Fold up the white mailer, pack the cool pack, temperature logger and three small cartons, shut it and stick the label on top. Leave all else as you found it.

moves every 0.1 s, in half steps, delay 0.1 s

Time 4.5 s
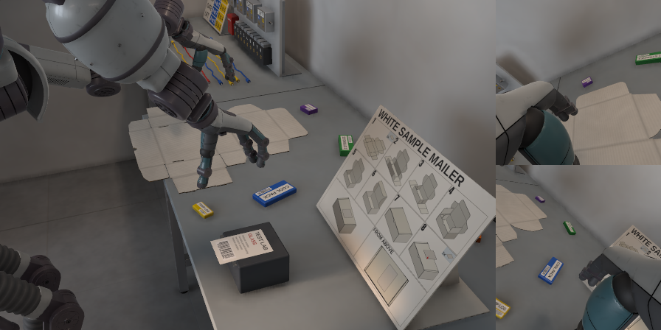C532 R485642479500600500579500561119t521487652i530630654m506630655e400503426 L468643607500600500421500439119t521514652i530370654m506370654e372653650

hold
R500494500 L500494500
R500480500e498482500 L500478500e499482496
R500462500502500498500e497464496 L500458500502500498500e497466490
R500446500e495450497 L500440500e498454484
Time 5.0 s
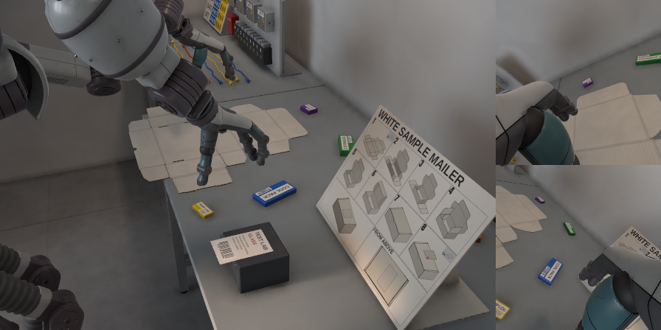C532 R485639479500600500579500561119t521487652i530630654m506630655e400501426 L468640607500600500421500439119t521514652i530370654m506370654e373652649

R498438498e491442507 L498436498e502460473
R500442500e494446503 L500442500e500466472
R500448500e498448500 L500446500e496466470
R500458500500500500500e505456493 L500456500502500500500e492466473
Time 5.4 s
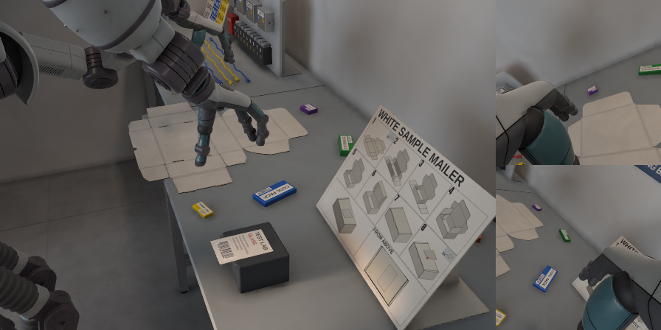C532 R485627479501600501579498561119t521487652i530630654m506630655e398491427 L468627607501600501421501439119t521514652i530370654m506370654e373643645

R502456500e503454493 L500454500e490466471
R500456500e505454493 L500458500e488468469
R500458500e507454493 L500460498e487470464
R498468500e515460490 L500472498498500500500e482476458
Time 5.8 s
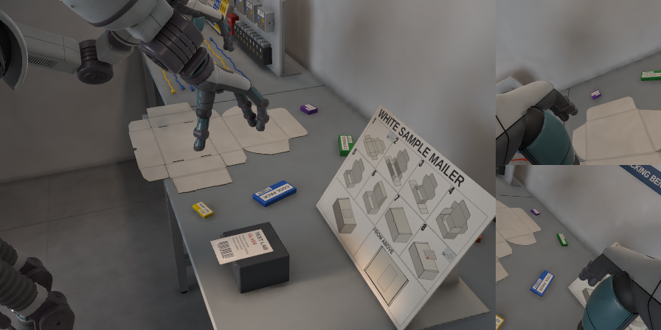C532 R485618479501600501579498561119t521487652i530630654m506630655e399481425 L468618607501600501421502439119t521514652i530370654m506370654e371636639

R500486500498500502500e525474488 L500494500498500502500e478490457
R502502500e521488495 L502510502498500502500e485508464
R502508500498500502500e512500502 L502516500e495516479
Re501502504
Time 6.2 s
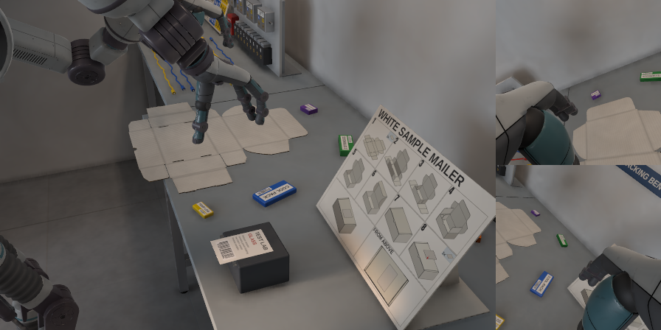C532 R485617479500600500579500561119t521487652i530630654m506630655e404476424 L468618606499600499421499439119t521514652i530370654m506370654e367635630

hold
hold
hold
B499502497
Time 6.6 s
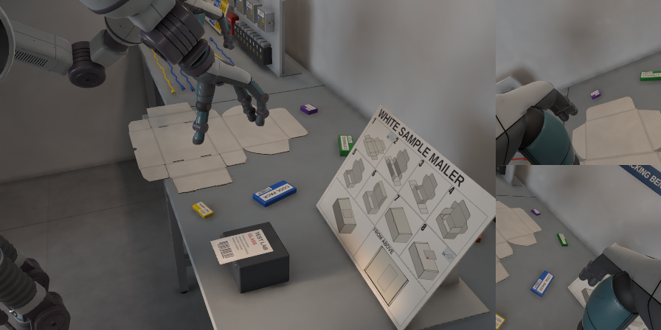C532 R485616479500600500579500561119t521487652i530630654m506630655e403476424 L468617607500600500421500439119t521514652i530370654m506370654e368635630

B497507492
B494514484
B491521476
B488527469
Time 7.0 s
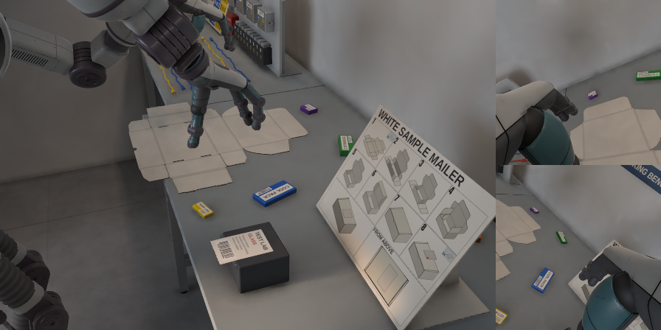C532 R482617476499600500581500559119t521487652i530630654m506630655e399476424 L468618604500600500419500441119t521514652i530370654m506370654e367635631

B486531463
B484535459
B484537456
B484539455
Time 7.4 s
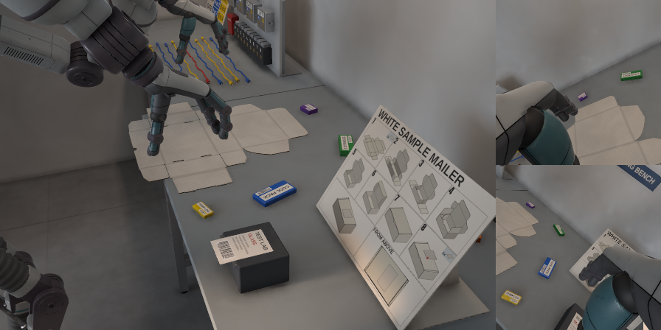C532 R463616466500600500587500550119t521487652i530630654m506630655e377476423 L463617595500600500413500450119t521514652i530370654m506370654e367635631

B484539455
B484537457
B485534460
B487530465
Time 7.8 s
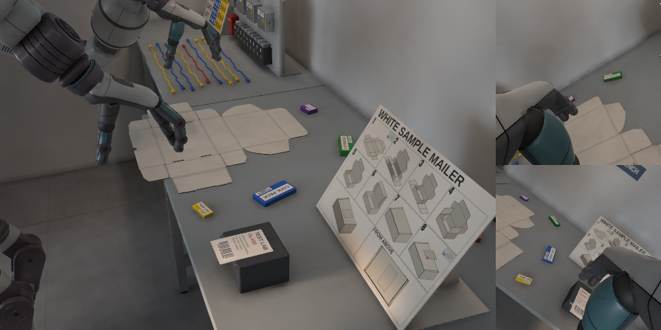C532 R441616457500600500592500539119t521487652i530630654m506630655e350476424 L457617585500600500408500461119t521514652i530370654m506370654e366635633

B489524471
B492518478
B495512485
hold
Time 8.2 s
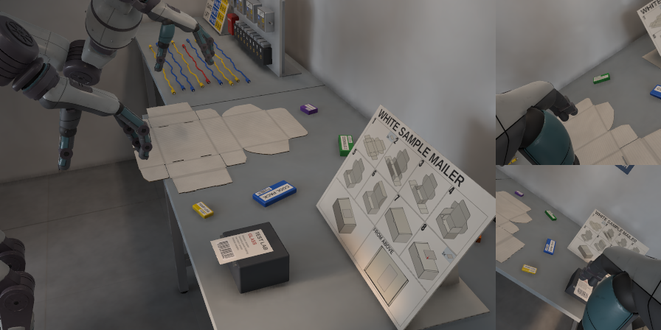C532 R427616452500600500595500532119t521487652i530630654m506630655e332476427 L452617579500600500405500468119t521514652i530370654m506370654e366635634

hold
R504502498
hold
hold
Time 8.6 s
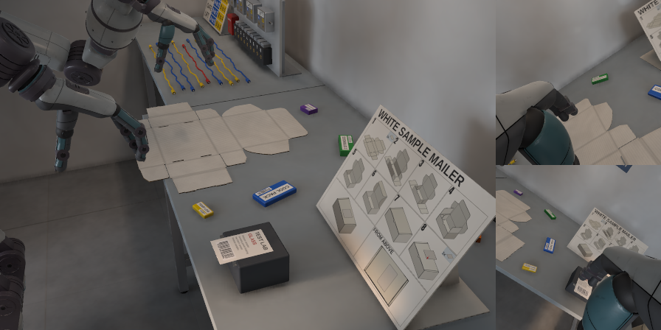C532 R426616452500600500595500531119t521487652i530630654m506630655e330476428 L453617578500600500405500469119t521514652i530370654m506370654e366635634

hold
hold
hold
hold
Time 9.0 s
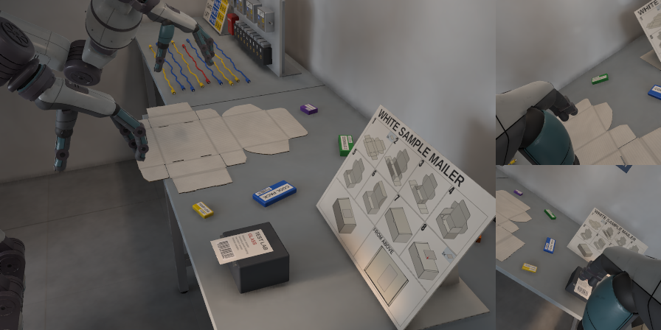C532 R426616452500600500595500531119t521487652i530630654m506630655e330476428 L452617578500600500405500469119t521514652i530370654m506370654e366635634

hold
hold
E508499
E531497
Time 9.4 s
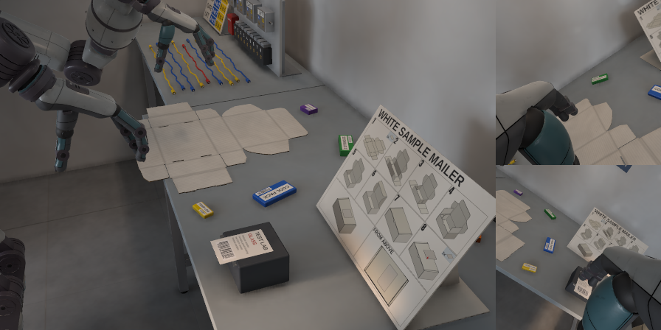C532 R426616452500600500595500531119t521487652i530630654m506630655e330476428 L453617578500600500405500469119t521514652i530370654m506370654e366635634

E565495
E600492
E625490
E633489
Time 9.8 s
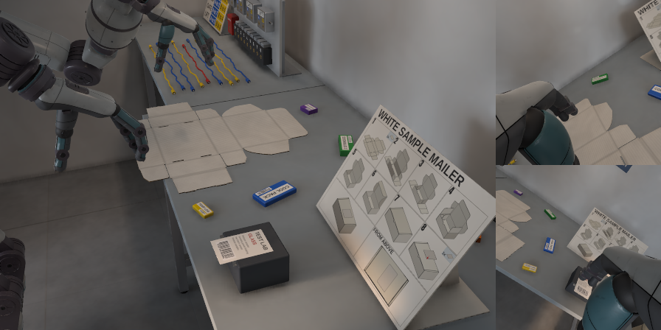C532 R426616452500600500595500531119t521487652i530630654m506630655e330476428 L453617578500600500405500469119t521514652i530370654m506370654e366635634

E623490
E595493
hold
hold
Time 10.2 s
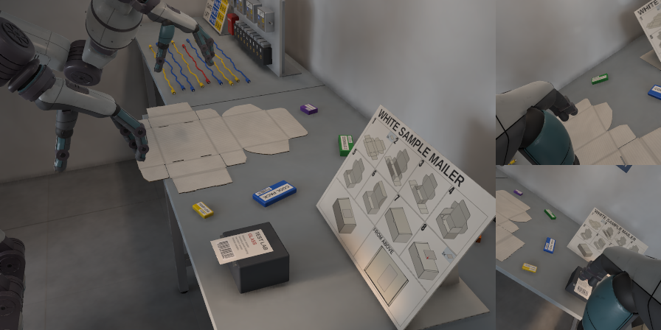C532 R426616452500600500595500531119t521487652i530630654m506630655e330476428 L453617578500600500405500469119t521514652i530370654m506370654e366635634

hold
hold
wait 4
Li498500500m500512500
Li495500500m500542491
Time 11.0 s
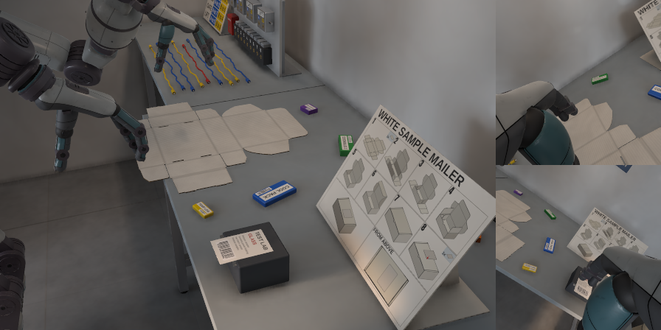C532 R426616452500600500595500531119t521487652i530630654m506630655e330476428 L453617578500600500405500469119t521514652i530370654m506370654e366635634

Li493500499m501567464
Li494500499m502560445
Lm501533454
Lm500510474
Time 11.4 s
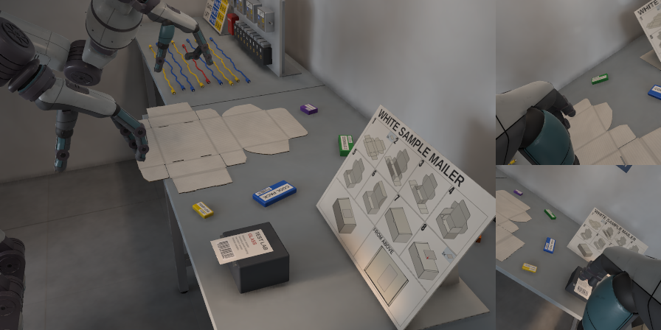C532 R426616452500600500595500531119t521487652i530630654m506630655e330476428 L453617578500600500405500469090t521514652i524371653m507436622e366635634

Lm501503491
Lm501501494
hold
L493506508501506498500t500497501i499510502e491500522
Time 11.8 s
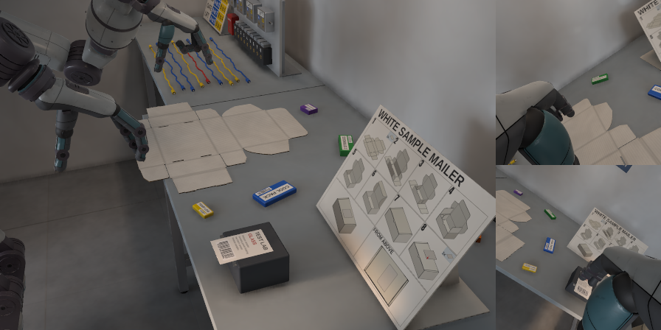C532 R426616452500600500595500531119t521487652i530630654m506630655e330476428 L453617578500600500405500469085t521514652i522371653m508446595e366635634

L474522529503518497500t500494501i499513502e469498574
L453542554506532496500t500491501i500515501e440504619
L436558574508544494500t500490500i500512500e408522634
L426566583509554492500t500490500i500511500e382536629
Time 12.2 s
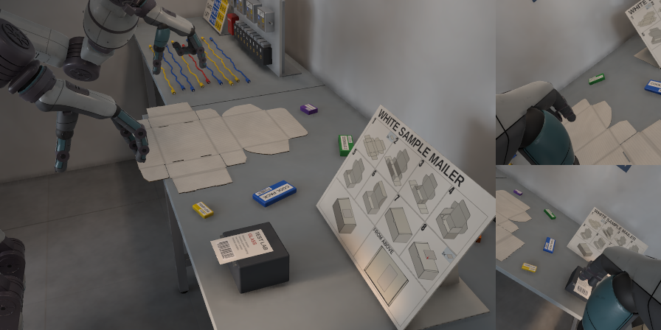C532 R426616451500600500595500531119t521487652i530630654m506630655e330476428 L448621583502600503402503480073t522508653i521384655m509446593e360635646

L421570588509556490500t500489500i500511497e362536625
L421570588509556492500t500489500i501511491
L421568586511556493500t500489500i502510486
L423568588511558493500t500490495i503509484
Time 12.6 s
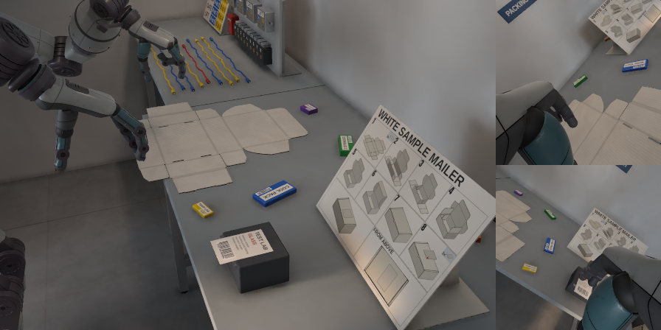C532 R426616452500600500595500531119t521487652i530630654m506630655e330476428 L432636602511599509403509522050t522493653i522401649m509446593e327641677

L420570590509558492500t501489487i501503492
L419572593509556492500t502489483i501503495
L418574591509556492500
L420576589509556492500t501496491
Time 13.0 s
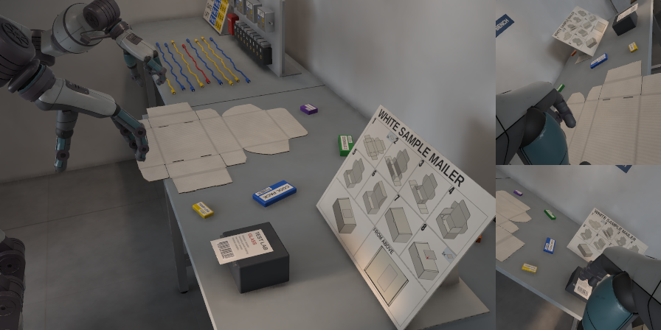C532 R426616452500600500595500531119t521487652i530630654m506630655e330476427 L419648617520597511417511554034t523480642i524407637m509446593e303638692

L426580583509554492500t500500501
L441584569508546494500t500495500i501505498m500500497
L465586541505528497500t500499499i500501500m500499500
L486576518500512500500t500499499i500502500m499500500
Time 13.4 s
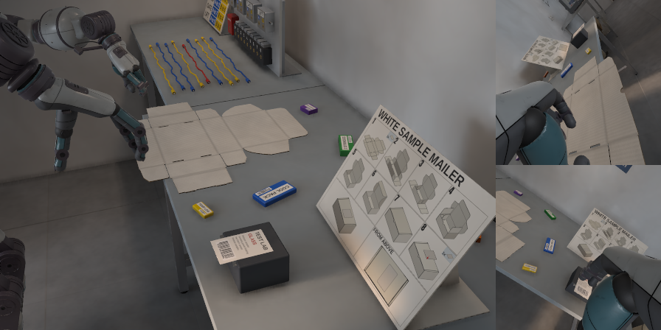C532 R426616452500600500595500531119t521487652i530630654m506630655e330476428 L404663633529595509442510581029t524477637i525409635m509446593e278627704

L497546503t500500498i499498501m500500502
hold
Li500498500
Lt500500499i500499500
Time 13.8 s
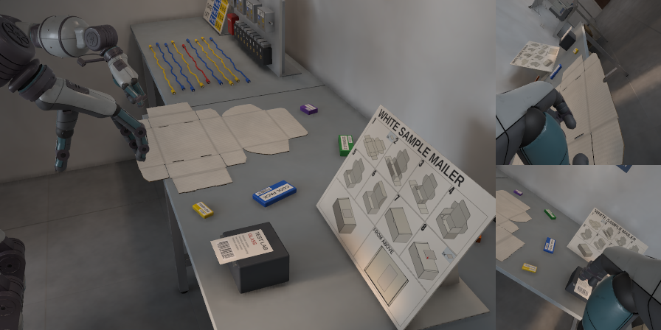C532 R426616452500600500595500531119t521487652i530630654m506630655e330476428 L403673635530595507446511584027t524475634i525410635m508446593e274627704

hold
hold
R502502501
R504504501
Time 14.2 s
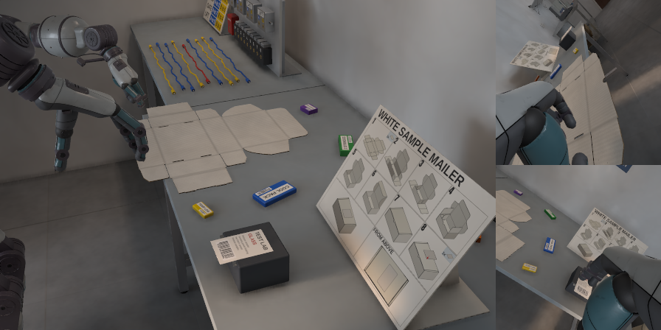C532 R426616452500600500595500531119t521487652i530630654m506630655e330476428 L403673635530595507446510584027t524474633i525409635m509446593e274627704

R504504501503498499500
R506506502
R506506502503498497500
R508510502503498497500
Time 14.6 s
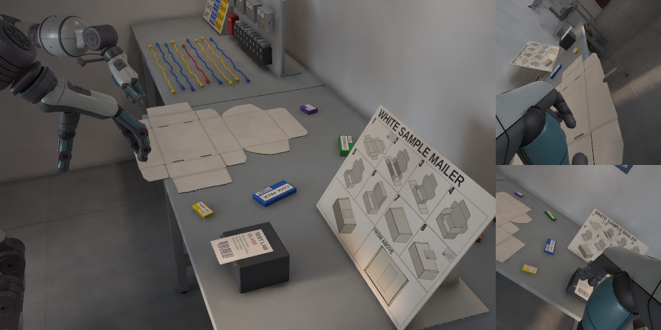C532 R427617452501600501595499532119t521487652i530630654m506630655e330477426 L403673635530595507446510584027t524474633i525409635m509446593e274627704

R511510504505498497500
R513512504505498497500
R515512505506496496500
R515516507506496496500
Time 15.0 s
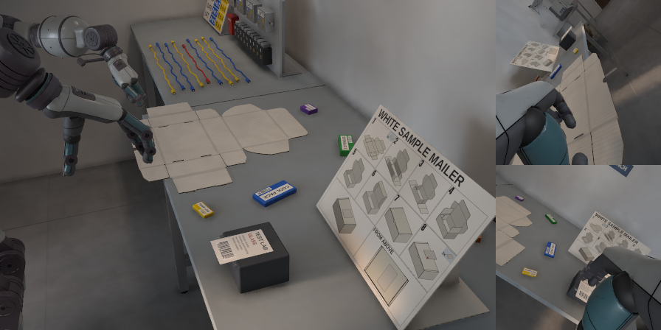C532 R429619453503600504594496533119t521487652i530630654m506630655e331481421 L403673635530595507446510584027t524474633i525409635m509446593e274627704

R516516508508496496500
R518518510508496496500
R519520513508496494500
R521522513509496492500
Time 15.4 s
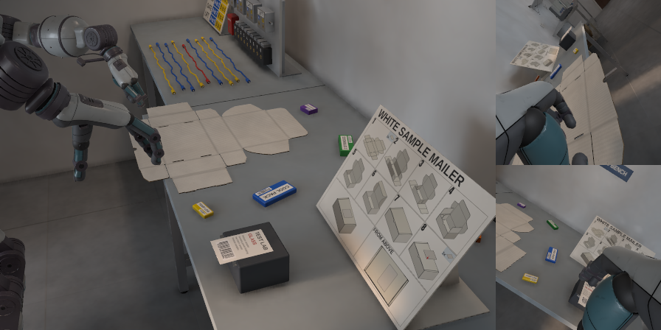C532 R433622455505599509593492536119t521487652i530630654m506630655e332489414 L403673635530595507446510584027t524474633i525409635m509446593e274627704

R523522514509496492500
R522524516509494492500
R523526518510494495500
R525528519511496493500
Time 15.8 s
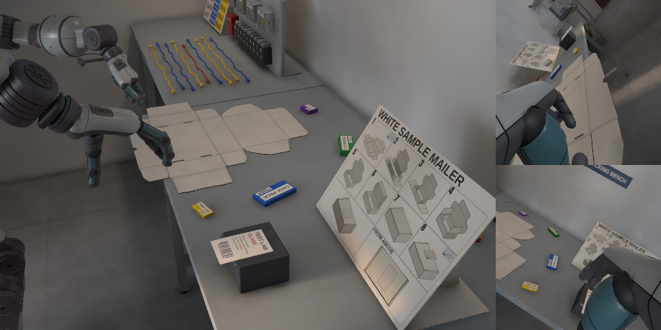C532 R437627459509598516591485539119t521487652i530630654m506630655e333500404 L403673635530595507446510584027t524474633i525409635m509446593e274627704

R527528519509496492500
R527530521507496492500
R527532519506496494500
R529536520506496494500e511590461
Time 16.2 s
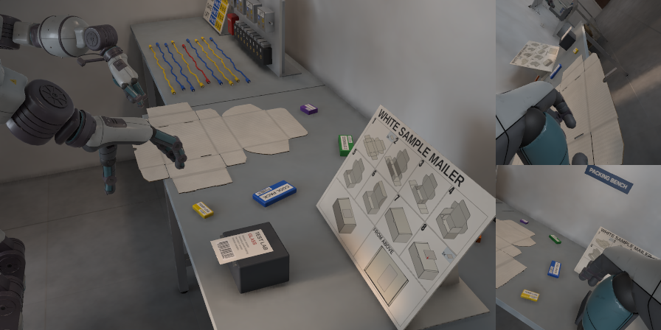C532 R443633463513597522589479540119t521487652i530630654m506630655e335514396 L403673635530595507446510584027t524474633i525409635m509446593e274627704

R529540522504496493500
R530546525
R529556526501494496500e518618466
R528552524499494497500
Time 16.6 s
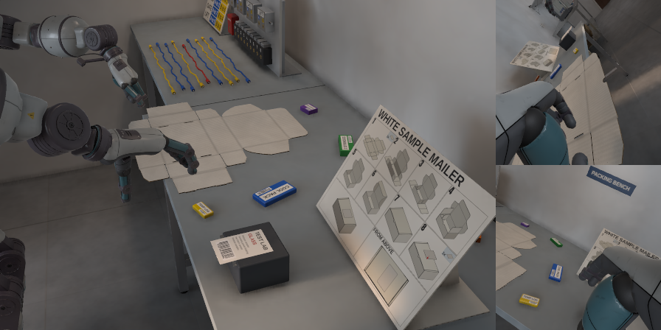C532 R448641467516596524587475542119t521486652i530630654m506630655e338532389 L403673635530595507446510584027t524474633i525409635m509446593e274627704

R526552530499494497500e519608481
R525552538496494499500e521610486
R525552546496492499500e529608495
R521554551496490501500e534602505
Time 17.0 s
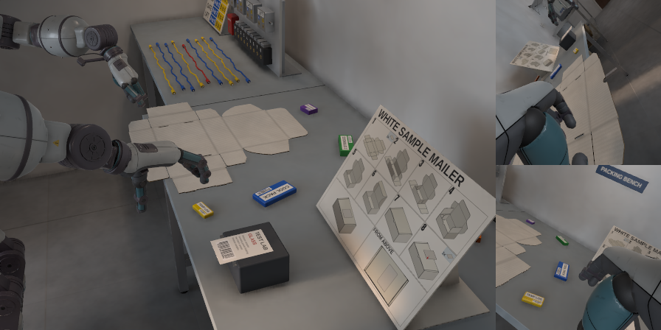C532 R454651474515596524585475546119t521486652i530630654m506630655e343553385 L403673635530595507446510584027t524474633i525409635m509446593e274627704

R520552559496486501500
R520548568496484501500
R516548573495484503500
R514544580495482503500e548590528
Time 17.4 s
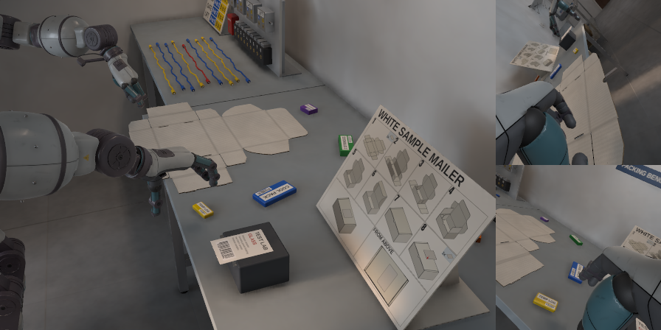C532 R458662486512597522580477555119t521486652i530630654m506630655e350573387 L403673635530595507446510584027t524474633i525409635m509446593e274627704

R512540586496480501500e553582536
R510534592496478501500
R505534594495476503500
R502530597495476503500
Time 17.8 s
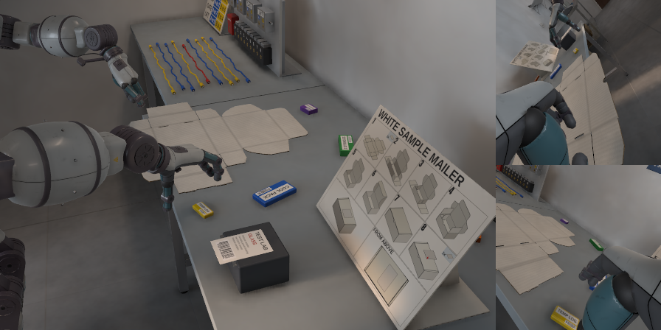C532 R459670504507598521572481567119t521486652i530630654m506630655e360590394 L403673635530595508446510584027t524474633i525409635m509446593e274627704

R501526599493474502500e558566555
R497520600493472502500e560556560
R494516601493470502500e559552564
R492510601493470502500e556548567
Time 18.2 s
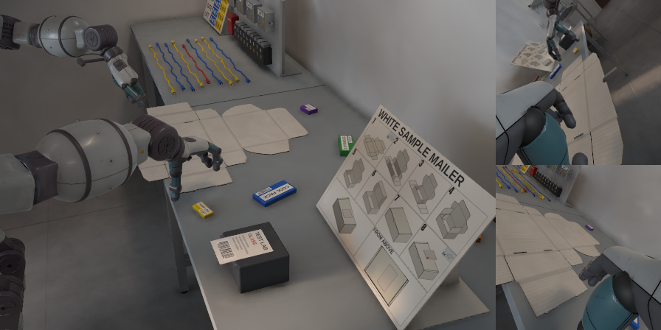C532 R459675523502599517558485580119t521486652i530630654m506630655e372604405 L403673635530595507446510584027t524474633i525409635m509446593e274627704

R488508599493470502500e557542569
R487504597494468500500e555536569
R483500596494468500500e553532570
R482494593494468500500e550526571
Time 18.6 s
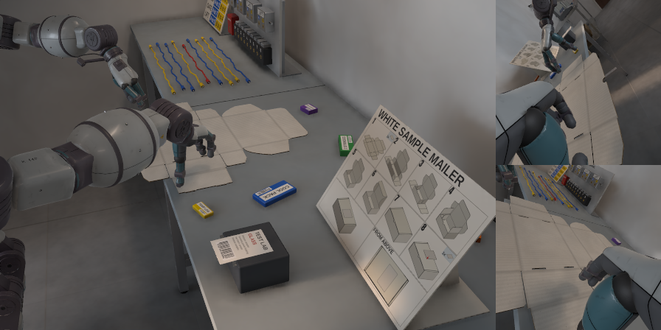C532 R456677543498599512539490591119t521486652i530630654m506630655e383613418 L403673635530595507446510584027t524474633i525409635m509446593e274627703

R481490591494468498500e548520571
R479490584494470498500e545518567
R478488579496470499500e543514567
R479484575496470499500
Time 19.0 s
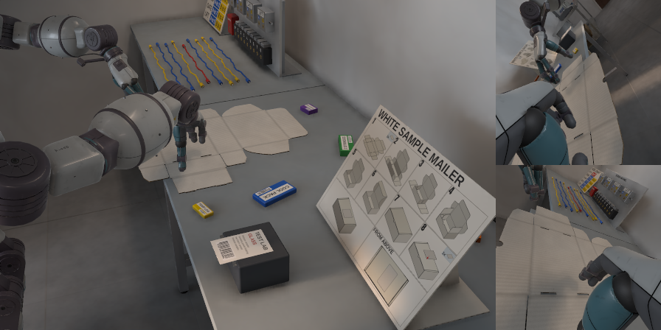C532 R452675560497600507519494598119t521486652i530630654m506630655e393618433 L403673635530595507446510584027t524474633i525409635m509446593e274627703

R479482571496472499500
R478484566496474499500
R478484560497474497500
R482484555497476497500
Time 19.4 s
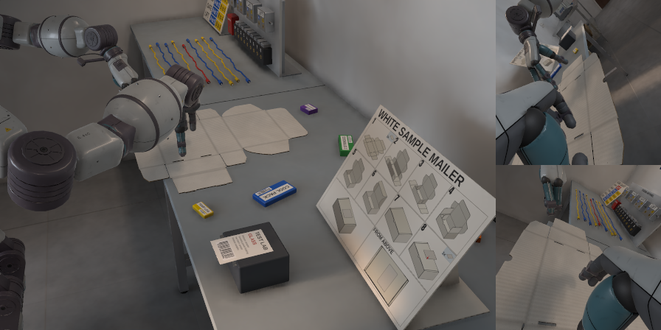C532 R448672574497600504499496600119t521486652i530630654m506630655e400620445 L403673635530595507446510584027t524474633i525409635m509446593e274627704

R482484549497478497500e526492549
R481484544496480499500
R483484539497482497500
R484488535499484497500
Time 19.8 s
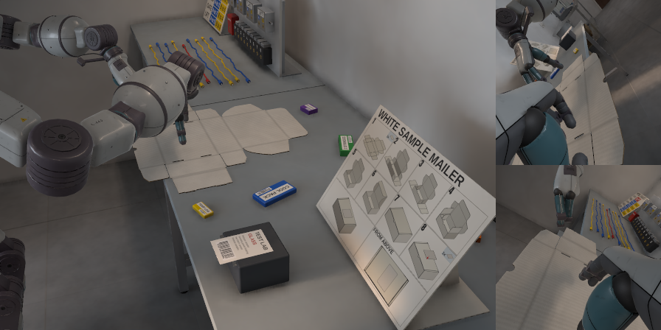C532 R444668584498600501483499599119t521486652i530630654m506630655e405619455 L403673635530595507446510584027t524474633i525409635m509446593e274627704

R489488528499488497500
R491490522498490499500
R490494518498492499500
R493494515500494500500
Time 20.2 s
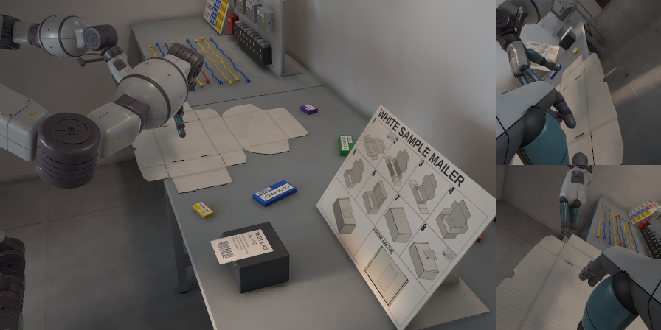C532 R442666589500600500475500597119t521486652i530630654m506630655e408618462 L403673635530595507446510584027t524474633i525409635m509446593e274627704

R495496509500496500500
hold
R500500500
hold
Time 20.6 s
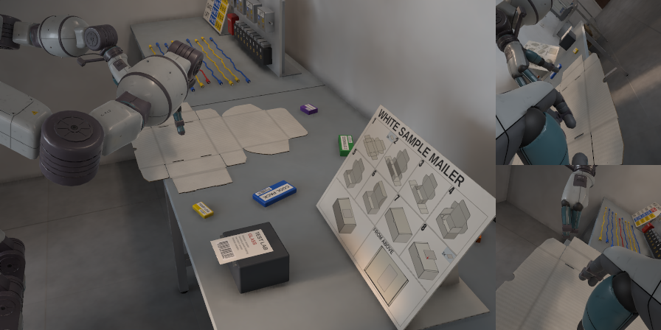C532 R441666591500600500473500596119t521486652i530630654m506630655e409618464 L403673635530595507446510584027t524474633i525409635m509446593e274627704

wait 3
Ri498500500m500488500
Ri495500500m500458491
Ri493500499m501433464
Ri494500499m503440445
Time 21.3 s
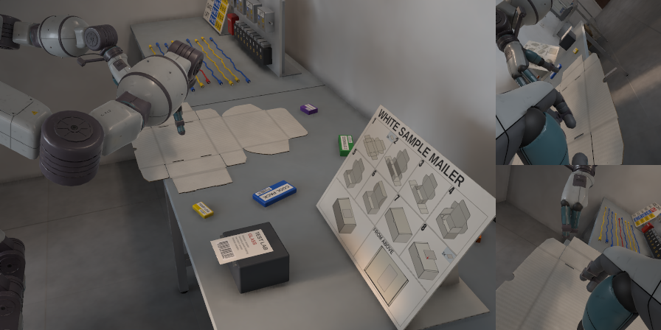C532 R441666591500600500473500596109t521486652i527629653m506602651e409618464 L403673635530595507446510584027t524474633i525409635m509446593e274627704

Rm501467454
Rm500490474
Rm501497491
Rm501499494
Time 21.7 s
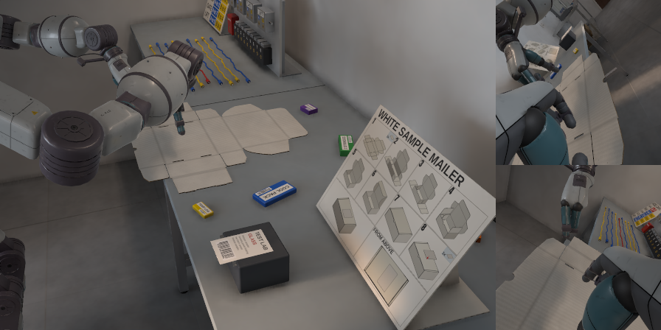C532 R441666591500600500473500596086t521486652i522629653m508555598e409618464 L403673635530595507446510584027t524474633i525409635m509446593e274627704

hold
hold
Rm500500499
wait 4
R500530500
R502560501
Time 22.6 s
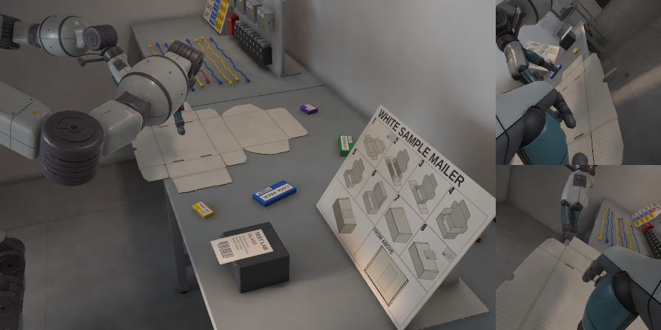C532 R441666591500600500473500596085t521486652i522629653m509554593e409618464 L403673635530595507446510584027t524474633i525409635m509446593e274627704

R500584500e487530506
R501580503e489526507 L502504501
R501570503 L504522506
R499558502 L505546510
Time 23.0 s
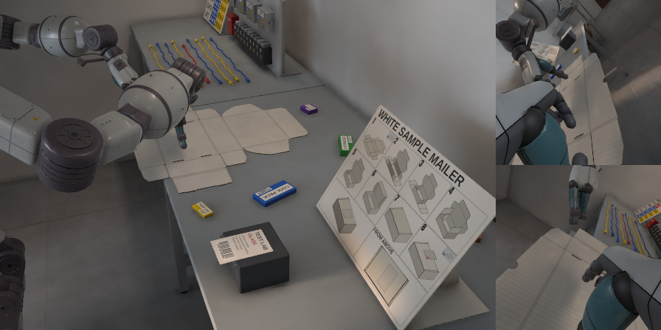C532 R442679591500600500473500596085t521486652i522629653m509554593e407623465 L403673635530595507446510584027t524474633i525409635m509446593e274627704

R502544501 L507558511500502500500
R502536501 L508558507
R501536498i499500500 L506554502
L504550499
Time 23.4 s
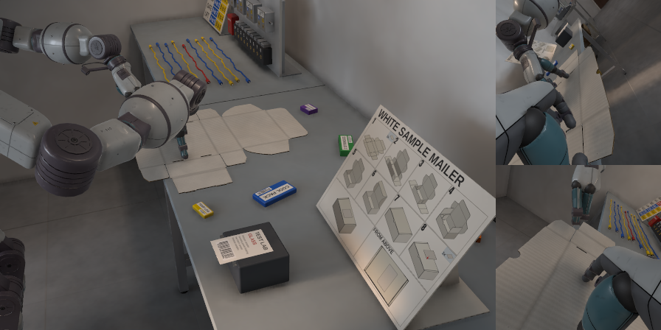C532 R442686591500600501473499596087t522484651i522629653m509554593e405627466 L404684637530595507447510584027t524474633i525409635m509446593e274632701

Rt500503501 L509532499
Rt500503501 L510518495
L511504493
Rt500504501i500501499 L509500492
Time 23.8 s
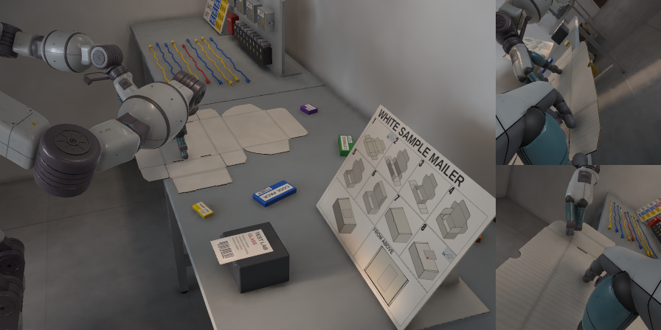C532 R442686591500600501472499596087t521484651i522629653m509554593e405627466 L404690636530595507447510584027t524474633i525409635m509446593e274634700

L509500492
Rt500505501 L511500493
Rt500506502i500499501 L511500493t501499499
Ri500496502 Lt501498499
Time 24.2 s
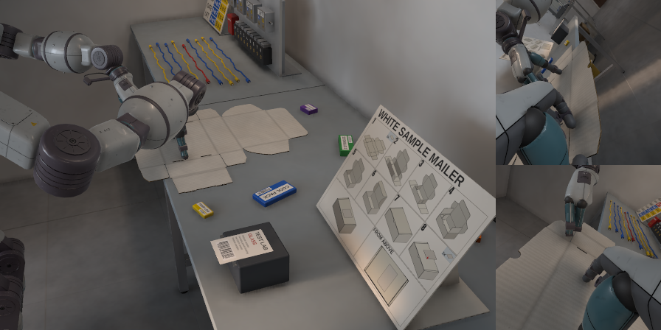C532 R441686591500600501472499596088t521483651i521629652m509554593e405627466 L404690635530595507447510584029t523476634i525409635m509446593e275634699

Rt500507503i500495502
Ri501494501 Lt501497499
Rt500508502i501494501 Lt501496498
Rt500508503i501493502
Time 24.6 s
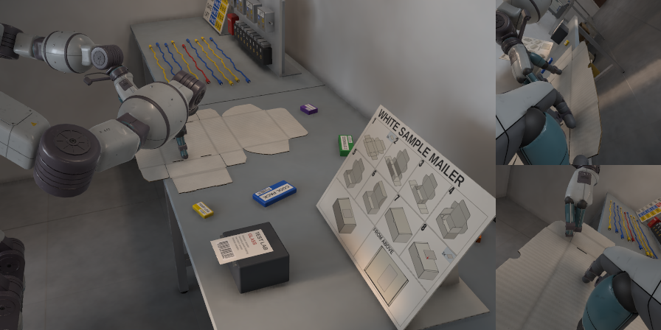C532 R441686592500600501472499596087t521484651i521628653m509554593e405627466 L405690635530595507447510584029t524477634i525409635m509446593e275635699

Ri501491503 Lt501495498
Rt500509503i501489503
Ri501488503
Rt500511503i501487503 Lt501495497
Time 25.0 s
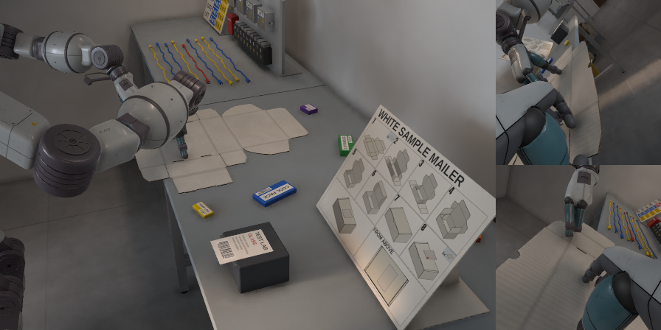C532 R441686592500600501473499596087t521483651i522627653m509554593e405627466 L405690635530595507447510584029t524477634i525409635m509446593e275635699

Ri501486503 L506500494t501494497
Rt500513504i501485504 L506498494
L506494494t500494497
R502536494t500514504 L506490494
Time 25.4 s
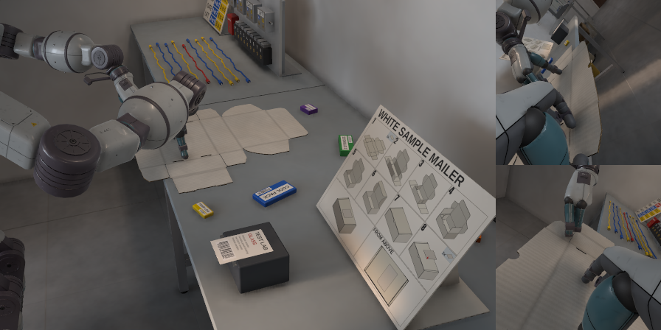C532 R442686592500600502473498596088t522483651i522627654m509554593e405627466 L405690636530595507447510584028t525476634i525409635m509446593e275634699

Rt500515504 L507488492
L507486492
Rt500516504 L507484492498500499500
L507482492495502496500t501494497
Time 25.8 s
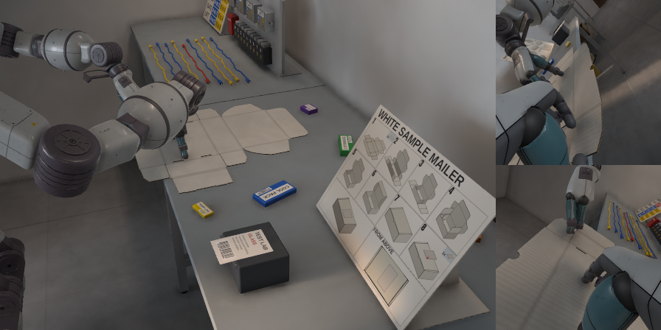C532 R442686592500600501473499596087t521483651i522627654m509554593e405627466 L405687635530595507447510584027t524475633i525409635m509446593e275634700

Rt500517505 L508480490489504494500
L508478490486504491500t501495498
Rt500518505i500485503 L508478488482506490500
L508476488481506487500t501497500
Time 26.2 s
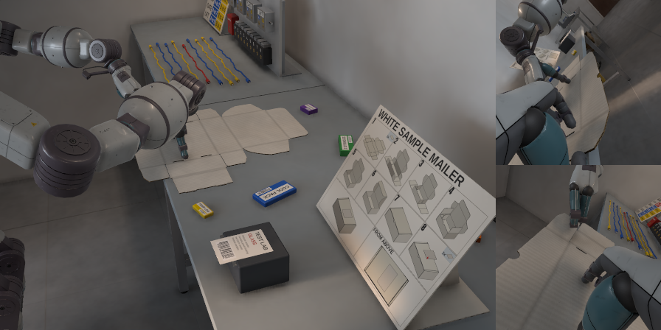C532 R442686592500600501473499596086t521484651i522627654m509554593e405627466 L405682634535594500450518585025t524473631i525409635m509446593e273632701

L509474486481506487500t501498500
Rt501518505 L508474482484504491500
Rt501518505 L512474477489504494500t500499501
Rt501519505 L516474471t501500501
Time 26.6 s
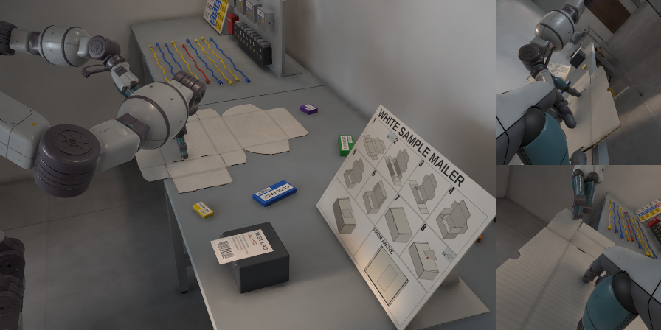C532 R441686592500600501473499596086t521485651i521627653m509554593e405627466 L406676631541590488455531584024t524472632i525409635m509446593e271632701

L517476468t501501501
L519480462t500501501
L522488459502498501500t500501501
L523496457505498504500t500502501
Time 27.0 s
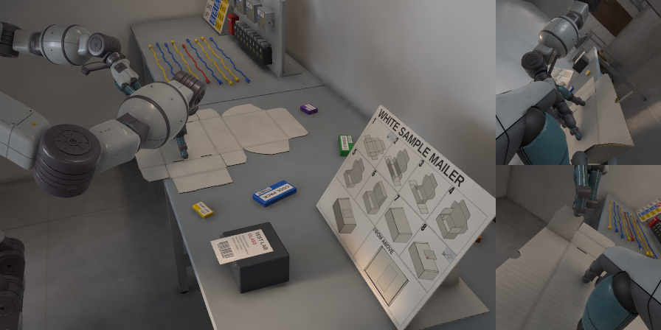C532 R442686591500600501472499596086t521485651i521628653m509554593e405627466 L409671622542590488456532584025t525473633i525409635m509446593e276634699

Rt501519505 L521508454510496508500
L519518454517494512500
Rt501520504 L521526456522492516500
L520530458524490516500t500501500
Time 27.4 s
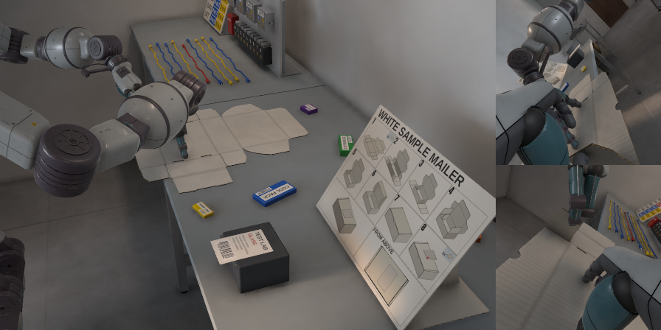C532 R442686591500600501472499596085t521485651i521628653m509554593e405627466 L412673614535594499451520585027t524475634i525409635m509446593e286639695

Ri501484504 L519536460524490516500
L518540464522492516500
L518540470517494512500
L514542475512496508500
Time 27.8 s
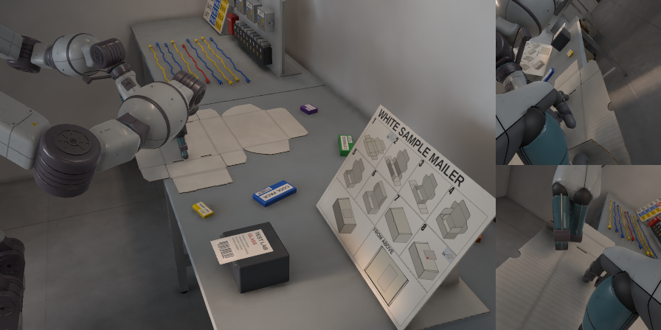C532 R442686591500600501472499596085t522486651i522628653m509554593e405627466 L414680607525596514445502583028t524476634i525409635m509446593e299645687

Rt501520505 L512542483509496505500t499499500
L508538488505498504500
L506530494
Rt501521505 L505522497
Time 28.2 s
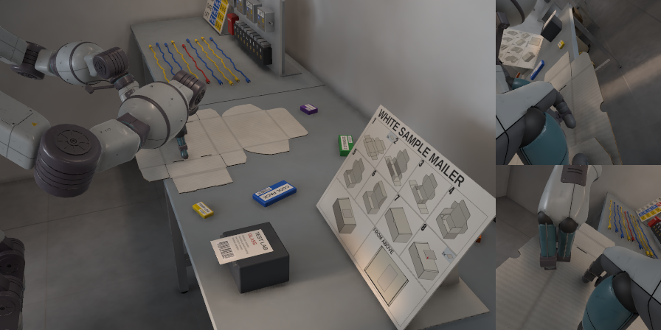C532 R442686591501600501473500596085t522486652i522628653m509554593e405627466 L415687604523596519443497582027t523475634i525409635m509446593e301648684

R501536498497500501500 L506514500
hold
Lt501500500
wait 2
L504506501500500500500
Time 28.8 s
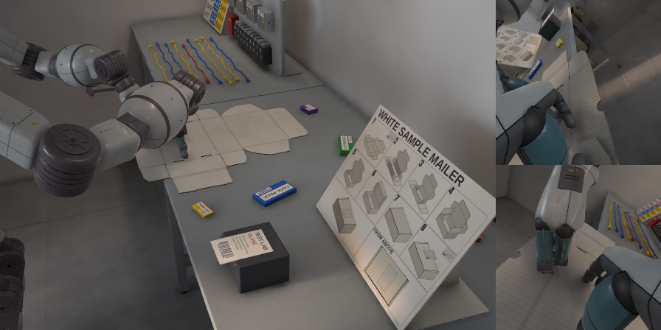C532 R442686591501600501472500596085t522486652i522628653m509554593e405627466 L415688604522596519443497582027t523475633i525409635m509446593e301649683

hold
Rt500520504
Lt502500500
Rt500519504
L506498502498500499500
L503482503494502498500
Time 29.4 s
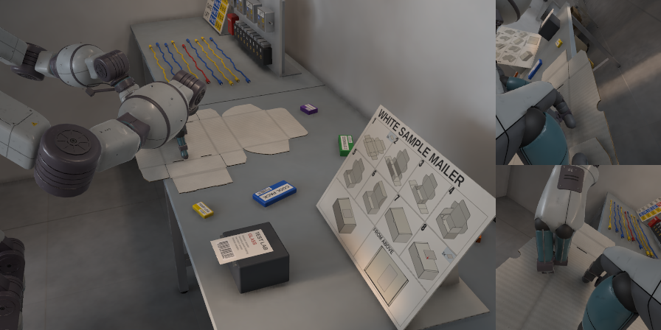C532 R442686591500600501472500596085t522486652i522628653m509554593e405627466 L415688604522595519443497582027t524475633i525409635m509446593e302649683

L501462511491502495500
L495448522486504491500
Rt500520504 L491444533486504491500
L491444541488504492500t499500500
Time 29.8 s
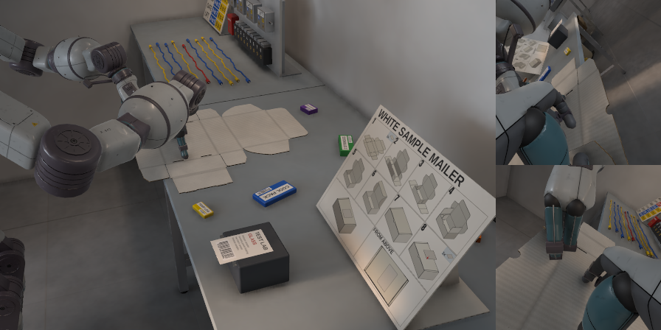C532 R442686591501600501472500596085t522486652i522628653m509554593e405627466 L414678607528595511446506584027t525475633i525409635m509446593e297645688

L492442544491504495500
L493440542
Rt500520505 L498448550
L502474566
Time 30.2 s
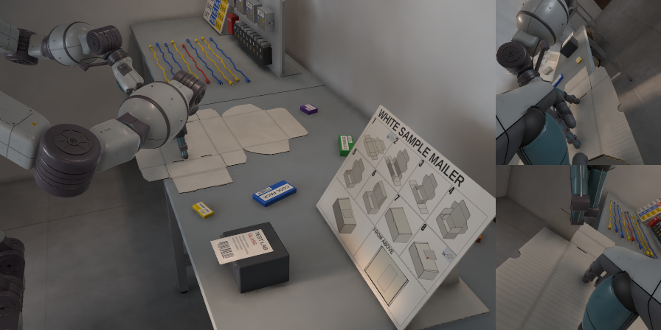C532 R442686591501600501472500596085t522486652i522628653m509554593e405627466 L412667614531595507447511584027t524475633i525409635m509446593e293639694

L507496589
L511506602
L521508608499498502500
L538514603
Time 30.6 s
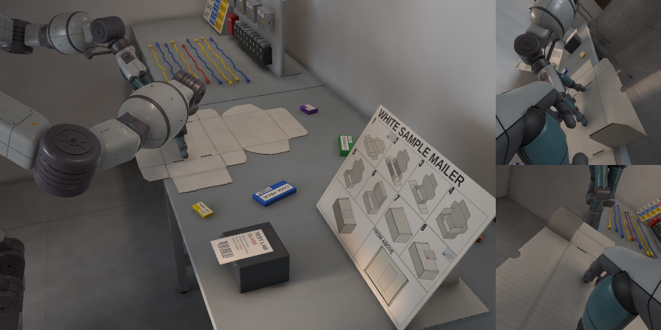C532 R442686591501600501472500596084t522487652i522628653m509554593e405627466 L412664631531595507447511584027t524475633i525409635m509446593e287631700

L559526585
Rt500519504 L581536560
Rt500518504 L598542541
L608544531
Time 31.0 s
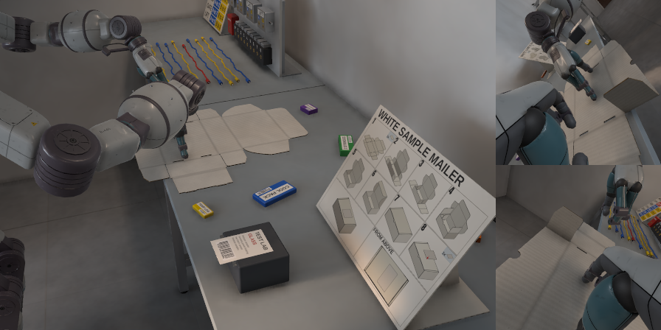C532 R442686591501600501472500596084t521486652i522628653m509554593e405627466 L424669646530595507447511584027t524475633i525409635m509446593e289630701

L609546527
L608546525
L606546524
L599548524
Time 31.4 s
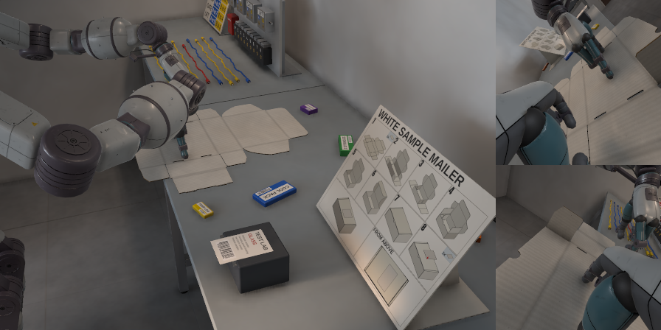C532 R442686591501600501472500596085t521486652i522628653m509554593e405627466 L445677652530595507447511584027t524475633i525409635m509446593e306635693

L578554519
L546558509e536510474
L521550501
L508534494
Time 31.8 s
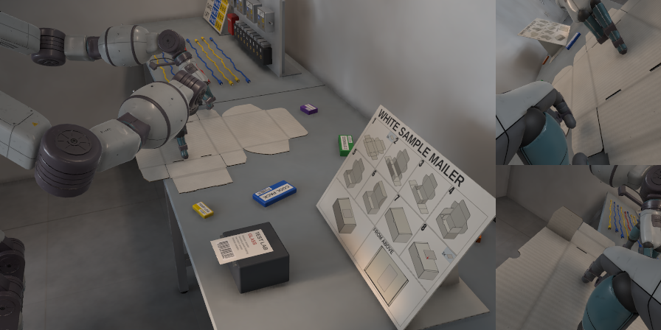C532 R442686591500600501472500596085t522486652i522628653m509554593e405627466 L457687655529595507447510584027t524475633i525409635m509446593e320637685

L507518492
L506510489
L508506490
L507504492
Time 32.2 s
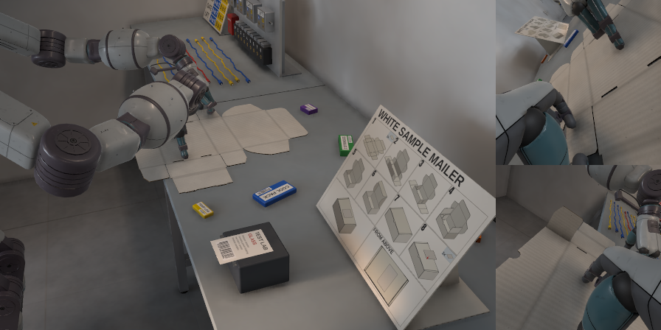C532 R442686591500600501472500596084t522486652i522627653m509554593e405627466 L458689653530595508446510584028t524475633i525409635m509446593e320638684

Ri500485503 L507506492
hold
hold
Lt501498499
hold
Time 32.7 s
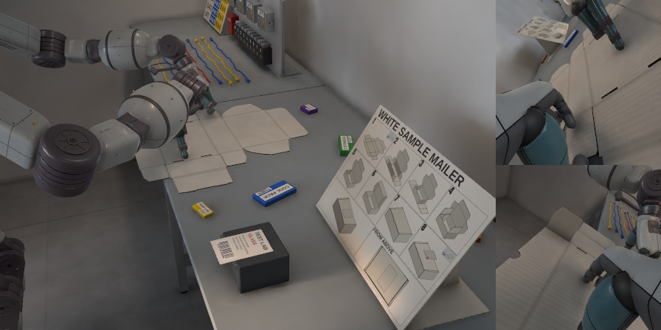C532 R442686591500600501472499596085t521486652i521627653m509554593e405627466 L458689653530595508447510584029t524476634i525409635m509446593e320638684

Lt501497499
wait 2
L507506492
Ri501485503 L507504492t502496498
L507500492
Ri501485504 L507496492
L507492492
Rt500518504 L508490490t502495497
Ri501485503 L508488490496500499500
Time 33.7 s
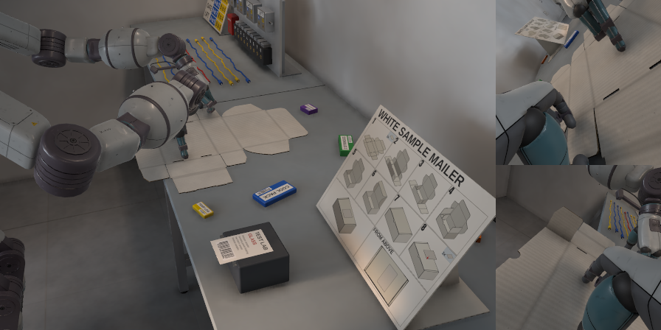C532 R442686591500600501472499596085t521486652i522627653m509554593e405627466 L458688653530595508447510584029t524476634i525409635m509446593e320638684

Rt500517504 L506486487493502496500
Rt500517504 L506484487487504494500
Rt500516504 L506482487484506491500
L507480485482506490500
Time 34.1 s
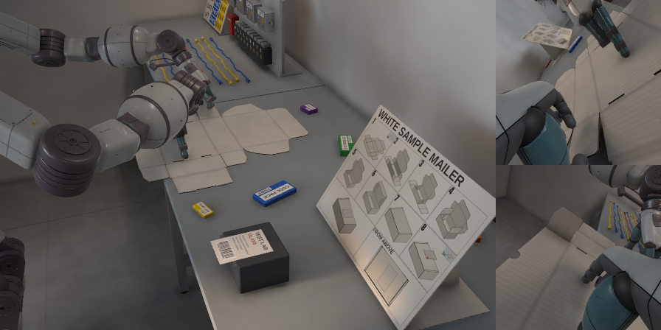C532 R442686592500600501472499596085t521485652i521627653m509554593e405627466 L458684652533594504448515584028t524475633i525409635m509446593e320638684

Rt500516504 L508478484481506487500t502496498
Rt500516504 L509478478482506490500
L510480476484504491500
Rt500515503i502486503 L514480471t503498500
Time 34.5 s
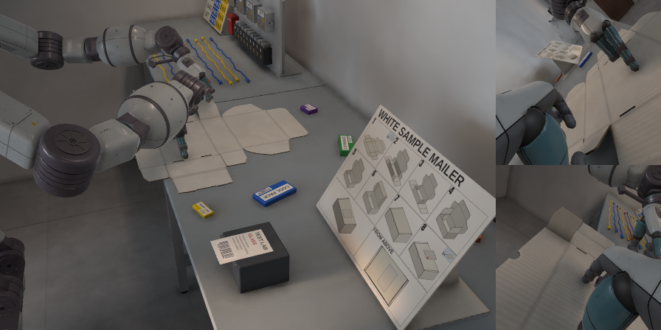C532 R442686592500600501473499596085t521485651i521627653m509554593e405627466 L459677650540591491454528584025t523473631i525409635m509446593e318640684

L516484465t503500501
L518486459t503501502
L518492458t502502503
Rt500514504 L521500456501498503500e519496494
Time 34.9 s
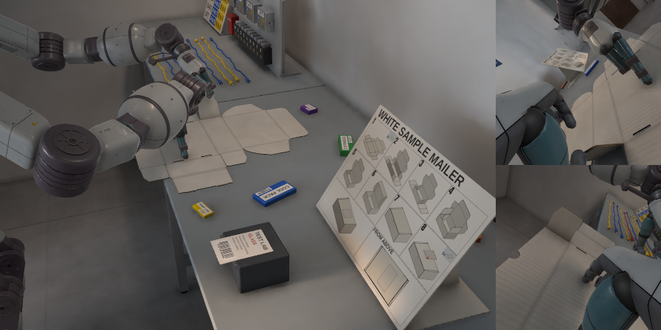C532 R442686592500600501473499596085t521485651i522627653m509554593e405627466 L461672644542590488456532584024t524471631i525409635m509446593e320640682

L522510452504498506500t502503503
L523520451513496511500t502504504
L523530451518494514500t502505504
Rt500513503 L521540454522490516500t502507505
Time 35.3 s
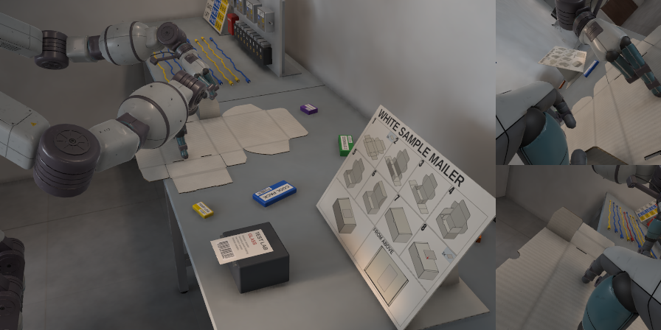C532 R442686592500600501473499596085t521485652i522627653m509554593e405627466 L464670635539592492453527584022t524470631i525409635m509446593e325638681

L521548461522490516500t501509505
L523542463523492514500
L519534466521492513500t499502500
L514540469516494509500
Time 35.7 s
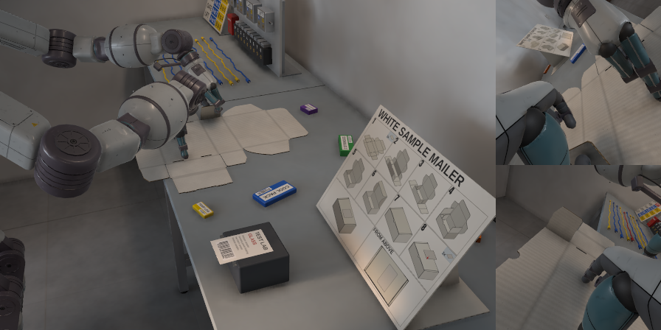C532 R442686592500600501473499596085t521485651i522627653m509554593e405627466 L467677627529595509446508584030t526478636i525409635m509446593e333636677

L512544477510496508500t499499499
L509542484507498504500t500499498
Rt500512503 L509538490505498504500t500498498
L508530496
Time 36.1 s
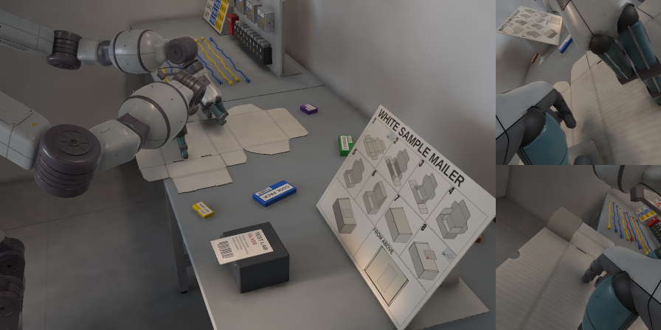C532 R442686592500600501473499596085t522485651i522627653m509554593e405627466 L468684623523596518443498582030t525477635i525409635m509446593e339636672

L508520496t500498499
L504512499
Rt499512503 Lt499498499
Ri501485504
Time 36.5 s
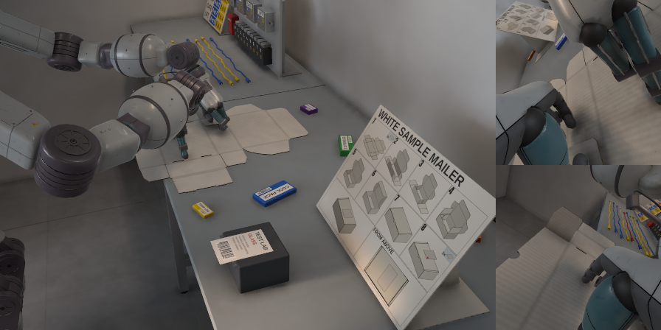C532 R442686592500600501473499596085t522485651i522627653m509554593e405627466 L469688622522596519443497582028t525475633i525409635m509446593e339637670

Rt499511503
hold
Lt500500501
Ri501486503
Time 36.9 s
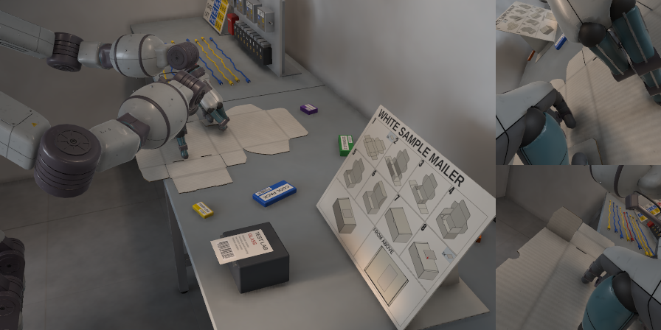C532 R442686592500600501473499596085t521485651i522626654m509554593e405627466 L469688622522596519443497582027t524474632i525409635m509446593e339637670

L506510502
Rt499511502 L508512502
L508512502t500501500
Ri501486503
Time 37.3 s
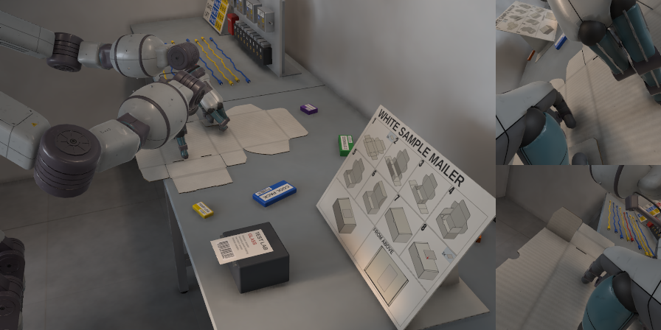C532 R442686592500600501473499596085t521485651i522626654m509554593e405627466 L469688622522596519443497582026t524474633i525409635m509446593e339637670

Rt499511503 Lt500501501
Rt499510502
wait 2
Rt499509502
Rt500508502
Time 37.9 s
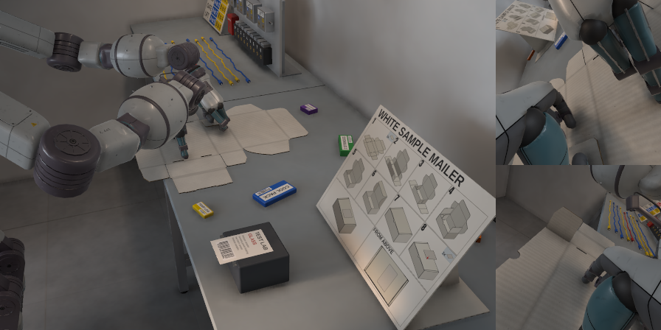C532 R442686592500600501473499596085t521485651i521626654m509554593e405627466 L469688622522596520443496582027t524474633i525409635m509446593e340637670

hold
Rt500507501
hold
Lt500501502
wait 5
Ri502485503
hold
Lt501501501
hold
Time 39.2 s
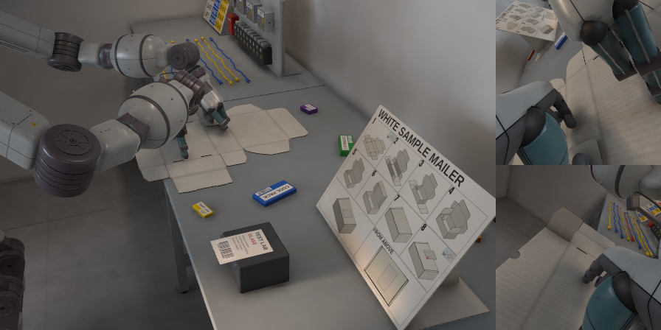C532 R442686592500600501472499596086t521484650i522627653m509554593e405627466 L469688622522596520443496582027t524475633i525409635m509446593e340637670

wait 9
Lt500502501
hold
hold
Lt500501501
hold
hold
hold
hold
hold
L504496501496502499500
L504478499493504496500
L502458507488506492500
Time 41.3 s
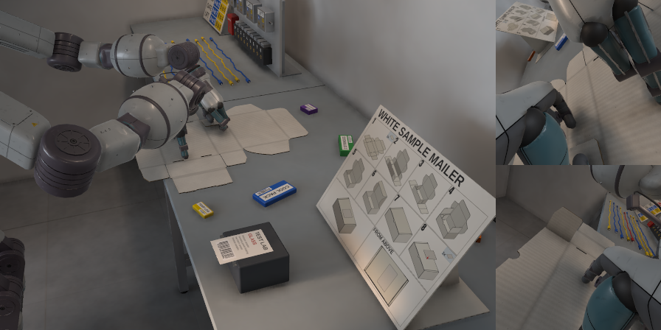C532 R442686592500600501473499596086t521484650i522627653m509554593e405627466 L469687621523596518444498583028t524476634i525409635m509446593e340637670

L494450519486506491500t501500500
L489446532486506491500t500499500
L487448540489504494500t500499499
L490442543
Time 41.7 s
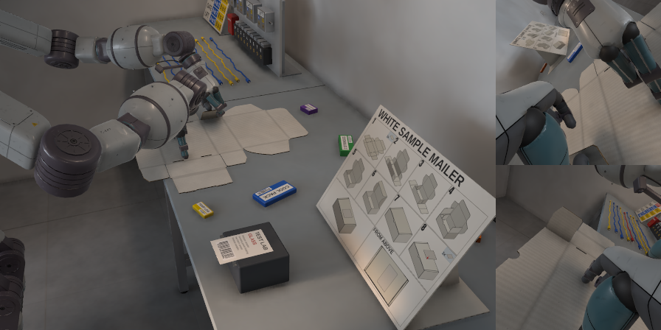C532 R442686592500600501473499596086t522484650i522627653m509554593e405627466 L468676625530595509447508584028t524476634i525409635m509446593e335636675

L492442544497502501500
L483458553495508509500e492466531
Rt499508502 L469488570494514519500e492468531
L457504585492520525500e493470527
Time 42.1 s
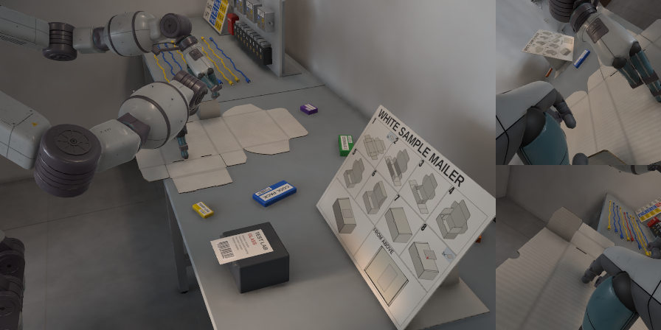C532 R442686592500600501473499596086t522484650i522627653m509554593e405627466 L464665634528596506450509586027t524475633i525409635m509446593e332631681

L450512589491522528500
L445512589489524528500
L439518583491522527500
L429532574493518523500
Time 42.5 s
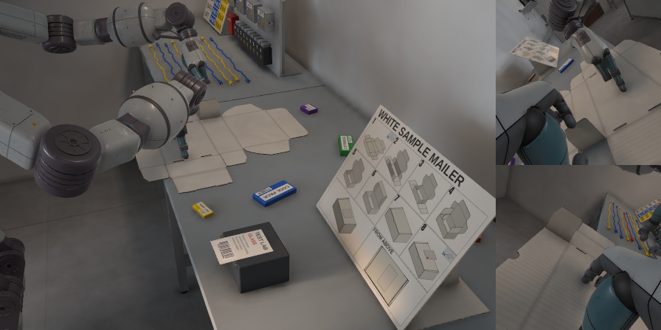C532 R442686592500600501473499596086t521484650i522626653m509554593e405627466 L452666651512599496462508592027t524475633i525409635m509446593e330626686

L423546561497512516500
L417562548
L415566535e418516532
L417568528499500504500e417516529
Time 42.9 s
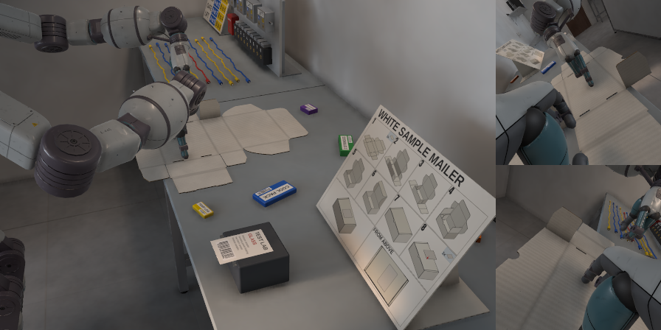C532 R442686592500600501473499596086t521484651i522626653m509554593e405627466 L435675662504600494468507595027t524475633i525409635m509446593e322627691

Rt499508502 L428566521e427516522
L455570510e454522506
L484562503e480520496
L503542497e501512492
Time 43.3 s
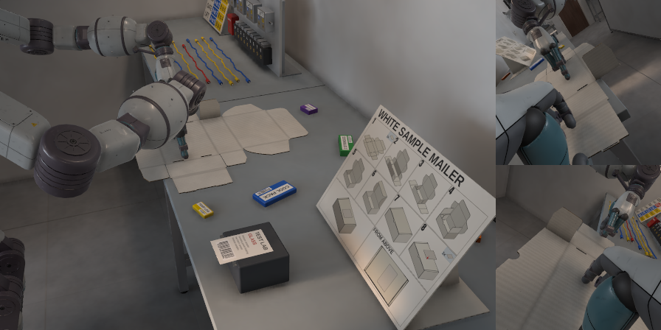C532 R442686592500600502473499596086t521484651i522626653m509554593e405627466 L422687665503600493468507595027t524475633i525409635m509446593e307631696

Rt499508501 L506526496
Ri501486503 L507512492
L508510490
L508510488
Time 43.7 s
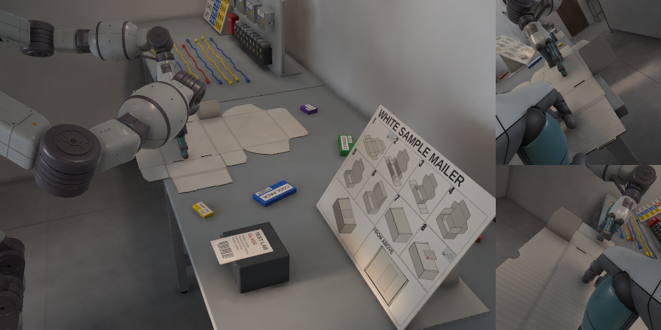C532 R442686592500600501473499596086t521485650i522627653m509554593e405627466 L423691664503600493468507595027t524475633i525410634m509446593e307632694

L509510486
L509510486
L509512486t500498500i500498501
Lt500497499
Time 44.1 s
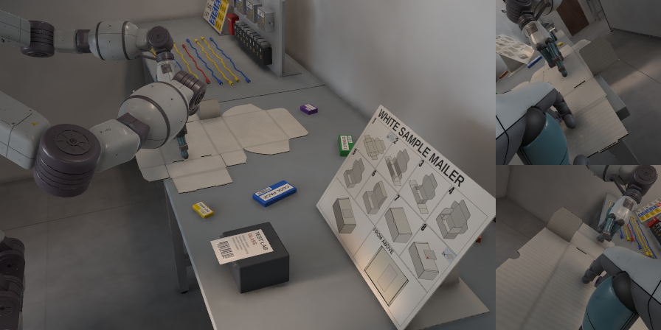C532 R442686592500600501473499596086t521484650i522626653m509554593e405627466 L423690663502600494468506594030t525477634i525410635m509446593e308632694

Rt499508502 Lt499496499i499498501
hold
Lt499495498
Lt499494498
hold
Lt499493498
Rt500508502
Lt499492497i500499500
L507512492
L506510494t499496499i500502499m500500499
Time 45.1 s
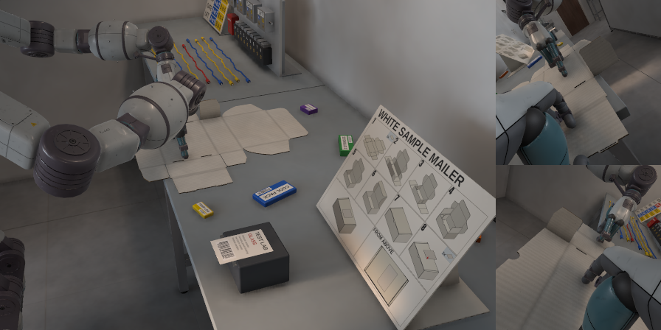C532 R442686592500600502473498596086t521484650i521625653m509554593e405627466 L423690663502600494468507594030t524477634i525408635m509446593e308632694

L507504492t500495499i501505499m500500496
L508500490t500494499i501507498
L508494490t500493499i501506499m500500496
L508488490t499497498i499497501m500500503
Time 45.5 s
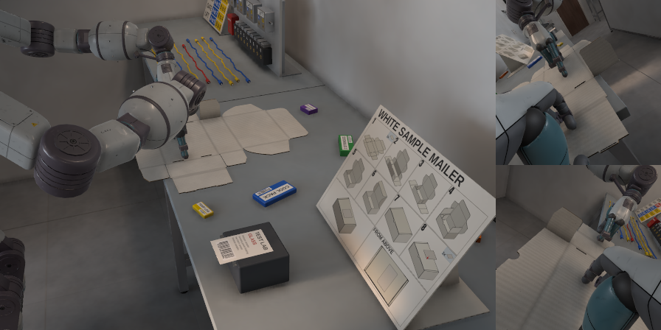C532 R442686592500600502473499596086t521484650i522626653m509554593e405627466 L423690663502600494468507594027t525477635i525413633m509446590e308632694

Rt500508502i502487503 L508482490
L508478488
L509476486t499496497
L510474482t499495497i500499500
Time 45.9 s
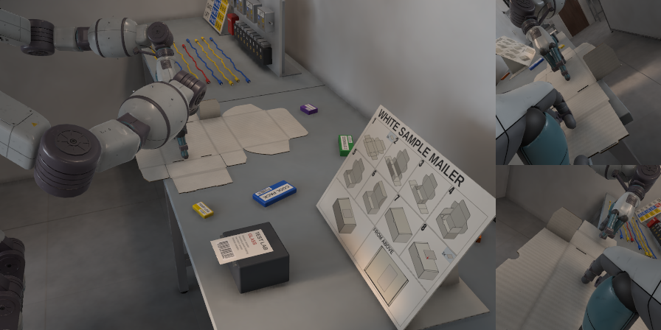C532 R442686592500600502473498596086t522484651i522626654m509554593e405627466 L423686663502600494468507594030t525477635i525410635m509446593e308631695

L511474480t499495497
L510472476t499495497
Rt499507501 L511474472t499495497
L514476465t499495497
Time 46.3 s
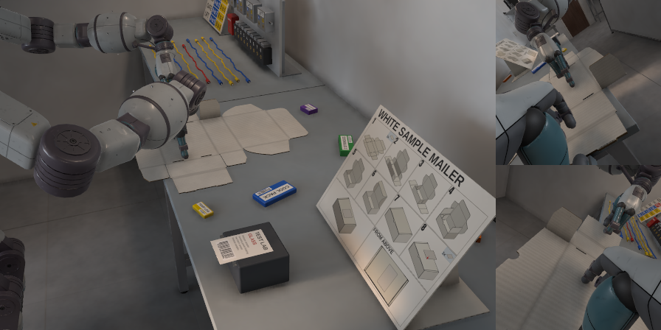C532 R442686592500600502473499596085t522485651i522626654m509554593e405627466 L424679661502600494468507594028t524475633i525409635m509446593e308629696

Ri501486503 L517478461
Rt499507501 L519484456t500497499
L521488454
L523494451t500500501
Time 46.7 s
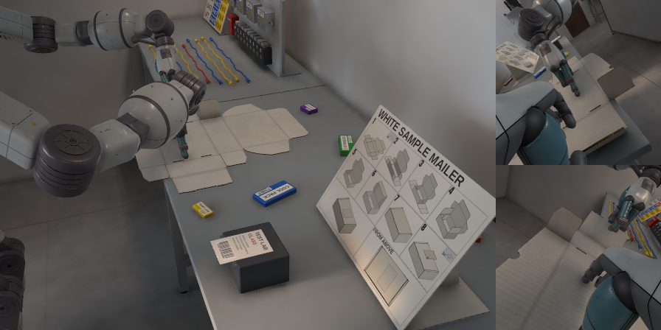C532 R442686592500600501473499596085t521485651i522626653m509554593e405627466 L426673653502600494468507595024t524471630i525409635m509446593e311629695

L522500452t500501502e520504490
L520506452t500502503e518504489
L517512453t500503503
L518518458t500504504
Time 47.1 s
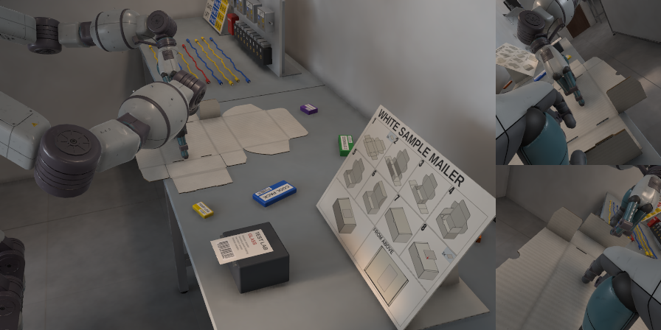C532 R442686592500600501473499596085t521485650i522627653m509554593e405627466 L429672644502600494468507595024t524471631i525409635m509446593e315629693

L518522466
L515522473t501504503
Rt500507502 L510520482t500505503
L507518492
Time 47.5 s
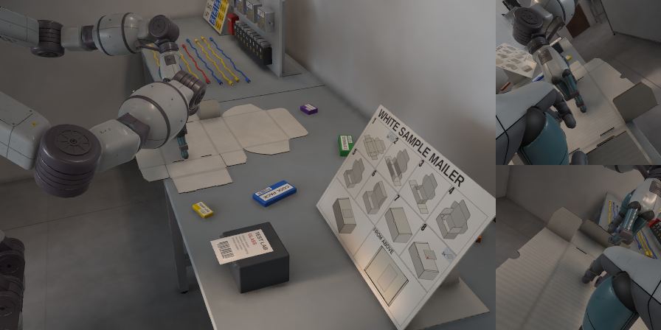C532 R442686592500600501473499596085t521485650i522627653m509554593e405627466 L432674637502600494468506595025t524472633i525409635m509446593e318631690

Lt501506502
Lt501505502
hold
hold
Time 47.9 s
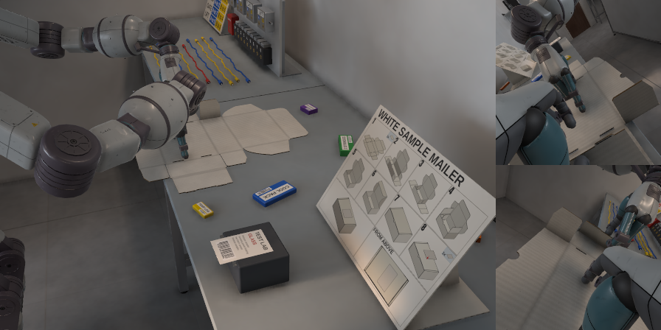C532 R442686592500600502473499596086t521484651i522626654m509554593e405627466 L432675637502600494468507595030t524478635i525409635m509446593e318632689

Lt500499499
hold
Lt500498498
L501500511t500498499
L496494526t500498499
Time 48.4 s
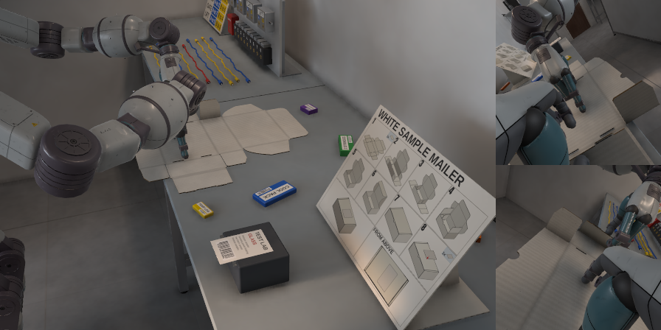C532 R442686592500600502473499596085t521485651i522626654m509554593e405627466 L432675636502600493468507595029t524477634i525409635m509446593e318632690

L491488541
L486486548t500498499
L486484550
L489482547
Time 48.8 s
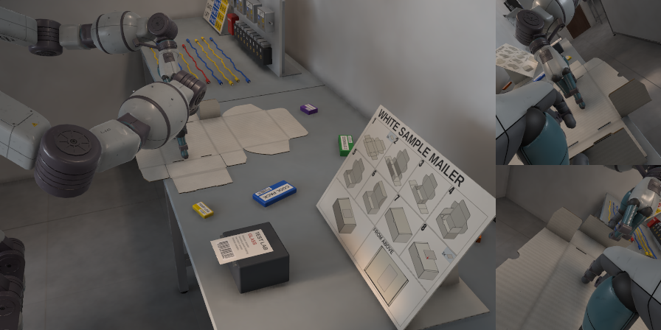C532 R442686592500600501473499596085t521485651i522626653m509554593e405627466 L429672643503600493468507595028t524475633i525409635m509446593e315630692

L493476540
L498472527
L501478515t500501500
L504492508
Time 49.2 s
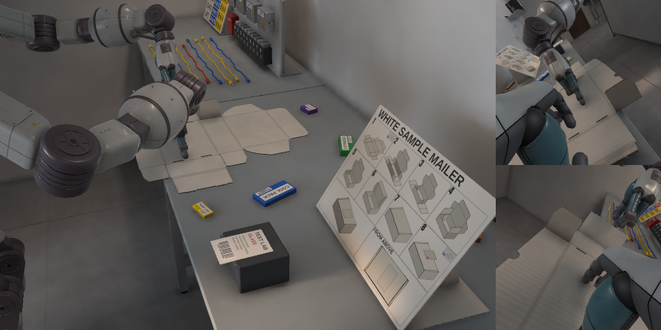C532 R442686592500600501473499596085t521485651i522626653m509554593e405627466 L427667651503600493468507595027t524474633i525409635m509446593e313627695

hold
hold
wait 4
L506502502
Ri501486503
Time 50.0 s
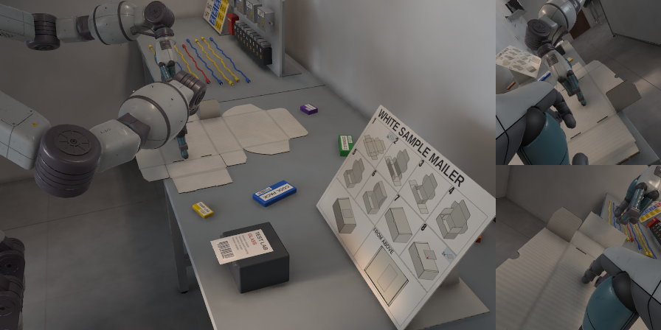C532 R442686592500600501473499596085t521485651i522626653m509554593e405627466 L427665651502600493468507595027t524475633i525409635m509446593e313626696

hold
Rt499507501
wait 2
Lt500500501i500499502
Lt500505509i499492511m499499512
Lt501518519i501478519m498490535
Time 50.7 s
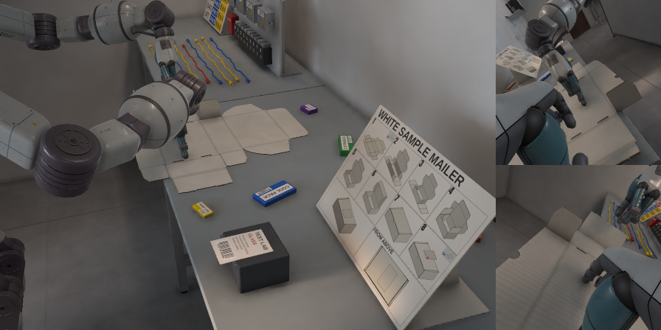C532 R442686592500600501473499596085t521486651i522627653m509554593e405627466 L427665651502600493468507595028t524475633i525409635m509446593e313626696

Lt499530518i502472516m497457555
Lt500531511i505471507m498430548
L504504501t498522502i505483500m499436526
Lt498510499m500467507
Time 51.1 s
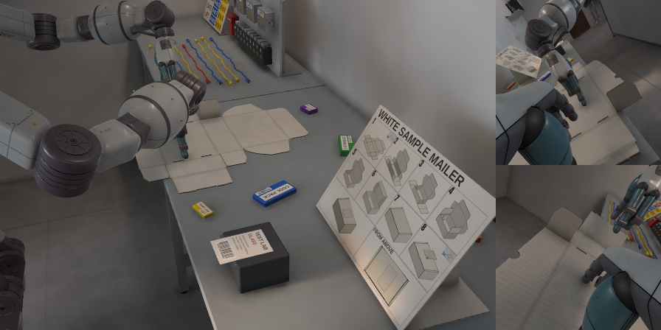C532 R442686592500600501472499596085t521485651i522626653m509554593e405627466 L427665651502600493468507595089t524503653i526378654m505409649e313626696

Lt497504499m500486499
hold
hold
hold
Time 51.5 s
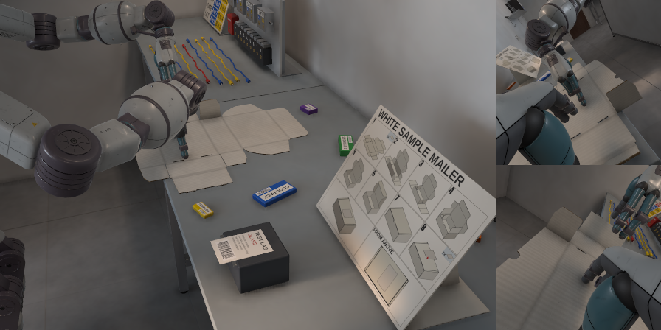C532 R442686592500600501472499596085t521485651i522626653m509554593e405627466 L427665651502600493468507595119t522513652i530370653m505371655e313626696

hold
hold
L493506521487500496500t500495501i500505501m500502500
L483508539473500491500t500491501i500508501m500505500
L476512553466500489500t500489501i500511501m500509500e446518510
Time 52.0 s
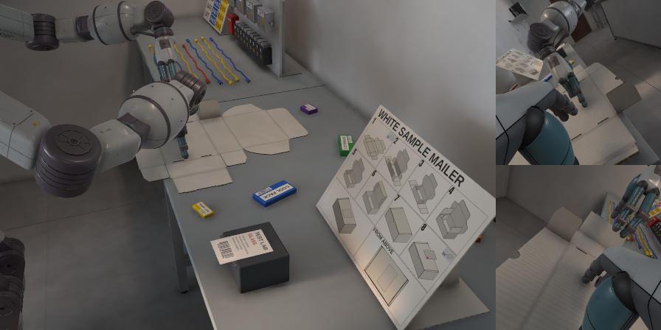C532 R442686592500600501472499596085t522486651i522627653m509554593e405627466 L426665653504599488468512594119t521511652i530373654m505371654e312627696

L476512547464500488500t500489500i500510500m500510500e454520504
L479520544466500489500t500489500i500510500m500511500e461524498
L482530534469500492500t500489500i500510500m500511500
L493538515478500495500t500489500i500511500m500511500
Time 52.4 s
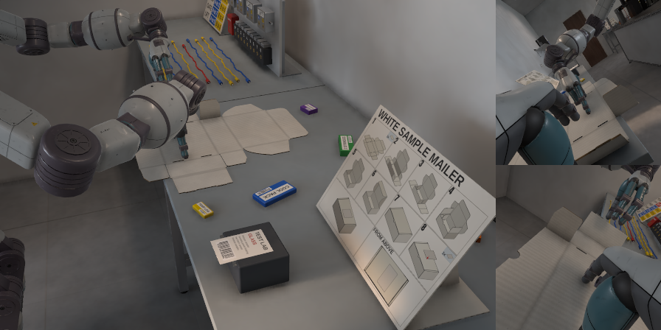C532 R442686592500600501472499596085t521486651i522627653m509554593e405627466 L421667661512593465471537588092t521497653i530386654m506383654e302631697

L503542497488500498500t500488500i500511500m500511500
L511544485t500488500i500511500m500511500
L511542485t500489500i500511500m500511500
L509528490t500491500i500511500m500511500
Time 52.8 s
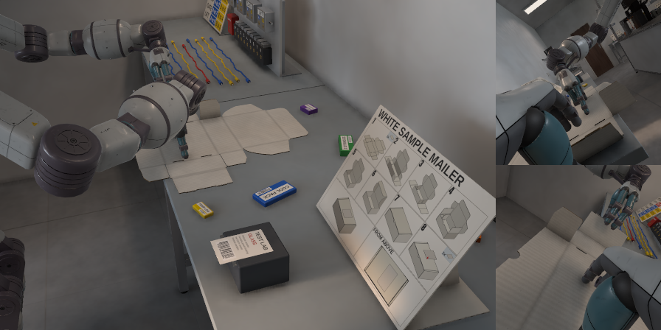C532 R442686592500600501472499596084t521486651i522627653m509554593e405627466 L420674660514590458471544585064t521483653i529400655m506397654e300636694

L505514497t500491500i500511500m500511500
Lt500492500i500505500m500512500
L504504501t500498500i500505500m500505500
Lt500498500m500504500
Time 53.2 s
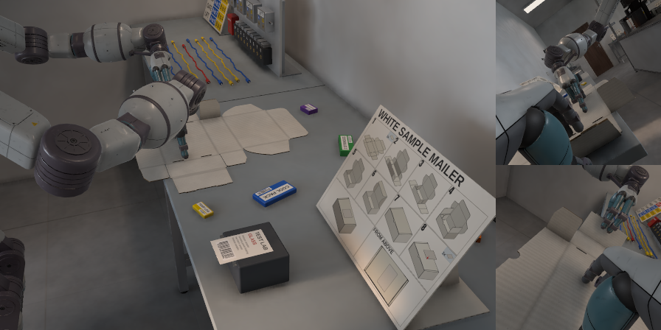C532 R442686592500600501472499596084t521486651i522626653m509554593e405627466 L421676659514590458471544585042t521473653i529411655m506411654e301637693

Lt500502500i500501500m500499500
Lt500497500i500502500m500502500
Lt500499500
Lt500495500i500505500m500505500
Lt500495500i500505500
Li500505500m500505500
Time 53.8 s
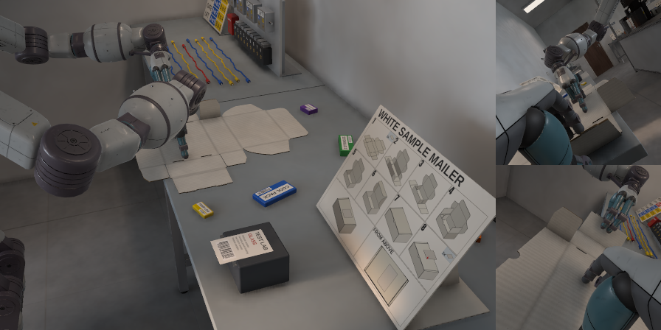C532 R442686592500600501472499596084t521486651i522627653m509554593e405627466 L421676659514590458471544585035t522470653i529416655m506415654e301637693

Lt500496500i500505500m500505500
Lt500496500i500505500
Lt500496500i500505500m500505500
Lt500496500i500505500m500505500
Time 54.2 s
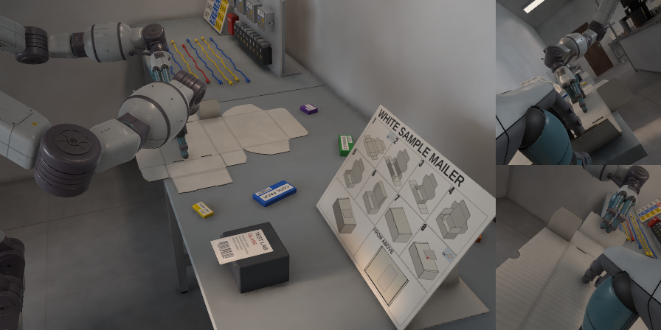C532 R442686592500600501472499596084t521486651i522626653m509554593e405627466 L421676659514590458471544585022t522465653i529423655m506421654e301637693

Lt500496500i500505500m500505500
Lt500496500i500505500m500505500
Lt500496500i500506500m500505500
Lt499495500i500506500m500505500
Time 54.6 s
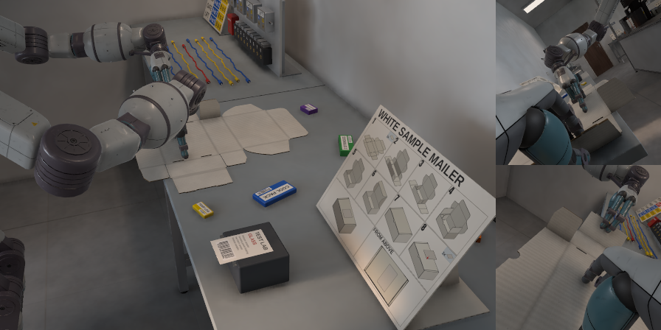C532 R442686592500600501472499596084t521486651i522626653m509554593e405627466 L421676659514590458471544585013t522461653i529428655m506427654e301637693

Lt499495500i500506500m500505500
Lt500495500i500505500m500505500
Rt500507501 Lt500495500m500505500
Lt500499500m500500499
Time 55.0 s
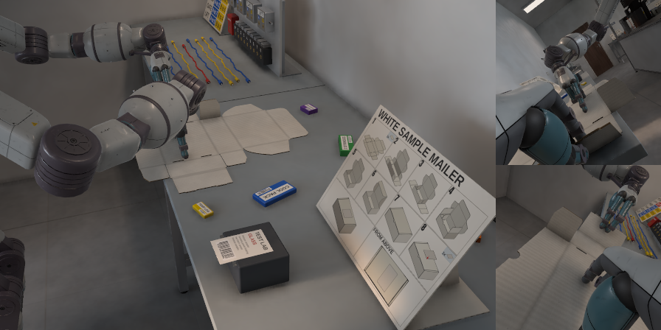C532 R442686592500600501472499596084t521486651i522626653m509554593e405627466 L421676659514590458471544585002t521456653i529434655m506433655e301637693

Lt501495498i500505498m500500499
Rt500506501 Lt501490497i500508497m500501499
Lt501488496i500509496m500503499
hold
Lt501488497i500509497m500503499
hold
Li499510497
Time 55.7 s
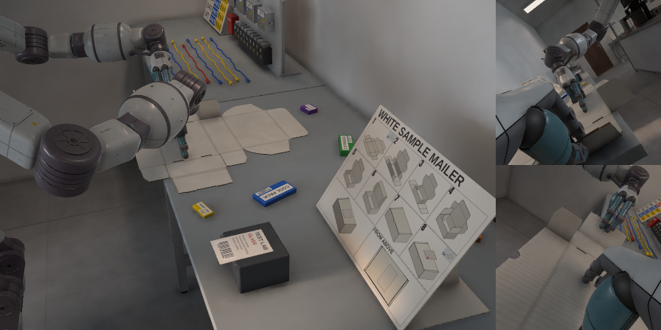C532 R442686592500600501472499596085t522485651i522626653m509554593e405627466 L421676659514590458471544585000t521454653i530435655m506434654e301638693

hold
hold
L505496497504500501500
L508486494508500502500
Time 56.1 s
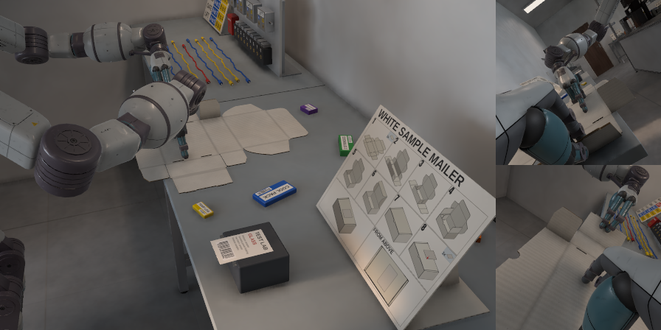C532 R442686592500600501472499596085t521485651i522626653m509554593e405627466 L421676659514590458471544585000t521454654i530435655m505434654e301637693

L511474487513500504500
L513466481517500506500
L516458471523500507500
L518454464527500509500e528460518
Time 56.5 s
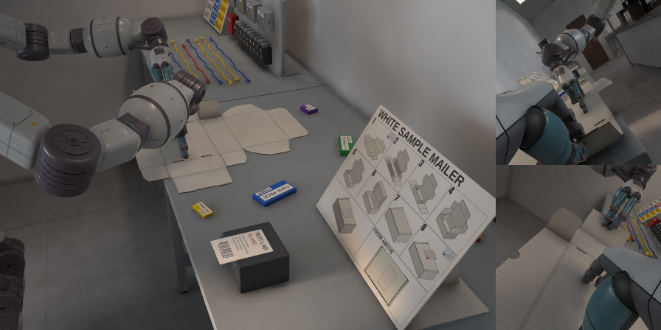C532 R442686592500600501472499596085t521485651i522626653m509554593e405627466 L422670656511594467470534589000t521454653i529435655m505434654e303633695

L521452456530500510500e537456514
L521454450532500511500e546458509
L523458442532500511500
L526464439532500513500
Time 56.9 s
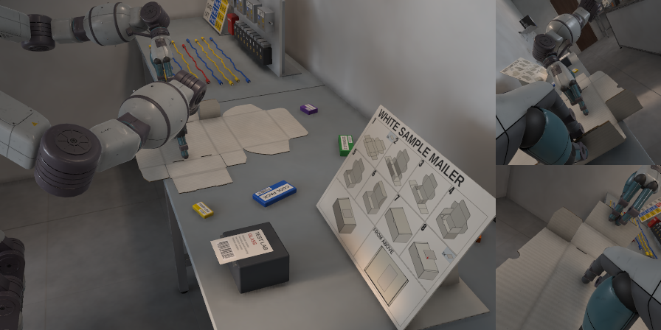C532 R442686592500600501472499596085t522485651i522626653m509554593e405627466 L424662649505599486468515594000t521454653i529435655m505434654e309627697

L527468437530502512500
L527476437528502509500
Rt499507501 L527484437525500508500
L526490439521500507500
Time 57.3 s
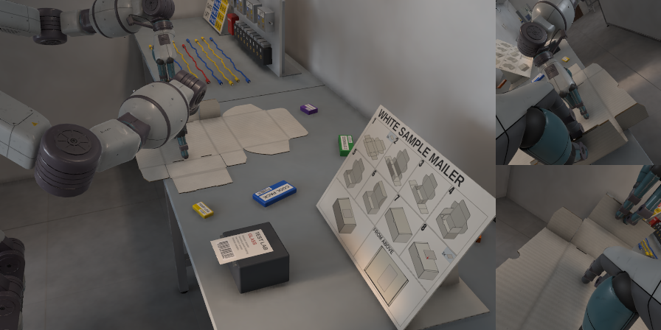C532 R442686592500600501472499596085t522485651i522626653m509554593e405627466 L428656638498600507469493595000t521454653i529435655m505434654e322621694

L523496444515500505500
L518504459509500503500
L506506494497500501500
L495504528486500498500
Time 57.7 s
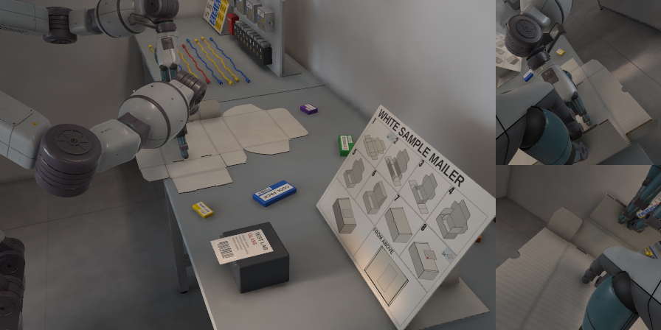C532 R442686592500600501472499596085t521485650i522626653m509554593e405627466 L431654627494598519469480593000t521454653i529435655m505434654e332620689

L486510556477500493500
L483518566472500491500
L483526570470500490500e427518531
Rt499507502 L485528565472500491500
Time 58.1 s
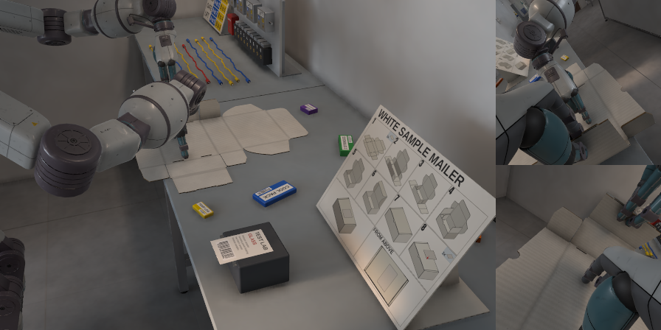C532 R442686592500600501472499596085t521485650i522626653m509554593e405627466 L428656636499600504468496595000t521454653i529435655m505434654e320623694

L493522542
L501514517492500499500
hold
Rt500508502
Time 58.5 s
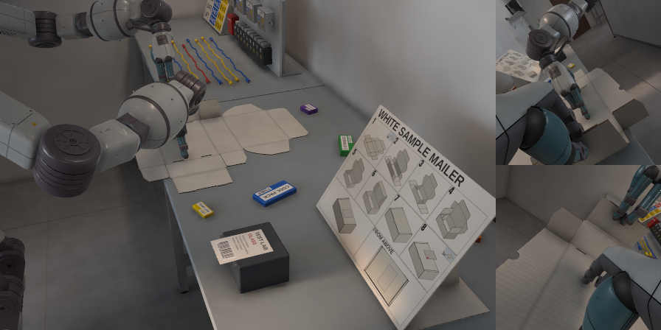C532 R442686592500600502473498596085t521484650i521625654m509554593e405627466 L426658643503600493468507595000t521453653i529435655m505434654e314624696

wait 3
Ri502487503
hold
Lt500490496m501504498
hold
hold
Rt500512504i501485504 Lt500491497i500508497m500503498
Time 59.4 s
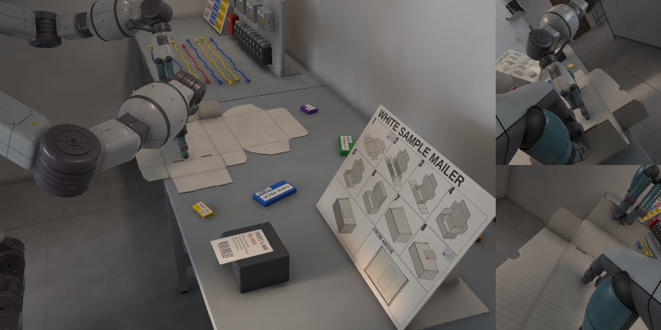C532 R442686592500600501473499596084t521485651i522626654m509554593e405627466 L426659642502600493468507595000t521454653i529436655m506434654e315624696

Rt500514503i500488502 Lt500496499i500503499m500501499
Rt500517502i500487501 Lt500500501i500499500m500499500
Rt500518502i500486501 Lt500501500
Rt500519502i500483501 L506506502i500499500m500499500
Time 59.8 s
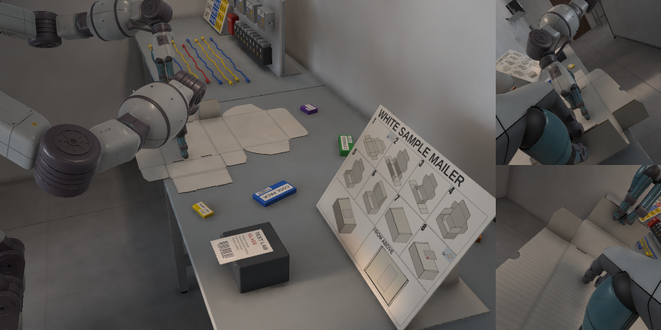C532 R442686592500600501472499596083t521487651i521627653m509554593e405627466 L426659642502600493468507595001t521455654i530434656m506433654e315624696

Rt500518502i500479503 Lt500501499i500499500m500499500
Lt500502500i500498500m500497500
Ri501478503 Lt500506500i500492500m500494500
Lt500509500i500488499m500490500
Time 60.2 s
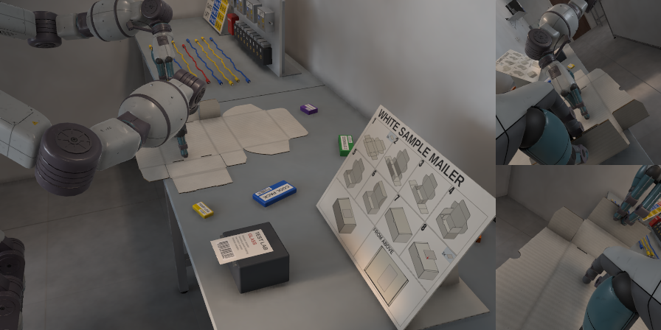C532 R442686592501600500472500596076t521493653i520625652m509554593e406626467 L426659642502600493468507595005t521457653i530433655m506431654e315625696

Lt500511500i500484500m500489500
Rt500513501i501479502 Lt500511500i500487499m500488500
Ri501479500 Lt500511500i500489500m500488501
Rt500514501i501479499 Lt500511500i500490500m500488501
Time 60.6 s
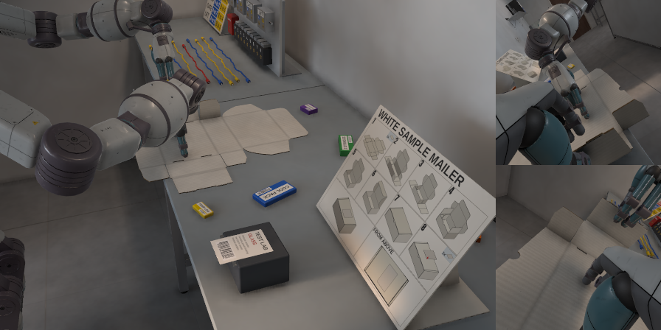C532 R442686592501600500472500596074t521494653i520622652m509554593e406626467 L426659643502600493468507595032t521469653i530416655m506418654e315625696

Rt500514501i502479496 Lt500512500i500489500m500489500
Rt500515501i503480491 Lt500512500i500489500m500489500
Rt500515501i504481486 Lt500512500i500489500m500489500
Rt501515501i502493492 Lt500512500i500489500m500489500
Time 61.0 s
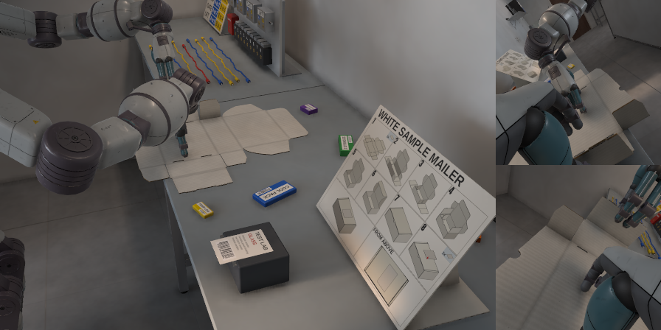C532 R442686591501600497473504596060t521497653i522599645m509554593e406626467 L426659642502600493468507595059t521483653i530403655m506404654e315625696

Rt501515499i502496492 Lt500511500i500489500m500489500
Rt500516499i501497497 Lt501511500i500489500m500488500
Rt500516497i501497497 Lt501511500i500489500m500488500
Rt500516494 Lt500512500i500489500m500488500
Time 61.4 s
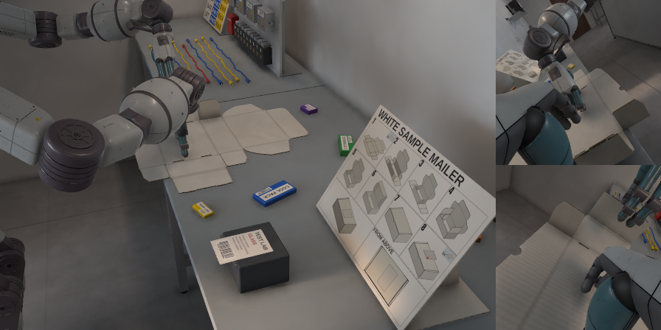C532 R442687590502600494473507596053t521500652i525592636m509554593e407625468 L427659642502600493468507595087t521497653i530389655m506389655e315625696

Rt502519489 Lt500510500i500489500m500489500
Rt504519484 Lt500511499i500490500m500489500
Rt503516489i500498499 Li500490499m500489500
Rt501510501i501492497m500500498 Lt500505499
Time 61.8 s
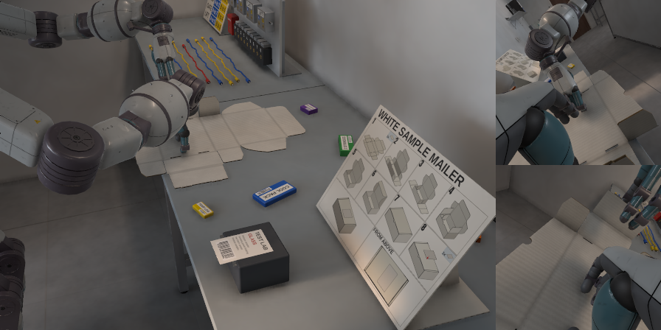C532 R442689591502600496473505596033t522520639i525591635m509554593e406626467 L427659643502600493468507595115t521510653i530375655m506375655e315625696

Rt501513503i502486496m500499496
Rt501513502
Rt500497498i499507502m500500502
R499516502t502495493
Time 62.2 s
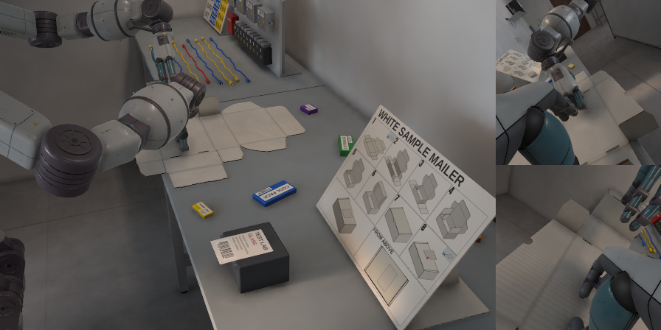C532 R442689591501600499473502596015t522531639i527579631m509553589e405627467 L427659642502600493468507595119t521514652i530372654m506370655e315624696

R497494501t502492493
R495462496502500501500t502494494
R490438473504504495500t501499498
R485438442507508492500t500501501
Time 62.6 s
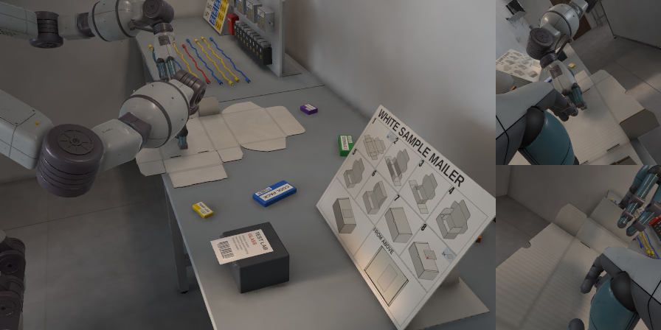C532 R442684591501600500473501596029t525523631i525591635m509554593e405627466 L427659643502600493468507595119t521514652i530372654m506369655e315625696

R479450415509512486500e468470386
R476458400512514483500t499501502e454466371 L499502497
R476464393510514482500 L501482498
R476466393512516483500 L499458497
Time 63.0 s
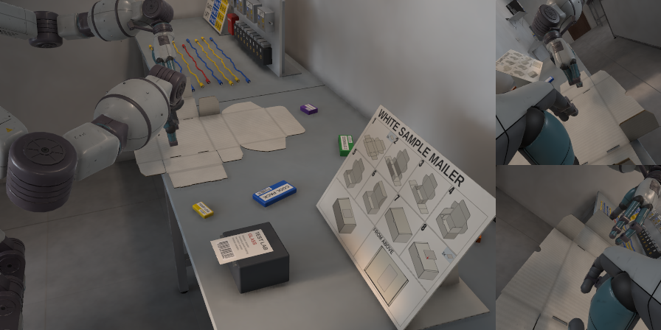C532 R438674574512599505481497598028t524525633i525591635m509554593e400620446 L427658643502600493468507595119t521514652i530372654m506369655e315624696

R477466398512516483500 L504446480502500501500
R476470400510514482500 L511458455506498502500
R481502422507510485500 L517490423509498503500
R489536450505508491500 L519522403511496506500
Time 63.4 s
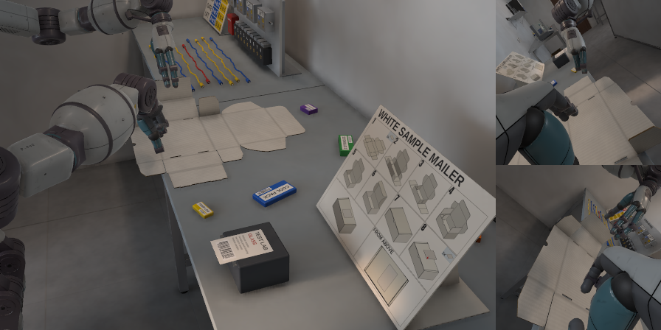C532 R434666554526596511490492599027t524525634i525591635m509554593e386612421 L428649637502600495467505594119t521514652i530372654m506369655e318622696

R494546479 L522554402509496505500
L523572417506496502500
R502506501 L519590435e520536464
L515602448e511540466
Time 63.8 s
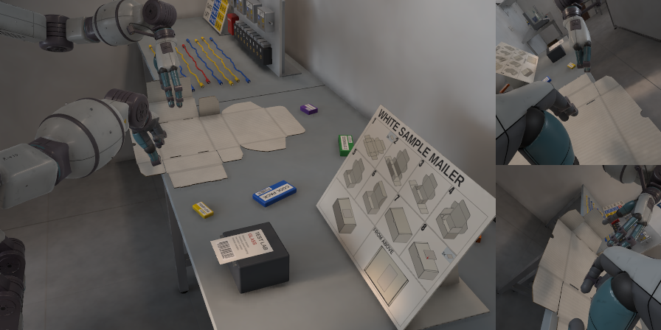C532 R434672550529595512493490599027t524525634i525591635m509554593e380611414 L433659619499600501465498594119t521514652i530372654m506369655e327626689

L514606452
L515604454
R500502500 L511588466
L506572481
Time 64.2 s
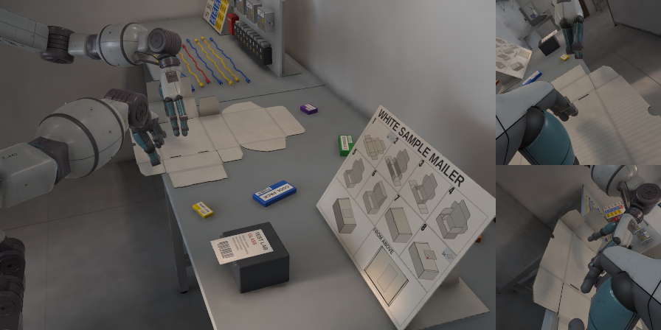C532 R433672550529595511493490599027t524525634i525591635m509554593e380611414 L436679609499600501465499594119t521514652i530372654m506369655e329634681

L502554494501500498500
L499546497
L497546501
L497542501
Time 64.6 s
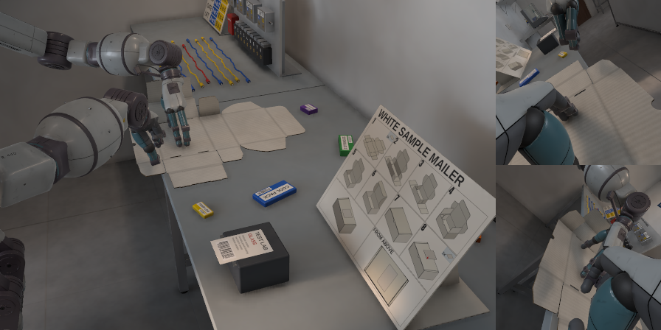C532 R433672550529595511493490599027t524525634i525591635m509554593e380611414 L436686608502600498465502594119t521514652i530372654m506370653e328638678

hold
hold
Lt501498501i500497499m499499503
hold
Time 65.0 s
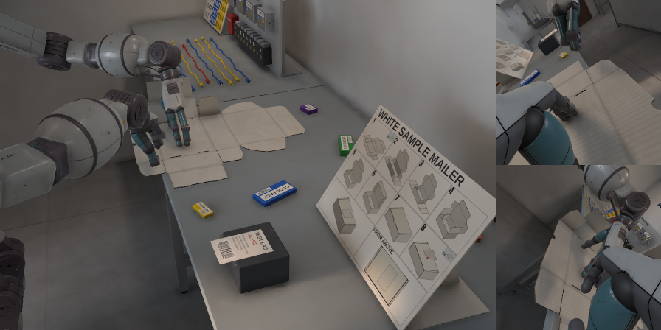C532 R433673550528595511493490599027t524525634i525591635m509554593e380611414 L437686607503600498465503593119t521515651i530373654m506370653e328639678

Lt502498501
R510500501 Lt502498501
R514500502
R511500504 Lm499498503
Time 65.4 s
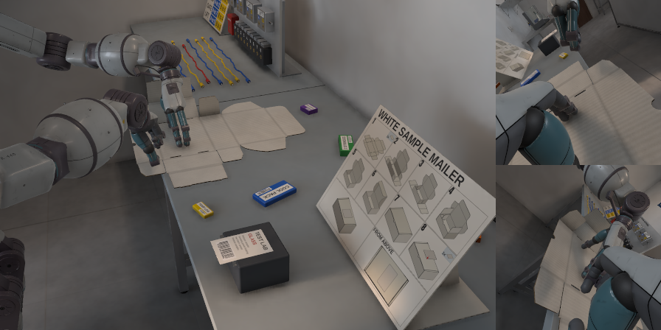C532 R433672550529595511493490599027t524525634i525591635m509554593e380611414 L436686608503600498465503594119t521515651i530370653m506371654e327639678

Lt502497501
R506500502
Lt502497501i500501500
L498542499510500509500m499498502
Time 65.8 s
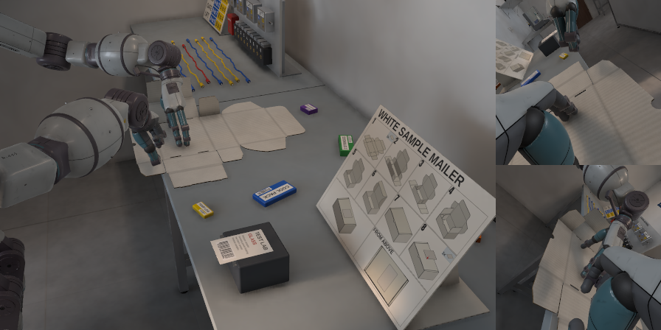C532 R433672550529595511493490599027t524525634i525591635m509554593e380611415 L436686608503600497465504594119t521514652i530370653m506370655e327639678

R503518509
R498540520500502500500 Lm499498501
R494558530500504500500
R494562530500506500500 Lm499497501
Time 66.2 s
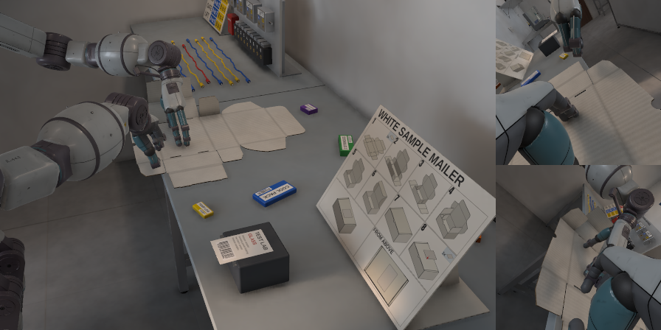C532 R432677552529595511493490599027t524525634i525591635m509554593e380614416 L436686608503600497465504594119t521514652i530376655m506370655e327639678

R496558524
R499552515 Lm498497501
R501538509e500512506 Lt502497501
R502526507
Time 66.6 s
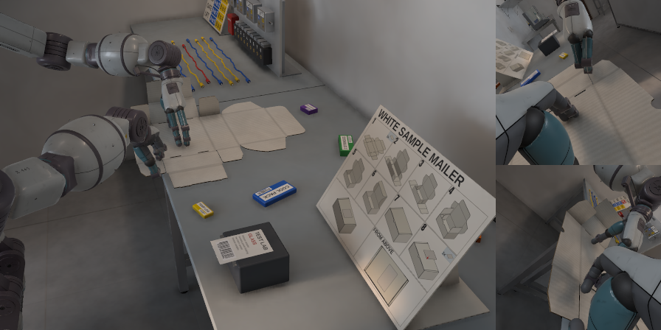C532 R431687557529595511496490599027t524525634i525591635m509554593e380621420 L436686608503600498465503594119t521514652i530376655m506370654e327639678

R503510509
R502504513 Lt503496501i500494498
R503502511 Li500493498
R503504509 Lm498497502
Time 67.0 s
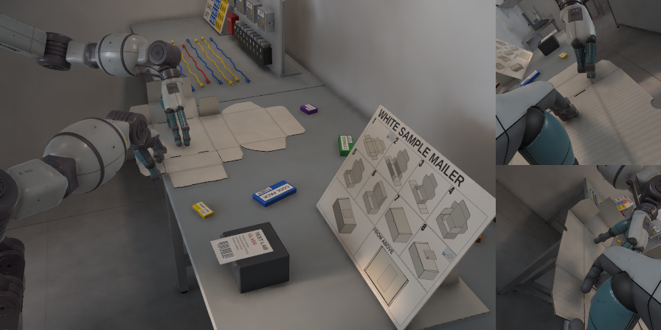C532 R430689558529595511496490599028t524525634i525591635m509554593e381622422 L436686608503600498465503594119t521514652i530374655m506370654e328639678

R504504508 Li500497499
R504504508
Rt501502499 Lt503495501
Lt503494501
Rt501503498
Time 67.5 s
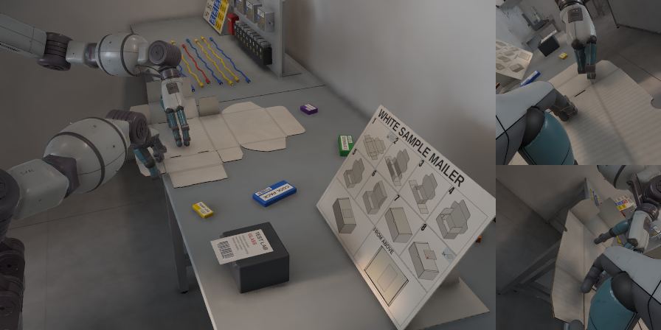C532 R430689559529595510495491599029t524523634i525591635m509554593e381623423 L436686608503600497465503594119t521515651i530370653m506370655e327639678

hold
Rt501504498
hold
Rt501504497
Rt501505497
R502502507
R502500507 L499542497
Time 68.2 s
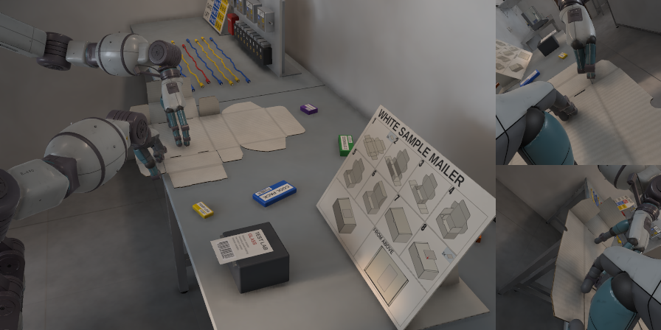C532 R430689559529595510495491599028t524524634i525591635m509554593e381623422 L436686608503600498466503594119t522513651i530370653m506369655e328639678

R503496509 Lm498498501
R503494509t501505497
R503492509 Lm498499501
R503490509
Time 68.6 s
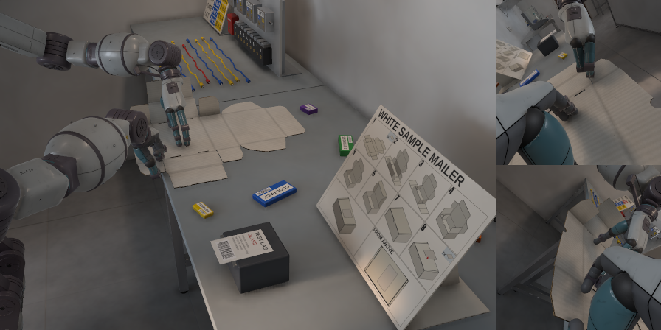C532 R430688559529595510495491599028t524524633i525591635m509554593e381622422 L436686608503600498466503594119t522513651i530370653m506369654e328639678

R503488511502500501500t500505497 Lt502495501
R503484511506500500500
R500482513510498501500
R498480512516496501500
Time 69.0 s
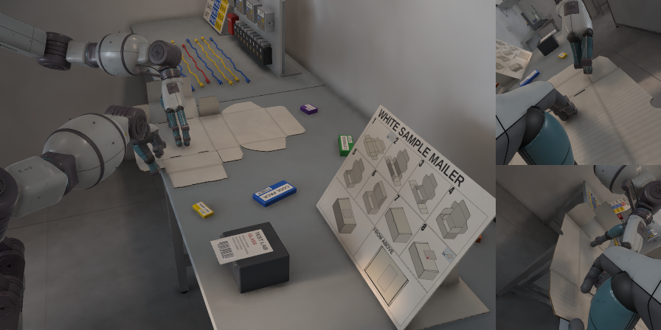C532 R430685559530595513495488599027t524525633i525591635m509554593e381621422 L436686608503600498466503594119t522513651i530370653m506369654e328639678

R498478514520494502500
R497476516523494501500t501505498
R498476518523494501500 Lm499500502
R499478521520496502500t502503500
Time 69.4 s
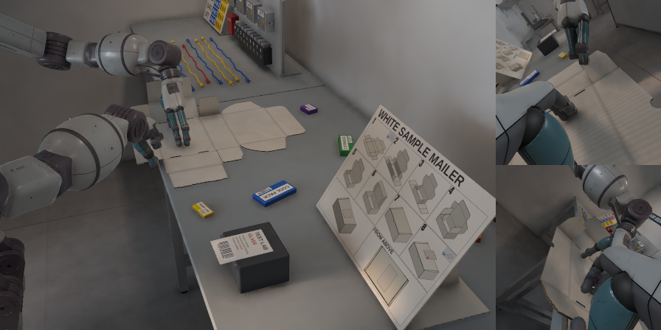C532 R429679561529592526490476597025t523527631i525591635m509554593e380618418 L436686608503600498465503594119t522513651i530370653m506369654e328639678

R499478523516496503500
R497480528510498501500t502501501
R497482535t502500502
R495486540t502499502 Lm498501502
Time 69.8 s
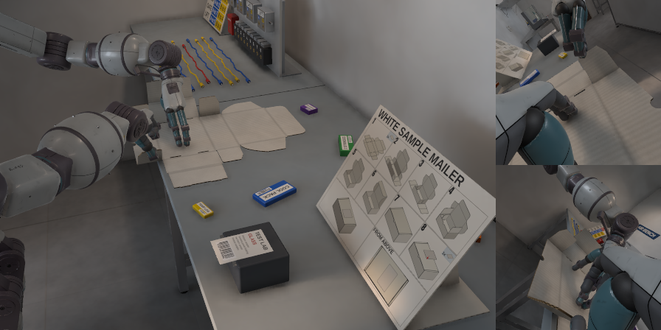C532 R428673565527590534488468594024t524529631i525591635m509554593e379618418 L436686608503600498465503594119t522513651i530370653m506369654e328639678

R494490544499502502500t501498503 Lt502496500
R493500548496502501500t501497503
R493510548489504501500
R492522550481506500500t501496503 Lt502496501m499502503
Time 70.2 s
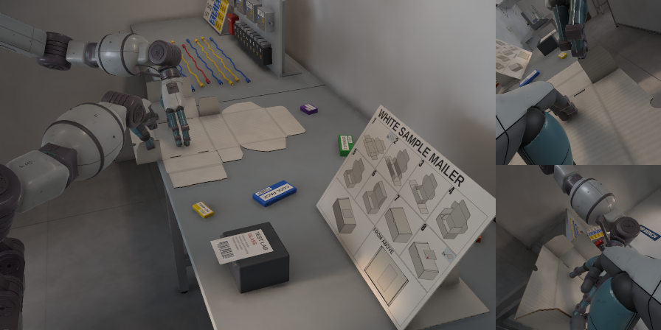C532 R425670574527591532489470595023t524529632i525591635m509554593e382621423 L436686608503600498465503594119t521513651i530370653m506369654e328639678

R492530550475508500500
R492540550473508499500t501493504
R496546545473510499500t501492504
R499536542475510500500t500496501e532526576 Lm499501502
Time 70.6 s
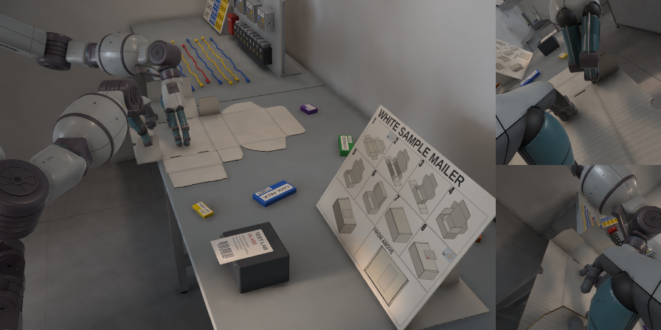C532 R423675582529595515494486599028t525525634i525591635m509554593e388629436 L436686608503600498465503594119t522514651i530370653m506370655e328639678

R498536537477508499500
R498540531482504498500
R498544525487504500500t499501499
R501540517491502501500t499502499
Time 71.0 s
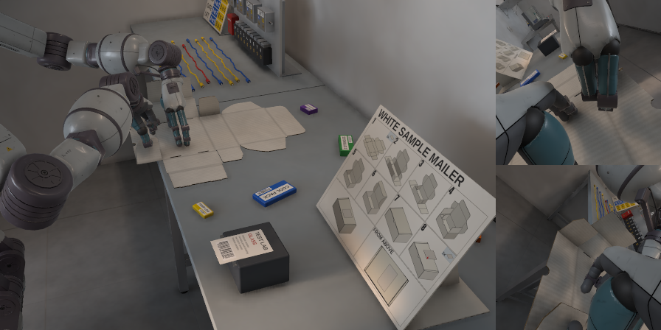C532 R421682589530595500498500600030t525522635i525591635m509554593e393634450 L436686608503600498465503594119t522514651i530370653m506370655e328639678

R500536513496502501500 Lt501495501
R504526508t500502499
R503518503
Rt500502499
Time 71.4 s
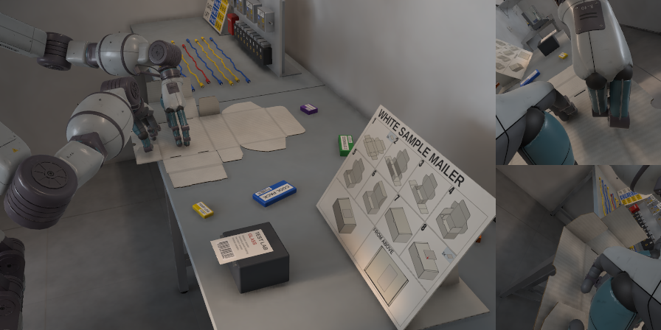C532 R421687591530595497500503600028t524524634i525591635m509554593e393637454 L436686608503600498465503594119t522514651i530370653m506369655e328639678

hold
hold
R506506502 Lm498501501
hold
Rt501500500
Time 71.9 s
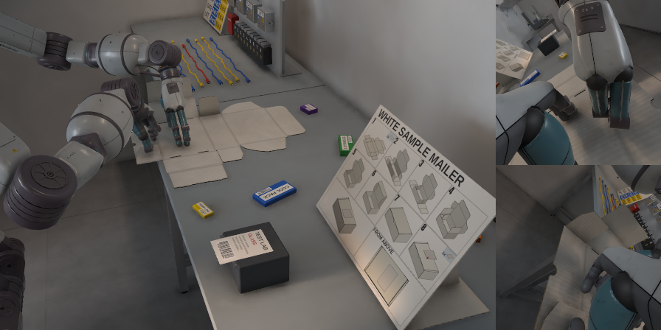C532 R421688591530595497500503600027t524526633i525591635m509554593e393638454 L436686608503600498465503594119t522514651i530370653m506369654e328639678

Lt501495501m498502502
hold
Rt500500501
R504502499
R505488497504498501500t500499501
R506470494508498501500
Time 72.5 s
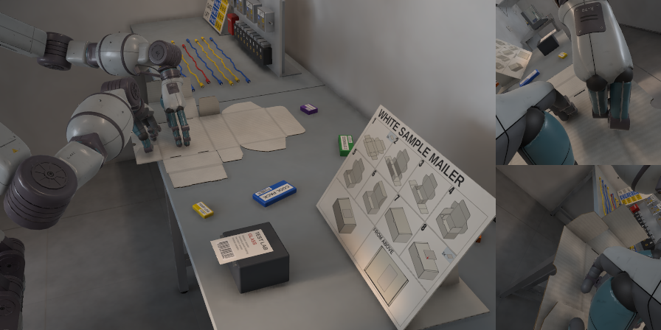C532 R421688591530595497500503600027t524526633i525591635m509554593e393638454 L436686608503600498465503594119t522514651i530370653m506369654e328639678

R508452484515496501500 Lm499502503
R507444473516494501500
R513444462514496502500t500500499
R518448459510496501500 Lt500495501
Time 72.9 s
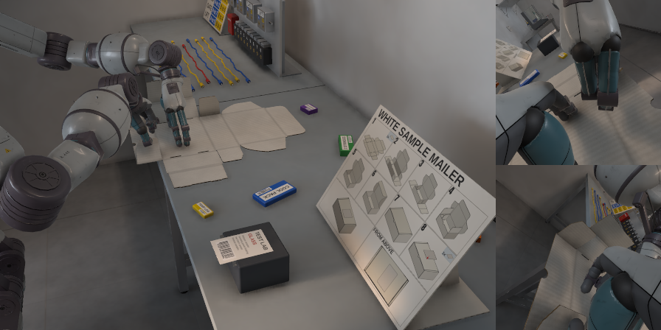C532 R421678588530595506497495600028t524525634i525591635m509554593e392634447 L436686608503600498465503594119t522514651i530370653m506369654e328639678

R521444463506498502500
R521444463 Lm499502502
R523466451
R526496433
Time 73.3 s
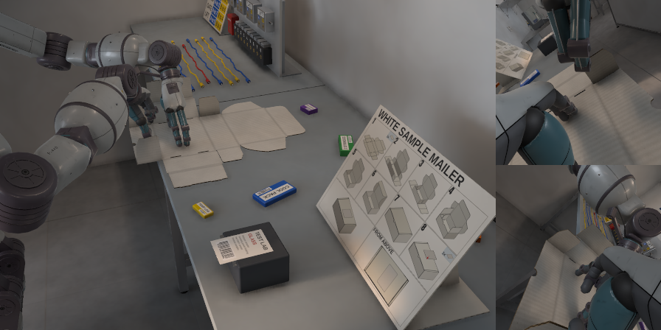C532 R424666581530595511495490599027t524525633i525591635m509554593e392626438 L436686608503600498465503594119t522514651i530370653m506369654e328639678

R532516416
R534526410e463456427 Lm498503502
R530548421e464468438
R523570442
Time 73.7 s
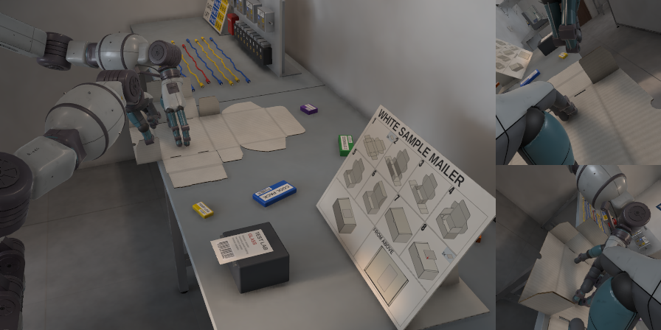C532 R428666565529595511495490599027t524525633i525591635m509554593e386618425 L436686608503600498465503594119t522514651i530370653m506369654e328639678

R511590472
R505590491
R501580504
R501562504500502500500
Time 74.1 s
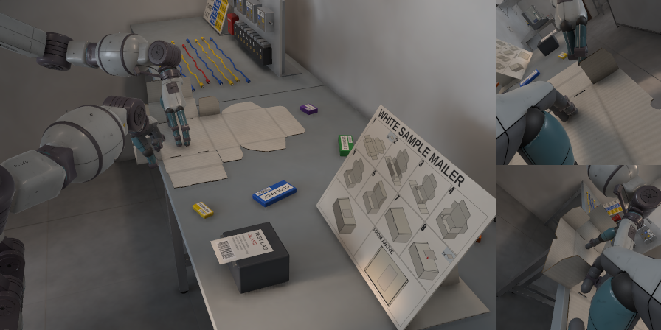C532 R430681558529595511495490599027t524525633i525591635m509554593e381619420 L436686608503600498465503594119t521514651i530370653m505370654e328639678

R500538506 Lt501495501m499502503
R501522509
R503510511
R501506511
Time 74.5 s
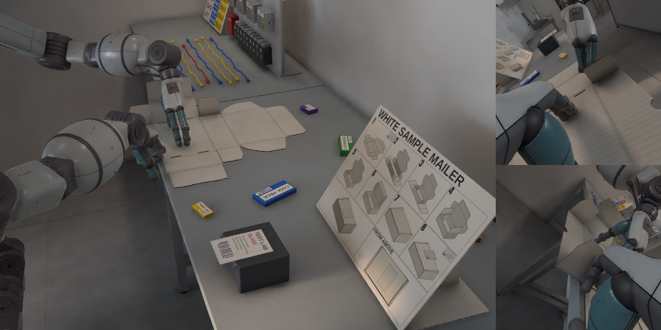C532 R430689559529595511496490599027t524525633i525591635m509554593e380623422 L436686608503600498465503594119t522514651i530370653m506370655e328639678

R501504509
R504504508i500500501 Lm499503502
R504504506
hold
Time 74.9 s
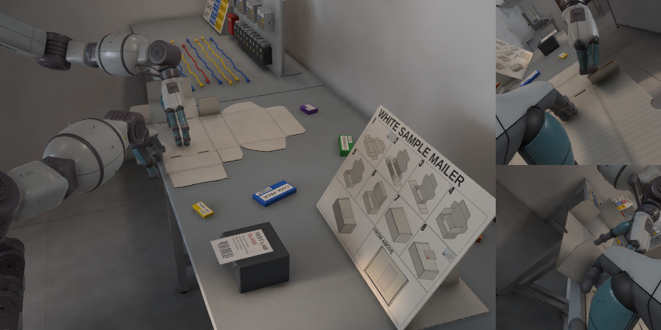C532 R429690560529595511496490599027t524525633i525591635m509554593e380625423 L436686608503600498465503594119t522513651i530370653m506370655e328639678

Ri500501500 Lm499502501
hold
hold
hold
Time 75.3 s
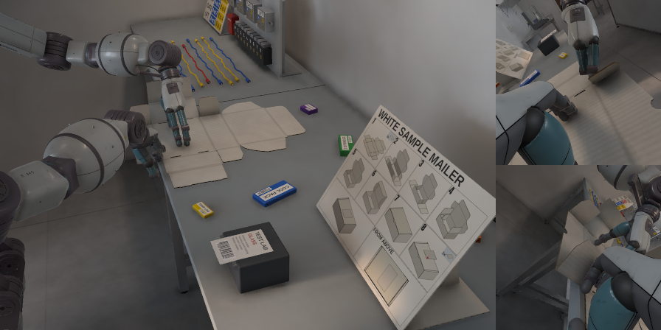C532 R429690561529595511496490599027t524525633i525590635m509554593e380625423 L436686608503600498465503594119t522514651i530370653m506369654e328639678

Lm499503502
R504508501i499502500 Lt501495501
R504510501
Lm499503503
hold
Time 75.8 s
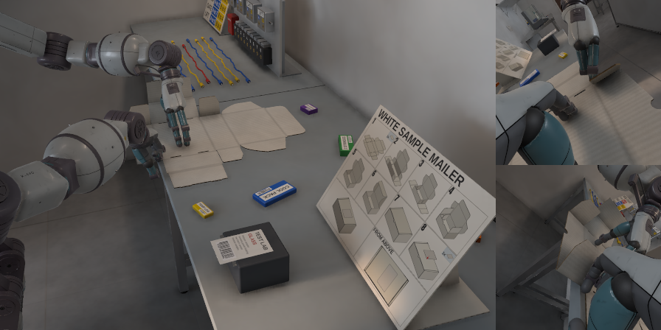C532 R429690561529595511496490599028t524525633i524592635m509554593e380625423 L436686608503600498465503594119t522514651i530370653m506369654e328639678

hold
hold
R503504505i500499500
R501504509
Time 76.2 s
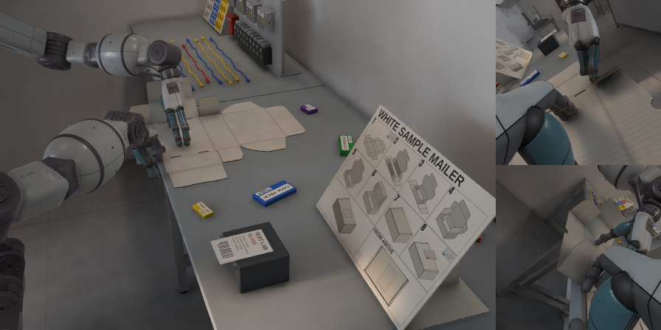C532 R429690561529595511496490599028t524525633i524592635m509554593e380625423 L436686608503600498465503594119t522513651i530370653m506369654e328639678

R501504509
hold
R506502502
R506500502
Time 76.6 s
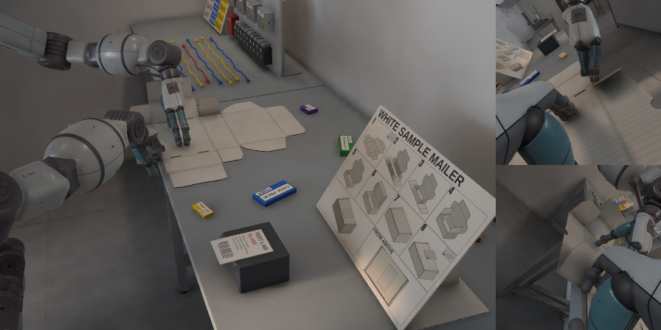C532 R428690562529595511496490599027t524525633i525591635m509554593e381626424 L436686608503600498465503594119t522514651i530370653m506369654e328639678

R506496502
R504494501
R504492501
R504492501
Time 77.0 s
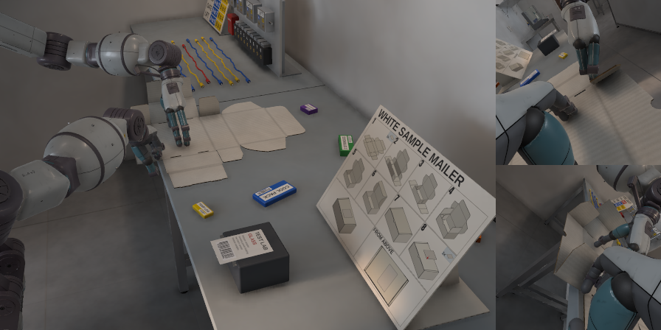C532 R428688562529595511496490599027t524525633i525591635m509554593e381625424 L436686608503600498465503594119t522513651i530370653m506369654e328639678

R506490502504498501500
R505486504508498501500 Lt502495501
R503482505513496500500i500501500
R501480504516494501500
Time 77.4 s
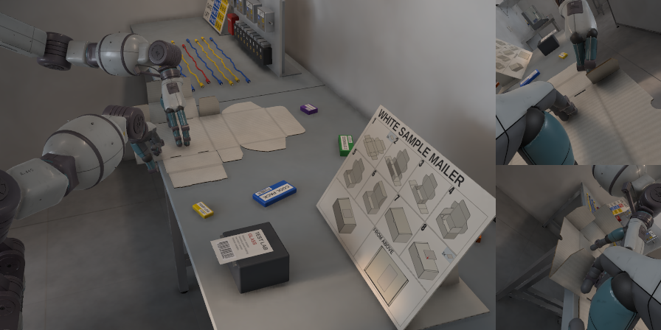C532 R428685563529595515495486599027t524525633i525591635m509554593e381624423 L436686608503600498465503594119t522513651i530370653m506369654e328639678

R503478505521492501500
R504478506523494501500
R501476511521494501500 Lm498504503
R499476515516496501500
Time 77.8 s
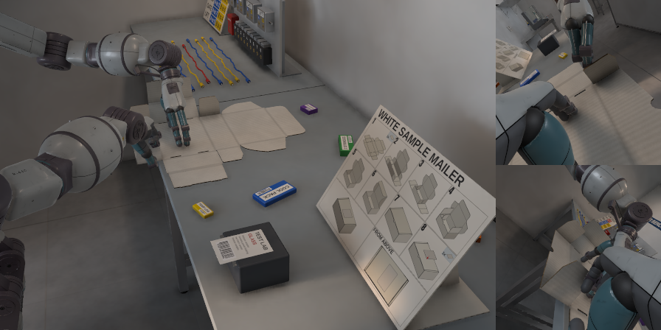C532 R427680564528592529491473596028t524525633i525592635m509554593e379621420 L436686608503600498465503594119t522513651i530370653m506369654e328639678

R498476520
R498480527504498501500i500499500
R495484534
R494490538e517512525 Lm499504502
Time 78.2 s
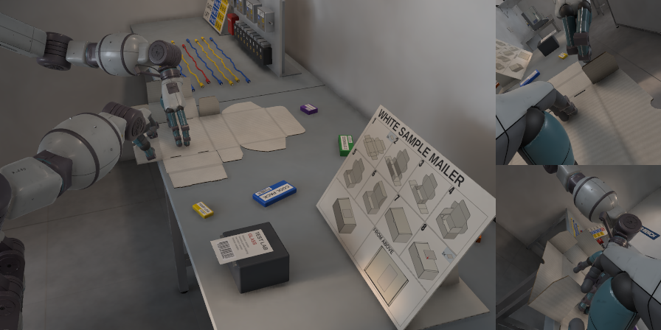C532 R426674569528590535489467594027t524525633i525591635m509554593e379621420 L436686608503600498466503594119t522513651i530370653m506370655e328639678

R493494540496502501500
R494498542491504501500
R493504546483504501500
R492510550477506501500
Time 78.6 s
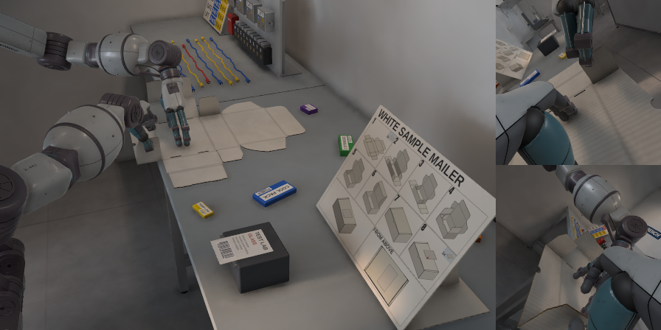C532 R423673577528591531490471595027t524525633i525591635m509554593e383625426 L436686608503600498465503594119t522514650i530370653m506370655e328639678

R494520551472508501500
R495530547470510501500 Lm499503502
R498538539473510499500
R499540535475508498500
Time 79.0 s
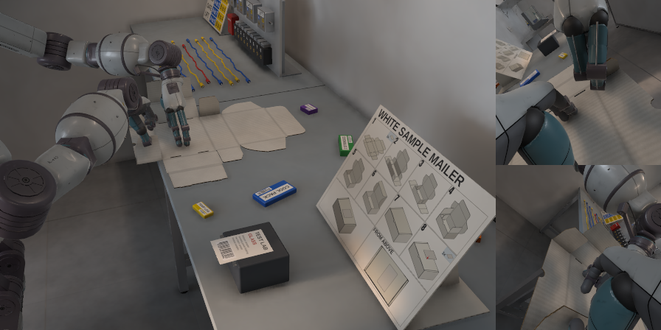C532 R421677585529595512496489599027t524525633i525591635m509554593e389632440 L437686608503600498465503594119t522514651i530370653m506370654e328639678

R498542531481506500500
R499542527485504499500
R500540519491502501500t500501501
R502536513494502500500
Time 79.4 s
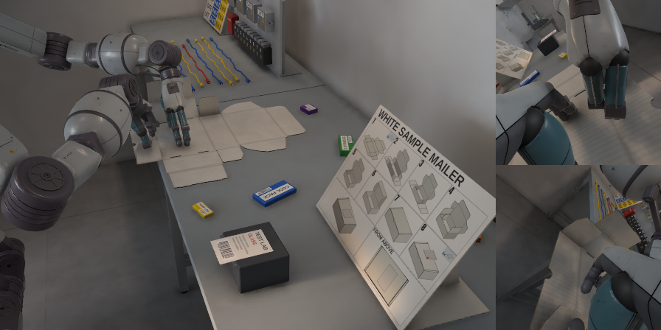C532 R420684591529596499499501600027t524525633i525591635m509554593e393637452 L437686608503600498465503594119t522514651i530370653m506370654e328639678

R502526507
R503518503
R504510501
hold
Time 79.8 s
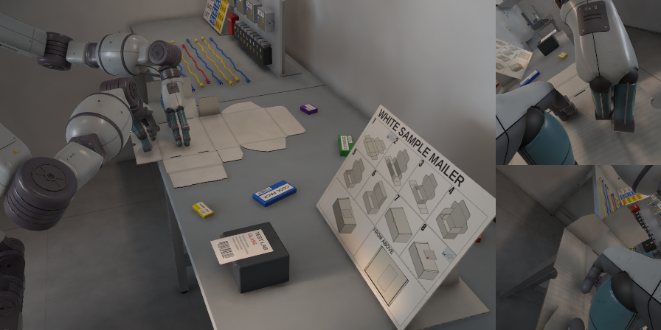C532 R420688592529596497500503600027t524526633i525591635m509554593e392639455 L436686608503600498465503594119t522513651i530370653m506370654e328639678

hold
Rt501500500
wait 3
Rt502500500
hold
Rt502499501
R506502500502500501500
R505488497506498500500
R505472491510496501500
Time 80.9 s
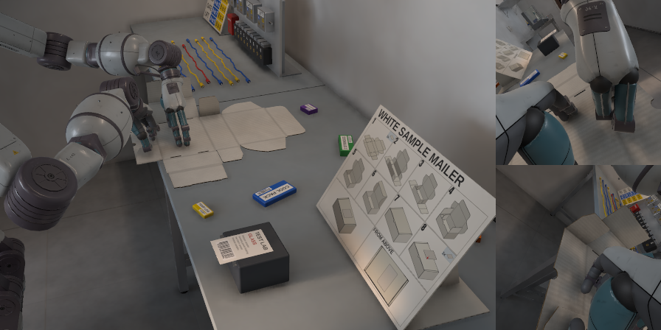C532 R420687592529596497500503600027t524525633i525591635m509554593e392639456 L436686608503600498465503594119t522513651i530370653m506370654e328639678

R508454482515496501500t501500500
R511446474516496501500
R514446463515496501500t499500500
R518444459510496501500
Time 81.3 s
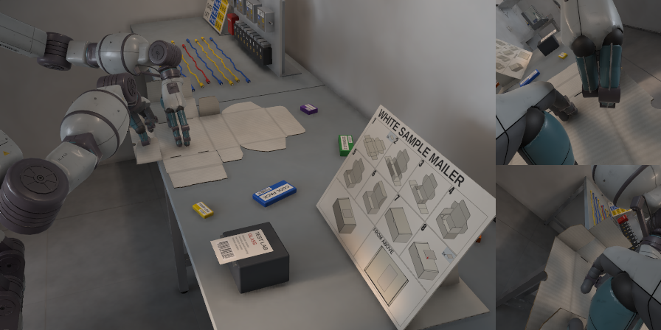C532 R420678588530595507497493600027t525525634i525591635m509554593e391636448 L437686608503600498465503594119t522513651i530370653m506370654e328639678

R519438462
R524444459
R538466449e500452454
R555490434
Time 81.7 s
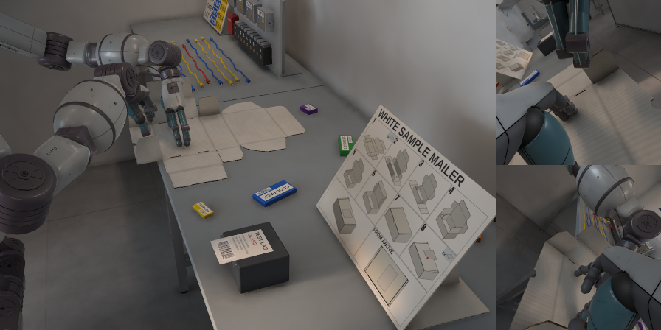C532 R423665580530595511496490599027t524525634i525591635m509554593e391628439 L437686608503600498465503594119t522513651i530370653m506370654e328639678

R570502422
R579508421
R590514431
R597526456
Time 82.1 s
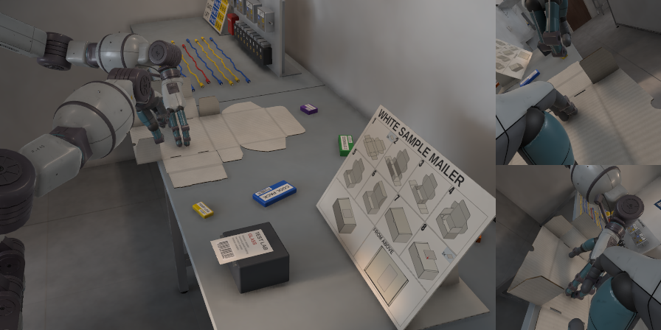C532 R439665563529595511496490599027t524525634i525591635m509554593e388617426 L436686608503600498465503594119t522513651i530370653m506370654e328639678

R602536489
R604542517
R603544532
R601544538e538522569
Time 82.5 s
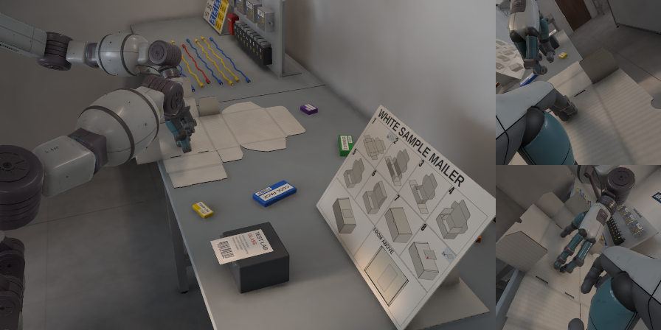C532 R456671563529595511495490599027t524525634i525591635m509554593e391619431 L437686608503600498465503594119t522513651i530370653m506370654e328639678

R601546538e537520573
R599550537e534520576
R595550538e529522579
R577554534e523522571
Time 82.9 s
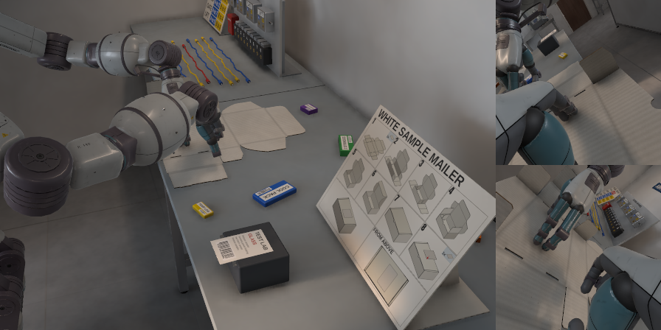C532 R475679570528595511495490599027t524525634i525591635m509554593e398623446 L437686608503600498465503594119t522513651i530370653m506370654e328639678

R549558523e509522549
R523556512e499520527
R508538509 Lm498503502
R503520511
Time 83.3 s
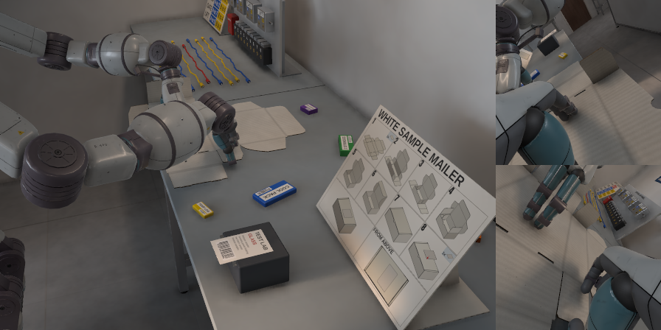C532 R483689574529595511496490599027t524525634i525591635m509554593e401627457 L437686608503600498465503594119t522513651i530370653m506370654e328639678

R502510513
R501510515t500501499
R501510517t500502499
R501510517502500501500
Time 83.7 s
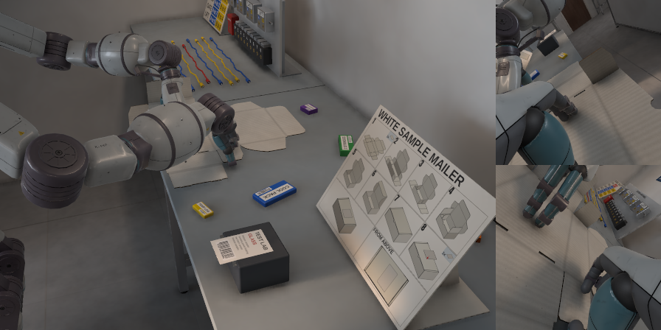C532 R483689575529595510496491599029t524523634i525591635m509554593e401628458 L436686608503600498466503594119t522513651i530370653m505370654e328639678

Rt500504498
Rt501504498
Lm500502503
R501508515t502505498 Lm500501503
hold
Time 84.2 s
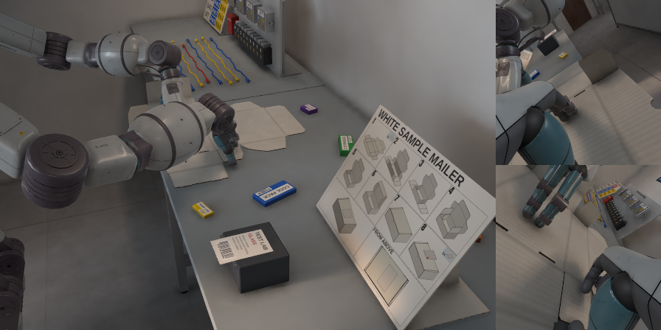C532 R483689575529595510496490599029t523523634i525591635m509554593e401628458 L436686608503600498465503594119t522513651i530370653m505371654e328639678

Rt502506497
hold
Lm500500502
Rt502506497
Rt502506497
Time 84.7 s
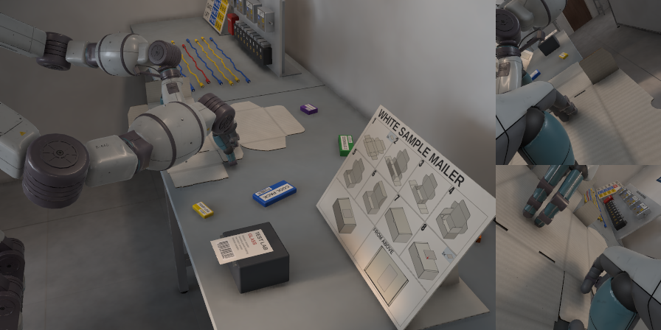C532 R484690575529595511495490599028t523524634i525591635m509554593e402628458 L437686608503600498465503594119t523513651i530370653m506371655e327639678

R498506512t502507497 Lt500495501
R499504510 Lm500499502
R499498510 Lt499495501
R500494513t503506497
R500490513 Lm500499501
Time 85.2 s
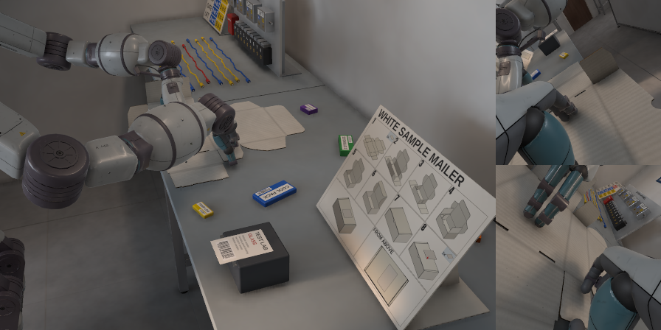C532 R484689575529595511495490599027t523525633i525591635m509554593e401628458 L437686608503600498465503593119t524513651i530370653m506371655e327639678

R500490513
R498486514504500501500t503506497 Lm499498501
R498484514508500501500
R495480515512498502500 Lt498495501
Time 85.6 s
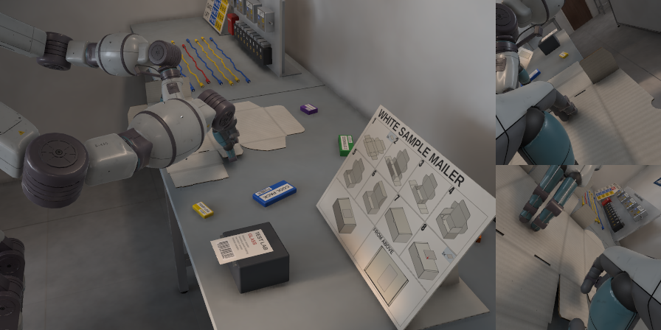C532 R484686575529595512495489599027t524525633i525591635m509554593e402627457 L437686608503600498464503593119t523513651i530370653m506370654e328639678

R495480515516496501500t503506497
R494478517520494502500
R494480519525494502500 Lm500498502
R496476520523494501500
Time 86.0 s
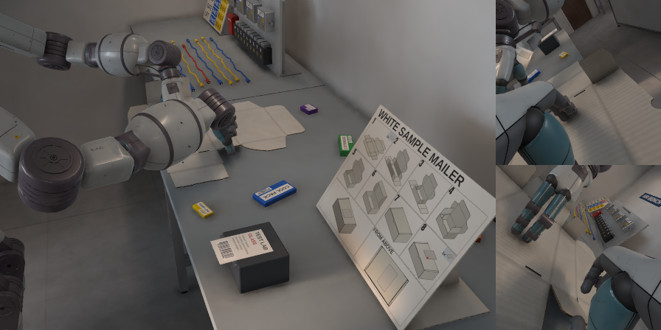C532 R483680577528593524492477597024t525528631i525591635m509554593e400628455 L436686608503600498464503593119t523513651i530370653m506370654e328639678

R493476521518494502500t501502500
R493476527t501500501e503500503 Lt498496501
R495478534t501499502
R496480539t500498502
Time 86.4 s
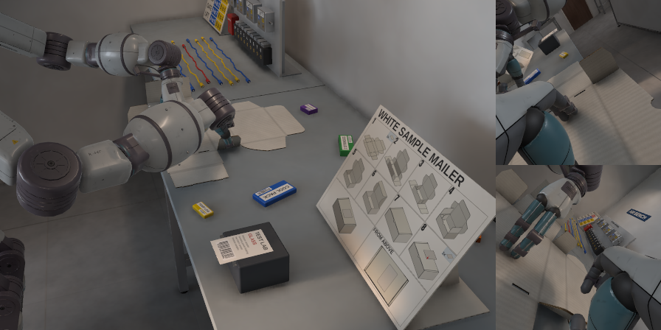C532 R481674582527590534489468594023t526529631i525591635m509554593e398631455 L436686608503600498464503593119t523513651i530370653m506370654e328639678

R492486544t499498502
R489496545498502499500t499498502
R491502547494502500500t499498501 Lt497496500
R493512548485504501500t499498501
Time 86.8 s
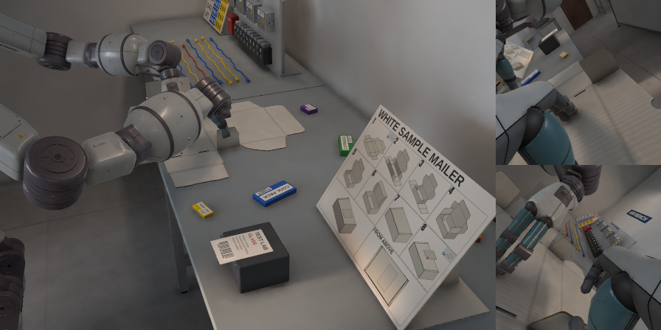C532 R478670590528590533489469594025t525527633i525591635m509554593e401630459 L436686608503600498464503593119t523513651i530370653m506370654e328639678

R495522549477508501500t499498500 Lm500498501
R494530549470510501500
R495536547470510501500e530476556 Lt497496501
R497540541473508499500e525480559
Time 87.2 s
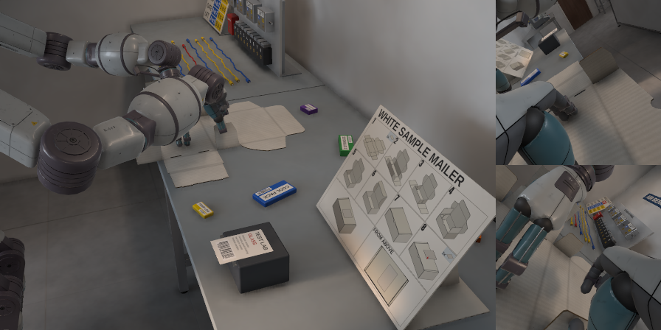C532 R476674599529594517494484599028t524525634i525591635m509554593e406626467 L436686608503600498464502593119t523512651i530370653m506369654e328639679

R496544537475508498500
R496544532481506500500 Lm500498502
R498546527487504502500t500500499
R499544521491502501500
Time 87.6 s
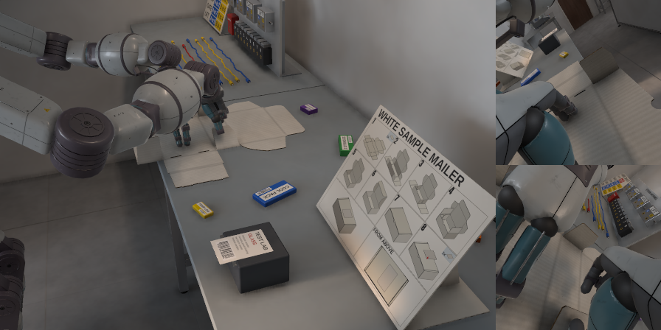C532 R474682605529596501499500600028t524525634i525591635m509554593e410624479 L436686608503600498464503593119t522513651i530370653m506370654e328639678

R501538515494502500500t500501499 Lt496496500
R504530508t500501500 Lm499498502
R505522504
hold
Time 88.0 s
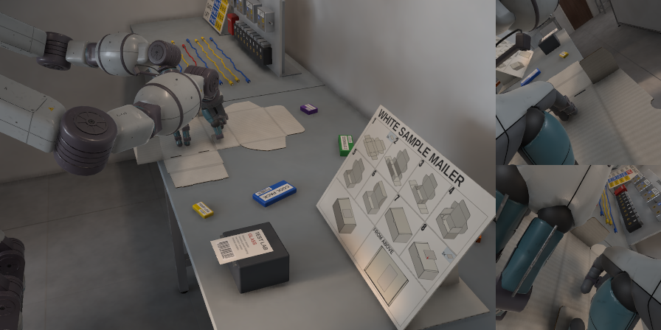C532 R474687608529596497500503600027t524525633i525591635m509554593e410626484 L436686608503600498464503593119t522512651i530370653m506369654e328639678

R504510501 Lt496496501
hold
Rt501500501 Lm500499502
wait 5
Rt502499501
R506504500 Lm500498501
R508490501504496499500
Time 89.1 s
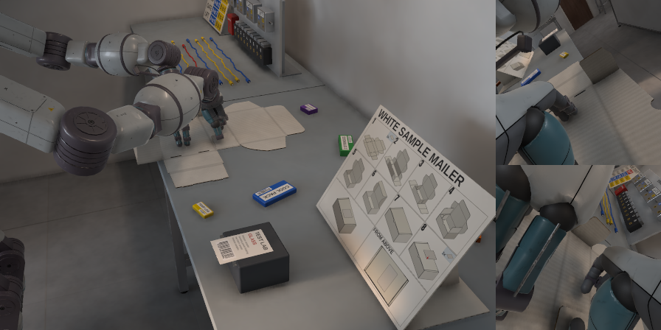C532 R474688608529596497500503600026t524526633i525591635m509554593e409626484 L436686608503600498464503593119t522513651i530370653m506370655e327639678

R512472496510494501500
R515454486515492501500
R514448475516494501500
R514448463515496501500t499500499 Lm500498502
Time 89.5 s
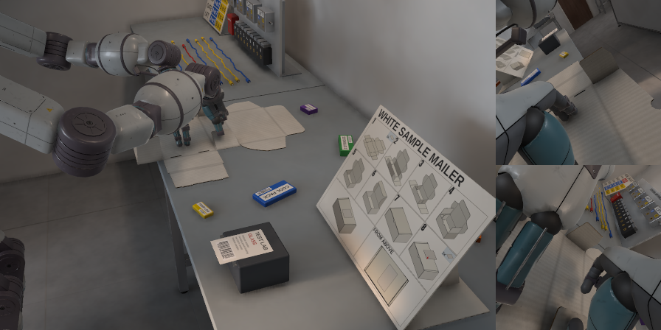C532 R475682607530595503497498600027t525525634i525591635m509554593e410625481 L436686608503600498464503593119t522512651i530370653m506369654e328639678

R516450457512496502500e499480447 Lt496496500
R518444458e505472453
R519446456501498504500
R514470444496492511500
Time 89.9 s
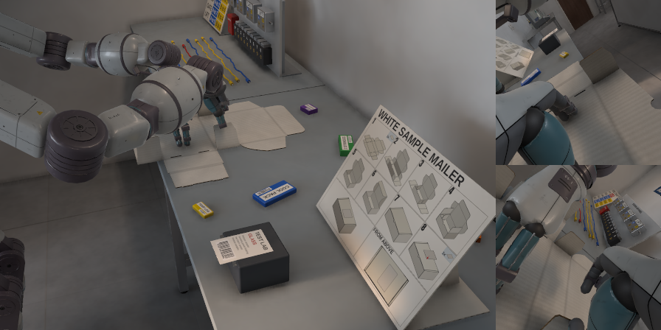C532 R477668598530595512494490599027t524525633i525591635m509554593e410620469 L436686608503600498464503593119t522512651i530370653m506369655e327639679

R516490425496484520500
R515506404493478527500
R512510392493476529500 Lm500499501
R509514389491476528500
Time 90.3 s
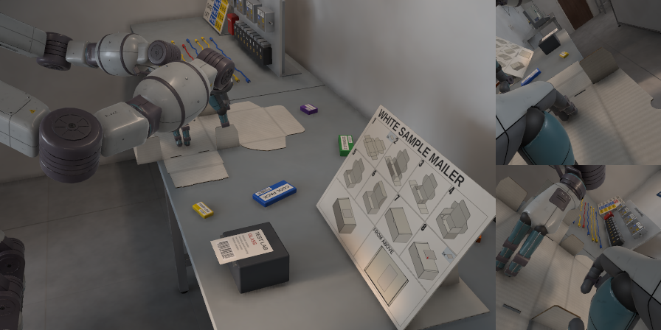C532 R478665585519598511486491599027t524525633i525591635m509554593e409617464 L436686608503600498464503593119t522512651i530370653m506369655e327639679

R501524393491480527500e497488476 Lm500499501
R488538401493484521500e487496464
R472554407495490515500e473508447
R457566414e461518432 Lt495496501
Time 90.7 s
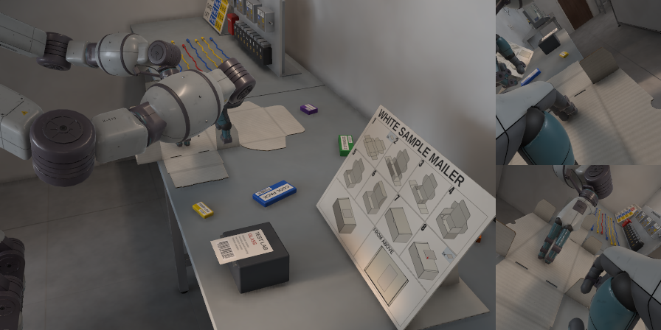C532 R475669561501600508472492596027t524525633i525591635m509554593e406616454 L436686608503600498464503593119t522512651i530370653m506369654e327639678

R450568421e455518424
R452568429 Lm500499502
R460566443 Lm500499502
R477564467
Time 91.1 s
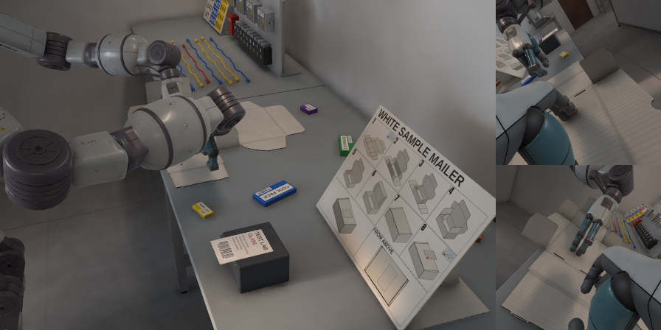C532 R464681546499600507472493596027t524525633i525591635m509554593e397620440 L436686608503600498464503593119t521513651i530370653m506370654e327639678

R490556491
R500540506
R505524510
R504514512 Lm500498502
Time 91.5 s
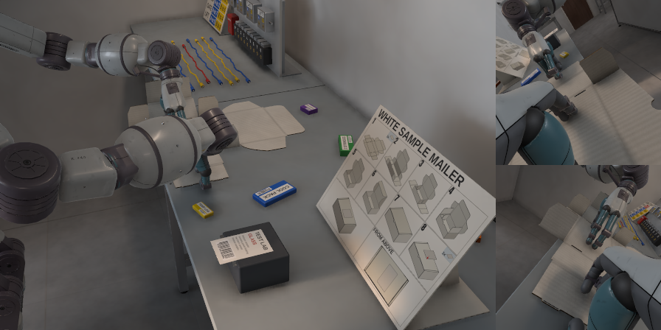C532 R462690544498600507471493596027t524525633i525591635m509554593e395623440 L436686608503600498464503593119t521513651i530370653m506370654e327639678

R499510515
R499508515i500501500
R500508513
R500508513i500502500 Lt496496500
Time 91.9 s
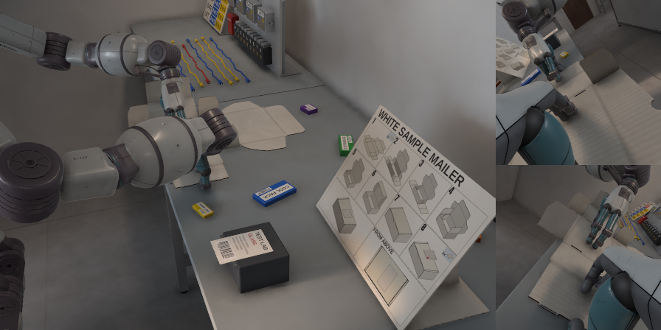C532 R461690546498600507472493596027t524525633i525590635m509554593e396623441 L436686608503600498464503593119t521512651i530370653m506370654e327639678

R500508513i500501500
Rt500502500
R501510511t500503499
Rt499504499 Lt497495501
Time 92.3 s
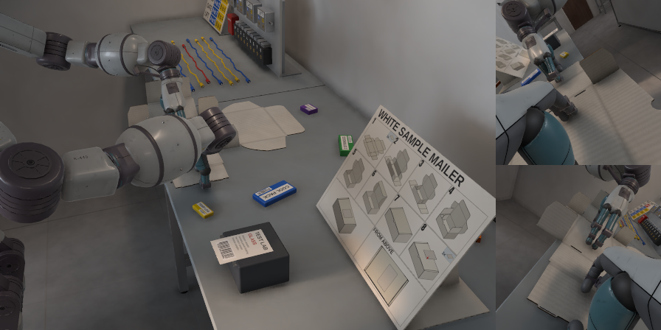C532 R461690546499600507472493596030t524523634i525592635m509554593e396623442 L436686608503600498464503593119t521512651i530370653m506370655e327639679

hold
Rt499505498
Lt497495501
Rt500506498
Lm501497501
hold
R501508509t500506498
R501504509t500507497
R501500509 Lm500497501
R501496511
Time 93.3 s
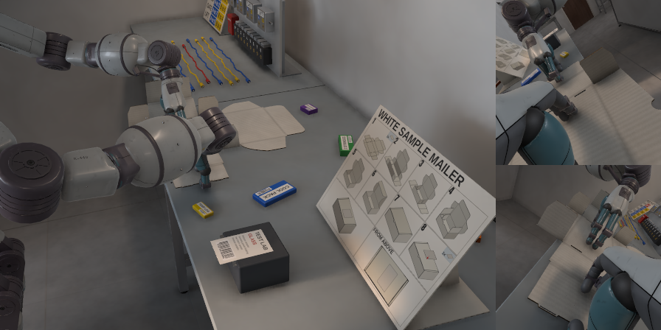C532 R461690546499600507472493596029t524524634i525592635m509554593e396623441 L436686608503600498464503593119t522512651i530370653m506370654e327639679

R501492511
R500486513t499507497
R501484515e508488501
R501480517
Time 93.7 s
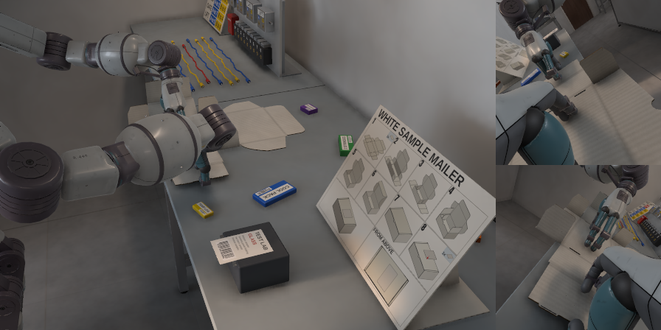C532 R461688546498600507472493596028t524524634i525592635m509554593e396623441 L436686608503600498464503593119t522513651i530370653m506370654e327639679

R500478519t500508497
R499476521
R499476523
R498476527
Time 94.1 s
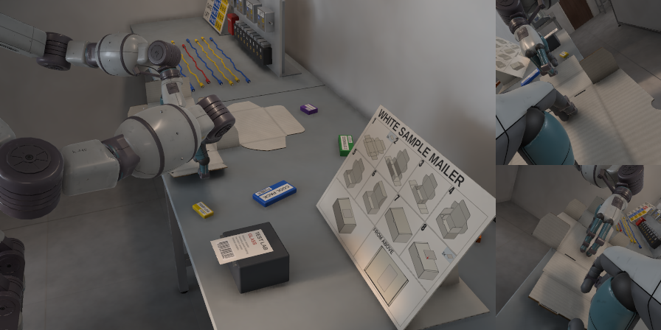C532 R461681548499600507472493596027t524525633i525592635m509554593e397620440 L436686608503600498464503593119t521513651i530370653m506370654e327639679

R496474532
R494478538
R492480544t499506499
R491486546t499505500 Lt498496501m500497502
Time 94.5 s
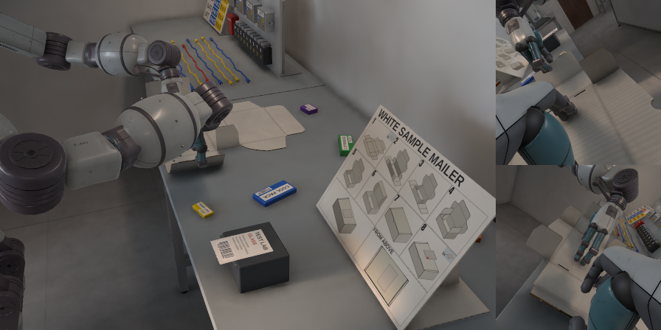C532 R459675552499600507472493596025t524528631i525592635m509554593e398619441 L436686608503600498464502593119t521512651i530370653m506370654e327639679

R491490547t499503501
R491498547t499502502 Lm500497502
R490502549t499500502e513502525
R493510548t499499502e512502527
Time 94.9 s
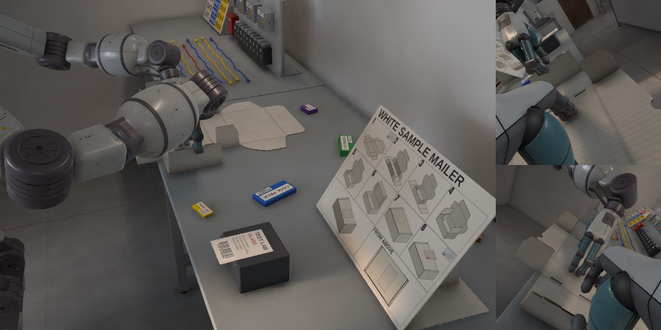C532 R456672562499600507472493596022t524531631i525592635m509554593e401619446 L436686608503600498464503593119t521512651i530370653m506369655e328639679

R493514546t500497502
R493520540t500496502
R495522534t500495502
R496520526t500495503
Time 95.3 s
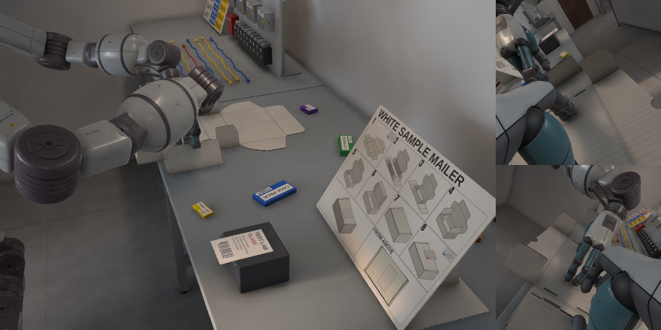C532 R454673569498600507472493596023t523530632i525592635m509554593e403619450 L436686608503600498464503593119t522512651i530370653m506369655e328639678

R499518516t500495503
R502516507t501495503
Rt501495502
Rt502494502
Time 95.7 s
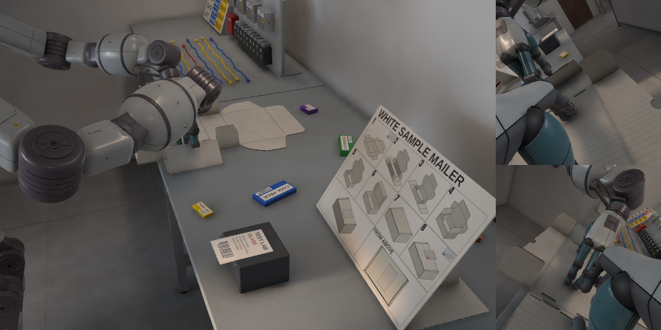C532 R452674573499600507471493596027t523526634i525592635m509554593e403621453 L436686608503600498464503593119t522512651i530370653m506369655e328639678

hold
Rt501499500 Lm500497501
R506506502t501501499
R508500494
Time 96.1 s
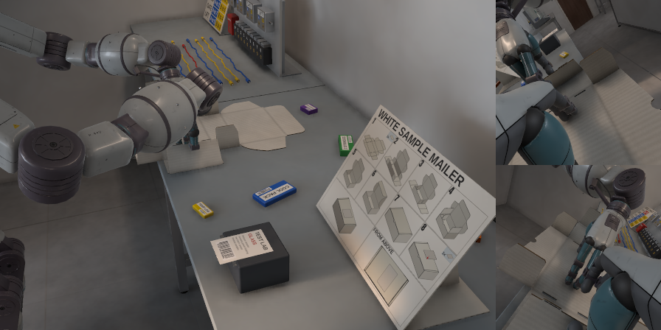C532 R452675572498600507472493596031t524522635i525592635m509554593e403621453 L436686608503600498464503593119t522512651i530370653m506370655e327639678

R511492480t500502499
R516486465t500502499
R519486454
R522486452t500502499
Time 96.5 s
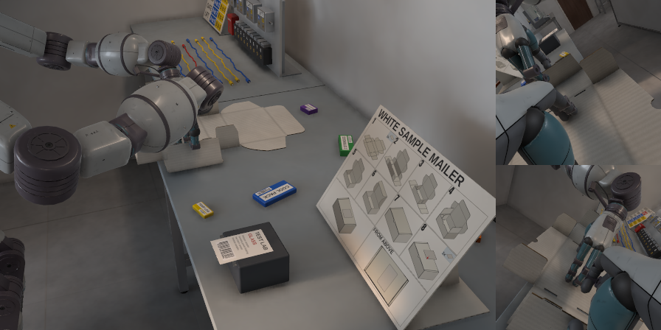C532 R454672568499600507472493596029t525524634i525592635m509554593e402620450 L436686608503600498464503593119t522512651i530370653m506369655e328639678

R522482452
R519478462t499501499
R513476473t499501500e502478482
R509482486t499500500
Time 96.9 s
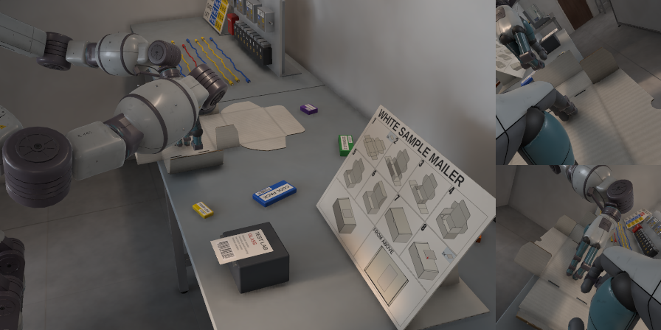C532 R457667559499600507471492596027t524525633i525592635m509554593e401617444 L436686608503600498464503593119t522512651i530370653m506369655e328639678

R508492496
hold
hold
hold
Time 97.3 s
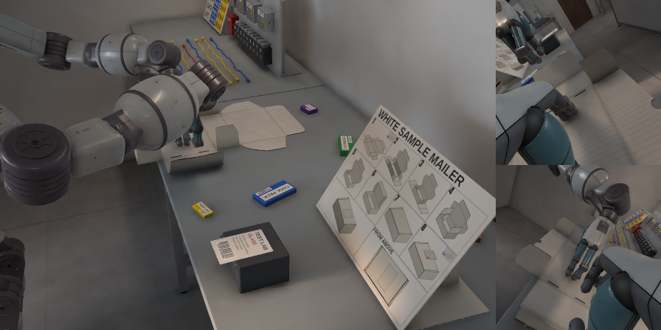C532 R457665558498600507472493596027t524525633i525592635m509554593e401615443 L436686608503600498464503593119t522512651i530370653m506369654e328639678

Lm499498501
hold
R506506500
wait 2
Lm500498501
hold
Rt500499503i500502504m500500502
Rt501492512i500511514m499502518
Rt502478519i502526519m497522545
Rt500468516i503529514m497560556
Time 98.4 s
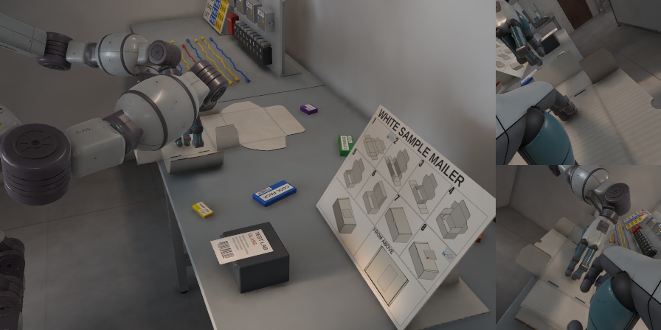C532 R457665558498600507472493596043t525517645i524605649m508556613e401615443 L436686608502600499464502593119t522512651i530370653m506369654e328639678

Rt498470507i505522505m498570541
Rt497483501m500556517 Lm500498502
Ri502504500m501522501
Rt498497499i501504499m500509500
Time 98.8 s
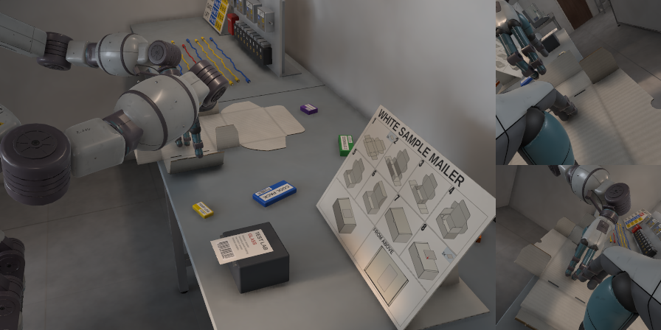C532 R457665558498600507472493596118t523488652i529626654m506625655e401615443 L436686608502600498464502593119t522512651i530370653m506369654e328639678

hold
hold
Rt500499500
hold
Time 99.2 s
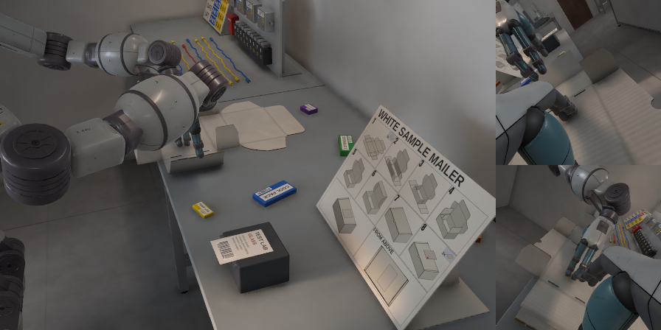C532 R457665558498600507472493596119t521487652i530626655m506630655e401615443 L436686608503600498464502593119t522512651i530370653m506369654e328639678

hold
hold
hold
hold
hold
hold
hold
Lm500499502
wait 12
Lm499498503
hold
hold
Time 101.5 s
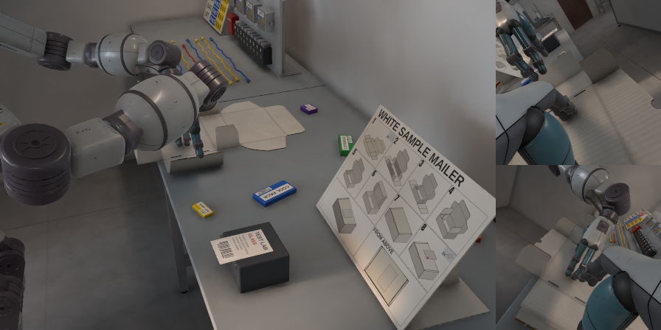C532 R457665558498600507472493596119t521486652i530626655m506630655e401615443 L436686608503600498464503593119t522512651i530370653m506370655e327639679

hold
Lm500498501
R506506500
Lm500498500
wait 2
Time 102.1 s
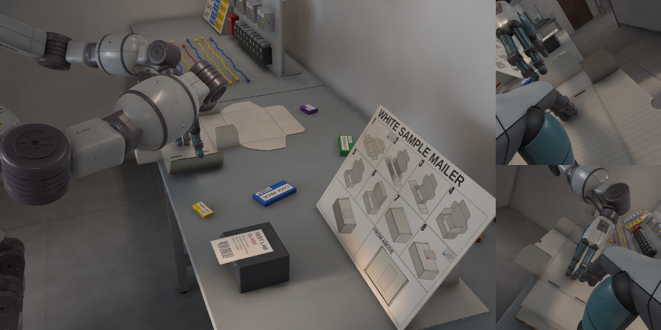C532 R457665558498600507472493596119t521486652i530626655m506630655e401615443 L436686608503600498464503593119t522512651i530370653m506370655e327639679

hold
hold
R476502503501500492500t500503501i500499500m500497500
R448498506502500482500t500506502i500496500m500493500 Lt498496501
R424494509502502475500t500509502i500493500m500490500
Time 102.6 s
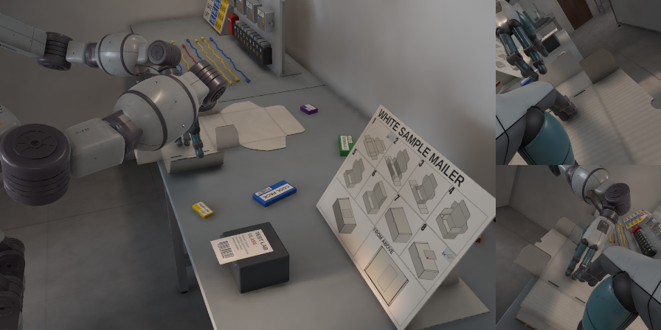C532 R454665558502600507471494596118t522488652i529623656m506629655e399615439 L437686608502600498464503593119t522512651i530370653m506370654e328639678

R420492512504502474500t500511501i500496499m500489500
R420494514504500474500t500511500m500489500
R420496514504500474500t500509499i500496498m500489500
R420496512504500474500t500508499i500493499m500489500
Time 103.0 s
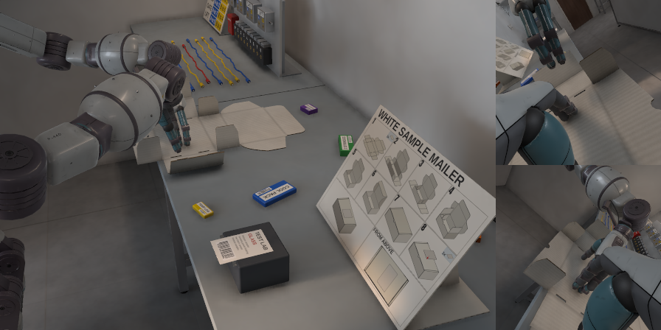C532 R440663560519598509472497596097t522499654i529616655m506617655e393614430 L436686608503600498464503593119t522512651i530370653m506370654e328639678

R422498512504500474500t500509500i500491500m500489500e474494464
R429506517505500478500t499510500i500490500m500489500
R441520520504500482500t500511500i500489500m500489500
R462540525503500491500t500510500i500489500m500489500
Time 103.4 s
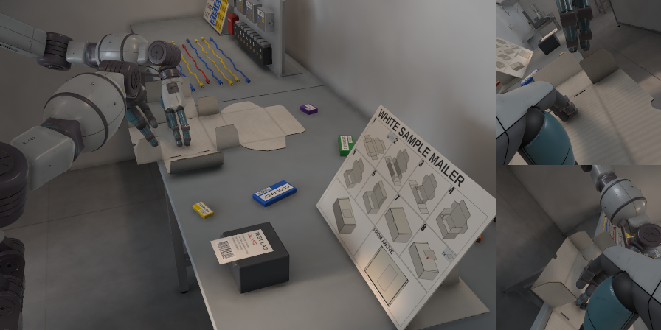C532 R424661562536592511472500596075t522510653i529607655m506603655e388613424 L436686608503600498464503593119t522512651i530370653m506370654e328639678

R485554527501500496500t500510500i501490500m500489500
R498558520t500509500i501489500m500489500
R503552511t500509500i500489500m500495500
R505548504t500509500i500494500m500495500
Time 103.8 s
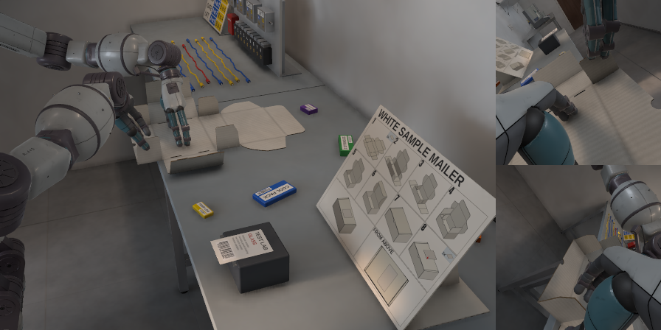C532 R418671567541591512472500596046t521523653i530592655m506588655e386621426 L436686608503600498464502593119t522511652i530370653m506369654e328639678

R506542502t500503500i500495500
R504530499t500503500i500497500
R504514501
Rt500508499i500494499m500497499
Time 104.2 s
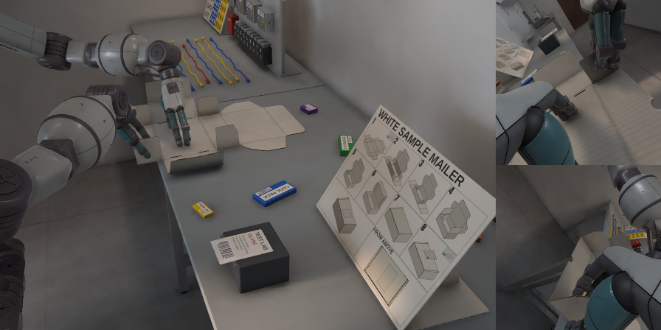C532 R418677568541591512472500596036t522529653i530585655m506585655e385623427 L436686608503600498464502593119t522511652i530370653m506369654e328639678

Rt500502500i500499500m500499500
Rt500501500i500501500
Rm500501500
hold
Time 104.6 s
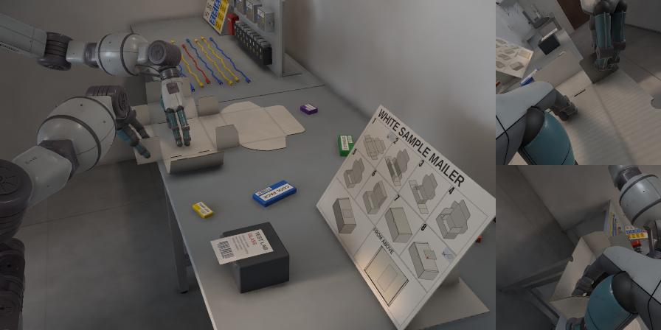C532 R418677568541591512472500596030t522533653i530583655m506583655e385623427 L436686608503600498464502593119t522511652i530370653m506369654e328639678

Lm500499502
R506502500
hold
hold
hold
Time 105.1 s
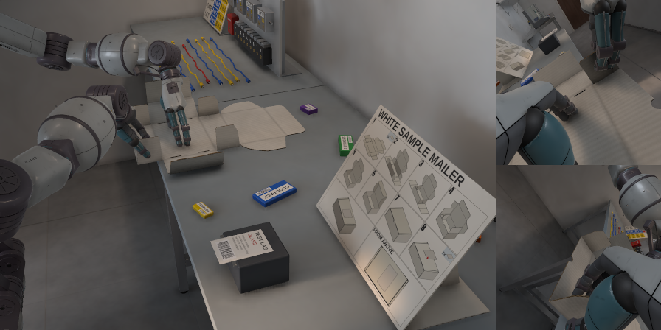C532 R418677568541591512472500596032t521532653i530584655m506584654e385623427 L436686608503600498464503593119t522511652i530370653m506369654e328639678

hold
Rt500503500i500497500m500498500
Rt500506500i500495500m500495500
Ri500495500 Lm499500502
Rt500505500i500495500m500495500
Rt500504500i500495500m500495500
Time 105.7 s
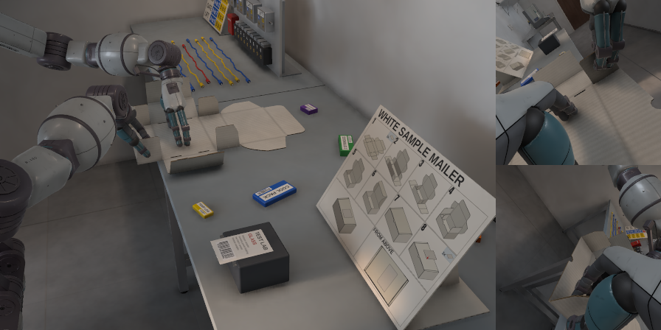C532 R418677568541591512472500596022t522537653i530580655m506580654e385623427 L436686608503600498464503593119t522511652i530370653m506369654e328639678

Rt500504500i500495500m500495500
Rt500504500i500494500m500495500
Rt500504500i500494500m500495500
Rt500504500i500494500m500495500
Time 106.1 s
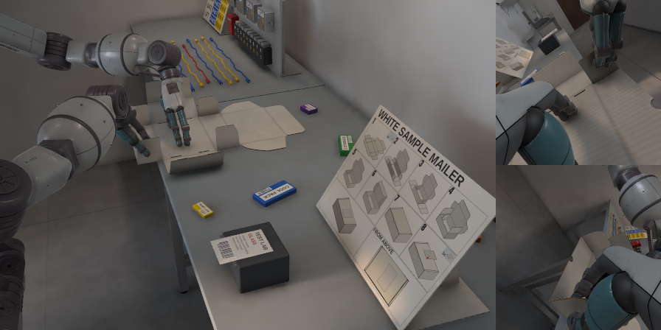C532 R418677568541591512472500596012t522542653i530573655m506574654e385623427 L436686608503600498464503593119t522511652i530370653m505369654e328639678

Rt500505500i500494500m500495500
Rt499505500i500494500m500495500 Lm500500502
Rt499505500m500495500
Rt500502499i500497499m500500499
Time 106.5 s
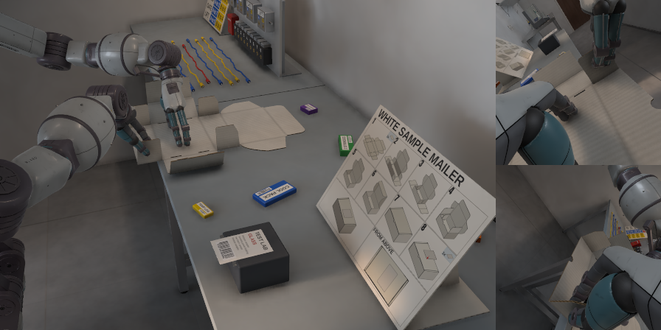C532 R418677568541591512472500596001t522546654i530567655m506568655e385623427 L436686608503600498464503593119t522511652i530370653m506369654e328639678

Rt501507498i500495498m500499499
Rt501512495i499491496m500498498
Rt501514495i499490496m500496498
Rt501514495i499489496m500496498
hold
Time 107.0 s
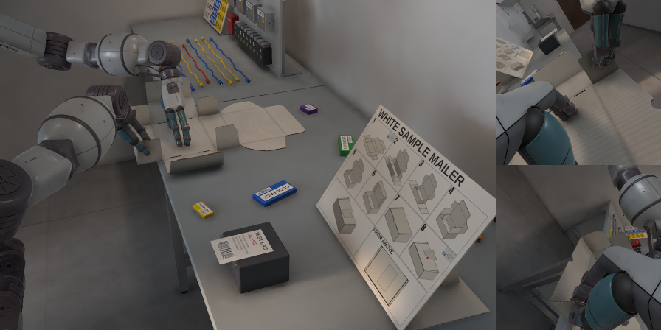C532 R418677568541591512472500596000t522548653i530567655m506567654e385623427 L436686608503600498464503593119t522511652i530370653m506369654e328639678

hold
R509500503499500504500
R513496504498500508500
R522492505496500511500 Lm500500503
R527490507496500513500
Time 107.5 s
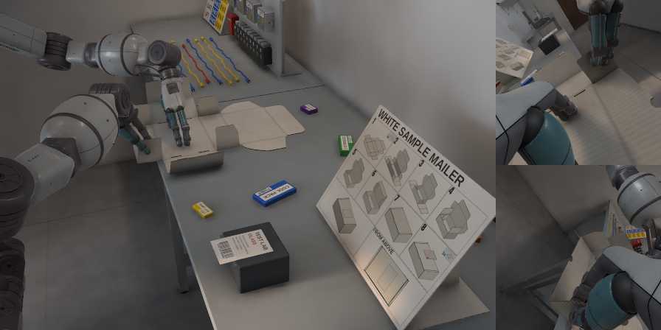C532 R420676568537592511472500596000t522548653i529566655m505567654e387622428 L436686608503600498464503593119t522511652i530370653m506369654e328639678

R535490509495500515500
R541492511494500517500
R547494511494500519500
R551496512494500519500 Lm501500501
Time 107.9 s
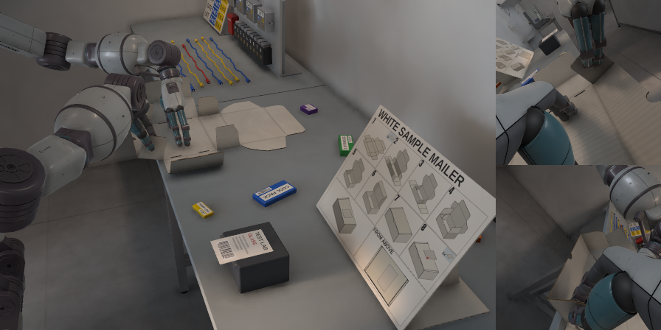C532 R423674569528596508472500596000t523548653i530566655m505567654e391621432 L436685608503600498464503593119t521511652i530370653m505369655e327639679

R553502513493500521500 Lt499497500
R551510512493500521500
R551514512493500521500
R549520512494500519500 Lm501501501
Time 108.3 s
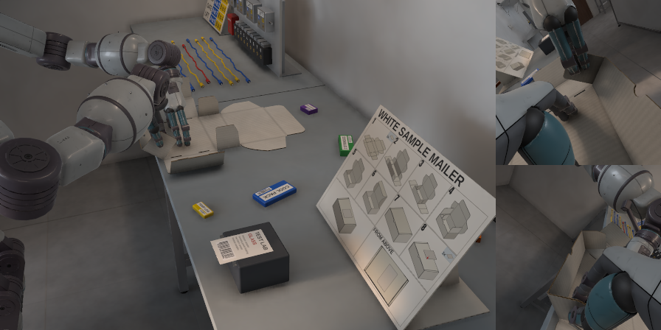C532 R430672572514599504472500596000t523548653i529566655m505567654e396620439 L436686608503600498464503593119t521511652i530370653m505369655e328639678

R549526512494500519500
R545532511494502519500t498513496e520504542
R540536507494502519500
R534538505494500519500
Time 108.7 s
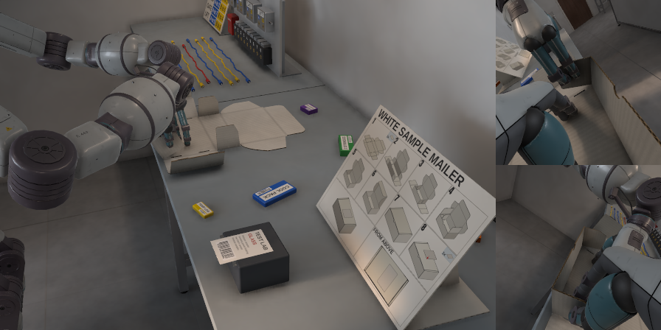C532 R437674574500600501472499596000t523548653i529566655m505567653e401621448 L436686608503600499464502593119t521512651i530370653m505369654e328639678

R530542506494500517500 Lm501502502
R523540506493500515500
R518538504494500513500
R512532502494498511500 Lt499496501
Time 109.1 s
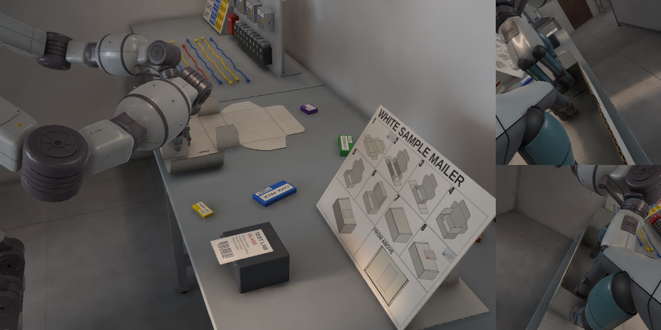C532 R442678575489599497472499596000t521548653i529566655m506566653e404622455 L437686608503600498464502593119t522512651i530370653m506369654e328639678

Rt502513496 Lm501502502
hold
Lt501496501
R506526500
hold
R506526500495502503500 Lm502502502
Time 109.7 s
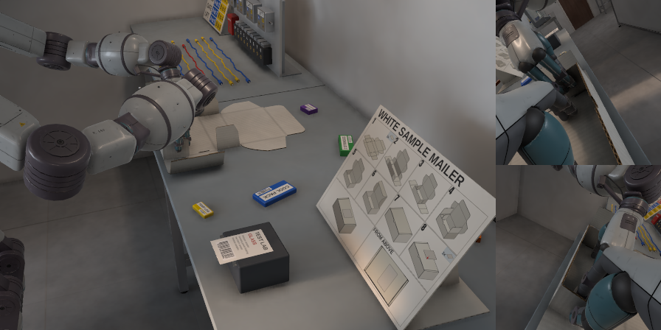C532 R442679575486599498471498596000t522548653i529566655m506565653e404623457 L436686608502600498463503593119t521512651i530370653m506369654e328639678

hold
Lt501497501m502503502
hold
R508506502499500502500 Lm501503502
Lt502497501
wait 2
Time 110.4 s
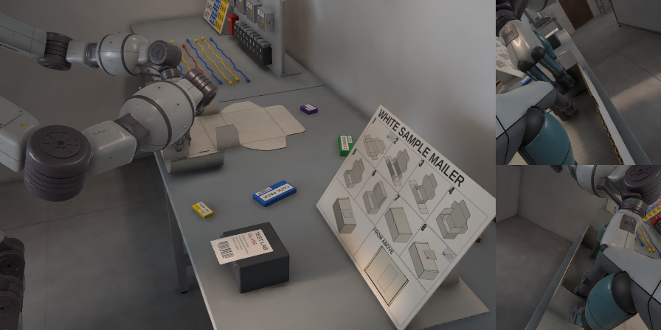C532 R442678575486599498471497596000t522548653i529566655m506566653e404623457 L437686608502600498464503593119t522512651i530370653m506370654e328639678

R506504502500500500500 Lt501496501
hold
hold
hold
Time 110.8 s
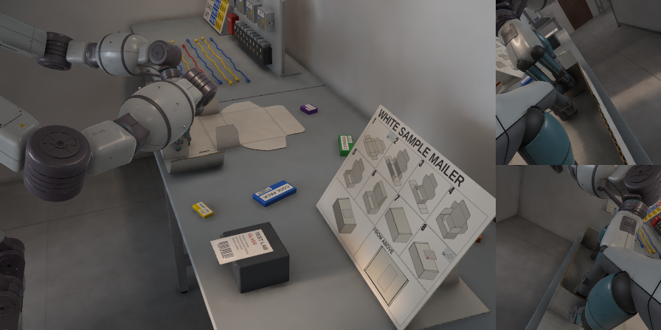C532 R442678575486599499471497596000t522548653i529567655m506566653e404623457 L437686608503600498464503593119t522512651i530370653m506370654e328639678

hold
Rt500507498i500494498m500498500 Lm500502503
Rt500501500i500499500m500499500 Lt500496501
Rt500499500i500501500m500501500
hold
Rt499499499i500501499m500502499 Lm500502502
Ri500501500m500502500 Lt499496501
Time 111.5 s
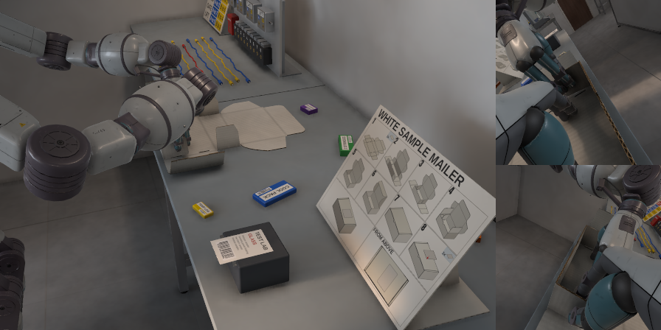C532 R442678575486599499471497596001t523546654i530568655m506567654e404623457 L437686608503600498464503593119t522512651i530370653m506370655e328639678

Rt499496500i500505500m500506500
Rt499491500i500510500m500512501 Lm500502501
Rt499489500i500512499m500513500
Rt500488500i500512500m500516501
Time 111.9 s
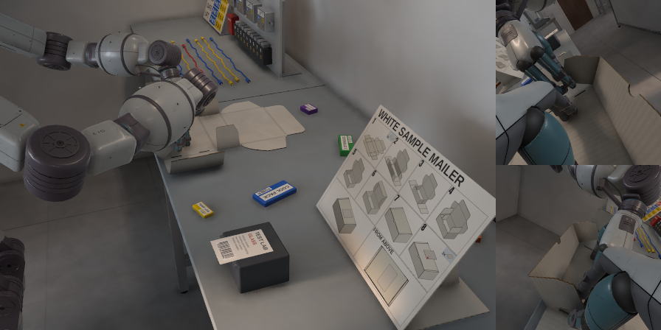C532 R442678575486599499471497596008t522542653i530572655m506570653e404623457 L437686608503600498464503593119t522512651i530370653m506370655e328639678

Rt500491500i500510500m500519501
Ri500506500m500521501
Rt500498500m499519501
hold
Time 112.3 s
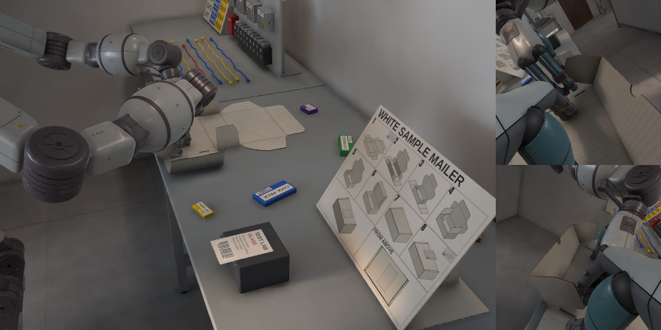C532 R442678574487599499471496596035t521530653i530586655m507586653e403623456 L437686608502600498464503593119t522512652i530370653m506369655e328639678

Rm498508501
Rm498505501
Rm498503501
Rm498501501
R506496506492504504500m498500501
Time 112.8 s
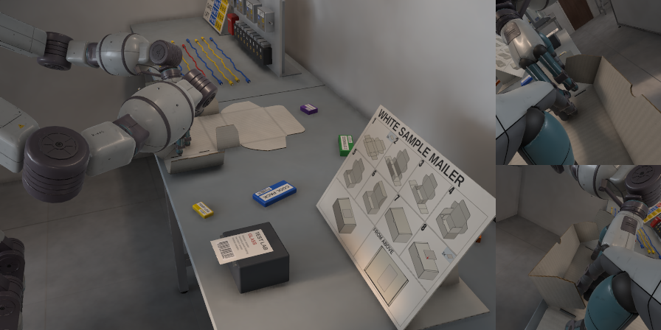C532 R442678574487599499470497595040t521530653i530586655m507594654e403623456 L437686608501600498464503593119t522511652i530370653m506369654e328639678

R506476506491504503500m498499501
R514448509m498499500 Lm499504501
R528420509499502497500m498498500
R549420516501502492500m498498500
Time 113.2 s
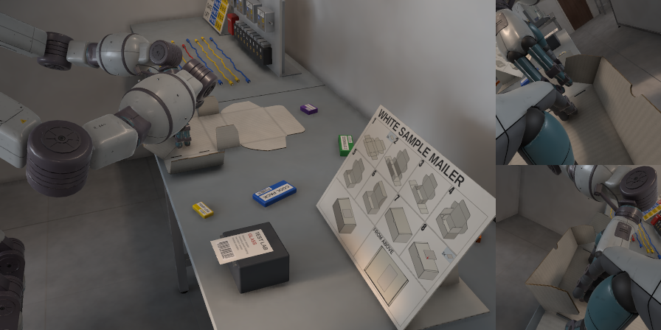C532 R443671575486599496471500596038t521530653i530586655m505591655e405620457 L437686608501600498464502593119t522511652i530370653m506369654e328639678

R580448526503500484500m500497500e527468532 Lm499504502
R601480538507500479500m501497499e527478547 Lm500503503
R611496539508500475500m502497499
R608504538508500475500
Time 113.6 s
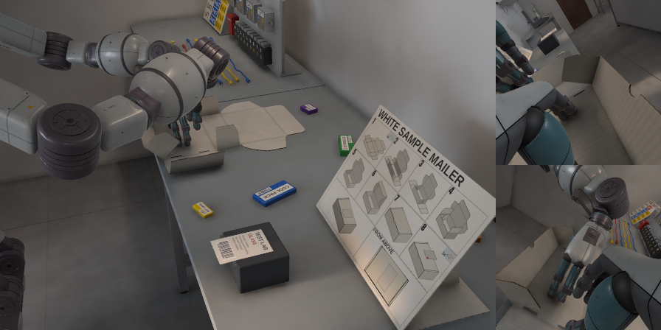C532 R459661580498600500471500596037t521530653i530586654m505588655e410614463 L437686608502600499464502593119t522511652i530370653m505369653e328639678

R599518531506500475500
R579540524504500480500 Lm500504503
R546560515502500488500 Lt499497500
R521574507502500494500
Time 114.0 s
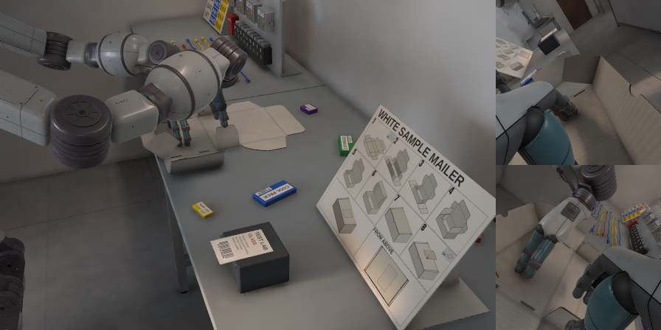C532 R476664586511599504471500596036t521530653i530586654m506587654e413614473 L437686608503600498464502593119t522511652i530370653m505370654e328639678

R508576501e491526503
R506560500 Lt499495501m501504503
R506534500
hold
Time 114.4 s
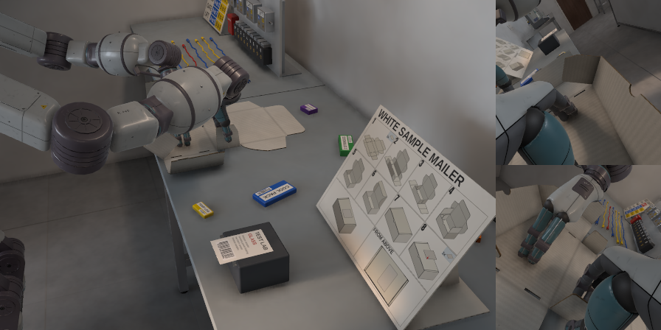C532 R477676587513599504471500596036t521530653i530586654m506587654e411619475 L437686608503600498464503593119t522512651i530370653m506370654e328639678

hold
Lm500503503
Lt498495501
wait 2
R504508501
hold
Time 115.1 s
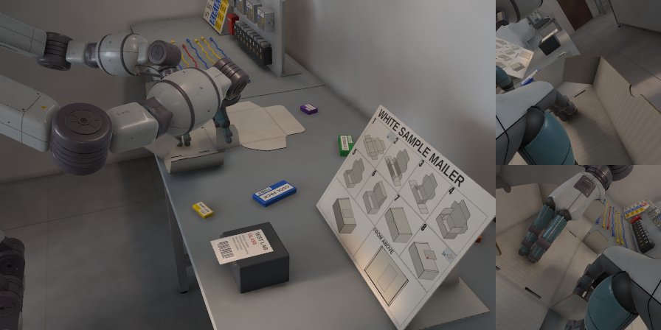C532 R477677587514599504471500596036t521530653i530586654m506587654e411620475 L437686608503600498464503593119t522512651i530370653m506370655e328639678

Lm501502502
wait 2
Lm501502501
Rt500502500i500497500m500497500
Rt500504500i500495500m500495500
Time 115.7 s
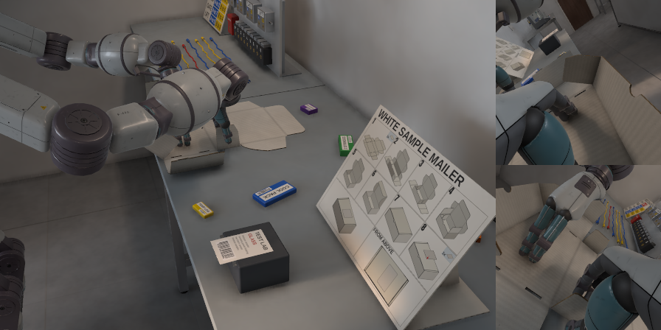C532 R477677587514599504471500596036t521530653i530586654m506586654e411620475 L437686608503600498464503593119t522512651i530370653m506370655e328639678

hold
Rt500504500i500495500m500495500
Rt500504500i500495500m500495500
Ri500495500
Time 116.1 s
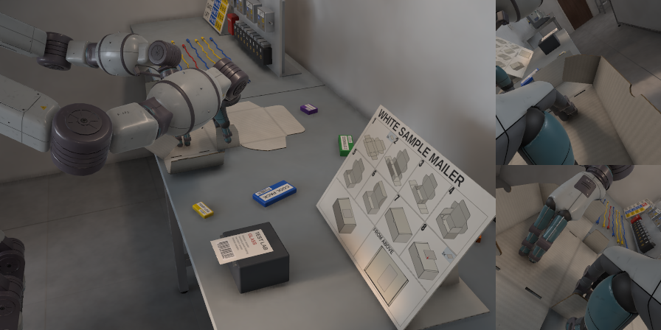C532 R477677587514599504471500596026t522534653i530580655m506581654e411620475 L437686608503600498464502593119t522512651i530370653m506370654e328639678

Rt500503500i500495500m500495500 Lm500502502
Rt500504500i500495500m500495500
Ri500495500m500495500
Rt500504500i500495500m500495500
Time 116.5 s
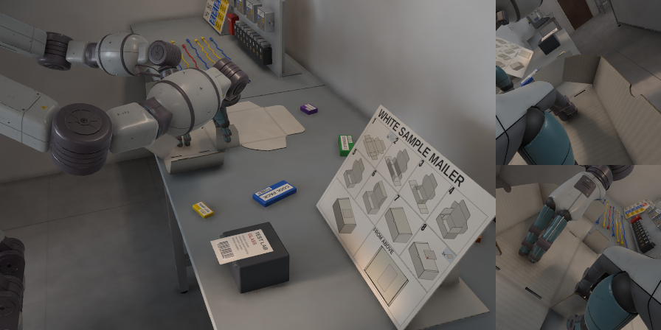C532 R477677587514599504471500596016t522538653i530574655m506574654e411620475 L437686608503600498464502593119t522512651i530370653m506370654e328639678

Rt500504500i500495500m500495500
Rt500504500i500495500m500495500
Rt500504500i500494500m500495500
Rt499504500m500495500
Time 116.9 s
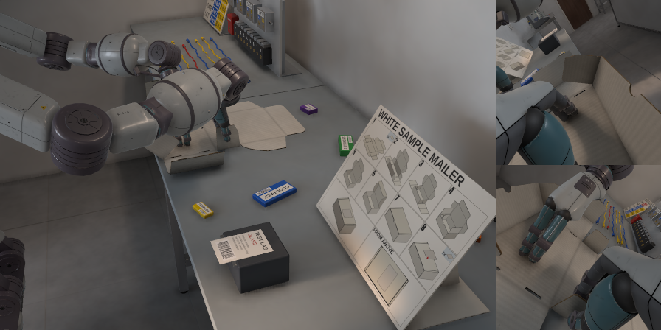C532 R477677587514599504471500596005t522543653i530568655m506569654e411620475 L437686608503600498464502593119t522512651i530370653m506370654e328639678

Rt499504500
Rt500501500m500500499 Lm501502503
Rt501509497i500493497m500498498
Rt502517494i500488495m500495497
Rt502523491i499484493m500493497 Lt498495501
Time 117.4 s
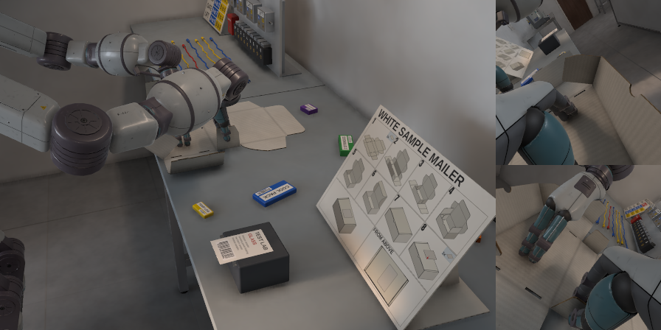C532 R477677587514599504471500596000t522545653i530565655m506566654e411620475 L437686608503600498464503593119t522512651i530370653m506370654e328639678

hold
Rm501493497
R506504500
Rt503521492
hold
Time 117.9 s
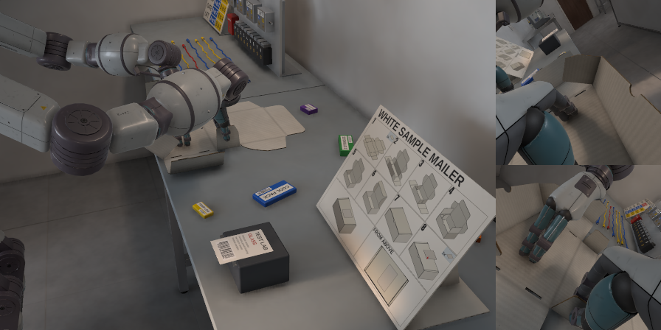C532 R477677587513599504471500596000t521547653i529564654m506565654e411620475 L437686608503600498464503593119t522512651i530370653m506370655e328639678

Lm500502502
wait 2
R503502499500500500500
R497498497501500498500
R491494495503500499500 Lm501502501
R485492493503500499500
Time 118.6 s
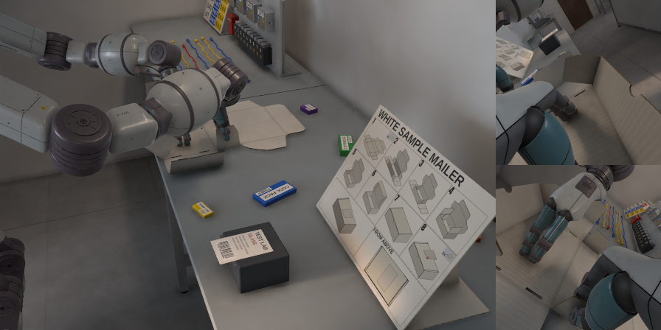C532 R476677586515599505471500596000t522547653i529565654m506565654e410620473 L437686608503600498464503593119t522512651i530370653m506370655e328639678

R481490494505500497500 Lm500502501
R475490492505500497500
R472490491505498497500
R468492489505498497500
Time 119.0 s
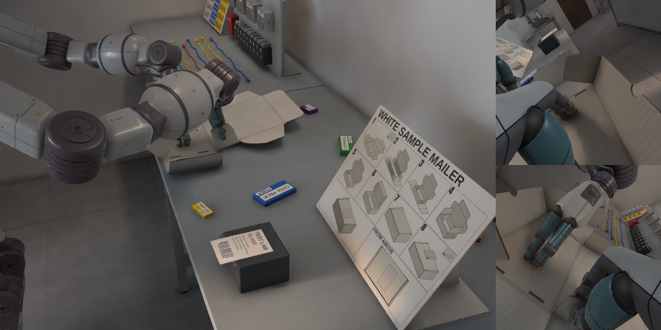C532 R473675585517598508471498596000t521547653i529564654m506565654e409621468 L437686607502600498464502593119t522512651i530370653m508369654e328639678

R465496491505498497500 Lm497503503
R463498490505500497500 Lt497495501
R465502493505500497500 Lm496503503
R471506493504498499500
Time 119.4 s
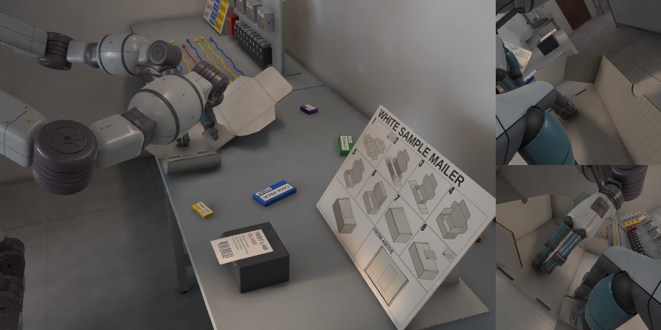C532 R467674583521597511470495595000t520547653i529564654m506564653e406623461 L436686607502600498465502594119t522512651i530370653m508369654e328639678

R480506496502498501500 Lm495503503
R490504499e499496489
Lm495503503
Rt506522492m500494498
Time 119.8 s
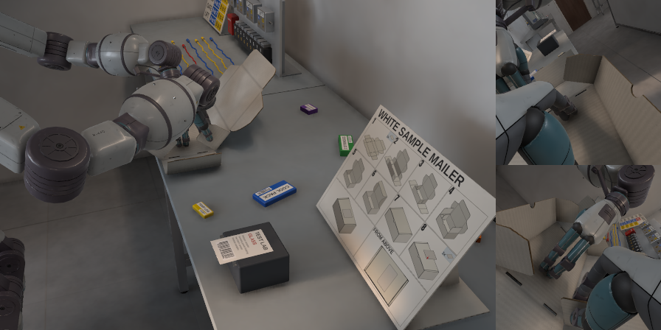C532 R464675582523596513469494595000t519547653i529564654m506564653e404623457 L436686607502600498465503594119t522512651i530370653m507369654e328639678

Lm495503502
hold
Lt498495501m495504502
Lm495504502
Lm494504502
hold
Rt507523492
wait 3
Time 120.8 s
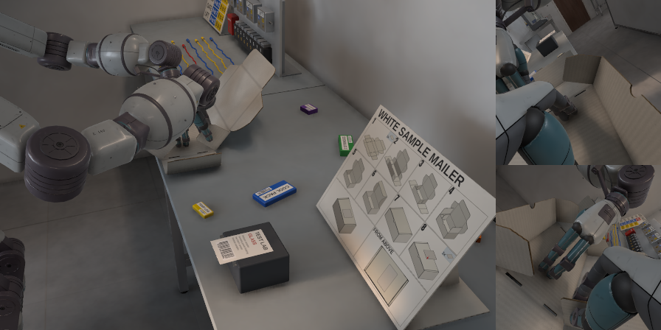C532 R463674582523596513469494595000t520546653i529564654m506564654e404623457 L436686607502600498466503594119t521512651i530370653m506370654e328639678

hold
R488512498501502503500
R477520493502502501500t508523491m500495497 Lt499495501
R472524491502502501500
R473526491503500499500
R478528495504500499500
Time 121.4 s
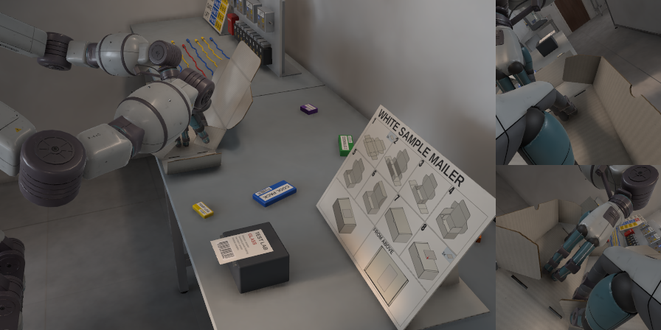C532 R460676581524596515471493595000t520547653i529564654m505565653e401625452 L436686607502600498466503594119t521512651i530370653m505369654e328639678

R478530495
R482528496502500501500
R486528498502498501500
R490526499502498501500
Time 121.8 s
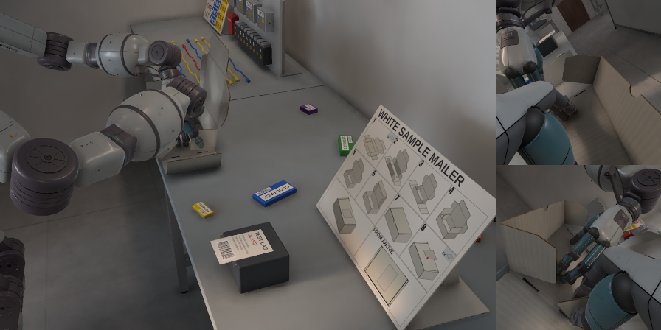C532 R457679580527595517470491595000t520547653i529565655m505565653e399626450 L436686607502600498466503594119t521512651i530370653m505369654e328639678

R492522499502498501500 Lt500495501
R494522500
R496520501 Lm496504502
hold
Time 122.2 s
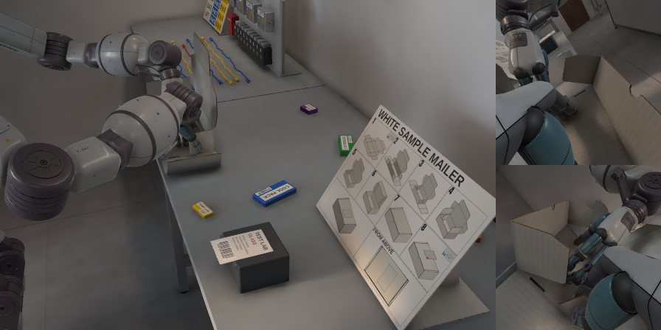C532 R455682579528594519469490595000t520548652i529565655m505565653e397628448 L436686607502600498466503594119t521512651i530370653m505369654e328639678

Rt509521492i500483493m501494498
hold
hold
hold
Lt501495501
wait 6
Lm497505502
hold
hold
hold
Lm496505503
hold
hold
hold
Rt510522491
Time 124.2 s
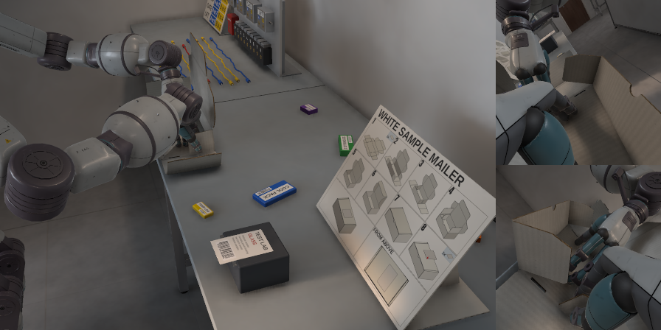C532 R455682579528594519469490595000t521547652i528565655m506565654e397628448 L436686607502600498466503594119t522512651i530370653m506369655e328639678

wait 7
Lm496506503
hold
hold
hold
hold
hold
Rm500495499
L503544505m496506502
R502514501 L507544504
R508514501 L511544504
R516514501 L520544504
R527514501 L528544503508494507500
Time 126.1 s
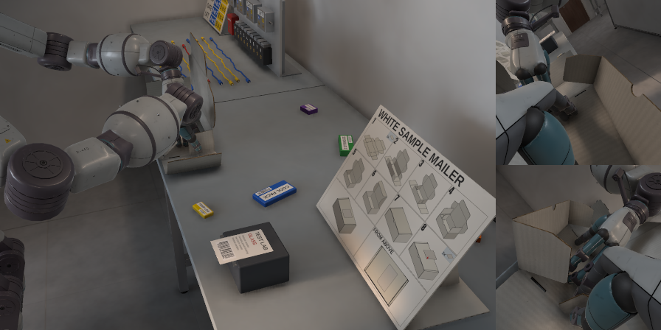C532 R455682579528594519469490595000t521548652i528565655m505566655e397628449 L437686607502600498467503594119t523513651i530370653m507371654e329639678

R540514500499498502500 L537544502m494504502
R546516500 L544544502508494507500
R552516500499498502500t509521492m501494497 L546544500t496494502
R555516499e515496526 L548544501509494505500t495493502m495503503
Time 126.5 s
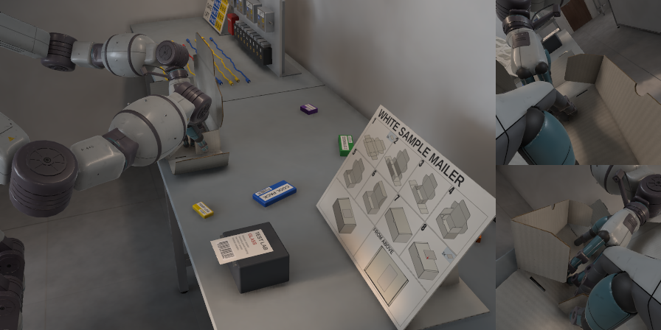C532 R461682579528594520468490594000t522548652i528565655m505566655e398628451 L443686606502600498465503594119t526514651i530370653m506371654e333639675

R558516498499498502500e515494526 L550544502509494505500t494493502
R556516497499498502500 L549544504t493493501m495502503
R551516498 L546544502508496507500m495502502
R546516500499498502500 L541544503t493494500m496501502
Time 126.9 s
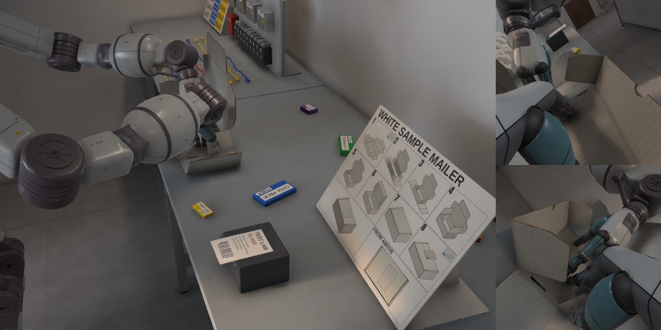C532 R470682579527594520466490593000t522548652i528565655m506566655e401627456 L452686606502600497463503593119t524513651i530370653m505371655e340638670

R542516501 L537544504510496508500m496501502
R535516501 L530546504
R527516501 L522546503509496505500t495495501
R519516500 L515546505
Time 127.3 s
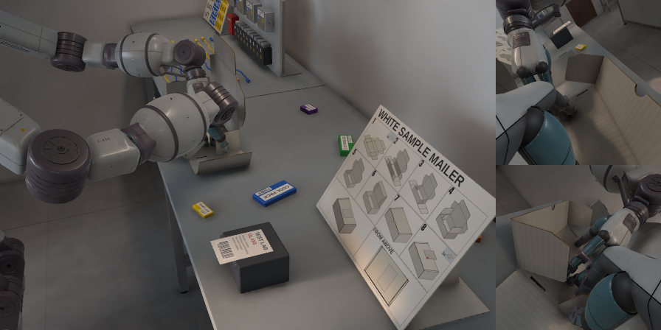C532 R476682579527594521465489593000t522548652i528565655m506566655e403627460 L457686605502600498462503593119t522511652i530370653m505370655e345636666

R515516501t508520492i500482492 Lm496501502
hold
hold
Lt497496500m497502501
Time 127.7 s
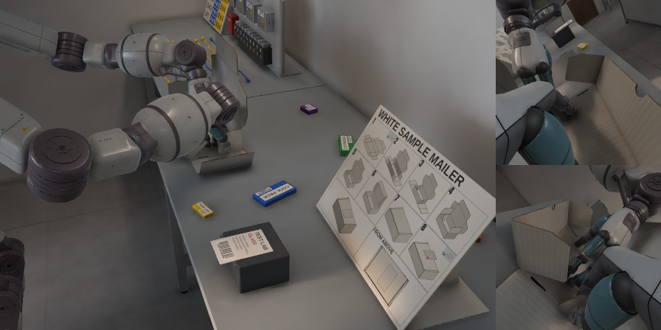C532 R477682579527594521465490593000t522547652i526564654m506566655e403627461 L458686605503600498461503592119t520511652i530370653m505369655e345636665

hold
Lt497497500
Lt497496501m498503502
Lt498496500
Rt507520493m500493497
Lm498503502
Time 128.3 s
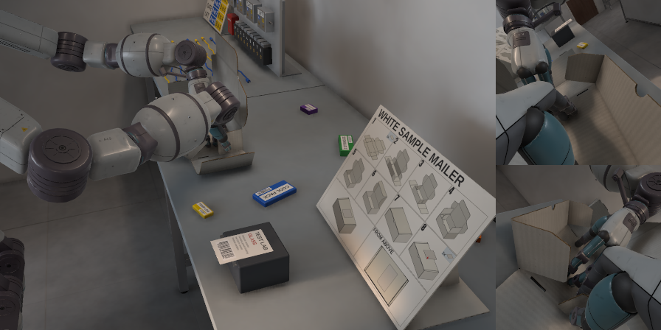C532 R477682579527594520465490593000t522547652i526564654m506566655e403627461 L458686605502600499461502592119t521511652i530370653m505369654e345636665

Lt498496501
Lm498504502
Lm498505502
Lt499496501
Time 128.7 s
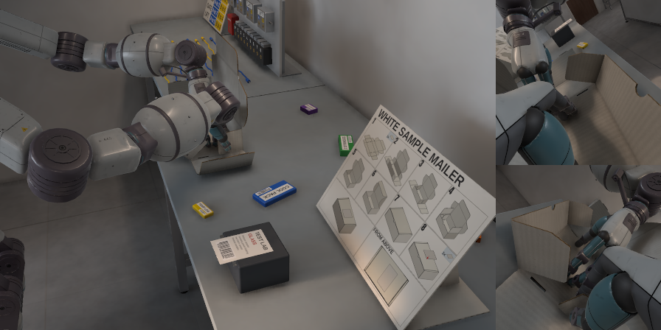C532 R477682579527594520465490593000t521547652i526564654m505565655e403627461 L458686605502600499461502592119t521511651i530370653m505369654e346636665

Lm498504503
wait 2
R510516501499500502500 Lm498505502
hold
Rt506520493m501494497
hold
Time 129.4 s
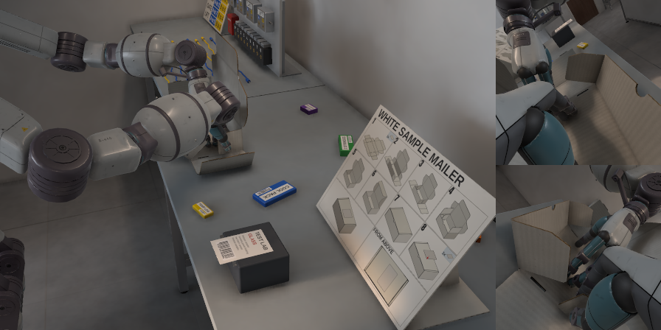C532 R477682579527594520465490593000t521547652i526564654m505565655e403627461 L458686605503600498461502592119t521511651i530370653m505369654e346636665

Lt500496501m499505503
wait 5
Lm498505502
hold
hold
Rt505520493i503482492m501493496
hold
hold
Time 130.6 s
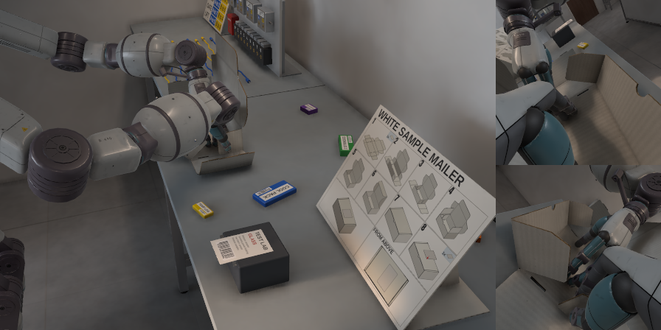C532 R478682578527594520465490593000t522547652i531564654m506565654e403627461 L459686605503600498461503592119t522512651i530370653m506370654e346636665

Ri498487494
hold
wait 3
Rt503519493i498485494 Lt500496500
hold
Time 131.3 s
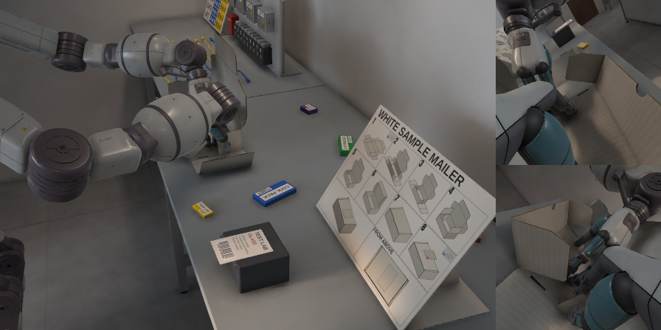C532 R478682579527594520465490593000t523547652i530565655m506566654e403627461 L459686605503600498461503592119t522511652i530370653m506369654e346636665

hold
Ri500483493 Lm498506502
hold
hold
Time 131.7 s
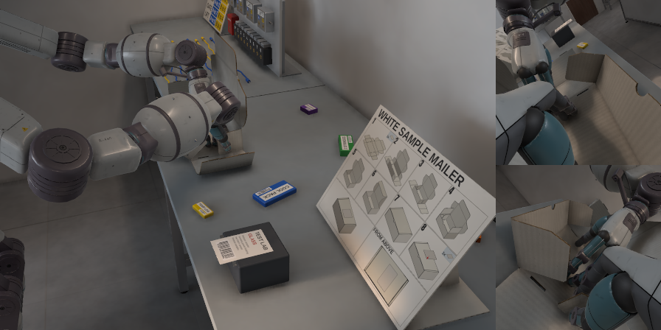C532 R478682579527594520465490593000t522547652i531564655m506566654e403627461 L459686605503600499462502592119t522512651i530370653m506369654e346636665

Ri498486494
hold
Lm498507502
hold
hold
Lt499495501m498507503
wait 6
Lm497508503
hold
Lt500492503i500501500m498507503
Rt502519493i498485493m500492496 L503528505t500486503i500504501m500507501
L503506505t500483503i500507501m500509501
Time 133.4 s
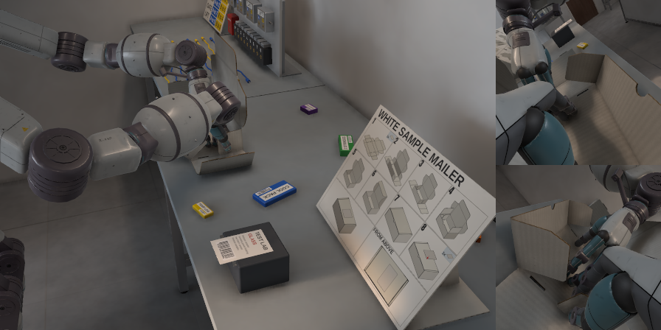C532 R478682579527594521465490593000t523547652i531564655m506566654e403627461 L459686605503600498462503592119t522512651i530370654m506369654e346636665

L502484507t500482502i500509501m500512501
L498464506t500486500i500510500m500513500
L491446510506502500500t500491500i500510500m500510500
L479444512508504496500t500492500i500511500m500509500e489472532
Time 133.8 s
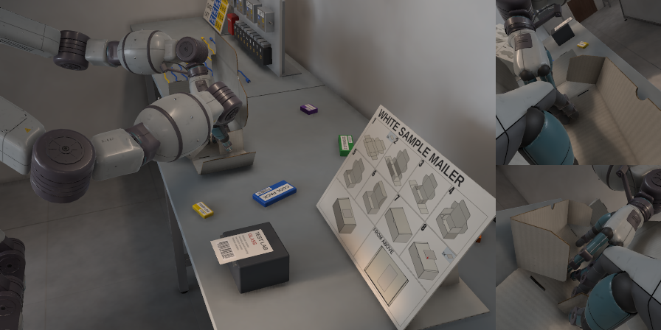C532 R479682579527594520465490593000t523547652i532564655m505565654e404627461 L459682606500600501461499592093t522494654i530381655m506380655e346634667

L472446520509506492500t500491500i500511500m500510500
L470450526509506490500t500492500i500511500m500511500
L470454528509506490500t500492500i500511500m500511500
L468456525509506490500t500492500i500511500m500511500
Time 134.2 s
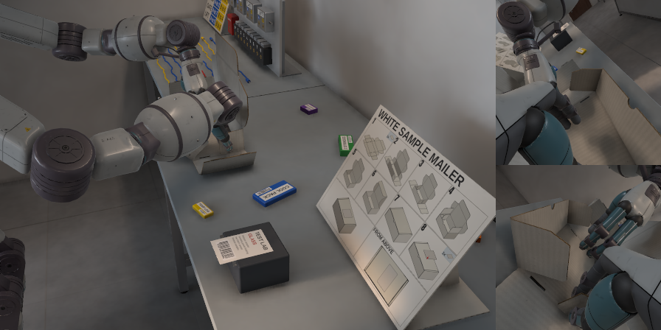C532 R479682579527594521465490593000t523547652i532564655m505565654e404626461 L454670610506600507464496593070t522484653i529395655m506392655e343629674

L465462529507506492500t500492500i500511500m500511500
L463472536506506494500t500492500i500511500m500512500
L461486542505504497500t500492500i500511500m500512500
L461500542503502499500t500498500i500505500m500506500
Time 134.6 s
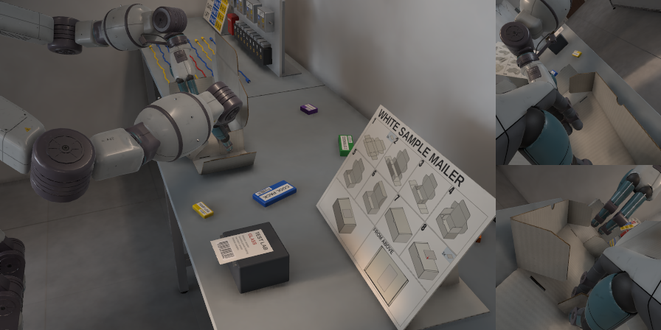C532 R479682579527594521465489593000t522547652i532564655m505565654e404626461 L447661616514598513467492594048t522475653i529408655m506406655e336626682

L460510544t500497500i500504500m500505500
L462514544t500500499m500501500
L466520539t500495499i500505499m500503499
L470532532t500499500i500501500m500502500
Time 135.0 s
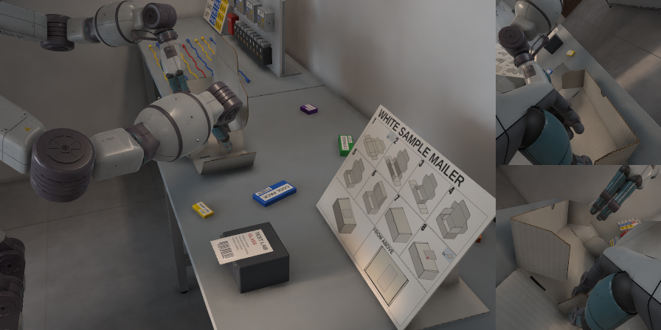C532 R479682579527594521465490593000t522547652i532564655m505565654e404626461 L440660625515598514468492594036t522471653i529415655m506414655e327625689

L482538522t500499500i500502500m500501500
R498514499 L493540508t500502500i500498500
L500546500t500499500
L503548499
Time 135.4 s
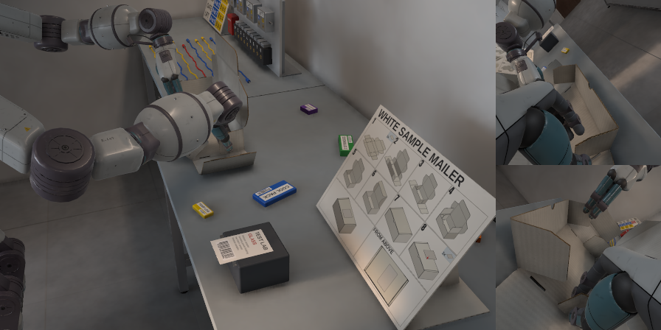C532 R479682579527594520465490593000t522547652i532564654m505565654e404626461 L435668630515598513468492594033t522470653i529417654m506415655e321628691

L502538501m500501500
Le499500502
hold
hold
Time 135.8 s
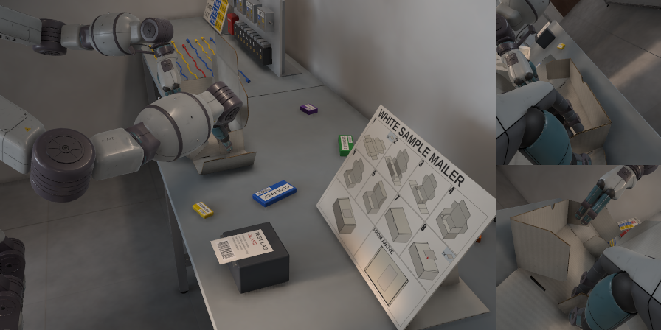C532 R479682579527594520465490593000t522547652i532564654m505565654e404627461 L435673630514598513468492594032t522468653i529416654m506416655e321629690

hold
hold
Ri497484493m502491495
L500502500
L498500499
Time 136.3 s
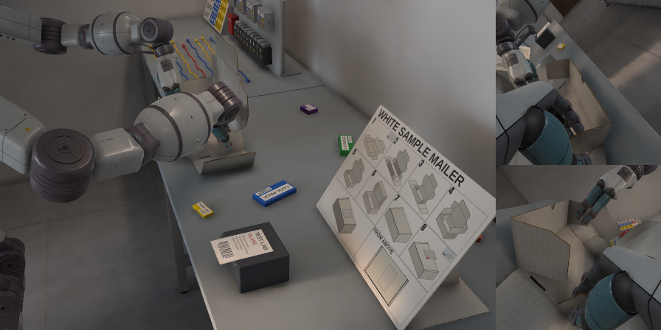C532 R479682579527594520465490593000t522547652i530564654m506565654e404627461 L435673630514598514468492594032t522468653i529416654m506416655e321629690

hold
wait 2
Lt500498500i500501500m500503500
Lt500496500i500504500m500505500
Lm500505500
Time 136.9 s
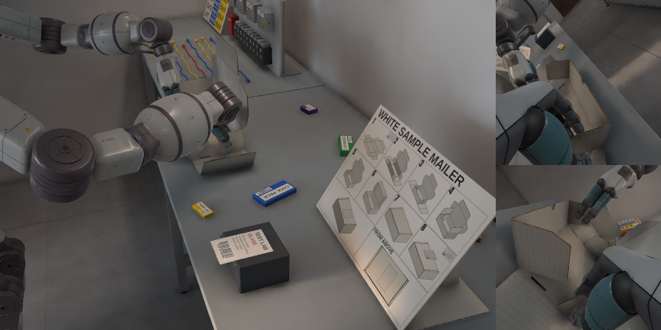C532 R479682579527594520465490593000t521547652i528564654m506565654e404627461 L435673630514598514468492594032t522468653i529416654m506417655e320629691

Lt500496500i500504500m500505500
Lt499497500i500504500m500505500
Lt499497500i500504500m500505500
Lt500497500i500504500m500505500
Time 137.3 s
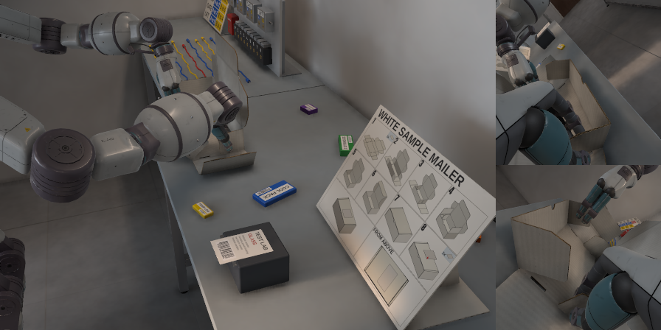C532 R479682579527594520465490593000t521547652i528564654m506565654e404627461 L435673630514598514468492594020t522463653i529421654m506424655e320629691

Lt500496500i500504500m500505500
Lt500496500i500504500m500506500
Lt500496500i500504500m500506500
Lt500496500i500504500m500506499
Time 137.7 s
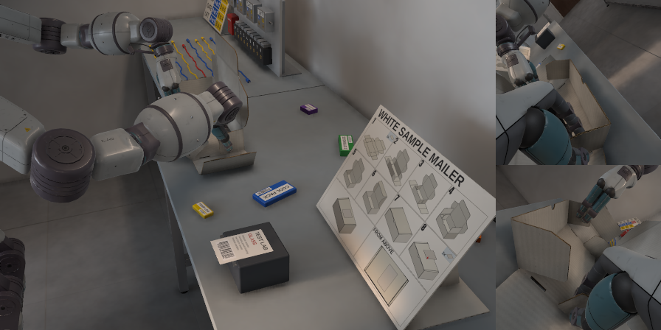C532 R479682579527594520465490593000t521547652i528564654m506565654e404627461 L435673630514598514468492594011t521459653i529425654m506429655e320629691

Lt500496500i500504500
Lt500496500i500505500m500503500
Lt500501500i500505500m500500501
Li500505500
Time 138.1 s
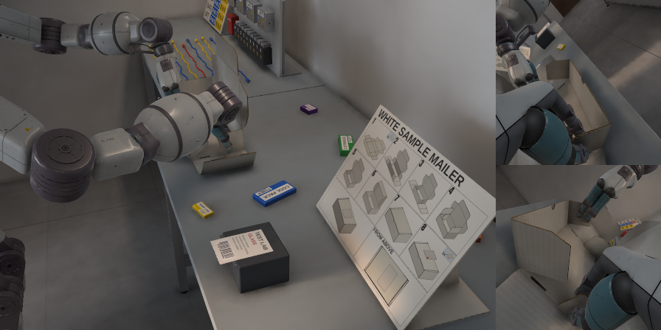C532 R479682579527594520465490593000t521547652i528564654m506565654e404627461 L435673630514598514468492594003t522455653i529430655m506434654e320629691

Lt500496499i500501499m500502499
Lt501489497i500504498m500504498
Lt501483495i500507496m500506497
Lt501484495i500509496
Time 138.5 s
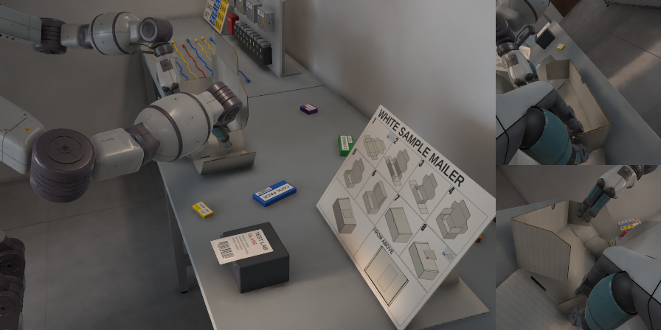C532 R479682579527594520465490593000t521547652i528564654m506565654e404627461 L435673630514598514468492594000t522455653i529434654m506435655e320629691

L503502499m501506497
L509506503499500504500i500508497
L521510507498500508500
L528514509497500509500
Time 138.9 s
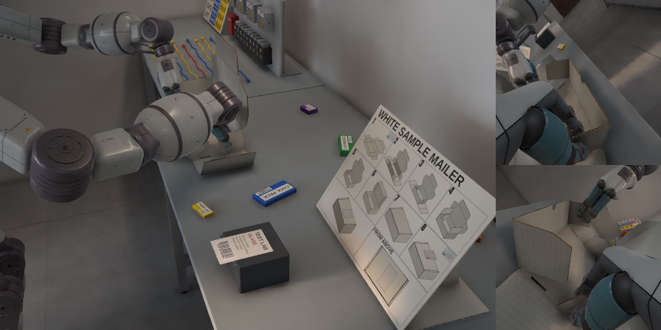C532 R479682579527594520465490593000t521547652i528564654m506565654e404627461 L436673630512598513469492595000t522453653i530434653m506435655e322629690

L530518510498500512500
R498514499502500492500 L530522510498500512500
R494514498506500481500 L528524509496500511500
R492516498511500472500 L525526508497500509500
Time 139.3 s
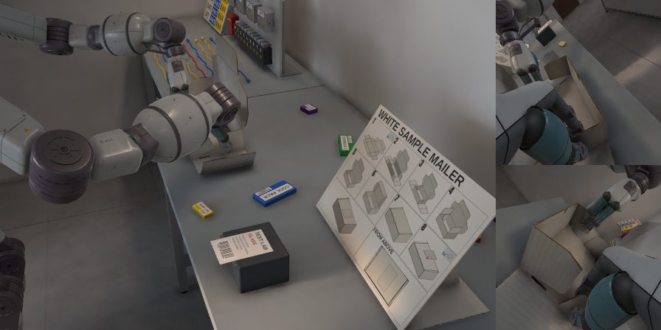C532 R478682579530593521465490593000t521547652i528564654m506565654e403627460 L441675631505599510469492595000t521453653i530435653m506435655e328628687

R492516498512500470500 L521528507499500508500t502486495m500507496
R494516498512500470500e469518460 L518526504499500508500
R494516498511500468500 L513524504500500506500
R496516499511500468500 L509520503499500504500
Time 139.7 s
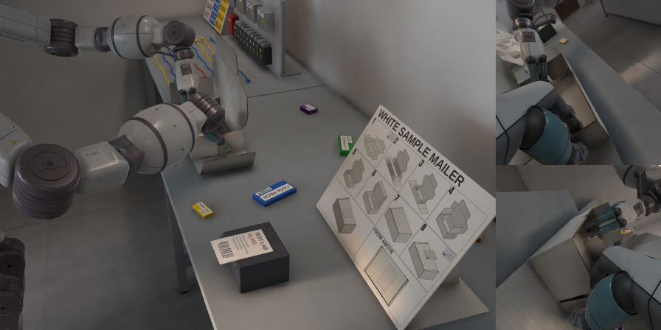C532 R478682578548583528463490592000t521547652i528564654m506565654e398630453 L444679632499600508470492595000t521453653i530435653m505435655e334629683

R496516499513500468500 L508520502499500504500
R496516499513498468500
R496516499513498468500
R496514499510500476500
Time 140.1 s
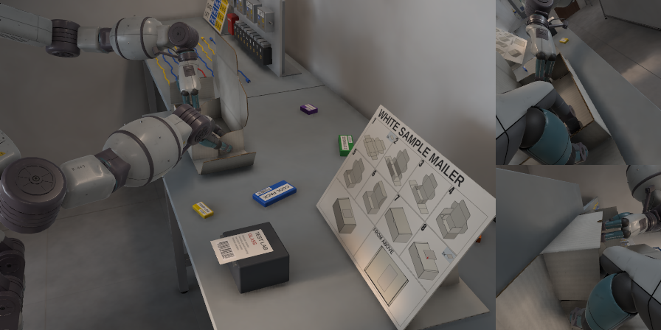C532 R478683578564568534461491591000t521547652i528564654m506565654e392634447 L445680633497600507470492595000t521454653i530435653m505435654e336629681

hold
Lt502484495i499506498
hold
hold
R500510500502500494500
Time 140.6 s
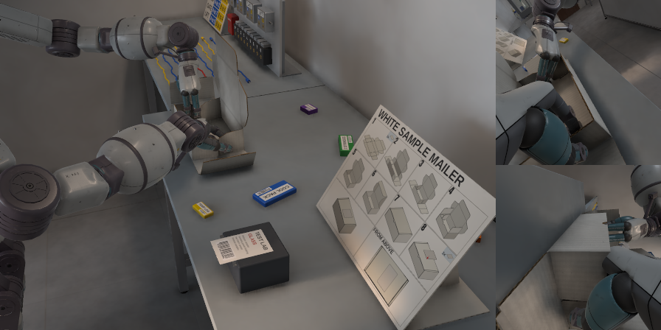C532 R477683578569563536460491591000t521547652i528564654m506565654e389636444 L445680633497600508470492595000t521453653i529435653m505435654e336629681

R500512500503500491500
R500512500503500491500
hold
hold
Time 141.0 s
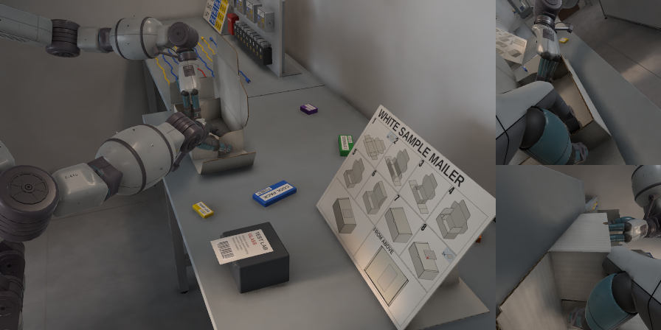C532 R477683578570561536460491591000t521546653i528564654m506565654e388637444 L445680633497600508470492595000t521453653i529435653m505435655e336629681

L504502501
hold
hold
hold
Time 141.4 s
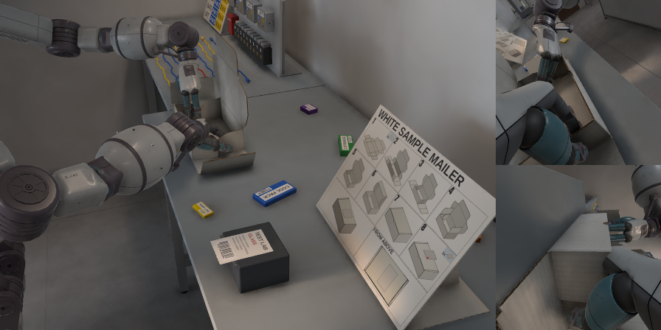C532 R477683578570561536461491591000t521546653i528564654m506565654e388637444 L446680633497600508470492595000t521453653i529435653m505435655e336628681

hold
L502502501
hold
hold
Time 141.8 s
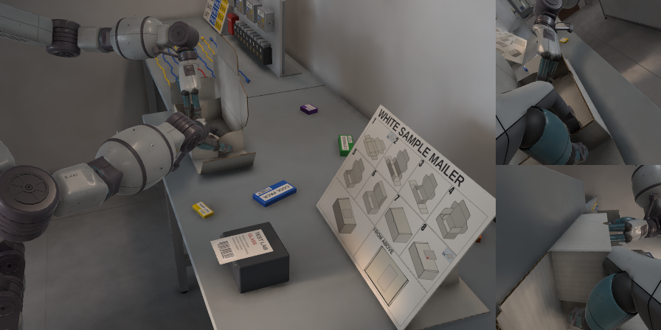C532 R477683578570561536460491591000t521546653i528564654m506565654e388637444 L446680633497600508470492595000t521453653i529435654m505435655e336628681

hold
Lt502489496i500505498m501506497
Lt501496499i500502499m500502499
Lt500501500i500499500m500499500
hold
Lt500501500i500499500m500499500
Li500499500m500499500
Lt500503500i500497500m500497500
Lt500507500i500492501m500492500
Lt500510500i500489501m500487500
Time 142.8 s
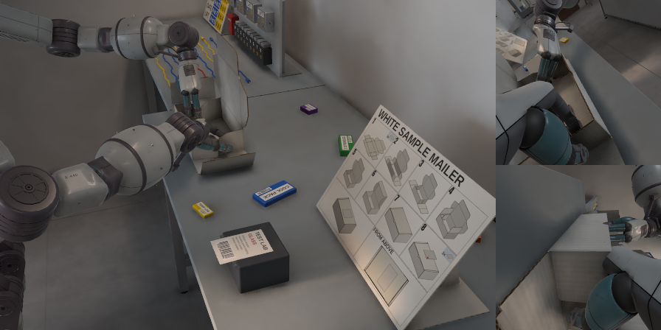C532 R477683578570561536461491591000t521546653i528564654m506565654e388637444 L446680633497600508470492595003t521456653i529432654m505432655e336628681

Lt500511500i500487501m500487500
Lt500512500i500487500m500487500
Lt500512500i500488500m500488500
Lt500511500i500489500m501489500
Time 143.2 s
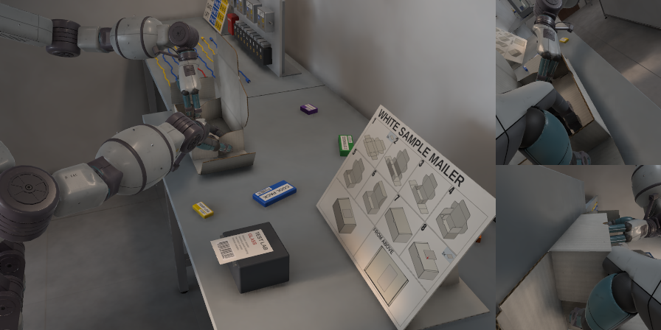C532 R477683578570561536460491591000t521546653i528564654m506565654e388637444 L446680633497600508470492595030t521468653i529418655m505418655e336628681

Lt500506500
hold
Lm500499500
hold
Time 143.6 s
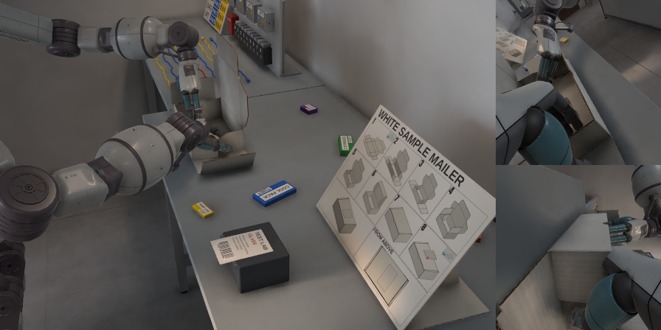C532 R477683578570561536460491591000t521546653i528564654m506565654e388637444 L446680633497600508470492595050t521478653i529407655m506407655e336628681

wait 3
L501498498
L501484498
L499464496
L499444496
L494436492
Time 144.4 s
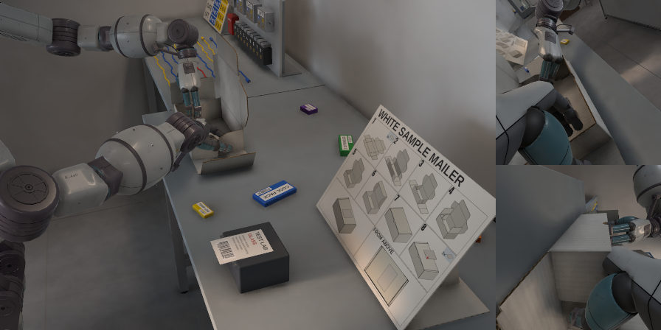C532 R477683578570561536460491591000t522546653i528564654m506565654e388637444 L445676633497600508470492595050t521478653i529407655m506407655e336627682

L464440488495500496500
L428454487487500494500
L402470504478500489500
L399482526471502486500e373518559
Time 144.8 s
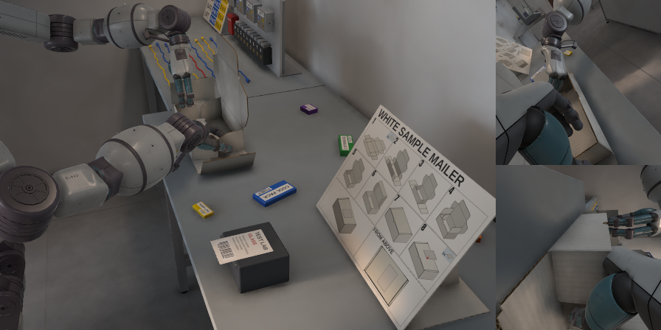C532 R477683578570561536460491591000t521546653i528564654m506565654e388637444 L439665630500600505470495595050t521478653i529407655m506407655e330626687

L412500557468504483500
L431514582464504482500
L450526599462502481500
L464532610464502482500
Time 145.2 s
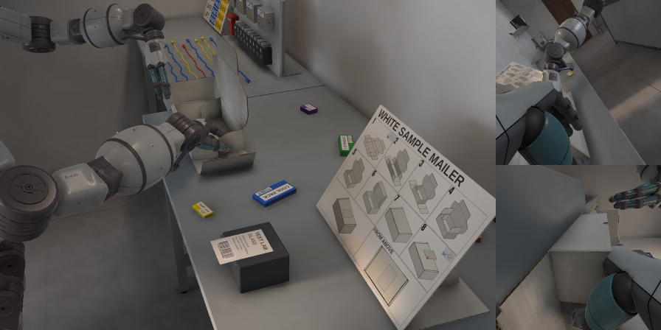C532 R477683578570561537460491591000t521546653i528564654m506565654e388637444 L421662638512598484473518594050t521478653i529407655m506407655e305629697

L485534617468502483500
L506536618471502484500
L532538601478502489500
L553538581486502491500e563510476
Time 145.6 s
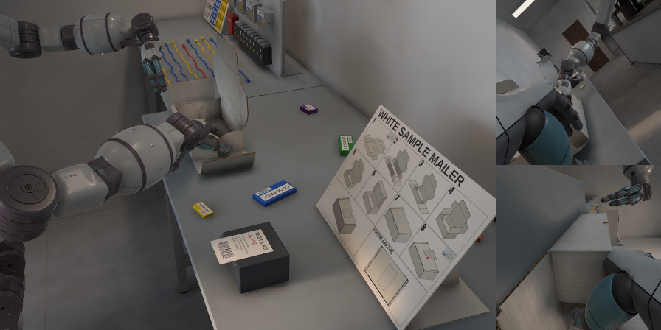C532 R477683578570561536460491591000t521546653i528564654m506565654e388637444 L418668662524588460479545587050t521478653i529407655m506407655e295636696

Rm500492496 L569530552493500496500e581500476
L576526531e587494474
L578522517e590492471
L578520513e590486469
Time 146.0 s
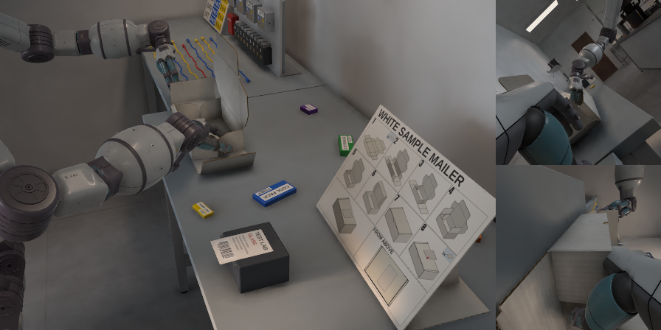C532 R477683578570561536460491591000t521546653i528564654m506565654e388637444 L429673671527585455481550584050t521478653i529407655m506407655e308636692

L576520512e591482467
L570518510e587478467
L546514507
L520508502
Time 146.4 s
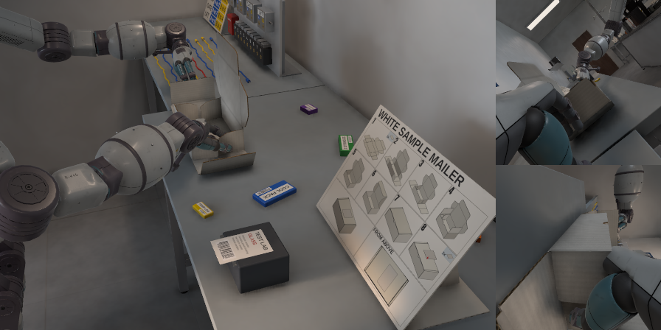C532 R477683578570561536460491591000t521546653i528564654m506565654e388637444 L444677674527585455481550584050t521478653i529407655m506407655e326632685

hold
hold
L508500484500500500500
L512498464
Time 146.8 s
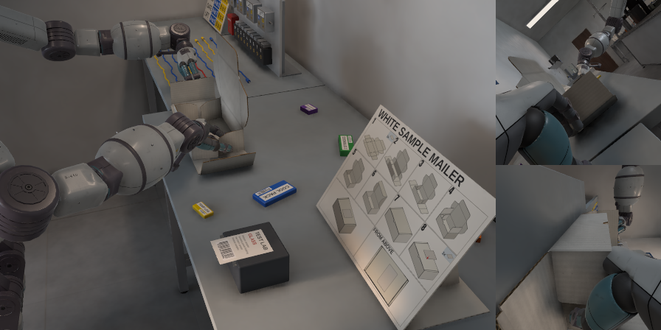C532 R477683578570561536460491591000t521546653i528564654m506565654e388637444 L446677674527586456480549585050t521478653i529407655m506407655e328631684

L514498458
L511496468
L511488474498500499500
L511478472496502499500
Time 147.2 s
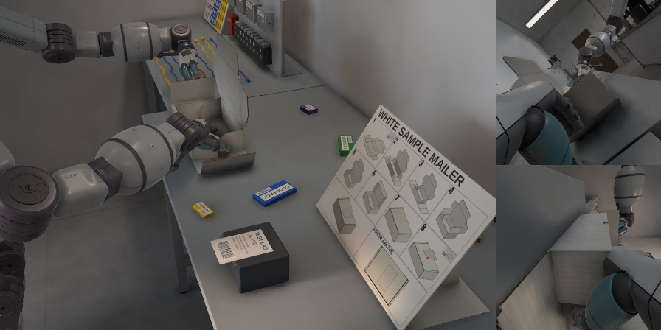C532 R477683578570561536460491591000t521546653i528564654m506565654e388637444 L448677667527586456480549585050t521478653i529407655m506407655e328633683

L514470465494502498500
L516466457
L517468449496500499500e501502498
L519470443498500499500
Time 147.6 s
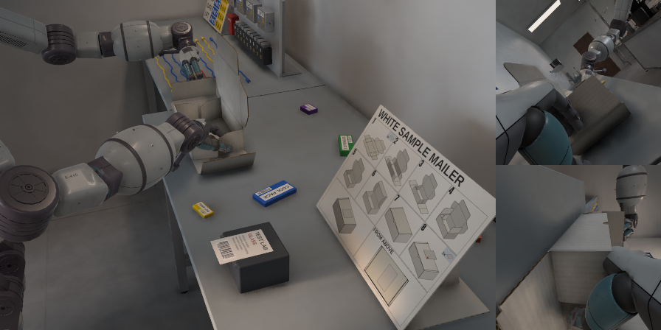C532 R477683578570561536460491591000t521546653i528564654m506565654e388637444 L450671660527584454481552583050t521478653i529407655m506407655e329634682

L521474437500500500500i501499500
L523478430504500501500
L523488423508498502500i501498500
L524496420511498504500
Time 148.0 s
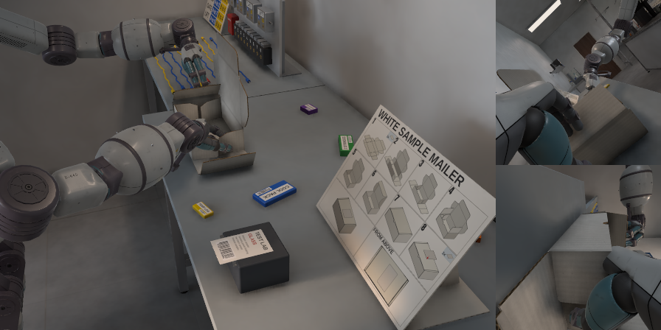C532 R477683578570561536460491591000t521546653i528564654m506565654e388637444 L454665648527585454481551584050t521478653i530408654m506407655e330635680

Rt502521493m500493497 L521508429513498504500i500498500e513500492
L519516441513498504500
L513524460517496506500
L509526473522496505500t501499500
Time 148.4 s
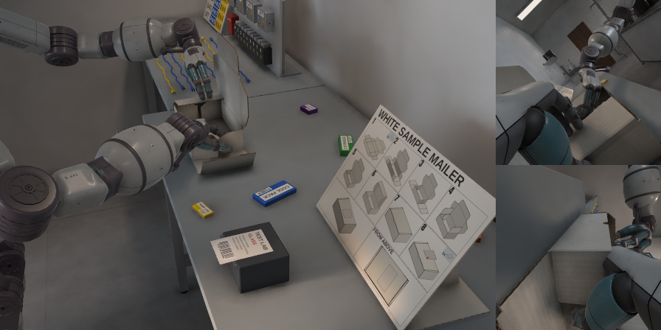C532 R477683578570561536460491591000t521546653i528564654m505565654e388637444 L458666634525589462479543588052t521478653i530406654m506407655e333635678

L506526489525496506500i499501500
L505530497527498509500t501496500m500501500
L507532498527496509500t501492500i500503500m500503500
L506532496527496509500m500503499
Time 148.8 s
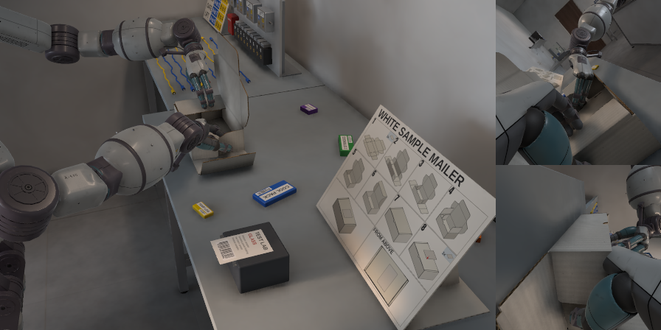C532 R477683578571561536460491591000t521546653i528564654m505565654e388637444 L459671632521595478475527593053t521480653i530406654m506407655e335632679

L504534493528496509500i500504499
L504530493527496509500t501494499
L504522495517498506500t500496499i500501500m500501500
Lt500497500i500499501
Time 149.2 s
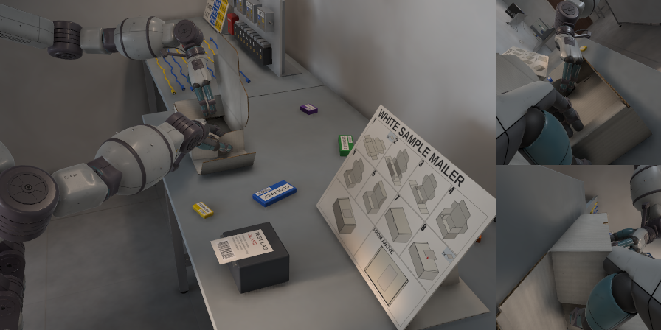C532 R477683578571561536460491591000t521546653i528564654m505565654e388637444 L459677632515599499470505595046t521476653i530410653m506410654e339629678

L503506499502500501500t500498500i500498501
Lm500499500
Lt501499500
hold
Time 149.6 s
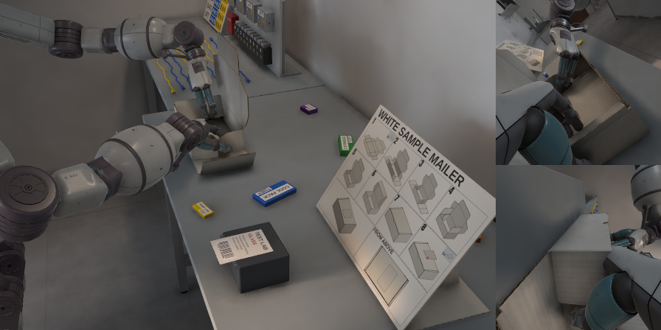C532 R477683578571561536460491591000t521546653i528564654m505565654e388637444 L459678632514599501470503595047t521477653i530409654m506410654e339629678

L502504501502502492500t501492499i500504499m500502500
L499508502506504481500t501485497i500508498m500505499e471506518
L494512504509504473500t501484497i500509498
L491512508510502470500t501483497i500508499m500504499
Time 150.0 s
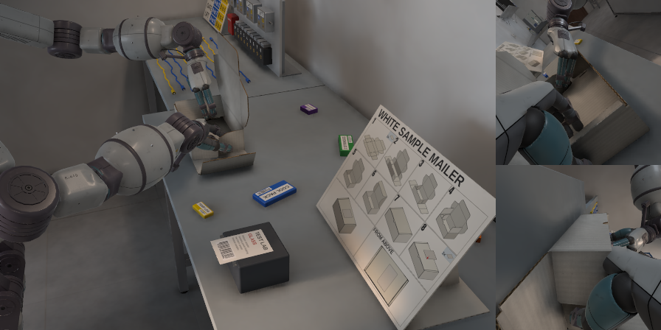C532 R477683578570561536460491591000t521546653i528564654m505565654e388637444 L459678632520598503472503596044t521476653i530410654m506412654e337629680

L490512505509500467500t501485498i500507500m500503500
L492512504509500467500t502486498i500507499m500504500
L492512504510500470500t502486498i500509499m500504500
L493514502510500470500t503486497i500510498m500505499
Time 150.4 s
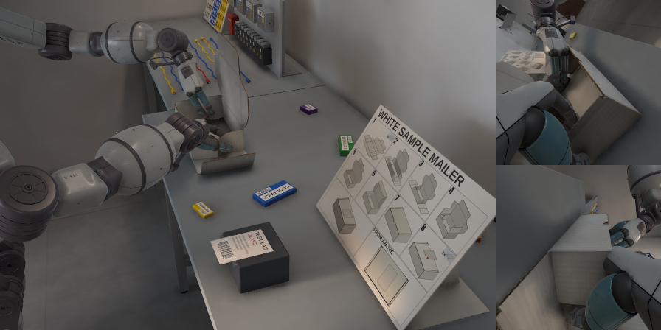C532 R477683578571561536460491591000t521546653i528564654m505564654e388637444 L458679634542590511472502596028t520466652i530417653m506417653e323634686

L492516504511500468500t503485497i500511498m500505499
L492516506511500468500t504484496i500512497m500505499
Rt502521492i501485494 L491518508511500468500t504483496i499512497m500504500
L493518508510500470500t505483496i499513497m500504500
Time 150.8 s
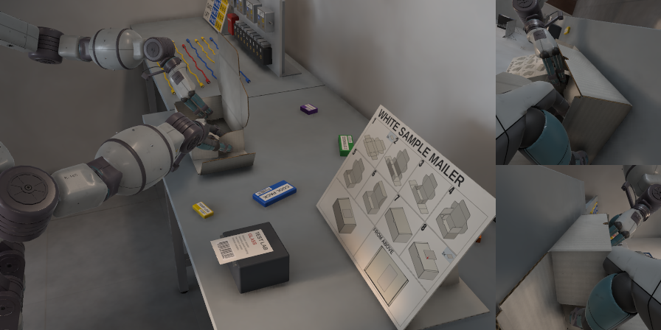C532 R477683578571561536460491591000t521546653i528564654m505565654e388637444 L457680635558580516472501596021t519462651i530419653m506422652e316637687

L493516508507500477500t505483495i499514496m500505499
Ri500487494 L497512509504500487500t506483495i500515496m500506498
L499510510t506482495i500516496m500506498
L499508510t506482495i500516495m500507498
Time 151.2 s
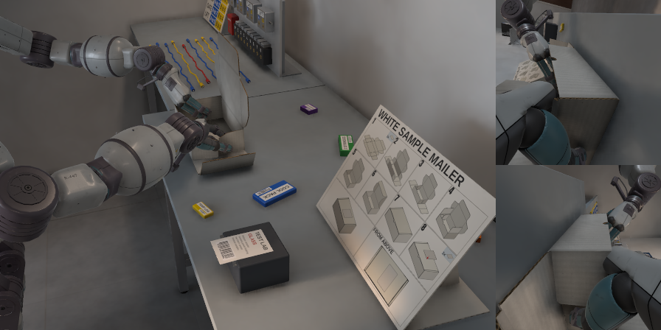C532 R477683578571560536461491591000t521546653i530563654m505565654e388637444 L457681636570568520472500596013t519457651i529422653m506425653e308640688

Ri498488495m501493496 L501506511t507482494i499516494m500508497
Lt507482494i499517494m501509497
L501506509
hold
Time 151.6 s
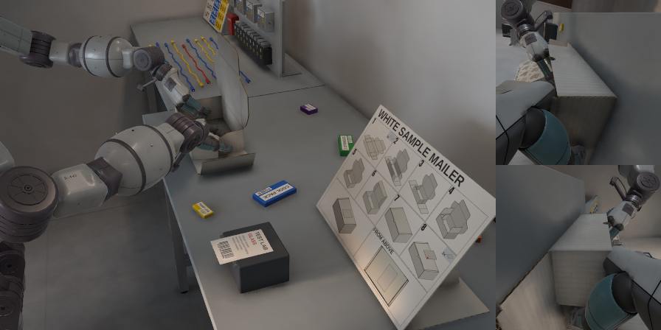C532 R477683578571560536461491591000t521547653i530564654m505565654e388637444 L456681637571568520472501596009t518454651i529424653m506426653e308640689

Ri500486494
hold
hold
Ri498488495 Lt508483495m500509496
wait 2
Rt502520492i499487494
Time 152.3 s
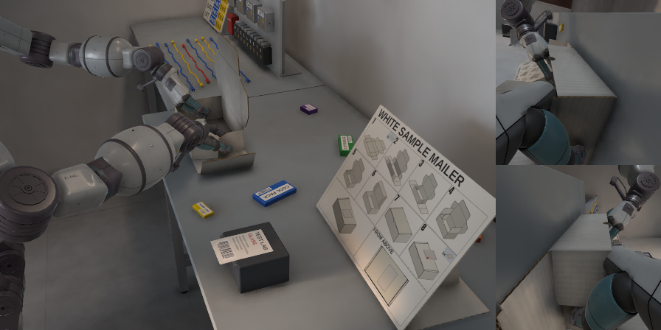C532 R477683578571561536461491591000t521547653i530564654m506565654e388637444 L456681637571568520472500596009t519454651i529424653m506426653e308640689

hold
Lt509483494m500510495
hold
hold
R502502501500500500500
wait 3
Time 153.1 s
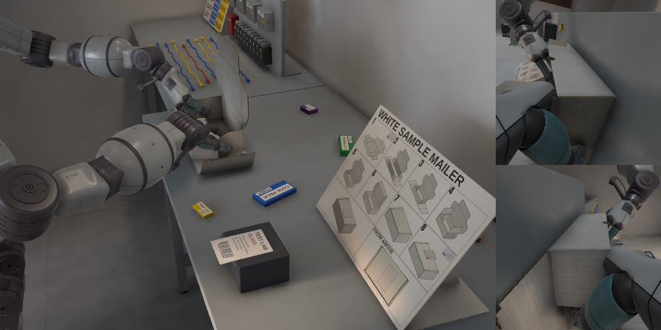C532 R478682578570562536461491592000t521547652i529564654m506565654e388637444 L456681637571568520472500596008t519454651i529425653m506426653e307640689

hold
R500500500500500500500
hold
hold
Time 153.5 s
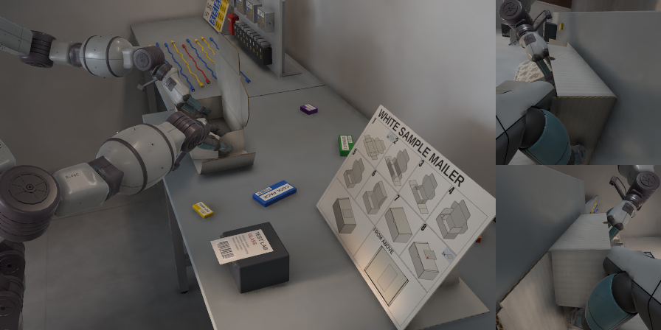C532 R478683578570562536461491592000t521547652i529564654m506565654e388637444 L456681637571568520472500596008t519454651i529425653m506427653e308640689

hold
Lt510484494m501510495
Rt501510497i500493498m500496498
Rt499500500i500499500m500499500
Rt500499500i500501500m500501500
hold
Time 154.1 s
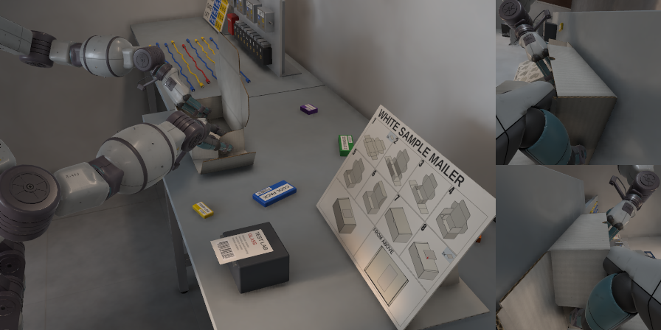C532 R478682578570562536461491592000t521546653i530564655m505566655e388637444 L457681637571568520472500596008t520455651i529425653m506427653e308640689

Rt500500499i500501499m500501499
Ri500501500m500501500
Rt500496500i500506500m500505500
Rt500491500i500512500m500511500
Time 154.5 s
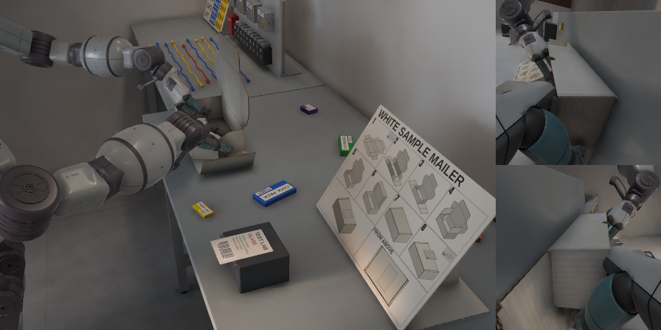C532 R478682578570562536461491592002t521544653i530566654m505567654e388637444 L457681637571568520472500596008t520455651i529426653m506427652e308640689

Rt500488501i500514500m500513500 Li500514495m500511495
Rt500488500i500514500m500513500
Rt500489500i500512500m500512500
Rt500489500i500512500m500512500
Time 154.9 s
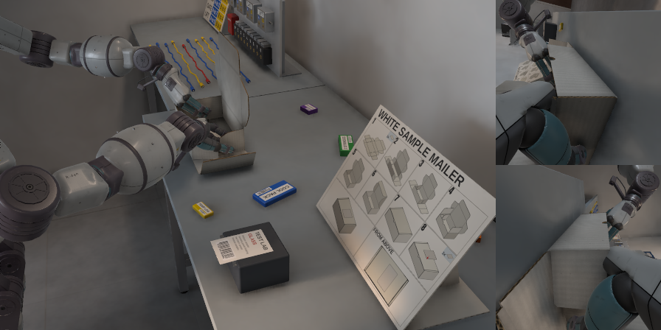C532 R478682578570562536461491592027t521533653i530580654m505580654e388637444 L457681637571568520472500596008t520455651i530426653m506427652e308640689

Rt501491500i500509500m500510500 L499506504
Rt501495500
Rt500499500
hold
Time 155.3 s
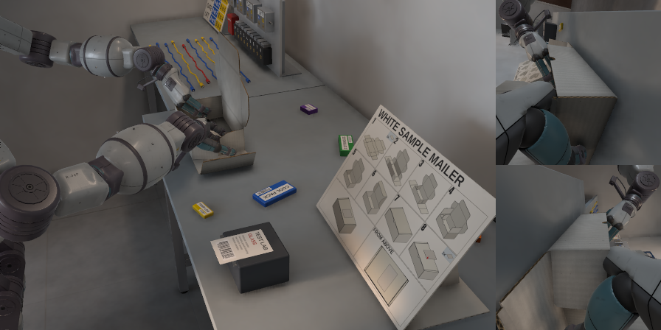C532 R478682578570562536461491592050t521522653i530592654m505593654e388637444 L457681637571568520472500596008t520455651i530426653m506428652e308640689

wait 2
R500504500499498502500
R502508501495498509500
R504506501489498520500 Lt510483495m500511494
R506496502487500527500
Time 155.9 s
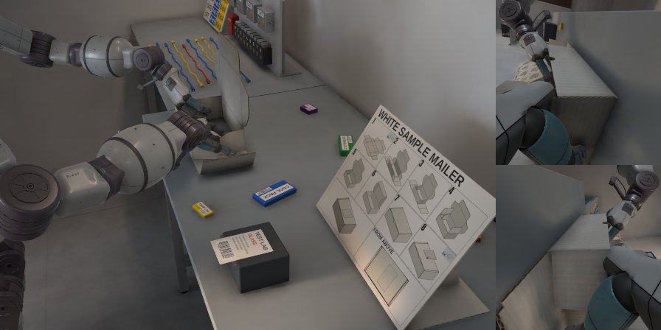C532 R478683578568564535461491591050t521523653i530593654m505594654e389636445 L457681637571568520472500596008t520455651i530426653m506428652e308640689

R507486504488500530500
R507484504487500532500 Lt510481494i500515495m501512494
R503480505485502533500
R498472506479508531500
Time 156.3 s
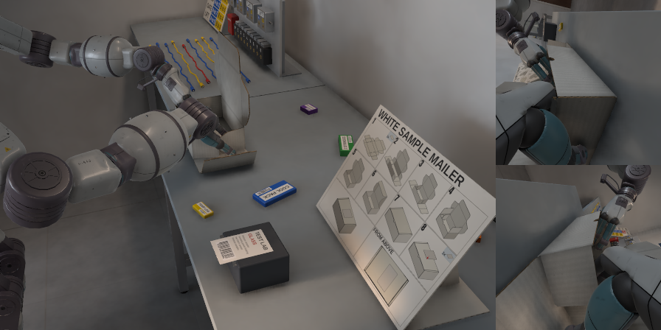C532 R478682578554579530462491592050t521523653i530593654m505594654e395632450 L456681637571568520472500596008t521456652i530427653m505429652e308640689

R489468507477510530500
R484470503477512532500
R470480496479510533500
R452492493483506532500
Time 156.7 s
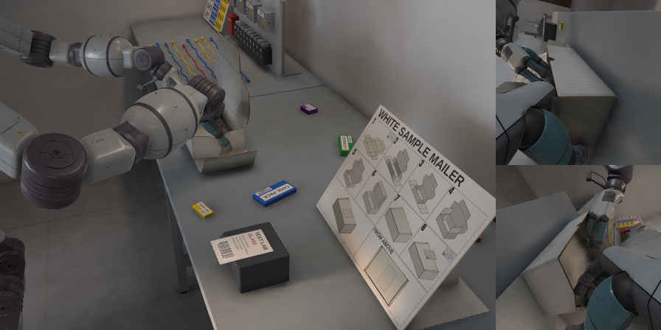C532 R475677578537592515469497595050t521523653i530593654m505594654e402625456 L457681637571568520472500596007t521456652i531427653m505429652e308640689

R444502503489502526500e508490507
R456504524494500519500e511496518
R470502545498500512500e514500534
R482502555498500508500
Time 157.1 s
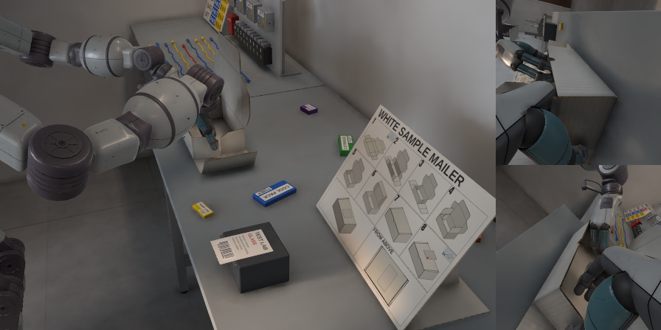C532 R465676579521598506472500596050t521523653i530593654m505594654e405622458 L457681637571568520472500596007t521456652i531427653m505429652e308640689

R490500543499500504500
R494500523
R501494496 Lt507481494m501511494
R509476480
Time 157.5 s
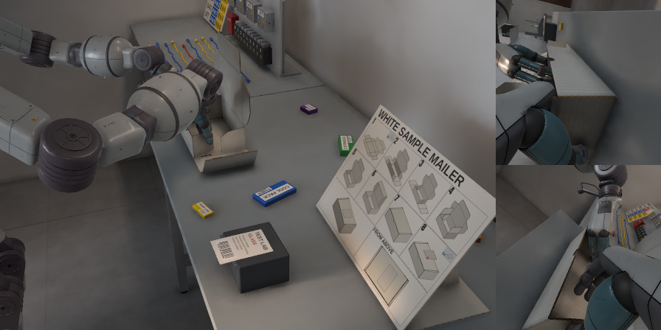C532 R462677587517598505472500596051t521522653i530593654m505594654e407623464 L457681638571568520472500596007t522456652i531427653m505430652e308640689

R512456477
R513434487
R511424497
R511428506
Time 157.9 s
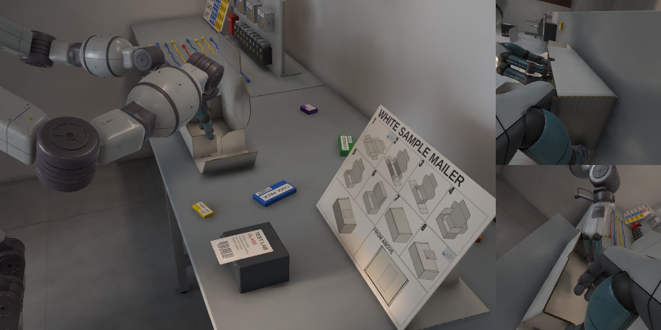C532 R464669583517598505472500596051t521522653i530593654m505594654e407620462 L457681637571568521472500596007t521456652i531428653m505430652e307640689

R507452504
R505476504
hold
R500502500
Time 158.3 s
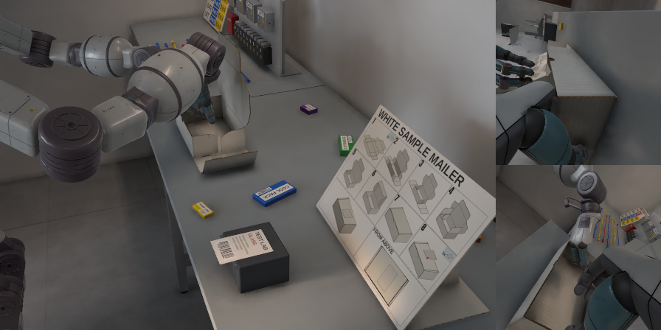C532 R466658584517598505472500596051t521522653i530593654m505594654e410616463 L456681637571568520472500596007t521456652i531428653m505430652e308640689

hold
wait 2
R500498500
R497496501
hold
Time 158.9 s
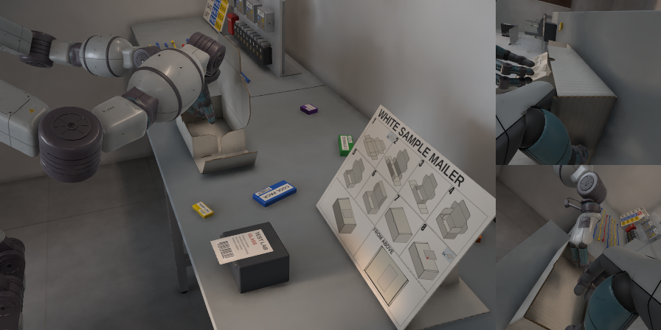C532 R465658584517598505472500596051t521522653i530593654m505594654e410616462 L457681637571568520472500596007t521456652i531428653m505430652e307640689

hold
hold
R501488521t500503500i500498500m500497500
R505478544t500505500i500496500m500495500e518486535
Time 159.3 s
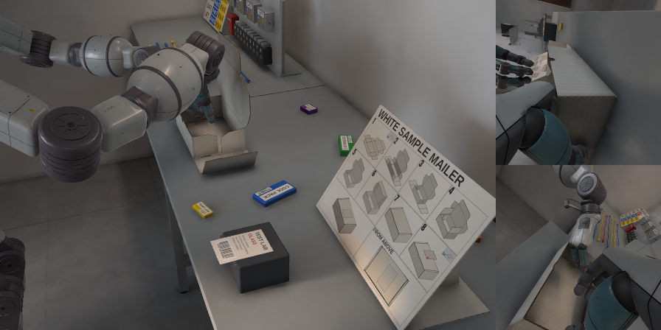C532 R465657584517598505472500596050t521522653i530593654m505594654e410616462 L457681637571568520472500596007t521456652i531428653m505430652e308640689

R505474573501500498500t500505500e525484559
R506482590t500504500i500496500m500495500e524488575
R504488602501500498500t500503500i500497500m500495500
R505490605501500496500t500503500i500497500m500495500
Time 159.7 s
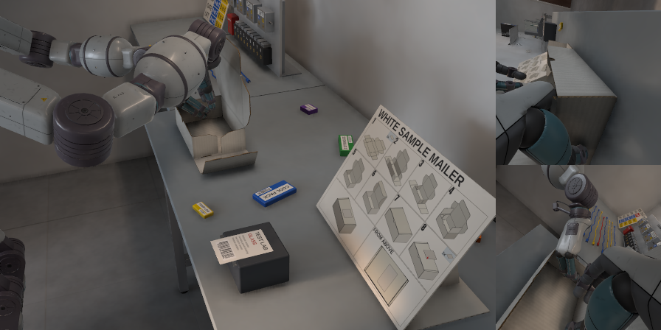C532 R466653599517598505472500596040t521528653i530588654m505588654e414613473 L456681637571568521472500596007t521456652i531428653m505430652e308640689

R499498605t500503500i500497500m500495500
R495504606t500504500i500497500m500495500
R489512604i500497500m500495500e507496589
R485514603501500496500t500504500i500497500m500495500
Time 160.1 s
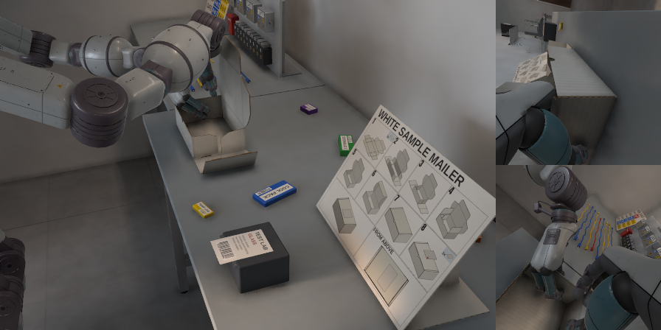C532 R466652620518598506472500596031t521531653i529584654m505581654e416613492 L457681637571568521472500596007t521456652i530428653m505430652e307640689

R485518596t500504500i500497500m500495500
R487522584t500504500i500497500m500495500
R493534554t500504500i500497500m500495500
R498538525t500504500i500497500m500495500
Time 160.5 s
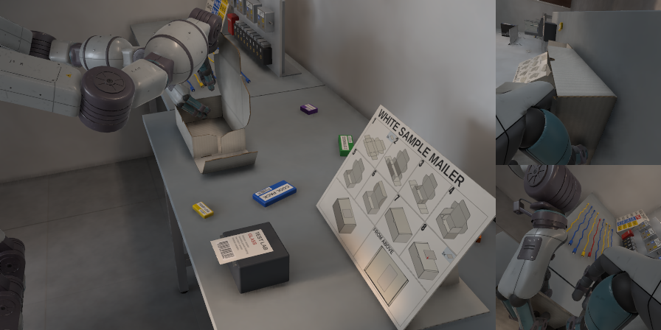C532 R463656638519598506471500596022t522536653i529581654m505575655e416612509 L456681638571568521472500596007t521456652i530428653m505430652e308640689

R501530503t500504500i500497500m500495500
R501512498t500504500i500497500m500495500
Rt500504500i500497500m500495500
Rt500504500i500497500m500495500
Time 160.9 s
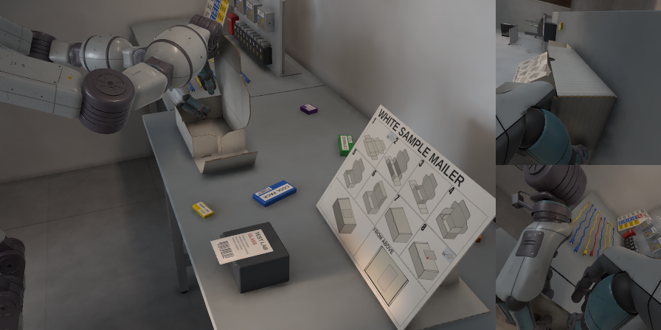C532 R463660639520598506472500596013t522540653i529577654m505569655e415615512 L457681637571568521472500596007t521456652i530428653m505430652e307640689

Rt500504500i500497501m500496500 Lt506481494i499512496m501512494
Rt500504500i500497500
Rt500504500i500496500
Rt499504500i500494500
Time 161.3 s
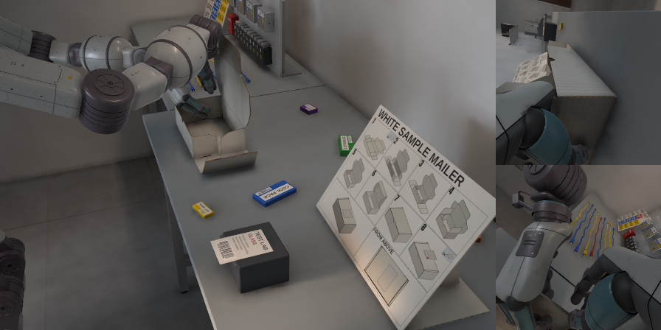C532 R463661640520598506472500596004t522545653i529574655m505565655e415615512 L456681637571568520472500596006t521456652i530428653m505430652e307640689

R499504502500498500500t499504500
R495510509500496500500t500504500i500495500
R493516515500494500500t500501500i500498500m500499500
R494518511t501508498i500494498m501497499
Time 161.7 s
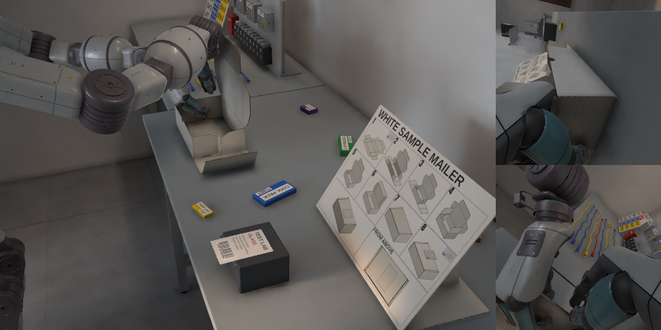C532 R462662640520598507470500595000t521550653i529568655m505565655e415615512 L456681637570568520472500596006t521456652i530428653m505430652e307640689

R499516504t502517493i500488495m501494497
R501514498t503526489i500482492m501491495
R501512498
R501512498t503523490
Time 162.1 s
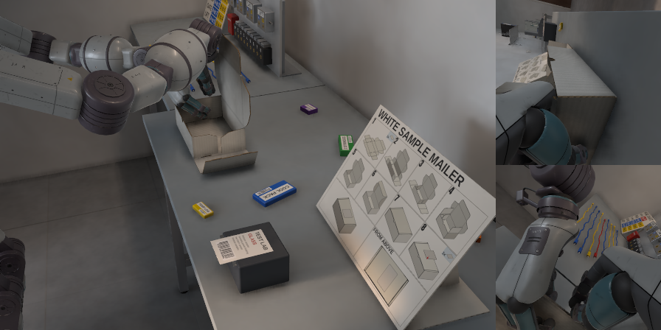C532 R462665641520598507469500595000t522554652i532565654m506561653e414617514 L456681637571568520472500596006t521456652i530428653m505430652e307640689

R500512500
R500512500t503521490i497485493m500495497
R500514500t503522490i497484493
hold
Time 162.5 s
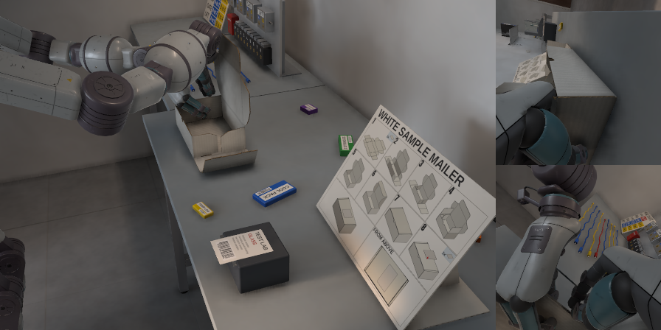C532 R462665641520598507469500595000t521555651i531565654m506561653e414617513 L456681638571568521472500596006t521456652i530429653m506430652e308640689

hold
hold
L502502501
hold
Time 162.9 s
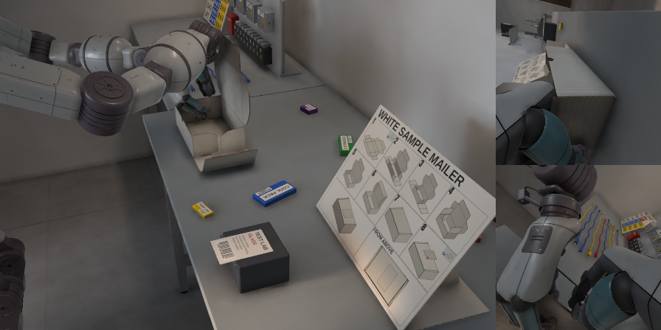C532 R461665641520598507469500595000t521555651i531565654m505561653e414617513 L456681638570568521472500596005t521455652i530430653m506431651e307640689

hold
hold
L502502501500500500500
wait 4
Lt505487496i499506498m501508496
Lt504490497i499504498m501505497
R502514501 Lt503492498i499503499m501504498
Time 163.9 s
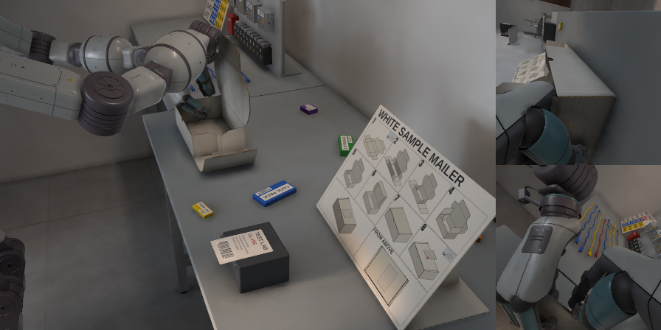C532 R461665641520598507469500595000t521555651i531565654m505561653e414617513 L456681638570568521472499596005t521455652i530429653m506431652e308640689

R502516501 Lt503494498i500502499m500503498
R502520501m501493497 Li500501500m500503499
R502524501m501495497 Lt502495499
R502526501 Lt502492498i500503499m500504498
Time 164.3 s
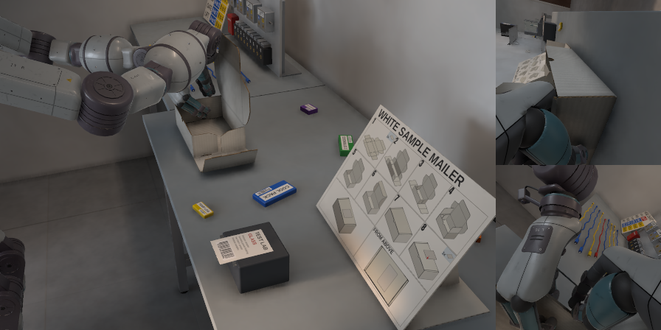C532 R461665641520598507469500595000t521555651i531565654m505560653e414617513 L456681638570568521472500596007t521456652i529428653m506430652e308640689

R502526501m501495497 Li500503499m500504498
Rt504519492i498486494m501493498 Li500504499m500504499
Rt503514494i498488495m501495498 Lt502493498i500503499
Rt503510497i498491497m501496499 Lm500503499
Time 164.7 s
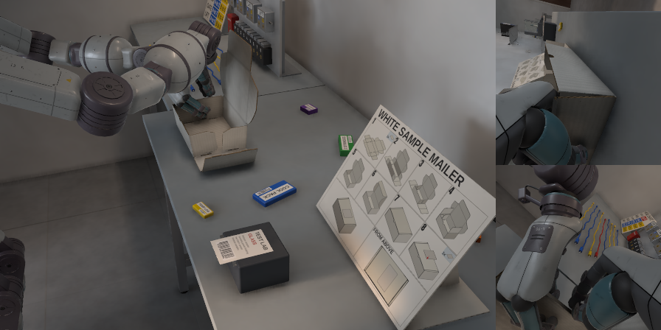C532 R461665641520598507469500595000t520555651i531565654m506561653e414617514 L456681638570568521472500596005t521456652i529430653m506431652e308640689

Rt502506498i499494498m500498499 Lt502494499i500501500
Rt502502500i499496499m500499500 Lt502495499m500502499
Rt502503499i500496498
Rt502505499i500495498 Lt502496499i500500499m500501500
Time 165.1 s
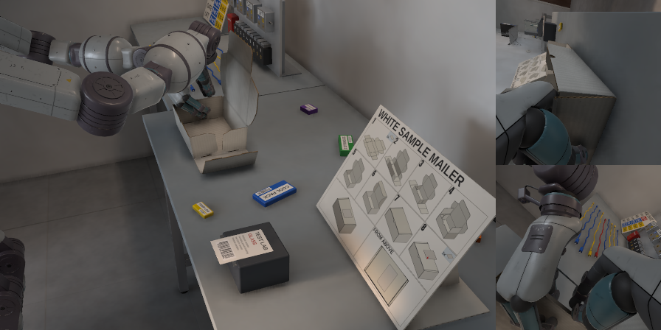C532 R461665641520598507469500595000t520553652i530566655m506561654e414617514 L456681638570568521472500596006t521456653i529430654m506431652e308640689

Rt502506498i500494497m500498499 Lt502497499i500499500
Rt502507498 Lm501500500
R504528499i499493497m500497498
R504530501t502508497i499492497 Li500501500m500501500
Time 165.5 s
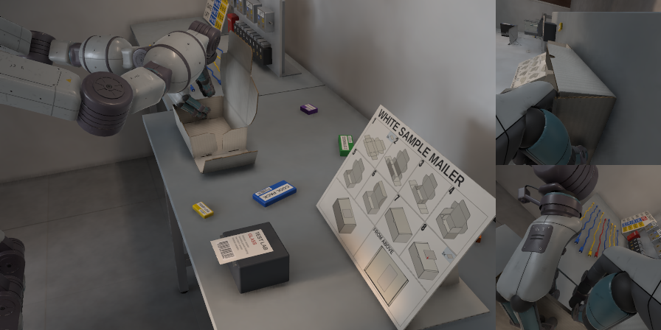C532 R461665641521598507469500595000t520554652i530566654m506561654e414618514 L456681638570568521472500596007t521457652i529428654m506430653e307640689

R504532501t502509497 Lt501496499
Rt503510497i500491497m501497499 Lt501495499i500502499m500502499
Rt503510496m501496498
Rt503511496i499490496 Li500501500
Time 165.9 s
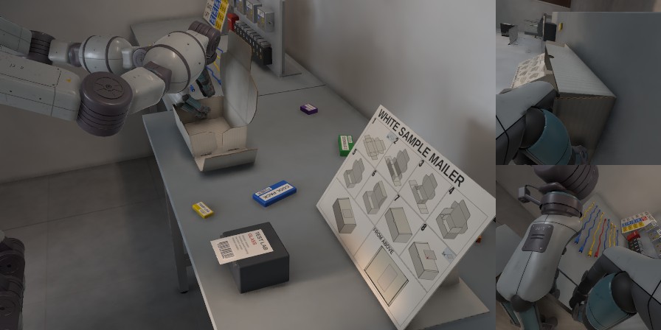C532 R461666641521598507469500595000t520555651i530566654m506561654e414618514 L456681638570568521472500596007t521457652i529429653m506430653e307640689

Rt503512496i499489496 Lt501496499
Rt503513496m500495498
Rt503514495i499488496
Rt503515494i499488495 Lm500501500
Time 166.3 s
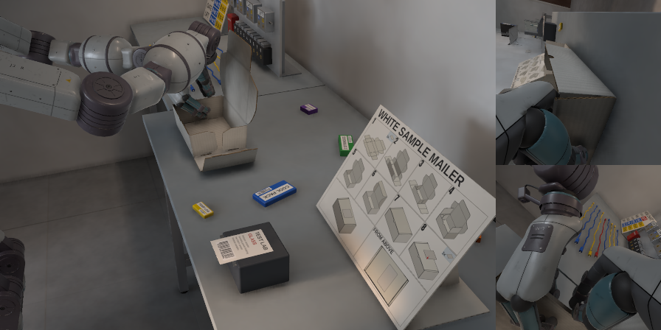C532 R461666641521598507469500595000t520555651i530566654m506561654e414618514 L456681638570568521472500596007t521457653i529429654m506431653e307640689

Ri499487494m501494497 Lt501497500i500499500
Rt504516493i500486494
Rt504517493 Lm499500500
R504532499t504518493i499486494 Lt501498499m500499500
R504534499t504518492i498485493m501493496 Li500499501m500499501
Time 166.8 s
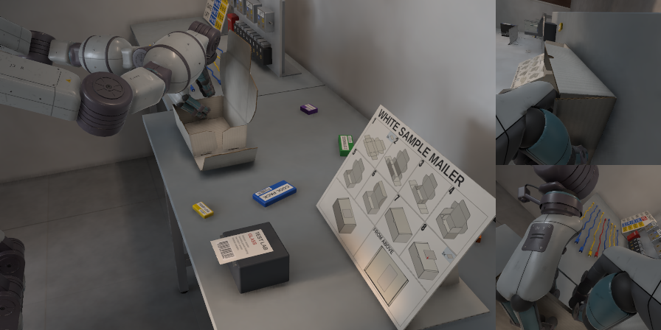C532 R461666641521598507469500595000t520555651i531566654m506561654e414618514 L456681638570568521472500596008t521458653i529429654m506431653e307640689

R504536499t504519492 Lt501499500
R504538501t504520491i499484493 Lt501498500m500499501
Rt505521491m500492496 Lt501499500i500499500m500497500
Ri500483493
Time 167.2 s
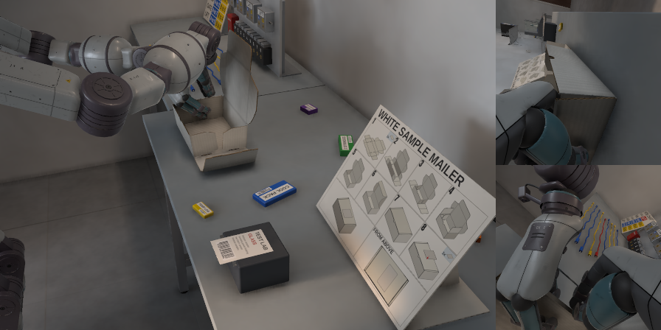C532 R461666641521598507469500595000t520556651i529566654m506561654e413618514 L456681637571568521472500596010t521459653i529427655m506429654e308640689

R505506504500500500500m501492496 Lm500498500
Rt505520491 Lt501497500
hold
Lt501497500
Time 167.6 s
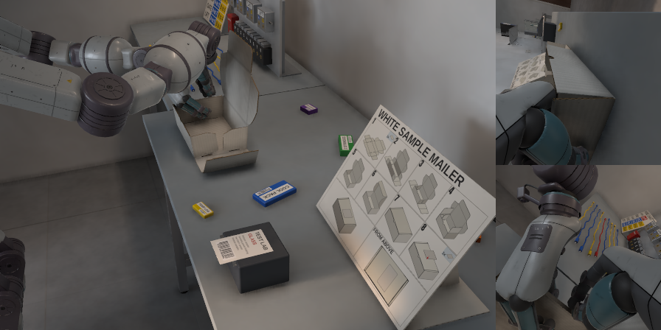C532 R462666641521598507469500595000t521556651i532565654m506560653e414618513 L456682638570568521472500596012t521459653i529427655m506427654e307640689

hold
Lt499497499
hold
R498516499499500502500
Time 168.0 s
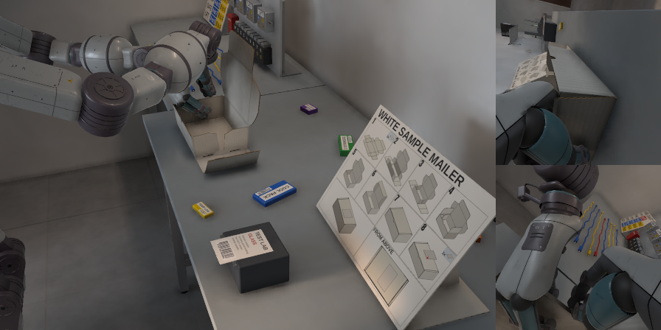C532 R462666641521597507469500595000t521555651i532564654m506560653e414618514 L457681638570568521472500596011t522458654i529427655m506427654e308640689

R497530497499500504500 L498506499t499496499
R497538497 Lt498496499
hold
Rt504518492i497486493m500493496
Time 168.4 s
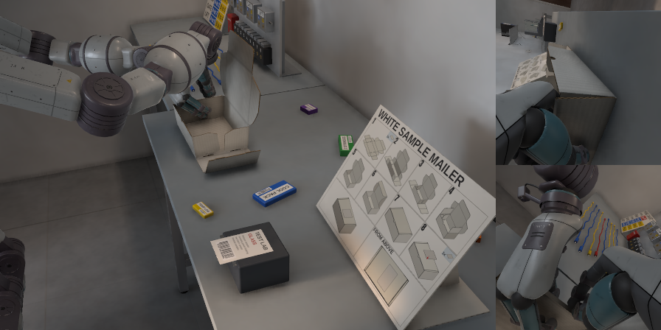C532 R462666641520598507469499595000t520556651i532564654m506561654e413618514 L456681638571568521472500596011t522458654i529427655m506427654e307640689

R500536500t504514495i497489495m500494497 Lt500496498
Rt503509497i497492497m500496498 Lt500495498
Rt503505499i498494498m501498499 Lt501495498
R501528498t503503499i499495498 Lt501498499i500498500m500498500
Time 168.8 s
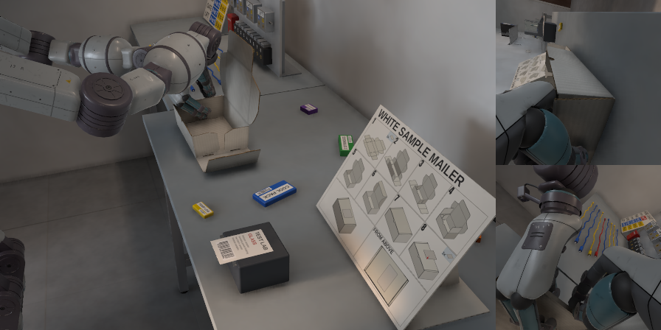C532 R462666641521598507469500595000t519556651i531566654m506561654e413618514 L456682638570568521472500596011t520458653i529427655m506427654e307640689

R501500496t503504499i499493498 Lt501502499i500494500m500494500
R503470484t503505498i499493497 Lt502507499i500491500m500491500
R507450454t502507498 L502494501t502513499i500489500m500489500
R512444420t502508497i500492496m500499498e512478424 L500484500t501515500i500489500m500489500
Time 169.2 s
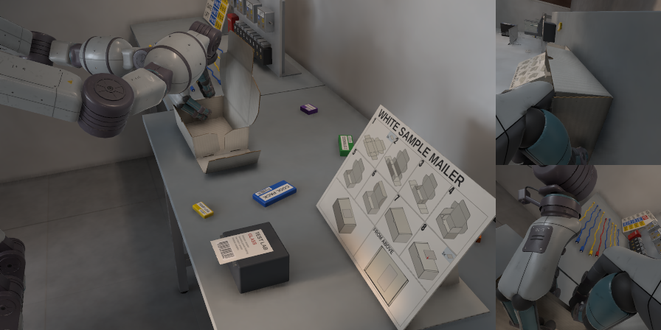C532 R462665640520598506469500595000t521554651i530566655m506561654e414618512 L456683638570568520472500596018t521460652i530422654m506421654e307640689

R508464398t502509497i500491497e507486408 L496488499t500514501i500489500m500489500
R510472392t502510496i500491496m500498498 L499492497t500512501i500489500m500489500
R512476392t502510496i499490496 L500494500t500511501i500489500m500489500
R513478395t502511496i499489496 L501496503t500511500i500488500m500488500
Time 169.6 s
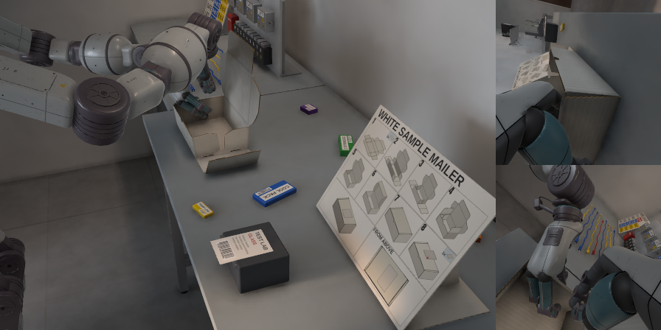C532 R464654619521598507469500595000t521556651i531566654m506562653e416615490 L456679637571568521472500596052t522478653i530406655m506406654e308639689

R515482396t503512496m500496498 Lt500511500i500488500m500488500
R517488392t503512495i499488495e490490415 L501502498498498506500t500509500i500491500m500491500
R519500391t503513495e486492415 L501506490493498523500
R521508391t503514495i498487495m501496498e483496418 L506504483487496540500
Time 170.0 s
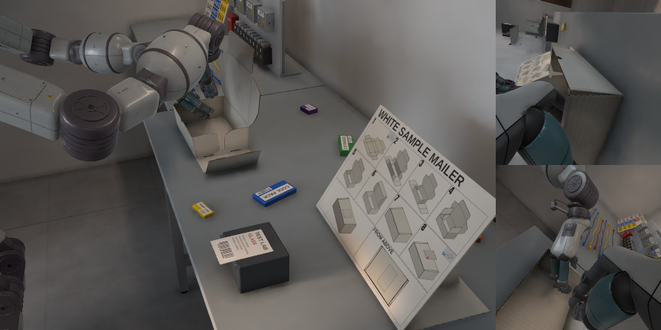C532 R467650601520598507469500595000t521556651i531566655m506562653e414614477 L456678638570569521472500596076t521489653i530394655m506394654e308639690

R522514400t503515494i498487495e481500431 L509504480486496550500
R519514418t503516493i498486494m501495497e485500444 L507510479484496554500
R511508453i499485493 L506510483483498553500
Rt504517492i500484493 L501514485483498553500
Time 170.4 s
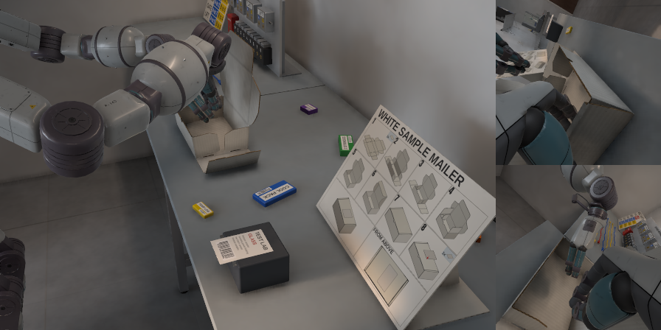C532 R471651581520598507469500595000t520556651i530567655m506562653e411613462 L457680634546588515470500595080t522492653i530392655m506392654e321635686

Rt504518492i500484493m500494497 L500520487483498553500
Rt504519492i499483493 L499524489486498548500
Rt504519492 L499530491492500531500
R501502498t504520491i498483492 L497530495498500514500
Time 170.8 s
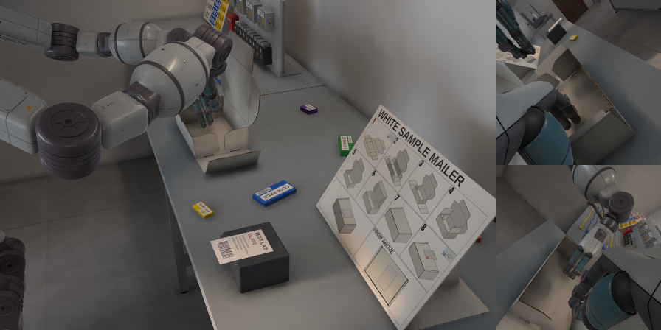C532 R471652579520598507469500595000t521557651i531566654m506561653e410613461 L455683631513599504469500595080t522492653i530392655m506392654e335631679

Rm501494497 L496522499
hold
hold
Li502498500
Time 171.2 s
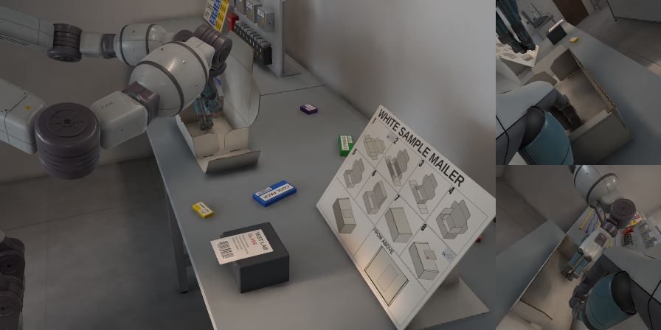C532 R471652579520598507469500595000t520557651i530566654m506561653e410613461 L455685630507600501468502595079t522492653i528393654m506392654e338631677

Li503497500
Li503497501
hold
R504498499
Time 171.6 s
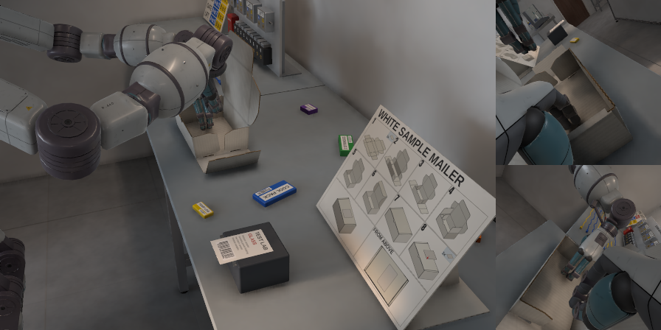C532 R471652579520598507469500595000t520557651i530566654m506562653e410613461 L455685630507600500468502595079t521492653i529393654m506392654e338632677

Li503496501
hold
hold
R511510480506498506500t504519492i499483493 L496520499506502502500i503496500
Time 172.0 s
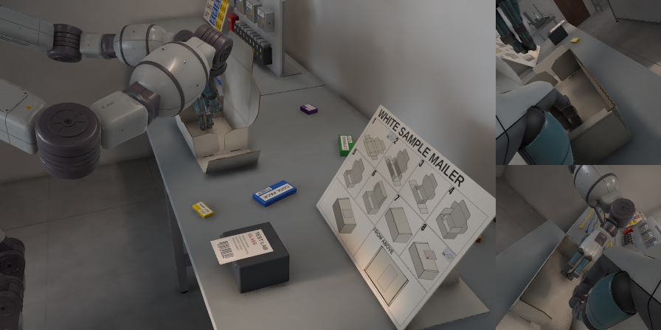C532 R471652579520598507469500595000t520557651i530566654m506562653e410613461 L455685630507600500468503595080t521492653i529393655m506392654e337632677

R518518459511498512500t503507496i499493496m500502499 Li503495500
R526526446514498515500t501486502i500509500m500511501
R528522446517498514500t501474503i500517501m499527504
R526522447516498514500t501475503i500514501m500521502 Li503497500
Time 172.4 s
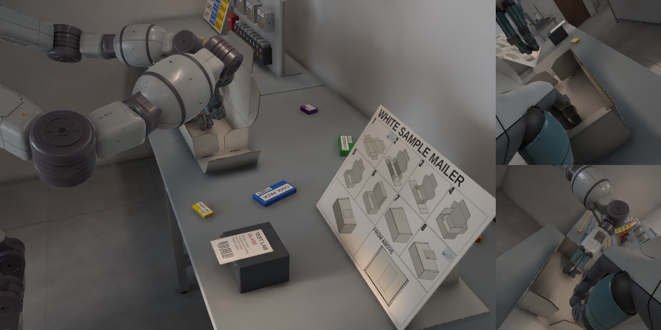C532 R474655572512598514468490594000t521552651i530570654m506567653e408615458 L455685630507600499468503595080t522492653i530391655m506392654e337632677

R521520448515498513500t500483501i500513501m500514500
R521520450514498515500 L499520497
R521522448514498515500e490510491
R521524448514496515500e492508493
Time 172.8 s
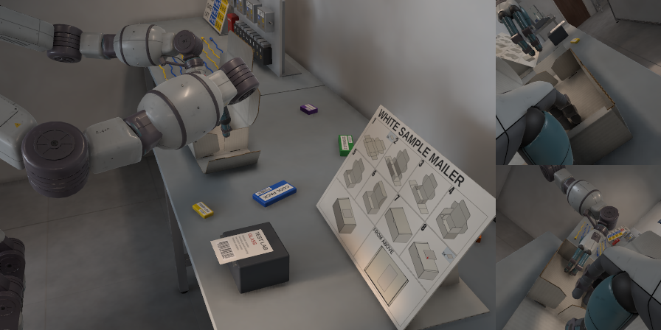C532 R478658562502597525468477592035t521530653i530586655m505586655e405620455 L455685630507600499468503595081t521492653i530391655m506392654e337632677

R521524448515498513500 Li502498500
R519526449515498513500
R519526449512498514500
R521526454513498513500
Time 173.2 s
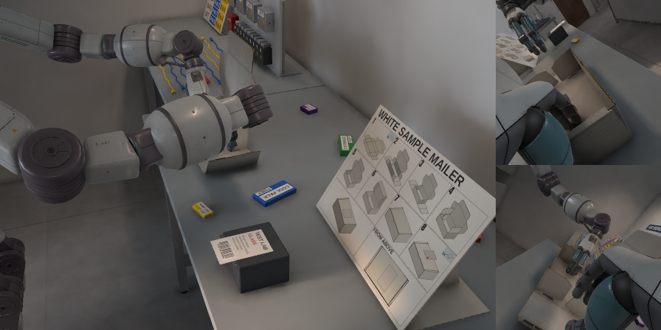C532 R481663552493593535469464588036t521530653i530586655m505586655e403622453 L455685630507600499468503595080t522492653i531392654m506392654e338632677

R517534461511498512500 Li501497500
R511542480508498509500
R502544501
R497546516
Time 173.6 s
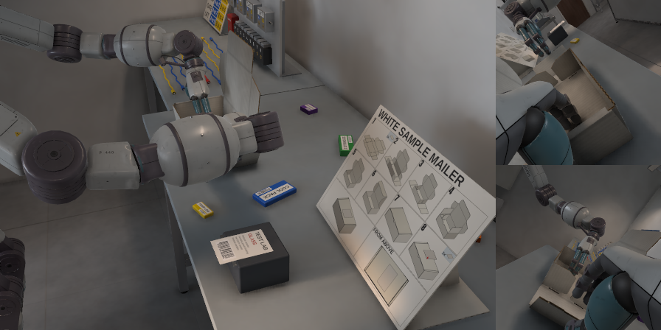C532 R483671546485590542471456585036t521530653i530586655m505586655e403626458 L455685630507600499468503595080t522492653i530392654m506392654e338632677

R496542518500500500500
R498528514 Li501498501
hold
hold
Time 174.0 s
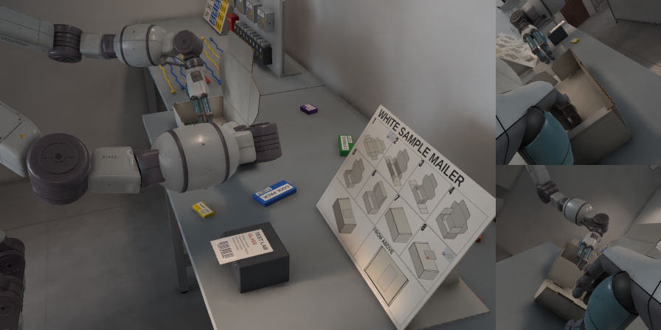C532 R482676549485590542471455585036t521530653i530586655m505586655e402628460 L455685630507600499468503595080t522492653i530392654m506392654e338632677

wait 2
R502504501
hold
R502506501
R502506501
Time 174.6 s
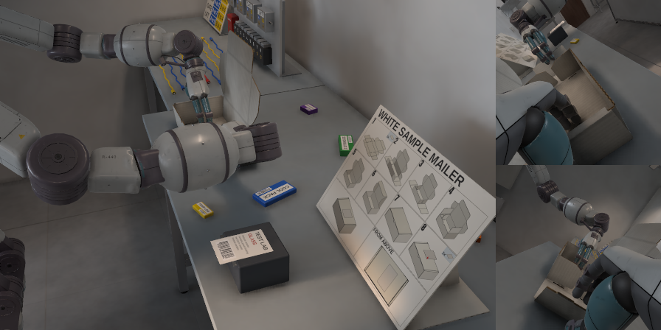C532 R482676548485590542471456585036t521530653i530586655m505586655e402628460 L455685630507600499468503595080t522492653i530392655m506392654e338632677

hold
hold
hold
Rt500503501i500495500m500496500
Rt500505501i500493500m500495500
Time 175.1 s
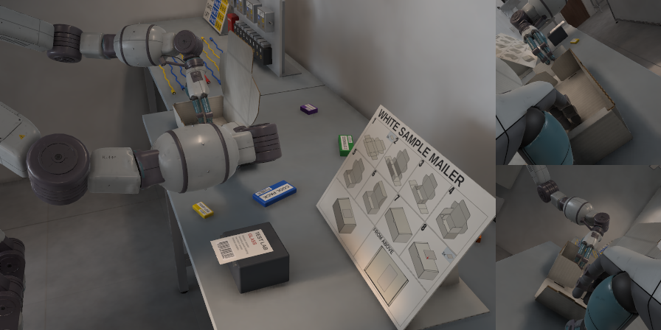C532 R482677548485590542471456585036t521530653i530586655m505586655e402629460 L455685630507600499468503595080t521492653i530392655m506392654e338632677

Rt500505500m500495500
Rt500506500i500493500m500495500
Rt500506500i500493500m500495500 Li502497499
Rt500505500i500493500m500495500
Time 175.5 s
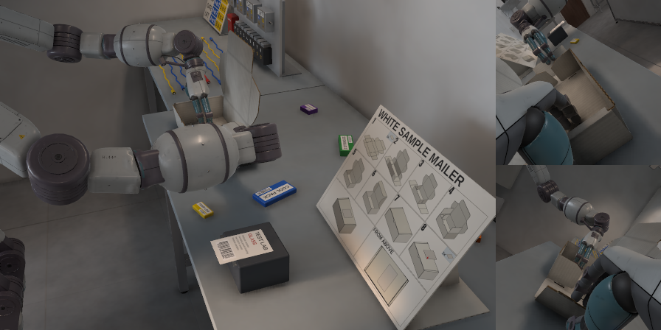C532 R482677548485590542471456585023t521536654i530578655m505580655e402629460 L455685630507600499468503595080t522492653i530392655m506392654e338632677

Rt500506500i500493500m500494500
Rt500506500i500493500m500494500
Rt500506500i500493500m500494500 Li501498501
Rt500506499i500494499m500494499
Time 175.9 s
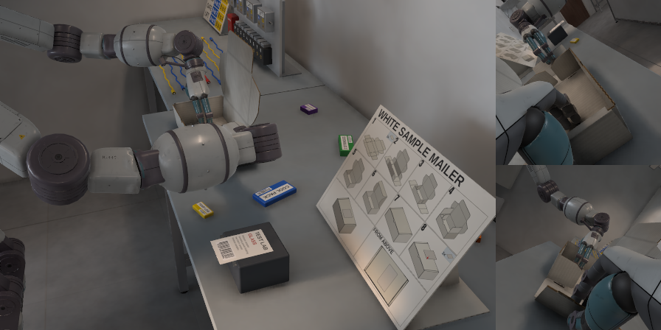C532 R482677548485590542471456585006t522544654i530568656m506572655e402629460 L455685630507600500468503595080t522492653i530391654m506392654e338632677

Rt500506499m500494499
Rt500501500m500495500 Li501498501
Rt500502499i499497499m500501500
Rt500506498i499494498m500500499
Rt501511496i499492497m501499498
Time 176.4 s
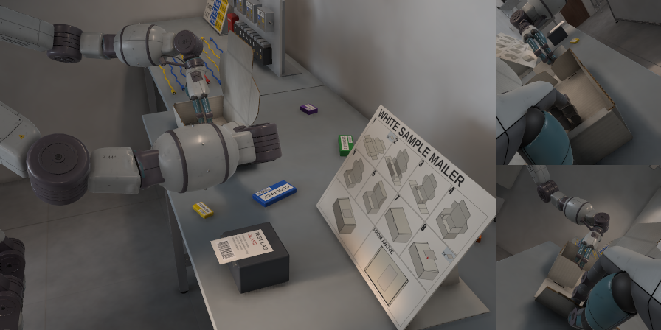C532 R482677548485590542471456585001t521545654i530566655m505568654e402629460 L455685630507600499468503595080t522492653i530392655m506392654e338632677

Rt501513496i500491497m501497499
hold
Rt501511497
Ri499491496
R503502499
hold
Re503492497
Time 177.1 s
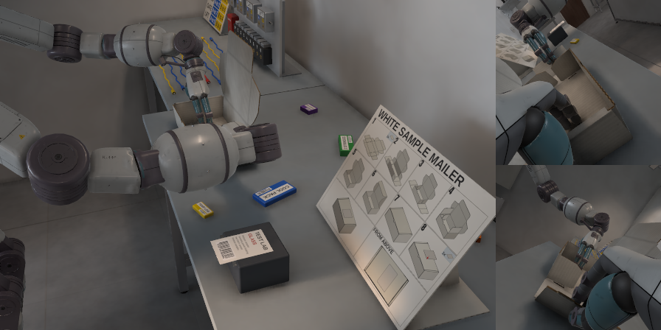C532 R482677548485590542471456585000t521547653i530566655m506567654e402629460 L455685630507600499468503595080t522492653i530392655m506392654e338632677

hold
hold
hold
hold
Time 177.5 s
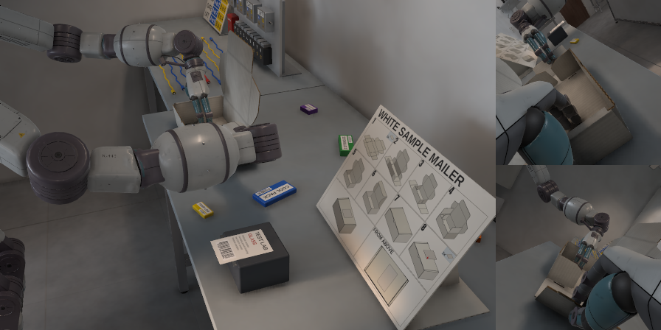C532 R482677548485590542471456585000t521547653i530566655m506567654e402628460 L455685630507600499468503595080t522492653i530392655m506392654e338632677

R501492504496500499500
R497480509492500498500
R496468518487500496500
R494464523481500494500
R492456531477500493500
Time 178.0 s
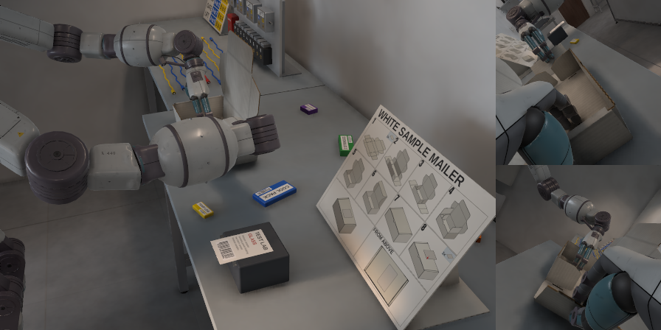C532 R481673550487592538470460587000t521547653i530566655m506567654e403626458 L455685630507600499469503595080t522492653i530392655m506392654e338632677

R491452535473500491500
R488450542472500491500
R485450552470500490500 Li502498499
R483456560468500489500e531452527
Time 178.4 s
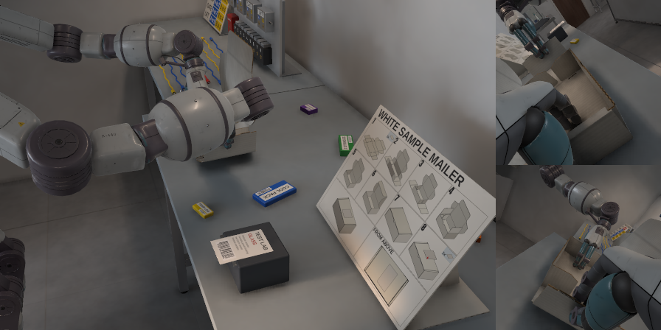C532 R479664556493598520469478592000t521547653i530566655m506567654e406619458 L455685630507600499469503595080t522492653i530392655m506392654e338632677

R479464565468498489500e534452537
R478472566468498489500
R478480568472500491500 Li501498501
R480484567475500492500
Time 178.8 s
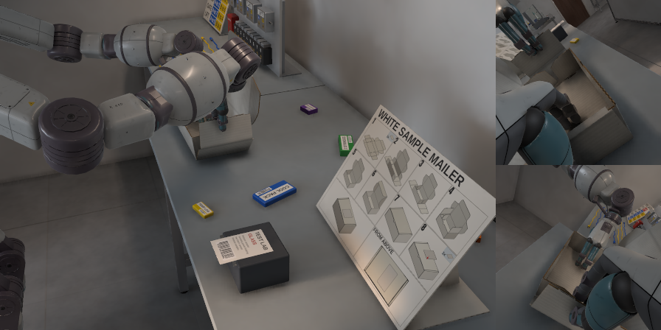C532 R475657567500600498467502594000t521548653i530566655m506567654e412611464 L455685630507600500468503595080t521492653i530391653m506392654e338632677

R481490563481500494500
R484498554485500495500
R489502541491500497500t502510497i500491497m500497498 Li501499501
R501502509502500501500
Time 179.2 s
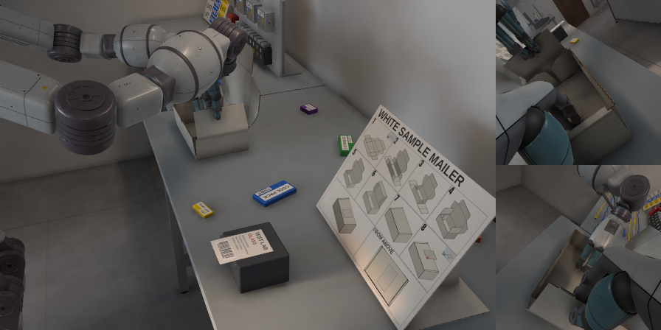C532 R471655579505598483468518593000t521548653i530566655m506567654e416607475 L455685630507600500468503595081t521492653i530391654m506392654e338632677

R513500475513500504500
R523506444523500508500e483516444
R524512432528500511500
R528522429530500512500
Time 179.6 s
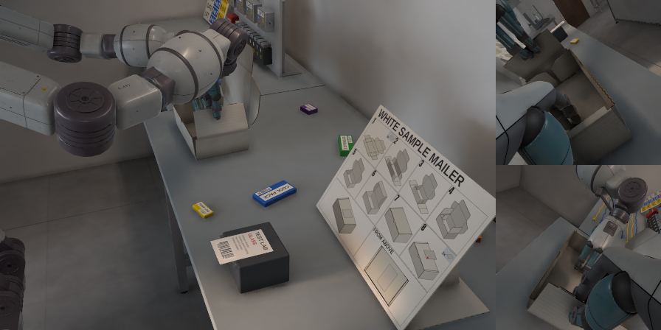C532 R472655577504599489468512594000t522548653i531566655m506568654e415608472 L455685630507600499468503595080t521492653i530391655m506392654e338632677

R525526437528500511500
R517520461517500506500
R508510484
hold
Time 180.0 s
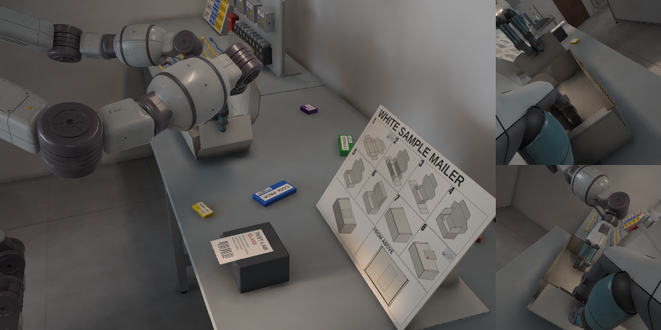C532 R476659565497600506468493594000t522548653i531566655m506567654e410614462 L455685630507600499468503595080t521492653i530392655m506392654e338632677

hold
R501504503t501505498i499496498m500498499
R502504501t501500500i500500501m500499500
Rt500499500i500501500m500501500
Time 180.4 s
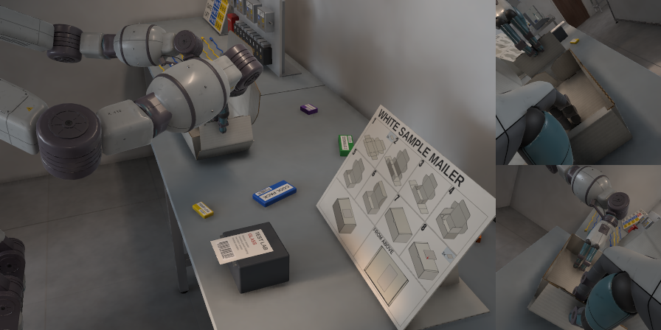C532 R476659565498600507468493594000t522547653i530566655m506567654e410614462 L455685630507600499469503595080t521492653i530392655m506392654e338632677

Ri500501500m500501500
Rt500499500i500500499m500502500
Ri500502499m500502500
Rt501497499i501507499m500505500
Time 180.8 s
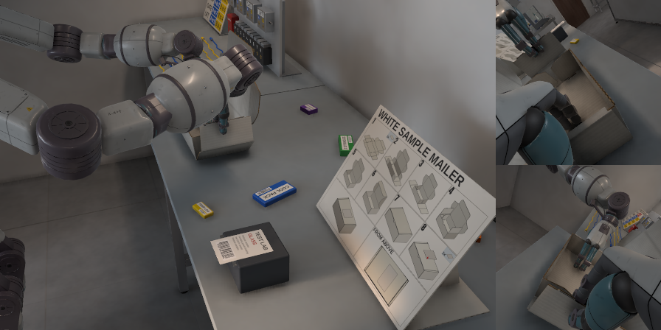C532 R476659565498600506468493594003t521544654i530565656m506569654e410614462 L455685630507600499469503595080t521492653i530392655m506392654e338632677

Rt500493499i500514497m500509500 Li502499500
Rt500488500i500516498m500511501
Rt500488500i499515500m500512500
Rt500489500i499512501m500512500
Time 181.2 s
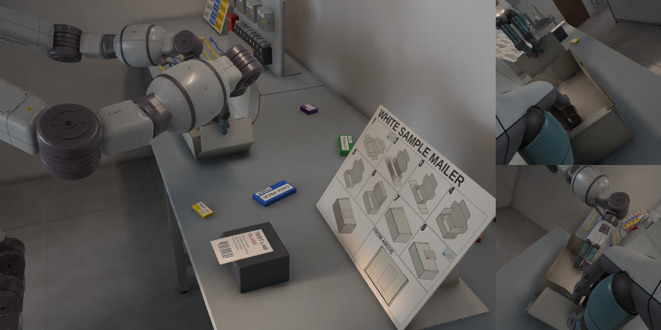C532 R476659565498600507468493594019t522538653i531577653m506577654e410614462 L455685630507600499468503595080t521492653i530392655m506392654e338632677

Rt500490500i499510501m500512500
Rt500492500i500508500m500509500
Ri500505500
hold
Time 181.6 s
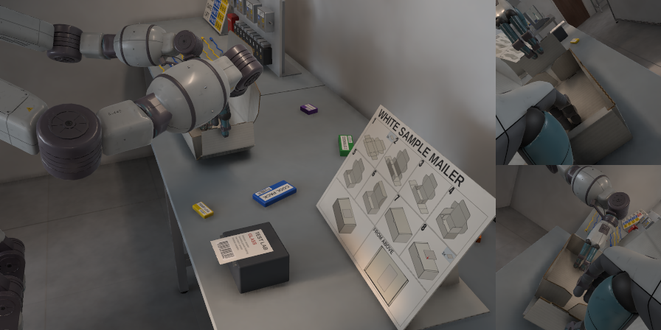C532 R476659565498600507468493594046t521525653i530591654m506591654e410614462 L455685630507600499468503595080t521492653i530392655m506392654e338632677

Li501499500
hold
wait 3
R505488497502500501500
R511460491506500502500
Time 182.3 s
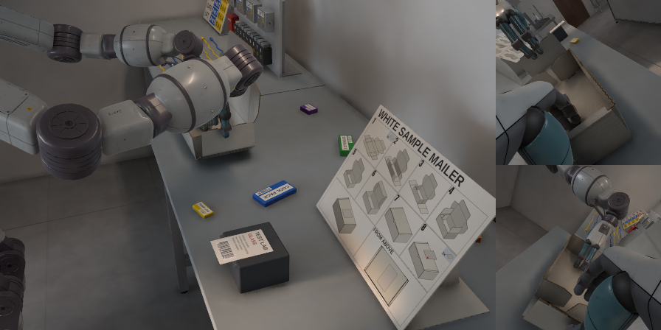C532 R476658565497600507468493594050t522523653i530593654m506593654e410614462 L455685630507600499468503595080t521492653i530391654m506392654e338632677

R524452472516498501500 Li501500501
R538474449527498501500e489502471
R546512431535498503500
R548530425539498502500
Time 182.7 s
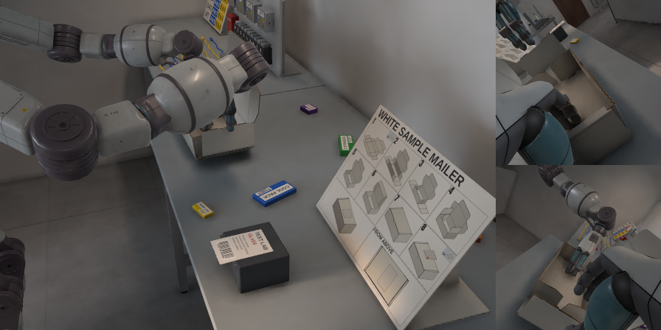C532 R481651559497598520467481592050t522523653i530593654m506593654e409613459 L455685630507600499468503595080t521492653i530391655m506392654e338632677

R542548430539498502500
R539560433537498502500
R533574445531498502500
R525582464521498501500
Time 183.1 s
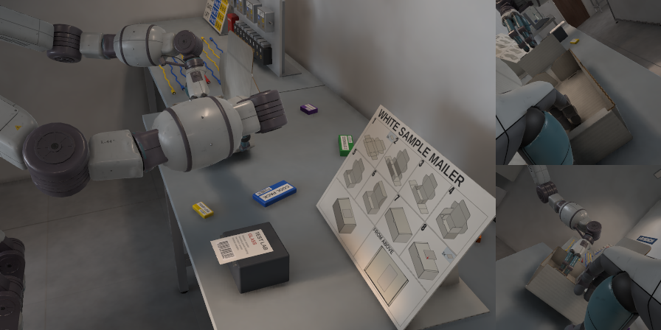C532 R489660546495589545466456583050t522523653i530593654m506593654e405621456 L455685630507600499468503595080t521492653i530392655m506392654e338632677

R516584482510500501500e500520532
R511580493e505514531 Li502499500
R507562498e503510524
R502536501e502508513
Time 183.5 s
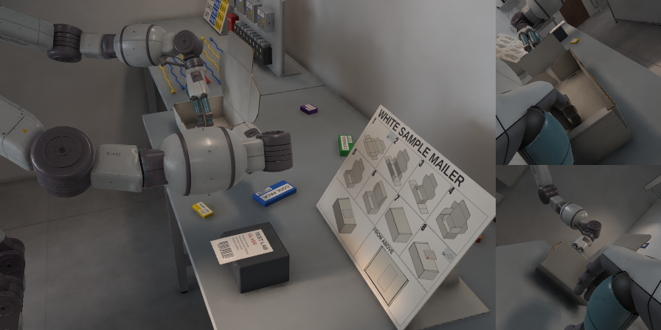C532 R492675542494585552466450579050t522523653i530593654m506593654e404626463 L455685630507600499469503595080t521492653i530392655m506392654e338632677

Re500502500
hold
R502504501500500500500
hold
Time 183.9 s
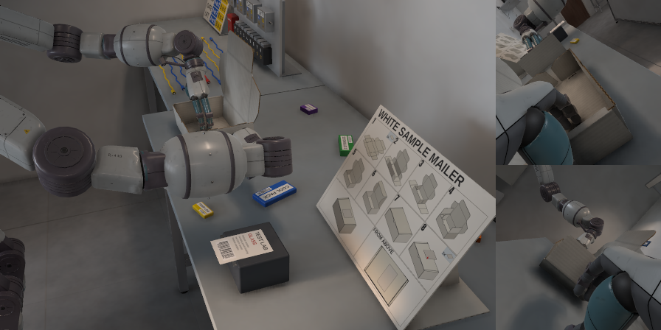C532 R492677542495586551466450580050t522523653i530593654m506593654e405627464 L455685630507600499468503595080t521492653i530392654m506392654e338632677

R502502501
R499502502
R493500515 Li501500501
R484500530500498500500
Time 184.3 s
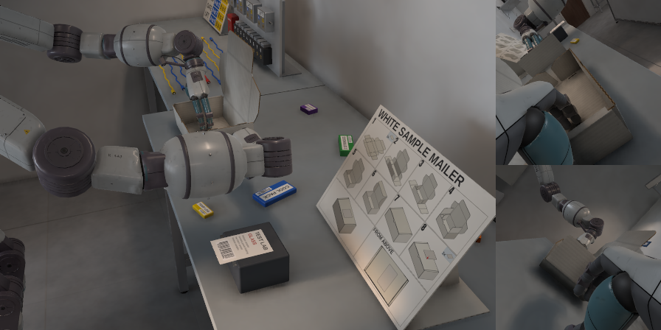C532 R492677543495586551466450580050t522523653i530593654m506593654e404627464 L455685630507600499468503595080t521492653i530392654m506392654e338632677

R484498537
R487496532
R493486527502500501500
R493476529504500501500
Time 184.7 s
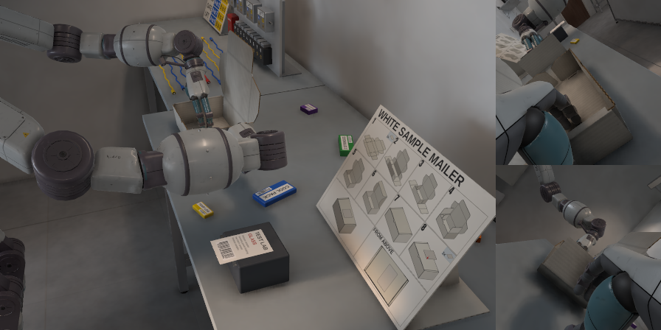C532 R489676549494586551465450579050t522523653i530593654m506593654e403629464 L455685630507600499468503595080t521492653i530392655m506392654e338632677

R490468537506500502500
R485468546506498502500e502498501 Li501499500
R483470553
R481470557
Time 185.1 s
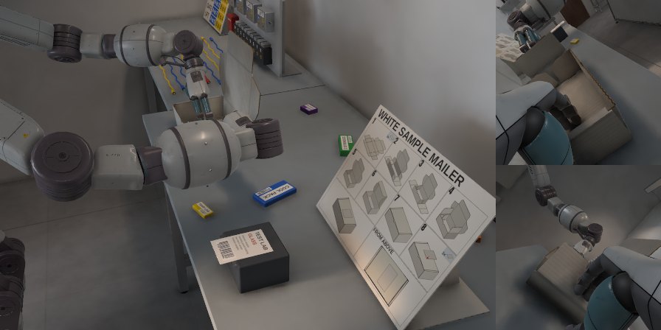C532 R486670557493584554465448578050t522523653i530593654m506593654e403629464 L455685630507600499468503595080t521492653i530392655m506392654e338632677

R479474565500500500500
R477478570496502499500i500501501
R477486577492502498500
R477496577489502496500e509496518
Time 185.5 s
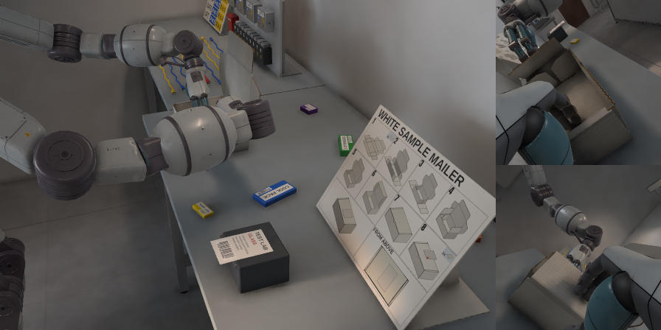C532 R481664570494585552465449579050t522523653i530592654m506593654e403630466 L455685630507600499468503595080t521492653i530392655m506392654e338632677

R479508571487502496500i500501500e510494520
R483516558487502496500i500501500e510494516
R489524539483502494500
R493528521479504493500
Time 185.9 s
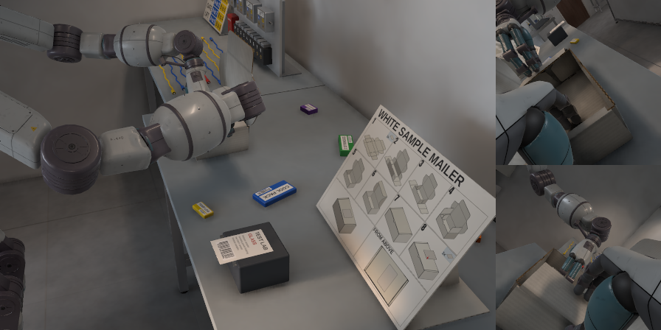C532 R477666583497590544465458584051t521522653i530594655m506593654e405628469 L455685630507600499468503595080t521492653i530392655m506392654e338632677

R499526508476504490500
R501528503474504489500t500502500
R503532503473504491500
R503534503472504491500
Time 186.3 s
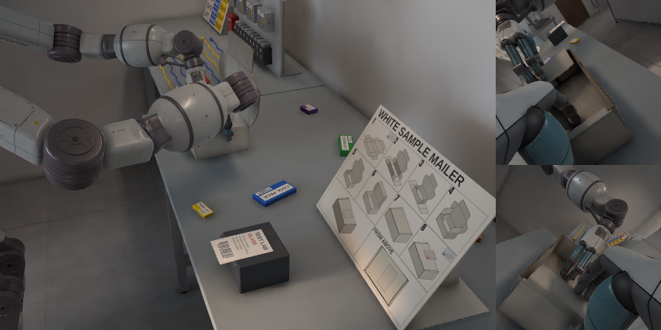C532 R477672583505597526465478591051t521523653i530594655m506593654e408625470 L455685630507600499468503595080t521492653i530392655m506392654e338632677

R502534507472504489500
R500532506474504489500
R501522504483502494500i501499499
hold
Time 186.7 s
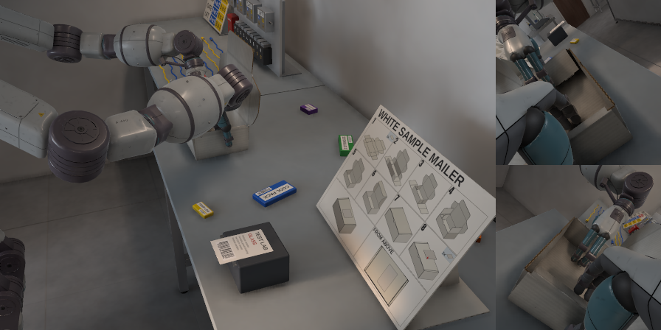C532 R477677584511599510466494594050t521523653i530594655m506593654e409622472 L455685630507600499468503595080t521492653i530392655m506392654e338632677

R502504501498500499500i500499500
hold
hold
R499506496504500489500t500499500i500501500m500497500
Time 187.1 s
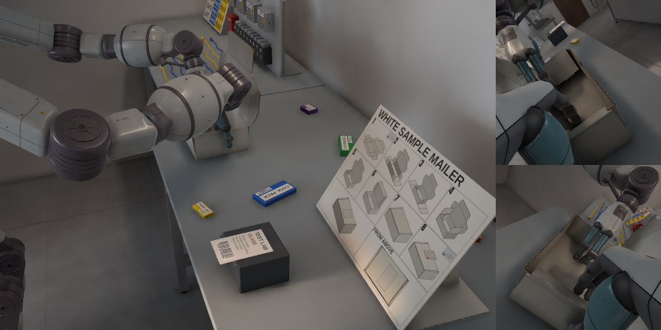C532 R477678584512599508466496594050t521523653i530593655m506593654e410622473 L455685630507600499469503595080t521492653i530392655m506392654e338632677

R495510490507502477500m500496500
R494512485508502469500e474512437
R496510486509500467500m500501500e475510441
R497510489511500468500t500506500i500496500m500499500e474510445
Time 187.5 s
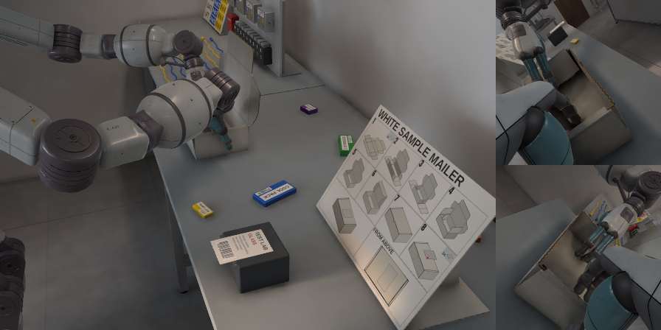C532 R476679582527596512467498594050t521522653i530595654m506591654e407624466 L455685630507600499468503595080t521492653i530392655m506392654e338632677

R497514491510500470500
R497512489510500470500 Li502500500
R497512489511500468500t500504500i500495500m500498500
R497512489511502468500t500504500i500495500m500498500
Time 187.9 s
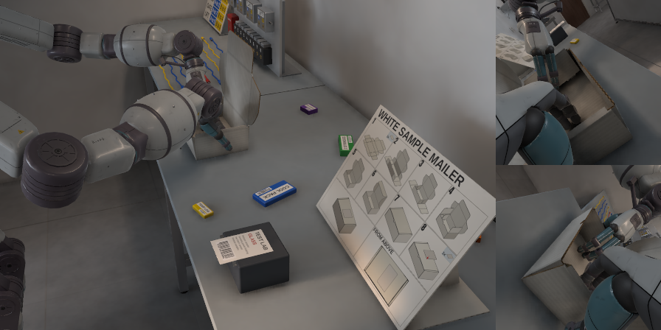C532 R476680581546587518466498594044t521528653i530593655m506590654e402626456 L455685630507600499468503595080t521492653i530391654m506392654e338632677

R499512489509502467500t500503499i500494499m500498500
R499512489509502467500t500503499i500494499m500498500
R500514487508500469500
R502512486506500481500t500502500i500494499
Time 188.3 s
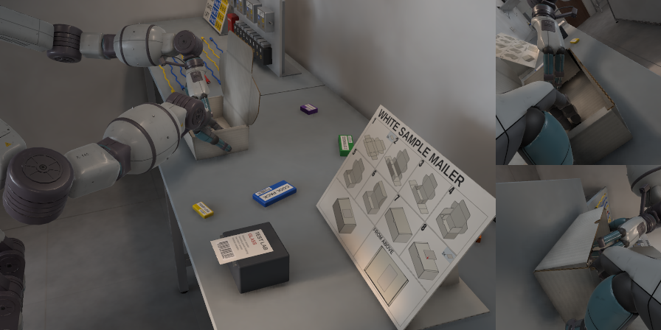C532 R476681579564573523467499594038t522532652i530592655m506587654e396630448 L455685630507600499468503595081t521492653i530391654m506392654e338632677

R506508487t500502500i500493499m500499500 Li501501501
R510506489t500503500i500492499
R510504489t500503499m500498499
R509504490t500505499i500489499m500496499 Li501503500
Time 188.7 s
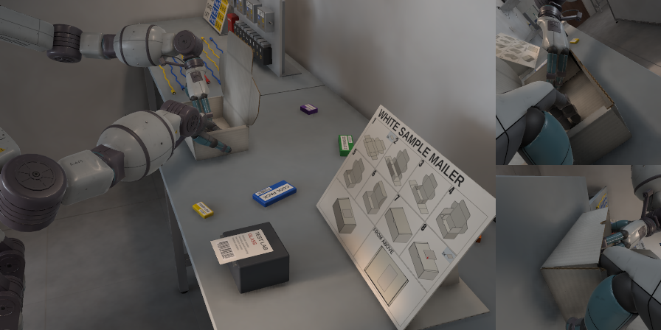C532 R476682578568569525467499594035t522534652i530592655m506587654e393631445 L455685630507600499468503595081t521492653i530389655m506392654e338632677

Rt500505499
Rt500505499i500489498m500496499 Li501506500
Rt500505499i500489498m500496499 Li501508501
Rt501505499i500488498m500496500 Li501509501
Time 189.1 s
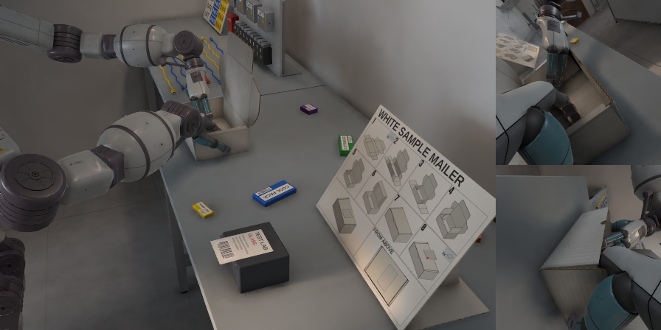C532 R476682577568569525467499594027t522540651i530589655m506584653e393631444 L455685630507600500468503595083t521493653i530387654m506392654e338632677

Rt501505499i499488498m500496500 Li500510501
Rt501506499i499487498m500496500 Li500511501
Rt501508498i499487497m500495499 Li500512501
Rt501509498i500486497m500494499 Lt500499501i500513501
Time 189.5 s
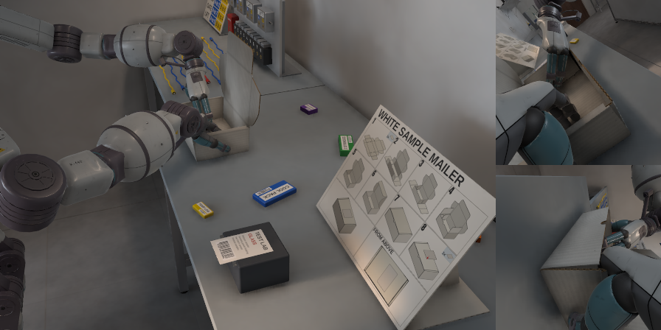C532 R476682577568569525467499594022t522542651i530586655m506582654e393631444 L455685629507600499469503595083t521493653i530387654m506392654e338632677

Rt501510497i500485496m500494498 L498518506
Rt501511497m500494498 Li501513501
Rt501512497i499485497m500493498 Li501514500
Ri499484496 Lt500499500
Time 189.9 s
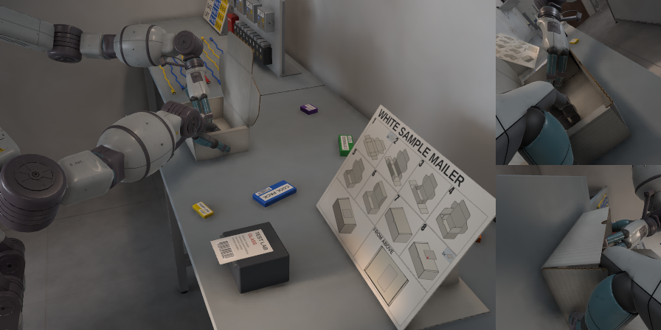C532 R476682577568569524467499594018t521544651i530584654m506580654e393631444 L455685629507600499469503595082t521493654i530389655m506392654e338632677

Rt502513496i499484496m500492498 Li500514500
Rt503515495i499483495m500491497 Li500513500
Rt503516495i499483495 Li500513500
Rt503517495i499482495m500491497 Lt500499499
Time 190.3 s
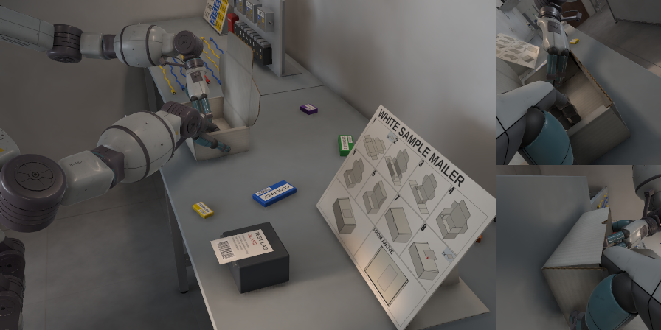C532 R476682577568569524467500594015t521544651i530582655m506578654e393631444 L455685629507600499469503595080t521492654i530392654m506392654e338632677

Rt503518494
Rt504519493i500482494m501490496
Rt504520493i500481494m501489496 Lt500501500i500511501
hold
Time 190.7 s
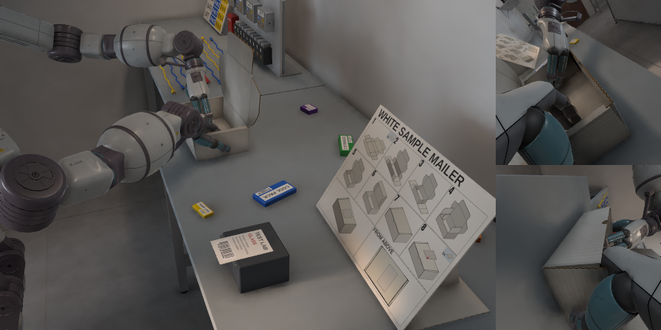C532 R476682577568569524467500594013t521546651i530580654m506578654e393631444 L455685629507600499469503595078t521491653i530393654m506392654e338632677

hold
L498500508i500509500
L498476508
L501442504i501506500
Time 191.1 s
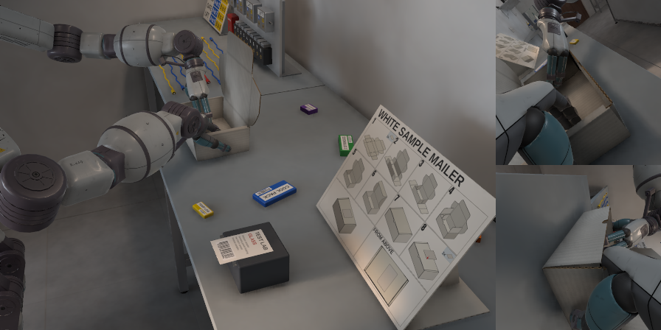C532 R477682577568569524467500594011t521546651i530579654m506577654e393631444 L454685630507600500469502595076t521492653i530400655m506392654e338632677

L501414498i500494500
L499414497i500491499e509462518
L498428499i500491499e510466516
L502456501
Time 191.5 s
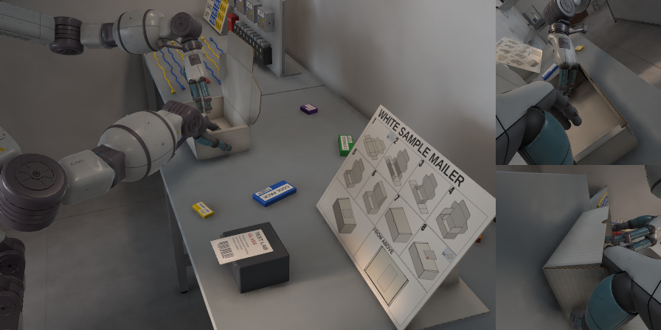C532 R477682577569569524467500594011t520546651i530578654m506577654e393631444 L454669630507600502469500595078t521492653i530396655m506392654e339626680

R500504500t505516495i499486496m500491496 L502484501
Rt505515495i499487496
Rt505516495i499486496
Rt505519493i500484495m500490496
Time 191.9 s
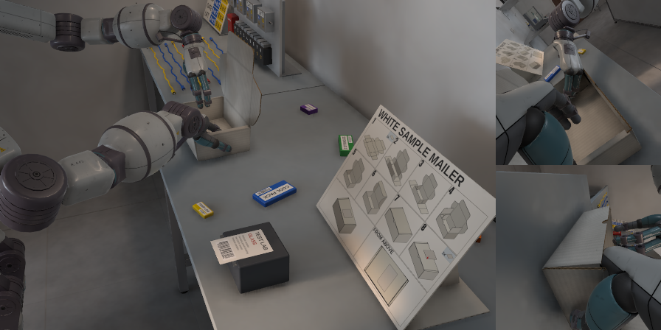C532 R477682577568569524467500594011t521546651i530579655m506577654e393631444 L455665630507600502469500595080t521492653i530392654m506392654e340623681

hold
Rt506521492i500483494m500489495
L498502499
L498502499
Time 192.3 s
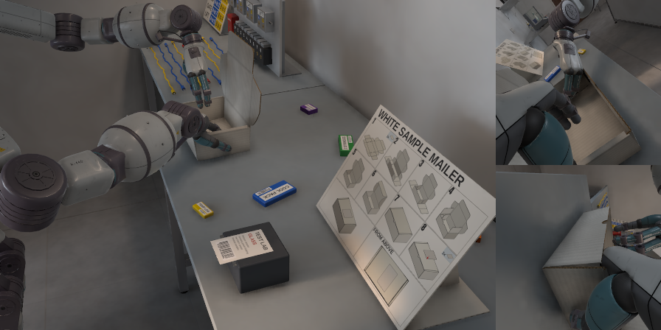C532 R477682577568569524467500594010t521546651i531578655m506576654e393631444 L455665630507600502469500595080t521492653i530392654m506392654e340623681

hold
hold
L501470496t500495500i500505500m500503500
L509440486501500498500t500494500i500506500m500505500
L527432456502500494500t500494500i500506500
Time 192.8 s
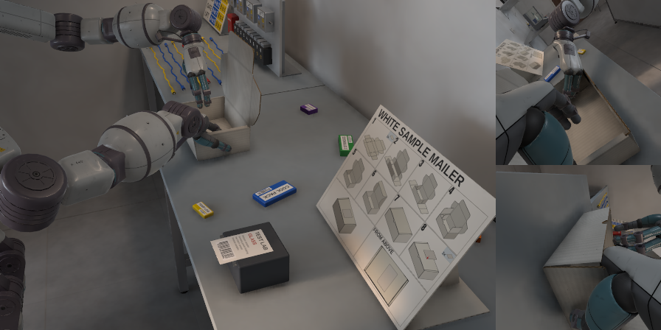C532 R477682577568569524467500594010t521547651i531577654m505576654e393631444 L454664630506600502469500595079t521492653i530393654m506392654e340623681

L544456424502500494500t500495500i500506500m500505500
L555476404503498492500t500496500i500505500m500505500
L560478402503498491500t500496500i500505500m500505500e559488450
L560488402503498491500t500496500i500505500m500505500
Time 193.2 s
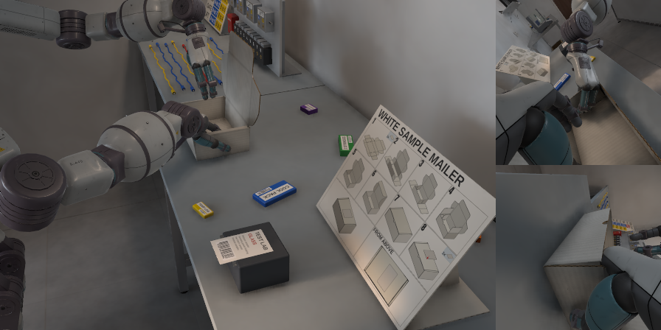C532 R477682577568569524467500594009t521547651i531577654m505576654e393631444 L462653617510599503468500595065t522485653i530401654m506399654e348620676

L558496401503500491500t500496500i500504500m500505500
L557508399503500491500t500496500i500504500m500505500
L557514399502500492500t500496500i500504500m500505500
L551518401502498492500t500496500i500504500m500505500
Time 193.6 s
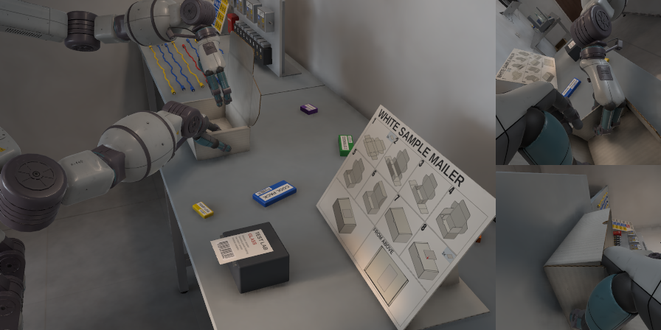C532 R477682577568569524467500594009t521547651i531577654m505576654e393631444 L474652598516599506468500595055t522481653i530406654m506405654e360618663

L543522409t500496500i500504500m500504500
L527532437t500496500i500504500m500504500e523506457
L514540469t500496500i500504500m500504500e507510477
L504532493499500496500t500496500i500504500m500504500
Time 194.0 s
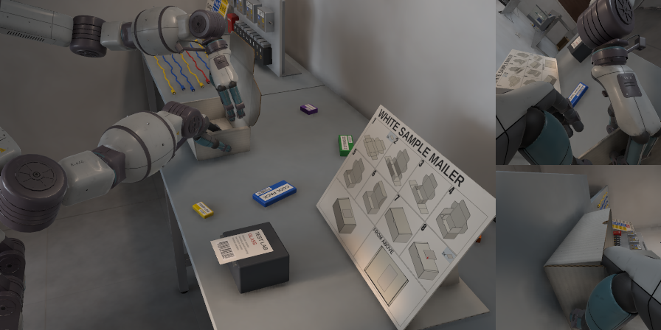C532 R477682577568569524467500594009t521547651i531577654m505576654e393631444 L483656580518598507467499594045t522476653i530411654m506410654e368618650

L500514500t500496500i500504500m500504500
L499502502t500496500i500504500m500504500
L500502500500500500500t500496500i500504500m500504500
L500502500t499496500i500504500m500504500
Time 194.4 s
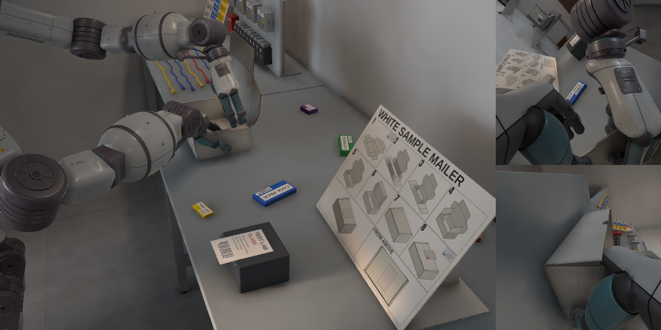C532 R477682577568569524467500594009t521547651i531577654m505576654e393631444 L484660579520598507467500594036t522471653i530416654m506415654e368620649

Lt499496500i500504500m500504500
Rt506519493m501489495 Lt500496500i500504500m500504500
Lt500495500i500504500m500504500
Lt500495500i500504500m500504500
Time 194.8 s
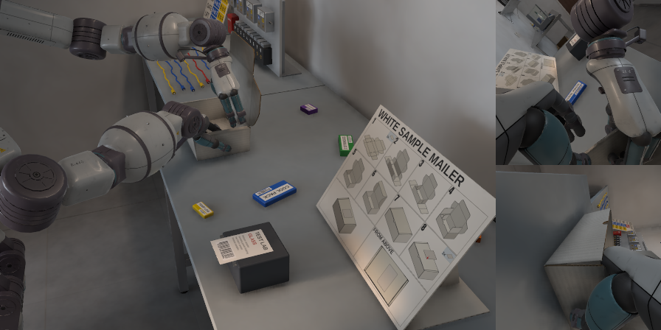C532 R477682577568569524467500594009t522547651i531577654m506575654e393631444 L484660579520598507467500594026t521467653i530421654m506420654e368620649

Lt500495500i500504500m500504500
L501502498t500495500i500504500m500504500
L505508497500502500500t500495500i500504500m500504500
L507516498500504500500t500495500i500504500m500504500
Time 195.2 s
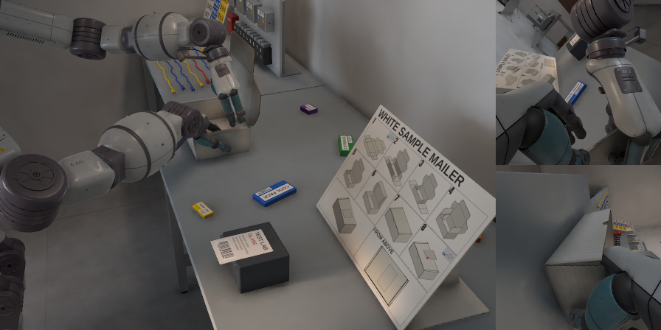C532 R477682577568569524467500594009t522547651i531577654m506575654e393631444 L484660579520598507467500594016t522461653i530426654m506425654e368620649

L505518497t500495500i500504500m500505500
L503518499t500495500i500504500m500505500
L501514498t500495500i500505500m500505500
L500514500t500495500i500505500m500505500
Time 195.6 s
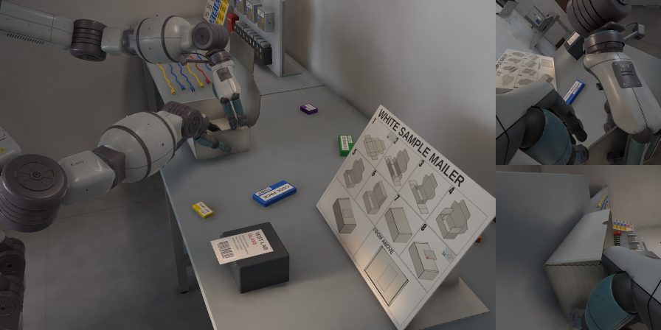C532 R477682577568569524467500594009t522547651i531577654m506575654e393631444 L485663579520598507469500595005t522455653i530431655m506430654e369621647

L500512500t500495500i500504500
L500512500t500499500i500501500m499500500
L501508498t500494498i500504498m500501499
L501508498m500501499
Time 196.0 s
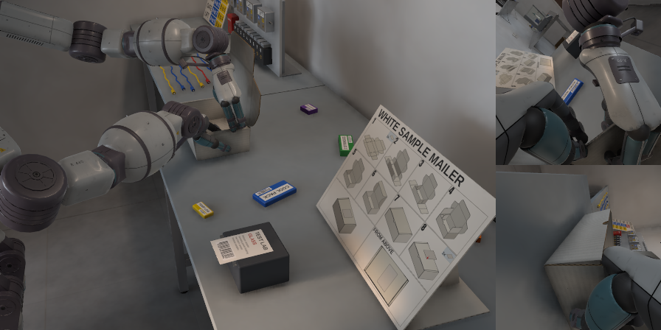C532 R477682577568569524467500594009t522547651i531577654m506575654e393631444 L485666579520598507469500595000t522451654i530434655m506434654e368622647

Lt500494498i500505498m500503499
L500506500
Rt505516495i498486496
Rt505519493i498484495
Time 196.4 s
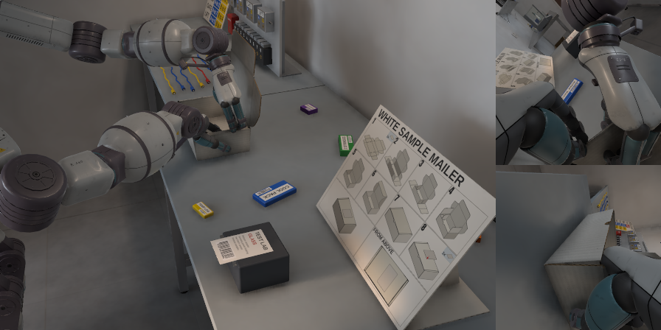C532 R477682577568569524467500594008t522547651i531577654m506574654e393631444 L485666579520598507469500595000t521449653i530435654m506437653e368622647

hold
Rt505519493i500486495
Rt505516495i500488496m500492496
Rt505514495i500490496 L500508500
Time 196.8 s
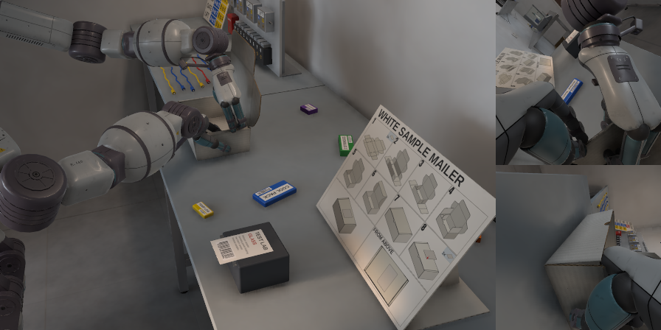C532 R477682577568569524467500594007t522547651i529575654m506573653e393631444 L485666579520598507469500595000t521449653i530435654m506437653e368622647

Rt504513496 L500510500i499504499
Ri499491497m500493497 L500514500
L501516498
L501518498
Ri500492497 Lt502495499
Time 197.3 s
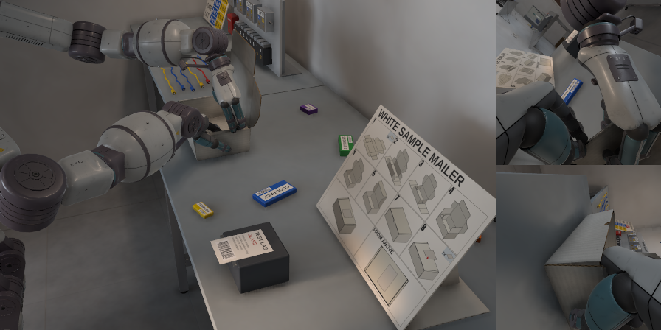C532 R477682577568569524467500594008t522546651i529575654m505573653e393631444 L485666578520598507469500595000t520450653i530435654m506437653e368622646

Rm501494497
hold
Rt504512496i500493498
hold
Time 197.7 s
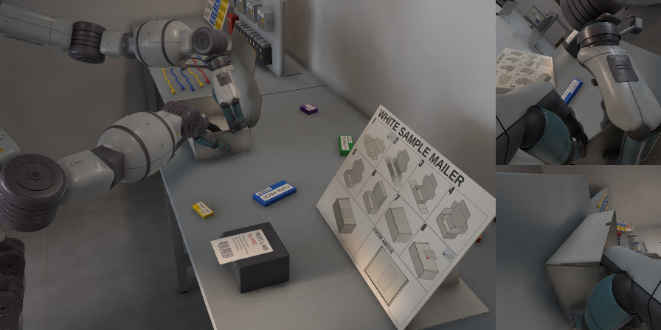C532 R477682577568569524467500594008t522546651i529575654m506573653e393631444 L485666578521598507469500595000t520450653i529435654m506437653e368622646

hold
Rt503514495i500491497m500493497
hold
L499520502
L499522502
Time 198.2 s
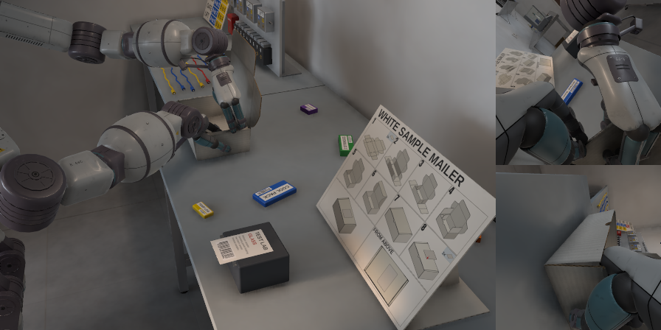C532 R477682577568569524467500594007t522546651i529575654m506573653e393631444 L485666578521598507469500595000t520450653i529435654m506437653e368623646

L500524500
L500526500
hold
Rt503513496i500493498
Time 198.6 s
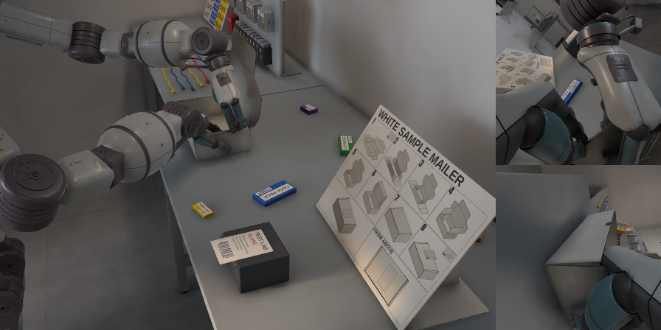C532 R477682577568569524467500594007t522547651i529575654m506573653e393631444 L485666578521598507469500595000t520450653i529435654m506437653e368623646

hold
hold
hold
Rt503512496m500494497
Ri500494498 L502528501
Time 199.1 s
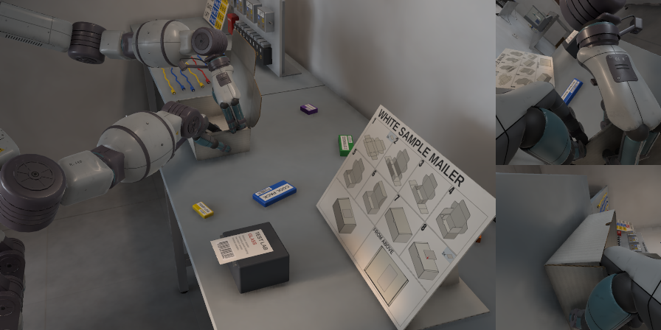C532 R477682577568569524467500594007t522546651i529574654m506572653e393631444 L485666578521598507469500595000t520450653i529435654m506437653e368623646

Rm501495498 L502530501
Rt502511497m501495498 L501532503
L501534503
Ri500495499
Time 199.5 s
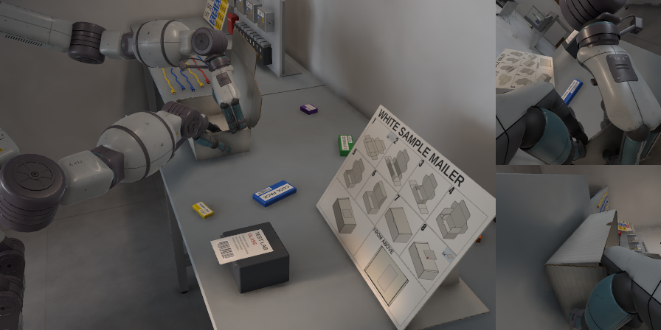C532 R477682576569569524467500594007t522546652i530574654m506572653e393631444 L485666578521598507469500595000t520450653i529435654m506437653e368623646

hold
Rt502510497i500496499m500496498
Rt501508497i500497499
Rt501506498i500498499m500497498
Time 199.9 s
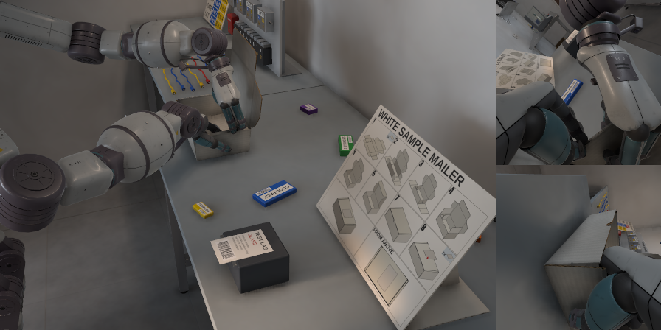C532 R477682576569569524467500594007t522546652i530574654m506572653e393631444 L485666578521597506469501595000t520450653i529435654m506437653e368623646

L501534504
Rt501507498m500497499
Rt501509497
Rt501511497i500497499
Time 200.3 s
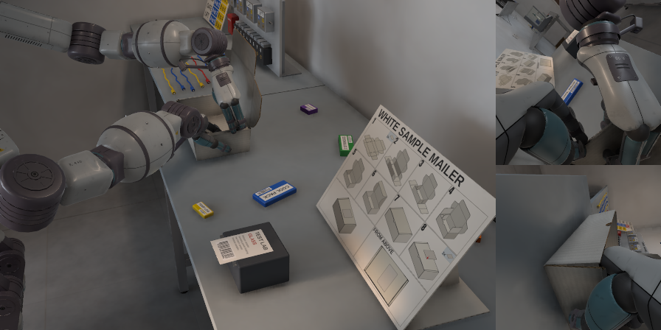C532 R477682577568569524467500594008t522545652i530574654m506572653e393631444 L485666578521597506469501595000t520450653i529435654m506437653e368623646

Ri500496499m500496498 L501536503
L501538503
L501540503
Rt501508498i500497500m500496499 L501542504
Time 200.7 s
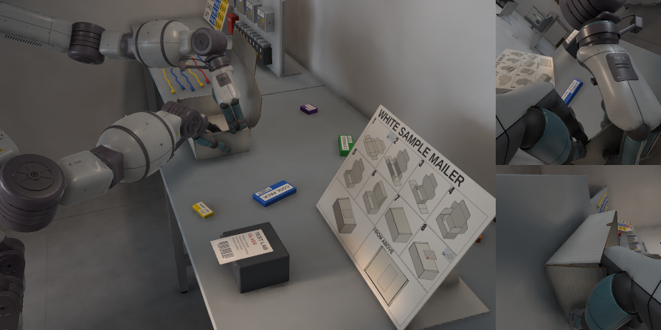C532 R477682576569569524467500594007t522546652i530574654m506572653e393631444 L485667578521597506469501595000t520450653i529435654m506437653e368623646

Rt501507498i500498500 L503544505
Rt501506498m500497499
Rt500505499i500499500
Rt500503499i500500499m500499499
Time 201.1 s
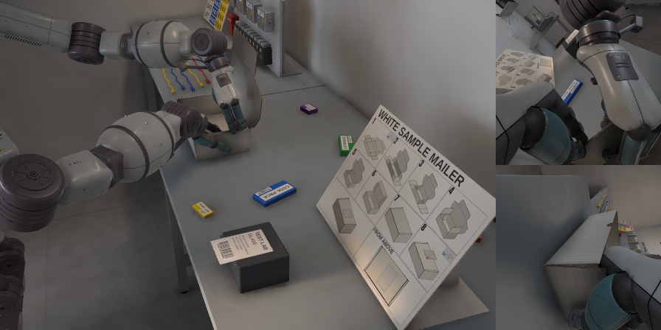C532 R476682576569569524467500594007t522545652i530573655m506571653e393631444 L485667578521597506469501595000t519450653i529435654m506436653e368623646

Rt500501500i500501500
Rt500501500m500501501
Ri500499500m500502501
Rt500502499
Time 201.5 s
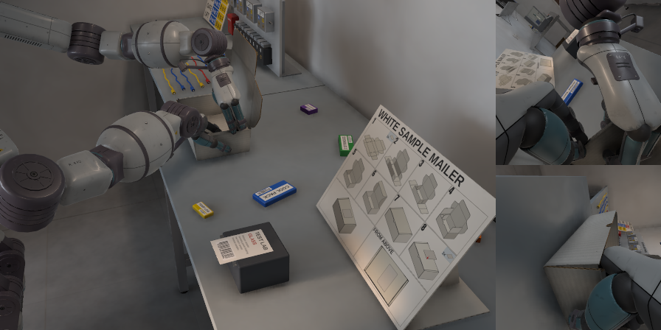C532 R476682577569569524467500594010t522543653i530575655m505572654e393631444 L485667578521597506469501595000t519450653i529435654m506436653e368623646

R506504502500500500500t500502499
Rt500501499i500500499
Rt500503499
L503544505
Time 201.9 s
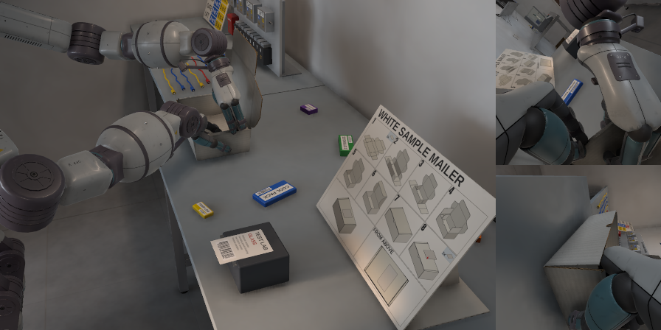C532 R476682577569568524467500594011t522543653i530574654m506573654e393631444 L485667578521597506469501595000t519450653i529435654m506436653e368623646

Rt500505499i500499500m500499500 L501546504
Rt500506498i500498500 L501550504
Rt500507498
R506504502t500507498i500497500m500499500 L502550507
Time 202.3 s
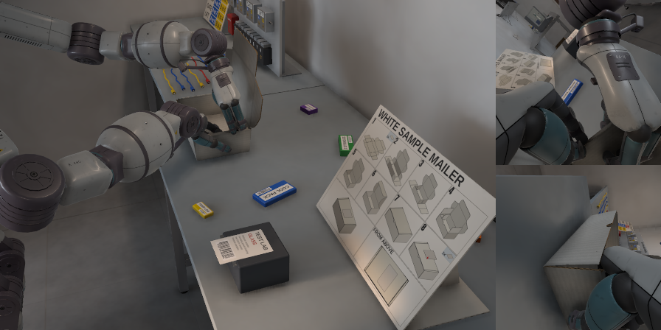C532 R476682577569568524467500594010t522543653i530574654m506572654e393631444 L485667577522597506469501595000t519451653i529435654m506436653e368623646

Rt500508498
Rm500499499
Ri500497499m500498499
Ri500498499
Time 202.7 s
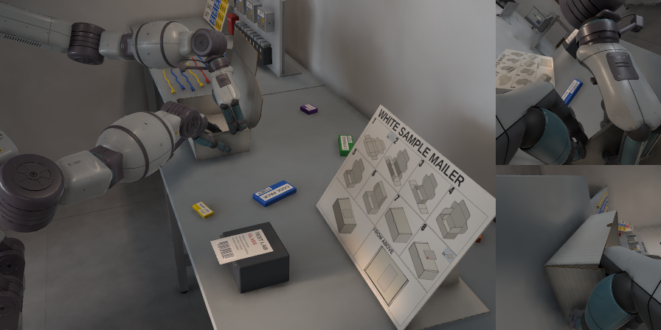C532 R476682576569569524467500594007t522545652i530573654m506571654e393631444 L485667577522597506469501595000t519451653i529436654m506436654e368623646

Rt500505499i500499500
Rt501507498
Rt501515495i500495498m501497499 L502544507
Rt503524491i499488496m501494498 L502534507
Rt503527489i499487495m501493497 L501514504
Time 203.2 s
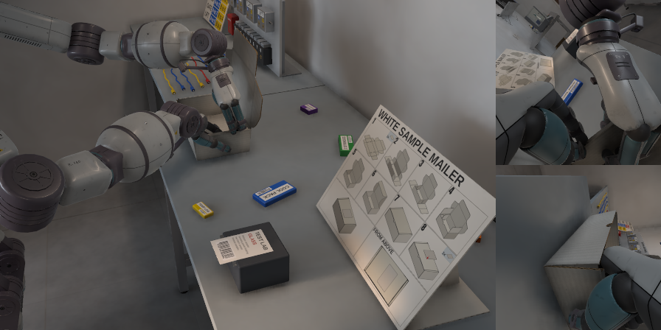C532 R476682576569568524467500594006t522545652i530572654m506570653e393631444 L485667578522597506469501595000t519451653i529436654m506436654e368623646

Rm500493497 L501494503
Rt503526489i500487495m500492497 L502486501
L501486498t502493498
Rt502520492i500490496m500494497 L498492499t502494498i500504499
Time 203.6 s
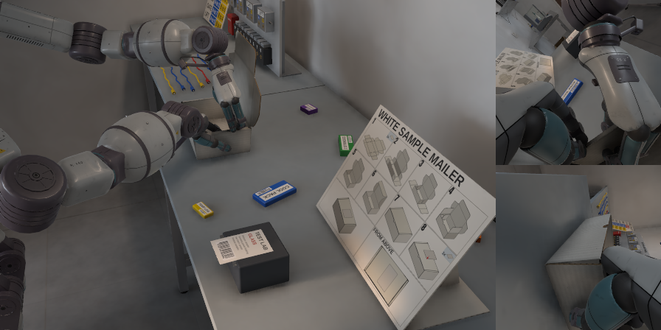C532 R477682577569569524467500594003t522547652i529571654m506571654e393631444 L485665578520598507468500595000t520450653i529436654m506437653e368623647

Rt502517494i500492497m500494498 L496500499t502493498
Lt502492498i500506498m500501500
Ri500491497 Lt502491497
Li500507497m500502499
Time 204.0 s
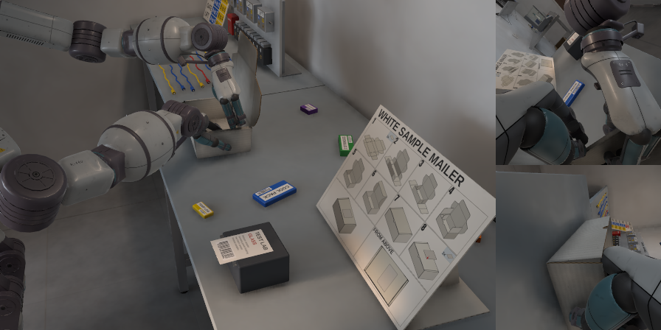C532 R477681577569568524467500594004t522548652i530572654m505571654e393631444 L485663578520598507469500595000t520449653i530436655m506437654e368622647

Li500506498
Lt502489497i499507497m501503499
Lt503488496i499508497
Lt503487496
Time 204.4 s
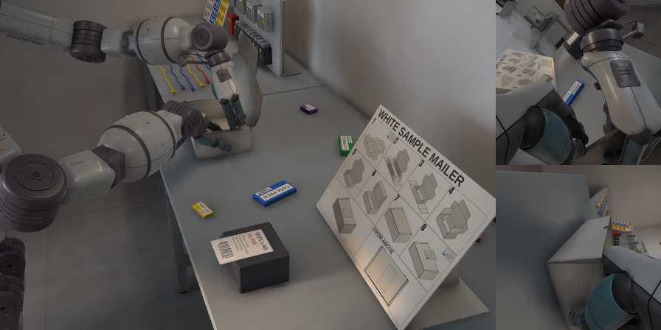C532 R477681577569568524467500594004t522548652i530572654m505571654e393631444 L485663578520598507469500595000t520449653i530436654m506437654e368622647

Lt503489496i500507497m500502499
Li500508497
Lt503488496i499508497m500503499
Lt503486495i499510496m500503498
R498506499 L500506500t503485495m500504498
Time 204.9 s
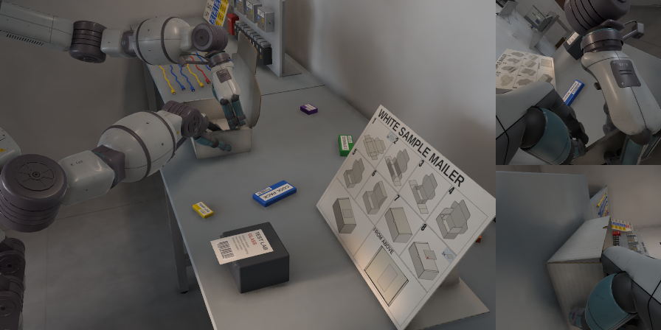C532 R477682577569568524467500594004t522548652i530572654m505571654e393631444 L485664578520598507469500595000t520448653i530436655m506438654e368622647

R496506499
Lt503484494i499511495
Rt502520492i499489496m501492496 Lt503486495i499510496
Ri499490497
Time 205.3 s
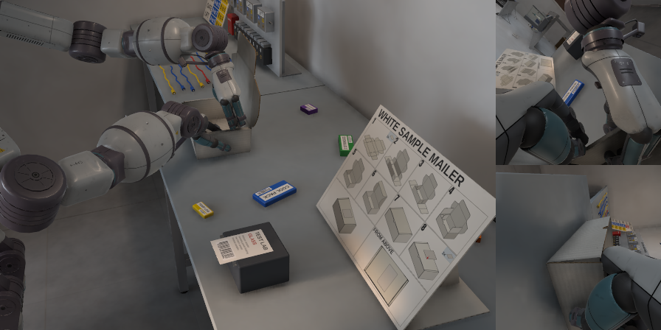C532 R477682577569568524467500594004t522548652i529572654m506571654e392631444 L485664578520598507469500595000t520447653i530436654m506438653e368622647

Lt503484494i499511495
Rt502523491i500488496
Rt503525490i500486495m501491496 Lt504483493i499512495
Rt503525489 Lt504480492i499514494m501505497
Lt504479491i499515494m501506497
Lt504477491i499516493
Lt505477490i499517493
Lt504479491i499515493
Lt504481492i498513494m500505497
Li498513494
L499504497500504500500t504479491i498515493m500506497
L499506496500514500500t505477490i499517493m501506497
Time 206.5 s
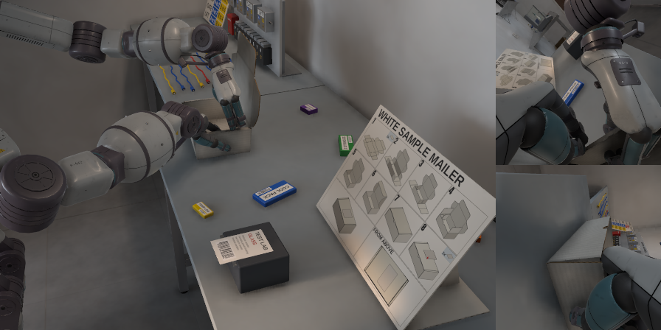C532 R477682577569568524467499594003t522548652i529572654m506571654e392631444 L485664578520598507469500595000t519447652i530436654m506438653e368622647

L500510494500518500500t505478491i499516493
L501510496500512500500
L501512498t505477490i501518492m501507497
L500512500t505481492i500515494m500505497
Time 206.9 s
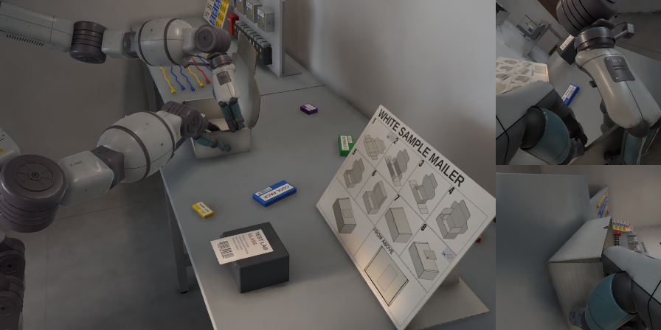C532 R477682577569568524467500594003t522548652i529572654m506571654e392631444 L484665577521598505477500597000t519447652i529436654m506438653e369622645

L500514500t504486495i499511496m500504499
Lt503491497i496505498m500502499
L502514501t503495499i498503499m500501500
Lt503497499i499503499m500501500
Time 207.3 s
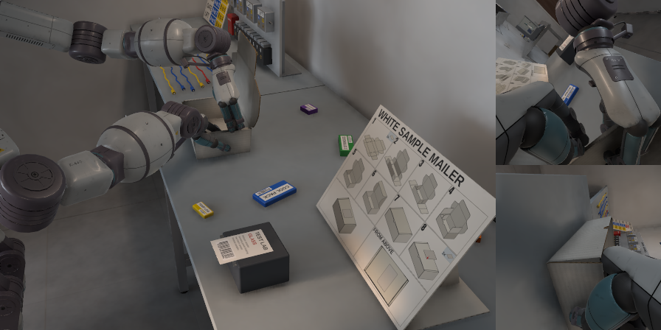C532 R477682577569568524467499594003t522548652i529572654m506571654e392631444 L484665577521598505478500597000t519447652i531438654m506438654e369622645

L502514501499500502500t503496499
Lt504494498i500505498
R502502501 Lt504493498m500501499
Lt504492498i499505498m500502499
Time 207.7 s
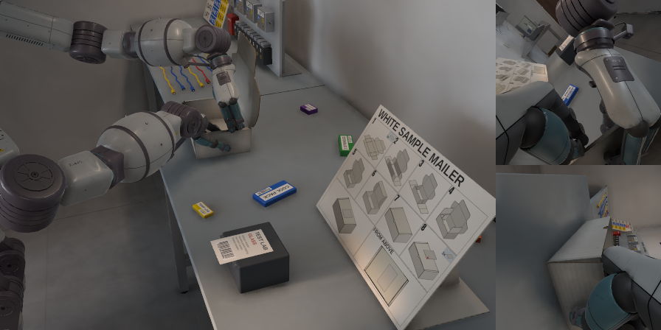C532 R477682577569568524467499594003t522548652i529572654m506571654e392631444 L484665577521598505478500597000t518448652i530437654m506437654e369622644

Lt504491498i499506498
Lt504490497m501502499
R502502501 Li500507497
Lt504489496i500508496m501503498
Lt504488496i499508496
Lt504487495i499509496m500504498
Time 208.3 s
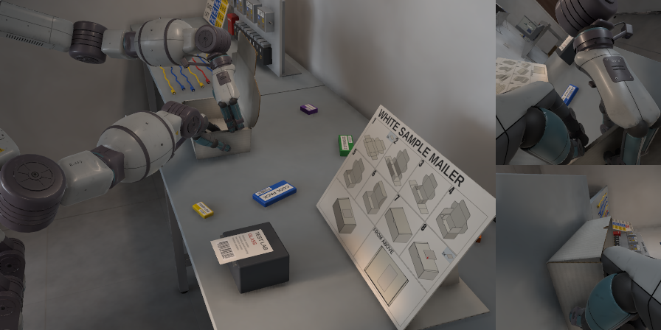C532 R477682577569569524467500594003t522548652i529572654m506571654e393631444 L484665577521598505478500597000t518447652i530438654m506437654e369622644

Rt503524491i500487496m500491496 Lt504486495
Rt501512496i500494498m500496498 Li499510496
Rt499500500i499500500m501500500 Lt505485495i499511496m501505498
Rt500499500i500501500m500501500 Lt505484494
Rm500501500 Lt505483493i499512495
Ri500501500m500501500 Lt505482493i499512495m500506497
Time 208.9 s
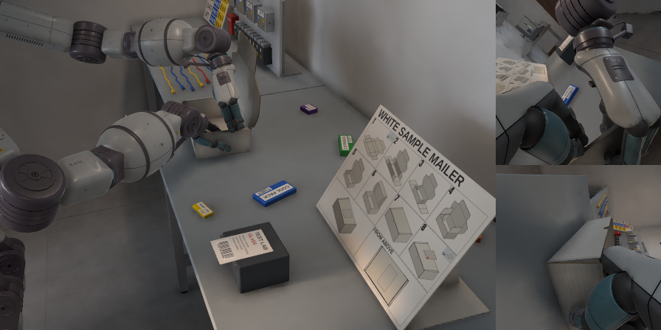C532 R476682577569569524467500594006t522546652i529573655m507572654e393631444 L484665577521598505478500597000t518447652i530438654m506437654e369622644

Rt500500499m500501500 Lt505481493i499513495
Ri500501499 Lt505480492i500513494
L504516501t505484494i500511495m501505497
L504520501t505489496i499508496m501503498
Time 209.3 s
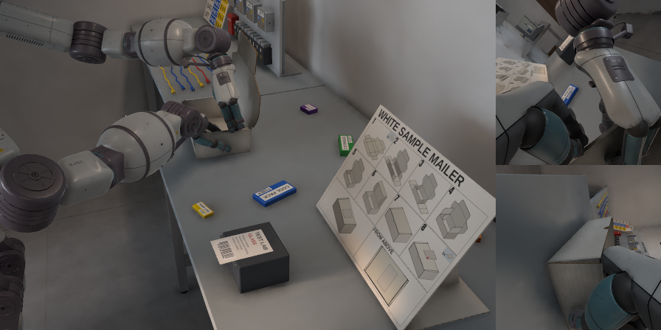C532 R477682577569569524467500594009t522545652i529575655m506573654e393631444 L484665577521598505478500597000t518447652i530438654m506437654e369622644

L501524503t504493498i498505498m500502499
Rt500497501i500501500 L501526503t504492498
Rt500500501i500498499m500499499 Lt504491498i499507498m500503499
Rt500504499i500496499m500497499 Lt504490497i500508497
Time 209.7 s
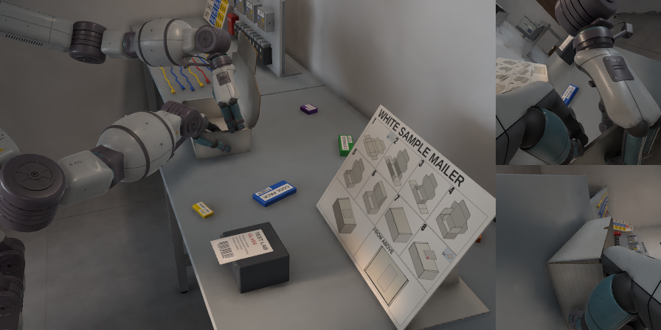C532 R476682577569569524467500594010t522544652i529576654m506574654e393631444 L484666577521598505478500597000t518447652i530437654m506437654e369622644

Rt500506498i500495499m500498499 Lt505489496i500509496m501504498
Rm500498499 Lt505488496i500509496
Rt500503499i500497499 Lt505487496i499510496
Ri500498500 Lt505487495m500505498
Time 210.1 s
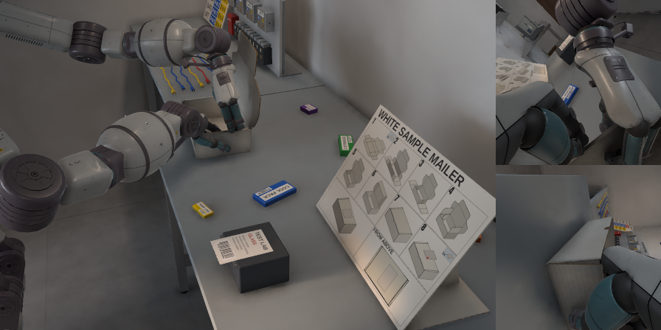C532 R476682577569569524467500594008t522545652i529574654m506572654e393631444 L484666577521598505478500597000t518446652i530437654m506436654e369622644

Rt500502500m500499500 Lt505486495i499511496
Lt505485494m500506497
R507502498 Lt505484494i499512495m501506497
R509500499t500501500i500499500
Rt500499500 Lt505483493i498513494m501506497
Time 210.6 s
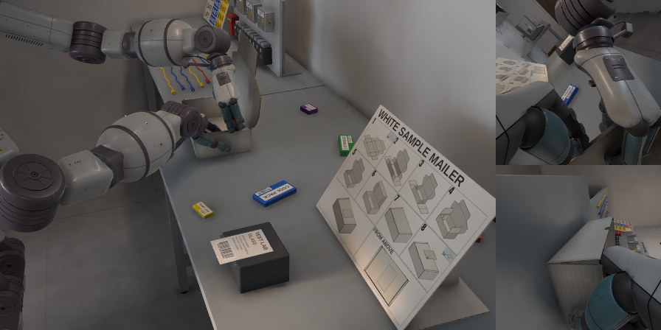C532 R476682577569569524467500594008t522545652i529574654m506572654e393631444 L484666577521598505478500597000t518445652i531438654m506437654e369622644

R508502501i500500499 Lt506482493m501507497
Rt500498500i500500499 Lt506481493i498514494
Lt506480492m501507496
Rt500501500i500499500 Li499515493m500508496
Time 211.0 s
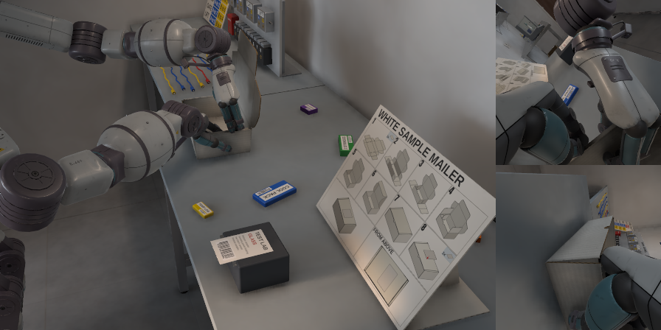C532 R477681577569569524467500594010t522543652i529575654m506572654e393631444 L484666577521598505478500597000t518445652i530438654m506436654e369622644

Rt500498501i500499501m499503501 Lt506479491i499516493
Lt506478491
Rm499504501 Lt506477490i497515493m501509496
Ri501499500m500501500 L501526503
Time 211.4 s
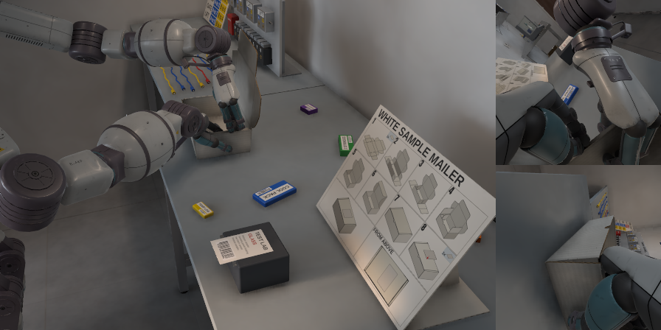C532 R477681577569569524467500594013t522542653i529575655m505575655e393631444 L484666577521598505478500597000t518444651i532439654m505436654e369622644

L501528503
L501530503
Ri500499500 L501532503
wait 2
L501532503
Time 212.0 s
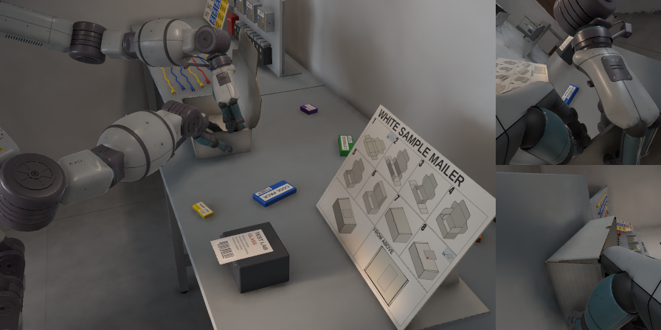C532 R477681577569569524467500594014t522541653i530575655m506575655e393631444 L484666577521598505477500597000t518444651i534440654m505436654e369622644

hold
Ri499499499
hold
hold
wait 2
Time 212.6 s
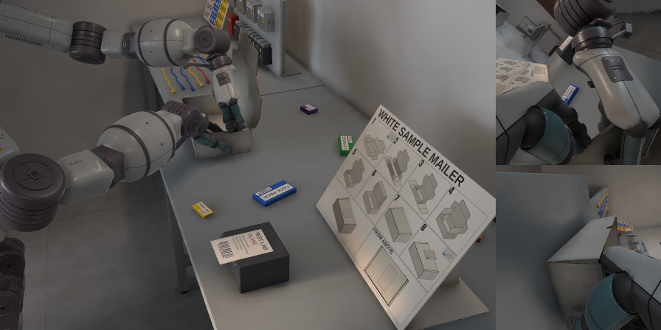C532 R477681577569569524467500594014t522541653i529575654m506575655e393631444 L484666577521598505477500597000t518443651i534440654m505436654e369622644

L501534503
L501536503
L501540503
Ri501499500 L501542503
hold
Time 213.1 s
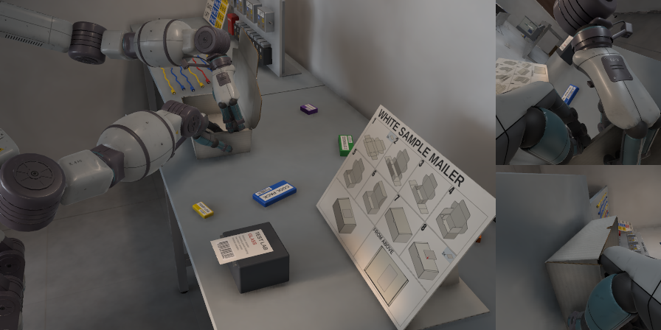C532 R477681577569568524467500594014t522541653i529575654m506575655e393631444 L484666576522598505477500597000t518443651i534440654m505436654e369622644

hold
R506504500
hold
hold
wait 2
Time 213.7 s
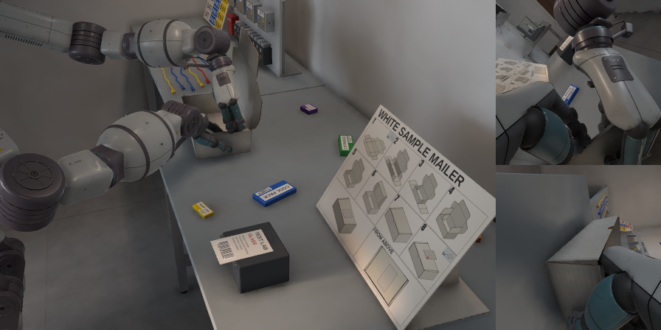C532 R477681577569569524467500594014t522541653i530574655m506575655e393631444 L484666576522598505477500597000t518443651i534440654m505436655e369622644

R508504502i499499500
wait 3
Ri501500500
hold
L500544506
L502546507
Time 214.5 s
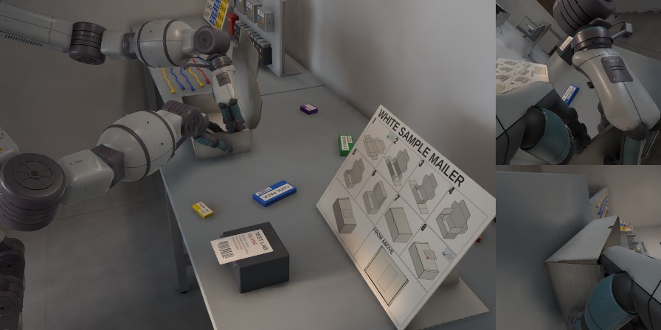C532 R477681577569568524467500594014t522541653i530574655m506575655e393631445 L484666576522598505477500597000t518443651i534440654m505436655e369622644

Ri499500500 L502548507
L500550506
R506506500
hold
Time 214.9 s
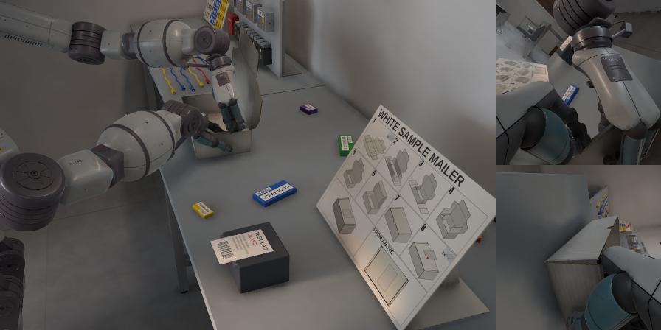C532 R477681577569568524467500594014t522541653i529575655m506575655e393631445 L484666576522597505477501597000t518443651i534440654m505436655e369622644

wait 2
Ri501500500
hold
L502552507
L503554505
L503556505
L501558504
hold
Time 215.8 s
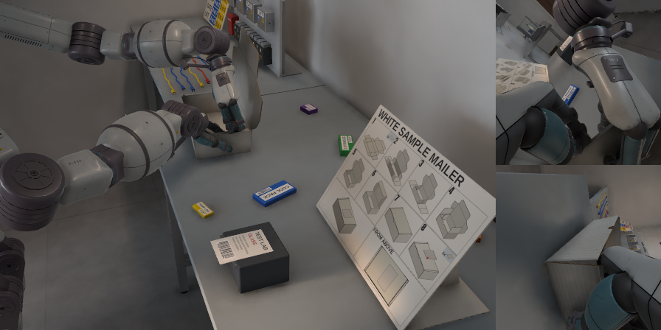C532 R477681577569568524467500594014t522541653i530575655m506575655e393631445 L484666576522597505477501597000t518443651i534440654m505436655e369623644

L501558509
hold
hold
L501558509
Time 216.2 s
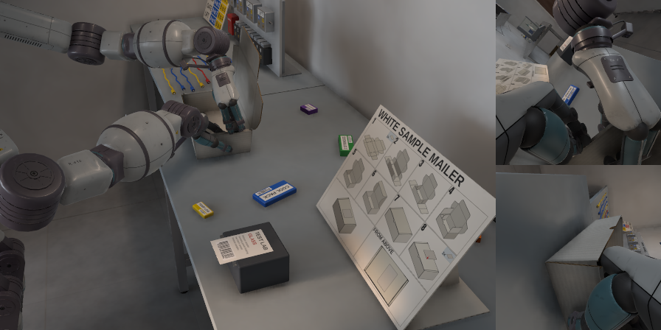C532 R477681576569568524467500594014t522541653i530575655m506575655e393631445 L484666576522597504477501597000t518442650i534439654m505436655e369623644

hold
R509506503
hold
hold
hold
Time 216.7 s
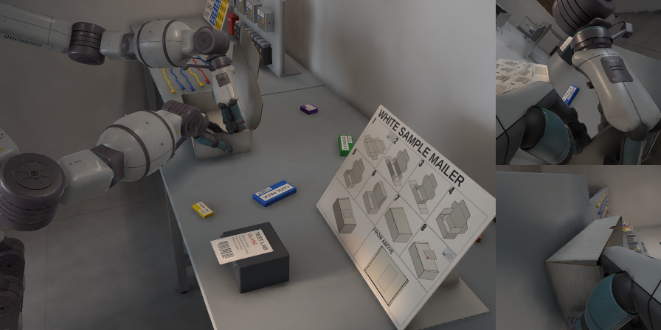C532 R477681577569568524467500594014t522541653i530575655m506575655e393631445 L484666576522597504477501597000t518442650i534439654m505436655e369623644

Ri499496500m500496500 L501552509
Ri499494500m500494500 L501542509
Ri500494500 L501522509
Ri500499500m500494500 L499502508
Ri500500499m500494500 L501494504
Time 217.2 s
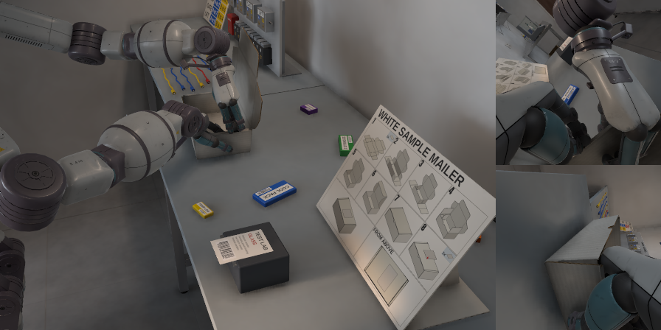C532 R477682577569569524467499594010t522541653i530572656m506570655e393631445 L484666577521598505477500597000t518443651i534440654m505436655e369623645

Rt500506499i500493498m500498499 L500492500
Rt501517495i500486496m501496497 L498494499t504491497i496505497m501505497
Rt502527490i499481493m501494495
R496510501t502521493i499486495m501495497 Lt504490496i496506497
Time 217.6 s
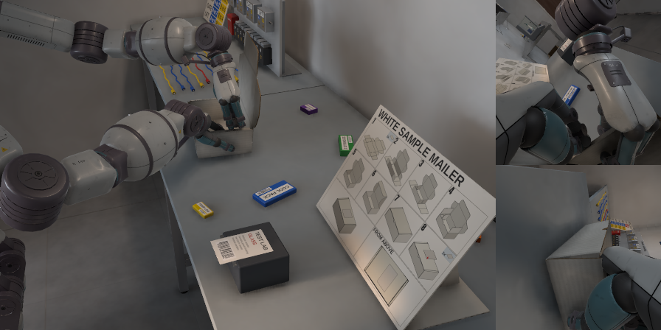C532 R478681577569568524467500594005t522543653i530568655m506567654e393631445 L484663577521598505478500597000t518443651i532440654m505436655e370621645

Rt502521492i499486494m500495497 Lt505486494i498510495m501507496
Rt502523491i500484493m500494497 Lt506484494i498512495m501508496
Rt503526489i499482492m500493496 Lt507482492i498514493m501509495
Rt503526490 Lt507480491i498514493m501510495
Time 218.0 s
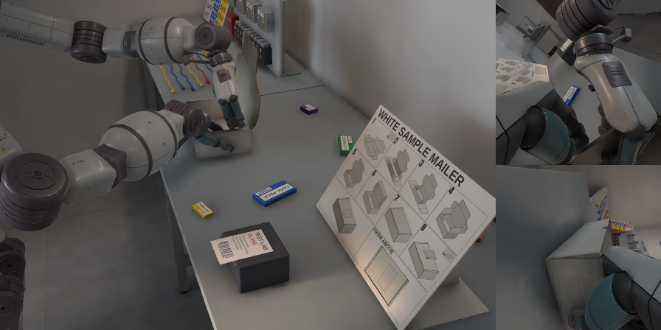C532 R478681577569569524467499594004t522544653i530568655m506567654e393631445 L485664577521598505478500597000t517443651i531439654m505435655e370621645

Lt507483493i499513494m501509496
Rt503523491i500484493m501494497 Lt508480491i500515493m501510495
Rt502518494i501487495m500496498
Lt507481492
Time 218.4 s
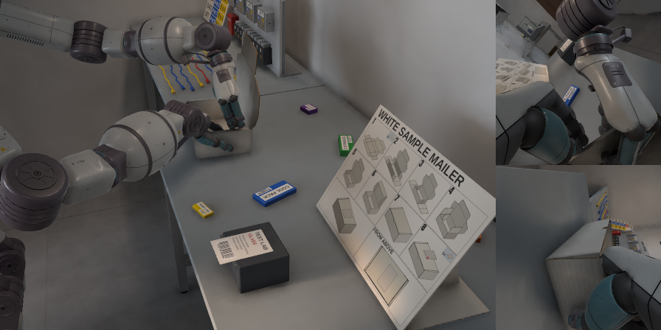C532 R478681577569569524467500594003t522544653i529568654m506567653e393631445 L484664577520598505478500597000t518442650i531439653m505435655e369622645

Rt502521493i500486494 Lt507480491
Rt502523491i499484493m501495497
R494504498t503526490i499482492m501494497 Lt506481492i496513494
R492504498
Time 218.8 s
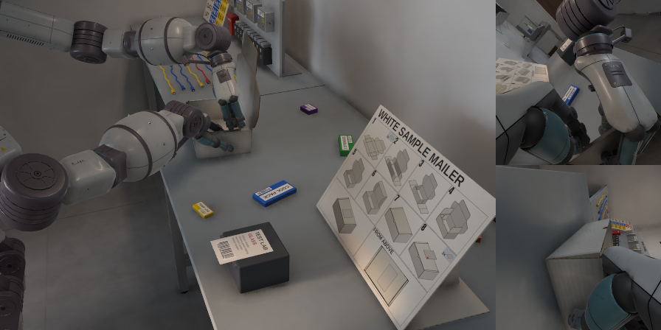C532 R478682577569569524467499594004t522544653i529568654m506567653e393631445 L484664577520598505478500597000t518441650i532440653m505435654e369622645

R492504498
Lt508484494i500513495m502509496
Lt508485494i501512495
Lt508487495i501511495m502508496
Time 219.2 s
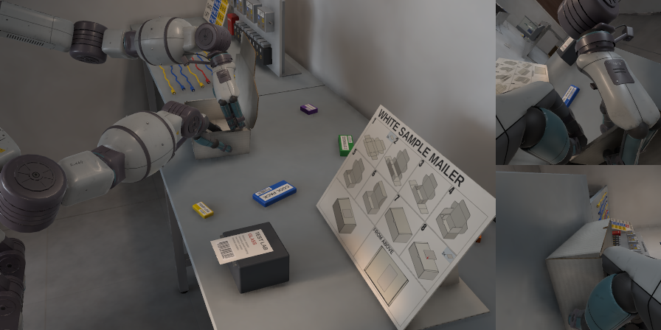C532 R477682577569569524467499594003t522544653i529568654m506567653e393631444 L484664577520598505478500597000t516442651i528439654m505434655e369622645

Lt507489496i500509496m501508496
Lt507487495i500511495m501509496
Lt507485494i499512495
Li499511495
Lt506486494
Lt507487495
Lt507486494
Lt507484494i499512495m501510495
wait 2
Lt506488496i499510496m500508496
Rm500495498 Lt506490496i499508496
Lt506492497i499507497m500507497
Lt506493498i499506497
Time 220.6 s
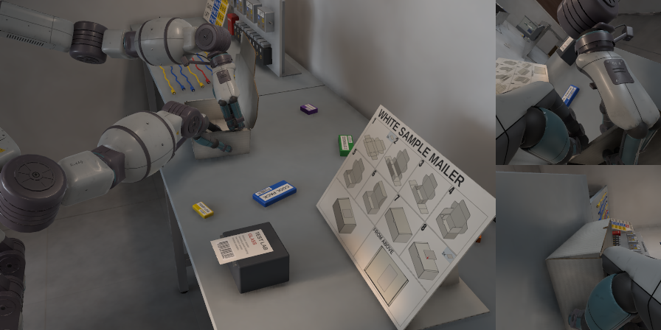C532 R477682577569569524467499594003t522544653i529568654m506567653e393631444 L484664577520598505478500597000t517442651i530439654m505434655e369622644

L500504494500504500500t507487496i499510496m501508496
L498508487500510500500t507488496
L498510487500510500500t506492497i500507497m501507497
L498510493t506496499i500505498m501505497
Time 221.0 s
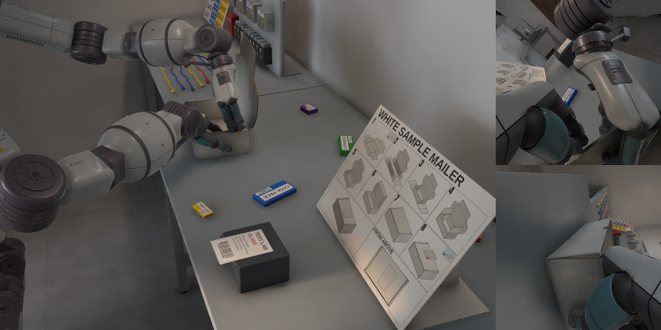C532 R477682577569569524467499594003t522544653i529568654m505567654e393631444 L484665576521598504482500598000t516442651i529438654m505434655e370622643

L501510498i500504498
L500508500t506491497i499508497m501507497
L500506500t506489496i499509496m501508496
hold
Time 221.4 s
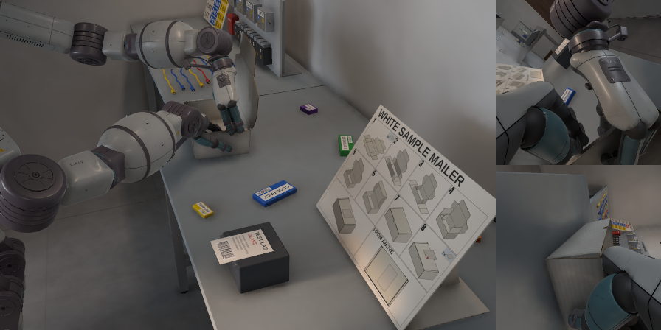C532 R477682577569569524467499594003t522544653i529568654m505567654e393631444 L484667575521598504483500598000t517442651i530438654m505434655e370622642

Lt506492497i499507497m501507497
Lt506490497i499508497
Lt506490496i499509496m502508496
Li499509496
Rt501515495i500489496m500498499 Lt506493498i499507497m501507497
Rt500501500i500499500m500499500 Lt507487495i499511495m501509495
Rt500499500i500501500m500501500 Lt507485494m501510495
Lt506488496i499509496m501508496
Rt500500499i500501500m500501500 Lt506486495i498511496m501509496
R500502500t501500500m500501500 Lt506487495
Rt501496500i500504500m500505500 Lt506492497i499507496m501507496
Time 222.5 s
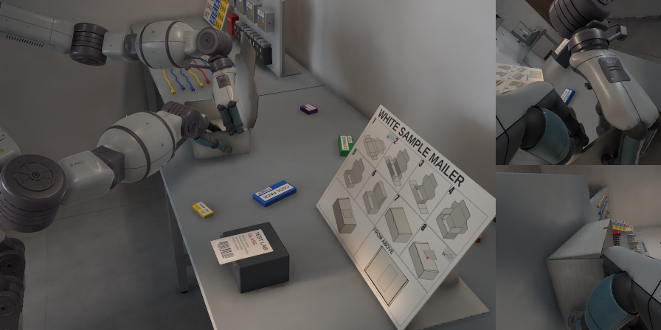C532 R477682577568569524467500594008t521542653i529570655m505568654e393631444 L484667575521598504483500598000t517441651i530438654m505433656e370623642

Ri500504499 Lt506498500i500504498m501506497
Ri500504499m500503500 Lt506495499i500505498
Rt500500499 Lt507486494i499512495m501510495
Rt500502500 Lt506491497i499509496m500508496
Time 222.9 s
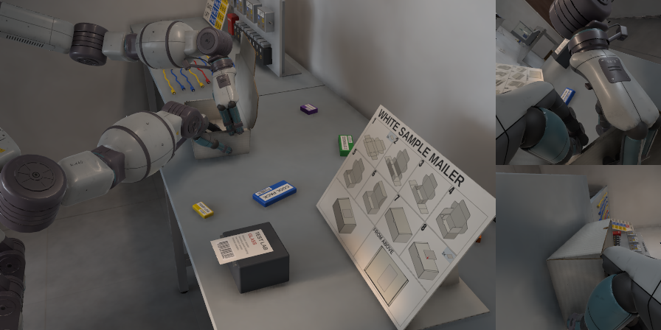C532 R477682577568569524467500594016t522538653i530575654m505573654e393631444 L484667575521598504483500598000t517442651i530437654m506433656e370622642

L500506500t506493498i499507497
Ri500498500 L500508500t506489496i499510496m501509496
L502512501t506490496i499509496
Ri499497500 L501512503t506492497i499508496m501508496
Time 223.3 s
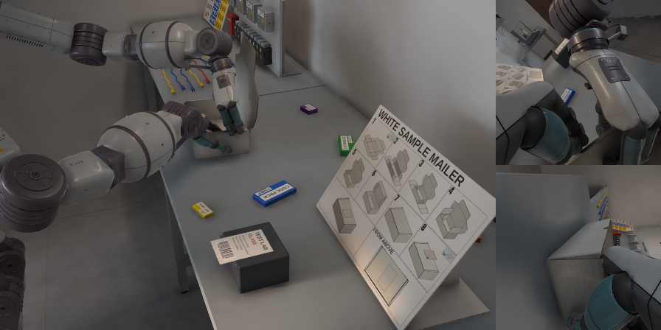C532 R477682577568569524467500594015t522540653i530576654m505573654e393631444 L484667575521598504483500598000t517441650i530438654m505433656e370623642

Lt506492497
Ri500497499 Lt507487495i499511495m501510495
Ri500497499 Lt507484494i499514495m502511495
Li499514494
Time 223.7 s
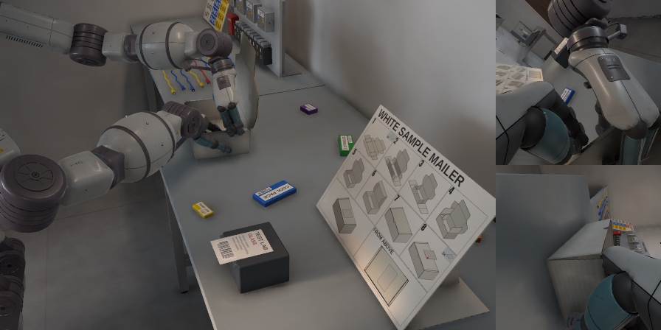C532 R477682577568569524467500594014t522540653i529575655m505573654e393631444 L484668575521598504483500598000t517441650i530438654m505433656e370623642

Lt506489495i498511495m501510495
Lt505497499i498505498m500507497
Lt505495498i498506497m500508496
Lt507488495i499511495m501510495
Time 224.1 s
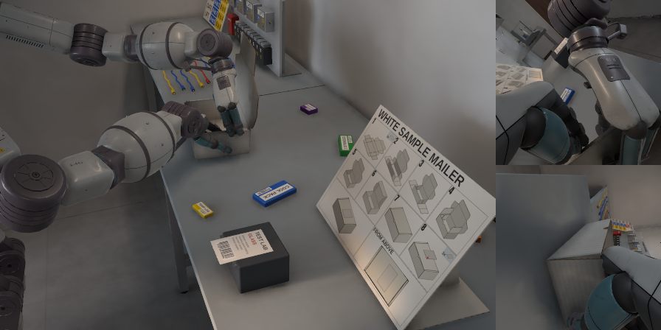C532 R477682577568569524467500594013t522540653i529574654m505573654e393631444 L484668575521598504483500598000t516441650i530438654m505433656e370623642

Ri501498500 Lt507488496i499511495
L501510503t507486495i499512495m501511495
L501512503i499512495
Ri500498499 L501516503t506491497i499509496m501509496
L501518504t506496499i499506498m502507497
Lt506497500i499505498
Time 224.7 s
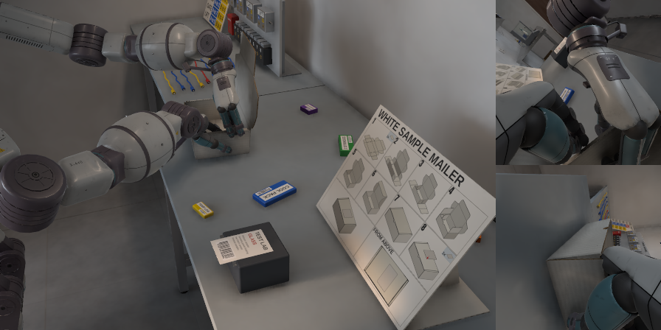C532 R477682577568569524467500594013t522540653i530574655m505573654e393631444 L484668574521598503483500598000t516440650i530438654m504433656e370623642

Lt506496499i499506498
Lt506496499i499506497
Lt506498499i499505498
Lt506496499i499506498
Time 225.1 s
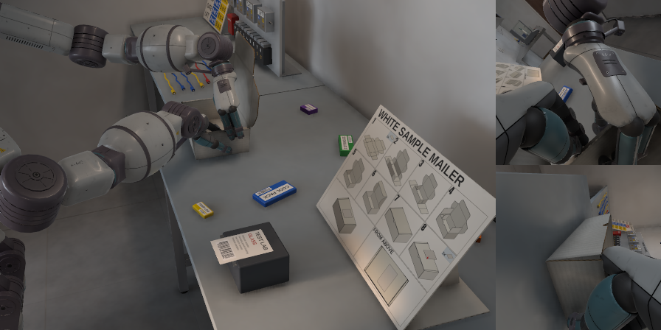C532 R477682577568569524467500594014t522540653i530574654m505573654e393631444 L484670575520598504483500598000t517441651i530438654m506432656e370624642

Lt506494498i499507497m500508496
Ri499498500m500499499 Lt506491497i499509496m500509495
Lt506494498i499507497m500508496
Lt506492498i499508497m501508496
Rm500498499 Lt507492497
L500502500t506493498i500507497
L500506500t506497499i500505498m501506497
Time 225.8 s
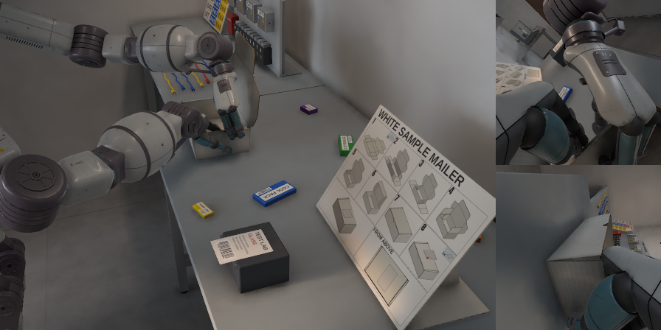C532 R477682577568569524467500594014t522540653i529574655m505573654e393631444 L484670575521598504483500598000t516441650i530438654m505433656e370624642

L500510500t506494498i500507497m501507496
Ri501497499 L499512502t506493498i499507497m501508496
L499512502t506491497i499509496m501509496
Lt507490497i499510496
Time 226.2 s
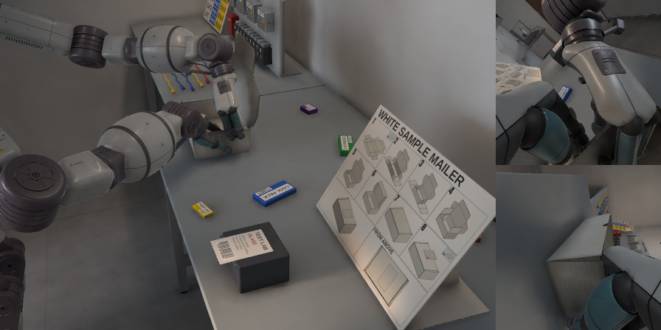C532 R477682577568569524467500594013t522540653i529574655m505573654e393631444 L484671575521598504483500598000t516441650i530438654m505433656e370624641

Lt506493498i499508497m502508496
Rm501498500 Lt506496499i499506498
Lt506498500i499504498m501507497
Lt506497499i499506497
Rm500498499
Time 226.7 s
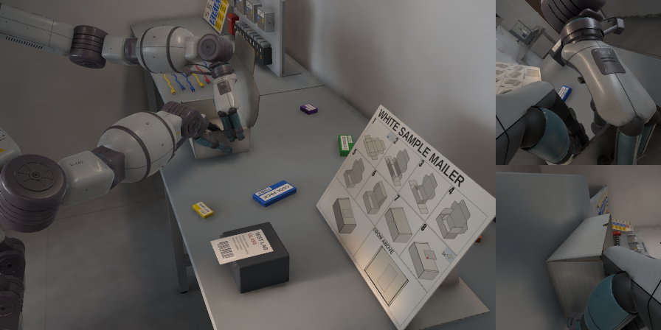C532 R477682577568569524467499594013t522540653i530574655m506573654e393631444 L484672575521598504483500598000t517440650i531438654m505432656e370624641

Ri499498499 Lt506496498m501508496
Lt506494498i499508497
Lt506490496i498510496m502510495
Ri500498499 L499506504t507486494i498513494m502511494
L499508504t507488495i498511495m501510495
L499512504t507487495i499512495m501511495
L499516504t508485494i499513494m501512494
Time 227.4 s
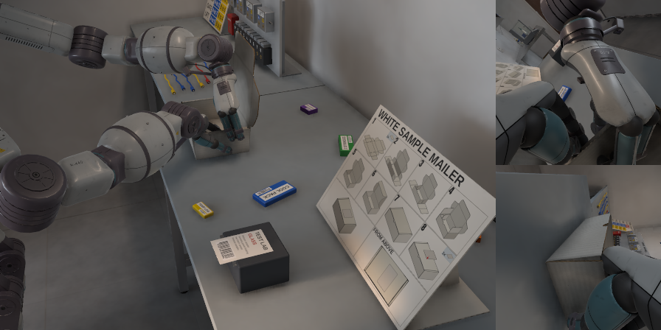C532 R477682577568569524467500594013t522540653i529574654m506573654e393631444 L484672575521598504483500598000t516440650i529438654m505432656e370624641

Rm499498499 L501516504t508487495i500512495m502511495
L500514506t507490496i500510495m501510495
L500512506t507490497i500510496
hold
Rm501498499 Lt507490496i498510496
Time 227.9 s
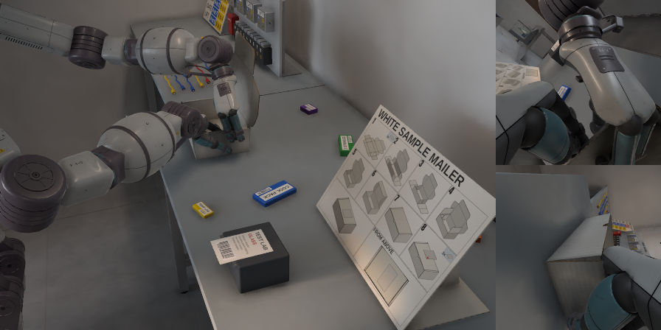C532 R477682577568569524467500594013t522540653i529574654m505573654e393631444 L484673574521598504483500598000t516439650i531438654m505432656e369625641

Lt506498500i499505498m501508497
Lt506499500i499504498m501507496
Lt506498500i500505498
Rt499500500i501500500m501500500 Lt506499500i499505498
Rt499504500i501501500m500501500 L500506506t507494498i499508497m502509496
Ri501502501m500501501 L500496506
Rt500504500 L500474506i499509496e502486513
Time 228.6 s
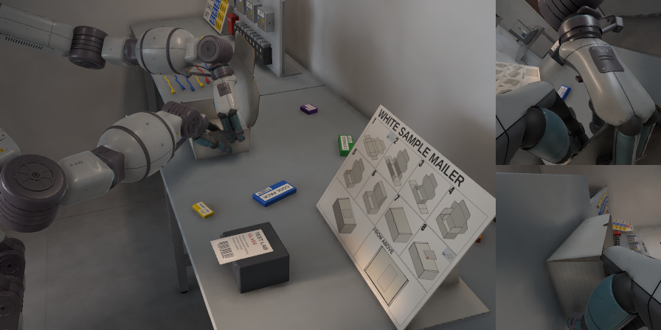C532 R477682577568569524467500594014t521540653i530575654m506574654e393631444 L484673574521598504483500598000t516439650i530438654m505431656e370625641

Rt500504500 L501452503
L502452501i499508497
Rt500501500 L499476497t507492497i499508496m501510495
Rt501508497i499492497m500496498 L499494497
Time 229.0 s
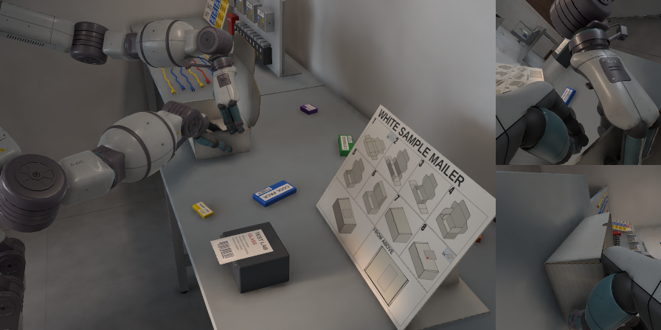C532 R477682577569569524467500594011t521544653i530577655m505575655e393631444 L484666575521598504482500598000t516440650i530438654m506432656e370621643

Rt502518494i499485495m501492497 Li499508496
Rt503526490i499480493m501490496 Lt507486494i499512495m501511494
Ri500484494 Lt507484493i499513494m501512494
Rm500492496
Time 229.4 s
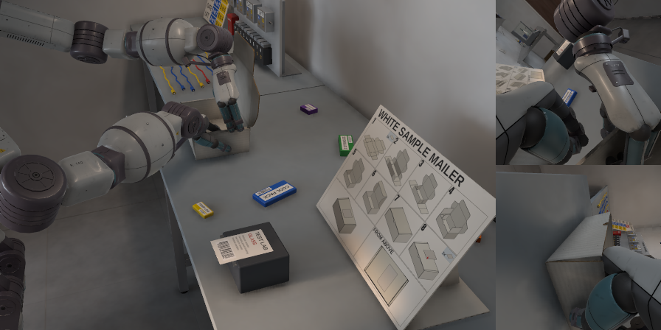C532 R477682577569569524467500594004t522548652i529572654m506572654e392631444 L484665575521598504483500598000t516440650i530439653m506432656e370621643

Lt507485494
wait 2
Li499512495
R500500500 Lt507486494
R500498500 L500498500i499511495
R502496501 Lt507488496i499510496m501511495
hold
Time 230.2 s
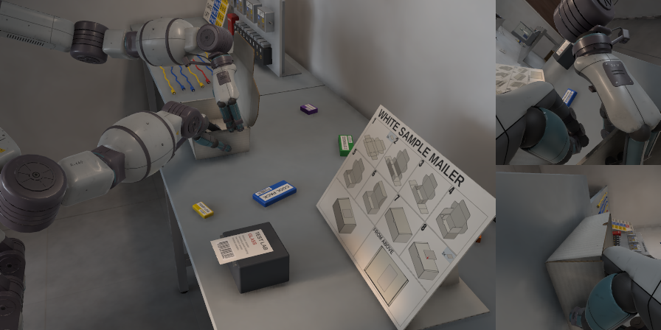C532 R477682577568569524467500594003t522548652i530572654m506571654e393631444 L484664575521598504483500598000t517440650i530440653m506432656e370621643

R500500500
Lt506496499i499504498m500508496
Lt505498499m500507496
hold
Lt506495498i499506497m501508496
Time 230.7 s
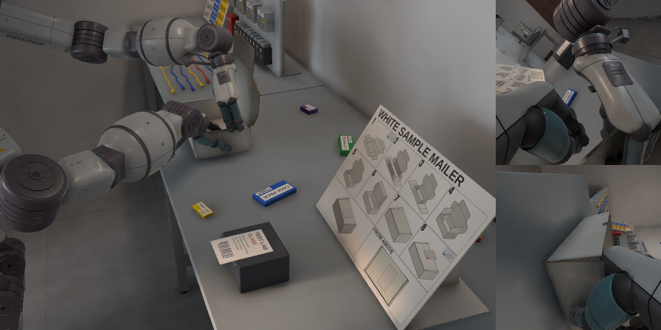C532 R477682577569569524467500594003t522548652i530572654m506572654e393631444 L484664575521598504483500598000t517441650i531439654m505432656e371621643

Lt507486495i498511495m501511495
Lt507482493i498513494m501512494
Lt507483493
Lt507491497i500508497m502509496
Lt507494498i500506497m502508496
hold
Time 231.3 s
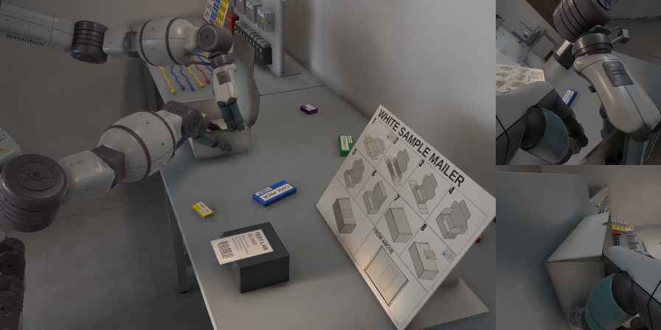C532 R477682577568569524467500594003t522548652i530572654m506572654e393631444 L484664575521598504483500598000t516440650i530439653m505432656e371621643

Lt507493498i499507497
Lt507487495i499511495m501511494
hold
Lt507489496i500509496m501510495
Lt508488496i500510496
hold
Lt507490496i499508496
Lt506495499i499505498m501508496
hold
Rt502524490 Lt507491497i499508497m501509495
Lt506496499i499505498m501508496
hold
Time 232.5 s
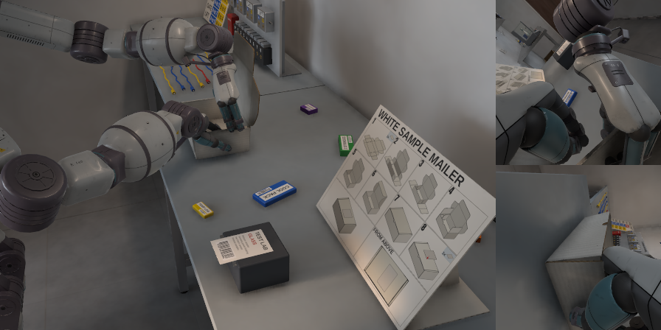C532 R477682577568569524467500594004t522548652i530572654m506572654e393631444 L484664575520598504483500598000t516441650i530439654m505432656e371621643

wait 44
Rt500519492i499488496m501493497
Rt500516494i499491497m501494498
Rt500514495i499492498m501495498
Rt500512496i500493498m500496498
Rt499510496i500493498
Rt499510497i500494498
Rt499509497i500495498m500496499
hold
Rm500497499 L500498500
Rt500509497 L500494500
L499494508500494500500
L498498520500484500500
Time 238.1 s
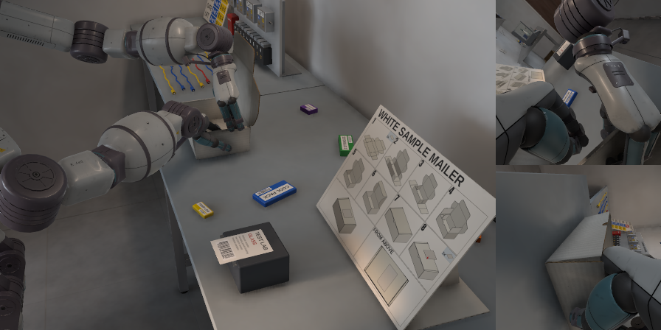C532 R477682577568569524467500594005t521547652i530573654m506572654e393631444 L484664575521598504482500598000t516441650i530439654m505432656e371621643

Rt500508497i500496499 L496506524500482500500
L499508516
L501512504
L501514498
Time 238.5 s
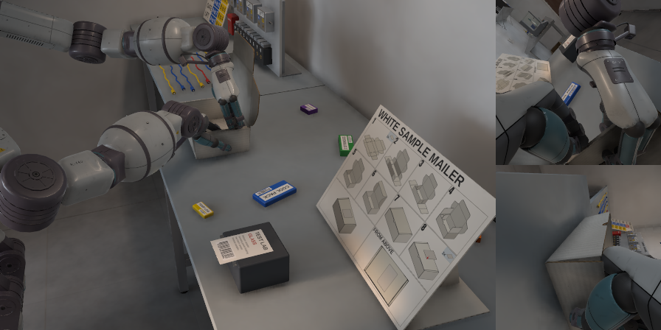C532 R477682577569569524467500594005t521547652i530573654m506572654e393631444 L484664579520598505473500596000t516441650i530439654m505432656e368622646

L499514497
L500514500
L499516502
L499518502t507495499
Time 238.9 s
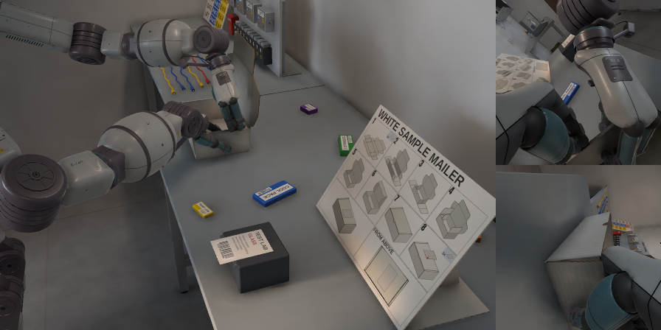C532 R477682577568569524467500594005t522547652i530573654m506572654e393631444 L484666578520598505474500596000t516440650i530439654m505432656e368623646

L499520502i499506498
L501524503
Lt508483492i499516493m502514493
Lt508488495i499514494m501513494
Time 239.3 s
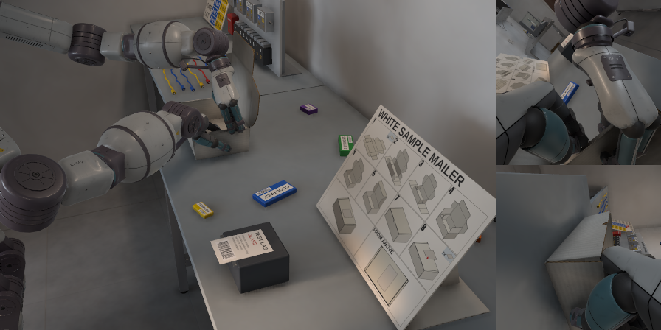C532 R477682577568569524467499594005t522548652i530573655m506573655e393631444 L484668577520598505474500597000t516439650i530439654m505431657e368624645

Lm501513494
Lt507488495
Ri499494498m501495498 Lt508487494
Rt499506498 Lt508486494i500514494m502513494
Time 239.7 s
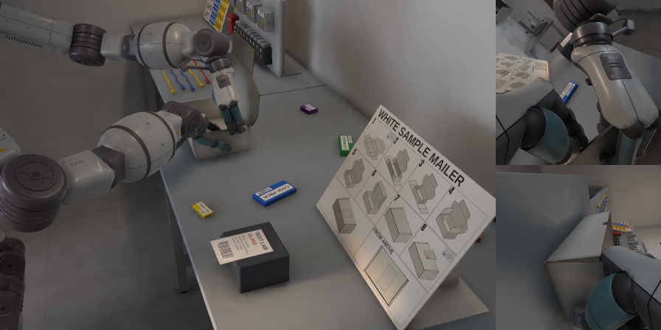C532 R477682577568569524467499594005t521548652i530574655m506573655e393631444 L484668578520598505474500597000t515439649i529440654m504432656e368624645

Lt509485494
Ri500493498 L500506506t509484493i499515493
L500500506t508483493m502514493
Rm500494497 L500490506t508482492i499516493
L500482506
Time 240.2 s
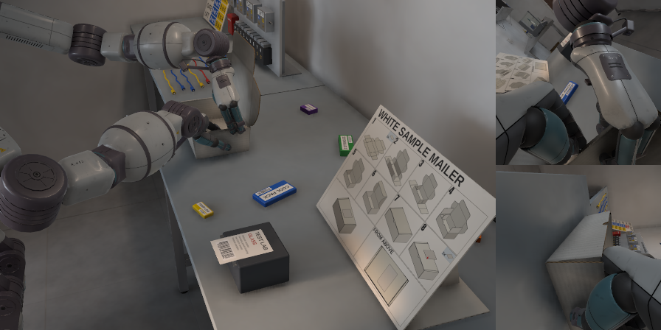C532 R477682577568569525467499594005t521548652i530574655m506574655e393631445 L484668578520598505474500597000t513440649i526440653m505432657e368624645

L500480506
Ri500494498 L499486510t509484494i500513494m502513493
Rt500507498m500495498 L499492510t506504502i500497500m501505497
L498498508t506503502
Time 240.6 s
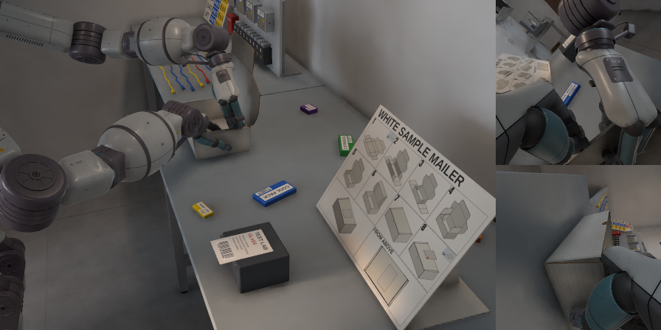C532 R477681577569569524467500594005t521547652i530573654m506573654e393631444 L484664579520598506474500596000t515440650i529442653m505432657e368623646

Lt507501501i501499499m501506496
L500500500t507493498i500506498m501510495
Lt508490497i500508497m501511495
Lt508487495i499510496m501512494
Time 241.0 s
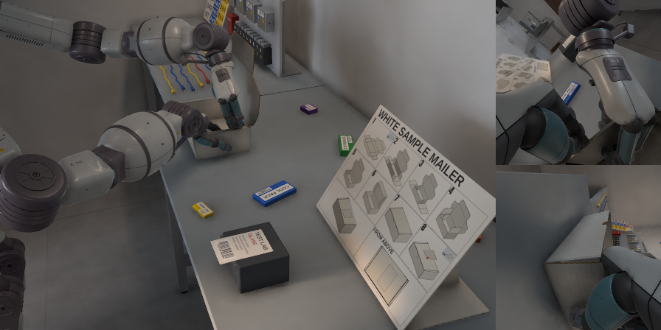C532 R477682577569569524467500594005t521547652i530573654m506572654e393631444 L484664580520598506474500596000t516439650i530441653m505431657e368622647

Lt507494498i499505497m501510495
Lt506498500i499502499m501508496
Lt507496499i499504499m501509496
Lt507492497i499506497m501510494
Lt507496499i500504498m501509495
L498504499t507497500i500503499m501508496
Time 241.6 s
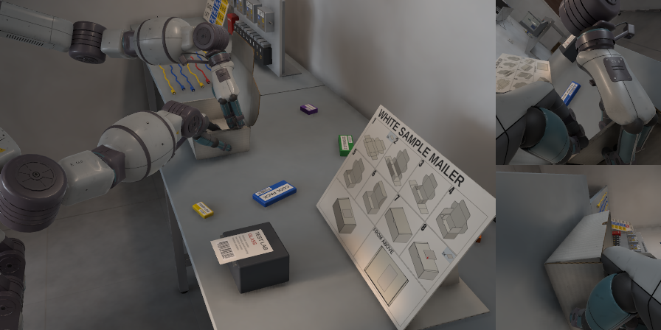C532 R477682577569569524467500594005t521547652i530573654m506572654e393631444 L484664580520598506474500596000t516440650i530441653m505431656e368622647

L499506497t508489496i499508497m501511495
Rt501508498 L501510498t507491497i499507497
L500512500t506499500i499501499m501508496
L499514502i500501499
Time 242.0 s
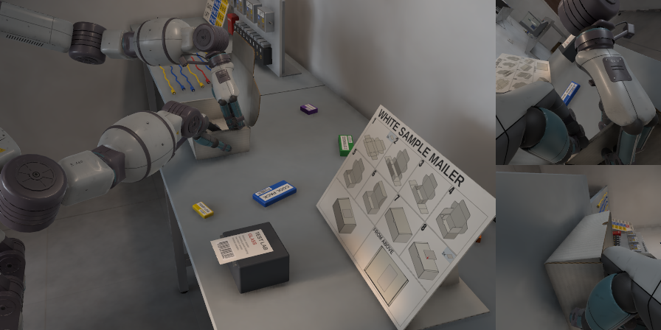C532 R477682577568569524467500594005t521547652i530573654m506572654e393631444 L484665579520598505474500596000t516440650i530441653m505432657e368623646

L499516504t507497500i500502499m501508496
L499520504t507492498i500505498m501510495
L499522504t507491497i499506498
L499524504t508483493i499513495m502514493
L498526506t508488495i499509496m501513494
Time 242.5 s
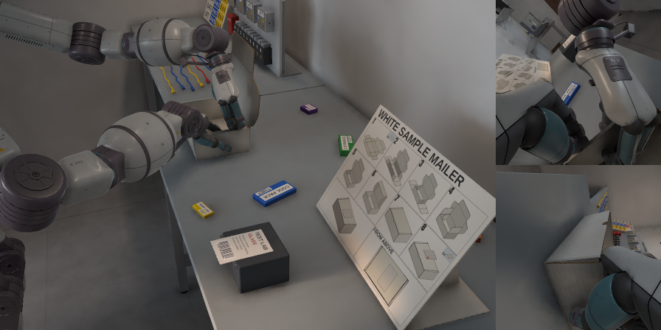C532 R477682577569569524467500594005t521547652i530573654m506573654e393631444 L484665579521598505474501596000t516440650i530442652m505431657e368623646

Lt507493497i499506497m501511495
Lt506494498i498505498
Lt507492497i499505498
Lt508491497i500506498
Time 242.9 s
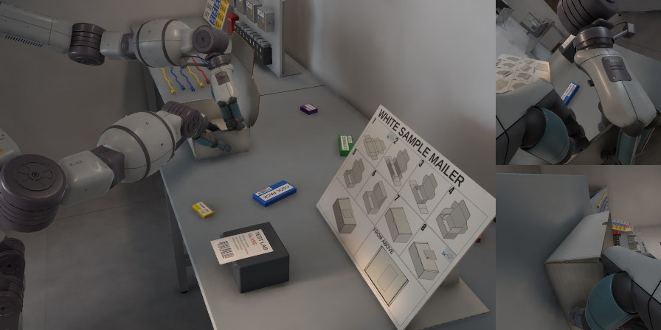C532 R477682577569569524467500594005t521548652i530573655m506573654e393631444 L483666579520598505474501596000t515440650i529443652m505432657e368624646

Lt508490497i500507497m502511495
Lt508489496m502511494
Lt508488495i499508496m501512494
Lt507487495m501512494
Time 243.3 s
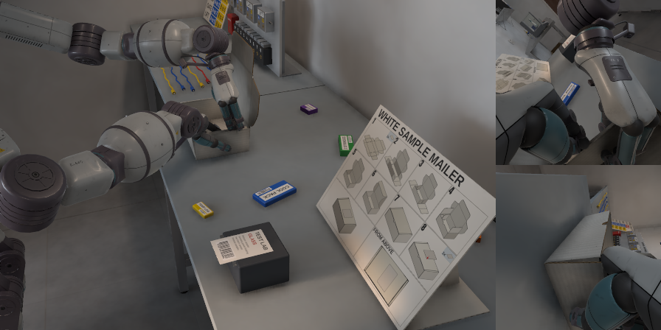C532 R477682577568569524467500594005t521548652i530573655m506573654e393631444 L484666579520598505474501596000t516440650i530443653m505432657e368623646

L499522508t508486495i499509496
L499524508t508486495m502512494
L499526508t508485494i499510495m501513493
L499530508t508484493m501513493
Lt508483493i498510495
L497530509t508483492i498510495m502513493
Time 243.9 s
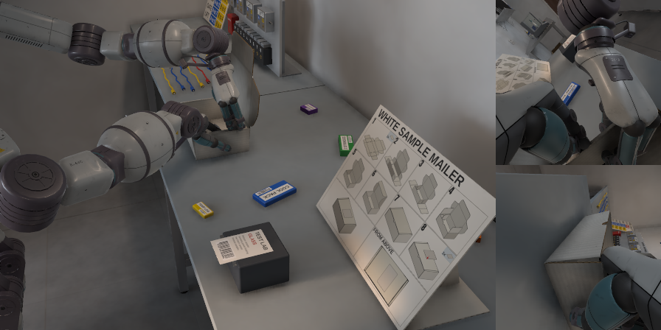C532 R477682577568569524467500594005t522548652i530573655m506573655e393631444 L484666578521598504474501596000t516439650i531444652m504433657e368624646

Lt508482492i498511495m502514493
hold
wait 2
L501532511i499511494
L501536509
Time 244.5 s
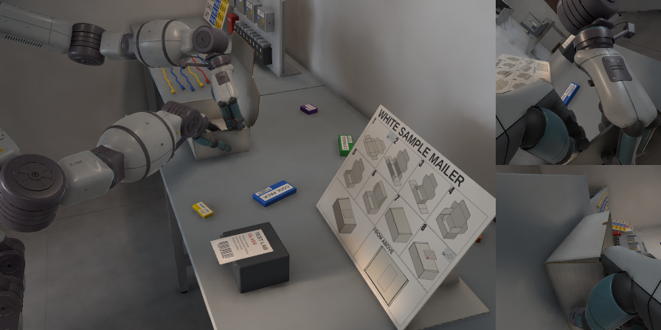C532 R477682577569569524467500594005t521548652i530573655m506573655e393631444 L484666578520598505474501596000t516439650i530444652m505433657e368624646

L501536511
L504538514
hold
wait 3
L506540513
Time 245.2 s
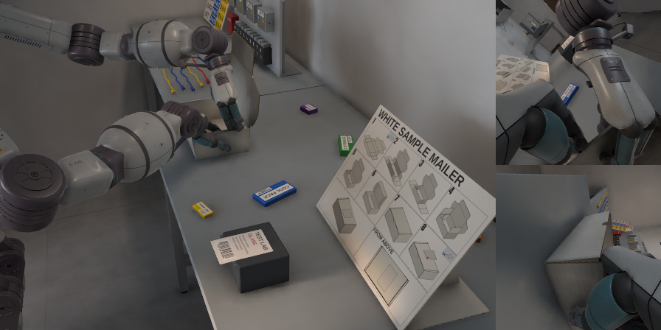C532 R477682577569569524467500594005t522548652i530573655m506573655e393631445 L483666578520598504474501597000t514440649i527445651m504432657e368624646

L504542512e494506504
L504544514
L506546515
hold
hold
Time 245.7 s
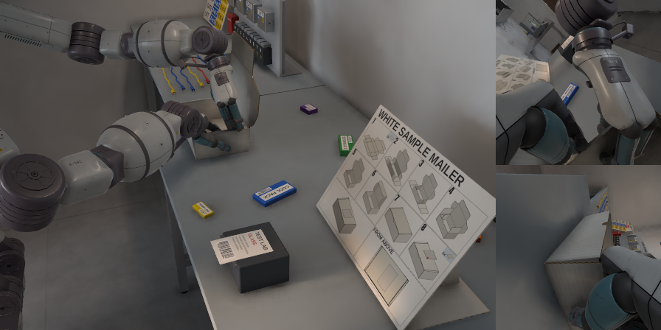C532 R477682577569569524467500594005t522548652i530573655m506573655e393631445 L483666578520598504474501597000t514440649i528445651m504432657e368623646

hold
hold
hold
hold
hold
hold
hold
hold
hold
hold
hold
Rt502507498
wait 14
Rt500507497m500494497
hold
hold
hold
hold
hold
R506506502
hold
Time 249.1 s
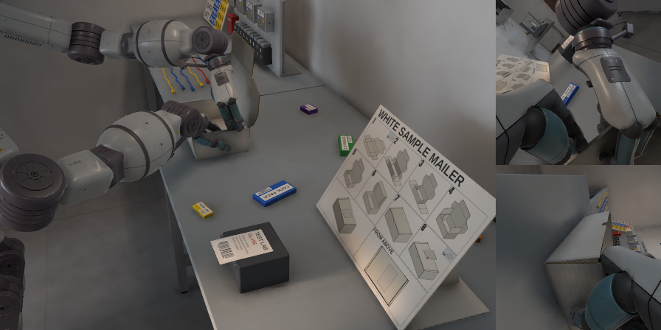C532 R477682577569569524467500594005t522548652i530573655m506573654e393631445 L483666578520598504474501597000t514440649i528445651m504432657e368623646

hold
hold
hold
R506506502
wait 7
Rt500505499i500497499m500497499 L504540514
Rt500501500i500499500m500499500 L504536514
Rt500499500i500501500m500501500 L506530515
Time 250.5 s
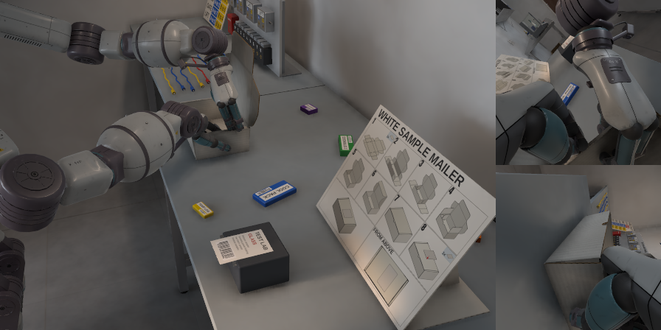C532 R477682577569568524467500594005t522547652i530573654m505572654e393631445 L483666578520598505474501597000t514440649i527445651m504432657e368623646

L506524513
L506518513
L505514510
L504512508
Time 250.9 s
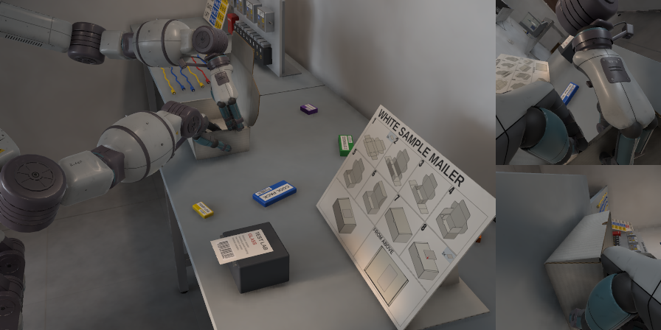C532 R477682577569568524467500594008t522546652i530575655m505574655e393631445 L483666579520598505474500597000t514440649i527445652m504432657e368623647

Ri500498500m500498500 L502510507
Rm500498499
L501512504
Ri500497499m500497499 L499514504
Rm500497499 L499518504
Rm500496499 L499522504
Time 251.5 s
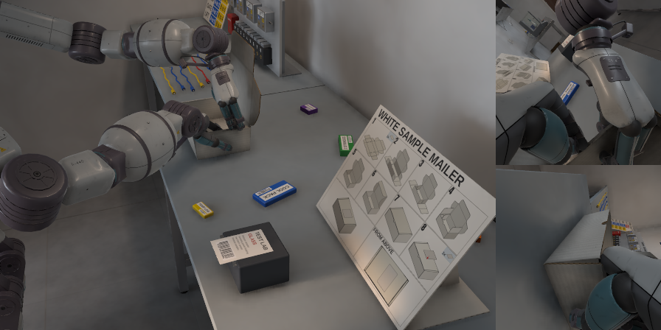C532 R477682577569568524467500594008t522546652i531575655m505574655e393631445 L484666579521598505474500596000t514440649i527444652m504432657e368623647

L499526504
Ri500497498m501496498 L499530504
L499532504
hold
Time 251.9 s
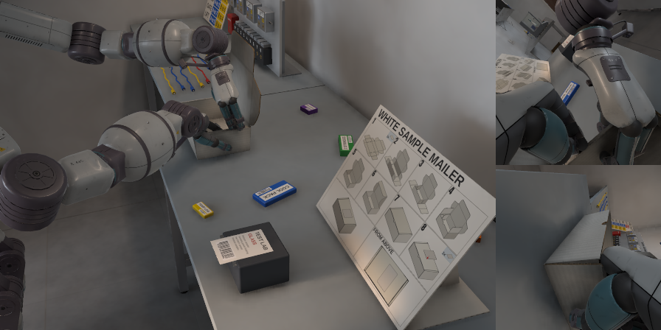C532 R477682577569568524467500594007t522546652i531574654m505574655e393631445 L484666579521598505474501596000t514440649i527445651m504432657e368623646

Ri499497499
hold
Rm500496498
Ri500497500
Rt500501500
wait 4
R504504501
Ri501497499
Rt501501499
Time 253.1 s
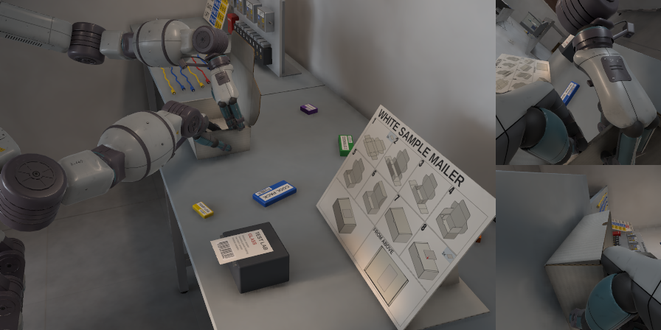C532 R477682578569569524467499594007t522546652i530573654m506573654e393631445 L484666579521598505474501596000t514440649i527445651m504432657e368623646

L499532504
R504504501
hold
Rt500502500
Rt500503500i499499500
Rm500498499
hold
Rt500503499
Ri500499500
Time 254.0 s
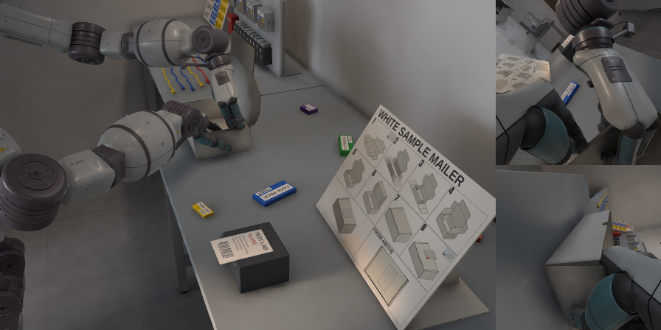C532 R477682578569569524467500594006t522546652i530573655m506572654e393632445 L484666579521598505474501596000t514440649i527445651m504432657e368623646

Rm500498500
Rt500500499i500503500m500501500 L501528504
Rt500494500i500507500m500506500 L501522504
Rt500488500i500512499m500510499 L501512504
Rt500486501i500510500m500512500 L501504504
Rt500491501i500507500 L501496504
Ri499504500m500503501 L501488504
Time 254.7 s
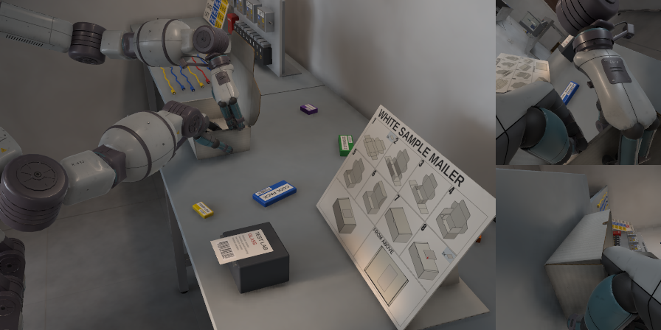C532 R477682578569569524467500594026t522536652i530584654m506582653e393632445 L484666579520598505474500597000t514440649i527444652m504432657e368623647

Ri499502500 L499484502
Ri499500500 L498490499t508501501i502496501m502506496
hold
Ri500498500 Lt508498500i502499500m502507495
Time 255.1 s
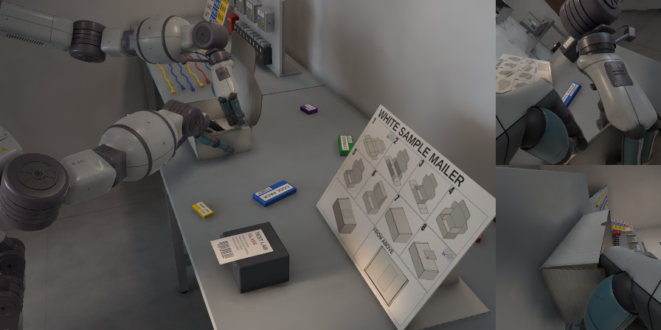C532 R477681578569568524467500594034t522532653i529588654m505585654e393631445 L484663580520598506474500596000t514440649i528444652m504432657e368622647

R500506500i501497500 Lt509487495i500507497m501512494
Lt509483493i499510495m501514493
Ri501497500 Lt508484494i499509496
Lt508488495i500506497m502512494
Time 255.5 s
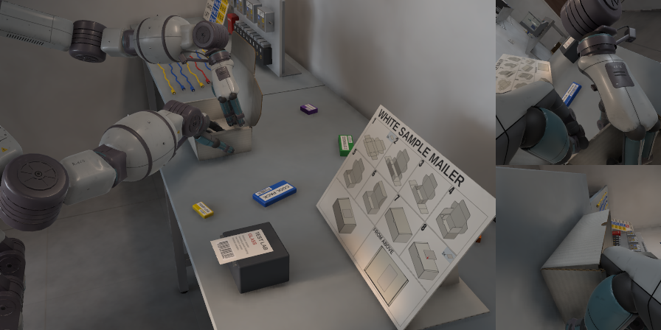C532 R477682578569569524467499594033t522532653i530586654m505585654e393631445 L484663580520598506474500596000t514439649i528444651m504431656e368622647

Lt509490497i501505498
Lt508493498i501503499m502511495
Lt508491497i500504498
Lt508494498i500503499
R498506499 L500506500t507495499i500502499m501510495
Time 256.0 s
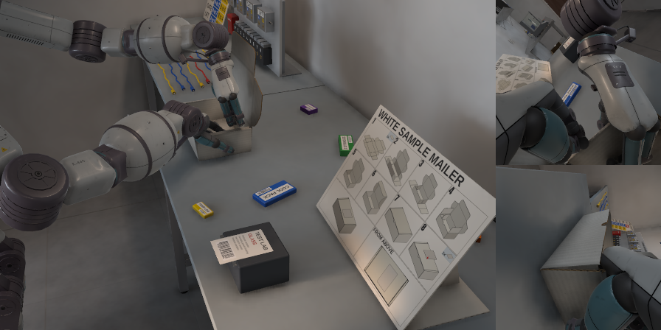C532 R477682578569569524467500594032t522532653i530585654m505585654e393631445 L484663580520598506474500596000t515439649i530444652m505431657e368622647

Lt507494498
R500506500 Lt507495499
Ri499499500 Lt507496499i499501499
Li499502499
Li499501499
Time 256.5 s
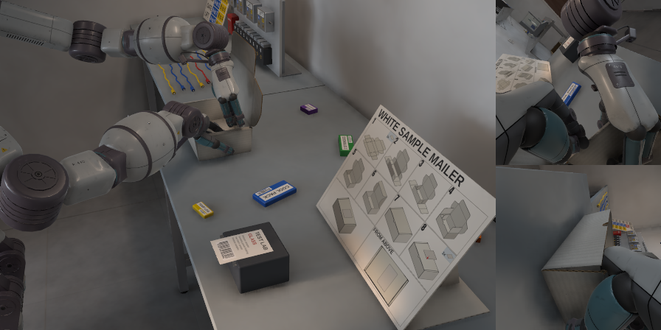C532 R477682578569569524467500594032t522532653i530584654m505585654e393632446 L484663580520598506474500596000t516439649i530443652m505431657e368622647

Lt507494498i500503499
hold
Ri501500500 Lt507493498m501511495
Lt507495498m501510495
Lt507496499i499502499
Li499501499
Lt507492497i499504498m502511495
Ri500501500
Lt508490497i500505498
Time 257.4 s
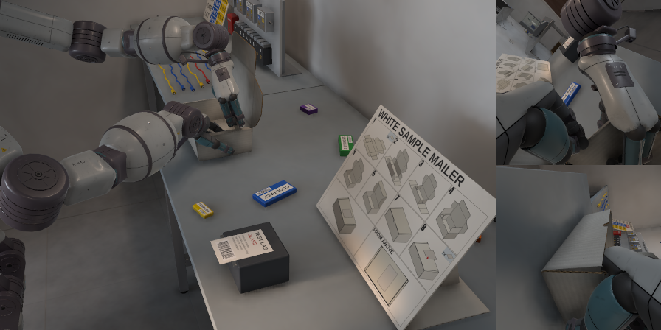C532 R477683578569569524467500594032t522532653i530585655m505585654e393632446 L484664580520598506474500596000t515439649i529444652m505431657e368622647

Lt508490496m501512494
Lt508491497m501511494
Ri500499500 Lt507495498i499502499m501510495
Lt507493498i499503499
Lm501511495
Lt508490497i500505498
Lt507495499i500502499m501509495
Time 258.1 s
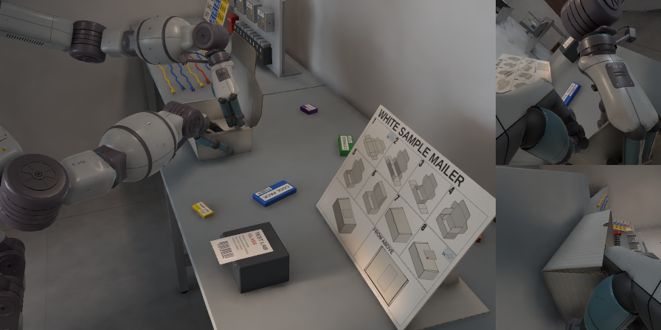C532 R477683578569569524467500594033t522532653i530585655m505585654e393632446 L484664580520598506474500596000t515439649i530444652m504431657e368622647

Ri500499500 Lt507500500i500499500m502508496
Li499498500
Ri499498500 Lt507498500i499500500
Lt508487495i499507497m501513494
Lt508484493i499509495m501514493
Ri500499500 Lt508492497i500504498m501511494
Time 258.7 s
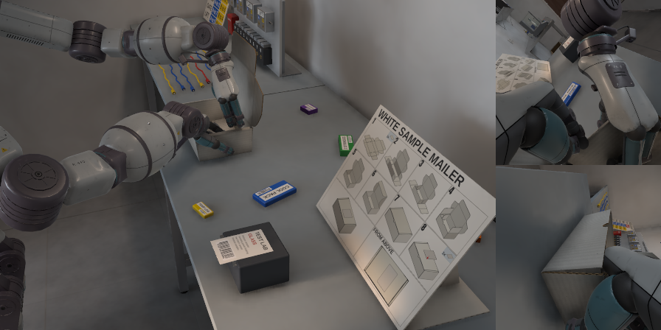C532 R477683578569569524467500594032t522532653i529584655m505585654e393632446 L484664580520598506474500596000t515439649i529444652m505431657e368622647

Lt508492498
Ri501500500 Lt509488495i500506497m502512493
Lm501512494
Lt508491497i499505498m501511495
Lt508485494i500508496m501514493
Ri500500499 Lt509486495i500507497m502513494
Lt508492497i500504498m502511494
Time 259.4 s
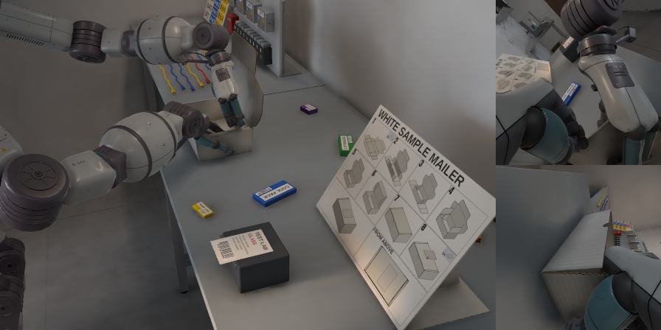C532 R477683578569569524467500594032t522532653i530584655m505585654e393632446 L484664580520598506474500596000t516438649i530444651m504431657e368622647

Lt507494498i499502499m502510495
Lt507495498i499502499
Rt500502500m500499500 Lt508490496i499505497m501512494
Rt500505499i500497500m500498500 Lt508489496i499506497
Rt500503500i500499500m500499500 Lt508486494i500508496m501513493
Ri500498500 Lt509485494m501514493
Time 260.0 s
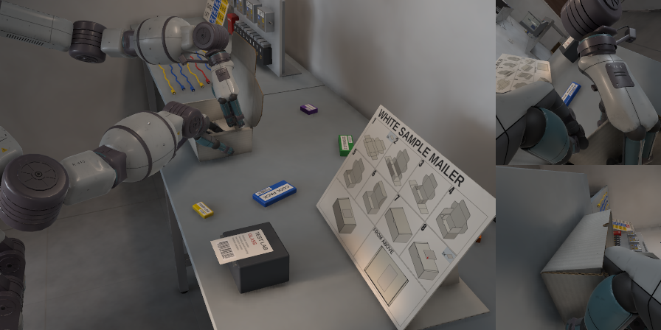C532 R477683578569569524467500594030t522534653i530584654m506584654e393632446 L484664580520598506474500596000t515439649i529444651m505431657e368622647

Lt508486495i500507497m502513494
Rt500502500m500499500 Lt508487495m502513494
Ri500498500 Lt507492497i498503499m502511495
R507500492500502500500t500506498i500496499m500498499 Lt506497499i499500500m501510495
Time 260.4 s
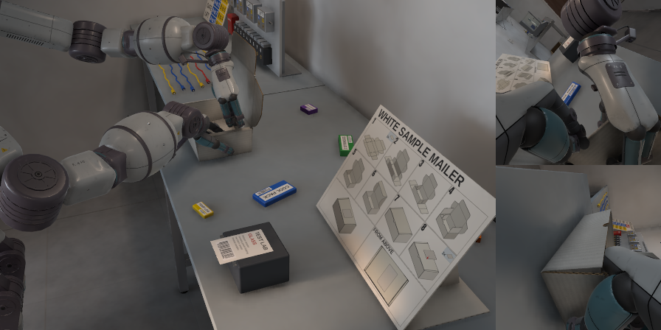C532 R477683578569569524467500594030t522534653i530584654m506583654e393632446 L484664580520598506474500596000t516438649i531444651m506431657e368622647

R516498478500504500500t501511497i500492498m500497499
R519498475500506500500t501514497i500491498m500496499 Lt507494498i499503499
Ri500492498 Lt507491497i499504498m501511494
Rt501508498i500493498m500496499
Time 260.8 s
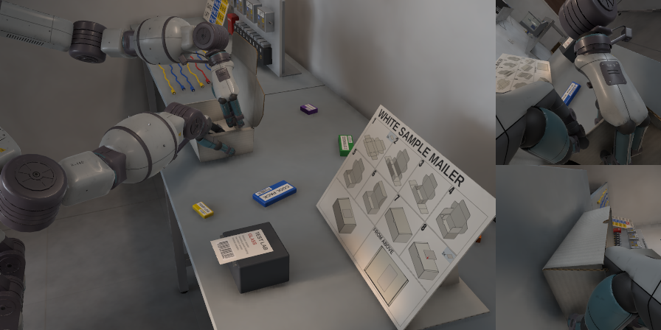C532 R480682575569569523469500595018t522542651i530579653m506580653e393631444 L484664580520598505474500596000t516439649i530444652m506431657e368622647

Rt501506498i499493498m500496499 Lt507492497
Rt500506498
Ri500494499m500497500 Lt508491497i500505498m501512494
Rt500505499 Lt508489496i500506497
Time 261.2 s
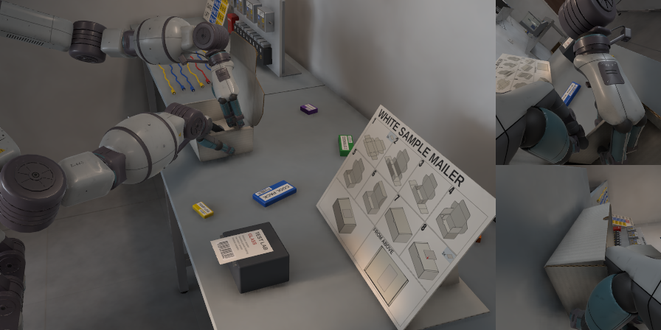C532 R480682574569569522470500595007t522548650i529574652m506576652e392631444 L484664580520598506474500596000t515438649i529444651m506431657e368622647

Rt501507499i500494499m501497500
Rt501508498 Lt507491497i499504498
Rt501510497i499492498m500496499
Rt501510497i500491498m500495499
Ri500491497m500495498 Lt507492497
Rt501511497m500495498 Lt507493498i500503499m501511495
Rt501512496i500491497m500495498 Li500504498
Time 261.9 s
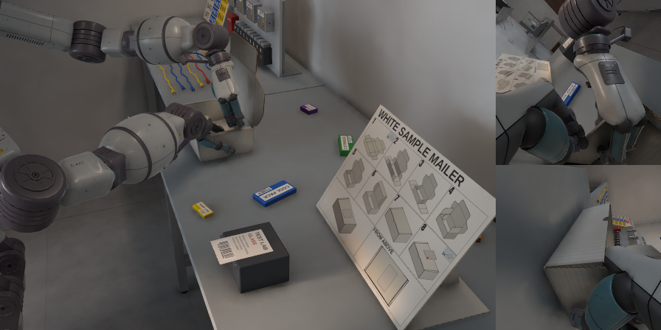C532 R480682574569569522470500595005t522547651i530572653m506573653e392631444 L484664580520598506474500596000t515438649i529444651m505431657e368622647

Li500503499
Rm500494498 Lt507496499i499501499m501510495
Lt507497499
R500496500 L500498500
L500496500t507493498i500503499m501511495
R500496500 Lt508488495i500507497m501513493
Lt508488496m501513494
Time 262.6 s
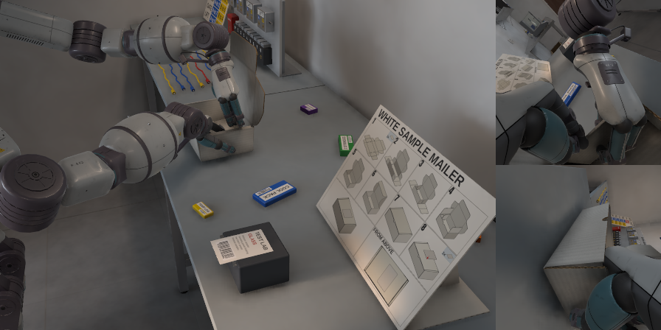C532 R480682574569569522470500595005t522547651i530571653m505573653e393631444 L484663580520598506474500596000t515438649i530444652m505431657e368622647

Lt507494498i499503499m501511495
Lt507494498
Lt507497500i499500500m501509496
Ri499491497m501493497 Lm501509495
Lt507498500
Lt507499500i500499500m501509496
Lt507498500i500501500
Lt507497499m501509495
Lt507498500
Lt507501501i500498500m501508496
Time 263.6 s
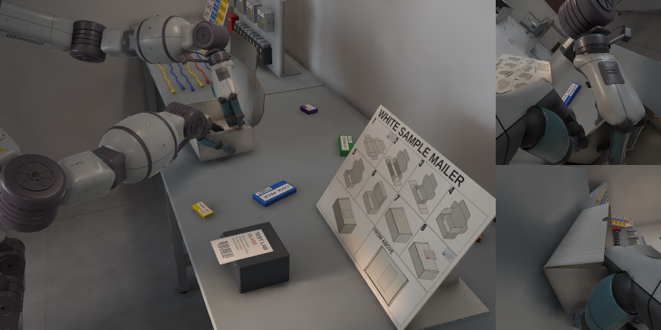C532 R480682574569569522470500595005t522547651i530571653m506573653e393631444 L484663580520598506474500596000t515439649i530443652m505431657e368622647

Lt507498500i500500499m502509496
Lt507497500
Lt507494498i500503499m502510495
Lt507493498m501511495
Lt507494498i499503499
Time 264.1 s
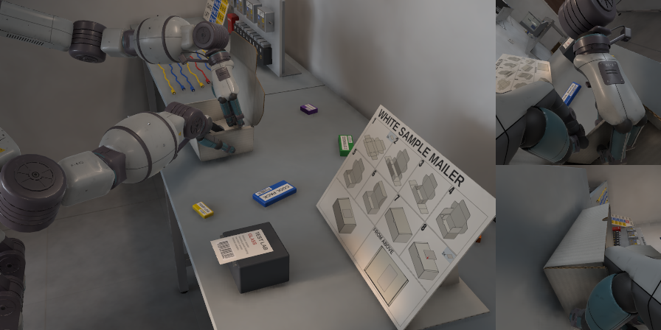C532 R480682574569569522470500595005t522547651i530571653m506573653e393631444 L484663580520598506474500596000t516438649i530443652m506430657e368622647

Lt507497499i499501499m501510495
Rt501512496m500492496 L505500497500496500500t507498500i499500500
L518498495500486500500t507497499i500501499m501510495
L523498493500482500500t507492497i500504498m501511494
Rt501515495i500490496 L516500495t507493498i500503499
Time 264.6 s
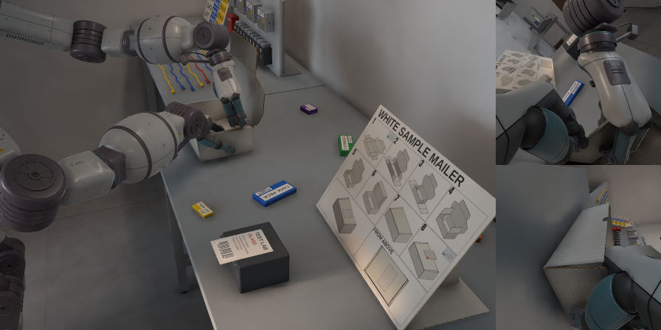C532 R480682575569569522470500595005t522547651i530571653m506573653e393631444 L486663579520598507468500595000t516439649i530443651m506431657e369622646

Rt502517494i500488495m501491495 L505506497t508488495i499506497m501513493
Rt502520493i500487495m501490495 L499508502
L497510501t507492497i499504498m501511494
L500510500t508489496i500506498m501513494
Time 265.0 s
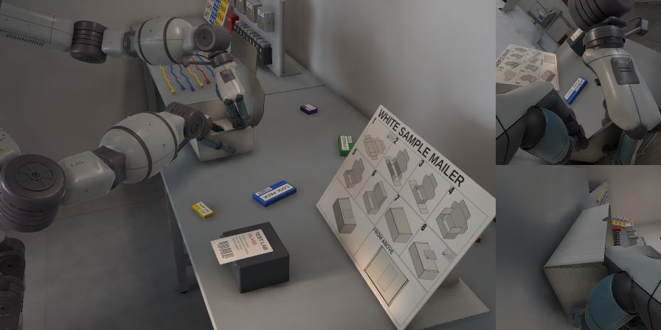C532 R480682574569569522470500595004t522547652i530571653m506572653e393631444 L487664579519598507465500594000t515438649i529444651m505431657e369622645

Rm500490495 L501512498t508487495i500507497
R500502500 L501512498t509483492i499511495m501516492
R502502501 L500512500t508485494i499509496m501515493
R502502501 L500512500t507490496i499506498m502513494
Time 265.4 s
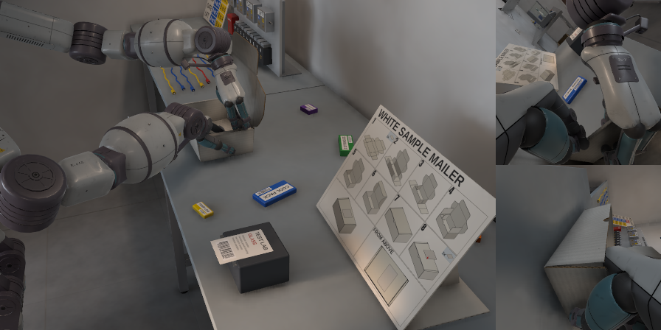C532 R480683574569569522470500595004t522548652i530571653m505572653e392631444 L487666578520598507465500594000t516438649i530446651m504431657e369622645

R500502500 L499514502t507494498i498502499m502511495
R500504500 L499516502t506499500i498499500m502509496
R501504498 Lt506503502i499496502m501508497
L499518502t506503502m501507497
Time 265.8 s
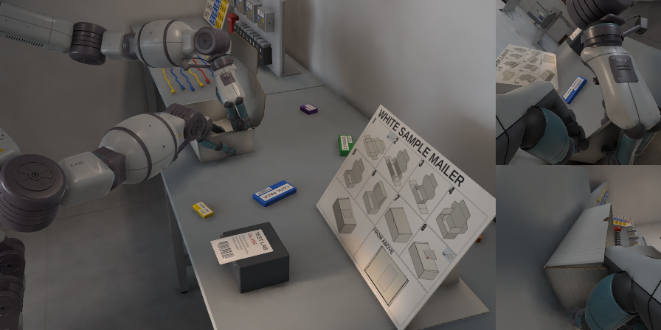C532 R480683574569569522470500595004t522547652i530571653m505572653e392631444 L487666578520598507466501594000t515440649i529446651m505432657e369623644

Rt502519493m501489494
hold
R502504501
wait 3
R503506499
L497520501
R503508499 L497522501
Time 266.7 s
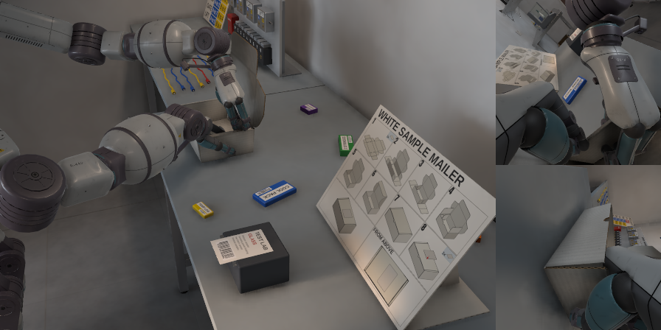C532 R480683574569569522470499595004t522547652i530571653m505572653e392631444 L487666578521598507466501594000t515441650i529446652m505431657e369623644

R502510501 L499524502
hold
hold
hold
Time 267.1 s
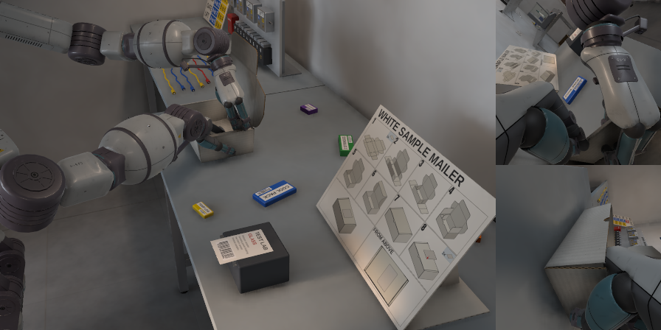C532 R480683574569568522470499595004t521547652i530571653m505572653e392632445 L487666578521597507466501594000t515441650i529446652m504431657e369623644

hold
R503510499 L499526502
R503512499 L500528500
R500514500 L499530502
R500516500 L499532502t507501501
hold
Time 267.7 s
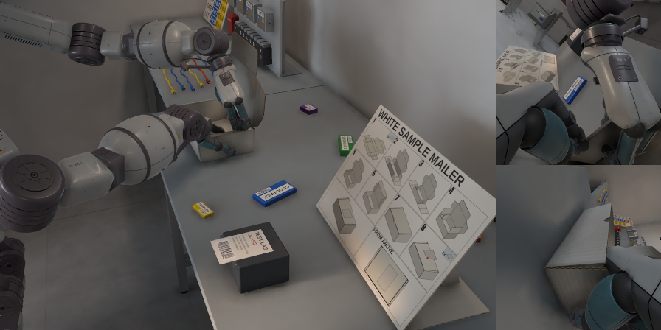C532 R480683574570568522470499595004t521547652i530571653m505572653e392632444 L487666578521597507466501594000t515441650i529447652m504432656e369623644

Lt507500501i500496501m502508497
Lt507499501
Rt504519493m501488493 Lt507498500i500497501
Lt507497500m501509497
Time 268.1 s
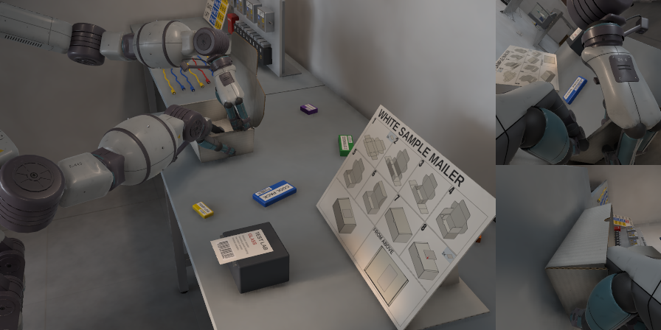C532 R480683574570568522470499595004t521547652i530571653m505572653e392632444 L487666578522597507466501594000t515441650i529446651m505432656e369623644

Lt507497500i500498501
Lt507496499i500499500m501509496
Lt508495499m502509496
R502516501 Lt508494498i500499500m502510496
R503518499 L499534502t508493498i500501500
R503520499 L499536502
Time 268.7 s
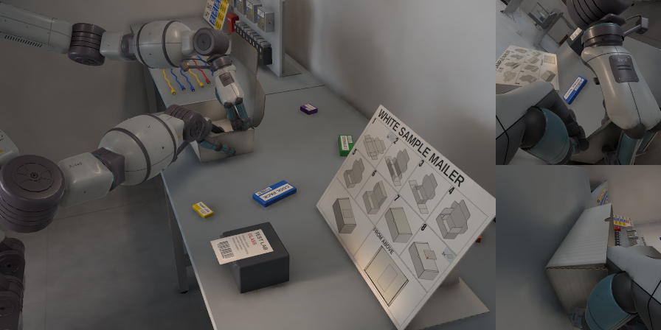C532 R480683574570568522470499595004t521547652i530571653m505572652e392632445 L487666578522597507466501594000t515440650i529446651m505432656e368623644

L499538502t508492498i500502500m501511496
R502522501 L499540504t508491497i500502499m501511495
Lt508490496
Lt508488496i499502498m502511495
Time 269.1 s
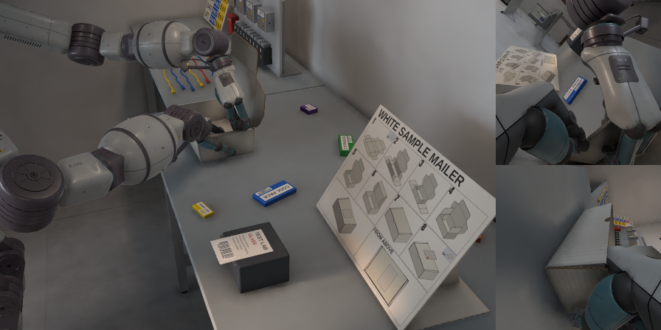C532 R480683575570568522470499595004t520547652i530570653m505572652e392632445 L487666578522597507466502594000t515441650i530448651m504432656e368624644

Lt508491497i499501499m502510496
Lt507493498i499500500
Lt507496500i500498501m502509497
Lt507501502i501495503m502507498
R503520499t506519494 Lt507502502i501494503
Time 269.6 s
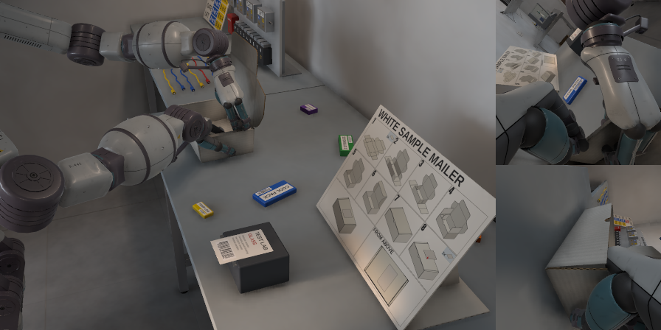C532 R480683575570568522470499595004t520547652i530570653m506571652e392632445 L487666578522597507466502594000t515440650i529447651m504432656e368624644

R503516499 L499530504502498507500
R502508501 L499520504t507500500i500495501
R502502501 L499510502t507498500i500496501m501509497
R503498499 L499502502t507497500i500497501
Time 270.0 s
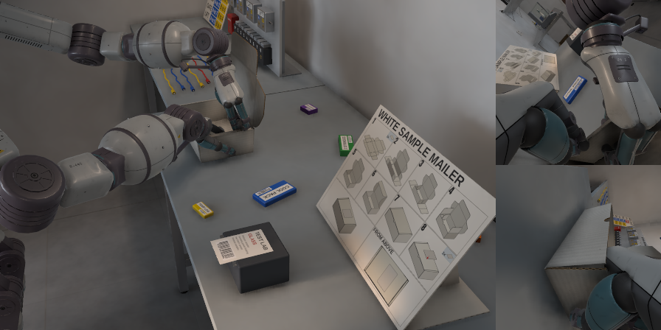C532 R480683575570568522470500595004t521547652i530570653m506571652e392632444 L487666578522597507465501594000t515442650i529447652m505431656e368624645

R501494498 L499494502i500498500
R500490500 L499488502t507499500i500496501m502508496
R500490500 L492488504t507501501i500496501
R498498499 L484498505t507500500i500497501
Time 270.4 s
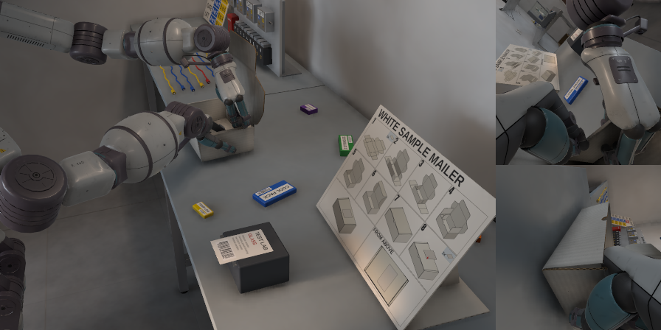C532 R480681575569568522470500595004t522547652i530570653m506572652e393631444 L487663579520598507465500594000t515442650i529446652m505432657e369622645

L484508505t507501501i500496501
R500510500 L492512504t507505502i500491502m500504497
Lt507503502i500493502m500505497
Lt507502502
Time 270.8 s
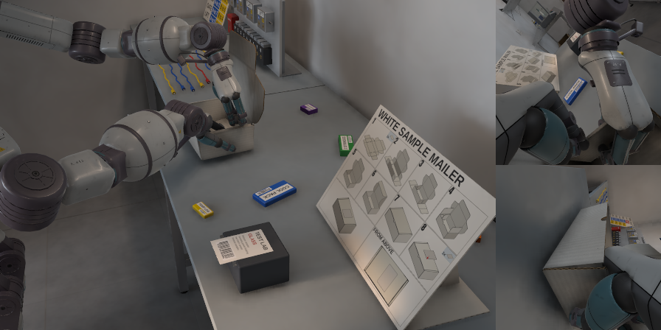C532 R480681575569569522470500595004t522547652i530570653m506572652e393631444 L485663580520598508465500594000t515442650i529445652m505431657e368623647

R499506497 Lt507500501i500495501m501506497
Lt507502502i500494502
Lt507503502i500493502
hold
Lt507504503m501505498
Lt507504502
Lt507506503i501492502
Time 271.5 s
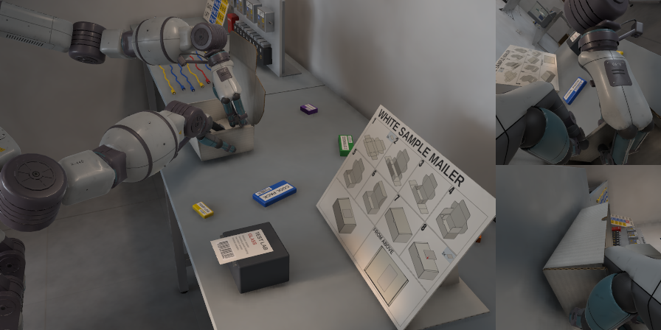C532 R480681575569569522470500595004t522547652i530570653m506572652e393631444 L485663579520598507465500594000t515442651i529444653m505431657e368623647

hold
hold
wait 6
R498502499 L496506505e498496508
R498504499 L494506511
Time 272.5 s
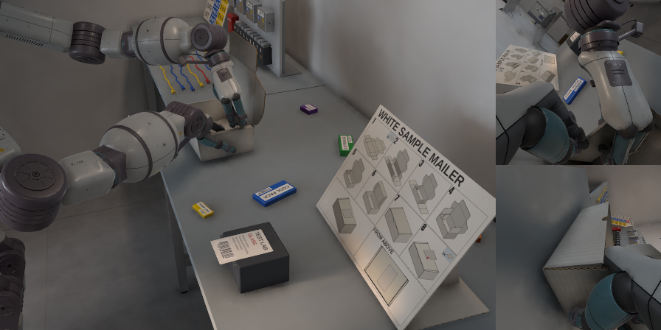C532 R480682575569569522470500595004t522547652i530570653m506572652e393631444 L485664579520598507465500594000t515442651i530444653m505430657e368623647

R500506500 L496508511
R501508498 L498512508
R498508499 L500510500i500492502
L500508500i500492502
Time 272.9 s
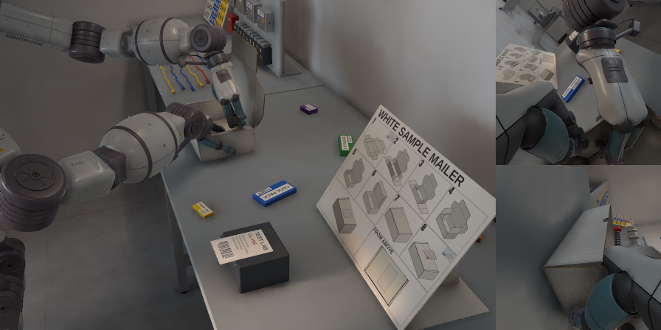C532 R480683575569569522470500595004t522547652i530570653m506571652e393631444 L484665581520598507465500594000t515442651i530444653m506431657e367623648

L500510500i500492502
R499502502 L498512499
R499502502t503519493i499489496 L499512497
L498514499
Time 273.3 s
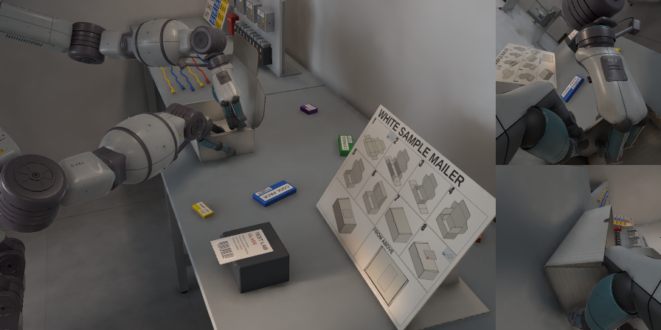C532 R480683574569569522470500595004t523547652i530570653m506571652e392631444 L484666581520598508465500594000t515443651i529444653m505431657e367623648

R500504500 L498516499
R499504502 L500520500
R499506502 L500522500
Lt507505502
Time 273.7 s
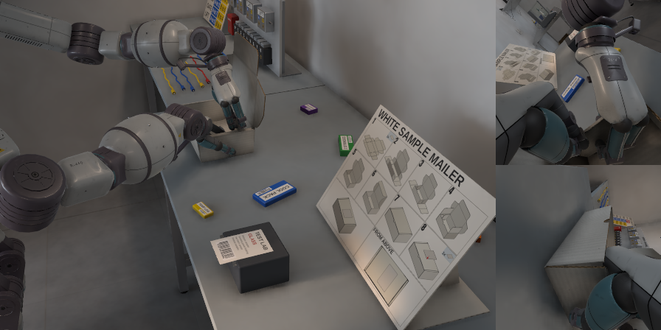C532 R480683574569569522470500595004t522547652i530571653m506571652e392631444 L484666581521598507465501594000t515443651i529444653m505432656e366624648

R502506501 L499522502t507504502i500493502
Lt507503501
hold
hold
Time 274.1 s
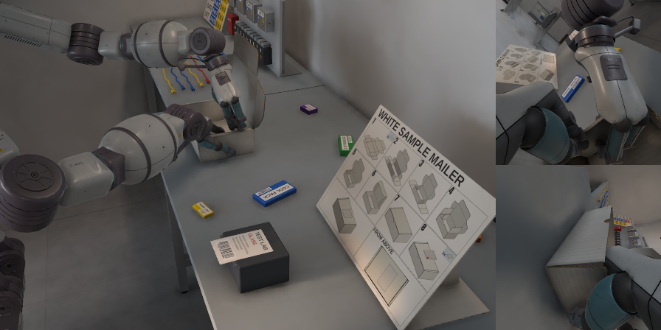C532 R480683574569569522470500595004t521547652i530571653m506571652e392631444 L484667581521597507465501594000t515443651i529444652m505432656e366624648

Lt507496499i500497500m501506497
R501506503 L499522502t508492498i500499499m501508497
L499524502t508490498i500500499
L500526500t508489497i500501498m501508496
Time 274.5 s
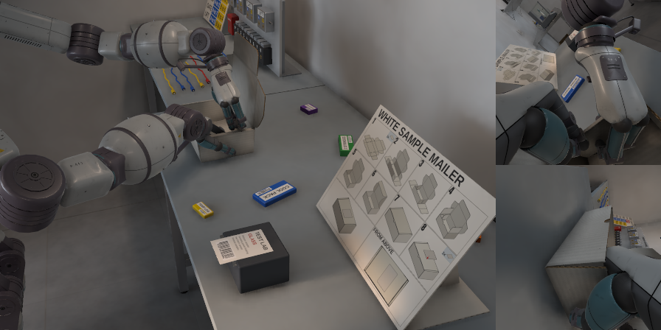C532 R480683574569569522470500595004t521547652i530571653m506571652e392632444 L484667581521597507465501594000t515443650i529446652m505433655e366624648

L502528501t507495499i500497500m501506497
Lt507503502i500492502m501504499
Lt508488496i500502499m501509497
Lt509484493i500505497m501511495
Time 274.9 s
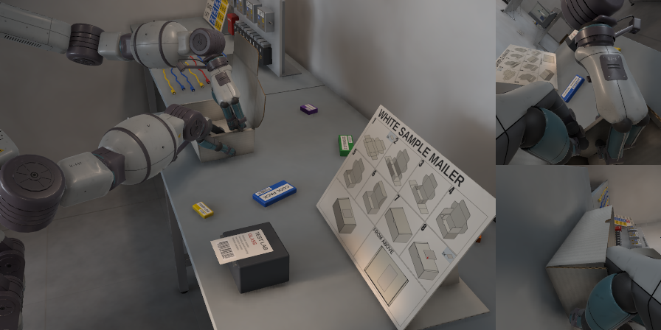C532 R480683574569569522470500595004t521547652i530571653m506571652e392632445 L484667581522597507465501594000t515442651i529444651m505432655e366624648

Lt508488496i500503499m501509496
hold
Lt508483493i499506497m501511495
Lt508487495i499503498m501510496
Lt508489496i500502499m501509497
L503528503t508487495i500503498m502510496
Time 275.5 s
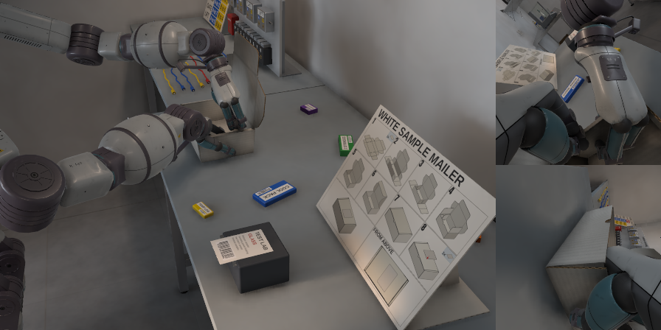C532 R480683574569569522470500595004t521547652i530571653m506571652e392632445 L484667580522597507465501594000t515441650i529445651m505433655e366625648

L503530503t508486495i500504498
L503532503i499503498
L501534503t508485494i499504498
L501534503
Lt508484494i500505498m501511496
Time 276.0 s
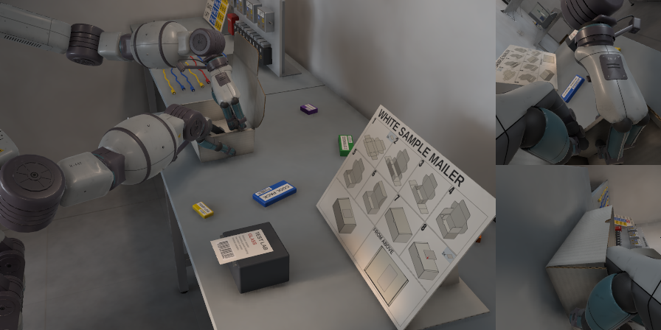C532 R480683574569569522470500595004t521547652i530571653m506571652e392632445 L484667581522597507465502594000t515441650i529445651m505433655e366625648

Lm501511495
Lt508485494m501511496
Lt508487495i499503498m501510496
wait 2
Rt506520492 Lt508485494i500504498
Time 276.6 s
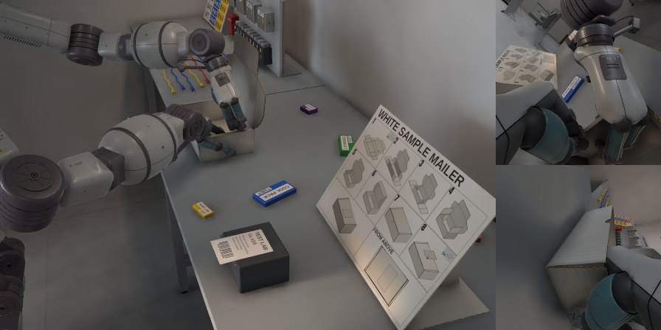C532 R480683574569569522470500595004t521547652i530571653m506571652e392632445 L484667581522597507465502594000t515441650i529445651m505433655e366625648

L503534503t509484494i500505498m502511496
L503536503
L503538503t508485494
L501542503t508486495i499503498m501510496
hold
Li500504498
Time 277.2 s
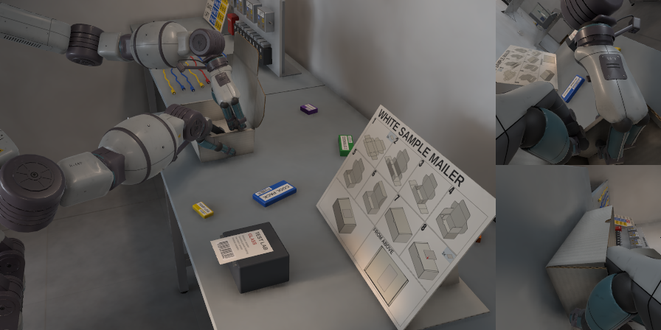C532 R480683574569569522470500595004t521547652i530571653m506571652e392632445 L484667581522597506465502594000t515441650i529446651m505433655e366625648

Lt508484494i500505498m501510496
hold
Lt508486494i499503498
Lt508487495
Lt508486495
Lt509480491i500507496m502511495
R506504502 Lt509479491i500508496m502512495
hold
Li499507497
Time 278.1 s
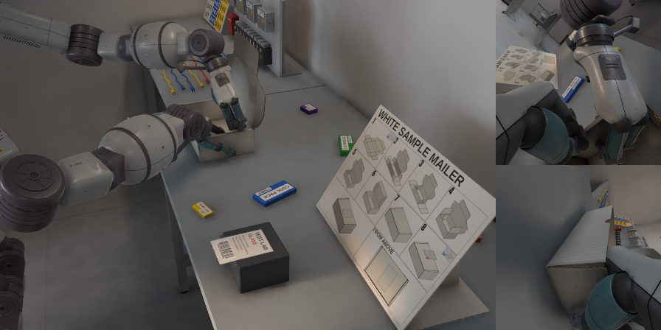C532 R480683574569569522470500595004t521547652i530571653m506571652e392632445 L484667580523597506465502594000t516441650i530446650m505433654e366625648

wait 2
Lt508481492
Li499506497m501512496
hold
Rt505517494i499490496m501491495 Lt508482492i498505497m502511495
Rt502507498i500496498m500496498 L502514507t507486494i498503498m502509496
Rt500499500i500501500m499500500 L499482510t508485494
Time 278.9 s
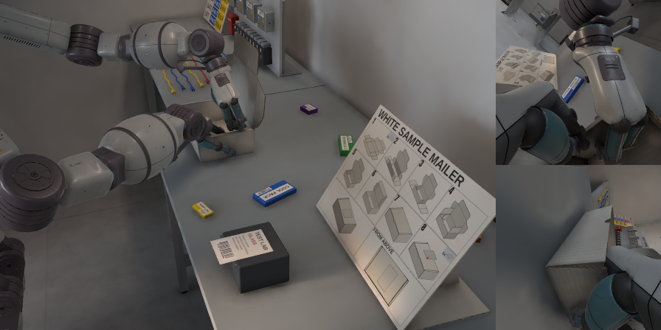C532 R480683574569569522470500595004t521546652i530571653m506571652e392632445 L484667580523597506465502594000t516441650i530446651m505433654e366625648

R504502501m500501500 L484456530t509481492i500507497m502513495
R500496500t500499500i500501500m500501500 L464436560t509482493
R494490498i500501500 L440440581t509484494i500506497m501513494
R494490500t500498500i500502500m500502500 L429450588t507490497i499502499m500511495
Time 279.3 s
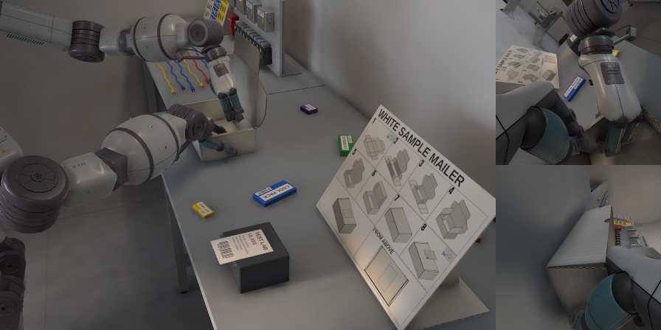C532 R481683574569569522470500595008t521544652i530572654m506573652e393631444 L482660586520598508465500594000t516440650i530446651m506431656e364623654

R498494499t501493500i500507500m500507500 L433454588499498502500t507494498i499499500m500509495e443490582
R501498498t501486500i500511500m500513501 L438460587497496503500m501509496e440488579
R501502498t500485501i500513501m500515502 L436468586494486504500t507495498
Rt500486501i500513501m500514502 L429476588494476506500t507492497i500501499m502510495
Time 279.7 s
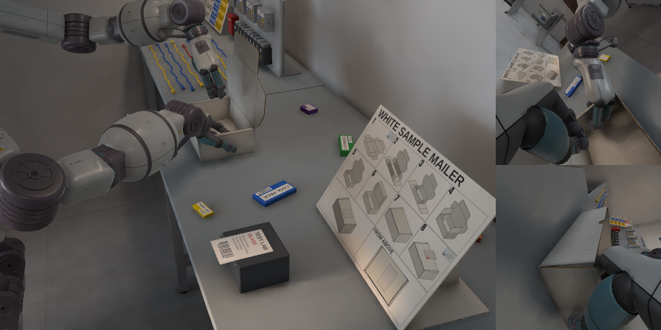C532 R480680574569569522470500595021t521538652i530579654m506580652e393630444 L468649604521598508464500593000t515440650i530445651m505431656e352621671

R499486502495494515500t500488501i500512501m500512501 L423486586491468508500t508490497i500502499
R501462504487488534500 L423490586489464507500t508486495i499505498m502512495
R497426501482488547500i500505500m500503500 L423492586487462506500t508484494i499506498m501512494
R485414493481492551500 L421492586489460507500t507490496i500502499m501511495
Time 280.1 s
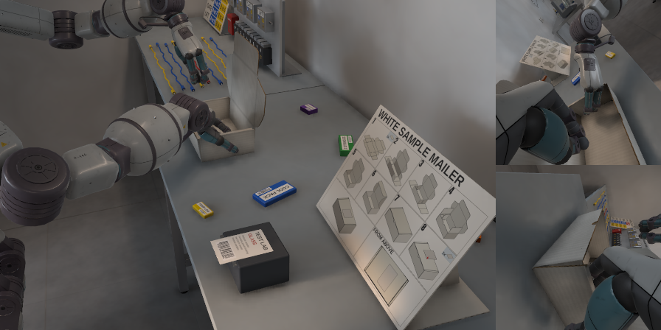C532 R480677574562575522467500594052t521522653i530594655m505596654e397626446 L453644621516599506446504584000t516440650i530445651m506431656e335622686

R479408468486506550500 L419492585489460507500t507494498i500501500m500510495
R478410444491520547500 L419490581490460505500i500499500e392486559
R478426425497534541500 L419492579490462505500t507493498i500501500e389480556
R481442418502542532500 L420490577490462505500
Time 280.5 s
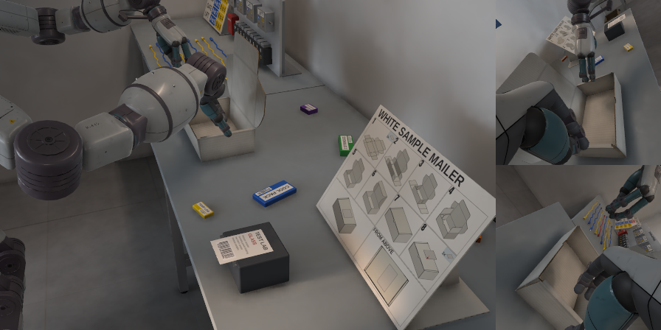C532 R476660569534593514469497595055t522521654i530596655m506596654e403615447 L437642638512599502424508565000t515441650i529445651m505431656e314621698

R484456413503548528500 L427488575490464505500
R486460413504548527500e463464420 L433490569490468505500t507496499i500499500m502508496
R488460416505548525500e462460422 L457492547494478504500i499498500
R490458417505548523500 L482498522497490503500t507495499i499499500
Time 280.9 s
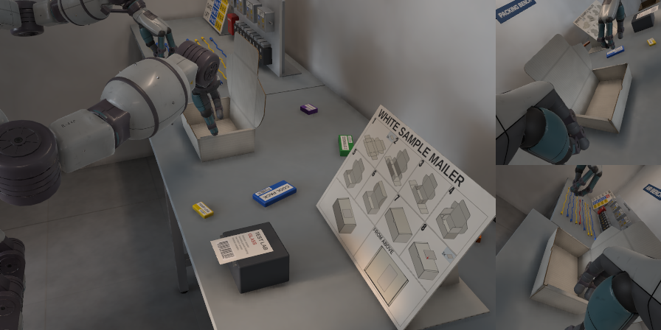C532 R471649552518598508501492600055t522521654i530596655m506596654e398608433 L422639652509600497410509544000t515441650i530445652m504431656e293616707

R489464418505546523500 Lt507491497i499502499m501510495
R491466424506544521500 Lt508489496i500503499m501511495
R494476448504530514500 Lt508491497i500502499m501510495
Lt508492497
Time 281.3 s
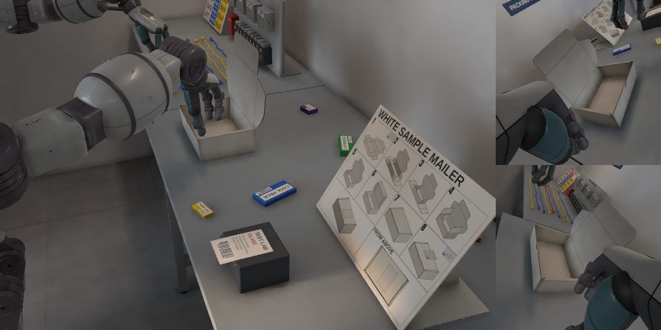C532 R469641536505600508534491594055t522521654i530596655m506596654e390600419 L420639655508600496409509539000t515440650i529445651m505431656e290615708

Li500501499
Lt508491497i500502499
Lt508487495i499505498m501512494
Lt508485494i499506497
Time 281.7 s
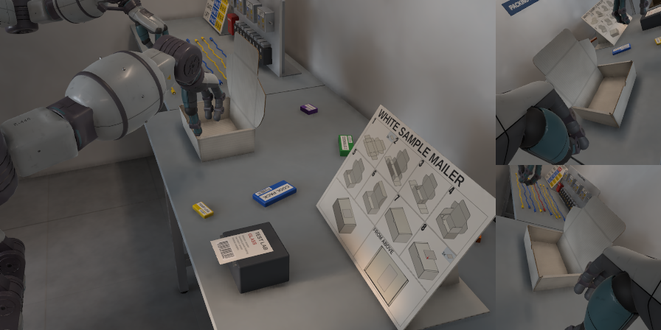C532 R468640534503600508540491591055t522521654i530596655m506596654e388599417 L420639655508600496409509539000t515440650i530445651m505431656e290615708

Lt508488495i499504498
R499502497 Lt508489496m502511495
Lt508488495i500504498
Lt509486495i500505498m502512495
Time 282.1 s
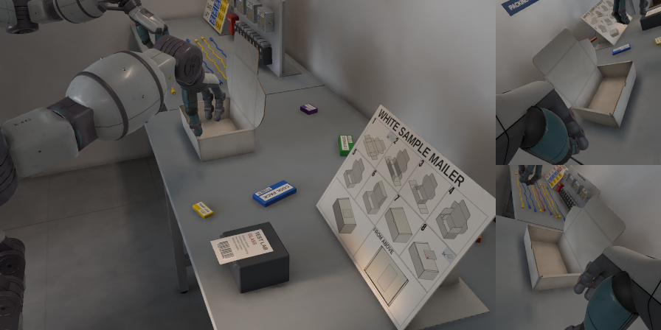C532 R468640533503600508539491591055t522521654i530596655m506596654e388599417 L420639655508600497409509540000t515440650i529445651m505431656e290615708

Lm501512494
hold
Lt508492497i500502499m501511495
Lt507494498i500500499m501510495
hold
Lt508488496i500504499m501511495
Lt508484494i499507498m501513494
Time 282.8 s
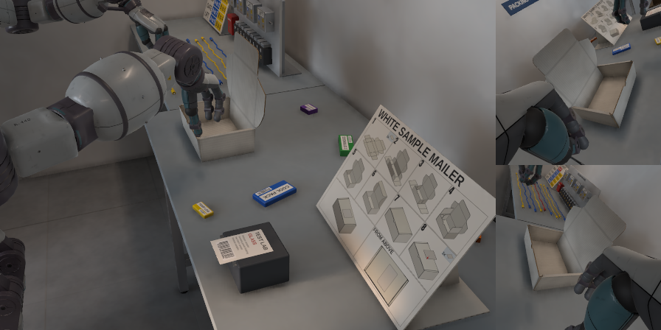C532 R468640533503600508539491592055t522521654i530596655m506596654e388599417 L420639655508600496409509540000t515440650i530444651m505431656e290615708

Lt508486495i499505498m501512494
Lt507496499i500499500m501509496
Lt507498499i500498500m501508496
Lt507495499i500499500m501509496
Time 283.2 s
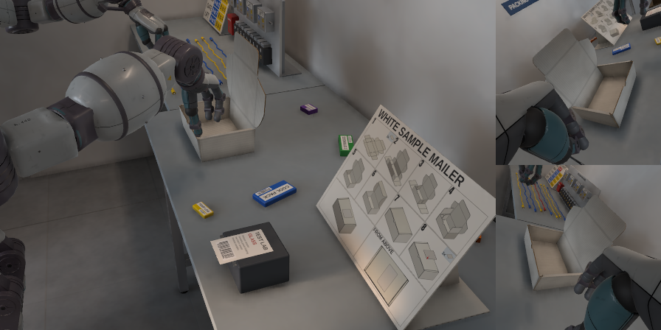C532 R468640533503600508539491592055t522521654i530596655m506596654e388599417 L420639655508600496409509540000t515440650i529444651m505431657e290615708

Lt507492497i500502499m501510495
Lt508486494i500506497m501512494
Lt508490497i500503499m501511495
Lt508489496i499504499
Lt508488495i499504498m502512494
Lt507496499i499499500m502509496
Li500499500
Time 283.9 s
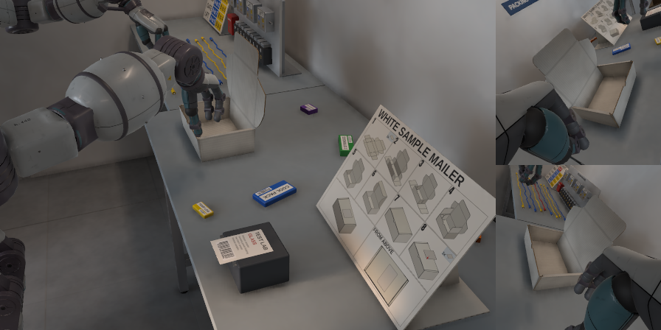C532 R468640533503600508539491592055t522521654i530596655m506596654e388599417 L420639655508600496409509540000t515440650i529444651m505431657e290615708

Lt508489497i500503499m501511495
Lt508489496
Lt507493498i500501499m501510495
Lt507498499i499498500m501509496
Lt507496499i499499500
Lt507491497i499503499m501511495
Lt508486495i500506498m501512494
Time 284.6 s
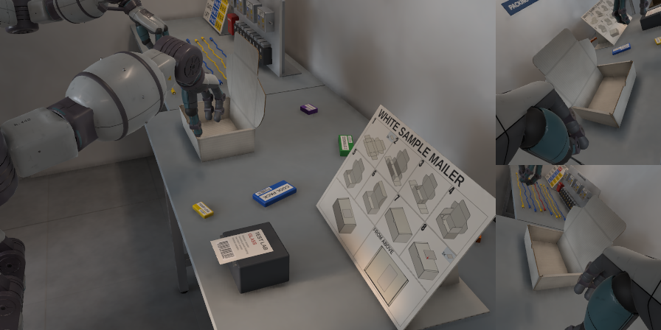C532 R468640533503600508539491592055t522521654i530596655m506596654e388599417 L420639655508600496409509540000t515440650i529444651m505431657e290615708

Lt508491497i500503499m501511495
Lt507495499i500501500m501510496
Lt507496499i499499500m501509496
Lt507497499
Lt507498500i500498501m501508496
Lt507496499i500499500m501509495
Lt507493498i500501499m501510495
Lt507495499i499500500m501509496
Lt508491497i500503499m501511495
hold
Lt507495499i500500499m500509496
Li499500500
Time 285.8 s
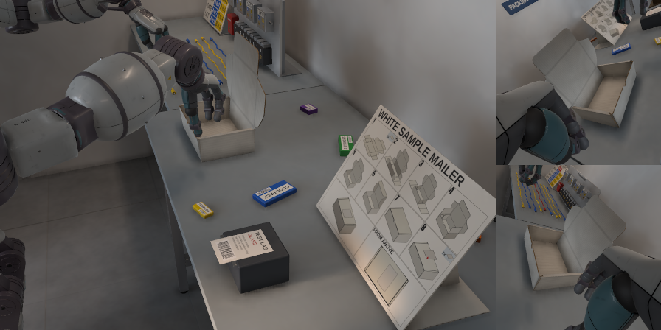C532 R468640533503600508539491592055t522521654i530596655m506596654e388599417 L420639655508600496409509540000t516440650i530444651m505431657e290615708

Lm501509495
Lt507493498i500502500m501510495
Lt507496499i500499500m501509496
Li500499500
Lt507497499m501508496
Lt507495499i500501500m502509496
hold
Lt507494498m501509495
Lt507496499i500499500m501509496
Lt507497499
Lt507496499i499500500m501509496
Lt507494498i499501499m501510495
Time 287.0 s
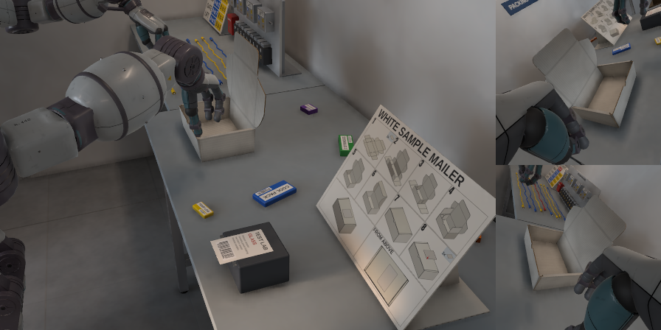C532 R468640533503600508539491592055t522521654i530596655m506596654e388599417 L420639655508600496409509540000t515440650i530444652m505431657e290615708

Lt507492497i499503499
Lt508492498i500502499
Lt508489496i500504498m501511494
Lt508491497i500503499m501511495
Lt507494498i500501499m501510495
Lt507492497i500502499
Lt507493498
Lt508488496i499505498m501512494
hold
Lt507492497i499503499m501511495
Lt507494498i500501499m501510495
Lt507495498
Lt508493498i500502499
Lt508488495i499505498m501512494
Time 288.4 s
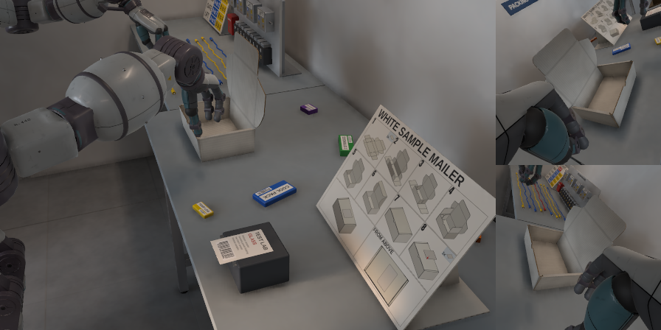C532 R468640533503600508539491592055t522521654i530596655m506596654e388599417 L420639655508600496409509540000t515440650i530444651m506431657e290615708

Lt508485494i499507497m501513493
Lt508487496i500505498m501512494
Li500505498
Lt508490497i500503499m501511495
Lt507496499i499500500m500509496
Lt507499500i500499501m500509496
Lt507499500i500498500m500508496
Lt507499500m501508496
Lt507499500i500498500
Lt507494498i500502499m501510495
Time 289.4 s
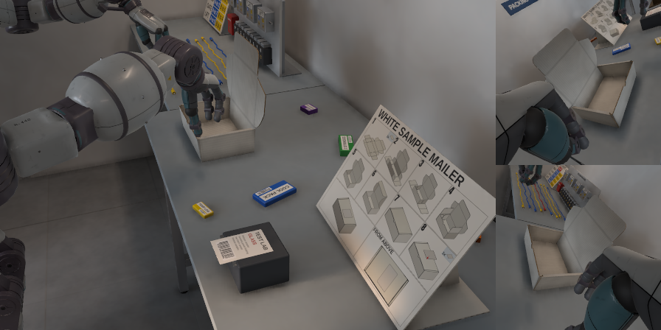C532 R468640533503600508539491592055t522521654i530596655m506596654e388599417 L420639655508600496409509540000t515440650i530443652m505431657e290615708

Lt508490497i499504499m501511495
Lt508489496i499504498m501511494
Lt507492498i499502499m502510495
Lt507497499i500499500m501509496
Lt508493498i500502499m501510495
Lm501510495
Lt508492497i500503499m502510495
Lt508492498
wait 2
Lt507494498i500501499
Lt507496499i500501500m500510496
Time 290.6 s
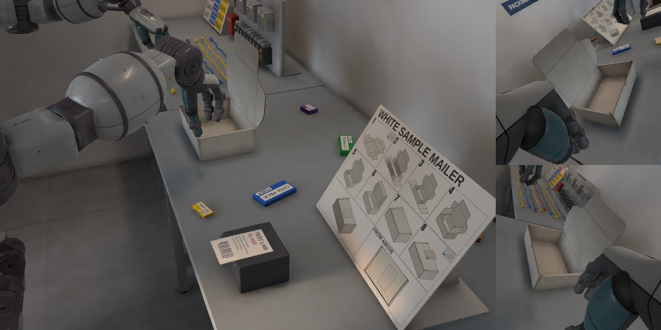C532 R468640533503600508539491592055t522521654i530596655m506596654e388599417 L420639655508600496409509540000t516440650i530443652m506431657e290615708

Ri500499500m500499500 Lt507495498m500510495
R506504500499512502500t500497500i500503500m500503500 Lt507494498i499502499m501510495
R516510501499532502500t500493500i500506500m500506500 Lt507499500i499498500m501508496
R525514502499546502500t500490500i500510500m500510500 Lt507496499i499500500m501509496
R527516501500550500500t500489500i500511500m500511500 Lt507492498i500502499m501510495
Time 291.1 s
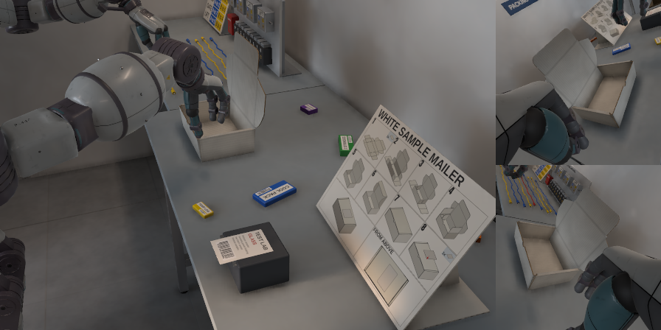C532 R470641533503600507552492585063t521517654i530600655m505600654e388599417 L420639655508600497409509540000t515440650i529443651m505431657e290615708

R527516501500550500500t500490500i500509500m500510500 Lt508491497i500503499
R529518501500550500500 Lt508495499i500501500m502509496
R528516503499552502500e513512519 Lt507496499i499500500
R528516503499552502500i500501500 Lt507497500m501509496
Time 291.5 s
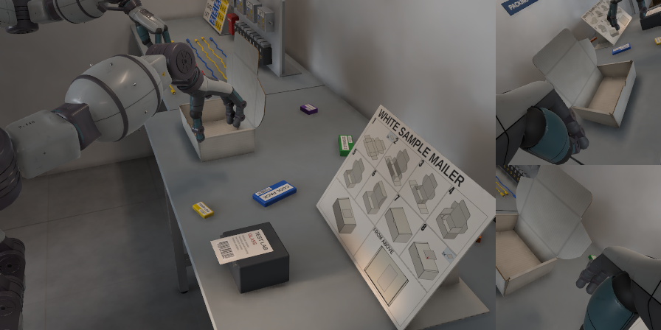C532 R476644533504600506578493563084t521506654i530610655m505611654e389601418 L420639655508600497409509540000t515440650i530443652m505431657e290615708

R528514505498550499500 Lt507498500i500499500m500508496
R528518503498550499500 Lt507496499i501500500m500509495
R529516501498552499500 Lt507497499
R529516501497552501500 Lt507497499
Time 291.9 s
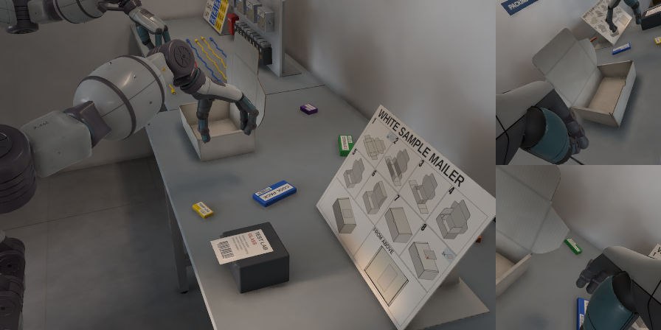C532 R482648534504600505595494532086t521505654i530610655m505611654e392605424 L420639655508600497409509540000t515440650i530443652m505431657e290615708

R528516503497550501500 Lt507496499i499501500m502509496
R529516501497550501500e529518552 Lt507491497i499503498m502510495
R529516501497552501500e531516554
R529516501497552501500
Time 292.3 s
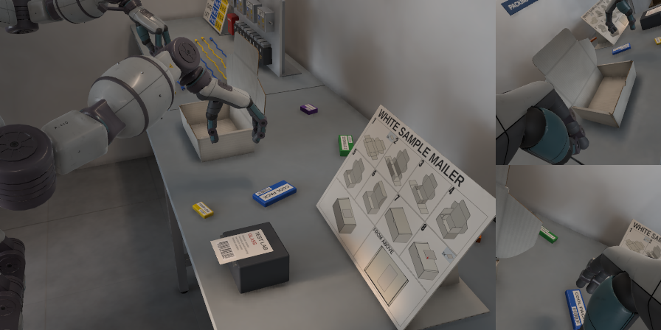C532 R488651534504600503600496498086t521505654i530610655m505611654e397610433 L420639655508600497409509540000t515440650i530444652m505431657e290615708

R527518502496550501500 Lt508488496i499505498m501512494
R527516501496550501500 Lt508487495i499506498
R527514502497552501500 Lt508489496i500505498
R527516502497552501500 Lt508494498i500501499m501510495
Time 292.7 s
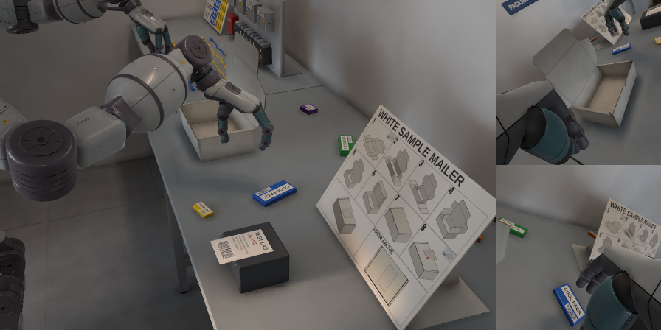C532 R493654534504600501593497463086t521505654i530610655m505611654e403614445 L420639655508600497409509540000t515440650i529444652m505431657e290615708

R528514503497550501500e529510573 Lt507495499m501509496
R529514501497550501500e526506574 Lt507494498i499502499m501510495
R529516501497552501500e526504576 Lt508490496i500504498m501511494
R527518501497552503500 Lt508491497i500504499m501511495
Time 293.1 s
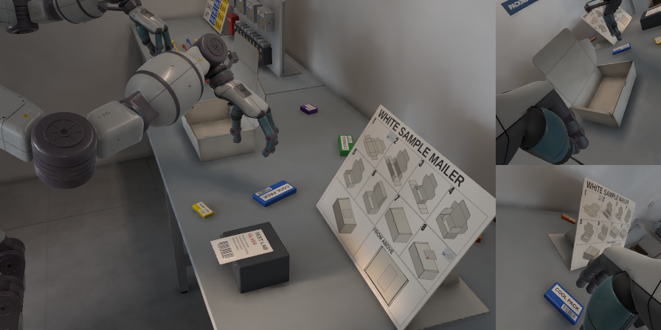C532 R499657534502600500574498433086t521505654i530610655m505611654e408617458 L420639655508600497409509540000t515440650i529443651m505431657e290615708

R521516501497538503500 Lt508490496i500504498m501511494
R512506502497518501500 Lt508489496i499505498
Lt507491498i499503499m501510495
Lt508489496i499504498m502511494
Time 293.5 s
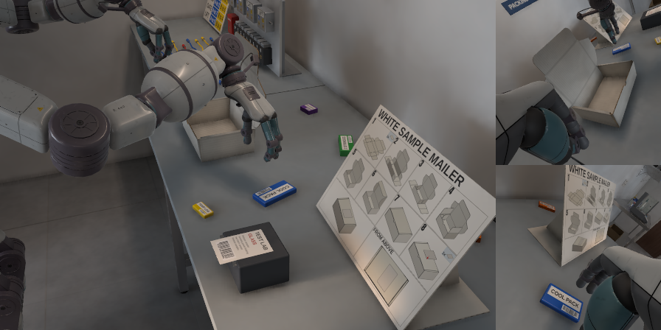C532 R502659534500600499558499419086t521505654i530610655m505611654e411617470 L420639655508600496409509540000t515439649i530444652m505431656e290615708

Lt507494498i500502499m502510495
Lt507497499i500500499m501509496
Lt508493498i500503499m501511495
R501502503 Lt508489496i499505498m501512494
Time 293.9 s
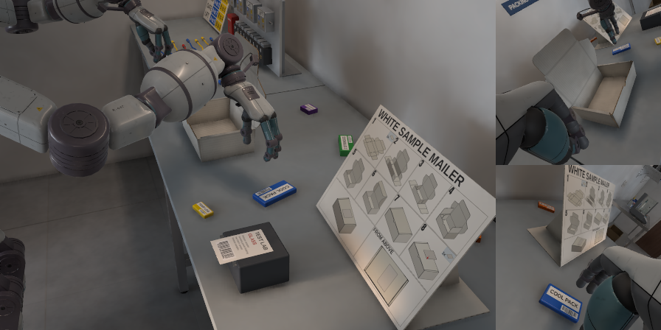C532 R502659534501600498559498419086t521505654i530610655m505611654e411617470 L420639655508600497409509540000t515440650i530443651m505431657e290615708

R501500503 Lt508488496i499506498
Lt507493498i500502499m501510495
Lt508494498i500502499
Lt507496499i500501500
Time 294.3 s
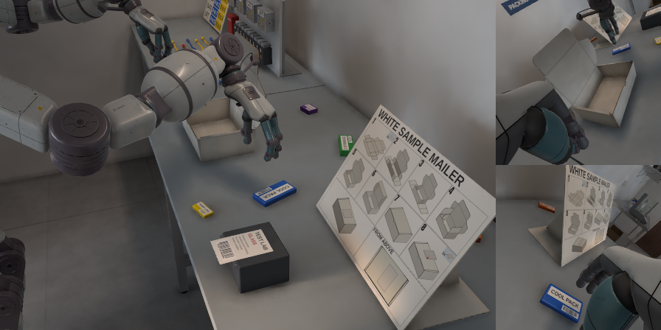C532 R502659534501600498559498419086t521505654i530610655m505611654e411617471 L420639655508600496409509540000t515440650i530443652m505431657e290615708

Lt507494498i500502499
Lt507493498i500503499
Lt507494498i500502499
R503504497 Lt507493498i499502499
R515524480 Lt507494498
R530548461 Lt507493498
R542570449 Lt507492498
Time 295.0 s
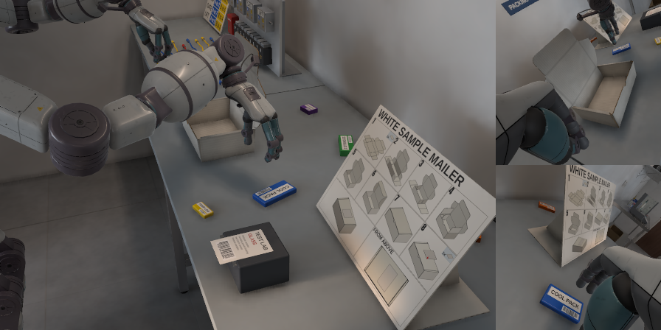C532 R503660533501600498559498419086t521505654i530610655m505611654e411618470 L420639655508600496409509540000t515440650i529444652m505431657e290614708

R547578448501498498500 Li500503499m501511495
R535584463e491518497 Lt507494498i500502499m501510495
R518582478e491520501 Lt507496499i500501500m501509496
R506570494 Lt507498500i500499500
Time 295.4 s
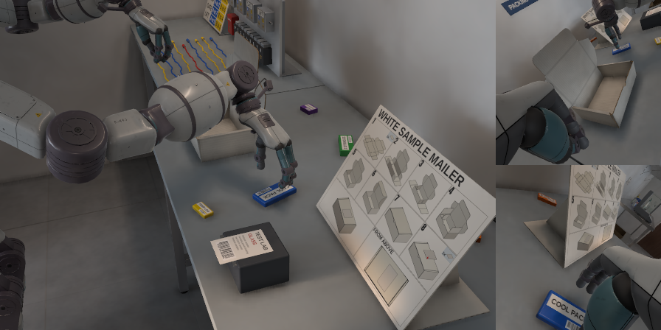C532 R512675523500600498559498419086t521505654i530610655m505611654e409621469 L420639655508600497409509540000t515440650i530443652m505431657e290615708

R501552498 Lt507497499i500500499
R499528502 Lt507498500i500499500
Lt507495498i500501499m501510495
Lt508489496i499505498m501512494
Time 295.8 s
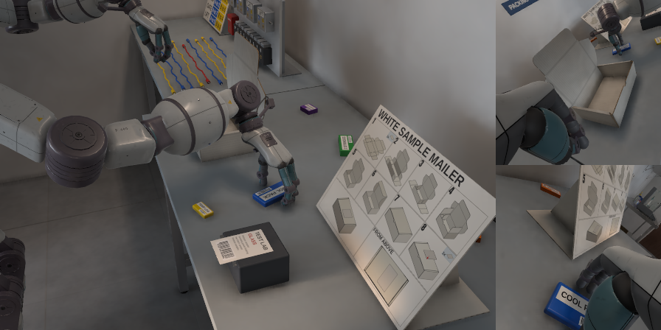C532 R512686523501600498559498419086t521505653i530610655m505611654e408624470 L420639655508600497409509540000t515440650i530443652m505431657e290614708

Lt508490496m501511494
Rt500501500 Lt508487495i499507497m501513494
Lt508488496i500506498m501512494
Rt500500499
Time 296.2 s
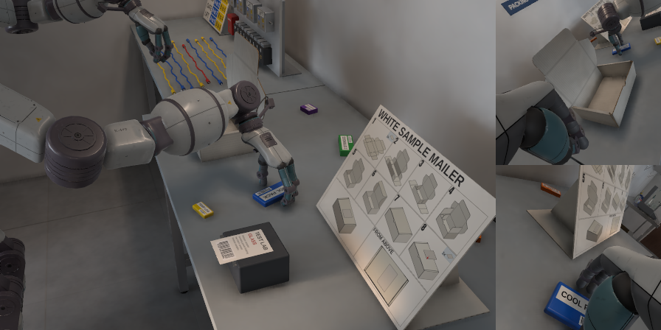C532 R512686523501600499559499419085t521505653i530610655m505611654e408624470 L420639655508600496409509540000t515439649i529444651m505431657e290615708

Rt500503500i500496500m500496500 Lt508491497i500503498m501511494
Rt500505500i500495500m500495500 Lt507498500i499499500m501508496
Rt500507500 Lm501509496
R501506498t500506500i500495500m500495500 Lt507494498i499502499m501510495
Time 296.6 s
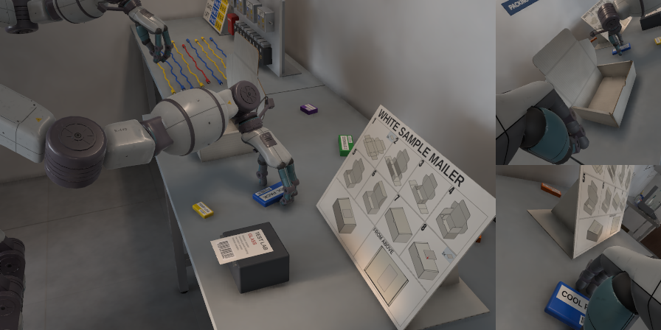C532 R512686523501600499559499420081t521506653i530606655m506607654e408624470 L420639655508600496409509540000t515440650i530443652m505431657e290615708

Rt500506500i500495500m500495500
Rt500506500i500495500m500495500 Lt507495498i500502499m501510495
Rt500506500i500495500m500495500 Lt507494498i500502499
Rt500507500i500495500m500495500 Lt508491497i500504498m501511495
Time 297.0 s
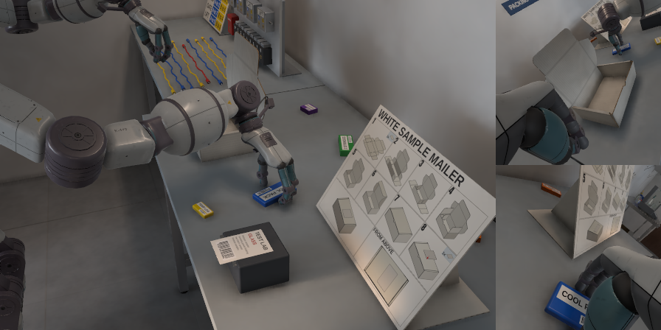C532 R512686523501600499559499420073t521509653i530601655m506602654e408624470 L420639655508600496409509540000t515440650i530443652m505431657e290615708

Ri500495500m500495500 L500500500t508487495i499506497m501512494
Rt501507500i500495500m500495500
Ri500495500m500495500 Lt508489496i499505498
Rt501506501i500495500m500495500 Li500505498
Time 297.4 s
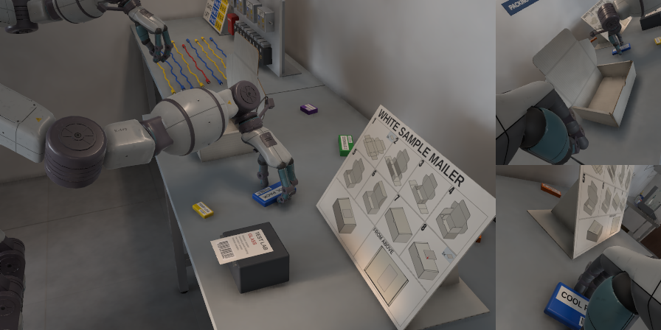C532 R512686523501600499559499420064t521512653i530596655m506596654e408624470 L420639655508600496409509540000t515439649i529444651m505431657e290614708

Rt500506501i500495500m500495500
Rt500506500i500495500m500495500 Lt508491497i500504498m502511495
Rt500506500i500495500m500495500
Rt500506500i500494500m500495500
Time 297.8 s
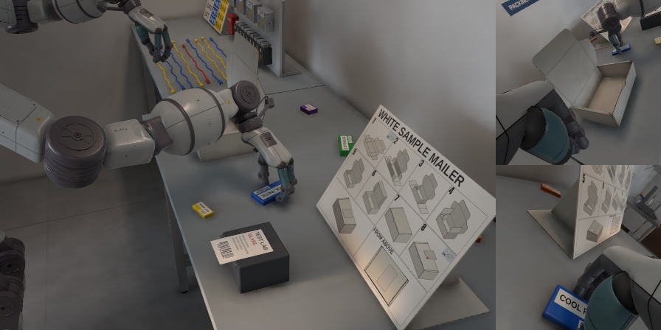C532 R512686523501600499559499420055t521515653i530590655m506590654e408624470 L420639655508600496409509540000t515439649i530444651m505431657e290614708

Rt500502500i500494500m500495500 Lt508490496
Rt501506500i500498500m500499500
Rt501515499i500494498m500498499 Lt508489496i499505498m501512494
Rt502524497i500490497m500496498 Lt508488496
R501504498t502526497i500488497m500495498
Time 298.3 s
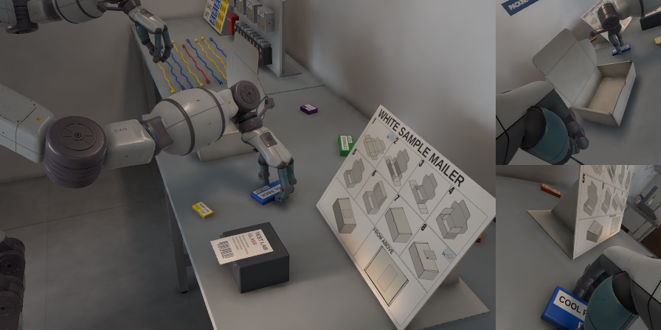C532 R512686523501600499559499420051t521515653i530586655m506587654e408624470 L420639655508600496409509540000t515439649i529444652m505431657e290614708

R501490498t502526496i500486497m500493498 Lt508491497i500504498m501511494
R501470496 Lt508495499i500501499m501510495
R503446499m501492498 Lt508496499m501509495
R503432499i499485496 Lt508494498m501510495
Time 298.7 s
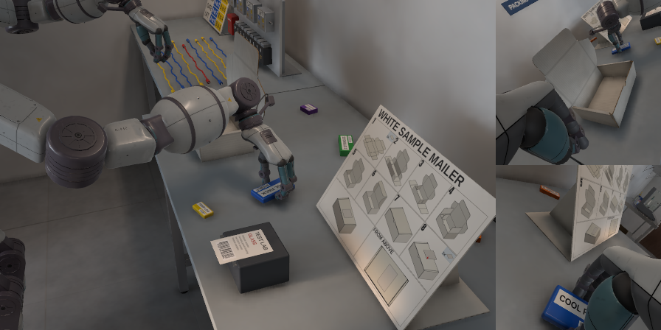C532 R513682522501600498559498419050t521518653i530587655m505588654e408624470 L420639655508600496409509540000t515439650i529443652m505431657e290615708

R500434500e511470491 Lt508492498i500503499m501511495
R500442500 Lt508489496i500505498m501512494
R500466500 Lt508490496
Lt507495498i500502499m501510495
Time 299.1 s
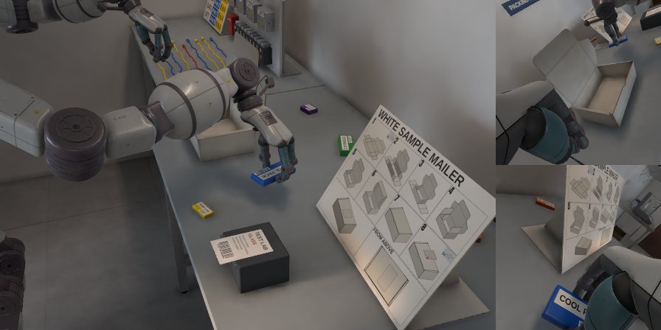C532 R513669522502600498559498419049t521518653i530587655m506588654e410619468 L420639655508600496409509540000t515439650i530443652m505431657e290614708

Lt507496499
Lt508491497i499504498m502511495
Lt508488496i499505498m502512495
Lt508489496
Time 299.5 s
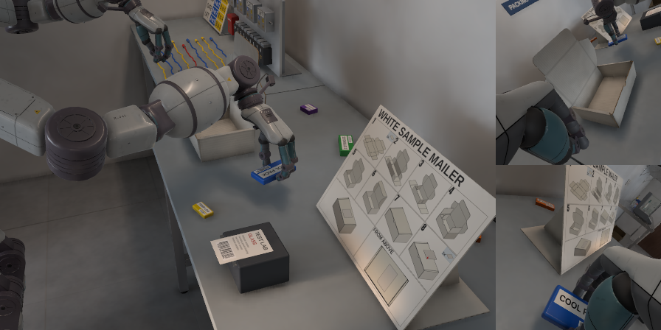C532 R513669522501600498559498419049t521518653i530587655m506588654e410618468 L420639655508600496409509540000t515439649i529444652m505431657e290614708

Lt508492498i500503499m501511495
R498500499 Lt507497500i500499500m501509495
Lt507498500
Lm501508496
Lt507495498i500502499m501510495
Lt507493498i500503499
hold
Lt507492498i499504499m501511495
Lt507496499i499501499m501510495
Lt507498500i499500500m501509496
Lt507500500i500499500m501508496
R498496499 Lt507496499i500501500m501509496
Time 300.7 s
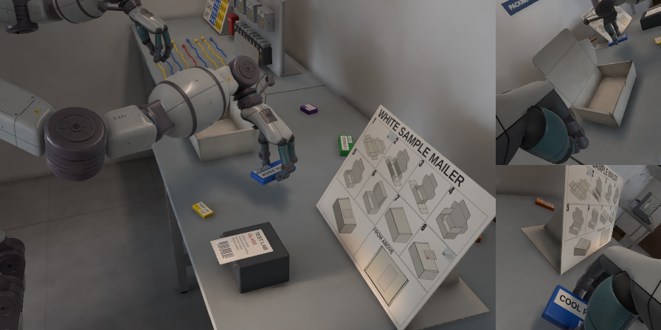C532 R513669522501600498559498419049t521518653i530587655m506588654e410618467 L420639655508600496409509540000t515439650i529443652m505431657e290614708

R495468503500498500500 Lt507496499
R486442510500494500500 Lt507494498i500502499m502510495
R461438529500482500500 Lt507496500i500500499m502509496
R431464549499468502500e490498461 Lt507496499i500501499
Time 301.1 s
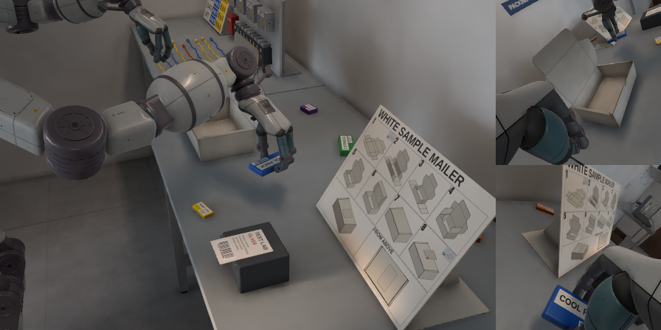C532 R509660525502600498563498423049t521518653i530587655m506588654e410616465 L420639655508600496409509540000t515440650i530443652m505431657e290614708

R418484564499460502500e485506461 Lt507493498i499502499m501510495
R419490568500460500500e485506468
R418490570502460501500e485506474
R417494567501460503500e487506477 Lt507494498i500502499
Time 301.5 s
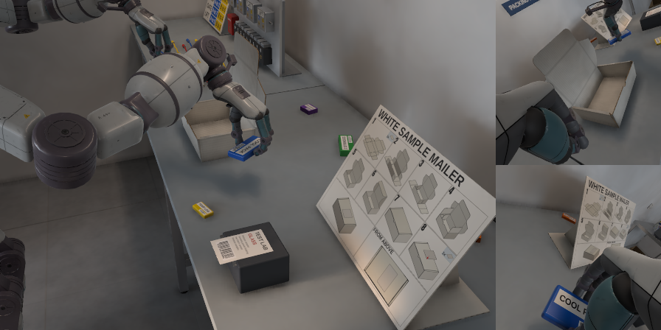C532 R493657538503600498582497443049t521518653i530587655m506588654e407617458 L420639655508600496409509540000t515439650i529443652m506431657e290614708

R425494568501460503500e492506485
R436496572501460503500e497504497 Lt507495498
R450500581501460503500e503506511 Lt507494498i500502499
R462502589501458503500e507504523 Lt508491497i499504498m501511494
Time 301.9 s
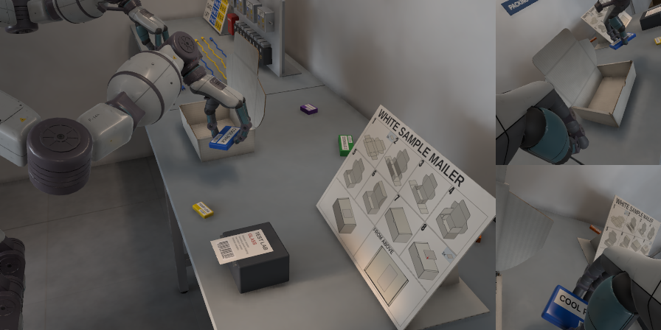C532 R481657550503600499593497464049t521518653i530587655m506588654e406618456 L420639655508600496409509540000t515439649i530443651m506431657e290615708

R474506597502458501500e512504533 Lt508487495i499506497m501512493
R482506599502460501500e514504540
R480506601502460501500e513504544 Lt508487495i500507497m501513494
R478504600502460501500e512504546 Lt509486495i500508497m501513494
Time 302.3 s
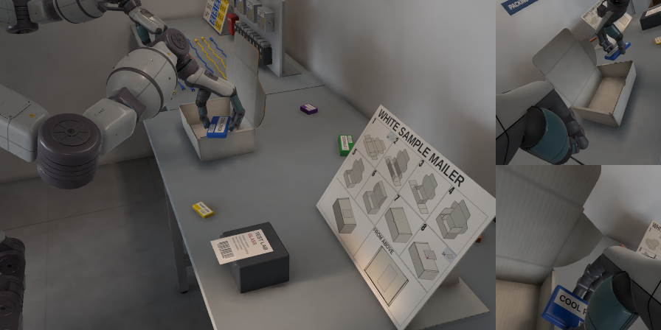C532 R476657569502600499600498491049t521518653i530587655m506588654e408619462 L420639655508600497409509540000t515439649i529444651m505431657e290615708

R477506602502460501500e512504548 Li500507497
R480512601502460501500e511506550 Lt507492498i499503499m501511495
R483528591502464501500e507510544 Lt507496499i499500500m501510495
R486546575502470501500 Lt507497499i499500500m501509495
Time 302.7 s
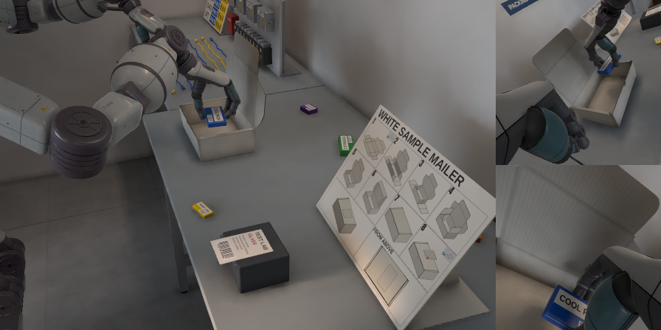C532 R471659589502600500598498519049t521518653i530587655m506588654e411620472 L420639655508600497409509540000t516439650i530443652m505431657e290615708

R491568547503480499500 Lt507499500i500499500m501509496
R497578522503490499500 Lt507496499i500501499m501510495
R500584506 Lt507493498i500503499
R503578503e484528503 Lt507492498i499503499m501511495
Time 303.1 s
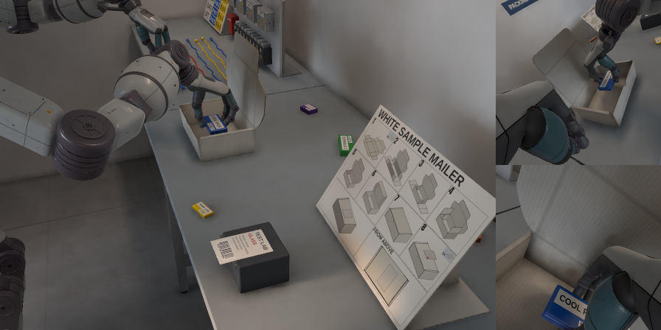C532 R470672598502600500595498531049t521518653i530587655m506588654e410624478 L420639655508600496409509540000t516439650i530443652m505431657e290615708

R502566501e489520503 Lt507493498
R502548501 Lt507496499i499501499m501510495
R500528500 Lt507498500i500499500m501509496
Lt507497499i500500499m501509495
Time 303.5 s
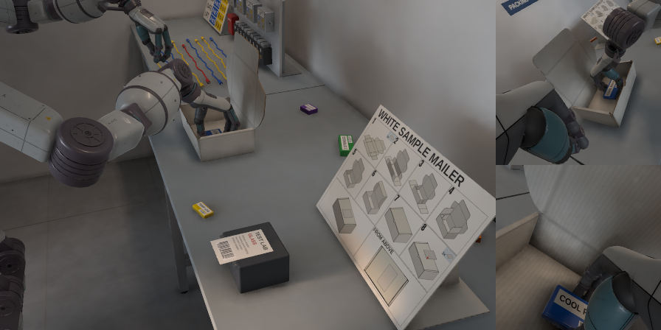C532 R470685598502600501595498531049t521518653i530587655m506588654e407630479 L420639655508600496409509540000t515439650i529443652m505430657e290615708

Lt507495498i500502499m501510495
Lt507493498i500503499m501511495
Lt508487495i499507497m501513494
Lt508488495
Lt507494498i500502499m501510495
hold
Lt508490497i500504498m501512494
hold
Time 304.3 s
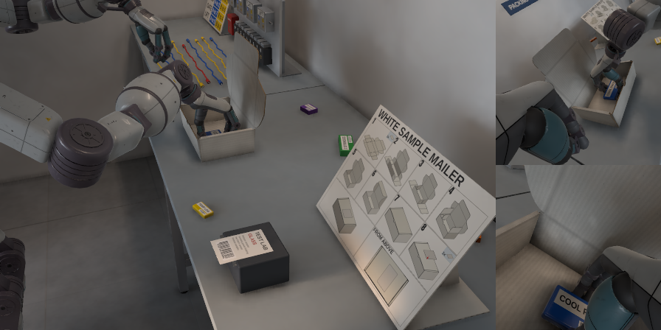C532 R470685598502600501595498531049t521518653i530587655m506588654e407630479 L420639655508600496409509540000t515439650i530444651m505431657e290615708

hold
R500504500t501521497i500487497m500492498 Lt507494498i500502499m501510495
Rt500510499i500494499m500496499
Rt500499500i500501500m500501500
hold
Rt500499500 Lt507493498i499503499m501511495
Rt500499500i500500499m500500499
Rt500497500i500501500m500501500
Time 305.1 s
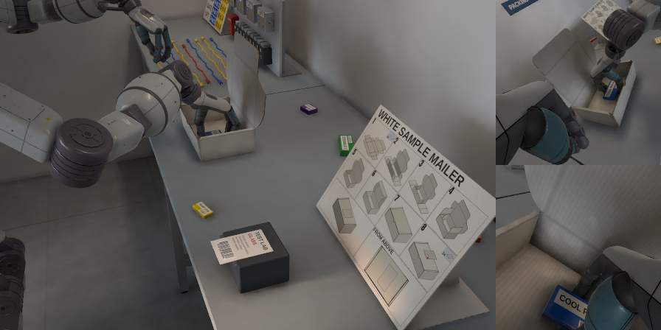C532 R470685598502600501595498531053t521517653i530589655m506590655e407630479 L420639655508600496409509540000t515439649i530443652m505431657e290615708

Rt500493500i500506500m500507500 Lt507497500i500501500m501509496
Rt500490500i500514500m500514500 Li500499500
Rt500486500i500516500m500515500 Lt507498500
Rt501485500m500511500 Lt507500501i500498501m501508496
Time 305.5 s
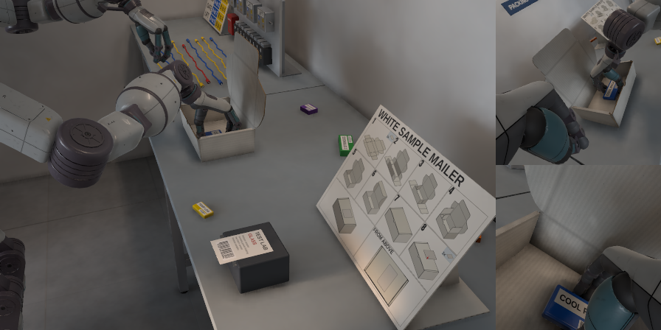C532 R470685598502600501595498531062t521513653i530595655m506596655e407630479 L420639655508600496409509540000t515439650i530443652m505431657e290615708

Rt501488500i500505500 Lt507498499i500501500m501509495
R498502499t501492499 Li500501500
Rt500495499 Lt507499500i500499500m501508496
Rt500505500 Lt507492498i499503499m501510495
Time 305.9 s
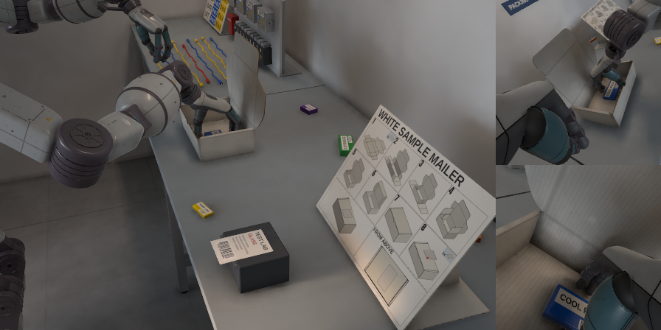C532 R470685598502600501595498531088t522499653i530607655m506607655e407630479 L420639655508600496409509540000t515440650i530443652m505431657e290615708

Rt500508501 Lt508489496i499505497m501511494
Lt507493498i500503499m501510495
Rt500508501m500499500 Lt507498500i500499500m501508496
Lt507495499i500501500m502509496
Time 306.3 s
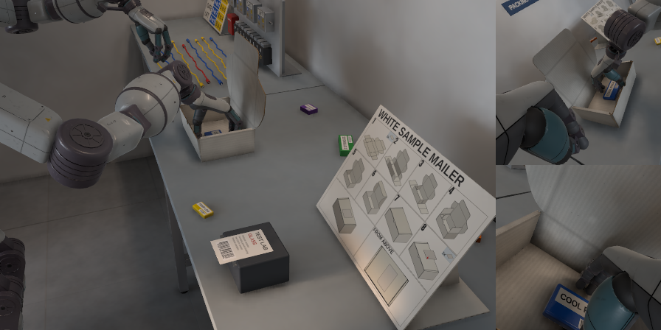C532 R470685598502600501595498531085t522502653i530607655m506607655e407630479 L420639655508600496409509540000t515439649i529444652m504431657e290614708

R502478501 Lt507496500i499500500
R503446499t500505500 Lt507497500
R503406497t500502500i500498500m500499500e520462490 Lt507498500i500499500m501509496
R499386489t500510500i500492500m500496499e524450485 Lt507502501i500498501m501508496
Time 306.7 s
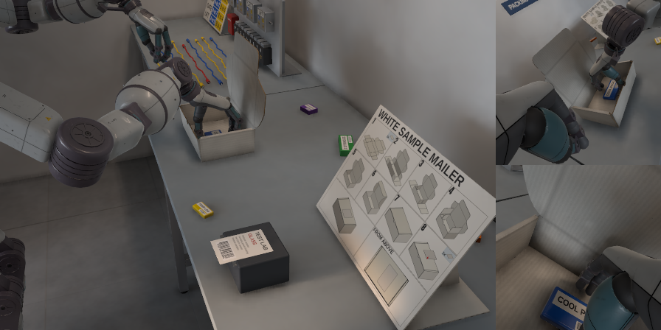C532 R470680598502600501595498531079t522508654i530607655m506607655e407628478 L420639655508600496409509540000t515439650i529443652m505430657e290615708

R492392460500496500500t499500500i500501500m500501500e516452459 Lt507501501
R487416424499494502500t499499500i500502500m500501500e498460422 Lt507498500i500500499m501509496
R482452389499492502500e482470389 Lt507499500i500499500
R477478372499490502500e467474371 Lt507498500i500500499
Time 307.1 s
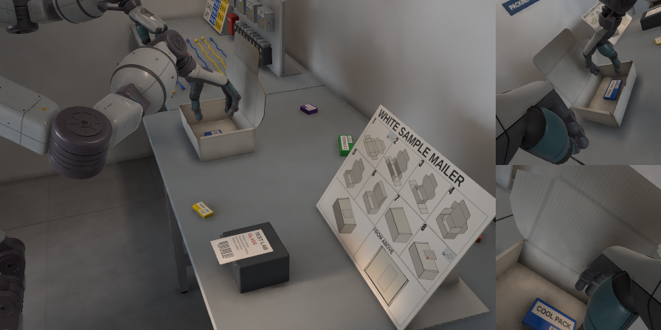C532 R469660591503600501594497533075t522511654i530605655m506606654e410619470 L420639656508600496409509540000t515440650i529443652m506431657e290614708

R474496363499490502500e455476363 Lt507494498i500503499m501510494
R473502363499490502500e446472364 Li500502499
R475506365499490502500e438468368 Lt507493498i499503499m501511495
R476504368499488502500e434460373 Lt507491497i499504498m501511494
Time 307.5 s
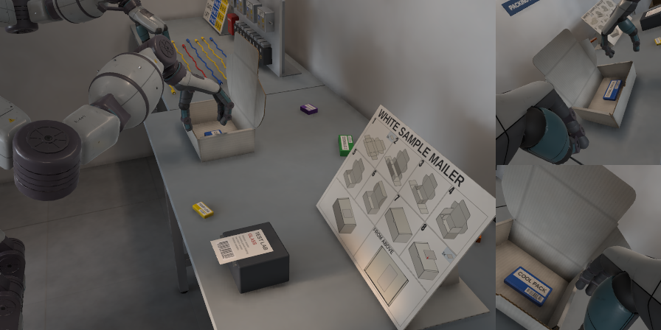C532 R464657565503600501592497539077t521509654i530606655m506606655e402614444 L420639655508600496409509540000t516439650i530443652m506430657e290614708

R474502369499488502500e429452378 Lm501512494
R472504369499490502500e423446382 Lt508493498i500503499m501511495
R472504367501490503500 Lt508492497i500504498m501512494
R472508367501490503500 Lm500511494
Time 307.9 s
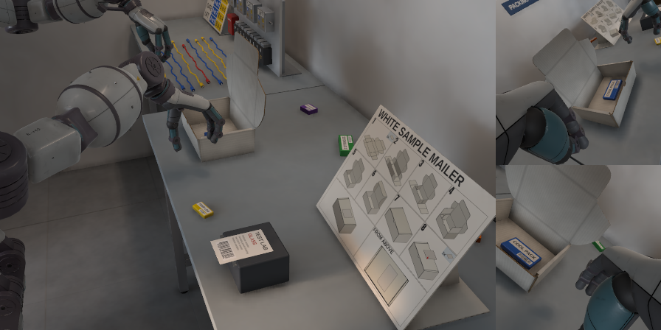C532 R459657539503600501589497546077t521509654i530606655m506606655e388605420 L420639655508600496409509540000t515439650i529443652m506430657e290614708

R475510365499490502500 Lt507494498i499503499m500511495
R476510368499490502500 Lt508490496i499505498m501512494
R481506380499492502500 Lt508490497
R481506397501492503500 Lt508493498i500503499m501510495
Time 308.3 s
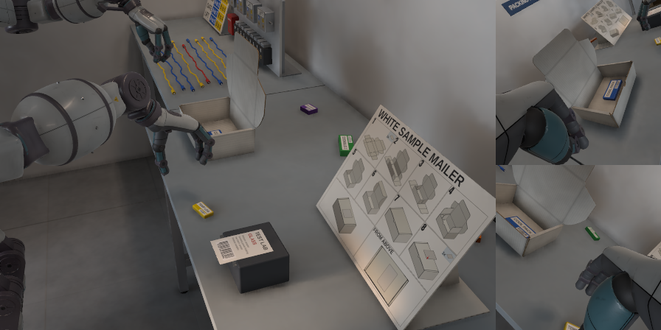C532 R454659513503600501585497552077t521509654i530606655m506606655e370592400 L420639655508600496409509540000t515439649i529443652m505431657e290614708

R488502433 Lt508492498m501511495
R495502469 Lt507495498i500502499m501510495
Lt507497500i500500499m501509496
R502502501
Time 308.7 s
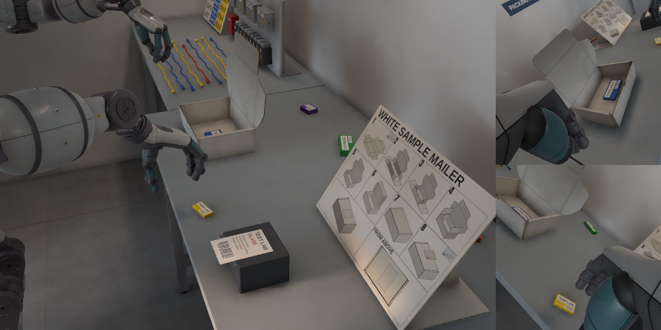C532 R451659498502600502583497555077t521509654i530606655m506606655e360582392 L420639655508600496409509540000t515439650i530443652m505431657e290614708

Lt507493498i499503499m501511495
Lt508492498i499504499
Lt507495498i499503499m502510495
Lt507500500i500499500m501508496
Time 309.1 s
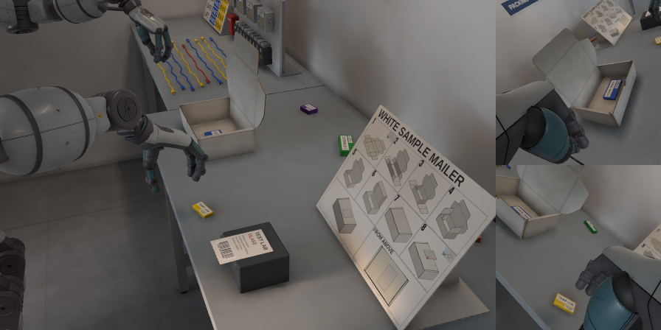C532 R451659498502600502583498555077t521509654i530606655m506606655e360582392 L420639655508600496409509540000t515439650i529443652m505431657e290614708

R508512507t500502500i500497500m500497500 Lm501508496
R529532520498498499500t500505500i500496500m500495500 Lt507495499i500502499m501510495
R548556533498496499500t500508500i500496500 Lt508488496i500506498m501512494
R560572541t500503500i500495500m500495500e555562545
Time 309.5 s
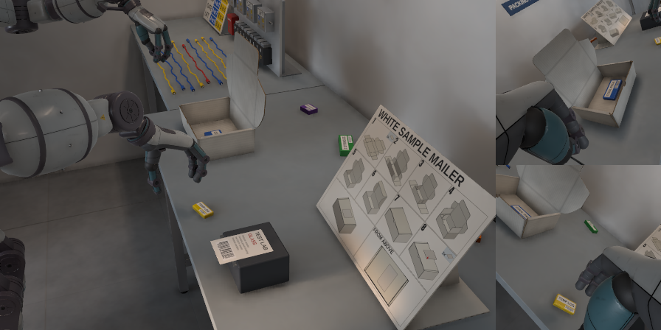C532 R454663500502600501583498556071t521512654i530603655m506603655e365588396 L420639655508600497409509540000t515440650i530443652m505431657e290614708

R553580538501498498500t500503500i500496500m500496500e547558543 Lt507496499i500501499m501510495
R536582525501498498500t500499500i500499500m499500500e533548534 Lt507500500i499498500m502508496
R516578509t500505500i500497500m500499500 Lt507499500i499499500
R505560504t500499500i500499500m500499500 Lt507492498i499503499m501511495
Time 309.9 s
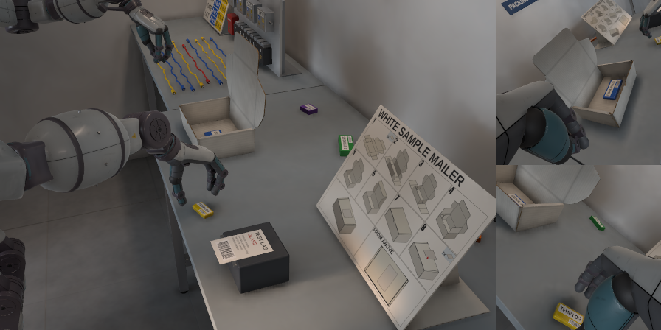C532 R463677506501600501582498558064t521515654i530599655m506599655e372597402 L420640655508600497409508540000t515439650i530443652m505431657e290615708

R499542502t500502500 Lt508485494i499508496m501513493
R498522499t500506499i500495499m500497499 Lt508490497i500505498m501511494
Rt500502500i500500499m500499500 Lt507497499i500501499m501509495
Ri500501500 Lt508495498i500502499m501510495
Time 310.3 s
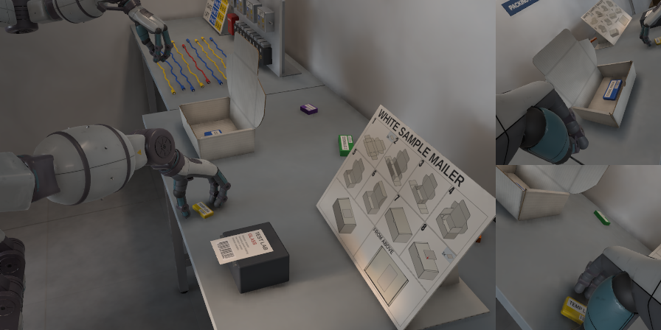C532 R464685507502600501582498558061t521516654i530597655m506598654e373601404 L420639655508600497409509540000t515439649i529444651m505431657e290614708

Rt500501500
Rm500501500 Lt508488495i499506497m502512494
Rt500502500 Lt509484493i499508496m502513493
Rt500503500i500498500m500498500 Lt509483493i500509496m502514493
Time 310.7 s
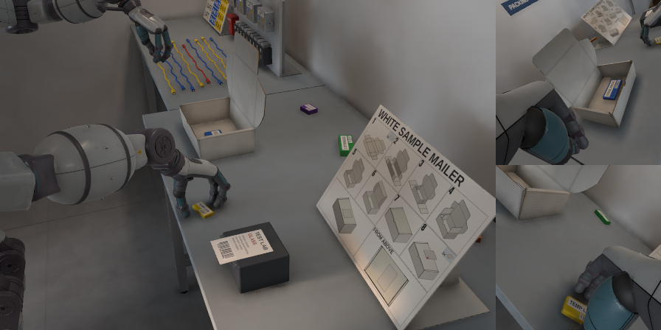C532 R464685507501600501582498558062t521517653i530599655m506598655e373601404 L420639655508600496409509540000t515439649i529444651m505431657e290615708

Rt500506500i500495500m500495500 Lt509482493i500510496
Li500509496
Ri500495500m500495500 Lt507489496i498504498m501512494
Ri500495500m500495500 Lt506497499i499500499m501510495
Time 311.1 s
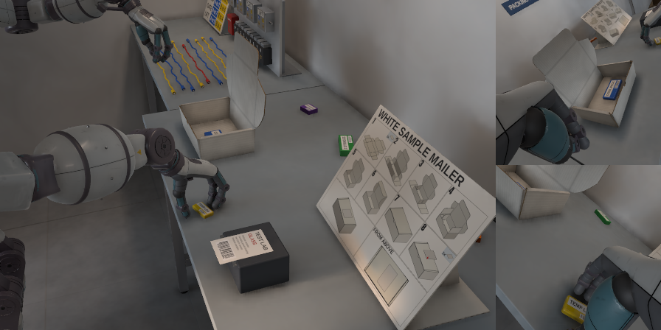C532 R463685507501600501582499558056t521518653i530594655m506593654e373601404 L420639655508600496409509540000t516438649i531444652m506431657e290615708

Ri500495500m500495500 Li499500500
Rt500506500i500495500m500495500 Lt507494498i500502499
Ri500495500m500495500 Lt508487495i499506497m501513494
Ri500495500m500495500 Lt508489496i499505497m501512494
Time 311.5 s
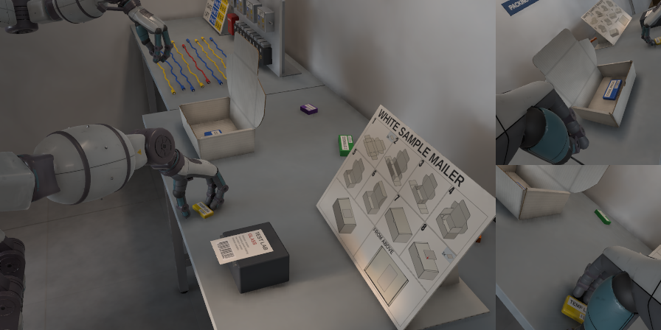C532 R463685507501600501582499558049t521518654i530587655m506587654e373601404 L420639655508600496409509540000t516439649i530444651m506431657e290615708

Rt500507500i500495500m500495500 Lt508489496i499505498
Rt500507500i500495500m500495500 Lt508489496
Rt500508500i500495500m500495500 Lt508488496i500506498m501513494
Rt500508500i500495500m500495500 Lt508491497i500504498m501511494
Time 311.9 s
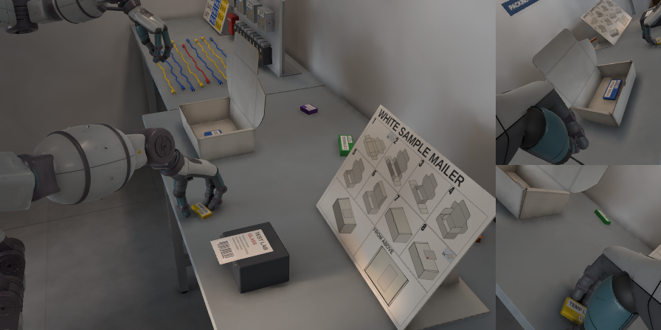C532 R463685507501600501582499558042t521519654i530582655m506582655e373601404 L420639655508600496409509540000t515439649i529444652m506431657e290615708

Rt500509499i500495500m500495500 Lt507494498i500502499m501510495
Rt500510499i500495500m500495500 Lt507497500i499500500
Rt500510499i500495500m500495500 Lt507495499i499502499
Ri500495500m500495500 Lt507494498
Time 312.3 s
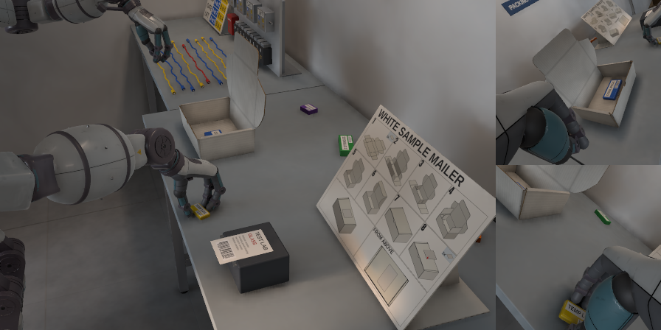C532 R463685507501600501582499558031t521524653i530576655m506576655e373601404 L420639655508600496409509540000t515439650i529443652m506431657e290615708

Rt500508500i500494500m500495500 Lt507496499i500501499
Rt501504500i500499500m500499500 Lt507495498i500502499
Rt501510498i500496498m500499498 Lt507494498
Rt501516497i500493497m500497498 Lt508492497i500504498m501511494
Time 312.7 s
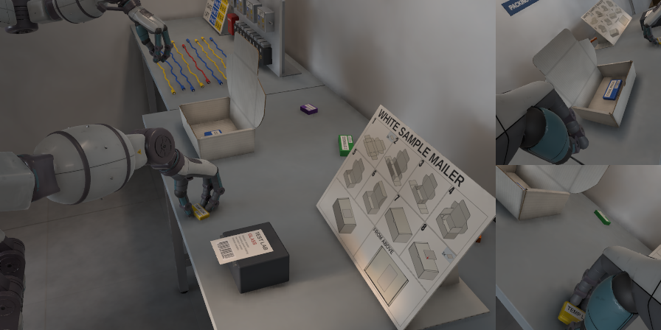C532 R464685507501600501582498558027t521525654i530573655m506573655e373601404 L420639655508600496409509540000t515439649i529443652m506430657e290615708

Rt502520496i500491496m500495497 Lt508489496i500505498m501512494
Rt502518496m500495498
Rt502519496i500490497m500494498 Lt508488496i499506498m501513494
Lt507491497i499504498m501512494
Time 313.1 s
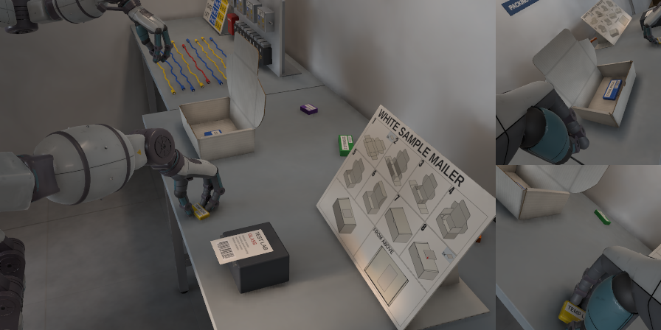C532 R464685507501600501582498558025t521527653i530573654m506573654e373601404 L420639655508600496409509540000t516439649i530444652m506431657e290615708

R500494500 Lt507494498i499502499m501511495
R500476500 Lt507498500i500499500m501509496
R501452498 Lt507496499i500501499m501510495
R501434498 Lt507495499
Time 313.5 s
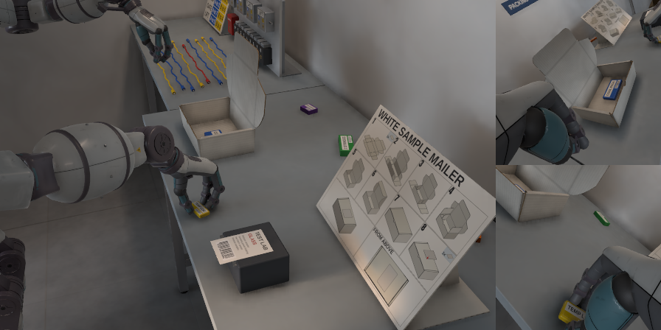C532 R464683507502600501582498558025t521528653i530573655m506573654e373600404 L420639655508600496409509539000t516439650i530443652m506430657e290615708

R498430499 Li499502499
R500438500 Lt507493498i499503499m501511495
R500460500
R502482501 Lt507494498i500502499
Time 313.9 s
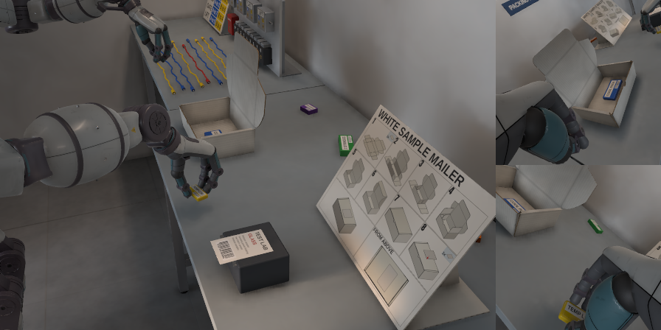C532 R463670507502600502582497558025t521528653i530573655m506573654e371595402 L420639655508600496409509540000t515439650i529443652m506430657e290615708

Lt507496499i500501499m500510495
hold
Lt507495498i500502499
Lt507493498i499503499m502511495
hold
Lt508492497i499504498m502511494
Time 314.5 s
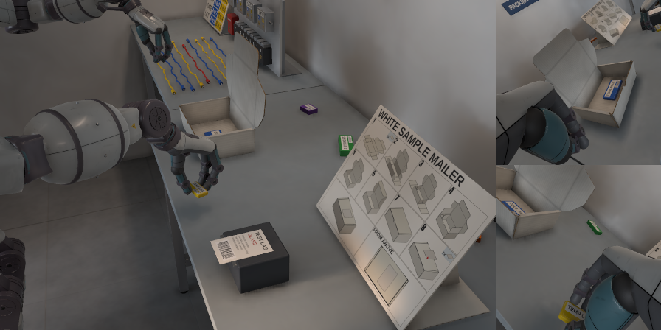C532 R464669507502600502582497558025t521528653i530573655m506573654e371595402 L420639655508600496409509540000t515439649i530443652m505431657e290615708

Lt507495499i500502500m501510495
hold
R501478504 Lt507494498i500502499m501511495
R500446513 Lt507499500i500499500m501509496
R500438544498502499500
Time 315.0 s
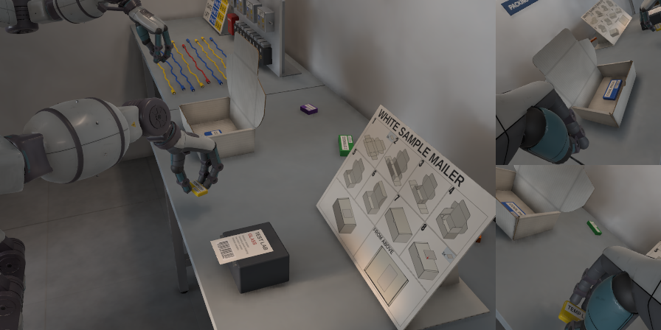C532 R464666507502600502582497558025t521528653i530573655m506573655e372594402 L420639655508600496409509540000t515439650i530443652m506430657e290615708

R498462582498506499500e546520540 Lt507496499i500501499m501510495
R499488611500508500500 Lt507493498i500503499m501511495
R503494619500510500500
R501500618500510500500 Lt507492497i499503498m500511494
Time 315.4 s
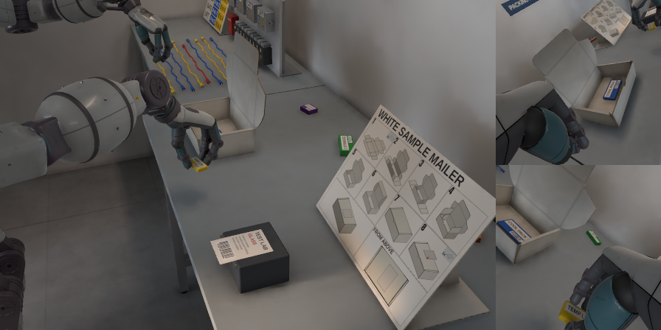C532 R464659523502600501584497554025t521528653i530573655m506573655e379597408 L420639655508600497409509539000t516439649i530443652m506430657e290614708

R499500618500508500500 Lt507496499i499501499m500510495
R498500615500508500500e561544590
R498500615498508499500e560540593 Lt508491497i500504498m502511494
R500498616499510497500e557536597 Lt508492497
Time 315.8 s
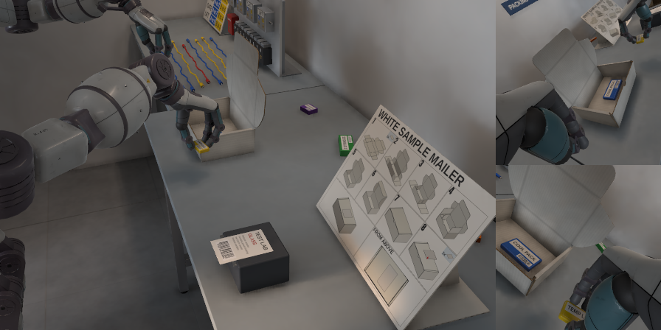C532 R464659549502600501588498548025t521528653i530573655m506573655e394610430 L420639655508600497409509540000t515439649i530443651m505431657e290614708

R497502617501508498500 Lt508491497
R497500617501508498500 Lt508489496i499505498m501512494
R496502614500508500500 Lt508487495i499506497m501513493
R495500616500510500500e541524612 Lt508488496i499506498m501513494
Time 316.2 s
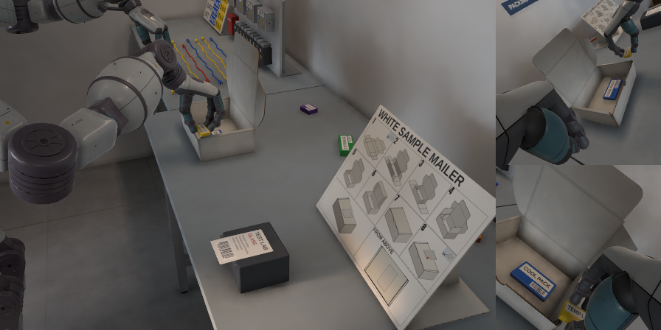C532 R463659570502600501590498543025t521528653i530573655m506573655e402615445 L420639655508600497409509540000t516438649i530444651m505431657e290614708

R499500618499510497500e538516616 Lt508491497i499504498m501512494
R500498620499508497500e533514618 Lt507493498i500503499m501511495
R499502618500508500500e526514618 Lt507496499i500501499m501510495
R500500616500508500500e520510618 Li500502499
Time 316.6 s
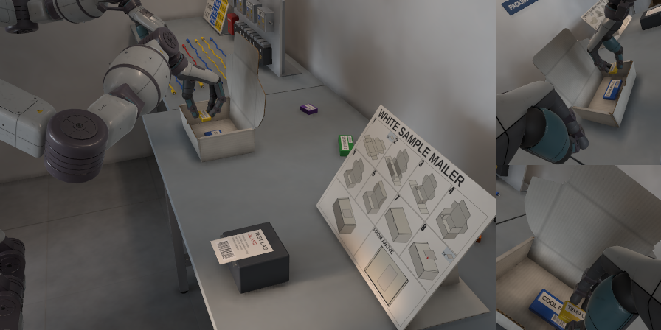C532 R463659594502600500593498538025t521528653i530573655m506573655e410619468 L420639655508600497409508539000t515438649i530443652m505430657e290614708

R500502614501508498500e514506616 Li499501499
R499514605501508498500e507508607 Lt507494498i499503499m501511495
R497536592501508498500e498516594
R496562562e490526562 Lt508493498
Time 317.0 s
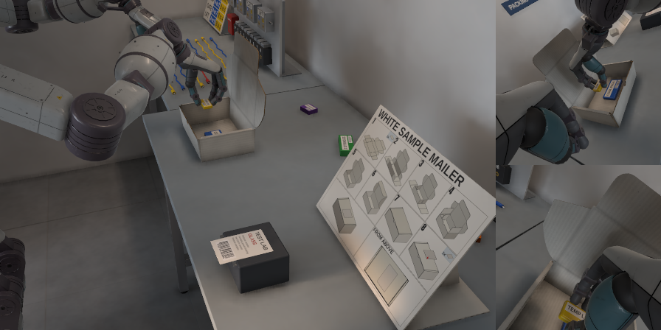C532 R463661615502600500595498532025t521528653i530573655m506573655e413621491 L420639655508600497409509540000t515439649i529443652m505430657e290614708

R500576532 Lt507496499i500501499m501510495
R503586505 Lt507497499
R503586497
R501576496 Lt508492497i500504498m501511494
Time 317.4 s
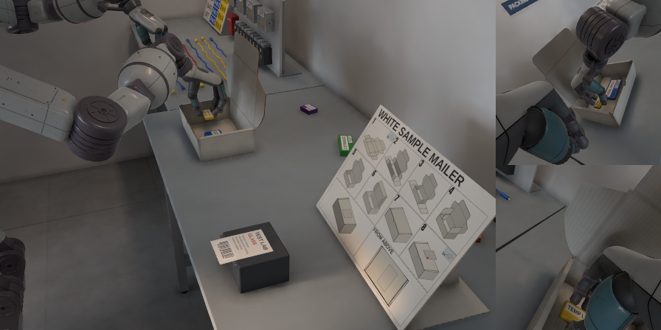C532 R463675622502600500595498531025t521528653i530573655m506573655e410627501 L420639655508600497409509540000t515439649i530443651m505430657e290615708

R501558498e488520498 Lt508486495i499507497m501513493
R498532499t501518496i499489496e494508498 Lt508484494i499508497m501514493
R500512500e498502499 Lt508486494m501513493
Re498502499 Lt508495498i500502499m501510495
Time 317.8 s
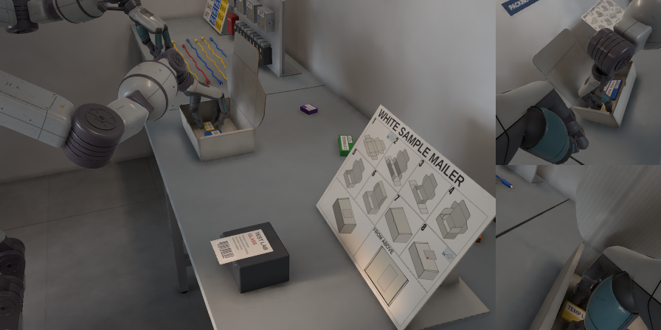C532 R463685622502600501595498531025t521528653i530573655m505573655e408631501 L420639655508600497409509539000t515438649i529444652m505431657e290614708

Lt507498500i501500500m501509496
Lt508495499i500502499m502510495
Lt508490497i500504498m502511494
Lt507494498i499502499m501510495
Lm501510495
hold
Lt508494498i500503499m501511495
Lt508491497i500504498m501512494
hold
Lt508493498i499503499m502511495
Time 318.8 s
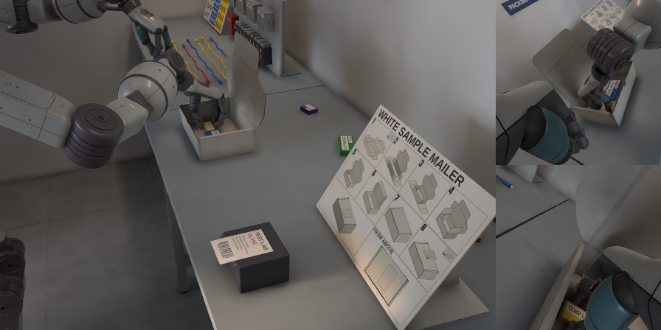C532 R463685622502600501595498531025t521528653i530573655m505573655e408631501 L420639655508600496409509540000t515439649i529444652m505431657e290614708

Lt508492498i499503499
Lt508493498
Lt507497499i500501499m501510495
Lt507498500i500499500m500509495
Li500500499
Lt508491497i500504498m501512494
Lt508493498i500503499m502511495
Lt508492498i500504499
Lt507493498i499503499
Lt507497499i499501499m501510495
Lt507499500i499500500m501509495
Lt507497499i500501499m501510495
Lt508491497i500504498m501511494
hold
Lt508488496i499506498m501513494
Lt508489496
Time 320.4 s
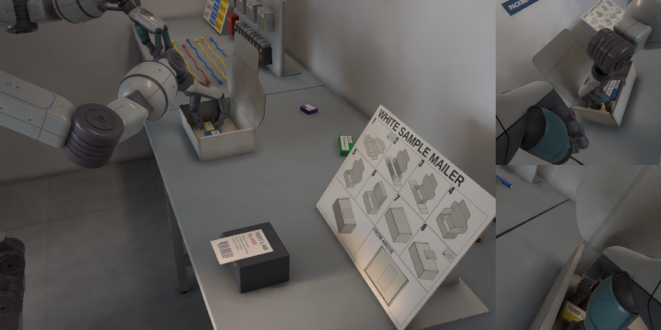C532 R463685622502600501595498531025t521528653i530573655m505573655e408631501 L420639655508600496409509540000t516438649i530444651m506430657e290614708

Lt507492497i500504498m501512494
Lt507498500i501500500m500509495
Li500499500
Lt507495499i499501499m501510495
R500500500500500500500 Lt507496499i499501499
Lt507495498i500502499
Lt508492497i500504498m501511494
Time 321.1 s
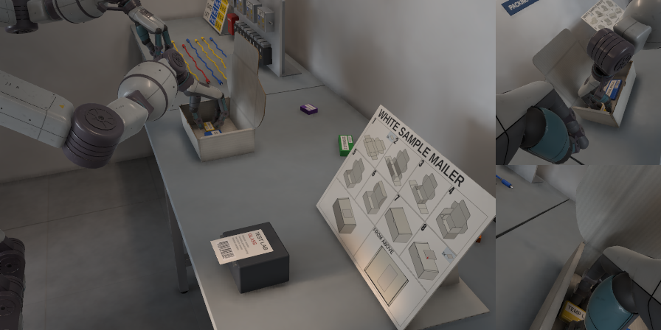C532 R463685622502600501595498531025t521528653i530573655m505573655e408631501 L420639655508600496409509540000t515439649i529443652m505430657e290614708

Lt508491497
Rt501513498i499491497m501495498 Lt508488495i499507497m501513493
Rt500504499i500497499m500498499 Lt508487495
Rt500499500i500501500m500501500 Lt508488496i499506498m501513494
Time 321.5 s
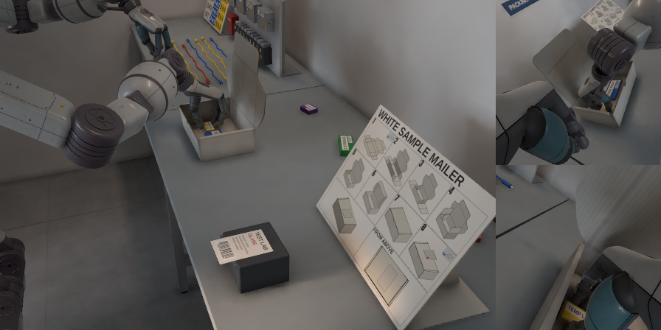C532 R463685622502600501595498531025t521527653i529573655m506573655e408631501 L420639655508600496409509540000t516438649i530444651m505431657e290614708

Lt508490497i500505498m501512495
Ri500501500m500501500 Lt507494498i500502499m501511495
Rt500499500i500501500m500501500 Lt507500500i500499500m502508496
Rt500497500i500503500m500503500 Lt507501501i499498501
Rt500494500i500509500m500509500 Lt507497500i499500500m502509496
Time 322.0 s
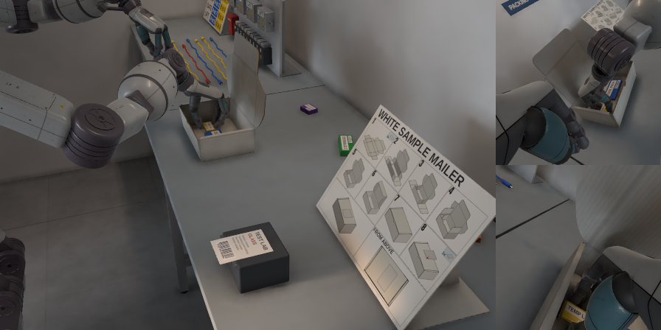C532 R463685622502600501595498531029t521525653i530575655m505575655e408631501 L420639655508600496409509540000t515439649i530443652m505431657e290614708

Rt501493500i500515500m500515500 Lt508491497i499504498m501511494
Rt501492500i500516500m500515500 Lt507497499i500501499m501509495
Rt501495500m500512500
Rt500498500i500506500 Lt507494498i500502499m501510495
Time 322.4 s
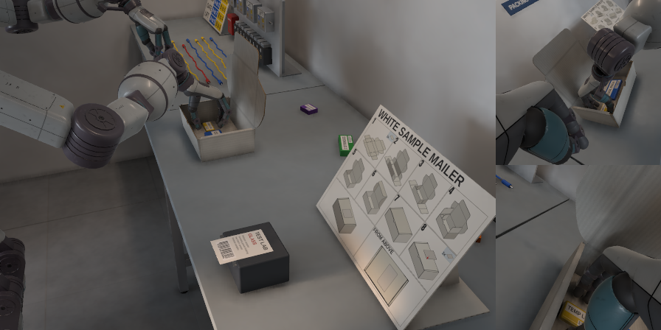C532 R463685622502600501595498531053t521518653i530591655m505590655e408631501 L420639655508600496409509540000t515439649i529443652m506431657e290614708

Rt500501500 Lt508485494i499508496m501514493
Rt500503500 Lt508484494i499509496
Rt500503500 Lt508486494i500508496
Rt500503500 Lt508489496i500506498m501513494
Rt500503500 Lt508493498i500503499m501511495
Lt507492497m501511494
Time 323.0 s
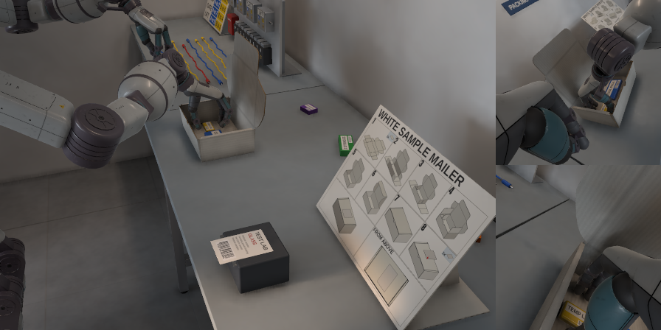C532 R463685622502600501595498531054t522520653i530594655m505595655e408631501 L420639655508600496409509540000t515439649i530444652m505431657e290614708

Lt507496499i500501499m501510495
Lt507496499
R500496500 Lt507494498i499502499m501511495
R498470499 Lt507492497i499504498m501511494
R497436497 Lt507491497
R499398497e523460495
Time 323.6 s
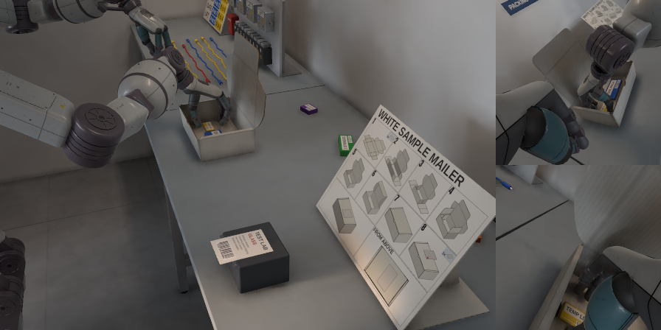C532 R463681622502600501595498531053t522521653i530594655m505595655e408631500 L420639655508600496409509540000t515439649i529444651m505431657e290614708

R495382490e528450492 Lt508489496i500505498m501512494
R487388462498498499500e523454461 Lt508490496
R478410425497494501500e514466425 Lt508491497i500504498
R474438394499490502500e504476392 Lt507493498m501511495
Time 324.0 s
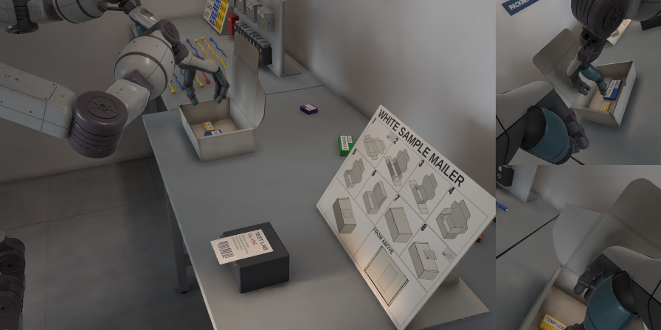C532 R460657615503600501595497532053t522521653i530594655m505595655e413621492 L420639656508600496409509539000t516438649i530444652m505431657e290614708

R470456379499488504500 Lt507492497
R468466372499488504500
R467466371499488504500 Lt507493498i499503499
R468468372499488502500e470470366 Lt507491497i499504498m501512494
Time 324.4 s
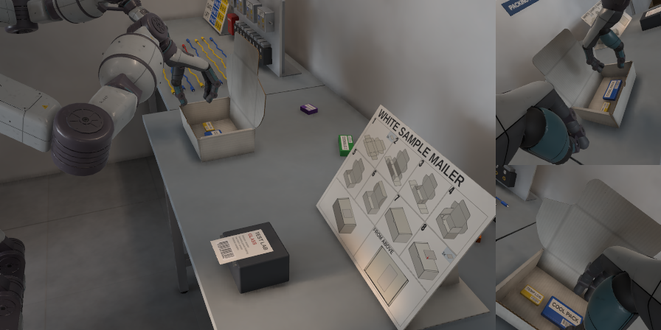C532 R455650594503600501592497539053t522521653i530594655m505595655e411619474 L420639655508600496409509540000t516438649i530444651m505430657e290614708

R467472371497488503500e464462366 Lt507492497
R467472371497486503500e457460368 Lt507496499i500501499m501510495
R464470372499486504500e448458369 L497502495502500501500t507494498i500502499
R464470372499488504500e440452369 L489506471506500506500t508492497i499504498m502511494
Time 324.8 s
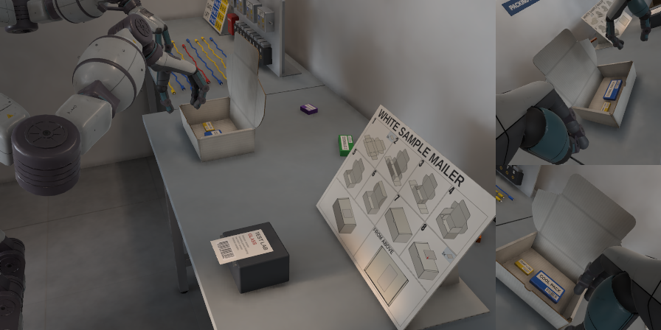C532 R449644568503600500588498547053t522521653i530594655m505595655e404612447 L420639655508600496409509539000t515438649i530443651m505431657e290614708

R464468372499488504500 L477508442511502512500t508491497m502512494
R464468372499488504500 L467512415514504515500t508490496i499505498
R465468370499488504500 L459516407515504518500t508488496i500506498m501513494
R467464371499488504500 L456516403517504520500t508489496
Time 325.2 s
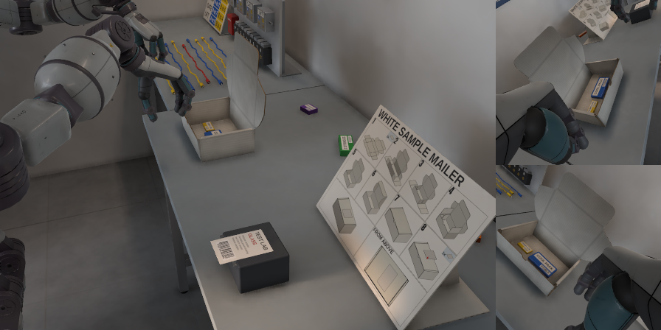C532 R441637543502600500584498554053t522521653i530594655m505595655e391602421 L414641643500600504409499541000t515438649i529444651m505430657e294616707

R467466376499488504500 L455518407517504520500t508492497i500504498m501511494
R470470391501490503500 L459516415517504518500t507498500i499500500m501509496
R476476412501492503500 L466514426514502515500
R485486449 L480508453507502511500t507494498i499502499m501510495
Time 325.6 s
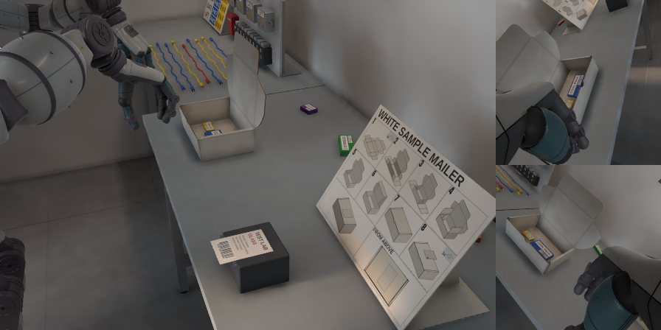C532 R435631520501600500580499561053t522521653i530594655m505595655e371587400 L405645626489598515411483542000t515439649i530443652m505431657e305619702

R496496480 Lt507498500i500501500m501509496
Li500500499m501509495
L501500504500500500500t507497499i500501499m501510495
Lt507498500i500500499m501509496
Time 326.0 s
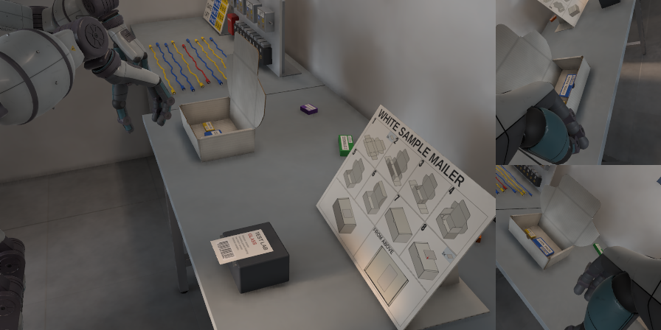C532 R434629516500600500579500562053t522521653i530594655m505595655e365581395 L403645622485597517412479542000t515439649i529443652m505431657e310620700

Lt508491497i500504498m501511494
Lt508488495i499507497m501513493
Lt508489496i499506498m501512494
R501500498 Lt508490496i499505498
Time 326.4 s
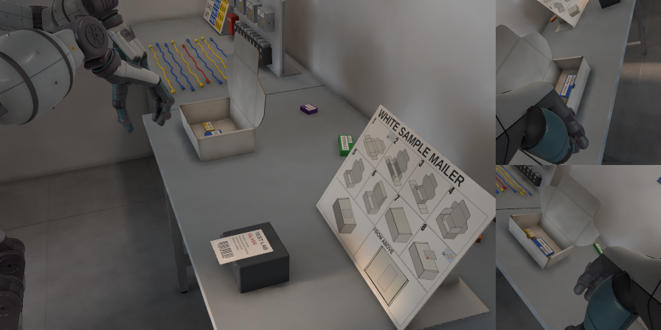C532 R434629516500600500579500562053t522521653i530594655m505595655e365581395 L403645622486597517412480542000t515438649i529444651m505431657e310620700

Lt508492498i500504499m502511495
R501500498 Lt508494498i500502499m502510495
Lt508495499
Lt507499500i500499500m501509496
Lt507494499i500502499m501510495
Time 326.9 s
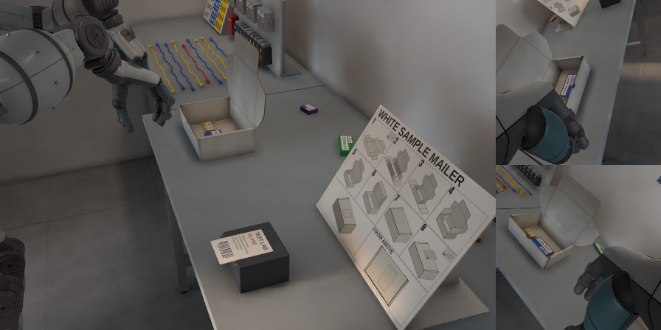C532 R434629515500600500579500562053t522521653i530594655m505595655e364581395 L403645622486597517412480542000t515439649i529444652m505431657e310620700

Lt506495499m500505498
Lt517498500i501489504m501505498
Lt541482491i503452507m500485504
Lt558468478i506410493m497431502
Lt563455462i509393474m498400483
Lt536450450i504419462m502402465
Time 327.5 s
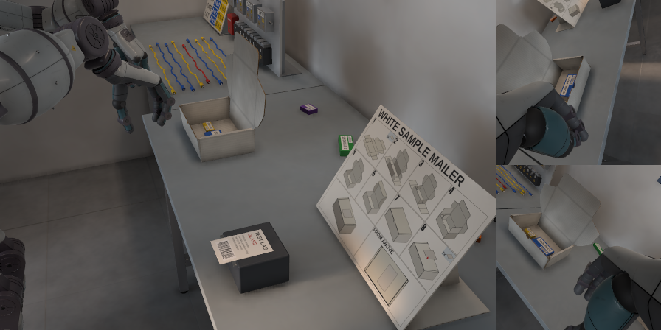C532 R434629515500600500579500562053t522521653i530594655m505595655e365581395 L403645622486597517412480542000t540427647i534405659m504410663e310620700

Lt504461458m504447470
Lt502482477i499492493m503483486
Lt499495494i499503503m501501501
Lt498508510i501511510m500549524
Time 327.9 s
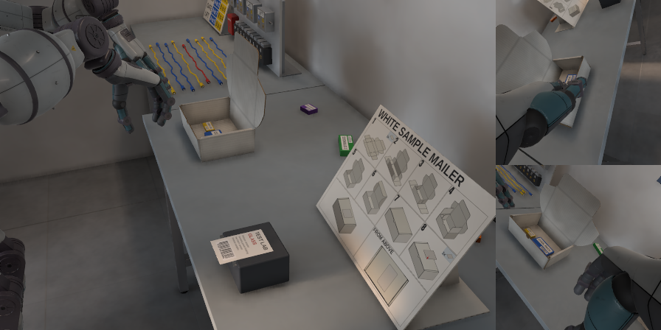C532 R434629515500600500579500562053t522521653i530594655m505595655e365581395 L403645622486598517412480542034t579376593i538327624m506317633e310620700

Lt486517520i503522517m501611507
Lt475523521i503528519m501626454
Lt472519514i502523514m501584429
Lt478510505
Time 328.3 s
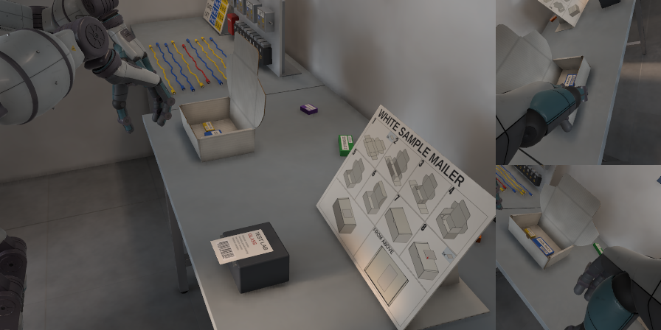C532 R434629515500600500579500562053t522521653i530594655m505595655e365581395 L403645622486597517412480542000t566391612i540347641m507424641e310620700

Lt490505501i500508504
Lt495504500m500500492
Lt500504501m500499494
Lt500503501 B501499500
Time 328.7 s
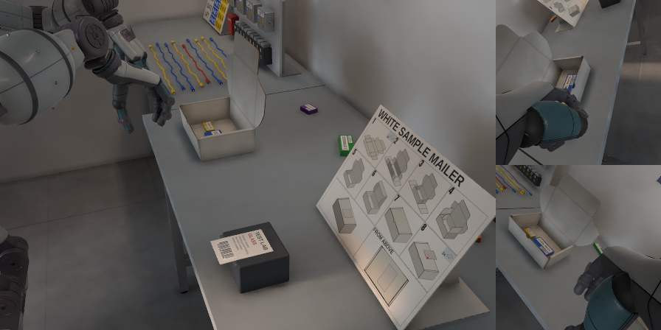C532 R434629515500600500579500562053t522521653i530594655m505595655e364581395 L403645622486597517412480542000t545402616i541363649m508451583e310620700

Lm500499498 B503496500
Lt499500500 B505493500
B507489499
B509486499
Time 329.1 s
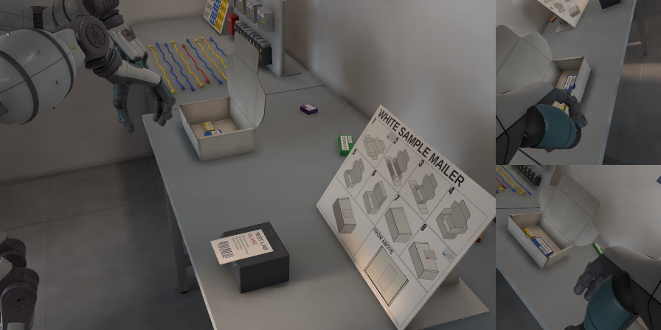C532 R435629515501600500579500562053t522521653i530594655m505595655e366581394 L404645621486598517412480542000t545404617i540364650m508450580e311620699

B512482499
B514479500
B516476499
B517473499
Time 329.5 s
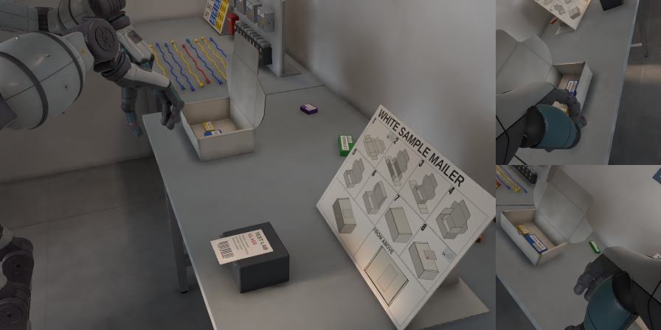C532 R441629509500600500579500561053t522521653i530594655m505595655e372581389 L411645616486598517412480543000t544404617i540364650m508450580e318620694

B519471498
B521468499
B523466499
B524464499
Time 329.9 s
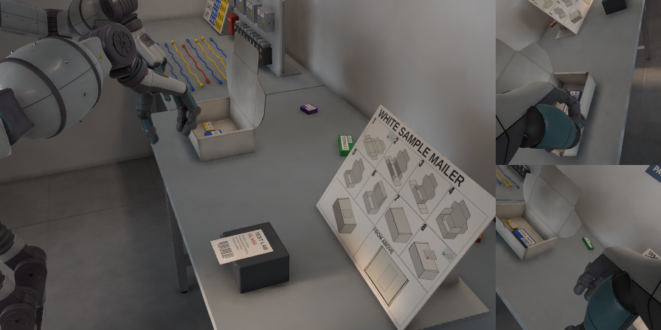C532 R452629500500600500579500561053t522521653i530594655m505595655e382581380 L422645607486598517412480543000t544404617i540364650m508450580e329620685

B525462498
B526460498
B527459498
B528459498
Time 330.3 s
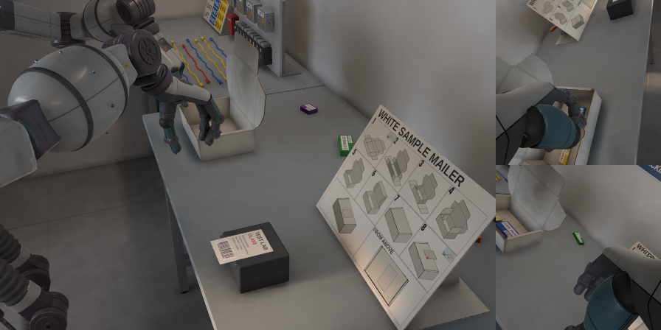C532 R468629487500600500579500561053t522521653i530594655m505595655e399581365 L438645594486598517412480543000t544404617i540364650m508450580e348620671

B528458498
B529457498
B529457499
B528457499
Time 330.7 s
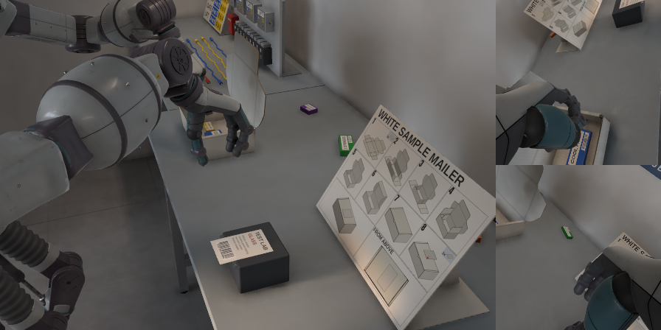C532 R484629473500600500580500560053t522521653i530594655m505595655e414581352 L455645580486598517412480544000t544404617i540364650m508450580e365620658

B528458498
B527458498
B527460498
B526461499
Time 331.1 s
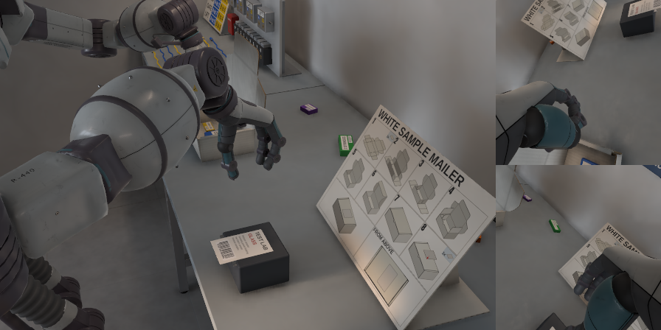C532 R497629461500600500580500560053t522521653i530594655m505595655e425581342 L469645568486597517413480544000t544404617i540364650m508450580e377620648

B525463498
B524464498
B522466498
B521468499
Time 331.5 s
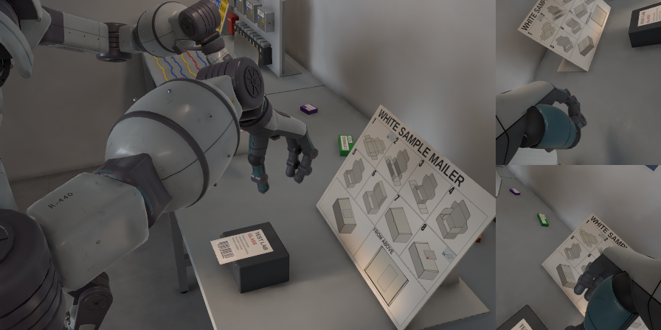C532 R511630449500600500580500560053t522521653i530594655m505595655e439581330 L483645556486597517413480545000t544404617i540364650m508450580e392620637

B519471499
B517474499
B515477499
B513480499
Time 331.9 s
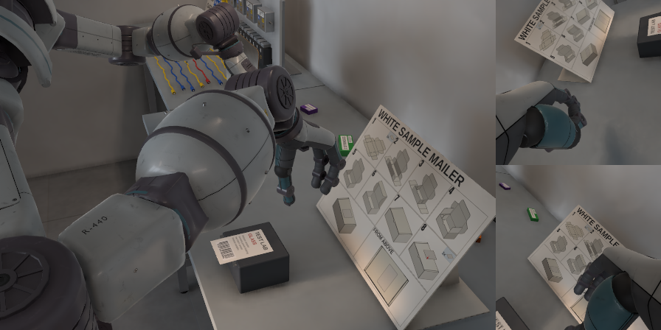C532 R522630439500600500581500559053t522521653i530594655m505595655e449581320 L495645546486597518413479545000t544404617i540364650m508450580e404620627

B511483499
B509487500
B507490500
B505493500
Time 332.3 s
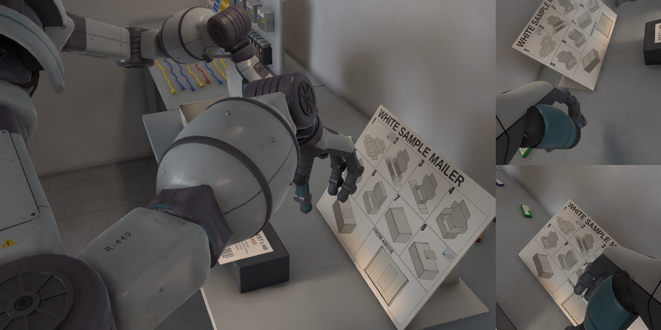C532 R529630433500600500581500559053t522521653i530594655m505595655e456581314 L502645540486597518413479545000t544404617i540364650m508450580e411620621

hold
hold
hold
L529482500505504506500
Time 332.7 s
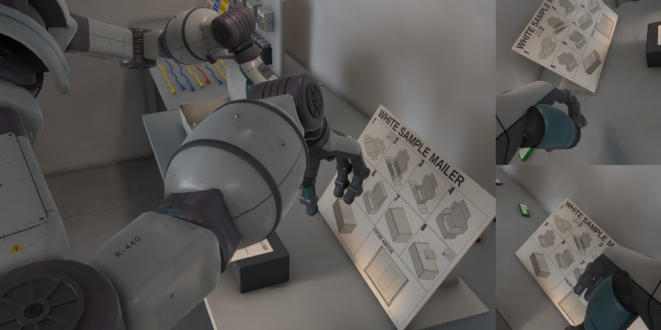C532 R531630432500600500581500559053t522521653i530594655m505595655e457581313 L503645539486597518413479545000t544404617i540364650m508450580e412620620

L565466498509508511500
L595452495513510514500
L604454493514512517500
L607452496514512517500
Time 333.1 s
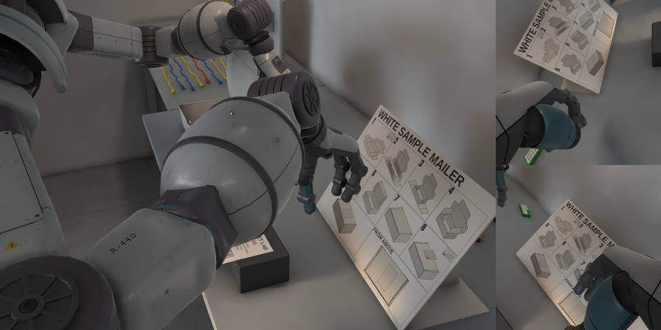C532 R530629432500600500581500559053t522521653i530594655m505595655e457581314 L515639540480595524417470548000t544404617i540364650m508450580e432615612

L606452502514512515500
L607462506513514512500
L608476507510514509500
L607498511507514506500
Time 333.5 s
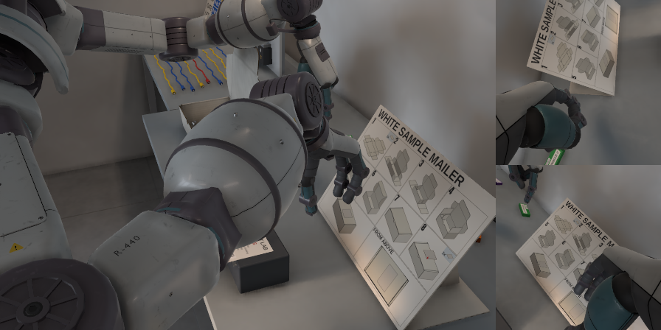C532 R530629432500600500581500559053t522521653i530594655m505595655e457581314 L534630540473590533425458551000t544404617i540364650m508450580e448608603

L605514519505516504500
L603526524504516501500
L603530526502516499500e548474452
L603538520499516496500
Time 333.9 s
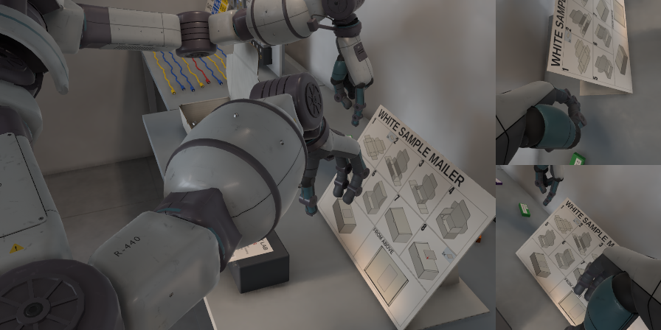C532 R530630432500600500581500559053t522521653i530594655m505595655e457581314 L555632544472588539433453557000t544404617i540364650m508450580e461602591

L599548511498516493500
L590562498495516490500
L583568487491516487500
L575574478488518484500
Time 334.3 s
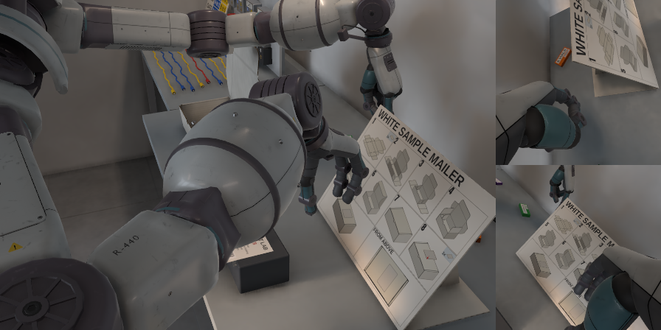C532 R530629432500600500581500559053t522521653i530594655m505595655e457581314 L575641546477589540438455565000t544404617i540364650m508450580e470599579

L569578472487518481500
L560576472489516482500
L552566474490512485500
L532542482493508488500
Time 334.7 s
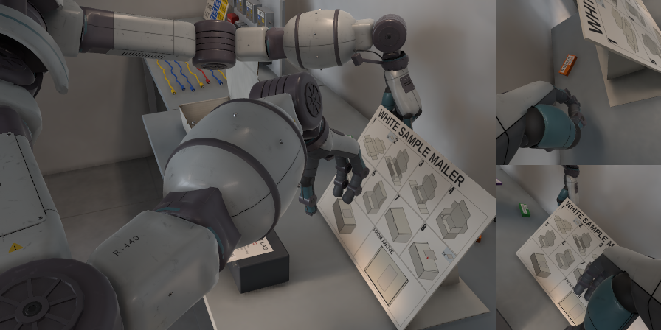C532 R530629432500600500581500559053t522521653i530594655m505595655e457581314 L589655541489593534443466575000t544404617i540364650m508450580e475604568

hold
hold
hold
hold
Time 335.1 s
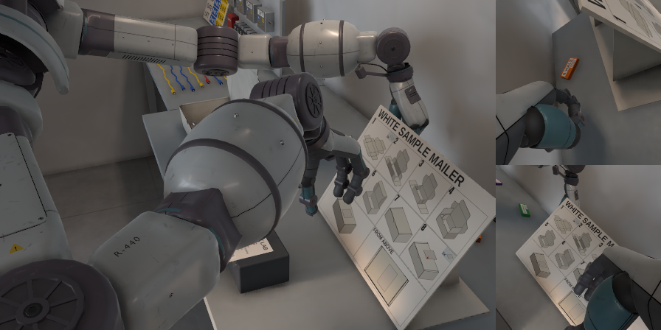C532 R530629432500600500581500559053t522521653i530594655m505595655e457581313 L594661538495595531444471578000t544404617i540364650m508450580e475606565

hold
hold
L502502499
hold
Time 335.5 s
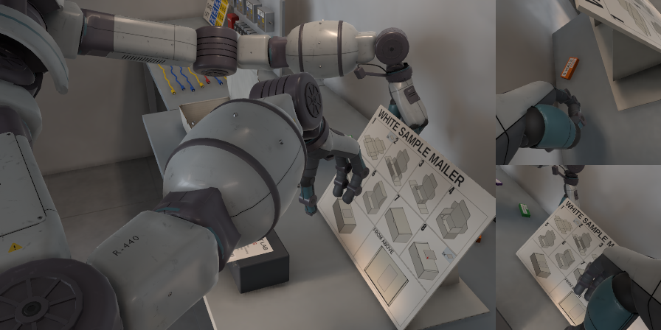C532 R530629432500600500581500559053t522521653i530594655m505595655e457581313 L594661538496595531444472578000t544404617i540364650m508450580e475606565

L502500501
hold
hold
hold
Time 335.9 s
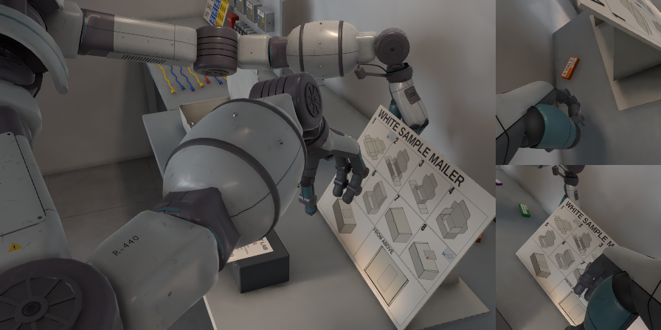C532 R530629432500600500581500559053t522521653i530594655m505595655e457581313 L594661538496595531444472578000t544404617i540364650m508450580e476606565

L513510483498508491500
L528522469495514482500
L535532458492518477500
L537532461493520475500
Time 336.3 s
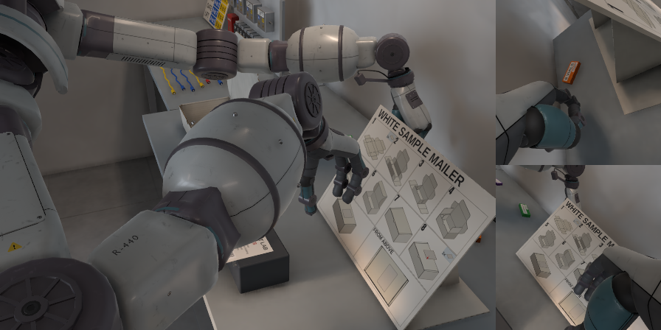C532 R530629432500600500581500559053t522521653i530594655m505595655e457581313 L598664535505595529447477582000t544404617i540364650m508450580e475607564

L537530461493520473500
L538530463493518473500e496524486
L537528465491518472500
L535524465491518472500
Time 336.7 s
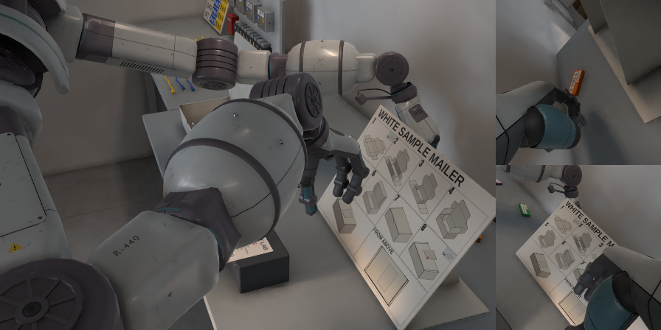C532 R530629432500600500581500559053t522521653i530594655m505595655e457581313 L606670527524594523455490589000t544404617i540364650m508450580e475613560

L534522462494518471500
L534522462496518472500
L530522463496516472500
L529518465494516471500
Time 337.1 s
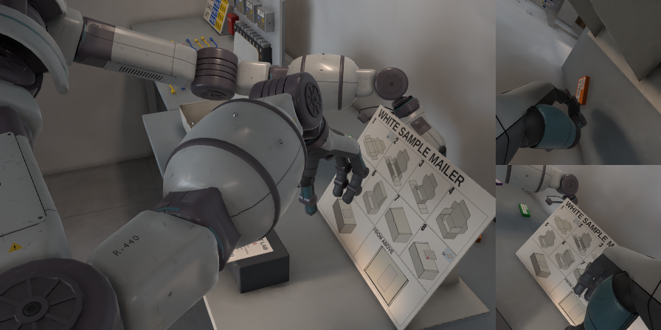C532 R530629432500600500581500559053t522521653i530594655m505595655e457581314 L614674519544589515466501594000t544404617i540364650m508450580e475618555

L527520466496516470500
L529518467496514470500
L527522466496514470500
L527524471496514470500
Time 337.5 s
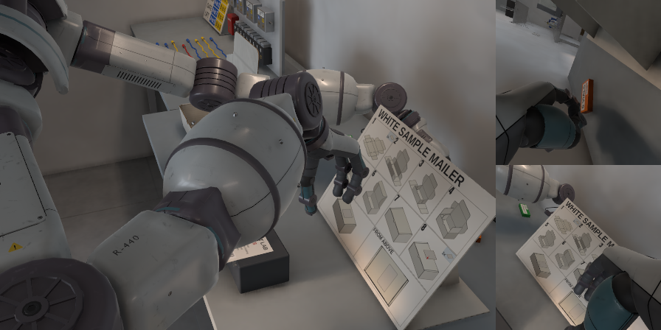C532 R530629432500600500581500559053t522521653i530594655m505595655e457581314 L621677511562579507476510597000t544404617i540364650m508450580e474623549

L524526474496514472500
L518528480497512474500
L511528491499506483500e507494475
L505522497
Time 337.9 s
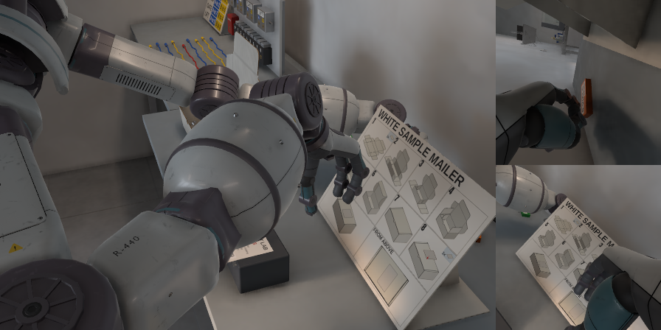C532 R530629432500600500581500559053t522521653i530594655m505595655e457581314 L625682506575566498488516598000t544404617i540364650m508450580e475625540

L503510505
hold
hold
hold
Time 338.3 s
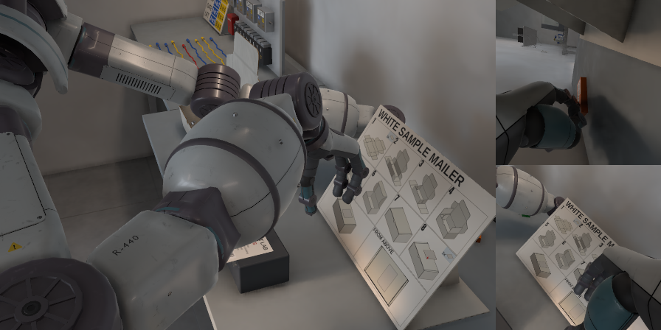C532 R530629432500600500581500559053t522521653i530594655m505595655e457581314 L626684507576565498488516598000t544404617i540363650m508450580e476623538

L494504505503498505500
L488506511501496511500
Li501501500
L493506510502498507500
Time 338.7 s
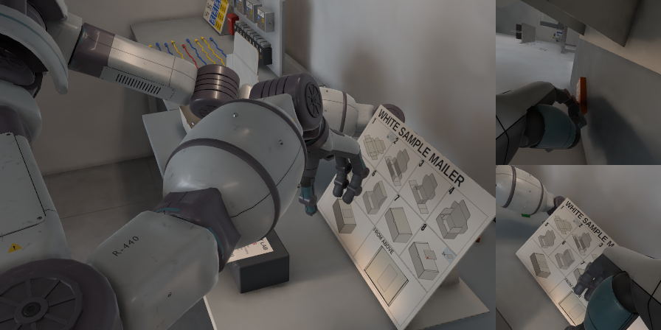C532 R530629432500600500581500559053t522521653i530594655m505595655e457581313 L624684508573568500485516598000t544404617i539362649m508450580e475625541

L490502514503496511500i502503501
L480500525504492522500i503504501
L473500534504490528500i503505502
L472500538504490528500i503506502
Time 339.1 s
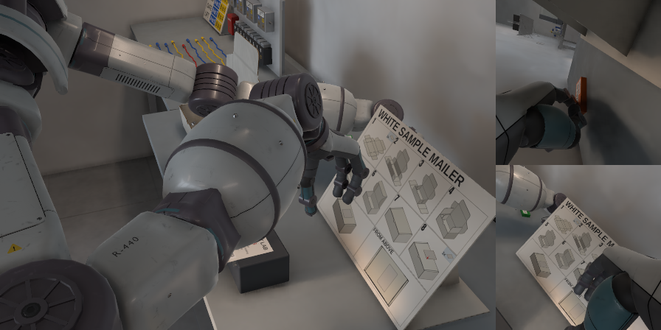C532 R530630432500600500581500559053t522521653i530594655m505595655e457581313 L621684511566575503480514597000t544404617i539361648m508450580e474625544

L474500538504488528500i503506502
L476500539506488529500i503507502
L475498541508488529500i503508502
L473498542508488529500i503509503
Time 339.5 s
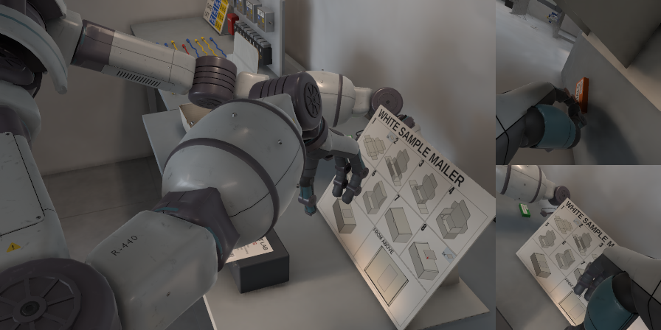C532 R530629432500600500581500559053t522521653i530594655m505595655e457581313 L615684518551586509470508595000t544404617i540361648m508450580e474622551

L472498544508488529500i503508503e510466522
L471498548510488530500i503508503
L471496548512488529500i502509503
L472486544511488526500i499498500
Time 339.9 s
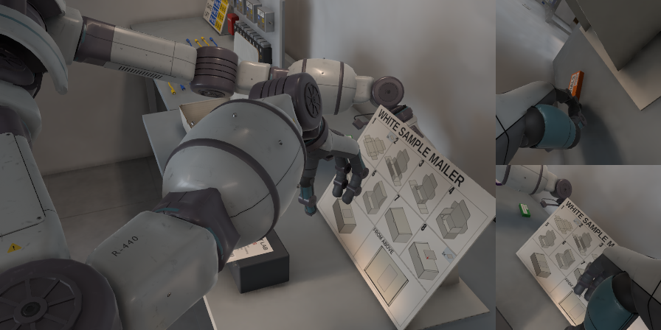C532 R530630432500600500581500559053t522521653i530594655m505595655e457581314 L609684527533593516462498592000t544404617i543369651m508450580e475617556

L472484546511488526500i498495499
L469486547514488525500
L472486546514488523500
L474488546515490521500i499499499
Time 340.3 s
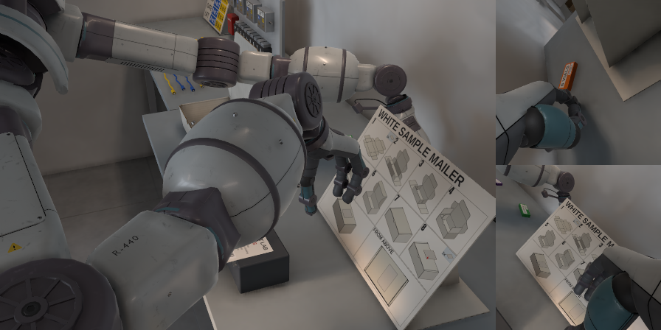C532 R530629432500600500581500559053t522521653i530594655m505595655e457581313 L602681536515595526456484588000t544404617i541365650m508450580e476611559

L478488546515494519500
L478488546518496518500
L477488543520496518500
L475484541518496518500
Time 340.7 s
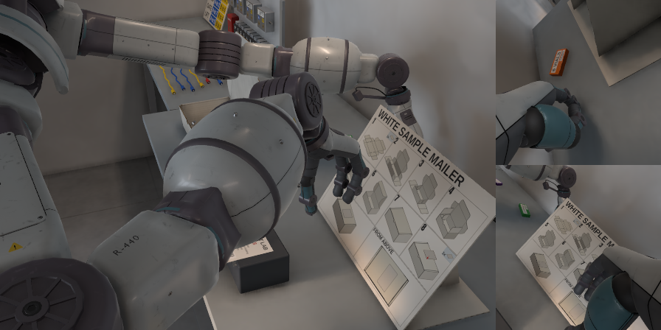C532 R530629432500600500581500559053t522521653i530594655m505595655e457581313 L597678546502593536455469584000t544404617i540364649m508450580e477606560

L474486540518498516500
L472488540516498515500
L470490537514498517500
L466492536512498516500e503482509
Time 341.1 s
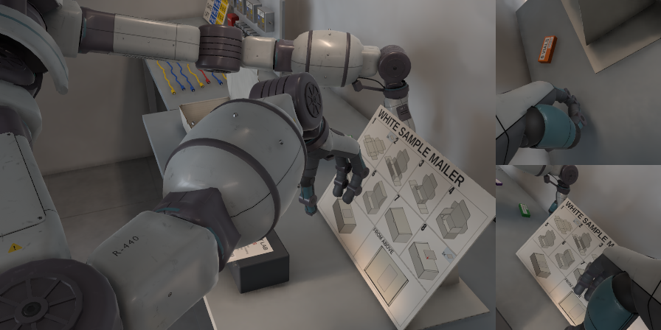C532 R530629432500600500581500559053t522521653i530594655m505595655e457581313 L591675554492588547458454578000t544404617i540364649m508450580e478603561

L463496533509498517500e498486514
L460496530509498517500
L458498523507496519500
L455496518505496518500
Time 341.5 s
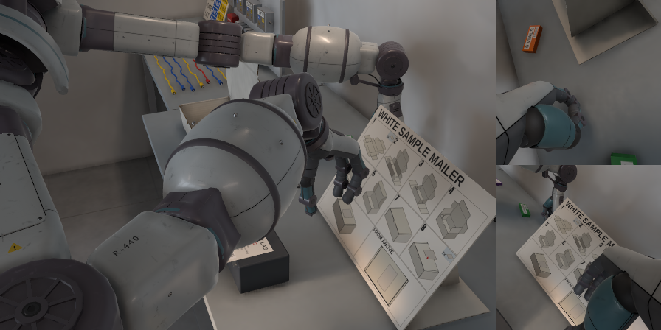C532 R530630432500600500581500559053t522521653i530594655m505595655e457581313 L583674561482583553463444574000t544404617i540364649m508450580e478601564

L452496513503494520500
L448498507500492521500
L447498503500492521500
L449498502500492521500
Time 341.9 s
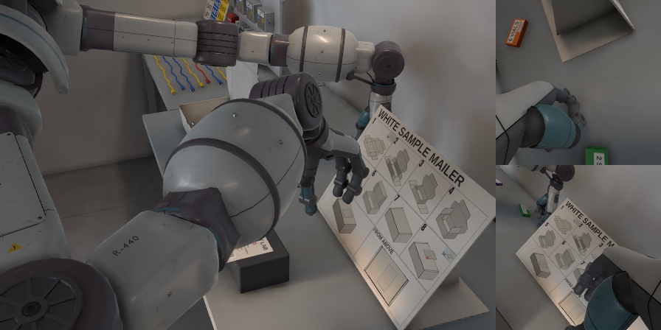C532 R530629432500600500581500559053t522521653i530594655m505595655e457581313 L573673563469579553467439572000t544404617i540364649m508450580e476601568

L468500501500494515500
L488500499
hold
hold
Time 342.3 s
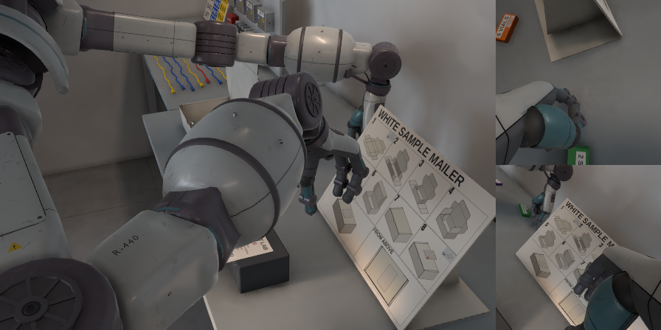C532 R530629432500600500581500559053t522521653i530594655m505595655e457581313 L567673564462576552470436571000t544404617i540364649m508450580e475602570

hold
L514482494498502493500
L529464486496504484500
L540452478496504478500
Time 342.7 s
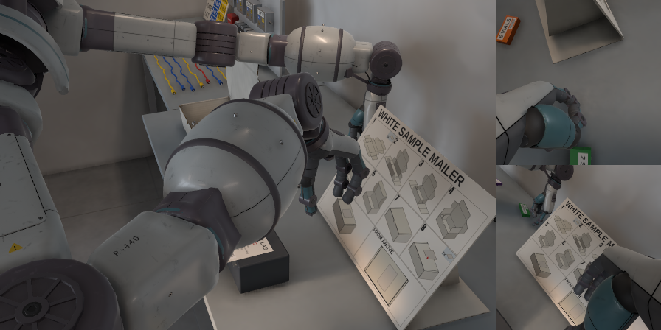C532 R530629432500600500581500559053t522521653i530594655m505595655e457581313 L570670562466578552468439572000t544404617i540364649m508450580e475601571

L541458475494502477500
L545466469492500479500
L548474466490500478500e505488497
L547484460488500478500
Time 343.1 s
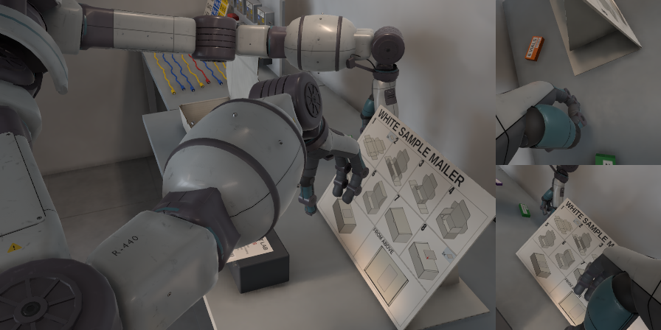C532 R530629432500600500581500559053t522521653i530594655m505595655e457581313 L579663556478585548460448575000t544404617i540364649m508450580e475599571

L546490457486500477500
L545496453483498478500
L545498453483498478500
L545498455485498479500
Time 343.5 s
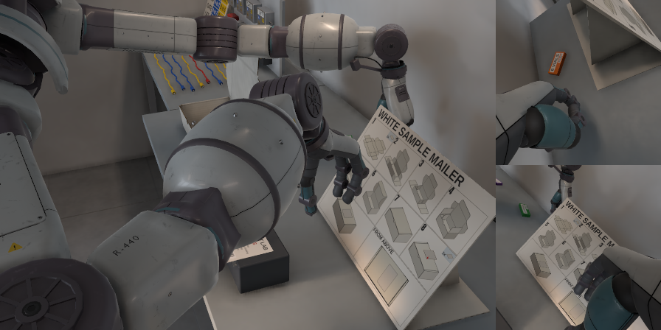C532 R530629432500600500581500559053t522521653i530594655m505595655e457581314 L588661548489591539453460579000t544404617i540364649m508450580e476599569

L539498459487500480500
L524498474491500487500
hold
hold
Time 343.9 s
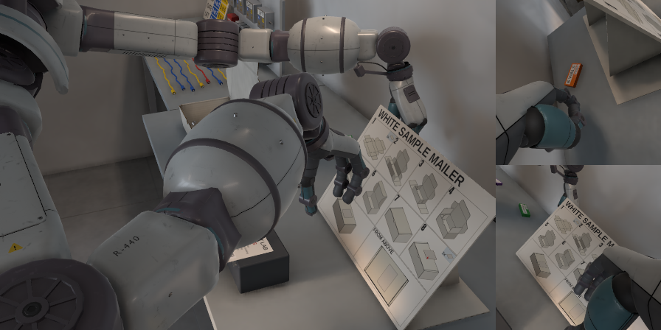C532 R530629432500600500581500559053t522521653i530594655m505595655e457581313 L595661541498595533449471581000t544404617i540364649m508450580e476601567

hold
hold
hold
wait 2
L510512482497506491500
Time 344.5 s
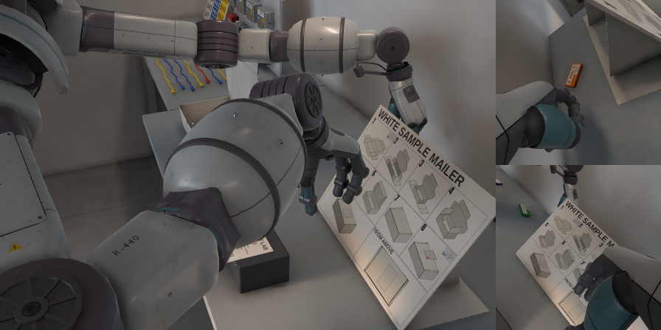C532 R530629432500600500581500559053t522521653i530594655m505595655e457581313 L595661541499595532449472581000t544404617i540364649m508450580e476602567

L522522461492514483500
L530532446492518479500
L537528446490520476500
L537530446490518476500e500524477
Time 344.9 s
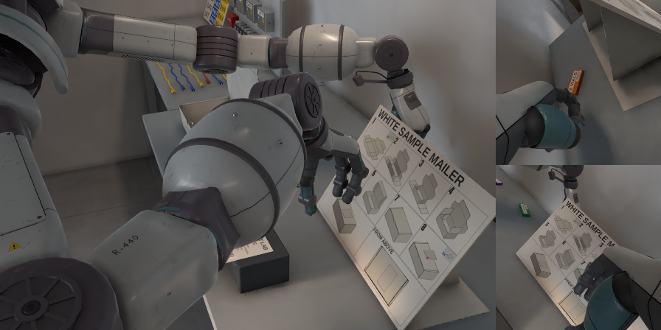C532 R530629432500600500581500559053t522521653i530594655m505595655e457581313 L599665535510595528453479586000t544404617i540364649m508450580e476606565

L536532448490518476500
L532530447491518474500
L527532450491518474500
L526528454491518474500
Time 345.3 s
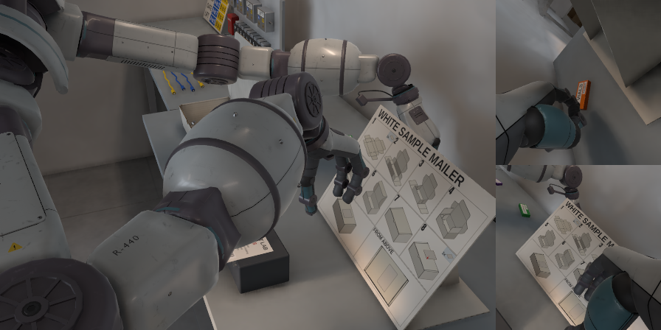C532 R530629432500600500581500559053t522521653i530594655m505595655e457581313 L607671524528594520462492592000t544404617i540364649m508450580e476610559

L525522457491518472500
L521524463491516472500
L516524461492516471500
L515522463494514471500
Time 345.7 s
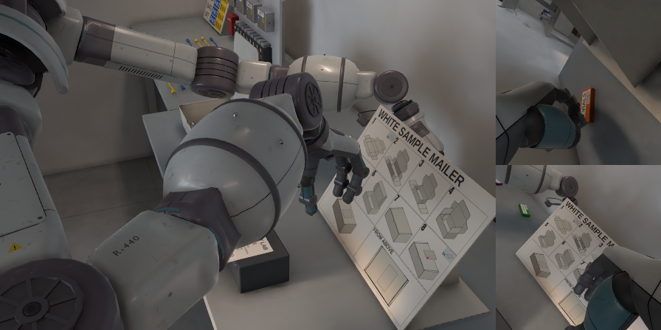C532 R530629432500600500581500559053t522521653i530594655m505595655e457581314 L612675514546588510473503596000t544404617i540364649m508450580e475618555

L514522467494514471500
L513526469493514473500
L512530474495514476500
L508530481497510482500
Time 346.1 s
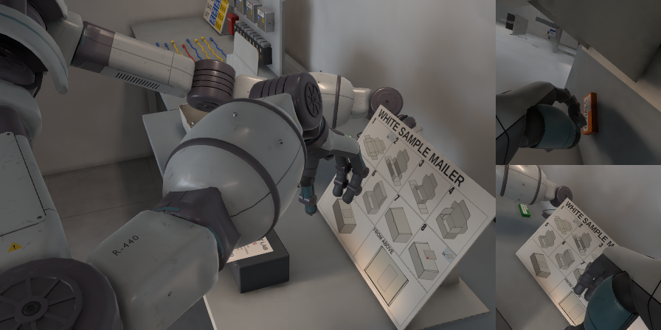C532 R530629432500600500581500559053t522521653i530594655m505595655e457581313 L616679507562578501484512598000t544404617i540364649m508450580e472625551

L504524493499504489500
L501520498
L500518500
hold
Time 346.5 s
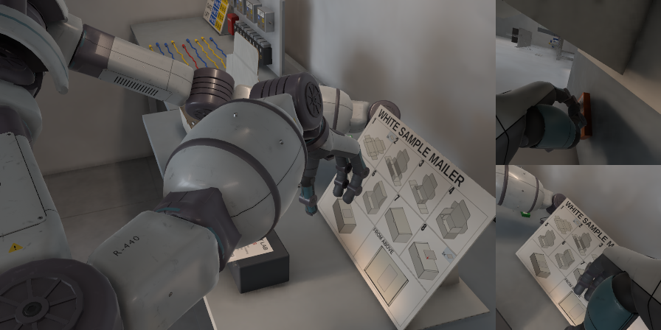C532 R530629432500600500581500559053t522521653i530594655m505595655e457581314 L618684504569573497489515598000t544404617i539364649m508450580e471629546

Li502501501
hold
Li504502501
hold
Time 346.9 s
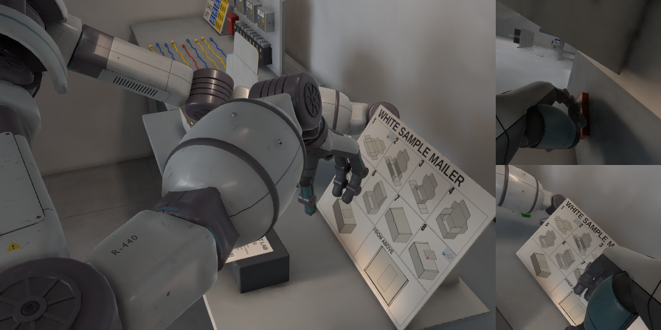C532 R530629432500600500581500559053t522521653i530594655m505595655e457581314 L617685504569572496490516598000t544404617i538362649m508450580e471629546

L502508501504500501500i505503501
Li505504501
hold
Li505504501
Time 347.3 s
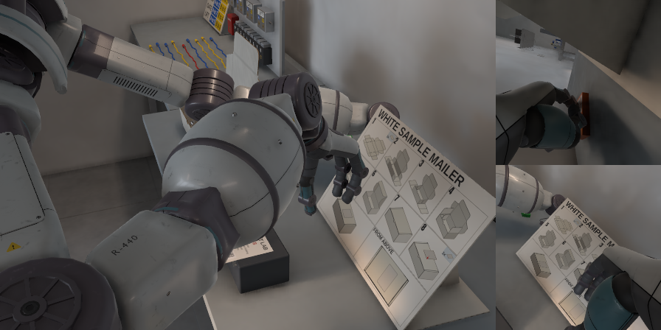C532 R530629432500600500581500559053t522521653i530594655m505595655e457581313 L618685504569572495490517598000t544404617i538362649m508450580e471629545

L498506508507498506500i506504502
L493506517507494512500
L488504526509490519500i506505502
L487504531508490521500i505505502
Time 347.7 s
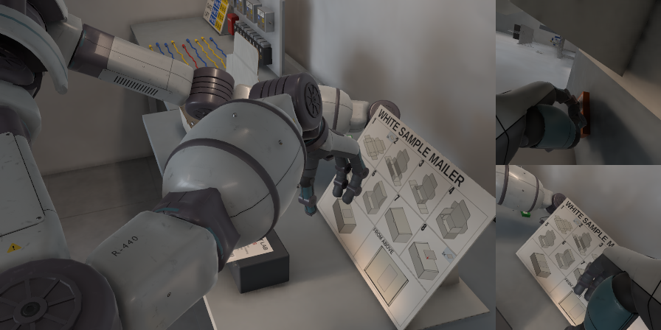C532 R530629432500600500581500559053t522521653i530594655m505595655e457581313 L617685506565576497486515598000t544404617i540360649m508450580e471628547

L486502533508490521500i505506502e507474527
L488504534508490521500i503506502e507472525
L488502534510490522500
L487506531510488522500i501508503
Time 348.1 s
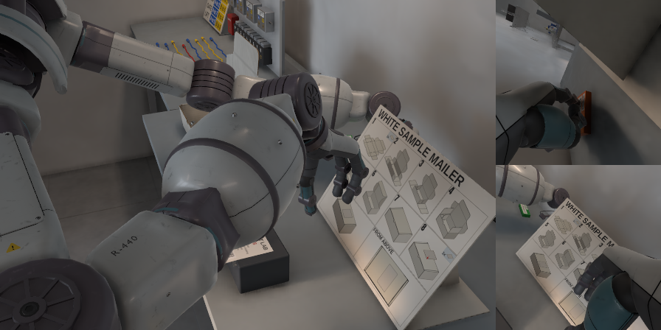C532 R530629432500600500581500559053t522521653i530594655m505595655e457581313 L614684512555584504477511597000t544404617i543359648m508450580e472624552

L488504534510488522500i501510503
L487504536510488522500i501511504
L486504540510488524500i500512504
L486504540510488522500i500514504
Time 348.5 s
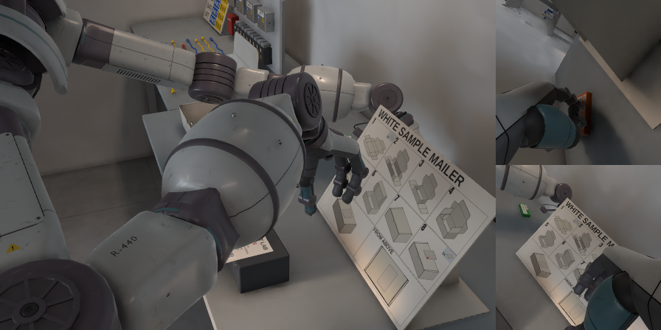C532 R530629432500600500581500559053t522521653i530594655m505595655e457581313 L610683517542590510469504595000t544404617i542359648m508450580e473620554

L484502541512488522500i499515504
L484504541512488522500i499514504
L483504543514488523500i500513504
L485506544514488523500
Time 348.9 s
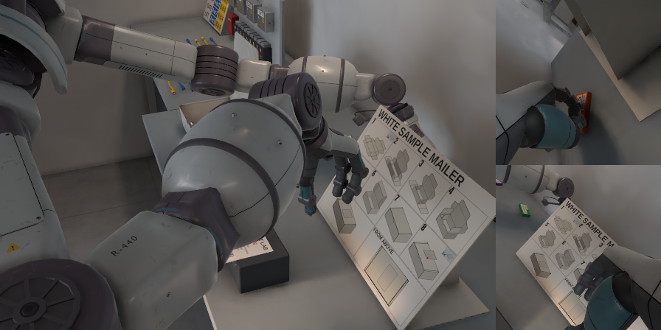C532 R530629432500600500581500559053t522521653i530594655m505595655e457581313 L606681525527595516461495592000t544404617i540365649m508450580e476614556

L487506536513490519500
Li500511504
Li500511504
L498514508
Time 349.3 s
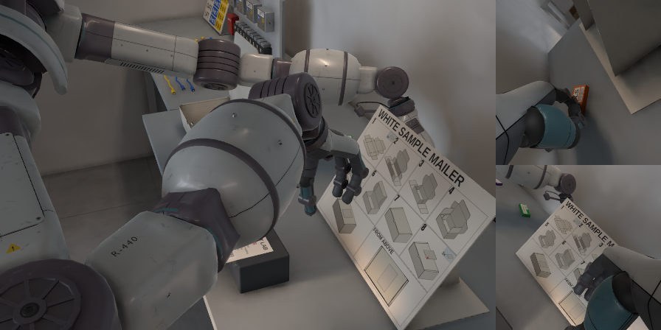C532 R530629432500600500581500559053t522521653i530594655m505595655e457581313 L605680529520596520457490590000t544404617i540366650m508450580e477612556

Li500509503
Li500508502
Li500507502
Li500506502
Li500505502
L500506506
L498492506507498504500i501504501
L495476509506496508500
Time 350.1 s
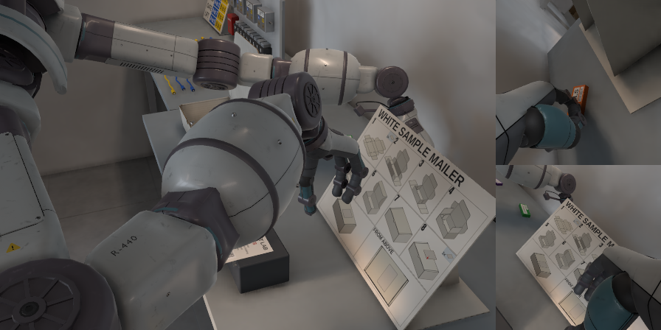C532 R530629432500600500581500559053t522521653i530594655m505595655e457581314 L604680529519596520458490590000t544404617i540366651m508450580e477612556

L488460513503492511500i501503501
L480454517500486515500i500495498
L473460521499480518500i499494498
L470468523498478522500i499494498
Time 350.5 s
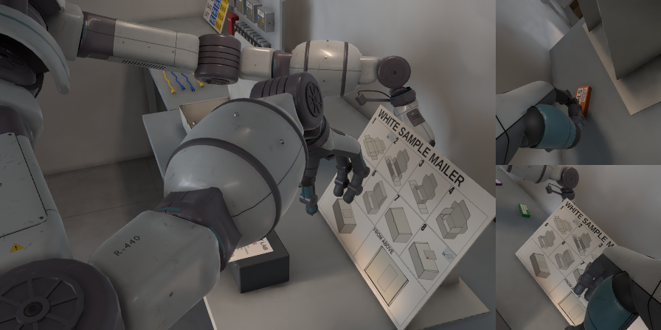C532 R530629432500600500581500559053t522521653i530594655m505595655e457581313 L602674532512597522454486588000t544404617i541370652m508450580e477609560

L470470524498478522500
L478478518499482518500
L489490509e502484507
hold
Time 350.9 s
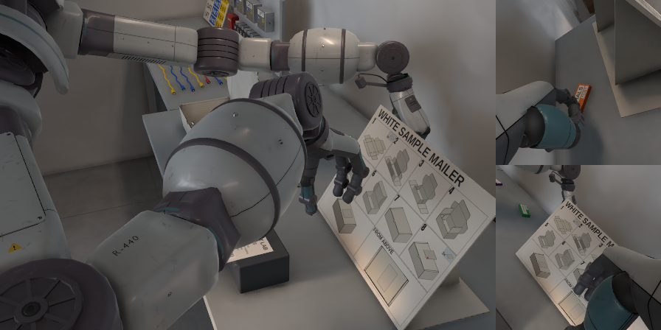C532 R530629432500600500581500559053t522521653i530594655m505595655e457581313 L596667536496598521444480580000t544404617i540364650m508450580e476606564

hold
hold
Lt500501500
Lt500510512i498500501m500501507
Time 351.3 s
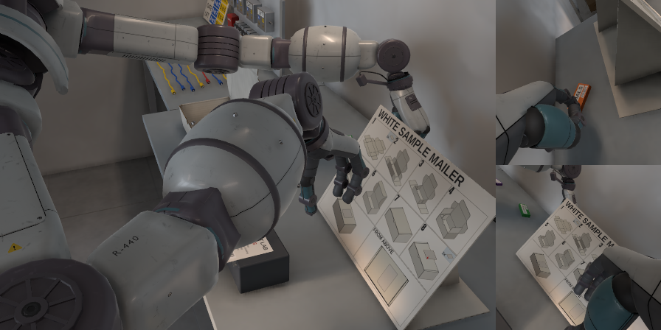C532 R530629432500600500581500559053t522521653i530594655m505595655e457581313 L595667536494598521443479580000t544404617i540364650m508450580e477604564

Lt495541532i495503502m500496534
Lt489570538i492504503m499472563
Lt480593524i492505503m498436564
Lt483573506i495505502m498425541
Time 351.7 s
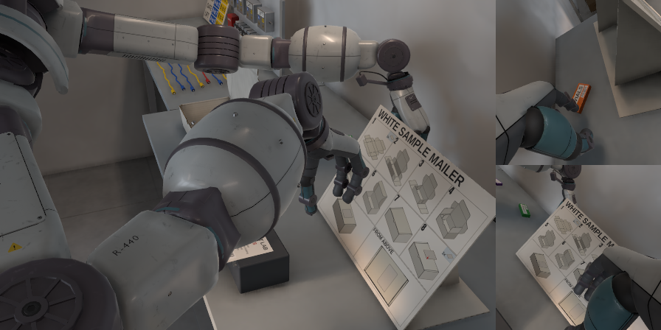C532 R530629432500600500581500559053t522521653i530594655m505595655e457581313 L595667536494598521443479580029t538453653i534366652m507440629e477604564

Lt487543496i498503501
Lt494518495
Lm500491499
Lt499504499
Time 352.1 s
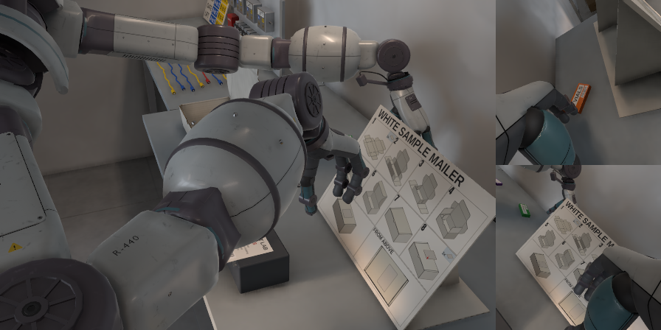C532 R530629432500600500581500559053t522521653i530594655m505595655e457581313 L595667536494598521443479580119t522511653i530370653m505374655e477604564

hold
hold
hold
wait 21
L504504495493490504500t500495501i499504501
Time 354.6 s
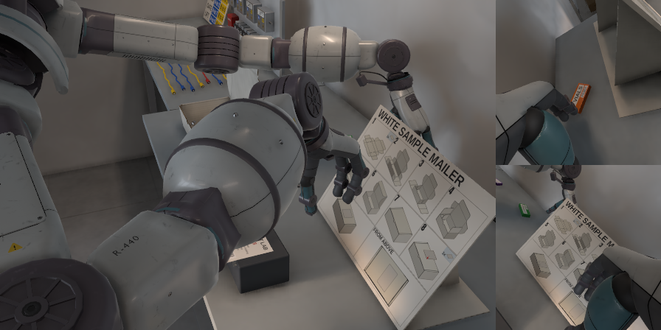C532 R530629432500600500581500559053t522521653i530594655m505595655e457581313 L595667536494598521443479580119t521514652i530370653m505370655e477604564

L508508488483480508500t500491501i499507501m500504500
L510510482481476509500t500489501i500510501m500507500
L510510482481476509500t500489500i500510500m500510500
L507508483481474509500t500489500i500510500m500511500
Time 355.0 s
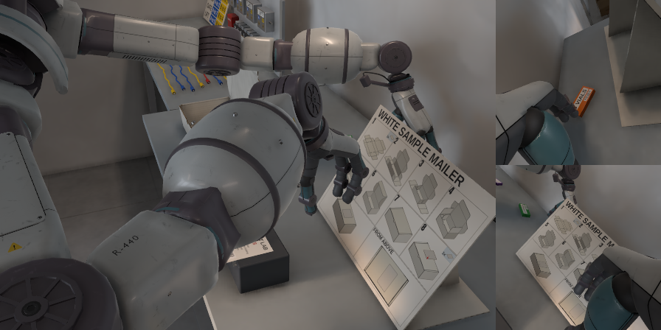C532 R530629432500600500581500559053t522521653i530594655m505595655e457581314 L596668534488599512436484575110t521505653i530378655m505374655e478604561

L507508483481474509500t500489500i500510500m500511500
L506510485481474507500t500489500i500511500m500511500
L509512484481476507500i500511500m500511500
L508514481481476509500t500494500i500510500m500511500
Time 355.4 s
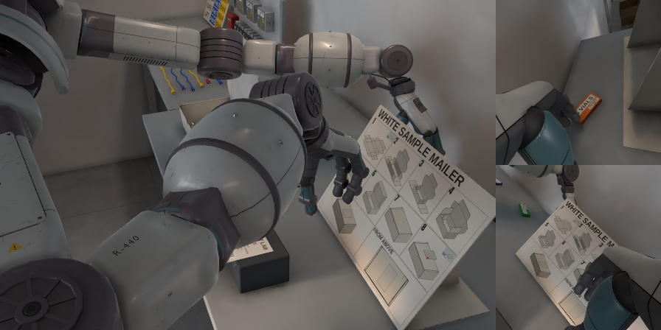C532 R530629432500600500581500559053t522521653i530594655m505595655e457581313 L598670530482598496424489564083t521492653i530391655m506387655e479605557

L510512480481476509500t500496500i500504500m500505500
L511514478479476506500t500496500i500503500m500505500
L511518476478476504500t500498500i500502500m500501500
L513518469477478501500t500490500i500508500m500504500
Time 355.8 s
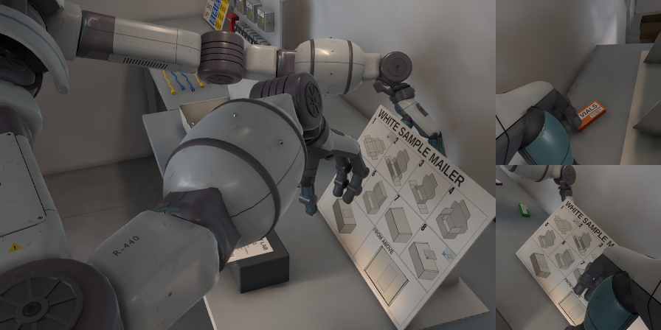C532 R530629432500600500581500559053t522521653i530594655m505595655e457581314 L599672525478595479415492552068t522486653i530399655m506397655e479607554

L515520463475480499500t500499500i500501500m500502500
L519520456475486493500t500494500i500503500m500503500
L522522452478492489500t500503500i500496500m500501500
L522524452483492487500
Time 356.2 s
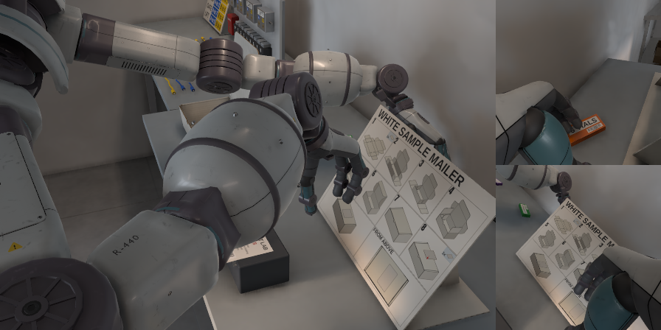C532 R530629432500600500581500559053t522521653i530594655m505595655e457581314 L602676517482590460409500541060t521481653i530403655m506400655e478612551

L523520457487490488500
L519524470497488491500t500502500
L517522478504484495500
L513524483509482497500
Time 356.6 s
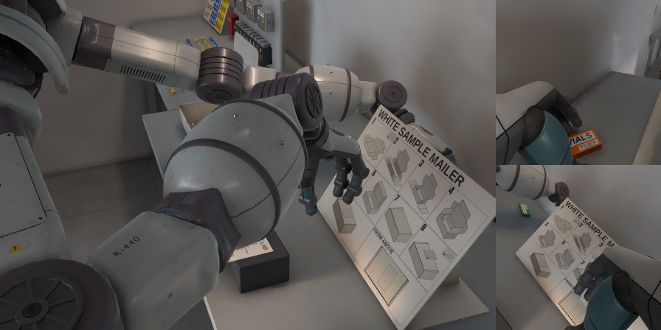C532 R530629432500600500581500559053t522521653i530594655m505595655e457581313 L607680508492587452407510535062t521483653i530400655m506401655e478616545

L512524487509482498500
L509514490507488498500
hold
hold
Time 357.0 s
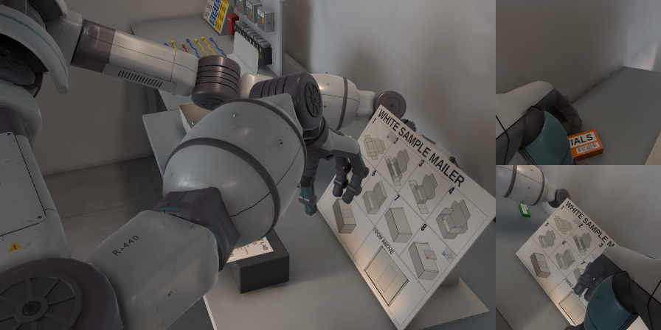C532 R530629432500600500581500559053t522521653i530594655m505595655e457581313 L610684506498590456404510525063t521483653i530400655m506401655e476620546

L499502502
hold
L500502500504500499500t500496500i500504500m500504500e501494504
L501506498511502499500t500495500i500505500m500505500e500494506
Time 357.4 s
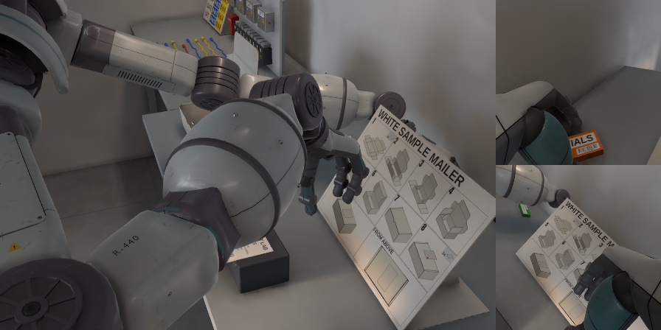C532 R530629432500600500581500559053t522521653i530594655m505595655e457581313 L610684506498590457404510524063t522483653i530400655m506401655e476621546

L501508496511502497500i500505500m500505500
Lt499496500i500505500m500505500
Lt499496500i500505500m500505500
Lt499496500i500506500m500505500
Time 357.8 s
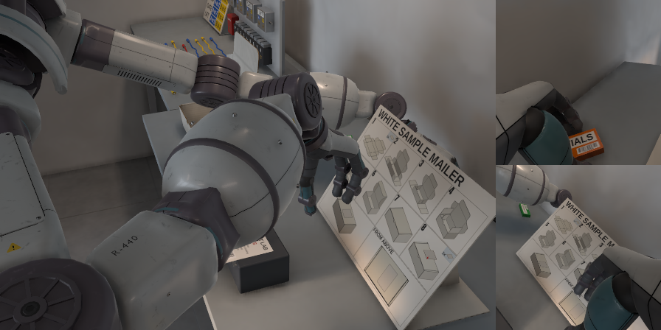C532 R530629432500600500581500559053t522521653i530594655m505595655e457581314 L610685506499592462404509526054t522480653i530406655m506406655e476620547

Lt499496500i500506500m500505500
Lt499495500i500506500m500505500
Lt499495500i500506500m500505500
Lt499495500i500506500m500505500
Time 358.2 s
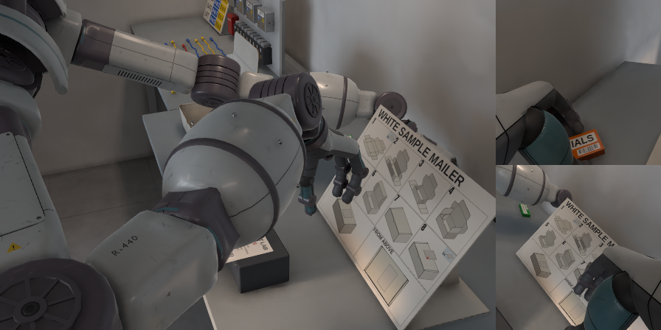C532 R530629432500600500581500559053t522521653i530594655m505595655e457581314 L610685506498592462404509526044t522478653i530414655m506413655e476620547

Lt499495500i500506500m500505500
L500508500t499494500i500506500m500505500
L500508500500500500500t499498500i500503500m500505500
Lt499497499m500501499
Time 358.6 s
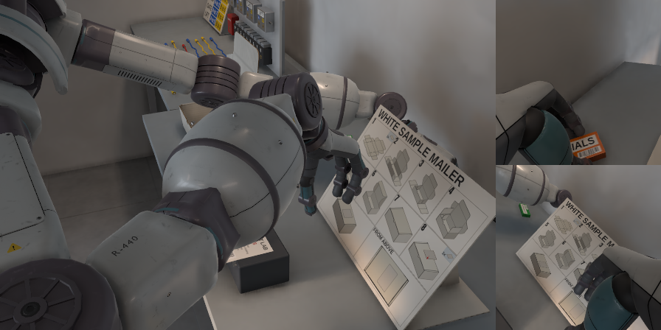C532 R530629432500600500581500559053t522521653i530594655m505595655e457581313 L610685506499592462404510526037t523475654i530419655m506417655e476620547

Lt499492498i500505498m500502499
Lt500486497i500508497m500503498
Lt500483497i500510497m500505499
hold
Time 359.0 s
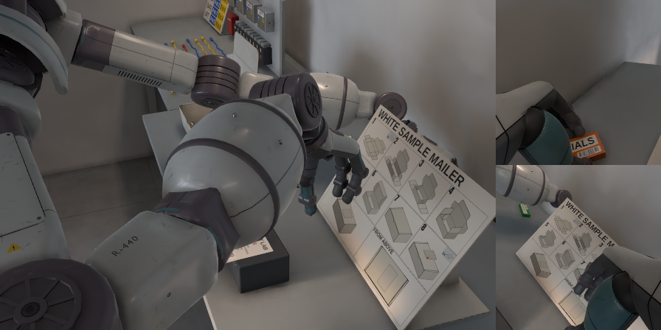C532 R530629432500600500581500559053t522521653i530594655m505595655e457581313 L610685505499592462404510526035t522474653i530421654m506418654e476620547

hold
hold
L496508507506508500500
L492508514511516497500t500487498i500508498m500504499
L489508517514520496500t500489498i500507498
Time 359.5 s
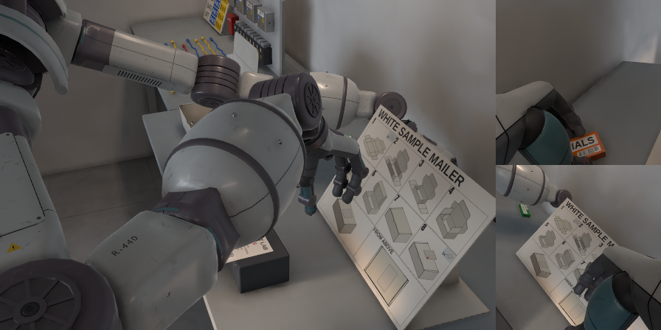C532 R530629432500600500581500559053t522521653i530594655m505595655e457581313 L610685506499594465405510531034t522473653i530421655m506418655e476620548

L486510519513520498500t500490498
L486510521513520498500i499507498
L487510521513522498500t499491498
L487510521514522496500t500491499i499506499
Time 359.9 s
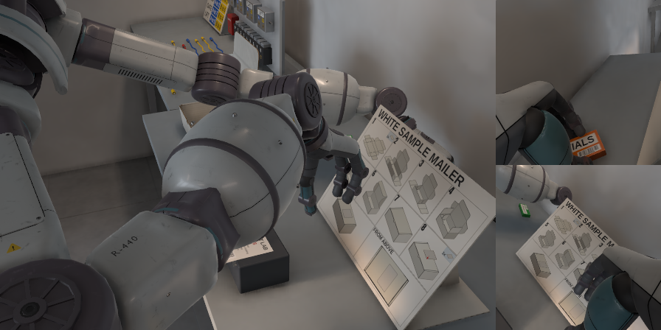C532 R530629432500600500581500559053t522521653i530594655m505595655e457581313 L608685510498596472410510543034t523473653i530420654m506417655e476619548

L488510519514522496500m500504498
L486512521514522496500
L486514521515520498500t499492499
L485514523515520498500
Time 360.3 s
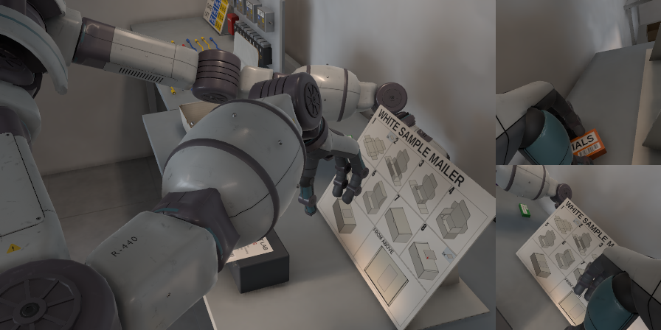C532 R530629432500600500581500559053t522521653i530594655m505595655e457581313 L605685514499598482419510558034t523473653i530420655m506418655e476617550

L485516523515522498500
L485516523516522496500
L487516523515520498500
L490518518511512499500
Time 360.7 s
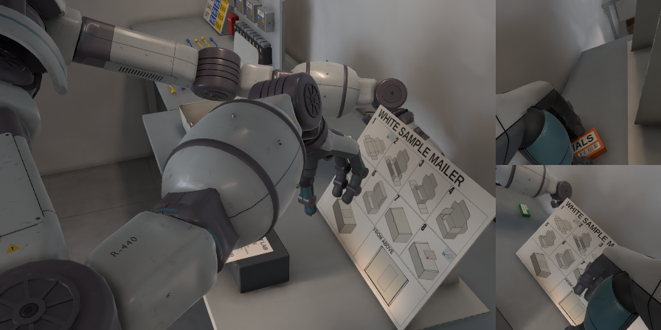C532 R530629432500600500581500559053t522521653i530594655m505595655e457581313 L603684517500599489427508568034t523474653i529420655m506418654e476616551

L495516511506506502500
hold
hold
hold
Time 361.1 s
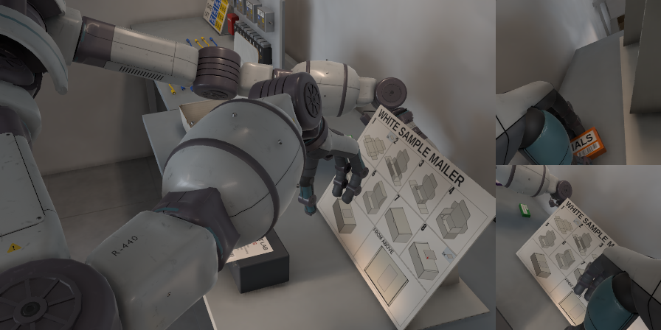C532 R530629432500600500581500559053t522521653i530594655m505595655e457581314 L602685519500600492430505571033t522473653i529420655m506419654e477616551

Lm500501500
hold
L500512506503500503500t500487498i500509498m500503500
L502514515508500509500t500484497i500511497m500504499
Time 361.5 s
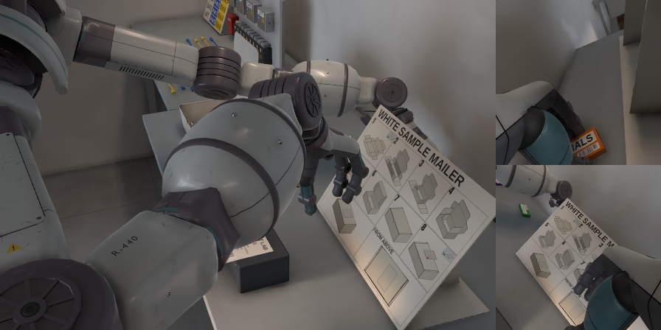C532 R530629432500600500581500559053t522521653i530594655m505595655e457581313 L602685519500600493430505571035t522474653i529420655m506419654e477616551

L501514519510500509500
Lt500483497
L498514508503500503500t501483497
hold
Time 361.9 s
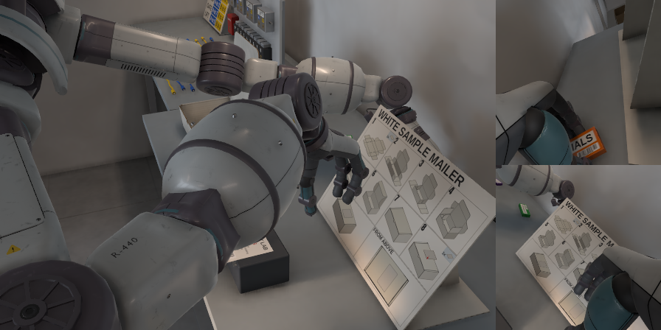C532 R530629432500600500581500559053t522521653i530594655m505595655e457581313 L602686521496600497430499571035t522474653i530420655m505419654e480611547

hold
L498512506
hold
hold
hold
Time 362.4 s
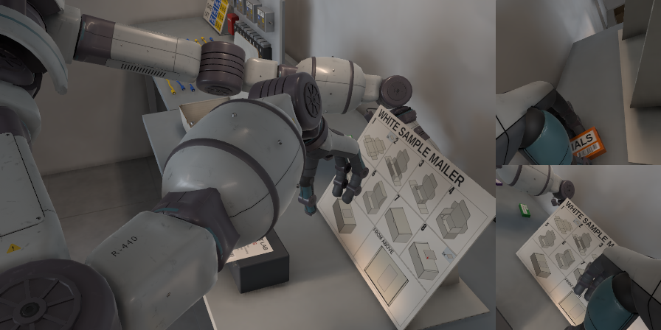C532 R530629432500600500581500559053t522521653i530594655m505595655e457581313 L602686521495600497430499571035t522474653i530420655m505419654e480611547

L499502504
L499492504
L500480506
L500462506501500502500t502486497i500509497
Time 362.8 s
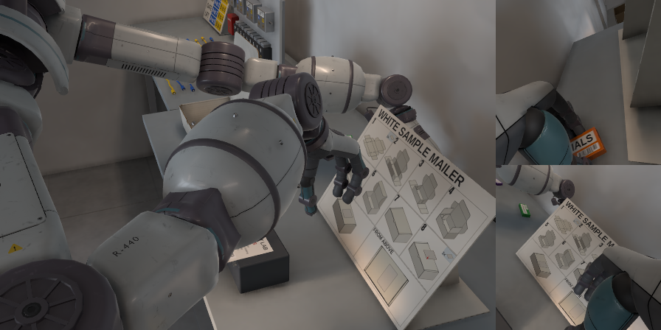C532 R530629432500600500581500559053t522521653i530594655m505595655e457581313 L602685522495600498430498571035t522474653i530420655m505418654e479612548

L499434518503498505500t502488498i500508498m500503499
L498416529504498507500e507454527
L498436527502498507500t501487498e507460519
Lt501485497i500510497e505478504
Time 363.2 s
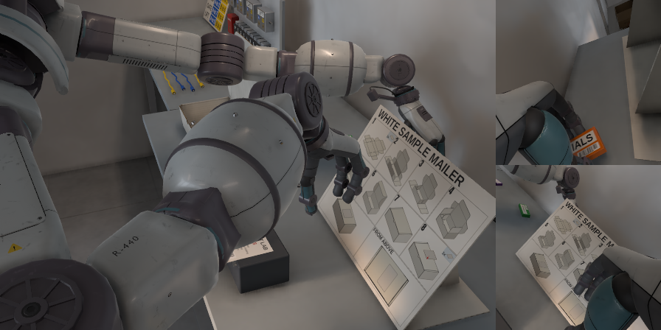C532 R530629432501600500581500559053t522521653i530594655m505595655e457581313 L602671526492600500429494570035t522474653i530419655m505418654e479607553

Lt501487498i500509498
Lt501488498
hold
hold
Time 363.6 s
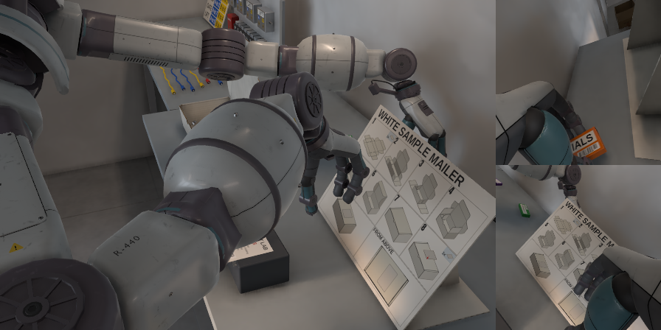C532 R531629432500600500581500559053t522521653i530594655m505595655e457581313 L602670526491600500429494570035t522474653i530419655m505418654e480604554

hold
L498502499
hold
hold
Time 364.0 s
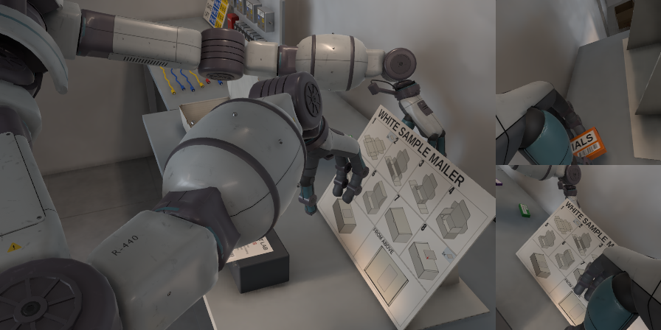C532 R530629432500600500581500559053t522521653i530594655m505595655e457581313 L602670526491600500429494570035t522474653i530419655m505418654e480604554

hold
hold
L500468515501498502500
L500436527504498507500
L498404541506496508500t501487498
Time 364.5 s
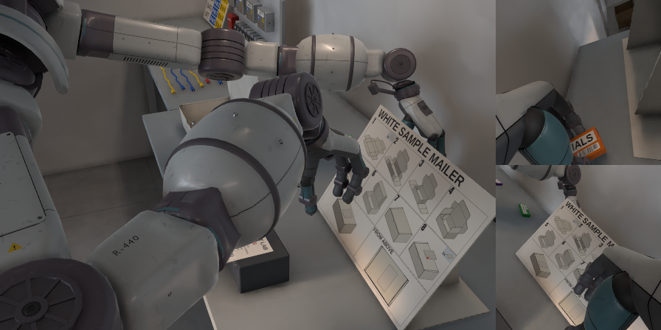C532 R530629432500600500581500559053t522521653i530594655m505595655e457581313 L602669527490599500429493570035t522474653i530419655m505418654e480604555

L488400540505494510500t502485497i499510497m501504498
L470402537506488508500t501487498i499509498m501504499
L455406526507486506500t502485497i499511497
L433416516508480502500t502483497m500505499e449500610
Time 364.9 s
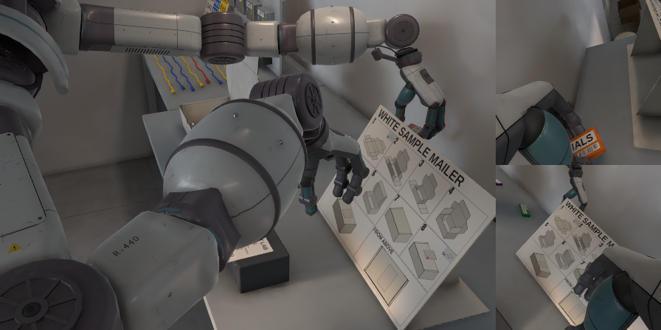C532 R530629432500600500581500559053t522521653i530594655m505595655e457581313 L598647535484599504425486565035t523474653i529419655m506418654e477596568

L419420505508476500500m500505498e442500610
L410424501506474500500e438498605
L406430499506474500500
L403438503506474500500
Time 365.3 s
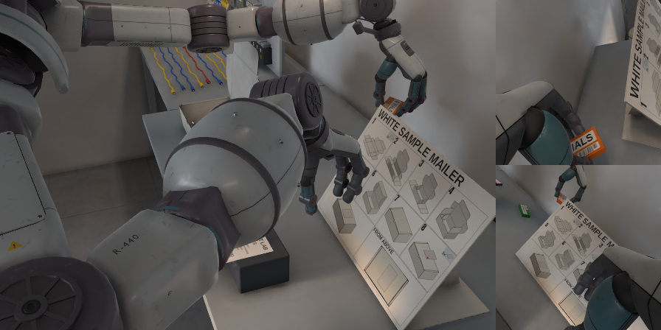C532 R530629432500600500581500559053t522521653i530594655m505595655e457581313 L584633537484599507417483553035t523474653i529419655m506419654e468596584

L399446503504474499500
L391464509502476499500
L385478514500476500500e428506575
L384496518498478499500e420510572
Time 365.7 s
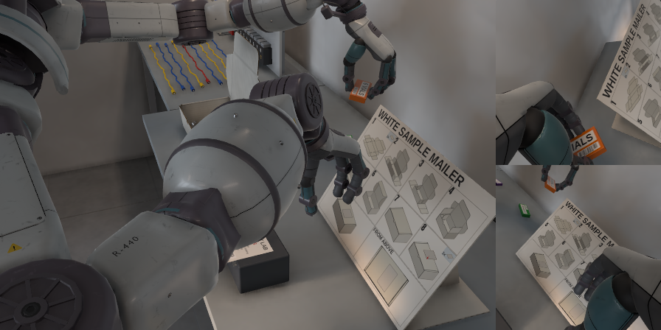C532 R530629432500600500581500559053t522521653i530594655m505595655e457581313 L564622538486599508408484536035t523474653i529419655m506419654e456596600

L387508523496478499500
L386518525496480499500
L386522527496480499500
L386524527494480498500
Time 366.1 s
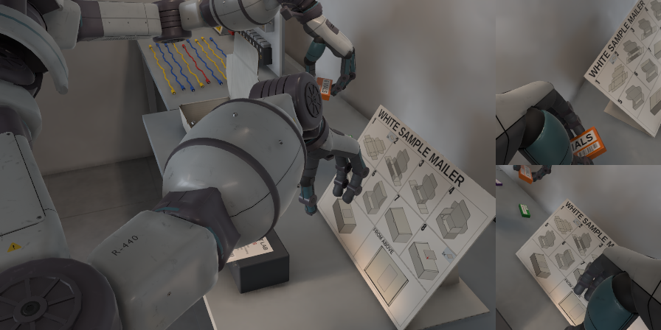C532 R530629432500600500581500559053t522521653i530594655m505595655e457581313 L542622542487599504403487522035t523474653i529419655m506419654e438599615

L385524529494482498500t500483497
L385524529494482498500e390500553
L386526527496480499500
L386526525497480497500
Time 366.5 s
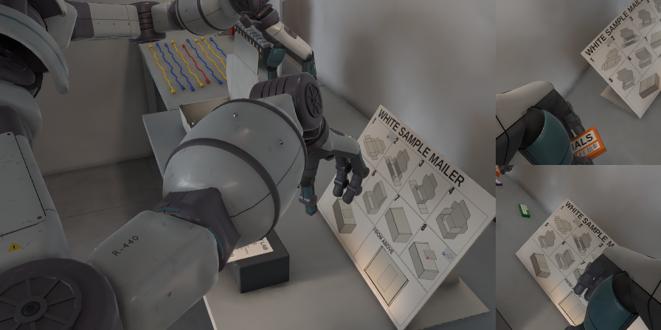C532 R530629432500600500581500559053t522521653i530594655m505595655e457581313 L519627547490600500401490510035t523474653i529419655m506419654e417601626

L388526525495482496500
L390528534495482496500
L395532546496480499500
L403540559496480499500t501486497i500510497m500504498
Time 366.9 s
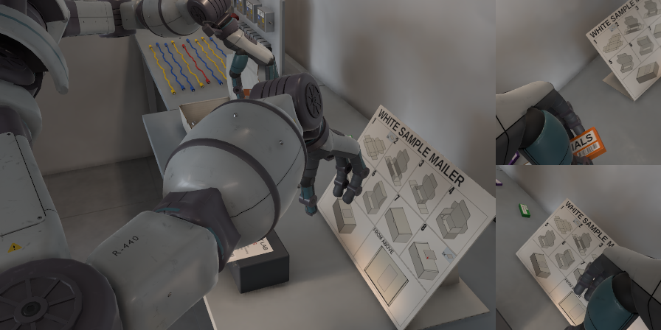C532 R530629432500600500581500559053t522521653i530594655m505595655e457581313 L497632553494600496400494496035t522474653i529419655m506419654e393599634

L416544571499480498500t500488498i501509498m500503499
L433548585499480498500
L449546593501482498500i500508498
L462548599501482498500
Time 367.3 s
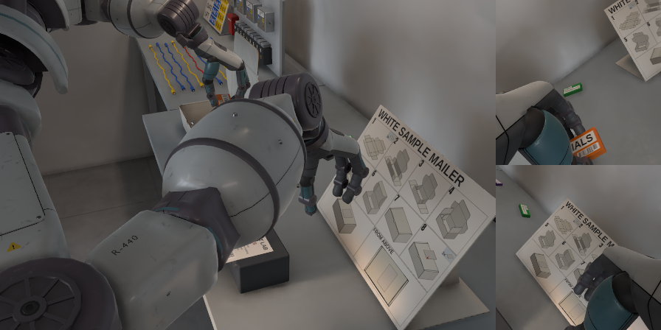C532 R530629432500600500581500559053t522521653i530594655m505595655e457581313 L479640566497600494402496482035t522474653i530419655m506418654e365588638

L468550601501484498500
L475552599501484498500
L478554596501484498500t501486497i500509497
L483562572501488498500t502485497i500511497m500505498
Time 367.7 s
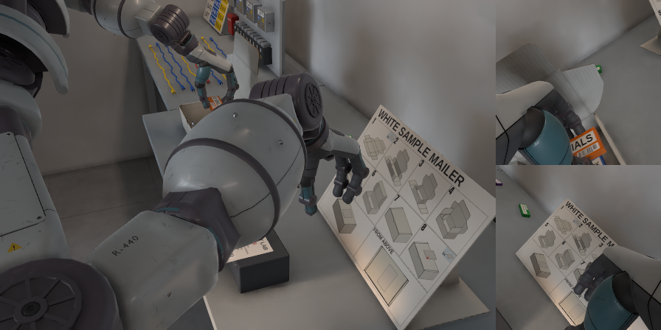C532 R530629432500600500581500559053t522521653i530594655m505595655e457581313 L473650586499600494404497471035t522474653i529419655m506418654e348575638

L486570546502494499500t502483497
L494578519
L501580504
L502578499t501485497
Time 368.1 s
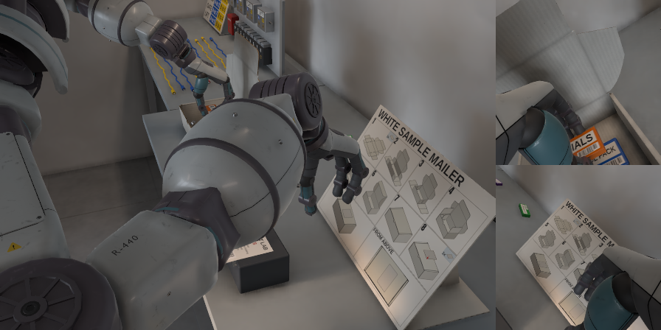C532 R530629432500600500581500559053t522521653i530594655m505595655e457581313 L470663597500600494406498466035t523474653i530419655m506419654e345573637

L501574498500498500500t501484497i500512497
L499560498t501485497i500511497
L499544498t501484497
L500522500t501485497
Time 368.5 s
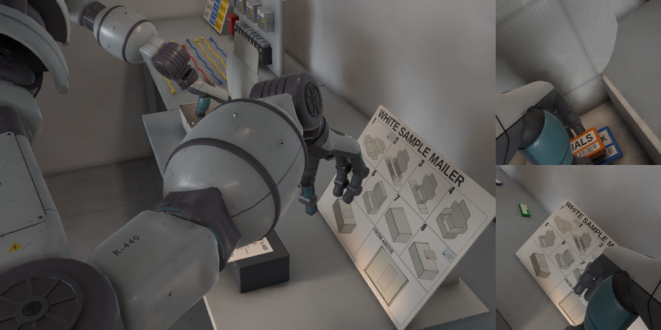C532 R530629432500600500581500559053t522521653i530594655m505595655e457581313 L470678597500600494406498465035t523474653i530419655m506419654e348581637

Lt501488498i500508498m500503499
Li500508498
Lt501485497i500509497m500504499
Lt501484497i499510497
Rt500497500i500503500m500503500 Lt501491499i500506499m500502500
Rt500494500i500507500m500506500 Lt500499500i500501500m500501500
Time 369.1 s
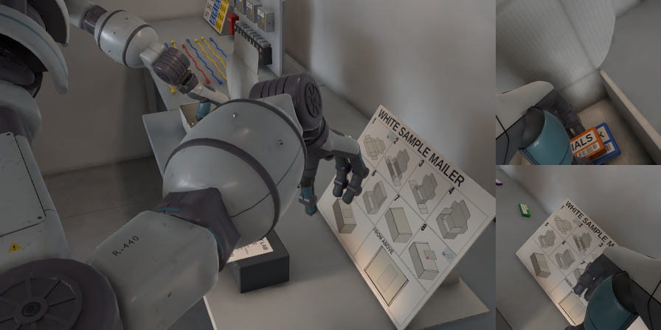C532 R530629432500600500581500559053t522521653i530594655m505595655e457581313 L470681597500600494406498465035t522474653i530420655m506419654e349582637

Rt500491500i500509500m500509500 Lt500501500i500499500m500499500
L500502500500500500500i500499500
Lt500501500i500499500m500498500
Rt500498500 Li500499500m500498500
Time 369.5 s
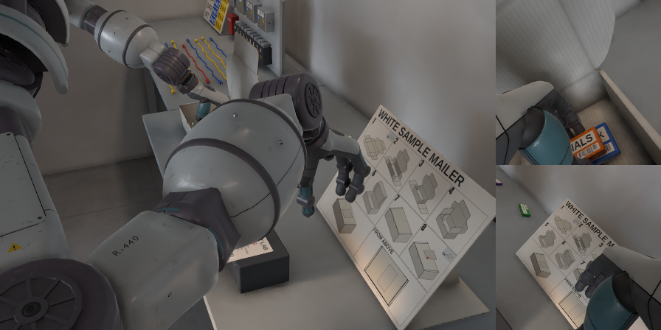C532 R530629432500600500581500559069t522514653i530603655m505603655e457581313 L470681597500600494406498465038t522476654i530418655m505418654e349582637

Lt500504500i500495500m500494500
Lt500507499i500488499m500487500
Lt499508500i500486500m500484501
Lt499506500i500488500m501482501
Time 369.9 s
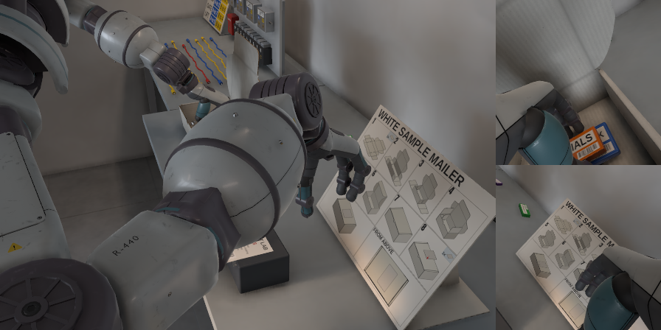C532 R530629432500600500581500559072t521512653i530604655m505604655e457581313 L470681597500600494406498465051t522481653i530410655m505410654e349582637

Lt499502500m500493500
Lm500499500
Lt500498500m500503500
hold
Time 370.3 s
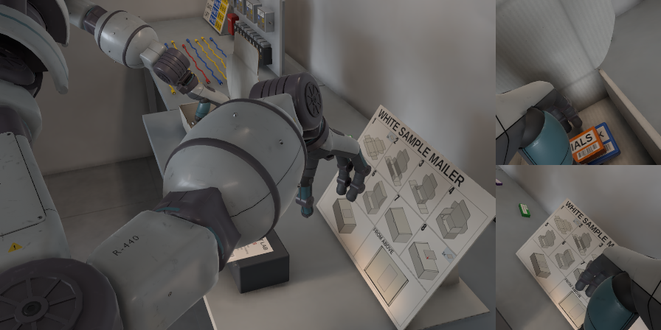C532 R530629432500600500581500559072t521512653i530604655m505604655e457581313 L470681597500600494406498465064t521484653i530401655m506399654e349582637

R498502514500502500500
R493504546500506500500 Lm500501500
R488506582500510500500 L500502500
R486506613500514500500
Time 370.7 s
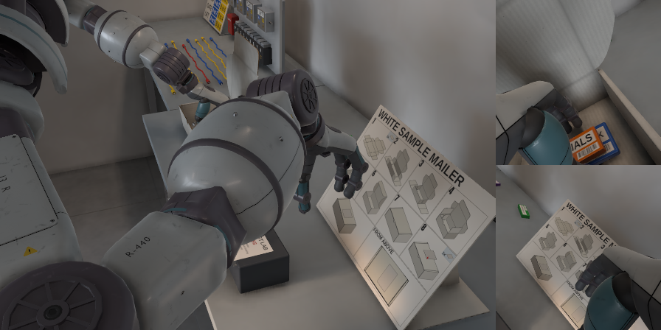C532 R529630437500600500582500557072t521512653i530604655m505604655e460583315 L470681596500600495406499465062t521483653i530401655m506401654e349582637

R482504630500516500500 L501490502
R481506636499516498500e614578621 L501464502
R479508636499516498500e610570635 L499440502
R479508636499516498500e603562645 L498426499
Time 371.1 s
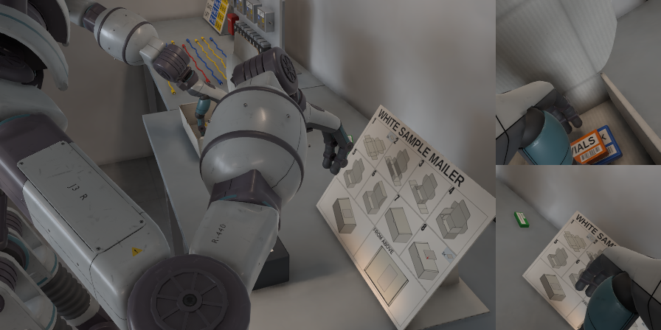C532 R526631462500600500588500548072t521512653i530604655m505604655e481599334 L471677597500600495406498465062t521483653i530401655m506401654e348581637

R476508637500516500500e593558657 L496424499500502500500
R476502639501516498500e583548664 L494420505500504500500
R478506639501516498500e570540667 L482428511500510500500
R483510637499518498500e558534665 L466440523502522499500e446430486
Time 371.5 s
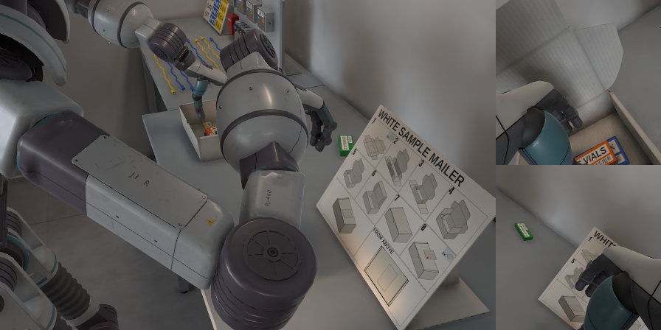C532 R521632489501600501593499537072t521512653i530604655m505604655e499611364 L470661597500600495406499467062t521483653i530401655m506401654e344573637

R490514633499518498500e544526661 L453454532504530499500e435420479
R500518634499518498500e531522655 L446466536504534499500
R517524632501516498500e521516648 L444478535502536501500
R535528629501516498500e512510635 L447480537502536501500
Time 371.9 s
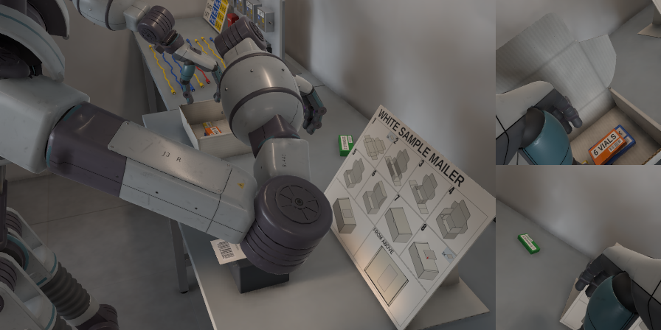C532 R520635516501600500597499525072t521512653i530604655m505604655e509616397 L460653603500600499401500487062t521483653i530401655m506401654e333558634

R550534621501516498500e505506623 L457486531502528501500
R559534618501518498500e499502616 L478490518501516498500
R565536613502518499500e494498611
R565538613503516497500e491496608
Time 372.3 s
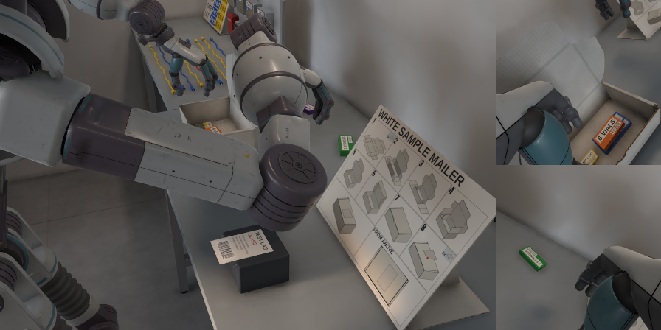C532 R530642541501600499599499513072t521512653i530604655m505604655e510618423 L453650608501600500400501503062t521483653i530401655m506401654e326546629

R565540611501516496500e487494609
R565540611501516496500e481490615
R567540614503516497500e474486617
R564540615503516497500e471470621
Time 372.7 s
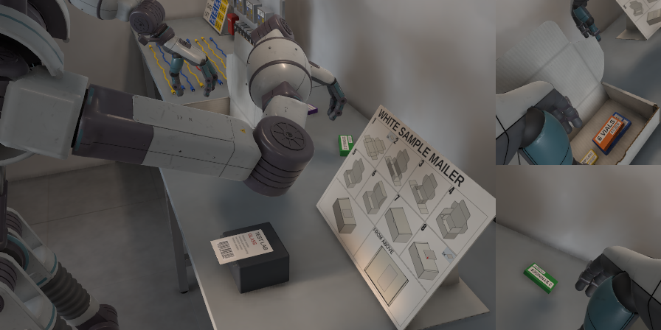C532 R543650563501600498600499502072t521512653i530604655m505604655e508616447 L453650608500600500400500503062t521483653i530401655m506401654e326545629

R556544606503516497500e477446614
R548538591504514495500e481430601
R540524564504510495500e485442573
R522510532e491470537
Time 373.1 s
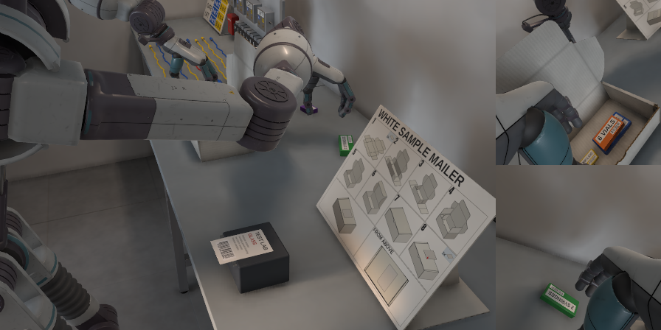C532 R553657584502600498600498491072t522512653i530604655m505604655e502606471 L453650608500600500400500503062t521483653i530401655m506401654e326545629

hold
hold
hold
hold
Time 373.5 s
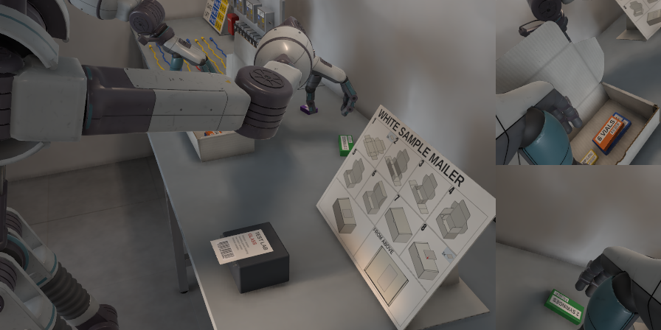C532 R555658586503600500599497490072t521512653i530604655m505604655e501602476 L453650608500600500400500503062t521483653i530401655m506401654e326545629

hold
R501502502 L501500502
R503500503 L501498502
hold
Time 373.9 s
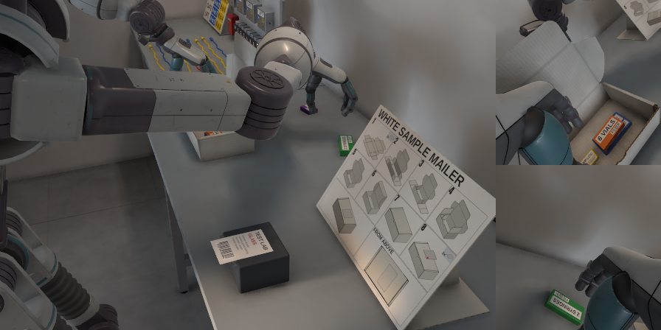C532 R555658586503600500599497490072t521512653i530604655m505604655e501602475 L453650608501600500400501503062t521483653i530401655m506401654e326545629

hold
hold
R522526496e501490502
R545550490e500492506
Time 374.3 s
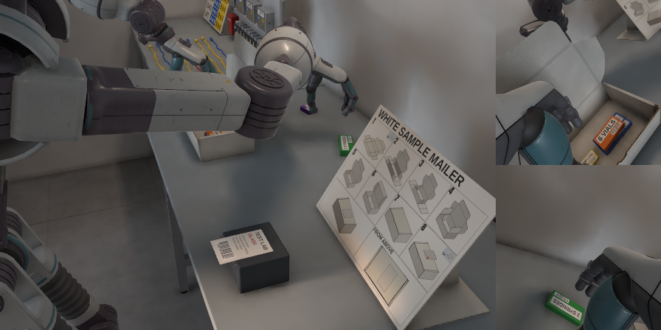C532 R555658586503600500600497490072t521512653i530604655m505604655e501602476 L453650608500600500400500503062t521483653i530401655m506401654e326545629

R565570486e493506510
R562580487e485522516
R547584491e479530521
R524582495e475532520
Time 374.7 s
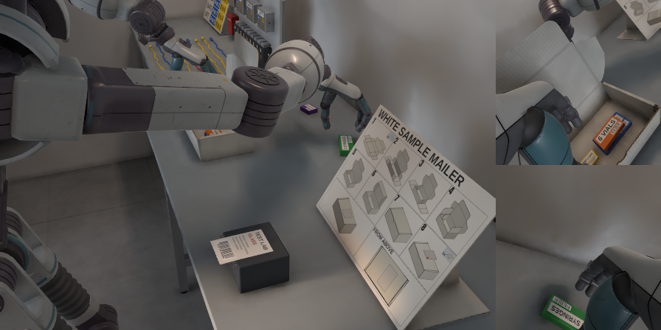C532 R567672584502600499599498490072t521512653i530604655m505604655e499603478 L454650608500600500400500503062t521483653i530401655m506401654e326545629

R507568498e478530517
R500550500e484522512
R500528500e492512506
Re499506502
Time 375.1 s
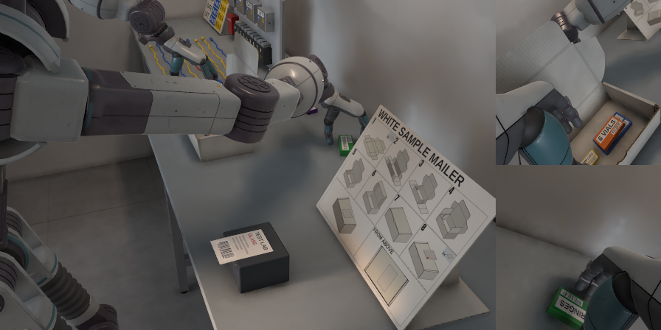C532 R569685584502600500599498490072t521512653i530604655m505604655e495608482 L453650609500600500400500503062t521483653i530401655m506401654e326545629

hold
hold
hold
hold
hold
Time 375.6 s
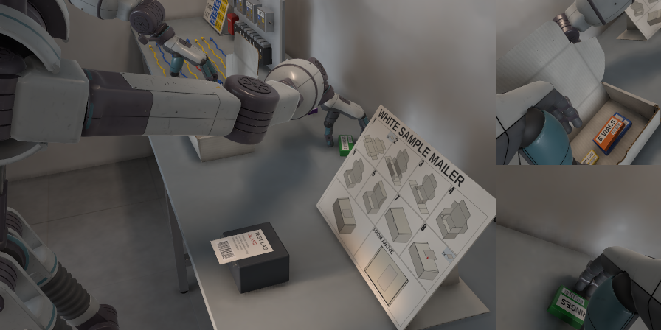C532 R569685583503600500599497490072t521512653i530604655m505604655e495609482 L453650608500600500400501503062t521483653i530401655m506401654e326545629

R498500499
hold
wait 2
Rt500502500i500499500m500498500
Rt500506500i500496500m500495500
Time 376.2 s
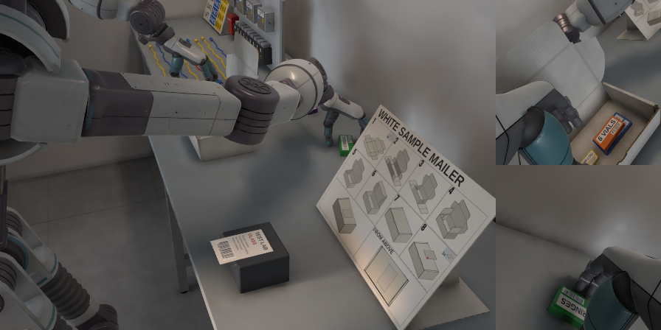C532 R569685583503600500599497490072t521512653i530604655m505604655e495609481 L453650608500600500400500503062t521483653i530401655m506401654e326545629

Rm500495500
Rt500505500i500495500m500494500
Rt500504500i500495500m500494500
Rt500504500i500495500m500494500
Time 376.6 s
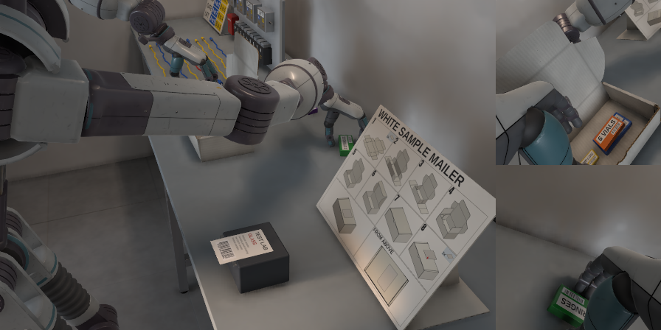C532 R569685583503600500599497490061t522518653i530599655m505598655e495609481 L453650608500600500400500503062t521483653i530401655m506401654e326545629

Ri500495500m500494500
Rt500504500i500494500m500494500
Rt500504500i500494500m500494500
Rt500504500i500494500m500494500
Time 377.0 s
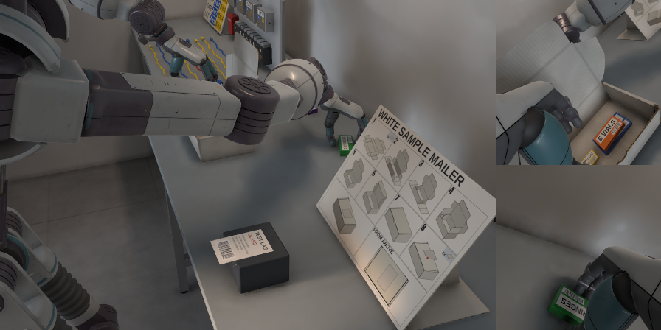C532 R569685583503600500599497490049t522522653i530592655m506590655e495609481 L453650608500600500400500503062t521483653i530401655m506401654e326545629

Rt500504500i500494500m500494500
Rt500504500i500494500m500494500
Rt499504500i500494500m500494500
Rt499500500i500494500m500500499
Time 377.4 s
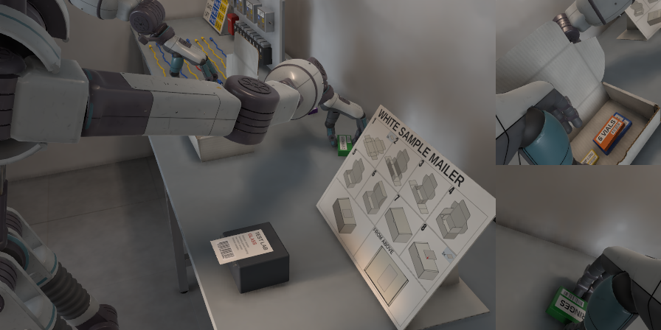C532 R569685583503600500599497490040t522525653i530585655m505584655e495609481 L453650608500600500400500503062t521483653i530401655m506401654e326545629

Rt500506499i500496499m500498499
Rt501513498i500494498m500496498
Rt502518496i500492497m501494498
hold
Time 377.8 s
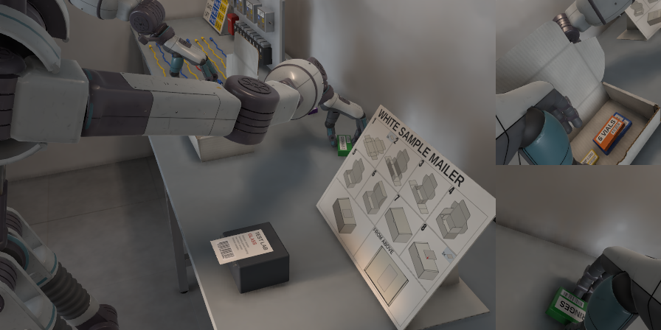C532 R569685583503600500599497490037t522526653i530583655m505583655e495609481 L453650608500600500400500503062t521483653i530401655m506401654e326545629

Rt501517497i500490497m500493498
Rm500493498
hold
hold
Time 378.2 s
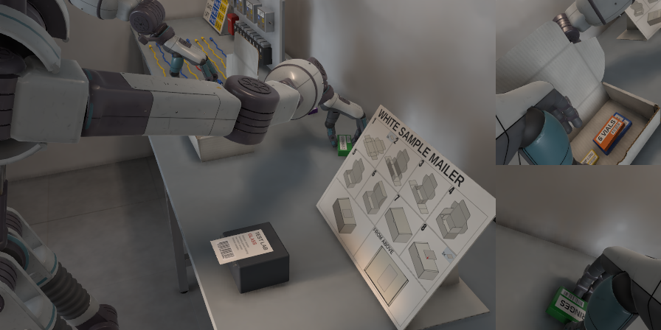C532 R569685583503600500599497490036t522526653i530583654m506583654e495609481 L453650608500600500400500503062t521483653i530401655m506401654e326545629

R500484500
R501464498
R502442499
R501436498
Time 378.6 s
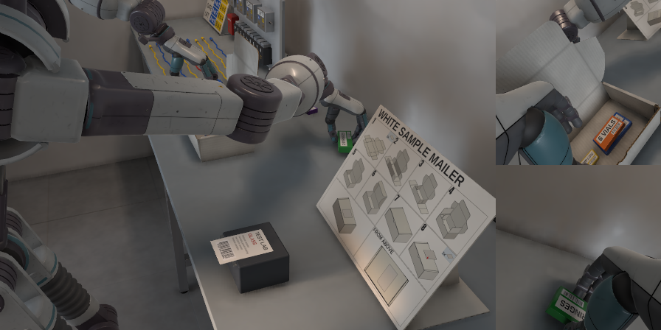C532 R569680583503600500599497490036t522526653i530583654m506583654e496607480 L454650609501600499400501503062t521483653i530401655m506401654e326545629

R498436501
R500442500
R500466500
hold
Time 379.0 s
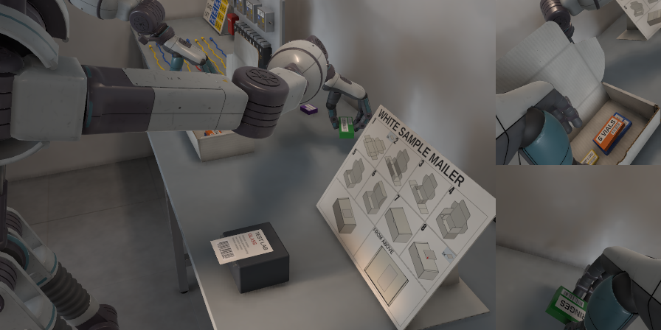C532 R569668583503600500599497490036t522526653i530583654m506583654e499603478 L453650608501600499400501503062t521483653i530401655m506401654e326545629

hold
hold
hold
R482490478500496500500e525498459
R462482453500492500500e543502417
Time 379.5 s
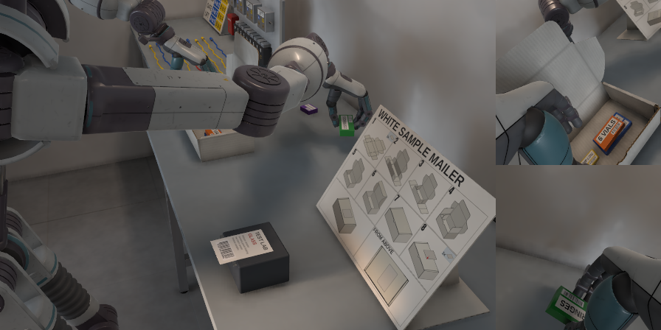C532 R569668583503600500599497490036t522526653i530583654m506583654e500602478 L454650608500600500400500503062t521483653i530401655m506401654e326545629

R445474423500488500500e555506383
R436474412499486502500e549508375
R432472405499484502500e542506373
R432472407499484504500e534502379
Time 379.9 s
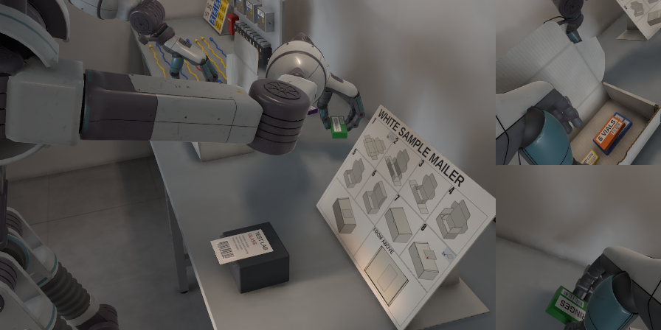C532 R558663569504600501600496499036t522526653i530583654m506583654e511603451 L454650608501600499400501503062t521483653i530401655m506401654e326545629

R431468409499484504500e526496385
R429472408497484503500e520496391
R429472408497484503500e515494394
R427474408497484503500e509494398
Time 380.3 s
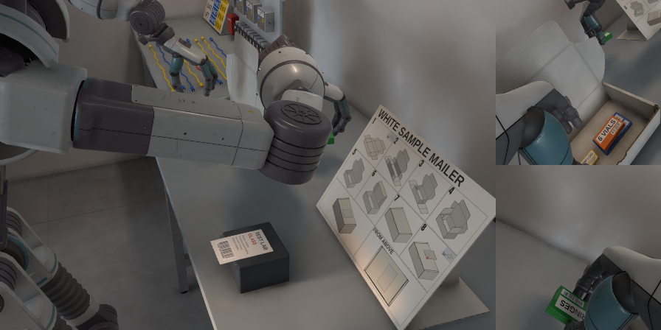C532 R545657553504600501600496509036t522526653i530583654m506583654e515603434 L453650609501600499400501503062t521483653i530401655m506401654e326545629

R427476408499484504500e507492400
R427476408499484504500e502490401
R427480408497484503500e498492401
R427482408498484501500e493492404
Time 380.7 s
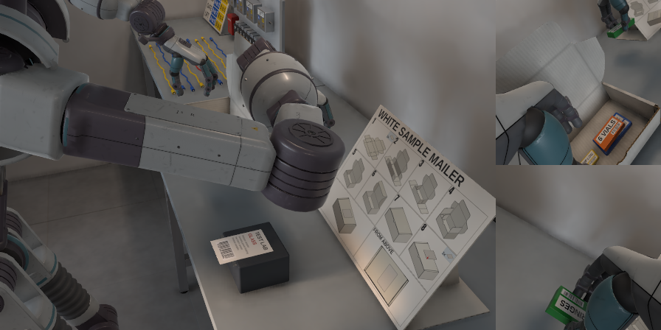C532 R531653535504600501598496520036t522526653i530583654m506583654e516602413 L453650608501600499400501503062t521483653i530401655m506401654e326545629

R425490407498484501500e487494402
R424496405499484504500e483496401
R423500406499484504500e479496402
R425508409497484503500e475500407
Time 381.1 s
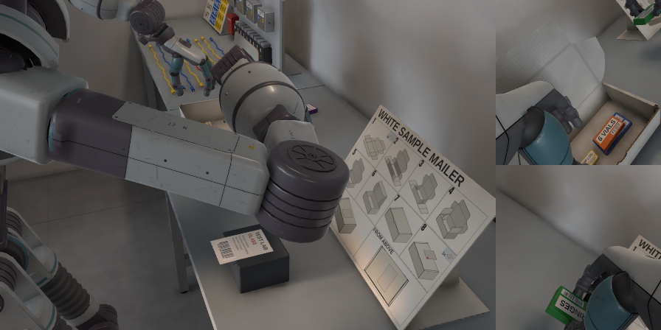C532 R515650514504600502595496532036t522526653i530583654m506583654e513601389 L453650609501600499400501503062t521483653i530401655m506401654e326545629

R432508419498486501500e472500417
R443508433499488502500e475498430
R464506458499492502500
hold
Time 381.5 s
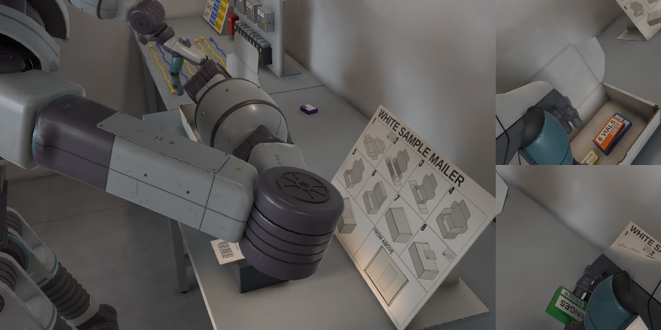C532 R502651499503600502591496541036t522526653i530583654m506583654e508600375 L453650608501600499400501503062t521483653i530401655m506401654e326545629

hold
hold
hold
hold
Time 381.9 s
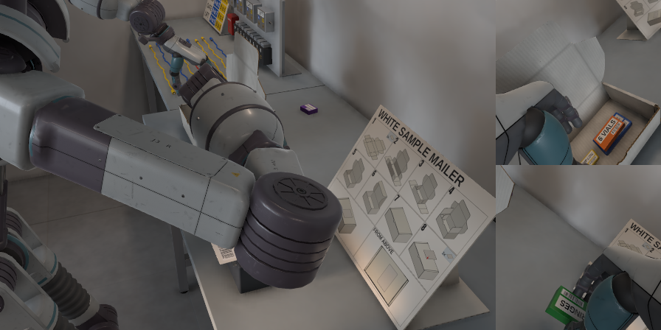C532 R501651498503600501591497541036t522526653i530583654m506583654e508600374 L454650609500600500400501503062t521483653i530401655m506401654e326545629

B500502500
B499506499
B499509499
B499512498
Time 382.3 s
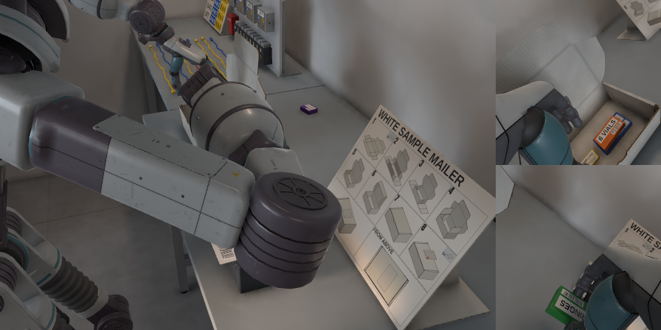C532 R501651498503600501591497541036t522526653i530583654m506583654e507600375 L453649609500600500400500503062t521483653i530401655m506401654e326545630

B498515498
B498519497
B497521497
B497524497
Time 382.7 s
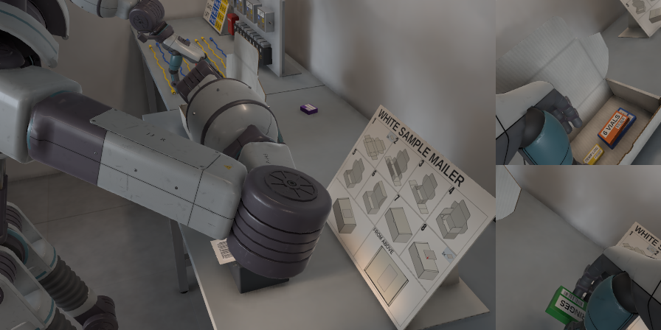C532 R499651503503600501591497541036t522526653i530583654m506583654e505600380 L452650614500600500400500504062t521483653i530401655m506401654e325545635

B497526496
B497529496
B497531495
B496533495
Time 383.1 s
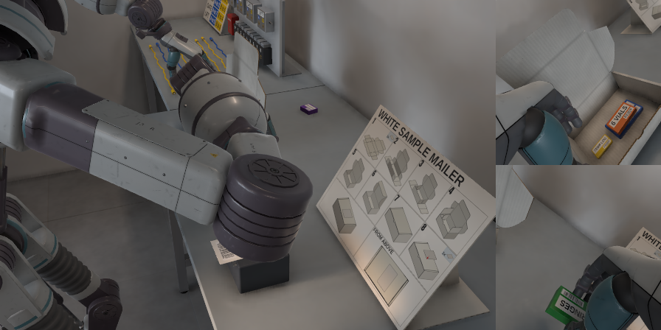C532 R495651511503600501592497540036t522526653i530583654m506583654e500600388 L449650623500600500400500505062t521483653i530401655m506401654e322545645

B496535495
B496537495
B496539495
B495540494
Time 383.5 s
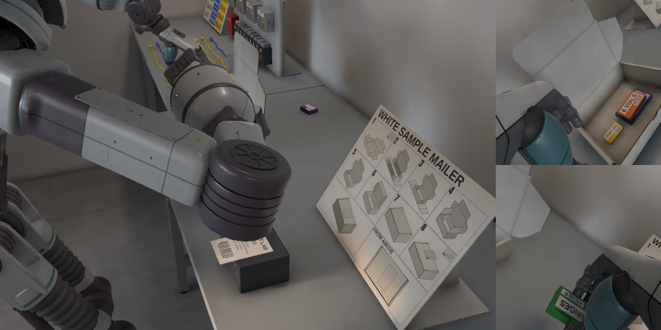C532 R490651523503600501592497538036t522526653i530583654m506583654e493600399 L446650635500600500400500506062t521483653i530401655m506401654e319545659

B495541494
B495542494
B495542494
B495543494
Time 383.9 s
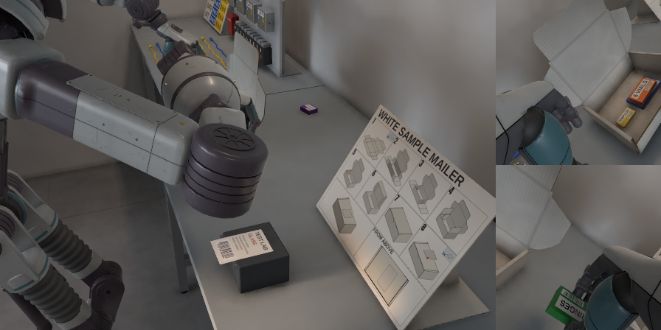C532 R485651536503600501593497537036t522526653i530583654m506583654e486600412 L442650649500600500400500508062t521483653i530401655m506401654e316545675

Rt502517496i499491498 B495543494
B495543494
B495543494
B495543494
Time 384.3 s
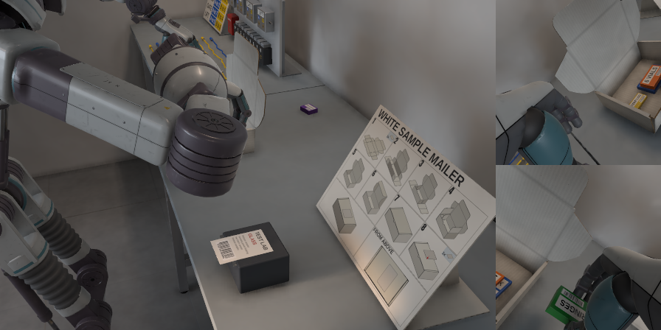C532 R479651550503600501593497535036t523527653i529583654m506583654e478600427 L439650664500600500400500509062t521483653i530401655m506401654e313545692

B495542494
B496541494
B496539494
B496538495
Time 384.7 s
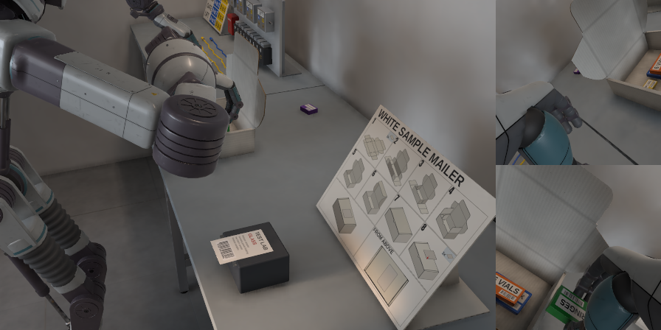C532 R474651564503600501594497534036t523527653i529584654m506583654e471600441 L435650678500600499401501511062t521483653i530401655m506401654e310545709

B495536495
B496535495
R498500500 B496533495
B497530496
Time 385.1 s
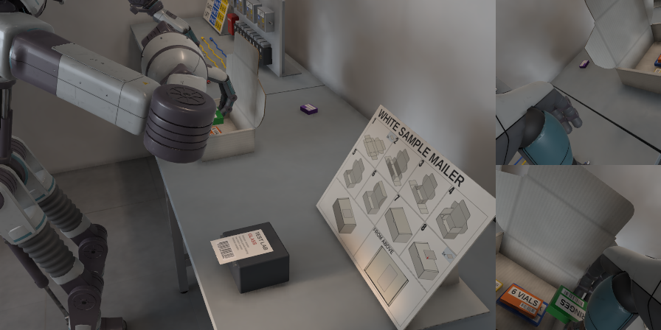C532 R469651576503600501595497532036t523527653i529584654m506583654e464600453 L433650691500600499401500513062t521483653i530401655m506401654e308545723

B497528496
Rt500517497i500490498m500494499 B497525496
B497523497
B497520497
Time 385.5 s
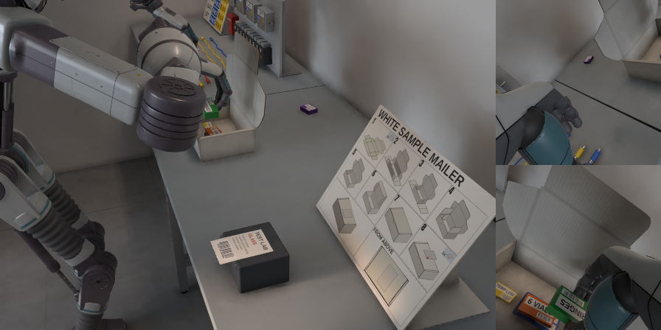C532 R466651586503600501595497531036t523527653i529584655m506583655e460600463 L431650701500600499401501514062t521483653i530401655m506401654e306545735

B498517498
B498514498
B499511499
B499508499
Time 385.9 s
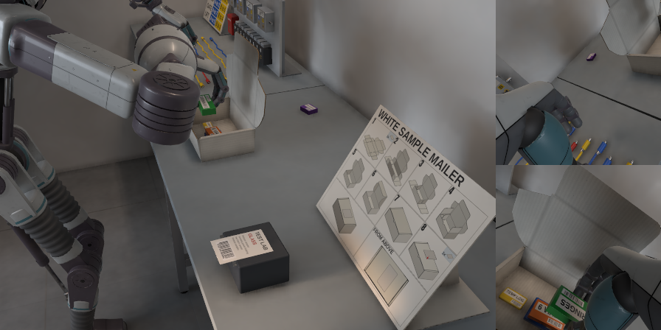C532 R464651592503600501595497531036t522527653i529584655m505583655e457600469 L429650708501600499401501514062t521483653i530401655m506401654e305545742

B500505499
hold
hold
hold
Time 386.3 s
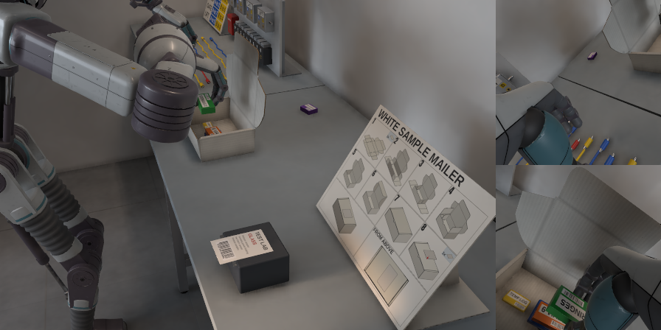C532 R463651594503600501595497530036t522527653i529584655m505583655e456600471 L429650709500600499401501515062t521483653i530401655m506401654e305545744

R516524513
R528548527500498500500
R527572529
R519580520e495534515
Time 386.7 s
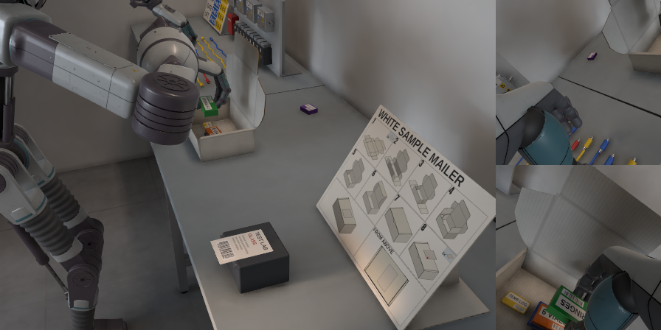C532 R466656596503600501595497531036t522527653i529584655m505583655e456603473 L429650709500600500401500515062t521483653i530401655m506401654e305545744

R508582510
R503576505t499516497
R500562500
R500546498
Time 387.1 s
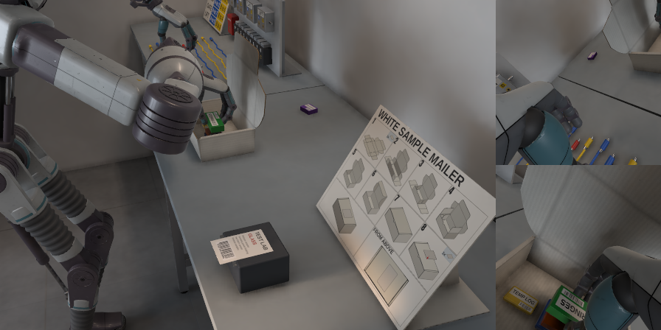C532 R469671599502600500595498531036t522527653i529584655m505583655e455610475 L429650709500600500401500515062t521483653i530401655m506401654e305545744

R500524498500500500500
R500510500
hold
hold
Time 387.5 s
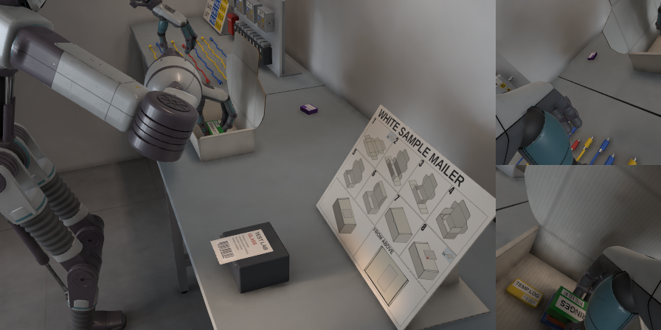C532 R469677599503600501595497531036t521527653i529583655m505583655e453613475 L429650709500600499401501515062t521483653i530401655m506401654e305545744

hold
R502500500
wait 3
R500500500
hold
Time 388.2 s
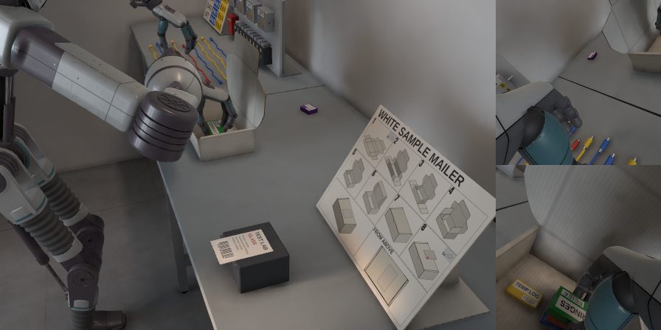C532 R469677599503600500595497531036t521527653i529583655m505583655e453613475 L429650709500600499401501515062t521483653i530401655m506401654e305545744

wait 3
Rt501508499i500495499m500497499 L531502487500506500500t500503500i500496500m500496500
Rt500499500i500499500m500499500 L563504474500514500500t500507500i500493500m500493500
Ri500501500m500501500 L596508464500522500500t500509500i500491500m500491500
L608510460500526500500
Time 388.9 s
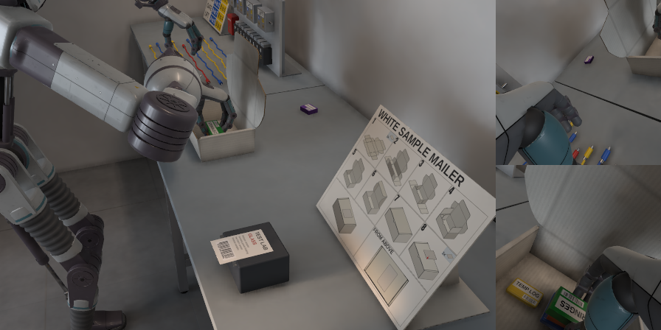C532 R469677599503600501595497531039t521525653i529584655m505583655e453613475 L437650706500600499402500521071t521487653i530396655m506397654e310551747

Rt500501500i500502500m500502500 L616510453498528500500
Rt500500499 L618508449500528498500
Rt500496500i500506500m500506500 L621508448500526498500
R500496498t500492500i500509500m500511500 L621510448500526498500e627620483
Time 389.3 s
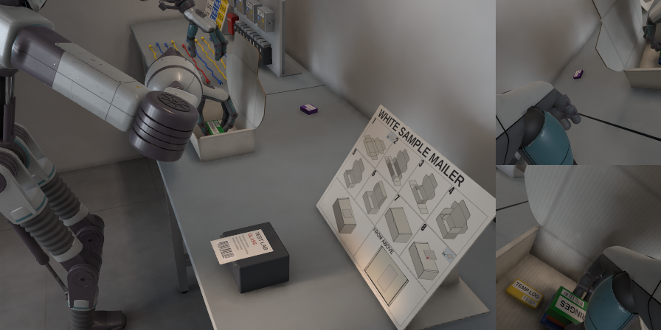C532 R469677599503600500595497531041t521524653i529586655m505585655e453613475 L460652697500600499408501539080t521492653i530392655m506392654e329577751

R500470498t500490500i500512500m500512499 L622510452500528498500
R501438494t500492500i500510500m501511499 L622508454500528498500
R500408478500494500500t500496500e505446470 L620508452500526498500
R497398457500484500500t501500500m500503500e492428440 L619508447500526498500
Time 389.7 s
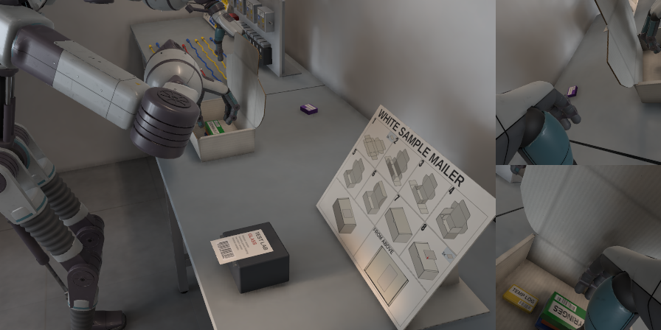C532 R469669599503600501595497532064t521514653i529598655m506599655e454611474 L484654687500600498417501556080t521492653i530392655m506392654e355600746

R495412426502472498500t500502500e462422394 L616508449501526496500
R493440399502464498500e427426361 L614510451502526498500
R493460379502460500500t500501500e397428344 L611510454502526498500
R495462375502458500500e378426347 L611504454502526498500
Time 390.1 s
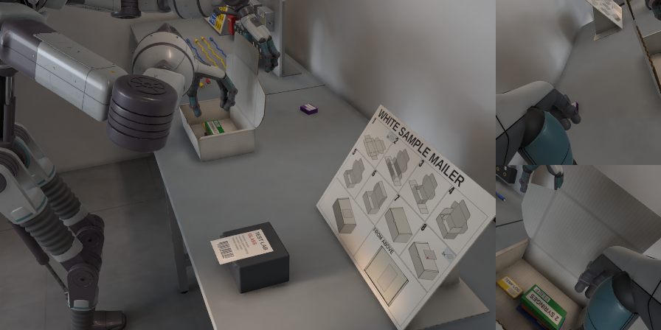C532 R468652580504600502585495553064t521516653i529600655m505601655e442593449 L511656676501600498431502572080t521492653i530392655m506392654e388612730

R493466375504458501500e362428358 L611508456500524498500
R493470377504458499500e355430377 L611510454500524498500
R494470379504458499500 L603508459501522496500
R494472383504460501500 L585508464502518498500
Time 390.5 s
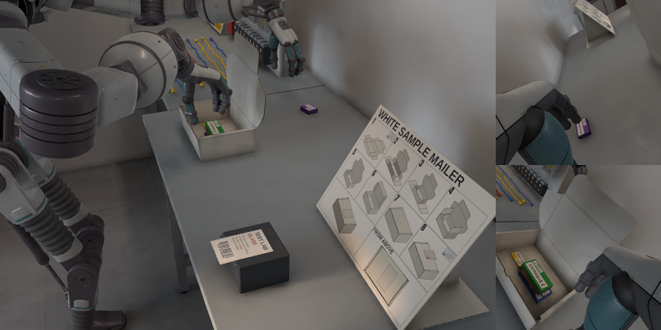C532 R467646559505600504569494573064t521516653i529600655m505601655e422583429 L530657668501600497443503582080t521492653i530392655m506392654e406614718

R495470389504462501500 L561508476502512498500
R495472402502466500500 L533502487502506498500
R495478424502474500500 L510502500
R497488461502486500500
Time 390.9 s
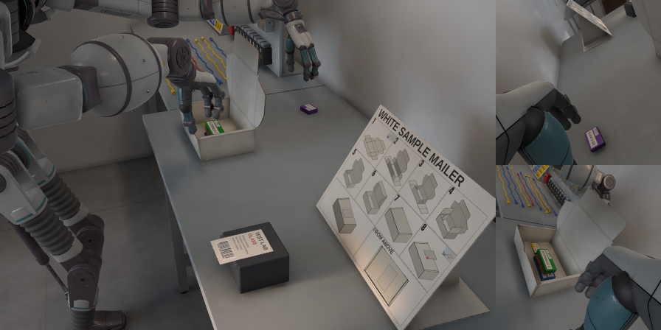C532 R465641538505600507548492587064t521516653i529600655m505601655e397574415 L541658663501600498450502586080t521492653i530392655m506392654e420612705

R500496488
hold
hold
L500500500
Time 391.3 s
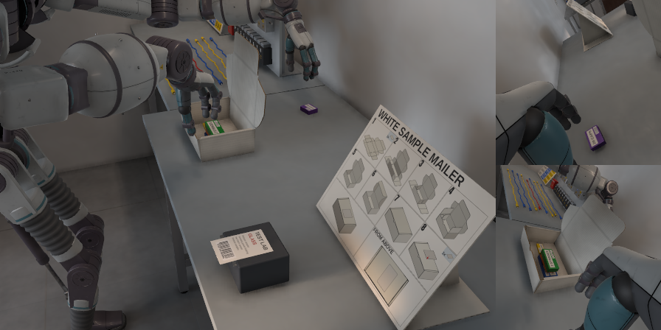C532 R465640535504600508545491589064t521516653i529600655m505601655e391573413 L541658664501600498449503586080t521492653i530392655m506392654e420612705

hold
hold
R498500500 L498498500
hold
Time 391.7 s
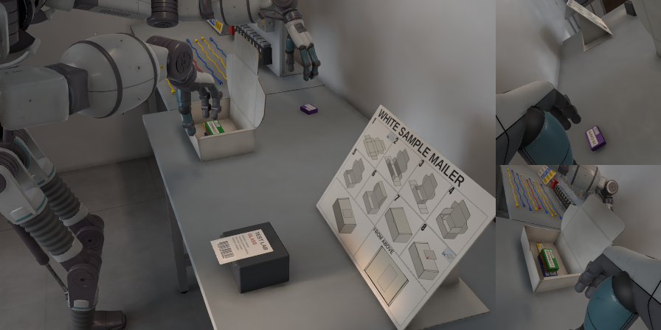C532 R465640535504600508545491589064t521516653i529600655m505601655e392573413 L541658664501600498449502586080t521492653i530392655m506392654e420612705

hold
hold
L510524477
L521548451
L530574430500502500500e531524449
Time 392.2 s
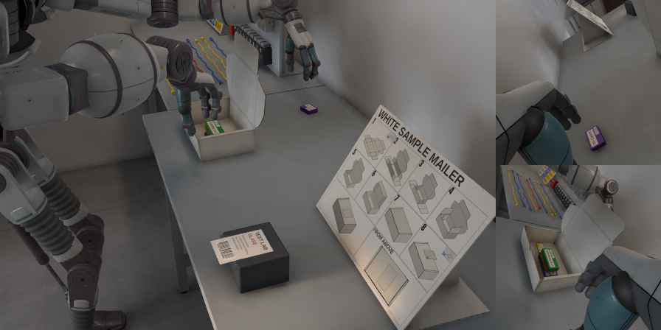C532 R465640535504600508545491589064t521516653i529600655m505601655e391572413 L541659663501600498449503586080t521492653i530392655m506392654e421612705

L535578429e532522445
L525582448
L513580470
L504568490
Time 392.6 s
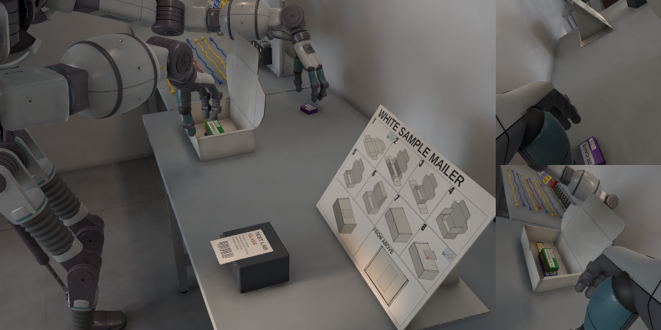C532 R465640535504600508545491589064t521516653i529600655m505601655e391573413 L547674650501600498450502587080t521492653i530392655m506392654e427617694

L500552498
L500528502
hold
hold
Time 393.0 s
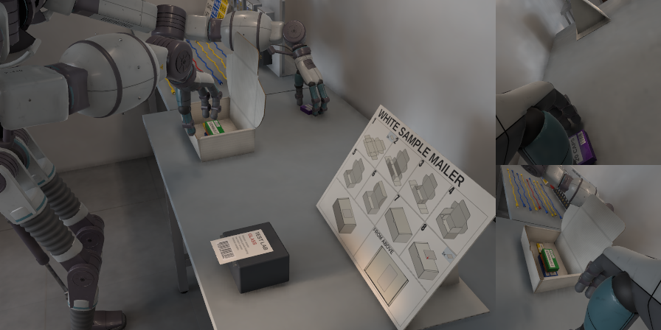C532 R465640535504600508545491589064t521516653i529600655m505601655e391573413 L548685649501600498450503587080t521492653i530392655m506392654e427622689

L500500500
hold
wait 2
L502502500
hold
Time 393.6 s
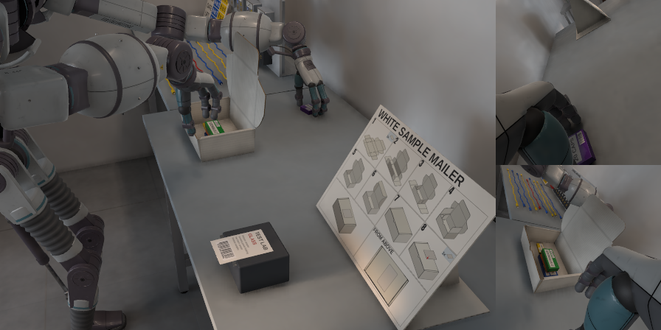C532 R465640535504600508545491589064t521516653i529600655m505601655e391573413 L548685649501600498450503587080t521492653i530392655m506392654e427622689

hold
hold
Lt500496500i500503500m500503500
Lt500494500i500504500m500505500
Li500504500
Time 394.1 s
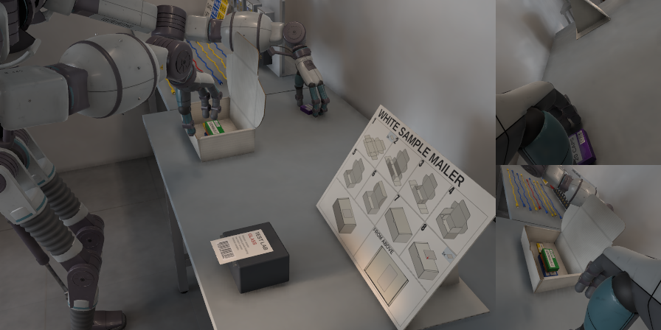C532 R465640535504600508545491589064t521516653i529600655m505601655e391573413 L548685649501600498450502586076t522491653i530394655m506394654e427622689

Lt500495500i500504500m500505500
Lt500496500i500504500m500505500
Lt500496500i500504500m500505500
Lt500496500i500505500m500505500
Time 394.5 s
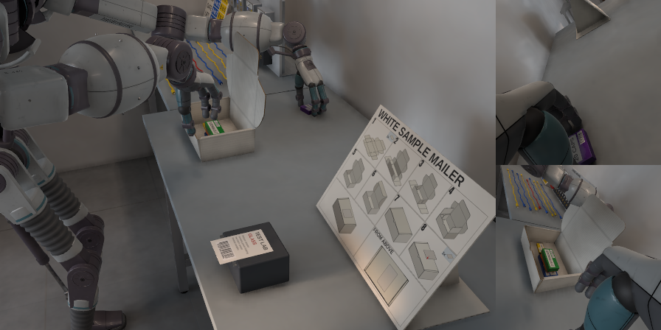C532 R465640535504600508545491589064t521516653i529600655m505601655e391573413 L548685649501600498450502587067t522487653i530399655m506400654e427622689

Lt500496500i500505500m500505500
Lt500496500i500505500m500505500
Lt500496500i500505500m500505500
Lt500496500i500505500m500505500
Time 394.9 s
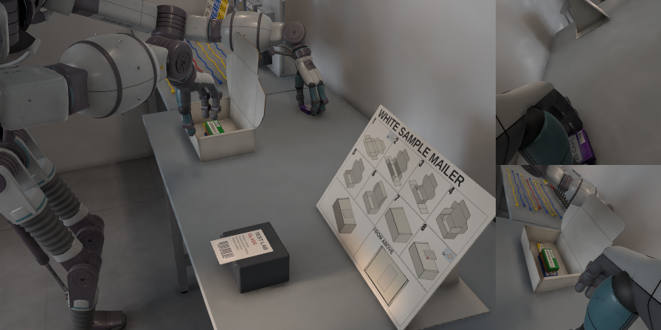C532 R465640535504600508545491589064t521516653i529600655m505601655e391573413 L548685649501600498450502587059t521484653i530404655m506406654e427622689

Lt500495500i500506500m500505500
Lt500495500i500506500m500505500
Lt500495500i500506500m500505500
Lt500495500i500506500m500505500
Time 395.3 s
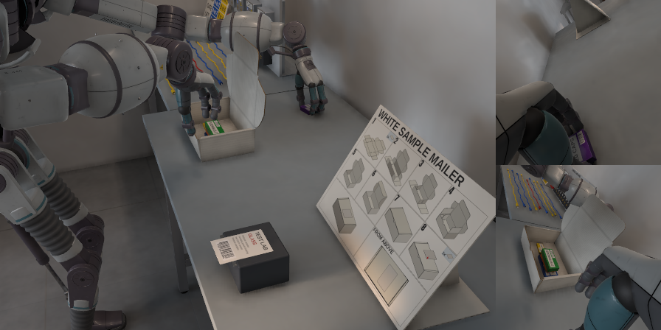C532 R465640535504600508545491589064t521516653i529600655m505601655e391573413 L548685649501600498450502587049t521480653i530411655m506411654e427621689

Lt500499500i500501500m499500500
Lt500493499i500504499m500501499
Lt501487498i500507498m500502499
Lt501482497i500510497m501505498
hold
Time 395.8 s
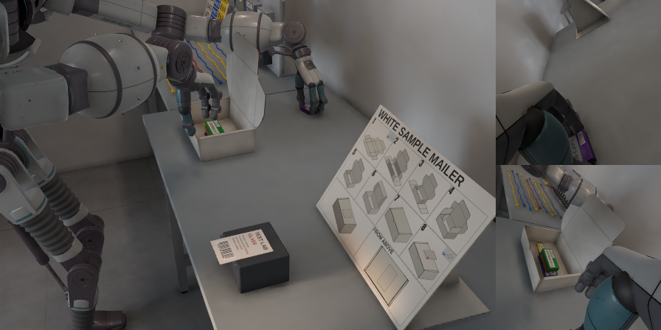C532 R465640535504600508545491589064t521516653i529600655m505601655e391573413 L548685649501600498450502587046t521479653i530413655m506413654e427622689

Lt501483498i500511498m500506499
hold
hold
hold
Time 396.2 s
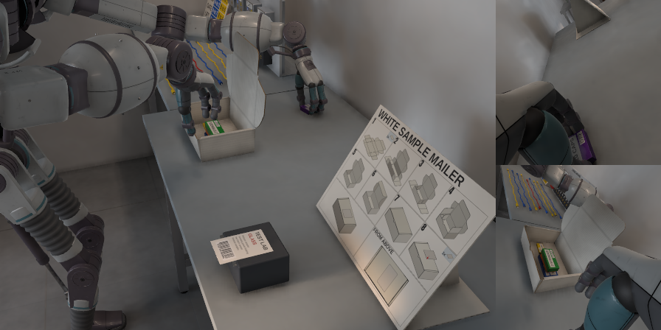C532 R465640535504600508545491589064t521516653i529600655m505601655e391573413 L548685649501600498450502587045t521478653i530414655m506413654e427622689

hold
L500484500
L500466500
L502444500
L500434500
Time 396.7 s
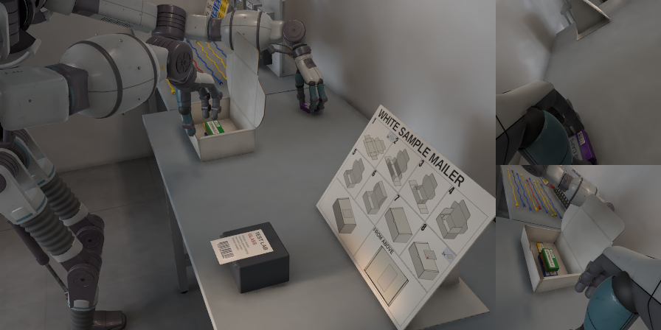C532 R465640535504600508545491589064t521516653i529600655m505601655e391573413 L548681649501600498450503586045t521478653i530414655m506413655e427620691

L500432500e503470519
L500440498
L500466498
L500488500
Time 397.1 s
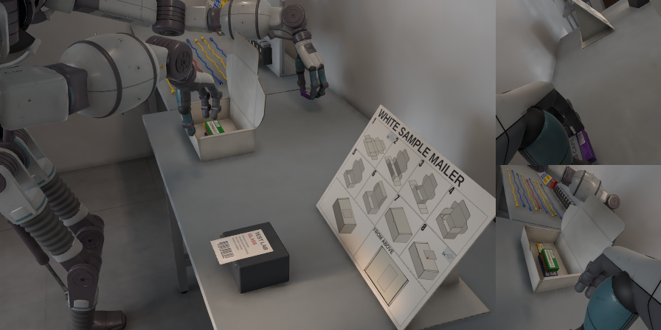C532 R465640535504600508545491589064t521516653i529600655m505601655e391572413 L548670648502600498450503586045t521478653i530414655m506413655e428616694

hold
hold
L500500500
L498482500
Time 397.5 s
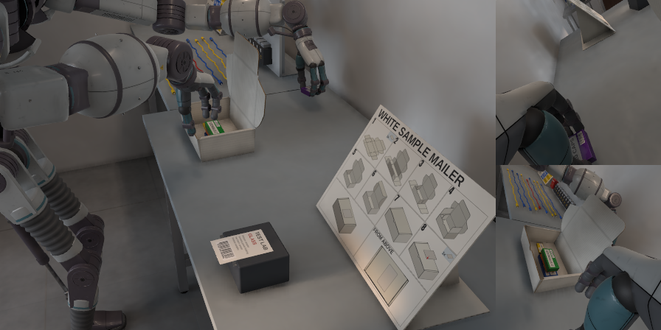C532 R465640535504600508545491589064t521516653i529600655m505601655e391573413 L548668648501600498450503586045t521478653i530414655m506413655e428615694

L496450499500498500500
L486418498500494500500
L465404492500486500500
L445402487500480500500e458476568
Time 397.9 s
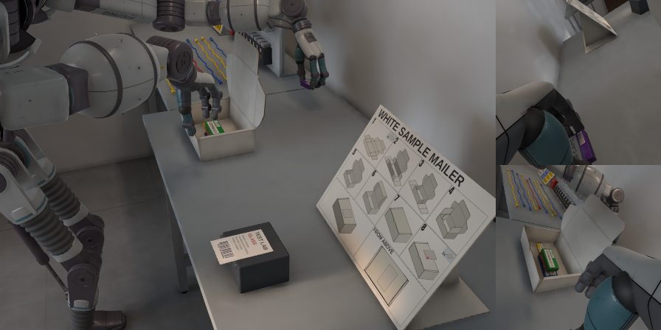C532 R465640535504600508545491589064t521516653i529600655m505601655e391573413 L547659648502600498448503586045t521478653i530414655m506413655e427612697

L434400483500476500500e451474573
L430402480498476502500e455472563
L431408478498474502500
L435408477498474502500
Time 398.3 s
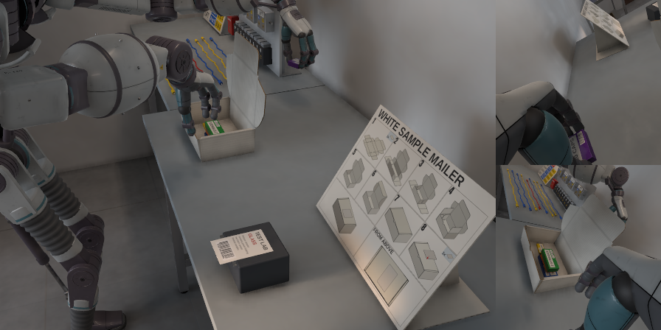C532 R465640535504600508545491589064t521516653i529600655m505601655e391573413 L533637645502600498434503575045t521478653i530414655m506413655e416606713

L433408474498474502500
L431408474500476502500
L431410476500476502500
L431412478500474502500
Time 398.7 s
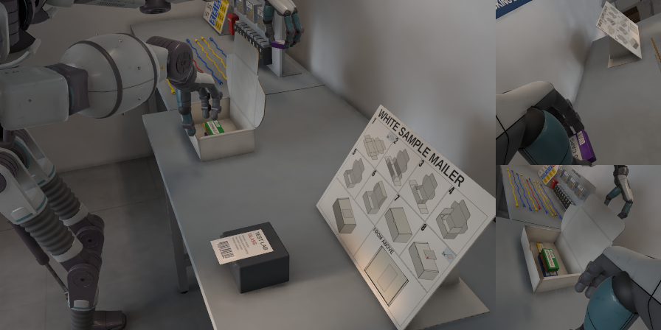C532 R465640535504600508545491589064t521516653i529600655m505601655e391573413 L520619640502600499422503562044t521478653i530414655m506413655e411600720

L429410478500474502500e485458526
L421416476500474500500e485458526
L410438470500474500500e482468523
L398466466500474502500e480482519
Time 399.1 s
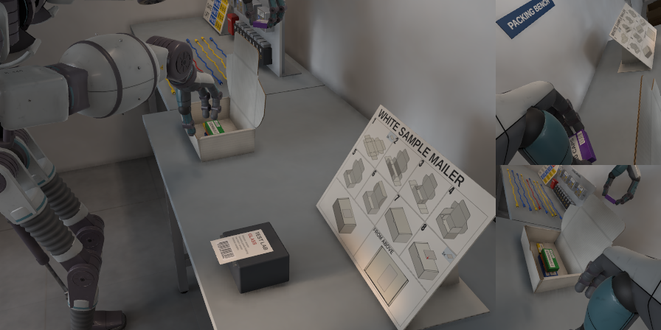C532 R465640535504600508545491589064t521516653i529600655m505601655e391573413 L504602635503600499411503546044t521478653i530414655m506413655e407593725

L393482461500474502500e481486515
L391494461500474502500
L389498461500476502500
L389506463500474502500
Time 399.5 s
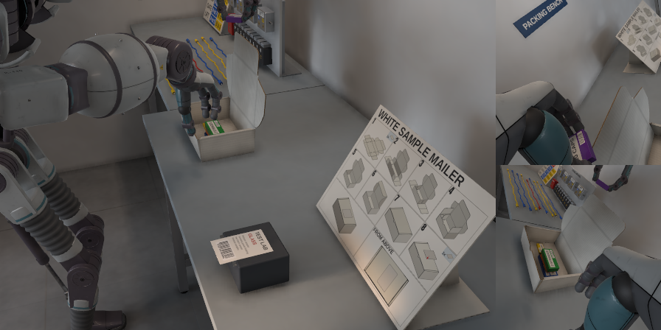C532 R465640535504600508545491589064t521516653i529600655m505601655e391572413 L486599628504600499405504531045t521478653i530414655m506413655e404591728

L393518463502472502500
L412546469501470504500
L447582479501472504500e506532489
L477608490499472504500e498550489
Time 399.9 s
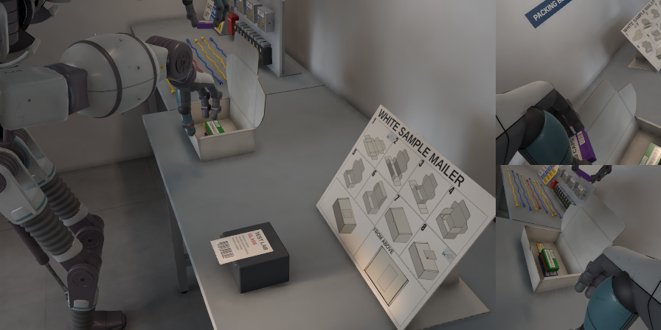C532 R465640535504600508545491589064t521516653i529600655m505601655e391572413 L465602622504600499401504512045t521478653i530414655m506413655e404592727

L492618497500474502500e492558488
L498618500502474500500e490564486
R500498500 L499618496502476500500e491564482
L499618494500474500500e489566480
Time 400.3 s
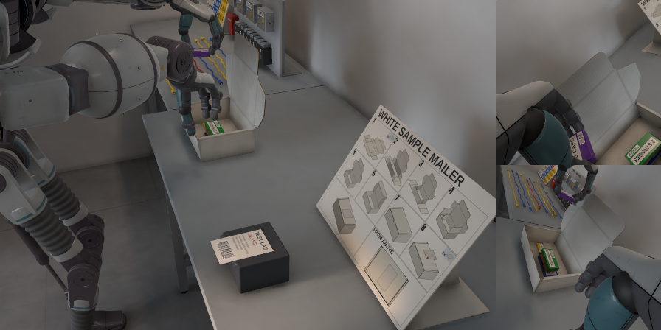C532 R465640535504600508545491589064t521516653i529600655m505601655e391573413 L462624620503600500400503493045t521478653i530414655m506413655e402603725

L502618498500474500500e487566480
L504614501502476500500e483562481
L502614502502480500500e478558484
L498606502500486498500e476550488
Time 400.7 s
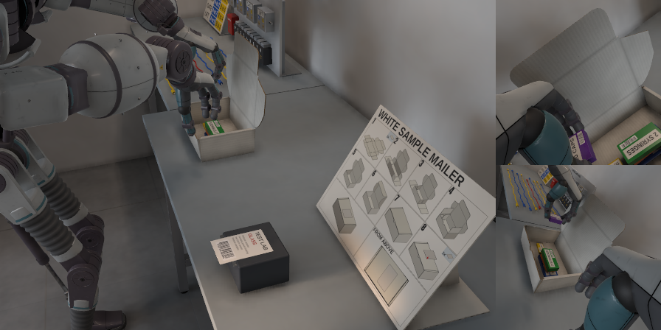C532 R465640535504600508545491589064t521516653i529600655m505601655e391573413 L462648620502600500403502475044t521478653i530414655m506413655e400616721

L496604501500492500500e473546493
L496594499500496500500e475540494
L500586498e477532494
L500576498t502483497m501506498e478526496
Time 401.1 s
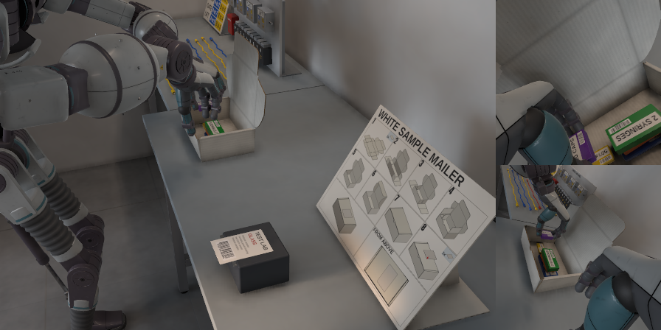C532 R465640535504600508545491589064t521516653i529600655m505601655e391573413 L462668620502600501405502468045t521478653i530414655m506413655e395625719

L500560498e484522497
L500538500e490514498
Le494506499
hold
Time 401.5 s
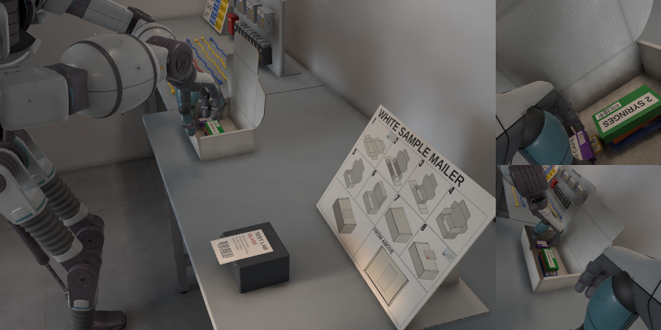C532 R465640535504600508545491589064t521516653i529600655m505601655e391573413 L461681620502600501405502468044t522478653i530414655m506413654e392630719

hold
hold
L500502500t501488498i499508498m500505498
L502504500t500496500i500503500m500502500
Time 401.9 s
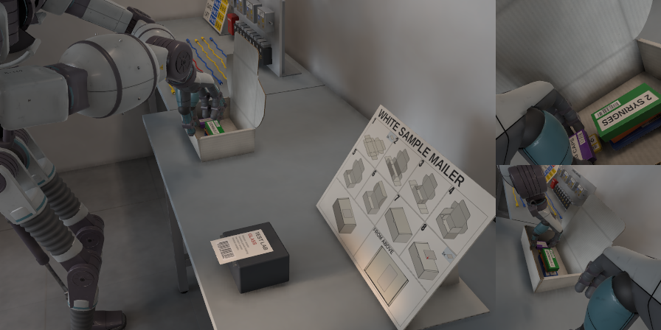C532 R465640535504600508545491589064t521516653i529600655m505601655e391573413 L462681620502600501405502468044t522478653i530414655m506413654e391630719

Lt500501500i500499500m500499500
L500502500
Li500499500m500499500
Lt500500499i500499500m500499500
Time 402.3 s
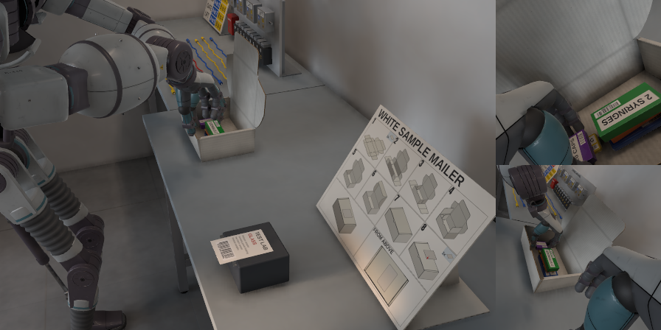C532 R465640535504600508545491589064t521516653i529600655m505601655e391573413 L462682620502600501405502468048t522480654i530412655m506412655e391630719

Lt500502500i500497500m500497500
L500496500t500506500i500491500m500490500
L500474500t500508500i500488500m500488500
L500446500t500509500i500487500m500488500
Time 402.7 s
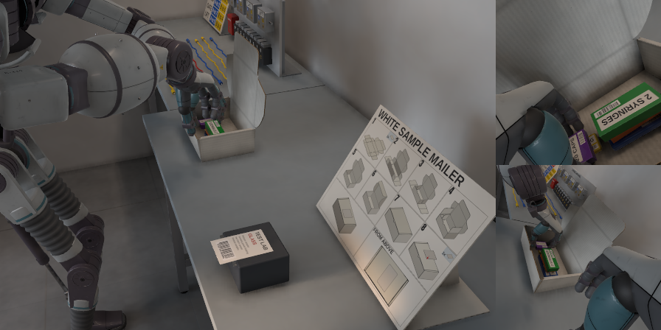C532 R465640535504600508545491589064t521516653i529600655m505601655e391573413 L462681620502600501405502468054t522482653i530409655m506408655e391630719

L500422500t500505500m500492500e522472504
L498414502500502500500t500502500e523464508
L496412513500512498500t500499500e508452526
L491418527500524498500t500498500e482442546
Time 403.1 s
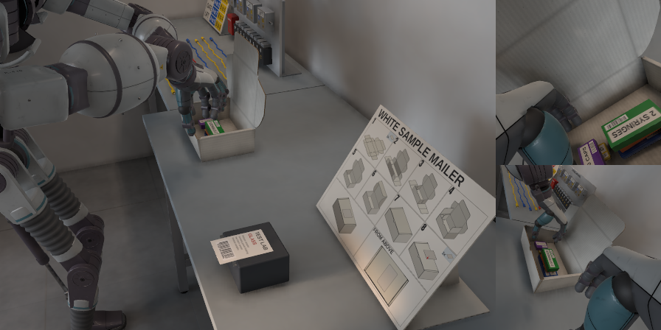C532 R465640535504600508545491589064t521516653i529600655m505601655e391572413 L462668620503600500405503469074t522490653i530396655m506396655e395625720

L487428538500532498500e457434562
L487444540501534496500e443434561
L491468527500524498500
hold
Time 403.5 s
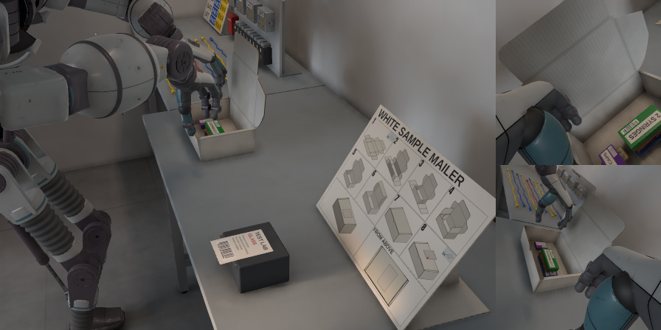C532 R465640535504600508545491589064t521516653i529600655m505601655e391573413 L460654626505600501401505487073t522488653i530396655m506396655e388613730

hold
L502502498
hold
B497498502
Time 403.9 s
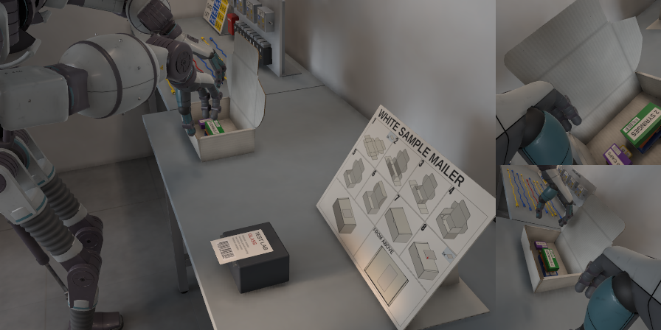C532 R465640535504600508545491589064t521516653i529600655m505601655e391573413 L459652627505600500400505492072t522488653i530396655m506396655e386611732

B487493507
L498500500 B473486515
B460478523
L489492492500500498500 B451473529
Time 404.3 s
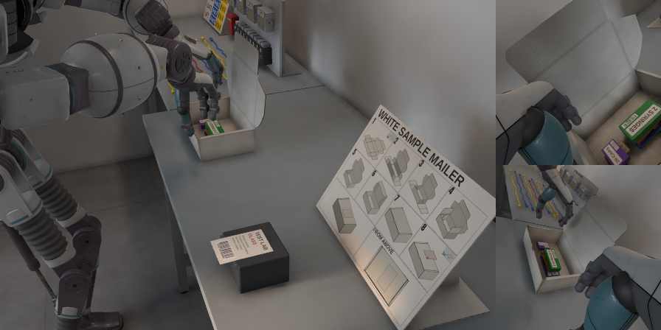C532 R463640535503600507543492590064t521516653i529600655m505601655e390573410 L455653627504600500401504490072t522488653i530396655m506396655e379611730

B446470531
B447471530
B454474527
L505504504 B464480522
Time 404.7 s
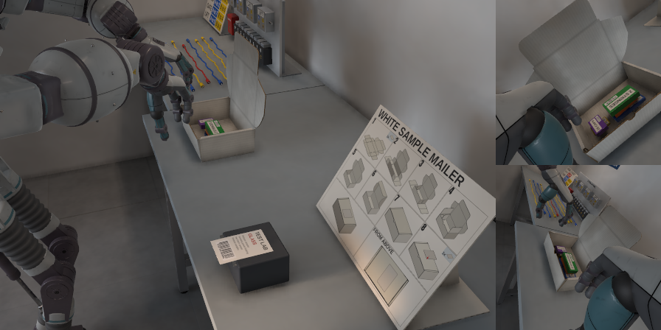C532 R444639528503600508535491593064t521516653i529600655m505601655e385573398 L428652620505600501402505481072t522488653i530396655m506396655e341611715

B477487514
hold
hold
hold
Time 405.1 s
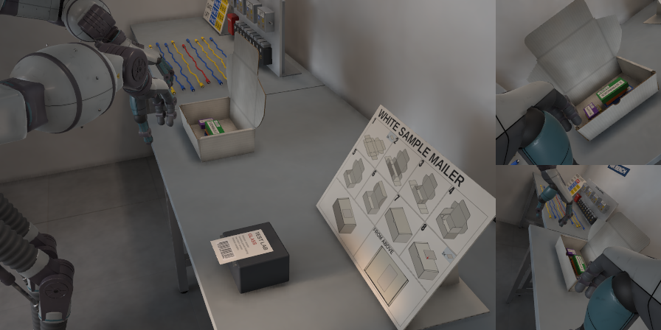C532 R438639526503600509532491594064t521516653i529600655m505601655e384573395 L419652616506600501403506478072t522488653i530396655m506396655e332611710

hold
hold
hold
hold
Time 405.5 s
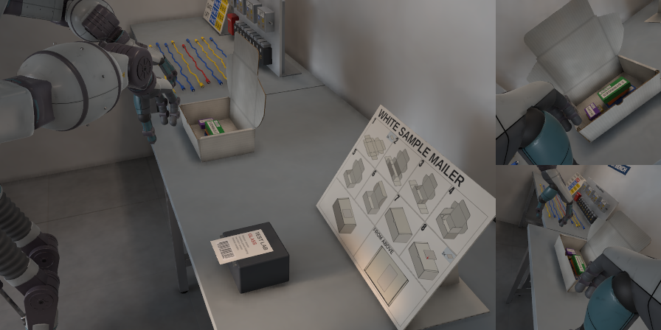C532 R440640527503600508532491594064t521516653i529600655m505601655e384573395 L421652618505600501403505478072t522488653i530396655m506396655e333611711

hold
hold
hold
R525490519499510502500t500501500i500499500m500499500 L518490521490498497500t500499500m499501500
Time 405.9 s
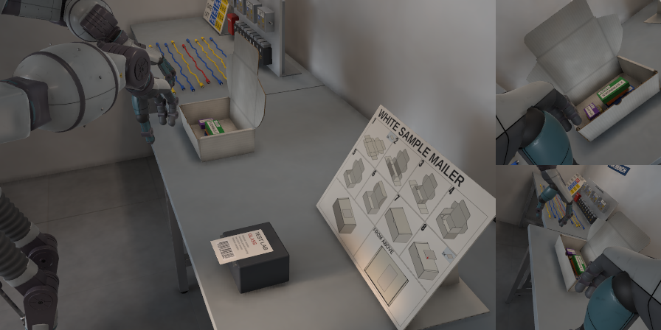C532 R440640527503600508532491594064t521516653i529600655m505601655e384573395 L421652618505600501403505478072t522488653i530396655m506396655e332611711

R551480536497522501500t500504500i500496500m500496500 L538480544483494494500t500496500i500503500m499504500
R574474556497530503500t500508500i500492500m500492500 L559474572475492492500t500492500i500507500m500508500
R586474566497534503500t500511500i500490500m500490500 L567474585470492490500t500490500i500510500m500510500
R591472570497536503500t500504500i500494500m500495500 L569470592468492489500t500489500i500511500m500511500e433458526
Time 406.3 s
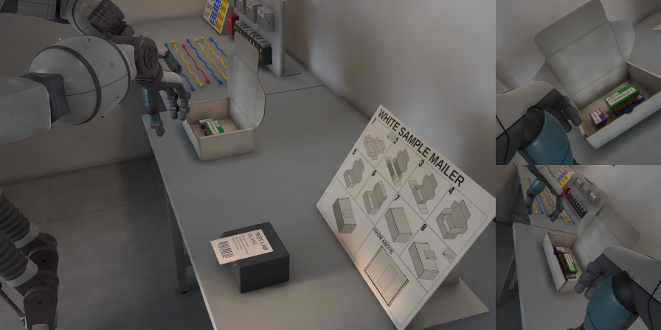C532 R450636534502600507546493589054t521520653i529594655m505595655e398575403 L429648626509599489404506474063t522483653i530400655m506401655e322606715

R590470567496536501500t500503500i500496500m500495500 L568466589468490489500t500492500i500505500m500505500e443462521
R590466565496536501500t500502500 L572464582466490487500t500498500i500505500m500505500e457472515
R592466566497538501500t500503500e589494582 L576466577464490486500t500498500
R592468566497538503500t500502500i500497500 L581470575462490488500t500500499i500504499
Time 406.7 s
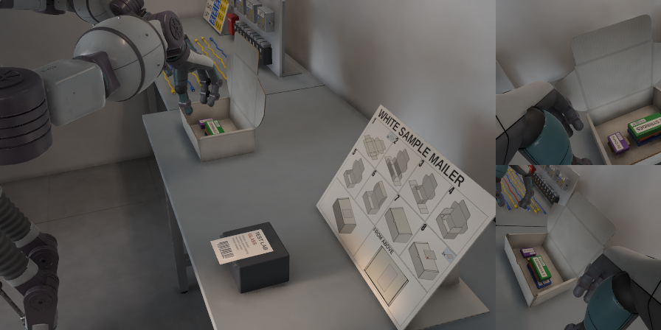C532 R466631546501600504564497577044t521525653i529589655m505589655e412576414 L441642640515595471406505468046t522475653i530408655m506409655e315601718

R591468570496536501500t500506499i500495499m500497499 L587466575459488484500t500493499i500506499m500503499
R589468569496536501500t500501500i501500500m501500500 L589468569457486484500t500499500i500501500m500500499
R587468568496536501500e571486599 L587470562455486483500m500499500
R588462566496536501500m500501500e566480601 L580472551459486484500
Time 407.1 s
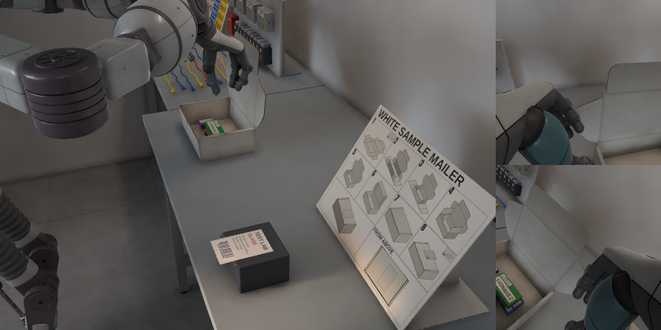C532 R483625559499600502581500559037t522529653i529585654m506587654e428575432 L458636653526582449409503460038t522471653i530413654m506412654e315601718

R586462566496534501500i500501500e559476603 L567476541464488486500
R577466561497530501500 L541486524477492493500
R565470553498526499500 L517494512
R538482531498516499500 L502500501
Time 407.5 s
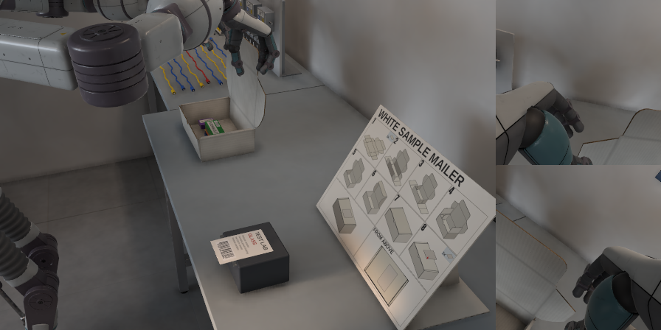C532 R500618572496600500592504539040t521528653i530588655m506588654e440571452 L472630661535565433412499453042t522473653i530411655m506410655e318604717

hold
R501496498499502497500
hold
hold
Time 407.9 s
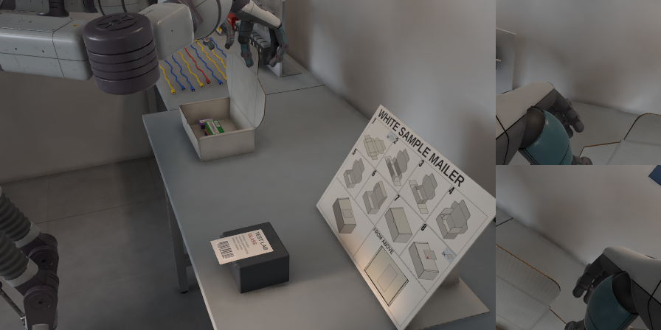C532 R505615576496600499595504532040t521528653i530588655m506588654e443569459 L472630661536565433412500452042t522473653i530411655m506410655e318604716

R502502501
hold
R504502501 L500502500
hold
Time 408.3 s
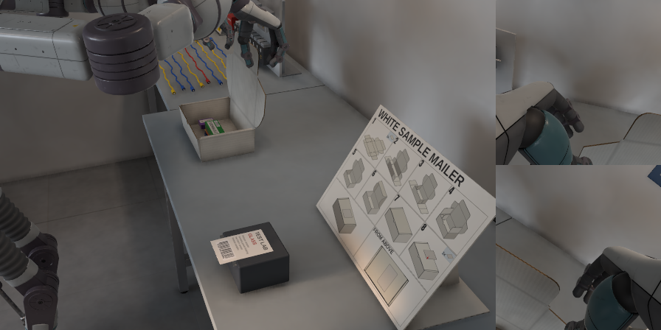C532 R505616576497600499595504532040t521528653i530588655m506588654e443570459 L472630661536565433412500452042t522473653i530411655m506410655e318604716

hold
hold
R493502529 L511512487
R483504558e517498545 L519526475
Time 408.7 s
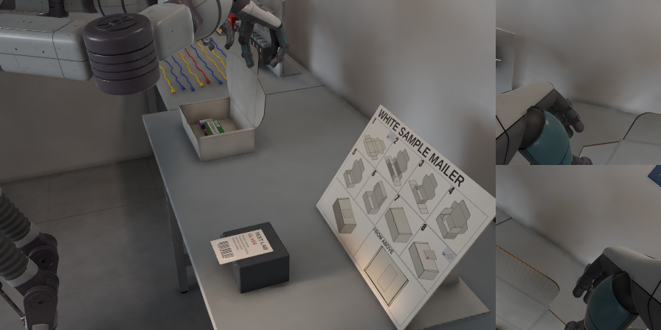C532 R505616576497600499595504532040t521528653i530588655m506588654e443570459 L472631661536565433412500452042t522473653i530411655m506410655e318605716

R476506580e521496564 L524536466
R477506583500502500500e521496566 L524534470
R475504582e520498568 L523530468
R477506570e516500560 L519530468
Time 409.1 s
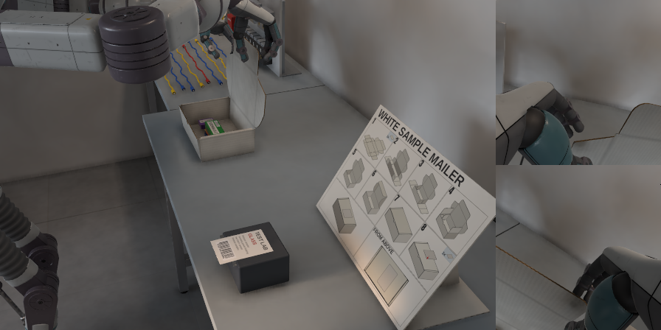C532 R501617591496600499595504531040t521528653i530588655m506588654e447569470 L477637655536565433412500453042t522473653i530411655m506410655e323609714

R486502544 L511518478501502498500
R494498517
L499502497500500500500
hold
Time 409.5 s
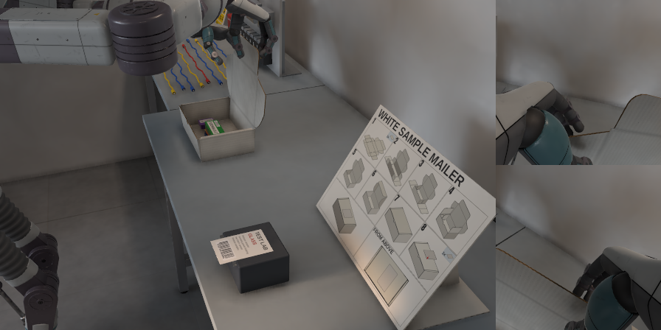C532 R499617599496600499595504531040t521528653i530588655m506588654e449569478 L479640651536564432412500453042t522473653i530411655m506410655e327612712

hold
R500500500
hold
hold
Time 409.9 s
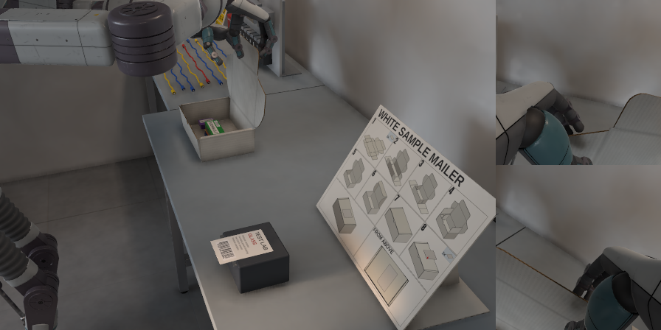C532 R498617599496600499595504531040t521528653i530588655m506588654e449569478 L479640651536564432412500453042t522473653i530411655m506410655e327612712

R498498499
hold
R498498499
hold
hold
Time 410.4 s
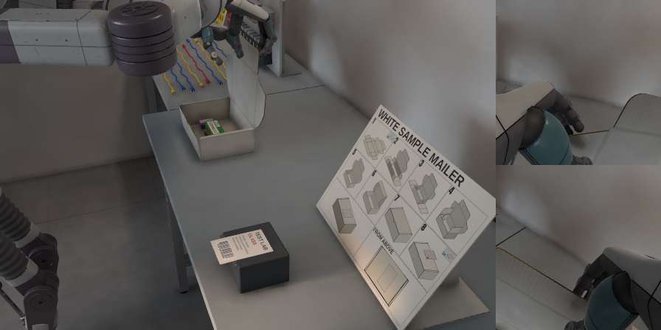C532 R498617599496600499595504531040t521528653i530588655m506588654e449569478 L479640651536564432412500453042t522473653i530411655m506410655e327612712

hold
Rt500504500i500496500m500497500 Lt500497500i500504500m500504500
Rt500505500i500494500m500496500 Lt500495500i500506500m500505500
Rt500505500m500496500 Li500506500m500505500
Rt500504500i500494500m500496500 Lt500496500i500506500m500505500
Rt500504500i500494500m500496500 Lt500496500i500506500m500505500
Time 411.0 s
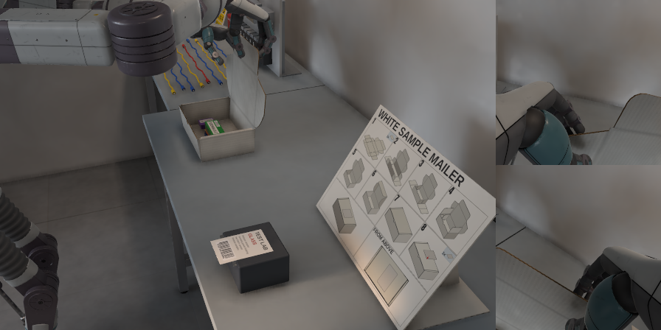C532 R498617599496600499595504531029t522533653i530582655m506584654e449569478 L479640651536564432412500453031t522468653i530418655m506416655e327612712

Rt500504500i500494500m500496500 Li500506500m500505500
Rt500504500i500494500m500496500 Lt499496500i500506500m500505500
Rt500504500i500494500m500496500 Lt499496500i500506500m500505500
Rt500504500i500494500m500496500 Lt500496500i500506500m500505500
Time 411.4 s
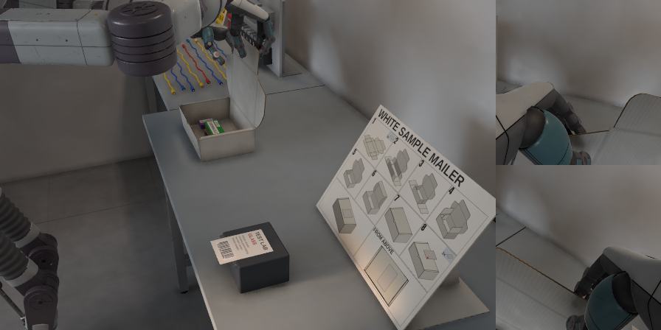C532 R498617599496600499595504531020t522537653i530575655m506579654e449569478 L479640651536564432412500453022t521465653i530424655m506421655e327612712

Rt500504500i500494499m500496500 Lt500496500i500507500m500505500
Rt500504500i500493499m500496500 Lt500495500i500507500m500505500
Rt499504500i500494500m500496500 Lt500495500i500507499m500505500
Rt499504500m500495500 Lt500495500m500505500
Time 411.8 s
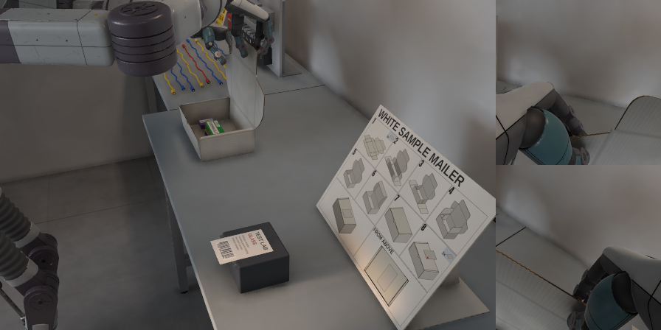C532 R498617599496600499595504531009t522542653i530568654m506574654e449569478 L479640651536564432412500453009t521460653i530432655m506428655e327612712

Rt500505500i500497500m500495500 Lt500495500m500505500
Rt500505500m500495500 Lt500495500i500501500m500506500
Rt500500499m500495500 Lt500499500m500501500
Rm500495500 Lt500496499i499504499m500501499
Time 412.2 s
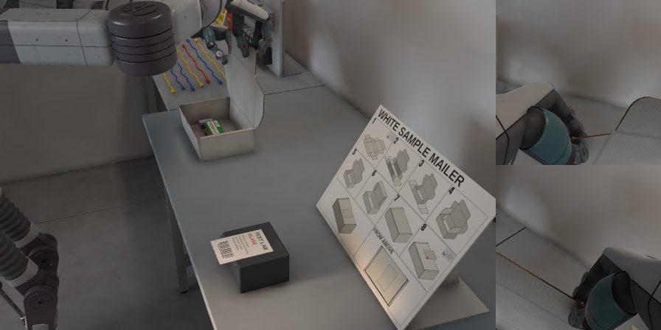C532 R498617599496600499595504531002t521545654i530566655m506568654e449569478 L479640651536564432412500453001t521455654i530435655m506433655e327612712

Rt500505498i500495498m500500499 Lt501492497i499507497m500502498
Rt501511498i499493498m500500499 Lt501489496i499508497m500503498
Rt501515497i499492497m500500499
Lt501488496i500509497m500504498
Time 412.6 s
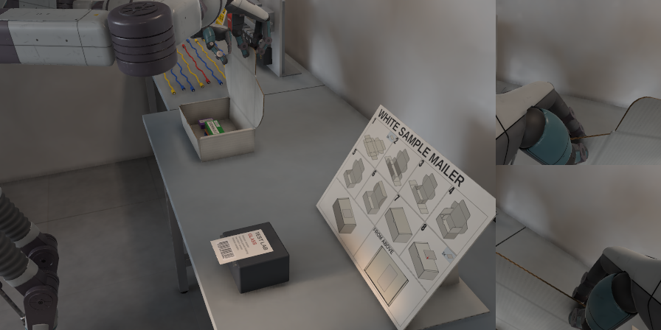C532 R498617599496600499595504531000t521546653i530565655m506567654e449569478 L479640651536564432412500453000t521454653i529436654m506433654e327612712

Ri500490496m500497498 Lt501489497
hold
Rt501511496 Lm501503499
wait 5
L499498497
hold
hold
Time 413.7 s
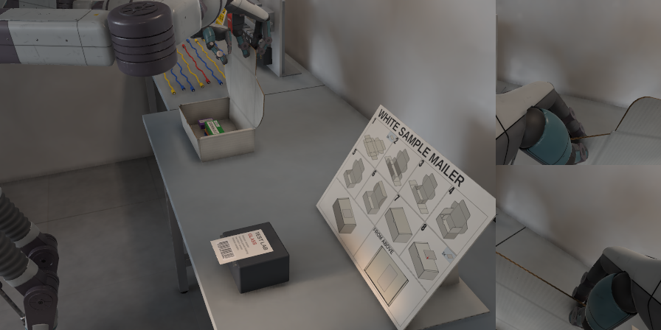C532 R498617599496600499595504531000t521547653i530565655m505567653e449569478 L479640651536564432412500453000t521454653i530436655m506434654e327612712

L500500500
hold
R496500499501500496500
R490500497504500489500
R483502494506500481500
R477504493509500473500
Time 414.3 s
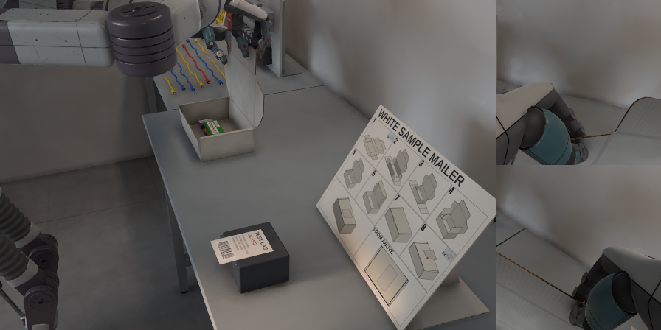C532 R498617599500600500595500531000t521547653i530565655m505567653e449569476 L479640651536564432412500453000t521455653i530437655m506434654e327612712

R473506491511500468500
R471510493512500464500
R469514492512500462500e488526465
R469518492513500460500e489530469
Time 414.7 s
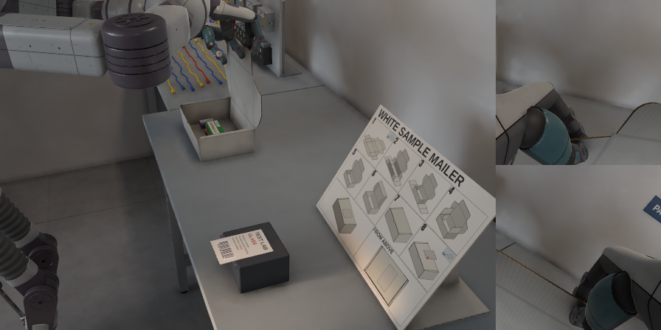C532 R494617597521598507593478530000t521548653i531566655m505567653e447573470 L479640651536564432412500453000t521455653i530437654m506433654e327612712

R471524493513500460500e489538475
R473530493511500459500e490548480
R475534494511498459500e490554484
R478540495511498459500e490558491 Lt503487496i499506498
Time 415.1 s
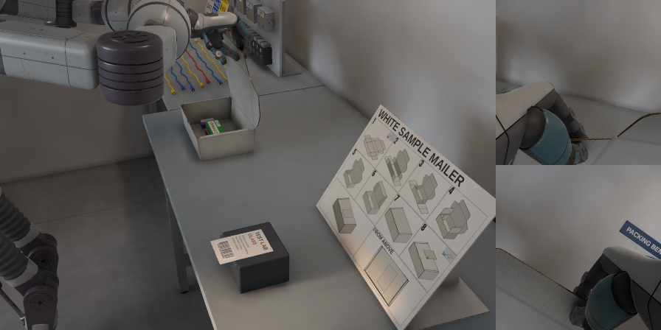C532 R489618596547587516583450526000t521549652i531567655m505568653e444579464 L478640650536565432412500453000t521455653i530438654m506433655e326612712

R482548496512500462500e491562495
R486548498513500460500e489564501
R488554498513500460500e489566503
R492552499511500459500e489564507
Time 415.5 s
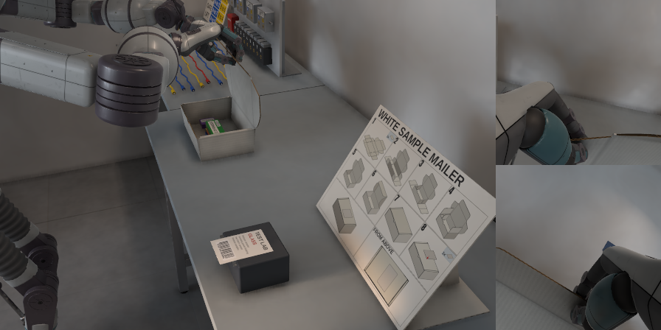C532 R485621595569569523565427521000t521551652i531568656m505569654e442590462 L478640651536565433412500453000t521454653i529437655m506433655e327613712

R494546498511500459500e489558513 Li500509497
R496544499513500460500t502510497m501496499e491556516
R498542499512500462500e491552520
R502540501512500464500e493548523
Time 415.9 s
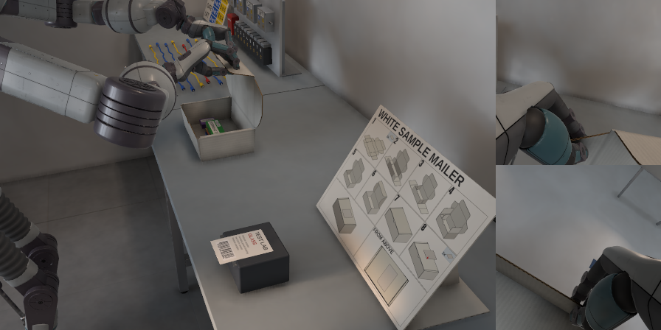C532 R483628594585544528542410513000t521549653i531568656m505568654e440601464 L479640651536564432412500453000t522454653i530436655m506434654e327613712

R504534501508500469500e494538523
R506530502506500475500e495530522
R506522502505500485500
hold
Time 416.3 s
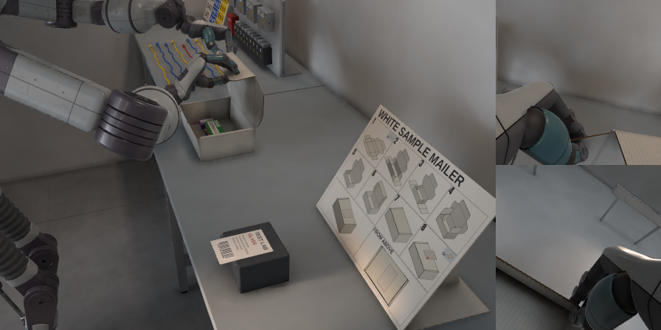C532 R484632594593520531519402506000t521548653i531568656m506568654e439609468 L479640651536564433412500453000t522454653i530436655m506434654e327612712

hold
R501510503497502501500
Ri499488496m500497499
hold
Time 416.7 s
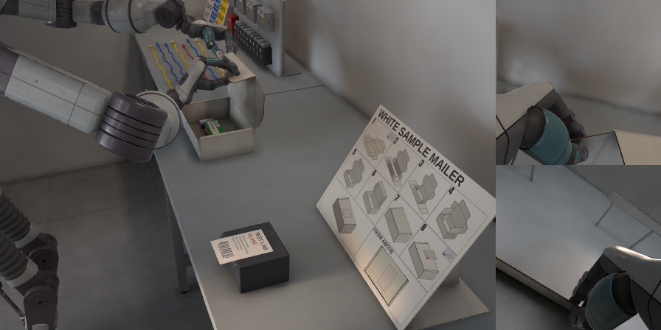C532 R484633594593518531518402505000t521548653i531568656m506569654e439610469 L479640651536564432412500453000t522454653i530436655m506434654e327612712

R504508501 Li499510495m500502499
R502500501500500500500
hold
hold
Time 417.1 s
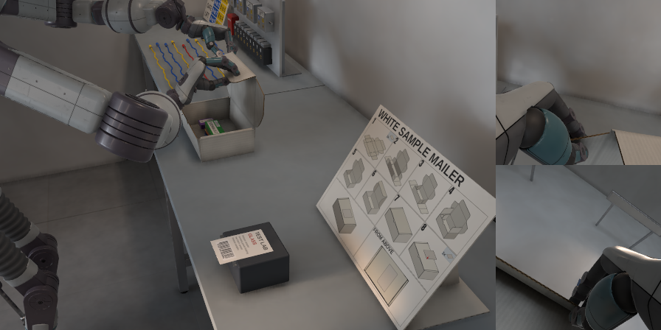C532 R484633594594518531517402505000t521548653i531568656m506569654e439610469 L479640651536564432412500453000t522454653i530436655m506434654e327612712

R502506501
hold
R500500500500500500500
hold
hold
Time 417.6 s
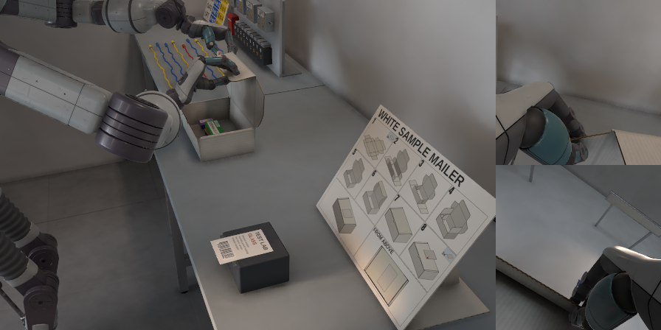C532 R484632594594517531517401504000t521548653i531568656m506569654e439610469 L479640651536565433412500453000t521454653i530436655m506434654e327612712

hold
Ri499491497
Rt501505499i499496499m500499500
Rt500499500i500500499m500501500
Ri500500499
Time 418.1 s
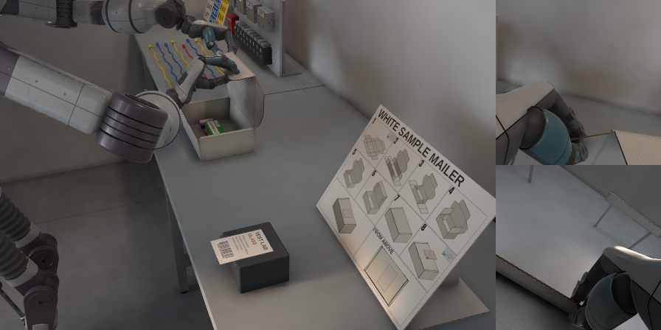C532 R483632594594517531516401504001t521548653i531569656m506569655e439610468 L479640651536565433412500453000t521454653i530436654m506434654e327612712

Rt500499500i500500499
Rt500499500i500501500m500501500
Rt500498500i500501500m500502500
Rt500494500i500505500m500506500
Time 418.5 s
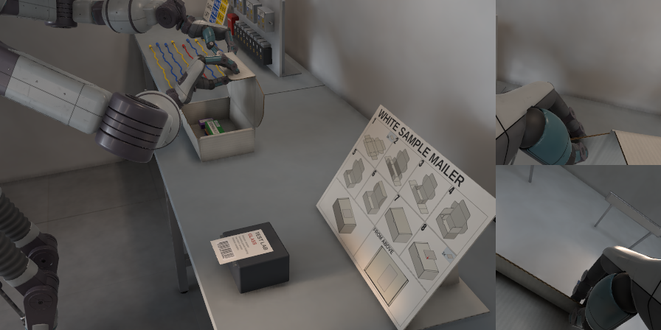C532 R484632594594517531517401504005t521546653i531571656m506572655e439610468 L479640651536565433412500453000t521454653i530436654m506434654e327612712

Rt500491500i499514500m500510499
Rt500488500i499513498m500512499
Rt500488500i499515497m501515499
Rt501488500i499510498m501515499
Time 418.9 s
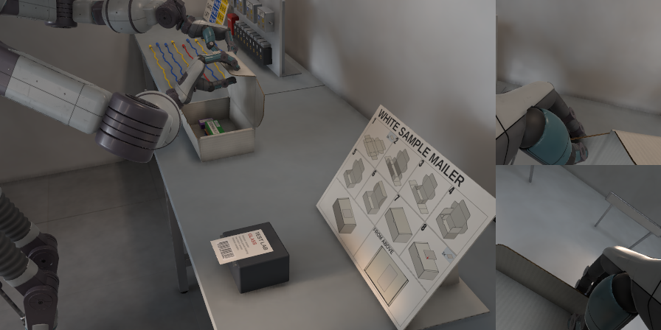C532 R484632594594517531517402504027t521536653i530584655m506584654e439610468 L479640651536565433412500453000t521454653i530436654m506434654e327612712

Rm501513499
hold
Rm499497501
Ri500498500m499492501
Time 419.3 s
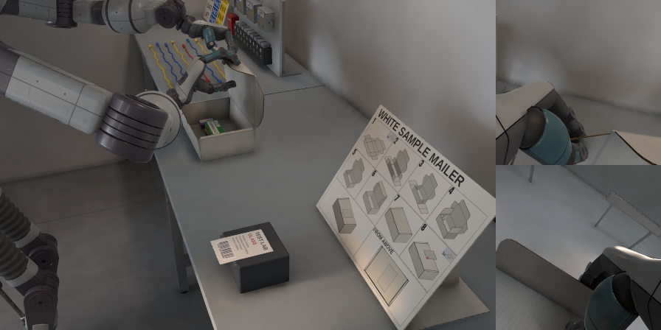C532 R484632594594517531517402504049t522527653i529593654m507598653e439610469 L479640651536565432412500453000t521454653i530436654m506434654e327612712

Ri500497500
R483498488497500503500i500496501m500495501
R461496472m500496500
R445490450501498509500i501497501e486490447
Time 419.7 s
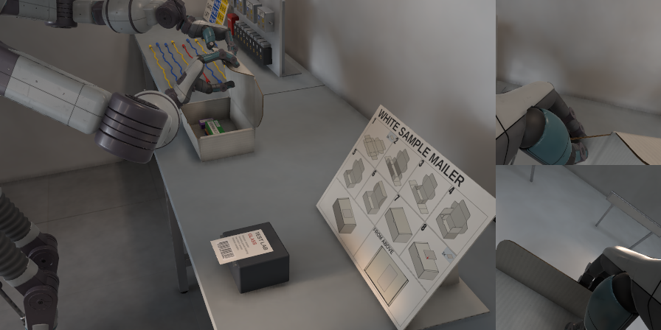C532 R482632593593519530518402506045t522526653i529591654m506591655e439610468 L479640651536564432412500453000t521454653i530436654m506433655e327612712

R442482433506496515500i501497500m500497499e480480426
R462478422508490528500e470462404
R490482421512486540500m500497500e461450388
R510486423514484547500i499500500m500501500e454440382
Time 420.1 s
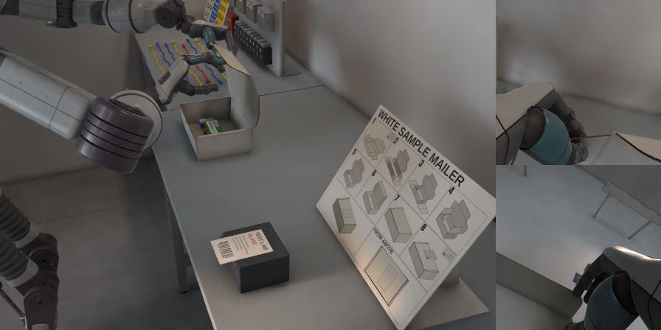C532 R472629580588530536531405503042t522526653i530588655m506588654e435606454 L479640651536564432412500453000t521454653i530436654m506433655e327612712

R516490425515484551500e447436384
R518492430515484551500i500501500e440434388
R522490433515484551500i500501500e435430395
R529494442515482551500e435434409
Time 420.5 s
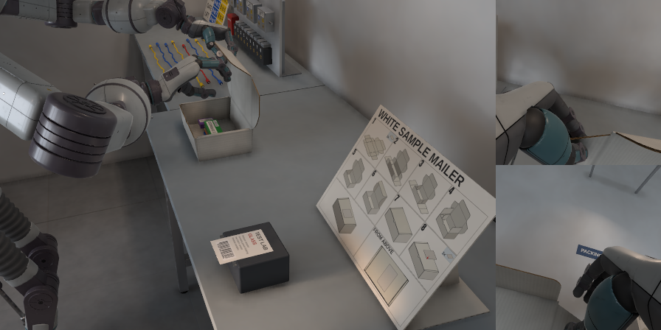C532 R475628565566556550565424499042t522526653i530589655m506589654e421590426 L479640651536564432412500453000t521454653i530436654m506433655e327612712

R536502453513482551500e442442426
R547500467513484551500e456450448
R558502477515484551500e473454468
R568506491515484551500e494460487
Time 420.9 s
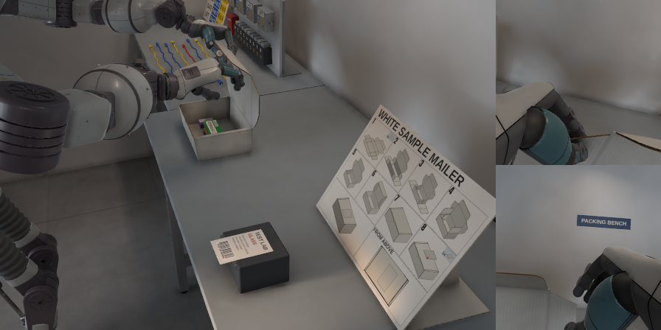C532 R481629558541567561585447501043t522526653i530589655m506589654e413582416 L479640651536565433412500453000t521454653i530436654m506433655e327612712

R577506502515482551500e514460509
R580510513514484549500e533456528
R582512520512484546500e546444545
R575518529512486542500e558436561
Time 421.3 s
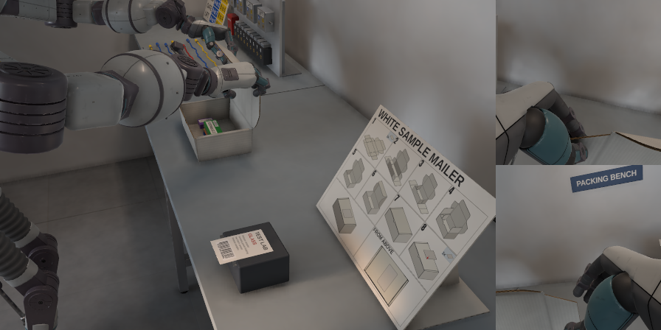C532 R494631560509569572597479508043t522526653i530589655m506589654e415574417 L479640651536565433412500453000t521454653i530436654m506433655e327613712

R562528541510488535500e566434576
R541540549505494525500e561458577
R519542552503498511500e543504556 Lt503489497
R503536541e524532531
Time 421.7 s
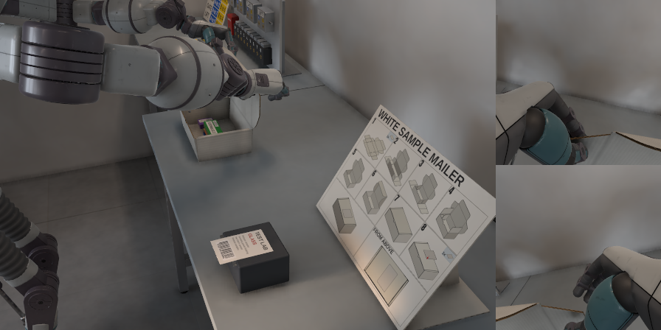C532 R504637568489564576599500514043t522526653i530589655m506589654e427563431 L479640651536565432412500453000t521454653i530436654m506433655e327613712

R495524522e511532512
Re502516501
hold
hold
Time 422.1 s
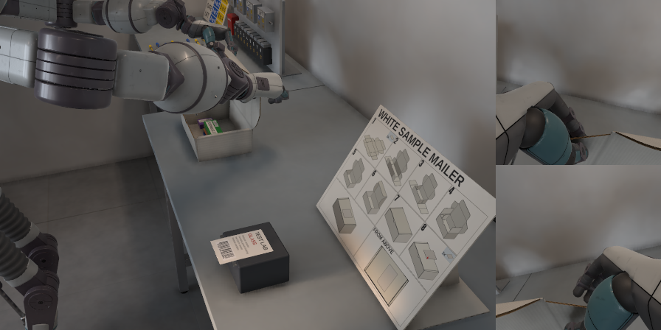C532 R504640573489564576599500514043t522526653i530589655m506589654e430567435 L479640651536565433412500453000t522454653i530436654m506433655e327613712

R488502498500502500500t500501500i500498500m500499500 L496500501500502500500
R480502496500506500500t500504500i500494500m500496500 L494502500500504500500
R483500494 L494500500500504500500
R490498499500502500500t500504500i500494500m500496500
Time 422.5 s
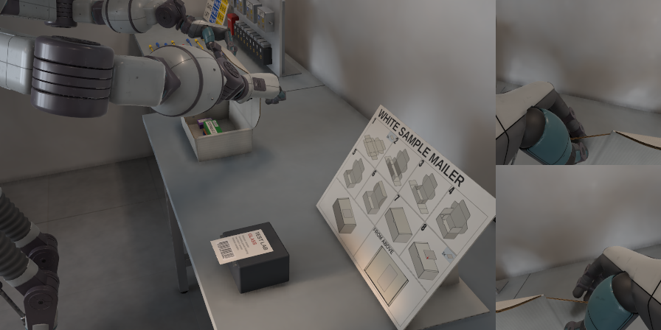C532 R502641572491564576599500512038t522528653i530586655m506587654e429570433 L478640651535565432411500454000t522454653i530436654m506433654e326612712

Rt500503500i500494500m500496500
Rt499503500i500494500m500496500 Lt502490497i500509497m500502499
R502502501t499503500i500494500m500496500
Rt500504500i500494499m500496500
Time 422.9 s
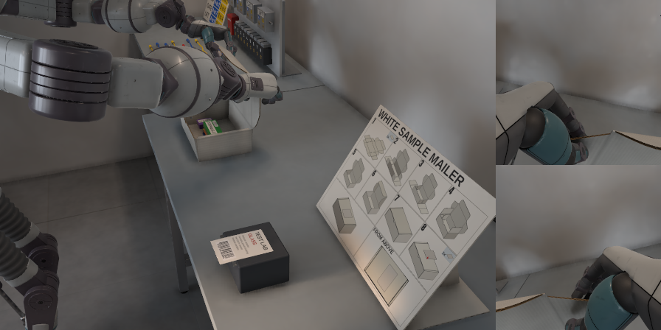C532 R501640572491564576599500511028t522532653i530579655m506582654e428571432 L478640651534565432411500455000t522454653i530436655m506433654e326612712

Rt500504500i500494499m500496500
Rt500504500i500494500m500496500
Rt500504500m500496500
Rt500504500i500496500m500496500
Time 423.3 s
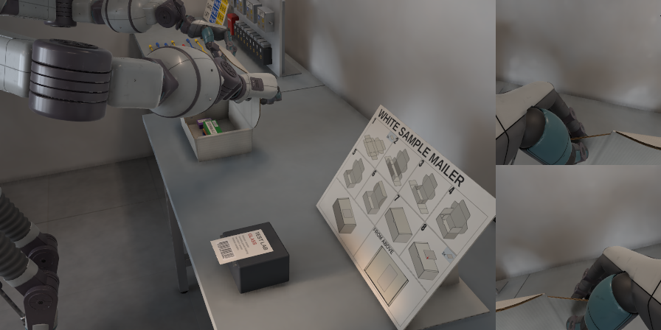C532 R501640572491564576599500512018t521537653i530572655m506578654e428571432 L478640651534565432411500455000t522454653i531436655m506433654e326612712

Rt500504500i500494500m500496500
Rt500504500i500499500m500495500
Rt500504500m500495500
Rt500504500m500495500
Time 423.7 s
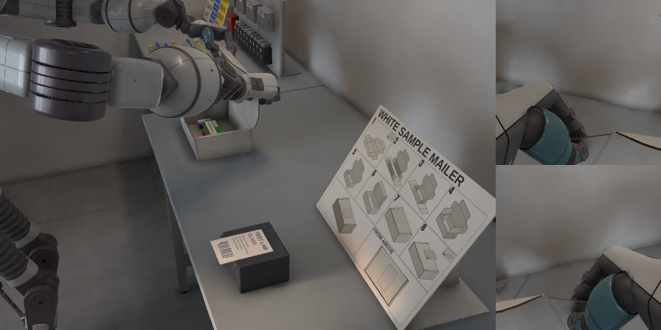C532 R501640572491564576599500512009t522541653i530568655m506572654e428571432 L478640651534565432411500455000t522454653i531436655m506433655e326612712

Rt500504500m500495500
Rt500504500m500499500
Rt500505500m500501500
hold
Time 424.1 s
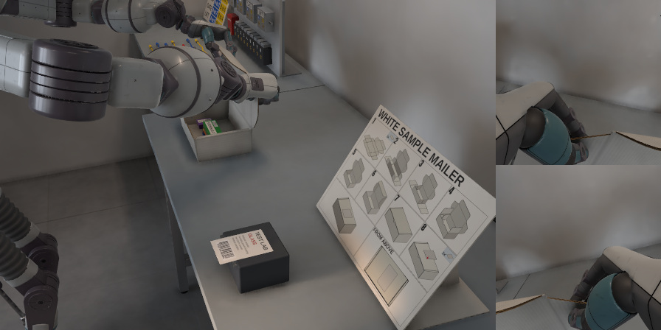C532 R501640572491564576599500512003t522545653i530569655m506569655e428571432 L478640651534565432411500455000t522454653i531436655m506433655e326612712

Rt500502499i500497499m500497499
Rt500504498i500495498m500494498
Rt500508497i500493498m500493498
hold
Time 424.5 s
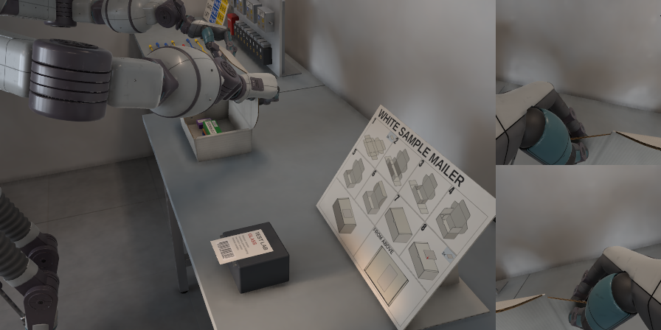C532 R501640572491564576599500512000t522547653i530566654m505568654e428571432 L478640651534565432411500455000t522454653i531436655m506433655e326612712

Rt501509497
hold
hold
Rt501509497
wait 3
R498500499
R494500500500508500500 L495500496500494500500
R488500498500516500500 L489500494500484500500
R482500498499528502500 L483502488500472500500
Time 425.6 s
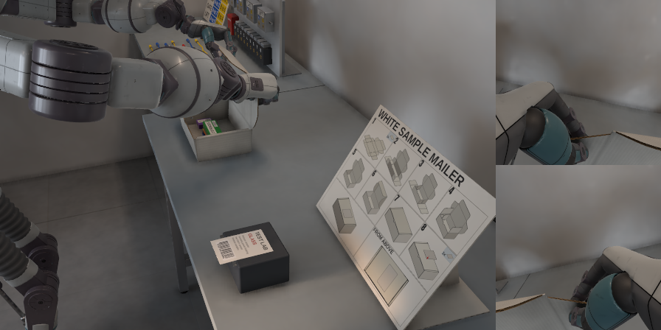C532 R501640572492564576599500510000t522547653i530566654m505567654e428572431 L478640651535565432411500454000t522454653i531436655m506433655e326612712

R477500499500536500500 L482500486500464500500
R474498502500540500500 L481500481500460500500
R473498506500540500500 L482498479501460498500e499546477
R470498513500540500500 L483498475501460498500
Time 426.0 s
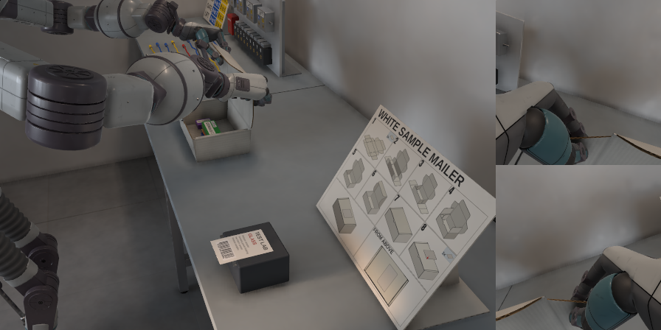C532 R498640571509565576599500488000t521548653i530566654m505568655e425581429 L475640649549565441424499435000t521454653i531437655m506432655e322619710

R470498520501540498500m501493497 L484500472500460500500
R469500524502538501500 L486502466500462500500
R472500527502536501500 L491500463500464500500t504492498
R474500529500536500500i499492497e539524567 L493500462500464500500
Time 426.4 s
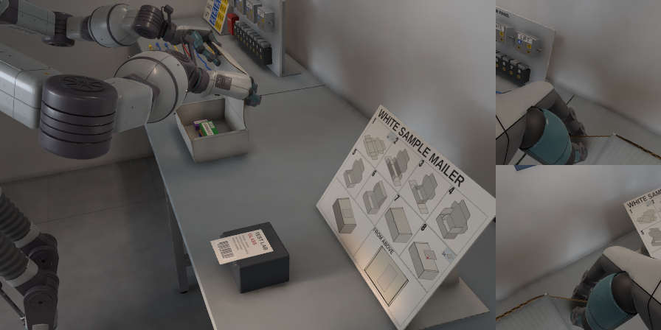C532 R493640572529564571592500461000t520549652i530568655m506568654e428587434 L471640646563565457444500417000t521453653i531435655m506432655e324628705

R474502534500534500500t502507498m500497498e542522577 L496500461500464500500
R476502534498530499500e538524578 L498500461500468500500
R476502536498526499500m500499500e531538573 L502500463500472500500
R480502536500520500500e523544566 L505500464502478501500m500501500
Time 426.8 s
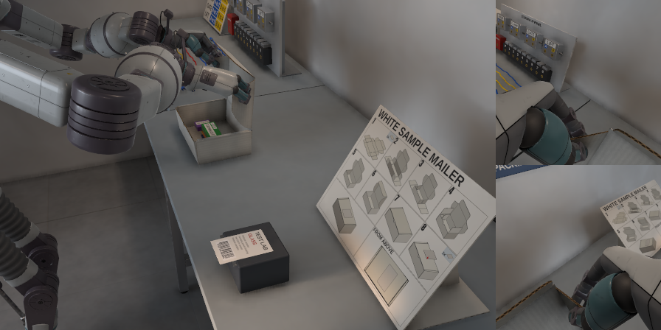C532 R490640576546564562580500440000t523548653i529571655m506565653e435592447 L470640641572564473465500406000t522453653i531434656m506434654e333638696

R487502534499516502500e515544557 L507504465502484501500t501491497m500502499
R492502531499510502500e510536545 L510502470502490501500
R495502530500504500500t498508498e505530535 L511504474500496500500
R494508523e500530521 L509510478499500502500t497492498
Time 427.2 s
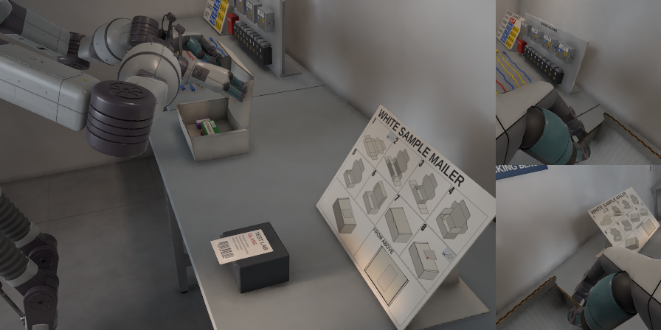C532 R488639580554564554571500429003t525548653i529574656m505567655e438601459 L471639636575564485479501402001t526453653i531428657m506436653e342643687

R491510520e494530511 L504512480
R484516516503494499500e491534503 L495518482501506498500t496490497i498516495
R475522511504494493500e485542495 L487522481501506492500
R468528508506494489500e478554491 L478528478502506488500e466514508
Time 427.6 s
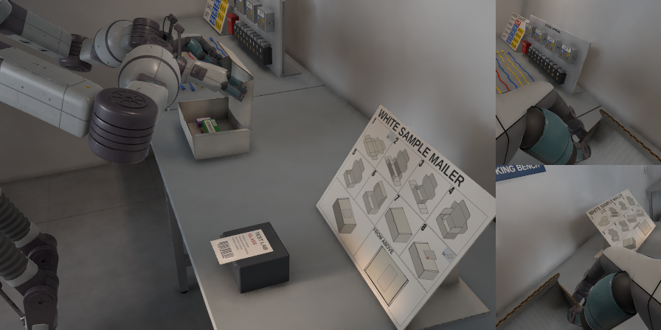C532 R487640581556564553569499428004t525548653i529576657m505569656e437605460 L471640635576564486481501402002t526454654i531427657m506436653e343644686

R465530505505494485500e468566488 L475532479505506485500
R465534505506494481500e463572486 L473534481506506483500
R465538505507494479500e458574486 L473538481506506481500
R465540505507494479500e454574485 L475538481504506480500
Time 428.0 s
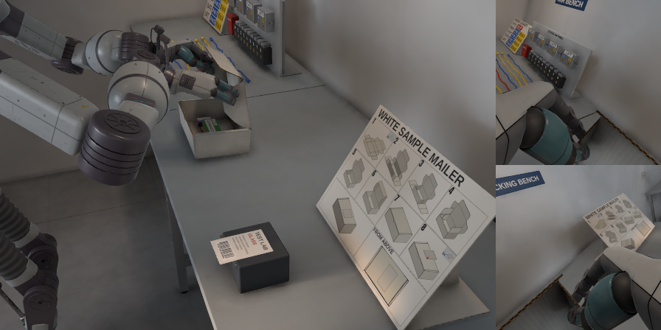C532 R481642579563555555569493428004t524548653i529577657m505568655e432617457 L465642633583555489482508402003t524454653i530426658m506435654e335647687

R467538506507494477500e450574486 L476538482505506478500
R467538504508494475500e448570485 L476536482507506477500
R467542504509494473500e444570486 L475542481508506475500
R470542503509494473500e444568486 L474542483508506475500
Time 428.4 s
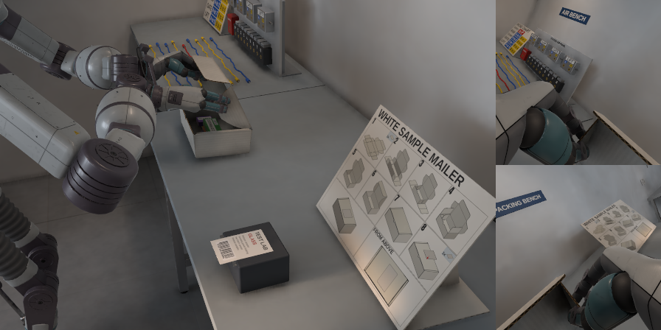C532 R474648578571541557567485427004t524548653i529577657m505568655e422631455 L459648631591541491483515403003t524453653i530426658m506435654e325651687

R474542502508494475500e441562487 L478544484508506475500
R479546501507494477500e442560490 L481548487507506477500
R482544503507494479500e442554492 L485546489507506479500
R485544501506494481500e444548492 L486546491506506481500
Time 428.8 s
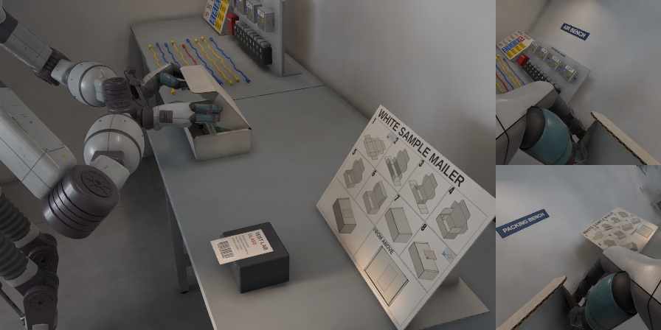C532 R469654576577524559564477427004t523548653i529576657m505567655e411644452 L453654630597524492487524404003t523453653i530426658m506435653e316655686

R485538499504494480500t500509497e458532493 L487540496506504483500
R489534496502496486500 L490534499504504489500
R492528498501496492500 L492526499502504494500
R497516501501496498500 L498514499
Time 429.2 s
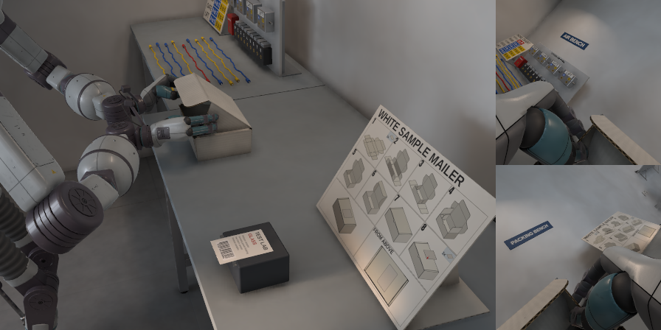C532 R466660575579512561561471426003t522548653i529575656m506567655e402651451 L450660630599512492489529405002t522453653i530427657m506435653e311657684

Rt502509497i500486496
Lt502490497
L502506494501502503500
hold
Lt501495499i500508498m500501500
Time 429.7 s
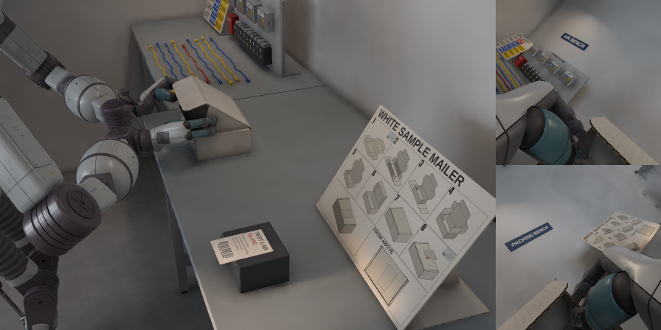C532 R466662574579510561561471426002t522548653i530575656m506567655e401652451 L449662630599510492489529405002t522453653i530427657m506435653e310657684

Lt499500500i500501500m500499500
Li500499500
Lt500501500m500499500
Li500501499m500499500
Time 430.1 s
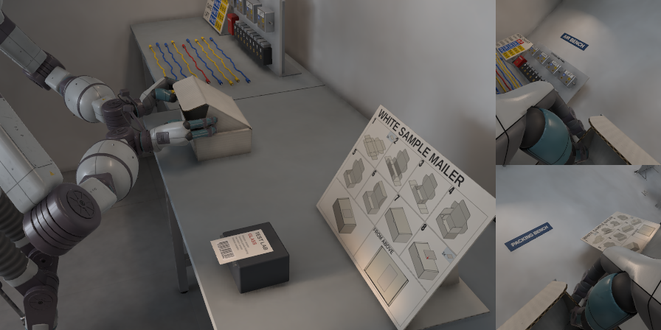C532 R466662574578510561561471426002t522548653i530574656m506567655e401652451 L449662630599511492489529405004t522454654i530424658m506435654e310658684

Lt500501500i500498500m500498500
Lt499504499i500492500m500494500
Lt499509499i499493496m500490501
Lt499513499i500490494m500488501
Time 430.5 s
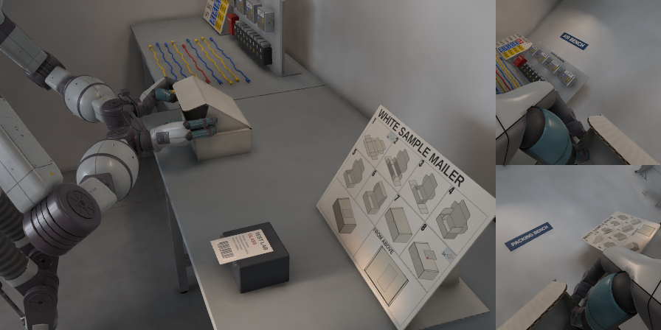C532 R466662574578510561561471426002t522548653i530574656m506567655e401652451 L449662630599511491488529405008t522457654i530425658m506432653e310657684

L502502501t499512500i500489493m500487501
Lt500510500i500479495m500488500
R499504504t503510497i500489496 Lt500510500i500480498m500488500
Lt500511500i500492502m500488500
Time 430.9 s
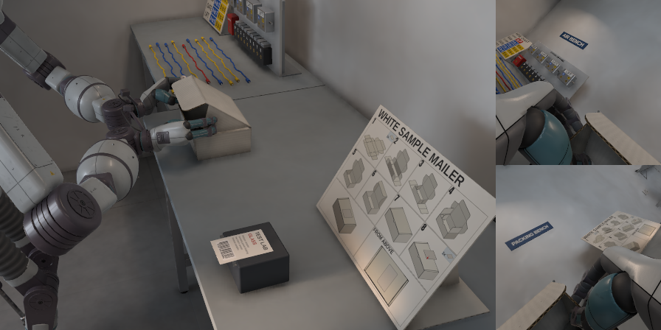C532 R466662574578510562562471427001t522548653i530573656m506566654e401652451 L450662630599511491488529405036t521470653i530410652m506417654e310657684

Lt500511500i500499503m500489500
Lt500511500i500500503m500489500
Lt500511500i500495501m500489500
Lt500512500i500492501m500489500
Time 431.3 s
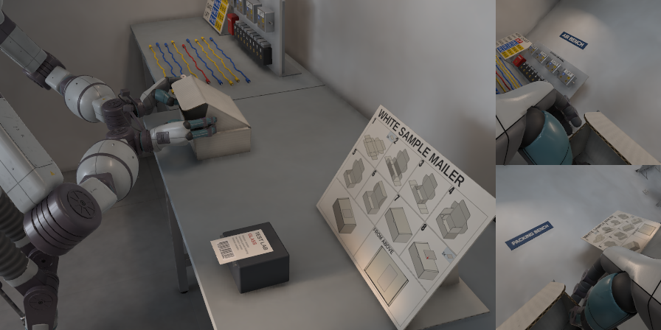C532 R466662575578511562562471427001t524548653i531573656m506566654e401652451 L450662630599511491488529405064t521485653i530399654m506401654e310657684

Lt500512500i500490500m500489500
Lt500512500i500489500m500489500
Lt500510500i500491500m500490500
Lt500505500
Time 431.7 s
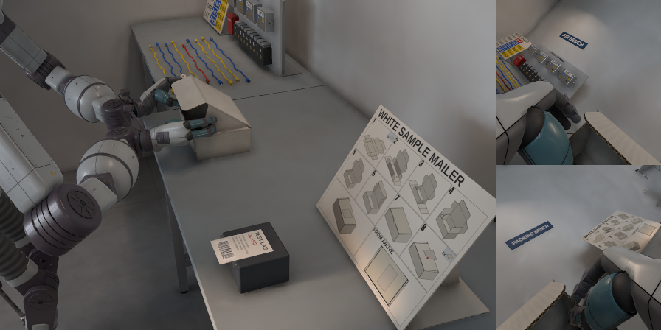C532 R466662575578511562562471427001t524548653i531573656m506566654e401652451 L450662630599511491488529405088t521497653i530389655m506389655e310657684

Lt500501500
hold
hold
L485498499
L458494499
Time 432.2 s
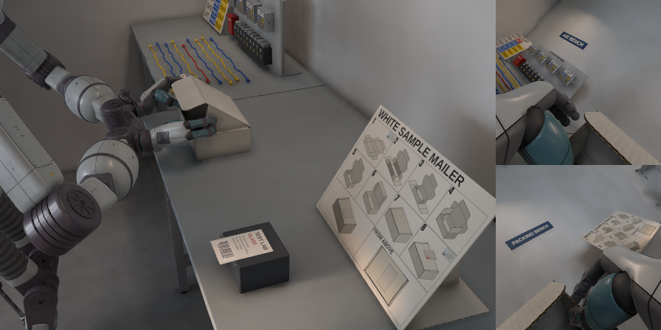C532 R466662575578511562562471427001t524548653i531573656m506566654e401652451 L450662630599511491488529405099t521502653i530383655m506383654e310657684

L432488520502502501500
L423478557503504503500e430436568
L445464591506514513500e419396594
L487446610512528527500e418368602
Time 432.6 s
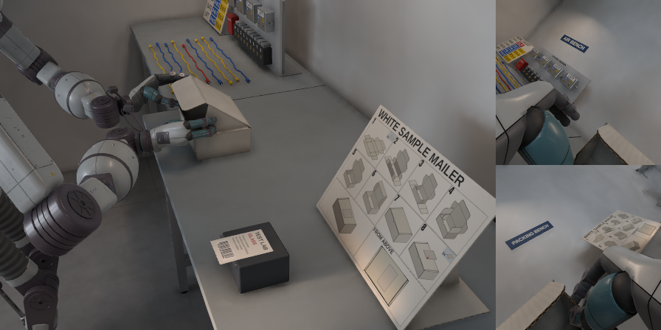C532 R466662575578511562562471427001t524548653i531572656m506566654e401652451 L438660634599513490486530406099t521502653i530383655m506383654e301652690

L526436595517540537500e439354598
L545442563521548545500
L549454531521546545500e506372567
L544466512519542540500e515410543
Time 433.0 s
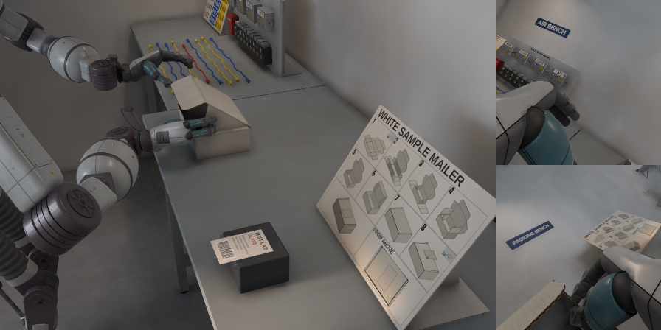C532 R466662575578511562562471427001t524548653i531572656m506565654e401652451 L441650651585540467453533418099t521502653i530383655m506383654e291619712

L541474503515538537500e522438528
L538476500517536533500e533448521
L540474498515534530500e544452519
L539478496515534530500e554456515
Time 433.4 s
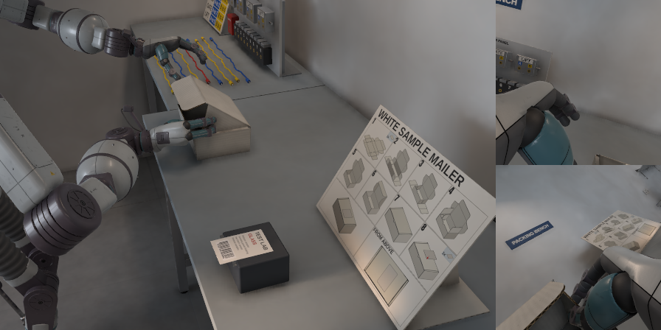C532 R466662575578511562562471427000t525548653i531572656m506565654e401652451 L447646651566561455429528435099t521502653i530383655m506383654e294611716

L539478496513532530500e561464512
L539478496513532530500e568472505
L540480492515532530500e574484499
L548480488516536535500e595502487
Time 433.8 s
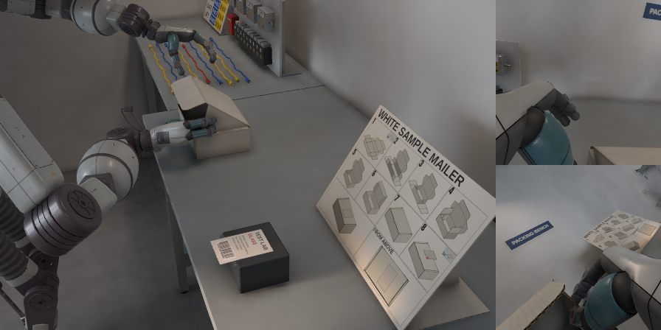C532 R466662575578511562562471427000t525548653i530572656m506565654e401652451 L454643650541576450413517455099t521502653i530383655m506383654e306604718

L554484482519542540500e623508477
L562488472521548545500e652500467
L566490467523550545500
L567500457523550545500
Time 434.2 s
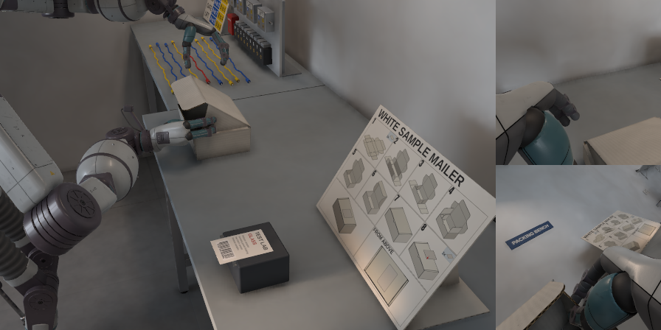C532 R466662575578511562562471427000t525548653i530572656m506565654e401652451 L464641646500589455401493486099t521502653i530383655m506383654e337604712

L567516444523550545500
Rt500510496i499490497m500499499 L567534431523548545500
L567546425524546543500
L561556421522544541500
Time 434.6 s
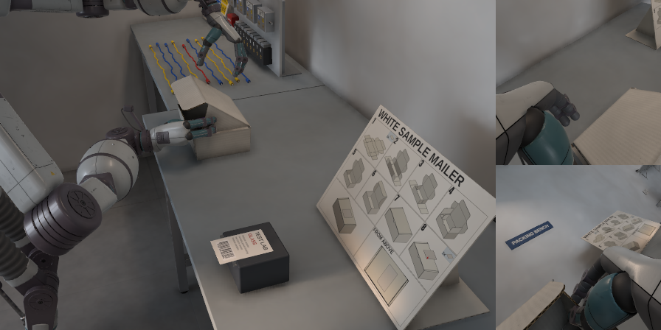C532 R466662575578511561562471427000t525548653i530572656m506565654e401652451 L474643637464589472407466513099t521502653i530383655m506383654e364601699

L556564419522542537500e645480358
L541568427519534531500e615478371
L516568444513520517500e565496418
L495562469508508507500e519516466
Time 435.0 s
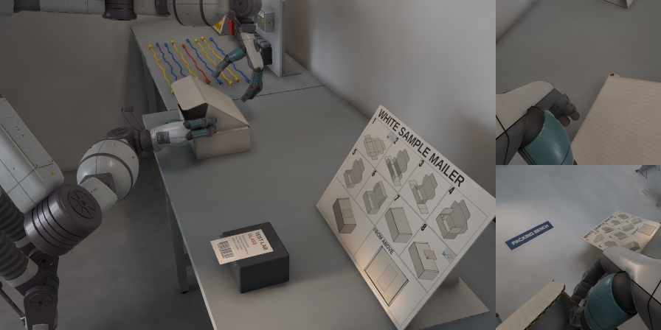C532 R466662575578511562562471427000t524548653i530571656m506565654e401652451 L483654623436577497426440532099t521502653i530383655m506383654e393597672

L491536489503502499500
hold
hold
Rt499511496m500500501
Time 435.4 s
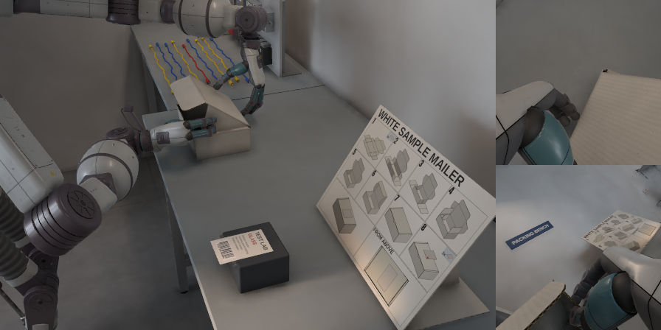C532 R466662575578511562562471427000t524548652i530572656m506565653e401652451 L483662619434575502429437532099t521502653i530383655m506383654e395599668

hold
Rt499510497
L499502502
L501504503
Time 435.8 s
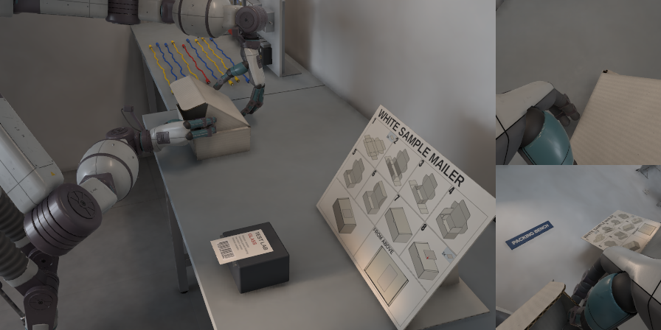C532 R466662575578511562562471427000t524548652i530571656m506565654e401652451 L483662619434575502429437532099t521502653i530383655m506383654e395599668

hold
hold
hold
Rt499507498i500495498 L492508506499500496500
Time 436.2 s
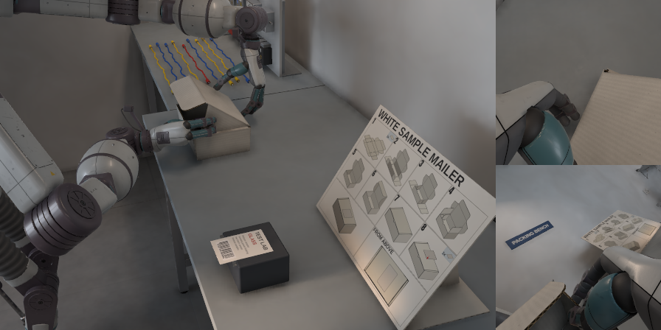C532 R466662575578511562562471427000t524548653i530571656m506565654e401652451 L483663619434575502429437532099t521502653i530383655m506383654e395599668

Rt500501500i500499500 L484516512499500491500
Rt500499500i500501500m500501500 L484516512
hold
Rt500499500i500501500m500502500 L500502500t500498500
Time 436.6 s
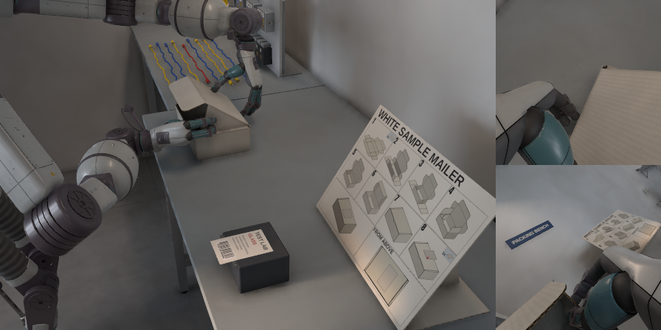C532 R466662575578511562562471427002t524547653i530572656m506565655e401652451 L481665621437578502427440533100t522503653i530383655m506383654e392601672

R499500496i500501500m500502500
R482498484t500496500i500505500m500505500 L500502500
R465494465t498491499i500506499m500510500e484488465 Lt500497501
R465494432t497486499i500508499m500513500e481472437
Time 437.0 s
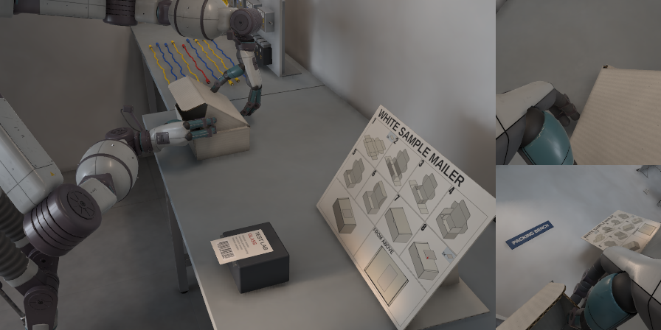C532 R465662574578511562562471427007t524544653i530574656m506568654e401652450 L481665621437578502427440533099t522502653i530383655m506383654e392601672

R482490408498500499500t497483499i500509499m500514500e480450413
R493476405482496498500t497483499i500510500m500513500e486428401
R500448422465490497500t499492500i500509500m500510500e498406403
R500430454449486496500t500499501i500505500e510402417 Lt500499500
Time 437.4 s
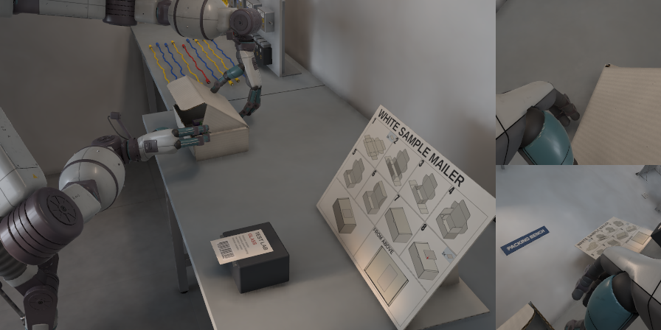C532 R460660558577513562563468429038t521526652i530584655m506584654e397643435 L481665621437578502427440533098t521501654i530383655m506383654e392601672

R498424480442486496500t500503501e514408437
R497422495441486495500t500503501e516414451
R497426497445486495500e514418458
R497456497465490497500 Lt500499500
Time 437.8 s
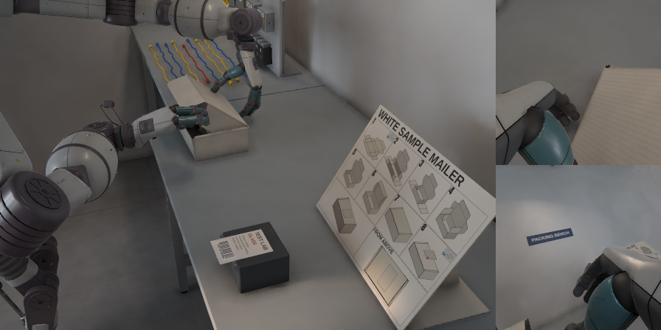C532 R460646552572535560567443452044t521525653i530589655m506590654e400624421 L481665621437578502427440533098t521501653i530383655m506383654e392601672

R498480499485494499500
R500498500
hold
Lt501498500
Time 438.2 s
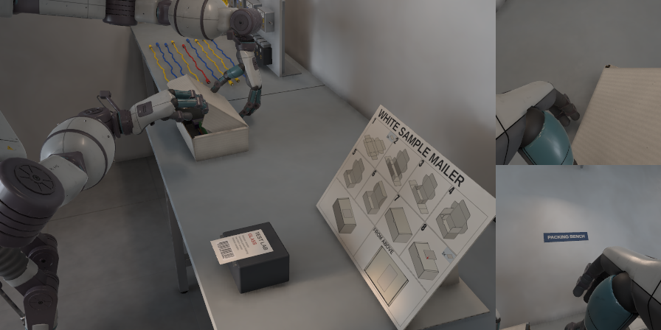C532 R459640551570544557568436465044t521526654i530589655m506590654e401617417 L481665621437578502427440533099t521502653i530383655m506383654e392601672

R496490513490498499500
R486474536472492497500
R478456556455486496500 Lt501498500
R474450567447484495500e553486538
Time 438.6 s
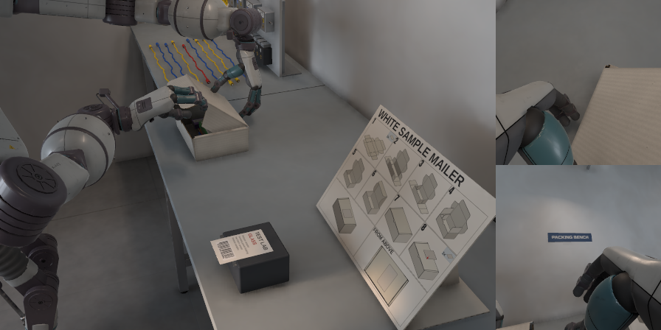C532 R458639554569547555568433472044t521526654i530589655m506590654e402617419 L481665621437578502427440533098t521502653i530383655m506383654e392601672

R470450579445484495500e567490560
R468458593445484495500e580500585
R470470606451484497500e584514609
R476490614463488498500e580528629
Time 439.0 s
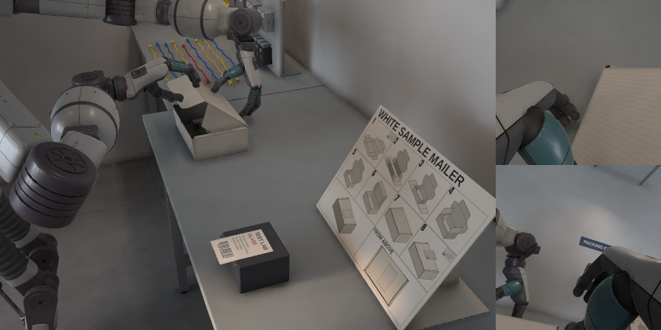C532 R452630569566563541567426506044t521526654i530589655m506590654e415616430 L481665621437578502427440533098t521501653i530383655m506383654e392601672

R481506618475492498500e569536638 Lt501499501
R483512616482494498500e555534636
R486526594487496500500e534532610
R496540564492498499500e512528567
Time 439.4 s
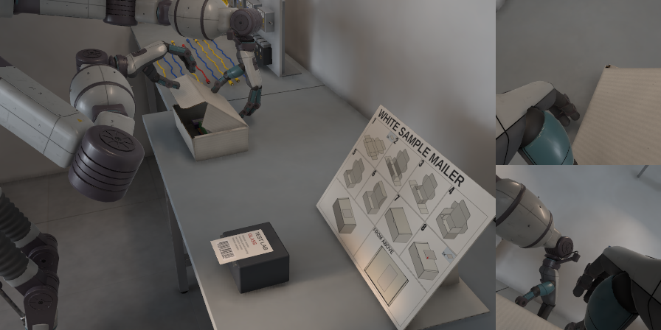C532 R448630591565570531565428526044t521526654i530589655m506590654e429622457 L481665621437578502427440533098t522501653i530383655m506383654e392601672

R503546530e498522527
R505536510e494514504 Lt499499500
R504528499
R504528499503500499500
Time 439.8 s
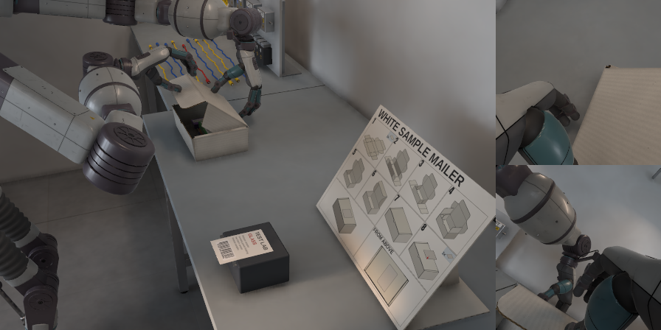C532 R447638600565571529564429529043t521526654i530589655m506590654e430627467 L481665621437578502427440533098t522501654i530383655m506383654e392601672

R506532502504500495500
R510536503504498493500
R515536505502498492500t501499500e492510493 Lt500501500
R519534506502500492500e494508498
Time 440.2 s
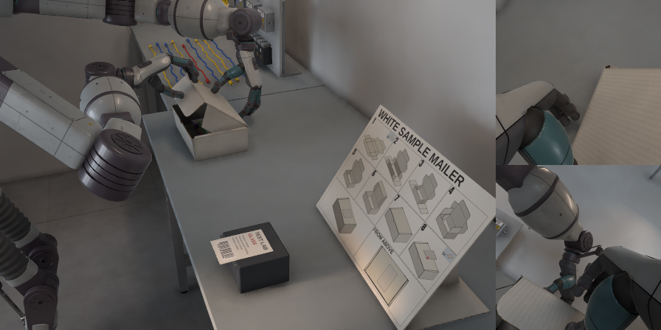C532 R449643601566568530562427528042t521527653i530589655m506590654e428630465 L480665621437578502427440533097t521500654i530383655m506383654e392601672

R518530508t500498500e497506503
R517528506499500502500
R513518504
R508510502499500504500
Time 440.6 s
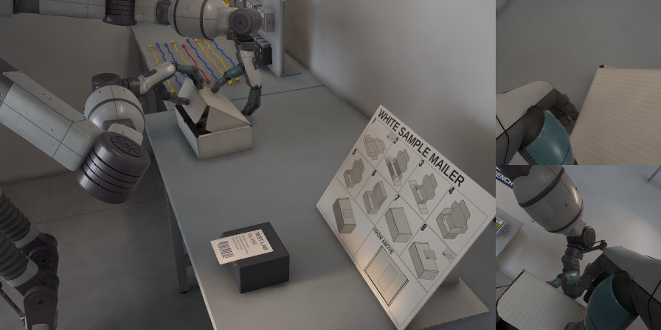C532 R452649602568566531561425527043t521526653i530589655m506590654e427631465 L481665621437578502427440533098t521501654i530383655m506383654e392601672

hold
hold
Rt501499500 Li501500500
R503502499
R505504497500496500500
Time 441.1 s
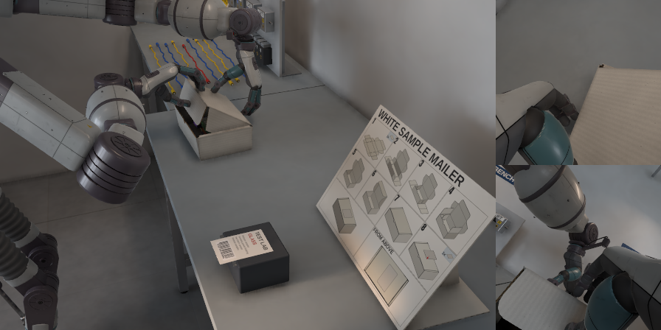C532 R453650602567568530562427528043t521526653i530589655m506590654e427631465 L481665621437578501426440532098t521501654i530383655m506383654e391601672

R509510497499492502500
R513518498498494508500
R513528500493498515500
R510532503489498520500t499499500e510488503 Li500501500
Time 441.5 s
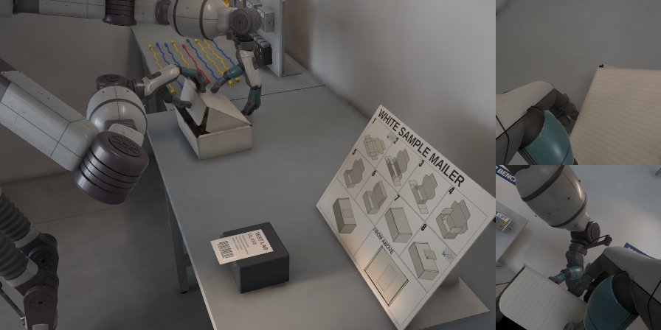C532 R454652602564570532563428530044t522526653i530589655m506590654e427629463 L481665621438578501426441532099t521501654i530382655m506383654e391601672

R510534503488498523500e513484506
R508530502489500522500t499500500e512486508
R506524502491500520500
R504514501494500513500t499504500i500498500
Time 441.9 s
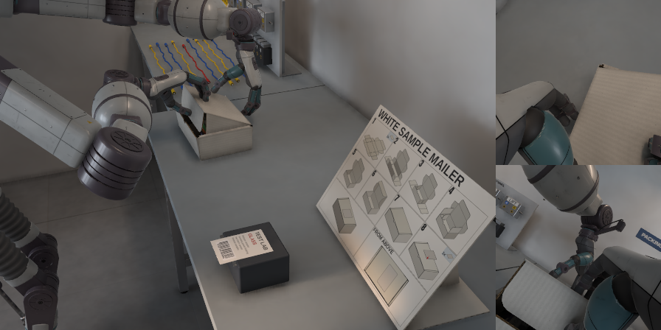C532 R454658602553580527572440536047t522523653i530590655m506590654e429627464 L481665621437578501426440532099t521501654i530383654m506383654e392601672

Rt500509499i500496500m500498500
hold
Li501502501
hold
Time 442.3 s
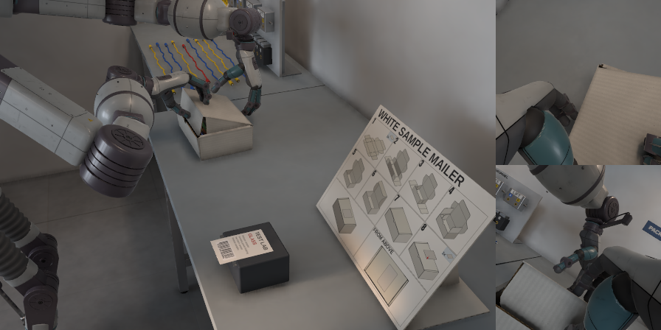C532 R454660602549584525575445537047t522522654i530590655m506590654e430627464 L481665621438578501426441532099t521501654i529382654m506383654e391601672

Ri500497499
R504504501495500509500 Li501503500
R502506501489502522500
R502504501483502532500
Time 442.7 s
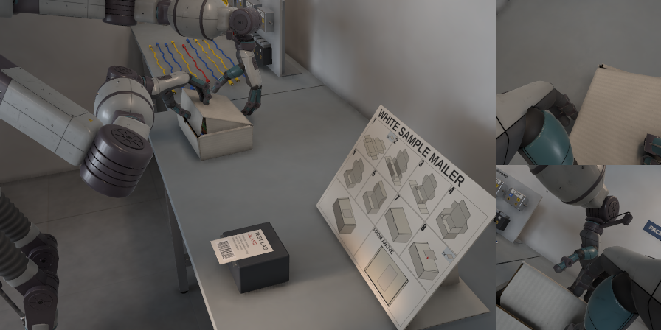C532 R454660602547585524576447538045t522524653i530589654m506590654e430626465 L481665621438578501426441532099t521501654i529382655m506383654e391601672

R502506501482500536500e525468521
R502506501481500538500t500505499
R502508501482500536500
R503508503484500535500t499500500 L500478506
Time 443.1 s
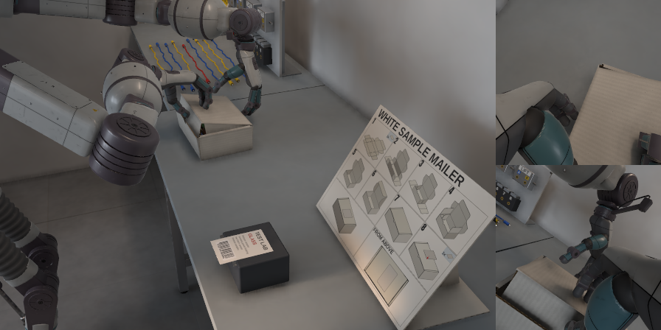C532 R453662602527595513586470542039t522529653i530587654m506589654e434621468 L481665621438578501426441532099t521501654i530383654m506383654e392601672

R505510504485500533500t499497501i500503501m500501500e517476525 L503446518
R505510504486500531500 L496422539
R498498499501500496500 L499510497i500500501
Rt500499500 Li500499500
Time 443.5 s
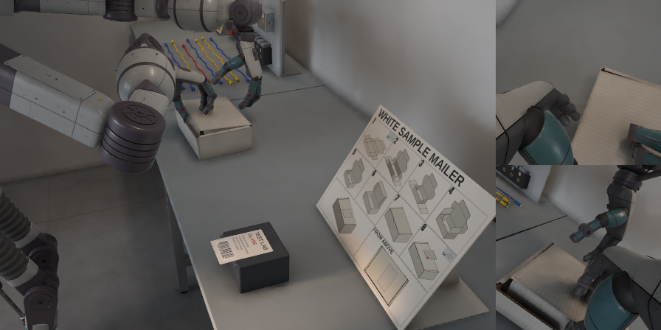C532 R453663602505600503590494544041t521527653i530588654m506590654e438617473 L481656624438578502426441533098t521501654i530385655m506383654e391597675

hold
Li500499500
hold
L493508502
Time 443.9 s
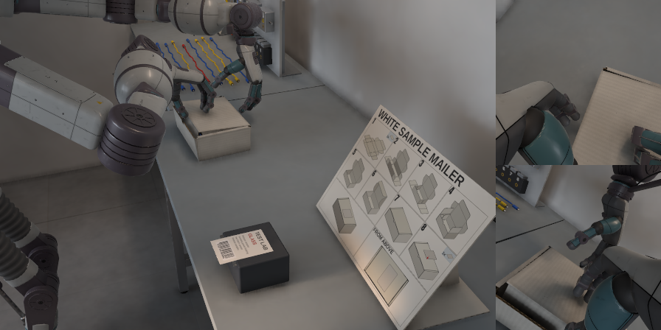C532 R453663601512599506589487543043t521526653i530590655m506590654e436618471 L481661622437578502427440533098t521501654i530383655m506383654e391600673

R501502503498500508500 L494478517
R506504502493500515500 L494452532
R506508502491500520500 L488438542
R503510503489500522500 L484438543e483466534
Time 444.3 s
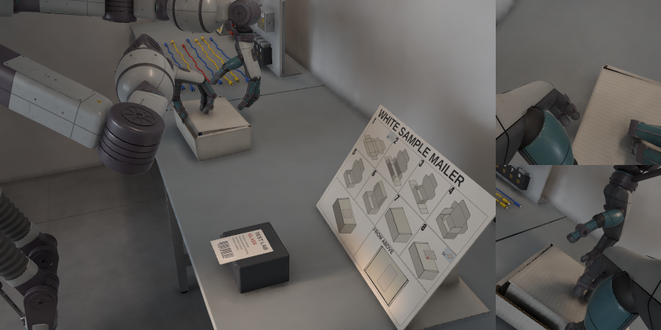C532 R453663602507600504590492544043t521526653i530590655m506590654e437618472 L480658625438578502426440532098t521501654i530383655m506383654e390599675

R504512501491500516500 L466452560e467474550
R502512501495500509500 L449466578e447484565
R500510500 L434480592e432494573
R500506500499500502500 L432478592e430490568
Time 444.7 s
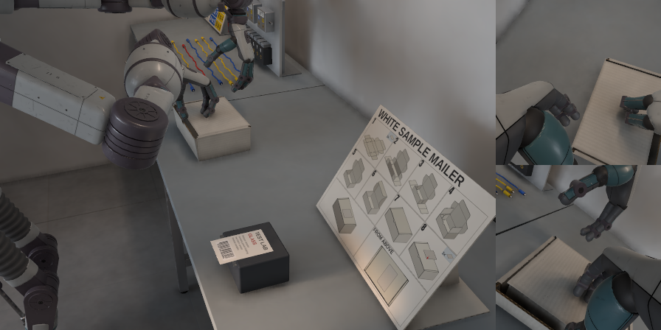C532 R454665602496600498590504544044t521526653i530590655m506590654e438617475 L474648636438578502426441532098t521501654i530383655m506383654e383594685

R500504500i500499499 L439476583e435488559
R500502500 L447482571
R502478494 L469490543
R507450485501496498500 L488494517
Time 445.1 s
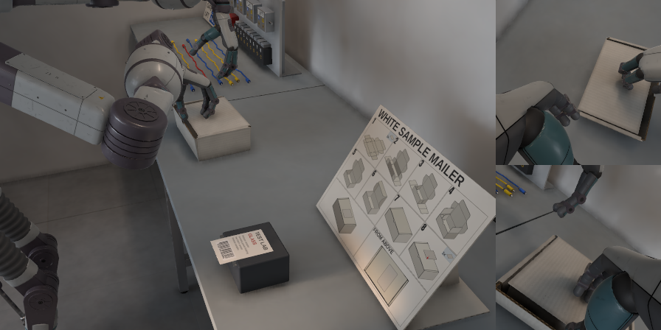C532 R453666602495600498590505544043t521526653i530590654m506590654e438617475 L461643653438578502426441532098t521501654i530383655m506383654e370592698

R526438458505488491500 L500496500
R542454428509480486500i500500501e481458397
R554466406512476483500e466458367
R553468402514476482500e452458362
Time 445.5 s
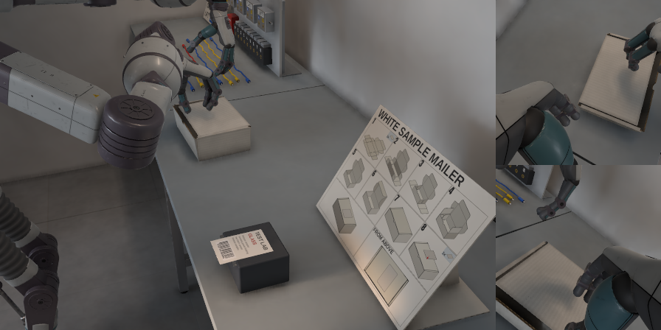C532 R458656595501600501586499550043t521526653i530590654m506590654e437611464 L460643656437578501427441533098t521501654i530383655m506383654e368592699

R551472409512476483500
R544474422511480485500
R531484451507486492500
hold
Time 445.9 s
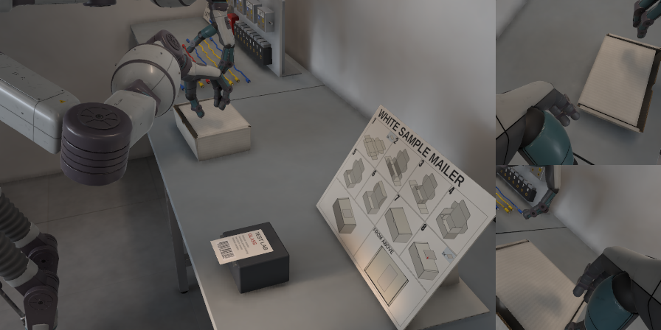C532 R469650577512599510576485563043t521526653i530590655m506590654e428604440 L460642655437578502427440533098t521501654i530383655m506383654e368591699

hold
hold
hold
hold
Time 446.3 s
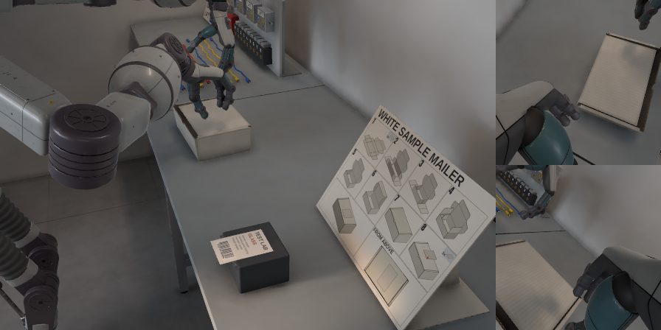C532 R470649575513599511574483565043t521526653i530590655m506590654e426602437 L460643655437578501427440533098t521501654i530383655m506383654e368592699

L501498498
hold
L500500500
hold
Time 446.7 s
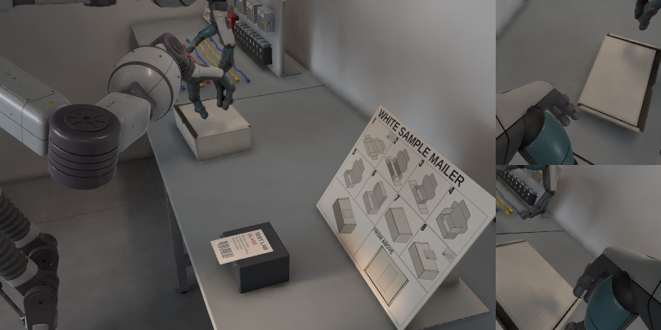C532 R470649575513599511574483565043t521526653i530590655m506590654e426602437 L460642655437578502427440533098t521501654i530383655m506383654e368591699

hold
hold
R494498467504502495500t500501500i500499500
R489498429508506488500t500504499i500496499m500499500
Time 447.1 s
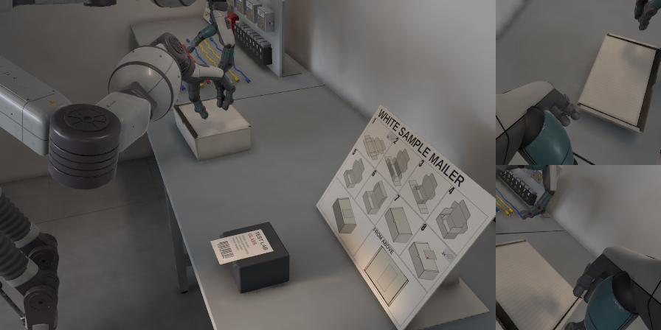C532 R470649575513599511574483565043t521527653i530590655m506590654e426603437 L460642655437578501427440533098t521501654i530383655m506383654e368591699

R485496392510508482500t500501500i500499500e417476393
R482494374511510478500t500502500i500498500e401464384
R483494366513510479500t500499500i500501500m500499500e387450381
R483500366513510479500t500499500e380444390
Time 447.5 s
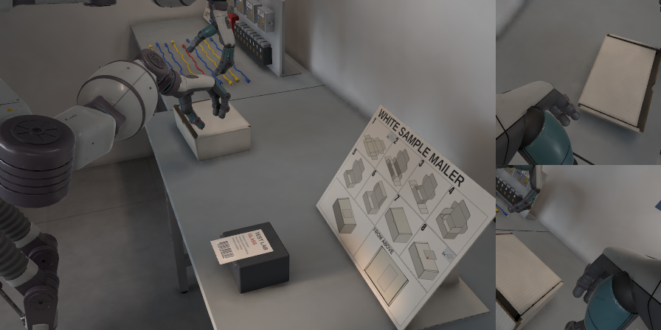C532 R468648553526595517575469558040t521529653i530588655m506589654e412598419 L460642655437578501427441533098t521501654i530383655m506383654e368591699

R486498369513510479500e379430400
R484498369511510478500
R483496372511510478500
R484498375511510478500
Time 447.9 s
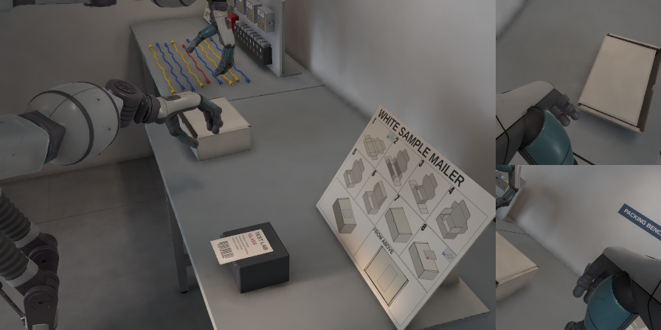C532 R465647527541588523573453550040t521528653i530588654m506589654e388585398 L460643655437578501427440533098t521501654i530383655m506383654e368592699

R485498379513508481500
R484498381513508481500
R485500379513510481500
R483500372511510478500
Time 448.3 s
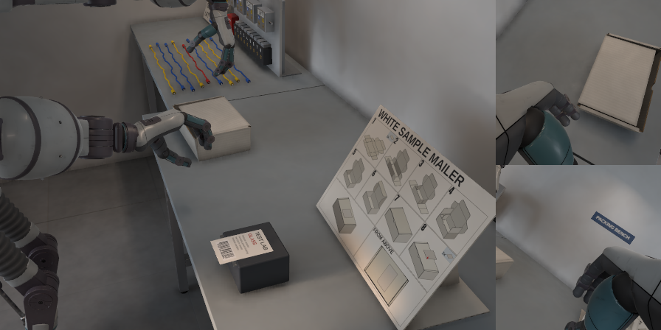C532 R462646503555579527568439541040t521528653i530588654m506588654e369566389 L460642655437578501427440533098t521501654i530383655m506383654e368592699

R483500366511510478500e430440488
R485500367514510477500
R486500369514512477500
R486502369513512479500
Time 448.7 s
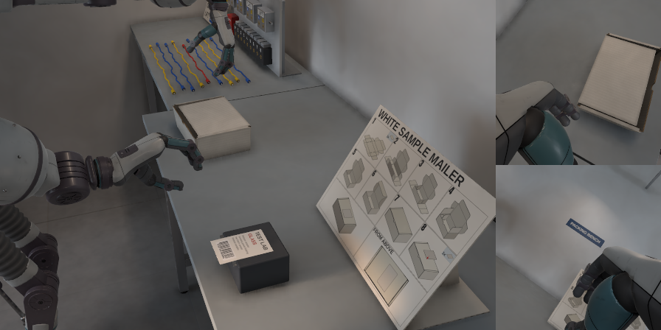C532 R459645477568567529560426531040t521528653i530588654m506588654e356553387 L459642655437578501427440533098t521501654i530383655m506383654e368592699

R486500369513512479500
R485502371514510477500
R486500382511510478500
R487500397510508482500
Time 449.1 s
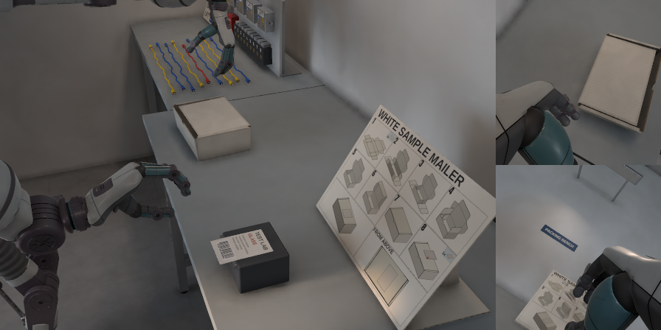C532 R457644452579554530550416520040t521528653i530588654m506588654e350547387 L460643655437578501427440533098t521501654i530383655m506383654e368592699

R491500430506506487500
R497502465
hold
hold
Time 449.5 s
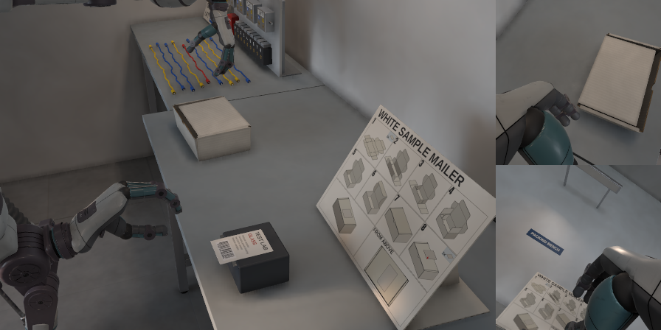C532 R455644440583547529545412515040t521528653i530588654m506588654e350547387 L460642655437578502427440533098t521501654i530383655m506383654e368592699

R502500501500502500500
hold
R500500500
R502506501
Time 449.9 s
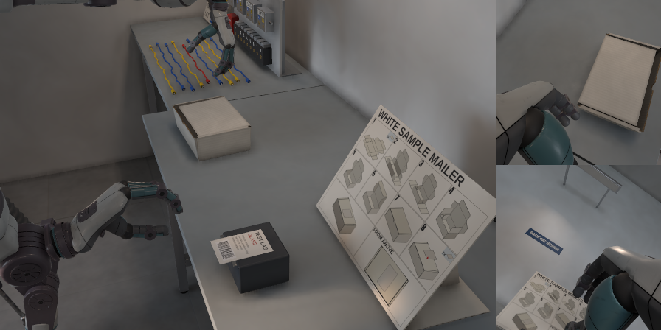C532 R455644440583547528545412515040t521528653i530588654m506588654e350547387 L460642655437578501427440533098t521501654i530383655m506383654e368592699

R508530502
R515558505500502500500
R522586509
R526596511500502500500
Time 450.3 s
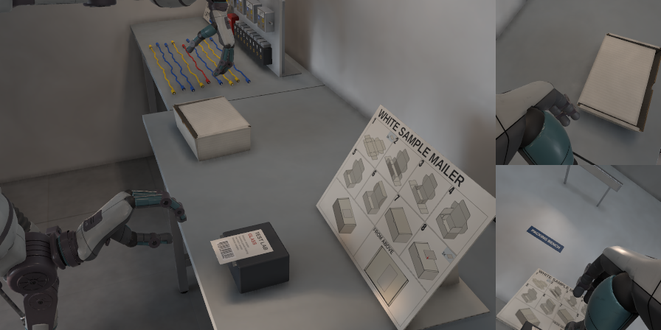C532 R457651441584547528545412515040t521528653i530588654m506588654e354552386 L459643655437578501427440533098t521501654i530383655m506383654e368592699

R532592512
R539576515500502500500
R547548517
R551526519
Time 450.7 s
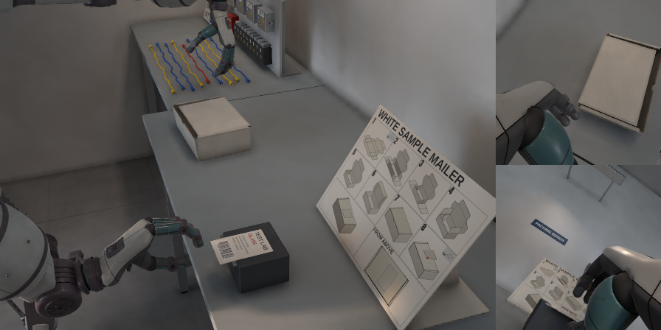C532 R464668443584546528544411514040t521528653i530588654m506588654e366568388 L460642655437578502427440533098t521501654i530383655m506383654e368592699

R548510515
R539508515
R536504512
R530502510
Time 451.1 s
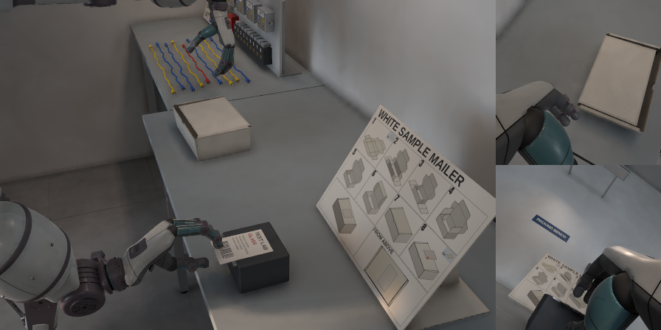C532 R473671446584547528545412514040t521528653i530588654m506588654e371574390 L460643655437578502427440533098t521501654i530383655m506383654e368592699

R519502506
hold
hold
hold
hold
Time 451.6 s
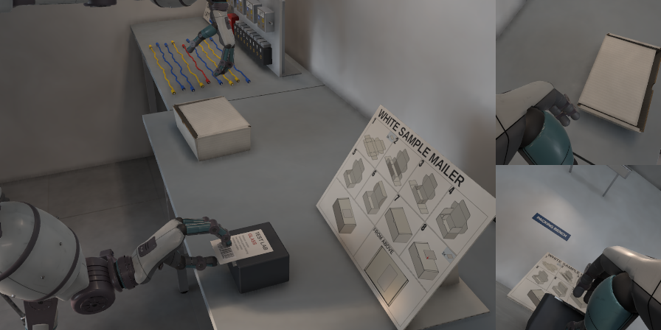C532 R477671447584547527545412514040t521528653i530588654m506588654e372576390 L460642655437578502427440533098t521501654i530383655m506383654e368592699

Rt500501500i500499500m500498500
Rt500504500i500496500m500496500
Rm500496500
Rt500504500i500496500m500496500
Rt500503500i500496500m500496500
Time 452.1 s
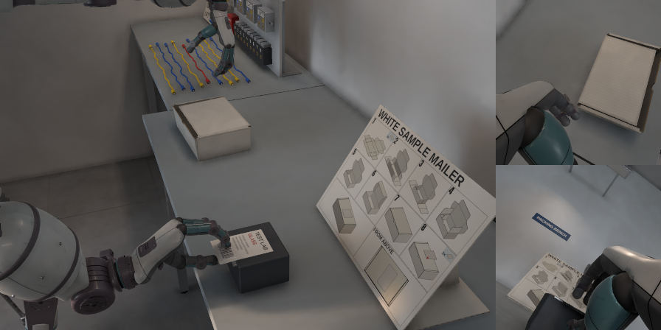C532 R477671447584547527545412514034t521531653i530585654m506585654e372576390 L460643655437578502427440533098t521501654i530383655m506383654e368592699

Rt500503500i500496500m500496500
Rt500503500i500496500m500496500
Rt500503500i500496500m500496500
Rt500503500i500496500m500496500
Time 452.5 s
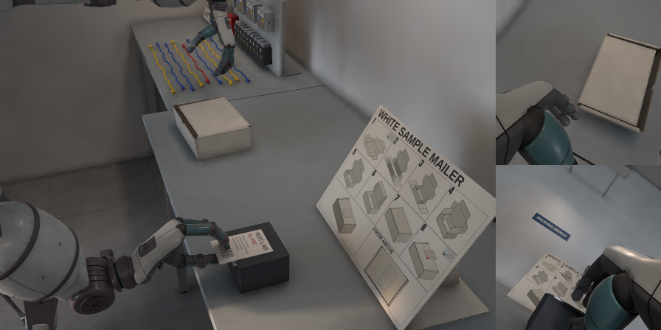C532 R477671447584547527545412514026t521534653i530580654m506580654e372576390 L460643655437578502427440533098t521501654i530383655m506383654e368592699

Rt500503500i500496500m500495500
Rt500504500i500496500m500495500
Rt500504500i500496500m500495500
Rt500504500i500495500m500495500
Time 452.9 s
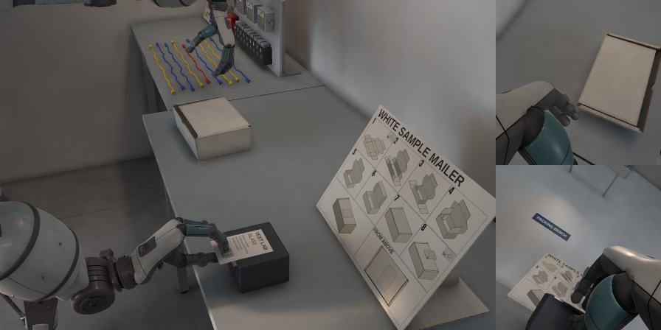C532 R477671447584547527545412514017t522538653i530575654m506574654e372576390 L460643655437578502427440533098t521501654i530383655m506383654e368592699

Rt500504500i500495500m500495500
Rt500504500i500495500m500495500
Rt500504500i500495500m500495500
Rt500504500i500495500m500501500
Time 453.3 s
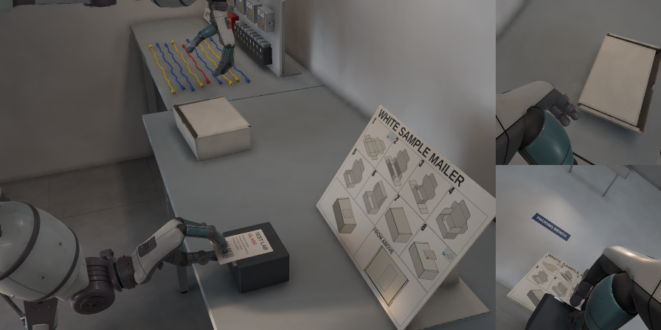C532 R477671447584547527545412514007t522543653i530570655m506569655e372576390 L460642655437578502427440533098t521501654i530383655m506383654e368592699

Rt499504501i500499500
Rt499504500m500501499
Rt500505500i500501499
Rt500504499i500495499m500498500
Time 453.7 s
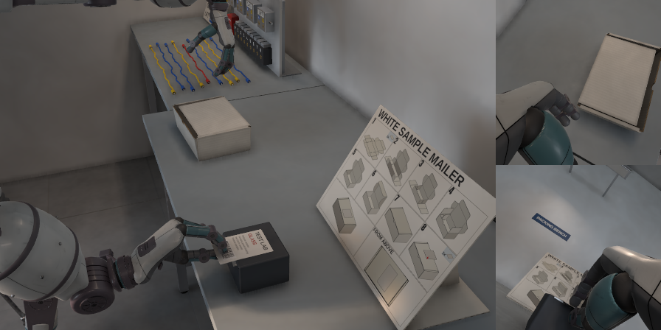C532 R476671447584547527545412514003t521547654i530569655m506570654e372576390 L460643655437578501427440533098t521501654i530383655m506383654e368592699

Rt501510497i500490497m500496499
Rt501515494i499486495m501494497
Rt502517494i499486495m501494497
hold
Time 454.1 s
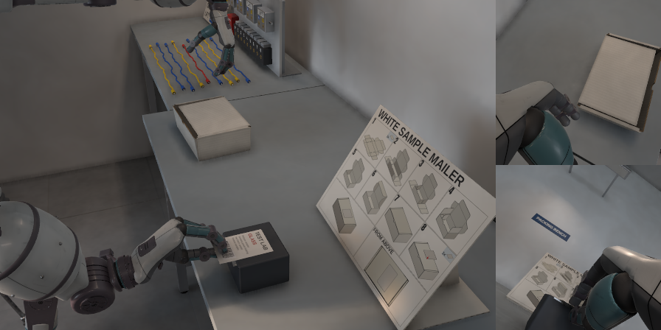C532 R477671447584546527544411514000t521550653i530568655m506569654e372576390 L459642655437578501427440533098t521501654i530383655m506383654e368592699

Rt502514495
R494498498
R489486496
R477474493
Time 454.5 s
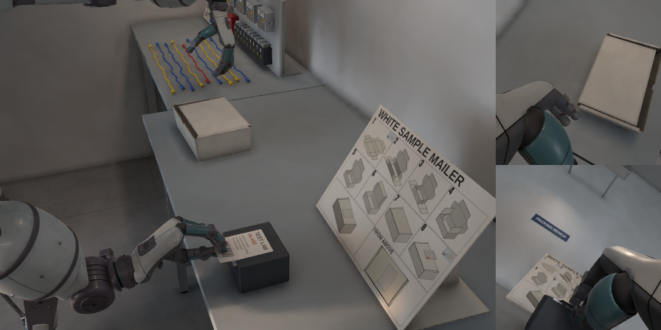C532 R477670447584546527544411514000t522550653i530567655m506568654e372576390 L460643655437578501427440533098t521501654i530383655m506383654e368592699

R463462490
R456452488
R458446488e454450487
R462434488t502510497i499491496m500497499
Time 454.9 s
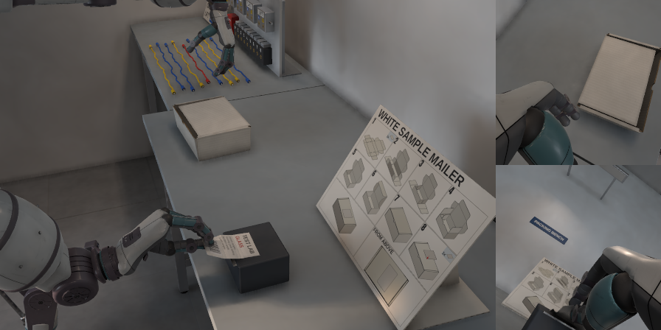C532 R469662445584547527545412514000t521551652i530566655m506567653e367568388 L459642655437578502427440533098t521501654i530383655m506383654e368592699

R468416489t502512495i499489495
R471412491t502508497i500492497m500498499
R477420493t502509497i500492497
R485444493
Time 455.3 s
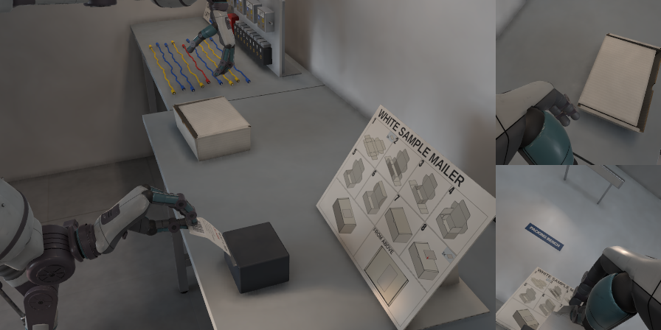C532 R463646443584547527545412514000t521551652i530565654m506567653e355555386 L460643655437578501427440533098t521501654i530383655m506383654e368592699

R495474496t502508497i499493497
Rt502509497i499492497
Rt502508497i499493497
Ri500493497
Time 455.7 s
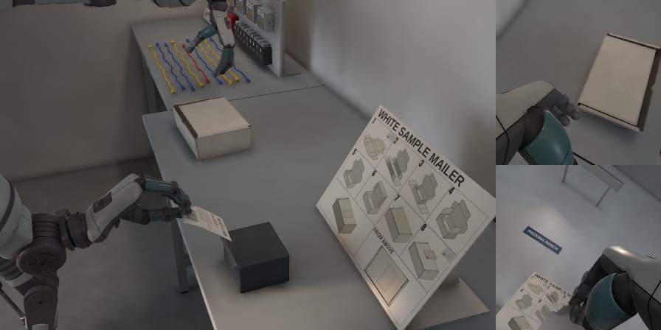C532 R462641443584547527545412514000t521550652i530565654m506567653e350549386 L460643655437578501427440533098t521501654i530383655m506383654e368592699

R499500508 Lt500499500m500502500
R498498537 Lt500496500i499503500m500505500
R502498572
R501500601 Lt500497500m500505500
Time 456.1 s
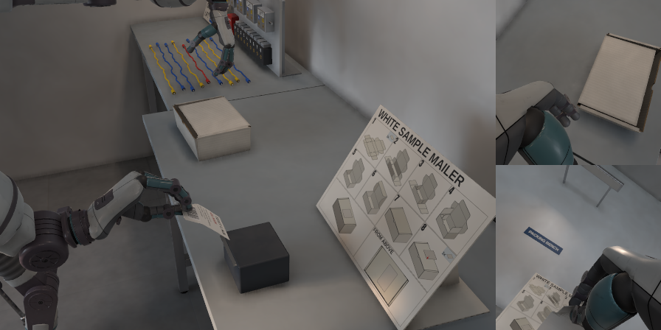C532 R462641447584547527545412514000t521550652i530565654m506567653e351550386 L459642655437578502427440533094t521499654i530384655m506386654e368592699

R500504616 Lt500497500i500503500m500505500
R497504619500498500500 Lt500497500m500505500
R498500617t502509497i499492497 Li500503500m500505500
R498496617 Lt500497500i500503500m500505500
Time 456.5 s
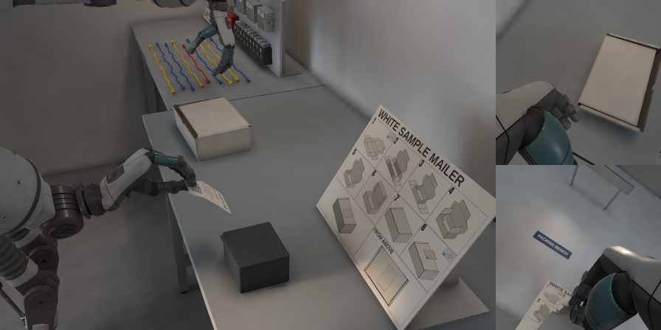C532 R462642470584547527545412514000t521550652i530565654m506567653e358558387 L460643655437578502427440533086t521495654i530387655m506392654e368592699

R495496618500498500500i499493497 Lt500497500m500505500
R495498620 Li500503500m500505500
R496500621i500492497 L501502496499502497500t500497500i500503500m500505500
R496500621500496500500i500493497 L506506483494514487500t500497500m500505500
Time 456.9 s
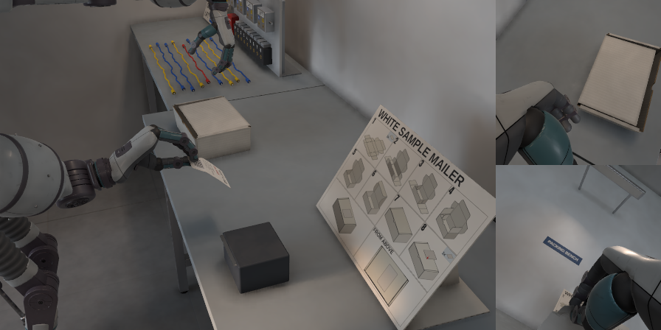C532 R461641494584547528544412515000t521550652i530565654m506567653e368569389 L460642655437578502427440533078t521493654i529391655m506398655e368592699

R495498620 L509512467489524475500t500497500i500503500m500505500
R494498622e575582541 L509514459487530468500t500497500i500503500m500505500
R494500622e582584552 L507514458487532468500t500496500i500503500m500505500
R496498621500498500500 L507516460485532468500i500503500m500505500
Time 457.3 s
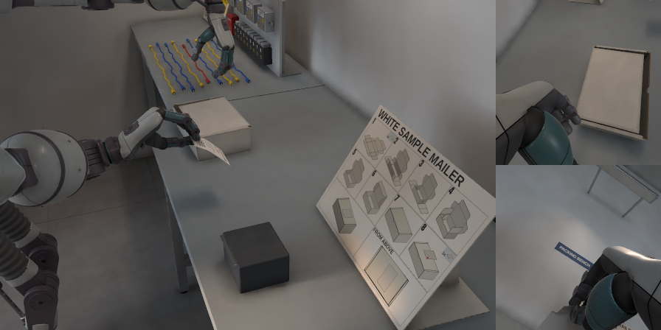C532 R460641518583547529544412515000t521550652i530565654m506567653e382586395 L462645649452587505425455549070t521489654i529394655m506404655e366595700

R497500619 L510516461485530468500t500496500i500503500m500505500
R497502619i499492497 L509518461485530468500t500496500i500504500m500505500
R497502619500498500500t502508498i499493498e577582586 L509516461485530468500t500496500i500504500m500505500
R499502620e577576594 L506518462485530468500t500496500i500504500m500505500e475530507
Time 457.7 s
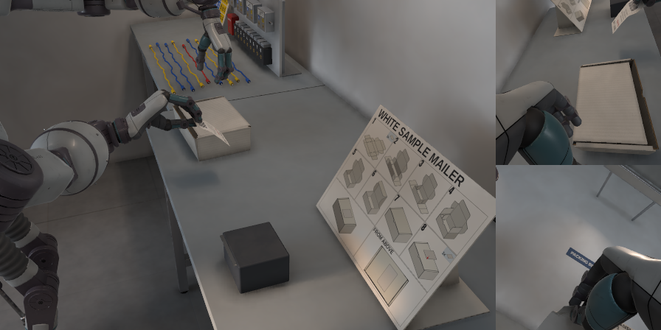C532 R460641545583547530544412516000t521550652i530566654m506567653e402607413 L465649640476597505431480570059t521484654i529399655m506411655e360602702

R500502622e572572601 L507520465487530468500t500496500i500505500m500505500e475530505
R500500624500498500500e564570607 L509518465488532467500t500495500i500505500m500505500e477532501
R498500623e559566610 L509518465487528470500t500495500i501505500m500505500e482536498
R495500618500498500500t503511497i500491497m500497499e552562612 L506514477491518482500t500495500i501506500m500505500
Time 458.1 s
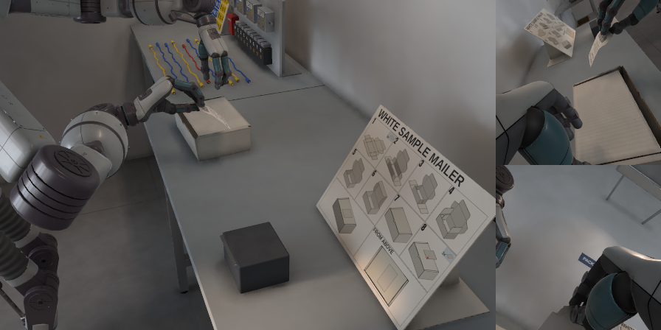C532 R460641566583547530544412516000t521550652i529566654m506567653e413618429 L467652633496600500444497583050t521480654i529404655m506416655e356606702

R494500616t503512496i500490496e544554611 L502506492496506492500t500495500i500506500m500505500
R496500615t503514495i500488495m500496498e539546614 Lt500495500i500506500m500505500
R498500615t503511496i499490496e535540612 Lt500494500i500507500m500505500
R498512604500498500500t503513495e526538601 Lt500494500i500507500m500505500
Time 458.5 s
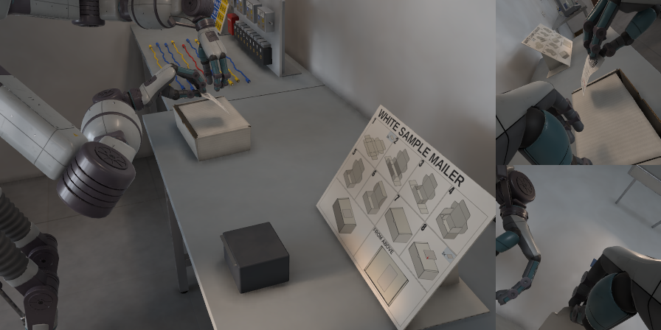C532 R459641590583547531544412517000t521551652i530565654m506567653e422629452 L468653631501600498448503585037t521474654i530411655m506422655e355609702

R498522583i499489495e514534580 Lt500494500i500507500m500505500
R498538550t503514495e501528549 Lt500494500i500507500m500505500
R497548522e493522521 Lt500494500i500507500m500505500
R495550503t503512496i499490496m500497499e489518503 Lt500494500i500507500m500505500
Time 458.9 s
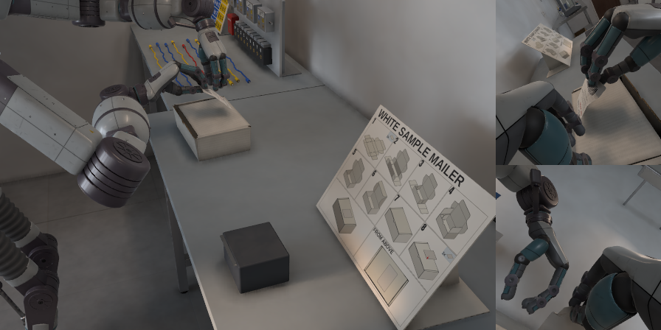C532 R459648605582547531544412517000t521551652i530565654m506567653e425637470 L468653631501600497448503585021t522466654i530421655m506429655e355609702

R490542497t503508497i499493497m500498499e488516498 Lt500494500i500507500m500505500
R487540496e487514496 Lt500494500i500507500m500505500
R485536495i500492497e487514496 Lt500494500i500507500
R490520497 Lt500494499i500507499
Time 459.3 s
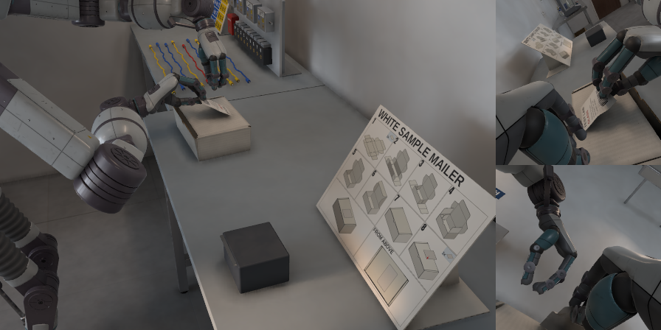C532 R457656604582547531544412517000t521550652i530565654m506567653e423640470 L468653631501600498448503585009t522460654i530428655m506434655e355609702

R494508498 Lt500494499i500507499
Lt499494500
hold
Lt500496500
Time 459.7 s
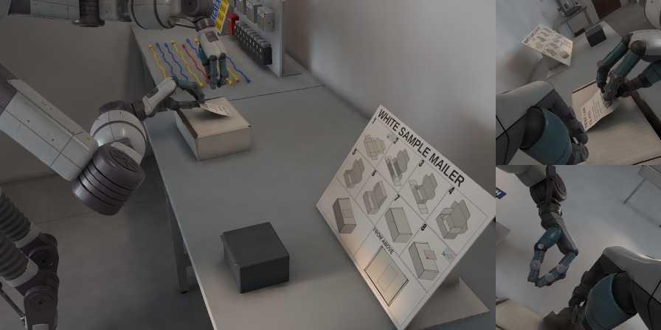C532 R456657604582547531544412517000t522550652i530565654m506567653e422641469 L468653631501600497448503585000t521453653i530435655m506435655e355609702

L506504483t500498500i500501500m500501500
L514512458t501495498i500504499m500502499
L522522432t501491497i500506498m500503498
L525526418t501489496i499507497m500503498
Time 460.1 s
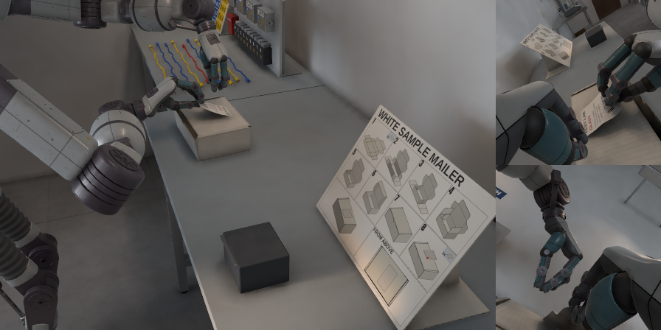C532 R456657604582547531544412517000t522550652i530565654m506567653e422641469 L470655626501600497448503585000t521451653i530436655m506437654e357610700

L522530419i499507497
L515534435
L509534459e517514480
L505532478e508512490
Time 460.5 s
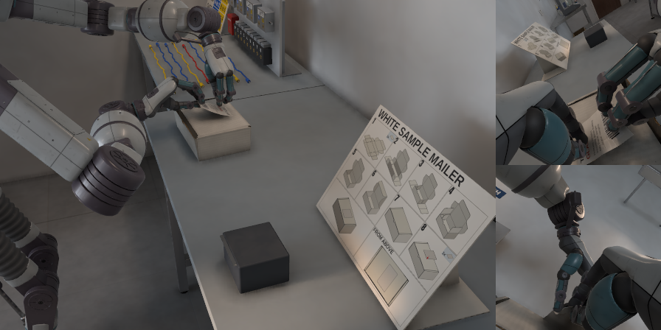C532 R456657604582547531544412517000t522550652i530565654m506567653e422641469 L474661612501600498448502585000t521449652i530436654m506438653e365615693

L501530492e499510496
L499530497
L497518501
Rt503510497
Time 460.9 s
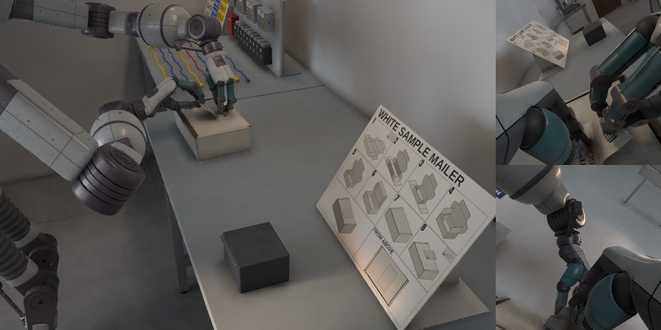C532 R456657604582547531544412517000t522550652i530564654m506567653e422641469 L474666610501600497448503585000t521449652i530436654m506438653e366617691

Rt503512496i499492497m500497499
Rt503514495i499491496
Rt503515495i499490496m500496498
Rt502510497i499493497m500497499
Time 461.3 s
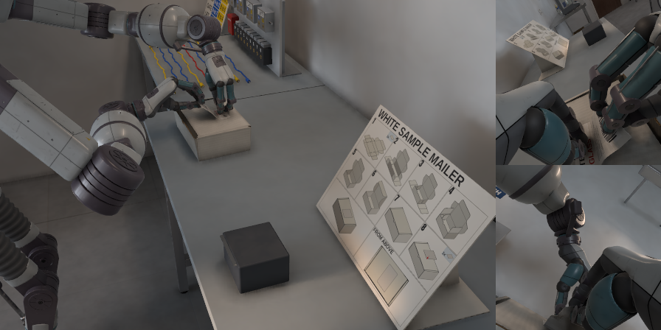C532 R456657604582547531544412517000t521550652i530564654m506567653e422641469 L474666610501600498448503585000t521448652i530436655m506438653e366617691

Rt501503499i500498499m500499499
Rt500499500i500501500m500501500
hold
Rt500499500i500501500m500501500
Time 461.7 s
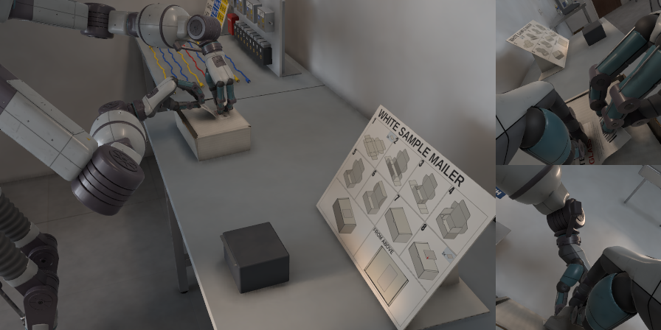C532 R456657604582547531544412517000t521549653i530565654m506568653e422641469 L474666610501600498448503585000t521448652i530436655m506438653e366617691

Rt500499500i500501500m500502500
Rt501497500i500504500m500504500
Rt501491500i500510500m500508500
Rt501486500i500513501m500511501
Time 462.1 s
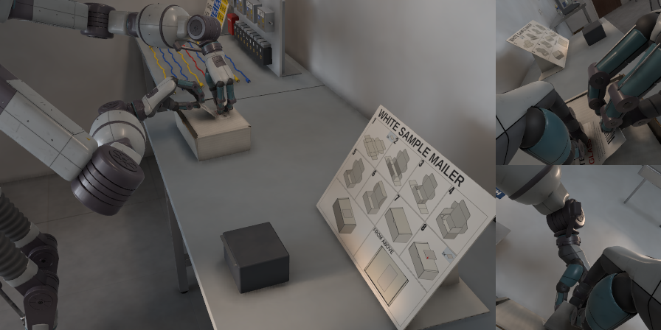C532 R456657604582547531544412517002t521546653i530568654m506570653e422641469 L474666610501600498448503585000t521448652i530436655m506438653e366617691

Rt500484500i500511501
Rt500487500
Rt500492500
hold
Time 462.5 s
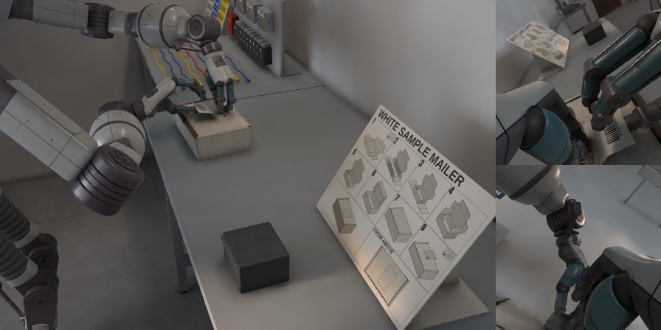C532 R455657604582547531544412517030t521530653i530580655m506580654e422641469 L474666610501600498448503585000t521448652i530436655m506438653e366617691

Rt500499500
Rt500501500
Rt500503501
R498502499t500504501
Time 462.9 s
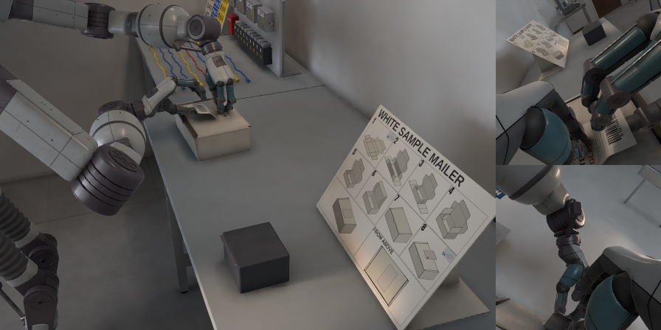C532 R455657604582547531544412517032t521528653i530580655m506580654e422641469 L474666610501600498448503585000t521448652i530436655m506438653e366617691

R484506493t500504501
R467508485t500504500
R449506475t500504500e485510482
R439498461e484506472
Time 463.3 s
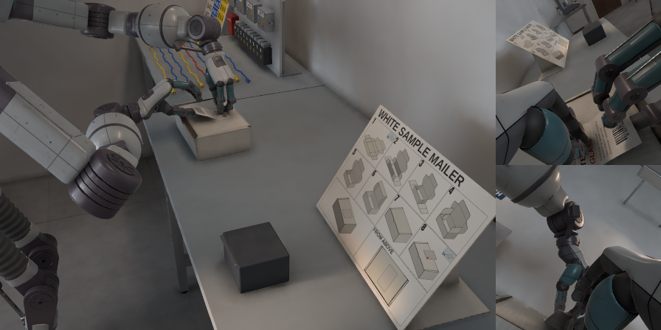C532 R451658602582547532544412517028t522532654i530580655m506580654e420642468 L474666610501600497448503585000t521448652i530436655m506438653e366617691

R446490440498500506500e483492448
R467480420496500511500e485474424
R507472408494500517500e492444403 L502512501
R540474402491500520500e495422391
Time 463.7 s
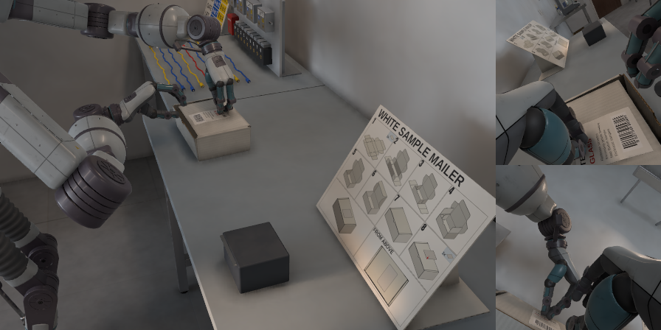C532 R441655589580552531548414518025t522535654i530580655m506580654e417641459 L474666610501600497448503585000t521448652i530436655m506438653e366617691

R562472400490500524500e495406387
R564472399490500524500e488398387
R562468400492500525500e481394391
R560464400492500525500e471390396
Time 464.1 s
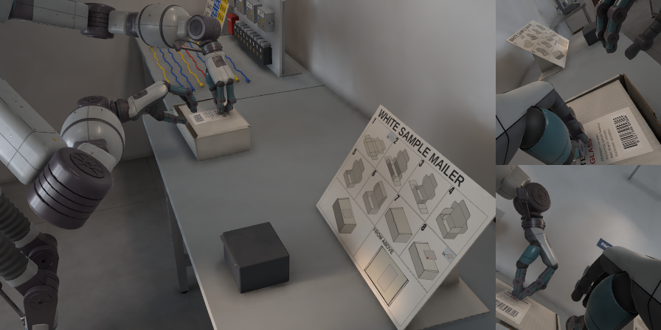C532 R454650567569567527562426524025t522535654i530580655m506580654e415618431 L474666610501600498448503585000t521449652i530436655m506438653e366617691

R559466402490500524500e461392401
R561468404490500524500e453396411
R553472414491500522500e455408426
R542476429494500519500e459426445
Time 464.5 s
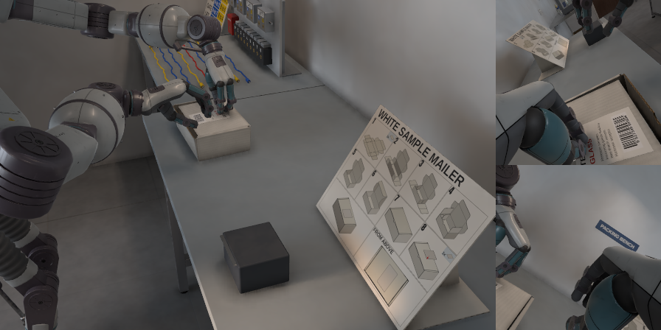C532 R463644549559578523572437528025t522535654i530580655m506580654e409602417 L474666610501600498448503585000t521449652i530436655m506438653e366617691

R526484460496500511500
hold
R503502499
R502502501
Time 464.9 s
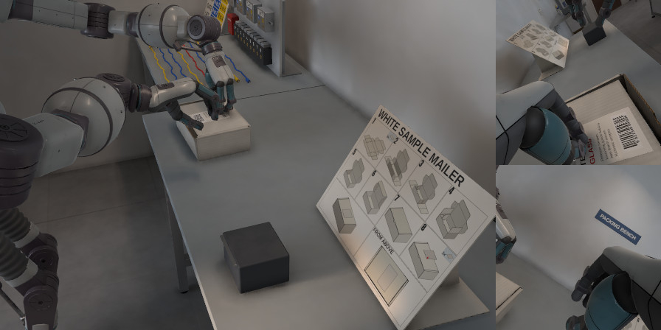C532 R467642542553582521576443530025t522535654i530580655m506580654e403592409 L474666610501600498448503585000t521448652i530436655m506438653e366617691

hold
hold
R504502501
R506504502
hold
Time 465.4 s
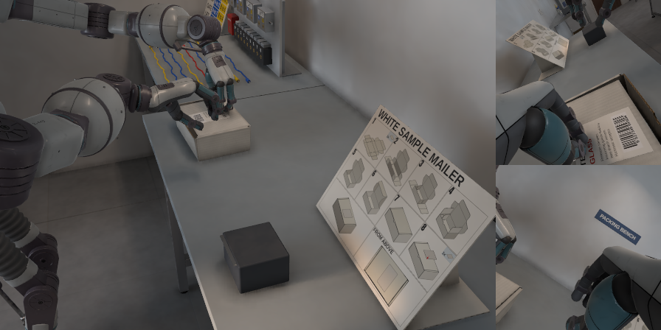C532 R467642542554582521576443530025t522535654i530580655m506580654e403592409 L474666610501600498448503585000t521448652i530436655m506438653e366617691

hold
hold
L499502502
L497492501
L489488494
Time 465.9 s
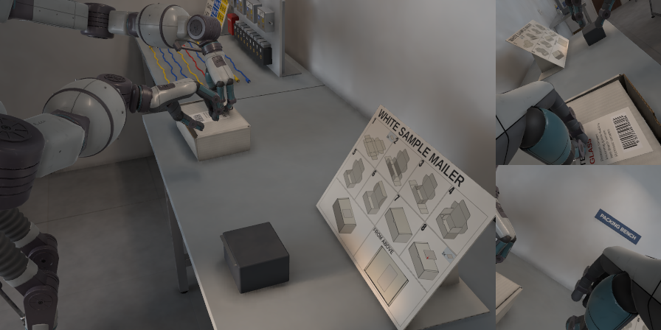C532 R467642542553582521576443530025t522535654i530580655m506580654e403593409 L474666610501600498448503585000t521448652i530436655m506438653e366617691

L480490489
L480508489
L491520495
L498518499
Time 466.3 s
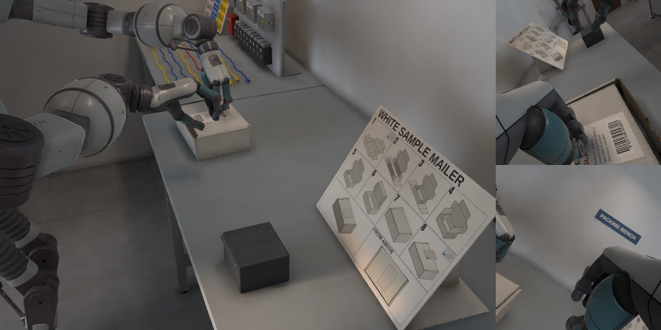C532 R467642542554582521576442530025t522535654i530580655m506580654e403593409 L471665608501600498448503585000t521449652i530436655m506438653e364617692

L502508501
L500498500
L499488497
L484486493
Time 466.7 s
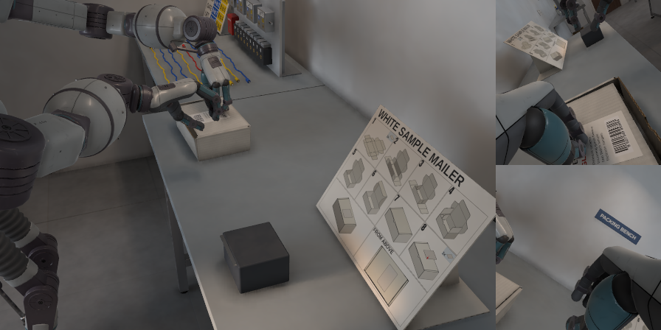C532 R468642542553582521576443530025t522535654i530580655m506580654e403593409 L471666608501600498448503585000t521449652i530436655m506438653e364617692

L470494488
L473512491
L489522496
L498518499
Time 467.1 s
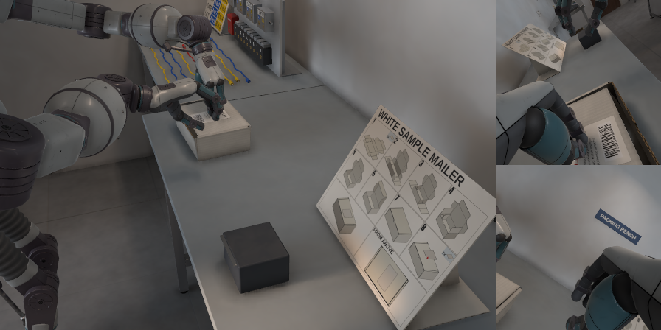C532 R467642542554582521576442530025t522535654i530580655m506580654e403593409 L466665606502600498448503585000t521449652i530436655m506438653e362618694

L500508500
L500498500
L498490499
L483488494e492490510
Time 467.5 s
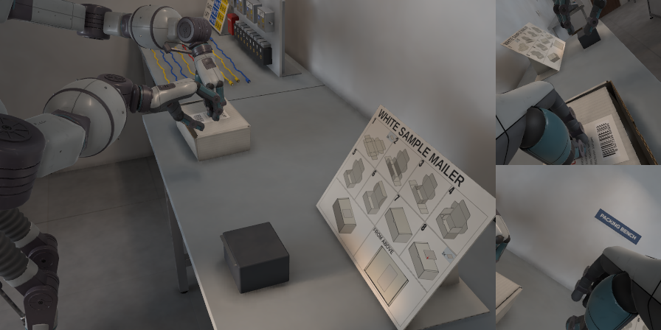C532 R468642542553582521576443530025t522535654i530580655m506580654e403593409 L466666606501600498448503585000t521449652i530436655m506438653e361618694

L470494488
L473510491
L489522496
L500518500
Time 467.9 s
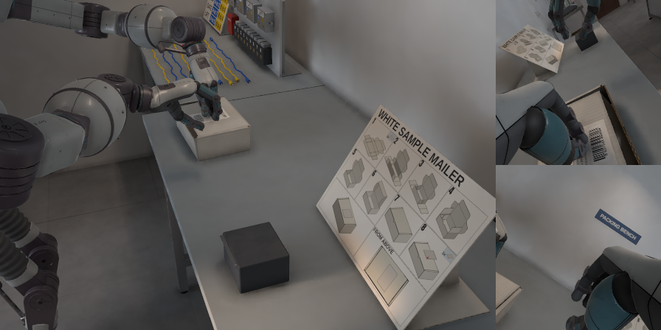C532 R467642542554582521576443530025t522535654i530580655m506580654e403593409 L462666605502600498448503585000t521449652i530436655m506438653e359617695

hold
L503500499
L501490498
L487488494
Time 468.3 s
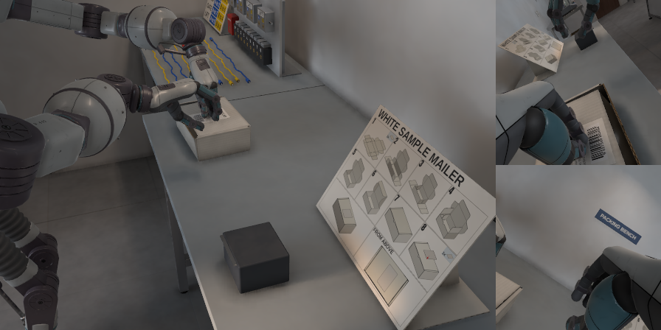C532 R467642542553582521576443530025t522535654i530580655m506580654e403593409 L462666605501600498448503585000t521449652i530436655m506438653e359618695

L472492489
L473510491
L489520496
L500518500
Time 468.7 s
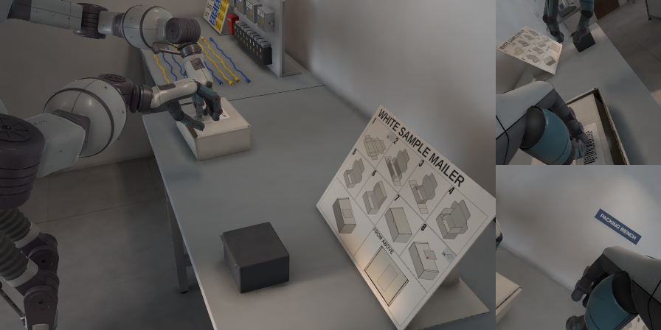C532 R467642542554582521576443530025t522535654i530580655m506580654e403593409 L458666603502600498448503585000t521449652i530436655m506438653e357618696

L503508499
L501498498
L497488497
L484486493
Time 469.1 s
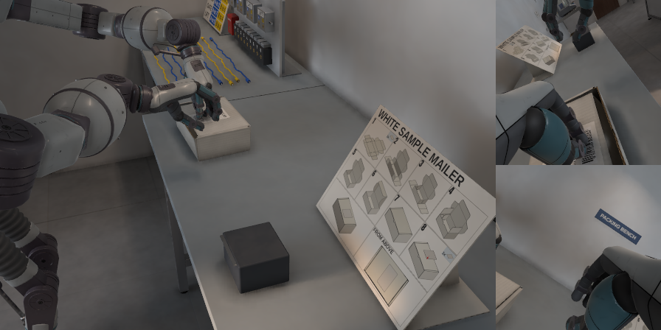C532 R468642542553582521576443530025t522535654i530580655m506580654e403593409 L458666603501600498448503585000t521449652i530436655m506438653e357619696

L470492488
L474510489e487500506
L489520494
L500518500
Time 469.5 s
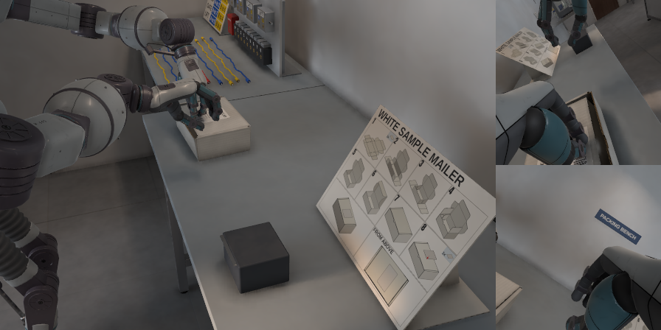C532 R467642542554582521576442530025t522535654i530580655m506580654e403592409 L454666601502600498448503585000t521449652i530436655m506438653e355618697

hold
hold
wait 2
Rt500497500i500503500m500503500 L501474504t501496499i500503499m500497501
Rt500494500i500506500m500506500 L498444512498498499500t501513502i500488502m499483503
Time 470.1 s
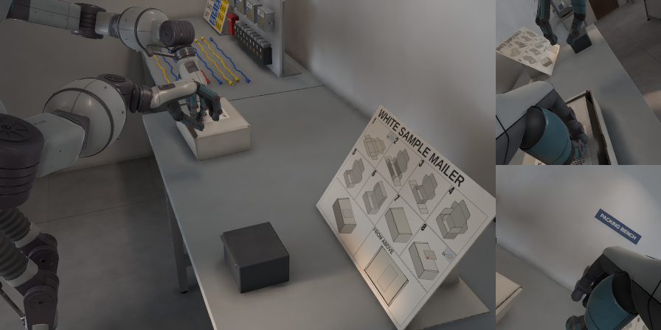C532 R467642542553582521576443530025t522535654i530580655m506580654e403593409 L454666601501600497448503585000t521448652i530436655m506438653e355618697

Rt500491500i500510500m500510500 L487430540497490497500t501526503i500471502m499468504
Rt500489500i500511500m500511500 L470444568497482497500t501533501i500467500m500467501
Rt500488500i500511500m500511500 L458456591495476496500t500530500m501479499e409466559
Rt500488500i500511500m500511500 L453462598495474496500i500485498m501487498e399462560
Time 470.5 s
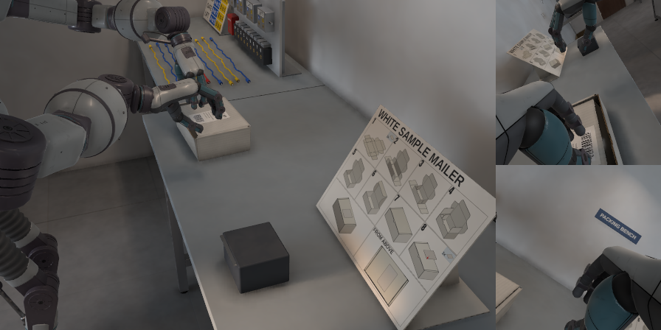C532 R468642542553582521576443530043t521527654i530590655m505590654e403592409 L451656608503600496443505582039t522470655i530412656m505410657e349614703

Rt500489500i500510500m500510500 L453470598495474496500t500508499e392462555
L454472596495474496500
L456470597496474494500
L453470598496474494500
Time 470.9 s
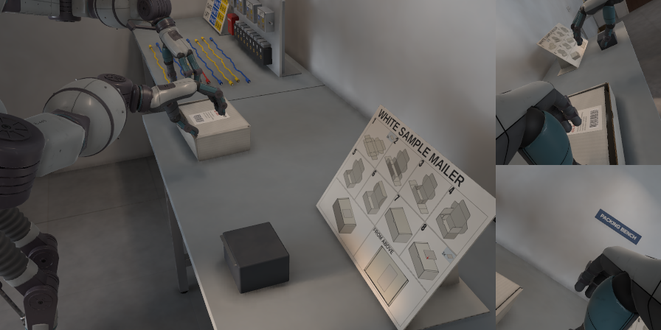C532 R468642542553582521576443530068t521514654i530602655m505602654e403592409 L442649627507600494429510570069t521487653i530397655m506397655e328606714

L453472600495474496500
L454470596495474496500
L461474588497476497500
L468478572497480497500
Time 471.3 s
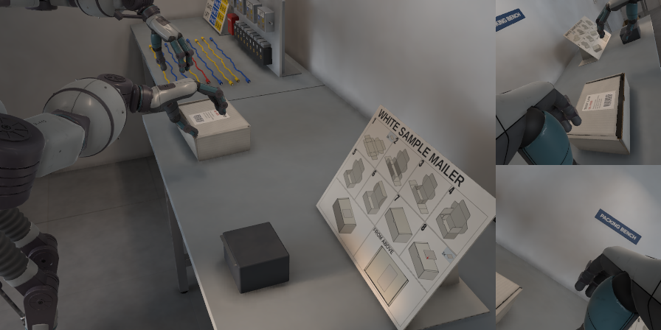C532 R468642542553582521576443530070t521513654i530603655m505603654e403592409 L432642649513599492417515554070t521487653i530397654m506397655e301594721

L481488544
hold
L500502500500500500500
hold
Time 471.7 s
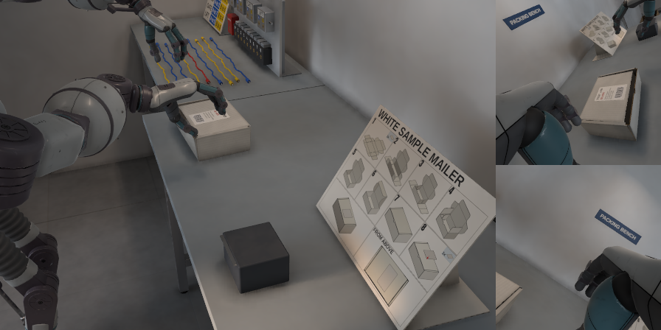C532 R467642542554582521576443530070t521513654i530603655m505603654e403592409 L428639657515599492414517548070t521487653i530397654m506397655e295591722

L500500500
hold
hold
R498498499 L499500502
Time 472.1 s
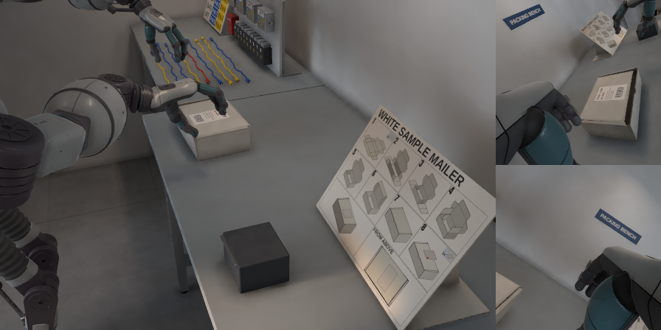C532 R468642542553582521576443530070t521513654i530603655m505603654e403593409 L429639657515599492414517548070t521487653i530397654m506397655e295591721

R496498499
hold
hold
hold
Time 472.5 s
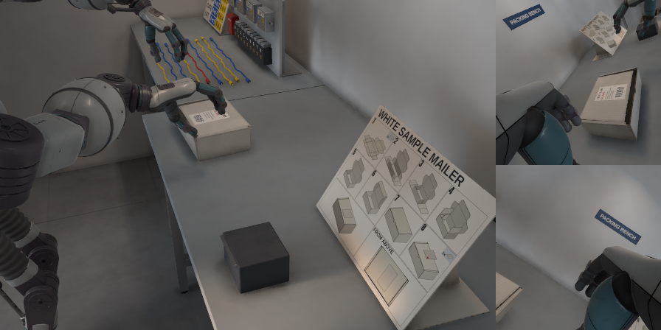C532 R467642542553582521576443530070t521513654i530603655m505603654e403592409 L429639657515599492414517548070t521487653i530397654m506397655e295591722

hold
hold
hold
hold
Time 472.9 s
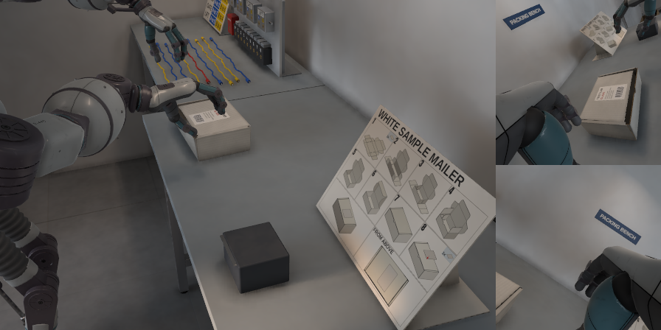C532 R467642542553582521576443530070t521513654i530603655m505603654e403592409 L429639657515599492414517548070t521487653i530397654m506397655e295591722

hold
hold
hold
hold
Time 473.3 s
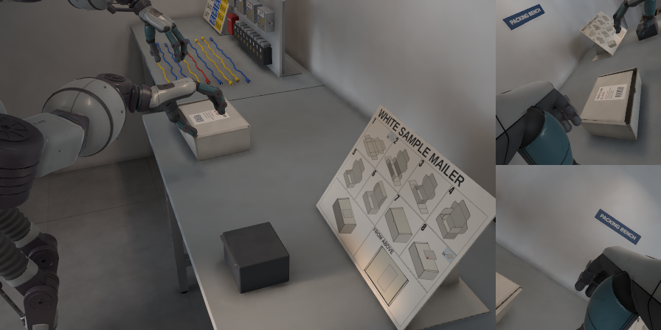C532 R467642542553582521576443530070t521513654i530603655m505603654e403592409 L429639657515599492414517548070t521487653i530397654m506397655e295591722

done
